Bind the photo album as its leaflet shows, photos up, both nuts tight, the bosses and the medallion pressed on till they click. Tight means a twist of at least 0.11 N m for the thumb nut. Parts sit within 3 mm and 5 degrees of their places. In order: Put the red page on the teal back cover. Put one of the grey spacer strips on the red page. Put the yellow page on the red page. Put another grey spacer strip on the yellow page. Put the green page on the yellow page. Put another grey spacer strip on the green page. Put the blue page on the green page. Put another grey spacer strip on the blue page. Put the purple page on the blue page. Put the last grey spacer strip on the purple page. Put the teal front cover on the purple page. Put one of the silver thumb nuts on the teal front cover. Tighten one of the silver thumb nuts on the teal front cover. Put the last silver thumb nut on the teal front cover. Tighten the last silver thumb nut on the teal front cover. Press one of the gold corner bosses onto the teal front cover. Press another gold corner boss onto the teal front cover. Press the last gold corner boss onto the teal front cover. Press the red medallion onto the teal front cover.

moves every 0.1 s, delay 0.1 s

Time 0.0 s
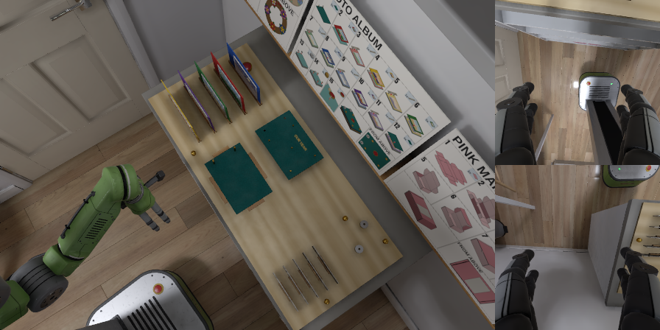C575 R591768190500600500439500580126t518426647i518574647m482574647r482426647e515715181 L429785307500600500560500420126t518574647i518426647m482426647r482574647e379745252

R498499500 L499500500
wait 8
R501509507494493494500t500501500i500499500m500499500r500501500 L504489512500486498500t500499500i500501500m500501500r500499500e507493509
R505521515488484488500t500507500i500494500m500494500r500506500 L509478526501471496500t500493500i500507500m500507500r500493500
R508528524483478483500t500512500i500488500m500488500r500512500 L514471536501461495500t500488500i500512500m500512500r500488500
R509528531480474479500t500511500i500489500m500489500r500511500 L517468541501454494500t500489500i500511500m500511500r500489500
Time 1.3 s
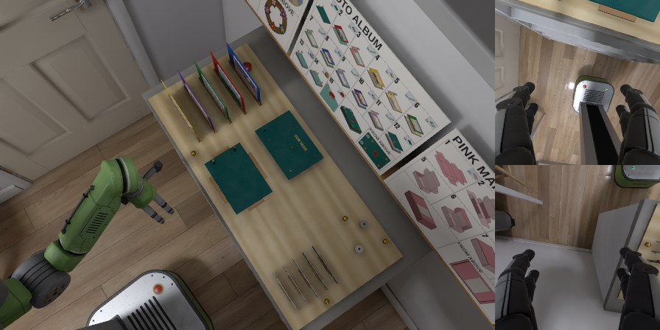C575 R592772192508599492431511572126t518429647i518571647m482571647r482429647e511720185 L432780312502600501576499435126t518571647i518429647m482429647r482571647e382742256

R508523536479470475500t500509499i500490499m500490499r500510499 L518464544502451494500t500491500i500511500m500511500r500489500
R505517538479468473500t500506500i500489500m500489500r500511500 L518463544502450494500t500494500i500511500m500511500r500489500
R500509540480468473500t500505500i500489500m500489500r500511500 L517463541502452494500t500495500i500511500m500511500r500489500
R495504541481467472500t500505500i500488500m500488500r500512500 L516464538502454494500t500495500i500511500m500511500r500489500
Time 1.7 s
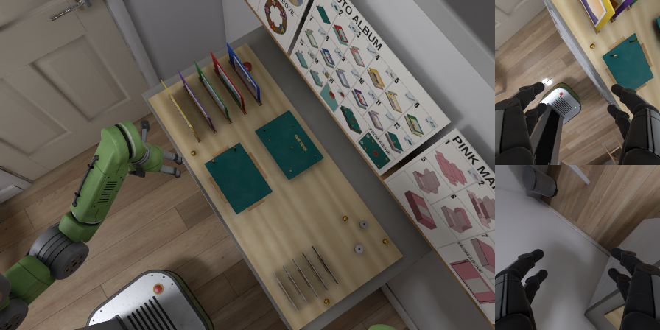C575 R598782207547585476420553529098t518442647i518557647m482556647r482443647e496738194 L440766331508599506600492501098t518558647i518444647m482444647r482556647e393738272

R490500540482466472500t500507500i500489500m500489500r500511500 L514470532502461495500t500494500i500511500m500511500r500489500
R484498539483466472500t500508500i500488500m500489500r500512500 L511477524502470496500t500492500i500511500m500511500r500489500
R478497537484466472500t500508500i500488500m500488500r500512500 L506487513502484497500t500491500i500505500m500505500r500495500
R472497534485465473500t500509500i500488500m500488500r500512500 L501496503501495499500t500491500i500505500m500505500r500495500
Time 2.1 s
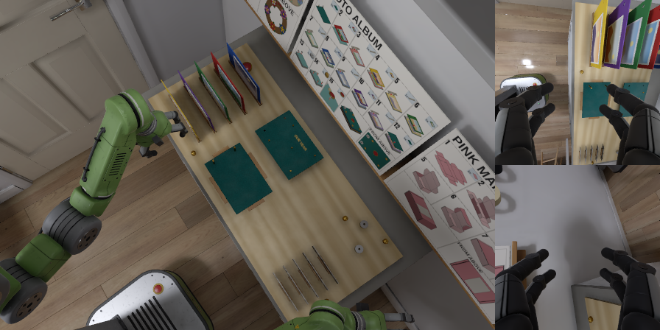C575 R595782225585553490447581475076t518450647i518542647m482543647r482457647e475754193 L447753346509599513581485557077t518550647i518457647m482457647r482543647e402731284

R466499531485464474500t500509500i500488500m500488500r500512500 L499499498t500491500
R461501529486463474500t500509500i500488500m500488500r500512500 Lt500500499i500506499m500506499r500494499
R457503529487462475500t500512500i500489500m500489500r500511500 Lt500491499i500518497m500518497r500482497
R455502529488461475500t500512500i500494500m500494500r500506500 Lt500498500i500502500m500502500r500498500
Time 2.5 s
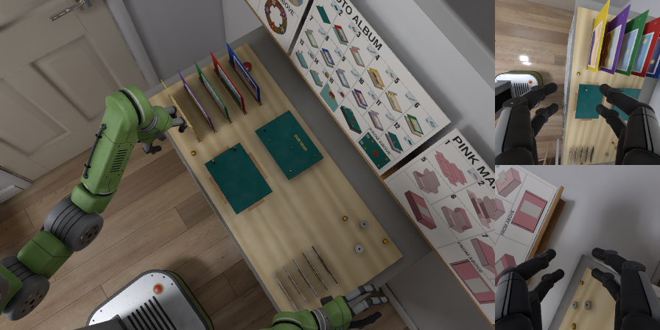C575 R582781241593521530501581442051t518461647i518528647m482528647r482472647e457763183 L447752347509599514578484560062t518541647i518462647m482462647r482538647e402730285

R454500531490460476500t500512500i500496500m500496500r500504500e491505489 Li500495501m500495501r500505501e495485493
R440509546486450476500t500503500i500495499m500495499r500505499e498513493 Lt500501500e494481491
R438507544487451478500t500509497i500484495m500484495r500516495e509506499
R447492538492457478500t500504500i500501500m500500499r500499500e523496506
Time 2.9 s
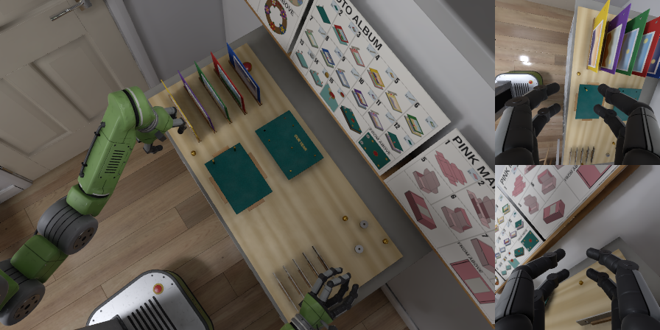C575 R562781256567500574559561447030t518475647i518521647m482521647r482479647e451764178 L447753347509599514578484560058t518538647i518464647m482464647r482536647e401725283

R451487535493459478500t500506499i500496499m500496499r500504499e531491510
R451486532493458478500t500500501i500508502m500508502r500492502e536488514
R452485525493458478500e539485516
R453485517493459478500
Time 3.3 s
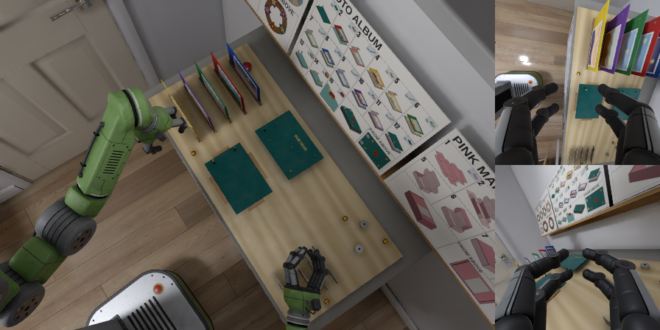C575 R538777273511497599595531490019t518480646i518516645m482516645r482484645e461762182 L447752347509599514578484560059t518538646i518462647m482462647r482538647e401725282

R457486508493461479500
R463487502494464480500
R472489497495470484500
R480492495496477488500
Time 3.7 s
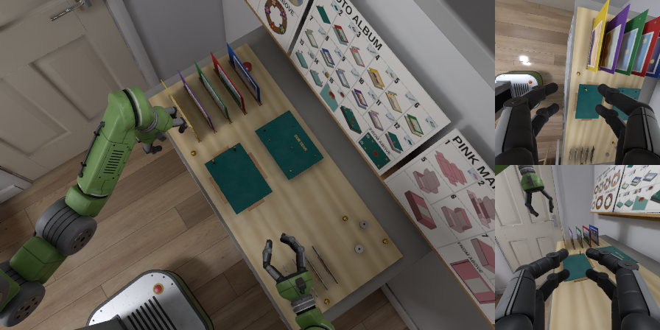C575 R518772277458512590591502542025t518479646i518521646m482521646r482479646e475755189 L447752347509599514578484560059t518538646i518462647m482462647r482538647e401725282

R489495496497486493500
hold
hold
hold
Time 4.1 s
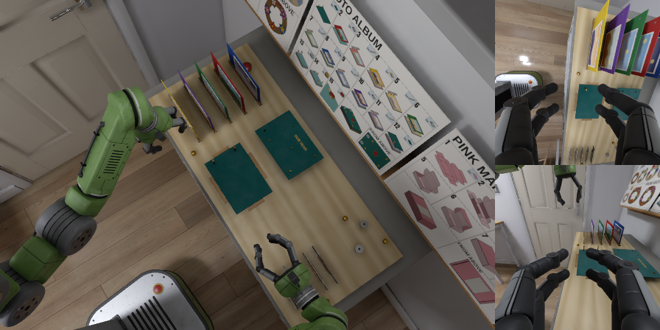C575 R513770276442521579580495560026t518479646i518521646m482521646r482479646e480751192 L447752347509599514578484560059t518538646i518462647m482462647r482538647e401725282

hold
R499499499
R498498499 L498499499
hold
R498499499
hold
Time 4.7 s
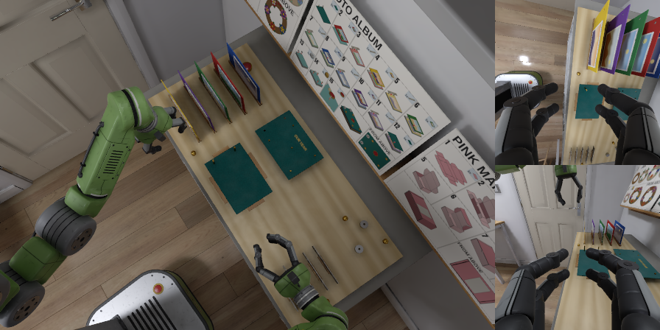C575 R512770276441521578579495561026t518479646i518521646m482521646r482479646e480751193 L447752347509599514578484560059t518538646i518462647m482462647r482538647e400725282

R499499499
hold
B504504499
B510512498
L500500501 B517521497
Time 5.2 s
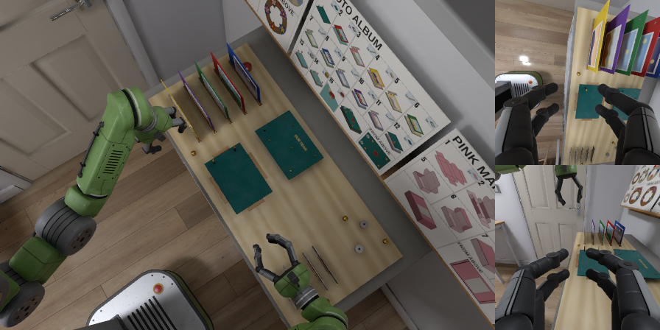C575 R512770276441521578579495561026t518479646i518521646m482521646r482479646e480751193 L447752347509599515578484560059t518538646i518462647m482462647r482538647e401725283

B524528496
B530535495
B535541494
B539546493
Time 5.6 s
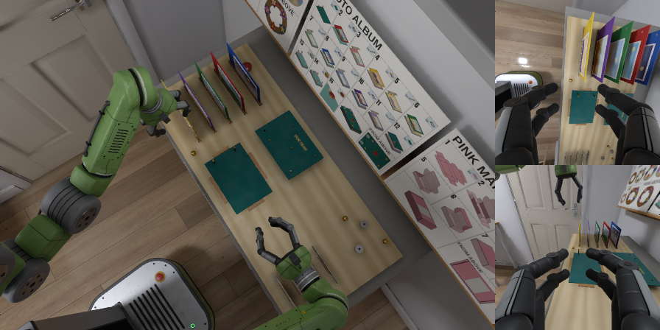C575 R514770290442521579580495560026t518479646i518521646m482521646r482479646e481751208 L450752362509598515579484559059t518538646i518462647m482462647r482538647e403725298

B541548492
B543550492
B543550492
B542549492
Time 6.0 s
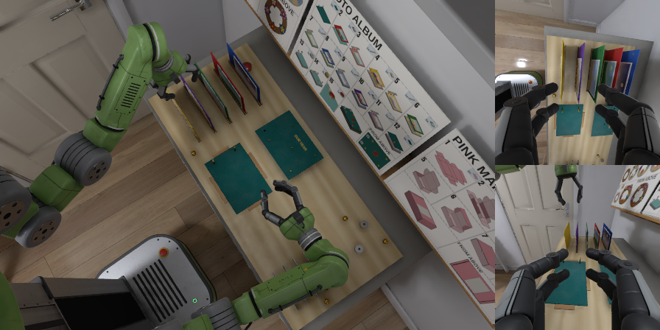C575 R518770315444521580581495558026t518479646i518521646m482521646r482479646e482751233 L455752388510599514581484557059t518538646i518462647m482462647r482538647e406725325

B539546493
B535542494
B531537494
B526530495
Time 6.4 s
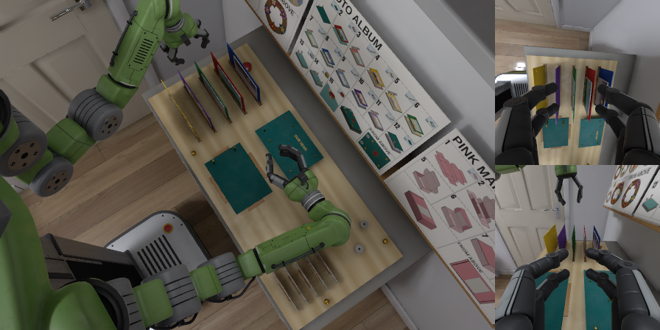C575 R522770339446521581583495556026t518479646i518521646m482521646r482479646e484752257 L461753414510599513582484555059t518538646i518462647m482462647r482538647e411725351

B519522496
B512514498
B506507499
hold
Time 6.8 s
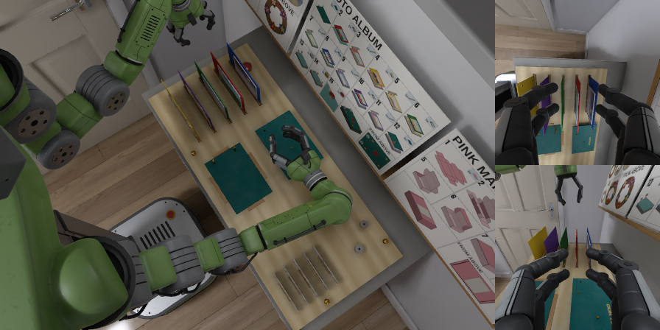C575 R524770351447521582583495555026t518479646i518521646m482521646r482479646e486752269 L464753427510599513582484554059t518538646i518462647m482462647r482538647e413725364

hold
hold
hold
hold
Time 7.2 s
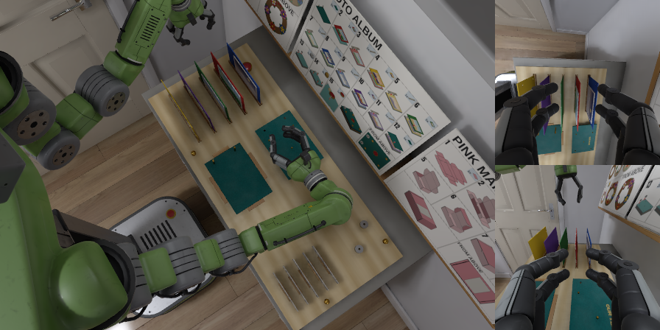C575 R524770350447521582583495555026t518479646i518521646m482521646r482479646e486752270 L464752426510598514582484554059t518538646i518462647m482462647r482538647e413725365

hold
hold
hold
hold
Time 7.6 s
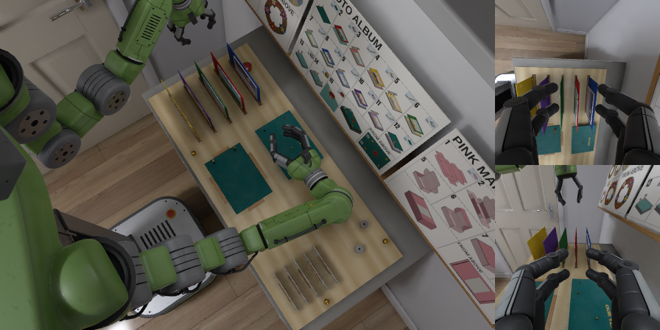C575 R525770351447521582583495555026t518479646i518521646m482521646r482479646e486751270 L465752427510599514582484554059t518538646i518462647m482462647r482538647e413725365

hold
hold
hold
hold
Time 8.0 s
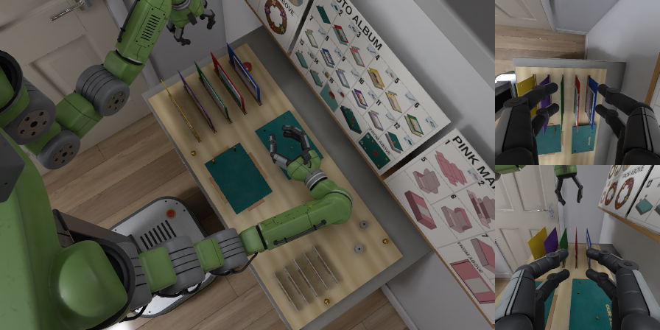C575 R524770351447521582583495555026t518479646i518521646m482521646r482479646e486751270 L464752426510599514582484554059t518538646i518462647m482462647r482538647e413725365

hold
R499500499 L499501499
R499506499e502506501 L499506499e501507501
R499515499e502515501 L499514499e501515501
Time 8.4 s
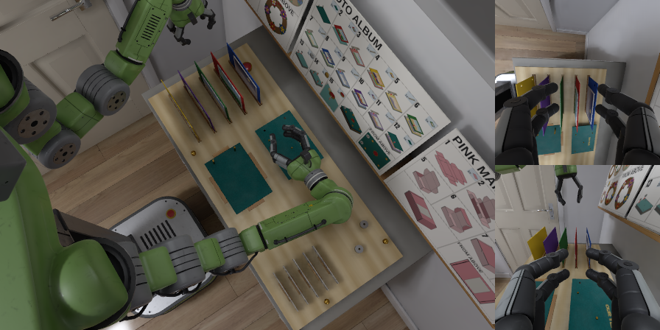C575 R524770351447521582583495555026t518479646i518521646m482521646r482479646e486751270 L465752427510599514582484554059t518538646i518462647m482462647r482538647e413725365

R499522499e501520501 L499521499e501522501
R500524500e502520501 L500524499e501524501
R499523500e502520501 L500524499e501524501
R499519499e501520501 L499521499e501521501
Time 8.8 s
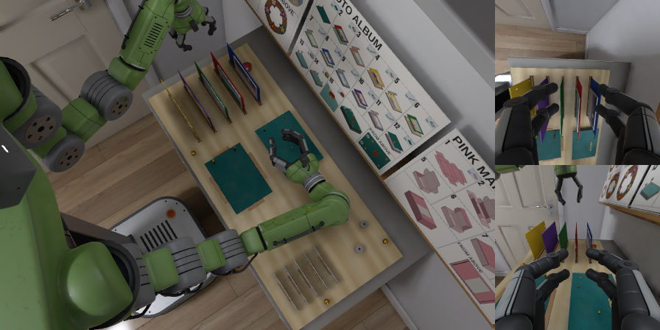C575 R525779351447521582583495555026t518479646i518521646m482521646r482479646e486759270 L465761427510599514582484554059t518538646i518462647m482462647r482538647e413734365

R499512499e501519500 L498513499e501515502
hold
hold
hold
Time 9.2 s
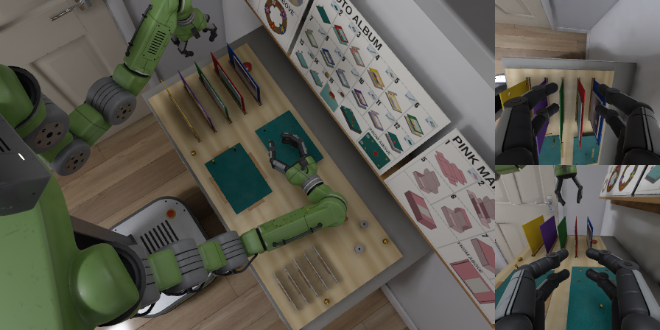C575 R524785351447521582583495555026t518479646i518521646m482521646r482479646e486767270 L465768427510599514582484554059t518538646i518462647m482462647r482538647e413740365

hold
R499500499
L498501502
L493506508
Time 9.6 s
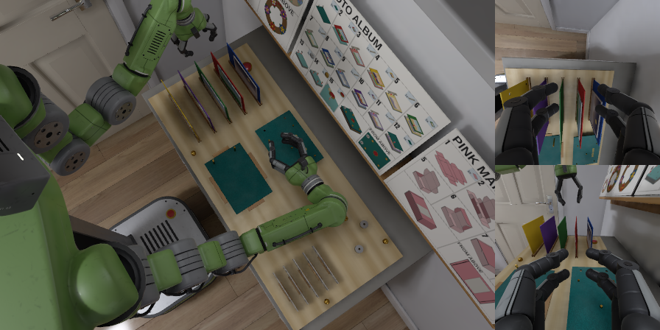C575 R524785351447521582583495555026t518479646i518521646m482521646r482479646e486767270 L464767427510599514582484554059t518538646i518462647m482462647r482538647e413740365

L489510514500501500500
L487511516
L488510514501501500500
L493506508
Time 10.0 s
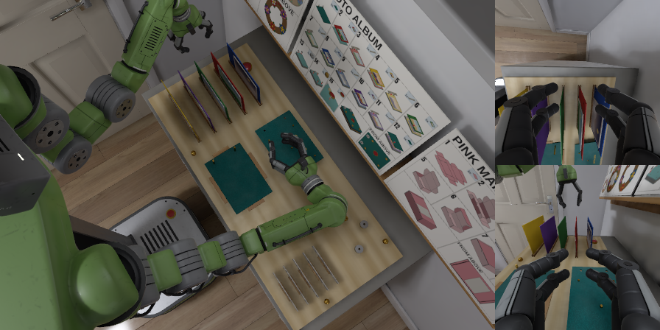C575 R524785351447521582583495555026t518479646i518521646m482521646r482479646e486767270 L460772433510599513583484554059t518538646i518462647m482462647r482538647e412742367

hold
hold
hold
hold
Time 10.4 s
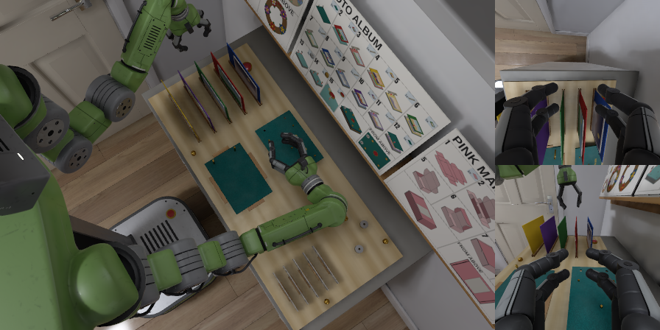C575 R524785351447521582583495555026t518479646i518521646m482521646r482479646e486767270 L459773434510598514583484553059t518538646i518462647m482462647r482538647e412743368

R498500501 L499499499
R494501510
R484504527501500501500
R471509545501500502500
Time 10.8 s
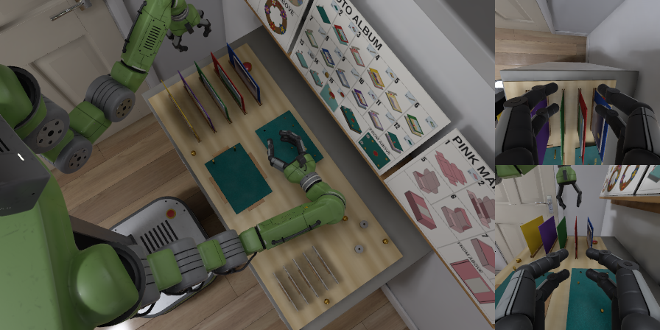C575 R523786355447521582583495555026t518479646i518521646m482521646r482479646e486767271 L459773434510598514583484553059t518538646i518462647m482462647r482538647e412743368

R461513556
R457516556500502499500e482501520
R461516545500502498500e483501515
R473511528500502498500
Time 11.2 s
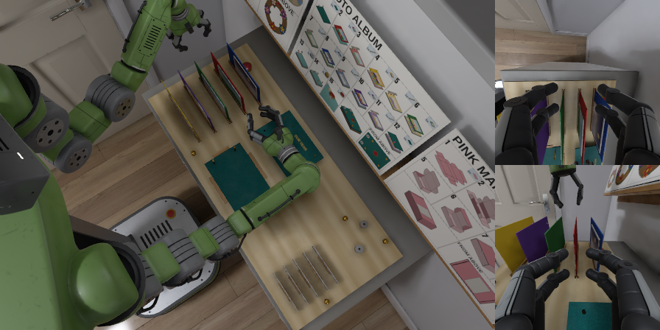C575 R507792378447520582583496555026t518479646i518521646m482521646r482479646e480767279 L459773434510598514583484553059t518538646i518462647m482462647r482538647e412743368

R488505511
hold
hold
R500499499
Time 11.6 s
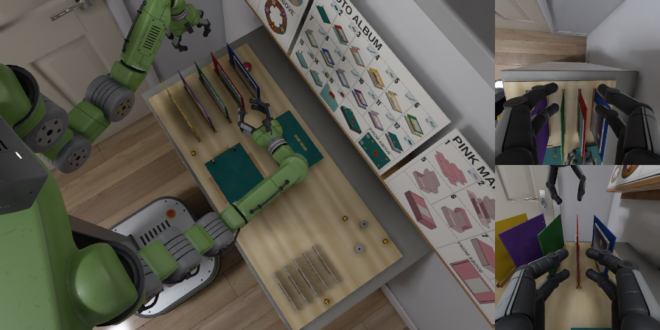C575 R502794383448521583584495554026t518479646i518521646m482521646r482479646e476768281 L459773434510598514583484553059t518538646i518462647m482462647r482538647e412743368

hold
Lt500507501i500493500m500493500r500507500
Lt500527500i500473500m500473500r500527500
Lt500548490i500451491m500451491r500549491
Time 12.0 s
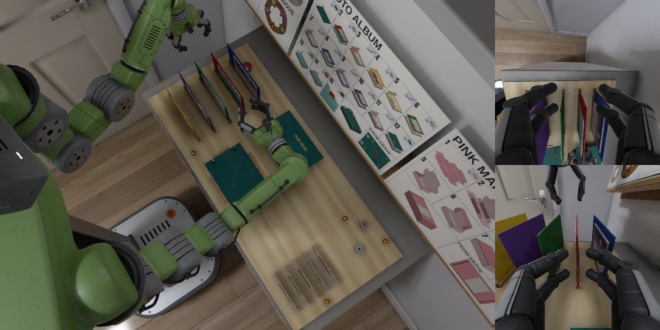C575 R502794383448521583584495554026t518479646i518521646m482521646r482479646e476768281 L459773434510598514583484553068t518542647i518458647m482458647r482542647e412743368

Lt500550482i500450484m500450484r500550484
Lt500534483i500461482m500461482r500539482
Lt500517488
Lt500510492
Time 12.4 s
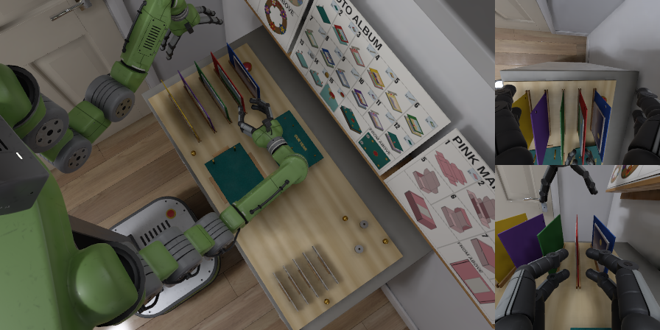C575 R502794383448521583584495554026t518479646i518521646m482521646r482479646e476768281 L459773434510598514583484553126t518592635i518402632m482402632r482599632e412743368

Lt500504495r500501498
Lt500502497
R497499502t500503500i500497500m500497500r500503500 Lt500501499
R491500511t500504500i500496500m500496500r500504500
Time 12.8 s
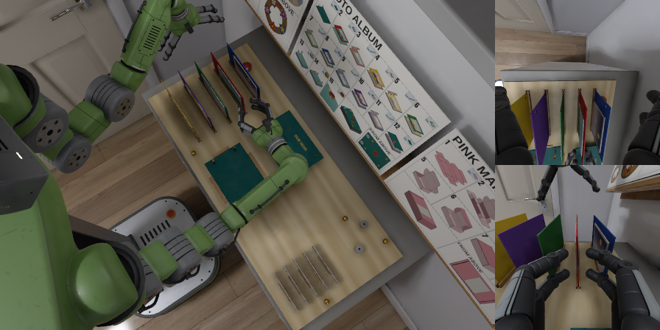C575 R502794383448521583584495554025t518479646i518521646m482521646r482479646e476768281 L459773434510598514583484553126t518600628i518397629m482397629r482601629e412743368

R486500519t500504500i500495500r500505500
R486500520t500504500i500495500m500496500r500505500
R490500515t500504500i500495500m500496500r500505500
R494500507t500504500i500495500m500496500r500505500
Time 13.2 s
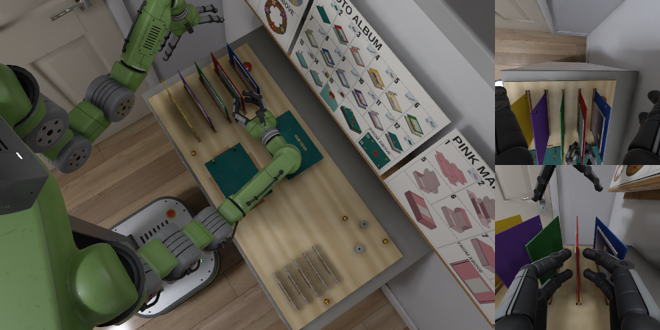C575 R497795391448520583584495554015t518485646i518515646m482516646r482485646e475767285 L459773434510598514583484553126t518601627i518397629m482397629r482601630e412743368

Rt500504500i500495500m500496500r500505500
Rt500504500i500495500m500496500r500505500
Rt500504500i500495500m500496500r500505500
Rt500504500i500495500m500496500r500505500
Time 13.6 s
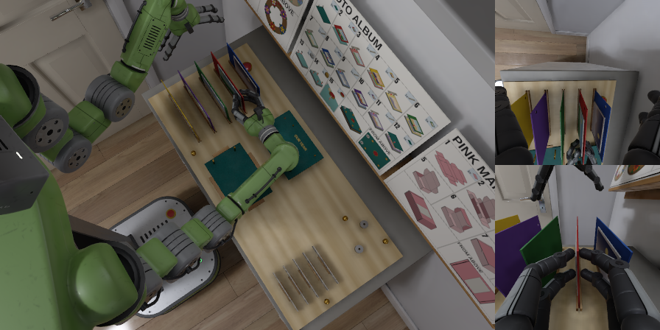C575 R496795392448521583584495554004t518490646i518510647m482512646r482490647e475766286 L459773434510598514583484553126t518601627i518397629m482397629r482601630e412743368

Ri500500499m500496501r500500499
Rt500499500i500500499m500496500r500500499
Rt500507497i500488495m500491496r500512495
R500499499t500516491i500474487m500478487r500525487
Rt500525485i500465478m500468478r500536477
R500499498t500525485i500465477m500468478r500536476
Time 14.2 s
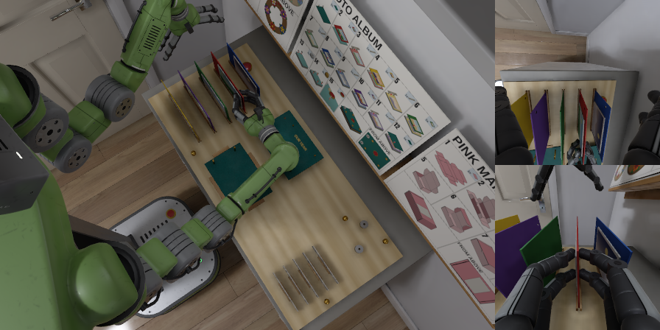C575 R496795392448521583584495554000t518492646i518507646m482507646r482492646e475766286 L459773434510598514583484553126t518601627i518397629m482397629r482601630e412743368

Rt500524486r500535477
hold
Lt500499501i500502501m500502501r500499501
R501494496 Lt500495504i500506503m500506503r500494503
R503487492
R508484483498502503500 Lt500495504r500494503
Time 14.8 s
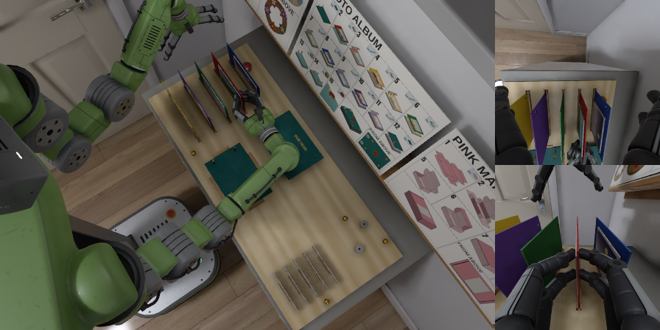C575 R496794392448521583584495554000t518493646i518507646m482507646r482493646e475767285 L459773434510598514583484553126t518599628i518400631m482400631r482599631e412743368

R512485473495505509500 Lt500499501r500499501
R516487463493506514500 Lt500495504i500507505m500507505r500492505
R521487456492507517500 Lt500498502i500503502m500503502r500500501
R524490452492507518500 Lt500497502i500506504m500506504r500494503
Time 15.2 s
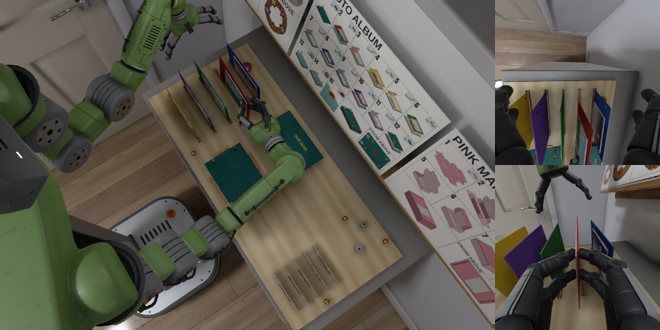C575 R501788381451521585587508548000t518493646i518507646m482507646r482493646e473770278 L459773434510599514583484553126t518595632i518405633m482405633r482592635e412743368

R524494451493507519500 L500499498t500501500i500500499m500500499r500503497
R523498452493506519500 L504501488499501500500t500501500r500503498
R522501453492506520500 L510503474499503500500
R519504455492505520500 L516505460499504501500
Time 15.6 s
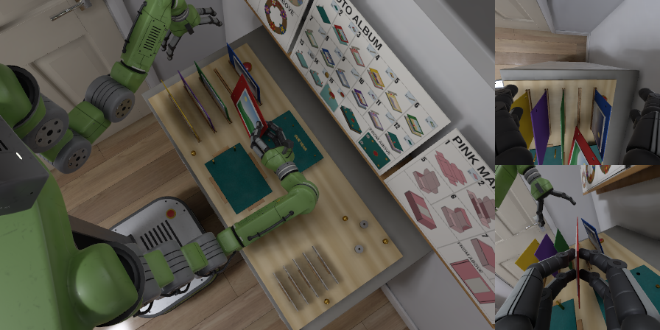C575 R512785361456518588586537535000t518493646i518507646m482507646r482493646e472773269 L460773432510599513584484553126t518593634i518408635m482408635r482591635e412743367

R515506458493504520500 L521505450498505502500t500499500
R509507461494503521500 L524504444498505503500
R503507466494502521500e502501494 L526503442497505503500e504495478
R497506471493502521500e502501496 L528502443497506503500e506492481
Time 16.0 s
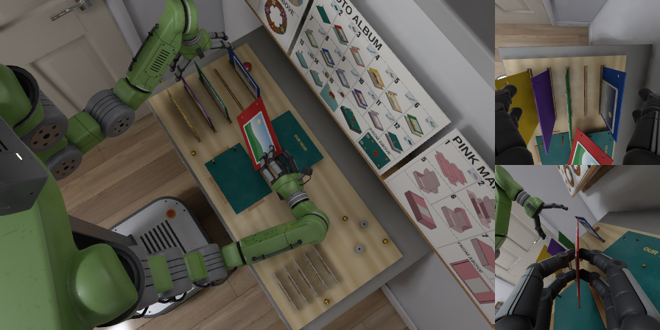C575 R519788343457515589572565524000t518493646i518507646m482507646r482493646e472774262 L469775412508599511587487547126t518593634i518408634m482408634r482593634e412745357

R493504474493502521500e493504491 L528501444497506503500
R490503475494502521500 L528500444496506503500
R489503475494501521500 L528501444496506503500
R492502475494501521500 L528503444497506502500
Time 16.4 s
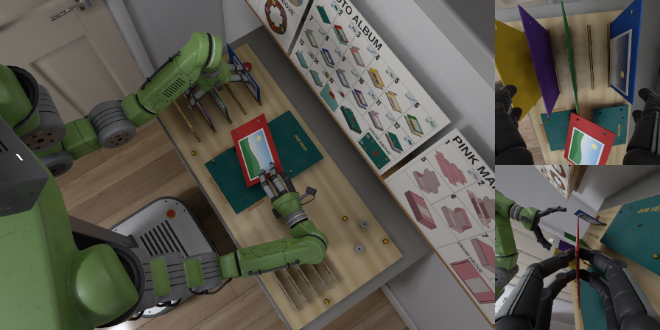C575 R517790331456510589549586514000t518493646i518507646m482507646r482493646e469776258 L481776387504600507592494540126t518593634i518408634m482408634r482593634e415742349

R495503474495501521500 L528506443497506502500
R499504473495501520500e501500497 L527508443497505501500e516497486
R503506472495501520500e503498497 L525511444497505501500e514496485
R504505476496501517500 L522512446497505500500e515501485
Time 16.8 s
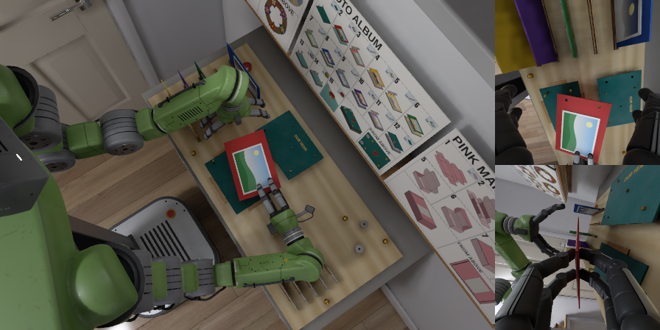C575 R515791319456504590520598505000t518493646i518507646m482507646r482493646e466777255 L494779363501600503595498532126t518593634i518408634m482408634r482593634e422741343

R504504481497501513500 L520513449498505500500e515506486
R503501489498500507500i500466478m500467478r500534478 L516511458498504499500
R500500496 L511509469498503499500
L506505482499502499500
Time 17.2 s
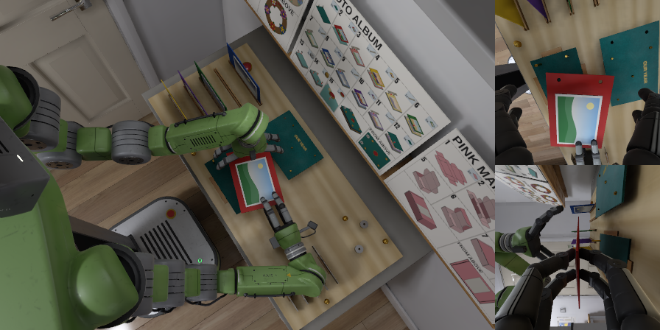C575 R517793310457500590500600500000t518493646i518507646m482507646r482493646e468777253 L503784341499600501597501525126t518593634i518408634m482408634r482593634e428742337

hold
L499499500
hold
R499499500
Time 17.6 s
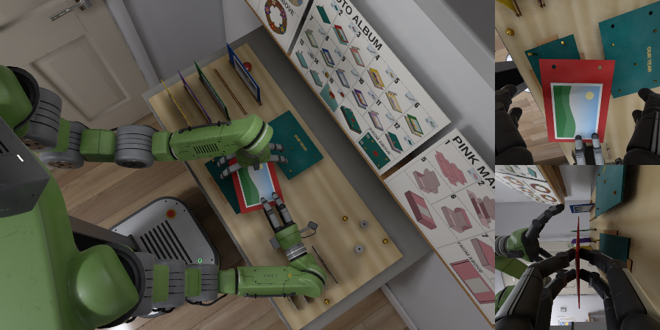C575 R517793310457500590500600500000t518493646i518507646m482507646r482493646e468776253 L505786336500600501597500523126t518593634i518408634m482408634r482593634e430743335

hold
hold
R498499501 L498500502
hold
L498499501
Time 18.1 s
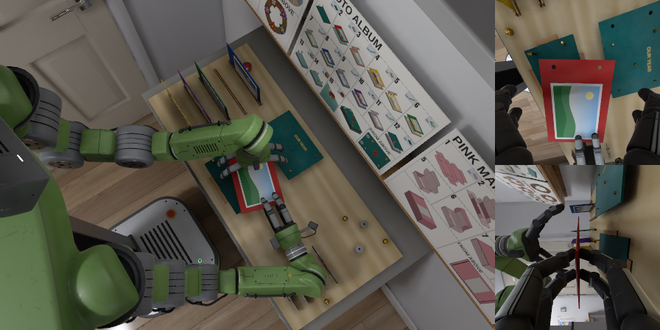C575 R517793310457500590500600500000t518493646i518507646m482507646r482493646e468776253 L505786336500600500597500523126t518593634i518408634m482408634r482593634e430743335

hold
R499499500
L499502500t500497503i500504504m500504504r500497502
L498508499499500499500t500491507i500510507m500510507r500491506
L498513499498500499500t500488508i500511508m500511508r500489507
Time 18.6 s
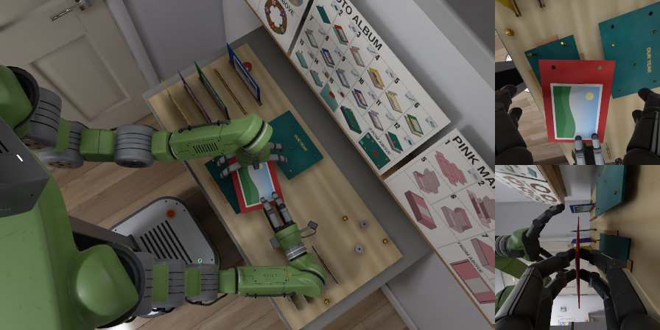C575 R517793311457500590500600500000t518493646i518507646m482507646r482493646e468776253 L504786336500600500597500523126t518592635i518408635m482408635r482593635e430743335

L497513500498500499500t500488508i500513508m500513508r500489507
L497511500t500490506i500512506m500512506r500488507
L498508500t500492504i500512504m500512504r500489506
L499504499t500493502i500504502m500504502r500490504
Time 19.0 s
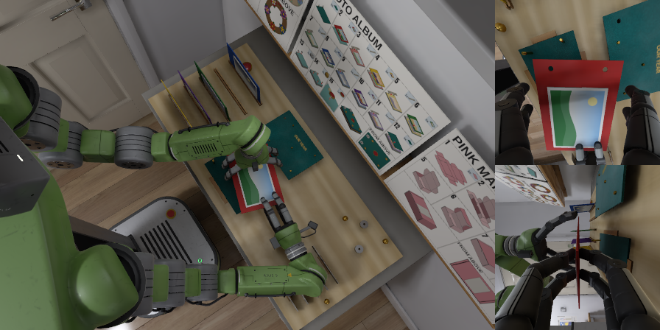C575 R517793311457500590500600500000t518493646i518507646m482507646r482493646e468776253 L504792336501600498597500524126t518578645i518422644m482422644r482580643e428747336

Lt500495501i500504501m500503501r500497502
L499499500499499500500t500502500m500502501r500497501
Lt500505499i500506502m500506502r500495502
Lt500492502i500521505m500522505r500478505
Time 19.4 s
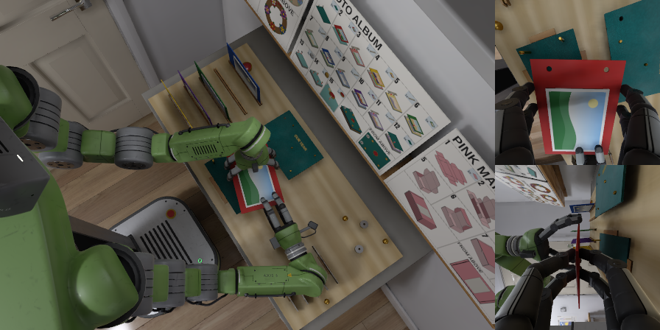C575 R517793311457500590500600500000t518493646i518507646m482507646r482493646e468776253 L504793336501600497597500524126t518572646i518428646m482428646r482573647e428748336

Lt500481504i500536505m500536505r500464505
Ri500466479m500467477 Li500533505
Rt500516492i500477488m500477487r500523488 Lt500488503i500526504m500526504r500472505
Rt500504499i500494498m500494498r500506498 Lt500491503i500522505m500522505r500476505
R500499496t500499500i500501500m500501500r500499500 Lt500494502i500518504m500518504r500480504
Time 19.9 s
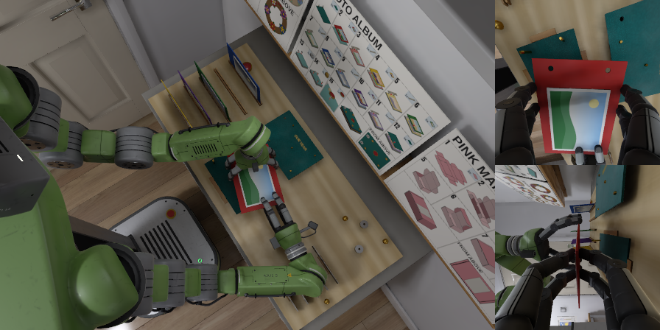C575 R517793311457500590500600500000t518492646i518507646m482507646r482492646e468776253 L504793336501600497597500524125t518572647i518431647m482431647r482571647e428748336

R505500487t500499500i500501500m500501500 Lt500495502i500515504m500516504r500482505
R508501482t500499499i500501499m500501499r500499499 Lt500495501i500514503m500514503r500483504
R507502485499500497500t500498499i500502499m500501499r500498499e512493496 L498500501t500495501i500513503r500484504
R504502492497499494500t500497499i500504500m500503500r500496500 Li500512503m500513503
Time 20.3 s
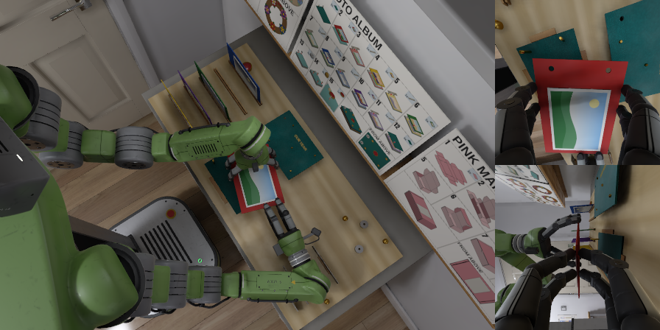C575 R520794305457500590501600500003t518490646i518509646m482509646r482491646e471776252 L504793336501600497597500524126t518573646i518432648m482431648r482572647e428748336

R502501495497498493500t500497500m500504500r500496500 Lt500495502i500511503m500511503r500484504
R501500495497498493500t500498501i500503501m500503501 Lt500496502i500510503m500510503r500485504
R500500495497498493500m500502501
R502503491494496489500t500499501m500502501r500499501 Lm500511503r500484504
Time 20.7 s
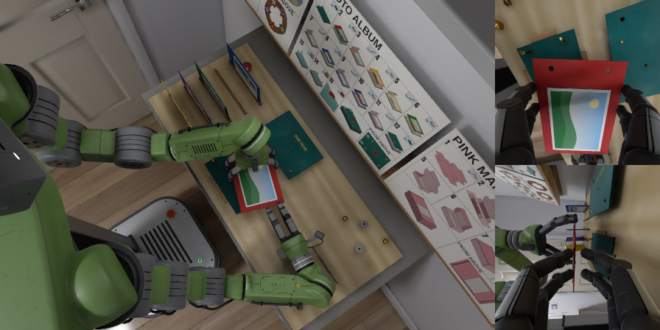C575 R521795303456509589511599496011t518487646i518513647m482513646r482487646e473772251 L504793336501600497597500524126t518573646i518431648m482431648r482572647e428747336

R504507487491494482500t500499500i500501500m500501500 Lt500494502i500513503m500514503r500482505
R506507483489492478500 L494503501500498499500t500492502i500516503m500517503r500479505
R505506480487491476500 L488507503501494500500i500517503r500478505e493524501
R506503477487490477500 L482510506501490500500i500516503r500479505
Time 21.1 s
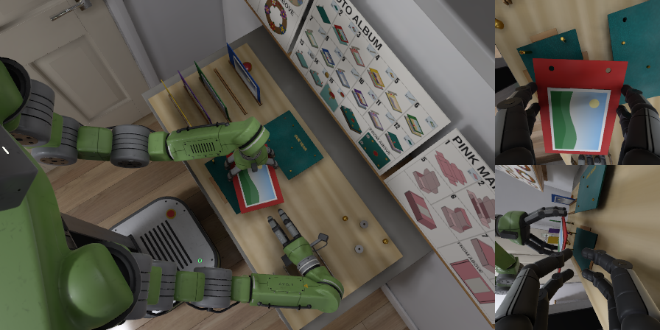C575 R524799296453532582537592486012t518486646i518514647m482514647r482486647e478760250 L503794336501600498596500527125t518573646i518432648m482431647r482572647e426745336

R507503474488488478500 L478513507501488501500t500493502i500514503m500515503r500481504
R507502471489486479500 L476515507501487501500t500494502i500512503m500513503r500482504
R506502468490485481500 L477516506501487501500t500495502i500511503m500511503r500484504
R506501467490484481500 L480514506501488501500t500496502i500510503m500510503
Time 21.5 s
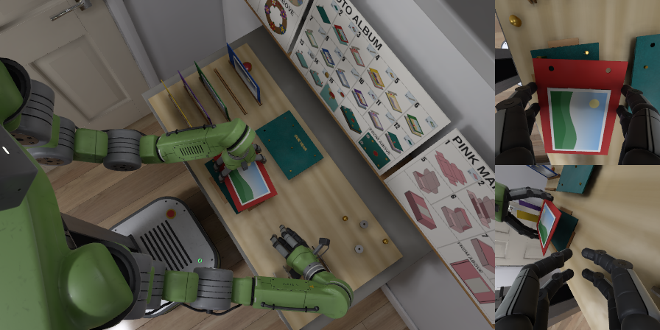C575 R527801284455560566567572481013t518486646i518514647m482514646r482486647e479751249 L494801339500600499590500544126t518573646i518431647m482431647r482572646e419753336

R507500466491482481500 L484510505501491501500t500496501i500509502r500485504
R507498466491481482500 L490505503501495501500i500510503m500511503
R507497466492481483500 Lt500494501i500513503m500514503r500482504
R506498467492481483500 Lt500495502i500512503m500513503r500483505
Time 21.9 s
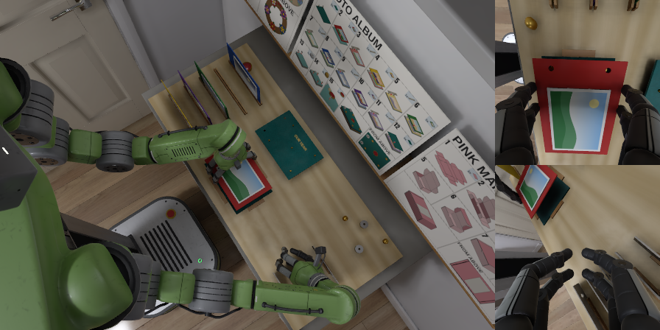C575 R530802268459579545587548494013t518486646i518514647m482514646r482486647e479745248 L488804341499600501584500554126t518573646i518431647m482431647r482572646e413757336

R506498467492480483500 L499500500t500496502i500511503m500512503r500484505
R505499468492480484500 Lt500497501i500510502m500511502r500485504
R505500468492480484500e490512500 Lt500496501m500511503
R505502467491480483500e487517500 Lt500495502i500511503m500512503r500483504
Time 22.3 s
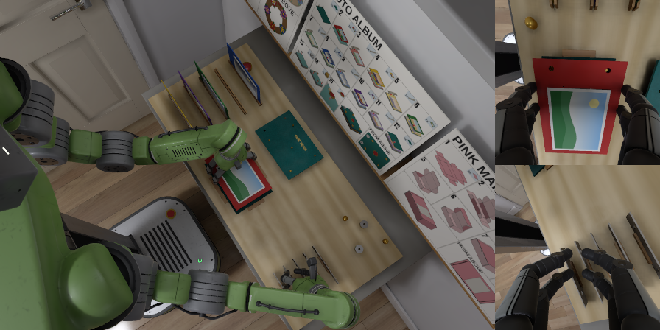C575 R533802253470592525595526517013t518486646i518514647m482514646r482486647e476747248 L488805340499600501584501554126t518573646i518431647m482431647r482572647e413757336

R505503466491481483500e485521499 Lr500484504e501500500
R504503467492482485500e484521499 Lt500496501i500510503m500511503
R503504469492483486500e484521499 L499498500i500511503m500512503r500484504
R502505474493486488500 Lt500494502i500513504m500515504r500481505
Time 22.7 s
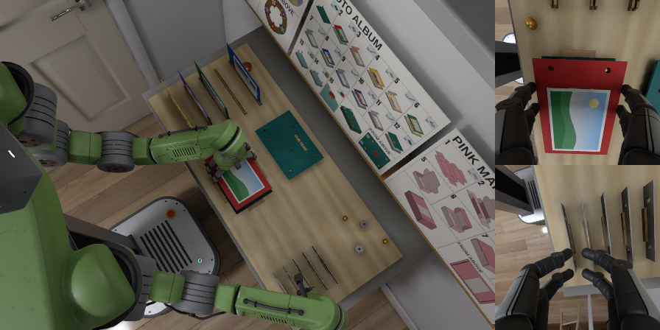C575 R536804238489599508591507541013t518486646i518514647m482514646r482486647e470755247 L488805340499600501584501554126t518573646i518431647m482430647r482572647e414757336

R501503480495489491500 Lt500495501i500512503m500514503r500483504
R501501489496493494500 Lm500512503r500484504
R500500496
R499499500 Lt500496502i500510502m500511503
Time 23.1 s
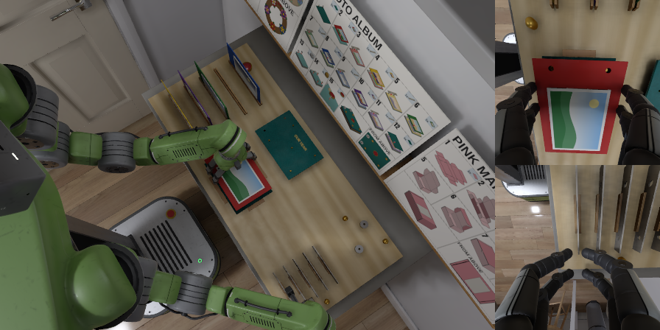C575 R538806230500600500585500553013t518486646i518514647m482514646r482486647e465761247 L488805340499600501584501554126t518573646i518431647m482431647r482572647e414759336

Lt500497502i500509502m500510503r500486504
Li500508502m500509503
Lm500510503
Lt501495501i500512503m500514503r500482504
R498500501 Lt501493502i500515504m500517504r500479505
hold
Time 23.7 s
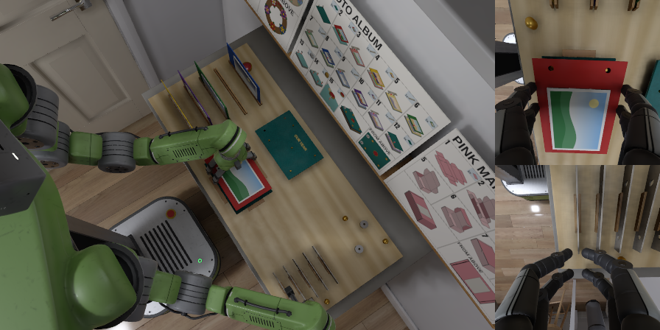C575 R538806230500600500585500553013t518486646i518514647m482514646r482486647e465762247 L488805340499600501584501554126t518573647i518431647m482430647r482572647e414759336

Lt500494502i500514504m500515504r500481505
Li500513503m500514503
Lr500482505
Li500512503
L499500500499500500500
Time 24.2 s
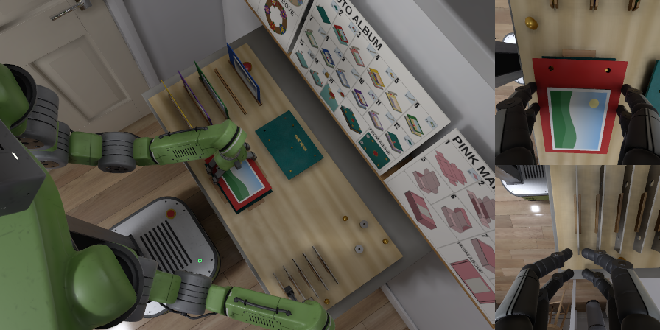C575 R537806230500600500585500553013t518486646i518514647m482514646r482486647e464762247 L488805340499600501584501554126t519573647i518431647m482431647r482572647e414759336

Lt500495502
L498501500
L498502500499500499500
L498503500t500493502i500513503m500515504r500479505
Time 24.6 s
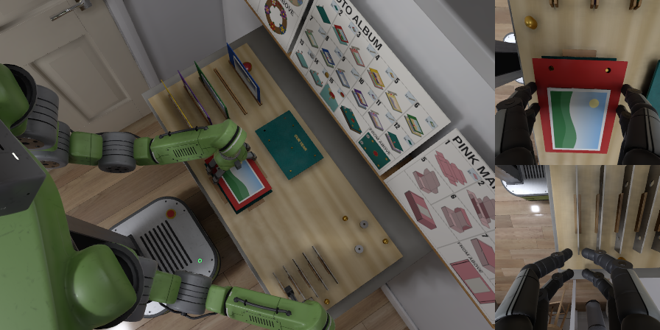C575 R537806230500600500585500553013t518486646i518514647m482514646r482486647e464762247 L488805340499600500584501554126t519573647i518431647m482431647r482572647e414759336

L499503500t500492502i500515503m500516504r500477505
L499503500m500517504
L499502500r500479505
L498501500500500500500t500494502i500514504m500516504r500480505
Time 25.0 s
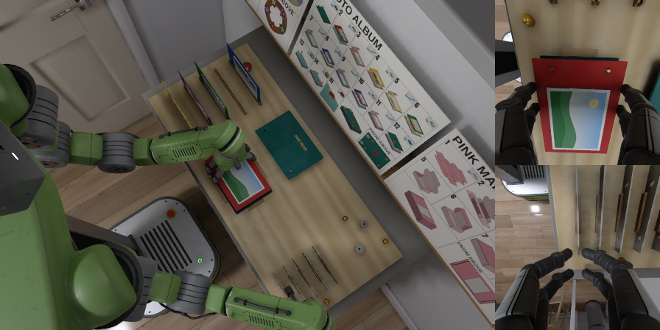C575 R537806230500600500585500553013t518486646i518514647m482514646r482486647e464762247 L488807340499600499584501554125t519572647i518431647m482431647r482571647e413760336

Li500513503m500515503r500481504
L499500499t500495501m500514503r500482504
Li500512503
L500500501m500513503
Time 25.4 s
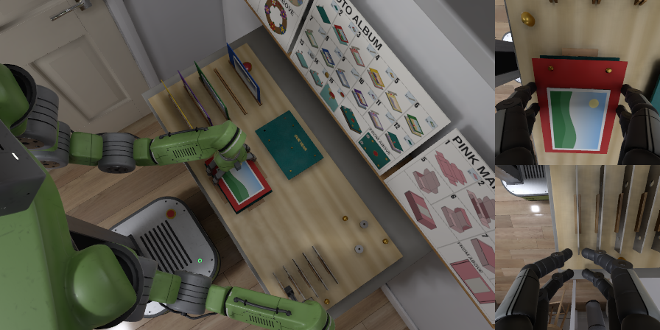C575 R537806230500600500585500553013t518486646i518514647m482514646r482486647e464762247 L488807340499600500584501554126t519573646i518431647m482431647r482572647e413760336

L499500502t500496502i500510503m500512503r500483504
L498500502i500509503m500511503r500484504
L497500501t500497501i500509502m500510503r500485504
L497500499t499496501i500510502m500512503r500484504
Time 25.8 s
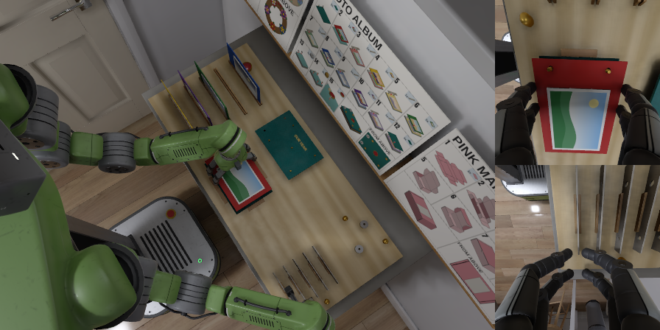C575 R537806230500600500585500553013t518486646i518514647m482514646r482486647e464762247 L488807341499600500584501554126t519573647i518430647m482430647r482572647e414760336

L498500498t500494502i500514503m500516504r500480505
L500500499t500494502i500513503m500515503r500481504
L501501500i500512503m500514503r500482504
L499502501t500495501i500511503m500513503
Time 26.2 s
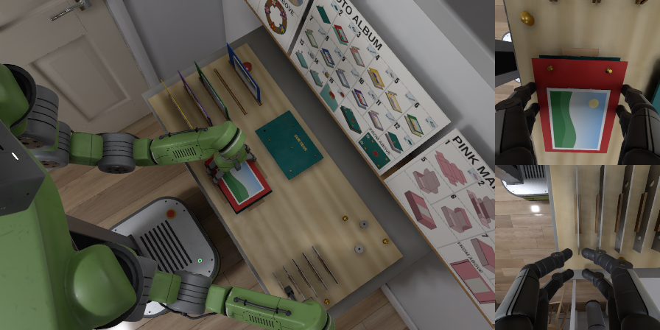C575 R537806230500600500585500553013t518486646i518514647m482514646r482486647e464762247 L488808340499600500584501554126t518572647i518431647m482430647r482571647e413760336

R499501501 L498502501m500512503r500483504
R499507501 L498503501t500496501i500510503r500484504
R499513500 L499505500t500497501i500509502m500511503r500485504
R500515500 L499506500i500508502m500510503r500486504
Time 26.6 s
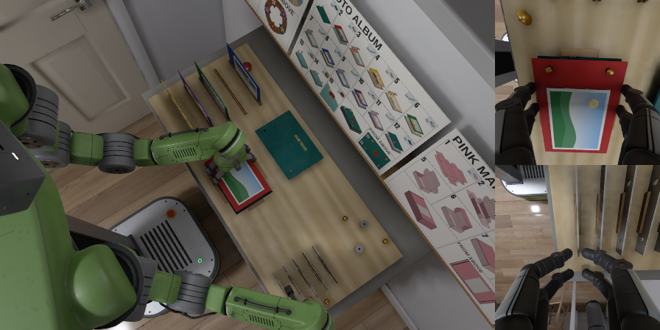C575 R537808230500600500585501553013t518486646i518514647m482514646r482486647e464762247 L488810340499600500584501554126t518572646i518430647m482430647r482571647e413761336

R500512501 L499506500t500498501m500509503
R499506501 L499505500r500487504
hold
L498501501t500496501i500509503m500511503r500485504
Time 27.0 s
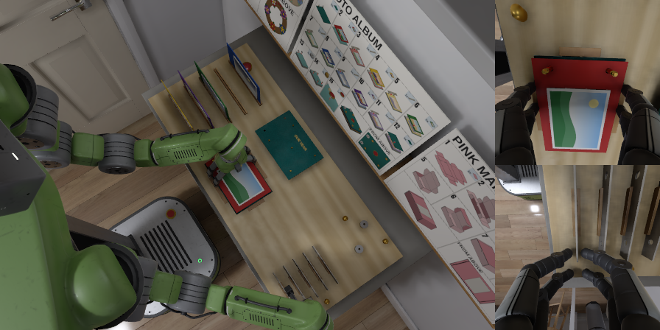C575 R538813230500600500585500553011t518486646i518513646m482514646r482486647e464764247 L488812340499600500584501554126t518573646i518430647m482430647r482572647e413762336

Ri500502500 L499500501t500495502i500511503m500512503r500483504
Lm500513503
L499499500
Rt500504500i500498501m500496500r500505500 Lt500497501i500507502m500508502r500489503
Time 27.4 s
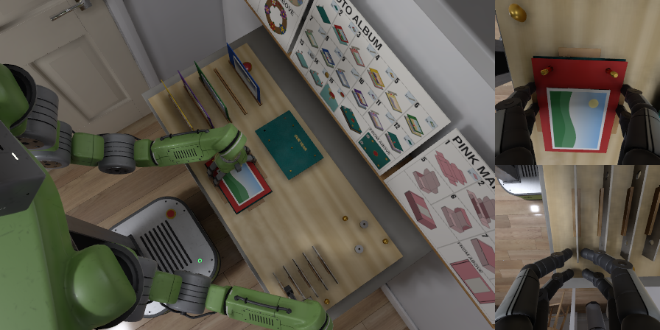C575 R538813230500600500585500553011t518486646i518513646m482514646r482486647e464764247 L488812340499600500584501554126t518572647i518430647m482430647r482571647e413762336

Rt500505500i500497501m500495500r500506500 L499500500t500499500i500502501m500502501r500498501
Ri500496500m500495500r500506499 Lt500501500i500499500m500499500r500501500
Rt500505500i500495500m500495500r500506499 Lt500502500i500499500m500499500r500501500
Rt500505500i500495500m500495500r500505500 L498497500t500502500i500498500m500498500r500502500
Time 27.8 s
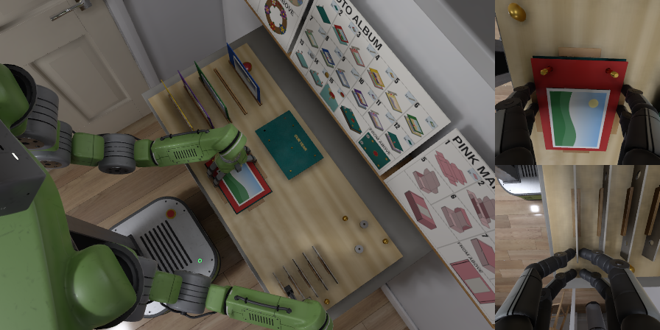C575 R538813230500600500585500553003t518490646i518510647m482510647r482492647e464764247 L488813340499600500584501554126t518574646i518429647m482428647r482573647e413762336

Rt500505500i500495500m500495500 L498489500t500503499i500498500m500498499r500502499
Rt500506497i500490495m500491496r500509496 L500482500t500505497i500494497m500494497r500505497
Rt500515492i500477487m500478487r500522487 L502478500i500494497
R499500500t500523485i500466476m500467477r500533476 L503477501t500502499
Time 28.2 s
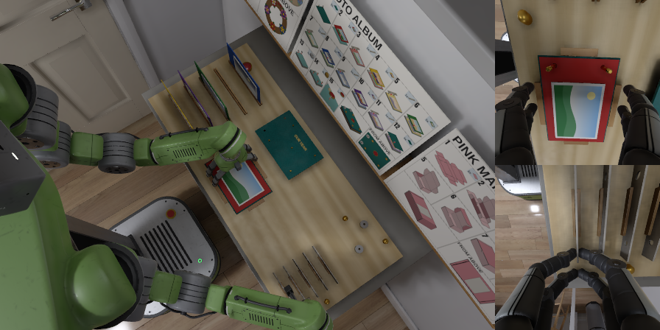C575 R538813230500600500585500553000t518493647i518507647m482506647r482495647e464764247 L489807340499600499584501554126t518578645i518425645m482425645r482576645e413760336

Rt500523485m500467477r500533476 L505477501m500498499
Rt500524485i500466477m500467477r500533477 L507478500r500501500
L508478500m500499500
Rt500523486 L508478501
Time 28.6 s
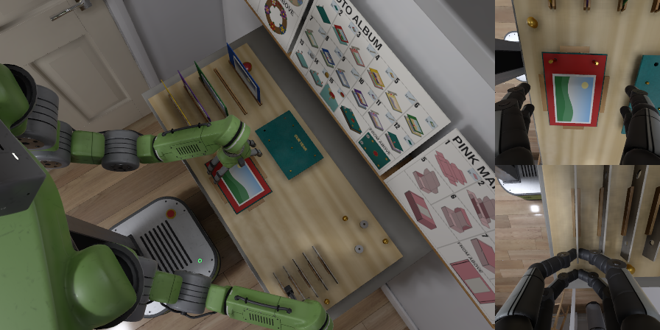C575 R538813230500600500585500553000t518495646i518506646m482505646r482496646e464764247 L492798340499600500584501554126t518579644i518421644m482422644r482579644e417756337

L508478501
R499497500 L507481500
R499491500 L504489500
R498484501
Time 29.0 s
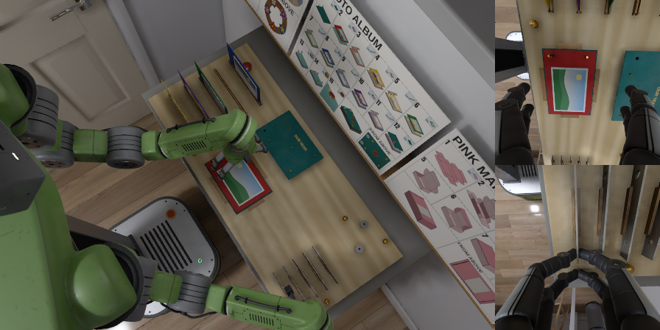C575 R538812230500600500585500553000t518495646i518506646m482505646r482496646e464764247 L496789340499600499584501554126t518579644i518421644m482421644r482579644e422750337

R498479501
R498479500
R499487500
R499496500
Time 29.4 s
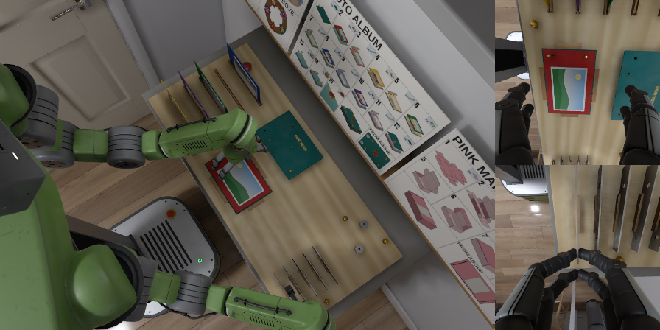C575 R538804230500600499585500553000t518495646i518506646m482505646r482496646e465761247 L496789340499600499584501554126t518579644i518421644m482421644r482579644e423749337

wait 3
Lt500499500i500501500m500501500r500499500
Lt500497501i500502501m500503501r500497501
Lt500496502i500504502m500504502r500496502
Lt500496502i500504502m500504502r500496502
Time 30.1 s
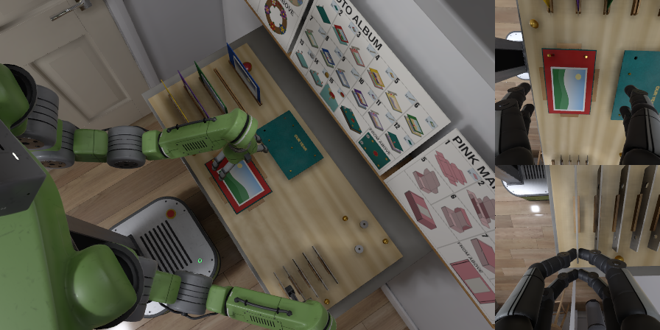C575 R538804230500600500585500553000t518495646i518506646m482505646r482496646e465761247 L496789340499600499584501554126t518578644i518422644m482422644r482578644e423749337

Li500503502
hold
hold
hold
R494498512502505505500e501501500 L499499501500493500500t500496500i500504500m500505500r500495500e501495500
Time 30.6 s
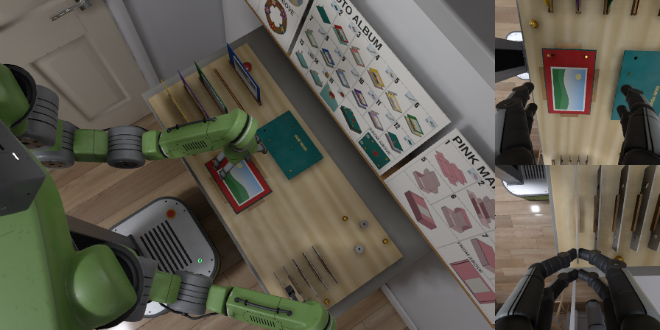C575 R538804230500600500585500553000t518495646i518506646m482505646r482496646e465761247 L496789340499600499584501554126t518574647i518426646m482426646r482574646e423749337

R489498525504511511500 L501499502500486500500t500491500i500510500m500511500r500489500
R486498536506515515500e507491502 L502498502500481501500t500489500i500512500m500512500r500487500e504495501
R482498543507517518500 L502498502500477501500t500490500i500511500m500512500r500488500
R481498547508519520500 L503498503501475500500t500493500i500511500m500512500r500487500
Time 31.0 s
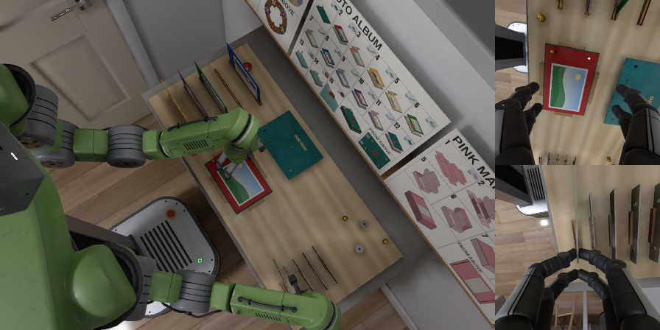C575 R533804240487599506591510541000t518495646i518506646m482505646r482496646e467758248 L496789341498600499573502568113t518565647i518436647m482436647r482563646e424748337

R478499550508521521500 L503499503501474501500t500494500i500511500m500512500r500487500
R478499551508521520500 L502498503500474501500t500495500i500511500m500512500r500487500
R478499551508521520500 L502498503500474501500t500493500i500511499m500512496r500487494
R478499550508521521500 L503498503501474501500t500492500i500511494m500512491r500488489
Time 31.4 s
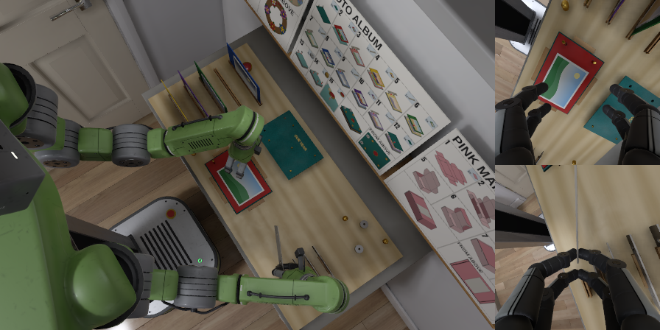C575 R525803261463590524593534516000t518495646i518506646m482505646r482496646e471745251 L498788342497600499541502591091t518556647i518449647m482451647r482548646e426748338

R478499549508520521500 L503498503501474500500t500491500i500512489m500513486r500488486
R479498547509520521500e504497504 L503498503500474500500t500491497i500513486m500511488r500489490
R479497544509520522500e500506503 L502497503500474501500t500491493i500511489m500505493r500496494
R478496541509518523500 L502498503500474501500t500491489i500503494m500503497r500497498
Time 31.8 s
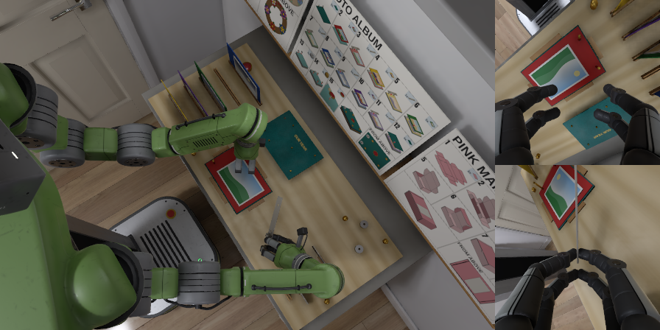C575 R515803283448572546579561495000t518495646i518506646m482505646r482496646e473739253 L500788343496600499502501600063t518545646i518466636m482468633r482531633e429749338

R479494539510516524500 L503498503500475501500t500488487i500502498m500503499r500498499
R480493536510515524500 L502498503501476501500t500489491i500502500r500498500
R480493533510514525500e490526501 L502498503501478500500t500494500i500508498m500507498r500494498e499481502
R480492530510513526500e486533502 L501498502500483500500t500506504i500502500m500501500r500499500
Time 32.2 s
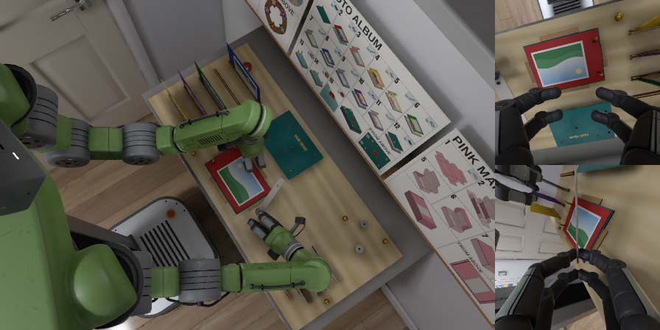C575 R507800301441545568551585488000t518495646i518506646m482505646r482496646e473740254 L502787344495600498465500594043t518530632i518471630m482472630r482528630e432749339

R479492528510512526500e488522502 L500498501500487500500t500502499
R480492529510511526500e488519503 L499499501500493500500t500498496r500502501e500492501
R479492531509509524500e484517504 Lt500495496
R475493536505505515500
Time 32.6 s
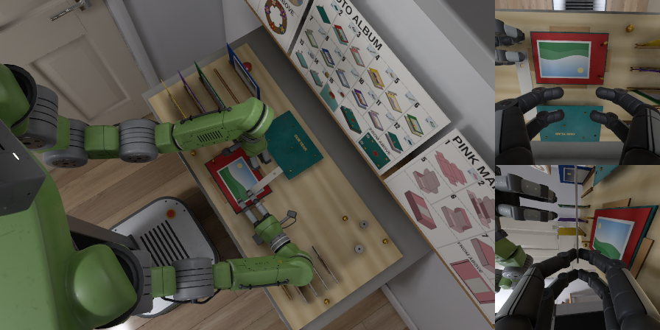C575 R499796314443511582514599496000t518495646i518506646m482505646r482496646e467751255 L502787345495600497447500585041t518531632i518473630m482473630r482527630e431743339

R473495539502502506500 Lt500497499i500501500m500501500r500499500
R476496535 Lt500499500i500499500m500499500r500501500
R482497526
R490498514 Lr500501500
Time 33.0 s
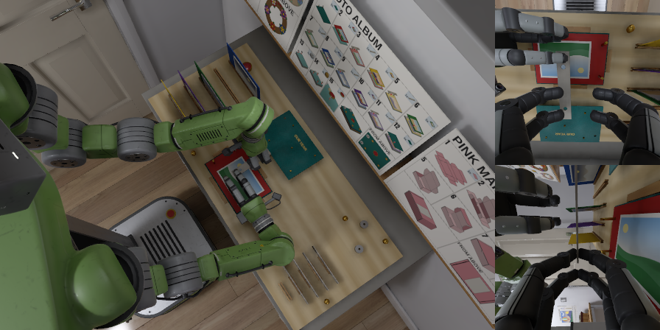C575 R489793330446500584500600500000t518495646i518506646m482505646r482496646e459754257 L502787345495600497447500585038t518527631i518473630m482473630r482527630e431742339

hold
hold
hold
R499500500 L498509499500499500500t500497500i500503500m500503500r500497500
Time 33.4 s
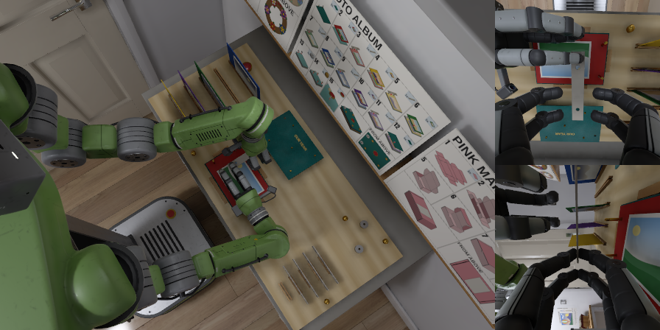C575 R486793333446500584500600500000t518495646i518506646m482505646r482496646e457755258 L502787345495600497447500585039t518527631i518472630m482472630r482528630e431742339

L496517499t500495500i500505500m500505500r500495500
L496518499500499500500t500495500
L497514499500498500500i500505500m500505500r500495500
L498508499t500498500i500505500m500505500r500495500
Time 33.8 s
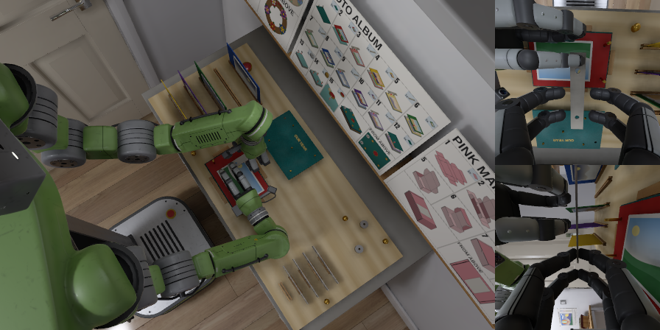C575 R486793333446500584500600500000t518495646i518506646m482505646r482496646e457755258 L502793345495600497446500584031t518523631i518476630m482476630r482524630e430746339

Lt500498500i500505500m500505500r500495500
L498500500t500497500i500505500m500505500r500495500
Lt500497499i500505500m500505500r500495500
Lt500496499i500505500m500505500r500495500
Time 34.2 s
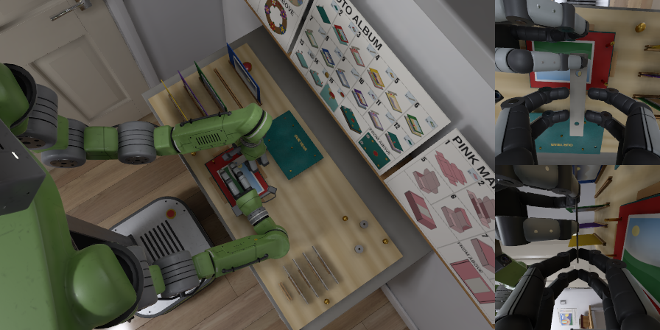C575 R486793333446500584500600500000t518495646i518506646m482505646r482496646e457755258 L501795344494600497445500583022t518520631i518482630m482482630r482518630e429748339

Lt500496500i500500501m500499500r500501500
Lt500496501i500499500m500498500r500501500
Lt500496501
R499499500500501500500t500518490i500473484m500474484r500526484 Lt500500499i500504498m500504499r500496499
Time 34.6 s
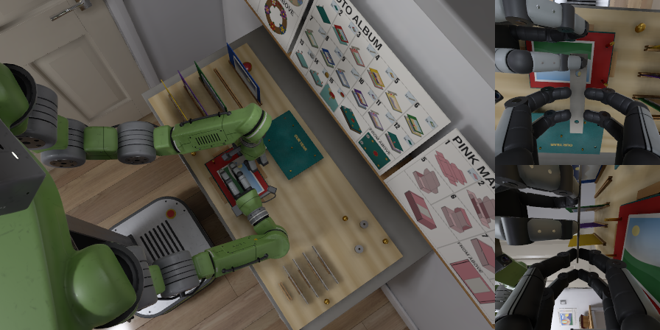C575 R486793333446500584500600500000t519495646i518506646m482505646r482496646e457755258 L501795344495600497445500583016t518516631i518483631m482483631r482517631e429748339

R498499500500502500500t500506497i500490496m500490496r500510496 Lt500499497i500508496m500508497r500493497
R499499499500503499500t500499500i500501500m500501500r500499500
R504499491t500499500i500501500m500501500 L499499500i500507497
R509499483t500499499i500502499m500501499r500499499 Li500506498m500505498
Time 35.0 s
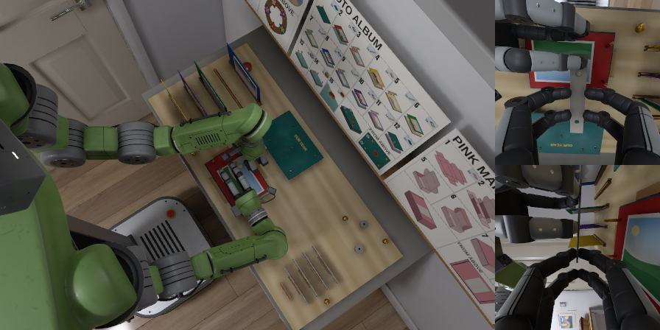C575 R486793333449500586500600500000t519493646i518507647m482507646r482495646e455755257 L501795344494600497445500583016t518516630i518484631m482484631r482516631e429748339

R513500476t500499499i500501499m500501499r500499499
R515500474t500494500i500505500m500505500r500494500 L498500500
R510499483t500488501i500511501m500511501r500488501 L492504502500501499500
R502499494t500489501i500511501m500512501r500487501 L484509505i500506497
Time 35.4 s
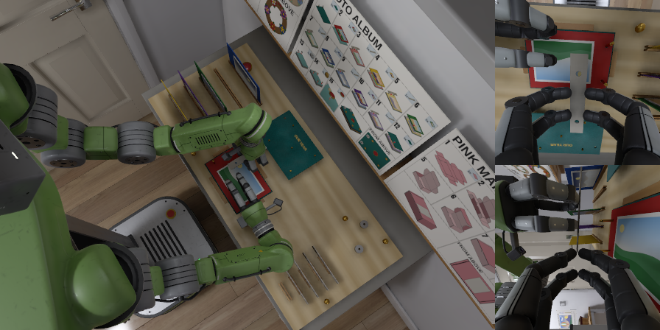C575 R492793324449500586500600500004t519490645i518510646m482509646r482492646e458754256 L501795344495600497445500583016t518516630i518484631m482484631r482516631e429748339

L477513508501500499500
L473516509502500498500
R498499500500500500500 L472517509501501498500
L473516509501501499500
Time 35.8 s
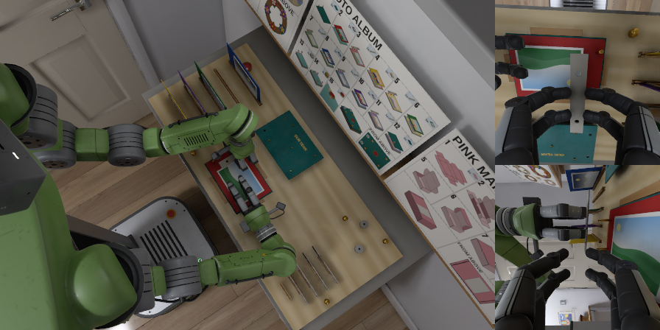C575 R493793322449500586500600500025t519480647i518520647m482520647r482480647e459754256 L493800347497600498445500584016t518516630i518484631m482484631r482516631e420753339

R500500500 L479513508501501499500
L485510505
L491506503
R499499500
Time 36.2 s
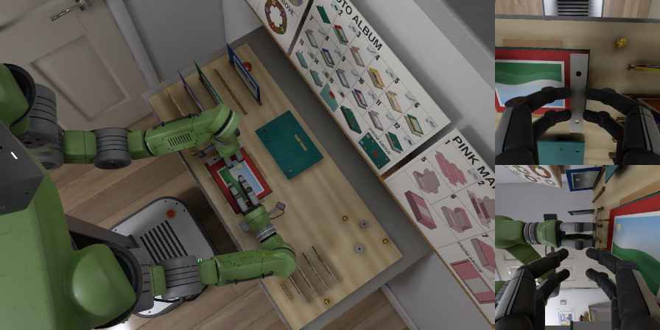C575 R493793322449500586500600500025t519479647i518521647m482521647r482479647e460754256 L484806351499600499447500585016t518517630i518484631m482484631r482516631e410758339

hold
hold
hold
hold
R499499499503499495500 L499500499501499498500
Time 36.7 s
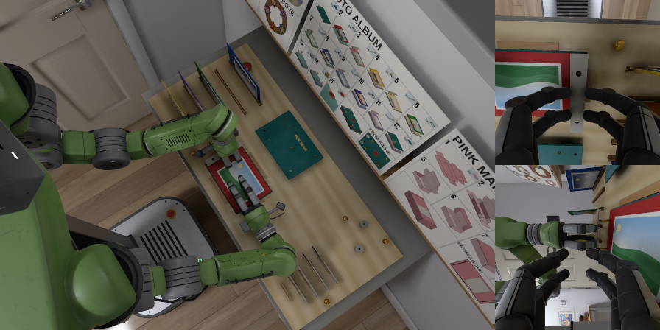C575 R493793322449500586500600500025t519479647i518521647m482521647r482479647e459754256 L483807351498600499447500585016t518517630i518484631m482484631r482516631e409758339

R499498498506499489500 L498500498502499497500
R498497498508499484500 L498501498
R497497497510498481500 L498502499
R498497496511498479500 L499503500
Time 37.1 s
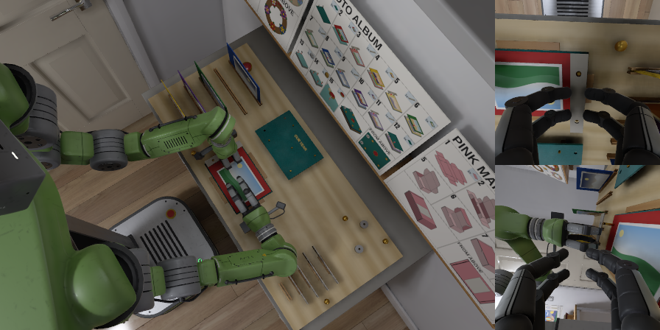C575 R493792321448502585518598509025t519479647i518521647m482521647r482479647e459754255 L483808350501600501446500584016t518517630i518484631m482484631r482516631e407759338

R499497496511498479500 L499503500
R498497497511498479500 L499503500
R498497497511498478500 L499503500
R498497497511498478500 L499502500
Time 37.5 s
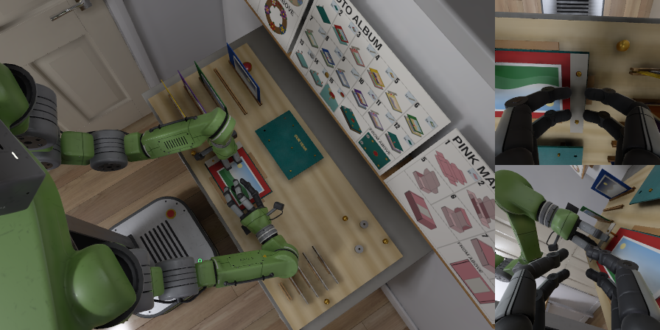C575 R492791320446504584548584526026t519479647i518521647m482521647r482479647e457755255 L483809351501600501446500584016t518517630i518484631m482484631r482516631e407760338

R498497496511498479500
R497496496511498479500 L499500499
R497496497511498479500 L500500499
R498497497512498479500 L500500500
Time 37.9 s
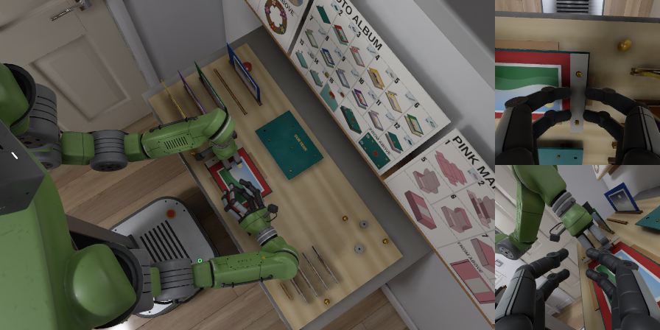C575 R492790318446508584570559539026t519479647i518521647m482521647r482479647e455756254 L483810350501600501446500584016t518517630i518484631m482484631r482516631e407760338

R498497496512498479500 L499500501
R498497496511498478500 L498500502
R498497497511498479500 L498500501
R498497497510498480500 L498500499
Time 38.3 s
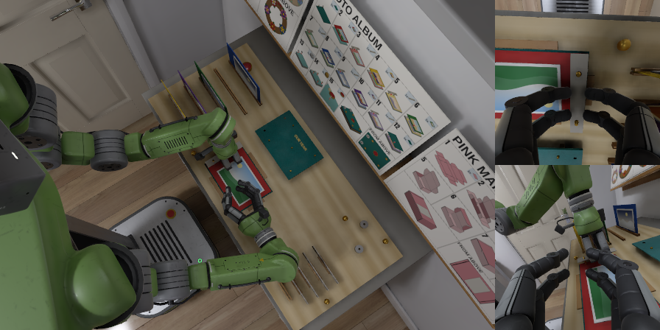C575 R491789317447511584583525549026t519479647i518521647m482521647r482479647e452757254 L483810351501600501446500584016t518517630i518484631m482484631r482516631e407760338

R498497497509498482500 L498501498
R498498498507498486500 L500501498t500498500i500506498m500506497
R498498498506499490500 L501501499
R499499499503499494500 L500501500
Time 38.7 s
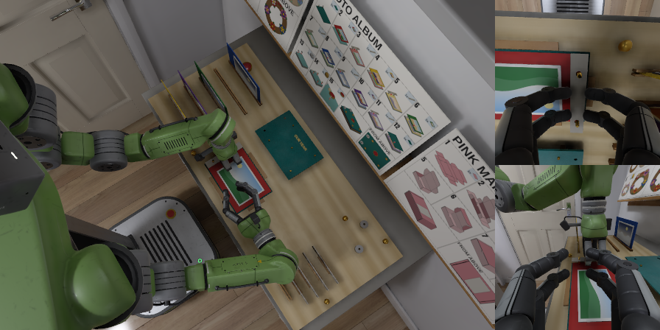C575 R491788316448514584585498553026t519479647i518521647m482521647r482479647e450759253 L483810350501600501446500584016t518517630i518485631m482484631r482516631e407760338

L498502501
R499499500500500500500 L498504501
L499505500
L499506500
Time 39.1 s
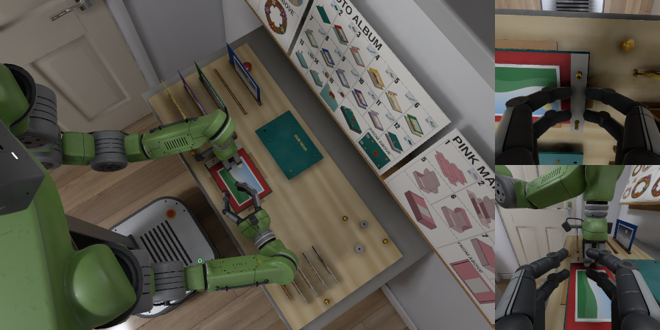C575 R491788315448514584584495553026t519479647i518521647m482521647r482479647e450759253 L483812351501600501446500584016t518517631i518485631m482484631r482516631e407761338

L499507500
L499507500
L499506500
hold
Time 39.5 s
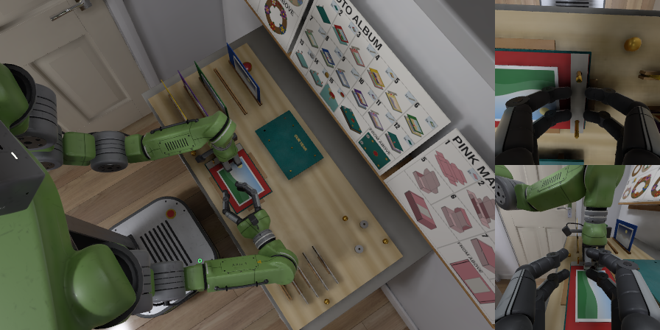C575 R491788315448514584585495553026t519479647i518521647m482521647r482479647e450759253 L483815351501600501446500584016t518517631i518485631m482484631r482516631e407762338

L499501500
hold
hold
Li500504498m500504498r500495497
R499498500 Lt500499499i500501499m500501499r500498499
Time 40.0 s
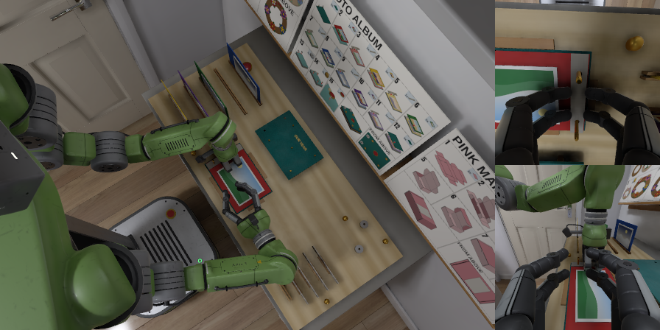C575 R491788315448514584585495553026t519479647i518521647m482521647r482479647e450759253 L483816351501600501446500584016t518517631i518485631m482484631r482516631e407762338

Lt500501500i500499500m500499500r500501500
R499498500 L499498500t500502500m500498500r500502500
L499489499t500503500i500498500m500498500r500503500
Re500501500 L498477500t500505500i500493500m500494500r500505500e501489500
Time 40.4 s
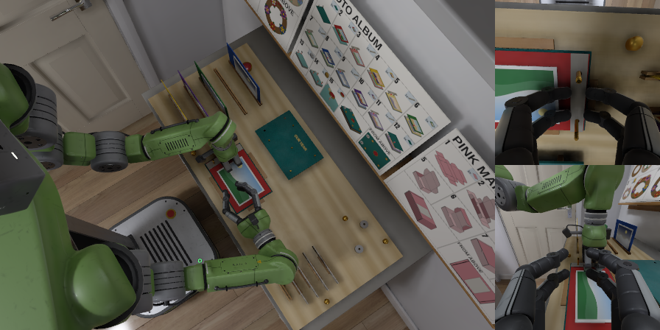C575 R491788316448514584585495553026t519479647i518521647m482521647r482479647e450759253 L483815351501600501446500584018t518518631i518484631m482483631r482518631e407762338

R499500499 L497464502501502500500t500505500i500492500m500493500r500506500
R498501502 L495456505502506500500t500504500
R494504515501499500500 L491452512504514501500
R489506529501498501500 L487450521507522503500
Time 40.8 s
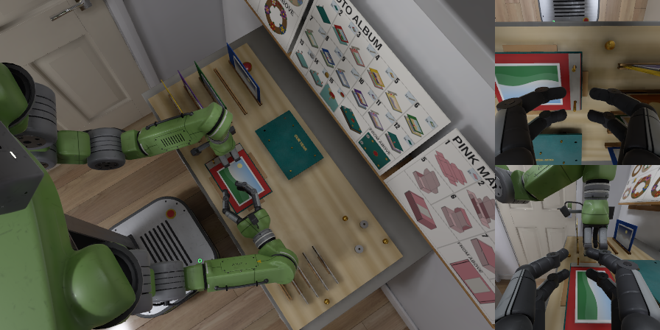C575 R491788317448514584584495553026t519479647i518521647m482521647r482479647e450759253 L482799352502600503452498588031t518524631i518477631m482477631r482523631e407756338

R481508541501497501500 L485458531507525503500
R474509549501497501500 L485468540506526503500
R470508553 L486479549505527503500e498489508
R467507552e494507501 L486488555504527503500e503500511
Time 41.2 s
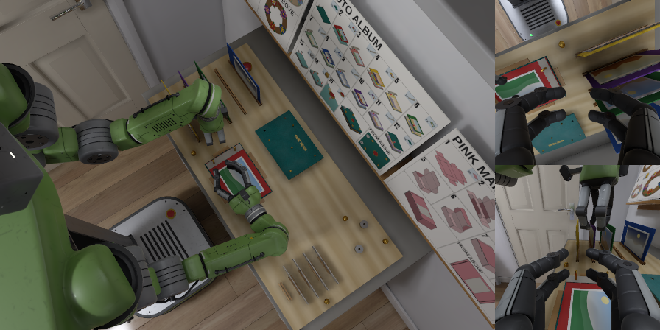C575 R482792335443511581582496558026t519479647i518521647m482521647r482479647e450762255 L476782367502599511488489599032t518524631i518476631m482476631r482524631e405745339

R465505547499503499500 L486494558503527503500e503500514
R466503541499504498500 L486494559503527502500e503496515
R470501531499504498500e493500497 L485494557502527501500e505499518
R476499521499504499500e491500494 L484491556502527501500e506496520
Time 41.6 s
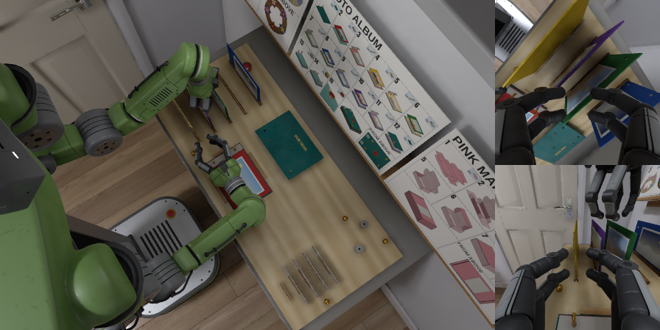C575 R468794355445513583583495556026t519479647i518521647m482521647r482479647e446764255 L470780392504599513528486595032t518524631i518476631m482476631r482524631e406744345

R486499510 L484489554502527501500e505491522
L485488553503527501500e506491524
L485489552503527501500
L486490552503526501500
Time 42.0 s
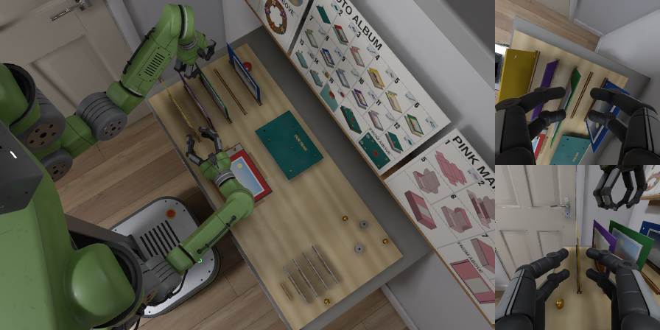C575 R463794359448514584585495553026t519479647i518521647m482521647r482479647e444764254 L464775416508599513564485576032t518524631i518476631m482476631r482524631e408741355

L488492545503521500500
L490494536503517500500
L494497520503510500500
hold
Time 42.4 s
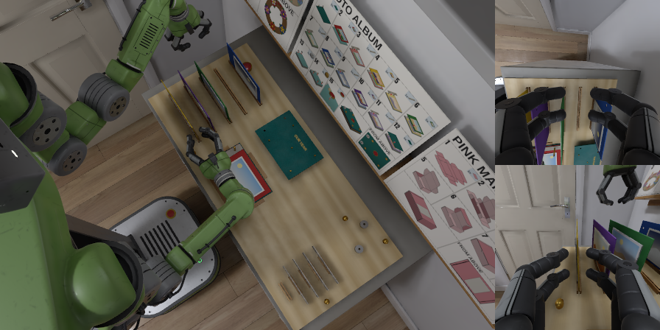C575 R463794360448514584585495553026t519479647i518521647m482521647r482479647e444764254 L459773434510599513583484553032t518524631i518476631m482476631r482524631e410736366

hold
L500498498
hold
hold
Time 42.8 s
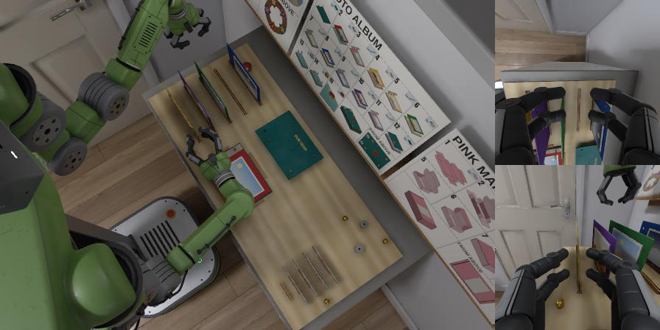C575 R463794359448514584585495553026t519479647i518521647m482521647r482479647e444764254 L459772435511598514584484552032t518524631i518476631m482476631r482524631e410736366

R500500499 L500500499
hold
L500499498
R500499499
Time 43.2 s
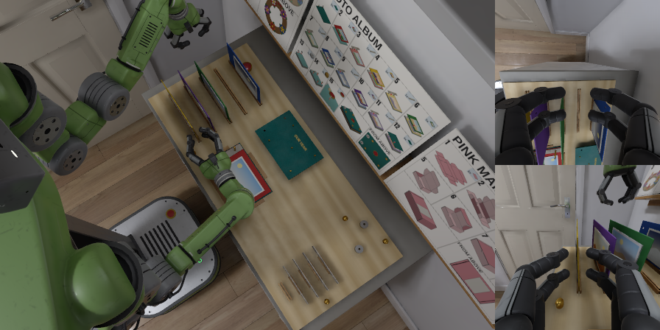C575 R463794360448514584585495553026t519479647i518521647m482521647r482479647e444764254 L459773435511598514584484552032t518524631i518476631m482476631r482524631e410736366

hold
hold
Lt500503502i500497502m500497502r500503502
Lt500521509i500479510m500479510r500521510
Lt500549508i500450510m500450510r500550510
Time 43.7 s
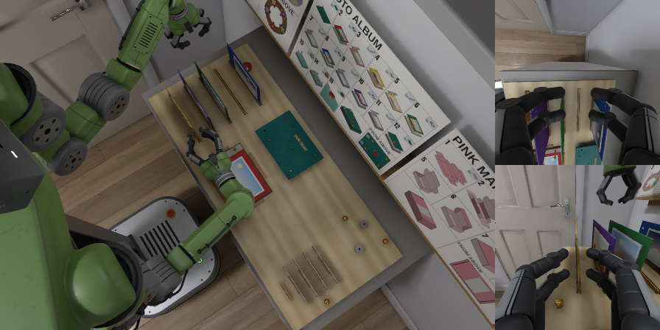C575 R463794360448514584585495553026t519479647i518521647m482521647r482479647e444764254 L459773434511598514584483552037t518526632i518474633m482474632r482526633e410736366

Lt500561498i500433497m500433497r500567497
Lt500551489i500444487m500444487r500556487
Lt500527489
Lt500513492
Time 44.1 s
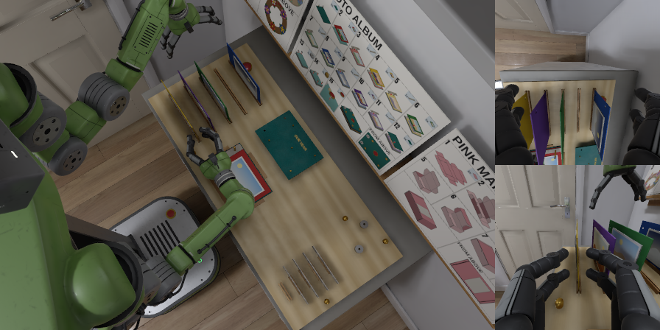C575 R463794360448514584585495553026t519479647i518521647m482521647r482479647e444764254 L459773434511598514584483552126t518593632i518404633m482404633r482596633e410736366

Li500497497
hold
R496500504t500505500i500494500m500494500r500505500
R490500514
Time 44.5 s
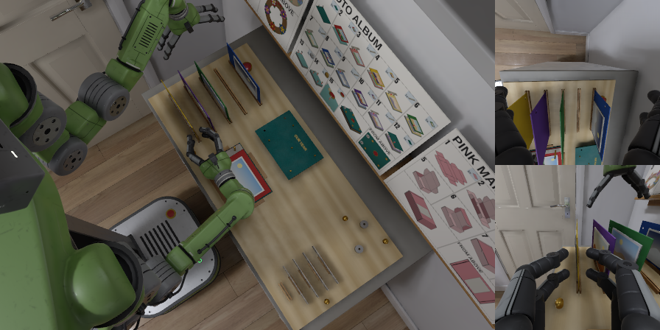C575 R463794360448514584585495553025t519480647i518521647m482521647r482479647e444764254 L459773434511598514584483552126t518601627i518399629m482398629r482602629e410736366

R487501520t500505500i500494500m500494500r500505500
R488501518t500505500i500494500m500494500r500505500
R492500512t500505500i500494500m500494500r500505500
R496499505t500505500i500494500m500494500r500505500
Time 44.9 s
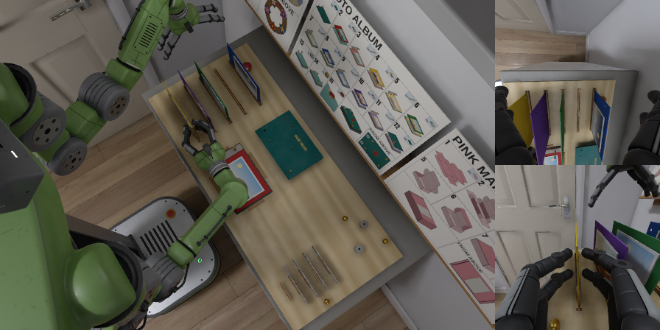C575 R458795368448514584584495553011t519487647i518513647m482513647r482485647e445764256 L459773435511598514584484552126t518601627i518399630m482398629r482602629e410736366

Rt500505500i500494500m500494500r500506500
Rt500505500i500494500m500494500r500506500
Rt499500500i500498500m500499500r500506500
Rt500505497i500490495m500491495r500508496
Rt500515492i500477487m500477487r500521488
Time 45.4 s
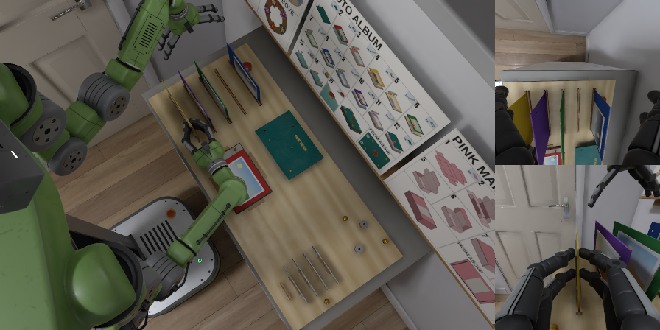C575 R458795368448514584585495553002t518491647i518509648m482509648r482491648e445764257 L459773434511598514584483552126t518601627i518399630m482398629r482602629e410736366

R501495498t500524486i500466477m500466478r500532478 Lt500495504i500506503m500506503r500495503
R503487495t500525485i500465476m500465476r500535476
R507483490500500503500m500466477r500534478 Lt500495504i500506503m500506503r500495503
R511484484499499510500t500524486 Lt500499501i500501501m500501501r500499501
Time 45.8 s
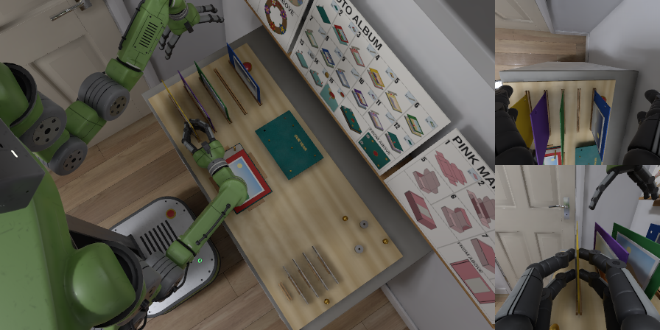C575 R458792368448514584585495553000t518492646i518507646m482507646r482492646e445764256 L459773435511598514584484552126t518597630i518405633m482405633r482598632e410736366

R515487479497499516500 Lt500496503i500506504m500506504r500494504
R518490475496499520500 Lt500498501i500500501m500501500r500498501
R519495471495499521500 Lt500498501i500504502m500504502r500497502
R519500469495499521500 Lt500499501i500498498m500498498r500500499
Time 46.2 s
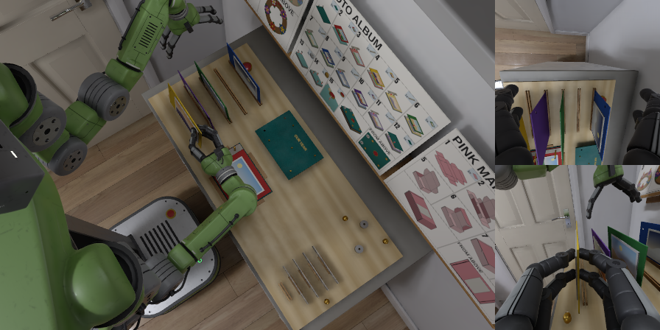C575 R465787359445506583583515553000t518492646i518507646m482507646r482492646e445763255 L459773434511598514584483552126t518594633i518409636m482409636r482593635e410736366

R518505469494499521500 Li500498498
R517508469493499521500 Lt500500501
R518509470492500520500 L503500491
R519509471491500520500 L509502477499502501500r500501500
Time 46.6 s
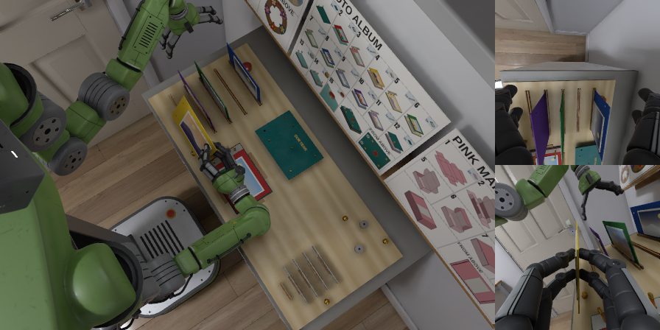C575 R473788346444497583573545551000t518492646i518507646m482507646r482492646e447763255 L459773434511598514584483552126t518593634i518408634m482409635r482592634e410736366

R520507472491500520500 L516504463498503502500
R523503472490501520500 L521505452498504502500
R525500474489501519500 L524506445498504502500e501510478
R527497476489501519500 L525507443498504502500e503510479
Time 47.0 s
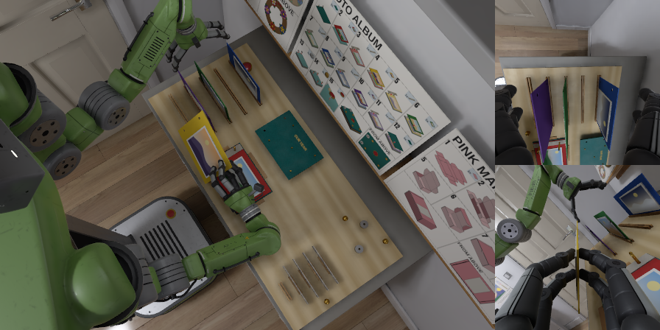C575 R482791334447493584557571542000t518492646i518507646m482507646r482492646e450762256 L466774420509599512586486549126t518593634i518407634m482409635r482594634e411738359

R529494477489502519500 L525507443497505502500e505508481
R531494478488502518500 L525507443497505502500e506505483
R533496479488502518500 L525508443497504502500e507503484
R535499479488502518500 L525507442497504502500e509502485
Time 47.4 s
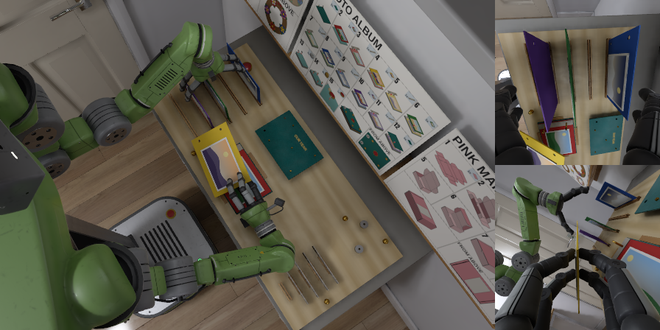C575 R495789324451493587535590527000t518492646i518507646m482507646r482492646e458760256 L477778395507599509589490544126t518593634i518407634m482409635r482593634e412742350

R534503480488502517500 L525508442497505502500e511502486
R533506481488502516500 L525508442497505502500e513500487
R529507483489502513500 L525507443497505501500e514498487
R522506486491502510500 L525507443497505501500
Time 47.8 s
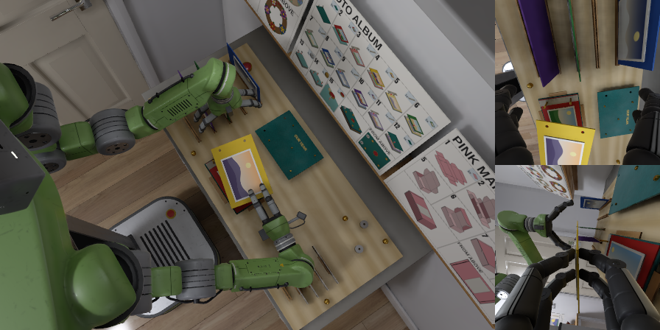C575 R510791315455496589511599509000t518492646i518507646m482507646r482492646e470756254 L488781370503600505592495538126t518593634i518407634m482409635r482593634e416742344

R513504491494502507500 L524506445497504501500
L522505448497504501500
L518505456497503501500
L514504466498503501500
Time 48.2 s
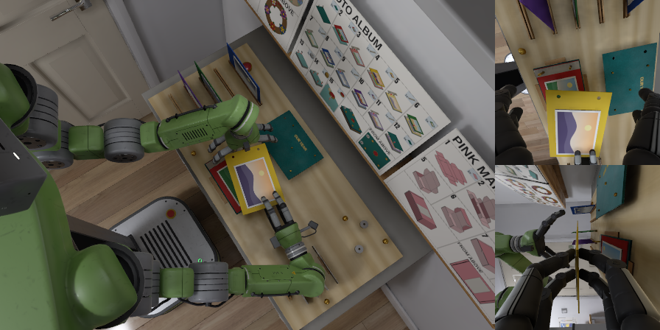C575 R517793311458500591499600500000t518492646i518507646m482507646r482492646e476755253 L499784346501600502595499532126t518593634i518407634m482409635r482593634e424742338

L509502479
R499499500 L503500492
L499499499499500499500
hold
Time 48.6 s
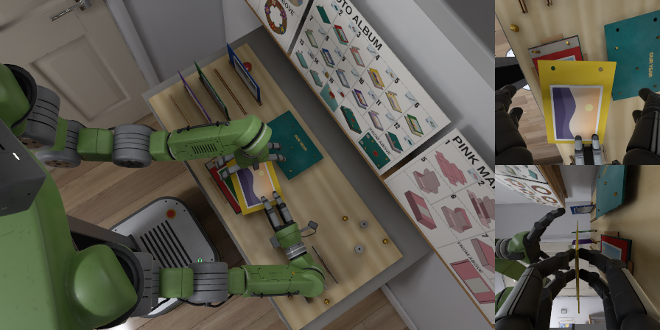C575 R517793311458500591500600500000t518492646i518507646m482507646r482492646e476755253 L503786336499600501596500530126t518593634i518407634m482409635r482593634e429742335

L499499501
hold
hold
R498499501
hold
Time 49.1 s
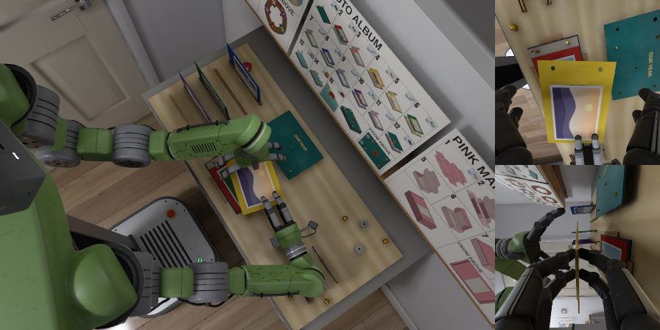C575 R517793311458500591500600500000t518492646i518507646m482507646r482492646e476755253 L503786336500600500596500530126t518593634i518407634m482409635r482593634e429742335

hold
hold
L498505499t500493505i500506505m500505504r500495503
L498512498t500488509i500512509m500511508r500490507
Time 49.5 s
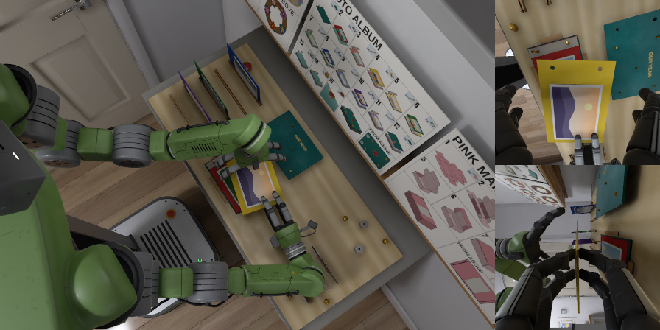C575 R517793311458500591500600500000t518492646i518507646m482507646r482492646e476755253 L503786336500600500596500530126t518593634i518407634m482409635r482593634e429742335

L498513498t500487508i500512508m500511508r500489507
L498511499t500488507i500514508m500511507r500488508
L498507499t500490505i500513506m500511506r500488507
L498504499i500510504m500511504r500488505
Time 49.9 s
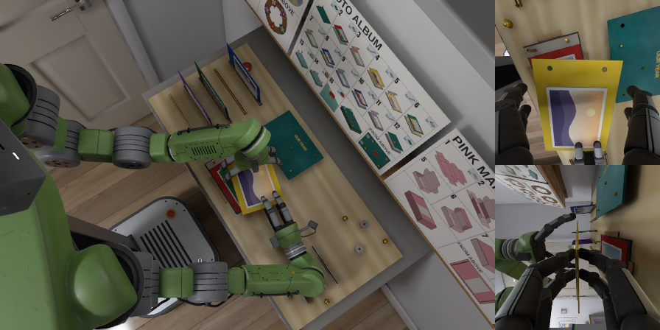C575 R517793311458500591500600500000t518492646i518507646m482507646r482492646e476755253 L503791335500600500596500530126t518579643i518420643m482419643r482582642e428745335

Lt500495501i500503501m500504502r500495502
Lt500497500i500503500m500504501r500497501
Lt500503499i500508503m500508503r500492503
Lt500492503i500526506m500526506r500474506
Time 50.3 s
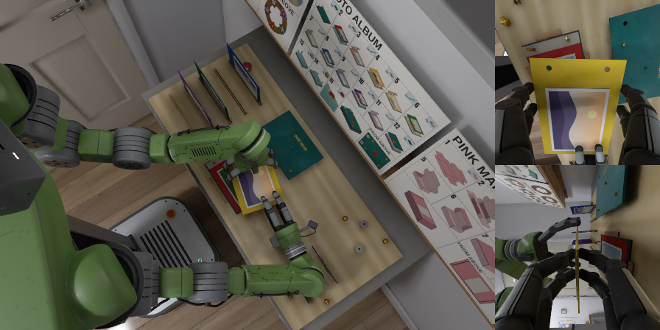C575 R517793311458500591500600500000t518492646i518507646m482507646r482492646e476755253 L503792335500600500596500529126t518572646i518428646m482427646r482573646e428746335

Lt500480505i500539505m500539505r500461505
Lt500484504i500531504m500532504r500465505
Rt500518491i499473484m499474485r499527485 Lt500488503i500524504m500525504r500471505
Rt500506497i500490496m500490496r500510496 Lt500491503i500521504m500522504r500474505
R499500498t500499500i500501500m500501500r500499500 Lt500492502i500518504m500519504r500477505
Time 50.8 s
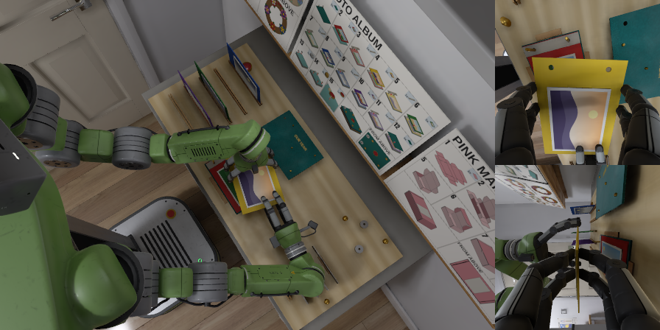C575 R517793311458500591500600500000t518492646i518507646m482507646r482492646e476755253 L503792335500600500596500529125t518573646i518432648m482432648r482572647e428746335

R504500489t500499500i500501500m500501500 Lt500493502i500516503m500517503r500479505
R508500481499499499500t500499499i500501499m500501499r500499499 Lt500494502i500514503m500515503r500480505
R511502481497497492500t500498499i500501499m500501499r500499499 Lt500495502i500513503m500513503r500482505
R510505485494495485500t500497500i500503500m500503500r500496500 Li500511503m500512503r500483504
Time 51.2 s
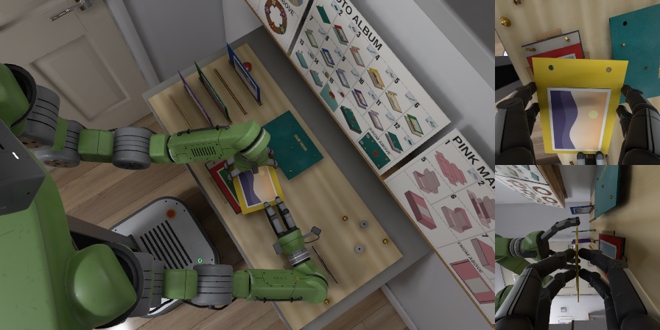C575 R520793306457502590502600499003t518490646i518509646m482509646r482490646e479754252 L503792335500600500596500529126t518573646i518432648m482431648r482572646e428746335

R510506487491494481500i500505500m500505500 Lt500496501
R510507487490493478500 L497500501500499500500
R510506484489491477500i500503500m500503500 L489506504500495500500
R510505481489490478500t500499500r500499500e507491499 L481514506500491500500m500512503
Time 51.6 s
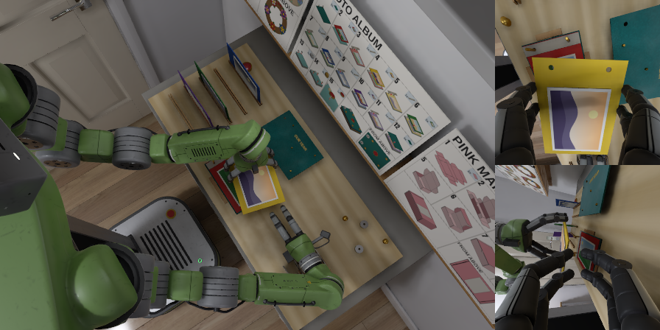C575 R525797299453526584531594488010t518487646i518513646m482513646r482487646e482752250 L503792335500600500595500531126t518574646i518431648m482431648r482572646e427746335

R510504478489489478500e508486499 L475520508500488500500i500510503m500511503
R510503475490487479500e508486499 L472523509501486500500r500484504
R510502472490485480500e508486499 L475521508501487500500
R511501470490484480500e507486499 L481515506501490500500t500497501i500510502
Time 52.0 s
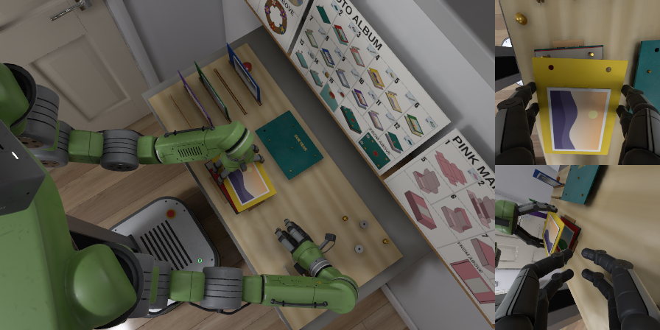C575 R530801289452553569562577484012t518486646i518514646m482514646r482486646e485748250 L492802338500600501588500548126t518573646i518431648m482431647r482572646e418752336

R511499468491483481500e505487499 L490507504e493504500
R509499468492483482500 L496502501e499502500
R509499468492482482500e500493499 L499499500500500500500e501502500
R508499468492481482500e498493500 Li500509502m500510502e501500500
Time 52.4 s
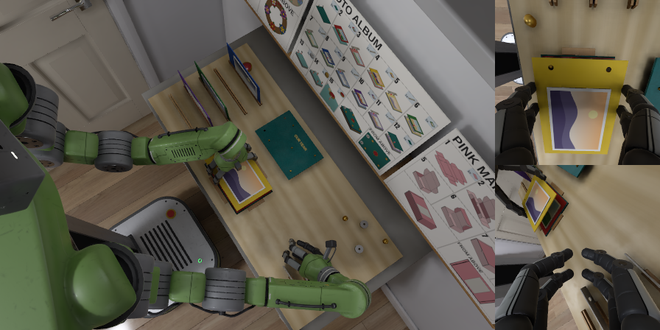C575 R535801274455575549584554494012t518486646i518514646m482514646r482486646e487743249 L489805340499600502584499554126t518573646i518431647m482431647r482572646e413755336

R507499469492481483500e495499500 Lr500485504
R507500470492481483500e492506500
R507501470492481483500e489508500 Lt500498501i500508503m500509503r500486504
R506501469492481483500e487512500 Le501500500
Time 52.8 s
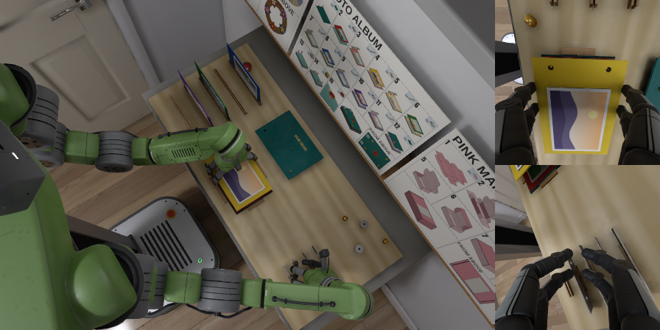C575 R539802259466590528594531515012t518486646i518514646m482514646r482486646e484742249 L489804340499600502584499554126t518573646i518431647m482431647r482572646e413756336

R506503468492481483500 Li500507503m500508503r500487504
R505505468491482483500e482518499 Lt500497501i500509502m500511503r500485504
R504505469491483484500 Lt500495502i500512503m500513503r500482505
R504504471492484485500 Lt500494502i500514503m500515503r500480505
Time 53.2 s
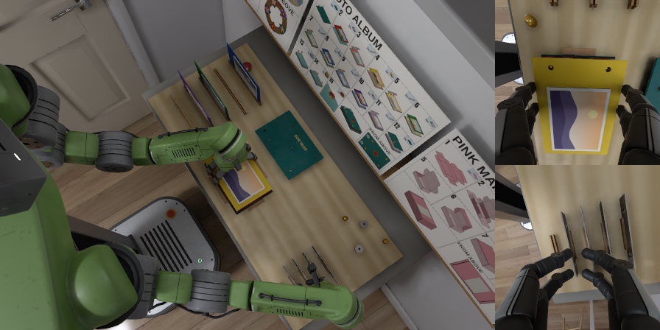C575 R543804245484598510592511538012t518486646i518514646m482514646r482486646e477749248 L489804340499600502584500554126t518573646i518431648m482430648r482572646e413756336

R502504477494488488500
R501503483495491491500
R500502491497495495500 Li500513503
Lt500495501i500512503
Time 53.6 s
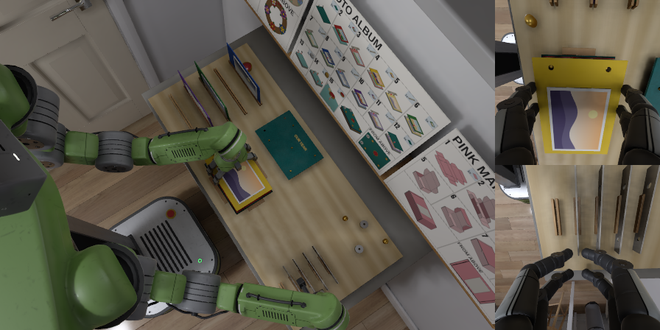C575 R545806235499600500585501553012t518486646i518514646m482514646r482486646e471757248 L489804340499600502584500554126t518573646i518431648m482431647r482572647e413756336

Lm500514503r500481505
Lm500513503
Lt501496501i500511502m500512503r500482504
Li500509502r500483504
L498500501t500497501m500510502r500484504
L497500501t500498501i500508502m500509502r500485504
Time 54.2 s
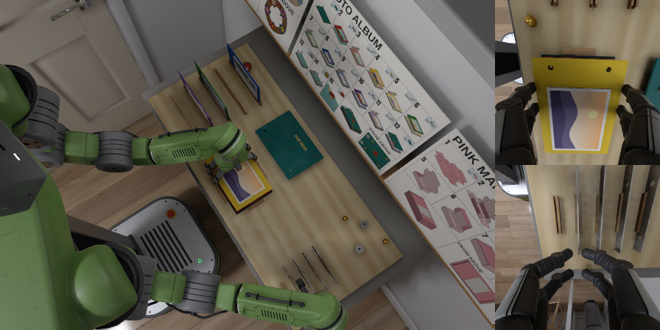C575 R545806235500600500585500553012t518486646i518514646m482514646r482486646e470757248 L489804340499600502584500554126t519573646i518431647m482431647r482572646e413756336

Li500507502m500509502r500486504
Lt500499501i500506502m500508503r500487504
hold
Lr500486504
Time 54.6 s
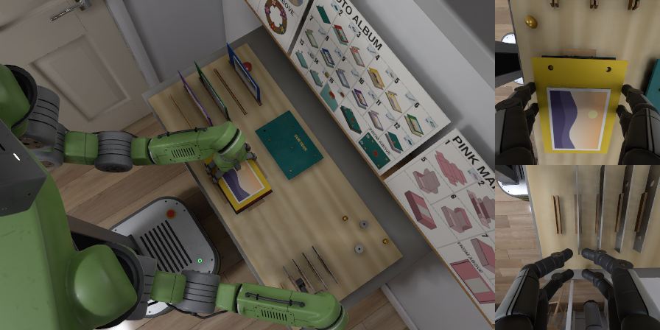C575 R545806235500600500585500553012t518486646i518514646m482514646r482486646e470757248 L488805340499600502584500554126t519574646i518430647m482430647r482572647e413756336

L499499500499500500500t500496501i500511503m500512503r500483504
L498500500498499499500t500494502i500514504m500516504r500479505
L498501500t500493502i500515504m500517504r500478505
L498502500t500494502r500479505
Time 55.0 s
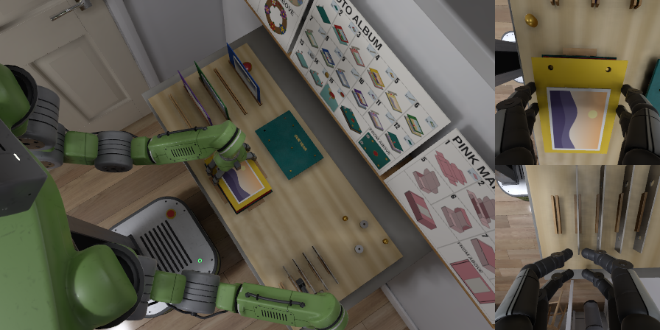C575 R545806235500600500585500553012t518486646i518514646m482514646r482486646e470757248 L488805340500600500584500554126t519573646i518431647m482431648r482572647e413756336

L499502500i500514503m500516503
L499503500t500495501
L499503500i500513503m500515503r500480505
L499502500i500512503m500514503
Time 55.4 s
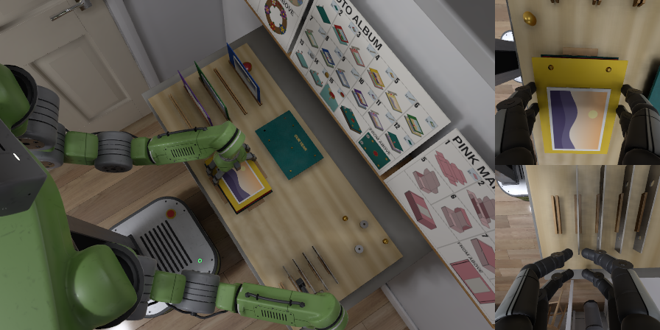C575 R545806235500600500585500553012t518486646i518514646m482514646r482486646e470757248 L488806340500600500584500554126t519573646i518431648m482431647r482572647e412757336

L498502500t500496502i500511503m500513503r500481505
Lt500497501i500509502m500511503r500483504
Li500508502m500510503r500484504
L499500500r500483504
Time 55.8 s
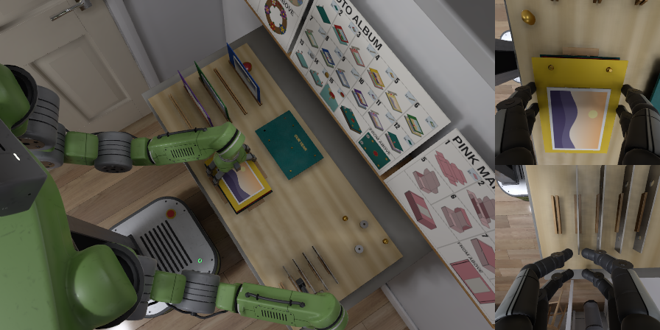C575 R545806235500600500585500553012t518486646i518514646m482514646r482486646e470757248 L488807340500600500584500554126t519573646i518431647m482431647r482572647e412757336

L500500500m500511503
L500500501t500498501r500484504
L499500501r500485504
L497500501m500511503
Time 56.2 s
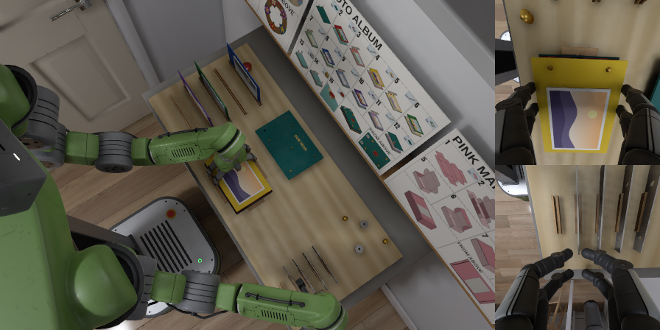C575 R545806235500600500585500553012t518486646i518514646m482514646r482486646e470757248 L489808340500600500584500554126t519573646i518430647m482430647r482571647e412757336

L497500500
L498500499t500497501i500510503m500512503r500483504
Lm500513503
L500500499t500496501
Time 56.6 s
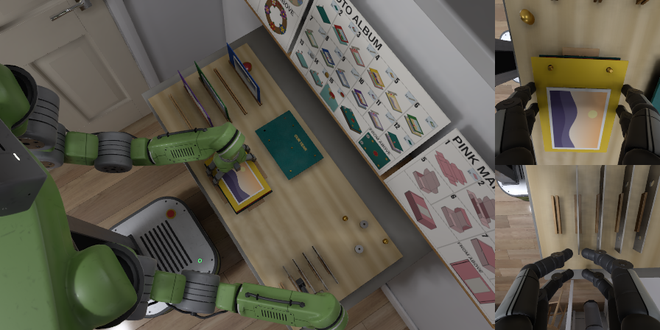C575 R545806235500600500585500553012t518486646i518514646m482514646r482486646e470757248 L488808340500600500584500554126t519573646i518431647m482430647r482572647e412758336

Lm500512503
L499501500
R499503500 L498503501t500497501
R499510501 L498505501
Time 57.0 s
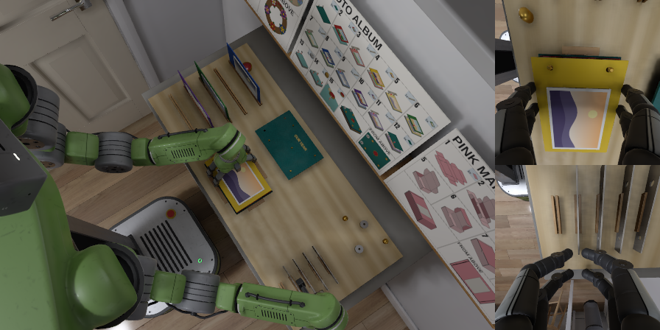C575 R545806235500600500585500553012t518486646i518514646m482514646r482486646e470757248 L488809339500600500584500554126t519573646i518431647m482430647r482572647e412758336

R500514501 L499506501i500509502m500511503r500484504
R500515501 L499507500t500498501
R499511500 L499506500i500508502
L498504500m500510503
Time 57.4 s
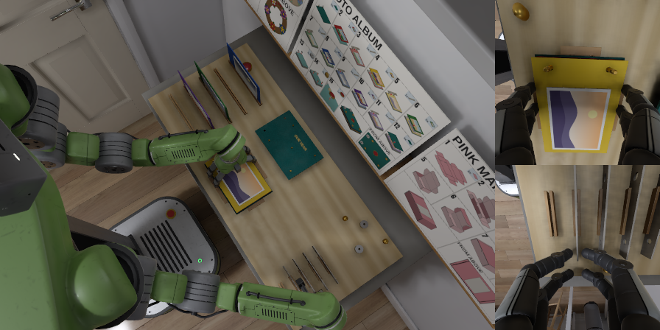C575 R545813235499600500585501553012t518486646i518514646m482514646r482486646e470759248 L488812340500600500584500554126t519573646i518431647m482430647r482572647e412759336

hold
Lt500497501i500509503m500511503
Lm500512503r500483505
Ri500502501 Lt500496501i500510503r500482505
Lm500513503
Rt500504500i500496500m500496500r500505500 L499500501t500498501i500505502m500506502r500491503
Lt500501500i500499500m500499500r500500499
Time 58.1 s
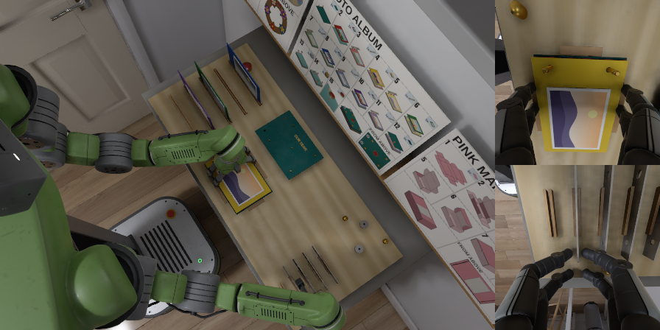C575 R545813235500600500585500553012t518486646i518514646m482514646r482486646e470760248 L488812340500600500584500554126t519573646i518431647m482430647r482572647e412759336

Rt500504500i500495500m500496500 L499500500t500501500r500501500
Rt500504500i500495500m500496500r500505500 L499500500t500502500i500499500m500499500r500502500
Rt500504500i500495500m500496500r500505500 L499495500t500502500i500498500m500498500r500502500
Rt500504500i500498500m500496500r500505500 L499486500t500503499i500497499m500497499r500502499
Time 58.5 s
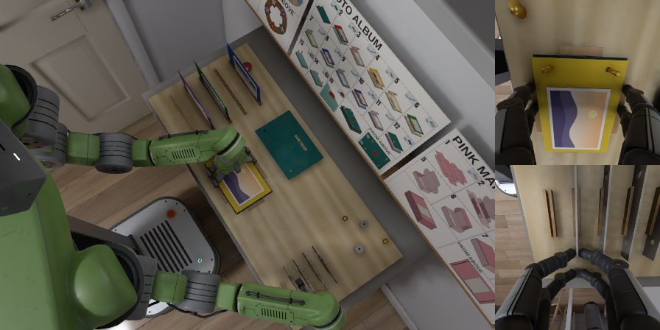C575 R545813235500600500585500553002t518491646i518509647m482510646r482491647e470760248 L488813340500600500584500554126t519575646i518429647m482429647r482574646e412759336

Rt500499500m500498500r500501500 L500480500t500504497i500494497m500494497r500504497
Rt500508496i500485493m500487494r500513493 L502478500t500503498r500504498
Rt500517490i500472484m500475485r500526484 L504477501i500496498m500496498
Rt500524486i500464476m500467477r500533477 L506477501
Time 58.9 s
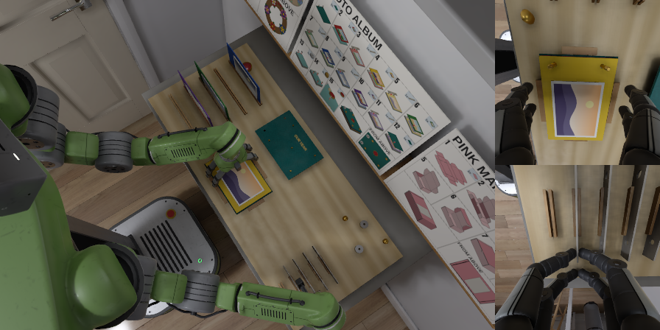C575 R545813235500600500585500553000t518493646i518508647m482507646r482494646e470760248 L489805340500600500584500554126t519579644i518424645m482423645r482577644e413757336

L507477501i500498499
L508478500
L508478500
L508478500
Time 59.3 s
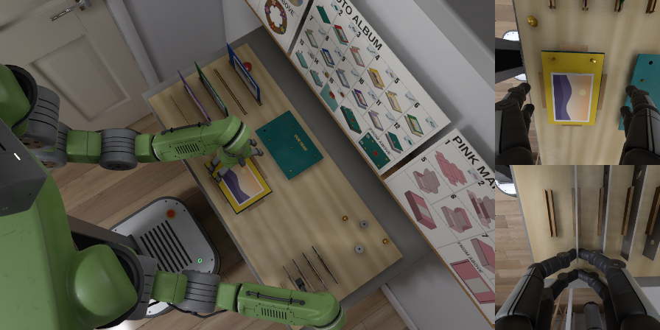C575 R545813235500600500585500553000t518494645i518506646m482505645r482496645e470760248 L493796340500600500584500554126t519580644i518421644m482422644r482579644e417752336

R498496500 L506483500
R498489500 L502492500
R499482500
R498477500 L498499501
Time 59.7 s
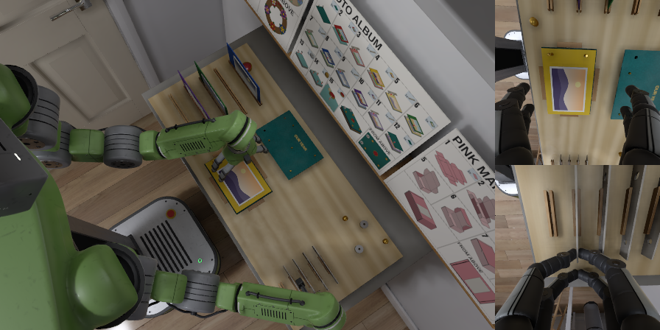C575 R545811235500600500585500553000t518494645i518506646m482505645r482496645e470759248 L496789340500600500584500554126t519579644i518421644m482422644r482579644e421747336

R498481501
R499490501
hold
hold
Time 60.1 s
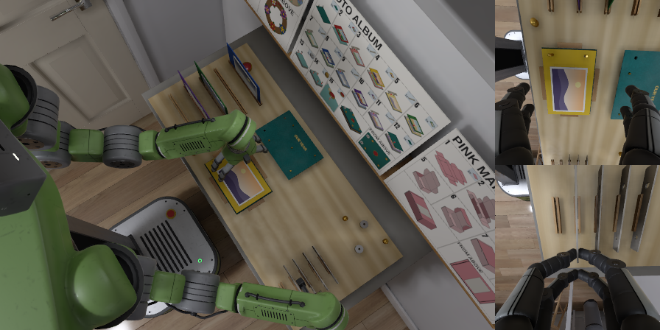C575 R545804235500600500585500553000t518494645i518506646m482505645r482496645e470756248 L495789340500600500584500554126t519579644i518421644m482422644r482579644e421747336

L499499500
Lt500499500
Lt500498501i500502501m500501501r500498501
Lt500497502i500503502m500502502r500497502
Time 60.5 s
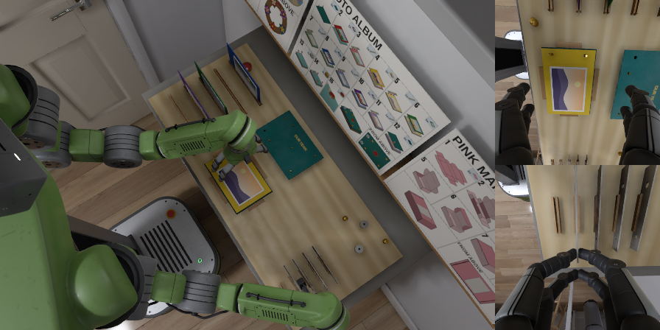C575 R545804235500600500585500553000t518494645i518506646m482505645r482496645e471756248 L496789340500600500584500554126t519579644i518421644m482422644r482579644e421747336

Lt500496502i500505502m500504502r500496502
Lt500496502i500504502r500496502
Lt500498501
hold
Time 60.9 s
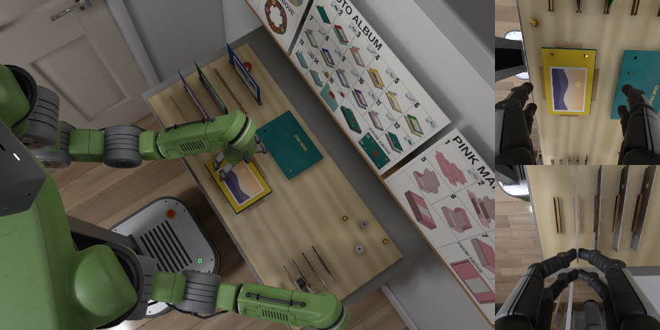C575 R545804235500600500585500553000t518494645i518506646m482505645r482496645e471756248 L496789340500600500584500554126t519574646i518426646m482426646r482575646e421747336

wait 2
R493499511502505505500 L500499501500494500500t500494500i500506500m500506500r500494500
R487499524504510511500 L501499502500487500500t500489500i500512500m500512500r500489500
R482498534506514515500 L502499503500481500500t500489500i500512500m500512500r500489500
R479499540507518518500 L502499503500477501500t500491500i500511500m500511500r500489500
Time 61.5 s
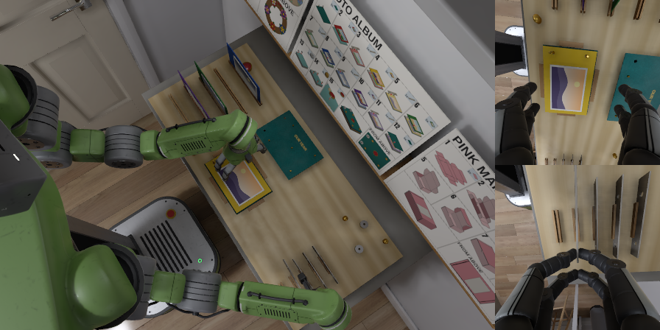C575 R543804240492600503588506547000t518494645i518506646m482505645r482496645e472753248 L496789340500600500578500562119t519568647i518433647m482433647r482568647e422747337

R476499544508519520500 L502498503500475501500t500493500i500512500m500512500r500489500
R475499546508520521500e508483503 L502498503500474501500t500495500i500512500m500512500r500489500e506496501
R475500547508521521500 L503497503500474501500t500495500i500512500m500512500r500489500
R475501547508521521500e507491503 L503498503500474501500t500493500i500512496m500512496r500489498e506494501
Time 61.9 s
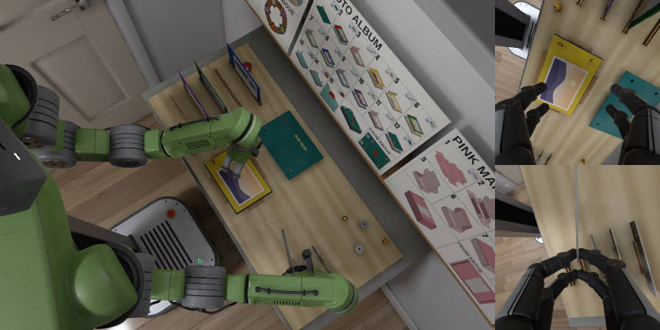C575 R532804259468593519593528523000t518494645i518506646m482505645r482496645e475744251 L498788341498600500550501586093t519557647i518448647m482448647r482554647e425747337

R474500546508520521500 L503499503500474501500t500492500i500512491m500512491r500489494
R474500546508520521500 L502498503500474501500t500491500i500513485m500513485r500488488
R474499545508520521500e500497503 L502498504500474501500t500491497i500511488m500511488r500488486
R474497543509519522500e496506503 L503498504501474500500t500491493i500504493m500504493r500489490
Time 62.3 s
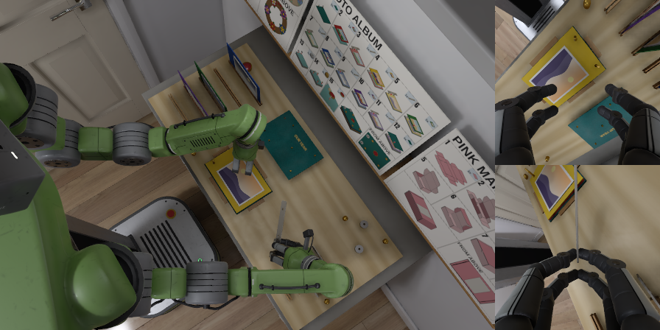C575 R522804280450577541584554500000t518494645i518506646m482505645r482496645e477740253 L499788342496600499513501599067t519548647i518465638m482464638r482538641e427746338

R475496539510518523500 L503498503501474500500t500491490i500503498m500503498r500497495
R476494537510517524500e493516502 L502497503500474501500t500488487i500503499m500503499r500498498e505488502
R476493534510515524500e490519502 L502497503500476501500t500489491r500498500
R475493531510514525500e490516502 L502499502500478501500t500494500i500507498m500507498r500492498e503494502
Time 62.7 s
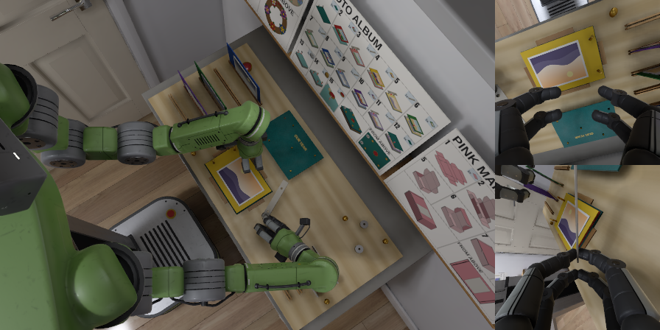C575 R511802298442552563559580489000t518494645i518506646m482505645r482496645e475743254 L501787344495600498473500596047t519534636i518471631m482471631r482530631e430745339

R477491529510513526500e489515502 L501499502500483500500t500506504i500501500m500501500r500499500
R478490528510511526500e488515502 L500498502500488500500t500502498e502496502
R477490528509510527500e485516503 L500499501500493500500t500498495
R476490529508509525500e480515503 Le502498500
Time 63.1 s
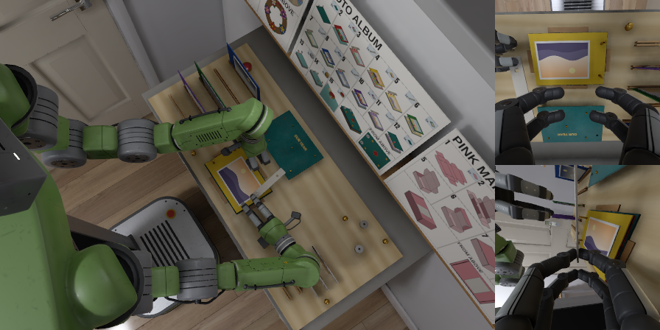C575 R501798311442519579524597494000t518494645i518506646m482505645r482496645e469750255 L502787345495600497449500586043t519533635i518474630m482474630r482526630e431743339

R473493534505506515500e476512504 Li500499500
R472494539e475507505 Lt500498500
R476496535501501501500
R482497526
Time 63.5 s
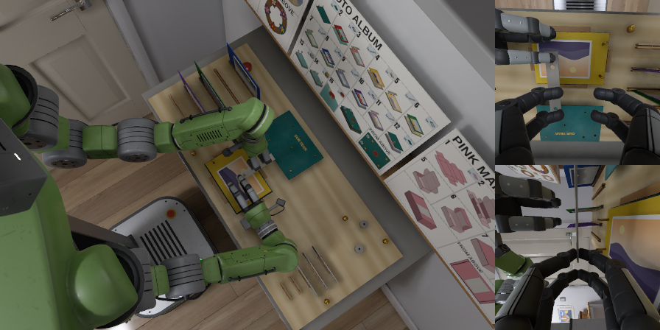C575 R491794326446501584500600499000t518494645i518506646m482505645r482496645e460754257 L503787345495600497447500585039t519528630i518473630m482473630r482528630e431743339

R490499514
hold
hold
L498499500
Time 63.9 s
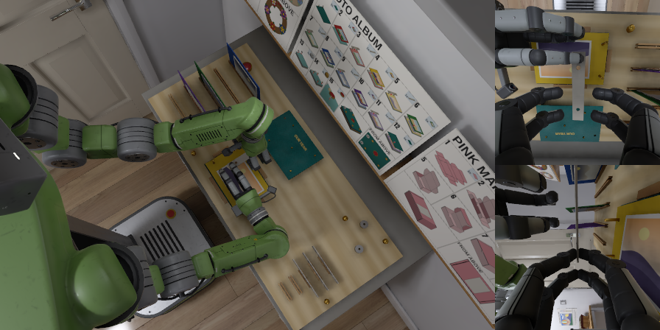C575 R486793333447500584500600500000t518494645i518506646m482505645r482496645e456755257 L503787345495600497447500585039t519527631i518473630m482473630r482528630e431743339

hold
L498501500t500497500i500503500m500503500r500497500
L498509500t500495500i500505500m500505500r500495500
L497517499500499499500
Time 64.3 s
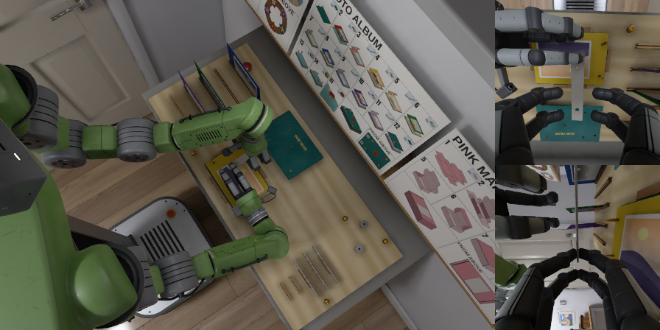C575 R486793333447500585500600500000t518494645i518506646m482505645r482496645e456755257 L502787345495600497447500585037t519527631i518473630m482474630r482527630e431743339

L497518499t500497500i500505500m500505500r500495500
L497515499500499500500t500498500i500505500m500505500r500495500
L498508499t500498500i500505500m500505500r500495500
Lt500497500i500505500m500505500r500495500
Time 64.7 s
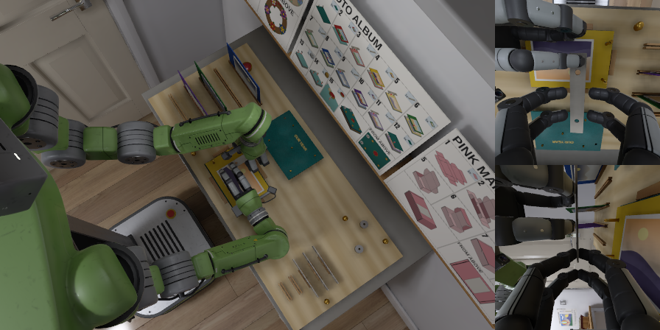C575 R486793333447500585500600500000t518494645i518506646m482505645r482496645e456755257 L502794345495600497446500584026t519522631i518479630m482480630r482521630e429748339

Lt500497500i500505500m500505500r500495500
Lt500496500i500505500m500500501r500499500
Lt500496500i500500501m500499500r500501500
Lt500496500i500499500
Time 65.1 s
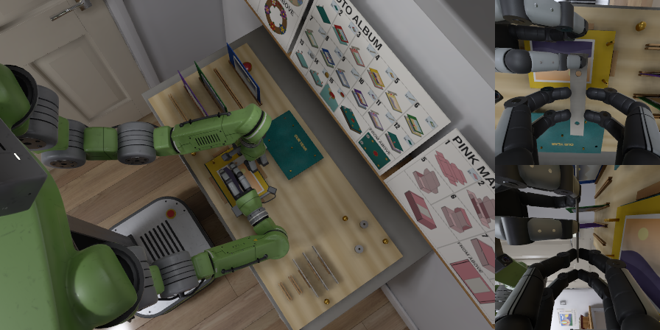C575 R486793333447500585500600500000t518495645i518506646m482505645r482496645e456755257 L502795344495600497446500584018t519518631i518484631m482483631r482518631e429748339

R499499500 Lt500500499i500503499m500503499r500497499
Lt500499498i500507496m500507497r500493497
Rt500517491i500472483m500475485r500525485 Li500508496
R498499500500502500500t500506498i500490496m500491496r500509496 Lt500498499i500507497m500506498r500494498
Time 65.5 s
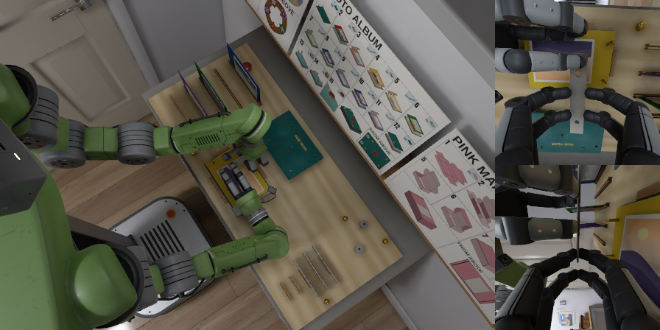C575 R486793333447500585500600500000t518494645i518506646m482505645r482496645e456755257 L502795344495600497446500584016t519517630i518484631m482484631r482517630e429748339

R499499499500503500500t500499500i500501500m500501500r500499500
R504499491i500501500m500501500r500499500 Lt500497499
R509500483t500499499i500501499m500501499r500499499
R514500476t500498499i500501499m500501499r500498499 Lr500493497
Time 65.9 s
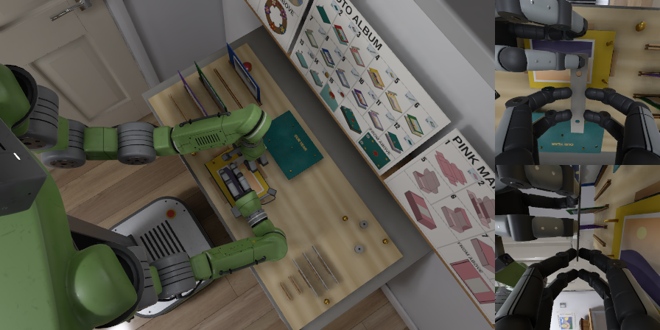C575 R487793332449500586500600500000t519492646i518509647m482508646r482494646e455755257 L502795344495600497446500584016t519517630i518485631m482485631r482517631e429748339

R515500473t500494500i500506500m500505500r500494500 L498501501
R509499482t500488501i500512500m500511501r500488501 L492504503500500499500
Rm500511501r500488501 L484509505
Rt500493501i500507500m500508501 L476512507501500499500
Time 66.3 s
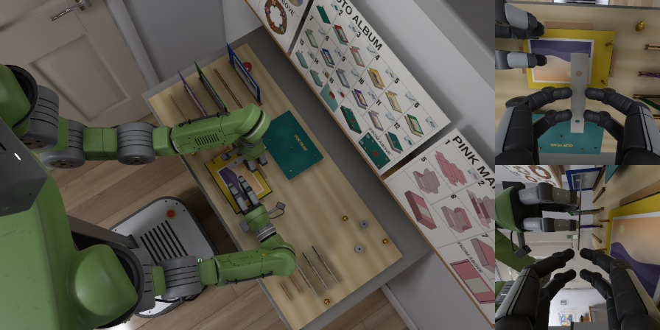C575 R493793322449500586500600500012t519486646i518514646m482512646r482488646e459754256 L500796345496600497446500584016t519517631i518485631m482485631r482517631e428749339

L472515509501500499500
L471517509501500499500
Rm500501500 L473517509501500499500
Rm500501500 L478514508501499499500
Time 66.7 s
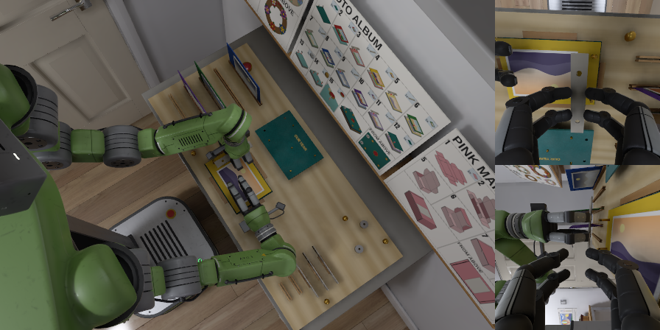C575 R493793322449500586500600500025t519479647i518520646m482520646r482480646e459754256 L490802348498600498446500584016t519517631i518485631m482485631r482517631e416755339

Rr500499500 L484510505
L491505502
hold
hold
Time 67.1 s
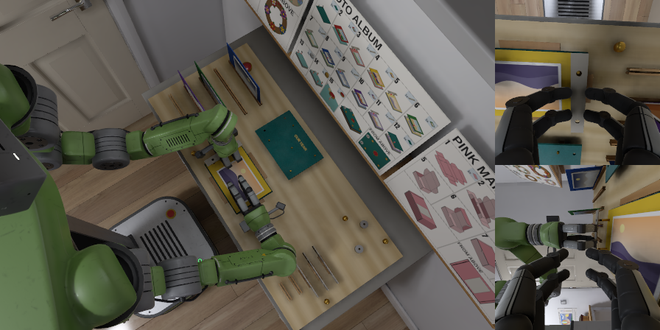C575 R493793322449500586500600500025t519479647i518521646m482521646r482479646e459754256 L483807351499600499445500583016t519517631i518485631m482485631r482517631e409759339

hold
L499499500
R499500500500500499500
R502499501503500494500 L499500499501501499500
R505498502505499489500 L500501498502502498500
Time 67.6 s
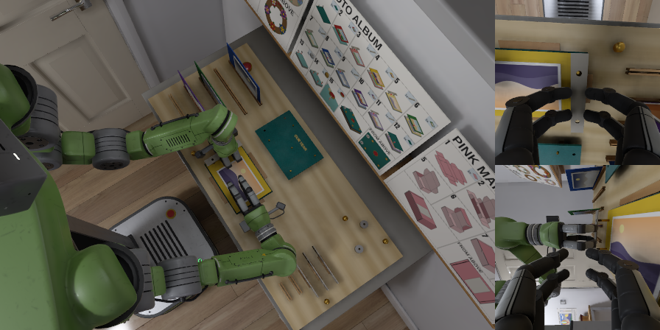C575 R493793322449500586501600501025t519479647i518521646m482521646r482479646e459754256 L483807351499600499445500584016t519517631i518485631m482485631r482517631e409758339

R508497504507498484500 L500501499501502498500
R511497505509497480500 L499502500
R511497505510497479500 L499503500
R511496504510498478500 L499503499
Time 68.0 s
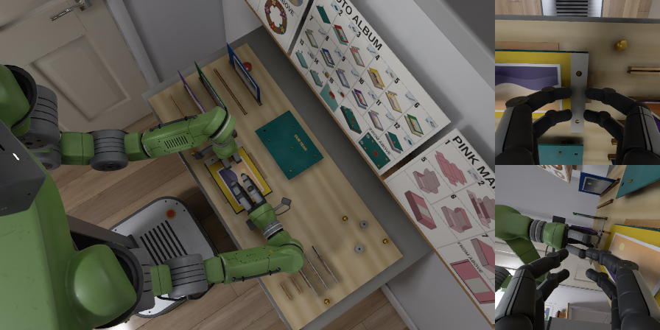C575 R497792324446503584526596513025t519479647i518521646m482521647r482479646e463755257 L483808351501600500447500585016t519517631i518485631m482485631r482517631e408759338

R511497504510498478500 L499503500
R511497505510497478500 L499502500
R511496505511497478500 L499501500
R511496504511498478500 L498501499
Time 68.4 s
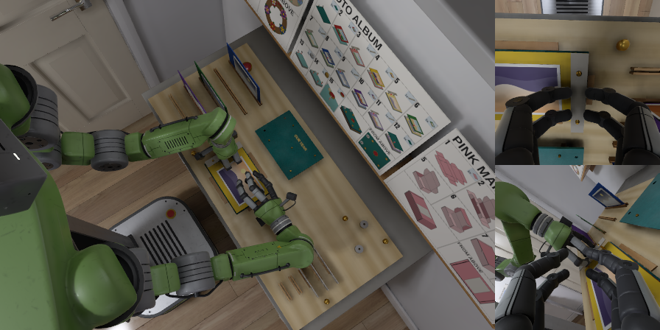C575 R503791326445508583555579529025t519479647i518521646m482521647r482479646e467756258 L483809350501600500447500585016t519517631i518485631m482485631r482517631e408760338

R511496504510498478500 L499501499
R510496505510497478500
R510497505510497478500 L500500501
R511496505510498478500
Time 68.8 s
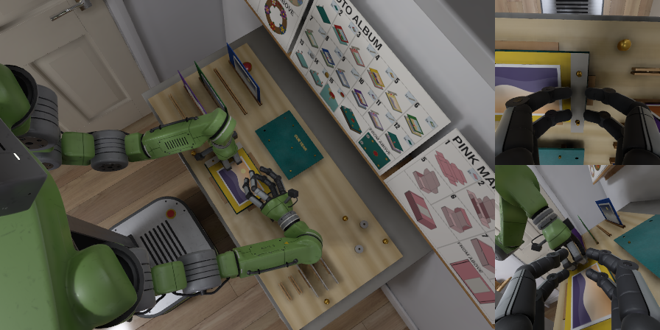C575 R508790328445513582575551542025t519479647i518521646m482521647r482479646e471757259 L483810350501600500447500585016t519517631i518485631m482485631r482517631e408760338

R511496505510498478500 L498500501
R510497505510498478500 L497500500
R510497504510498480500 Lt500498499m500506496r500493496
R509497503509498482500 L498500498
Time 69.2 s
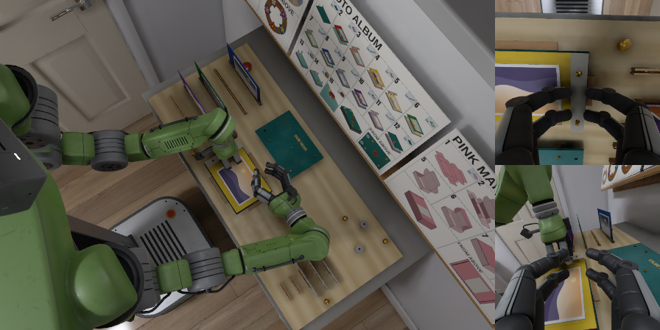C575 R513789330447518583585517550025t519479647i518521646m482521647r482479646e473758260 L483810351501600500447500585016t519517631i518485631m482485631r482517631e407760338

R507497503507498485500 L499500498
R504498502505499489500 L500501499
R502498501502500494500 L500502500
L499502501
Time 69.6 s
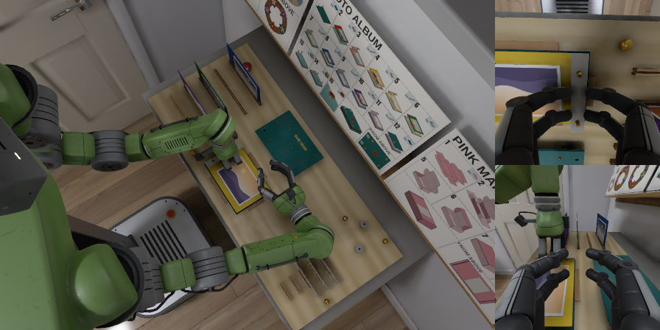C575 R516788331449520583585495553025t519479647i518521646m482521647r482479646e475759261 L483810350501600500447500585016t519517631i518485631m482485630r482517631e407761338

L498504501
L499505500
L499507500
L499508500
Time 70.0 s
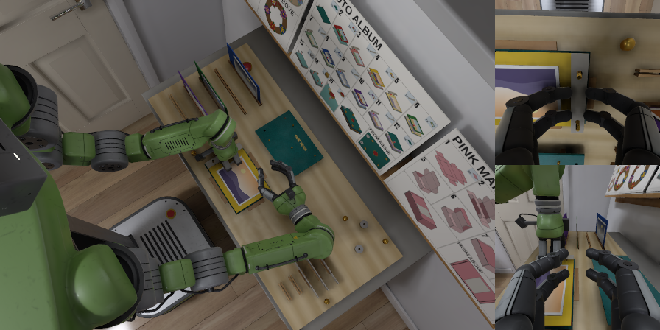C575 R516788331449521583585495553025t519479647i518521646m482521647r482479646e475759261 L483812350501600500447500585016t519517631i518485631m482485630r482517631e407761338

hold
hold
hold
hold
Lt500499500i500503499m500503499r500496498
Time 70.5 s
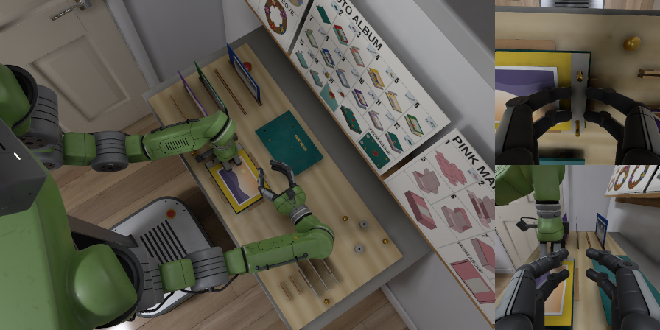C575 R516788331449521583585495553025t519479647i518521646m482521647r482479646e475759261 L483814350501600500447500585016t519517631i518485631m482485630r482517631e407762338

R499498500 L499500500t500501500i500501500m500501500r500499500
Li500499500m500499500r500501500
R499498500 L499498500t500502500i500498500m500498500r500502500
L499489500t500503500i500497500m500497500r500503500
L498477500t500506500i500491500m500492500r500507500
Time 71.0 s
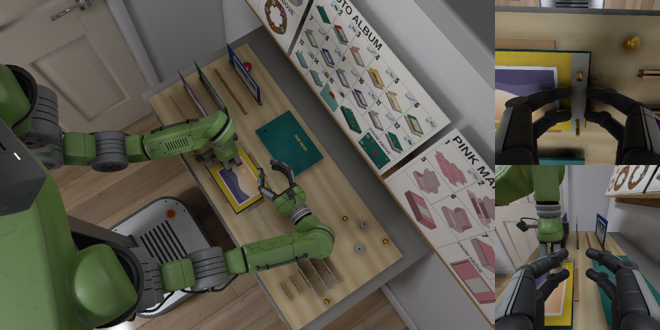C575 R516788331449521583585495553025t519479647i518521646m482521647r482479646e475759261 L483814350501600500447500585019t519519631i518484631m482484631r482518631e407762338

Re501501500 L497465502501503500500r500505500e502483500
R497500502e501502500 L494457506503507500500e501477501
R490502513 L490452514505514501500
R482503526 L487452522506522502500m500499500
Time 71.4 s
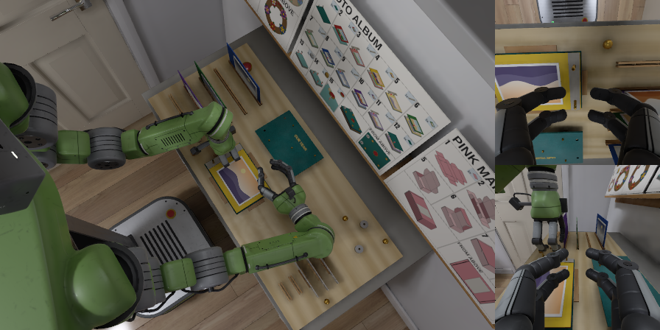C575 R516788332449521583585495553025t519479647i518521646m482521647r482479646e475759261 L482798352502600503454498589032t519524631i518476631m482477631r482524631e407756338

R474504538 L485459534507526502500
R469506546 L486470544506526502500t500499500
R466507551 L487482552504526503500e501491510
R466507552e488505513 L487490558504526503500e505499513
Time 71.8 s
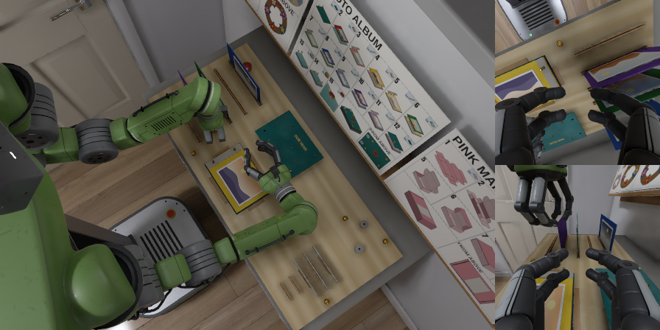C575 R505790350449521583584495554025t519479647i518521646m482521646r482479646e469761264 L476782368503599511489489599032t519524631i518476631m482476631r482524631e405745340

R469506549 L487495560503526503500e505501516
R472505544e495501507 L487496558502526502500e506498517
R476505534e496500512 L485495555502527502500e505495518
R482502525 L483491552502527501500e504494520
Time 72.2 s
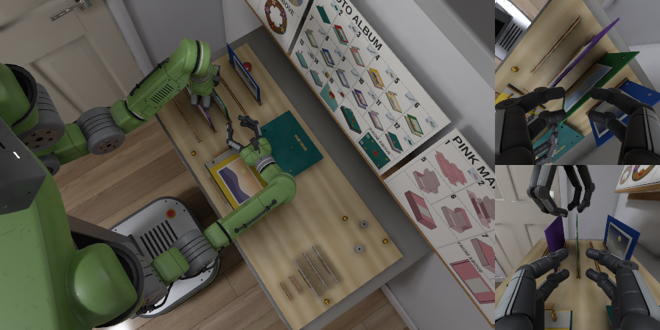C575 R492793370449521583584495553025t519479647i518521646m482521646r482479646e465763270 L471780394504599512529487595032t519524631i518476631m482476631r482524631e407744346

R490501513 L482489550502527501500e503493521
L482488550503527501500e504491523
L484488550504526501500
L485490549504524501500
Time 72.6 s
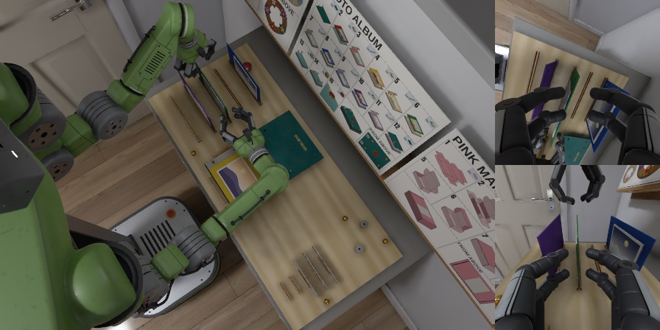C575 R488794376449521583585495553025t519479647i518521646m482521646r482479646e465763273 L464775417507599512565486575032t519524631i518476631m482476631r482524631e409741355

L488492543503521500500
L491494535503517500500
L494497520503509500500
hold
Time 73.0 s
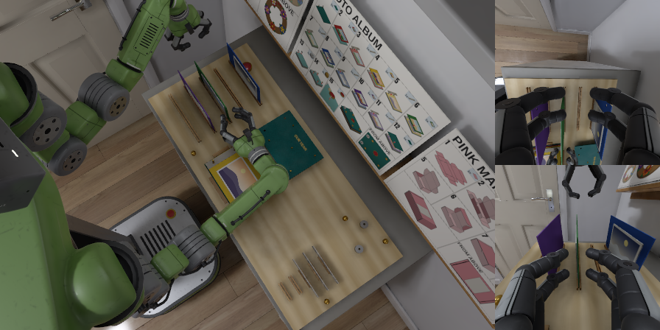C575 R488794376449521583585495553025t519479647i518521646m482521646r482479646e465763273 L459773434510599513583485553032t519524631i518476631m482476631r482524631e410736366

hold
hold
hold
hold
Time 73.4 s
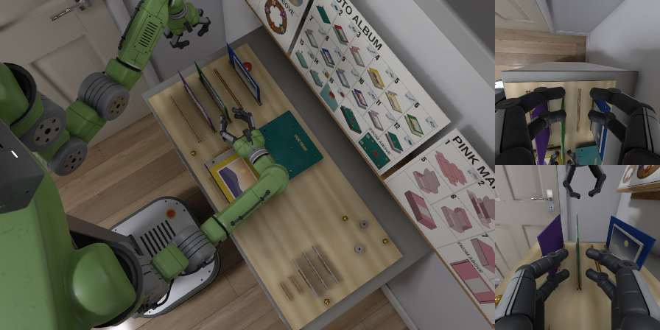C575 R488794375449521583585495553025t519479647i518521646m482521646r482479646e465763273 L459772435510598514583484553032t519524631i518476631m482476631r482524631e410736366

R500499499 L501499499
R501499498 L501499498
hold
L500499498
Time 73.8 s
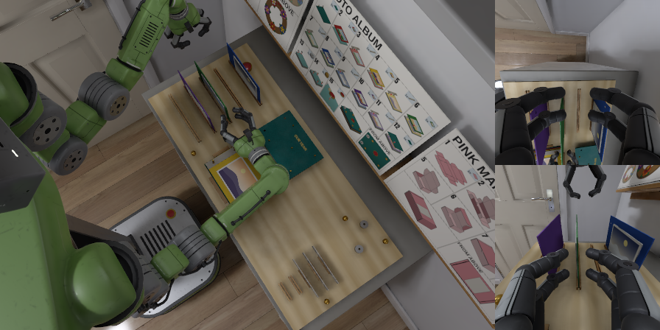C575 R489794375449521583585495553025t519479647i518521646m482521646r482479646e465763273 L459773435510599514583484553032t519524631i518476631m482476631r482524631e410736366

hold
hold
Lt500504502i500497502m500496502r500504502
Lt500521509i500479510m500479510r500521510
Lt500548508i500450510m500450510r500550510
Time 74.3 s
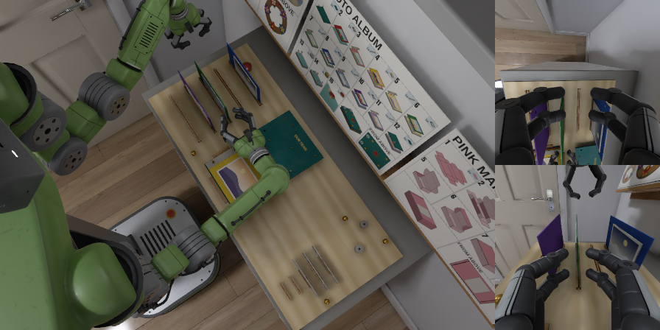C575 R489794375449521583585495553025t519479647i518521646m482521646r482479646e465763273 L460773434510598514583484553037t519526632i518474632m482474632r482526633e410736366

Lt500561498i500433497m500433497r500567497
Lt500551489i500444487m500444487r500556487
hold
Lt500513492
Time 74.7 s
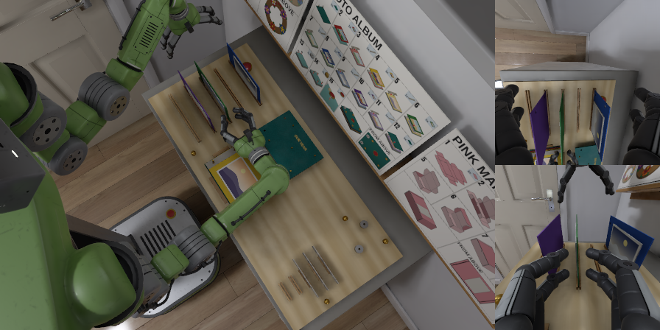C575 R489794375449521583585495553025t519479647i518521646m482521646r482479646e465763273 L459773434510598514583484553126t519593632i518404633m482404633r482596633e410736366

hold
hold
R493500510t500505500i500495500m500495500r500504500 Lr500501499
R487501519
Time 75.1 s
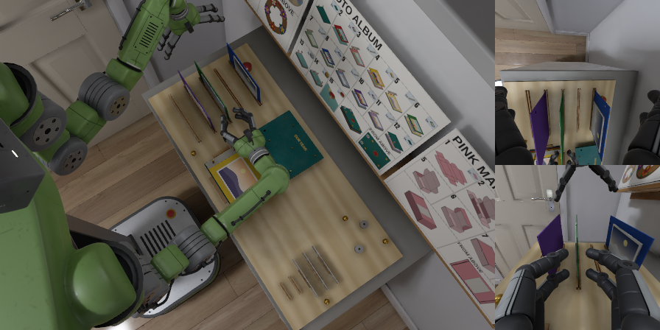C575 R489794376449521584585495553025t519479647i518520646m482521646r482479646e465763273 L460773434510598514583484553126t519601627i518398629m482400630r482602629e410736366

R486501520t500505500i500495500m500495500r500504500
R489500516t500505500i500495500m500495500r500504500
R493499508t500505500i500495500m500495500r500504500
Rt500505500i500495500m500495500r500504500
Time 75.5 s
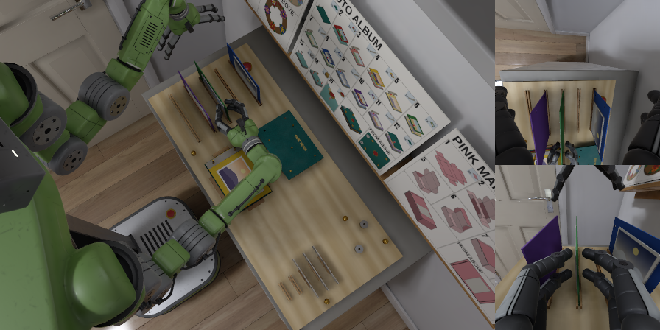C575 R483795384449521583585495553012t519487647i518514647m482514647r482484646e465762276 L459773435510598514583484553126t519601627i518398629m482400630r482602628e410736366

R500499499t500505500i500495500m500495500r500504500
R500499499t500505500i500495500m500495500r500504500
Rt500505500i500495500m500495500r500504500
Rt500500499i500500499m500499500r500505501
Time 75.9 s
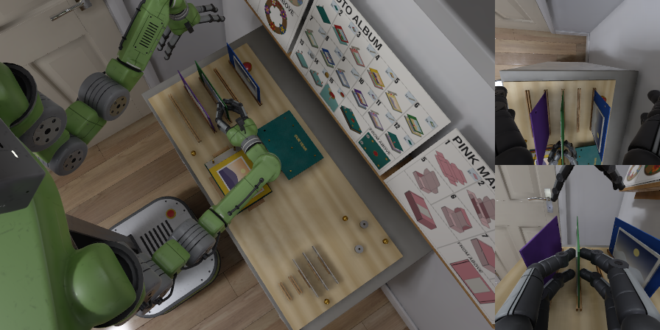C575 R483795384449521583585495553002t519491647i518510647m482510647r482489646e465762277 L459773434510598514583484553126t519601627i518398629m482400630r482603628e410736366

R500498498i500500499r500505500 Lt500497502i500503501m500503502r500497502
R501491495t500500499m500500499r500503500 Lt500495504i500506503m500506503r500494504
R503484492500500501500t500512496i500484494m500484493r500512494 Lt500495505i500505503r500494504
R504484488498503506500t500521490i500471485m500471484r500525485 Lt500495504i500505502m500504502r500494503
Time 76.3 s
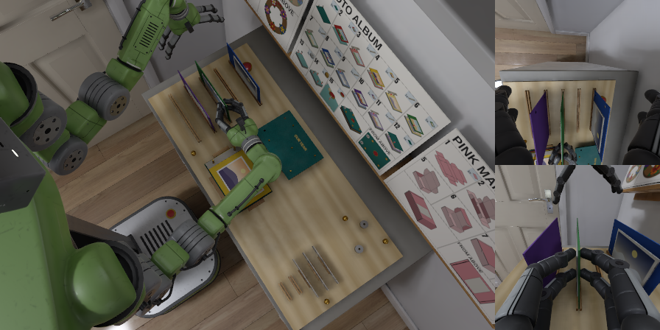C575 R484792383449521584585495553003t519491646i518511647m482510647r482491647e464762276 L459773435510599514583484553126t519597630i518404632m482405633r482598631e410736366

R505487483496505512500t500526484i500463476m500463475r500534476 Lt500498502i500504503m500503503r500496503
R508489477494507517500t500526484m500464476r500532478 Lt500494504i500512507m500510506r500490506
R511489472493508519500i500466477 L500499496500501500500t500499500i500502501m500502501r500498501
R514492466493507520500i500465477 L506501483500502500500t500495503i500505503m500505502r500493503
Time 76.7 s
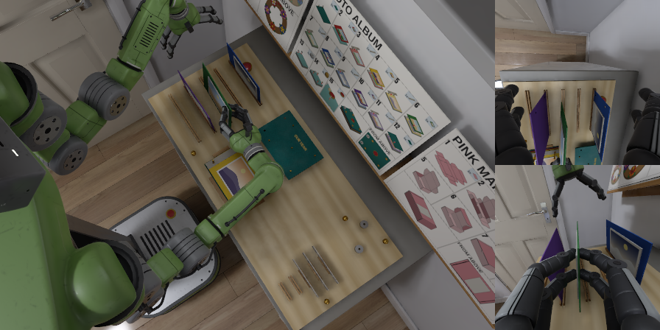C575 R487787376453518586588515545000t519493646i518508646m482508646r482494646e461762270 L459773435510599514583484553126t519592634i518412637m482412638r482590636e410736366

R518495462493507520500 L513503469499503501500t500502499i500495496m500494496r500504497
R523499458493506520500 L519505456498504502500i500495497m500495497r500504498
R526502455494505519500 L523506449498505502500e502509479
R527505453494503519500 L526506444498505502500i500498499e503510479
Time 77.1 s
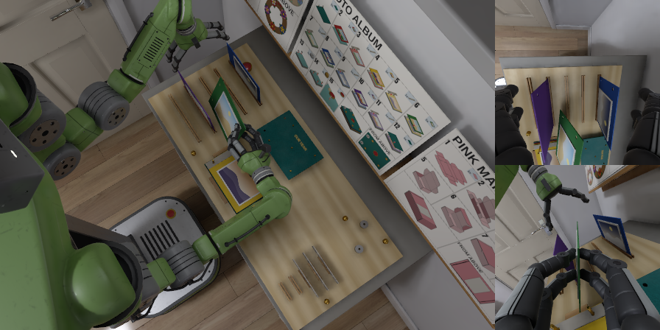C575 R496785359457515589583545532000t519493646i518508646m482508646r482494646e458762263 L466774420509599512586486549126t519593634i518408635m482408635r482592635e410738360

R526508452493502519500 L526507442498506502500
R523507454493501519500 L526507443497506502500
R518507456493500520500 L525508443497506502500
R512504462492499520500 L525507442497506502500
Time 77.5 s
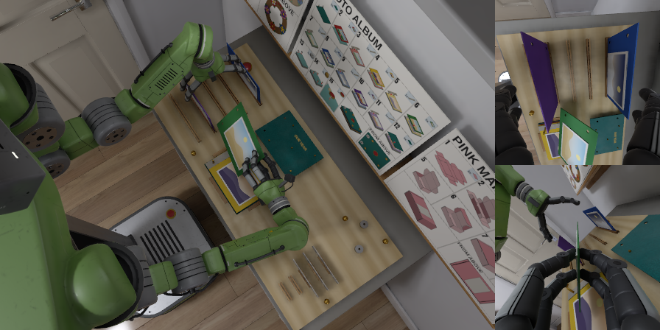C575 R507788339457511589567570524000t519494646i518508646m482508646r482494646e462761260 L477778395507599508591490541126t519593633i518407634m482407634r482593634e411741351

R505501468492498520500r500531480 L525507443497505502500
R500498475492499520500 L525507443497505502500
R498498480492500521500e503497498 L525507443497506502500e514498487
R500500481493501521500 L525507443497506502500e516497487
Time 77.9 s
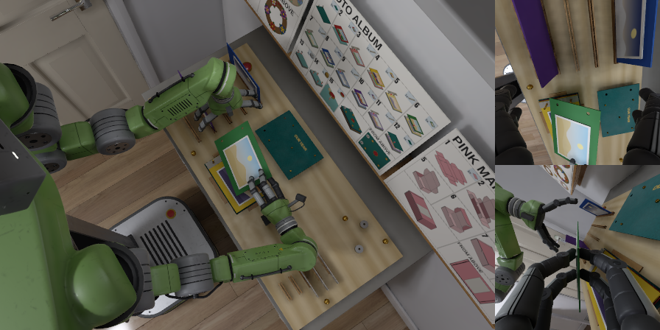C575 R509789326453508588542589514000t519494646i518508646m482508646r482493646e466758257 L489781370504600505594495534126t519593633i518407634m482407634r482593634e415742345

R505502479494502520500 L525507444497506501500
R510506477494503519500 L524507447497505501500
R513509476494503518500 L522506451498505501500
R513508479496503515500 L518504461498504501500
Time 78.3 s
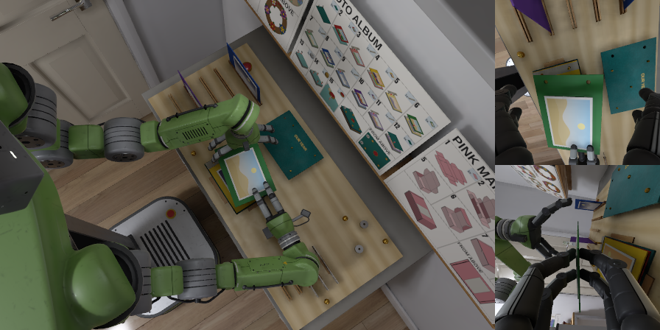C575 R512791316455503589514599504000t519494646i518508646m482508646r482493646e469757255 L499784346501600502596499526126t519593633i518407634m482407634r482593634e423741339

R510506484497502511500 L512503472498503500500
R505503492498501506500 L505501485
hold
hold
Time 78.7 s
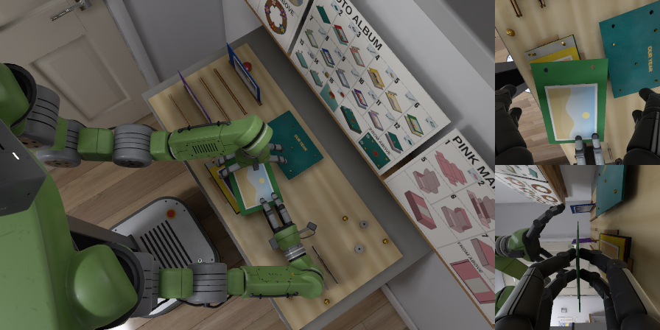C575 R517793310458500591499600500000t519494646i518508646m482508646r482493646e475755253 L504786336500600501597500523126t519593633i518407634m482407634r482593634e429741335

hold
hold
hold
hold
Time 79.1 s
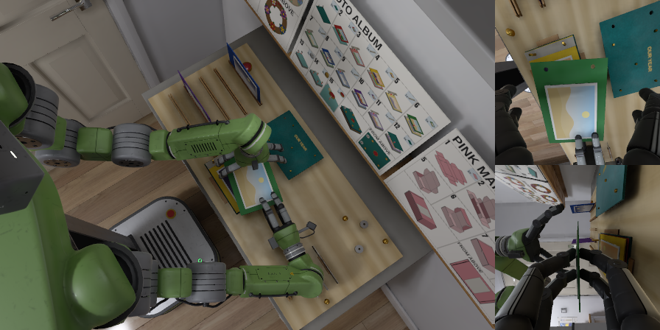C575 R516793310458500591500600500000t519494646i518508646m482508646r482493646e475755253 L504786336500600500597500523126t519593633i518407634m482407634r482593634e429741335

R498499501t500526484i500465476m500465477r500530481 L499499502
hold
L498499501
hold
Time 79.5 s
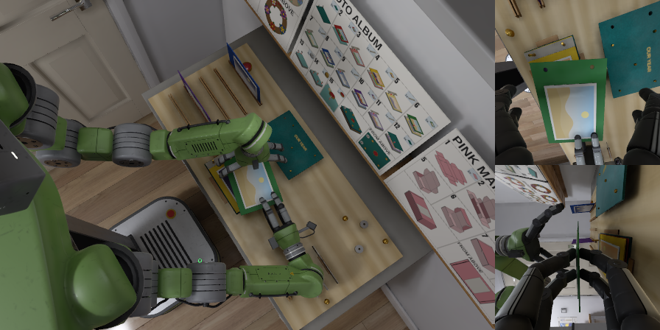C575 R516793311458500591500600500000t519494646i518508646m482508646r482493646e475755253 L504786336500600500597500523126t519593633i518407634m482407634r482593634e429741335

hold
L496506499500498500500t500494505i500506504m500505504r500495503
L493513497500495500500t500489509i500511508m500511508r500490507
L493514497499495499500t500488509i500511508r500489507
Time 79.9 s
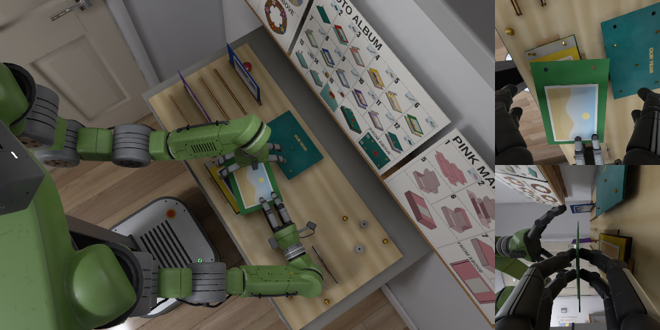C575 R516793311458500591500600500000t519494646i518508646m482508646r482493646e475755253 L503788336500600500597500525126t519590636i518410636m482409636r482591636e428742335

L493512497499496499500t500487508i500512508m500512508r500488508
L495508499500497499500t500488505i500513506m500514506r500487507
L497505499t500491503i500511504m500512504r500488505
Lt500494501i500505502m500505502r500495503
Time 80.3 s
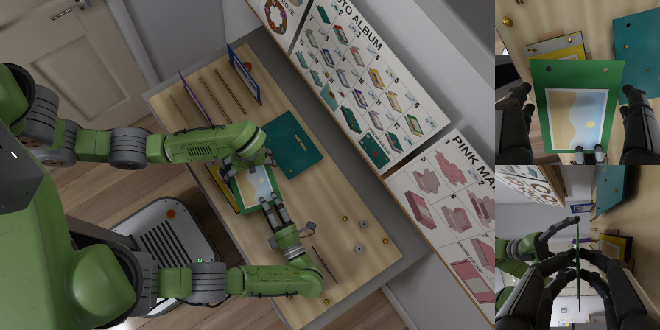C575 R516793311458500591500600500000t519494646i518508646m482508646r482493646e475755253 L501792335501600500595499531126t519574646i518425645m482425646r482576645e425746335

Lt500498500i500503501m500502501r500497501
Lt500503499i500511503m500511503r500490503
Rt500526483r500529482 Lt500492502i500529505m500530505r500472505
Lt500481505i500540505m500541505r500460505
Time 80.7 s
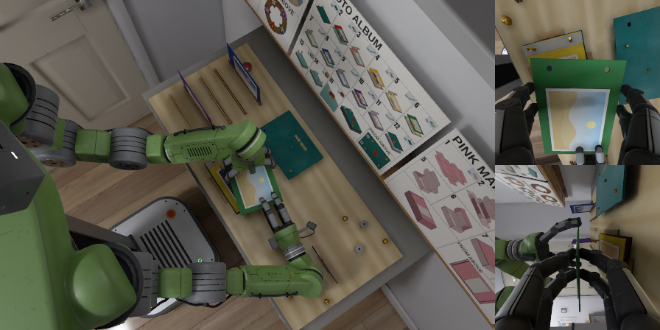C575 R516793311458500591500600500000t519494646i518508646m482508646r482493646e475755253 L502793335501600500595499531126t519573646i518430647m482430647r482572647e425747335

Lt500485504i500529504m500530504r500466505
Lt500490503i500521504m500522504r500472505
Lt500493502i500516504m500517504r500477505
Rt500514493i500480490m500481491r500516493 Lt500496501i500511503m500513503r500482504
R499499499t500500501i500499500m500499500r500501500 Lt500498501i500510503m500511503r500484504
R502500493t500499500i500501500m500501500r500499500 Li500509503m500510503r500486504
R506500485t500499499i500501499m500501499r500499499 Lt500498501i500507502m500509502r500487504
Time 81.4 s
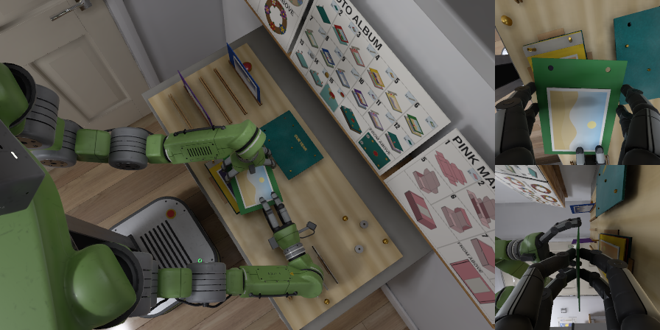C575 R516793310458500591500600500000t519493647i518509647m482509647r482492647e475755253 L501793335501600500595499530126t519573646i518431647m482431647r482572647e425747335

R510501481498499496500t500499499i500501499m500501499r500499499
R512504483495496489500t500498499i500502499m500502499r500498499 Lt500496501i500509502m500510502r500484504
R513506486493494483500t500495500i500504500m500504500r500495500 Lm500510503
R513507488491492479500
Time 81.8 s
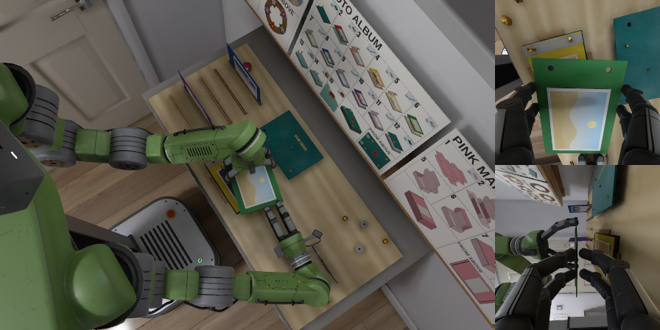C575 R520794303456506589507600497004t519490646i518510646m482510646r482491646e481753251 L501793335501600500595499530126t519573646i518431647m482431647r482572647e425747335

R513507487489491478500i500503501 L494503502500497500500
R513507484489490478500r500498501e510493500 L487509505500493500500t500497501i500508503m500510503r500486504
R513506480489489478500m500501500e511489500 L480515508501490500500i500508502
R513505477489487479500e511487500 L475521510501487501500m500509502
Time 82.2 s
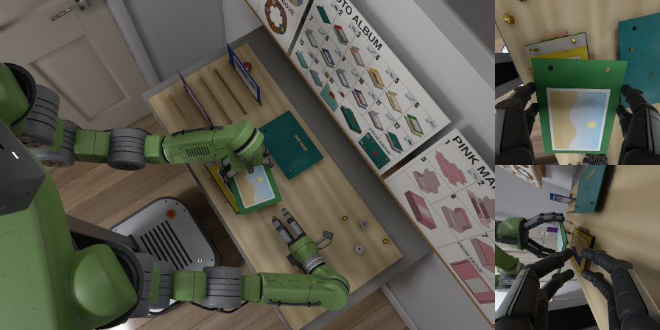C575 R527799297451533580539591486012t519486646i518514647m482514646r482486646e485751250 L499795336501600500594499535126t519573646i518430647m482430647r482572647e423748335

R513503474490486480500e511486500 L475521509501487501500m500510502
R513502472491485480500e510486499 L480517507501489500500r500485504
R513501470491483481500e508488499 L487510505501493500500r500486504
R512501469491482481500e506491500 L493504502i500507502m500509503
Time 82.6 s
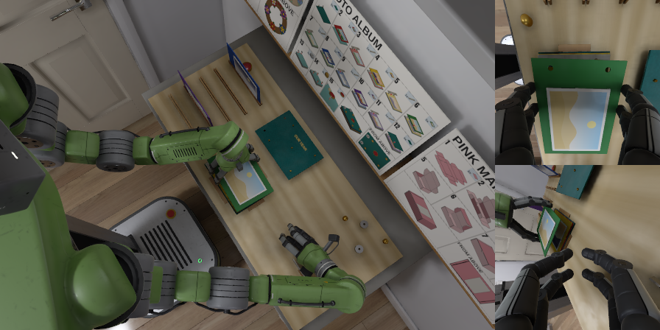C575 R533802285450559564568572486012t519486646i518514647m482514646r482485647e489745250 L490803339500600502586499552126t519573646i518430647m482430647r482572647e414755336

R512500470492482482500e503493500 Lt500498501m500508503r500487504
R511500471493482482500e500497500 L499499500500500500500i500506502
R510499471493481482500e497500500 Lm500508502
R510499472493481483500e495503501 Lt500497501i500508503m500510503r500485504
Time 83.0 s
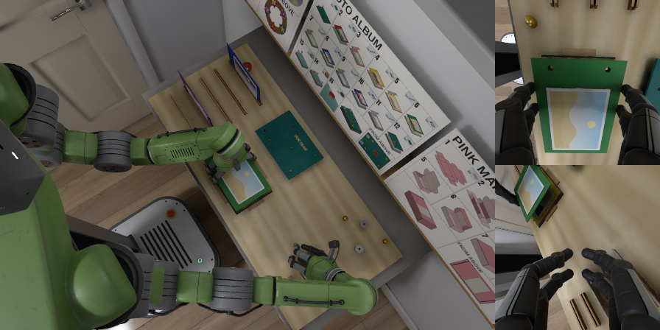C575 R539803271455579543587550500012t519486646i518514647m482514646r482485647e491742249 L489804340500600502584499554126t519573646i518430647m482430647r482572647e412755336

R510500473493481483500e493505501 Lt500496501i500511503m500512503r500484504
R510501473493481482500e489510501 Lt500495501r500483504e501500500
R511501472492482482500 Li500511503m500513503
R511502472492482482500
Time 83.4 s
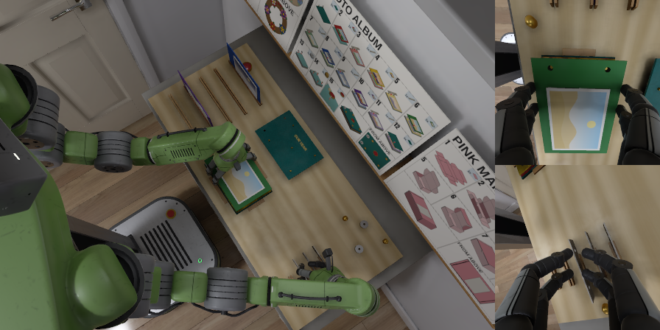C575 R545804258468592523594527522012t519486646i518514647m482514646r482485647e487744249 L489804340500600502584499554126t519572646i518430647m482430647r482571647e412756336

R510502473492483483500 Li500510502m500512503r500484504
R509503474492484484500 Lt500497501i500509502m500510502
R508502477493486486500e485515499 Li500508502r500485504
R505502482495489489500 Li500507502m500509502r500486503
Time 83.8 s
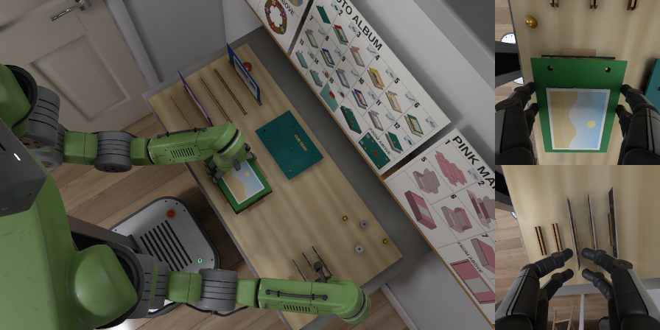C575 R550805245489599506590507544012t519486646i518514647m482514646r482485647e481754249 L488804340500600502584499554126t519572646i518430647m482430647r482571647e412756336

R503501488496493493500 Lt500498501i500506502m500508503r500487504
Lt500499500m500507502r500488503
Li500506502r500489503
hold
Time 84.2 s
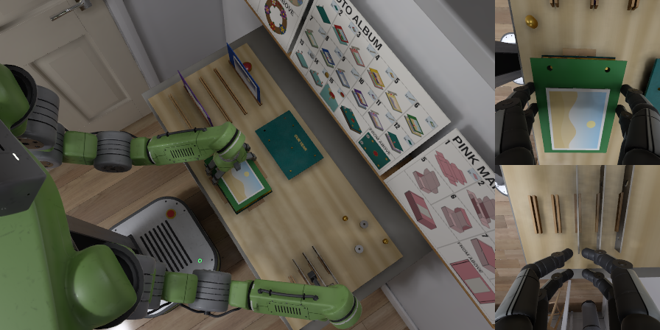C575 R553806239500600500585500553012t519486646i518514647m482514646r482485647e478757248 L488804340500600502584499554126t519572646i518429647m482429647r482571647e412755336

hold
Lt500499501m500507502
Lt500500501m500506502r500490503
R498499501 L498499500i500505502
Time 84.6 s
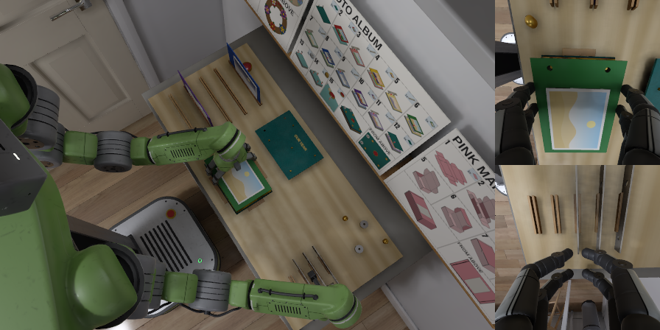C575 R553806239500600500585500553012t519486646i518514647m482514646r482485647e477757248 L489804340500600502584499554126t519573646i518429647m482429646r482571647e412755336

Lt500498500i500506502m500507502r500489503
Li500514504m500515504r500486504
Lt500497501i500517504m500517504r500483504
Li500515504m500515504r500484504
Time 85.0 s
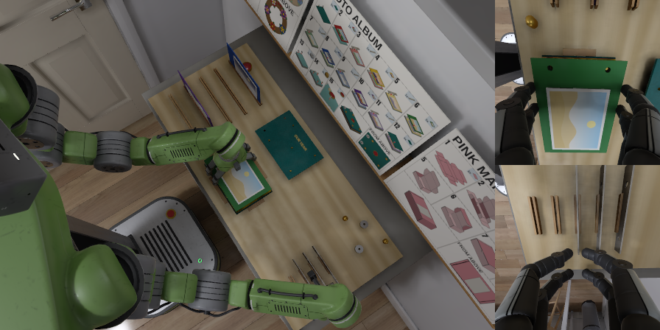C575 R553806240500600500585500553012t519486646i518514647m482514646r482485647e477757248 L488804340500600502584499554126t519573646i518431647m482430647r482572647e412755336

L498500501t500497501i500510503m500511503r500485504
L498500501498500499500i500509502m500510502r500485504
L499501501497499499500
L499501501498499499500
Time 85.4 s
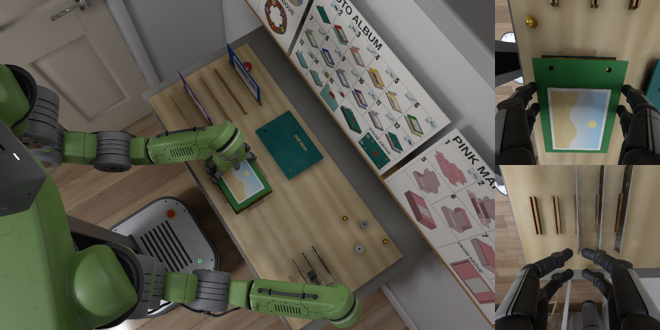C575 R553806240500600500585500553012t519486646i518514647m482514646r482485647e477757248 L488805340501600500584499554126t519574646i518431648m482431647r482573646e412756336

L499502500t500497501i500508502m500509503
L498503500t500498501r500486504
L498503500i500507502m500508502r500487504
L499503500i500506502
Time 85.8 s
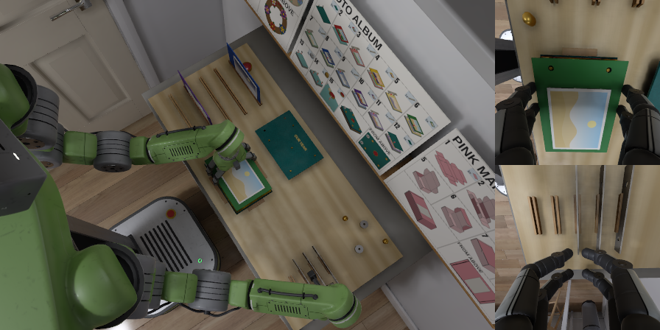C575 R553806240500600500585500553012t519486646i518514647m482514646r482485647e477757248 L488806340501600500584499554126t519574646i518431647m482431647r482573646e412756336

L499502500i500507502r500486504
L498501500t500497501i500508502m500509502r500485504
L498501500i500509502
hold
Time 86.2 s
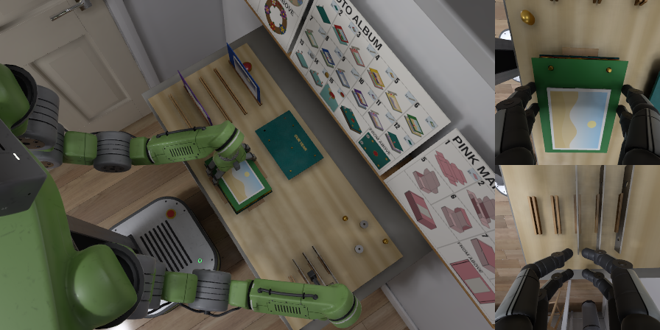C575 R553806240500600500585500553012t519486646i518514647m482514646r482485647e477757248 L488807340501600499584499554126t519574646i518431647m482431647r482572647e411757336

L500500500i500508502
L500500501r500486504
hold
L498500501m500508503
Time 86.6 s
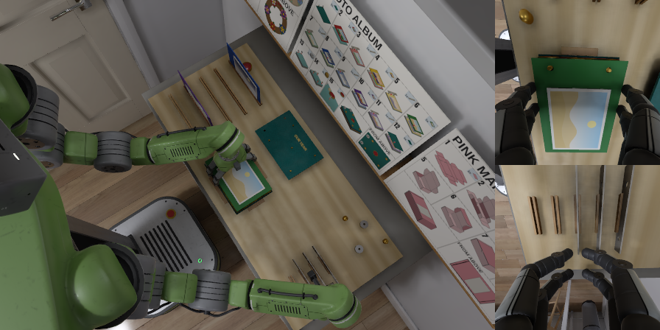C575 R553806240500600500585500553012t519486646i518514647m482514646r482485647e477757248 L489807340501600499584499554126t519574646i518431647m482431647r482572647e412757336

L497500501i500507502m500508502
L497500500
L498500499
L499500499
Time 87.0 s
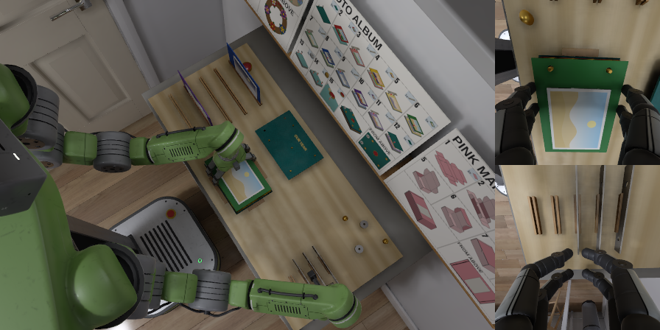C575 R553806240500600500585500553012t519486646i518514647m482514646r482485647e477757248 L488808340501600500584499554126t519574646i518431647m482431647r482572647e411757336

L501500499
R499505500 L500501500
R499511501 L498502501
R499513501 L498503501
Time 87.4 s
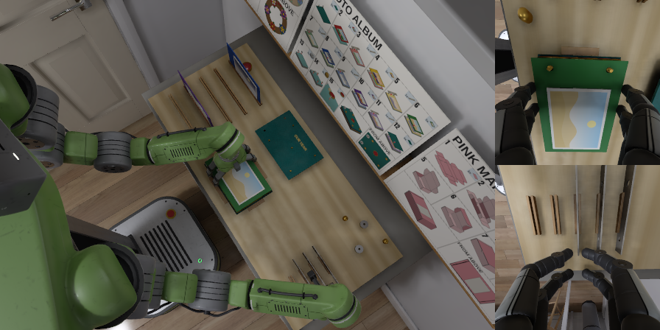C575 R553808240499600500585501553012t519486646i518514647m482514646r482485647e477758248 L488808340501600500584499554126t519574646i518431647m482431647r482572647e412757336

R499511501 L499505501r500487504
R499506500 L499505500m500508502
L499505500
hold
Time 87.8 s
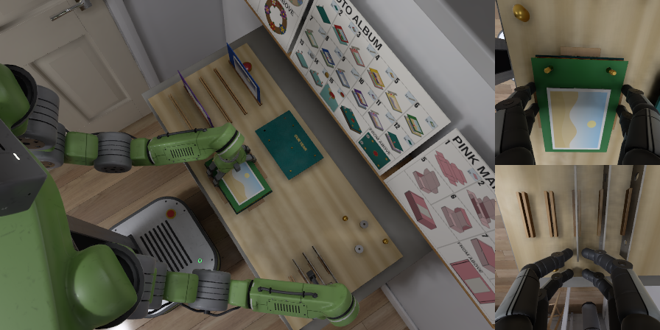C575 R553812240499600500585501553012t519486646i518514647m482514646r482485647e477759248 L488811340501600499584500554126t519574646i518431647m482431647r482572647e411758336

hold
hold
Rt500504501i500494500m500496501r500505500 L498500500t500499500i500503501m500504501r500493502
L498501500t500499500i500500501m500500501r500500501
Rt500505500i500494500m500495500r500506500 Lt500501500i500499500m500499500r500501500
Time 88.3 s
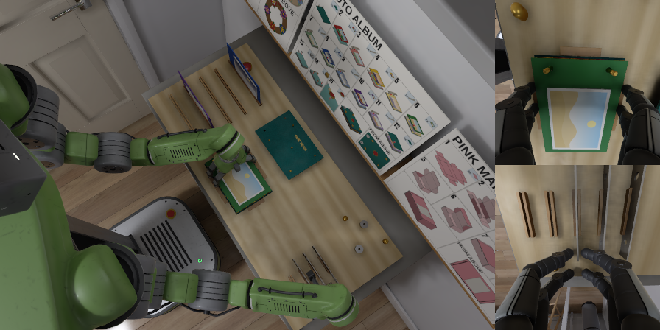C575 R553812240500600500585500553008t519488647i518512647m482513647r482488647e477759248 L488812340501600499584499554126t519574646i518430647m482430647r482572647e411759336

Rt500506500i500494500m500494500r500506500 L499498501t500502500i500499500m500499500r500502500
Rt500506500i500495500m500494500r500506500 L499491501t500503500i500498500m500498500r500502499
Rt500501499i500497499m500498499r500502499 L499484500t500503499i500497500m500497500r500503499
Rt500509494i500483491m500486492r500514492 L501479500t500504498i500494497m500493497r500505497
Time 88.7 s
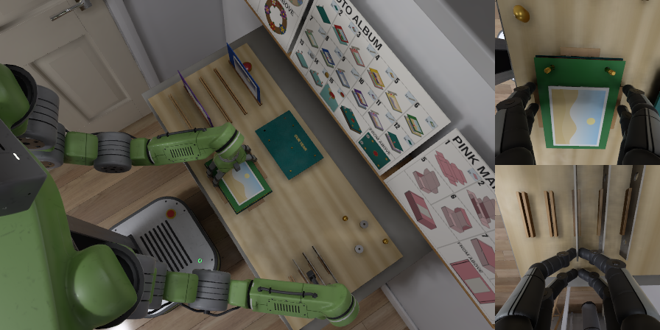C575 R553812240500600500585500553000t519493648i518508648m482507648r482493647e477759248 L488809340501600499584499554126t519576646i518428647m482427647r482575646e411758336

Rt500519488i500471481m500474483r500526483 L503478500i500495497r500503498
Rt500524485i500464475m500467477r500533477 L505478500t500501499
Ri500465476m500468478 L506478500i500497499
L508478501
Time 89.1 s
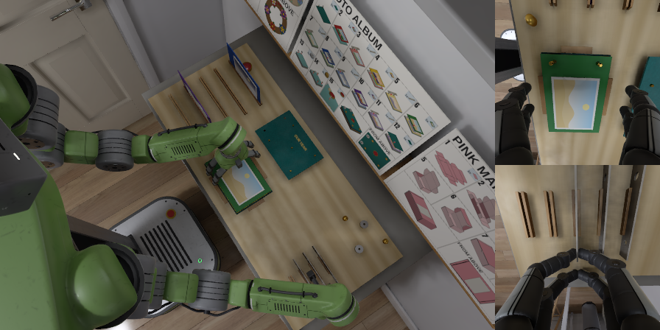C575 R553812240500600500585500553000t519494645i518506646m482505645r482496645e477760248 L491800340501600499584499554126t519579644i518422644m482422644r482578644e414755336

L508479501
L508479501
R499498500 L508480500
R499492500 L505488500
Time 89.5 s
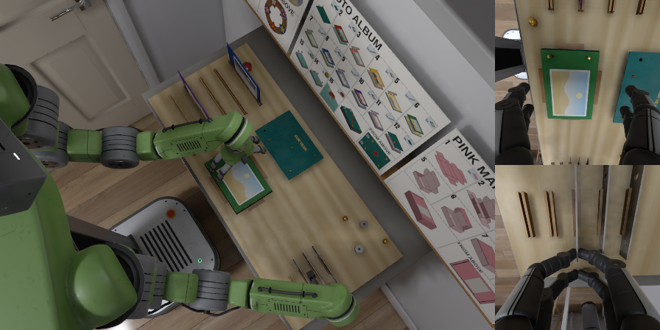C575 R553812240500600500585500553000t519494645i518506646m482505645r482496645e477760249 L495791340501600499584499554126t519579644i518421644m482421644r482578644e419749337

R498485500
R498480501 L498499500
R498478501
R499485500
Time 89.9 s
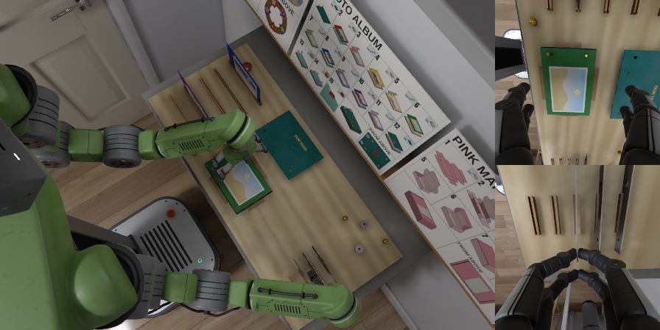C575 R553805240500600500585500553000t519494645i518506646m482505645r482496645e477758248 L496789340501600499584499554126t519579644i518421644m482421644r482578644e421747337

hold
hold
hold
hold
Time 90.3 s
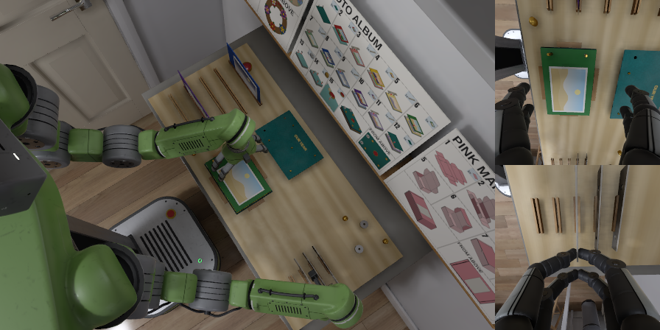C575 R553803240500600500585500553000t519494645i518506646m482505645r482496645e478756248 L496789340501600499584499554126t519579644i518421644m482421644r482578644e421747337

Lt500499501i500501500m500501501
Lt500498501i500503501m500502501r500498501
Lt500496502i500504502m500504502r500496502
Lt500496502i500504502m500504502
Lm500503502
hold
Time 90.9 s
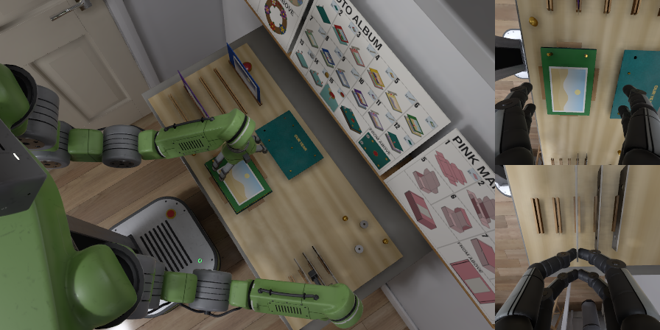C575 R553803240500600500585500553000t519494645i518506646m482505645r482496645e478756248 L496789340501600499584499554126t519576646i518425646m482424645r482576646e420747337

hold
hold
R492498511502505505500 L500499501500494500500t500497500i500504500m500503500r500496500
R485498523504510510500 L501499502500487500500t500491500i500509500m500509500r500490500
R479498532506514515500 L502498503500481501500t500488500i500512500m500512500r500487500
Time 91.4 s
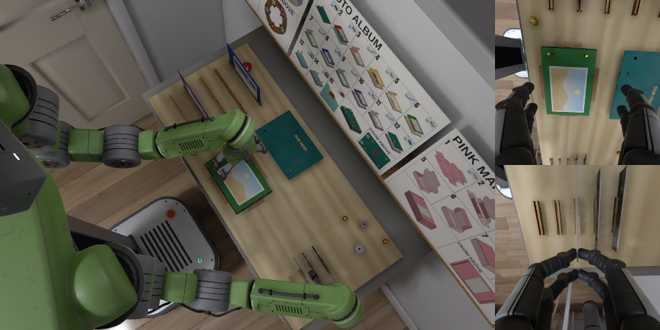C575 R552803242497600501586502551000t519494645i518506646m482505645r482496645e478755249 L496789340501600500582500557126t519573646i518427647m482427647r482573646e421747337

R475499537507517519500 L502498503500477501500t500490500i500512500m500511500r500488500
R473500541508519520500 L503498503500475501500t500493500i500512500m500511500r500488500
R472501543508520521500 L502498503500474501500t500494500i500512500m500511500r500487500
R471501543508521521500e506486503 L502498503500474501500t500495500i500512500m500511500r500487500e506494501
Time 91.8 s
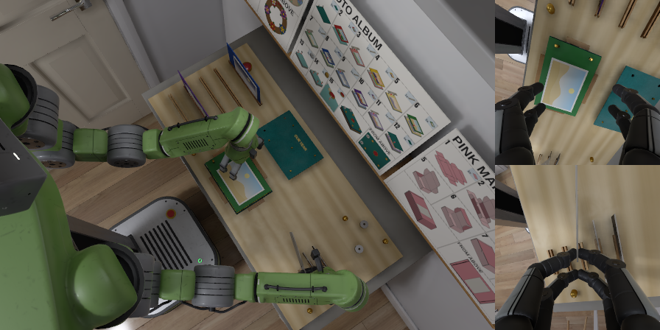C575 R542803257474596514593521530000t519494645i518506646m482505645r482496645e480745251 L497789341499600500559501581101t519560647i518442647m482441647r482558646e424748337

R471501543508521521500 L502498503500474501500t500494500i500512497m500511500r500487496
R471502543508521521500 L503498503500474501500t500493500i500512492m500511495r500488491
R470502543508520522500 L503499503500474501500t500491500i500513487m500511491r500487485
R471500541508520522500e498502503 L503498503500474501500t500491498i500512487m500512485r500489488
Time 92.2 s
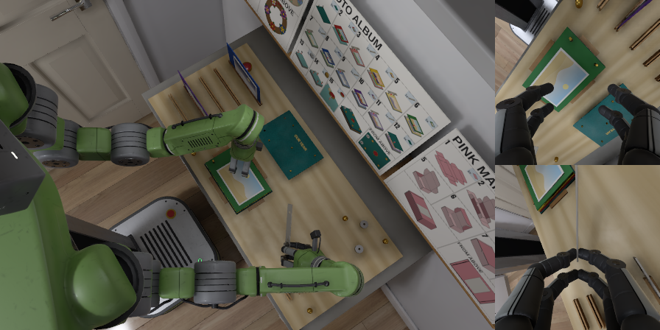C575 R529804277454582535588547506000t519494645i518506646m482505645r482496645e482739253 L499788342498600499523501597077t519552647i518459643m482456646r482540642e426747338

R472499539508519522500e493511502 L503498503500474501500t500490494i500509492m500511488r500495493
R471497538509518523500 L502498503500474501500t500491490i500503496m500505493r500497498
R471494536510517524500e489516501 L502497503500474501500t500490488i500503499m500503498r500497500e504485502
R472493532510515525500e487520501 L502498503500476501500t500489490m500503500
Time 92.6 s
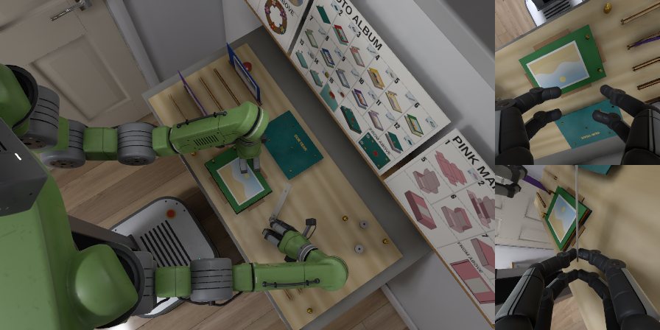C575 R517803294443559558567574491000t519494645i518506646m482505645r482496645e479741254 L501787344496600498483501599052t519539641i518471631m482470631r482530631e429748339

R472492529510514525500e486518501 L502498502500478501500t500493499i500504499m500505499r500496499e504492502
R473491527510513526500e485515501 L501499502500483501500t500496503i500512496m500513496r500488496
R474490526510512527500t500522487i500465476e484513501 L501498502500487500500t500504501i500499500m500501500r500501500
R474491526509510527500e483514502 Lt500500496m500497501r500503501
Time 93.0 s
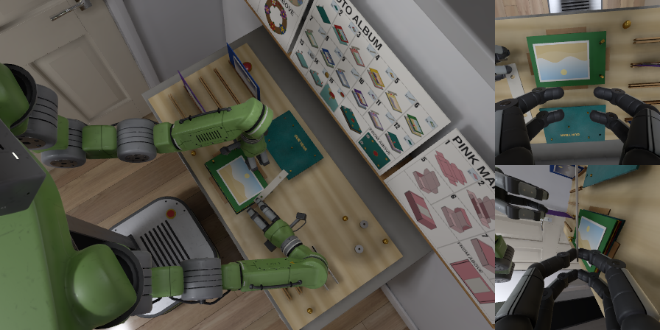C575 R505799308441528576534594491000t519494645i518506646m482505645r482496645e472748255 L502787345495600497452500588037t519529635i518476629m482476630r482524630e431743339

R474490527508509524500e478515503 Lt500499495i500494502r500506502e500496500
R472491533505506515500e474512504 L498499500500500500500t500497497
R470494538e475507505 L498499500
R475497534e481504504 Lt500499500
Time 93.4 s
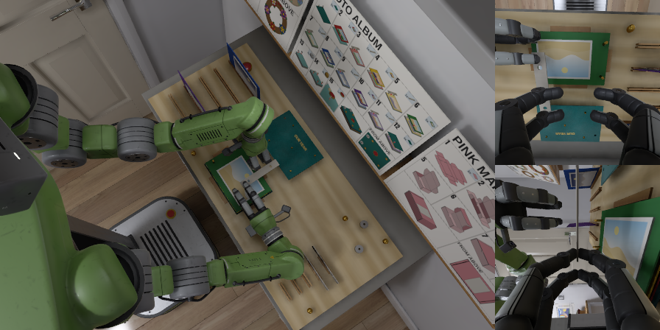C575 R495794321446501584501600499000t519494645i518506646m482505645r482496645e463754256 L503787345495600497447500585040t519529631i518473630m482473631r482527631e431742339

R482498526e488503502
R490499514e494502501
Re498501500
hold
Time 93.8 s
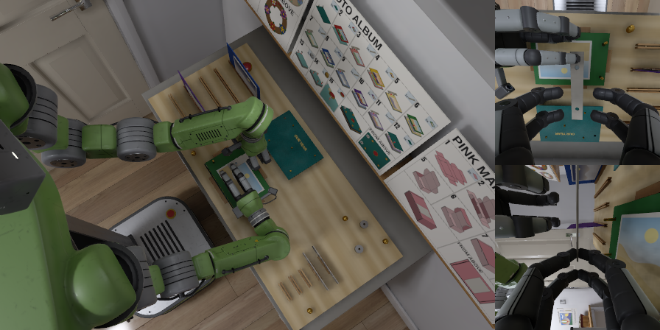C575 R487793332446500584500600500000t519494645i518506646m482505645r482496645e457755257 L502787345495600497447500585039t519528631i518473630m482473631r482527631e431742339

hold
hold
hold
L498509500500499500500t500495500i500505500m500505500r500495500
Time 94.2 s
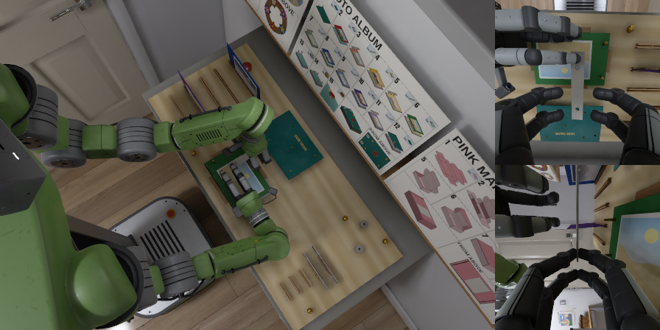C575 R487793332447500585500600500000t519494645i518506646m482505645r482496645e456755257 L502787345495600497447500585039t519528631i518473630m482473631r482527631e431742339

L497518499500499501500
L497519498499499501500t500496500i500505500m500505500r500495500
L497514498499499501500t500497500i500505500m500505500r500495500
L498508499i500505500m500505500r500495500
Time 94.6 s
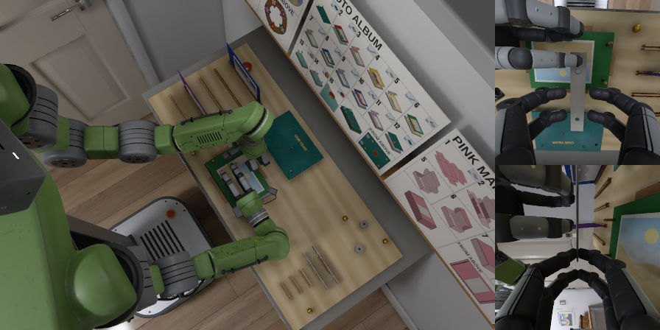C575 R487793332447500585500600500000t519494645i518506646m482505645r482496645e456755257 L502794344494600496446500584029t519523631i518478630m482478631r482522631e430746339

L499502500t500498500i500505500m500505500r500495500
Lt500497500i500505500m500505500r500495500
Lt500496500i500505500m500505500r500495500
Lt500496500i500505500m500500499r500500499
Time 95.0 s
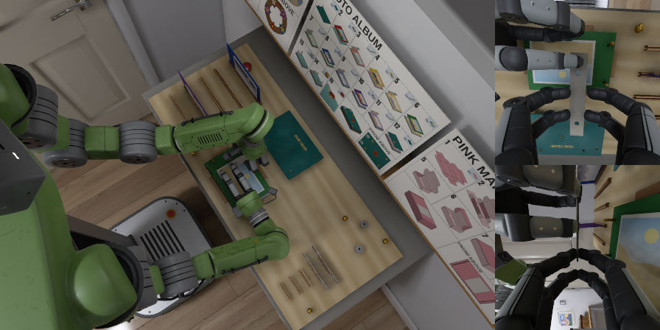C575 R487793332447500585500600500000t519494645i518506646m482505645r482496645e456755257 L502795344493600496445500584020t519520631i518484630m482483631r482517631e430747339

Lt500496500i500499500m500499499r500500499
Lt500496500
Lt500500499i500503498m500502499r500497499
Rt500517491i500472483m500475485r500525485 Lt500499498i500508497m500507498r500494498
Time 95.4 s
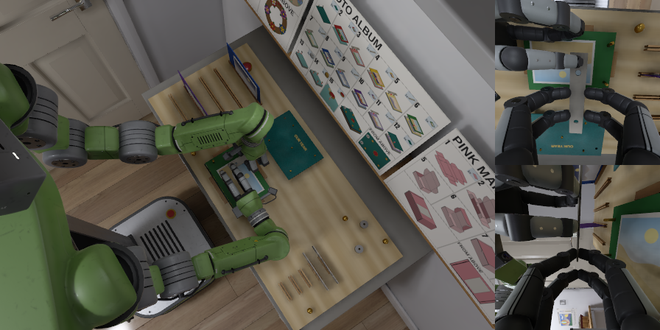C575 R487793332447500585500600500000t519494645i518506646m482505645r482496645e456755257 L502795344493600496445500584016t519516631i518483631m482482630r482517630e430747339

R499499501500501500500t500506497i500490495m500491496r500509496
R499499499500503500500t500499500i500501500m500501500r500499500
R504499491t500499500i500501500m500501500r500499500 Lt500497498i500506497
R509499483t500499500i500501500m500501500r500499500 L498499500r500494497
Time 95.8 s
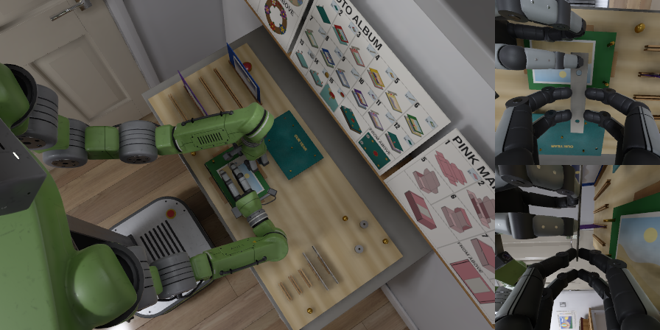C575 R487793332449500586500600500000t519492646i518508647m482507646r482494646e455755257 L502795344493600496445500584016t519517630i518485631m482485631r482517631e430747339

R514499476t500498499i500501499m500501499r500498499
R515500474t500494500i500506500m500505500r500494500 L498500500t500497499
R509500482t500488501i500512500m500512501r500488501 L492504503
Rr500488501 L484509505501500499500
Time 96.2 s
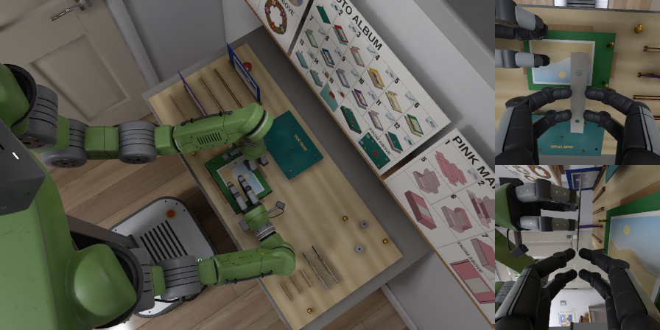C575 R493793322450500586500600500007t519488646i518512646m482510645r482490645e459754256 L501795344493600496445500584016t519517630i518485631m482484631r482517631e430747339

Rm500508501 L477513508501500498500
Rt500497500 L473515509501500497500
Rm500502500 L471517510501500498500
Ri500501500 L473517509502500498500
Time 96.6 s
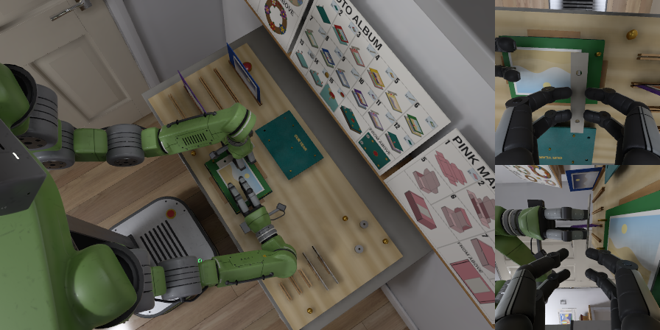C575 R493793321449500586500600500025t519479647i518520647m482520647r482480646e459754255 L491801348496600497445501584016t519517630i518485631m482485631r482517631e420753339

L478514507
L484510505
L492504503
L497501501
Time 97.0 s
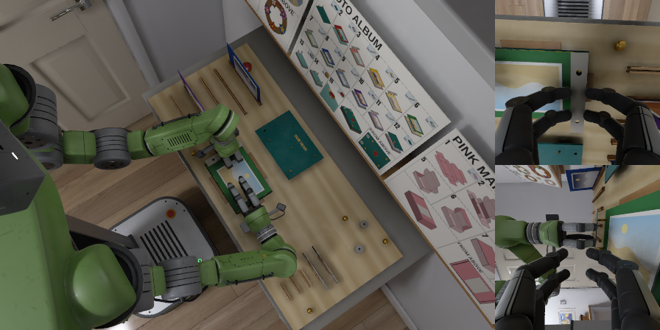C575 R493793321449500586500600500026t519479646i518521647m482521647r482480646e460754256 L483807351498600499445500584016t519517630i518485631m482485631r482517631e410758339

hold
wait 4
R500499499 L499499500500500499500
hold
hold
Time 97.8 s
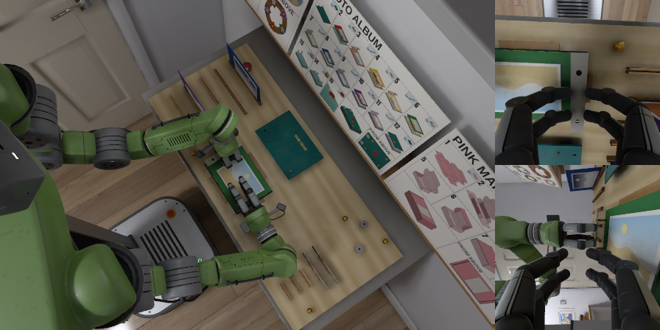C575 R493793321449500586500600500026t519479646i518521647m482521647r482480646e460754255 L483807351498600499445500584016t519517630i518485631m482485631r482517631e409758339

hold
R505499504503499494500 L499500499501501500500
R512498507505498488500 L499501498501501499500
R518497510506497483500 L499502499
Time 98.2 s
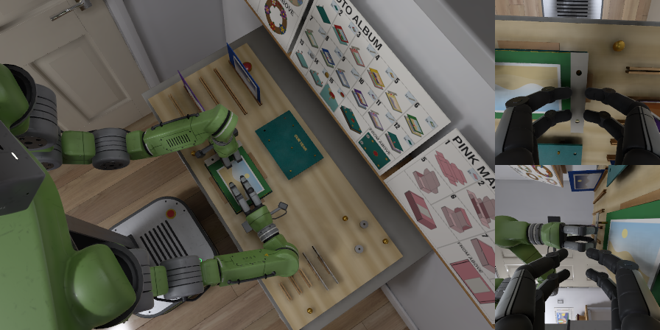C575 R495793322448501586506600503026t519479646i518521647m482521647r482480646e461754256 L483807351499600500446500584016t519517630i518485631m482485631r482517631e409758339

R522497512507496480500 L499502500
R523497513508496478500 L499503500
R524496513509496478500 L499504500
R524496513509496477500 L499503499
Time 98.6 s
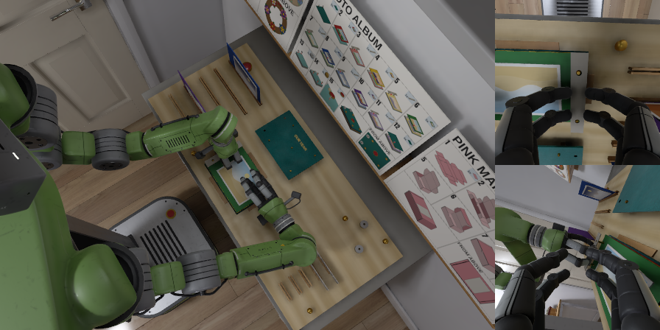C575 R505792327444507583535593516026t519479646i518521647m482521647r482480646e471755259 L483808351499600500446500584016t519517630i518485631m482485631r482517631e409759338

R524496514508496477500 L499502499
R523496513508497477500
R523496513509497477500 L498501500
R524496514509496477500
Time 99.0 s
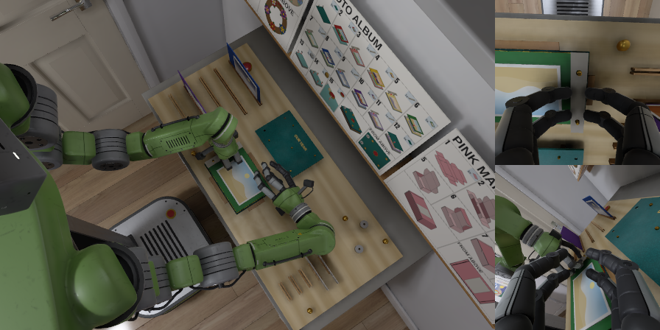C575 R516791333443515581562573530026t519479646i518521647m482521647r482480646e481754263 L483809350499600500446500584016t519517630i518485631m482485631r482517631e408759338

R524496513508496477500 L500500500
R523496513508497477500 L500500500
R523496513508497477500 L499500501
R523496513509496477500 L498500501t500498499m500506496
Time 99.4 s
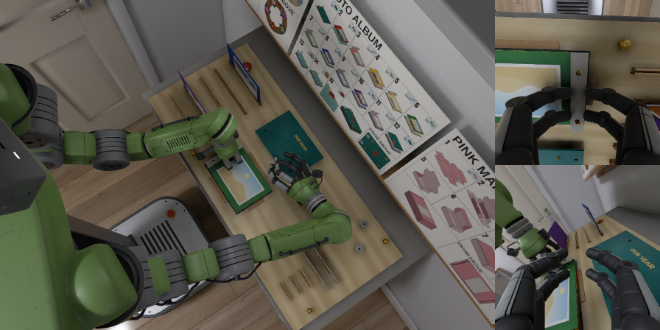C575 R527790339444524579579543543026t519479646i518521647m482521647r482480646e490751267 L483810351499600500446500584016t519517630i518485631m482485631r482517631e408760338

R523496513509496477500 L497500501
R522496513508497478500 L497501500
R519496511507498480500 L498501498
R515497509505498484500 L499500498
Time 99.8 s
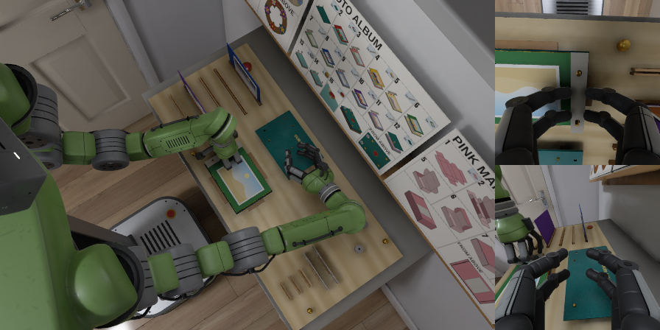C575 R537789345448531580585509551026t519479646i518521647m482521647r482480646e498748271 L483810351499600500446500584016t519517631i518485631m482485630r482517631e408760338

R510497506504499488500 L500500499
R505498503 L500501500
R500499501500500498500 L499502501
L498504501
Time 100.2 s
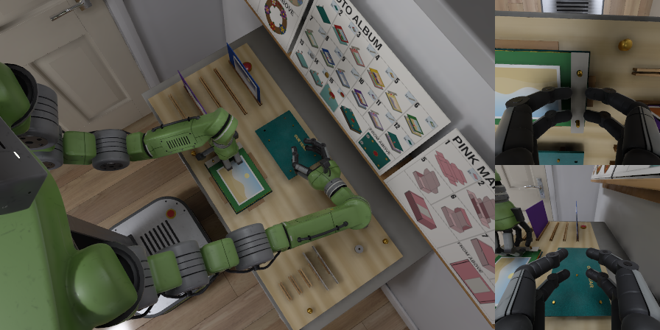C575 R542788347452534581585495553026t519479646i518521647m482521647r482480646e501746273 L483811351499600500446500584016t519517631i518485631m482485630r482517631e408760338

L499505500
L499504500
L499503500
Li500505498m500505498r500493496
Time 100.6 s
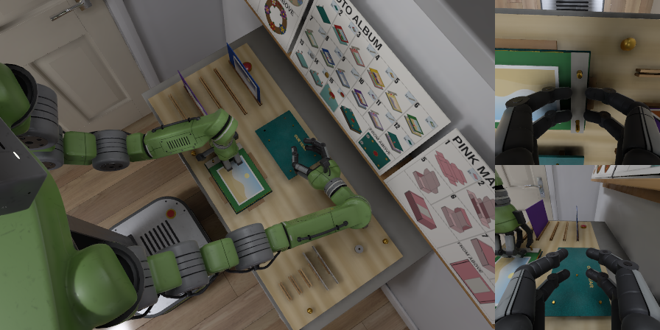C575 R542788347452534580584495553026t519479646i518521647m482521647r482480646e501746273 L483813351499600500446500584016t519517631i518485631m482485630r482517631e408761338

hold
hold
R490501513 L498500500t500499500i500503499m500503499r500496498
R481503527 Lt500501500i500501500m500501500r500500501
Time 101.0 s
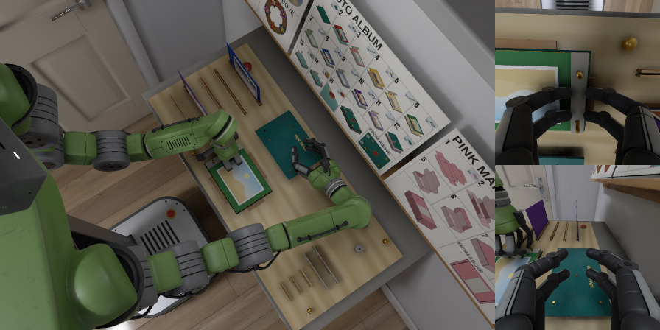C575 R541788348452534580585495553026t519479646i518521647m482521647r482480646e501746273 L483813351499600500446500584016t519517631i518485631m482485630r482517631e408761338

R474504539 Li500499500m500499500r500501500
R470505546 L499497501t500502500i500498500m500498500r500502500
R467505550 L499488500t500503500i500496500m500496500r500503500
R466506551 L499478500500501500500t500506500i500492500m500492500r500507500
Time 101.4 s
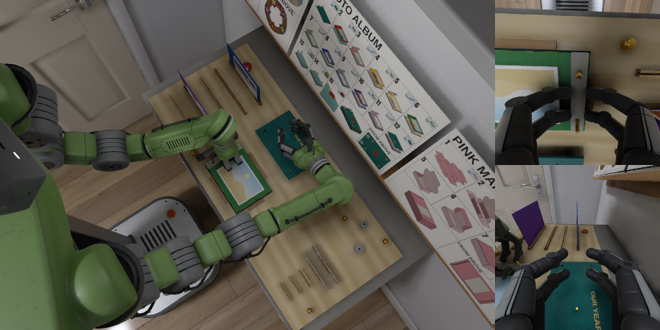C575 R530791366451535580584495554026t519479646i518521647m482521647r482480646e495749279 L483812351499600500446500584019t519519631i518484631m482484630r482518631e408761338

R468505549 L499466503501504500500r500505500
R471505544 L499457507502509501500
R476504535 L498453516504517502500
R483502525 L497453526505523502500
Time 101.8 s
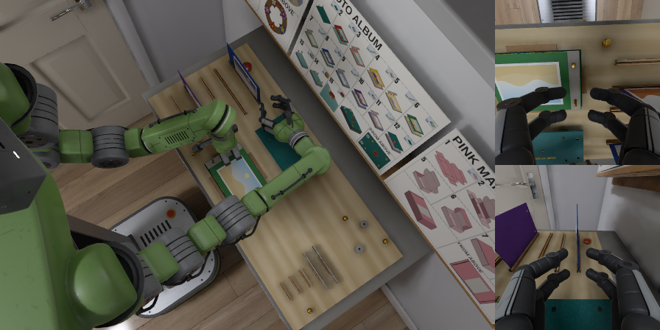C575 R517793386451534580584495554026t519479646i518521647m482521647r482480646e490749289 L483797353499600502455498589031t519524631i518477631m482477630r482523631e409755339

R490501513 L495461538505526503500
L493472548504526503500
L491483555502526503500
Re501498500 L488491559501525503500e507494518
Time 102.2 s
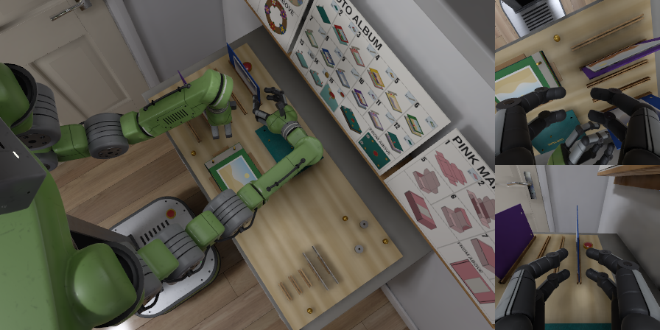C575 R514794391451535580584495553026t519479646i518521647m482521647r482480646e489749293 L481782371498600508492492599032t519524631i518477631m482476630r482524631e411743342

L485495560501525502500
L483495559501526501500
L480491554501526501500e501494520
L477488549501527500500e500495519
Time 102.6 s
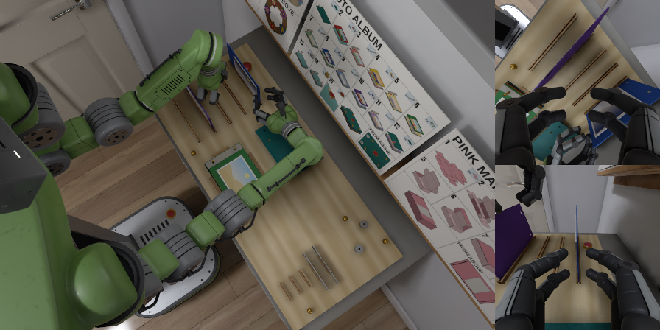C575 R514794392452535580585495553026t519479646i518521647m482521647r482480646e488749293 L475780397499600508530493595032t519524631i518477631m482476630r482524631e413739350

L477486546502527499500e498496518
L477486544503526499500e497495518
L479488544504526498500
L481492545505525498500
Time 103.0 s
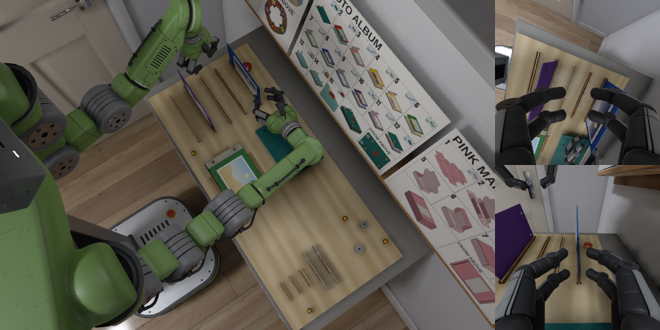C575 R514794391452535580585495553026t519479646i518521647m482521647r482480646e488749293 L465774418504599510565490576032t519524631i518477631m482476630r482524631e412737358

L484496541505521498500
L487498533504516498500
L493499518503509499500
hold
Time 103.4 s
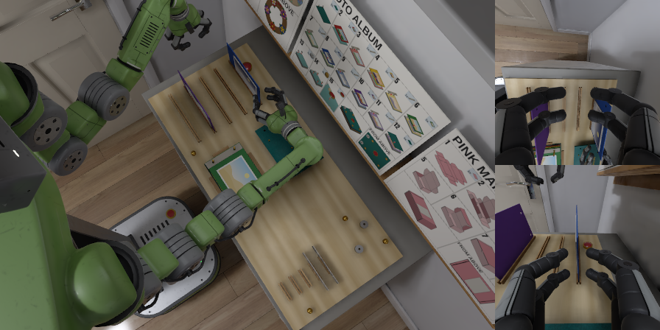C575 R514794392452535580585495553026t519479646i518521647m482521647r482480646e489748293 L459773434510599513583485554032t519524631i518477631m482476630r482524631e410735366

hold
hold
hold
L499499499
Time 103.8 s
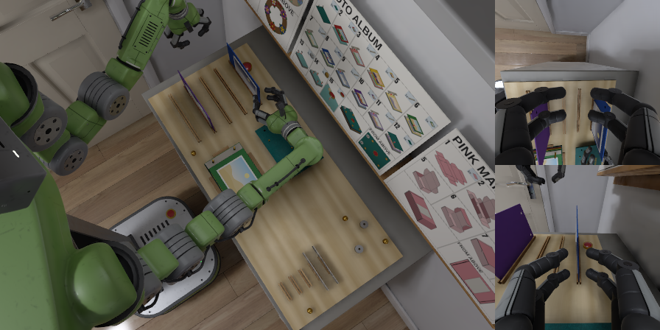C575 R514794391452535580585495553026t519479646i518521647m482521647r482480646e488748293 L459772435510599514583484553032t519524631i518477631m482476630r482524631e410735366

hold
R500499498 L500499498
hold
hold
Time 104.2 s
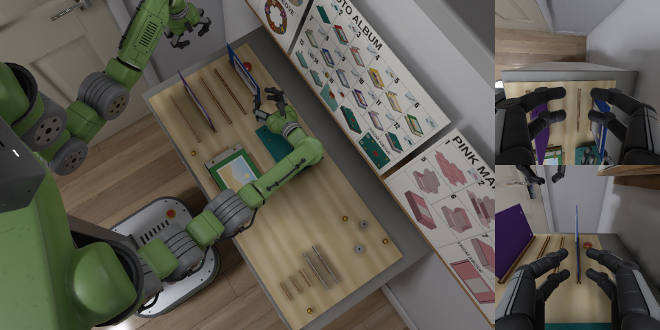C575 R514794391452535580585495553026t519479646i518521647m482521647r482480646e489748293 L459773435510599514583484553032t519524631i518477631m482476630r482524631e410736366

hold
Lt500503502i500496502m500497503r500504502
Lt500521509i500479510m500479511r500521510
Lt500548508i500449510m500450511r500550510
Lt500559498i500433497m500433497r500567497
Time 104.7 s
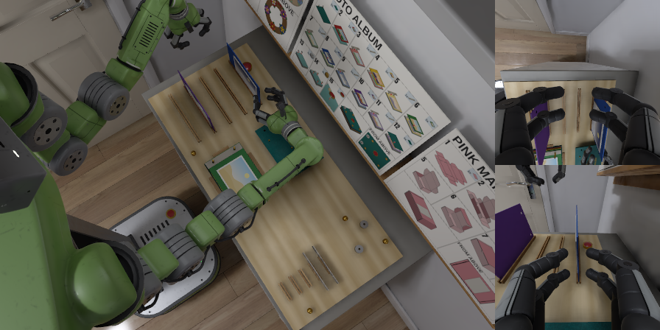C575 R514794391452535580585495553026t519479646i518521647m482521647r482480646e489748293 L459772434510599514583484553044t519531635i518470635m482470635r482530635e410736366

Lt500551489i500444487m500444487r500556487
Lt500528489
Lt500514492m500488492
hold
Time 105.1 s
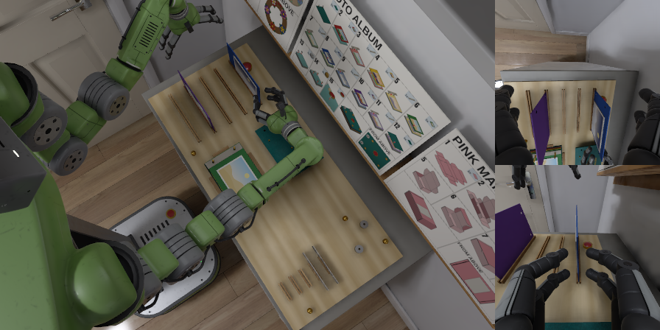C575 R514794391452535580585495553026t519479646i518521647m482521647r482480646e489748293 L459772434510599514583484553126t519596631i518401631m482401631r482599631e410736366

hold
R493499509t500505500i500495500m500495500r500504500 Li500499499
R487500519
R485500520t500505500i500495500m500495500r500504500
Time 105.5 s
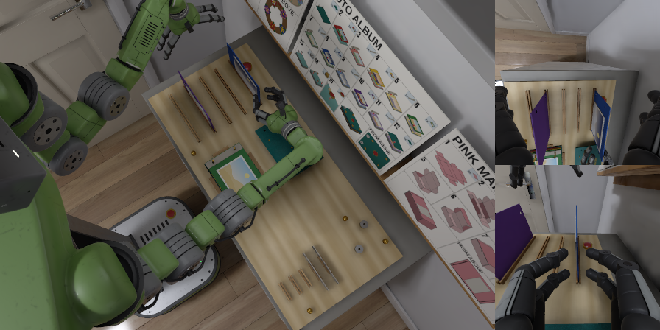C575 R513794393452534580585495553024t519480647i518520647m482520647r482480646e489748294 L459772434510599514583484553126t519601627i518398629m482398629r482602629e410736366

R488500515t500505500i500495500m500495500r500504500
R493500508t500505500i500495500m500495500r500504500
Rt500505500i500495500m500495500r500504500
Rt500505500i500495500m500495500r500504500
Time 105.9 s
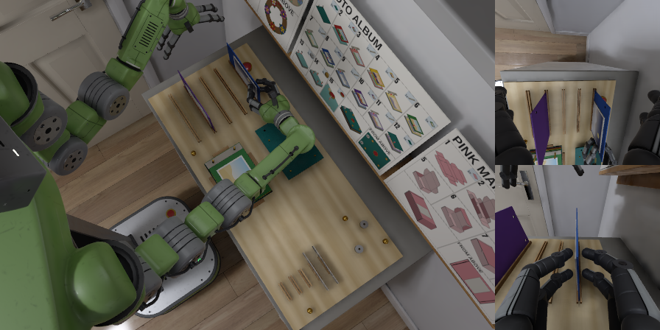C575 R508795400451535580584495553011t519487647i518514647m482514647r482485646e488746298 L459773435510599514583484553126t519601627i518398629m482398629r482602629e410736366

Rt500505500i500495500m500495500r500504500
Rt500505500i500495500m500495500r500504500
Rt499500500i500499500m500499500r500504501
R499498498r500505500 Lt500497502i500503502m500503502r500497502
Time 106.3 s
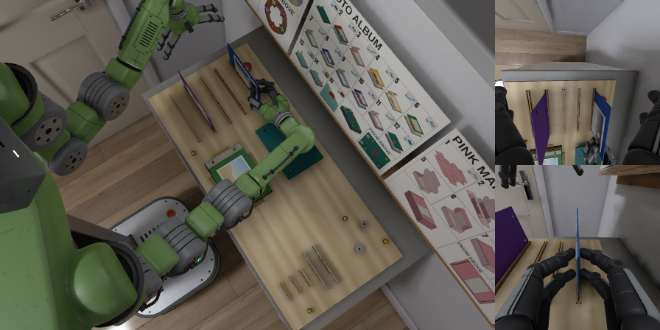C575 R509795400452535580585495553002t519491647i518510647m482509647r482490646e488746298 L459772434510599514583484553126t519601627i518398629m482398629r482602629e410736366

R499491494t500506497i500491496m500491496r500506497 Lt500495504i500506504m500506504r500494504
R500484490500500501500t500517492i500477488m500477488r500519489 Li500506504m500506504
R501482482499502507500t500524487i500466479m500466479r500530480 Lt500495504i500506503m500506503r500494503
R502484474496503513500t500526484i500464476m500463475r500533478e496511483 Lt500498502i500504503m500504503r500496503
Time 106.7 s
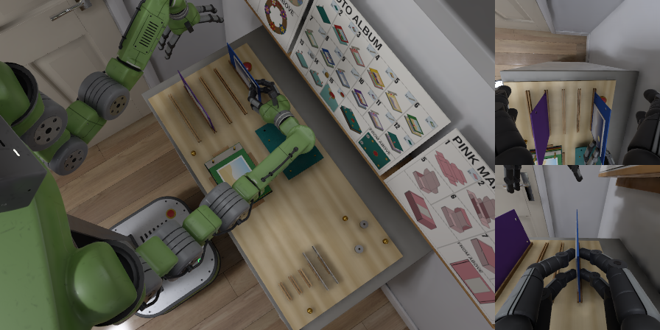C575 R509791399452535580585495553000t518492647i518508647m482509647r482493646e486748296 L459773435510599513583484553126t519597630i518403632m482403632r482597632e410736366

R501486466494503517500m500464476 Lt500492505i500512507m500512507r500488507
R502487461494504520500t500525485m500465477r500532479 Lt499500500i500502501m500501501r500499501
R502492459494504521500 Lt500494503i500509504m500508504r500492504
R502496459494504521500 Lt500502500i500495497m500495497r500505497
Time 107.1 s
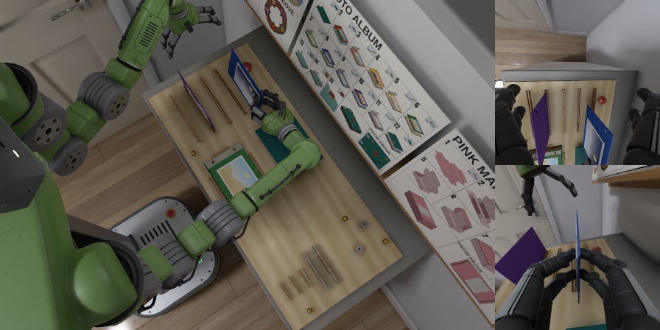C575 R510785385449530581586519547000t518493646i518508647m482507646r482493645e483753286 L459772434510599513583484553126t518591634i518412637m482412638r482588637e410736366

R501501459494504521500 Lt500502500
R501505458494504521500 L500500496500501500500
R501507458494504521500 L506501484500502500500m500498498r500502498
R502508458494504521500 L513503470499504501500
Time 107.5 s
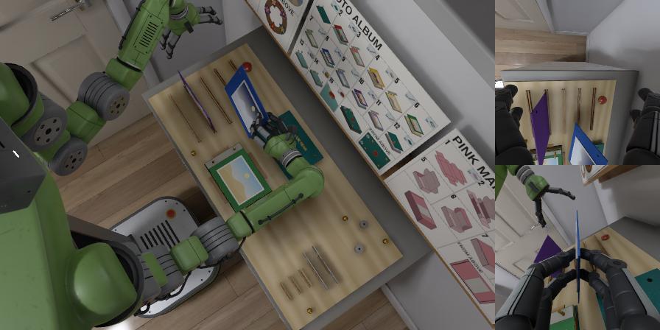C575 R511785368447522582579549538000t518494646i518508647m482507646r482493645e479757276 L459773434510599513584484552126t518593634i518408635m482408635r482592635e410736366

R502508458494504521500 L519505457499506502500e503508482
R502507457493504521500 L524506448499507502500e504511480
R501506458493504521500e495505483 L526507443498508502500
R501505458494504521500 L526507443497508502500
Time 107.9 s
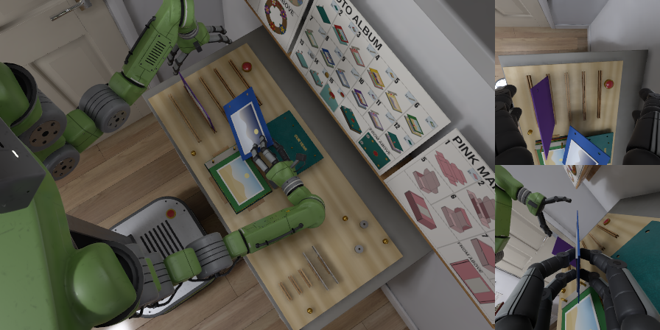C575 R512788350448514584562574526000t518494646i518508647m482507646r482493645e476759267 L467775417509599512588486546126t518593634i518407634m482407634r482593634e411739358

R501504459494504521500 L526507443497508502500
R501502459494504521500 L526507443497508502500
R501502459494504521500 L526507443497508502500
R501503459494504520500 L526507443498508502500
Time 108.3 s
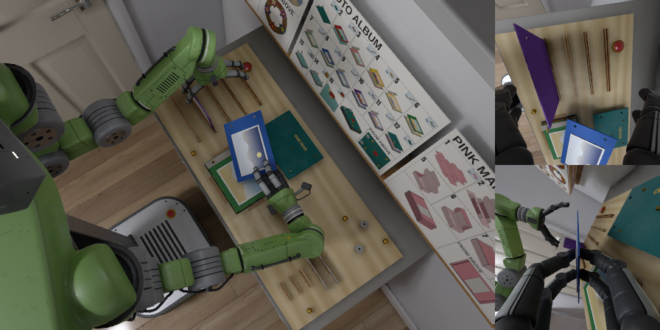C575 R512790332451507587538592514000t518494646i518508647m482507646r482493645e472761260 L479778392507599508593491535126t518593634i518407634m482407634r482593634e412741350

R500504461494504519500 L526507443497508502500
R500505464494504518500e500499494 L526507443497508502500e515497488
R500505470495503515500e501500494 L526507444497508502500e517496487
R500504478497502511500 L525507444497508501500e519498487
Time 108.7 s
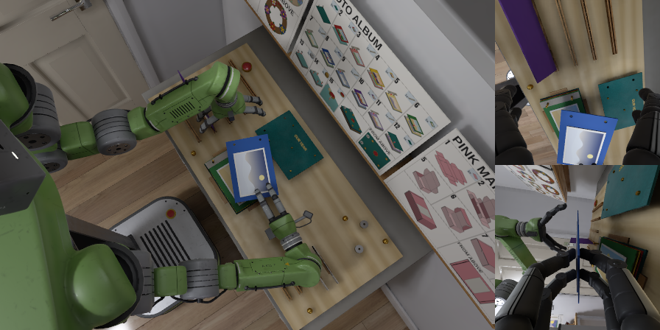C575 R513792315456502590511599503000t518494646i518508647m482507646r482493645e470760254 L491781367503600504597496524126t518593634i518407634m482407634r482593634e417741344

R499502488498501507500 L524507447498508501500
L522506452498507501500
L518504462498505501500
Ri500464476r500531480 L512502472498504500500
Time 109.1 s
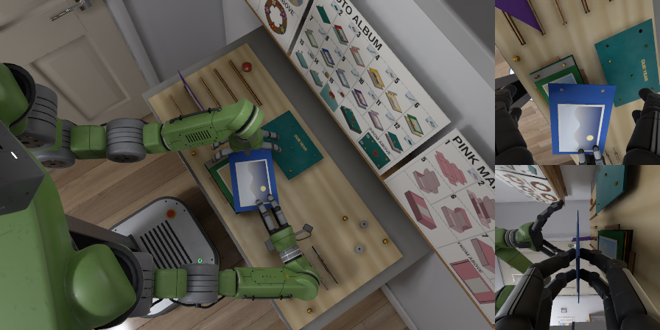C575 R514793309458500591500600500000t518494646i518508647m482507646r482493645e470760252 L501785344500600502599499512126t518593634i518407634m482407634r482593634e426740338

L506501486
L501500496
hold
L498499501
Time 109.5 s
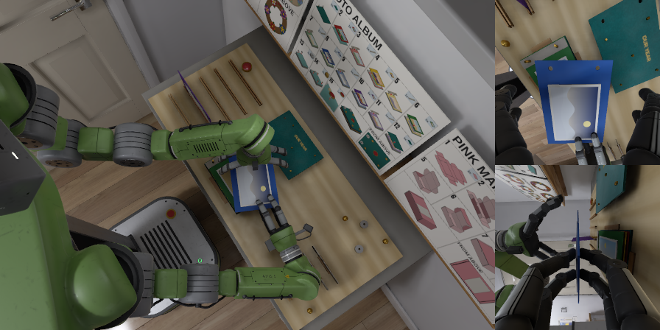C575 R514793309458500591500600500000t518494646i518508647m482507646r482493646e470760252 L505786336500600501600500509126t518593634i518407634m482407634r482593634e430740335

hold
hold
L499500501
R499500501 L498500502
hold
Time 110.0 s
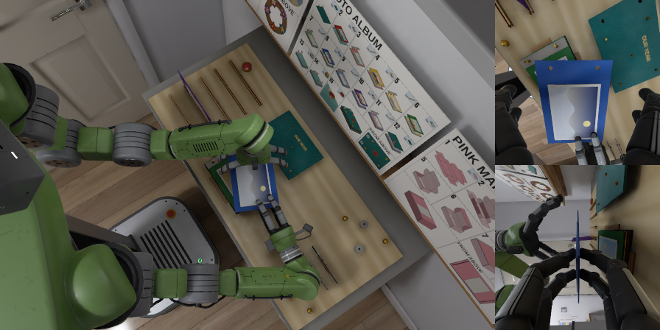C575 R514793309458500591500600500000t518494646i518508647m482507646r482493646e470759252 L505786336500600500600500509126t518593634i518407634m482407634r482593634e430740335

R498499501
L499499500
hold
L498503500500500501500t500492506i500505503m500506505r500494505
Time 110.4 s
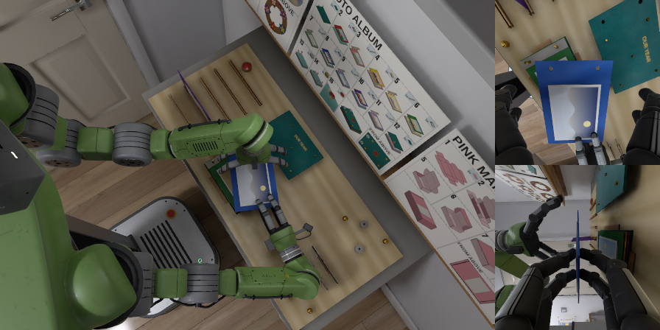C575 R514793309458500591500600500000t518494646i518508647m482507646r482493646e470760252 L505786336500600500600500509126t518593634i518407634m482407634r482593634e429740335

L497509499499499501500t500486510i500510507m500512509r500488509
L497513498499498501500t500486509i500511507r500489508
L496513499499498501500t500487507i500512508m500513508r500487508
L497510499t500490504i500512507m500514506r500486506
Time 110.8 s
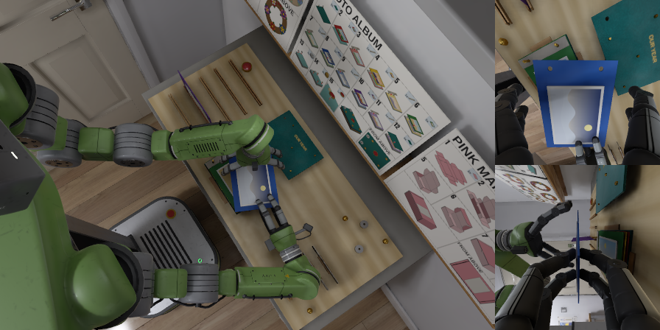C575 R514793309458500591500600500000t518494646i518508647m482507646r482493646e470760252 L505789336499600500599501510126t518581643i518415640m482416641r482584641e429742335

L498506500500499500500t500493502i500512505m500507504r500493504
Rt500526484i500464475r500531481 Li500505502m500504501r500496501
L498500500i500504501m500503500r500497500
Lt500503499i500509503m500510503r500490503
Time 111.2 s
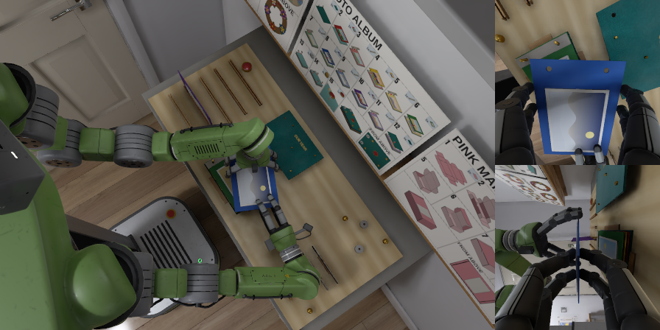C575 R514793309458500591500600500000t518494646i518508646m482507646r482493646e470760252 L504793336498600499599502512126t518571647i518427646m482427646r482573647e429743335

Lt500491503i500527506m500526506r500474506
Lt500480505i500538506m500538506r500462506
L499499500t500485504i500531505m500530506r500467506
Lt500489503i500525505m500525505r500471506
Rt500514493i500480490m500481490r500517492 Lt500491502i500521504m500521504r500475505
R499499499t500499500i500499500m500499500r500501500 Lt500492502i500519504m500519504r500477505
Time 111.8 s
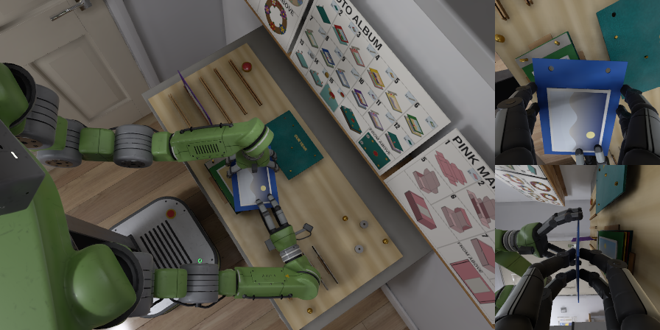C575 R514793309458500591500600500000t518494646i518508646m482507646r482493646e470760252 L504793336498600499599502512125t518572647i518431648m482431648r482571647e429743335

R501499494i500501500m500501500r500499500 Lt500493502i500518504m500518504r500478505
R506500485t500499500i500501500m500501500r500499500 Lt500494502i500516504m500516504r500480505
R512502480499499496500t500499499i500501499m500501499r500499499 Lt500495502i500514504m500514504r500481505
R516505482496497489500t500498499i500502499m500502499r500498499 Li500513503m500513503r500482504
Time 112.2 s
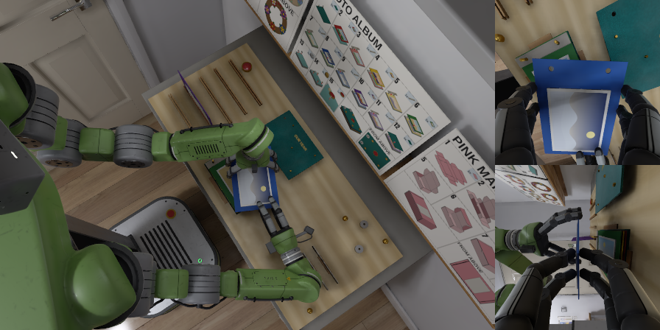C575 R515793306458500591500600500003t518491647i518510647m482510647r482491646e472759251 L504793335498600499599502512125t518573646i518431648m482431648r482572647e429743335

R518507486492494483500t500495500i500504500m500505500r500496500
R520508487490492479500i500504500 Li500515503m500515503r500480505
R520508486489491478500r500497501 L496501501500498500500t500493502m500515504
R520507483488491478500 L491504502500494500500
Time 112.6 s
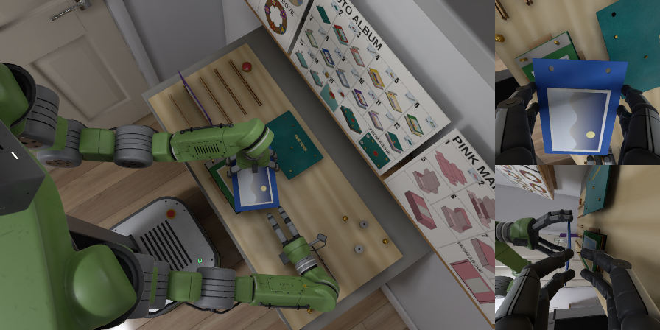C575 R523797299453518586523597492011t518487646i518513647m482513647r482488646e481756250 L504793336498600499599502512126t518573646i518431648m482431648r482572647e429744335

R519505479488489478500 L486508504500491500500i500514503m500514503
R518502476489488479500r500499500 L483510505501488500500
R518500474489486480500 L482512505501486500500t501494501r500481505
R517499472489484480500 L482513505501485500500m500513504
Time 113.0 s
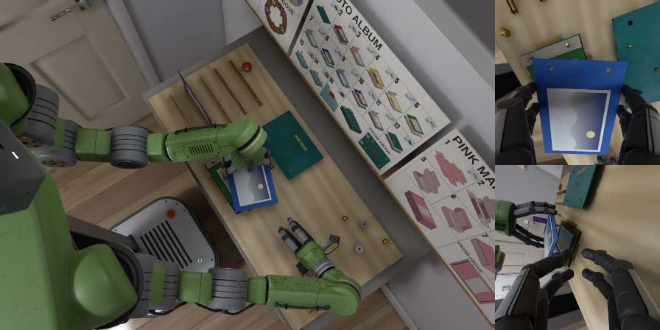C575 R532801290451547573554582483013t518486647i518514646m482514647r482486647e488751249 L499796337498600500597502525126t518573646i518431648m482431648r482572647e424747336

R518498471490483481500 L482513505501486500500
R518498471491483482500 L481512506501486500500t500495502i500512503m500511503r500483505
R517498472492482482500 L483511505501488500500t500496502i500511503m500511503
R516498473492481482500 L487508504501491500500i500510503m500510503r500484505
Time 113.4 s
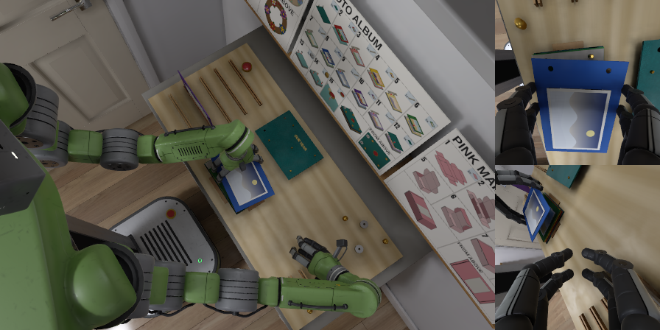C575 R541801276452570552578561489013t518486647i518514646m482514647r482486646e495743249 L492802339498600501589501545126t519573646i518431648m482431648r482572647e417752336

R516499474492481483500 L492505502500494500500
R516501476492481483500 L495502501500497500500t500494502i500513504m500513503r500480505
R515502477493481483500 Lt500493502i500516504m500516504r500479505
R513502478493481483500 Lt500493502i500518504m500517504r500478505
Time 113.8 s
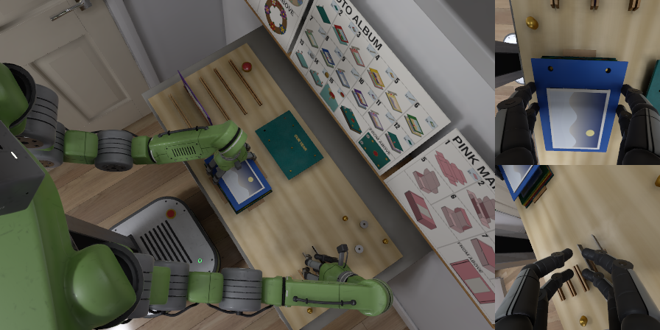C575 R549802264461587531592539508013t518486647i518514646m482514647r482486646e496744249 L488805340498600501584501554126t519572646i518430648m482430648r482572647e413754336

R512503478492481482500 Lt500492502r500477505
R511504478492481482500
R510504479493482483500 Lr500478505
R508503480493483484500 Lt500493502i500517504r500479505
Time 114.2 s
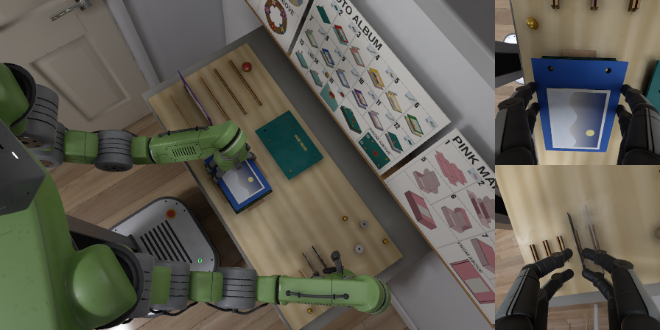C575 R556804253479597512593517532013t518486647i518514646m482514647r482486646e493754250 L488804340498600501584501554125t519572646i518431648m482430648r482571647e413754336

R506502483494486486500 Li500516504m500516504
R504502487496489489500
R502502492497493493500 Lt500494502m500515503r500480504
R500500497498497497500
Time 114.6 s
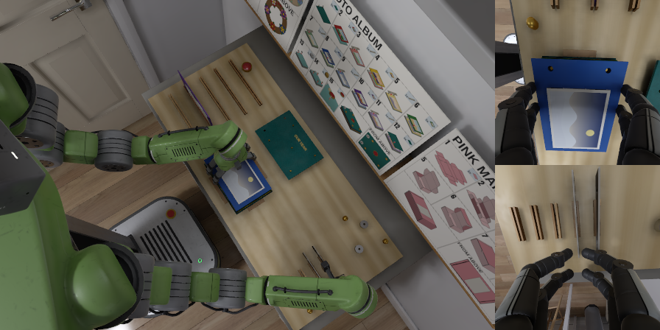C575 R560806245497600502586501551013t518486647i518514646m482514647r482486646e487762249 L488804340498600501584501554125t519572646i518431648m482430648r482571647e413754336

hold
Li500515503m500514503
hold
R499499500 Li500513503m500512503r500482505
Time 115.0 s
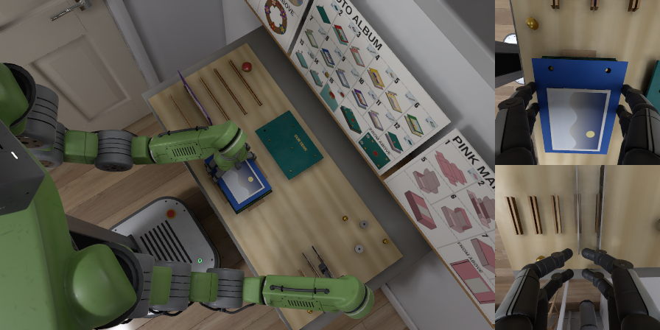C575 R560806244500600500585500553013t518486647i518514646m482514647r482486646e486763249 L488804340498600501584501554126t519573646i518431648m482431648r482572647e413754336

Lt500495501
L498500500499500499500i500512503m500511503r500483504
L498501500498500499500
Li500511503m500510503
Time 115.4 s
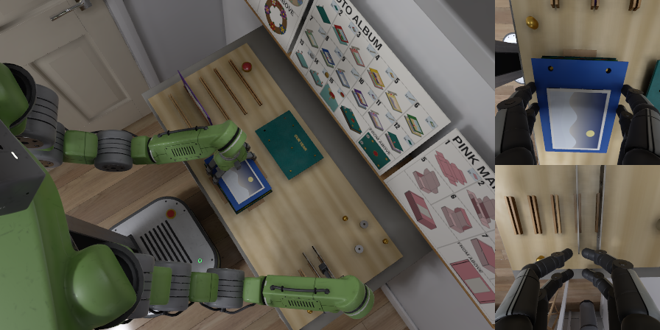C575 R560806244500600500585500553013t518486647i518514646m482514647r482486646e486763249 L488805340499600500584501554126t519573646i518431648m482430648r482572647e413755336

L499502501t500496502i500510503m500509503r500485505
L499503500500500499500
L499503500t500497501r500486504
L499502500t500495501i500513503m500512503r500482504
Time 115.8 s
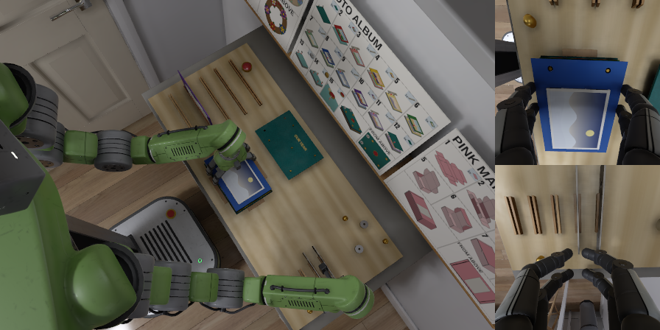C575 R560806244500600500585500553013t518486647i518514646m482514647r482486646e486763249 L488806340499600500584501554126t518572646i518430648m482430648r482571648e412755336

L498502500t500493502i500516504m500515504r500479505
L498502500i500517504
Li500516504r500481505
Lt499494502i500515504m500514504
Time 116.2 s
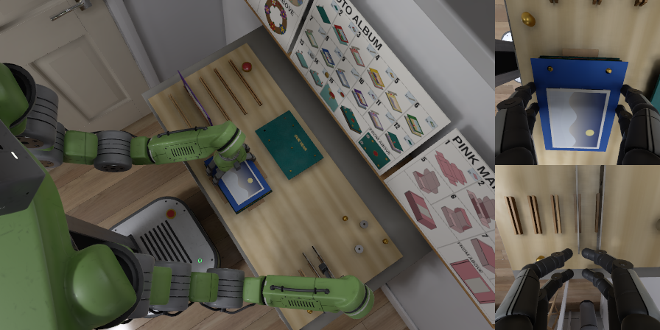C575 R560806244500600500585500553013t518486647i518514646m482514647r482486646e486763249 L488807340499600500584501554126t518572646i518430648m482430648r482571647e412756336

L500500500
Lt500494502
L499500501
L498500502t500493502i500516504
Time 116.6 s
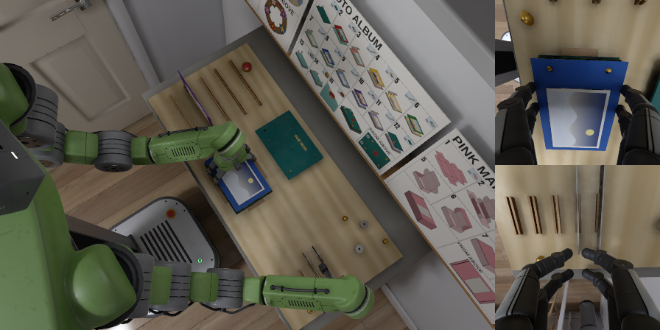C575 R560806244500600500585500553013t518486647i518514646m482514647r482486646e486763249 L488808340499600500584501554126t518572646i518430648m482430648r482571648e412756336

L497500501m500515503r500480504
L497499499
R498500501 L498500498
R499506501 L499500499m500514504
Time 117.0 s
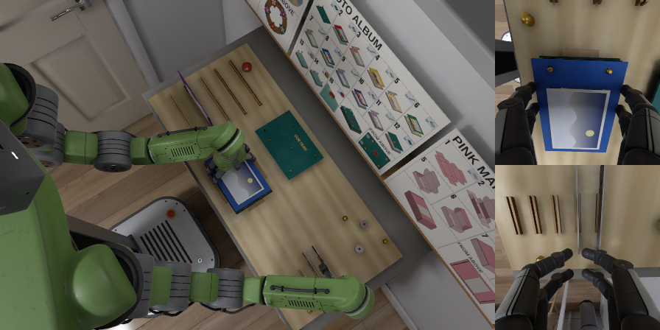C575 R560806244500600500585500553013t518486647i518514646m482514647r482486646e486763249 L488808340499600500584501554125t518572646i518431648m482430648r482571647e412756336

R499512500 L500500500i500515504m500513504r500481505
R499515500 L500501500
R499514501 L499503501t500494501i500514503m500513503r500483504
R499508501 L498504501
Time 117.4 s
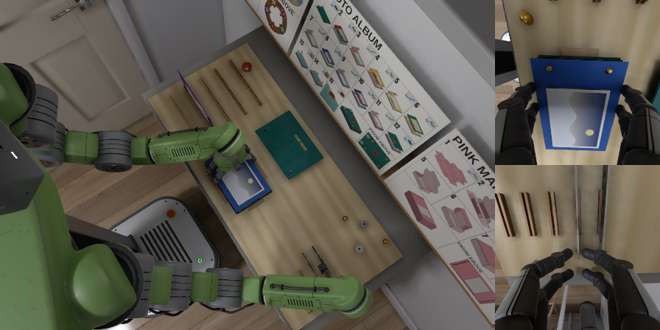C575 R560812244500600500585500553013t518486647i518514646m482514647r482486646e485764249 L488808340499600500584501554126t518572646i518430648m482430648r482571647e412756336

L498505501
L499503500
Ri500502501 L499501500t500495502i500512503m500510503r500484504
Lt500496502i500510503m500509503r500486504
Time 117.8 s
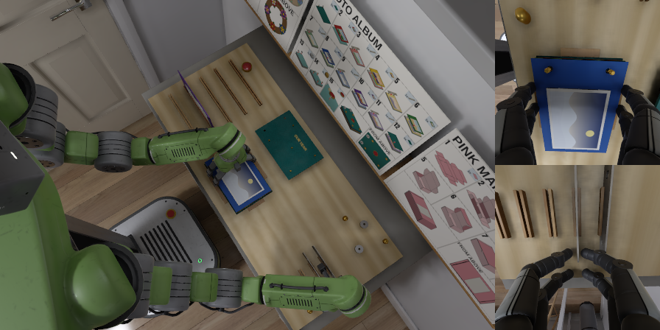C575 R561813244500600500585500553011t518486647i518513646m482514647r482486646e485765250 L488810340499600500584501554126t518572646i518430647m482430648r482571647e412757336

Lt500497502i500509503m500508503r500487504
Rt500503500i500499501m500497500r500502500 Lt500498501i500507502m500506502r500490503
Rt500505500i500496500m500495500r500505500 Lt500499500i500503501m500502501r500497501
Rt500505500i500495500m500495500 L499500500t500500499i500499500m500499500r500501500
Rt500505500i500494500m500494500r500505500 Lt500501500r500501500
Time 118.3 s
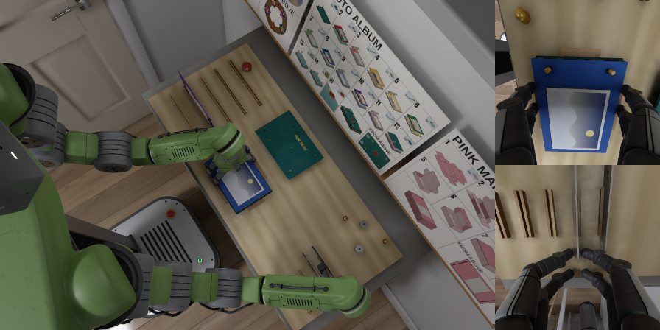C575 R560813244500600500585500553008t518488647i518513647m482512647r482487647e485765250 L488810340499600500584501554126t518573646i518430647m482429648r482572647e412757336

Rt500505500i500495500m500494500r500505500 L499499500t500502500i500499500m500499500r500502500
Rt500505500i500495500m500495500r500505500 L499492501t500503500i500498500m500498499r500502499
Rt500504498i500493497m500494497r500505498 L499484501t500506497i500495497m500495497r500505497
Rt500513493i500479488m500481489r500518490 L500480500i500495497m500495497
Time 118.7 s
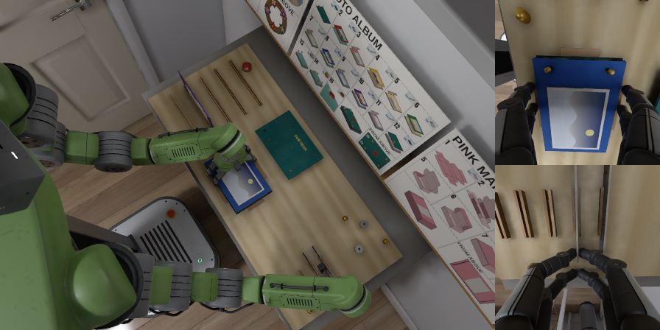C575 R561813245500600500585500553000t518493647i518509648m482507647r482492647e485765250 L488809340499600500584501554126t518575646i518427647m482427647r482574647e412757336

Rt500521486i500467478m500470479r500530480 L502479500t500502498i500495497
Rt500524484i500465475m500467476r500533477 L505479500m500497499
Rt500524485i500465476m500467477 L507479500
Rt500523486 L508480501t500500501
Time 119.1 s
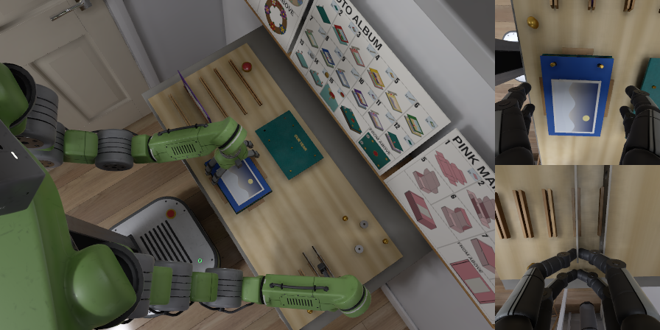C575 R561813245500600500585500553000t518495646i518507646m482504645r482495645e485765250 L490800340500600500584500554126t518579643i518422644m482422644r482578644e414753336

L508480501
L509480500
R499497500 L508482500
R499492500 L504488500
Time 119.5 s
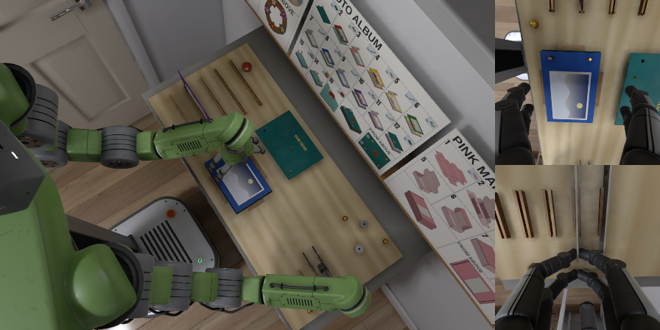C575 R561813245500600500585500553000t518495646i518507646m482504645r482495645e485765250 L494792340499600500584501554126t518579644i518422644m482421644r482579644e419748337

R498485500 L500496501
R498480500
R499478500
R499485500
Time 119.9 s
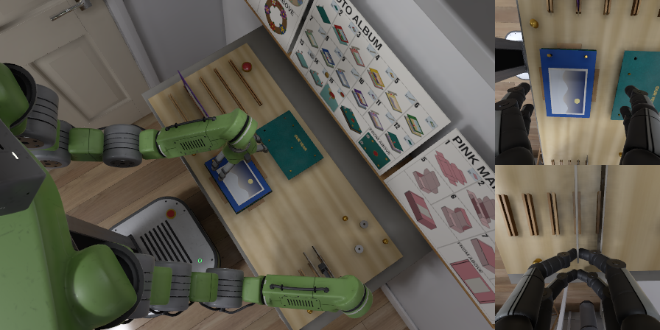C575 R560808244500600500585500553000t518495646i518507646m482504645r482495645e485764250 L496789340499600500584501554126t518579644i518422644m482421644r482579644e421746337

hold
hold
hold
hold
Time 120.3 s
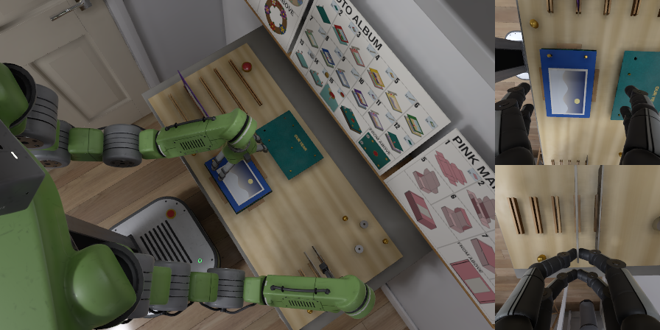C575 R561804244500600500585500553000t518495646i518507646m482504645r482495645e486763249 L496789340499600500584501554126t518579644i518422644m482421644r482579644e421746337

R499498501 Lt500499501i500501501m500502501r500499501
Lt500497502i500503502m500503502r500497502
Lt500496502i500504502m500504502r500496502
L499499500t501496502i500504502m500504502r500496502
hold
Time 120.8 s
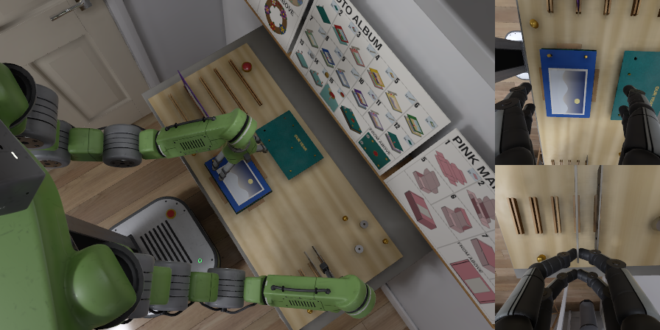C575 R561804245500600500585500553000t518495646i518507646m482504645r482495645e486762250 L495789340499600500584501554126t518576646i518424645m482423646r482576645e421746337

Lt500499500
hold
hold
R491498510502505505500 L499499501500493500500t500494500i500506500m500506500r500494500
R483498521504510511500 L501499502500486501500t500489500i500512500m500511500r500489500
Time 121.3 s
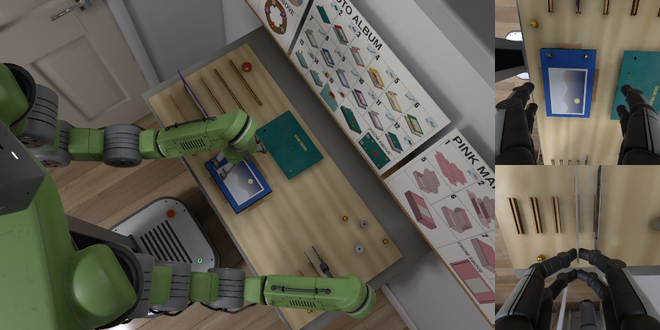C575 R561804245500600500585500553000t518495646i518507646m482504645r482495645e486762250 L496789340499600500584501554126t518574646i518426646m482426647r482574646e421746337

R476499529506513516500 L502499502500481501500t500488500i500512500m500511499r500488500
R472500535507516519500 L502499503500477501500t500491500i500511500m500510499r500489500
R469500538507519521500 L502498503501475500500t500494500i500511500m500511500r500489500
R467499540508520521500 L503497502501474500500t500495500i500512500m500512500r500489500
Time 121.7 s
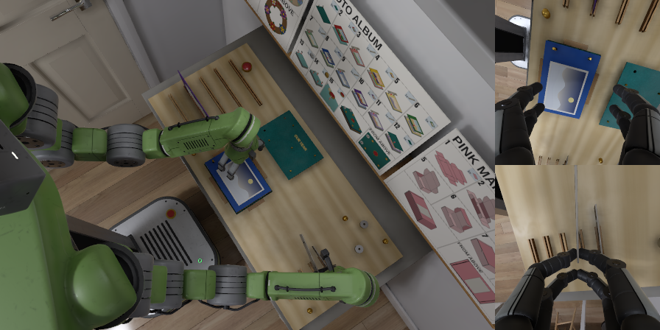C575 R551804256480597510592516537000t518495646i518507646m482504645r482495645e488756252 L497789341498600500566502575105t518561647i518440647m482439647r482560647e423747337

R467499540508520521500 L502498503500474501500t500495500i500511500m500512500r500489500
R467500540508520522500 L503498503500474501500t500493500i500512496m500511497r500489497
R467500541507520522500 L503498503500474501500t500492500i500512492m500512492r500489493
R467500540507520522500 L503498503500474501500t500491500i500513486m500513486r500488487
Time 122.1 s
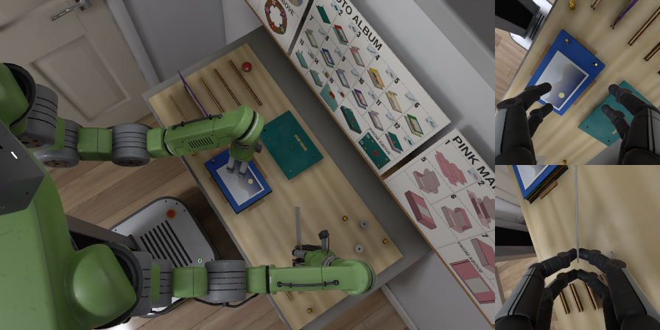C575 R537804274457585529590542512000t518495645i518507646m482504645r482495645e487744254 L499788342497600499532502595083t518553647i518455646m482454646r482546646e426747338

R466499539508519522500 L503498503500474501500t500491497i500511488m500512487r500488487
R466498538509519522500 L502498503501474501500t500491493i500509492m500509492r500490491
R466496536509518523500 L502498503501474500500t500491490i500503497m500503497r500496496
R467495534509517524500 L502498503500475500500t500489487i500502499m500503499r500497499
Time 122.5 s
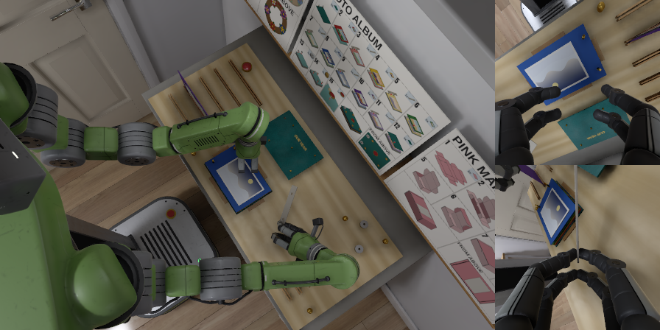C575 R523803292444565552573568494000t518495645i518507646m482504645r482495645e484741255 L500788343495600499492501600055t518541644i518470632m482470631r482531632e430748338

R468494531509516525500 L503498503500477501500t500489491
R469492529509514525500 L502498503500479501500t500494500i500507498m500507498r500493498
R469491527510513526500 L501498502500483500500t500506505i500501500m500501500r500499500
R469490525510512526500 L501498501500487500500t500502498
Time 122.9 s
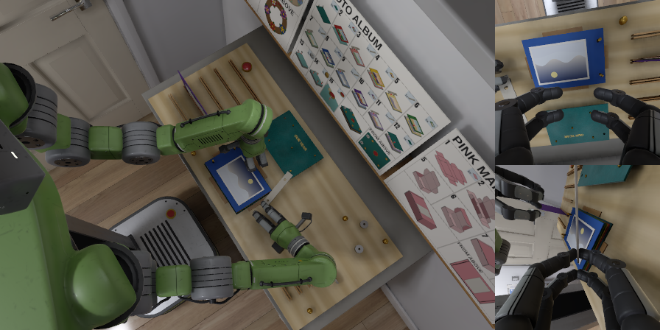C575 R510800306440536572542590490000t518495645i518507646m482504645r482495645e479742255 L502787345495600497458500591039t518529633i518473630m482474630r482527630e432748339

R469490525509511526500 L499499501500493500500t500498495m500497501
R470491527508509524500
R469493534505506516500 Lt500497499
R470494539e458531503 Le494477499
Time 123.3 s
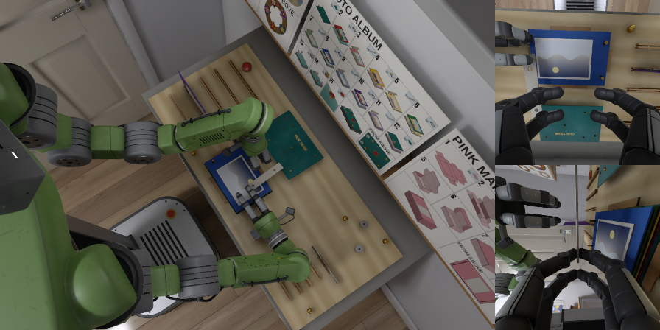C575 R497795318445504583505600498000t518495645i518507646m482504645r482495645e470747256 L503787345495600497447500585040t518529631i518473631m482473631r482527631e433749340

R475496534 Lt500499500
R478497528
R488499515
R496499504
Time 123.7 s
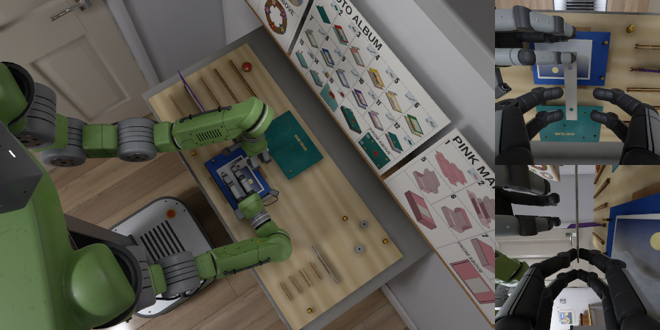C575 R487793332446500584500600500000t518495645i518507646m482504645r482495645e457754258 L502787345495600497447500585039t518528631i518473631m482473631r482527631e431743339

hold
hold
L498508499500499500500t500497500i500503500m500503500r500497500
L497517498t500495500i500505500m500505500r500495500
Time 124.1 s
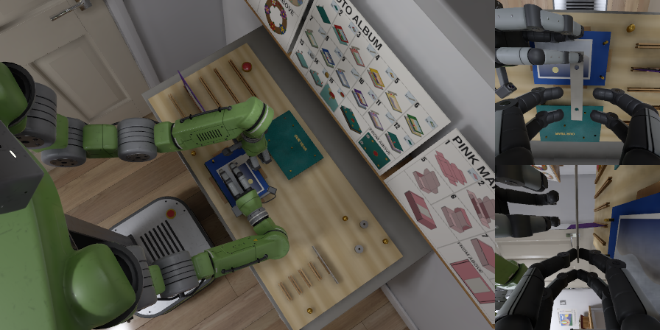C575 R486793333447500585500600500000t518495645i518507646m482504645r482495645e456755257 L503787345495600497447500585039t518528631i518473631m482473631r482527631e431743339

L497519499500499501500t500495500i500505500m500505500r500495500
L498515499i500505500m500505500r500495500
L498508499500499500500t500498500i500505500m500505500r500495500
Lt500498500i500505500m500505500r500495500
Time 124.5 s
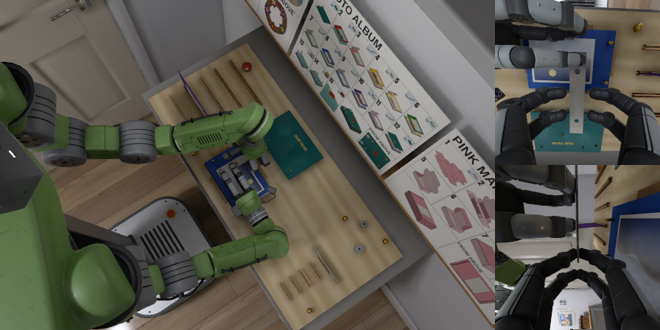C575 R486793333447500585500600500000t518495645i518507646m482504645r482495645e456755257 L502794344494600496446499584028t518523631i518478631m482478631r482522631e431747339

L499499500t500497500i500505500m500505500r500495500
Lt500496500i500505500m500505500r500495500
Lt500496500i500505500m500500499r500500499
Lt500496500i500500499m500499500
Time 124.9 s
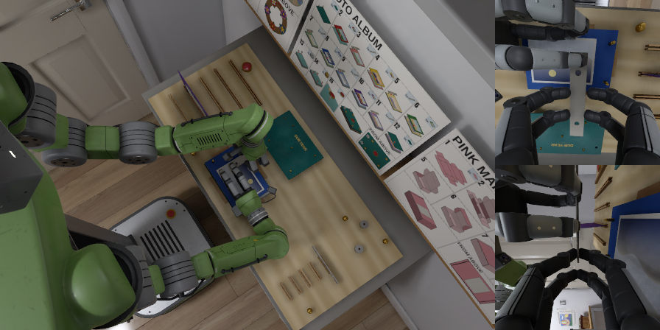C575 R486793333447500585500600500000t518495645i518507646m482504645r482495645e456755257 L502795344494600496445500584020t518519631i518483631m482483631r482517631e430748339

Lt500496499i500499499r500500499
Lt500500499i500504498m500503499r500496499
Rt500517491i500472483m500475485r500525485 Lt500499498i500508497m500507497r500493498
R499499501500501500500t500506498i500490496m500491496r500509496
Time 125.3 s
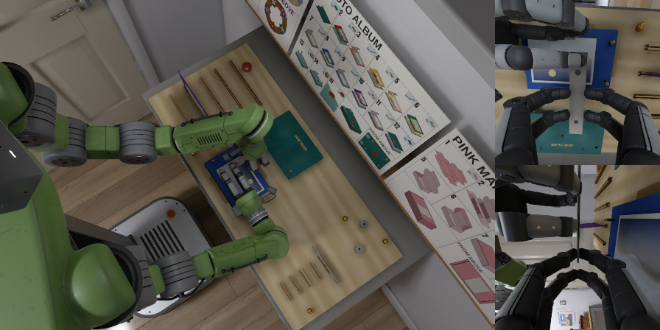C575 R486793333447500585500600500000t519495645i518507646m482504645r482495645e456755257 L502795344494600497445500584017t518516631i518483631m482482631r482517630e430748339

R500499499500503500500t500499500i500501500m500501500r500499500 Li500507497
R504499491i500501500r500499500 Li500506498
R509500483t500499499i500501499m500501499r500499499 Lm500504498
R513500476t500498499i500501499m500501499r500499499
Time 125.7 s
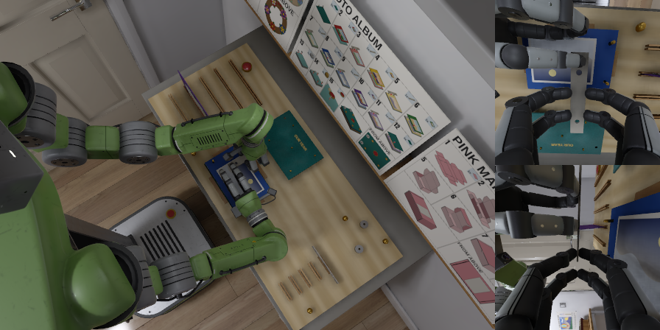C575 R487793332449500586500600500000t519493646i518509647m482506646r482492646e455755257 L502795344494600496445500584016t518517630i518485631m482484630r482517631e430748339

R514500473t500494500i500505500m500506500r500495500 L498500500
R509499482t500488501i500511500m500512501r500489501 L492504502
R502499494t500489501i500511500m500512501r500489501 L484509505500500499500
Rm500509501r500492501 L476514508r500494497
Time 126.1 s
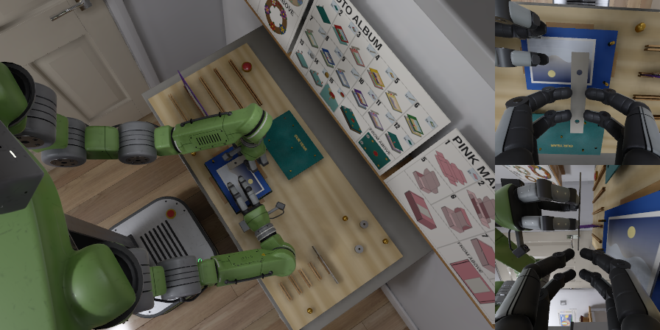C575 R493793322449500586500600500011t519486646i518513647m482512646r482488646e459754256 L501796345494600497445500584016t518517630i518485631m482484630r482517631e429748339

L472516510501501499500
Rr500498500 L472517510501501498500
L474516509
R500500500 L478514508501500500500
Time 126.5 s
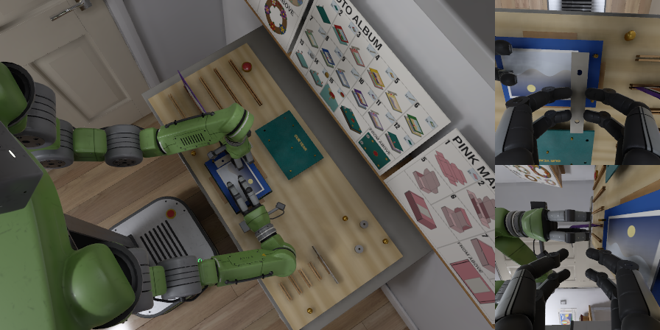C575 R493793322449500586500600500026t519479647i518521646m482520647r482480647e459754256 L490802348497600497446501584016t518517630i518485631m482484630r482517631e417755339

L484510505501500500500
L491505502
hold
hold
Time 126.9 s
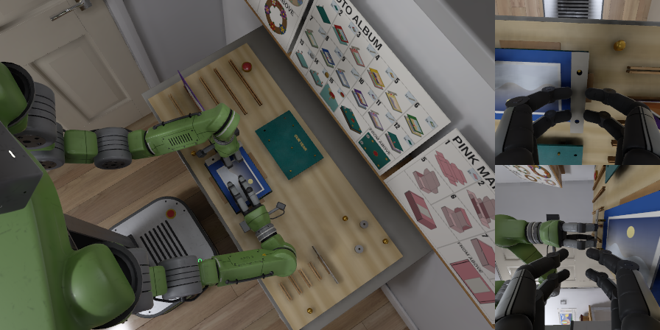C575 R493793322449500586500600500026t519479647i518521646m482520647r482479646e460754256 L483807351497600498446500584016t518517630i518485631m482484630r482517631e410758339

L499500500
R499499500500500499500
R500499500503499494500 L499501500501500499500
R502498500506499489500 L499503499
R503497500507498484500 L499504499501499499500
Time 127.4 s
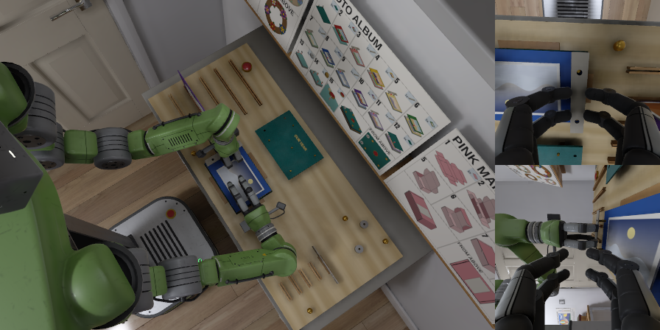C575 R493793322449500586504600502026t519479647i518521646m482520647r482479646e460754256 L483807351497600499446500584016t518517630i518485631m482484630r482517631e410758339

R504497501509498481500 L499503500
R505497501510497479500 L499503500
R504497501510497478500 L499503500
R505496501510497478500
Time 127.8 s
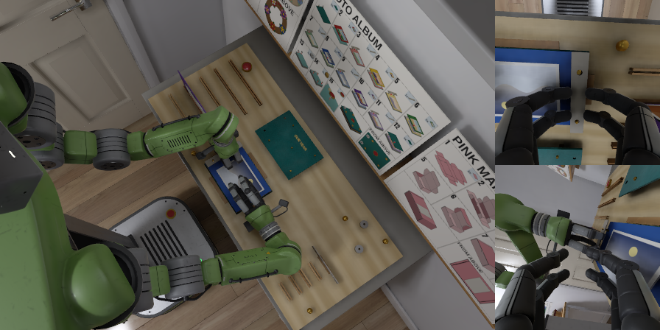C575 R495792322446504584530594515026t519479647i518521646m482520647r482479646e461755256 L483809351498600500445499584016t518517630i518485631m482484630r482517631e409759339

R504496500511497478500 L498500500
R504496500511498478500 L499500499
R504497501510498478500
R504497501510497478500 L500500500
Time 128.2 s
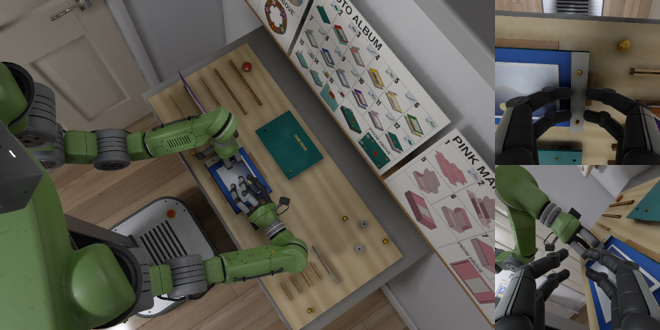C575 R498791322445508583558576531026t519479647i518521646m482520647r482479646e462756256 L483810351498600499445500584016t518517630i518485631m482484630r482517631e409759339

R505496501510497478500 L499501502
R505497500510497478500
R504497500510497479500 L497500501
R504497501511498478500 L497500499m500504499
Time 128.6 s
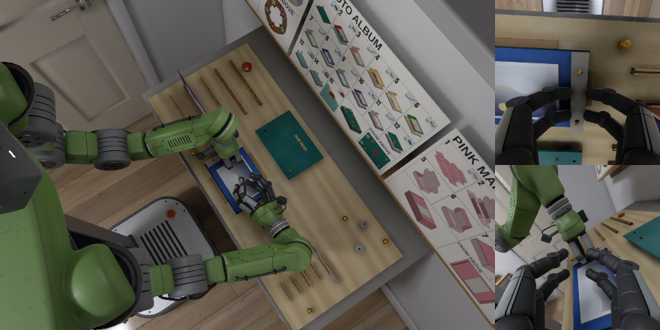C575 R500790323445514582577547543026t519479647i518521646m482520647r482479646e463757257 L483810351498600499445500584016t518517630i518485631m482484630r482517630e409760339

R504496501511498478500 L498500498
R503496501509497480500 L500500499
R503497500508498482500 L501501499m500504498
R503498500507498485500 L500502500
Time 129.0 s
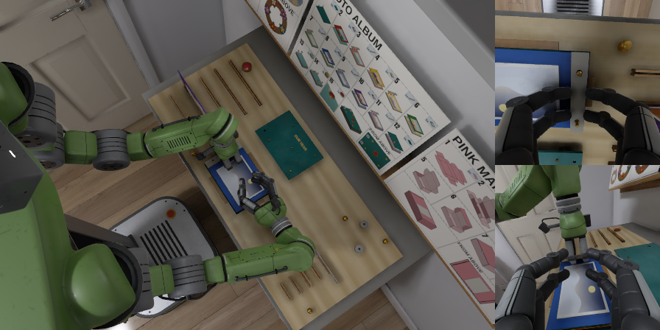C575 R502789323447519583585513551026t519479647i518521646m482520647r482479646e462758256 L483810351498600499445499584016t518517630i518485631m482484631r482516630e409760338

R502498500505499489500 L498502501i500505497
R500498500503499494500 L498503501
L499503500
hold
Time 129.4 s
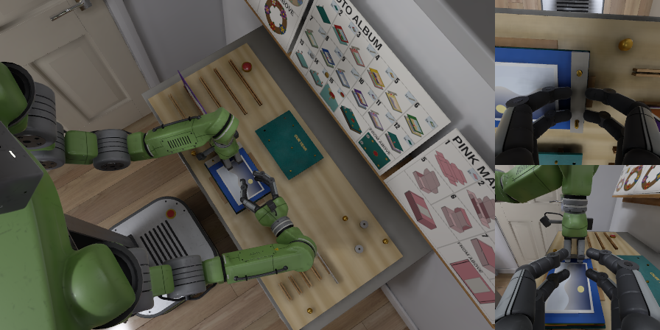C575 R504788323449521583584494553026t519479647i518521646m482520647r482479646e461759256 L483812351498600500445499584016t518517630i518485631m482484631r482517630e409760339

hold
hold
R499499500 Lt500499500i500503499m500502499r500497499
Lt500500501i500501500m500501500r500499500
R499498500 Lt500501500i500499500m500499500r500501500
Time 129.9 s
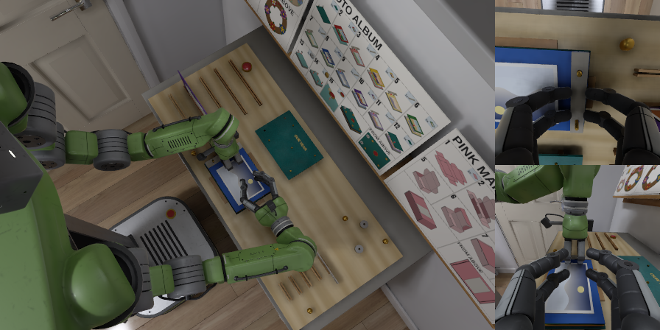C575 R503788323449521583584494553026t519479647i518521646m482520647r482479646e462759256 L483812351498600499445499584016t518517630i518485631m482484631r482517630e409760339

R499498500 L499498500t500502500i500498500m500498500r500502500
L499489500t500503500i500497500m500497500r500503500
L498478500500501500500t500506500i500491500m500492500r500507500
L495467503501505500500
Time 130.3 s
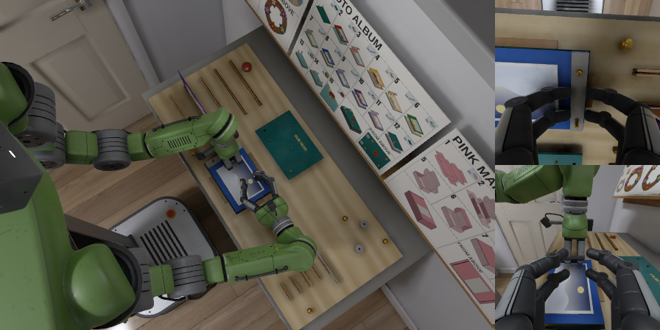C575 R504788323449521583584494553026t519479647i518521646m482520647r482479646e462759256 L483810351498600499445500584020t518519631i518483631m482483631r482518631e409760339

R497500502 L493460507503509500500i500495499m500495500r500504500
R490501513 L488455514505516500500
R482503526 L485455523507523501500
R475504538 L483463534507526502500
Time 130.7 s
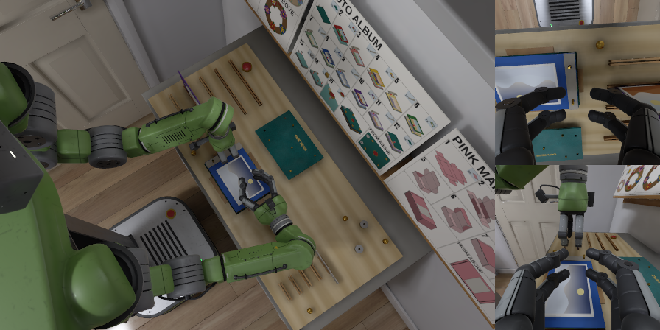C575 R502788326448521583584494554026t519479647i518521646m482520647r482479646e460759257 L481794354500600504458496590032t518524630i518476631m482476631r482524631e408752339

R470506546 L483473544506526502500
R467507551500501500500 L484484553504526503500e498490509
R467507551 L485491557503526503500e501494512
R468507548e494503502 L485494558502526502500e504498515
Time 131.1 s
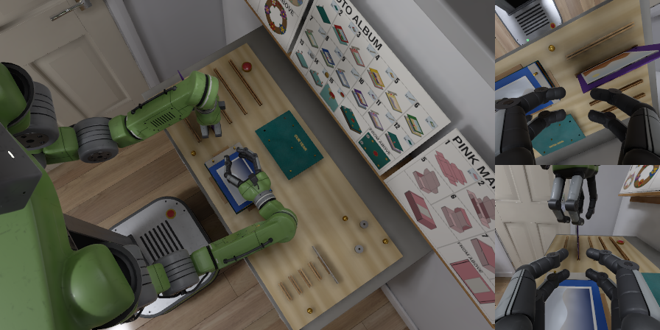C575 R490791345448521583584495554026t519479647i518521646m482520647r482479646e455762259 L474781373501599511495489599032t518524630i518476630m482476631r482524631e405744341

R471505544e497501508 L486494558501527502500e506497518
R477504535e498502507 L486493555501527502500e507493520
R483503525e499502506 L485490552501527501500e507493522
R490501513e500501503 L485487550502527500500e507493523
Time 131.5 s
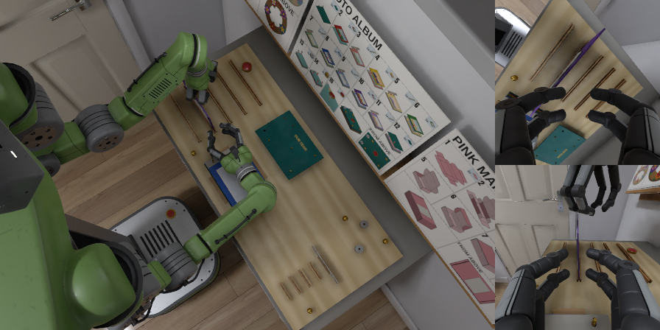C575 R478794364448521583584495554026t519479647i518521646m482520647r482479646e454764262 L468779397503599511535489593032t518524631i518476630m482476631r482524631e407742348

Re500501501 L486487549502526500500
L487489549503525500500
L488491549505525500500
L489494544505521499500
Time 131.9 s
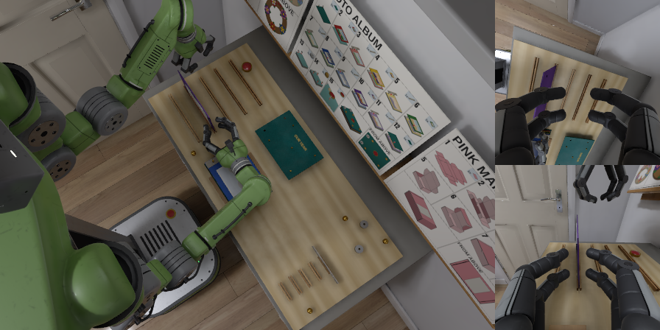C575 R476794367449521583584494553026t519479647i518521646m482520647r482479646e453764263 L463774419507599510568488572032t518524631i518476630m482476631r482524631e410738359

L491496535504516499500
L495497519503509499500
L498498505
hold
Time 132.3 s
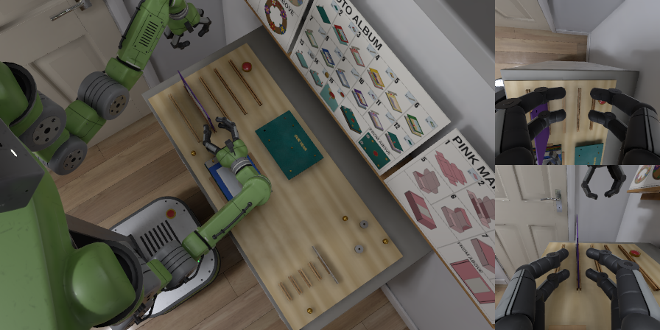C575 R476794368449521583585495553026t519479647i518521646m482520647r482479646e453764263 L459773435511599513583484553032t518524631i518476630m482476631r482524631e410735367

L500499498501500500500
hold
hold
R500500499 L500500499
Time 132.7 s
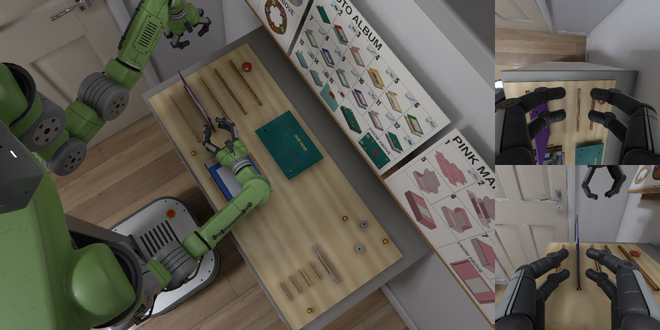C575 R476794367449521583585495553026t519479647i518521646m482520647r482479646e453764263 L459773435511598514583484553032t518524631i518476630m482476631r482524631e410736366

L501500498
hold
R500499499
hold
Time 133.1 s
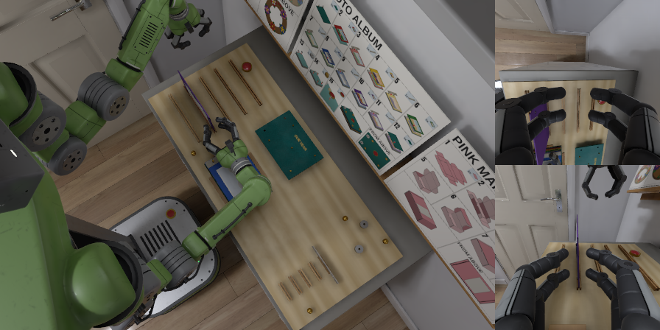C575 R476794367449521583585495553026t519479647i518521646m482520647r482479646e453764263 L460773434511598514583483553032t518524631i518476630m482476631r482524631e410736366

hold
L499499499t500503502i500496502m500497502r500503502
Lt500521509i500479510m500479510r500521510
Lt500548509i500449511m500450511r500550511
Lt500564497i500433498m500433498r500567498
Lt500553487i500444487m500444487r500556487
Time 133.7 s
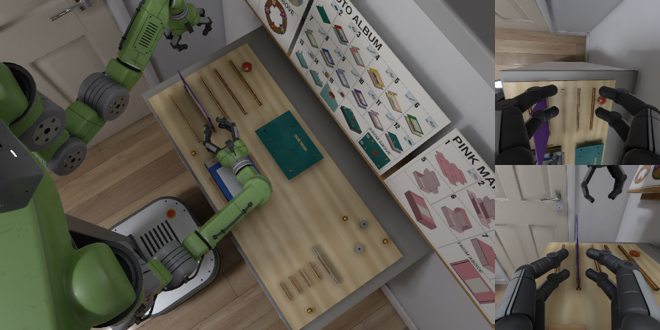C575 R476794367449521583585495553026t519479647i518521646m482520647r482479646e453764263 L459773434511598514583483553077t518547640i518454642m482454642r482546642e410736366

hold
Lt500511493r500512492
hold
hold
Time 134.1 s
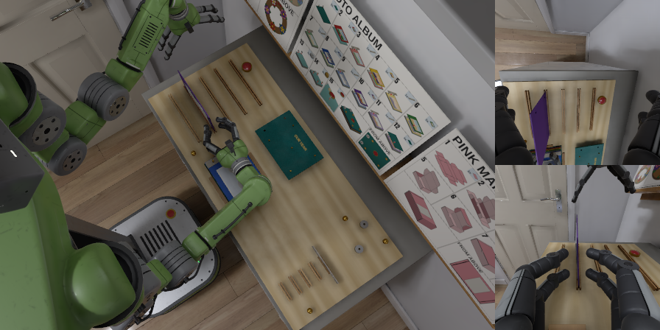C575 R476794367449521583585495553026t519479647i518521646m482520647r482479646e453764263 L460773434511598514583483553126t518600628i518399629m482399630r482601630e410736366

R493500509t500505500i500495500m500495500r500504500
R487501519
R487501520t500505500m500495500r500504500
R489500516t500505500i500495500m500495500r500505500
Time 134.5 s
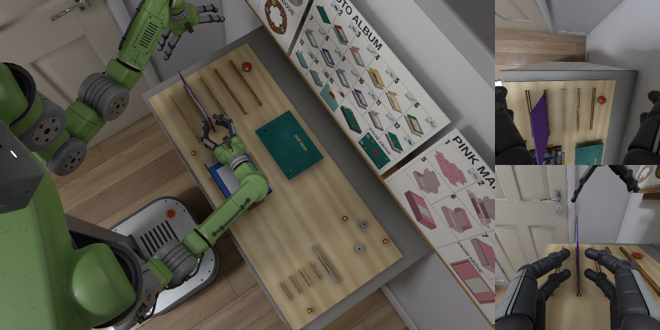C575 R473794372449521583584495553019t519483647i518518646m482517647r482482646e454764265 L460773434511598514583483553126t518601627i518398629m482398629r482602629e410736366

R494499509t500505500i500495500m500495500
Rt500505500i500495500m500495500r500505500
Rt500505500i500495500m500495500r500505500
Rt500505500i500495500m500495500r500505500
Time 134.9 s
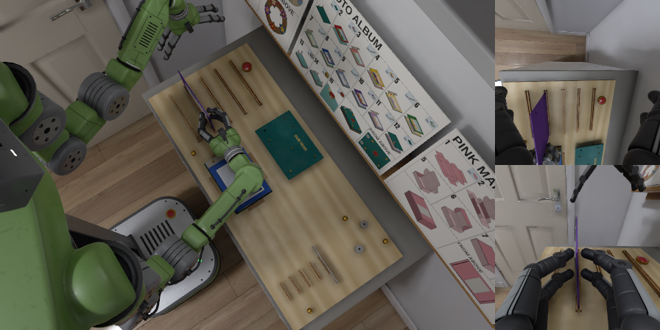C575 R470795377449521583584495553008t519489647i518513646m482512647r482487646e454764266 L459773435511598514583484553126t518601627i518398629m482398629r482602629e410736366

Rt500505500i500495500m500495500r500505500
Rt500500499i500500499m500499500r500505500
R499498498t500502499i500497499m500496499r500502500 Lt500497502i500503502m500503502r500497502
R501492496t500512495i500483493m500483492r500514493 Lt500495504i500506503m500505503r500494503
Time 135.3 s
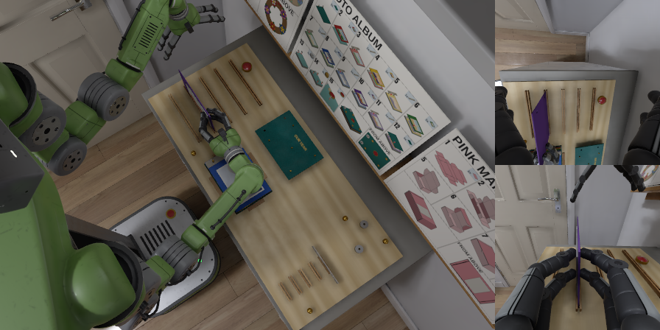C575 R471795376449521583585495553003t519492647i518510647m482509648r482491647e454764266 L460773434511598514583483553126t518601627i518398629m482398629r482602629e410736366

R504485493500500501500t500521489i500471484m500470482r500526484 Li500506504r500495503
R509483488497501506500t500526484i500464476m500463474r500534476 Lt500495504i500505503m500505502r500495503
R513485482493503512500m500465476r500533478 L500499496t500498502i500503502m500502501
R518487477491504516500i500465477 L506501484499502501500t500493504i500511506m500509506r500490506
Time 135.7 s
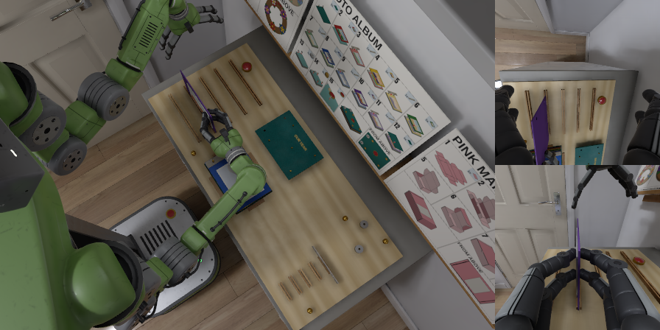C575 R473790374449521583585499553000t519494646i518508646m482507646r482493646e454763265 L459773435511598514583483553126t518596631i518405633m482404633r482596633e410736366

R521489474491504518500 L513503469499503501500t500499501i500502501m500503502r500498501
R523494472491504518500 L520504456499504502500t500494504i500508505m500510506r500492505
R522498470490504519500 L523505448498505502500t500501500i500495497m500498498r500503498
R523502470490504519500e504497499 L525506444498506502500e503510480
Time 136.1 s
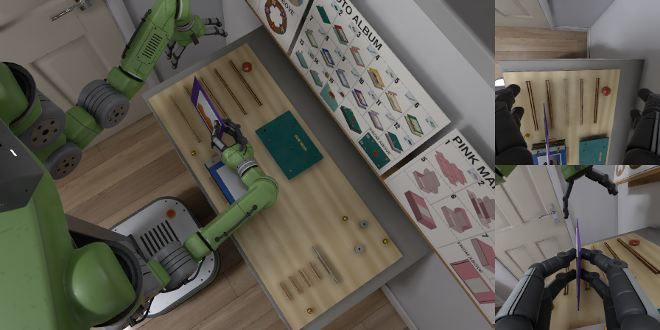C575 R481786363449520584585527545000t519494646i518508646m482507646r482493646e454761262 L465774423509599512586486550126t518592634i518411637m482411637r482590636e410737360

R523505471490504519500e509496499 L525507442497506502500
R522507472491504519500 L526508442497505502500
R521507472491504519500 L526508443497505502500
R520507470491504520500 L525508443497506502500
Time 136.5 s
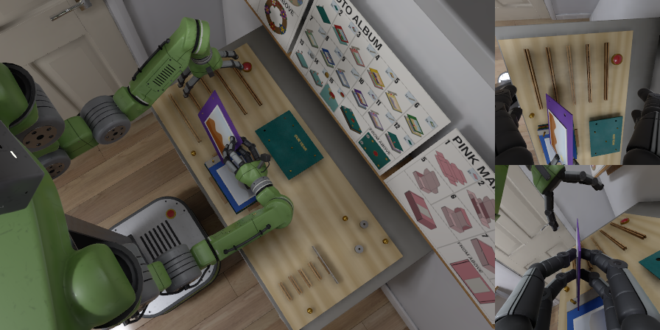C575 R492788350449518584576556533000t519494646i518508646m482507646r482493646e457759261 L476777398507599509590490543126t518592634i518407634m482408634r482593635e411740351

R519504470492504519500 L525507443497506502500
R518502470492504519500 L525507442497506502500
R518501470493504520500 L526506442497506502500
R518501469493504520500 L526507443497505502500
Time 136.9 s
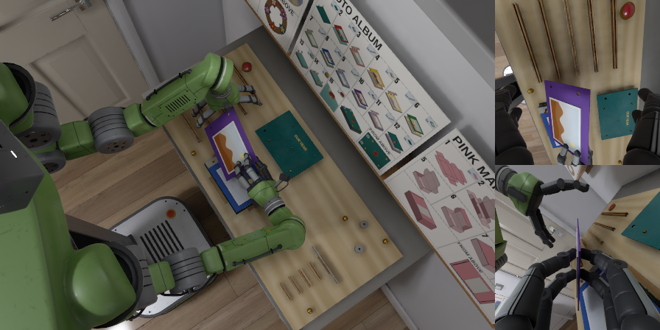C575 R500790337450514586557580520000t519494646i518508646m482507646r482493646e462758259 L487781373504600505594494535126t518592634i518407634m482408634r482593634e415742345

R517501469493504520500 L525507443497505501500
R516501470494504520500 L524506446497506501500
R516502470495504520500 L522505451498505501500
R516504471495504520500 L517504461498504501500
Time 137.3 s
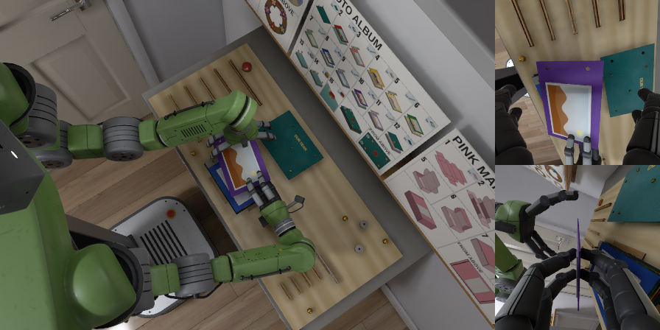C575 R508790324453508588531595509000t519494646i518508646m482507646r482493646e467756257 L498784349501600502596499527126t518592634i518407634m482408634r482593634e424742339

R514505473495504518500 L512503472498503500500
R511504479497503514500 L506501486
R507503485498502511500e512499495
R503501493498501506500e506502497 L498499500e500497501
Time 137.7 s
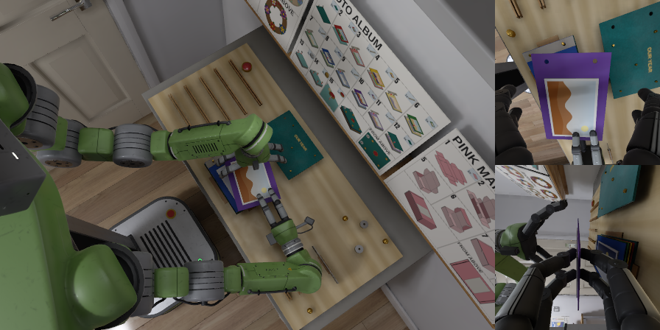C575 R515793312457501590505600501000t519494646i518508646m482507646r482493646e475753254 L504786336499600501597500523126t518592634i518407634m482408634r482593634e429742335

R500499498499500502500
hold
hold
hold
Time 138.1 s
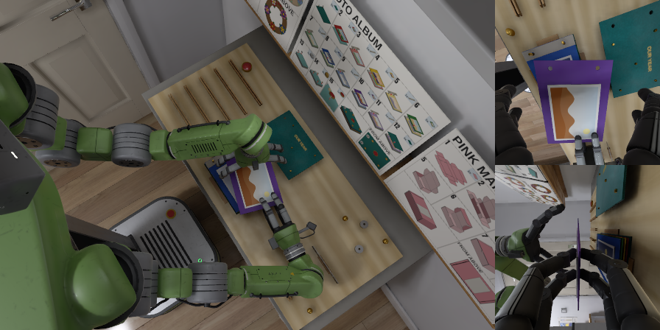C575 R516793310458500591500600500000t519494646i518508646m482507646r482493646e476754253 L504786336500600500597500523126t518592634i518407634m482408634r482593634e429741335

hold
R498499501 L498499501
R497499502 L497499502
hold
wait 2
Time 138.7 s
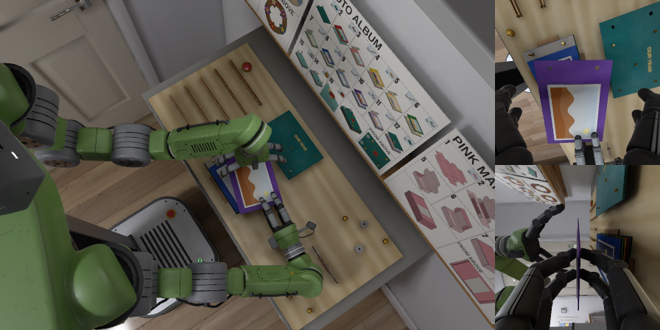C575 R516793311457500591500600500000t519494646i518508646m482507646r482493646e476754253 L504786336500600500597500523126t518592634i518407634m482408634r482593634e429741335

L498506499499499501500t500497503i500503502m500503503r500498502
Rt500523486i500464476 L497512499499499502500t500492507i500508506m500509507r500492506
L496513499499499502500t500487508i500512508m500512508r500489507
L496511498499498501500t500486508i500512508m500513508r500489506
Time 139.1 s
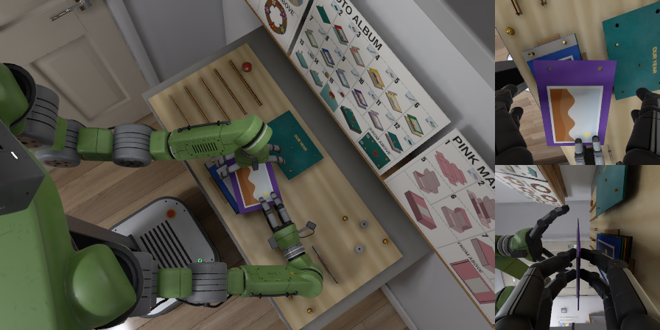C575 R516793311457500591500600500000t519494646i518508646m482507646r482493646e476754253 L503788336498600500597502524126t518589637i518410636m482410637r482591636e429742335

L497508499t500489506i500513508m500513507r500488507
L498504500t500493504i500512506m500511505r500490506
L498501500500500500500t500495502i500506503m500504502r500491504
Lt500496501i500505501m500504501r500496502
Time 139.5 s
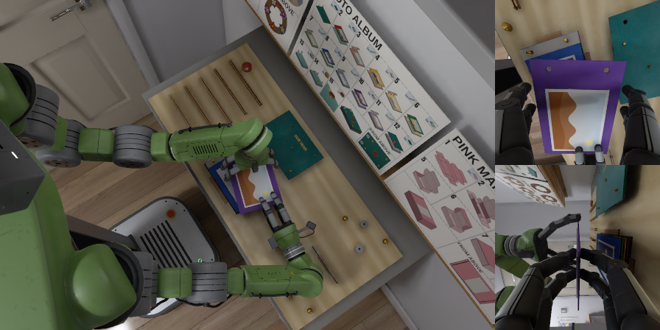C575 R516793311457500591500600500000t519494646i518508646m482507646r482493646e476754253 L503792335497600499597503525126t518574646i518425646m482426646r482577645e428744335

Lt500502499i500503500r500496500
Lt500501499i500509503m500509503r500491503
Lt500489503i500524506m500525506r500474506
Lt500479505i500538506m500539505r500461506
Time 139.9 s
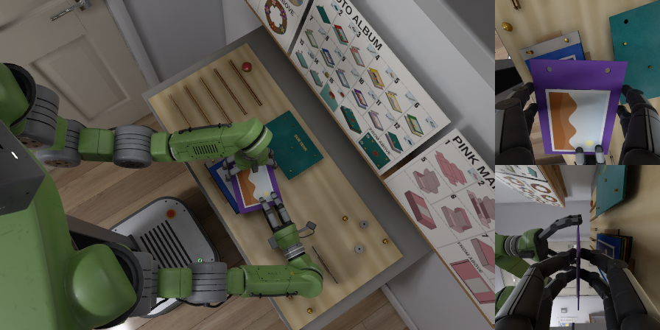C575 R516793311458500591500600500000t519494646i518508646m482507646r482493646e476754253 L503792335497600499597503525126t518574646i518429647m482429647r482572646e428744335

Rt500518490i500472483m500473484r500525485 Lt500486504i500528505m500529505r500469506
R499499500t500506497i500490496m500490496r500509496 Lt500488503i500523504m500524504r500473505
R500499498t500499500i500501500m500501500r500499500 Lt500490503i500520504m500521504r500476505
R504500489t500499500i500501500 Lt500491502i500518504m500519504r500477505
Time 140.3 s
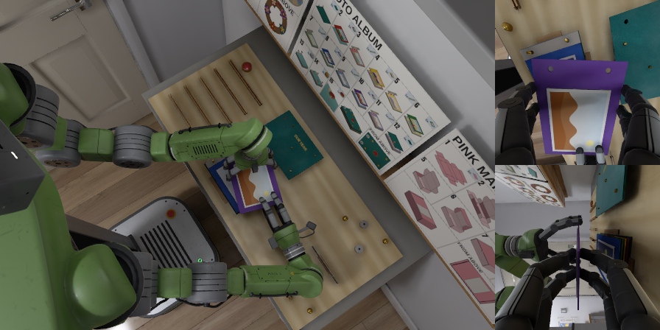C575 R516793311458500591500600500000t519493646i518509647m482508647r482492646e476754253 L503792335497600499597503525125t518572646i518431648m482431648r482572647e428744335

R509501482500499499500t500499500i500501500m500501500r500499500e513498494 Lt500492502i500516504m500517504r500479505
R515503482497497493500t500498499i500501499m500501499r500499499 Lt500493502i500514504m500515504r500481505
R519506487494495486500t500495500i500504500m500505500r500496500 Lt500494502i500513503m500514503r500482504
R522508491492492481500t500495500i500504500m500505500r500496500 Lt500495502i500512503m500513503r500483504
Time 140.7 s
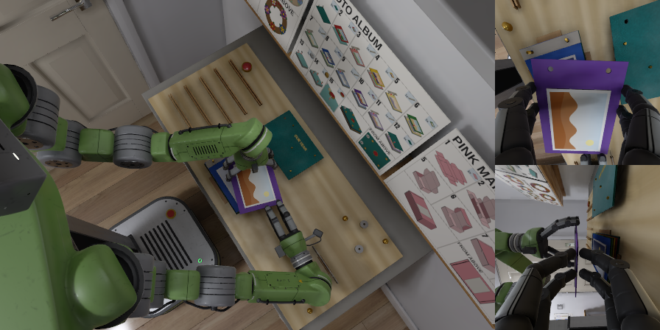C575 R521794304455505589507600497004t519490646i518511646m482510646r482490646e481753251 L503792335497600499597503525126t518572646i518431648m482431648r482572647e429745335

R523510491491490478500r500496501 L498500501500499500500r500484504
R524508488490489478500 L493504502500496500500i500511503m500512503
R523506485490489478500 L487509504500493500500
R522503481490487479500e523485501 L482514506500491499500i500512503m500513503r500483505e493505501
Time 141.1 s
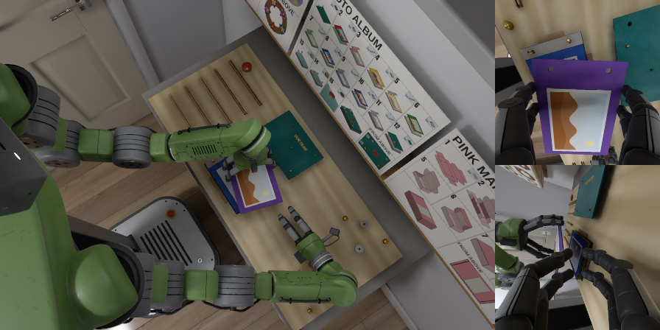C575 R532799299448531579538592489012t519486646i518514647m482514647r482486646e492750251 L501794336497600499596503529126t518573646i518431648m482431648r482572646e428745335

R521501477491485480500 L478516507501488498500t501494502m500514503r500482505
R521499475492484480500e523478501 L477517508501487498500i500513503r500481505
R520498474492483481500 L478518508500488499500t500493502
R520497474492482481500e516482502 L483514506500490499500e485514501
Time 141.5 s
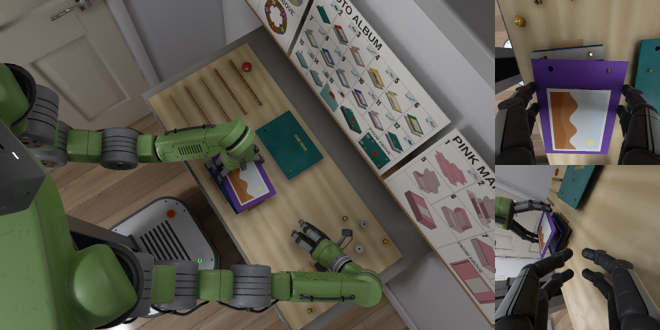C575 R542801288445556562566575491012t519486646i518514647m482514647r482486647e502743251 L493801339499600499589501546126t519573646i518431648m482431648r482572647e418750336

R519498475493482481500 L487510504500493500500
R518498476494481482500e507491503 L493504502500496500500
R516499477494481482500e504495503
R516499478494482482500 L498500500
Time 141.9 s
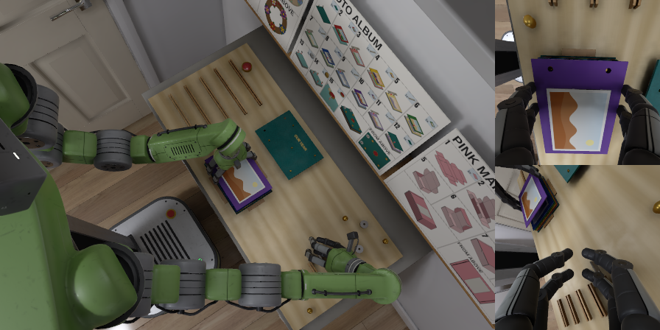C575 R551801276449576541584554506012t519486646i518514647m482514647r482486647e507737251 L489805340500600499584500554126t518573646i518431648m482431647r482572647e412755336

R515500478494482481500e494505503 Lt500495502i500512504r500482505
R514502478493482481500e490508503
R513503477493483481500e486515502 Le502499500
R513504476493484480500 Lt500493502i500513503m500515504r500480505
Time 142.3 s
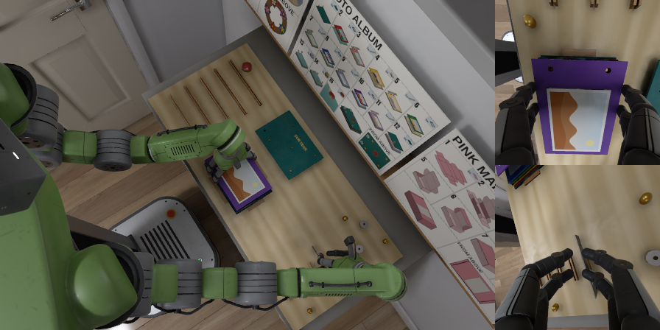C575 R559803266464591521592530526012t519486646i518514647m482514647r482486647e505739252 L488805340500600499584501554126t518573647i518431648m482431647r482572647e412754336

R513503476493484480500 Lt500491502i500517503m500518504r500477505
R511504476493485482500 Lt500490502m500519504r500475505
R509504477493487483500 Li500517504r500476505
R507504482494490486500 Lt500492503i500516504m500518504r500479505
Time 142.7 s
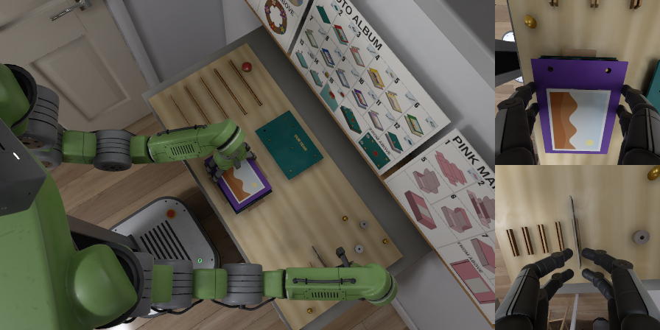C575 R565805254488599506589508546012t519486646i518514647m482514647r482486647e497749252 L488805340500600499584501554125t518572646i518431648m482431647r482571647e412754336

R504503487496493490500 Lt500494502i500514504m500516504r500481505
R502501493498496495500 Lt500495502i500512504m500514504r500482505
Li500512503r500483504
hold
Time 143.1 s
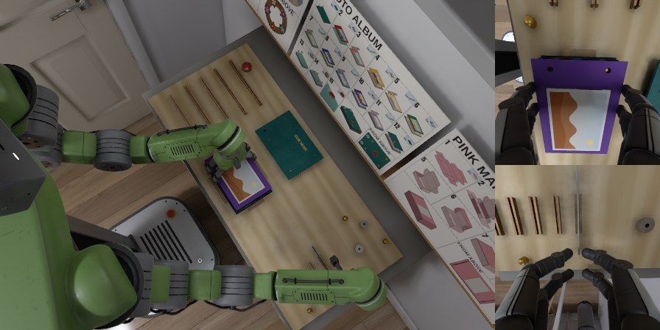C575 R568806249499600500585500553012t519486646i518514647m482514647r482486647e492755251 L488805340500600499584501554126t518572646i518430648m482430648r482572647e412754336

Lt500493502i500514503m500516504r500480505
Li500515504m500517504r500479505
Li500514504
L498499500500500499500r500480505
L498500500m500516504
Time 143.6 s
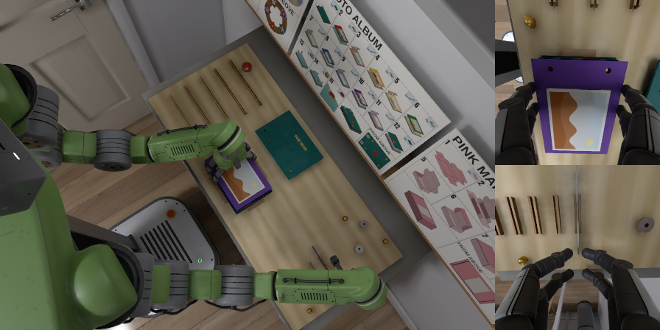C575 R568806249499600500585500553012t519486646i518514647m482514647r482486647e492755251 L488805340500600499584500554126t518572647i518430648m482431648r482572647e412754336

L498502500i500514503
L499503500
L499503500
L498502500
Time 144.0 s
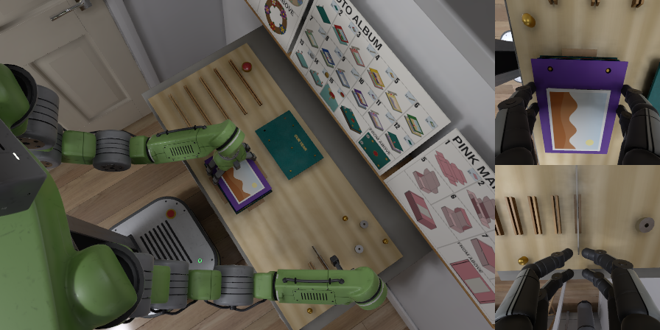C575 R568806249499600500585500553012t519486646i518514647m482514647r482486647e492755251 L488806340500600500584500554126t518572646i518431648m482431648r482572647e412755336

L498502500
hold
L499501500
hold
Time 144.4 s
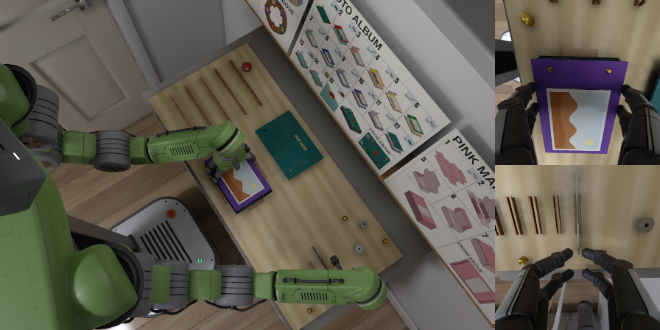C575 R568806249499600500585500553012t519486646i518514647m482514647r482486647e492755251 L488807340500600500584500554126t518572646i518431648m482431648r482572647e411756336

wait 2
L499500501
hold
R498500500 L498500501
R499506500 L497500500i500513503m500515503r500481504
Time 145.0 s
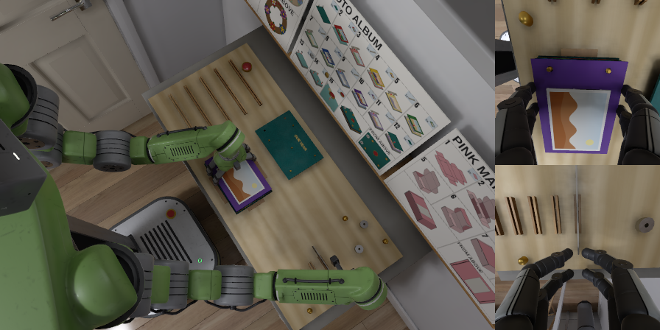C575 R568806249499600500585500553012t519486646i518514647m482514647r482486647e492755251 L488808340500600500584500554126t518572646i518431648m482431648r482572647e412756336

R499512501 L498500499
R499514501 L500500499
R499513501500500499500
R499508500 L499502500t500494502i500512504m500514504r500482505
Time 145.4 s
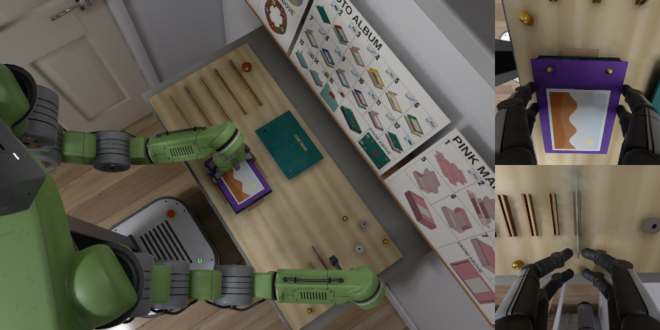C575 R568811249499600500585501553012t519486646i518514647m482514647r482486647e492756251 L488808340500600500584500554126t518572647i518430648m482430647r482571647e411756336

L498503501t500495502r500483505
Li500511503
Li500512503r500482505
Lt500492502i500515503m500518504r500478505
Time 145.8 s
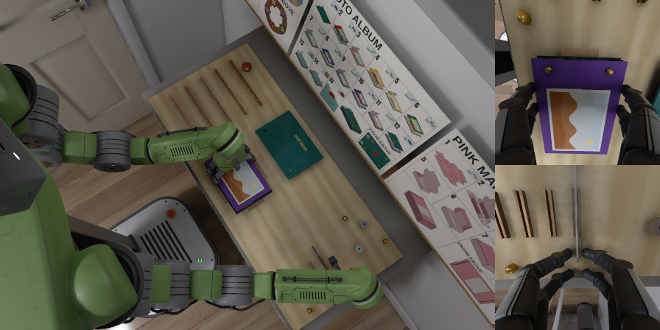C575 R568813249500600500585500553012t519486646i518514647m482514647r482486647e491757251 L488809340500600500584500554126t518572647i518430648m482430648r482572647e411756336

Lt500490503i500517504m500520504r500476505
Rt500502500i500497500m500497500r500503500 Lt500492502i500513503m500515503r500481504
Rt500504500i500495500m500495500r500505500 L499500500t500498501i500504502m500505502r500494502
Rt500504500i500495500m500495500r500505500 L499501500t500501500i500499500m500499500r500501500
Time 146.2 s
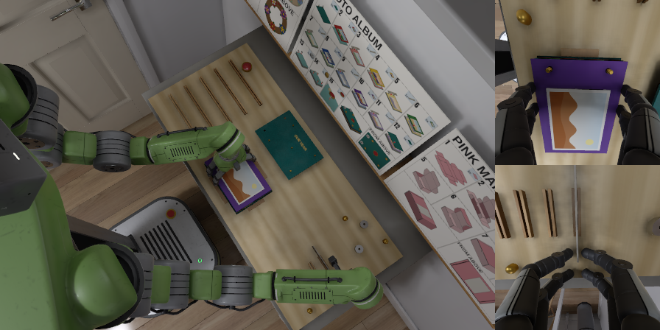C575 R568813249500600500585500553010t519487646i518513647m482513647r482487647e491757251 L488809340500600500584500554126t518572647i518430648m482430647r482571647e411756336

Rt500504500i500495500m500494500r500505500 Lt500502500i500499500m500499500r500502500
Rt500504500i500495500m500494500r500505500 L498498500t500502500i500499500m500499500r500502500
Rt500504500i500495500m500495500r500505500 L499492501t500503499i500498499m500498499r500502499
Ri500498499m500499499r500502499 L499485501t500505498i500495498m500495498r500504498
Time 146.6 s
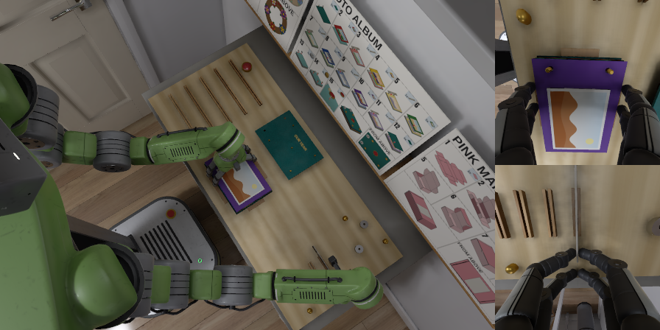C575 R568813249500600500585500553000t519492647i518508647m482507647r482493647e491757251 L488809340500600499584500554126t518575647i518428647m482428647r482574647e411756336

Rt500509496i500485493m500486493r500514493 L500481500i500495497m500494497
Rt500517490i500473484m500473484r500526484 L502480500t500502498i500495497r500503498
Rt500523485i500464475m500465476r500534476 L505480500
Ri500465476r500533477 L507480500m500498499r500501499
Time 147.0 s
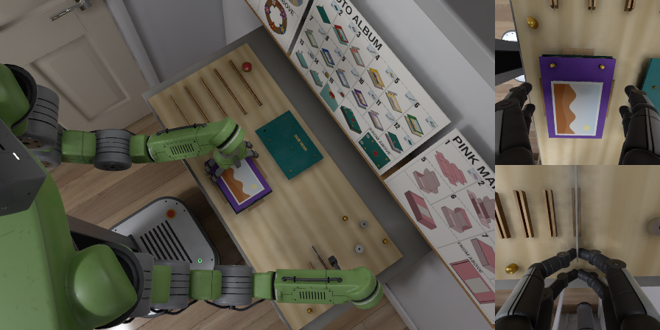C575 R568813249500600500585500553000t519494646i518507646m482505646r482495646e491757251 L489801340501600499584500554126t518579644i518423645m482423644r482578645e413753336

Rt500523486i500465476r500534477 L508480500
L508481501i500499500
L509482501
L508483500
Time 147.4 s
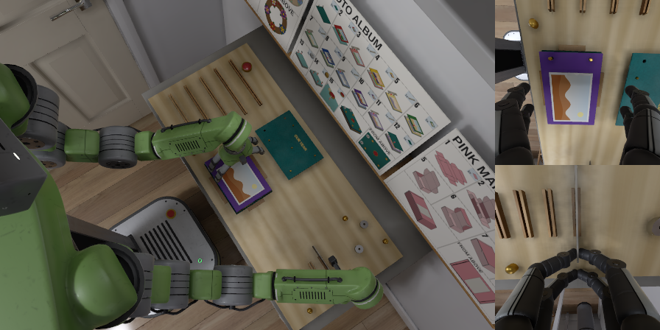C575 R568813249500600500585500553000t519495645i518507646m482505646r482495646e491757251 L493793340500600499584500554126t518579644i518421644m482421644r482579644e417749337

R498492500 L504489500
R498485500
R498479500
R499478501
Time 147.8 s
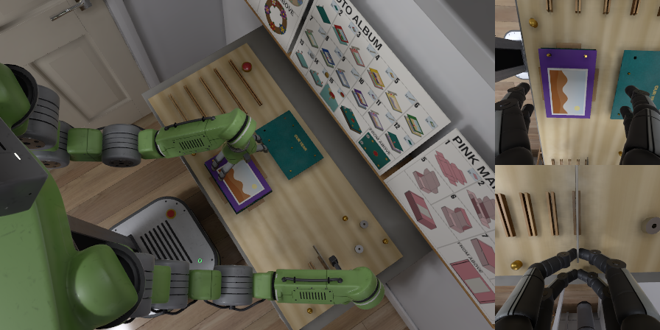C575 R568809249500600500585500553000t519495645i518507646m482505646r482495646e491757251 L496789340500600499584500554126t518579644i518421644m482421644r482579644e420746337

R499485501
hold
R499499500
hold
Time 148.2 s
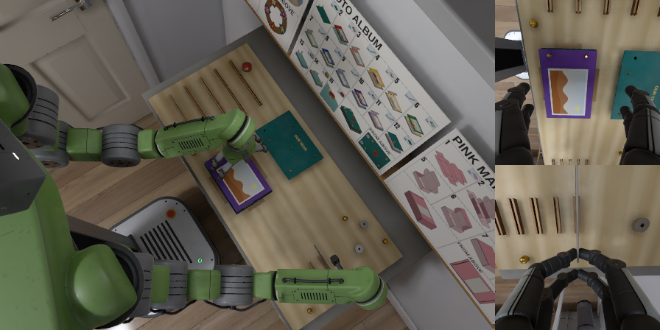C575 R568804249500600500585500553000t519495645i518507646m482505646r482495646e492755251 L495789340500600499584500554126t518579644i518421644m482421644r482579644e420746337

hold
Lt500499501i500501501m500501501
Lt500498501i500503501m500502501r500498501
Lt500496502i500504502m500504502r500496502
Lt500496502i500504502m500504502
Lr500497502
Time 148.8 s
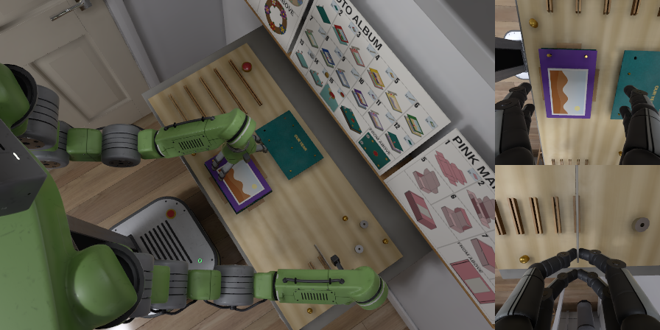C575 R568804249500600500585500553000t519495645i518507646m482505646r482495646e492755251 L495789340500600499584500554126t518577645i518423645m482423645r482577645e420746337

hold
hold
hold
R491498510502505505500 L500499501500494500500t500497500i500503500m500504500r500497500
R483498520504510512500 L501499502500486500500t500492500i500509500m500509500r500491500
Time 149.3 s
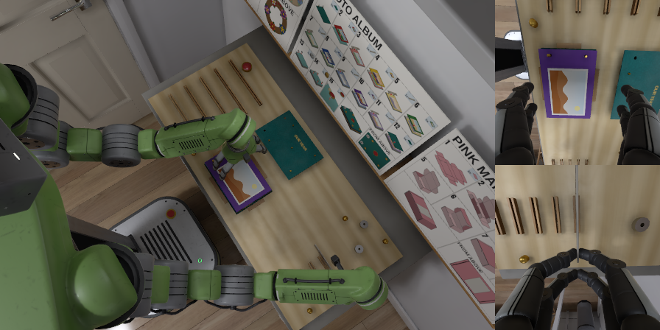C575 R568804249500600500585500553000t519495645i518507646m482505646r482495646e492755251 L495789340500600499584500554126t518574646i518426646m482426646r482574646e420746337

R477498528505513517500 L502498503500480501500t500488500i500512500m500512500r500488500
R473498533506516519500 L503498503500477501500t500489500i500512500m500512500r500489500
R470498536507518521500 L503498503500475501500t500492500i500511500m500512500r500489500
R468498538507519522500 L503498503500474501500t500494500i500512500m500512500r500489500
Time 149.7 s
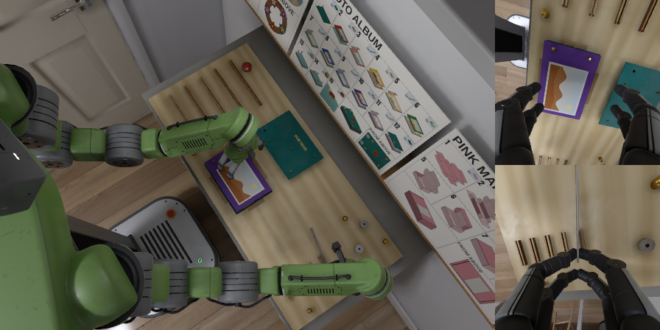C575 R559804261479597509591516537000t519495645i518507646m482505646r482495646e495748253 L497789341499600500567501575107t518562647i518438647m482439647r482562647e423746337

R467498538507520522500 L502498502500474501500t500495500i500512500m500512500r500489500
R466499538507520522500 L502498502501474501500t500495500i500512499m500512498r500489500e508498501
R465500538508520521500 L503497503501474501500t500493500i500512494m500512493r500488495
R465500538508521521500e494500502 L503498503500474501500t500492500i500512488m500513487r500488491
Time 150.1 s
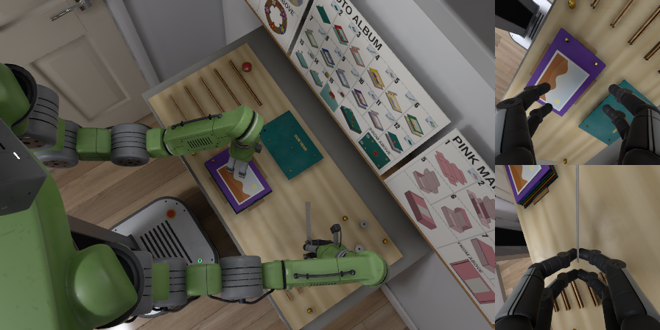C575 R545803278455585528589543513000t519495645i518507646m482505646r482495646e496738256 L499788342497600500532501595085t518554647i518453647m482454646r482549647e426747338

R463500537508520522500e488511501 L502499503500474501500t500491499i500512486m500512487r500488485
R463498536508519522500e484515501 L503497503500474500500t500491494i500510490m500510491r500489488
R462497534508519523500e481515500 L503498503500474501500t500491491i500503495m500503496r500496493
R461496532509518524500e478516499 L502498503500475501500t500490488i500503499m500502499r500497498
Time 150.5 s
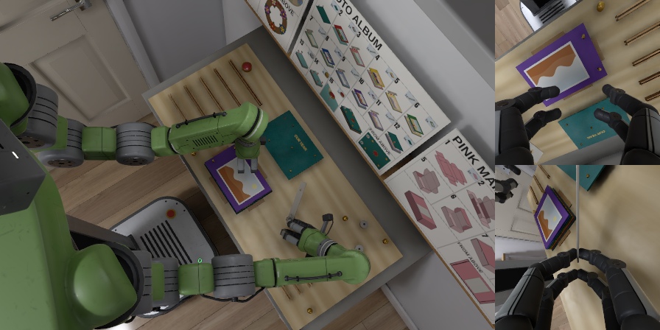C575 R530803294443565551573568495000t519495645i518507646m482505646r482495646e491741256 L500788343496600499493501600058t518543645i518469632m482470632r482532633e429747338

R460494530510516525500e477515499 L502498503500476501500t500488490r500497500
R461493527510514525500e475516499 L502498502500478501500t500491496i500503499m500503499r500497499
R462491523509513526500e473516499 L501498502500483500500t500497503i500511496m500512496r500489496
R462490522509512527500e471515499 L500499502500488500500t500505502i500501500m500501500r500499500
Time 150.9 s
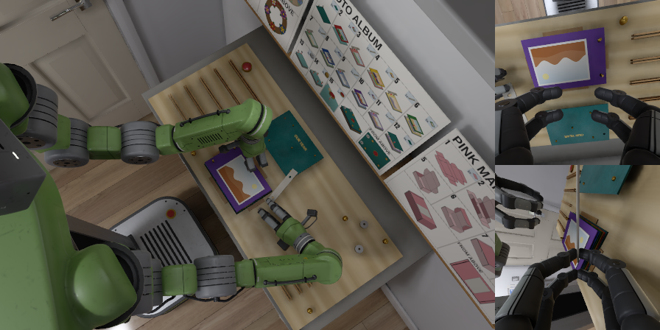C575 R513800308440536572543590491000t519495645i518507646m482505646r482495646e480747256 L502787344495600497457500590041t518529632i518472631m482472631r482528631e432747339

R462490523509511526500 L500499501500493500500t500501497i500498501m500497501r500502501
R463491525509509524500 Lt500498495
R466492531506506516500
R468494537 Lm500499500
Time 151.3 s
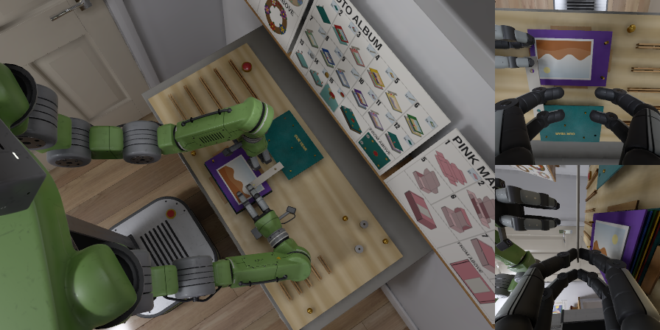C575 R498795318445505583506600498000t519495645i518507646m482505646r482495646e467752256 L503787345495600497447500585040t518530632i518474631m482473630r482527630e433748339

R475496534 Lt500499500
R482497525
R490499514
hold
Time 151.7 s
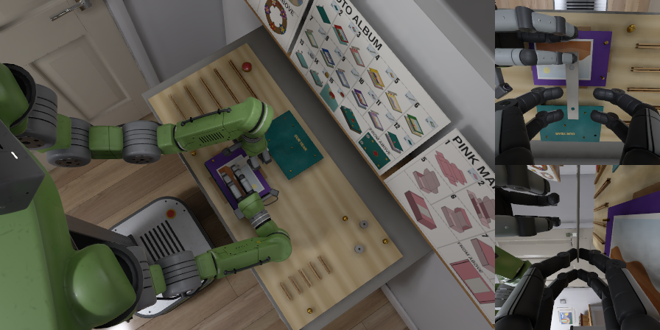C575 R487793332446500584500600500000t519495645i518507646m482505646r482495646e458753258 L503787345495600497447500585039t518528631i518473631m482473631r482527630e433748340

Rt499522487
R499499499
L498501500t500497500i500503500m500503500r500497500
L497509500500499501500t500495500i500505500m500505500r500495500
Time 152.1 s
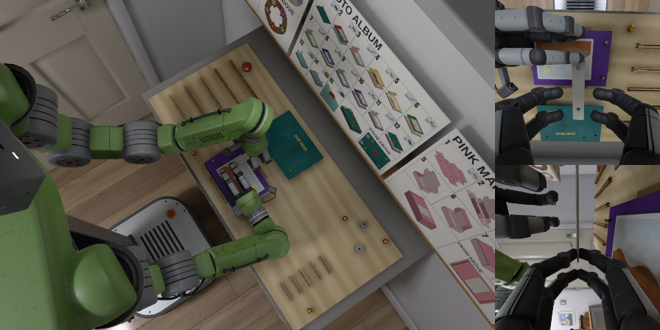C575 R486793333447500585500600500000t518495645i518507646m482505646r482495646e457754258 L503787345495600497447500585039t518528631i518473631m482473631r482527630e433748340

L497517500499498502500t500495500i500505500m500505500e501506501
L497518500499498502500i500505500m500505500r500495500e499504501
L497515500499499502500t500498500i500505500m500505500r500495500e499503501
L498509500t500498500i500505500m500505500r500495500e500502500
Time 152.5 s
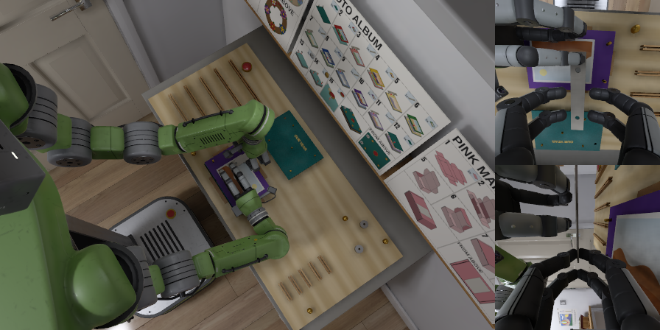C575 R486793333447500585500600500000t518495645i518507646m482505646r482495646e457754258 L502793345493600496445500584029t518523631i518478631m482478631r482522630e432750340

Lt500497500i500505500m500505500r500495500e500501500
Lt500496500i500505500m500505500r500495500
Lt500496500i500501500m500501500r500501500
Lt500496500m500499500r500501500
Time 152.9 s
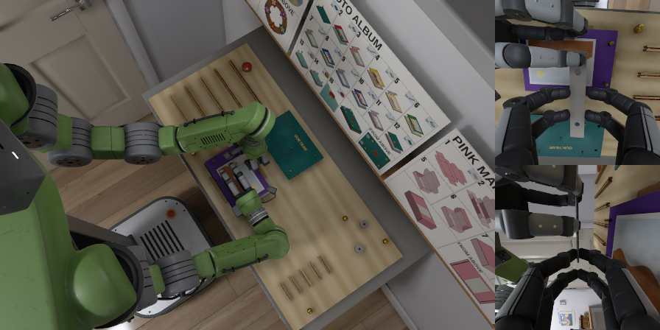C575 R486793333447500585500600500000t518495645i518507646m482505646r482495646e457754258 L502795345492600495445500583020t518519631i518483631m482483631r482518631e432750340

Lt500496499i500499499
Lt500500499i500504498m500504498r500496498
Lt500499498i500508497m500508496r500493497
Rt500517491i500472483m500473484r500526484
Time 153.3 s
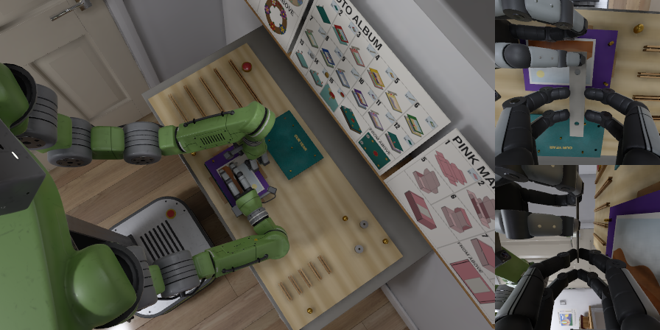C575 R486793333447500585500600500000t518495645i518507646m482505646r482495646e457754258 L502795345492600495445500584018t518516631i518483630m482482631r482518631e432750340

R498499500500502500500t500506498i500490496m500490496r500510496 Li500506498m500505498
R499499499500503500500t500499500i500501500m500501500r500499500 Lt500498499i500505498
R504499491
R509499483t500499499i500501499m500501499r500499499
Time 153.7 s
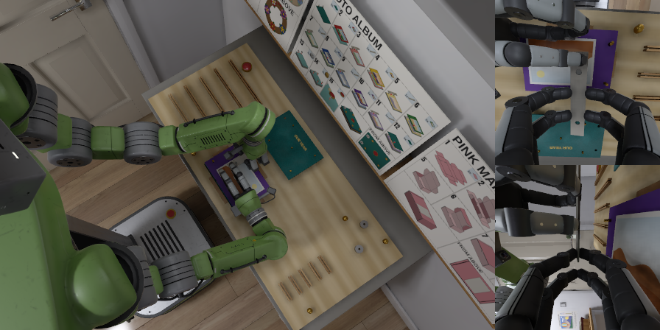C575 R486793333449500586500600500000t518493646i518508647m482506647r482494646e456754257 L502795345492600495445500583016t518517630i518485631m482485630r482517630e432750340

R514499476t500498499i500501499m500502499r500499499
R515500474t500494500i500505500m500506500r500495500 L498500500
R509500483t500488501i500511500m500512500r500488500 L491504502e492502500
R502499494t500489501i500511500m500512501r500488501 L484509505500500499500
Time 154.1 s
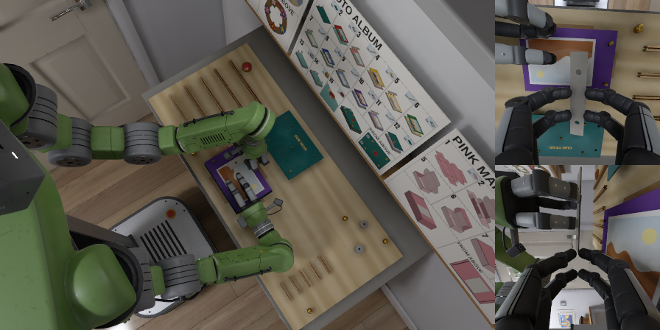C575 R492793324449500586500600500004t518490645i518510646m482509646r482491646e459753256 L502795345492600495445500583016t518517629i518484631m482484630r482517630e432751340

L477513507500501499500
L472516509
L472516510500501499500
Rm500501500r500499500 L474516509501501499500
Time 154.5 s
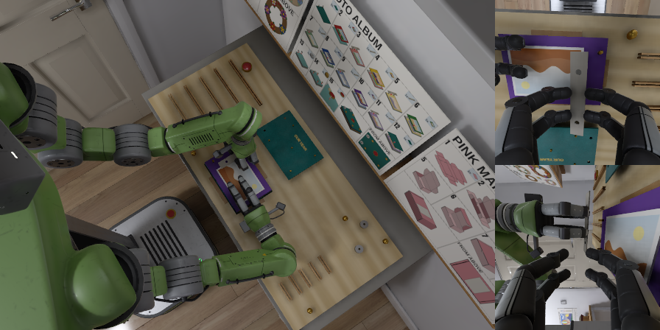C575 R493793322449500586500600500025t518480646i518521646m482520647r482480646e460752256 L493801348493600495446500584016t518517629i518484631m482484630r482517630e423755340

L478514507501501500500
L484510505
L491504502
L496501500
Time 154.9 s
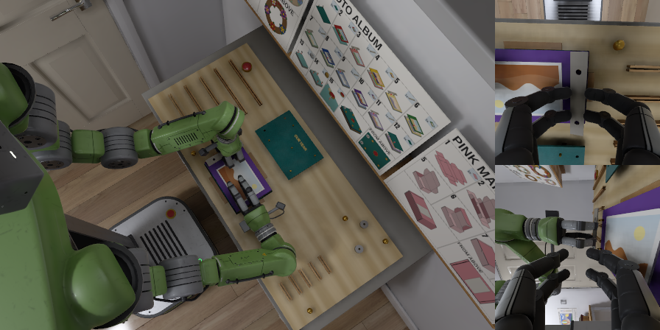C575 R493793322449500586500600500026t518480646i518521646m482521647r482479646e461752256 L484807351494600496447500585016t518517629i518484631m482484630r482517630e413760340

hold
hold
R503500496498497495500 L500500500501500499500t500499500i500506496
R507500493497494489500 L499501500501500498500
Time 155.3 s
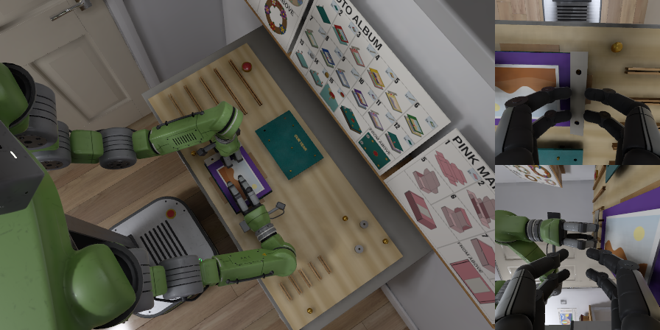C575 R493793322448500586500600500026t518480646i518521646m482521647r482479647e461752256 L483807351493600496447500585016t518517629i518484631m482484630r482517630e413760340

R511500490496491485500e507498501 L499502499e496498499
R513501488494489482500 L499503499
R514501487493488480500 L499503500
R514501487493487480500 L499503500
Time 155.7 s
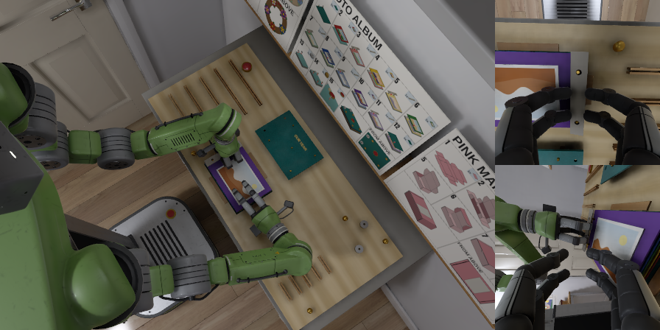C575 R498794317439520577525597494026t518479646i518521646m482521647r482479646e465751256 L483808351495600497447500585016t518517630i518485631m482484630r482517630e412760339

R514501487493487480500 L499503500
R515500488493487480500 L499503500
R514500487493487481500
R514501486493486481500 L498500500
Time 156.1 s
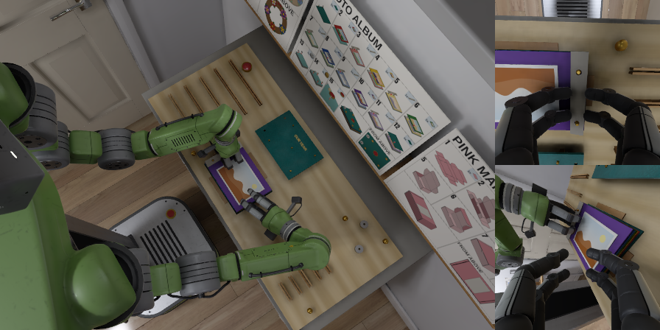C575 R505796311436546561553584493026t518479646i518521646m482521647r482479646e471747258 L483810351495600497447500585016t518517630i518485630m482484630r482517630e412761339

R514501486493486481500 L499500500
R514499486493486481500
R514499485493486481500 L500500500
R514499484493485481500 L499500501
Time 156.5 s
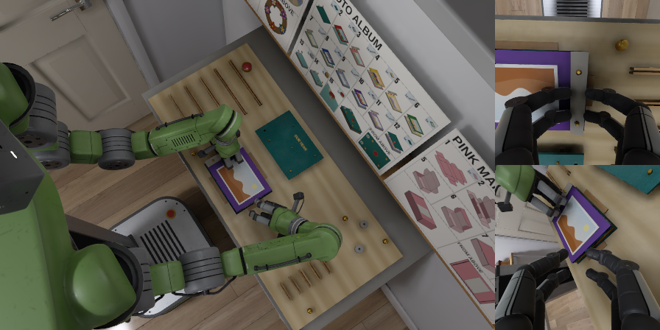C575 R512797304441569543576565499026t518479646i518521646m482521647r482479646e474745260 L483810351495600497447500585016t518517630i518485630m482484630r482517630e412761339

R513498483493485482500 L498500501
R512497483493485482500 L497500501
R512496482493485482500 L497501499
R511495481492485482500
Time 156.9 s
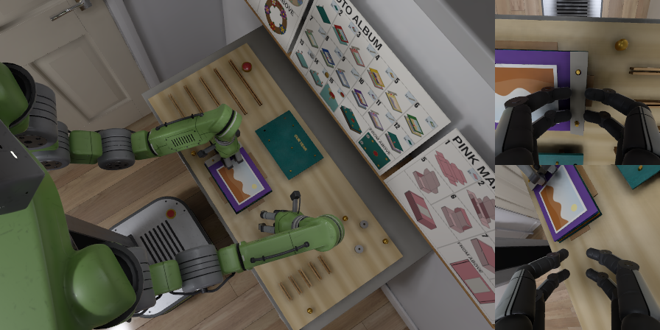C575 R518797296456587523590543512026t518479646i518521646m482521647r482479646e472743261 L483810351495600497447500585016t518517630i518484631m482484630r482517630e411761339

R511494481492485482500 L499500499
R510494480492484483500 L500500499
R509494480492484483500 L500501500
R508494479493484483500 L499501501
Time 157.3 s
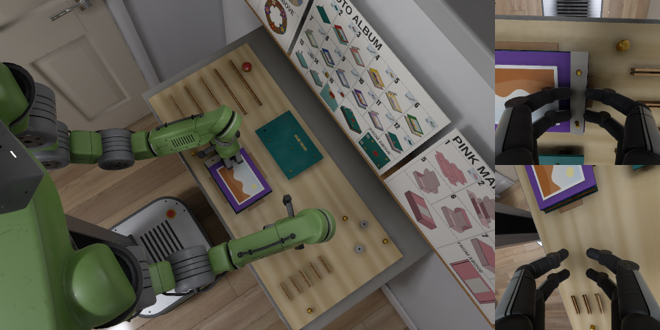C575 R524795286477597504593520530026t518479646i518521646m482521647r482479646e467746260 L483811351495600497447500585016t518517630i518485630m482484630r482517630e411761339

R507493480493485484500
R506493482493487486500
R504494486494490489500
R503496490496492492500
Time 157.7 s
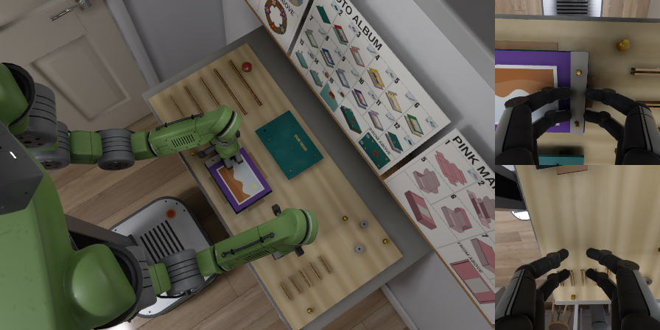C575 R528792278500600492587503548026t518479646i518521646m482521647r482479646e460755259 L483811351495600497447500585016t518517630i518485630m482484630r482517630e411761339

R501497494498496496500
R500498498499499499500
hold
Lt500499501m500504499r500494497
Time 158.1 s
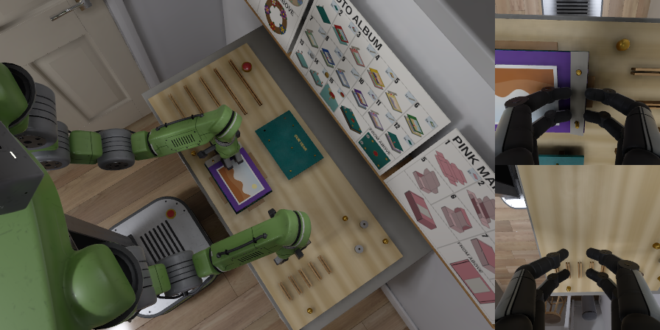C575 R529791275506599490585500553026t518479646i518521646m482521647r482479646e458759258 L483811351495600497447500585016t518517630i518485630m482484630r482517630e411761339

R501500501500498499500t500497500i500503500m500503500r500497500 Li500505497m500503499r500496497
R511502504500491499500t500495500i500505500m500505500r500495500 Lt500499500i500502499m500501500r500498499
R523504508500483499500t500495500e519503507 Lt500500499i500499500m500499500r500501500
R535506512500475499500e525499509 Lt500502499i500499500r500502500
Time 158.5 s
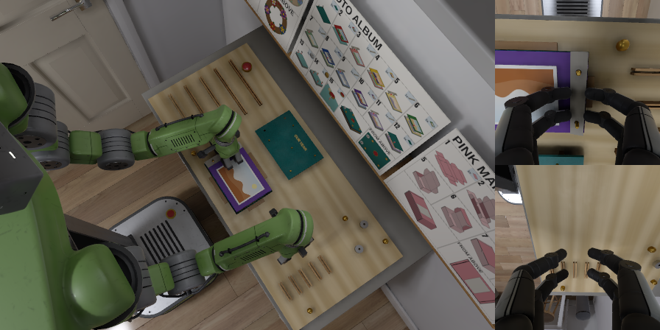C575 R533792277508599490579500561033t518476646i518524646m482524647r482476647e460760259 L483811351495600497447500585017t518517630i518484631m482484630r482517630e411761339

R543509514500469498500 L499498500t500503500i500498500m500498500
R547510515500466498500 L499489500t500503500i500497500m500497500r500503500
R549509516500464497500 L501480500500501500500t500505500i500493500m500493500r500506500
R550508516500463497500 L507480501500506500500t500504501r500505501
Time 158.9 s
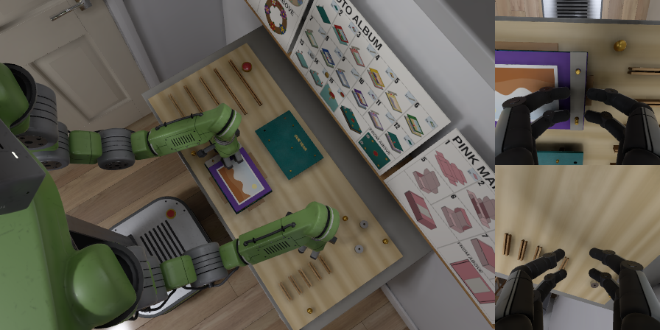C575 R552797283512599495544500590036t518474646i518526646m482526647r482474647e474761263 L483808351495600497447500585022t518520630i518482631m482482630r482520630e411761339

R550507516500463497500 L513484503500513500500t500503501
R550508516500463496500 L520491505500520499500i500498500
R550509516501464496500 L525497506500524499500
R546511515501467497500 L528500506500526499500
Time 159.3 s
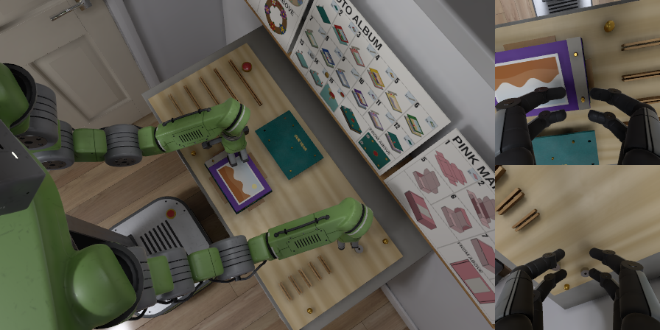C575 R575801290515599502490499599036t518474646i518526646m482526647r482474647e491756267 L490803353495600498468500595031t518524631i518476631m482476630r482524631e418756340

R540512513500470497500 L528499507500526498500
R531511510500476497500 L527499507500526498500
R522508508501483497500 L526499507500526498500
R511504504501491498500 L526499506499527498500
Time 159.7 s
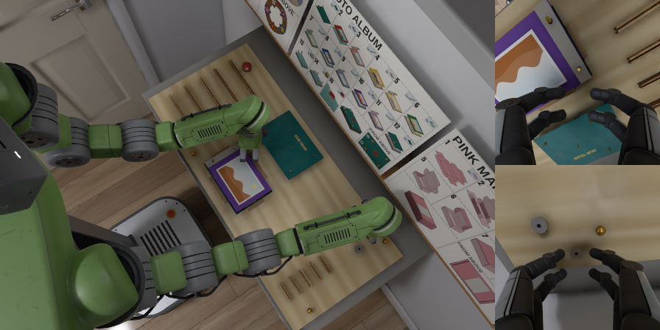C575 R592806296515599509451500587036t518474646i518526646m482526647r482474647e506745270 L504803356495600499507501600031t518524631i518476631m482476630r482524631e429752342

R502500501500497498500 L527499506499526498500
L527499507500526498500
L527499507500526497500
L527499507500526497500
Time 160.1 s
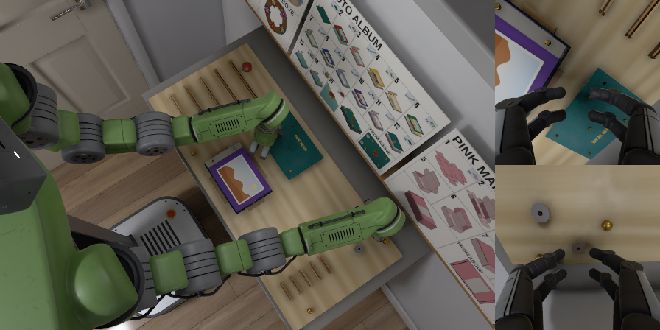C575 R594807296516598510447500585036t518474646i518526646m482526647r482474647e508742270 L516803358496600500545502589031t518524631i518476631m482476630r482524631e440746344

L527499507500526498500
L525499507500524498500
L522499506500521498500
L517499505500517498500
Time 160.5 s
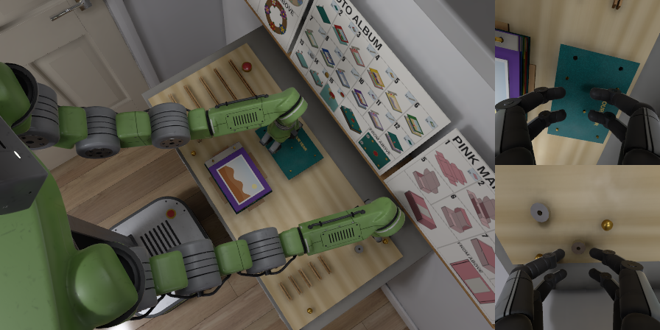C575 R594807296516598510447500585036t518474646i518526646m482526647r482474647e508742270 L528803361498600500575502566031t518524631i518476631m482476630r482524631e451738347

L512499503500513498500
L505500502500507498500
hold
hold
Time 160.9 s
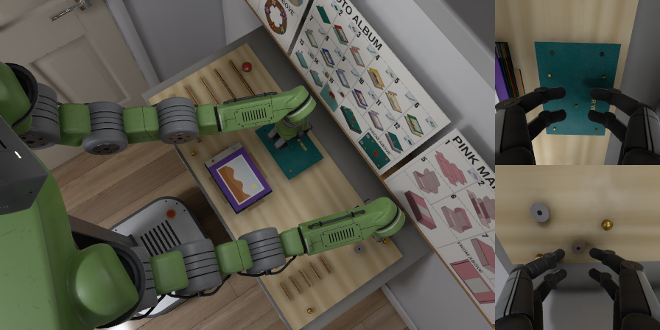C575 R594807296516598510447500585036t518474646i518526646m482526647r482474647e508742270 L533803362499600500585501553031t518524631i518476631m482476630r482524631e457733348

L498499500
hold
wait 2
R497498500 L497499500
hold
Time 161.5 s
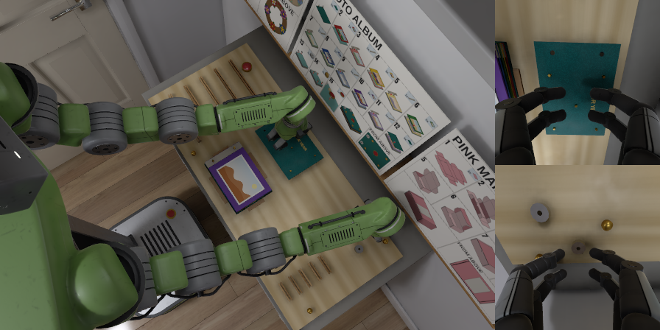C575 R594807296516598510447500585036t518474646i518526646m482526647r482474647e508742270 L533803362500600500584500554031t518524631i518476631m482476630r482524631e457733348

hold
hold
Lt500501500i500499500m500499500r500501500
Lt500510505i500490506m500490506r500510506
Lt500535511i500464513m500464513r500536513
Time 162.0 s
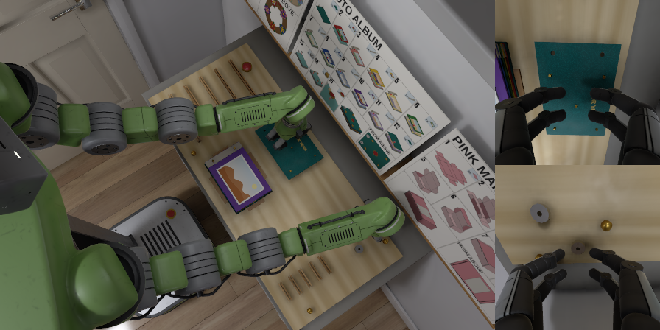C575 R593807296516598510447500585036t518474646i518526646m482526647r482474647e508742270 L533803362500600500584500554033t518525631i518476631m482476631r482524631e457733348

Lt500559504i500438505m500438505r500562505
Lt500560492i500436491m500436492r500564491
Lt500542485i500459486m500459487r500541486
Li500480488m500480488r500520488
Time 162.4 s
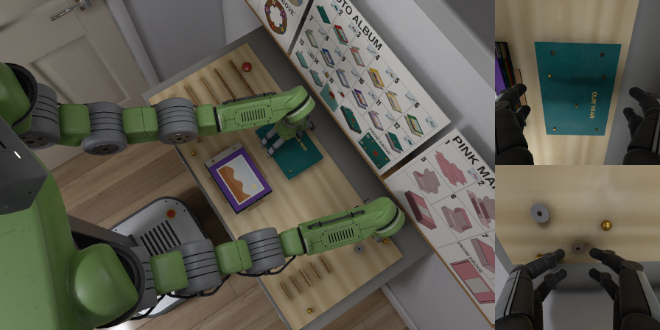C575 R593807296516598510447500585036t518474646i518526646m482526647r482474647e508742270 L533803362500600500584500554126t518590634i518410636m482410636r482590636e457733348

Lm500493495
Li500496497
L498500500t500497503i500504502m500504502r500496502
L498505500t500491507i500510506m500512507r500490506e502495501
L498511500t500488510i500513508m500513508r500487508
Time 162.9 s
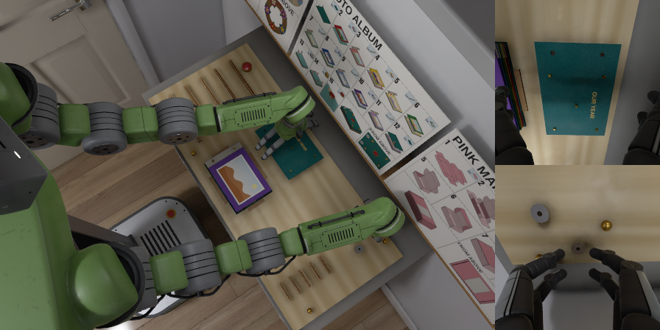C575 R593807296516598510447500585036t518474646i518526646m482526647r482474647e508742270 L533803362500600500584500554126t518600628i518401631m482399630r482598631e457733348

L497514500t500488509i500512508m500512508r500488508
L497514500t500499501i500501500m500502501r500497502
L498512500t500495503i500510505m500511506r500489506
L497511500t500500501i500502501m500502501r500499501
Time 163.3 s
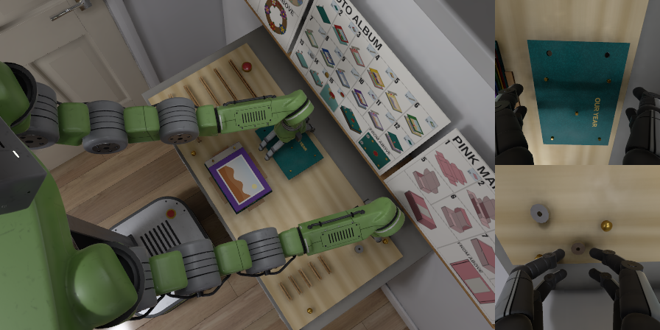C575 R593807296516598510447500585036t518474646i518526646m482526647r482474647e508742270 L533809362500600500584500554126t518588638i518414639m482413638r482585639e457733348

L497507500t500497503i500502502m500503502r500499501
Lt500499501i500498500m500498500r500501500
Lt500490504i500513506m500514506r500485506
Lt500497502i500501501m500500501r500500501
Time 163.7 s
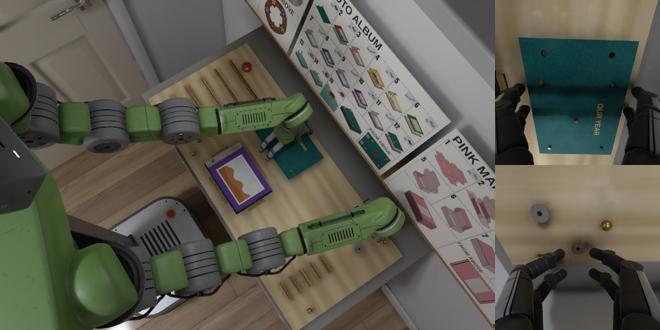C575 R593807296516598510447500585036t518474646i518526646m482526647r482474647e508742270 L533813362500600500584500554126t518586640i518416640m482416640r482583641e458734348

Lt500496502i500504502m500504502r500496502
Lt500488505i500516505m500516505r500484505
Lt500477507i500534508m500534508r500465508
Lt500474507i500541507m500541507r500458506
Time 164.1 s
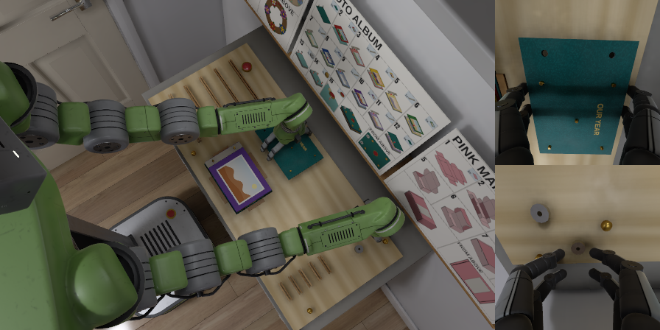C575 R593807296516598510447500585036t518474646i518526646m482526647r482474647e508742270 L533813362500600500584500554126t518577644i518424644m482424644r482575645e458734348

Lr500458506
Li500537506m500537506r500459506
L498498500t500479505i500535506m500535506r500463506
L498493500t500482504i500530506m500531506r500467506
L497486499t500488503i500521505m500521505r500476506
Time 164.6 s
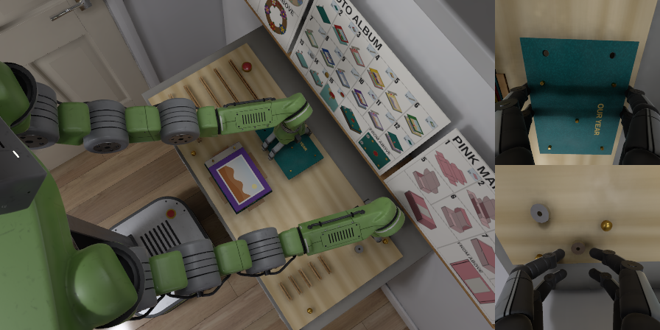C575 R593807296516598510447500585036t518474646i518526646m482526647r482474647e508742270 L533812362500600500584500554126t518574645i518427645m482427645r482573645e458734348

L493479497t500493502i500514504m500514504r500483505
L487477494t500496502i500508503m500509503r500489504
L478483488t500499501i500504502m500505502r500493503
L470491482t501500500i500502501m500502501r500495502
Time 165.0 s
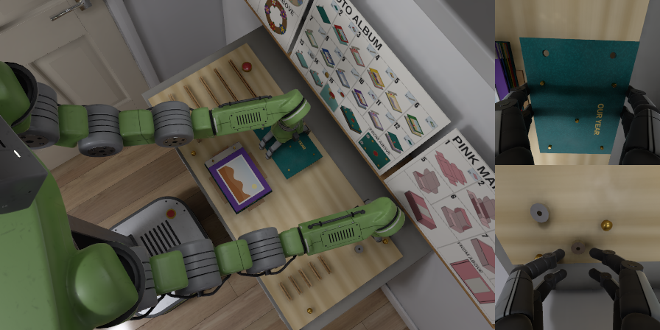C575 R594807296516598510447500585036t518474646i518526646m482526647r482474647e508742270 L529804360501600500584499554126t518575645i518426645m482426645r482575645e454736347

L465497479i500501501m500501501r500495502
L465499479t500499500i500502501m500502501
L465500479i500504501m500504501r500494502
L466500479i500506502m500506502r500493502
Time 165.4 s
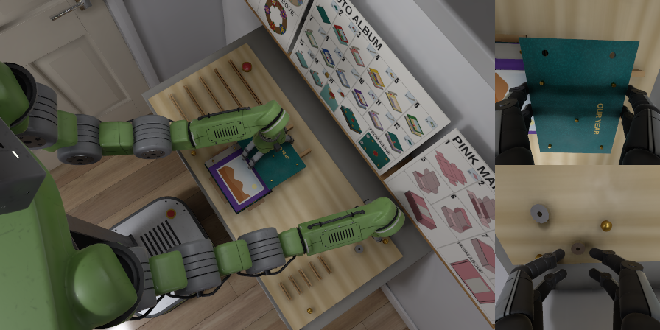C575 R593807296516598510447500585036t518474646i518526646m482526647r482474647e508742270 L515803351501600500584499554126t519576645i518424645m482424645r482575645e439745342

L466500479t500498501r500493503
L466500480t500499501i500504502
L467500480m500504502r500494503
L469500482t500499500i500503501r500494502
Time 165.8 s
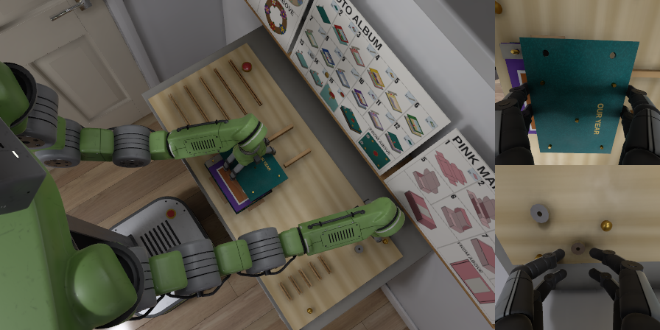C575 R593807296516598510447500585036t518474646i518526646m482526647r482474647e508741270 L501803342501600500584499554126t518576645i518425645m482425645r482575645e425750338

L475500485t500497501i500506503m500506503r500491503
L481500489t500493502i500513504m500513504r500485504
L489500494
Lt500495502i500511504m500511504r500487504
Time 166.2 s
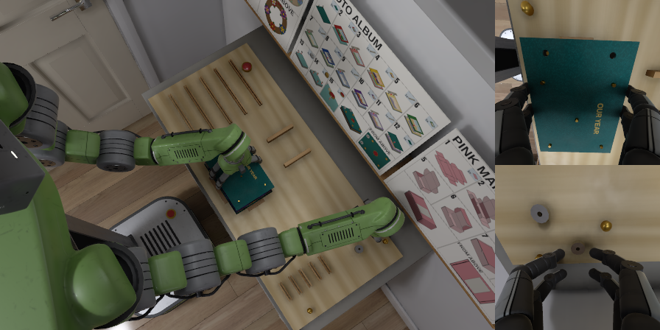C575 R593807296516598510447500585036t518474646i518526646m482526647r482474647e508741270 L491803336500600500584499554126t518575645i518426645m482425645r482574645e415753335

Lt500496502i500508503m500509503r500489504
Lt500497501i500507502m500507502r500490503
L498500500t500498501i500506502m500507502r500491503
L498503500
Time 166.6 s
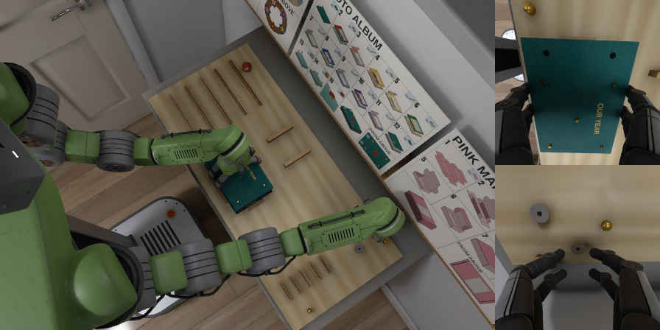C575 R593807296516598510447500585036t518474646i518526646m482526647r482474647e508741270 L491803336500600500584500554126t518576645i518426645m482425645r482575645e415753335

L498506499499500500500i500505502m500506502r500492503
L498507500m500505502
L498506501
L498503500
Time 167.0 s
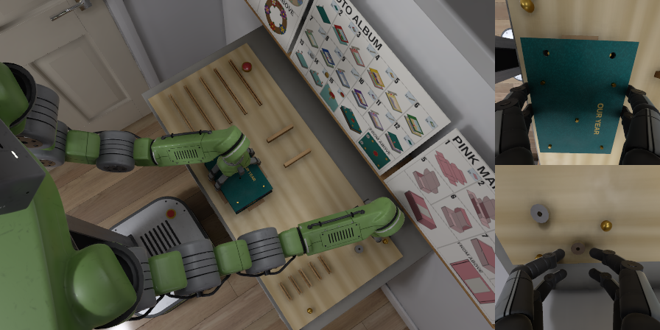C575 R593807296516598510447500585036t518474646i518526646m482526647r482474647e508741270 L491806336500600499584501554126t518576645i518425645m482425645r482575645e415754335

Lm500507502r500491503
Li500506502
hold
L499500500
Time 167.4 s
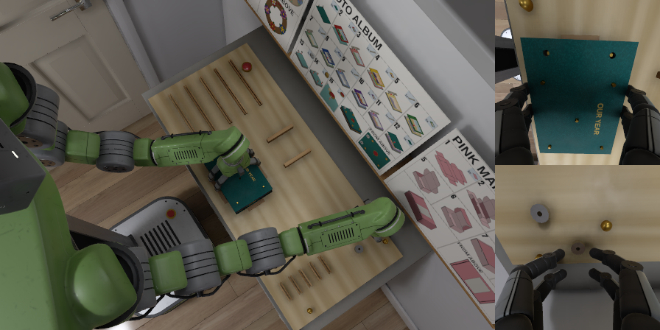C575 R593807296516598510447500585036t518474646i518526646m482526647r482474647e508741270 L491807336500600499584501554126t518576645i518425645m482425645r482575645e414754335

L499501501500499499500
L499502501501499499500m500506502
L499503501t500498500i500505502
L499503500r500492503
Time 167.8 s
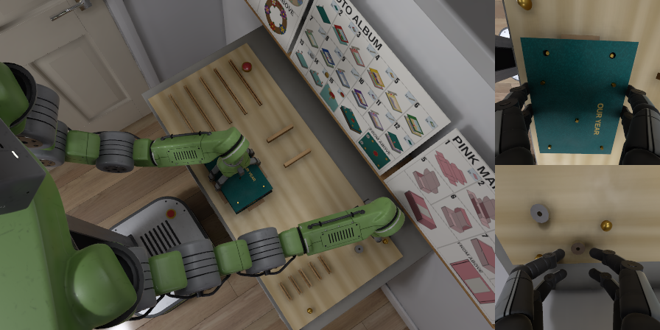C575 R593807296516598510447500585036t518474646i518526646m482526647r482474647e508741270 L491808336500600500584500554126t518576645i518425645m482425645r482575645e414755335

L499503500
L499502500t499499500i500504501m500505502
L498501500m500504502r500493502
L498501500i500503501r500494502
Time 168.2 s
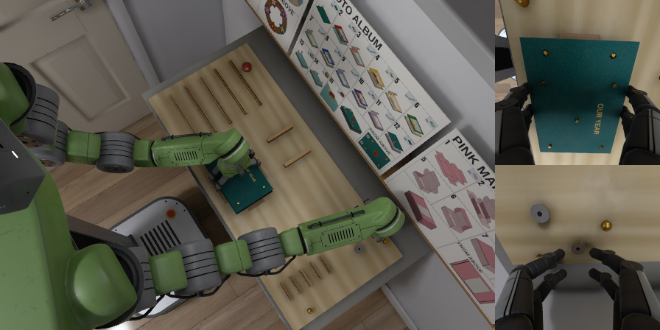C575 R593807296516598510447500585036t518474646i518526646m482526647r482474647e508741270 L491809336500600500584500554126t518576644i518425645m482425645r482575645e414756335

Lt500500501i500502501m500504502
L500500500t500501500m500503501r500495502
Li500502501r500496502
L499499501t501498501i500504502m500504502r500495502
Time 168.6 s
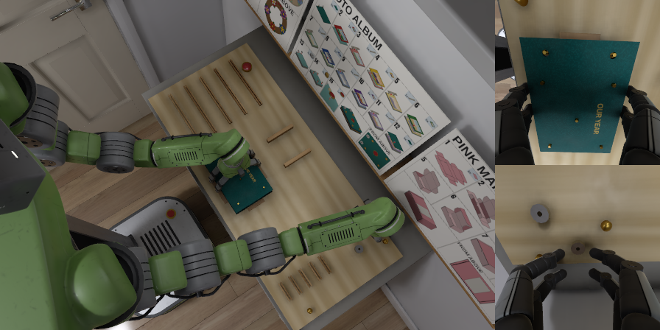C575 R593807296516598510447500585036t518474646i518526646m482526647r482474647e508741270 L491810336500600500584499554126t518577644i518424645m482424645r482575645e414756335

L498500502i500505502m500505502r500494502
L497500501t501497501
L497500500t500497501i500507502m500507502r500491503
L498500499t500496501m500508502
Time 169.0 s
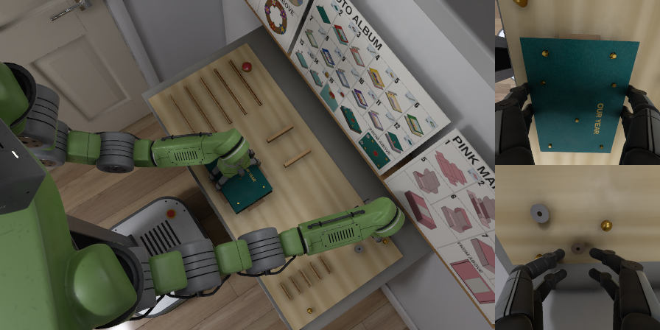C575 R593807296516598510447500585036t518474646i518526646m482526647r482474647e508741270 L491810336500600500584500554126t518576645i518425645m482425645r482575645e414756335

Lt500497501m500507502
L499500500i500505502m500505502r500492503
Lt500499501i500504502m500504502r500493503
Lt500499500i500503501m500503501r500495502
Li500502501m500503501r500496501
R499504501 L499500500t500499500i500501500m500501500r500499500
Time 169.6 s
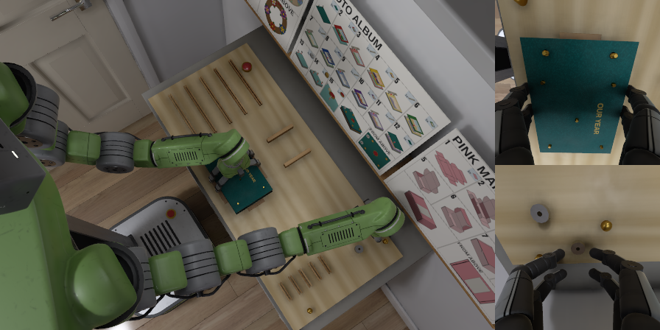C575 R593807296516598510447500585036t518474646i518526646m482526647r482474647e508741270 L491810336500600500584500554126t518576645i518425645m482425645r482575645e414756335

R499509502 Lt500501500i500499500m500499500r500501500
R499511502
R499510501 Lt500502500i500498500m500498500r500502500
R499505500 L499498500t500503499i500498500m500498500r500502500
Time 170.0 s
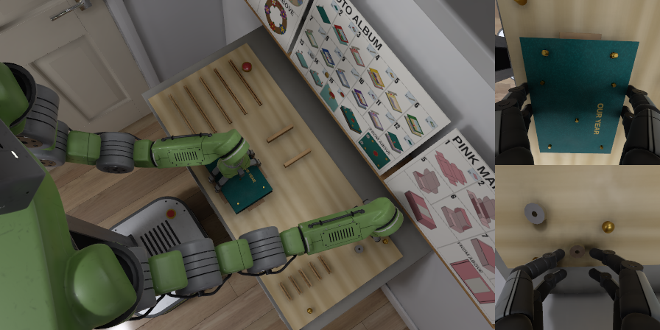C575 R594811297516598510447500585036t518474646i518526646m482526647r482474647e509741271 L491810336500600500584500554126t518577644i518423644m482423644r482577645e414756335

L498495500t500505498i500495498m500495498r500504498
L498488500t500506496i500494496m500493496r500506496
L499481501t500504497m500495497r500505497
L499474501t500501499i500498498m500498499r500503498
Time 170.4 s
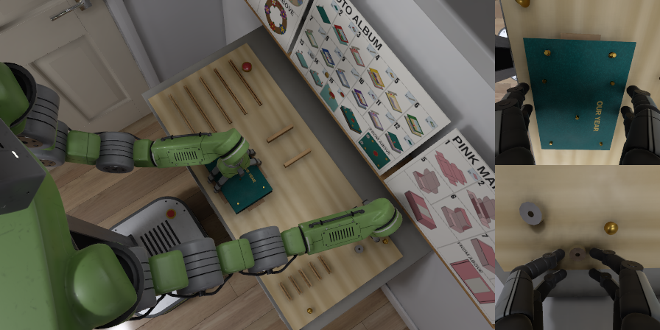C575 R594812297516598510447500585036t518474646i518526646m482526647r482474647e509740271 L491808336501600500584499554126t518582642i518419643m482418642r482581643e414755335

L498471500
L498481500
L499493500m500501500r500499500
hold
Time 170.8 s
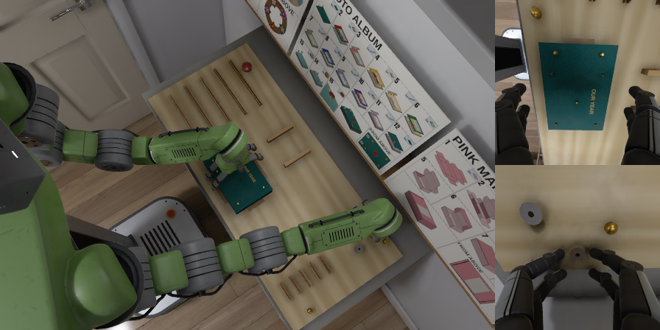C575 R594812297516598510447500585036t518474646i518526646m482526647r482474647e509740271 L491798336501600500584499554126t518583641i518417641m482416641r482584641e415751335

hold
R498499501t500502500i500498500m500497500r500503500 L495499513499500500500t500497502i500501501m500503502r500498501
Rt500508500i500492500m500491500r500508500 L490498527t500491505i500507504m500509505r500493504
R498498501t500511500i500488500m500489500r500511500 L486497538498500499500t500489505i500511506m500512505r500490505
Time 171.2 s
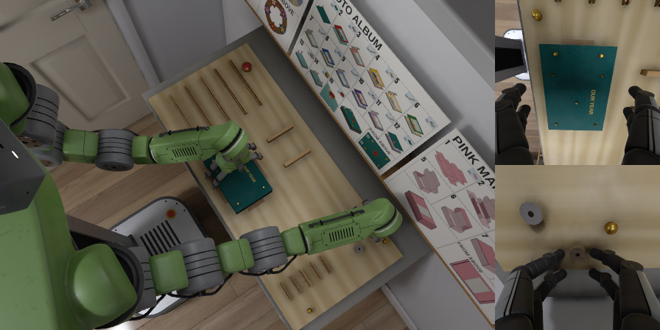C575 R594812297516598510447500585036t518474646i518526646m482526647r482475647e509740271 L491797338500600500584500554126t518582642i518417641m482418642r482582641e414751336

Rt500503499i500495499m500494498r500505499 L484497545498500498500t500490503i500511504m500512503r500490504
Rt500510496i500484494m500483493r500516494 L483497550498500498500t500494501i500510502m500510501r500491502
R499499500501500500500t500519491i500473487m500474487r500526487 L483497551498500499500t500497500i500510501m500511500r500489501e494494513
R499499500t500525488i500467482m500470483r500530483e502498500 L482497552498500499500t500498500i500513500m500512500r500487500e497492513
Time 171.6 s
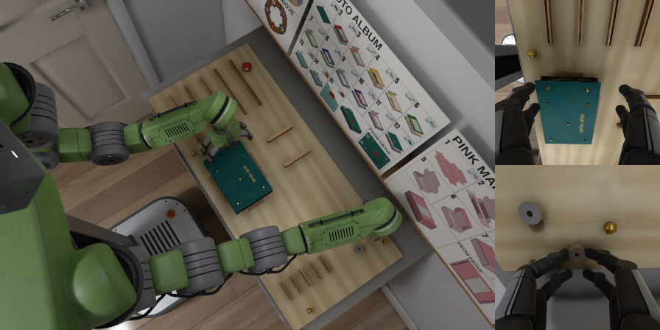C575 R594812297516598510447500585021t518481646i518518646m482513645r482486645e509740271 L485796357503600496584500554124t518570647i518430646m482432646r482571646e410751341

R498497500i500468483m500479488r500522488 L482497552498500499500t500495500i500512500m500512500r500488500
R494491502t500524489i500467483m500479488r500522488 L482497550498500499500t500490500i500512500m500513500r500488500
R491482505500497500500i500468484m500480489 L484496549498500498500t500490500i500512500m500513500r500488500
R478480510500486500500t500522490r500520488 L485497542t500491500i500512500m500513500r500488500
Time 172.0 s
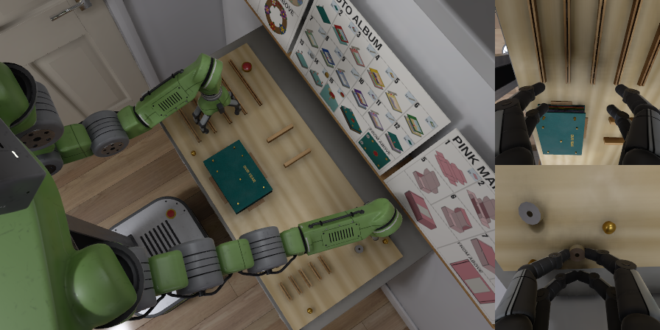C575 R593811298516598511447499585017t518483645i518517645m482505641r482495642e509741270 L478795379505600492584500554103t518563647i518444646m482447646r482555647e408748347

R467479516500474500500i500469484m500481489r500519489 L488497534499499499500t500491500i500512500m500513500r500488500
R458481520499468500500t501520491i500470485m500482490r500518490 L493497519t500491500i500512500m500512500r500488500
R453483523499466501500i500471486m500483491 Lt500490500i500512500m500512500r500488500
R451487525500465502500t500519492r500517491 L498500499t500490500i500512500m500511500r500488500
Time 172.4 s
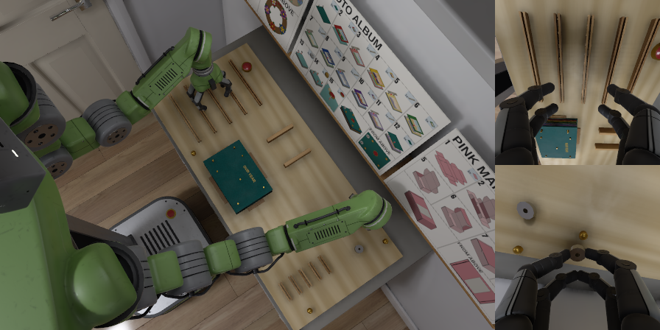C575 R581802304513598515423501563017t518484645i518517645m482505642r482495642e499750271 L473794394507599489584500555076t518551647i518459646m482463646r482541647e410746353

R451491526500464501500i500472487m500484492r500516491 Lt500490500i500511500m500505500r500489500
R450496526500463501500 Lt500490500i500505500m500505500r500495500
R450499526500463502500 Lt500488500i500504500r500496500
R450501526500463502500t501518492i500474488m500485492r500515492 Lt500488500
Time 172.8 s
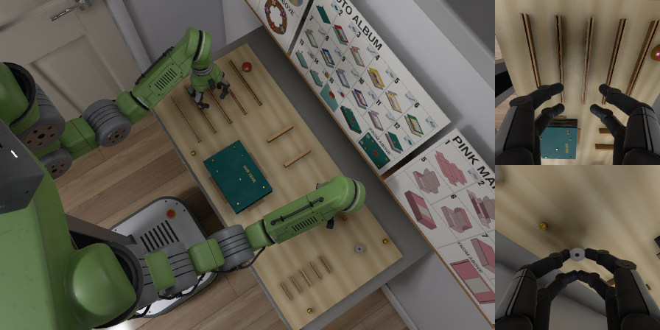C575 R560798315504598518401501516017t518483646i518517645m482505642r482495642e489756273 L473794394507599489584500555051t518538647i518471647m482472646r482528647e410746352

R450502526500463501500i500475489m500486493r500514493 Lt500495499i500511498m500510498r500489498
R449502526500463501500t500517493 Lt500499500i500501500m500500501r500499500
R449500526500464501500m500487493r500513493 Lt500496499i500503499m500503499r500497499
R450498527501464501500 Lt500497500i500496501m500496501r500504501
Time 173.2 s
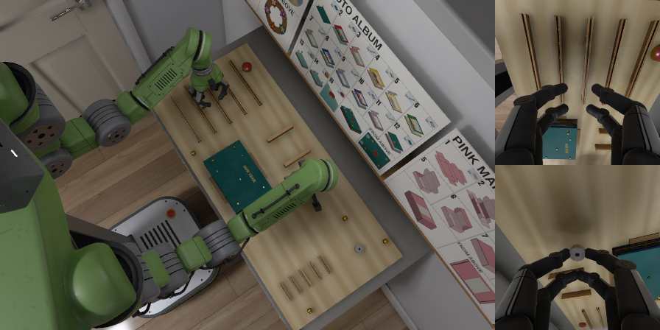C575 R538799327494598517408501462018t519483646i518517646m482505642r482494642e479760276 L473794394507599490584500555035t518529646i518478646m482478646r482522646e410746352

R450497527500463501500
R450495526500463501500i500476490m500487494
R450495526500464501500t501517493i500477490m500488494
R449496526500464501500t501516493r500512494 Lm500499500
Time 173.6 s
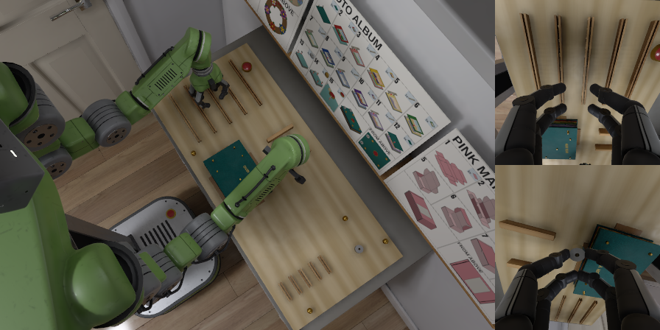C575 R516798338486598511441501419018t518483646i518517646m482505642r482494642e472760280 L473794394507599490584500555035t518526646i518474647m482475647r482525647e410746352

R449496526500464501500
R453497524500466501500
R457499522500470501500
R467499517500476501500 L500499499
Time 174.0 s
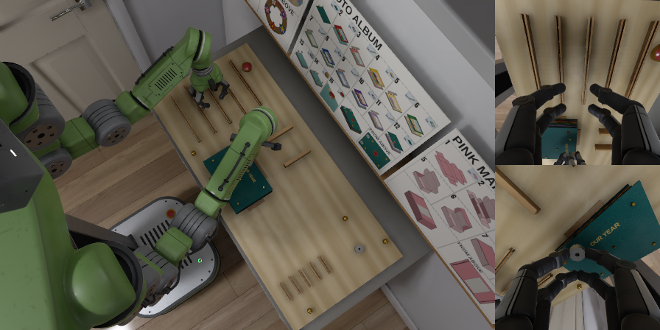C575 R495796349482598502490500400018t519483646i518517646m482505642r482494642e465757286 L473794394507599490584500555036t518526646i518474647m482474647r482526647e410746352

R477499512501483501500
R487499505501491501500
hold
hold
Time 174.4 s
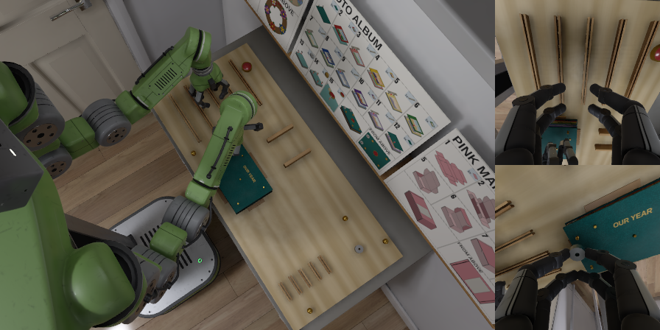C575 R484796355481598497517500401018t519483646i518517646m482505642r482494642e462755290 L473794394507599489584500555036t518526646i518474647m482474647r482526647e410746352

hold
hold
hold
R501500499
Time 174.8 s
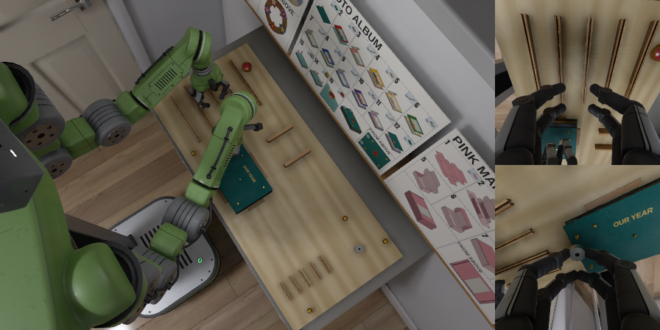C575 R484796355481598497517500401018t519483646i518517646m482505642r482494642e462755290 L473794394507599490584500555036t518526646i518474647m482474647r482526647e410746352

R501500498i501478490m500489494 L500499498
hold
hold
R500499499 L500499499
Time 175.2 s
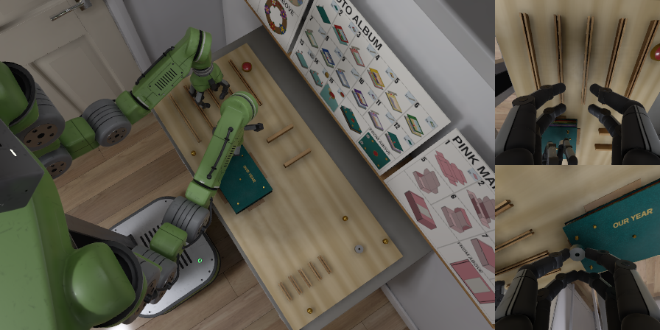C575 R484797355481598497517500401018t519483646i518517646m482505642r482494642e462755290 L473794394507599490584500555036t518526646i518474647m482474647r482526647e410746352

hold
R502502499
R506506500
R506508500t499516493i501477490
R503508500i501477490e501502501
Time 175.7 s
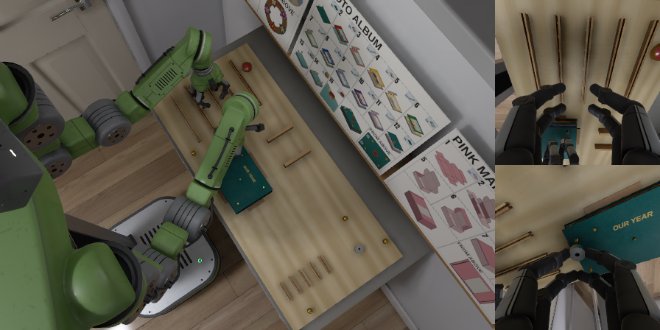C575 R486798355481598497517500401018t519483646i518517646m482505642r482494642e463756291 L473794394507599490584500555036t518526646i518474647m482474647r482526647e410746353

R500507499i501477490e500501500
R499506498i501478490e499502499
R499505499i501478490
R499504499i501478490
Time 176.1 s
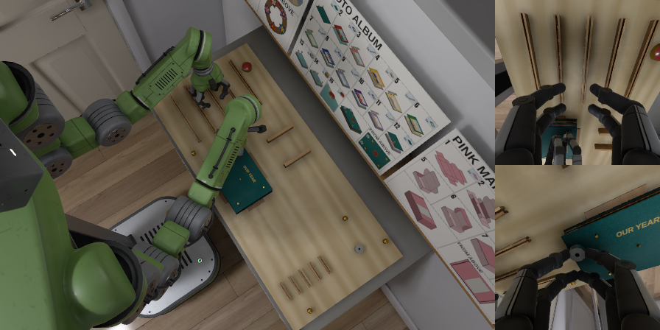C575 R487802355481598497517500401018t518483646i518517646m482505642r482494642e463757290 L473794394507599489584500555036t518526646i518474647m482474647r482526647e410746352

R499503499i501478490
R500503499i501478491
R500501500500513500500
R500501502500535500500
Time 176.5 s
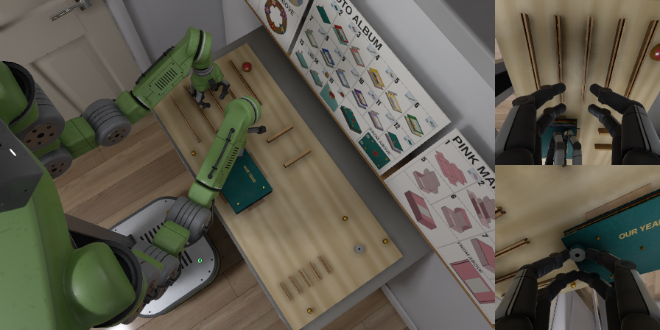C575 R487803355481598497517500401018t518484646i518517646m482505642r482494642e463758290 L473794394507599489584500555036t518526646i518474647m482474647r482526647e410746352

R501501504500550500500
R502501504500555500500i501477490m500488494
R503501503500556500500
R504501503500556500500
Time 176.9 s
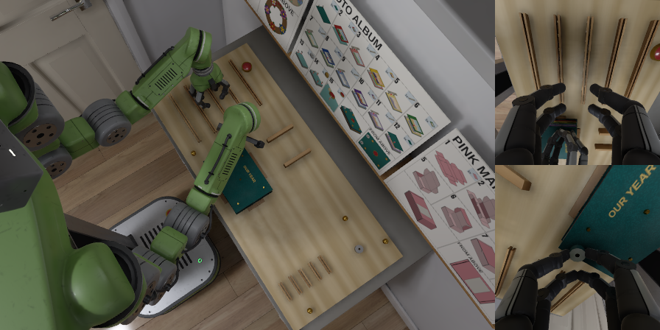C575 R487803358483598509454500411018t517484646i518517646m482505642r482494642e461759286 L473794394507599489584500555036t518526646i518474647m482474647r482526647e410746353

R504501502500556500500
R505501500501556500500
R506501499501556500500
R506501498500556500500
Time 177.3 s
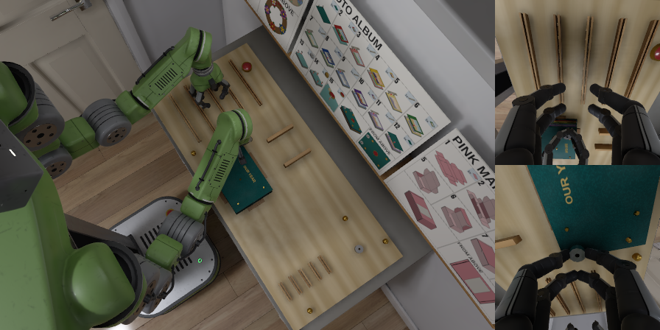C575 R490803360496598519403501475017t517484646i518517646m482505642r482494642e457761281 L473794394507599489584500555036t518526646i518474647m482474647r482526647e410746353

R505501497500556500500
R505501495500556500500e496500501
R504501494500556500500e497499504
R503500493500556500500
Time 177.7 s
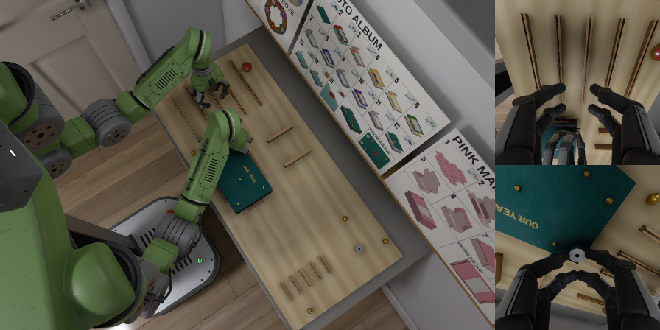C575 R493804359511598516417500555017t517484646i518517646m482505642r482494642e455760281 L473794394507599490584500555036t518526646i518474647m482474647r482526647e410746353

R502500493500556500500
R501501492500555500500
R499500492500555500500
R498500492500555500500
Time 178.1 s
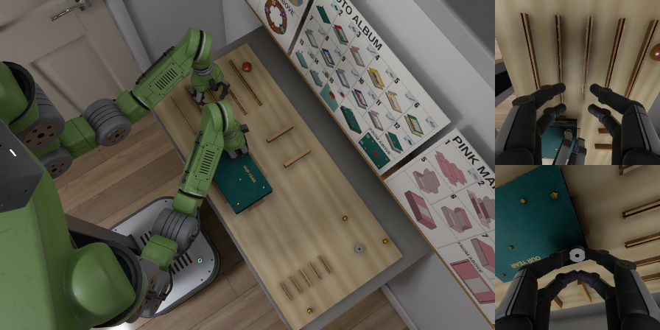C575 R495804356519598503486500599017t517484646i518517646m482505642r482494642e455757284 L473794394507599490584500555036t518526646i518474647m482474647r482526647e410746353

R497500492500556500500
R495500493500556500500
R494500494500555500500
R494500495500555500500e508486511
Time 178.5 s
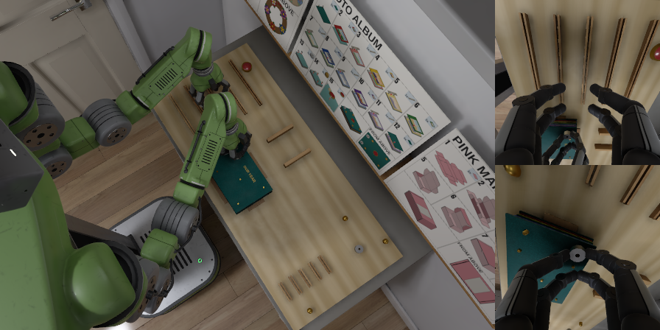C575 R494804353515598487564500577017t517484646i518517646m482505642r482494642e456749289 L473794394507599490584500555036t518526646i518474647m482474647r482526647e410746353

R493500496500556500500
R493500497500556500500
R493500499500555500500
R493500500500555500500
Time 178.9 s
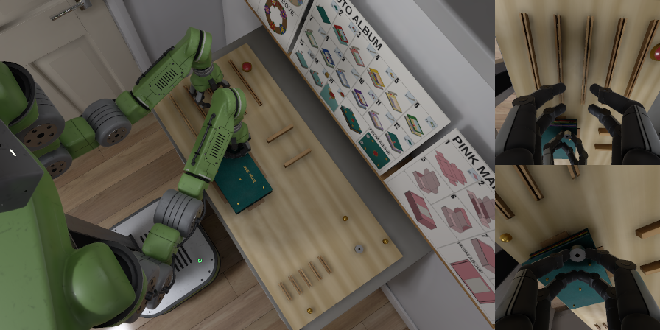C575 R491804352501598481600500504017t517484646i518517646m482505642r482494642e460742293 L473794394507599490584500555036t518526646i518474647m482474647r482526647e410746352

R494500501500555500500
R494500503500555500500e505494496
R496500502500543500500t501516493i499477491e503498495
R498500500500521500500
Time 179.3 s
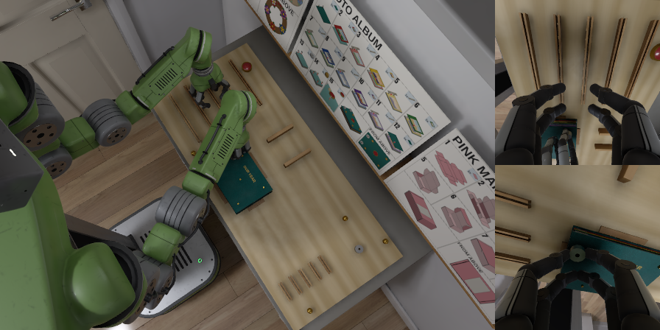C575 R488804353486598486570500428017t518484646i518517646m482505642r482494642e462737292 L473794394507599489584500555036t518526646i518474647m482474647r482526647e410746352

R499500499i499477491
Ri499477491
Ri499477490
Rt500508497i499488496m500494497r500506497 L501500496500494500500
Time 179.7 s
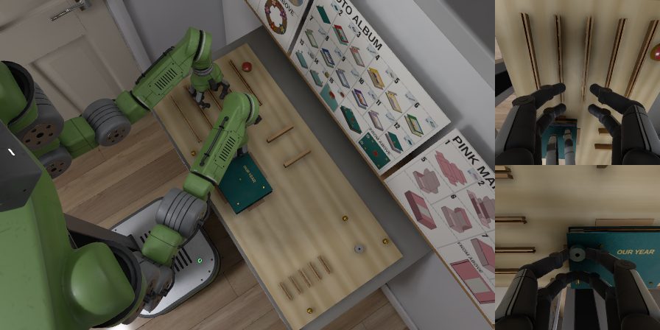C575 R487804354484598489555500417017t518484646i518517646m482505642r482494642e462736292 L473794394507599489584500555036t518526646i518474647m482474647r482526647e410746352

Rt499500500i500499500m500499500r500501500 L502500492500483500500
Rt500499500i500501500m500501500r500499500 L504500488500471500500
Rt500499500i500501500m500501500r500499500 L505501484500462500500
R500494497502497500500t501498500i500502500m500502500r500498500 L506501482500457500500
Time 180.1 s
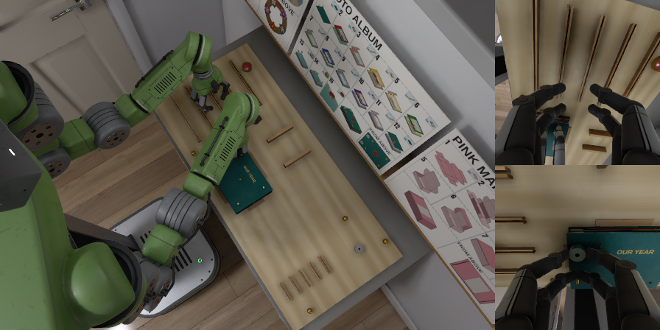C575 R487804353484598489555500417021t518482646i518519646m482506643r482493643e462736291 L474794391509599491568500573036t518526646i518474647m482474647r482526647e409748351

R501482496505494499500t500498500i500502500m500503500r500498500 L506501481500454500500
R503479490512485498500t500493500i500507500m500512502r500488502 L507501481500453500500
R506487482520471497500i500505500m500514503r500486502 L508501480500452500500
R508496474526462496500t500496500m500513503r500487502 L508501480500452500500
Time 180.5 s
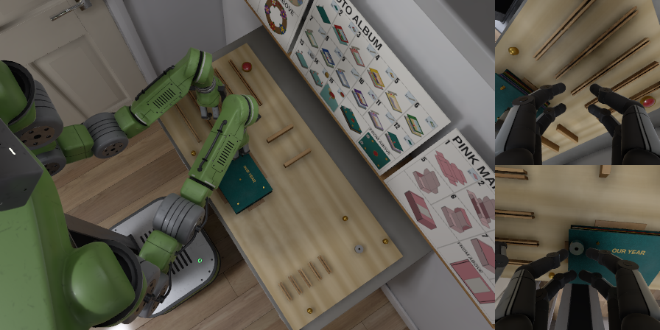C575 R488798352486599497565506424027t518478646i518522646m482511643r482489644e460737286 L477795384512599499507500600036t518526646i518474647m482474647r482526647e406755346

R511502469528459496500m500508502r500492502 L507501480500452500500
R516505467528457496500i500501500m500505501e487527458 L507501481500452500500e503503497
R521506468528456496500r500498501e495515480 L508501482500453500500e508505496
R520504469527459495500 L508502483499453500500
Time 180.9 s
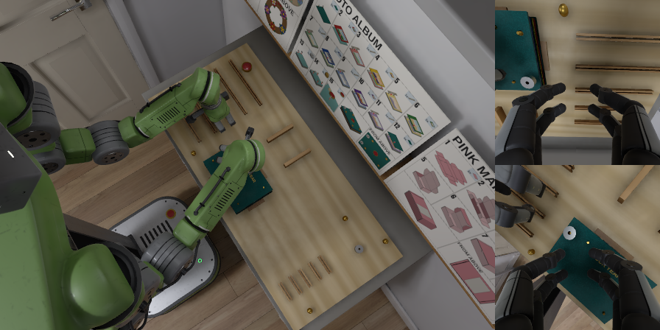C575 R493798340484595528596522480035t518474646i518525646m482524646r482476646e453748265 L481796376509599508439499579036t518526646i518474647m482474647r482526647e407758343

R515502468527463493500r500499500 L509502483499452499500
R508501469524469493500 L508502482500452499500
R501500473518476494500 L506501481500453500500
R498500482511484495500 L506501481500454500500e514495498
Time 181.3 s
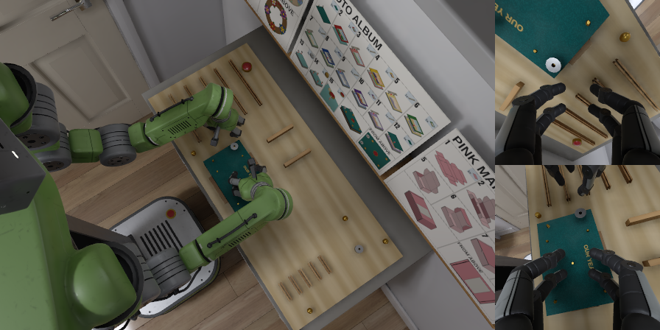C575 R500799328470581551591508540035t518474646i518526646m482525646r482475647e451752258 L485797368502599512402500519036t518526646i518474647m482474647r482526647e413760342

R498500492505493498500e501509499 L507501483500455500500e512489498
Re502510501 L506501486500460499500e511488498
L504501489499468499500
L503503492499478499500
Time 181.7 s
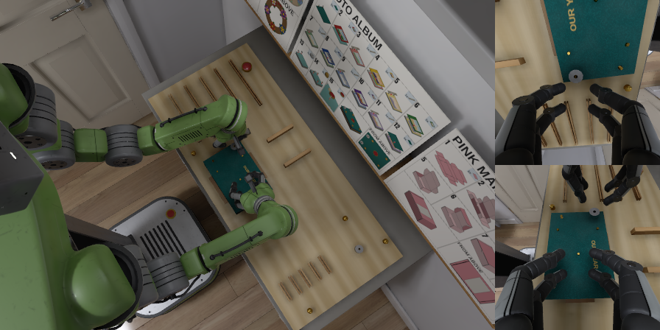C575 R499799323466576555585500553035t518474646i518526646m482525646r482475647e450755256 L487798361494599511411500455036t518526646i518474647m482474647r482526647e418757340

L501509497
L499512499500498500500
L498512500
L498509500
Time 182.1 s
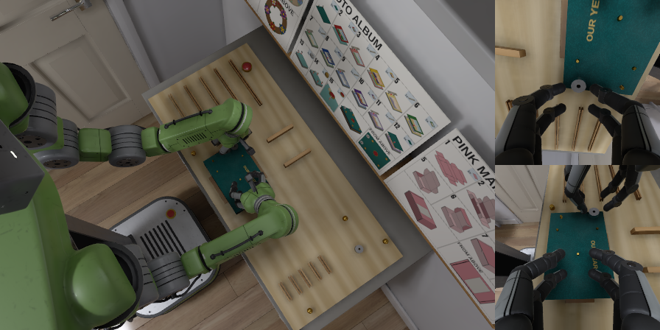C575 R499799323466576555585500553035t518474646i518526646m482525646r482475647e451755256 L488801359492599510422500438036t518526646i518474647m482474647r482526647e420758340

L499504500
hold
hold
hold
hold
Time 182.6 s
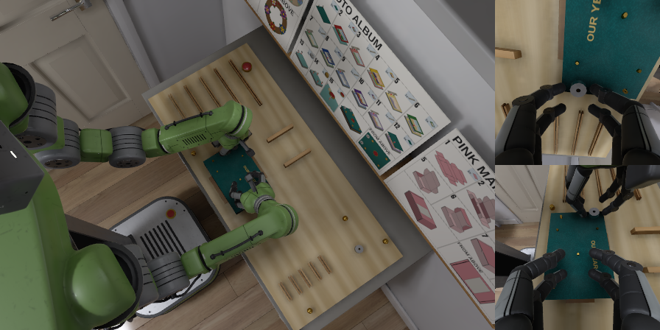C575 R499799323466576555585500553035t518474646i518526646m482525646r482475647e451755256 L488804359492599509421500438036t518526646i518474647m482474647r482526647e419760340

hold
L498500501
R498500501
hold
R499499500
hold
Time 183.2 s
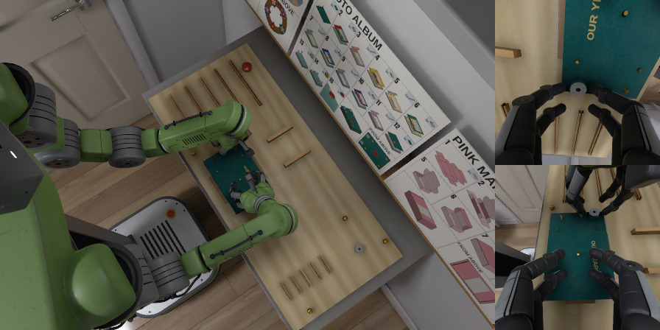C575 R499799323466576555585500553035t518474646i518526646m482525646r482475647e451755256 L488804359492599509421500438036t518526646i518474647m482474647r482526647e419760340

Rt500502500i500498500m500498500r500503500 Lt500498500i500503500m500503500r500497500
Rt500504500i500495500m500496500r500505500 Lt500492500i500509500m500509500r500491500
Rm500496500 Lt500497500i500502499m500502499r500498499
Rt500504500i500495500m500496500r500505500 Lt500493498i500511496m500511496r500489496
Rt500504500i500495500m500496500r500505500 Lt500499500i500502500m500502500r500497500
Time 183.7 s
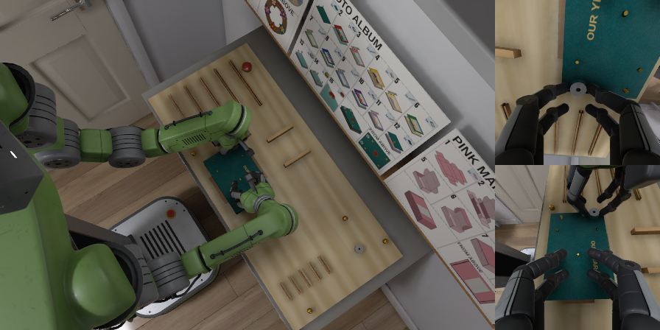C575 R499799323466576555585500553028t518478646i518522646m482522646r482478647e451755256 L488804359492599509421500438025t518520646i518479647m482479647r482520647e419760340

Rt500504500i500495500m500496500r500505500 Lt500497501i500502501m500502501
Rt500504500i500495500m500496500r500505500 Lt500502501i500496502m500501502r500499502
Rt500504500i500495500m500496500r500505500 Lt500495498i500507498m500507498r500493498
Rt500504500i500495500m500496500r500505500 Lt500486494i500521491m500520491r500480491
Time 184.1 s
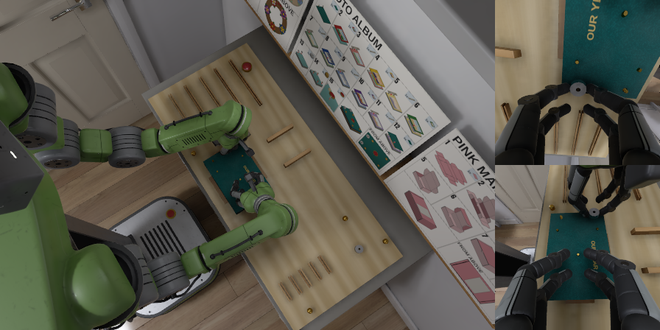C575 R499799323466576555585500553018t518483646i518516646m482518646r482484647e451755256 L488804359492599509421500438023t518520647i518481646m482482646r482517647e419760340

Rt500504500i500495500m500496500r500505500 Lt500476489i500533483m500531483r500469483
Rt500504500i500495500m500496500r500505500 Lt500478490i500530484m500523487r500477487
Rt500504500i500495500m500496500r500505500 Lt500479491i500528486m500517491r500483491
Rt500504500i500495500m500496500r500505500 Lt500481492i500526488m500515493r500485493
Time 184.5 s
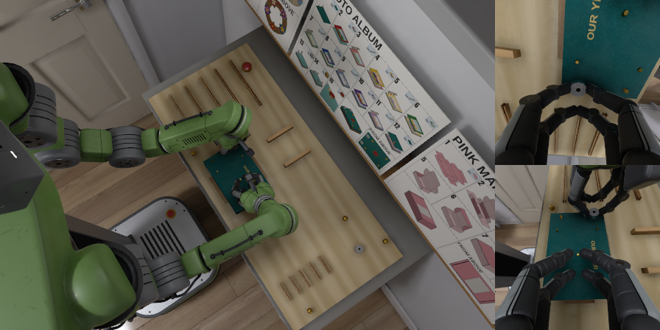C575 R499799323466576555585500553007t518488646i518511647m482513646r482490647e451755256 L488804359492599509421500438017t518517646i518484645m482495641r482505642e419760340

Rt500504500i500495500m500496500r500505500 Lt500482493i500525489m500514494r500486494
Rt500504501m500496500 Lt500483493i500524490m500513494r500487494
Rt500504500m500495500 Lt500484493i500522490m500511494r500488494
R499501500t500502500m500497500 Lt500485494i500521491m500510495r500490495
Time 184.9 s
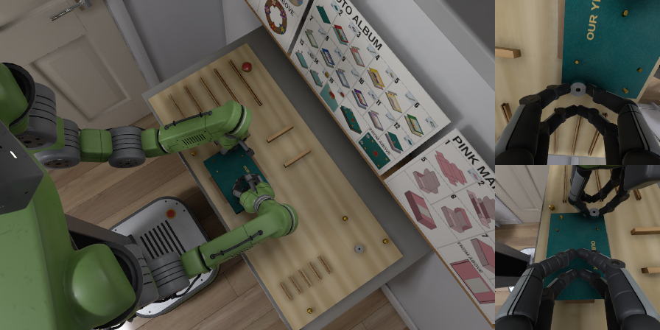C575 R499799323466576555585500553000t518492647i518506647m482509647r482495647e451755256 L488804359492599510421500438017t518517646i518484646m482494642r482505643e419760340

R499505500t500507497i500488495m500490496r500511495 Lt500487495i500519492m500508496r500492496
R499510500t500516492i500476487m500478488r500523487 L500499500500504500500i500518492
R499512499t500524486i500466477m500467478r500534477 L502499501500523500500t500488496i500517493m500507497r500493497
R499511499t500525484i500464475m500465476r500535475 L504499502500543500500m500506497r500494497
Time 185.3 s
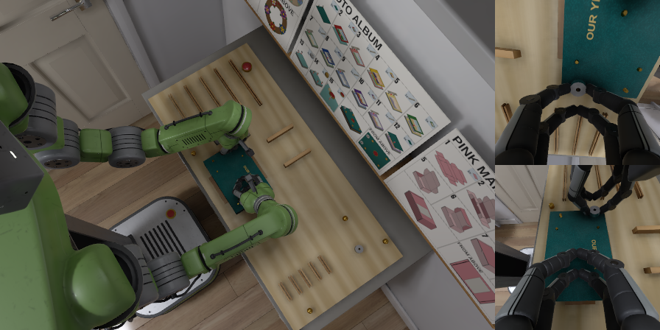C575 R499801323466576555585500553000t518494647i518505647m482507647r482496647e451756256 L488804359492599510420500440018t518518646i518484646m482494643r482505643e419760340

R499506500 L506499502500552499500
Rm500466477 L506500500500554499500t500489496i500516494m500505498r500495498
Rr500534476 L507500499500554500500t500490496i500515494m500504498r500496498
L506500498500554500500t500491497i500514495
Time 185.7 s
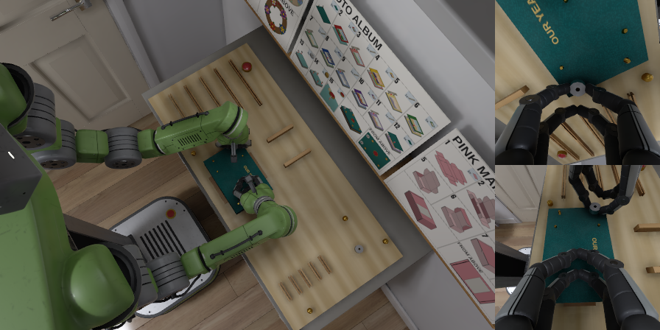C575 R499803324466576555585500553000t518495646i518505647m482506646r482497646e451757256 L491804360501599512400500508018t518517646i518483646m482494643r482506643e417760340

Re499503500 L505499496500555500500m500503499r500497499e493495500
Re499504500 L505500495500555500500t500492497i500513495e494494500
L504500494500554500500m500502499r500498499
R498505499 L502500493500554500500t500493497i500512495m500502499
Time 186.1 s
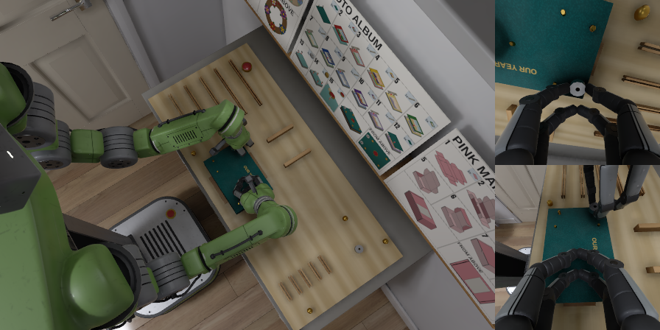C575 R499803324466576555585500553000t518495646i518505647m482506646r482497646e451757256 L494804358510599507438500579018t519517646i518483646m482493643r482506643e414758340

L501500493500554500500i500511496m500501499r500499499
L499500493500554500500
L498500493500555500500t500492497i500513496m500503499r500497499
L496500494500555500500t500491496i500515494m500505498r500495498
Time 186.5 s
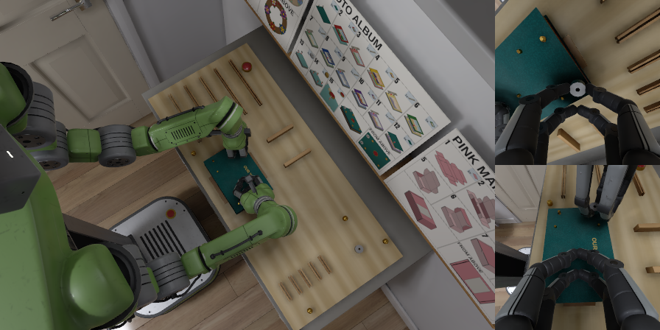C575 R499803324466576555585500553000t518495646i518505647m482506646r482497646e451757256 L495804355512599498515500599019t519517646i518483646m482493643r482507643e414756340

L495499495500554500500t500490496i500516494
L494499495500554500500i500515494
L493500497500555500500i500516494m500505498r500495498
L493500498501554500500
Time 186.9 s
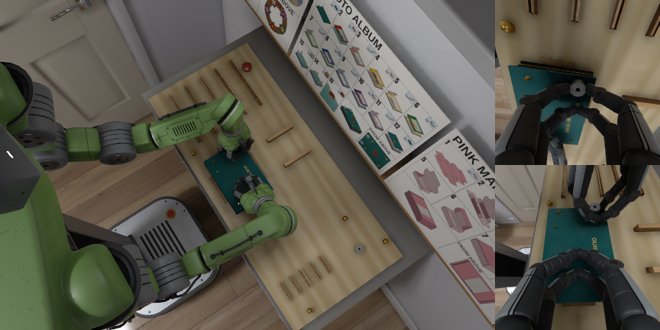C575 R499803324466576555585499553000t518495646i518505647m482506646r482497646e451757256 L493804352507599490583500556018t519517646i518483646m482493643r482506643e415753341

L492499499501554500500
L492499501500555500500
L493500503500555500500
L494500504500554500500
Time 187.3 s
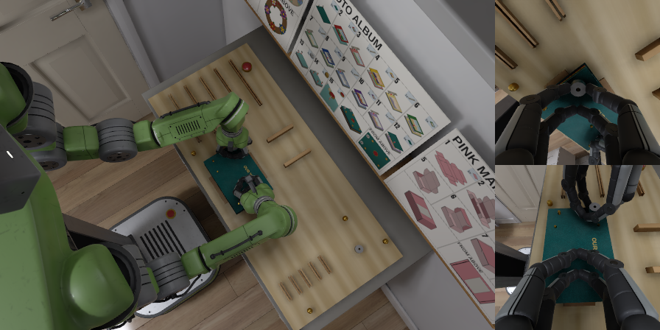C575 R499803324466576555585499553000t518495646i518505647m482506646r482497646e451757256 L490804351497599488597500477018t519518646i518484646m482493643r482506643e417748342

L494499505500555500500
L495499506500555500500
L497500506501554500500
L498499507501554500500
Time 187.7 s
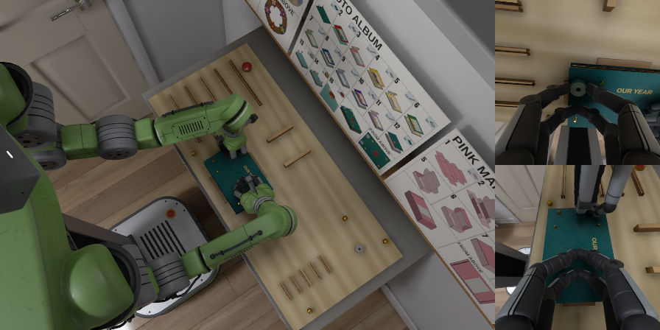C575 R499803324466576555585499553000t518495646i518505647m482506646r482497646e451757256 L487804354489599494549500413018t519518646i518484646m482493643r482506643e418743342

L500499507500554500500
L501500507500551500500
L501499504500532500500
L500499501500511500500
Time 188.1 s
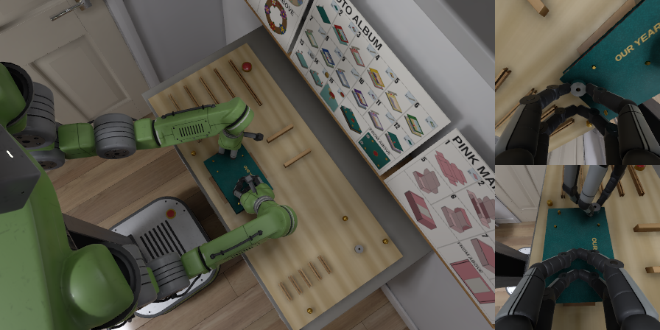C575 R499803324466576555585499553000t518495646i518505647m482506646r482497646e451757256 L487804357488599504472500404018t519518646i518484646m482493643r482506643e418739341

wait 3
Li501514494
hold
hold
L500500499500498500500t500495498i501508497m500502499r500498499
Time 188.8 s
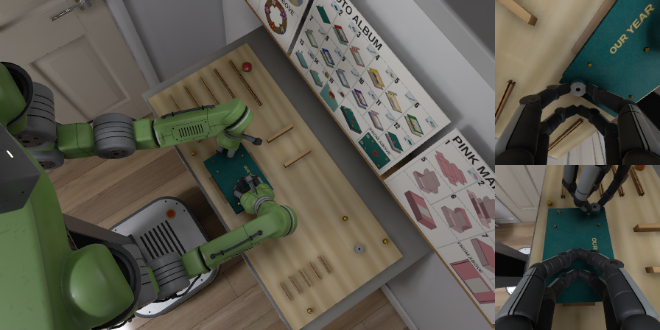C575 R499803324466576555585499553000t518495646i518505647m482506646r482497646e451757256 L487804357489599505463500407018t519518646i518484646m482493643r482506643e418738341

L500500498500492500500t500501500i500501500m500501500r500499500
L500499496500474500500i500499500m500499500r500501500
L499499494500455500500t500501500i500499500m500498500r500502500
L500500493500446500500t500501500i500498500m500498500r500502500
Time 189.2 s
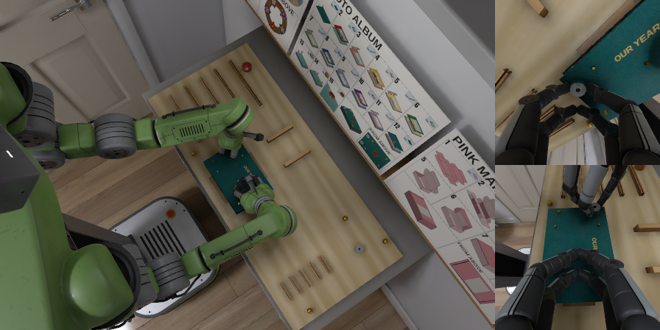C575 R499803324466576555585499553000t518495646i518505647m482506646r482497646e451757256 L487804356488599501490500401022t519520646i518481647m482492643r482507643e419739341

L501500493500445500500t500502500i500498500m500497500r500503500
L502500493500445500500t500506500i500494500m500488502r500513502
L504500494500445499500t500505500m500486503r500514503
L505500495500445499500m500488503r500512503
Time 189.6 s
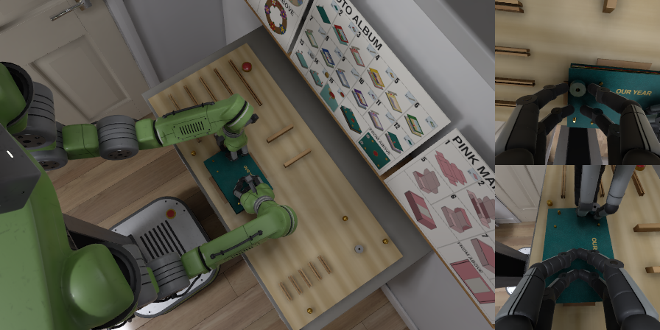C575 R499803324466576555585499553000t518495646i518505647m482506646r482497646e451757256 L488804353491599492567500425030t519524646i518477647m482485644r482515644e419744341

L505500496499445500500r500507501
L506500498499445500500m500496501r500504501
L507500499500445500500
L507500501500445500500
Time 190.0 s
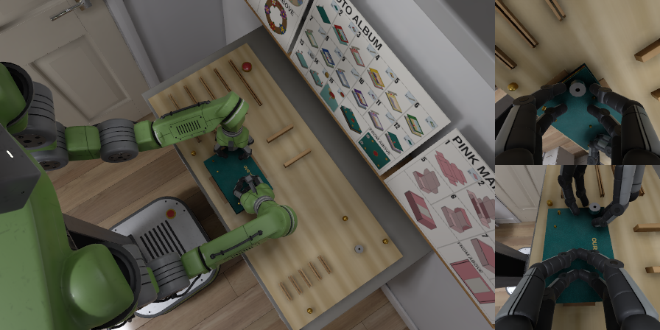C575 R499803324466576555585499553000t518495646i518505647m482506646r482497646e451757256 L491804352500599488600500499035t519525646i518475647m482476647r482524647e417750342

L507499502500446500500r500501500
L506500504500445500500
L505500504500445500500
L504500505500445500500
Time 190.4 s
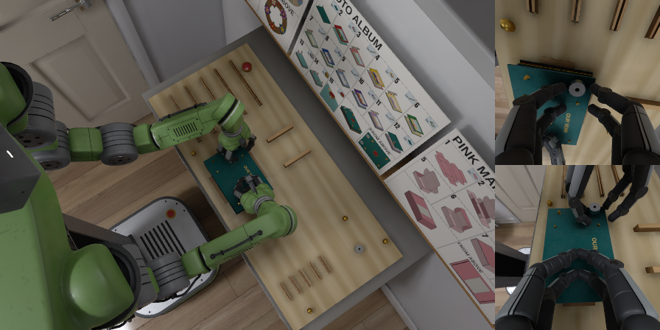C575 R499803324466576555585499553000t518495646i518505647m482506646r482497646e451757256 L494804353509599492568500573035t519525646i518475647m482475647r482525647e415756341

L503499507500445500500
L501500507500445500500
L499500507500445500500
L498499506500445500500
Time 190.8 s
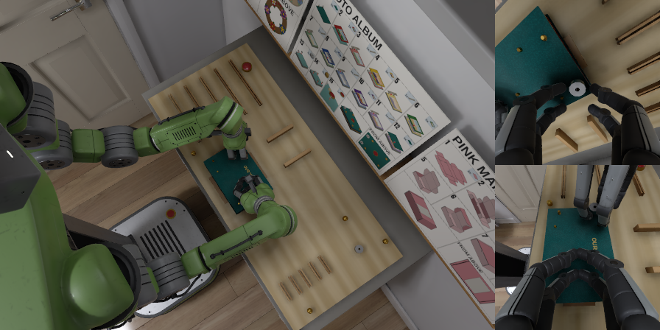C575 R499803324466576555585499553000t518495646i518505647m482506646r482497646e451757256 L495804356512599501492500600035t519525646i518475647m482475647r482525647e414759341

L497499506500445500500
L495500506500445500500
L494500505500445500500
L493500503500445500500
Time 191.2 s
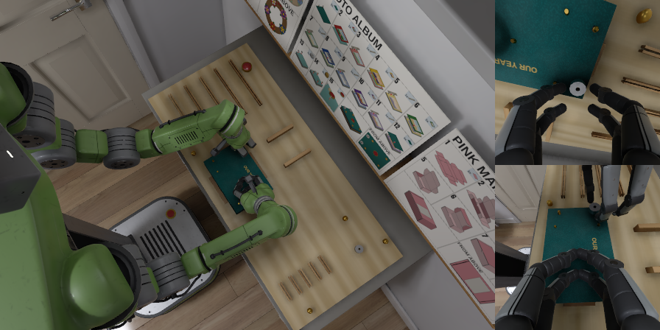C575 R499803324466576555585499553000t518495646i518505647m482506646r482497646e451757256 L493804359507599509421500561035t519525646i518475647m482475647r482525647e415761340

L493500502500446500500
L492500500500445500500
L493500499500445500500
L493500498500446500500
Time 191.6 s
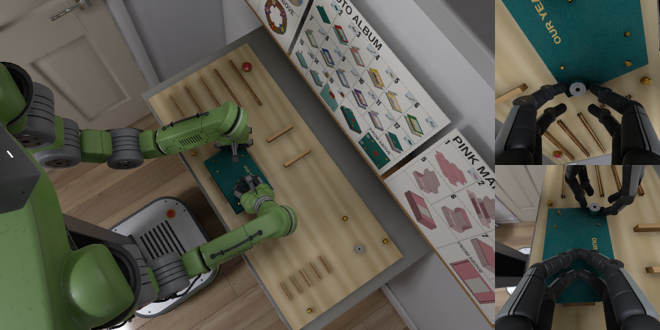C575 R499803324466576555585499553000t518495646i518505647m482506646r482497646e451757256 L490804360498599512402500482035t519525646i518475647m482475647r482525647e418762340

L494499497500449500500
L496500497500468500500
hold
L499500500
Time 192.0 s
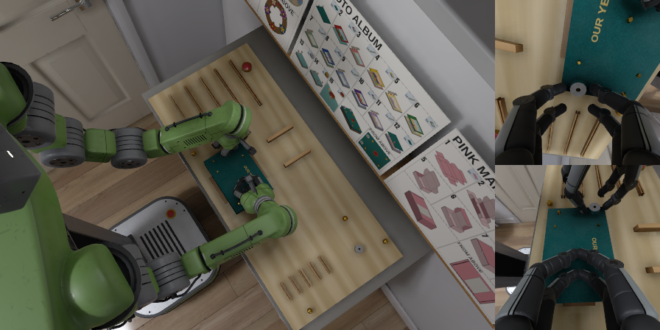C575 R499803324466576555585499553000t518495646i518505647m482506646r482497646e451757256 L488804359492599509429500430035t519525646i518475647m482475647r482525647e420762341

hold
L499500500500500500500
hold
Lt500495500i500506500m500505500r500494500
Lt500490500i500510500r500490500
Lt500493500i500505500m500505500r500495500
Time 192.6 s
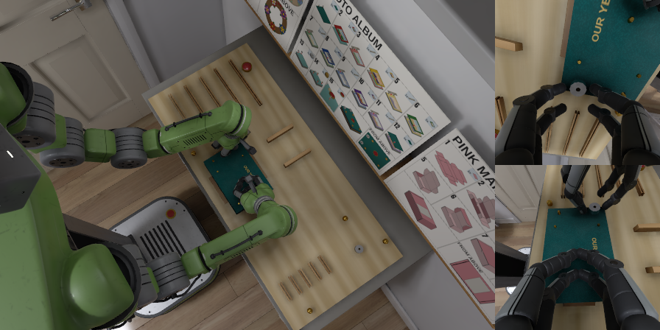C575 R499803324466576555585499553000t518495646i518505647m482506646r482497646e451757256 L488804359492599509429500430032t519524646i518476647m482476647r482524647e420762341

Lt500495500i500505500m500505500r500494500
Lt500501500i500501500m500505500
Lt500494498i500509497m500507497r500493497
Lt500485494i500521491m500518492r500482492
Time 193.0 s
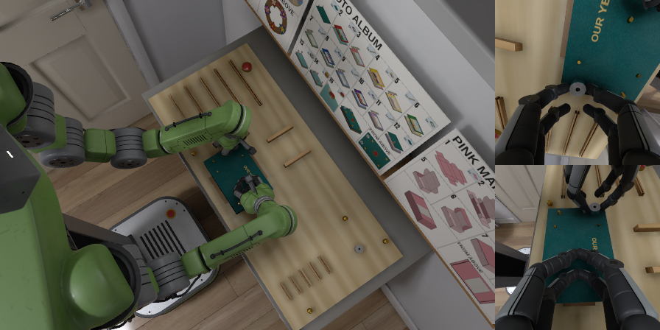C575 R499803324466576555585499553000t518495646i518505647m482506646r482497646e451757256 L488804359492599509428500430022t519519647i518481647m482482647r482516647e420762341

Lt500478491i500529486m500525488r500475487
Lt500481492i500526488m500517492r500482491
L500499500i500525489m500511495r500489495
L501499501500513500500t500485494i500522491m500508497r500491496
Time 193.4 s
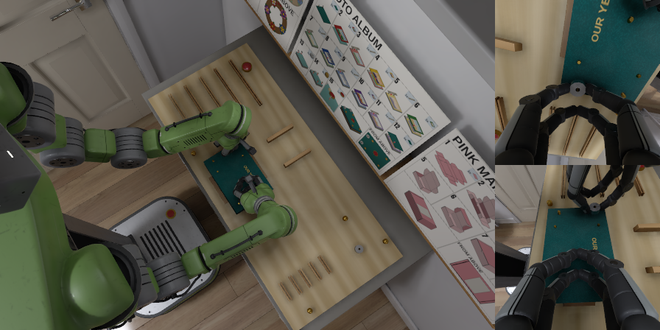C575 R499803324466576555585499553000t518495646i518505647m482506646r482497646e451757256 L488804359492599509428500430018t519517646i518483646m482494642r482505642e420762341

L504499502500535500500t500486495i500520492m500506498r500493497
L506499503500550500500t499487495i500519493m500505498r500494498
L507499502500554500500t499488495i500517493m500504498r500495498
L507499500500555500500t500488496i500516494m500503499r500496499
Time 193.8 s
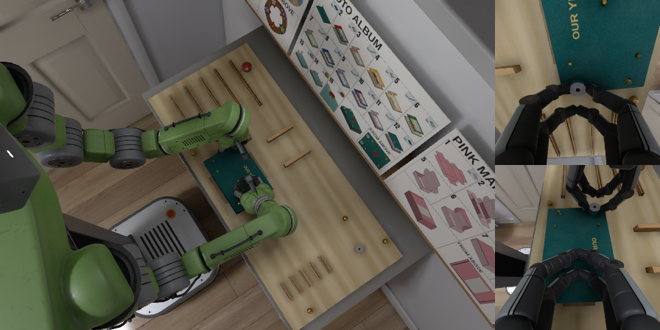C575 R499803324466576555585499553000t518495646i518505647m482506646r482497646e451757256 L489804360496599511405500468019t519517647i518482646m482493643r482505642e419762340

L507499499500555500500t500489496i500515495m500502499r500497499
L507499498500555499500r500498499
L506500496500555499500t500490496i500514495m500501499
L505500495500555500500i500513496m500501500r500499500
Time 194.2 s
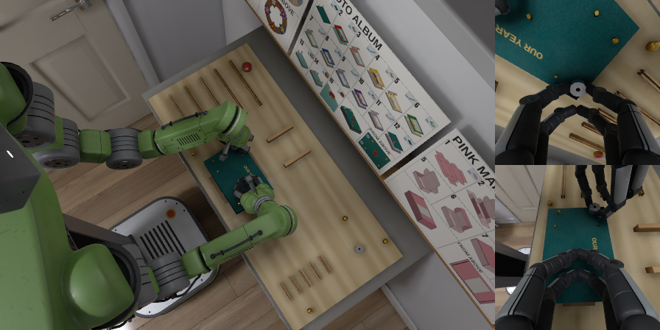C575 R499803324466576555585499553000t518495646i518505647m482506646r482497646e451757256 L493804359506599510413500549019t519518647i518482647m482493643r482506643e416762340

L504500494500556500500
L502499493500555500500m500501500
L501500493500555500500
L500500493500555500500t500491497i500513495r500499499
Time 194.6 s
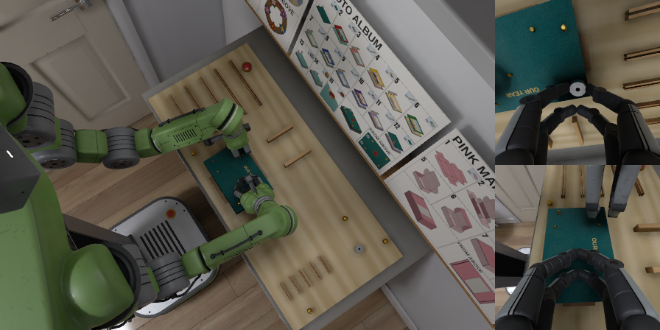C575 R499803324466576555585499553000t518495646i518505647m482506646r482497646e451757256 L495804357512599502478500598020t519518647i518482647m482492643r482506643e415761340

L498500492500556500500i500512496m500500499
L496500493500556500500m500499500r500500499
L495500494500555500500t500492497
L494500495500555499500t500491497i500513495m500501500r500499500
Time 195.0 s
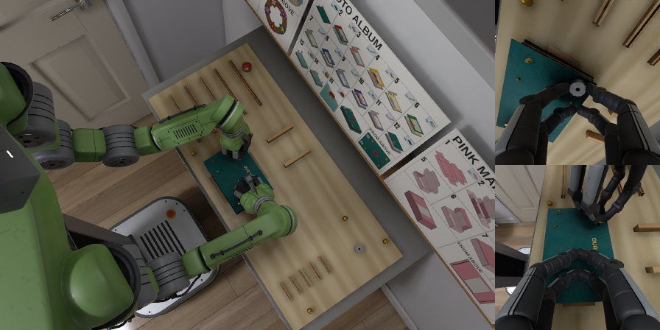C575 R499803324466576555585499553000t518495646i518505647m482506646r482497646e451757256 L494804353509599493558501581020t519518647i518482647m482491643r482506643e415759341

L493500496500556500500
L493500498500555500500t500490496i500514494m500503499r500498499
L493500499500555500500i500514495r500498499
L492500501500556500500t499491497
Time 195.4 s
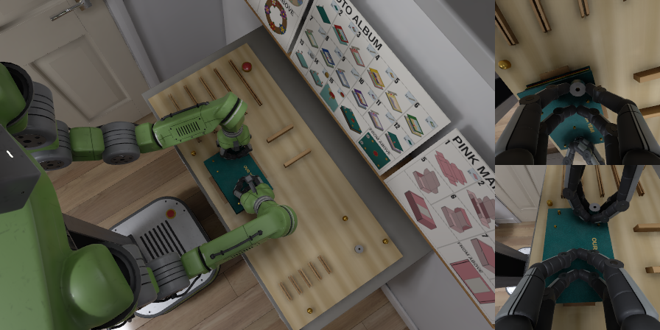C575 R499803324466576555585499553000t518495646i518505647m482506646r482497646e451757256 L491804351501599488599500512020t519518647i518482647m482492643r482506643e417754342

L493499503500556500500
L494499504500556500500
L495500505500556500500
L496500506500555500500
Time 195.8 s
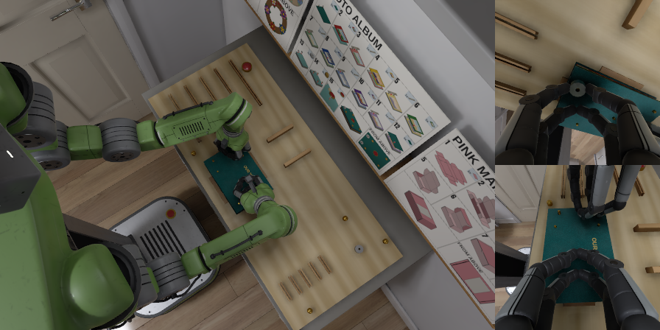C575 R499803324466576555585499553000t518495646i518505647m482506646r482497646e451757256 L488804353492599491575500434020t518518647i518482647m482492643r482506643e419748342

L497500506500555500500
L498500507500556499500
L500499507500556500500
L501499505500543500500
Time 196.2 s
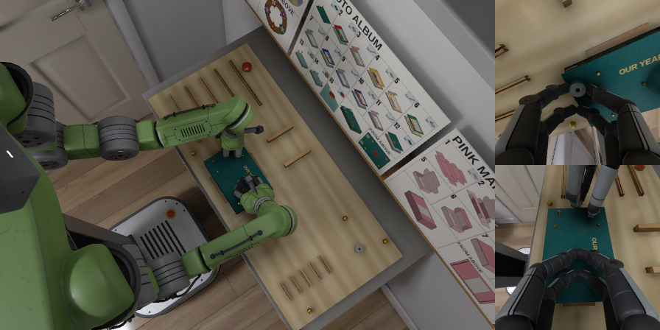C575 R499803324466576555585499553000t518495646i518505647m482506646r482497646e451757256 L487804356488599500502500400019t518518647i518482647m482492643r482506643e419744341

L500500502500520500500
L500500501500505500500t501491497i499513496m500501500r500499500
L500499500
Li499512496
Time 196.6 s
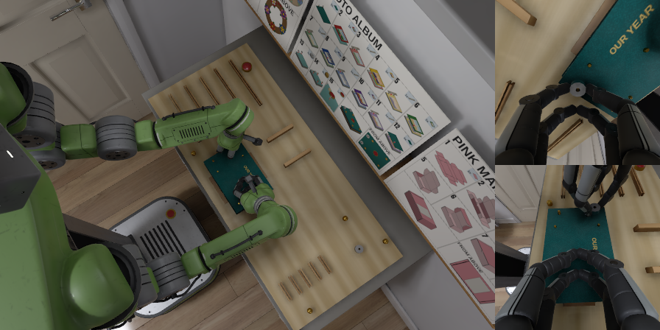C575 R499803324466576555585499553000t518495646i518505647m482506646r482497646e451757256 L487804357488599504463500407019t518518647i518482647m482492643r482506643e418742341

L500500499500498500500t500495499i500506498m500501500r500499500
L500500499500496500500t499500500i500500499m500500499r500500499
L499500498500484500500t500501500i500499500m500499500r500501500
L499500495500464500500t500502500i500499500m500498500r500502500
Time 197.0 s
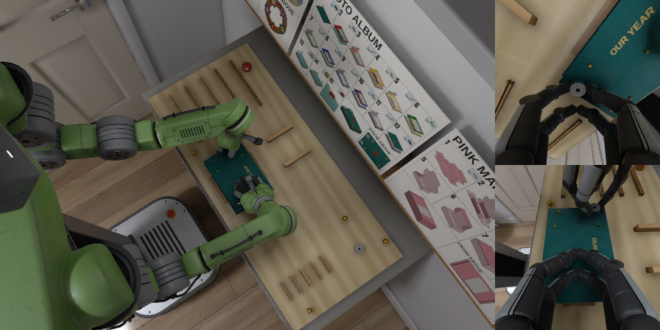C575 R499803324466576555585499553000t518495646i518505647m482506646r482497646e451757256 L487804357488599504465500406021t518518647i518482647m482491644r482506643e419742341

L499500493500450500500t500502499i500498500m500497500r500503500
L500500493500445500500t500503500i500497500m500497500r500503500
L502500493500444500500t500506500i500493500m500489502r500513502
L504499494500445500500i500495500m500488503r500514503
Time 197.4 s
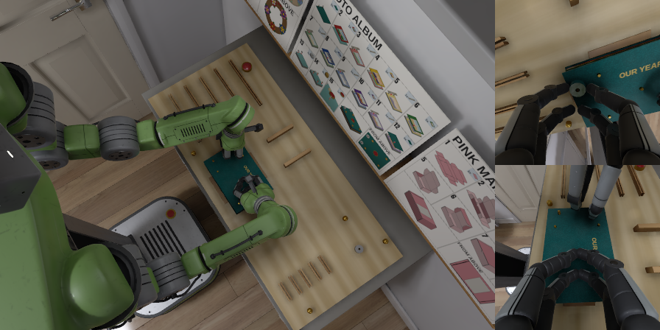C575 R499803324466576555585499553000t518495646i518505647m482506646r482497646e451757256 L487804354488599496531500405026t518521647i518479647m482489643r482509643e419745341

L504500495500445500500t500503500m500489503r500513503
L505500495500445500500
L506500497500446500500r500504501
L507499499500445500500m500498500
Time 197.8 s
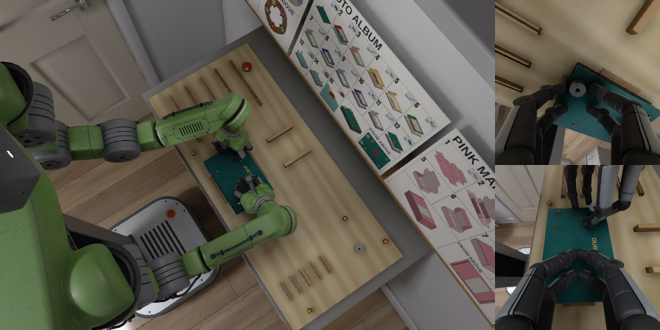C575 R499803324466576555585499553000t518495646i518505647m482506646r482497646e451757256 L489804352495599489591500459035t518526647i518475647m482477647r482523646e418751342

L507500500500445500500
L506500501500445500500r500501500
L506499503500445500500
L505500504500445500500
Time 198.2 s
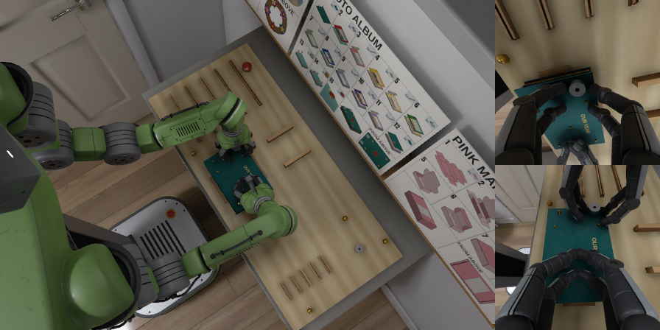C575 R499803324466576555585499553000t518495646i518505647m482506646r482497646e451757256 L493804352504599489592500539035t518526647i518475647m482475647r482525647e416757342

L504500505500445500500
L503500506500445500500
L502499507500445500500
L500500507500445500500
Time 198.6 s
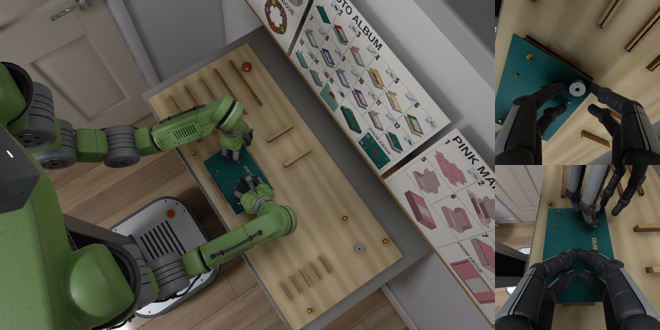C575 R499803324466576555585499553000t518495646i518505647m482506646r482497646e451757256 L495804354511599496533500595035t518526647i518475647m482475647r482525647e415761341

L499500506500445500500
L498500506500445500500
L496500506500445500500
L494499505500445500500
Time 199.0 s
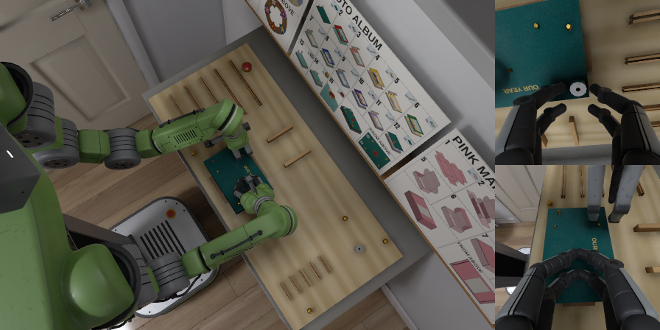C575 R499803324466576555585499553000t518495646i518505647m482506646r482497646e451757256 L495804358511599506452500588035t518526647i518475647m482475647r482525647e415763340

L493499504500445500500
L493500503500445500500
L493500501500445500500
L493500500500446500500
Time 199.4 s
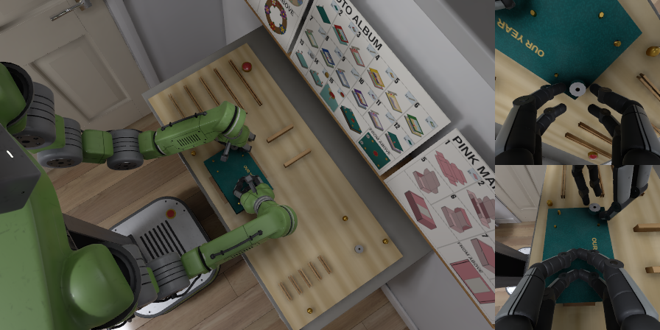C575 R499803324466576555585499553000t518495646i518505647m482506646r482497646e451757256 L492804360503599512403500523035t518526647i518475647m482475647r482525647e417764340

L493499498500445500500
L493500497500445500500
L495500497500458500500
L497500499500480500500
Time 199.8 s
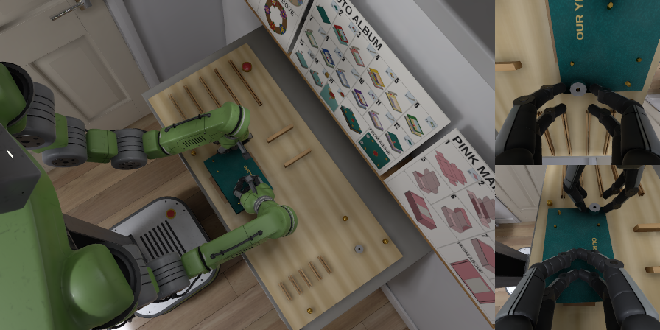C575 R499803324466576555585499553000t518495646i518505647m482506646r482497646e451757256 L489804359494599510417501444035t518526647i518475647m482475647r482525647e420764340

hold
hold
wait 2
Lt500497500i500503500m500502500r500498500
Lt500494500i500506500m500508500r500492500
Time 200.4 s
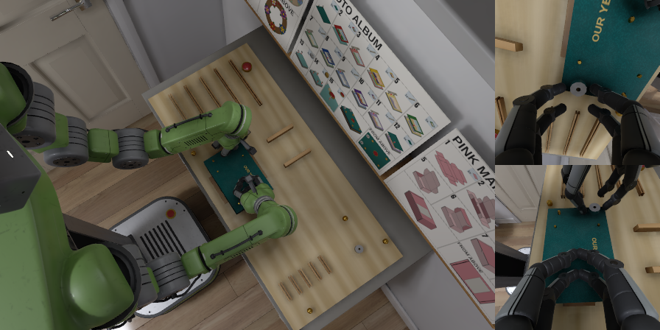C575 R499803324466576555585499553000t518495646i518505647m482506646r482497646e451757256 L488804359492599509428501430035t518526647i518475647m482475647r482525647e420764341

Lt500494500m500510500r500490500
Lt500494500i500506500m500505500r500495500
Lt500494500i500506500m500504500r500496500
Lt500495498i500506498m500505498r500495498
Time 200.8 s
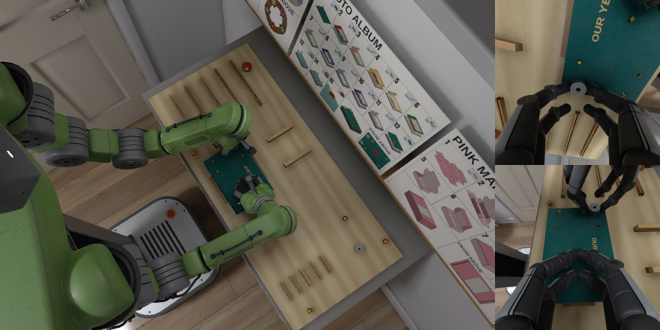C575 R499803324466576555585499553000t518495646i518505647m482506646r482497646e451757256 L488804359492599509428500430023t518519647i518480647m482483647r482517647e420764341

Lt500491496i500512495m500513495r500487495
Lt500490495i500514494m500512495r500487495
Lm500509496
Lt500490496
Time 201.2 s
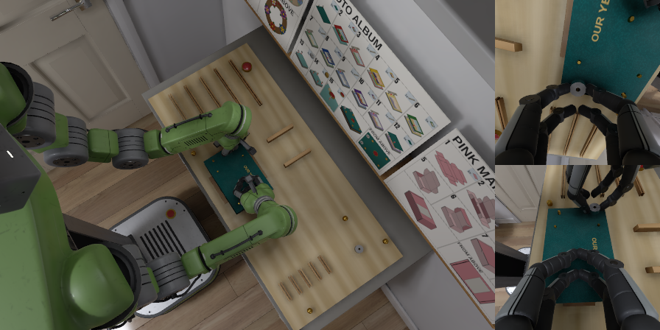C575 R499803324466576555585499553000t518495646i518505647m482506646r482497646e451757256 L488804359492599509428500431018t518518646i518483646m482493643r482507643e420764341

L500499500500502500500
L502499501500520500500i500514494r500496498
L505499502500542500500
L506499502500553500500
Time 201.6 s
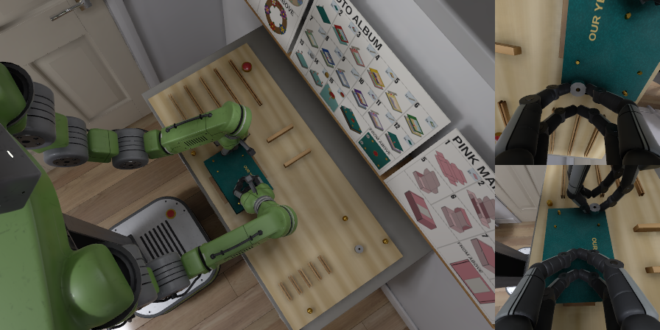C575 R499803324466576555585499553000t518495646i518505647m482506646r482497646e451757256 L488804359493599510420500440018t518517646i518483646m482493642r482506643e420764340

Re499502500 L507499501500555500500e493497499
L507499500500555500500
L507499498500555500500
L506499496500555500500
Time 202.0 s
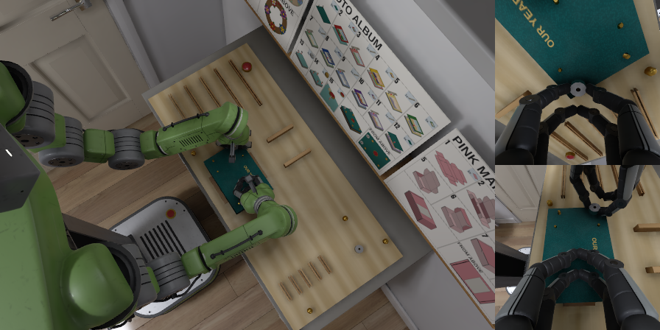C575 R499803324466576555585499553000t518495646i518505647m482506646r482497646e451757256 L492804360502599512402500518018t518518646i518483646m482493642r482506643e418763340

L505499495500556500500
L504499494500555500500
L503499494500555500500
L501499493500555500500
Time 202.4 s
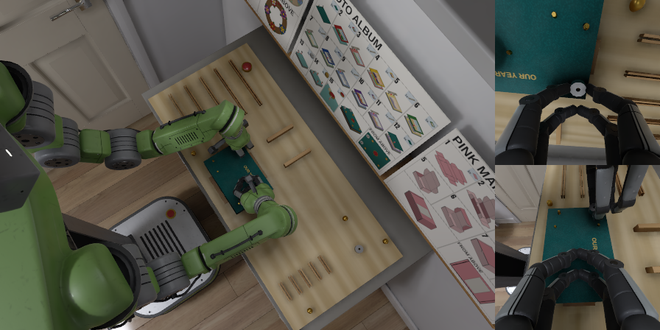C575 R499803324466576555585499553000t518495646i518505647m482506646r482497646e451757256 L495804358510599507447500585018t518518646i518483646m482493642r482506643e415763340

L500499493500555500500
L499499493500555500500
L497499493500556500500
L496499494500556500500
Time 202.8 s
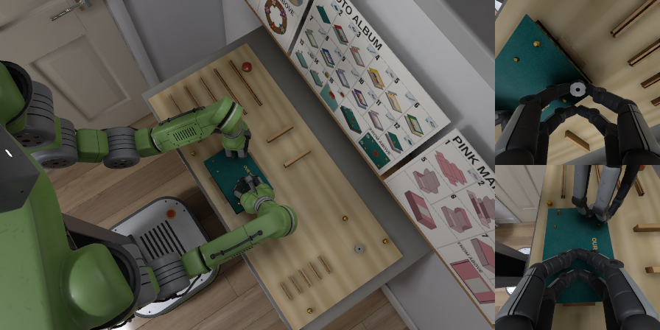C575 R499803324466576555585499553000t518495646i518505647m482506646r482497646e451757256 L495804354512599497527500596018t518517646i518483646m482493642r482506643e415761341

L495499495500555500500
L494499496500555500500
L493499497500556500500
L493499499501556500500
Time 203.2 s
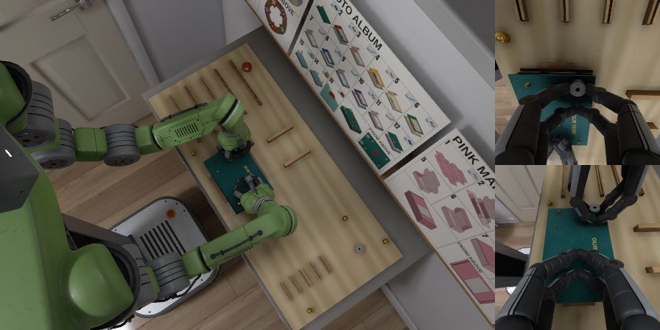C575 R499803324466576555585499553000t518495646i518505647m482506646r482497646e451757256 L493804352505599489590500544018t518517646i518483646m482493642r482506643e416758342

L493499500501555500500
L493499502500556500500
L493499503500556500500
L494499505500556500500
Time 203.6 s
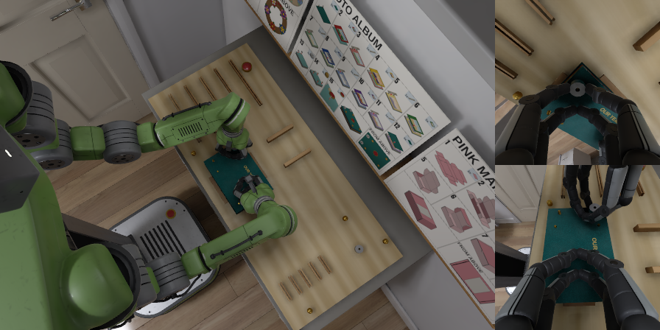C575 R499803324466576555585499553000t518495646i518505647m482506646r482497646e451757256 L489804352495599488593500463018t518517646i518483646m482493642r482506643e418753342

L495499505501556500500
L496499506501556500500
L498499507500556500500
L499499507500556500500
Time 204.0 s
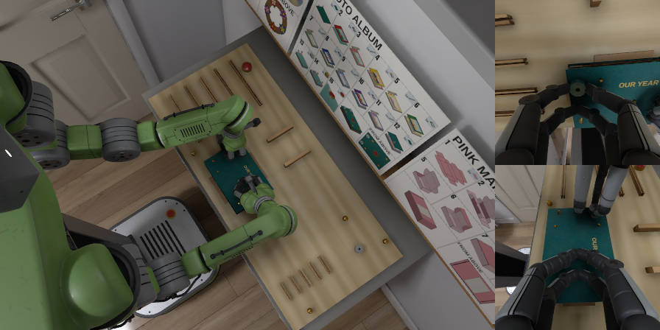C575 R499803324466576555585499553000t518495646i518505647m482506646r482497646e451757256 L487804354488599496534500406018t518517646i518483646m482493642r482506643e419747341

L500499507500553500500
L501499504500534500500
L501499501500513500500
L500499500
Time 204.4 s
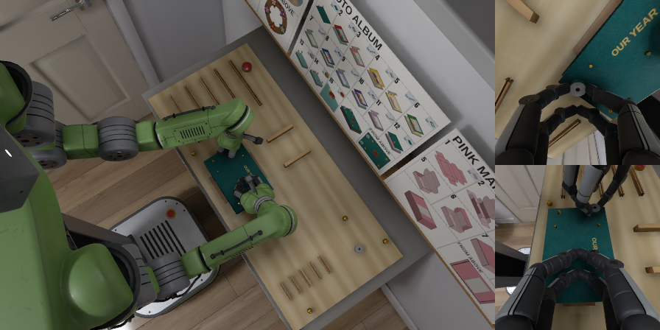C575 R499803324466576555585499553000t518495646i518505647m482506646r482497646e451757256 L487804357488599504465500406018t518517646i518483646m482493642r482506643e419744341

hold
Lt500492497i500512496
L500499499500498499500t500497499i500505499m500501500r500499500
L500499499500493499500t500501500i500499500m500499500r500501500
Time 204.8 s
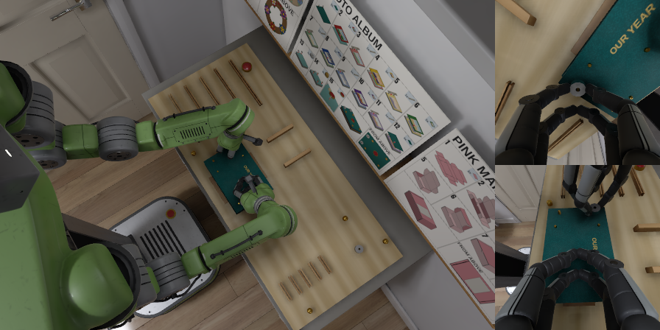C575 R499803324466576555585499553000t518495646i518505647m482506646r482497646e451757256 L487804357488599504463500407018t518517646i518483646m482493642r482506643e419744341

L499499497500476500500t500501500i500499500
L499500494500457500500t500501500i500498500m500498500r500502500
L500500493500447500500t500502500i500498500m500497500r500503500
L501500493500445500500t500505500i500495500m500493501r500507501
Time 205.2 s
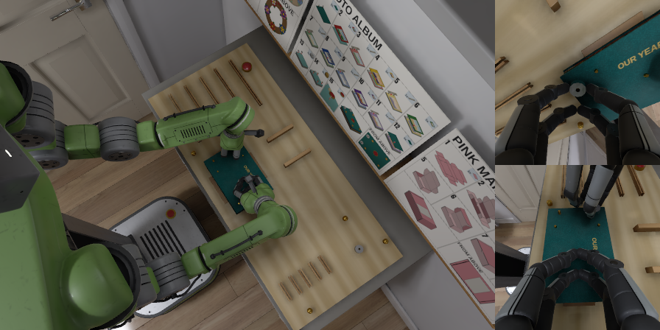C575 R499803324466576555585499553000t518495646i518505647m482506646r482497646e451757256 L487804355488599499508500400023t518520647i518480647m482492643r482508643e419745341

L502500493500445500500t500506500i500493500m500488503r500513503
L503500494500446500500t500504500i500496500m500488503r500513503
L504500495500446500500m500490502r500510502
L505500496500445500500m500494501r500506501e496509501
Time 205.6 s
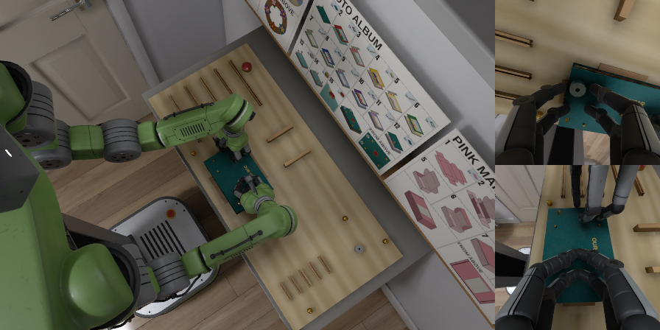C575 R499803324466576555585499553000t518495646i518505647m482506646r482497646e451757256 L488804352492599491579500438035t518525647i518475647m482480646r482520646e419750342

L507499497500445499500e495508500
L507499499500446499500m500498501
L506500501500446500500
L506500502499445500500r500501500
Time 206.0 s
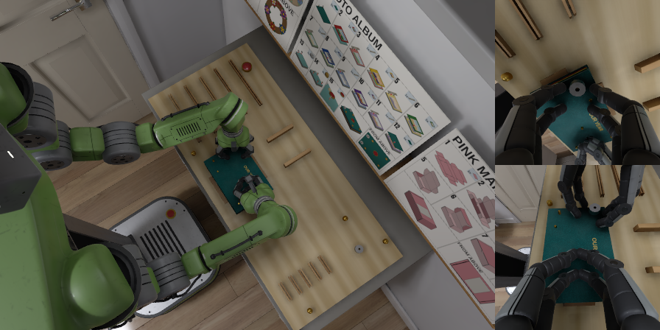C575 R499803324466576555585499553000t518495646i518505647m482506646r482497646e451758256 L492804352502599488599500516035t518525647i518475647m482475647r482524646e417755342

L506500503500445500500
L505500504500445500500
L504500505500446500500
L502500506500448500500
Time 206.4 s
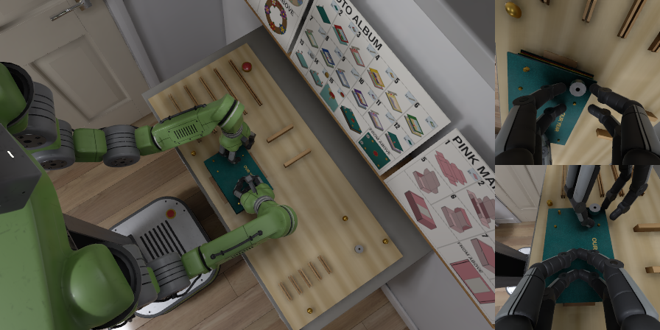C575 R499803324466576555585499553000t518495646i518505647m482506646r482497646e451758256 L494804353510599493555500584035t518525647i518475647m482475647r482525646e415759341

L501499504500466500500
L500499501500487500500
hold
hold
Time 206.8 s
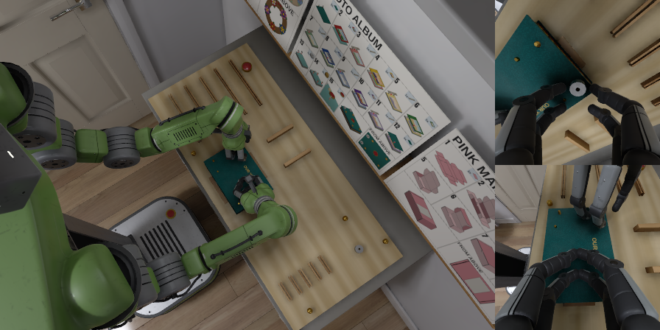C575 R499803324466576555585499553000t518495646i518505647m482506646r482497646e451758256 L495804355512599498517500599035t518525647i518475647m482475647r482525646e415761341

hold
Lt500495500i500504500m500505500r500496500
Lt500490500i500510500m500511500r500491500
Lt500498499i500503499m500504499r500497500
L500500500t500490497i500515495m500515495r500486496
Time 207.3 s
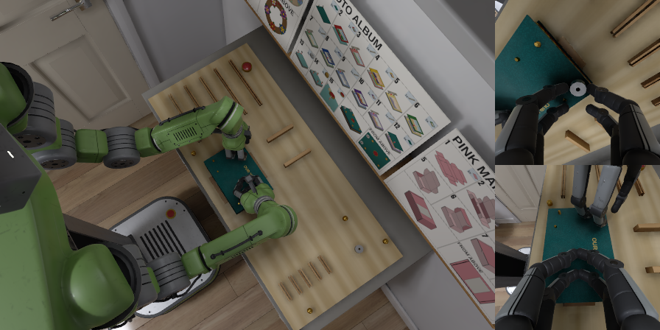C575 R499803324466576555585499553000t518495646i518505647m482506646r482497646e451758256 L495804355512599498517500598023t518519647i518480647m482481647r482520646e415761341

Lt500482492i500525488m500525488r500475489
Lt500474488i500535482m500533482r500466482
Lm500523487r500477487
Lr500479489
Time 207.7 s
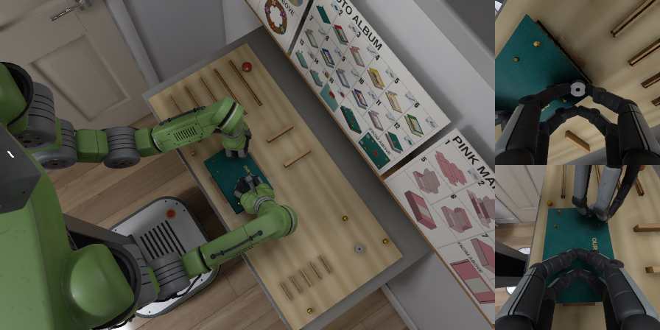C575 R499803324466576555585499553000t518495646i518505647m482506646r482497646e451758256 L495804355512599498517500598017t518517646i518484645m482496641r482506641e415762341

L499499499500509500500t500477489i500533483m500519489r500480489
L498499496500529500500i500532484m500518490r500481490
L497499494500546500500t500478490i500531484r500482490
L495499494500552500500t500479491i500530485m500517491r500483491
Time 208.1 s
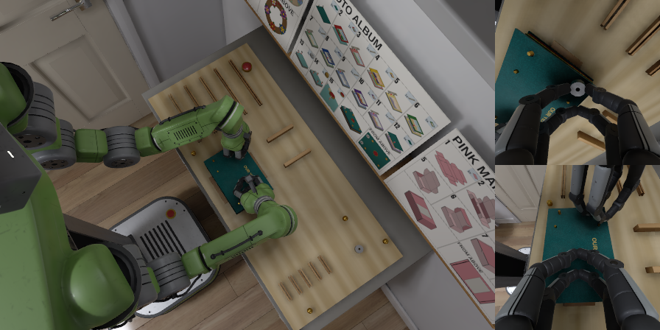C575 R499803324466576555585499553000t518495646i518505647m482506646r482497646e451758256 L495804354510599495545500589017t518517646i518484645m482496641r482506642e415761341

L494500495500553500500i500529486m500516492
L494500497500553500500t500480491r500484492
L493500498500553500500i500528487m500515492r500485492
L493500499500553500500t500482492i500527488m500514493r500486493
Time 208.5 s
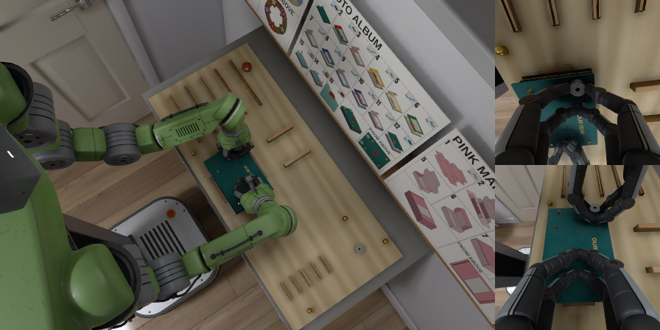C575 R499803324466576555585499553000t518495646i518505647m482506646r482497646e451758256 L492804352503599488595500530017t519516646i518483646m482495642r482506642e416757342

L494499500500545500500m500513493
L497500500500525500500i500526488r500487493
L499500500t500483493
Lm500512494r500488494
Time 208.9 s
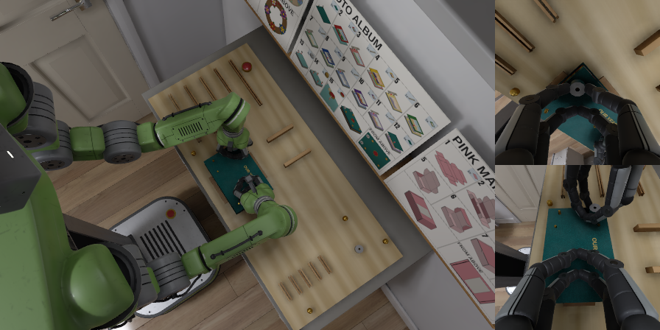C575 R499803324466576555585499553000t518495646i518505647m482506646r482497646e451758256 L490804351497599488598500479017t519516646i518483646m482495642r482506642e418753342

hold
Lt499484493i500525488
L500500500500501500500
L499500501500508500500
L497500501500517500500
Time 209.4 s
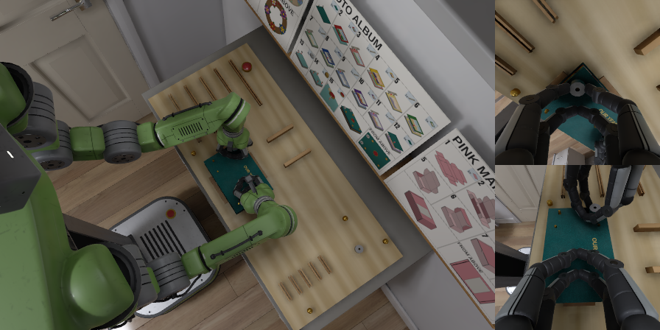C575 R499803324466576555585499553000t518495646i518505647m482506646r482497646e451758256 L490804351497599488597500477017t518516646i518483646m482495642r482506642e418753342

L497500501500522500500
L497500501500523500500
L498500501500516500500
hold
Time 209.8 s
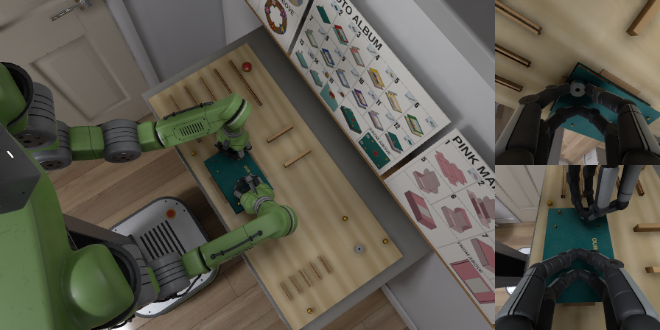C575 R499803324466576555585499553000t518495646i518505647m482506646r482497646e451758256 L489804352493599490586500449017t518516646i518483646m482495642r482506642e418751342

hold
L499500500500507500500
L498500501500515500500
L498499501500517500500
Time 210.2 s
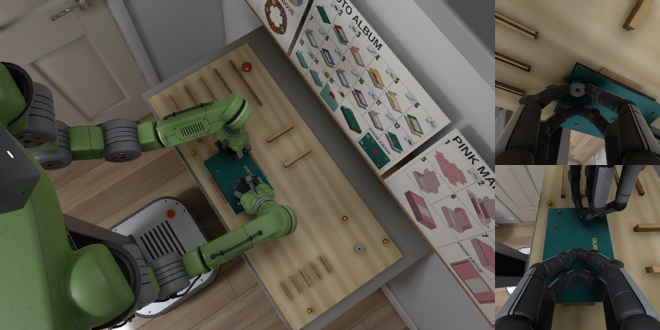C575 R499803324466576555585499553000t518495646i518505647m482506646r482497646e451758256 L489804352492599490581500441017t519516646i518483646m482495642r482506642e419751342

L498499501500516500500
L498500500500510500500
hold
hold
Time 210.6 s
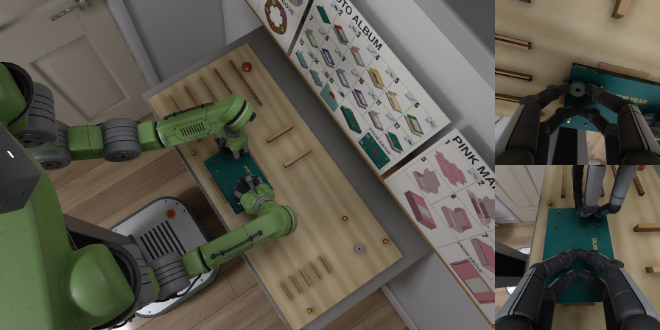C575 R499803324466576555585499553000t518495646i518505647m482506646r482497646e451758256 L488804353491599492569500428017t519517646i518483646m482495642r482506642e419749342

L499500500500505500500
L499500501500509500500
L499499501500510500500i501524489m500511494
L499499501500509500500
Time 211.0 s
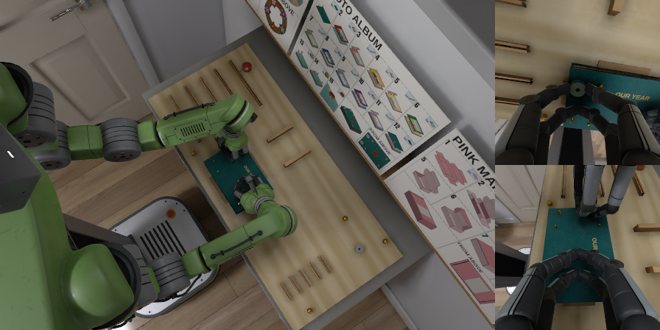C575 R499803324466576555585499553000t518495646i518505647m482506646r482497646e451758256 L488804353490599492563500422017t519517646i518483646m482495642r482506642e419749342

L499500500
L499500500500502499500
hold
L500500500500501500500
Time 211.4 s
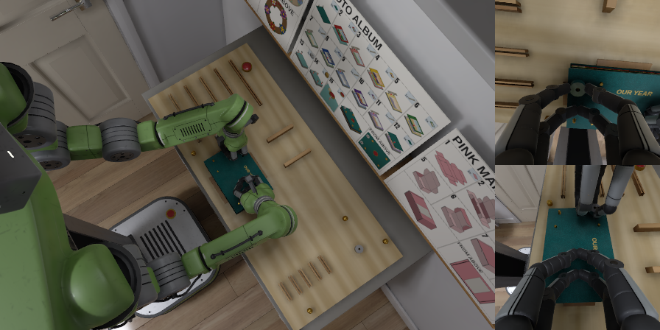C575 R499803324466576555585499553000t518495646i518505647m482506646r482497646e451758256 L488804353490599493558500419017t519517646i518483646m482495642r482506642e419748342

hold
Li501524489
Li501524489
Rt500521487i500468478m500469480r500530479 Lt500491497i501514495m500506497r500493497
R498504499t500506494i500486490m500486491r500513491 Lt500499500i500502500m500501500r500499500
Rt500487499i500510498m500509499r500488499 Lt500501500i500499500m500499500r500501500
R498503499t500482500i500522500m500519501r500478501 Lt500501500i500499500m500499500r500501500
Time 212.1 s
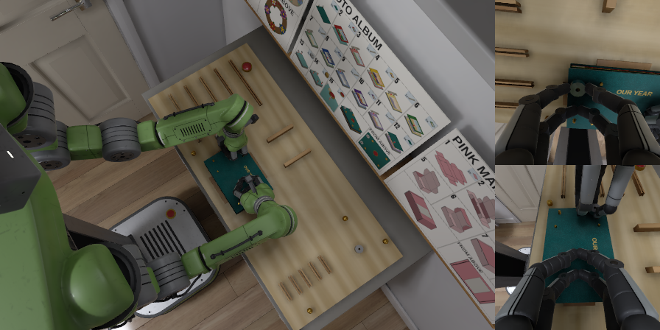C575 R499803324466576555585500553000t518494646i518504646m482506645r482497645e451758256 L488804353490599493558500419019t519517646i518482646m482494642r482507643e419748342

R502498497500497499500t500482502m500519502r500479502 Lt500502500i500499500m500498500r500502500
R508490494501492497500m500519503r500479503 Lt500502500i500498500m500498500r500502500
R519484489503482493500t500496501m500512502r500485502 L498494501500499500500t499508500i500493500m500487502r500512502
R534483483506469488500m500503501r500496501 L496482505500497500500t499506500i500492500m500485503r500514503
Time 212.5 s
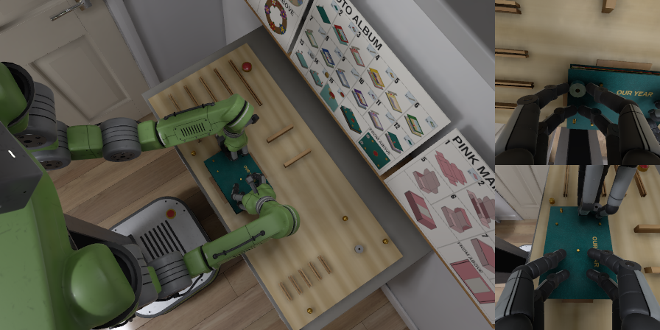C575 R501801322465577553582498558033t518475646i518524646m482524646r482476646e453757257 L488805353490599493558500418024t519520646i518480646m482492642r482509643e419748342

R545488478508459484500m500499500r500502500 L492478516500490500500i500495500m500486503r500513503
R549494476508455482500e556475516 L486484533500479500500i500499500r500508502
R550500476508454481500 L481491545500471500500m500495501
R549504475508454481500m500499500 L479493551500468501500m500497501r500502500
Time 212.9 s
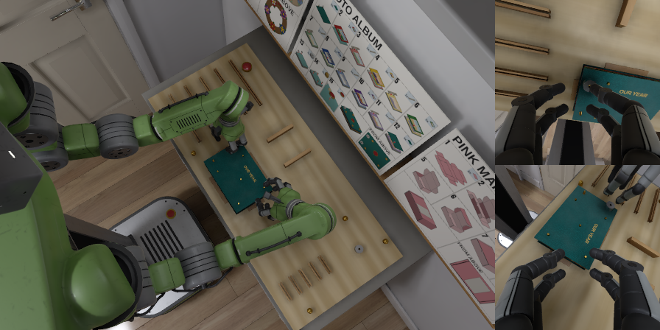C575 R518797313455580539536476590036t518474647i518526646m482527647r482473647e473749263 L485797361492599491571500429036t518526646i518473647m482477646r482523646e416745344

R549507475508454480500 L479494548500469501500r500502500
R549507475508454479500 L482493541500474500500
R548505474508454479500 L486495529500481500500
R548502474508455479500 L493498513501491501500
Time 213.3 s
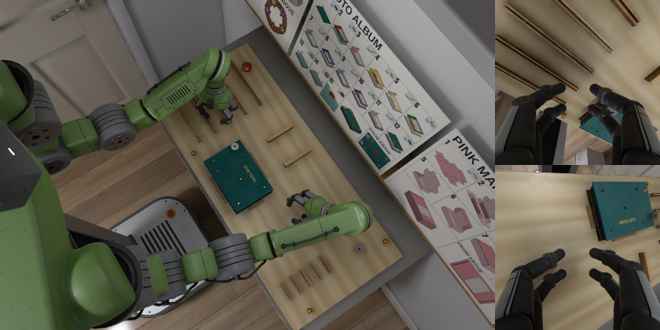C575 R541800302458589520463463585036t518474647i518526646m482526647r482473647e492747267 L477794381497599488594499467036t518526646i518474646m482474647r482526646e413746350

R548501473508455479500
R548502473508454480500
R547505474508455480500
R544509475508457480500
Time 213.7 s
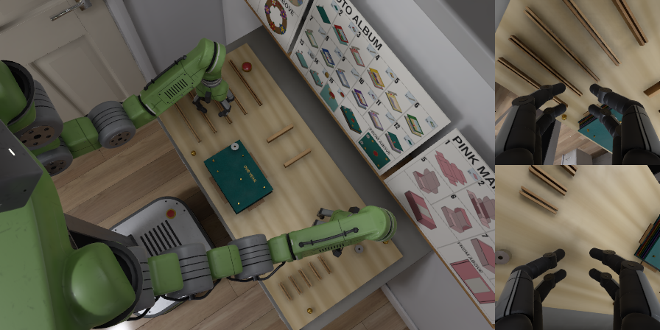C575 R563802290475596510410473535036t518474647i518526646m482526647r482474647e503748267 L475794385497599488597500475036t518526646i518474646m482474647r482526646e413745351

R539511477506462482500
R531511482505469485500
R521508488503479489500
R510504494501491494500
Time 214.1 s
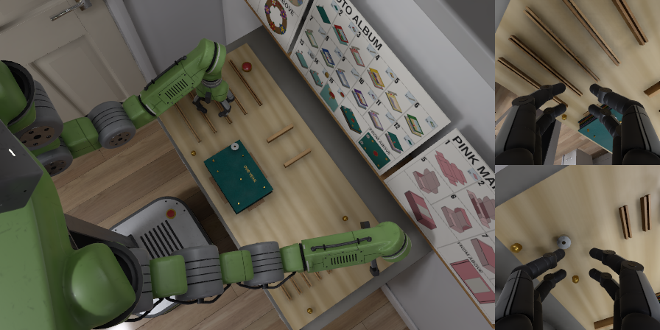C575 R580806281492599511403495478036t518474647i518526646m482526647r482474647e509743262 L475794384497599488597500474036t518526646i518474646m482474647r482526646e413745351

hold
hold
hold
R498499501500500499500
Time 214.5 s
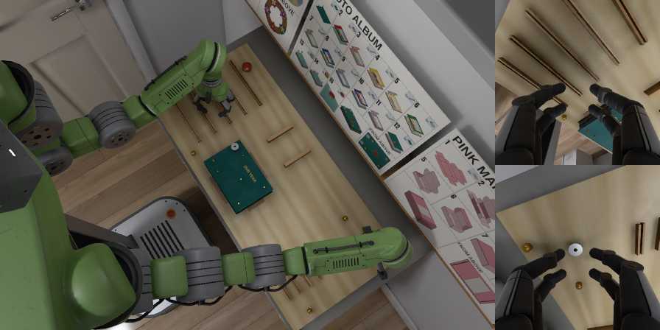C575 R583807279496599511404499470036t518474647i518526646m482526647r482474647e509742261 L475794384497599488597500474036t518526646i518474646m482474647r482526646e413745351

hold
L498499500
hold
hold
R499505501
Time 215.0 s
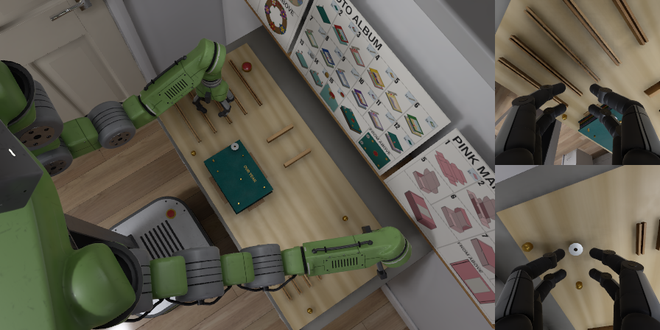C575 R583807279496599511404500470036t518474647i518526646m482526647r482474647e509743262 L475794384497599488597500474036t518526646i518474646m482474647r482526646e413745351

R499510502
R499511502
R499509501
R499505500
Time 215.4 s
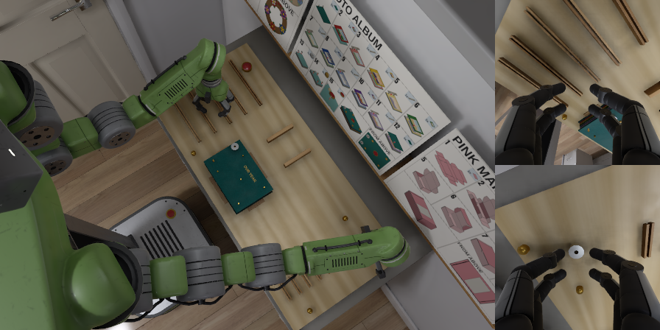C575 R584811280496599512404500470036t518474647i518526646m482526647r482474647e509742262 L475794385497599488597500474036t518526646i518474646m482474647r482526646e413745351

hold
R498499500 L498500500
hold
hold
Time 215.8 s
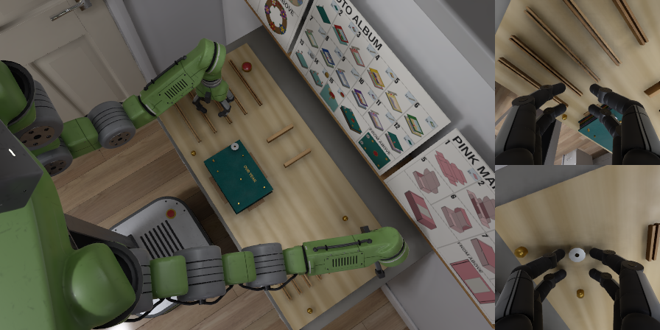C575 R584813280496599511404500470036t518474647i518526646m482526647r482474647e509742262 L475794385497599488597500474036t518526646i518474646m482474647r482526646e413745351

hold
R498499501
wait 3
Rt500506500i500495500m500494500r500505500
Rt500511500i500490500m500489500r500511500
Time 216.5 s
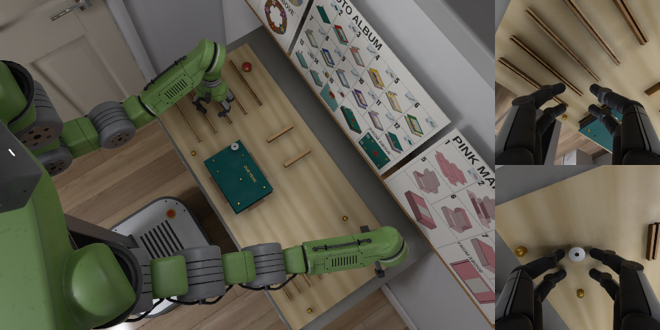C575 R584813280497599511404500470036t518474647i518526646m482526647r482474647e509742262 L475794385497599488597500474036t518526646i518474646m482474647r482526646e413745351

Rt500511500i500489500m500489500r500512500
Rt500509496i500487496m500486495r500514495
R498499500t500517492i500475489m500476489r500524489
Rt500514494i500479491m500483492r500516492
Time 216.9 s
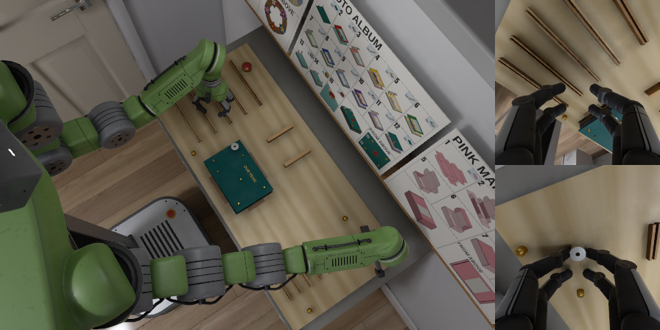C575 R584813280497599511404500470020t518483647i518519647m482514646r482486646e509742262 L475794385497599488597500474036t518526646i518474646m482474647r482526646e413745351

Rt500518492i500475488m500485492r500514493
Ri500474488r500513493
R497494501t500519492i500473488m500485493r500515493
R494487502r500514493
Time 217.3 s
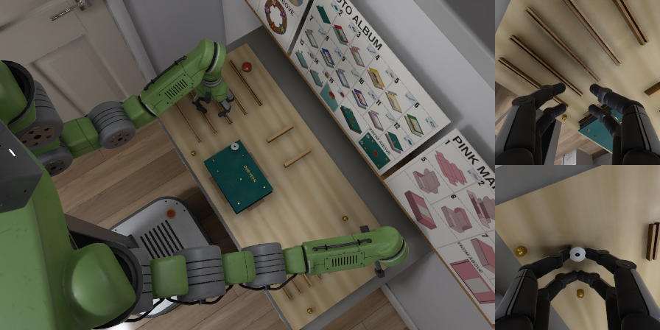C575 R584813280496599511404500470017t518484646i518517646m482505642r482494641e509742262 L475794385497599488597500474036t518526646i518474646m482474647r482526646e413745351

R485481507500496500500
R474479514500490500500t500518492i500474488m500487493r500513493
R464480519500485501500t500517493i500475489m500488494r500512494
R457481523500482501500t500516494i500476490r500511495
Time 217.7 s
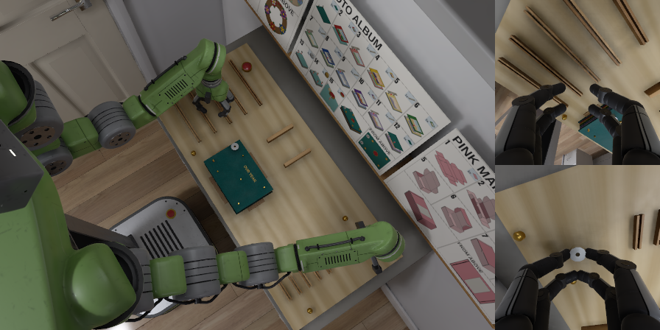C575 R578806283496599511407501464017t518484646i518517646m482505642r482494642e504748263 L475794384496599488597500474036t518526646i518474646m482474647r482526646e413745351

R453484525500481501500i500477490m500489495
R451489526499480501500m500490495r500510495
R451493526499480501500t500515494i500479491m500491496r500509496
R452497526500480502500t500514494i500480492m500492496r500508496
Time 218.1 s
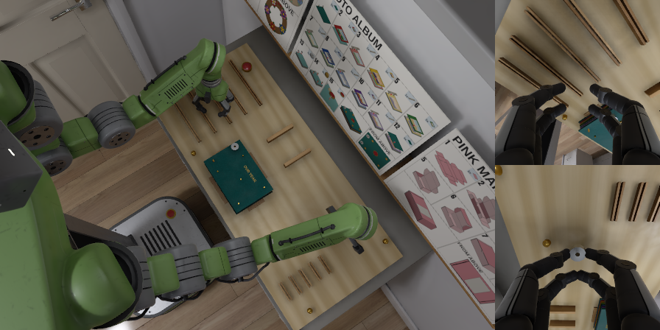C575 R558800294494599509420501440017t518484646i518517646m482505642r482494642e491758267 L475794385496599488597500474036t518526646i518474646m482474647r482526646e413745351

R452500526500481502500t500513495i500481493m500493497r500507497
R451502526500481502500t500512495i500482493m500494497r500506498
R450503526500480502500 L499499500
R450503526500480501500i500483493m500495497
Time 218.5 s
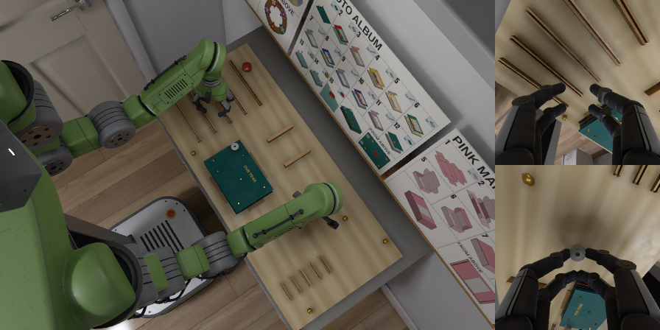C575 R538799305491599507441500420018t518484646i518518646m482505643r482494643e477761269 L475794385496599488597500474036t518526646i518474646m482474647r482526646e413745351

R451503526500480501500i500483494m500495498r500505498
R451501526501480501500t500511496m500495498
R451499526501481501500i500484494
R451497526500481501500
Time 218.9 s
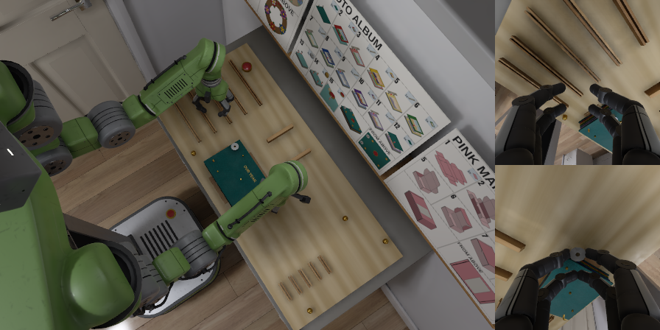C575 R517800316490599504467500406018t518484646i518518646m482506643r482494643e465762270 L475794385496599488597500474036t518526646i518474646m482474647r482526646e413745351

R451495526500480501500m500496498r500504498
R450495526500480501500t500510496
R450496526500481501500i500485494
R451496526500481502500
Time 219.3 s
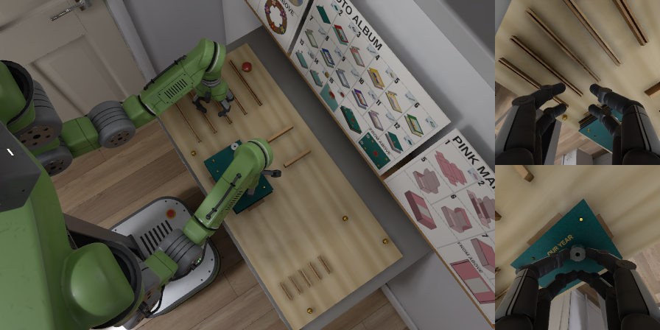C575 R496798328489599500496500400018t518484647i518518646m482506643r482494643e456760270 L475794385496599488597500474036t518526646i518474646m482474647r482526646e413745351

R453497525500481502500
R456498523501482501500
R463499519501485501500
R472499514500489501500
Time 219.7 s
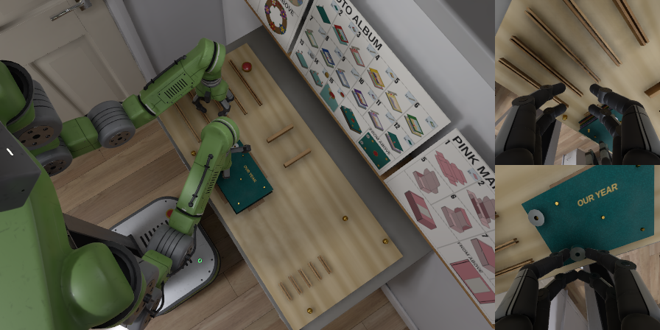C575 R476797339489599497523500403018t518484647i518518646m482506643r482494643e452758273 L475794385497599488597500474036t518526646i518474646m482474647r482526646e413745351

R482499509500494501500
hold
R498499500501499500500
hold
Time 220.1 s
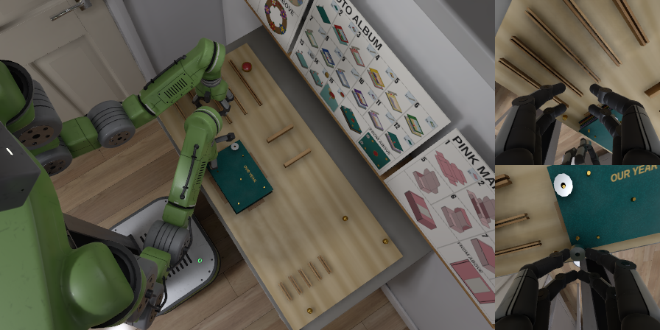C575 R467797343489599495534499406018t518484647i518518646m482506643r482494643e450757276 L475794385497599488597500474036t518526646i518474646m482474647r482526646e413745351

hold
R504504500
R507508502
R505509502
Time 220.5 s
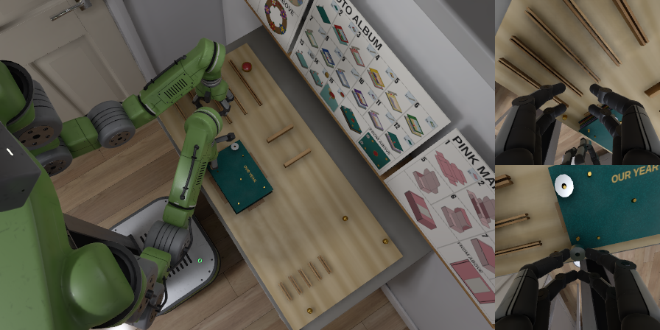C575 R468798343489599496534500406018t518484647i518518646m482506643r482494643e451758276 L475794385497599488597500474036t518526646i518474646m482474647r482526646e413745351

R502508501
R500507499
R499506498
R499504499
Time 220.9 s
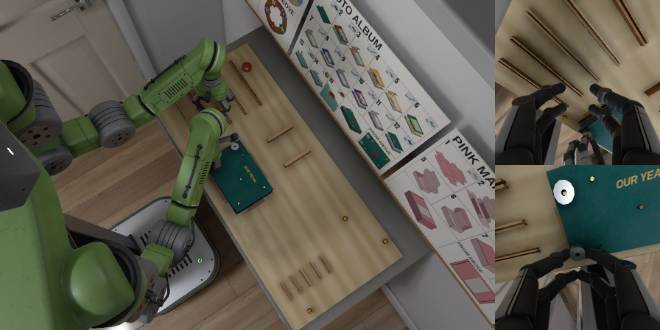C575 R470802344489599496534500406018t518484647i518518646m482506643r482494643e451761277 L475794385497599488597500474036t518526646i518474646m482474647r482526646e413745351

R499504499
R500503499
R500504499500504500500
R499503502500524500500t500511496i500484495m500495498r500505498
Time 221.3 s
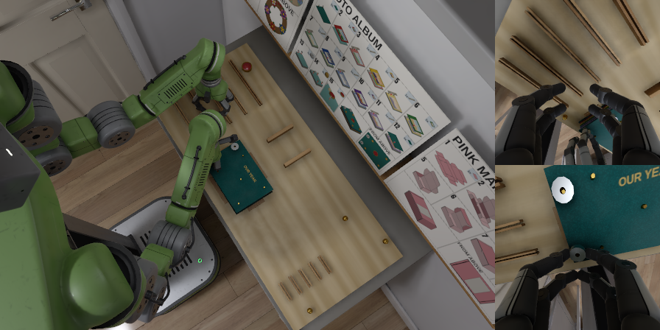C575 R469803344489599496534500406018t518484647i518517646m482506643r482494643e451762277 L475794385497599488597500474036t518526646i518474646m482474647r482526646e413745351

R499503505499544500500t500512495i500484494m500494497
R500503506499553501500t500513495i500483494r500506497
R502503505500556501500
R503503504500557500500m500493497
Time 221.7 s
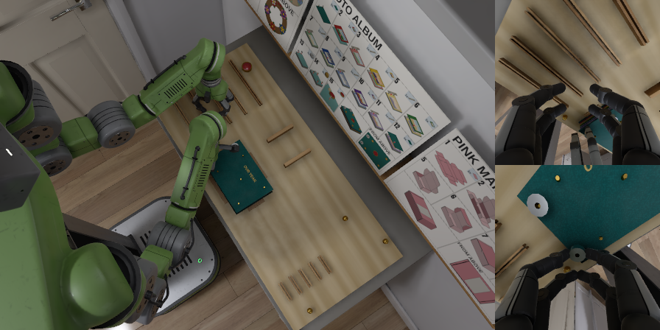C575 R470803347489599502481500402018t518484646i518517645m482506643r482494643e451761276 L475794385497599488597500474036t518526646i518474646m482474647r482526646e413745351

R504503503500557500500
R505500504501556500500
R505500502501556500500
R506501500500556500500
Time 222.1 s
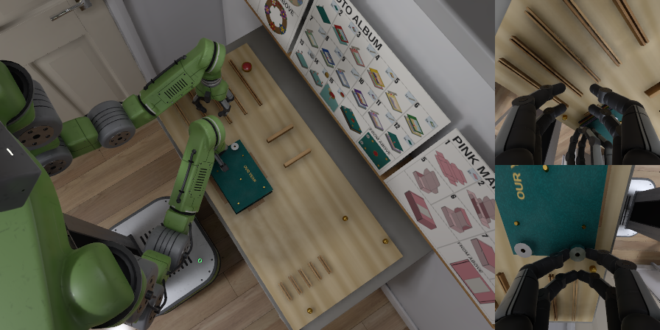C575 R472804349494599510414500449018t518484646i518518646m482506643r482494642e450760273 L475794385497599488597500474036t518526646i518474646m482474647r482526646e413745351

R506501499500556500500
R506500497500556500500t501512495m500494498
R505500496501556500500
R504501494501555500500
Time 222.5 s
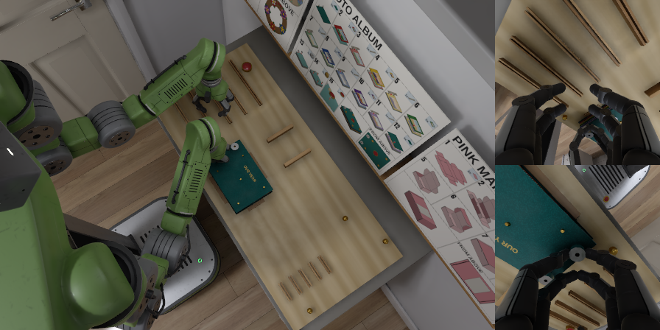C575 R475804350504599511405500530018t518484647i518517646m482506643r482494642e449758271 L475794385497599488597500474036t518526646i518474646m482474647r482526646e413745351

R503500493500555500500i500484494m500495497r500505498
R502501492500556501500
R500501492500556500500
R498500491500555500500
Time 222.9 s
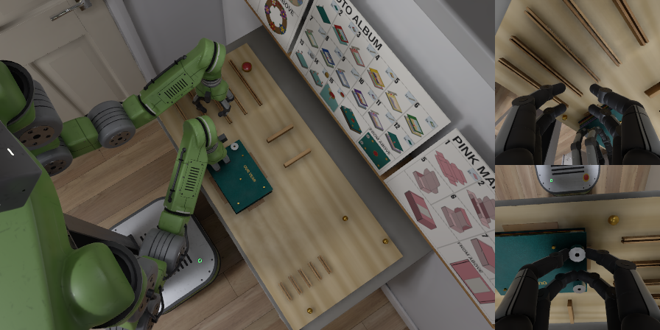C575 R478804347511599505459499591018t518483647i518517646m482506643r482494643e448755271 L475794385497599488597500474036t518526646i518474646m482474647r482526646e413745351

R497500492500555500500
R495500492500556500500t500513495i500483494m500494497r500506497
R494500493500556500500
R493500494500556501500
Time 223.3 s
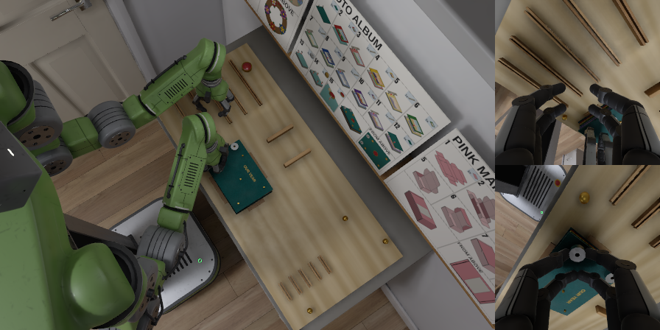C575 R478804343512599495540500592018t518484646i518517646m482506643r482494643e448750273 L475794385497599488597500474036t518526646i518474646m482474647r482526646e413745351

R492500495501556501500
R491500497500556500500
R490500499500555500500e502493505
R491500501500555500500e502496504
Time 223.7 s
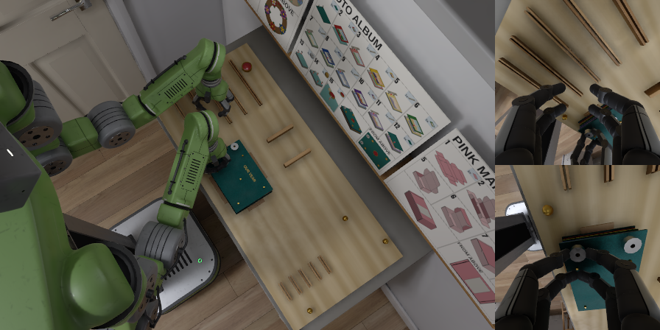C575 R475804341504599489595499532018t518484646i518518646m482506642r482494642e449743274 L475794385497599488597500474036t518526646i518474646m482474647r482526646e413745351

R491500502500556500500
R492500503500556500500t501511496i499483494m500495498r500505498
R493500504500552501500e502497500
R495500503500532501500e501502500
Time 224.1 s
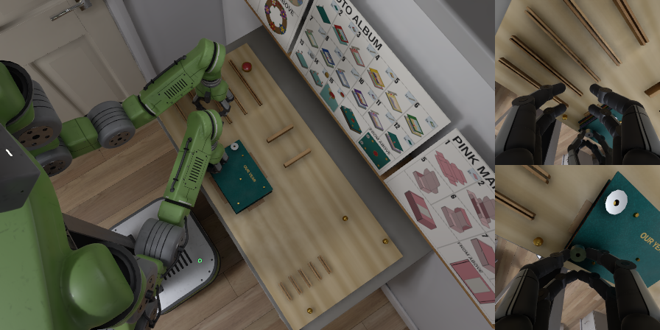C575 R471804342495599489587499451018t518484646i518518646m482506643r482494642e450740275 L475794385497599488597500474036t518526646i518474646m482474647r482526646e413745351

R498500502500511500500e500501500
Rt500510496i499484494m500496498r500504498
R499500500
Rt500507497i500488496m500497499r500503499 L499500499500498500500
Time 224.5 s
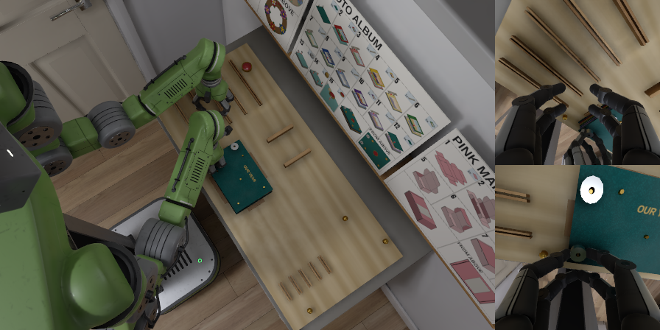C575 R470804342492599491569499428018t518484646i518518646m482506643r482494643e450740275 L475794385497599488597500474036t518526646i518474646m482474647r482526646e413746351

Rt500503499i500496499m500499500r500501500 L499500496500487500500
Rt500499500i500501500m500501500r500499500 L498500492500474500500
Rt500499500i500501500m500501500r500499500 L498500488500463500500
R499498500t500498500i500501500m500502500r500498500 L498501485500455500500
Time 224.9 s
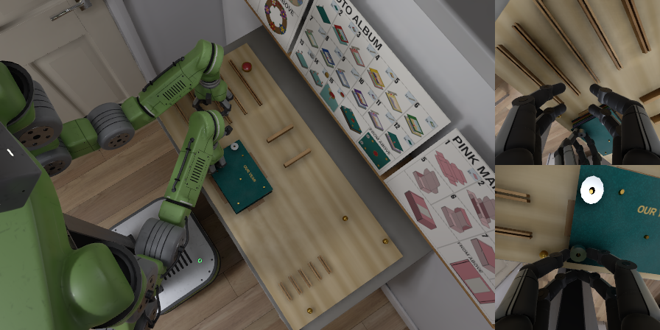C575 R470804343492599491569499428020t518484646i518520647m482507643r482493643e450740275 L475794383499599488600500494036t518526646i518474646m482474647r482526646e412748350

R502488498503497500500t500497500i500501500m500502500r500498500 L498501484500451500500
R507478496506493500500t500494500i500505500m500508501r500492501 L497501483500450500500
R517480490513481499500t500493500i500507500m500513502r500487502 L497501483500449500500
R526489484521470499500i500504500m500513503r500487503 L497501483500449500500
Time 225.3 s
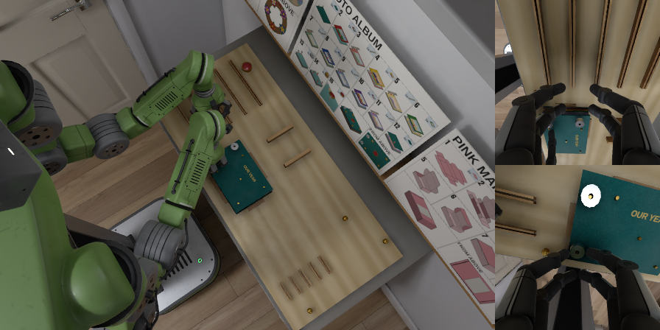C575 R472799342492600495573502432026t518480647i518522647m482510643r482490643e450739273 L474795377507599491579500561036t518526646i518474646m482474647r482526646e406756346

R531500479525463500500i500501500m500510502r500490502 L498501483500449500500
R534507478525460500500 L499501483500449500500
R538508481525460500500m500503501r500497501 L499502484500449500500
R539505483526461499500 L498502485499448500500
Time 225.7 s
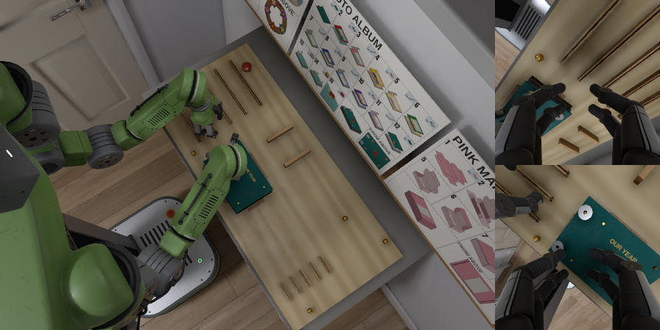C575 R485798335487596525596518481035t518475647i518526647m482523646r482476646e447747259 L473795370512599499514499599036t518526646i518474646m482474647r482526646e402763341

R532501482526464497500m500501500 L498502485499448500500
R522499481524469495500m500501500e510518499 L498501484500449500500e496499495
R512499481520477494500e505517497 L498501483500449500500e496493495
R504500483515484495500 L497501483499449500500
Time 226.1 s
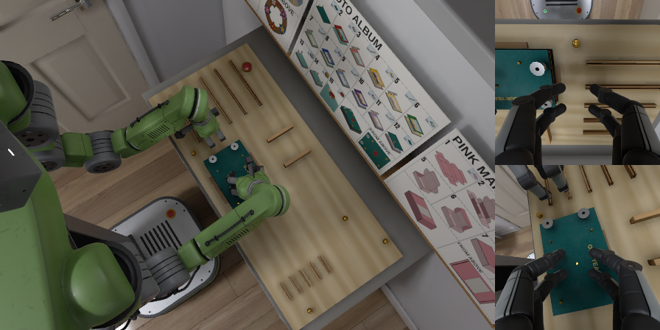C575 R498799328470582548592511539035t518475647i518526647m482525647r482475647e451753258 L473796364509599508441499580036t518526646i518474646m482474647r482526646e400766338

R499501490508491497500 L497501484499449499500
R499500497 L498501485500449499500
R499500500500499500500 L498501485500449500500
L498501485499449500500
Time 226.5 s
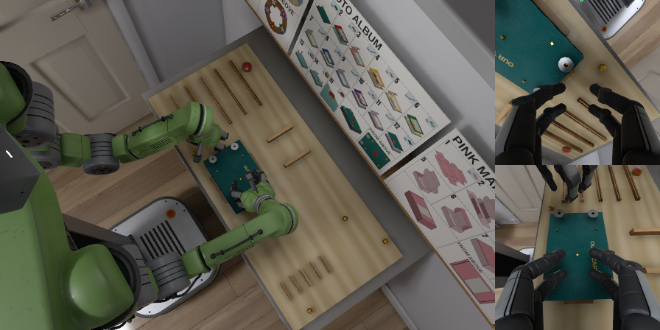C575 R499798324466577555585500553035t518475647i518526647m482525647r482475647e451755257 L472797357502599512401500516036t518526646i518474646m482474647r482526646e401765337

L498501485499451500500
L497501486500453500500
L497501488500460499500
L498501491500470499500
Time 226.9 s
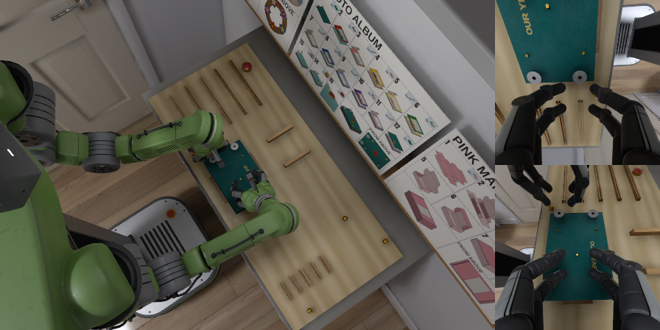C575 R499799324466577554585500553035t518475647i518526647m482525647r482475647e451755257 L471798350493599510417500445036t518526646i518474646m482474647r482526646e403759336

L499506495500483500500
L499512499
L499513500
L499511500
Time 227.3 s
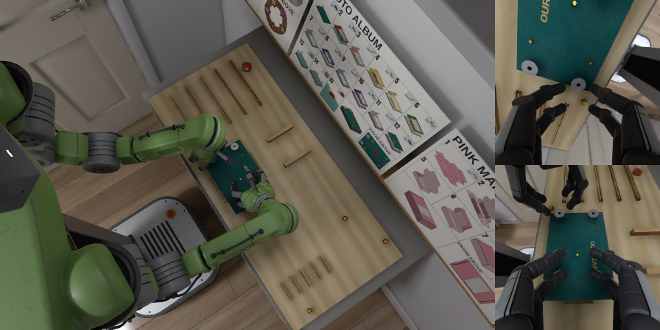C575 R499799324466577554585500553035t518475647i518526647m482525647r482475647e451755257 L471801348490599508436500423036t518526646i518474646m482474647r482526646e403760336

L499506500
L499501500500500499500
hold
hold
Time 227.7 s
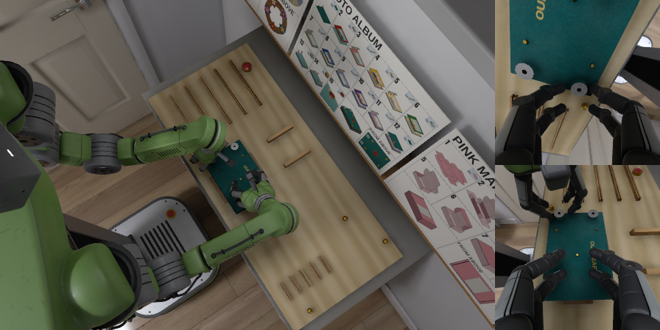C575 R499799324466577554585500553035t518475647i518526647m482525647r482475647e451755257 L471804348491599508436500423036t518526646i518474646m482474647r482526646e403762336

hold
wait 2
R500500499
hold
hold
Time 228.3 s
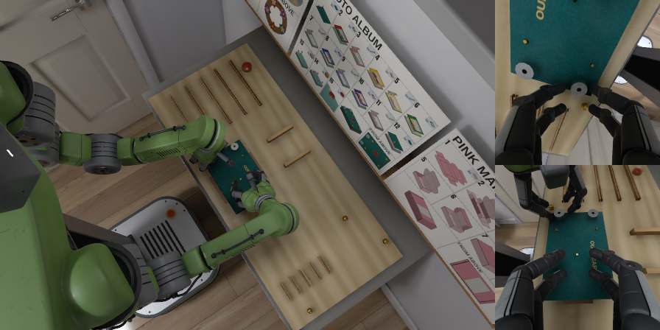C575 R500799324466577554585500553035t518475647i518526647m482525647r482475647e451755257 L471804348491599508436500423036t518526646i518474646m482474647r482526646e403762336

hold
Rt500505500i500494500m500495500r500505500 Lt500495500i500505500m500506500r500495500
Lt500489500i500511500m500511500r500489500
Rt500505500i500494500m500495500r500505500 Lt500497499i500505499m500506499r500495499
Rt500505500i500494500m500495500r500505500 Lt500490496i500517494m500516494r500484494
Rt500505500i500494500m500495500r500505500 Lt500482491i500526487m500526487r500475488
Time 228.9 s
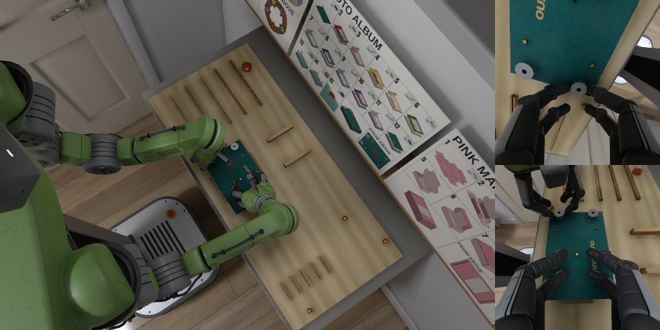C575 R500799324466577554585500553025t518480646i518520647m482521647r482479647e451755257 L471804348491599508436500423022t518520647i518481646m482482647r482519646e403762336

Rt500505500i500494500m500495500r500505500 Lt500476489i500531483m500530483r500470484
Rt500505500i500494500m500495500r500505500 Lm500519489r500480489
Rt500505500i500494500m500495500r500505500 Lt500475489i500531484m500520490r500480490
Rt500505500i500494500m500495500r500505500 Lt500476489m500519490
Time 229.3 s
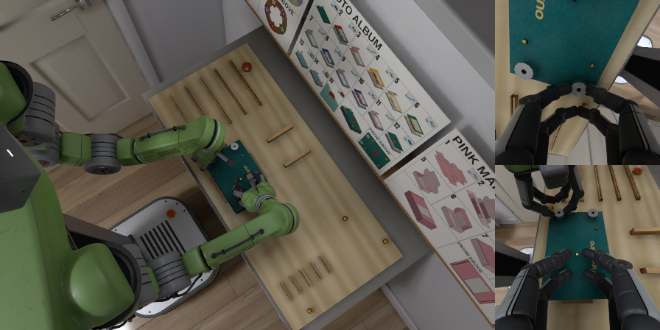C575 R500799324466577554585500553012t518486646i518513647m482515647r482485647e451755257 L471804348491599508436500423017t518518645i518485644m482495640r482506640e403763336

Rt500505500i500494500m500495500r500506500 Li500530484r500481490
Rt500505500i500494500m500495500r500506500 Lt500478490i500530485m500518490r500482490
Rt500505500m500495500r500506500 Lt500479491i500528486m500516491r500484491
R499502500i500497499m500495500r500505500 Lt500480492i500527487m500515492r500485492
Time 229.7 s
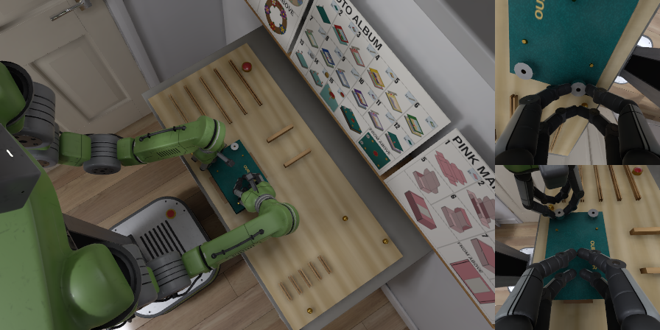C575 R500799324466577554585500553000t518492647i518507647m482509647r482491647e451755257 L471804348491599508436500423017t518517645i518485645m482495641r482506641e403763336

R499508500t500507497i500488495m500490496r500510496 Lt500481492i500526488r500486493
R499511500t500516492i500476487m500478488r500522488 L501500501500512500500i500525488m500513493r500487493
R499512500t500523486i500467478m500469479r500532479 L503500503500534500500t500482493i500524489r500488494
R499509500t500526484i500464474m500465476r500535475 L504500503500549500500i500523490m500512494
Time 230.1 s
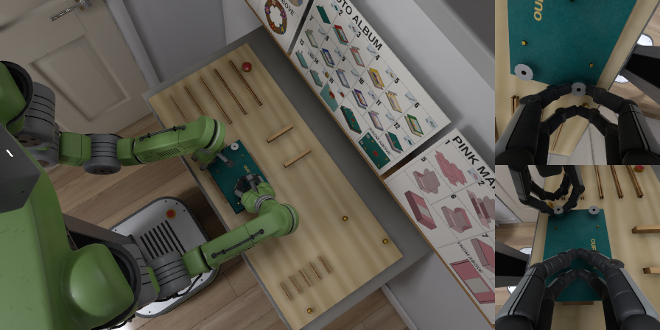C575 R500802324466576554585500553000t518494647i518505647m482506646r482495647e452756257 L471804348491599509431500428017t518518646i518485645m482495641r482506641e403762336

L506500502500554500500t500483493i500522490m500511495r500489495
R499505499m500466477 L506500501500554500500t500485493i500522490m500510495r500490495
L507500500500554500500t500486494i500521491m500509496r500491496
L507500499500554500500i500520491m500508496r500492496
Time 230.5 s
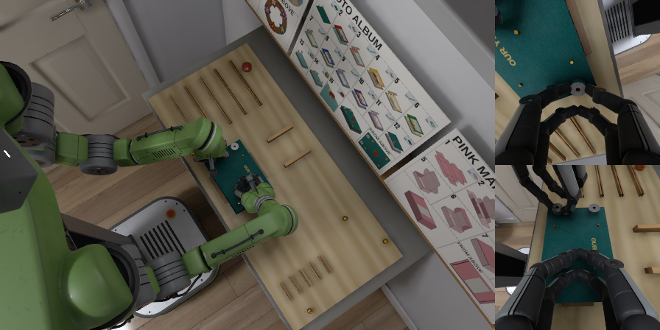C575 R500803324466576555585499553000t518496646i518505647m482505646r482496646e452757257 L474804349500599512400500497017t518517646i518484646m482495642r482506642e400762336

L506500497500554500500t500487495i500519492r500493497
L505500496500555500500m500507497
L504500495500555500500t500488495
L503500494500554500500
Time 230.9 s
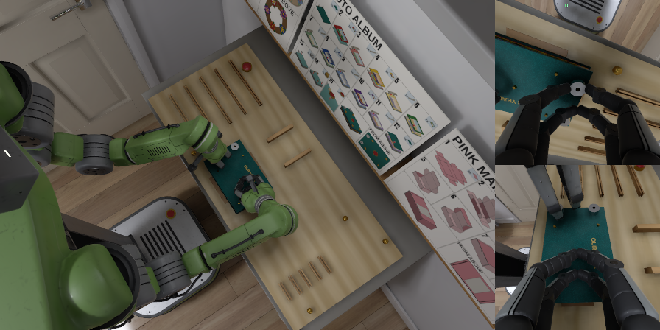C575 R500803324466576555585499553000t518496646i518505647m482505646r482496646e452757257 L477804348509599508430500571017t518517646i518483646m482495642r482506642e398762336

L502500494500554500500
L500500493500554500500i500518492m500506496r500494497
L499500493501554500500i500518493m500506497
L498500494501555500500i500518492
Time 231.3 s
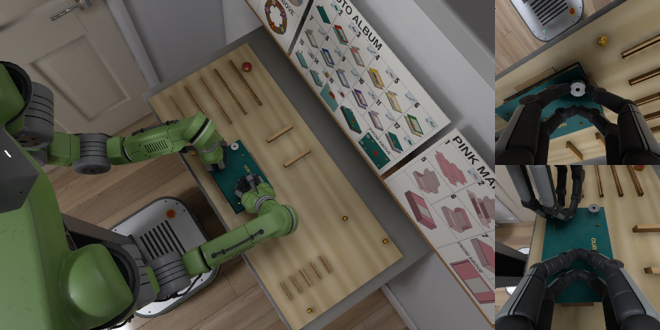C575 R500803324466576555585499553000t518496646i518505647m482505646r482496646e452757257 L478804345512599499504500600018t518517646i518483646m482494642r482506642e397760336

L496500494500555500500i500519492m500507497
L495500495500554500500
L494500496500554501500
L493500497500555501500
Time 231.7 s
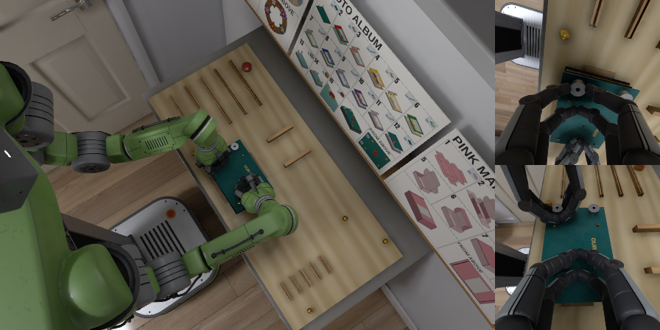C575 R500803324466576555585499553000t518496646i518505647m482505646r482496646e452757257 L477804342508599491576500565018t518517646i518483646m482494642r482506642e397757336

L493500499500554500500
L493500500500554500500
L493500502500555500500t500487495r500493497
L493500503500555500500
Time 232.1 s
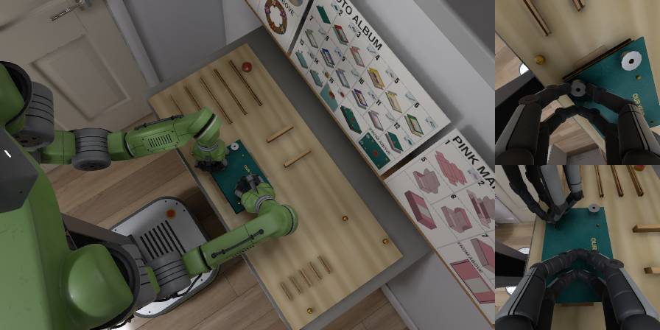C575 R500803324466576555585499553000t518496646i518505647m482505646r482496646e452757257 L473804341498599488599500488018t518517646i518484646m482494642r482506642e399752337

L494500504500555500500
L495500505500554500500
L496500506500554500500
L498500507500554500500e501498499
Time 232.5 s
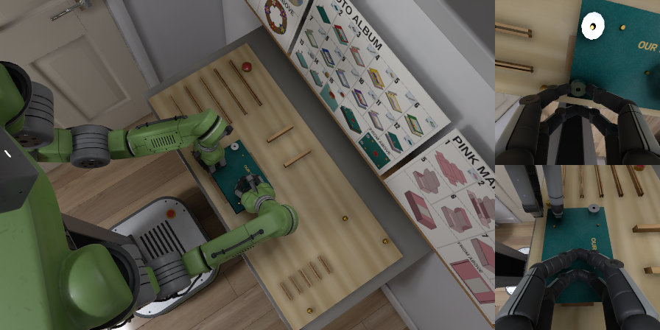C575 R500803324466576555585499553000t518496646i518505647m482505646r482496646e452757257 L470804343490599493559500419018t518517646i518484645m482494642r482506642e401746337

L499500507500555500500e500500499
L500500506500542500500e499498499
L500500503500521500500
Rr500534477
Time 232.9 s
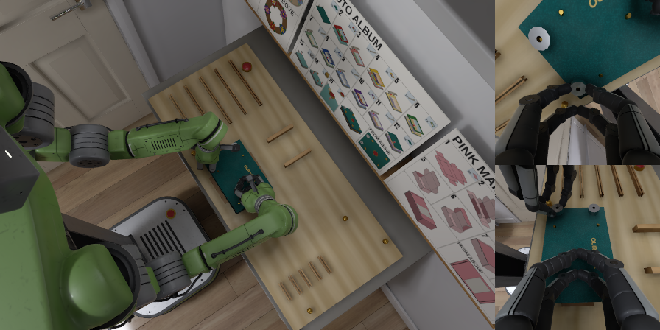C575 R500803324466576555585499553000t518496646i518505647m482505646r482496646e452757257 L470804346488599501488500401018t518518646i518484645m482494642r482506642e401745336

hold
hold
L500500499500497500500t500493498i500509497m500504499r500497499
L500500499500492500500t500499500i500501500m500501500r500499500
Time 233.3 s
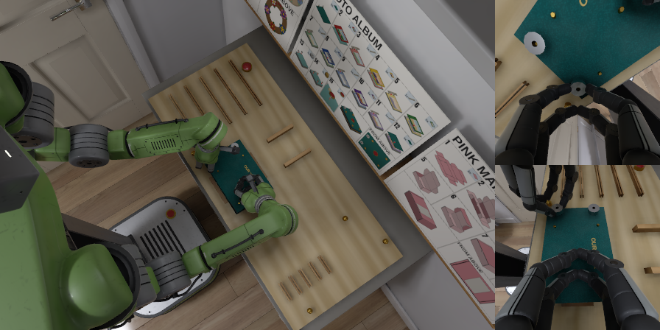C575 R500803324466576555585499553000t518496646i518505647m482505646r482496646e452757257 L470804346488599502483500401018t518517646i518484645m482494642r482506642e401745336

L500500496500474500500t500501500i500499500m500499500r500501500
L501500494500455500500t500501500i500499500m500498500r500502500
L502501493500446500500t500502500i500498500m500498500r500502500
L503500493500445500500t500502500i500498500m500497500r500503500
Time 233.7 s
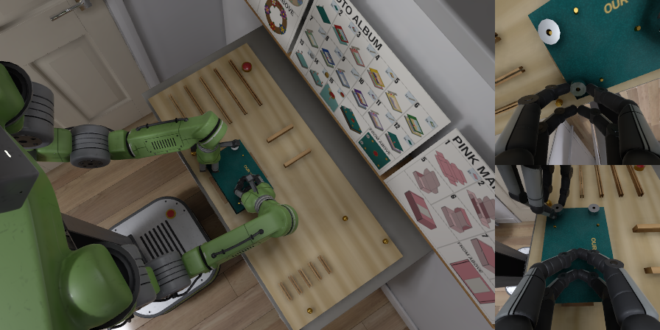C575 R500803324466576555585499553000t518496646i518505647m482505646r482496646e452757257 L470804344488599497521500402022t518520647i518482646m482493643r482508643e401747337

L504500494500446500500t500506500i500493500m500488502r500511502
L506500496500445500500t500505500i500494500m500486503r500513503
L507500497499445500500t500503500m500488503r500512503
L507500498499445500500m500492502r500508502
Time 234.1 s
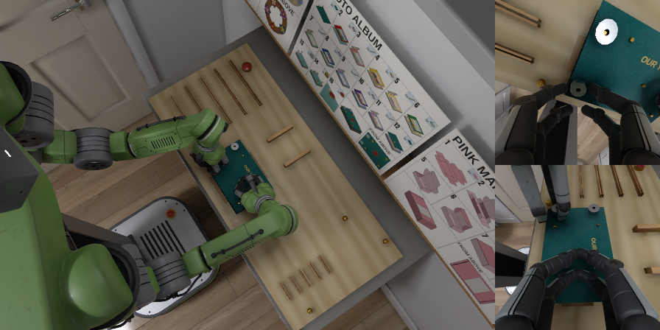C575 R500803324466577555585499553000t518496646i518505647m482505646r482496646e452757257 L472804342494599490586500450033t518525647i518476646m482483644r482517644e400753337

L507500499500446500500
L507500500500446500500
L507500502500445500500
L506500504500445500500m500499500r500501500
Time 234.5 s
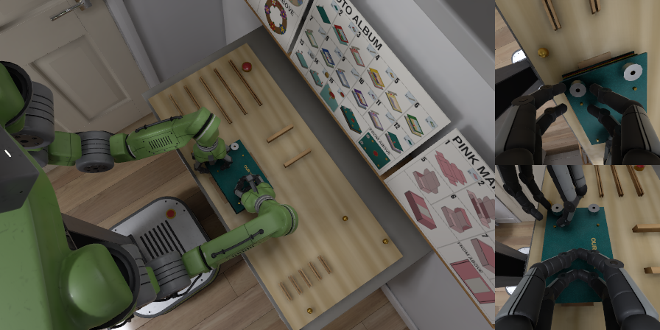C575 R500803324466577555585499553000t518496646i518505647m482505646r482496646e452757257 L475804341504599488596500529035t518526647i518475646m482476646r482524646e399759337

L505500505500445500500
L504500505500445500500
L503500506500445500500
L502500507500446500500
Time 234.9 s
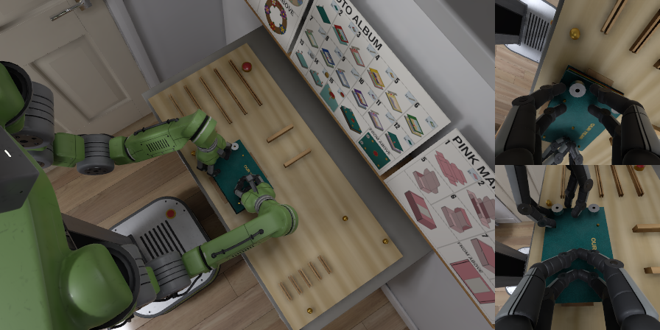C575 R500803324466577555585499553000t518496646i518505647m482505646r482496646e452757257 L478804344511599495543500590035t518526647i518475646m482475646r482525646e398764336

L501500507500446500500
L499500507500445500500
L497500506500445500500
L496500506500445500500
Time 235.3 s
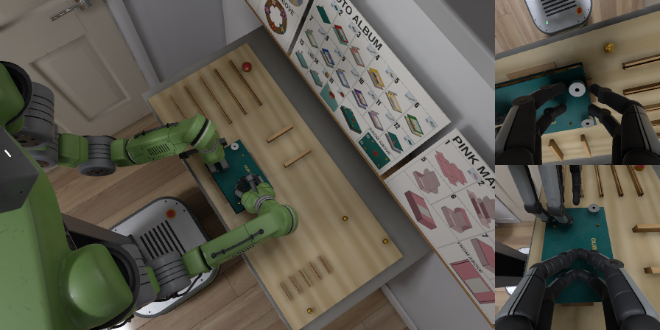C575 R500803324466577555585499553000t518496646i518505647m482505646r482496646e452757257 L478804347511599505462500593035t518526647i518475646m482475646r482525646e398766336

L495500505500445500500
L494500503500446500500
L493500502500445500500
L493500501500446500500
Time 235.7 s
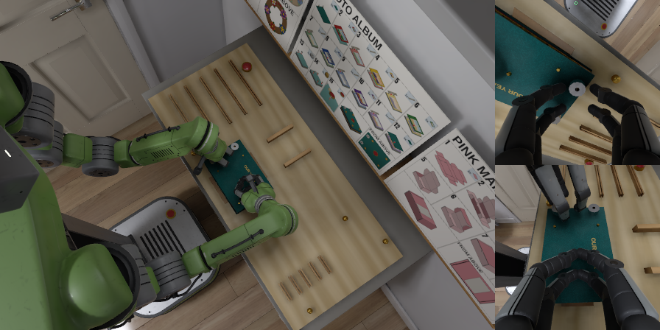C575 R500803324466577555585499553000t518496646i518505647m482505646r482496646e452757257 L475804349504599512406500535035t518526647i518475646m482475646r482525646e401767336

L493500499500446500500
L493500498500445500500
L494500496500446500500
L495500496500450500500
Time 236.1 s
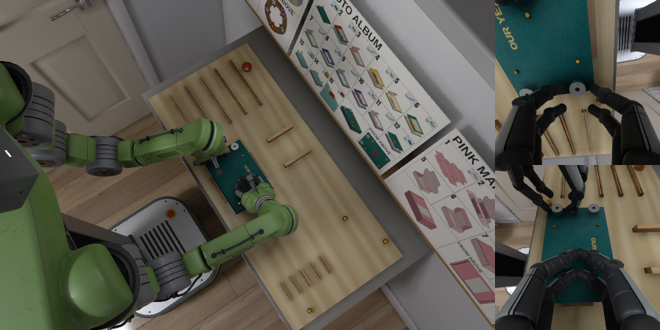C575 R500803324466576555585499553000t518496646i518505647m482505646r482496646e452757257 L472804349495599511411500454035t518526647i518475646m482475646r482525646e403767336

L497500497500468500500
hold
hold
hold
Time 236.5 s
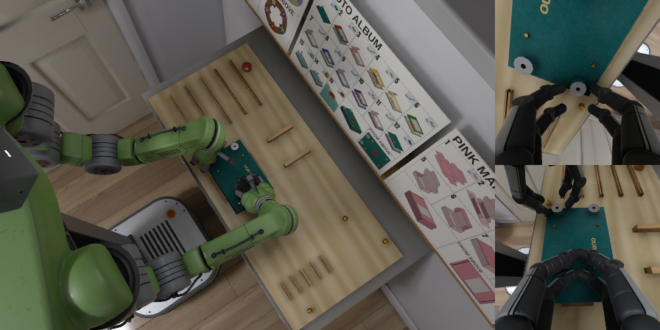C575 R500803324466576555585499553000t518496646i518505647m482505646r482496646e452757257 L470804348490599507443500418035t518526647i518475646m482475646r482525646e403763336

hold
hold
L501500500
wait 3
Lt500494500i500505500m500505500r500495500
Lt500489500i500510500m500510500r500490500
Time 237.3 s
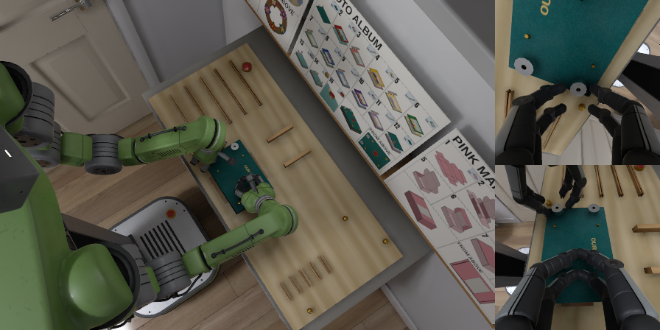C575 R500803324466576555585499553000t518496646i518505647m482505646r482496646e452757257 L471804348490599507443500418035t518526647i518475646m482475646r482525646e404763336

Lt500494498i500508498m500509498r500492498
Lt501500500i500500501m500501500r500499500
Lt500501500i500499501m500503501r500497501
Lt500491497i500510497m500509497r500491497
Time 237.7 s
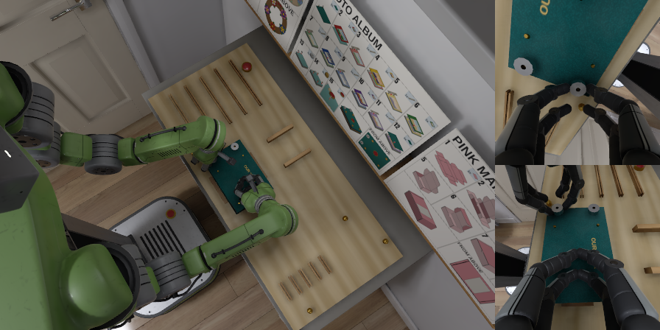C575 R500803324466576555585499553000t518496646i518505647m482505646r482496646e452757257 L471804348490599507443500418023t518520646i518481646m482483645r482517645e403763336

Lt500481493i500525490m500523490r500477490
Lt500478490i500529486m500526486r500474486
Lt500480491i500527487m500517491r500483491
Lt500478491i500528486m500516492r500484492
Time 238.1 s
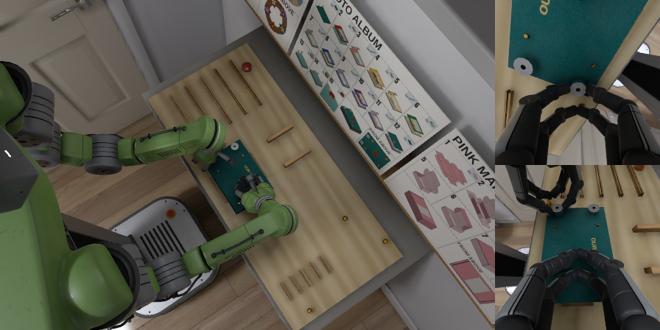C575 R500803324466576555585499553000t518496646i518505647m482505646r482496646e452757257 L471804348490599507443500418018t518517646i518484646m482495642r482506641e403763336

L502500501500512500500t500480492i500526488m500514493r500486494
L504500503500534500500t500482492i500524489m500512494r500488494
L506500504500550500500t500483493i500522490m500511495r500490495
L507500504500555500500t500485494i500520492m500509496r500492496
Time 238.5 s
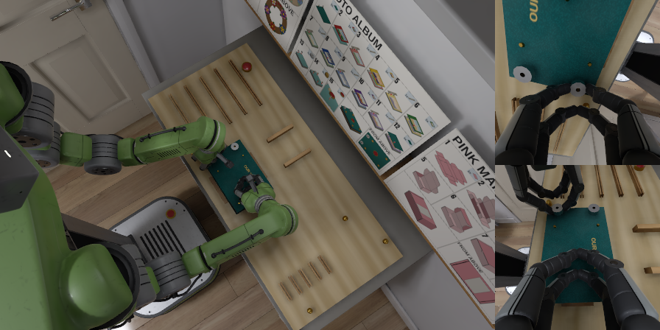C575 R500803324466577555585499553000t518496646i518505647m482505646r482496646e452757257 L471804348492599509425500434017t518517646i518484646m482495642r482505642e403763336

L508500502500555500500t500486495i500518493m500508497r500493497
L508500500500555500500i500517493m500507497r500494497
L507500499500555500500t500487495m500506498r500494498
L507500498500555500500i500516494m500505498r500495498
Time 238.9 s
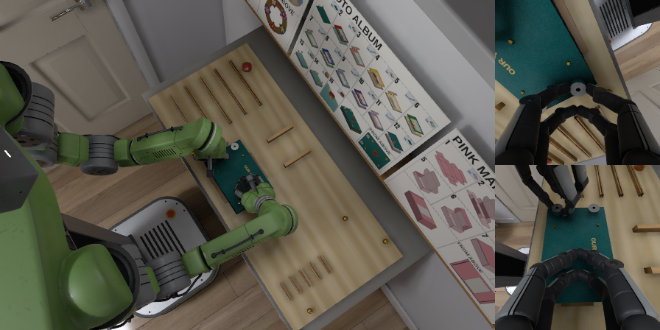C575 R500803324466577555585499553000t518496646i518505647m482505646r482496646e452757257 L475804349501599512401500511018t519517646i518483646m482494642r482506642e401763336

L506500496500555500500t500488495i500515494r500496498
L505500495500556500500t500489496i500514495m500504498r500496498
L504500494500555500500r500497499
L503500493500555500500i500514495m500503499
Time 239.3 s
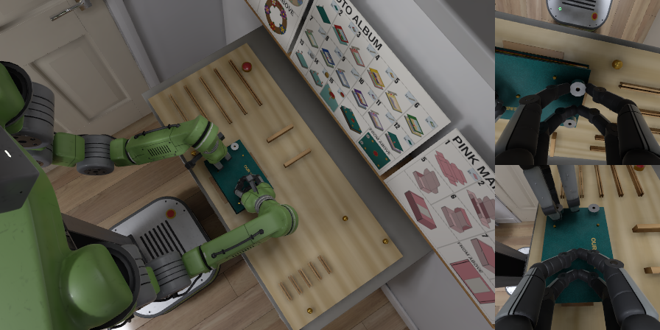C575 R500803324466576555585499553000t518496646i518505647m482505646r482496646e452757257 L478804348509599507442500581018t519517646i518483646m482494643r482506643e398763336

L501500493500555500500t499490496r500497499
L500500493500555500500
L498500493500556500500i500513496m500503499r500497499
L497500494500556500500
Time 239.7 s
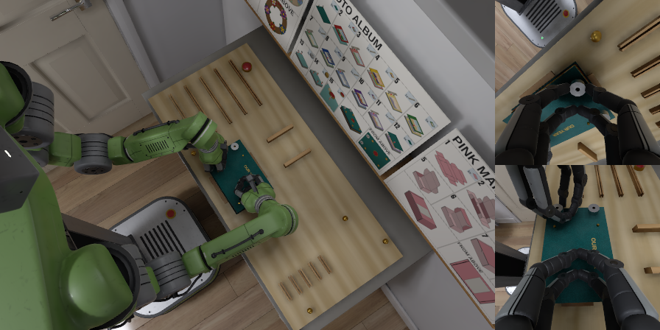C575 R500803324466576555585499553000t518496646i518505647m482505646r482496646e452757257 L478804344511599498521500598018t519517646i518483646m482494643r482507643e397761336

L496500495500555500500t500491497m500502499r500498499
L494500495500555500500
L494500497500555500500
L493500498500556500500i500513495r500499499
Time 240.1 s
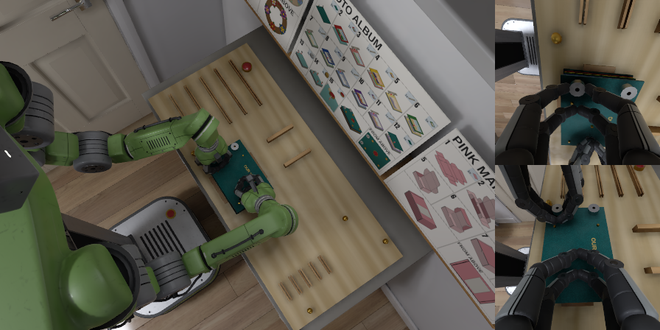C575 R500803324466576555585499553000t518496646i518505647m482505646r482496646e452757257 L476804342506599490587500550019t518517646i518482647m482493643r482507643e398757337

L493501500500556500500t500492497i500512495m500501499
L493501502500556500500r500499500
L493500503500556500500i501511496r500499500
L494500504500555500500i501513495m500502499r500498499
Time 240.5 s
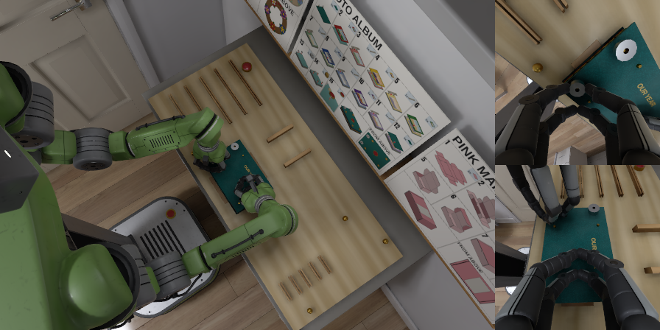C575 R500803324466576555585499553000t518496646i518505647m482505646r482496646e452757257 L473804341496599488595500469018t518517646i518482646m482493643r482507643e400752337

L495500506500555500500t500491497r500497499
L496500506500555500500
L498500507501556500500i501513495m500503499e501493499
L499500508501556500500e500497499
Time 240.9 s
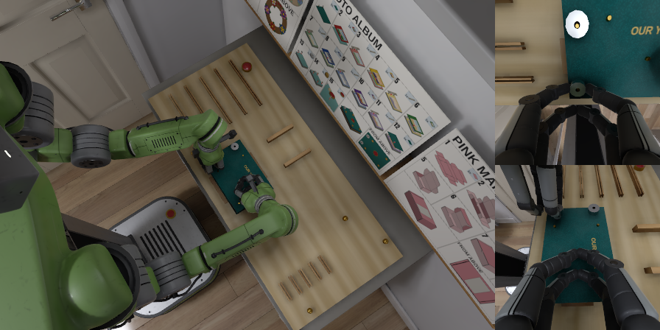C575 R500803324466576555585499553000t518496646i518505647m482505646r482496646e452757257 L470804343489599495541500409018t518517647i518483646m482493643r482507643e401746337

L500500506500543500500
L501500503500520500500
L501500501500505500500i501512496m500502499r500499499
hold
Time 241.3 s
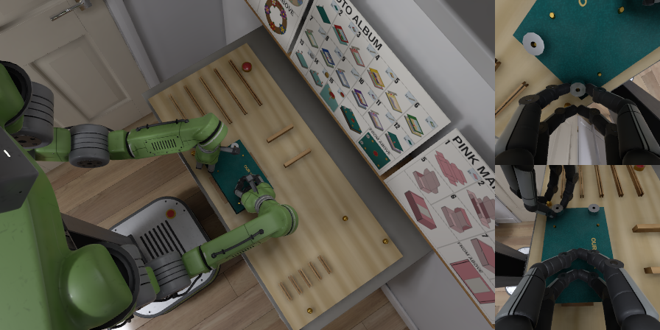C575 R500803324466576555585499553000t518496646i518505647m482505646r482496646e452756257 L470804346488599502482500402018t519517647i518483646m482494643r482507643e401745336

hold
L500500500500497500500t500496498i500506498m500501500r500499500
L500500499500492500500t500499500i500501500m500500501
L501500497500474500500t500501500i500499500m500499500r500501500
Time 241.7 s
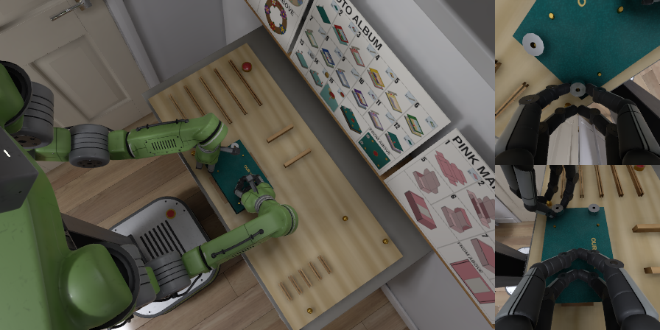C575 R500803324466576555585499553000t518496646i518505647m482505646r482496646e452756257 L470804346488599502483500401019t519518647i518483646m482494643r482507643e401745336

L501500494500455500500t500501500i500498500m500498500r500502500
L502501493500446500500t500502500i500498500m500497500r500503500
L503500493500445500500t500502499i500497499m500497500r500503500
L504500494500445500500t500506500i500493500m500488502r500512502
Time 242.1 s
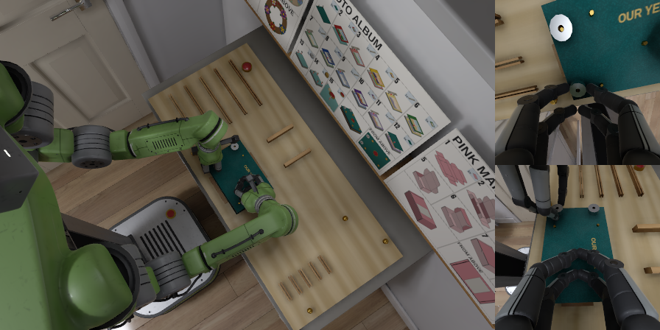C575 R500803324466577555585499553000t518496646i518505647m482505646r482496646e452756257 L470804344489599495539500408024t518520647i518480646m482492643r482509643e401748337

L505500495500445500500i500494501m500487503r500513503
L506500496500446500500t500503500i500497500m500488502r500511502
L507500498500445500500i500499500m500493501r500507501
L507500499499445500500m500496501r500504501
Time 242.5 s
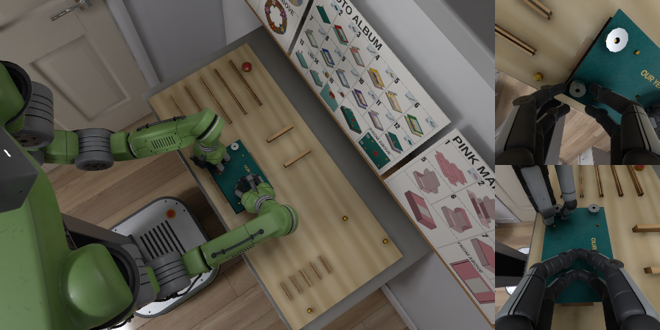C575 R500803324466577555585499553000t518496646i518505647m482505646r482496646e452756257 L473804341496599489594500467035t518525647i518475647m482479646r482521646e400754337

L507500501500445500500
L507500502500446500500
L507500503500446500500m500499500
L506500504500445500500
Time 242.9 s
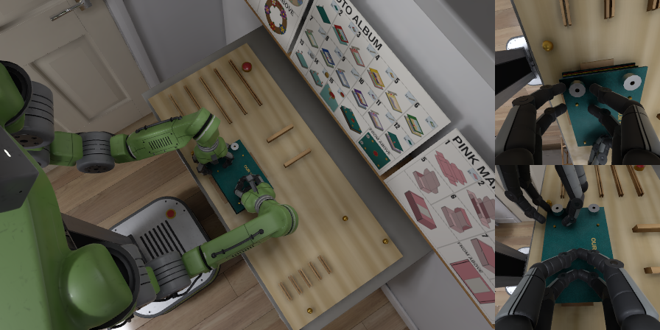C575 R500803324466577555585499553000t518496646i518505647m482505646r482496646e452756257 L476804342505599489588500547035t518525647i518475646m482475647r482525647e399760337

L504500506500445500500
L503500507500445500500
L502500507500445500500
L500500507500445500500
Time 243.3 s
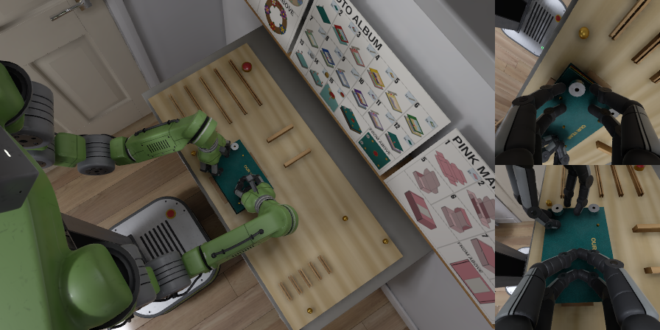C575 R500803324466577555585499553000t518496646i518505647m482505646r482496646e452756257 L478804344511599497525500597035t518525647i518475646m482475647r482525647e398764336

L498500507500445500500
L497500506500445500500
L496500505500445500500
L495500505500445500500
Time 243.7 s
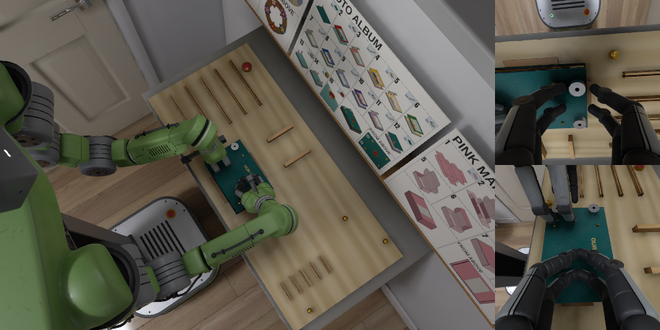C575 R500803324466577555585499553000t518496646i518505647m482505646r482496646e452756257 L478804348510599507445500584035t518525647i518475646m482475647r482525647e399766336

L494500504500446500500
L493500502500446500500
L493500500500445500500
L493500499500445500500
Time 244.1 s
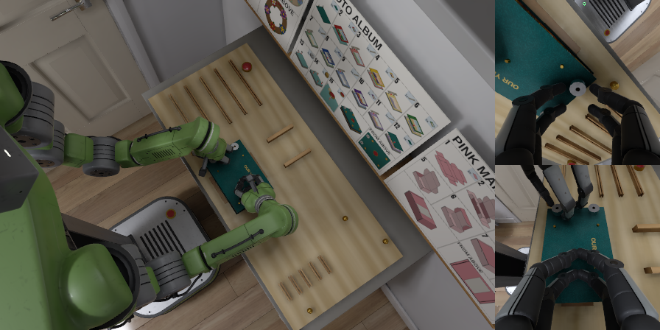C575 R500803324466577555585499553000t518496646i518505647m482505646r482496646e452756257 L475804350502599512401500516035t518525647i518475646m482475647r482525647e401767336

L493500498500445500500
L494500497500446500500
L495500496500450500500
L497500497500469500500
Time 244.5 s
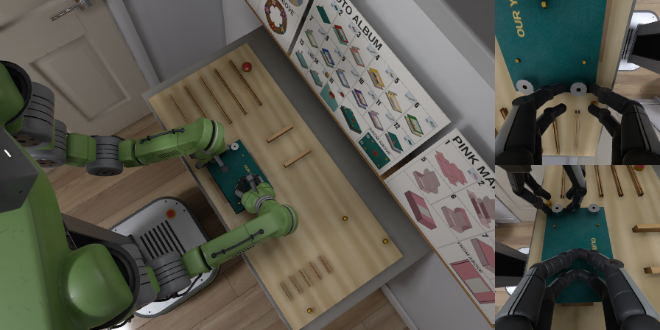C575 R500803324466576555585499553000t518496646i518505647m482505646r482496646e452756257 L472804349493599510422500438035t518525647i518475646m482475647r482525647e403766336

L499500499500489500500
hold
hold
Lt500494500i500505500m500506500r500495500
Lt500490500i500510500m500510500r500490500
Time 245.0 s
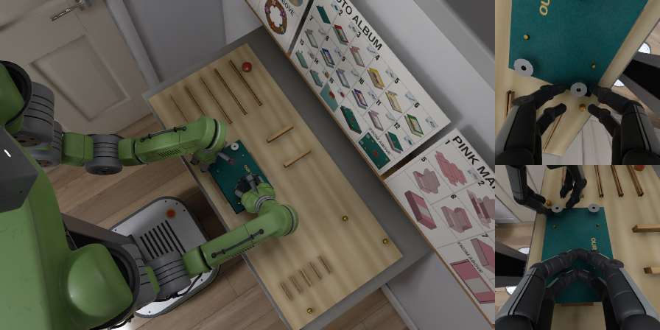C575 R500803324466577555585499553000t518496646i518505647m482505646r482496646e452756257 L471804348490599507442500419035t518525647i518475646m482475647r482525647e404764336

Lt500494499i500509498m500509498r500491498
Lt500486494i500520492m500520492r500479492
L500500500t500481491i500526487m500526487r500474487
Lt500480490i500527486m500522488r500478488
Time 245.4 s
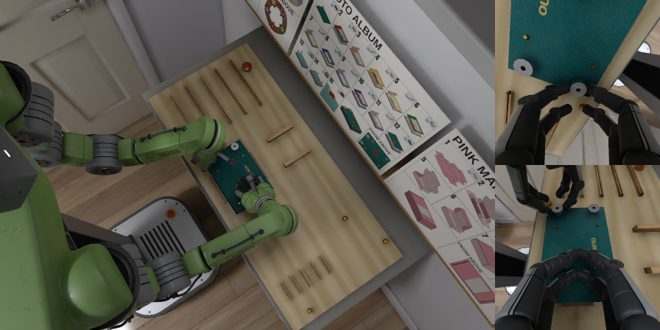C575 R500803324466576555585499553000t518496646i518505647m482505646r482496646e452756257 L471804348490599507442500419020t518519646i518483645m482487644r482513644e404764336

Lt500480491m500515492r500485492
Lt500478491i500529487m500517492r500483492
L501499501500512500500
L504499503500534500500m500516492r500484492
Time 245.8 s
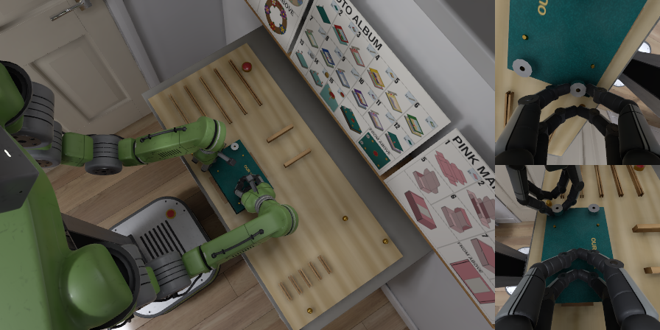C575 R500803324466576555585499553000t518496646i518505647m482505646r482496646e452756257 L471804348490599507442500419018t518518646i518483645m482495641r482505641e403764336

L506499504500550500500t500480491i500527487m500515492r500485492
L507500503500555500500t500482492i500525488m500513493r500487493
L507500502500555500500t500483493i500522490m500511495r500489495
L507499501500555500500t500484494i500521491m500510496r500490496
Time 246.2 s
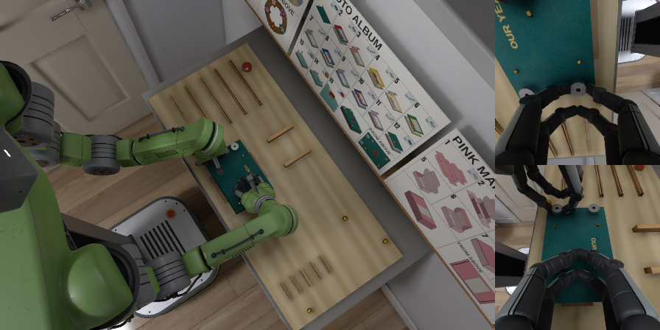C575 R500803324466577555585499553000t518496646i518505647m482505646r482496646e452756257 L473804349496599512404500471018t519518646i518484646m482495642r482505642e402764336

L507500499500555500500t500485494i500520491m500509496r500491496
L507500497500555500500i500519492m500508496r500492496
L506500496500555500500t499486495i500518493m500507497r500493497
L505500495500555500500t499487495i500517493m500506497r500494497
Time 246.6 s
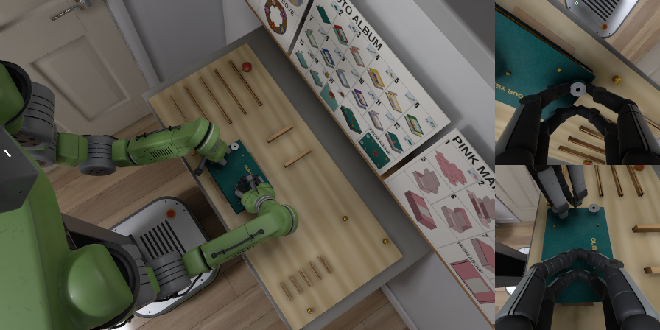C575 R500803324466576555585499553000t518496646i518505647m482505646r482496646e452756257 L476804349506599510415500552018t519518646i518484646m482494642r482506642e399764336

L504500494500555500500
L503500494500555500500t500488495i500516493m500505497r500495497
L501500493500555500500i500516494m500505498r500495498
L500500493500555500500t500489496m500504498r500496498
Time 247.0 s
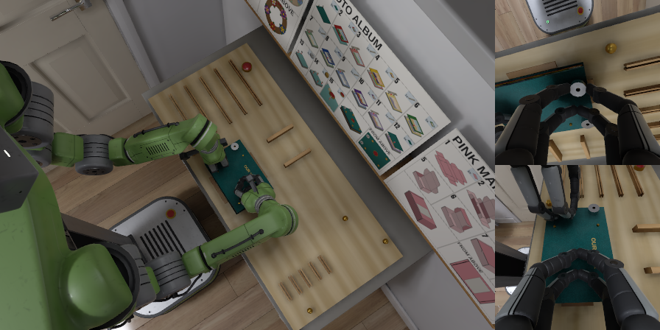C575 R500803324466576555585499553000t518496646i518505647m482505646r482496646e452756257 L478804346512599502481500598018t519517646i518483646m482494642r482506642e397762336

L498500493500556500500m500505498r500495498
L497500494500555500500
L496500495500555500500
L494500496500556500500
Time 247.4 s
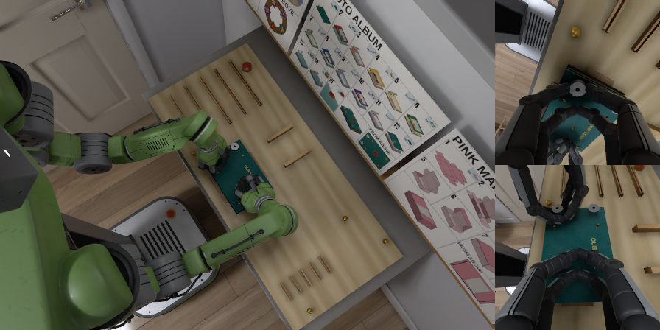C575 R500803324466577555585499553000t518496646i518505647m482505646r482496646e452756257 L478804343509599493560500580018t519517646i518483646m482494642r482506642e398760336

L494500497500556500500
L493500498500555500500
L493500500500556500500
L493500502500556500500
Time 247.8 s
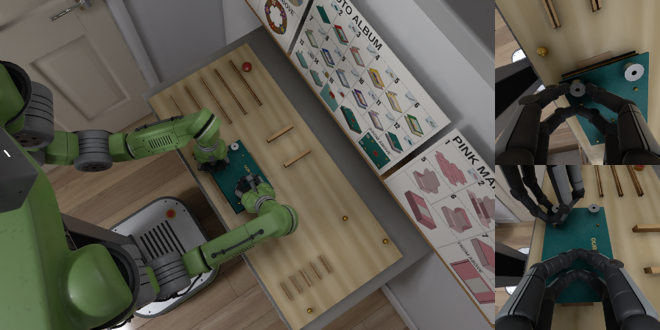C575 R500803324466576555585499553000t518496646i518505647m482505646r482496646e452756257 L474804341501599488600500509018t519517646i518483646m482494642r482506642e399755337

L494500503500556500500
L494500504501556500500t499490496i501516493m500504498r500496498
L495500506501556499500
L497500507500555500500i501516494
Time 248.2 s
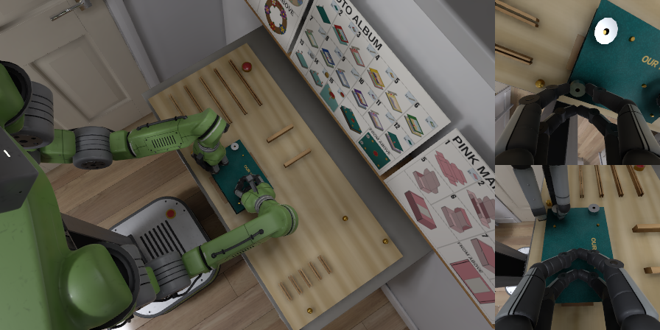C575 R500803324466576555585499553000t518496646i518505647m482505646r482496646e452756257 L471804342491599491573500432018t519517646i518483646m482494642r482506642e401749337

L498500507500555500500t500489496i501516494
L499500507500556500500t500488496i501516494m500505498r500495498e500494499
L500500506500543500500i501517493m500506497r500494497e500499500
L501500503500521500500i501517493
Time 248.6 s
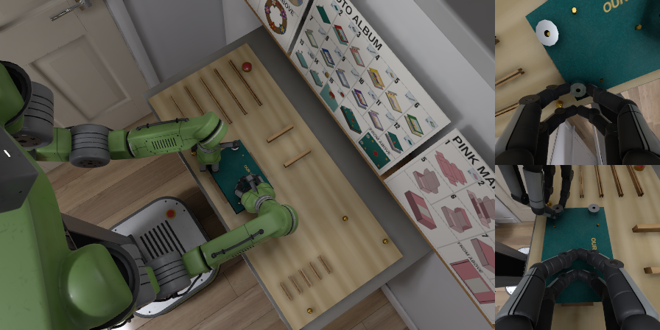C575 R500803324466577555585499553000t518496646i518505647m482505646r482496646e452756257 L470804345488599500498500400018t518518646i518483646m482494642r482506642e401745336

Li501516494m500505498r500495498
hold
hold
L500500499500497500500t500494498i500508497m500502499r500498499
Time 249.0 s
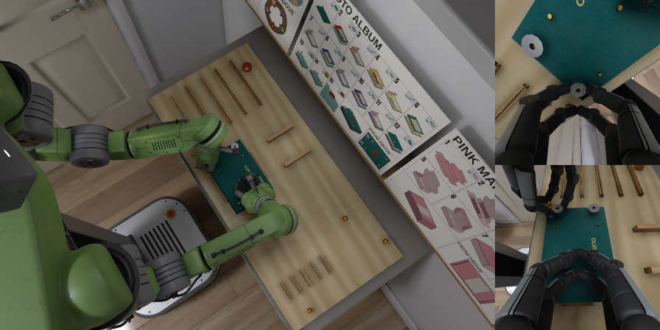C575 R500803324466577555585499553000t518496646i518505647m482505646r482496646e452756257 L470804346488599502480500402018t518518647i518484646m482494642r482506642e401745336

L500500499500491500500t500501500i500501500m500501500r500499500
L500500496500473500500i500499500m500499500r500501500
L501500494500454500500t500501500i500499500m500498500r500502500
L502500493500445500500t500501500i500498500m500498500r500502500
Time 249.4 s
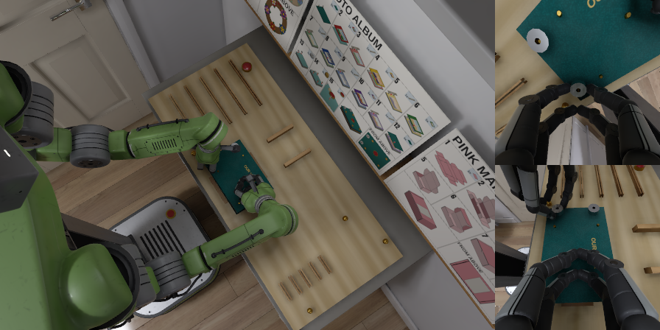C575 R500803324466577555585499553000t518496646i518505647m482505646r482496646e452756257 L470804345488599500499500400022t518520647i518482646m482493643r482507643e401746336

L503500493500444500500t500502500i500498500m500497500r500503500
L504500494500444500500t500506500i500493500m500488502r500512502
L505500495499444500500t500505500i500495500m500487503r500514503
L507500496499443500500i500496500m500488503r500512503
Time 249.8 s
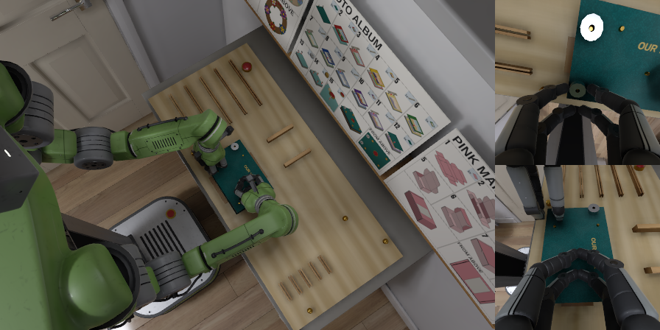C575 R500803324466577555585499553000t518496646i518505647m482505646r482496646e452756257 L471804342492599492574500432028t518523647i518479646m482488643r482512643e401752337

L507500497500444500500m500493502r500507502
L507500499500444500500m500496501r500504501
L507500501500444500500
L507500503500443500500m500498500r500502500
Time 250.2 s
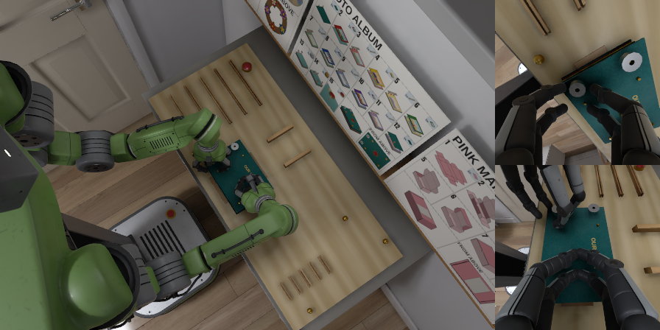C575 R500803324466577555585499553000t518496646i518505647m482505646r482496646e452756257 L475804341501599488599500511035t518526647i518475646m482477646r482524646e399758337

L506500504500443500500
L505500505500444500500
L505500506500444500500
L503500506499444500500
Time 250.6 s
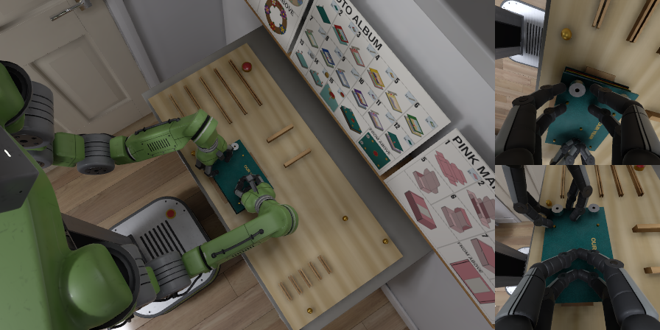C575 R500803324466577555585499553000t518496646i518505647m482505646r482496646e452756257 L478804343510599493557500582035t518526647i518475646m482475646r482525646e398763336

L501499507500443500500
L499500508500443500500
L498500507500448500500
L499500504500468500500
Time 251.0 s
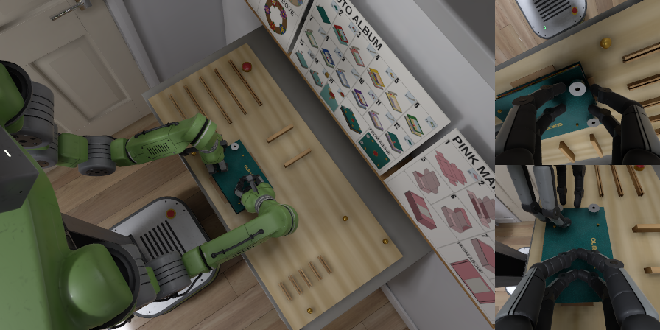C575 R500803324466577555585499553000t518496646i518505647m482505646r482496646e452756257 L478804346512599503475500597035t518526647i518475646m482475646r482526646e398766336

L500500501500488500500
hold
hold
Lt500496499i500502500m500502500r500498500
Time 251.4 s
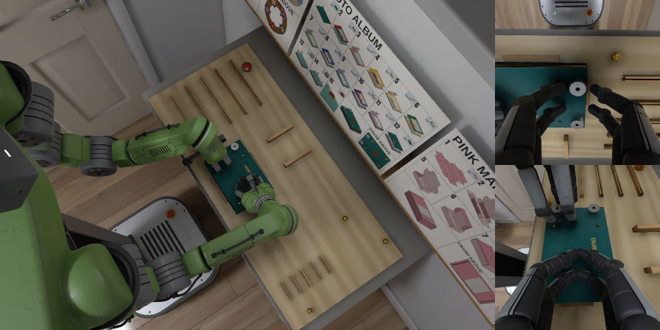C575 R500803324466577555585499553000t518496646i518505647m482505646r482496646e452756257 L478804348510599506448500585035t518526647i518475646m482475646r482526646e399766336

Lt500491499i500508500m500508500r500492500
Lt500494500i500505500m500506500r500494500
Lt500494498i500510497m500510497r500490497
Lt500499500i500501500m500501500r500499500
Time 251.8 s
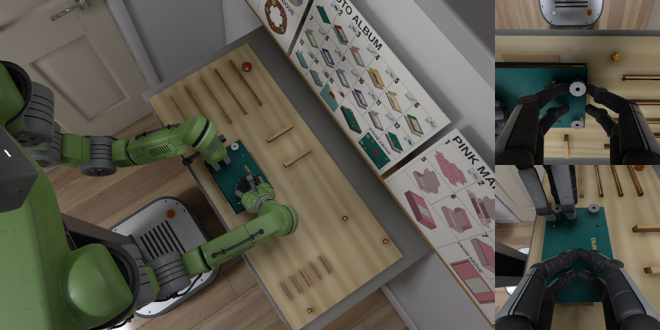C575 R500803324466577555585499553000t518496646i518505647m482505646r482496646e452756257 L478804348510599506448500586023t518519646i518480646m482480646r482520646e399766336

Lt500501501i500499501m500503501r500497501
Li500498501
Lm500503500r500497500
L500500499500504500500t500489496i500515495m500513495r500487495
L501500497500521500500t500479491i500529487m500525487r500475487
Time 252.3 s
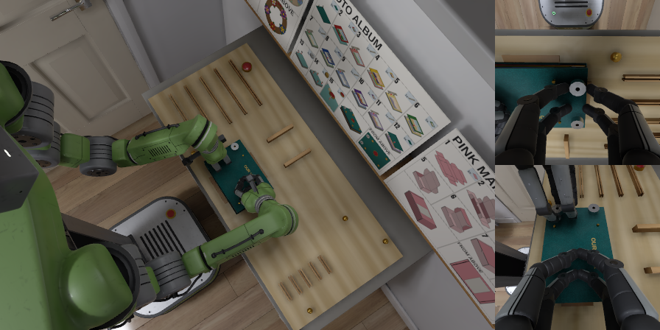C575 R500803324466577555585499553000t518496646i518505647m482505646r482496646e452756257 L478804348510599506448500586024t518520647i518480647m482484647r482516647e399766336

L502500495500539500500t500498500i500501500m500500501r500500501
L501500494500548500500t500491497i500512496m500505499r500495499
L500500493500550500500t500483493i500523490m500515493r500485493
L499500493500550500500i500525488m500517490r500483490
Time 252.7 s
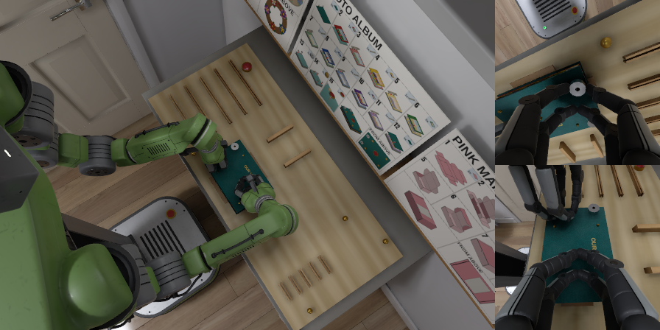C575 R500803324466577555585499553000t518496646i518505647m482505646r482496646e452756257 L478804345512599500495500600019t518517647i518482646m482493644r482507644e398766336

L497500494500550500500i500523490m500514493r500486493
L496500495500550500500t500486494i500520492m500511495r500489495
L495500495500550500500t500487495i500518493m500509496r500491496
L495500496500550500500t501488496i500517494m500508497r500492497
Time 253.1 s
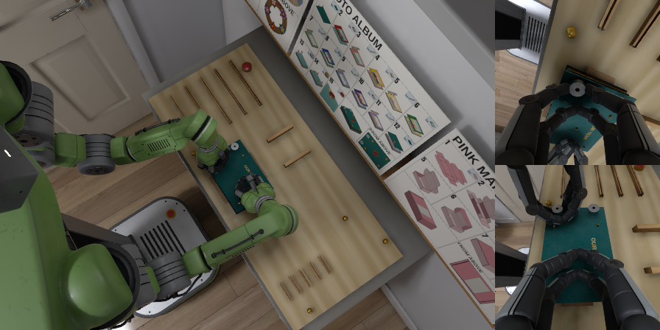C575 R500803324466576555585499553000t518496646i518505647m482505646r482496646e452756257 L477805342509599492565500576017t518516646i518483646m482495643r482506643e399763337

L494500498500549500500t501489496i500516494m500507497r500493497
L494500499500550500500t500490496i500515495
L494500500500547500500t500491497i500514495m500505498r500494498
L496500501500529500500i500513496m500504498r500495498
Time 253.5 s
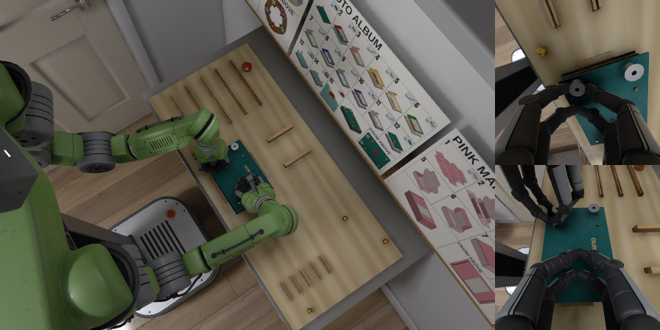C575 R500803324466576555585499553000t518496646i518505647m482505646r482496646e452756257 L475805341501599487599500511018t519516647i518482646m482494644r482506644e400759337

L499500501501510500500t500492497i500512496r500496498
L500500501t500492497m500503498r500497498
L500500501500500500500t500493497i500511496m500503499r500497499
Lm500502499r500498499e498497499
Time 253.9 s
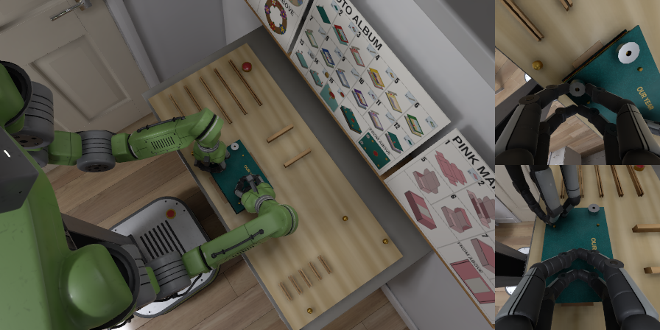C575 R500803324466576555585499553000t518496646i518505647m482505646r482496646e452756257 L474804341498599488599500484018t518517647i518482646m482494644r482506644e400757337

Lr500497499
Lt500492497i500512496m500504498
L500500501500501500500t500491497i500513496m500505498r500495498
L499500501500509500500
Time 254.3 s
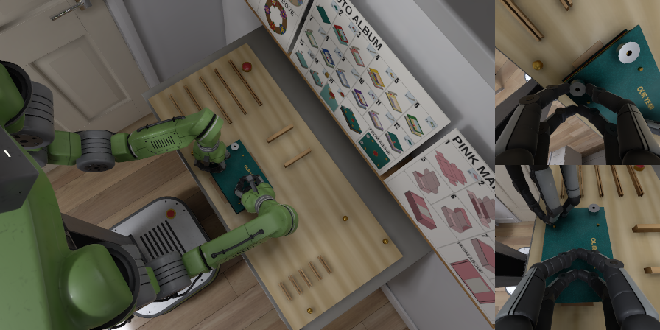C575 R500803324466576555585499553000t518496646i518505647m482505646r482496646e452756257 L473804341498599488599500484018t518517647i518482646m482493644r482507644e400757337

L498500501500518500500m500505498
L498500502501522499500
L498500502501521499500
L499500501500513500500
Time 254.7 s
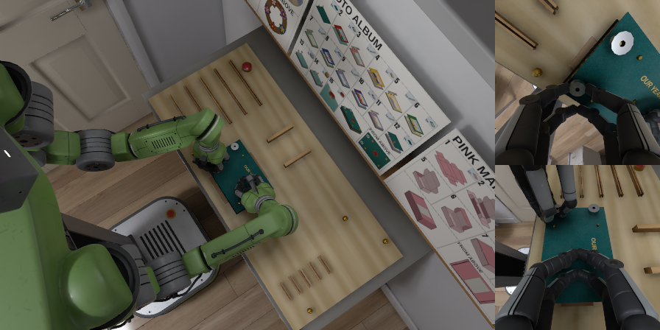C575 R500803324466576555585499553000t518496646i518505647m482505646r482496646e452756257 L473804341495599489593500462018t518517647i518482647m482494644r482506644e401755337

L500500501t500492497i501512496m500504499r500496499
hold
Li501511496m500503499r500497499
L500500501500502500500t500493498
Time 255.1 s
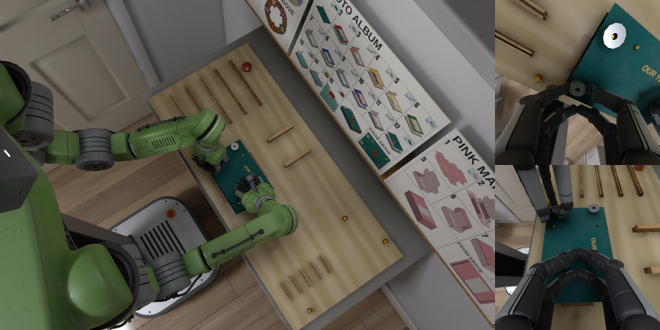C575 R500803324466576555585499553000t518496646i518505647m482505646r482496646e452756257 L472804341494599489588500452018t518517647i518482647m482494644r482506644e401754337

L499500501500510500500i501510497m500502499r500498499
L499500502501518500500i501509497
L499500503501522500500t500493498i501509497m500501499r500499499
L498500503500521500500t500494498i501509497
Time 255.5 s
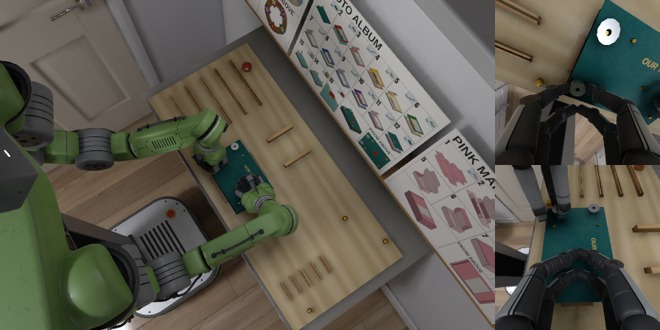C575 R500803324466577555585499553000t518496646i518505647m482505646r482496646e452756257 L472804342493599490580500440019t518517647i518482647m482493644r482507644e401753337

L499500502500513500500i501508497
L500500501500505500500i501508497m500501500r500499500
Li501508497
Li501508497
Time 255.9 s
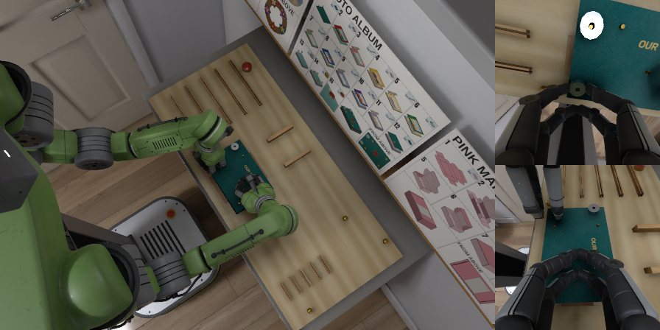C575 R500803324466576555585499553000t518496646i518505647m482505646r482496646e452756257 L471804342491599492566500425019t518517647i518482647m482493644r482507644e401751337

L501500501500501500500
L500500502500509500500
L499500503500518500500
L499500503500523500500
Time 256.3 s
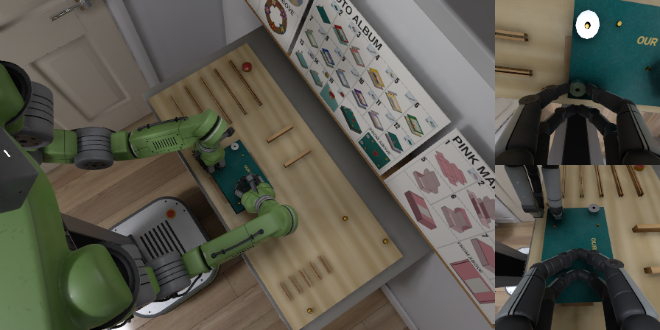C575 R500803324466576555585499553000t518496646i518505647m482505646r482496646e452756257 L471804343490599493558500419019t518517647i518482646m482493644r482507645e401751337

L499500503500522500500
L500500502500514500500
hold
hold
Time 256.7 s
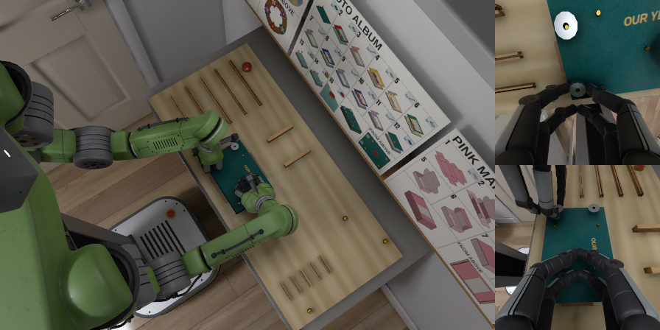C575 R500803324466577555585499553000t518496646i518505647m482505646r482496646e452756257 L470804344488599495536500407019t518517647i518482646m482493644r482507645e402749337

L500500501500506500500
L500500502500512500500
L499500502500514500500
L499501501500513500500t500494498i501508498
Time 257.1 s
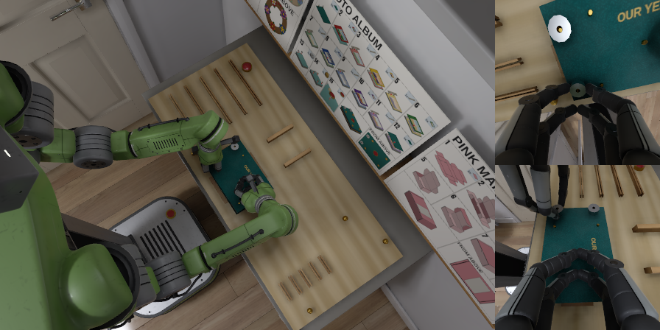C575 R500803324466576555585499553000t518496646i518505647m482505646r482496646e452756257 L470804344488599497525500403019t518518647i518482646m482493644r482507645e402748337

L499500501500508500500i501507498m500499500r500501500
Li501508498m500501500r500499500
Lt499493497i501508497m500502499r500498499
Li502509497
Lt499494498i501506498
Lt500498500i500502500m500501500r500499500
R498504499 Lt500501500i500499500m500499500r500501500
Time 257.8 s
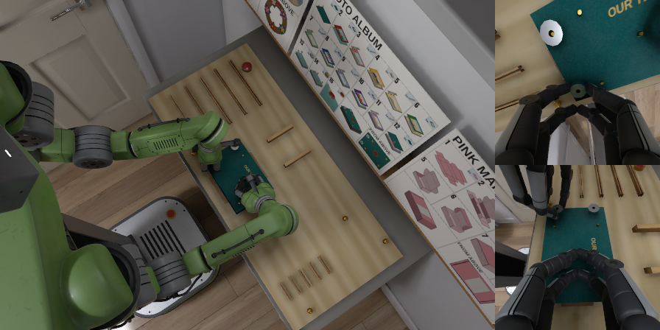C575 R500803324466576555585499553000t518496646i518505647m482505646r482496646e452756257 L470804345488599498516500401020t519518647i518482647m482493644r482507645e402748337

Lt500501500i500498500m500498500r500502500
R499502498 Lt500502500i500498500m500497500r500503500
R503495491498500499500 Lt500502500i500497500m500497500r500503500
R508488482496500498500 L499499499t500505500i500495500m500492501r500508501
R515485471494500497500 L499489500501497499500t500509499i500493500m500486502r500514502
R520487460491499495500 L500480502501491499500t500505499i500495500m500487502r500513502
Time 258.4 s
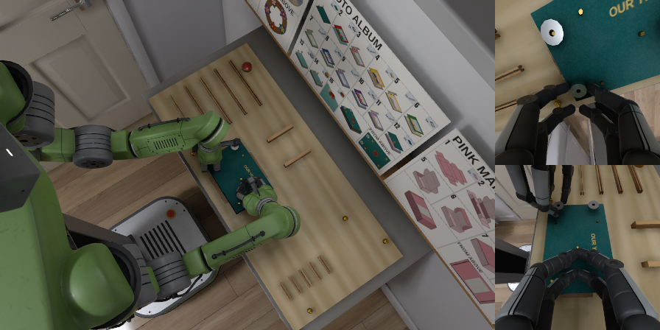C575 R502800320467579552585500553000t518496646i518505647m482505646r482496646e452755257 L470804345488599498516500401027t519522647i518479647m482488645r482511645e402748337

R523491453489499494500 L501484504501477498500t500501499i500498500m500491501r500509501
R524495450489500493500 L501492505501463496500
R525498449489500493500 L501496505501456494500t500498500m500498500r500502500
R524501449488499493500e509501497 L502498505502454494500
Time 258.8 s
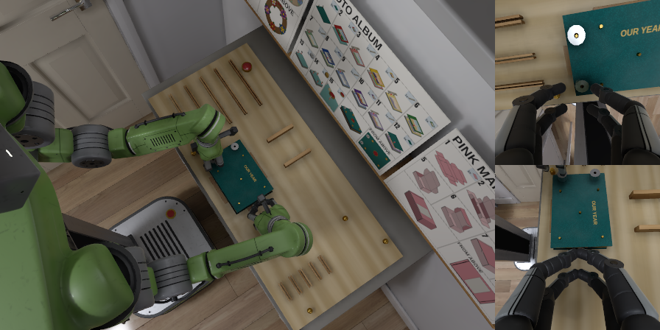C575 R512797301474587541585500553000t518496646i518505647m482505646r482496646e454751255 L471798346493600496547500412036t519527646i518474647m482476646r482524647e400748337

R523503449488500493500e509501497 L502499504502453493500m500499500r500501500e489512498
R523505449488500493500 L501498503502453493500
R524503449488500493500 L500497501502453492500
R523503448488500493500 L500500500502453492500
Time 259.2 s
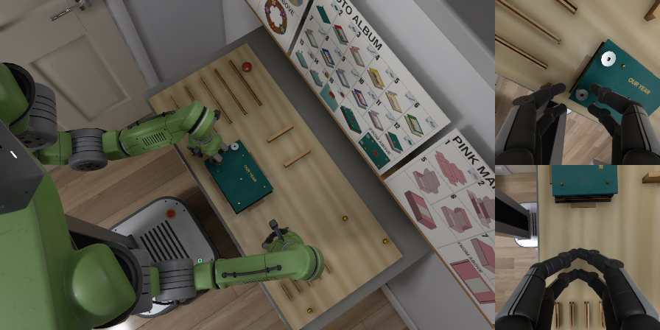C575 R523798278483595526585500553000t518496646i518505647m482505646r482496646e458751254 L473797348506600498593494463035t519525646i518474647m482475646r482525647e395753336

R524501449488500492500 L500500500501453492500
R525500450488500492500 L499500499501453492500
R525499449488500492500 L497500499501453492500
R524499449489500492500 L495500500501453492500
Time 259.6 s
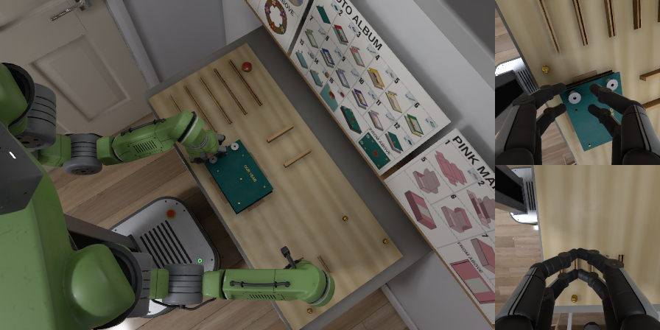C575 R534800256493599511585500553000t518496646i518505647m482505646r482496646e463753252 L473797348516598508593482532035t519525646i518474647m482475646r482525647e390760335

R521500453489500493500 L493500500501453492500
R519501457490500494500 L492501501502453492500
R516501465491500494500 L491501504502453492500
R512501474493500495500 L489501505502453492500
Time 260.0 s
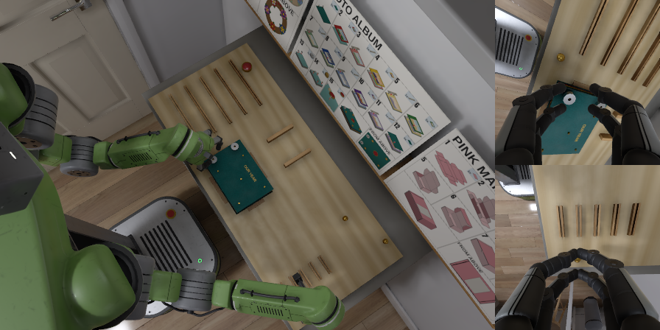C575 R544800235502600496585500553000t518496646i518505647m482505646r482496646e469756248 L471797349517596523547472584035t519525646i518474647m482475646r482525647e388763335

R506500486 L487502507502453492500
R501499495 L486502508502453491500
R499499500499500499500 L486501508503453490500
L487502508503454490500
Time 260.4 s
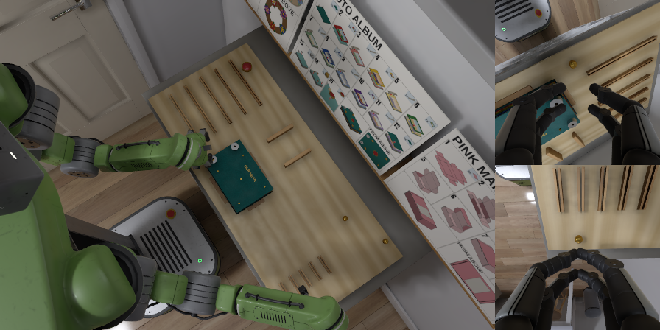C575 R548801227506599490585500553000t518496646i518505647m482505646r482496646e471758247 L466798352508593535477467592035t519525646i518474647m482474646r482525647e388765335

L488502509503454489500e503496500
R499499500e500501500 L488501509503454488500e502490500
L489501507503455487500
L490502506502455486500
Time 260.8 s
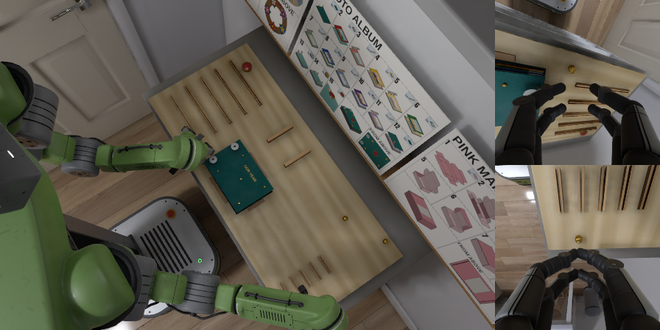C575 R548800228506599490585500553000t518496646i518505647m482505646r482496646e470758247 L460798356497591541419473552035t519525646i518474647m482474646r482525647e389764335

L492501505501458486500
L492500505500462487500
L494500504500469489500
L495500502500477491500
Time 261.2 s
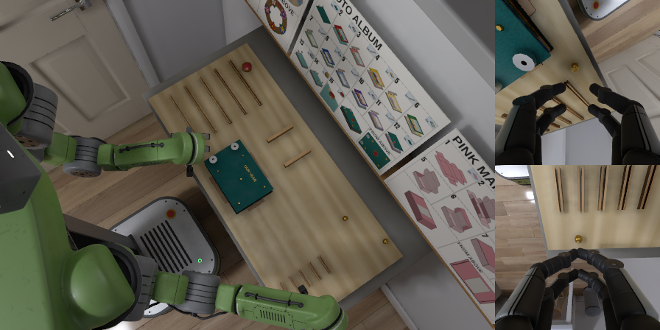C575 R548801228506599490585500553000t518496646i518505647m482505646r482496646e470758247 L457799358490592538401492492035t519525646i518474647m482474646r482525647e390764335

L497500501500488495500
hold
hold
L499499500500500500500
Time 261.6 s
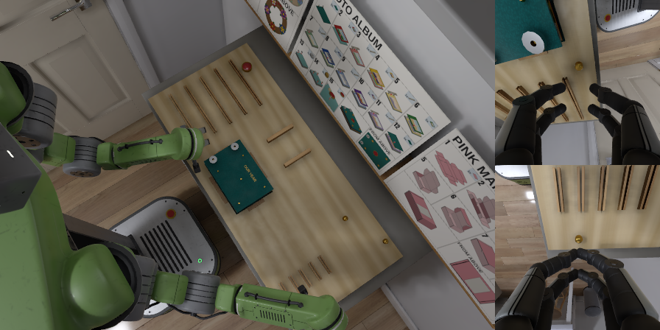C575 R548800227506599490585500553000t518496646i518505647m482505646r482496646e470758247 L456799359489593536404500471035t519525646i518474647m482474646r482525647e389764335

hold
Lt500503501i500498501m500498501r500502501
Lt500514504i500486503m500486503r500514503
Lt500527504i500469503m500469503r500531503
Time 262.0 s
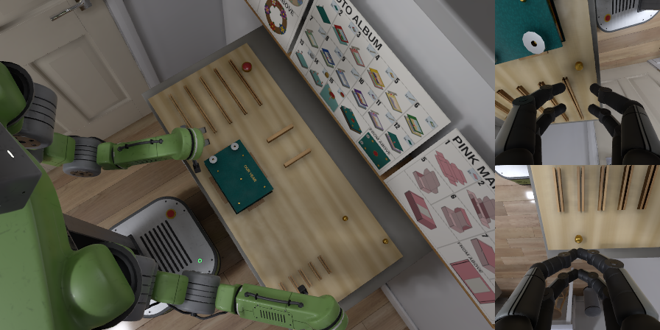C575 R548801228506599490585500553000t518496646i518505647m482505646r482496646e470758247 L456799359489593536404500471038t519527647i518473647m482473647r482527647e389764335

Lt500539500i500459500m500459500r500540500
Lt500532497i500466497m500466497r500535497
Li500480496m500480496
Lt499510497
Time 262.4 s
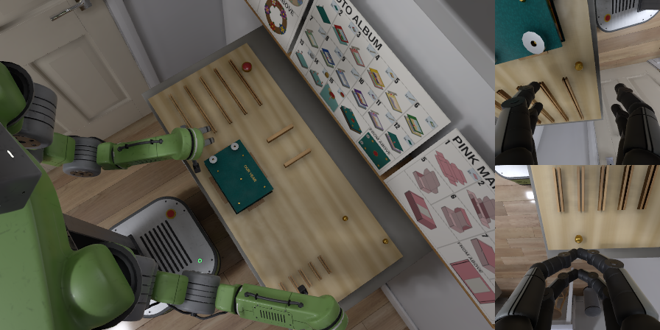C575 R548801228506599490585500553000t518496646i518505647m482505646r482496646e470758247 L456799359489593536404500471122t519568648i518430649m482431648r482569648e389764335

Lr500502499
hold
Rt501520489i500470481m500470481r500530481 Lt500499500
Rt501513494i500479488m500480489r500520489
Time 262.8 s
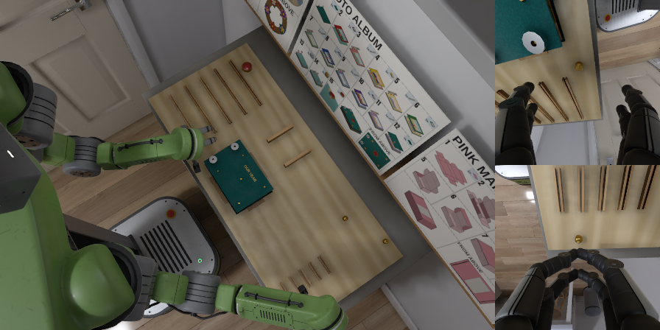C575 R548801228506599490585500553000t518495646i518505647m482505646r482496646e470758247 L456799359489593536404500471126t518575646i518426647m482426647r482574647e389764335

Rt500486505i500508503m500509504r500490504 Lt500499500
Rt500450506i500541506m500547507r500457507
Rt500437501i500565501m500556504r500443504
Rt500450495m500556496r500449499
Ri500535493r500466493
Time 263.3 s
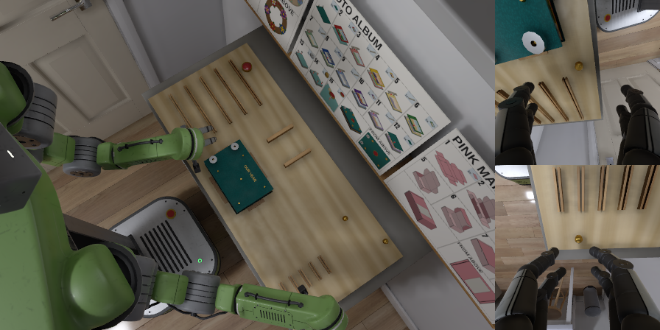C575 R548801228506599490585500553073t518451653i518539654m482542654r482461654e470758247 L456799359489593536404500471126t518574646i518426647m482426647r482574647e389764335

Rt500490497r500482494
Rt500495498
Ri500502499m500502499
Rt500504499i500498499m500498499r500501499 L499501501t500496500i500503500m500503500r500497500
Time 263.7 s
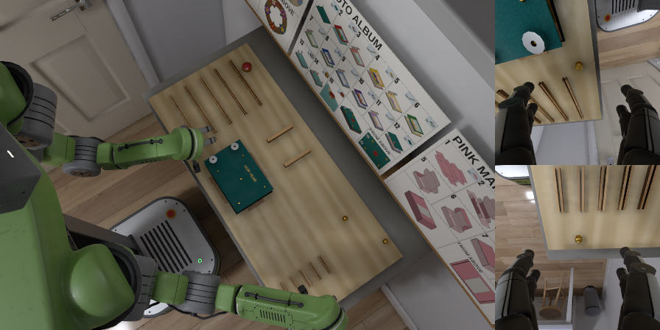C575 R548801228506599490585500553126t518425647i518574647m482573647r482428647e470758247 L456799359489593536404500471126t518574646i518426647m482426647r482574647e389764335

R499503500t500510500i500492500m500492500r500508500 L499504501t500491500i500508500m500509500r500492500
R499506500t500513500i500489500m500489500r500512500 L500506501500500499500t500488500i500511500m500512500r500489500
R499507500t500511500i500489500m500489500r500511500 L500507501t500489500i500510499m500511499r500490499
R499508501t500508500i500489499m500490499r500511499 L500508501t500492500i500510499m500511499r500490499
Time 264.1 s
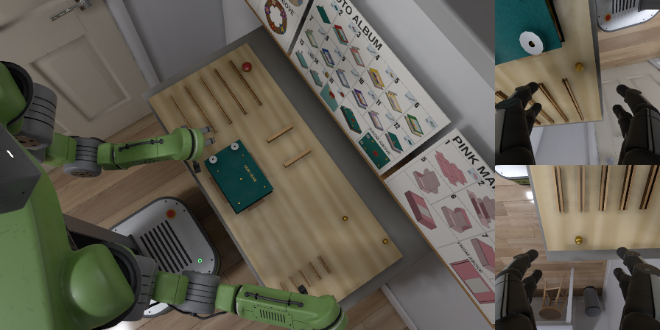C575 R548802227506599490585500553115t518435647i518566647m482565647r482435647e470759247 L456801359489593536404500471115t518565647i518434647m482435647r482566647e389765335

R498508501t500506500i500490499m500490499r500511499 L499508500t500495500i500511500m500512500r500489500
R498507500t500504500i500489500m500489500r500512500 L498508500t500496500i500512500m500513500r500488500
R498507500t500505500i500488499m500488499r500513497 L498508499t500495500i500512500m500513497r500488500
R499508500t500507500i500487495m500488495r500513493 L498508499t500493500i500512496m500512492r500488495
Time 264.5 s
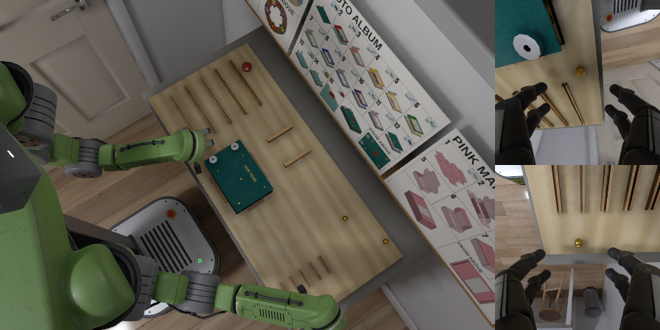C575 R548806228506599490585500553092t518444647i518552646m482552646r482449646e470760247 L456804359489593536404501471092t518556647i518448647m482450646r482552647e389768335

R499508500t500508500i500488490m500488490r500513487 L498508500t500492500i500512490m500513486r500488490
R499507500t500509499i500487486m500487486r500512488 L499508500t500491499i500513485m500512488r500487485
R498508501t500509495i500489489m500489489r500511491 L498509500t500491495i500511488m500511492r500489489
R499507500t500509491i500490494m500490494r500510496 L498508500500500500500t500491491i500510494m500510497r500490494
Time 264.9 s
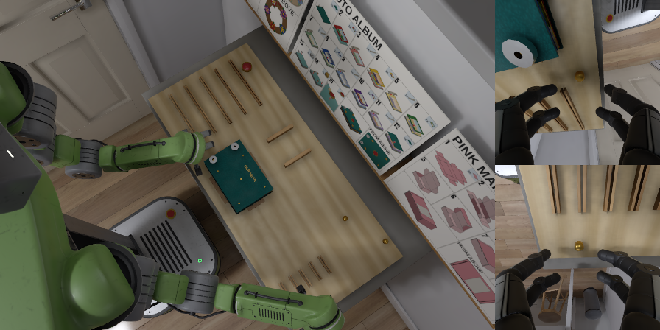C575 R548810227506599490585500553065t518454646i518535637m482535637r482467634e469761247 L456808359489593536404501471065t518546646i518465637m482468634r482535637e388770335

R499504500t500509488i500491498m500491498 Lt500490488i500510498m500506499r500490498
Rt500511489i500494500m500494500r500505500 Lt500489489i500506499m500505500r500494499e499488499
Rt500510493i500495500m500495500r500504500 Lt500491493i500505500m500503500r500495500
Rt500508497 L499500500t500492497r500498500
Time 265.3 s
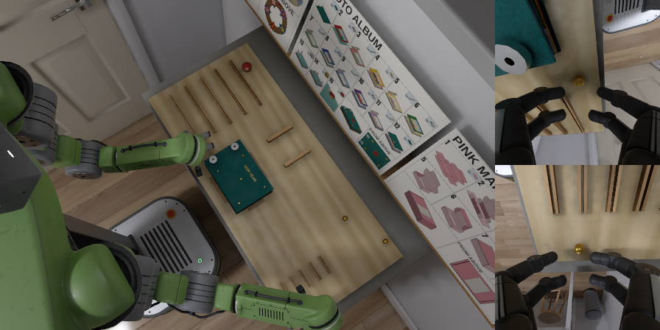C575 R548812227506599490585500553041t518467634i518524631m482524631r482477631e469761248 L456810359489593536404500470040t518532634i518476631m482477631r482523631e388770335

Rt500508499 Lt500492499i500502500
Rt500503499i500498499m500498499r500501499 Lt500497499i500502499m500502499r500498499
Rt500504498i500494497m500494497r500506497 L498500500t500496498i500506497m500507497r500493497
R498498501t500499500i500499500m500499500r500501500 L497499500t500501500i500501500m500501500r500499500
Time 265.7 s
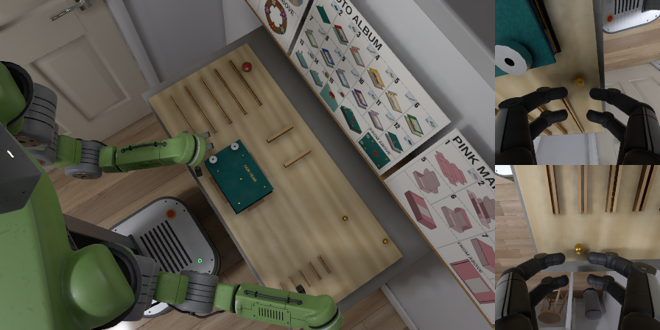C575 R548812227506599490585500553028t518477630i518521631m482521631r482479630e469762248 L456810359489593536404500471028t518523630i518479631m482479631r482521631e388771335

Rt500502500i500497499m500497499r500503500 Lt500498500i500503499m500503499r500497499
Rt500501501i500503501m500503501r500497502 Lt500499501i500497501m500497501r500503501
Ri500503501 L499500501m500497501r500503501
Li500497501
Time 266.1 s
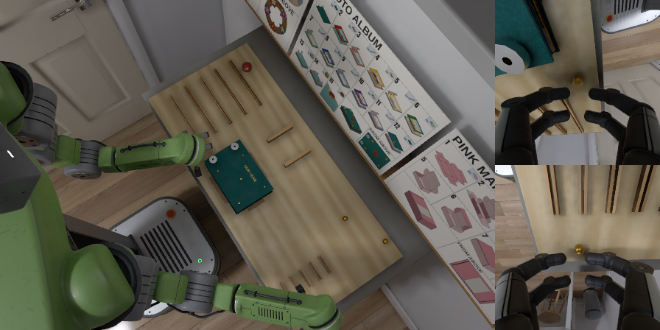C575 R548812228506599490585500553024t518478630i518518630m482518630r482482630e469761248 L456810359489593536404500471024t518522630i518482630m482482629r482518629e387770335

R500503500
R501508501
R501512502
R501512501
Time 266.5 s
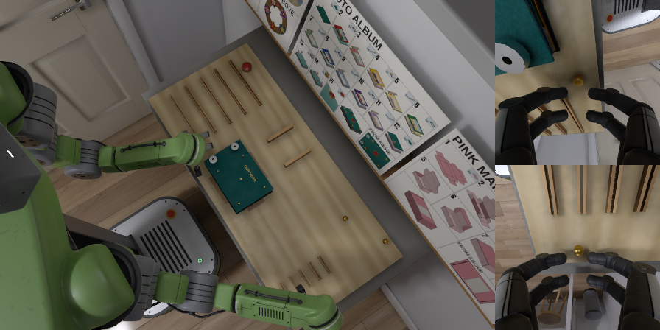C575 R548814228506599490585500553026t518479630i518521631m482521630r482479631e469762248 L456810359489593536404500471026t518521631i518479630m482479630r482521630e387771335

R499509501
R499503500
R498501500
hold
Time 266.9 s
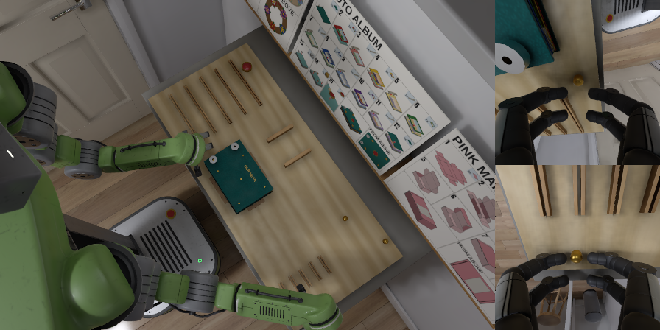C575 R549817228506599490585500553026t518479630i518521630m482521630r482479631e469763248 L456810359489593536404500471026t518521631i518479630m482479630r482521630e387770335

hold
R498499501t500506501i500496501m500495501r500505500
R497498502
R497499502t500505500i500495500m500495500r500505500
R498500501t500503500i500495500m500494500r500505500
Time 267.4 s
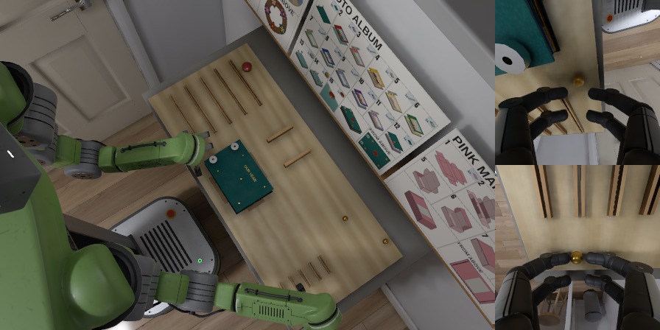C575 R548817229506599490585500553018t518484631i518518631m482517631r482483631e469763248 L456810359489593536404500471026t518521631i518479630m482479630r482521630e387771335

R499500500i500495500m500494500r500505500
Rt500502500i500495500m500495500r500505500
Rt500498500i500501500m500494500r500505500
Rm500494500r500505500
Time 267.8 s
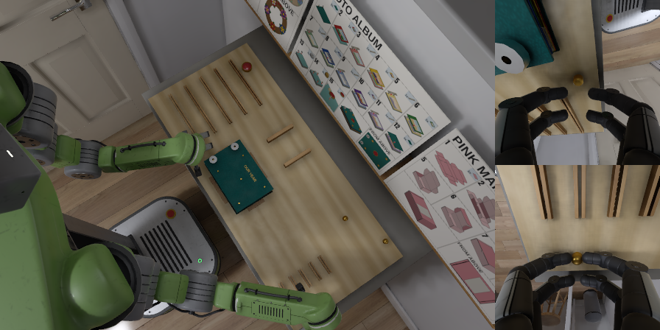C575 R548817229506599490585500553012t518486631i518514631m482511631r482489631e468763248 L456810359489593536404500471026t518521631i518479630m482479630r482521630e387770335

Ri500501500m500494500r500505500
R499500500t500501500i500499500m500499499r500501499
Rt500504499i500495498m500497497r500504497
Rt500506498i500492497m500493495r500507496
Ri500492497r500507496
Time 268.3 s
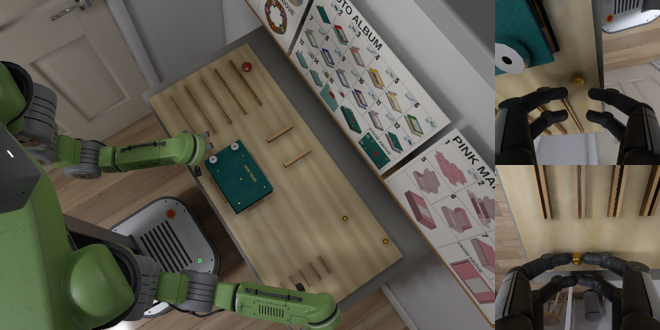C575 R548817229506599490585500553013t518485630i518514630m482506630r482493630e469763248 L456810359489593536404500471026t518521631i518479630m482479630r482521630e387771335

R499498500m500494497r500505497
R498491503t500503500i500496499m500497499r500503499
R496484507t500502499r500502499
R492479519
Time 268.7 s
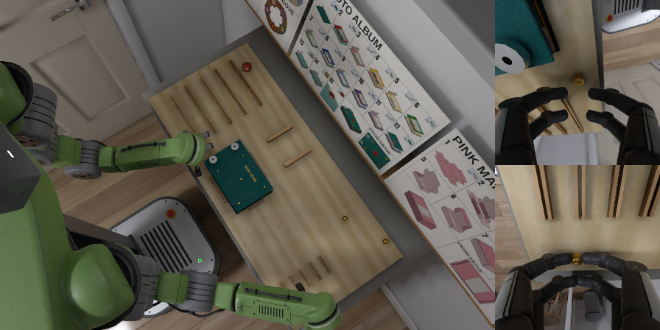C575 R548816229506599490585500553011t518486631i518513631m482506630r482494630e468762248 L456810359489593536404500471026t518521631i518479630m482479630r482521630e387771335

R488478532t500503498
R485479542i500495497m500496498r500504498
R482483548499500500500t500504498i500494497m500495497
R481490551r500505497
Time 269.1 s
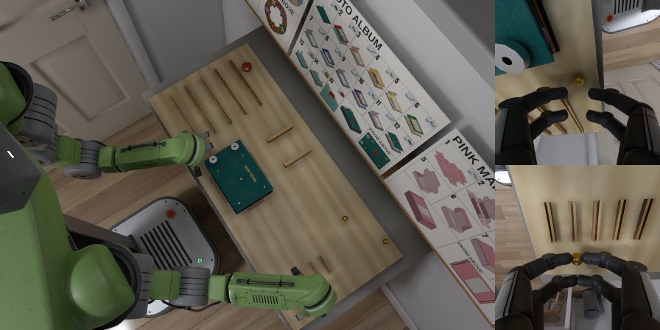C575 R544807242507599489585500553011t518486630i518513631m482506630r482493630e464761251 L456810359489593536404500471026t518521631i518479630m482479630r482521630e387770335

R481496551t500505498i500493497m500494497r500506497
R481501551501500501500i500492496m500494496r500507496
R481503552
R481503553e495501508
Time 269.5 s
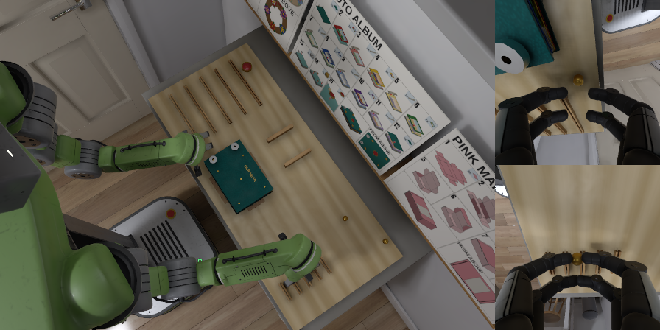C575 R536805264507599488585500553010t518487630i518513631m482505630r482494630e458759256 L456810359489593536404500471026t518521631i518479630m482479630r482521630e387770335

R481501553t500505497
R481499552
R480497552
R480496552502500501500
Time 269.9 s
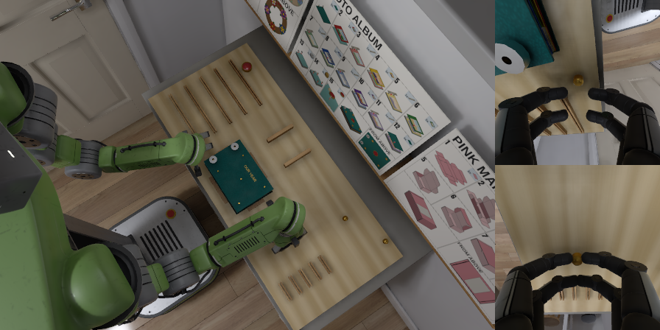C575 R528805286507599488585500553010t518487630i518513631m482505630r482494630e456759260 L456810359489593536404500471026t518521631i518479630m482479630r482521630e387771335

R481496552
R483497549
R484499544501500500500
R487500534
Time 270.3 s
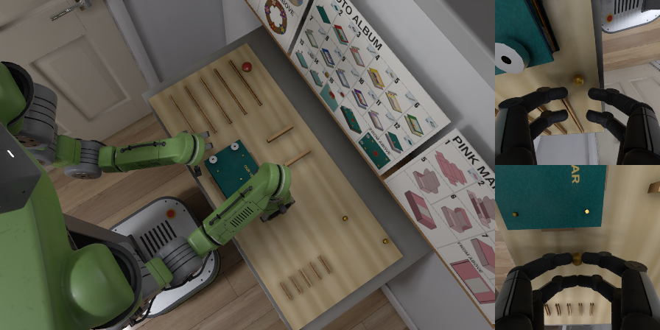C575 R520804308506599489585500553010t518487630i518513631m482505630r482494630e458755266 L456810359489593536404500471026t518521631i518479630m482479630r482521630e387771335

R490500524
R494500512t500504498i500493496m500495497r500505497
R498499504t500502499i500495498m500497499r500503499
Ri500496498m500498499r500502499
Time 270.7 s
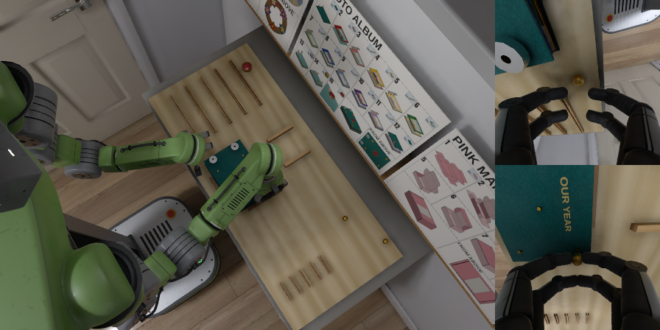C575 R516804320507599489585500553010t518487630i518513631m482505630r482494630e460754271 L456810359489593536404500471026t518521631i518479630m482479630r482521630e387771335

hold
hold
hold
R499500499
R500500498
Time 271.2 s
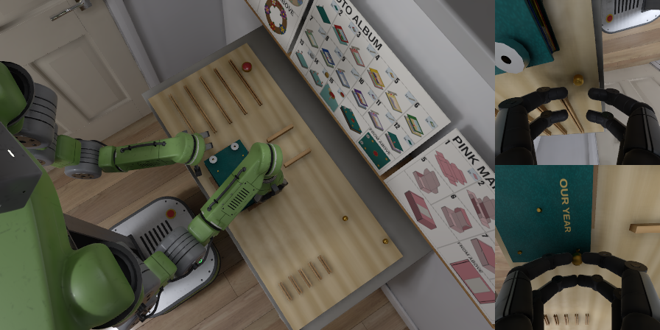C575 R516804320507599490585500553011t518486631i518513631m482506630r482493630e460754271 L456810359489593536404500471026t518521631i518479630m482479630r482521630e387771335

hold
hold
hold
R498502501
R498505502e501505502
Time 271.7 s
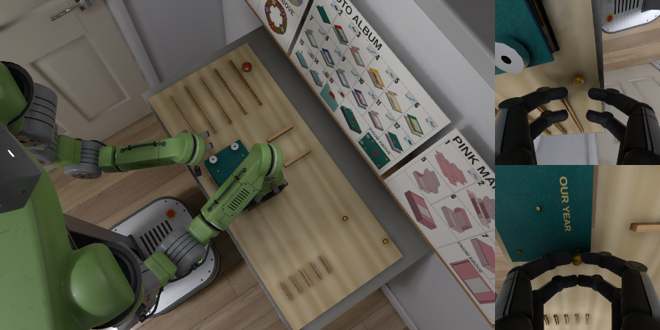C575 R517804319507599490585500553011t518486631i518513631m482506630r482493630e460754271 L456810359489593536404500471026t518521631i518479630m482479630r482521630e387771335

R499506501
R499505500
R499504500
R499503500
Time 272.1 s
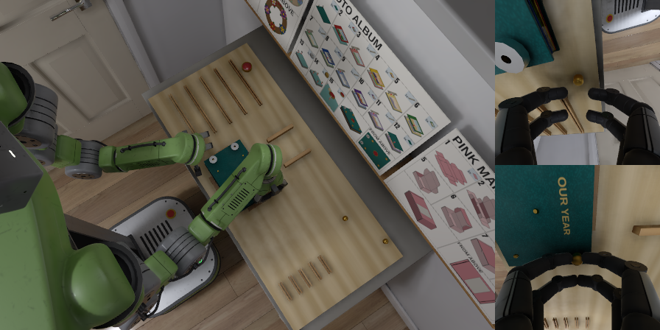C575 R516807320506599490585500553011t518486631i518513631m482506630r482493630e460756271 L456810359489593536404500471026t518521631i518479630m482479630r482521630e387771335

R499502500
R499501499
R499501499
R498501499
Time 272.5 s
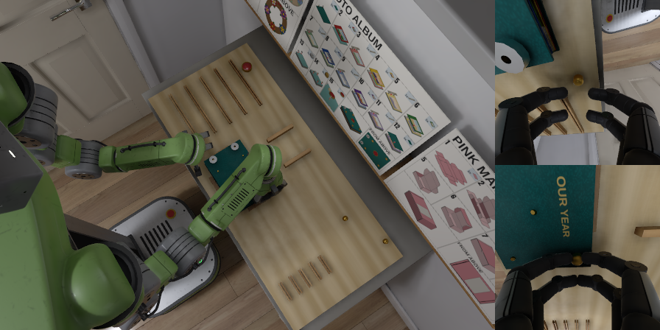C575 R516808320507599490585500553011t518486631i518513631m482506630r482493630e459756271 L456810359489593536404500471026t518521631i518479630m482479630r482521630e387771335

R498501499
R499502499
R499503499
R499503499m500497498r500503498
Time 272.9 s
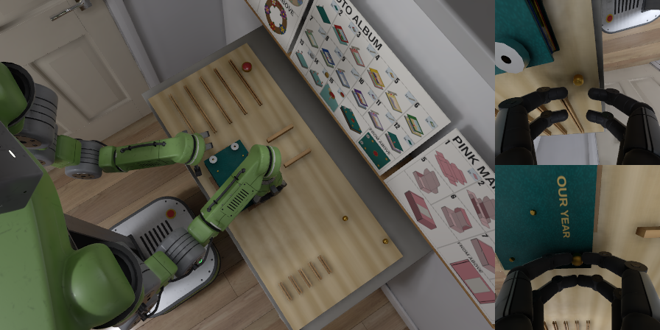C575 R516809320507599490585500553011t518486630i518513630m482506630r482493630e459756270 L456810359489593536404500471026t518521631i518479630m482479630r482521630e387771335

Ri500495498m500496498r500504498
Rt500503499i500494498r500505498
Ri500493497m500495497r500505497
Rt500504499m500494497r500506497
R499502499t500503499i500494498m500495498r500505498 L499500499
R499501499t500501499i500498499m500498499r500502499 L499506500
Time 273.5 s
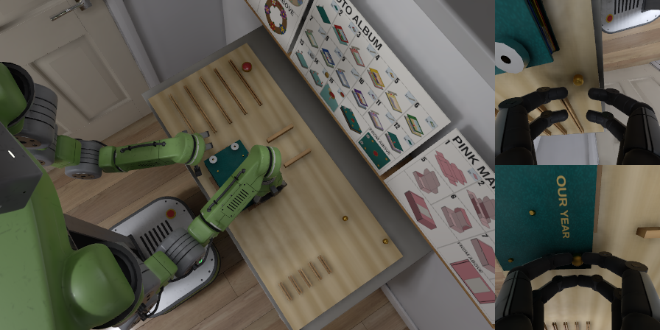C575 R516809320507599490585500553011t518487630i518513630m482505630r482494630e459756270 L456810359489593536404500471026t518521631i518479630m482479630r482521630e388771335

R499500499t500499500i500501500m500501500r500499500 L499511501500500501500
Rt500498500m500502500 L499513501
R499498499t500498500i500502500r500498499 L499512500
R499494499t500497500i500503500m500503499r500497499 L499507499
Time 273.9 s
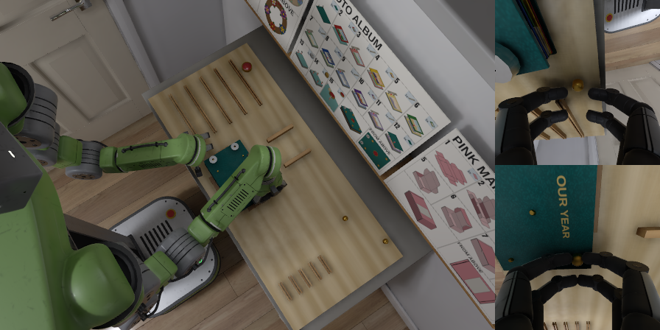C575 R516809320506599490585500553012t518486630i518514630m482507631r482492630e459756270 L455815359488593536404499470026t518521631i518479630m482479630r482521630e387772335

R499489500t500494500i500506500m500507500r500493500 L499502499499500499500
R500487500t500493501i500508500m500513500r500488501
R500489500t500497501i500505501
R500493499i500501500
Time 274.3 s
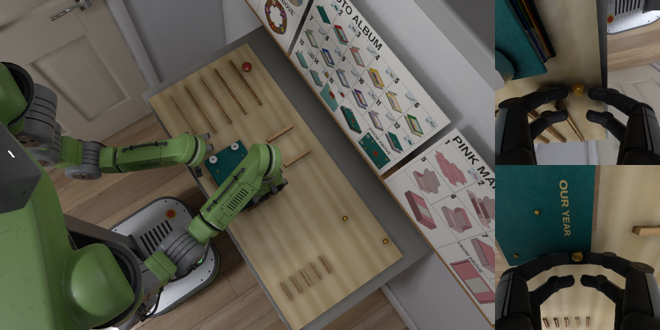C575 R516805320507599490585500553024t518480630i518520630m482514630r482486630e459755271 L455816360489593535404500470025t518521630i518480630m482479630r482521630e387773335

Ri500499500 Lt500501502i500499502
Ri500499500
Li500498502
Rt500504500i500498500m500497500r500503500 Lt500497501i500501501m500503500r500497500
R500501498t500505500i500495500m500495500r500505500 L499501498t500495500i500504500m500505500r500495500
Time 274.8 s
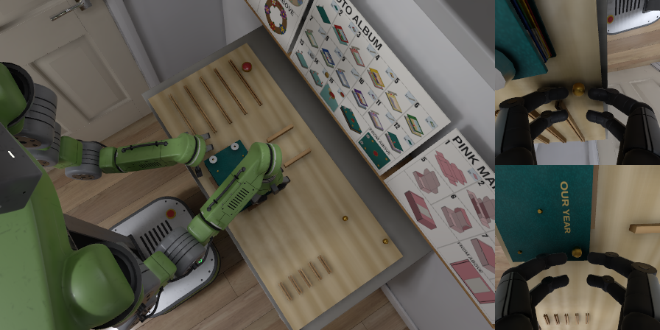C575 R516804320507599490585500553026t518479631i518521630m482521630r482479631e460754271 L456816360489593535404500471025t518521630i518480630m482479630r482521630e387773335

R500501497r500505500 L499500497
R500501498t500503500i500495500m500495500r500505500 Lt500497500i500505500m500505500r500495500
R500501499t500503500i500495500m500495500r500505500 L499501499t500498500i500504500m500505500r500495500
R499501499t500503500i500495500m500495500r500505500 L499502499t500498500i500504500m500505500r500495500
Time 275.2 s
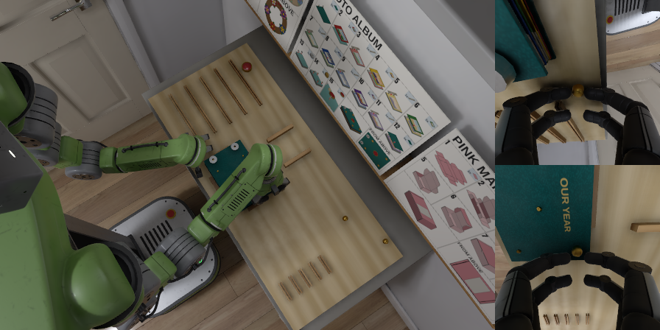C575 R516804319506599490585500553016t518484631i518516630m482516630r482485631e459754270 L456816359489593535404500470016t518516630i518484630m482484630r482516631e387773335

R499501499t500503500i500495500m500495500r500505500 Lt500502501i500499501m500505500r500495500
R499502500t500504500i500495500m500495500r500505500 Lm500505500r500495500
R500502500t500504500i500495500m500495500r500505500 Lm500505500r500495500
R499502500t500504500i500495500m500495500r500505500 Lm500505500r500495500
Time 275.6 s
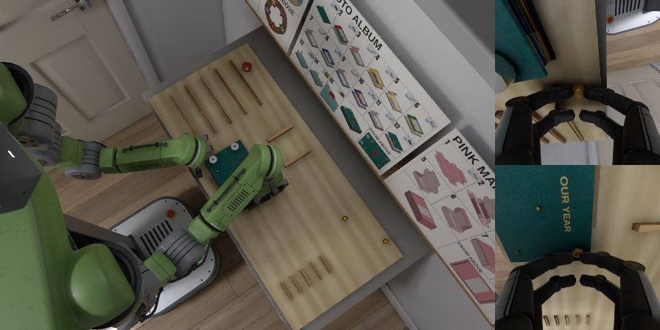C575 R516805319507599490585500553006t518488631i518510630m482510631r482490631e459755270 L456816359489593535405500470014t518515630i518486630m482490630r482510631e387773335

R499502499t500504500i500495500m500496500r500504500 Lt500500501i500499501m500501500r500499500
R499502499t500504500 Lt500498500i500503499m500502498r500498498
R499502499t500500499i500499499r500503498 Lt500496499i500506498m500505496r500495496
R499504499t500502498i500495497m500494496r500506496 Lt500496499i500507497m500506496r500494496
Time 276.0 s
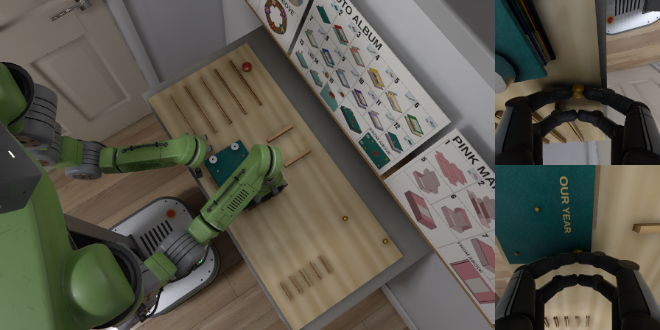C575 R516806319507599490585500553000t518492631i518506631m482507632r482494632e459755270 L456816359489593535405500470014t518515629i518485630m482493630r482507631e387773335

Rt500505497i500492496m500491495r500509495 L500499500t500495499i500507498m500506497r500494497
R499504499t500505498m500491495r500509495 L501493500r500494497
R499504499 L504485501501503501500t500496499i500506498m500505498r500495498
R499504499 L513478503500515501500t500498499i500504498m500503499r500497499
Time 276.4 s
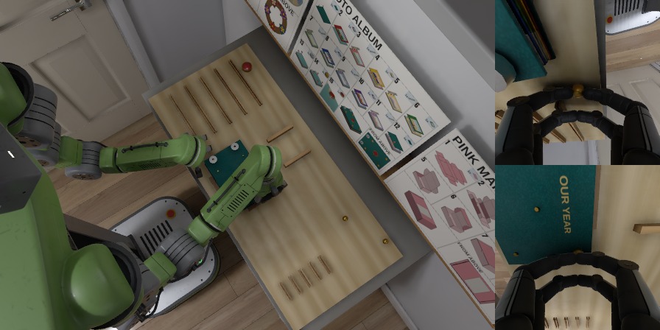C575 R516807319507599490585500553000t518493629i518505629m482506631r482494631e459755270 L456815359489593535404500470011t518514630i518487630m482494629r482506629e387773335

R500503498 L523476506499529501500i500503498m500502499r500498499
R505495497499499500500 L531479506499539501500
R513486494 L535484503499544501500i500505498m500503498r500496498
R529488489500497500500 L535490496500545500500t500497499m500504498
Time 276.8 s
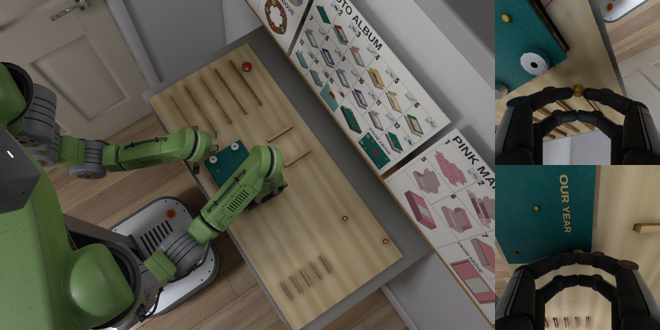C575 R517806319507599490584500554000t518493630i518504630m482506631r482494631e460755270 L465806361502593536400498509012t518514630i518486630m482494630r482506630e391771335

R542496483500495500500 L535494488501546499500t500496498i500506497m500505497r500495497
R549503480500494500500 L534495480501546499500i500507497m500506497r500494497
R552505480500493500500 L533493474501547500500t500495498
R553505480500493499500 L532493474501547500500
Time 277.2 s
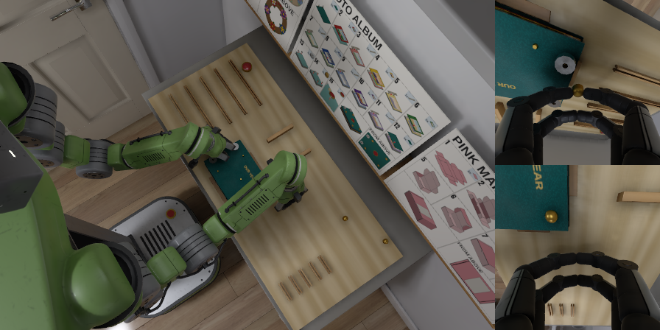C575 R534804312506599490581501559000t518493630i518504630m482506631r482494631e469753273 L482803357523593527429497570011t518514630i518487630m482494630r482506630e395771335

R553504480500494498500 L533494479499546499500
R553503480500494499500 L530499488498542499500
R553503481500493499500 L525503497497538499500
R549506482501494498500 L519506502497530499500
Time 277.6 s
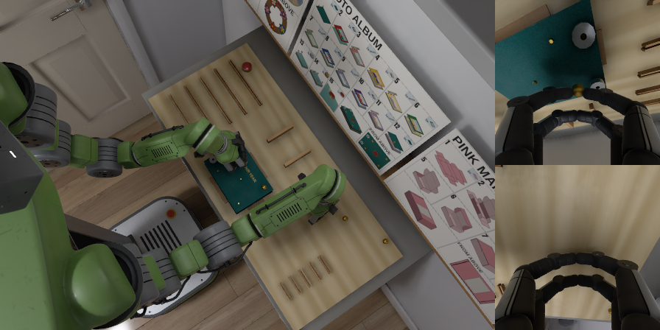C575 R557806304506599491575501566000t518493630i518504630m482506631r482494631e485750274 L496801348535593507489497599011t518514630i518486630m482494630r482506630e402770336

R543509484501495498500 L513505504498521499500
R533510487500495498500 L505503503499511499500
R524508491500496498500 Lt500496497i500506497m500505497r500495497
R512504495 Lt500498499i500504499m500503499r500497499
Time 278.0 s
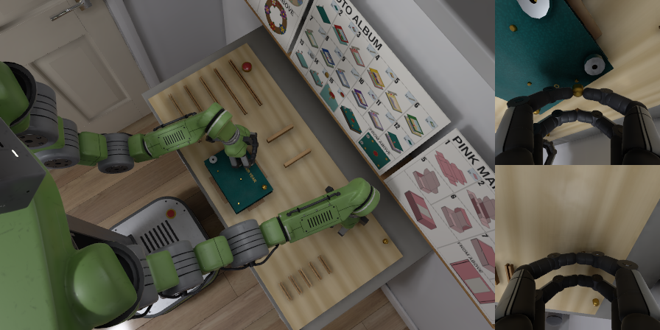C575 R576810297507599491569501572000t518493630i518504630m482506631r482494631e499743274 L503803348536593492522500598011t518514630i518486630m482494630r482506630e408769339

R503500499 Li500503499m500502499r500498499
hold
hold
hold
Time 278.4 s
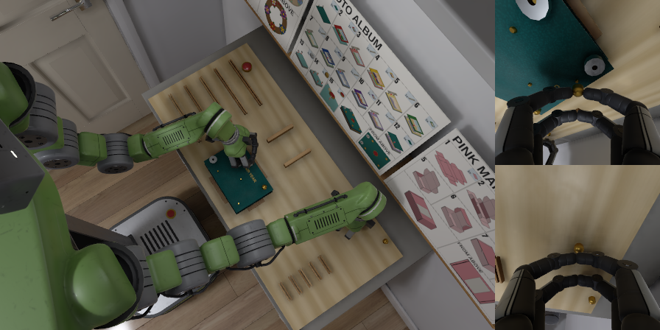C575 R580812296508599492568500573000t518493630i518504630m482506631r482494631e502742274 L503803348536593492522500598012t518514631i518486631m482494630r482506630e408769339

hold
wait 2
R498498501
L499499500
hold
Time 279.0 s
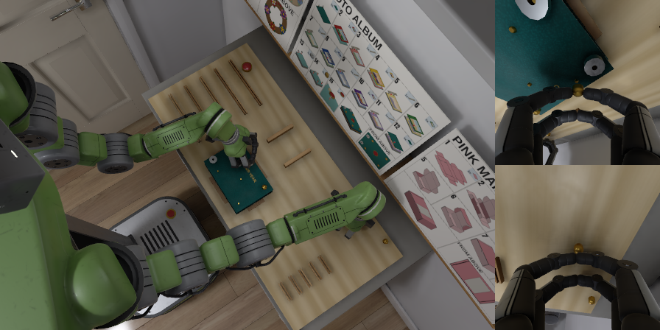C575 R580812296509599492568500573000t518493630i518504630m482506631r482494631e502742274 L503803348536593492522500598012t518514631i518486631m482493630r482506630e408769339

hold
Rt500503498i500496497m500494496r500507496 L499502499t500496498i500507497m500505497r500495497
Rt500496500i500504499m500502498r500498498 L498505498t500494496i500510495m500509495r500491495
Rt500489500i500513500m500512499r500488499 L498506498t500493496i500511494m500510494r500490494
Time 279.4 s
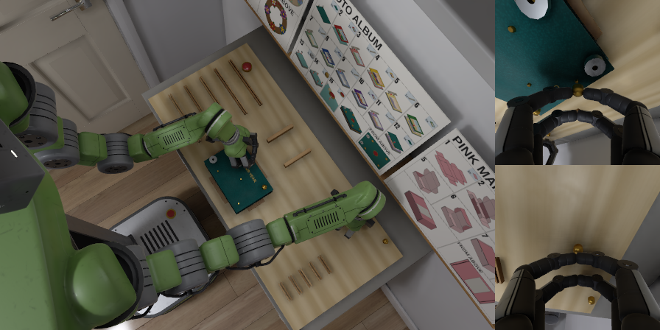C575 R580812296509599492568500573000t518493630i518505630m482506631r482494631e502742274 L503804348536593492522500598011t518514631i518486631m482494630r482506630e408769339

Rt500487502i500516501m500515500r500485500 L499505499t500492496i500512494m500511494r500489494
Rt500490501m500512501 L499504500
L499504500
Ri500502500 L499503500
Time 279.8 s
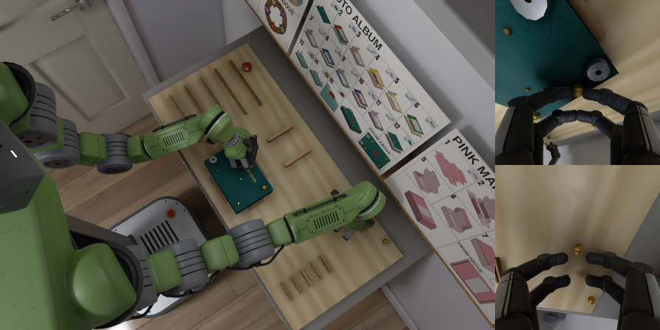C575 R580812296509599492568500573024t518480631i518520631m482520630r482481631e502742274 L503806348536593492522500598010t518513630i518487631m482494630r482506630e407770339

Rt500500499 L499502500
L498502500
L498502500
L498503500
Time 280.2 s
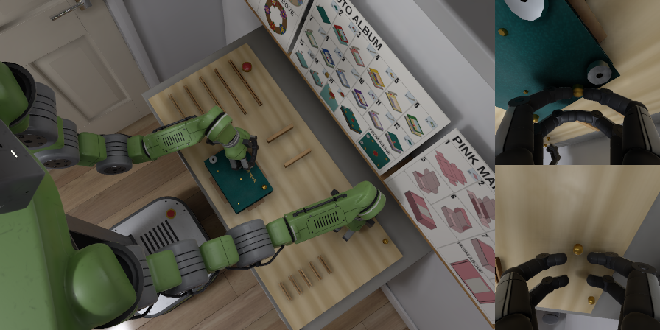C575 R580812296509599492568500573026t518479630i518521631m482521630r482479631e502742274 L503807348536593492522500598010t518513630i518487630m482494630r482506630e407770339

L499504500t500491495i500514492m500513492r500487492
Lt500489494i500516491m500515490r500485490
Lt500488493i500518489m500517488r500483488
Lt501487492i500520488m500518487r500482487
Lt501485491i500522486m500520485r500480485
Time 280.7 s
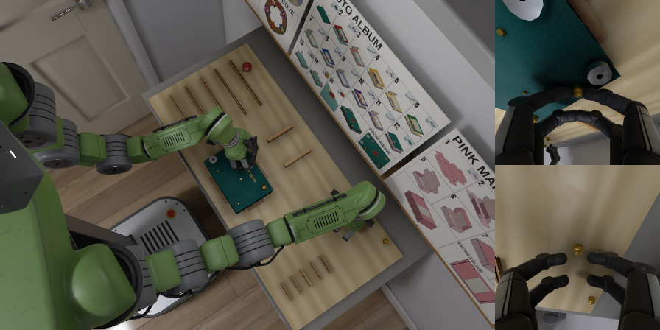C575 R580812296509599492568500573026t518479630i518521631m482521630r482479631e502742274 L503808348536593492522500598010t518513630i518487630m482495630r482505630e407770339

R499500500 Lt500488493i500518489m500516489r500483488
R499505500 L498501500t500496498i500507497m500506497r500494497
R500511501 Lt500501500i500500501m500499500r500500501
R500513501 L498500500t500502500i500499500r500501500
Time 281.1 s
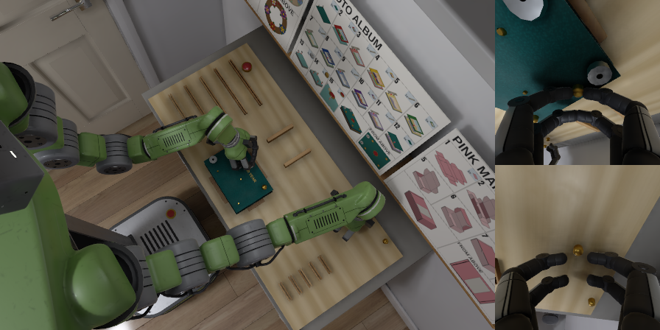C575 R580813296509599492568500573026t518479630i518521631m482521630r482479631e502742275 L503808348536593492522500598011t519513630i518487630m482494630r482505630e407770339

R499511501 L498499500t499502500i500498500m500499500r500502500
R498506500 L498495500t499502500i500497500m500498499r500502499
R498501500 L499489500t500506501i500494500m500493500r500507500
L499487500t500508500i500492500m500487500r500513500
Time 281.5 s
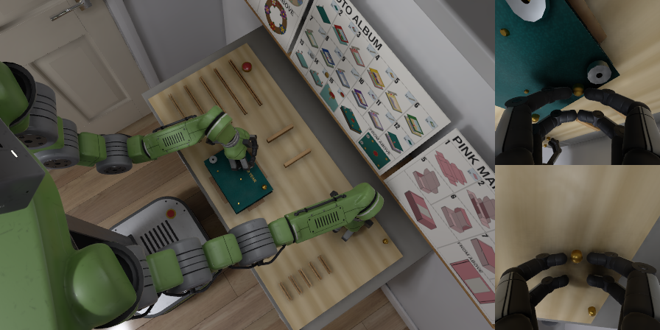C575 R580817296509599492568500573025t518479630i518520630m482521630r482479631e503742275 L503806348536593492522500598016t518516630i518484631m482492630r482508630e407770339

Rt500500501i500501501 L499488500t500504500i500495500
L499493500i500499500
hold
Lt500499500
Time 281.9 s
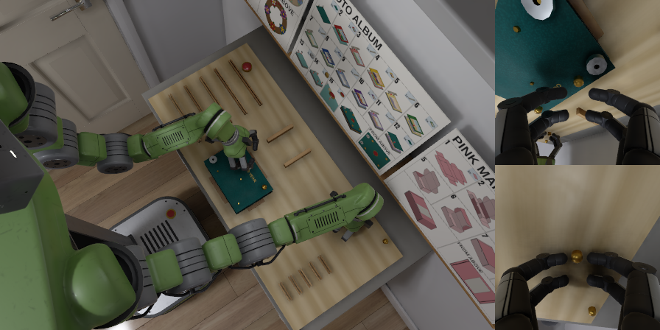C575 R580817296509599492568500573025t518480630i518521630m482521630r482479631e503742275 L503802347536593492522500598027t518522630i518479630m482480630r482520631e408769339

Rt500499501i500501501
Rt500502501i500498501m500497500r500503500 Lt500496500i500503500m500502500r500497500
Rt500505501i500496501m500495500r500505500 L500500501t500495500i500505500m500505500r500495500
R498500500t500504500i500495500r500505500 L500501501i500505500r500495500
Rt500503500i500495500m500495500r500505500 L499502501t500497500i500505500m500505500r500495500
Rt500503500i500495500m500495500r500505500 L499502500t500497500i500505500m500505500r500495500
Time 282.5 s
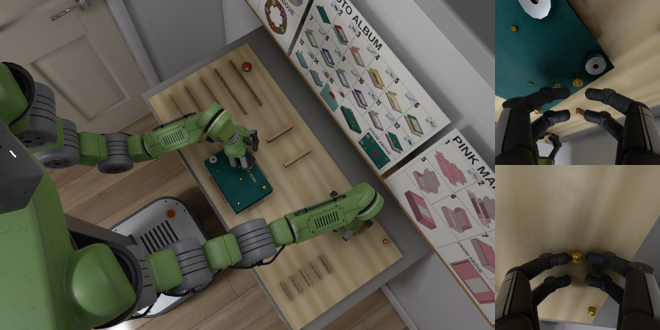C575 R580817296509599492568500573018t518483631i518517630m482517631r482483631e503742275 L503803348536593492522500598018t518517630i518483630m482483630r482517631e408769339

Ri500495500m500495500r500505500 L499502500i500505500m500505500r500495500
R498500500t500498500i500500501m500495500r500505500 Lt501497500i500505500m500505500r500495500
Ri500501500m500495500r500505500 L498501500t501496500i500505500m500505500r500495500
Rm500495500r500505500 L499502500t500496500i500505500m500505500r500495500
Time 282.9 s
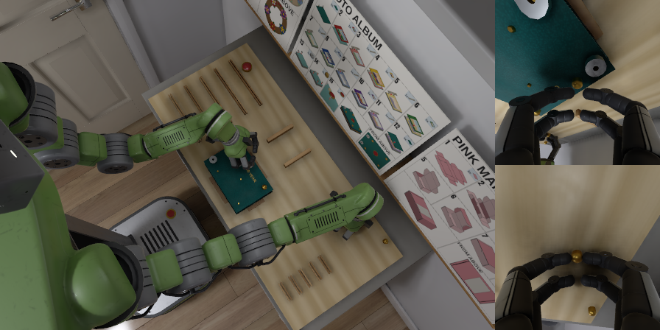C575 R580817296509599492568500573013t518485631i518514631m482511631r482489631e503742275 L503804348536593492522500598009t518514630i518489631m482489630r482511631e408769339

Rm500495500r500505500 L499502500t500496500i500505500m500505500r500495500
Rt500502500i500499500m500499499r500501499 L499502500t500496500i500504500m500504500
Rt500504499i500495498m500497497r500504497 L498503500t500496500
Rt500506498i500492497m500493495r500507495 L498503500t500496500
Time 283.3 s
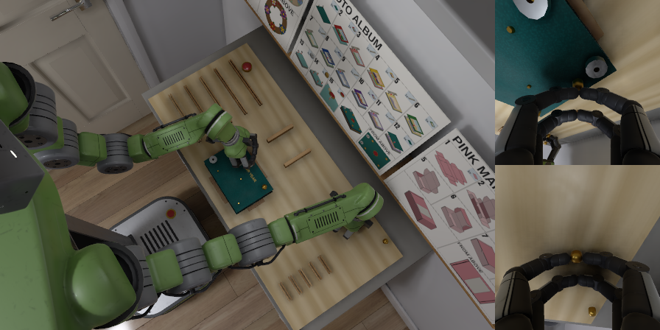C575 R580817296509599492568500573015t518484630i518514630m482507631r482493631e503742275 L503804348536593492522500598000t519509631i518494630m482493631r482507632e408770339

L498505500t500499499i500502499m500503498r500497498
R499498501t500505499i500493497m500494497 L498506499t500498498i500505498m500506497r500493496
R497491502i500493497 L498506499t500496497i500508496m500509495r500490494
R492484504t500505498 L498506500
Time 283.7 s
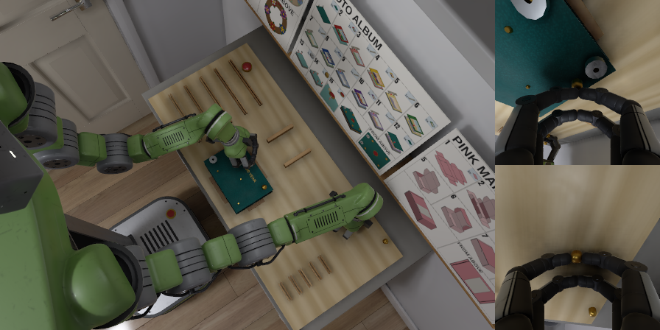C575 R580817296509599492568500573011t518486630i518513630m482506629r482494629e503742275 L503805348536593492522500598000t519508630i518495629m482494631r482506631e408770339

R481480509e482512500 L497506500
R469480516502501499500 L497504500
R460483521 L498496507499499500500
R455486524502501501500 L498487517499497500500
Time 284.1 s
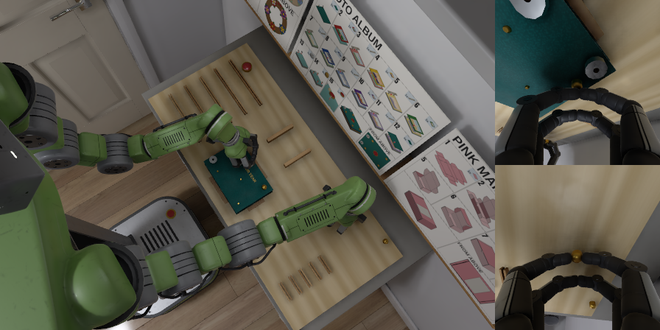C575 R573810301510599493568498573011t518486630i518513630m482506629r482494629e495747275 L503805348536593492522500598000t518508629i518496628m482494631r482505631e408770339

R452491525 L500488534500494500500
R451496525501501502500 L501497549500491502500
R451498525 L502507557500490503500
R451498525500501503500 L502513558500490502500
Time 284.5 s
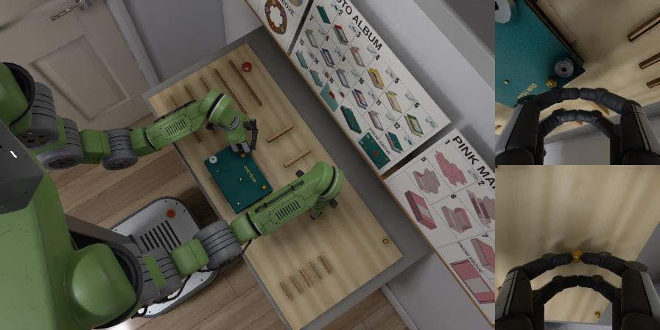C575 R552806311510599495569497572011t518486630i518513630m482506629r482494629e480753275 L503802362535594494514501599000t519508630i518496629m482494631r482505631e412768343

R450497523 L502515558501490502500
R449494520499500503500 L502512558501489503500
R448490518e478500499 L502504559501489503500
R448489517499500502500e479500498 L502497559501489503500
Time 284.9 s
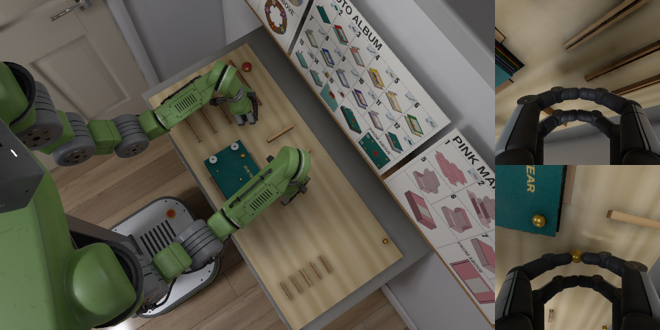C575 R531804321507600495570499572011t518486630i518513630m482506629r482494629e468754275 L504808388531595499499502600000t519508630i518496629m482494631r482505631e419765352

R448491515 L502494559501489503500
R447494513499500501500 L502493559501489503500
R447499512498499500500 L502499555501490502500
R446503511 L502506550501491502500
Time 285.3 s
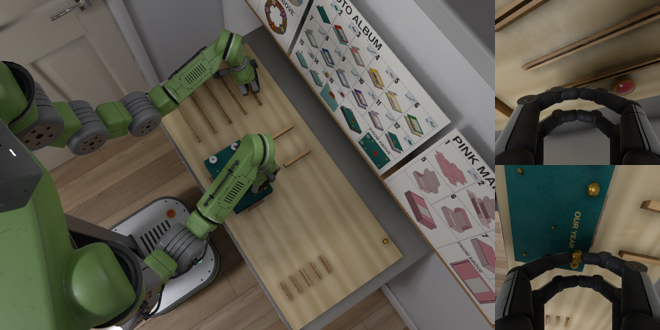C575 R509800328507600494569500572011t518486630i518513630m482506629r482494629e458754272 L505807414526596503483502598000t519508630i518496629m482494631r482505631e428757365

R450506509499499500500 L501510540501492502500
R455508507 L501508528501494501500
R465508505500500500500 L501504514
R475507503500500500500
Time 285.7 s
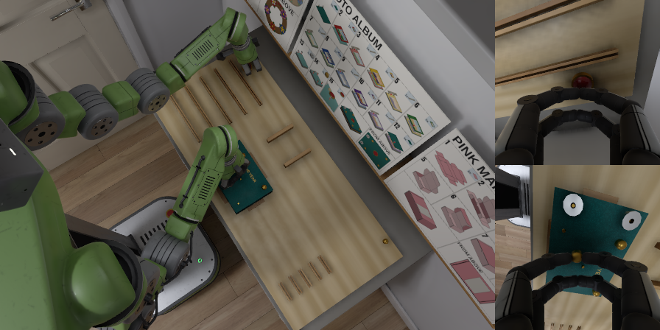C575 R487802332509599492568500573011t518486630i518513630m482506629r482494629e450754268 L506811432523597505472501596000t519508630i518496629m482494631r482505631e434748376

R487504501
R496501499 L500499498
hold
hold
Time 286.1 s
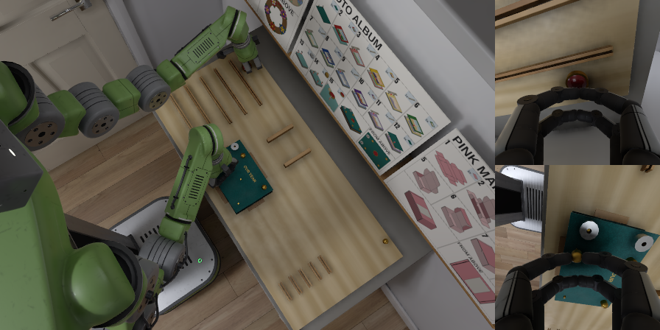C575 R481804333509599492568500573011t518486630i518513630m482506629r482494629e448754267 L506811433523597506471501596000t519508630i518496629m482494631r482505631e434747377

hold
hold
hold
R499500498 L500498497
hold
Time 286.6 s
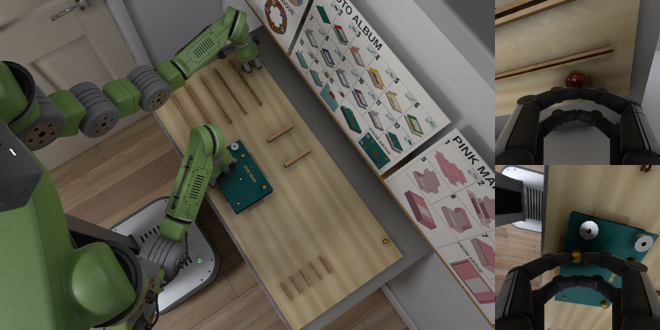C575 R481804333509599492568500573011t518486630i518513630m482506629r482494629e448754267 L506811433523597507471501596000t519508630i518496629m482494631r482505631e434747377

hold
R500499499
hold
R500501499
R501504499 L499499499
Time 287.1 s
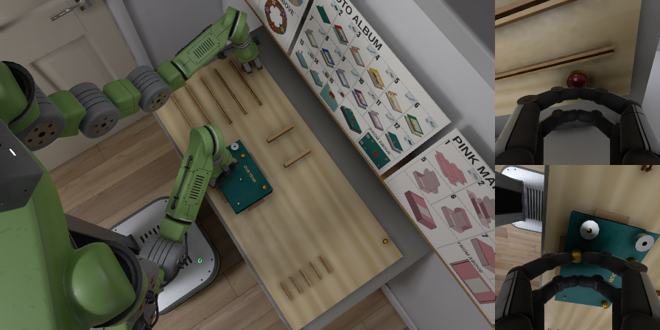C575 R481805333509599492568500573011t518486630i518513630m482506629r482494629e448754267 L506811433523597507471500596000t519508630i518496629m482494631r482505631e434747377

R501505499
R500505499
R499505499
R499504499
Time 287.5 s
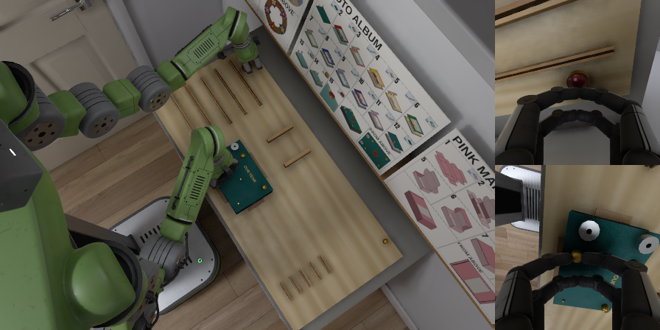C575 R481807333509599492568500573011t518486630i518513630m482506629r482494629e448755267 L506811433523597507471500596000t519508630i518496629m482494631r482505631e434747377

R500503498
R500502499
R499502499
R499503499
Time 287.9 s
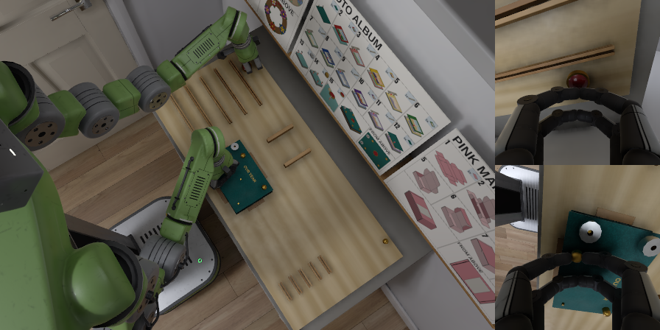C575 R481808333509599492568500573011t518486630i518513630m482506629r482494629e448756267 L506811433523597507471500596000t519508630i518496629m482494631r482505631e434747377

R500503499
R500503499
hold
hold
Rt500504498i500495499m500495498r500505498
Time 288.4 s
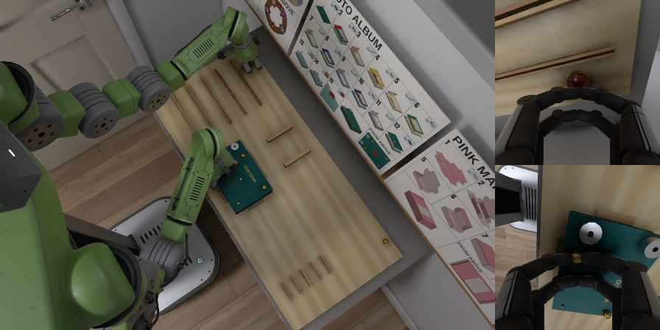C575 R481809333508599492568500573011t518486630i518513630m482506629r482494629e448756267 L506811433523597507471500596000t519508630i518496629m482494631r482505631e434747377

R499500498t500501499i500498499m500498499r500502499
Rt500499500i500501500m500501500r500499500
R499499499t500499500i500501500
R500494499t500498500i500502500m500502500r500498500
R500489499t500497500i500502500m500503500r500498500
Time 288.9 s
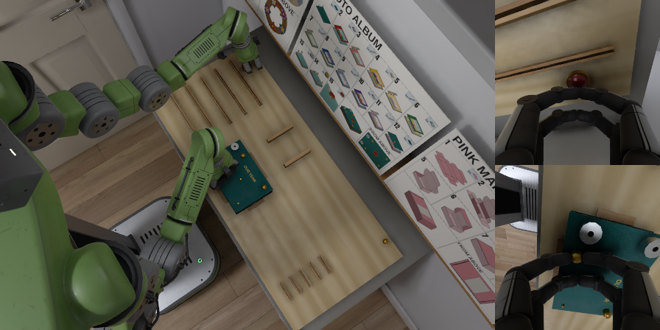C575 R481809333508599492568500573014t518485630i518515630m482507630r482493630e448756267 L506811433523597507471501596000t519508630i518496629m482494631r482505631e434747377

R499487499t500495500i500505500m500507500r500493500
R499489498t500494500i500507500m500512500r500488500e501498503
R500493499t500497501i500504501m500510501e501500503
Rm500507501r500493501e501500503
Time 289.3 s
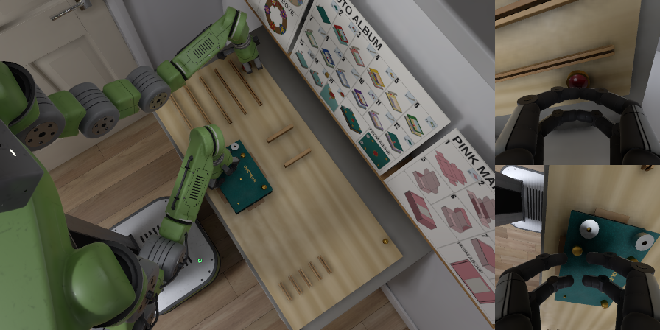C575 R481804333509599492568500573025t518479630i518520630m482516630r482484630e448754267 L506811433523597507471501596000t519508630i518496629m482494631r482505631e434748377

hold
hold
R498500499t500506500i500497500m500497500r500503500
R498501499t500507500i500495500m500495500r500505500
R498501499i500495500r500505500
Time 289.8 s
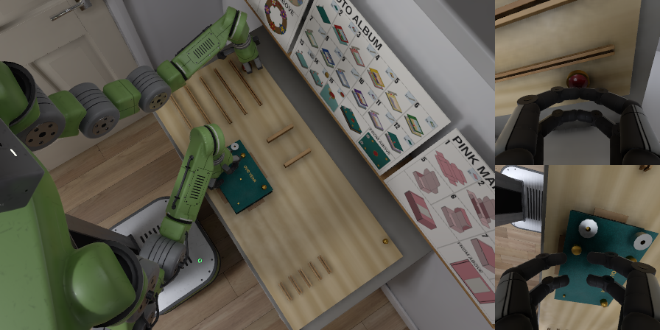C575 R481804333509599492568500573024t518480631i518520631m482520630r482480631e448754267 L506811433523597507471501596000t519508630i518496629m482494631r482505631e434748377

R499501499t500503500i500495500m500495500r500505500
R499502499t500502500i500495500m500495500r500505500
R500502499t500502500i500495500m500495500r500505500
R500501499t500503500i500495500m500495500r500505500
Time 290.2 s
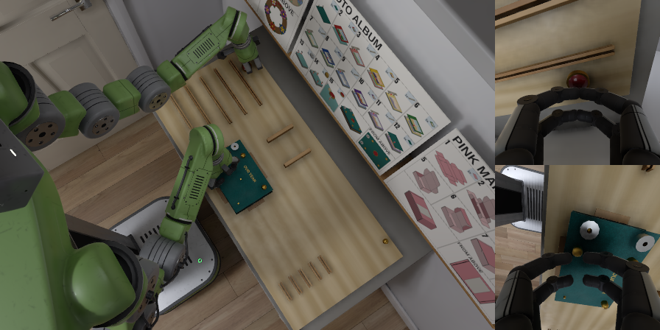C575 R481805333509599492568500573012t518486631i518514631m482514631r482487631e448755267 L506811433523597507471500596000t519508630i518496629m482494631r482505631e434748377

R499501499t500504500i500495500m500495500r500505500
R499502499t500504500i500494500m500495500r500505500
Rt500504500i500494500m500495500r500505500
R500502499t500504500m500496500
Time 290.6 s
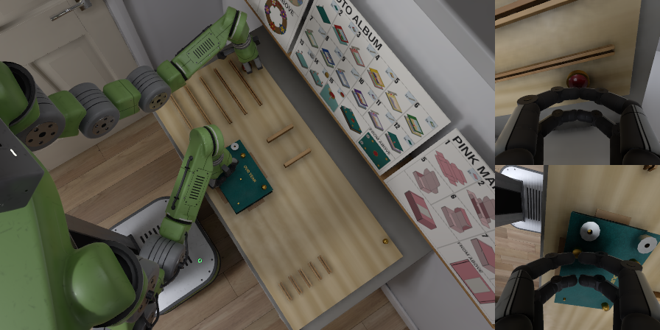C575 R481806333509599492568500573002t518490631i518508631m482508631r482492631e448755267 L506811433523597507471500596000t519508630i518496629m482494631r482505631e434748377

R499503498t500505500
R499504498t500506496i500491494m500491494r500509494
R500505498t500511492i500483488m500482487r500518487
R500505499t500514489i500477482m500477482r500524481
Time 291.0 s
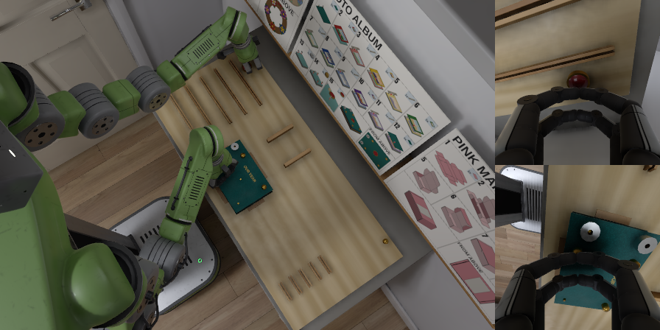C575 R481806333508599492568500573000t518493631i518505631m482506631r482494631e448755267 L506811433523597507471500596000t519508630i518496629m482494631r482505631e434748377

R500505499i500478484r500523482
R499505498i500479485r500522483
R499504498
R499499498
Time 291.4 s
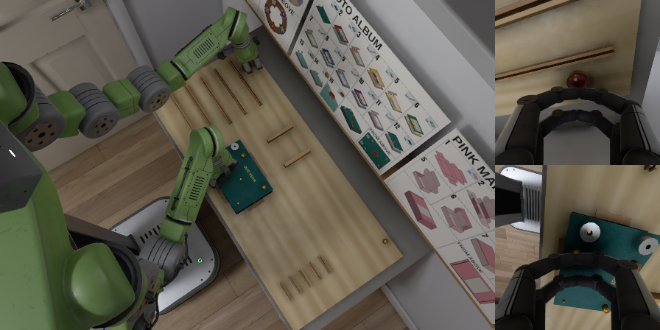C575 R481807333508599493568499573000t518494629i518504629m482505630r482495630e448756267 L506811433523597507471500596000t519508630i518496629m482494631r482505631e434748377

R500492498
R500483498499500499500
R500478499
R499485499
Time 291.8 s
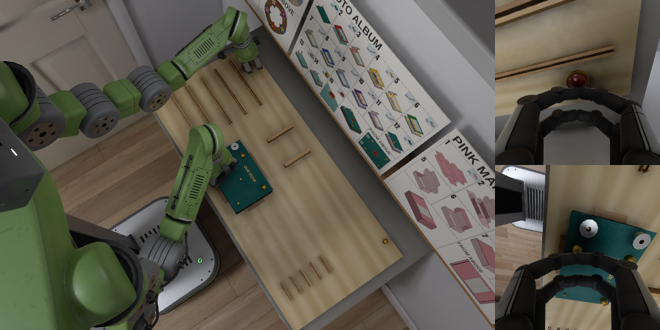C575 R481802333509599492568500573000t518494629i518504629m482505630r482495630e448754267 L506811433523597506471501596000t519508630i518496629m482494631r482505631e434748377

hold
hold
hold
L499499500
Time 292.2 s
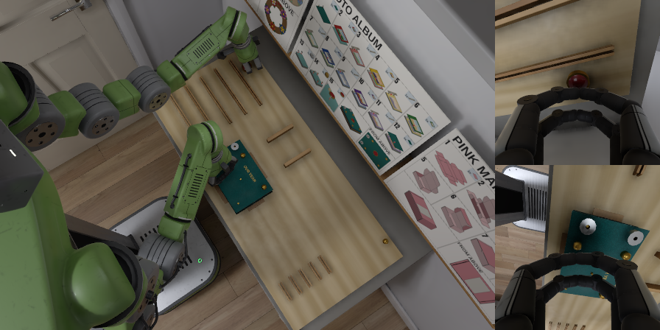C575 R481799333509599492568500573000t518494629i518504629m482505630r482495630e448752267 L506811433523597507471500596000t519508630i518496629m482494631r482505631e434748377

L497499502 B500498500
L495499504500499500500 B500495499
L494499505 B500492499
L493498506 B500490498
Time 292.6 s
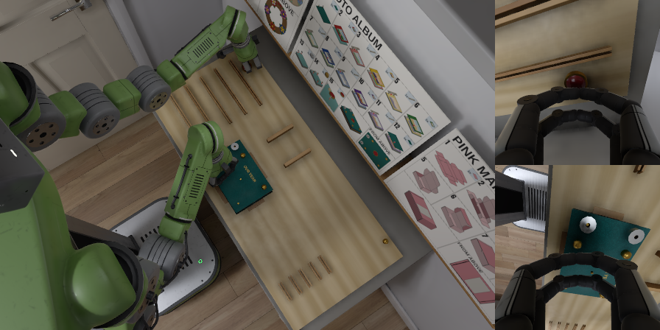C575 R482799332509599491568500573000t518494629i518504629m482505630r482495630e449752267 L506811434523597506470501596000t519508630i518496629m482494631r482505631e435748377

L491498509 B501489498
L490499511 B501487498
L489499513 B500486498
L488499513501499500500 B500485497
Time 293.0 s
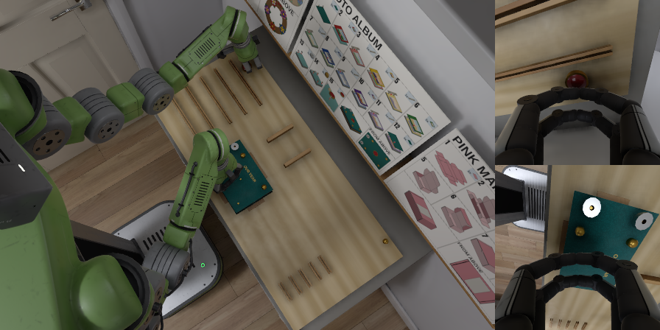C575 R485799327509599491569500573000t518494629i518504629m482505630r482495630e451752262 L506811433523597506471501596000t519508630i518496629m482494631r482505631e437747375

L487498513 B501485497
L488499512 B501485497
L489499512500499500500 B500485498
L489499512 B500486498
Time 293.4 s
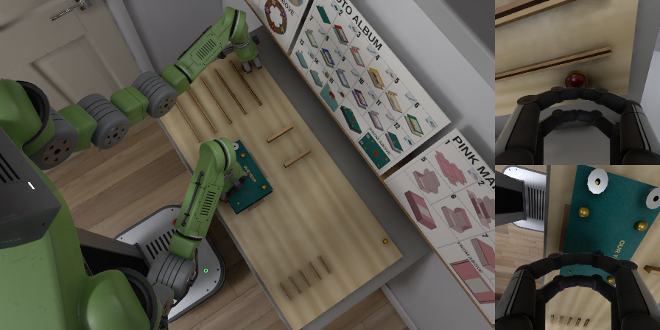C575 R489799321509599491569500572000t518494629i518504629m482505630r482495630e455752257 L506811433523597507471500596000t519508630i518496629m482494631r482505631e439746372

L490499511 B500488498
L491499509 B500490498
L492499507 B500492498
L494498505 B501494499
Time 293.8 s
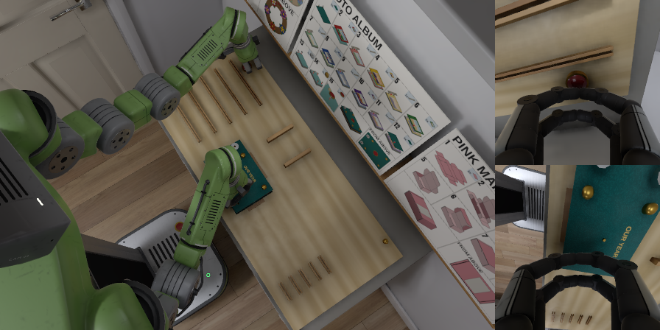C575 R492799316509599491570500572000t518494629i518504629m482505630r482495630e458752252 L506811433523597507471500596000t519508630i518496629m482494631r482505631e441745370

L497499502 B501496500
hold
hold
hold
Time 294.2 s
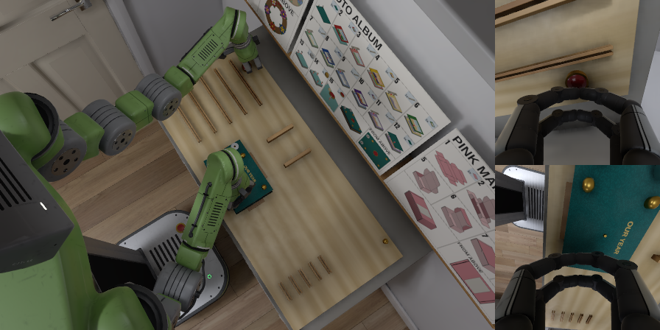C575 R493799315509599491570500572000t518494629i518504629m482505630r482495630e459752250 L506811433523597507471500596000t519508630i518496629m482494631r482505631e442744370

hold
hold
hold
hold
hold
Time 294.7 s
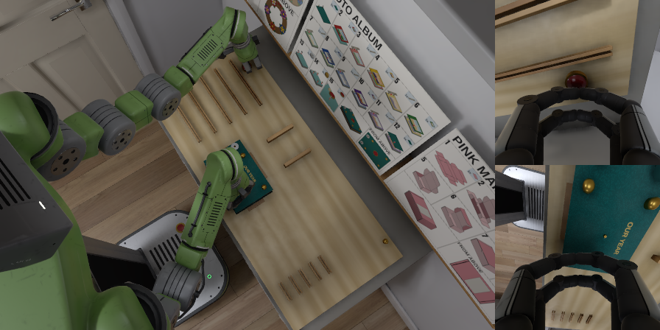C575 R493799315509599491570500572000t518494629i518504629m482505630r482495630e459752250 L506811433523597507471500596000t519508630i518496629m482494631r482505631e442744370

R502500498500499500500
R515500495500495499500t500510493i500483488m500482487r500518486 Lt500499499i500502498m500505497r500495496
R530500491500490498500t500500498i500497495m500496494r500504494 Lt500508501i500490501m500492499r500508499
R544501487500486497500t500489501i500512500m500511499r500489499 Lt500519501i500479501m500480500r500521500
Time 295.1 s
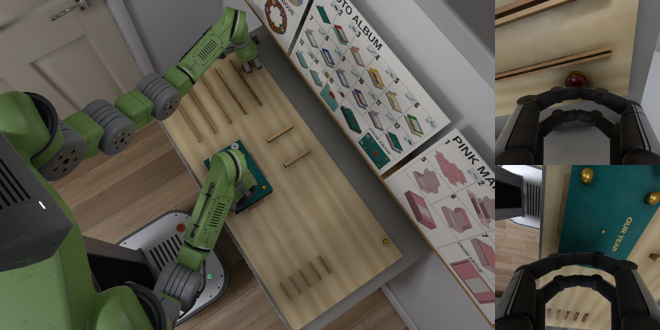C575 R498800314510599492566500575000t518494629i518504629m482505630r482495630e459753250 L506811433523597507471500596000t519508630i518496629m482494631r482506631e442744370

R553502484500483496500t500485503i500517502m500516501r500484501 Lt500519501i500476501m500478500r500522500
R557503483500481496500t500488503i500515503 Lt500514501m500483500r500517500
R559503482500480495500t500494501 Li500491500m500491500
R560504482500480495500
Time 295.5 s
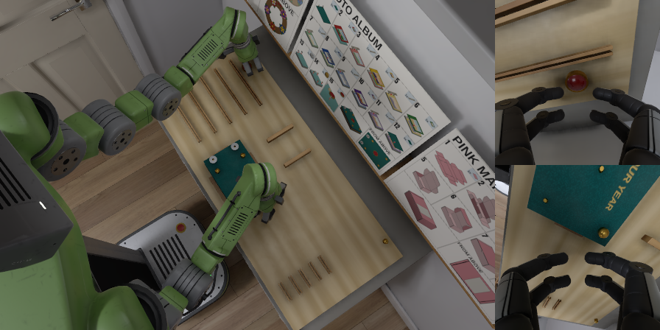C575 R521801308516599495544497590023t518480632i518519631m482519630r482481630e464757251 L506811433523597507471500596040t519529631i518472630m482472630r482528630e442744370

R559504482500480495500t500500499
R560502482500480494500 Lt500500499
R560501482500480494500
R560500482500480494500
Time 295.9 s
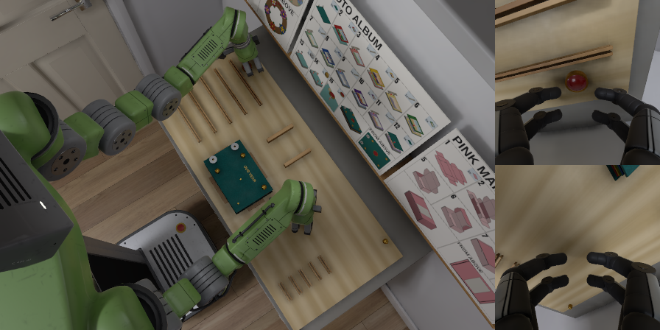C575 R548803301523597501515496599025t518479631i518521631m482521630r482479631e473760253 L506811433523597507471500596044t519530631i518470630m482470631r482530630e442745369

R560500482500480494500
R560500483500480494500
R560500482500480494500
R559503482500481495500
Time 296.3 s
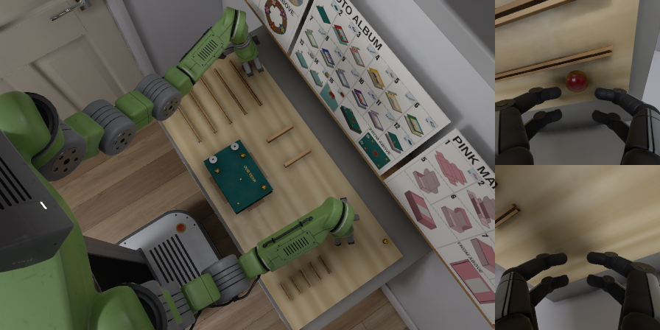C575 R574803294528596508485496599025t518479631i518521631m482521630r482479631e487758254 L506811433523597507471500596044t519530631i518470630m482470631r482530630e442745369

R558507483500481495500
R556510484500482494500
R551511485500483494500
R541510487501486495500
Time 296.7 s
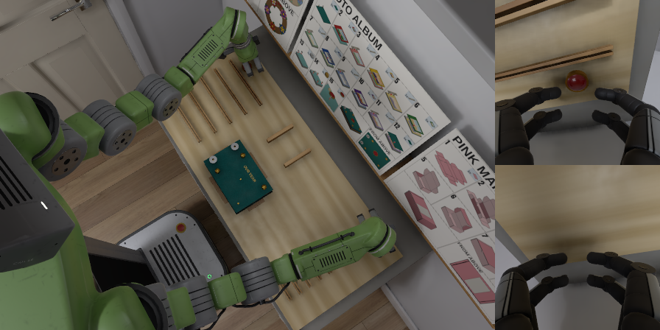C575 R599807287530594516458498591025t518479631i518521631m482521630r482479631e504751253 L506811433523597507471500596044t519530631i518470630m482470631r482530630e442745369

R529508490501490496500
R514504495500495498500
hold
R499498500
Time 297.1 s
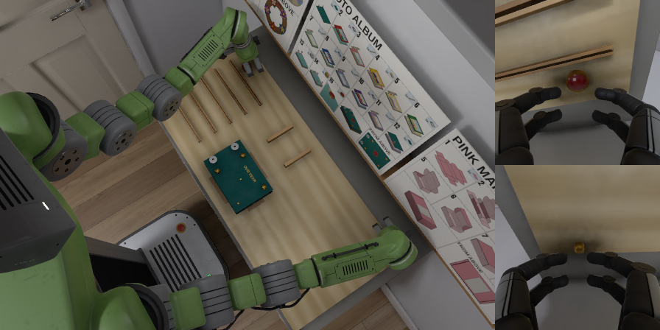C575 R611811284531593520447500585025t518479631i518521631m482521630r482479631e516743252 L506811433523597507471500596044t519530631i518470630m482470631r482530630e442745369

hold
hold
R499506502
R500512503500500499500
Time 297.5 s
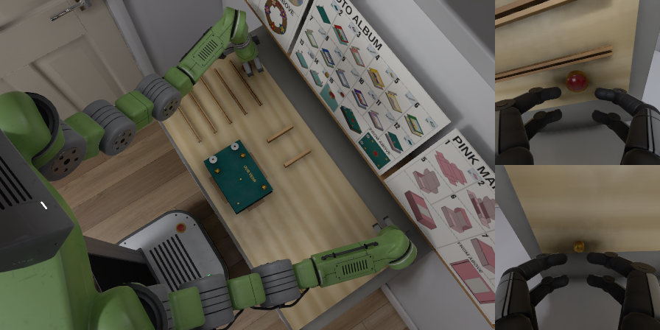C575 R611811284531593520447500585025t518479631i518521631m482521630r482479631e516743252 L506811433523597507471500596044t519530631i518470630m482470631r482530630e442745369

R500513503
R499511501
R498507500
hold
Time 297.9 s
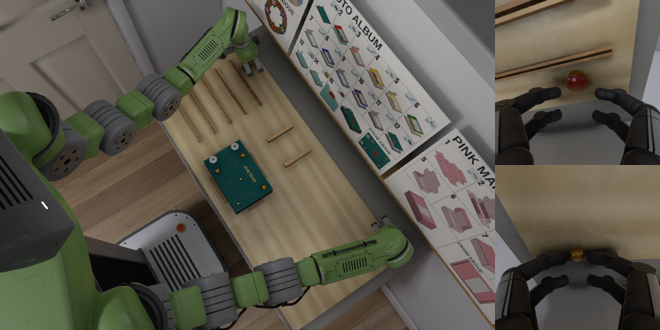C575 R611816285532593520447500585025t518480630i518520630m482521630r482479631e517742253 L506811433523597507471500596044t519530631i518470630m482470631r482530630e442745369

Ri500501501
Rt500499501
R497502499t500503501i500498501m500498500r500503500
R497500498t500505501i500496501m500495500r500505500
R497499498r500505500
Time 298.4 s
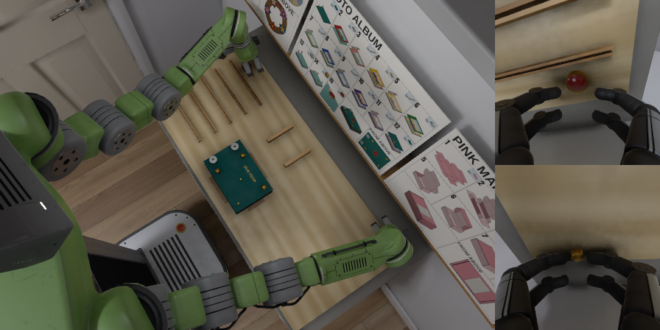C575 R611816285532593520447500585024t518480630i518520630m482521630r482480631e517742253 L506811433523597507471500596044t519530631i518470630m482470631r482530630e442745369

R497500499t500503500i500495500m500495500r500505500
R498501499t500502500i500495500m500495500r500505500
Rt500502500i500495500m500495500r500505500
R498501499t500498500i500501500m500495500r500505500
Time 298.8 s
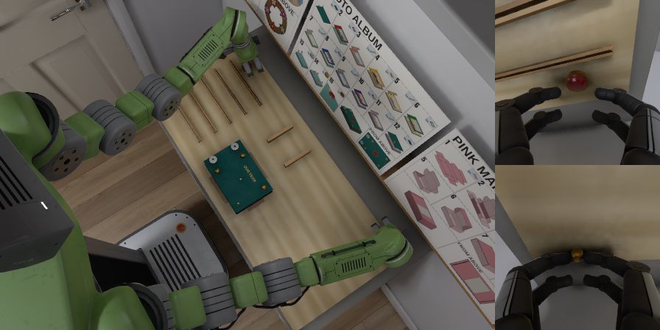C575 R611816285532593520447500585014t518485630i518515630m482515630r482486631e517743253 L506811433523597507471500596044t519530631i518470630m482470631r482530630e442745369

Ri500501500m500495500r500505500
Rm500495500r500505500
Rm500495500r500505500
Rm500495500r500504500
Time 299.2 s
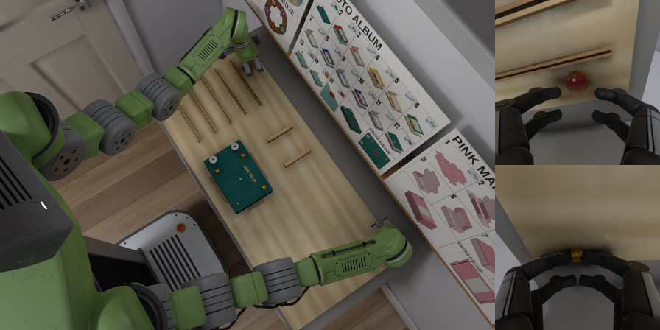C575 R611816285532593520447500585014t518484630i518514630m482509630r482492631e517743253 L506811433523597507471500596044t519530631i518470630m482470631r482530630e442745369

Rt500502500i500498499m500498498r500502498
Rt500504499i500495498m500496496r500505496
Rt500505498i500493497m500495495r500506495
R498499499t500505499i500493498m500494497r500507496
R495492500
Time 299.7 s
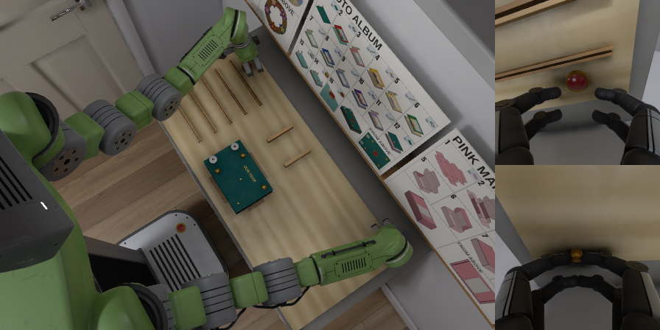C575 R611816285532593520447500585011t518486629i518513629m482506629r482494629e517743253 L506811433523597507471500596044t519530631i518470630m482470631r482530630e442745369

R491485501i500495498m500495498r500505497
R480482505t500503499i500495498m500496499r500504498
R467481508t500504498i500494497m500495498r500505497
R456483511500500501500m500494497r500506497
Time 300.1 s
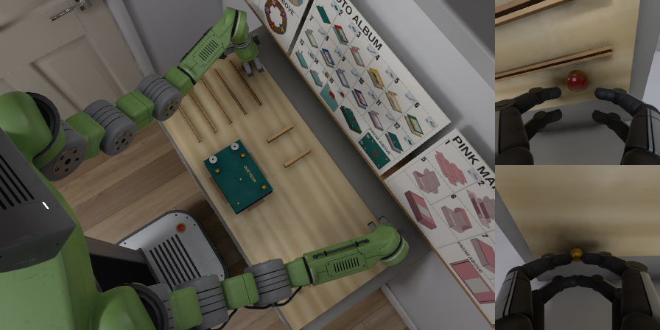C575 R605810286532593520447500585011t518486630i518513630m482506630r482494630e512747252 L506811433523597507471500596044t519530631i518470630m482470631r482530630e442745369

R452486512i500493497e464523499
R449492513e464522499
R448497513e464519498
R448501513
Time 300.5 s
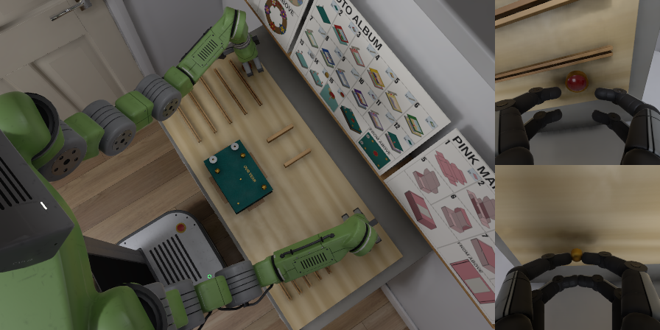C575 R584805292532593520447501585011t518486630i518513630m482506630r482494630e495758251 L506811433523597507471500596044t519530631i518470630m482470631r482530630e442745369

R449505512
R449506512
R448505513499500501500
R448503514
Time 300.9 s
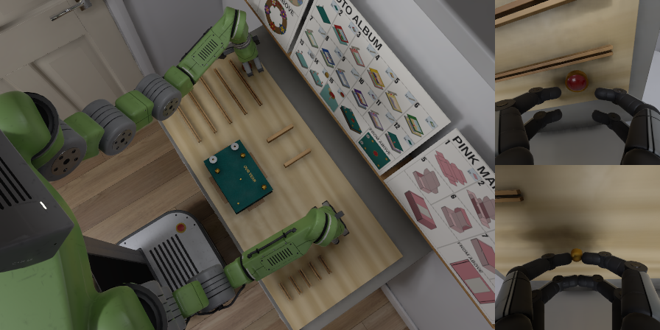C575 R562807297532593519447501585011t518486630i518513630m482506630r482494630e477765249 L506811433523597507471500596044t519530631i518470630m482470631r482530630e442744369

R449499515
R449495515
R449493515500500500500
R449491514
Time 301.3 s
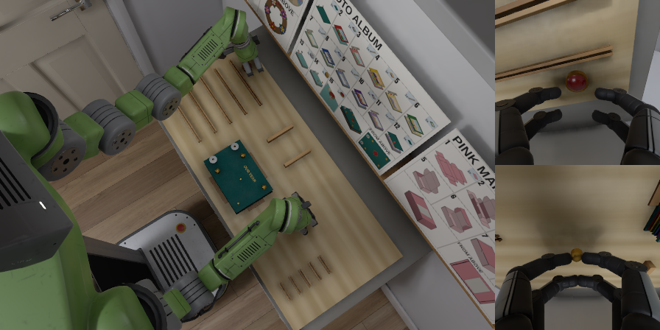C575 R539805304532593518447502585011t518486630i518513630m482506630r482494630e464767244 L506811433523597507471500596044t519530631i518470630m482470631r482530630e442744370

R449491513
R449493512
R449496511501499501500
R452499510
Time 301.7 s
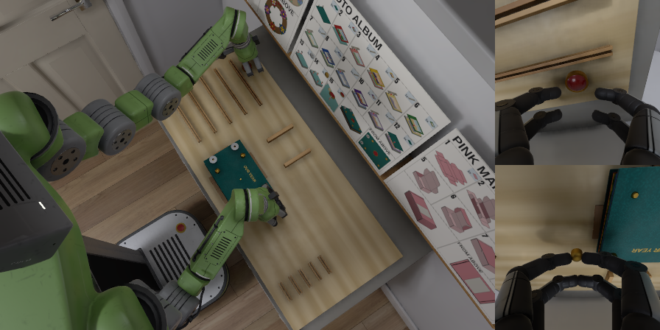C575 R518802310533593518447502585011t518486630i518513630m482506630r482494630e455767238 L506811433523597507471500596044t519530631i518470630m482470631r482530630e442744370

R457501508
R466502505501500501500
R476502503
R486502502
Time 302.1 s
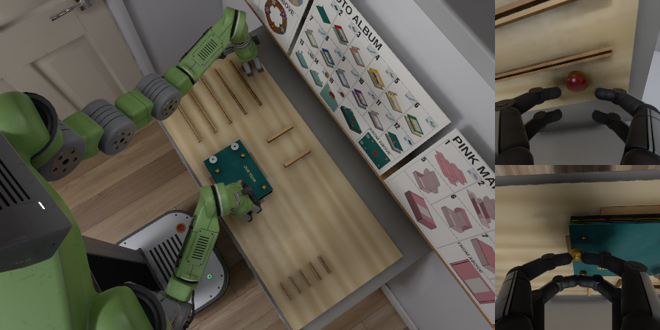C575 R501802313533592519447501585011t518486630i518513630m482506630r482494630e452766233 L506811433523597507471500596044t519530631i518470630m482470631r482530630e442744370

Rt500503498i500496498m500496498r500504498
Rt500502499i500498499m500498499r500502499
hold
Ri500497499
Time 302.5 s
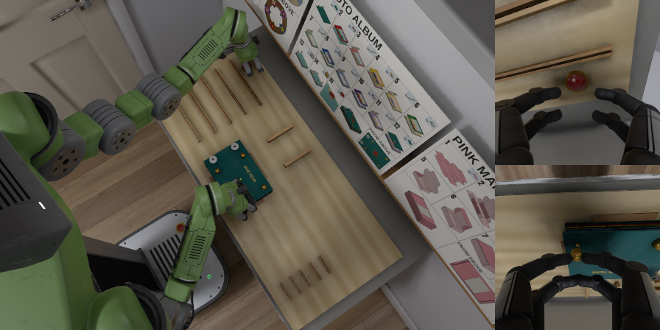C575 R499803314532593520447500585012t518486630i518514630m482506630r482494630e451766232 L506811433523597507471500596044t519530631i518470630m482470631r482530630e442744370

R499502499
R499505500
R499506500
R500506500
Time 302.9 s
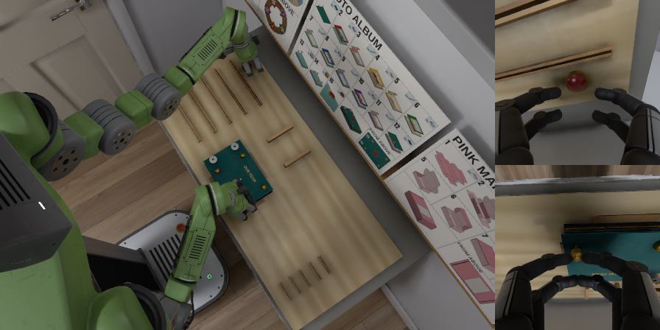C575 R499804314532593520447500585012t518486630i518514630m482506630r482494630e451766232 L506811433523597507471500596044t519530631i518470630m482470631r482530630e442744370

R500505499
R499503499
R499502498
hold
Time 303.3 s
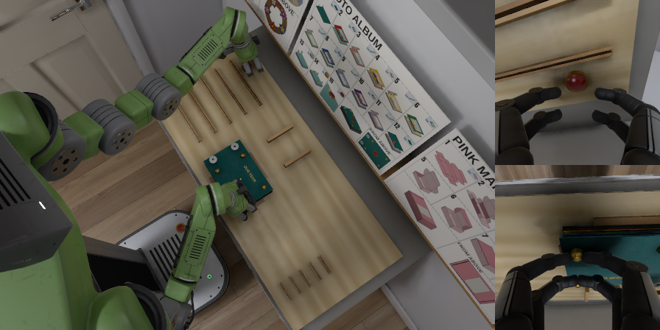C575 R499806314532593520447500585012t518486630i518514630m482506630r482494630e451766232 L506811433523597507471500596044t519530631i518470630m482470631r482530630e442744370

R499501499
R499501499
R499502499
R499502499
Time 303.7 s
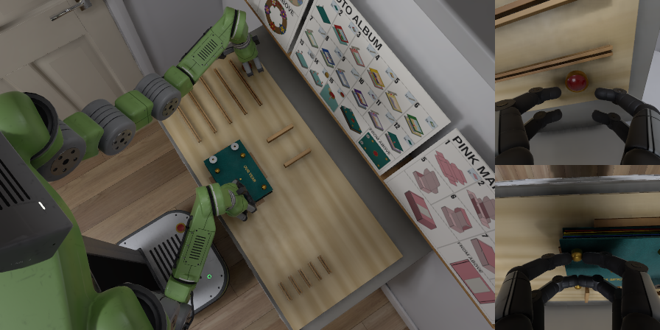C575 R498807314532593520447500585012t518486630i518514630m482506630r482494630e451767231 L506811433523597507471500596044t519530631i518470630m482470631r482530630e442744370

R499503499
Ri500496498r500503498
R500502498m500497498r500504498
Rt500503499i500495498m500496498r500505497
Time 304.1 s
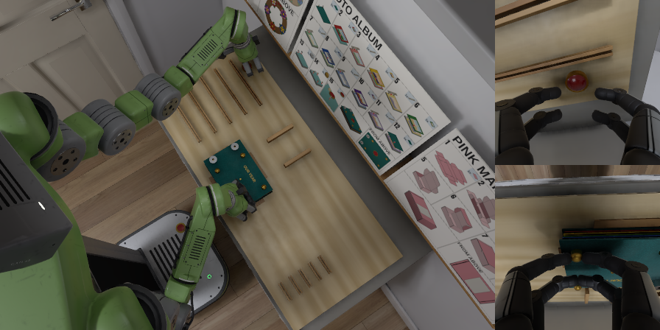C575 R498808314532593520447500585012t518486630i518513630m482506630r482494630e451767231 L506811433523597507471500596044t519530631i518470630m482470631r482530630e442744370

R499502499i500494498m500495497
Rt500504499r500506497
Rt500503499i500495498m500496498r500505498 L499500499
R500501498t500501499i500498499m500499499r500502499 L499505498
R500500499t500499500i500501500m500501500r500499500 L499510497
R499499499t500498500i500502500m500501500r500498500 L499512497
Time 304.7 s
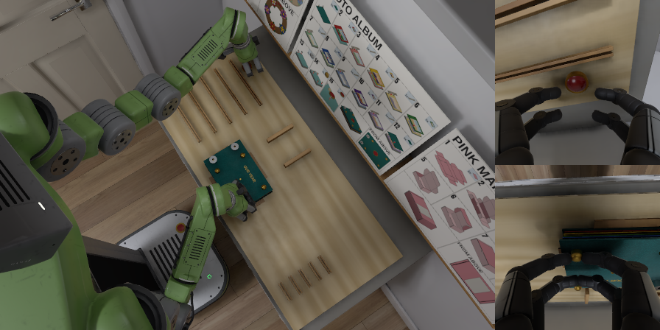C575 R498808314532593520447500585011t518486630i518513630m482507630r482494630e451767231 L506812433523597507471500596044t519530631i518470630m482470631r482530630e442744370

R499498499t500498500i500502500m500502500r500498500 L499511498
R500494499t500498500i500503500m500502500r500497500 L499506499
R500489499t500495500i500506500m500507500r500493500
R500488498t500494500i500507500m500512500r500488500e501501503
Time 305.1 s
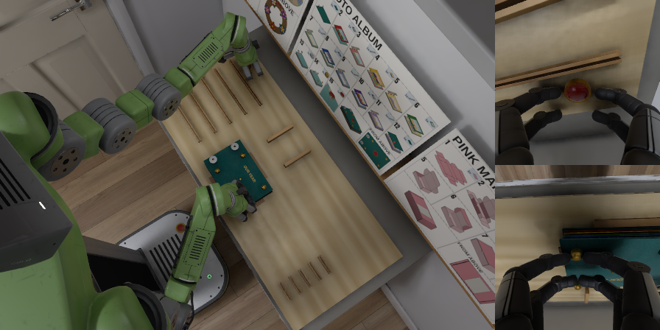C575 R498807314532593520447500585016t518483630i518516630m482509630r482492630e451766231 L506816433523597507471500596044t519530630i518470630m482470631r482530630e442745370

R500488499t500497501i500504501e501501504
Rm500507501e501500503
R499497500 Li500499501
Rr500498500
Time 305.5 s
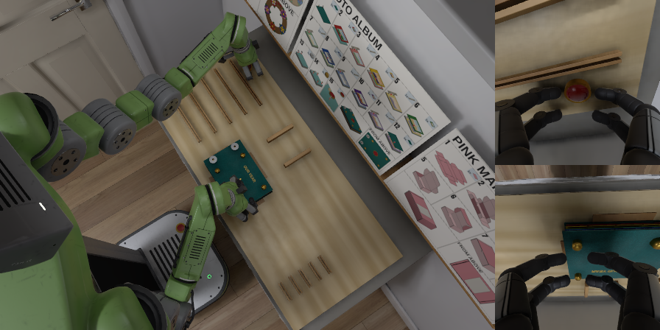C575 R498802314532593520447500585027t518479630i518521630m482520630r482481630e452766232 L506816433523597507471500596044t519530630i518470630m482470631r482530630e442745370

hold
R500500499t500504500i500497500m500497500r500503500 Lt500496500i500502501m500503500r500497500
R500501498t500506500i500495500m500495500r500505500 Lt500494500i500508501m500508500r500492500
R499501498i500495500m500495500 Li500510500m500510500r500493500
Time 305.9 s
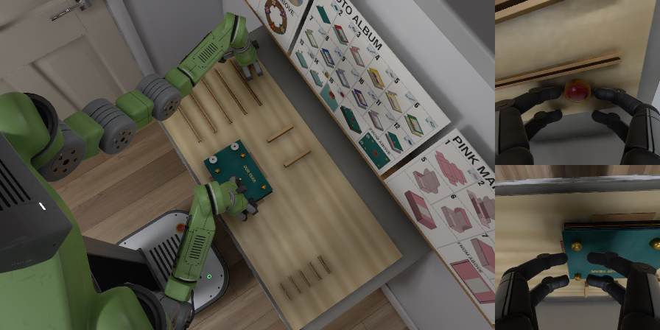C575 R498802314532593520447500585023t518481631i518520631m482519631r482481630e452766232 L506816433523597507471500596041t519528630i518471630m482471631r482528630e442745370

R499501498t500503500i500495500m500495500r500505500 Lt500497500i500505500m500505500
R499502499500499501500t500502500i500495500m500495500r500505500 Lt500503500i500500501
R499502499t500503500i500495500m500495500r500505500 Lt500497498i500508497m500507497r500492497
R500502499500500500500t500503500i500495500m500495500r500505500 Lt500490495i500517492m500516491r500484492
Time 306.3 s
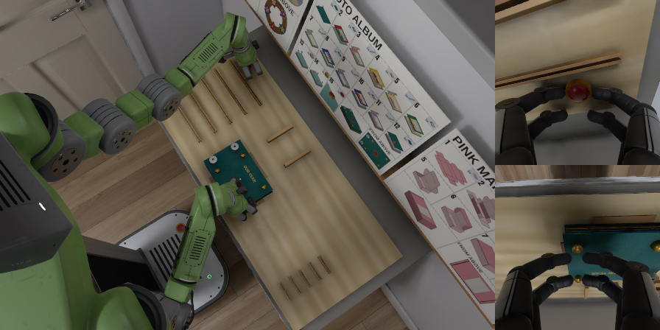C575 R498803313531593520446500584012t518486631i518514631m482513631r482487630e451766232 L506817433523597507471500596034t519526630i518476630m482478630r482522630e442745370

R500502499t500504500i500495500m500495500r500505500 Lt500485493i500522488m500521488r500479488
R499502499t500504500i500495500m500495500r500505500 Lt500487495i500519491m500513493r500487493
R499502499t500504500i500495500m500495500r500505500 Lt500486496i500519492m500505500r500494500
R499502499t500504500i500495500m500496500r500504500 Lt500490498i500514496m500498505r500501504
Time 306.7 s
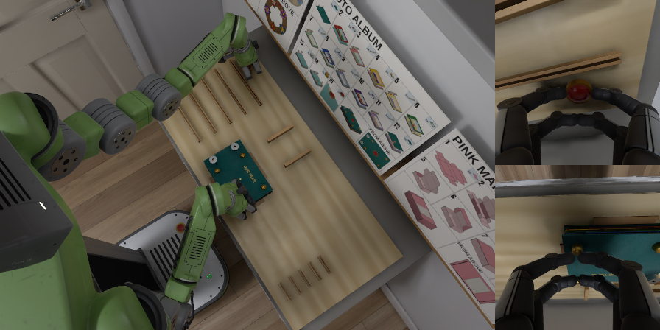C575 R498804313532593520447500585002t518490631i518508631m482508631r482492631e451767232 L506817433523597507471500596030t519524630i518479629m482494622r482507623e442745370

R500503498t500504500 Lt500495499i500508498m500493505r500507505
R500504498t500500499i500499499m500498498r500502499 L500499498t500499500i500502500m500488506r500512505
R499505499t500506496i500491494m500489493r500511493 L500492495
R499505499t500511492i500483488m500481486r500519487 L499484489
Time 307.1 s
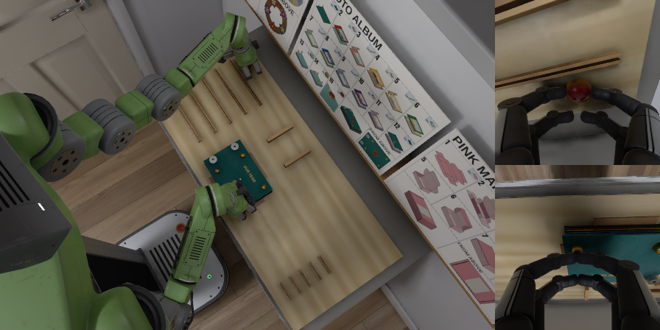C575 R498805313531593520447500585000t518492630i518506630m482506631r482494631e451767231 L506816433523597507471500596032t519525631i518477631m482486629r482515629e442745370

R499505499t500514491i500479485m500477482r500523483 L498479476
L497479462
R499505499 L497481451i500504499m500500499
R500503498 L498484446t500495498i500507497m500503498r500497499
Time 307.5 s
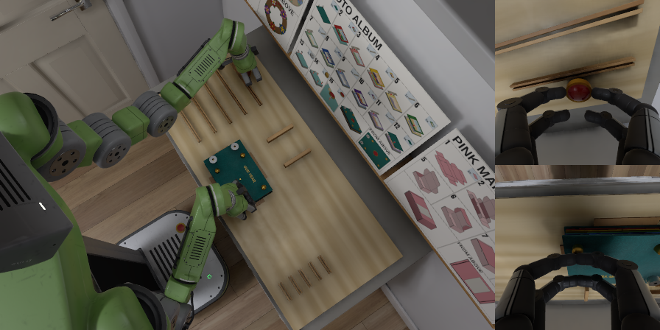C575 R498805313531593520447500584000t518493628i518504628m482505630r482495630e451767231 L505808420524597508471500596032t519525631i518477631m482482630r482518630e438753361

R504493496499500501500 L498489443499500501500t500494498i500509497m500505498r500495498
R511482493498500503500 L498494442t500493498i500510496m500506498r500494498
R526477487495500508500 L498496442m500504499
R539480480492501512500 L497496442t500495498m500501500r500499500
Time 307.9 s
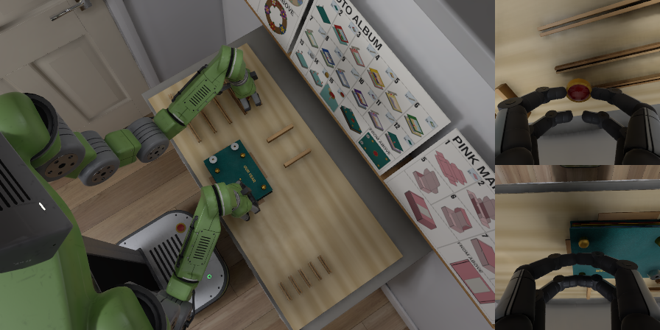C575 R502801311527595518446500584000t518494629i518504629m482505630r482495630e452766233 L504804396523597508470499595031t519524631i518478631m482487628r482514628e432761346

R541484478492501513500 L497496442i500508497m500499500r500501500
R534487481493500511500 L497495442t500496498i500506498m500497501r500503501
R520491489 L497493442t500497498i500505498m500497501r500503501
R506496496499500501500 L497493442t500497499m500497501r500503501
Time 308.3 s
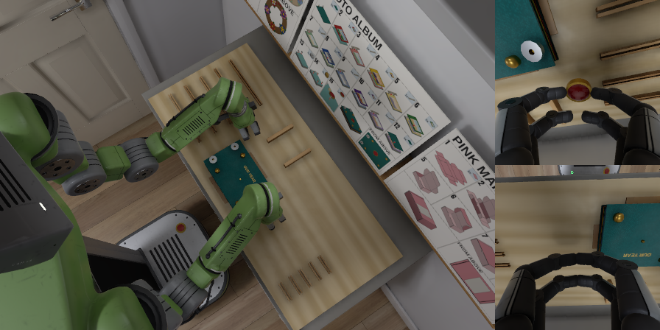C575 R517794303510599507447499585000t518494629i518504629m482505630r482495630e461760244 L503802371523597508470499596031t519525631i518478631m482486629r482514629e425766333

L496495442t500498499i500504498m500497501r500503501
L496499442
L497504445
L497507451t500496499i500506498m500501500r500499500
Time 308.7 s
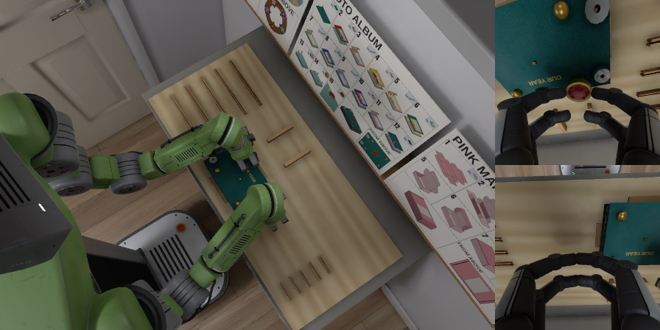C575 R518794302510599507447499585000t518494629i518504629m482505630r482495630e462759245 L501801346523597508470499595032t519525631i518477631m482483629r482517630e418768324

L498507462t500495498i500507497m500502499r500497499
L499506474i500508497m500503499
L499503486
hold
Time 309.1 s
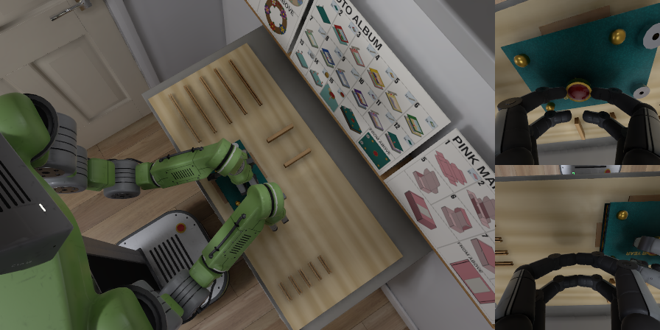C575 R518794302510599507447500585000t518494629i518504629m482505630r482495630e462759245 L501803332523597508470499596029t519524631i518478631m482485629r482515629e415770321

hold
Lt500497499i500506497
Lm500499500r500501500
hold
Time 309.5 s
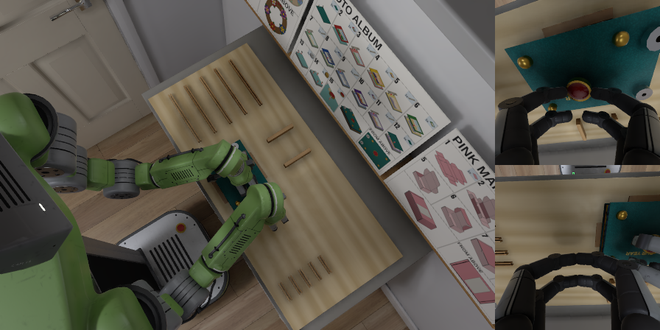C575 R518794302510599507447500585000t518494629i518504629m482505630r482495630e462759245 L501803331523597507471500596029t519524631i518478631m482486629r482515629e415770320

L498500499495500498500t500498499i500505498m500498501r500502501
L497500499487500495500i501504498
L497500500486500495500
L498502500
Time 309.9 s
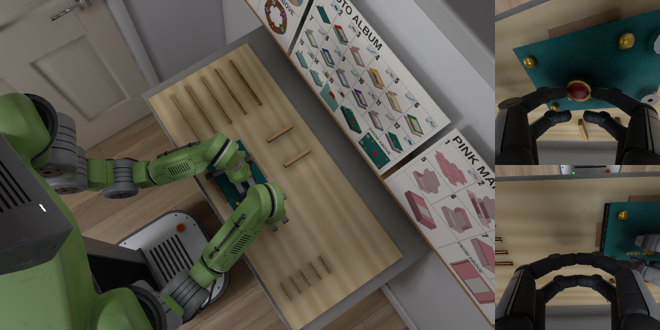C575 R518794302510599507447499585000t518494629i518504629m482505630r482495630e462759245 L500804331527596496471513595030t519524631i518478631m482484629r482516629e413771321

L499504500m500499500
L500504499
L499504499
L499504500i501505498m500501500
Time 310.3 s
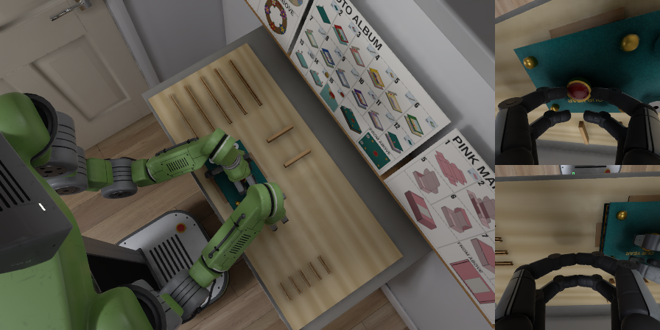C575 R518794302510599507447500585000t518494629i518504629m482505630r482495630e462759245 L500805331528596492471516594030t519524631i518478631m482483630r482517630e412771321

L499503500i501505498r500499500
L499502500i501505498
Li501505498
L500501500
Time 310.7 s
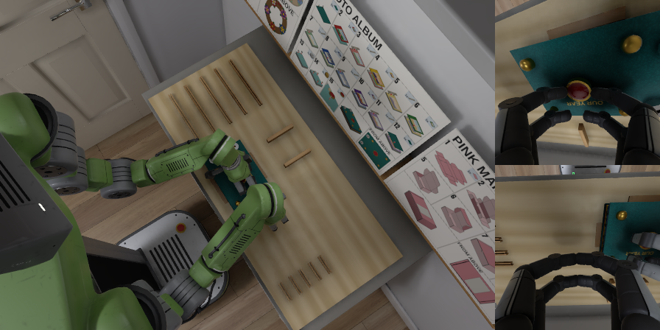C575 R518794302510599507447500585000t518494629i518504629m482505630r482495630e462759245 L500807331528596492471516594030t519524631i518479631m482484629r482516630e411772321

L500501500
L499502499
L499503499
L499504500
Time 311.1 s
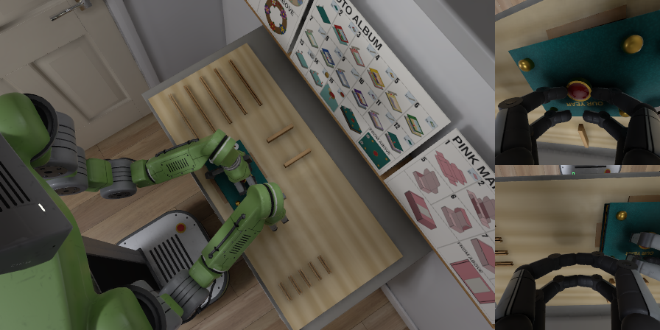C575 R518794302510599507447500585000t518494629i518504629m482505630r482495630e462759245 L500807331528596492471516594030t519524631i518479631m482484629r482516630e411772321

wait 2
L499502499i501504499
L499501499t500499500i500501500
L499500500t500501500i500499500m500499500r500501500
L499499500t500502500m500498500r500502500
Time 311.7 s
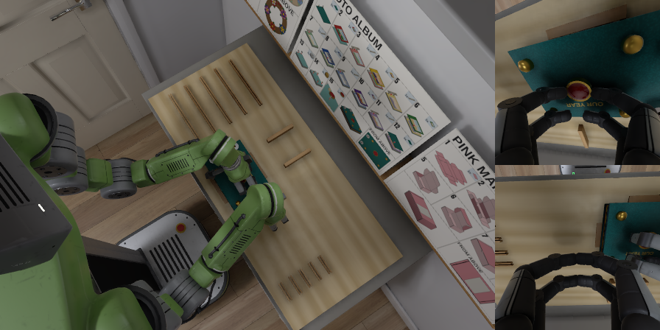C575 R518794302510599507447500585000t518494629i518504629m482505630r482495630e462759245 L500807331528596492471516594030t519524630i518478630m482484629r482516630e411772321

L499495499t500503500i500498500m500497500r500503500
L499490499t500503500i500497500m500497500r500503500
L499487499t500506500i500493500m500490500r500510500
L499488499t500504501i500493500m500489501r500511501
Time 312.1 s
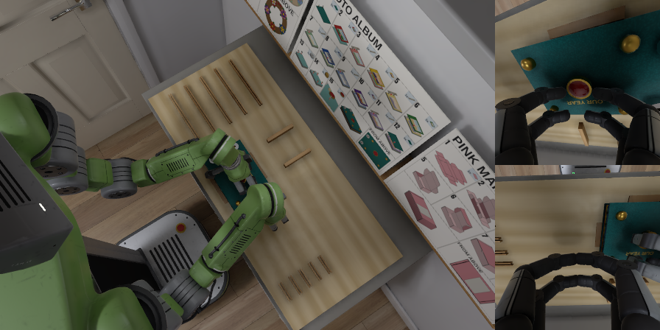C575 R518794302510599507447500585000t518494629i518504629m482505630r482495630e462759245 L500805331528596492471516594035t519527630i518476630m482482630r482518630e412771321

L499493500t500502501m500491501r500509501
Lt500499500i500498500
hold
Lm500499500r500501500
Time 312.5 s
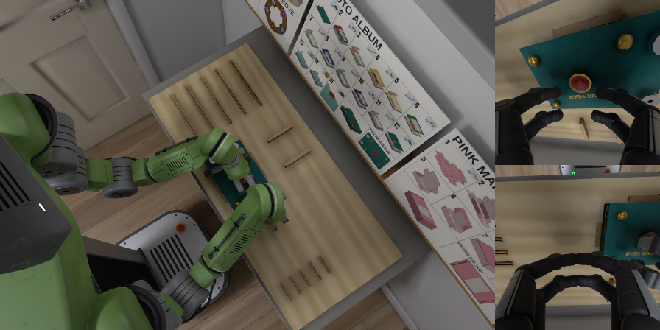C575 R518794302510599507447500585000t518494629i518504629m482505630r482495630e462759245 L500802331528596492471516594044t519530631i518470630m482471630r482529631e412771322

L499499499
hold
L499500499504500501500t500494500i500505500m500505500r500495500
L499501499513500504500
L499501498514500504500i500505500m500505500r500495500
L500500498508500502500i500505500m500505500r500495500
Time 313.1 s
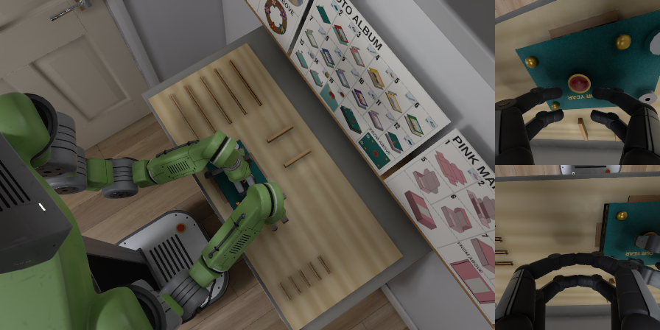C575 R518794303510599507447500585000t518494629i518504629m482505630r482495630e462759245 L500803331525597501471507595036t519525630i518473630m482474630r482526630e413770321

L499501500t500499500i500505500m500505500r500495500
L499502500t500498500i500505500m500505500r500495500
L499502500t500497500i500505500m500505500r500495500
L499501500t500497500i500505500m500505500r500495500
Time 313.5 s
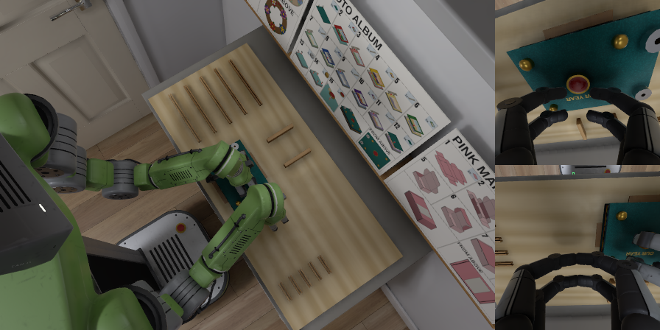C575 R518794302510599507447500585000t518494629i518504629m482505630r482495630e462759245 L500803331523597507471500596028t519523630i518479630m482479630r482521630e414770320

L499501500t500496500i500505500m500505500r500495500
L499502500t500496500i500505500m500505500r500495500
Lt500496500i500505500m500505500r500495500
L499501499t500496500i500505500m500505500r500495500
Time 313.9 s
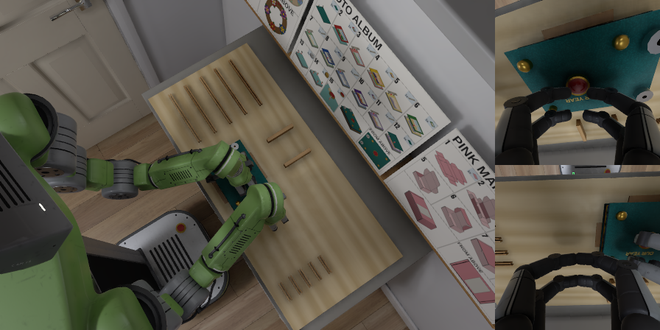C575 R518794302510599507447500585000t518494629i518504629m482505630r482495630e462759245 L500804331523597507471500596018t519519631i518485630m482485630r482515630e413770320

L499502499t500496500i500505500m500505500r500495500
Lt500496500i500505500m500505500r500495500
L499501500t500496500i500505500m500505500r500495500
L499502500t500495500i500505500m500505500r500495500
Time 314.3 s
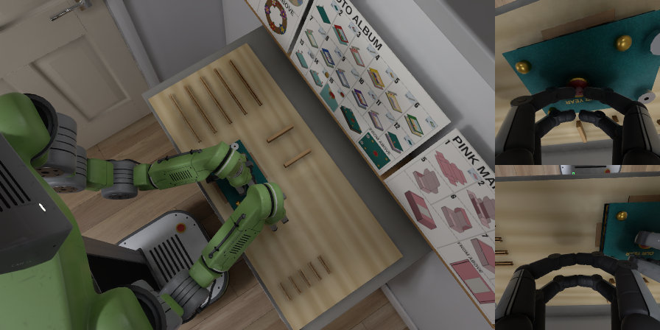C575 R518794302510599507447500585000t518494629i518504629m482505630r482495630e462759245 L500805331523597507471500596007t519514631i518490630m482491631r482509631e413771320

L499503500t500495500i500504500
L499504499t500496500
Lt500496500
L499505499
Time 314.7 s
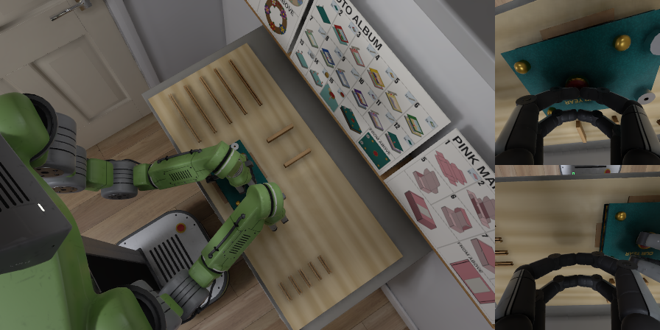C575 R517794303510599507447500585000t518494629i518504629m482505630r482495630e462759245 L500805331523597507471500596000t519509630i518495630m482493632r482506632e413771320

L499506499t500496501
hold
L499503499
L499497499t500499499i500504498m500506496r500493496
L499489498t500493495i500513492m500515490r500485490
L500480499t500487490i500521485m500523483r500478483
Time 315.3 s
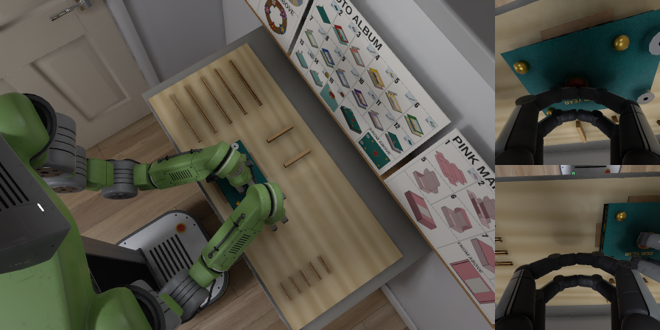C575 R518794303510599507447500585000t518494629i518504629m482505630r482495630e462759245 L500805331523597507471500596000t519507631i518494630m482494631r482506632e414770320

L499481499t500486490i500521484m500524482r500477482
L499490499i500520485
hold
Lt499487491
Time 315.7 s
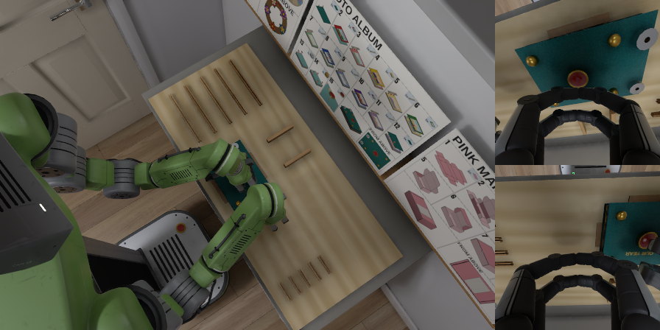C575 R518794302510599507447500585000t518494629i518504629m482505630r482495630e462759245 L500799331523597507471500596000t519506629i518496629m482495630r482505630e415769320

hold
hold
hold
L499500501
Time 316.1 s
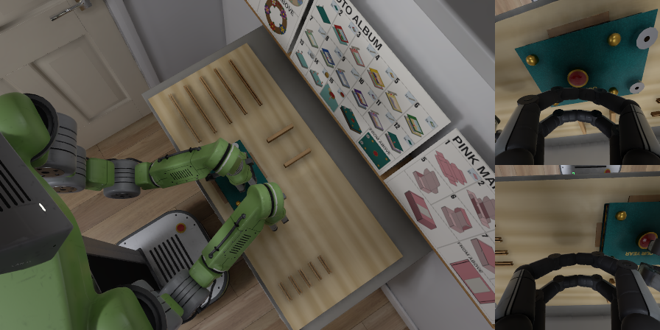C575 R518794302510599507447500585000t518494629i518504629m482505630r482495630e462759245 L500799331523597507471500596000t518506629i518496629m482495630r482505630e415769320

hold
hold
hold
Rt500510493i500484488m500481486r500518486 L499496514500504501500t500490493i500517488m500519486r500481486
Rt500498498i500499496m500498494r500502495 L499493531500508502500t500502498i500501496m500502495r500497495
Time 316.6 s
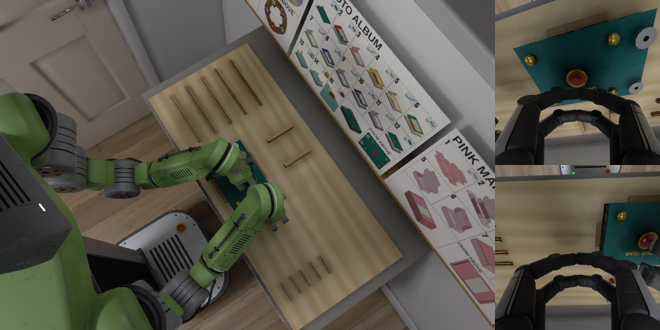C575 R518794302510599507447500585000t518494629i518504629m482505630r482495630e462759245 L500799331523597507471500596000t518506629i518496629m482495630r482505630e415769320

Rt500482501i500519501m500517500r500482500 L499490544500511502500t500518501i500481501m500482500r500517500
Rt500480503i500525502m500521501r500479501 L499488553500513502500t500520502i500476502m500476501r500521501
Rt501481503i500523503m500522502r500478502 L499487558501514502500t500519503i500477503m500478502r500522502
Rm500513501r500487501 L499487559501514503500
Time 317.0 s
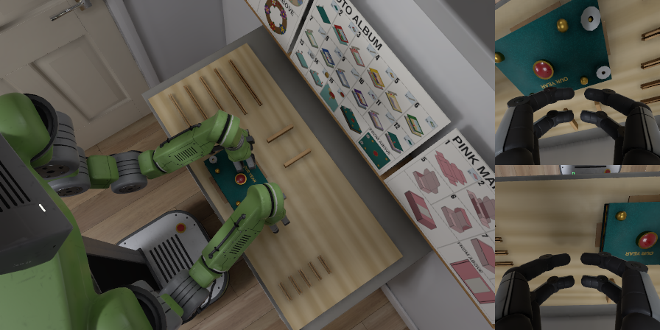C575 R518794302510599507447499585022t518479630i518517630m482517630r482483629e462759245 L500795349521598503486500599022t518520630i518483630m482482630r482517630e420766326

L499487559501514503500
L499486559501515503500
L499486558501515502500
Rt500500499 L500486558501515502500t500500499
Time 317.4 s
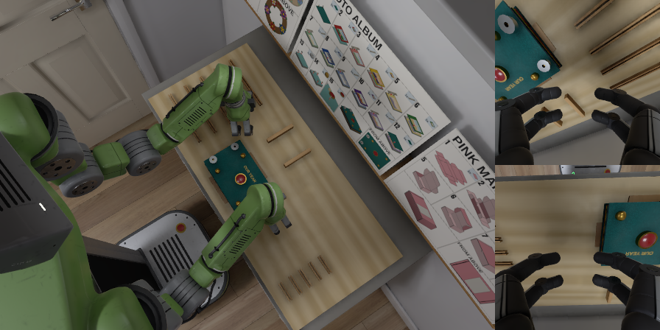C575 R518794303510599507447500585044t519470631i518530631m482529631r482471630e462759245 L500790375517598499508500600044t518530632i518470631m482470631r482529631e429758338

L500486558502515503500
L499486556502514503500
L499488549501512502500
L500490539501510501500
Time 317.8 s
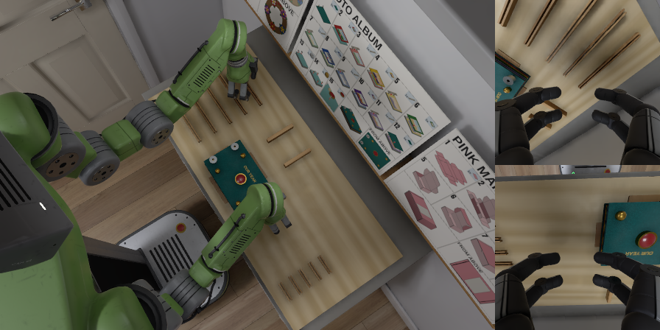C575 R518794303510599507447500585044t519470631i518530631m482530631r482470630e462759245 L500784401513599495530501595044t518530631i518470631m482470631r482530631e438746354

L500494521
L499497505
hold
hold
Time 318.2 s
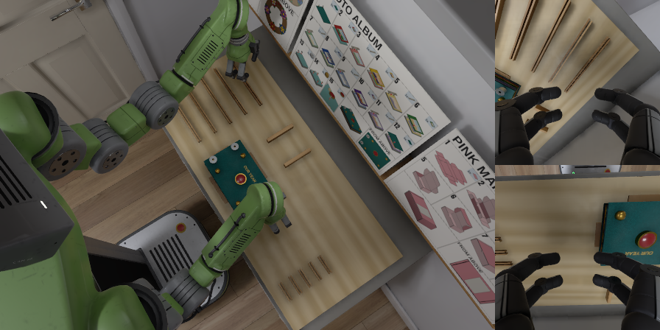C575 R518794303510599507447500585044t519470631i518530631m482530631r482470630e462759245 L500782412511599494539501592044t518530631i518470631m482470631r482530631e441740361

hold
hold
L501500499
hold
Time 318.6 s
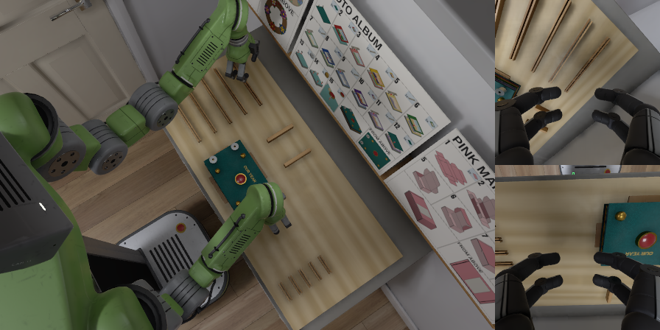C575 R518794303510599507447500585044t519470631i518530631m482530631r482470630e462759245 L500782412511599495538500592044t518530631i518470631m482470631r482530631e441741361

L500499498
hold
hold
hold
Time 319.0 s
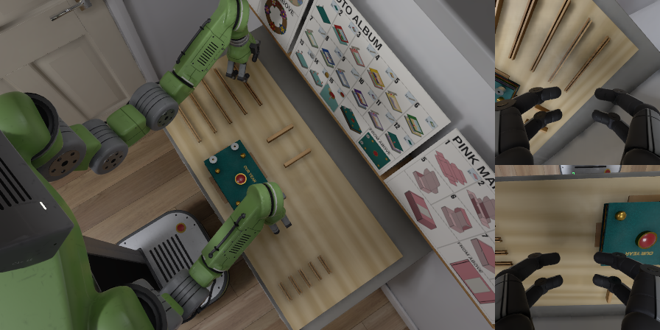C575 R518794303510599507447500585044t519470631i518530631m482530631r482470630e462759245 L500782411511599495538500592044t518530631i518470631m482470631r482530631e441741361

hold
hold
hold
hold
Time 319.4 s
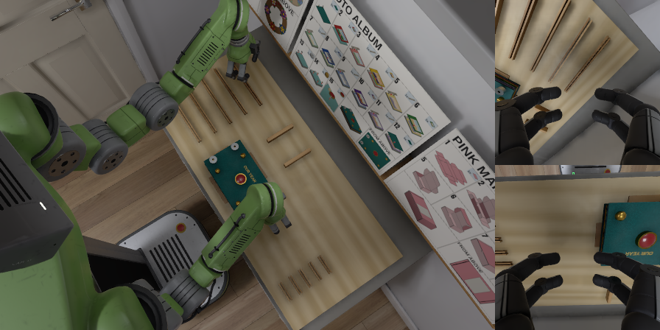C575 R518794303510599507447500585044t519470631i518530631m482530631r482470630e462759245 L500782411512599495538500592044t518530631i518470631m482470631r482530631e441741361

hold
hold
hold
hold
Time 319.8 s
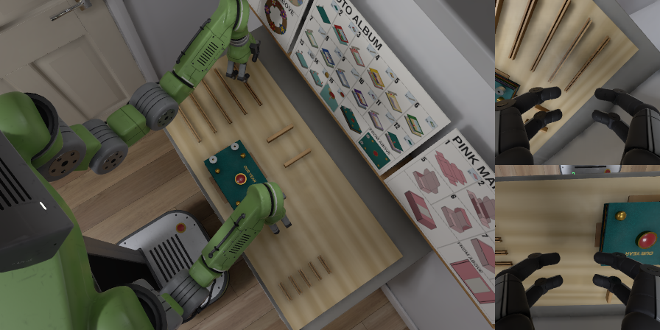C575 R518794303510599507447500585044t519470631i518530631m482530631r482470630e462759245 L500782411512599495538500592044t518530631i518470631m482470631r482530631e441741361

done
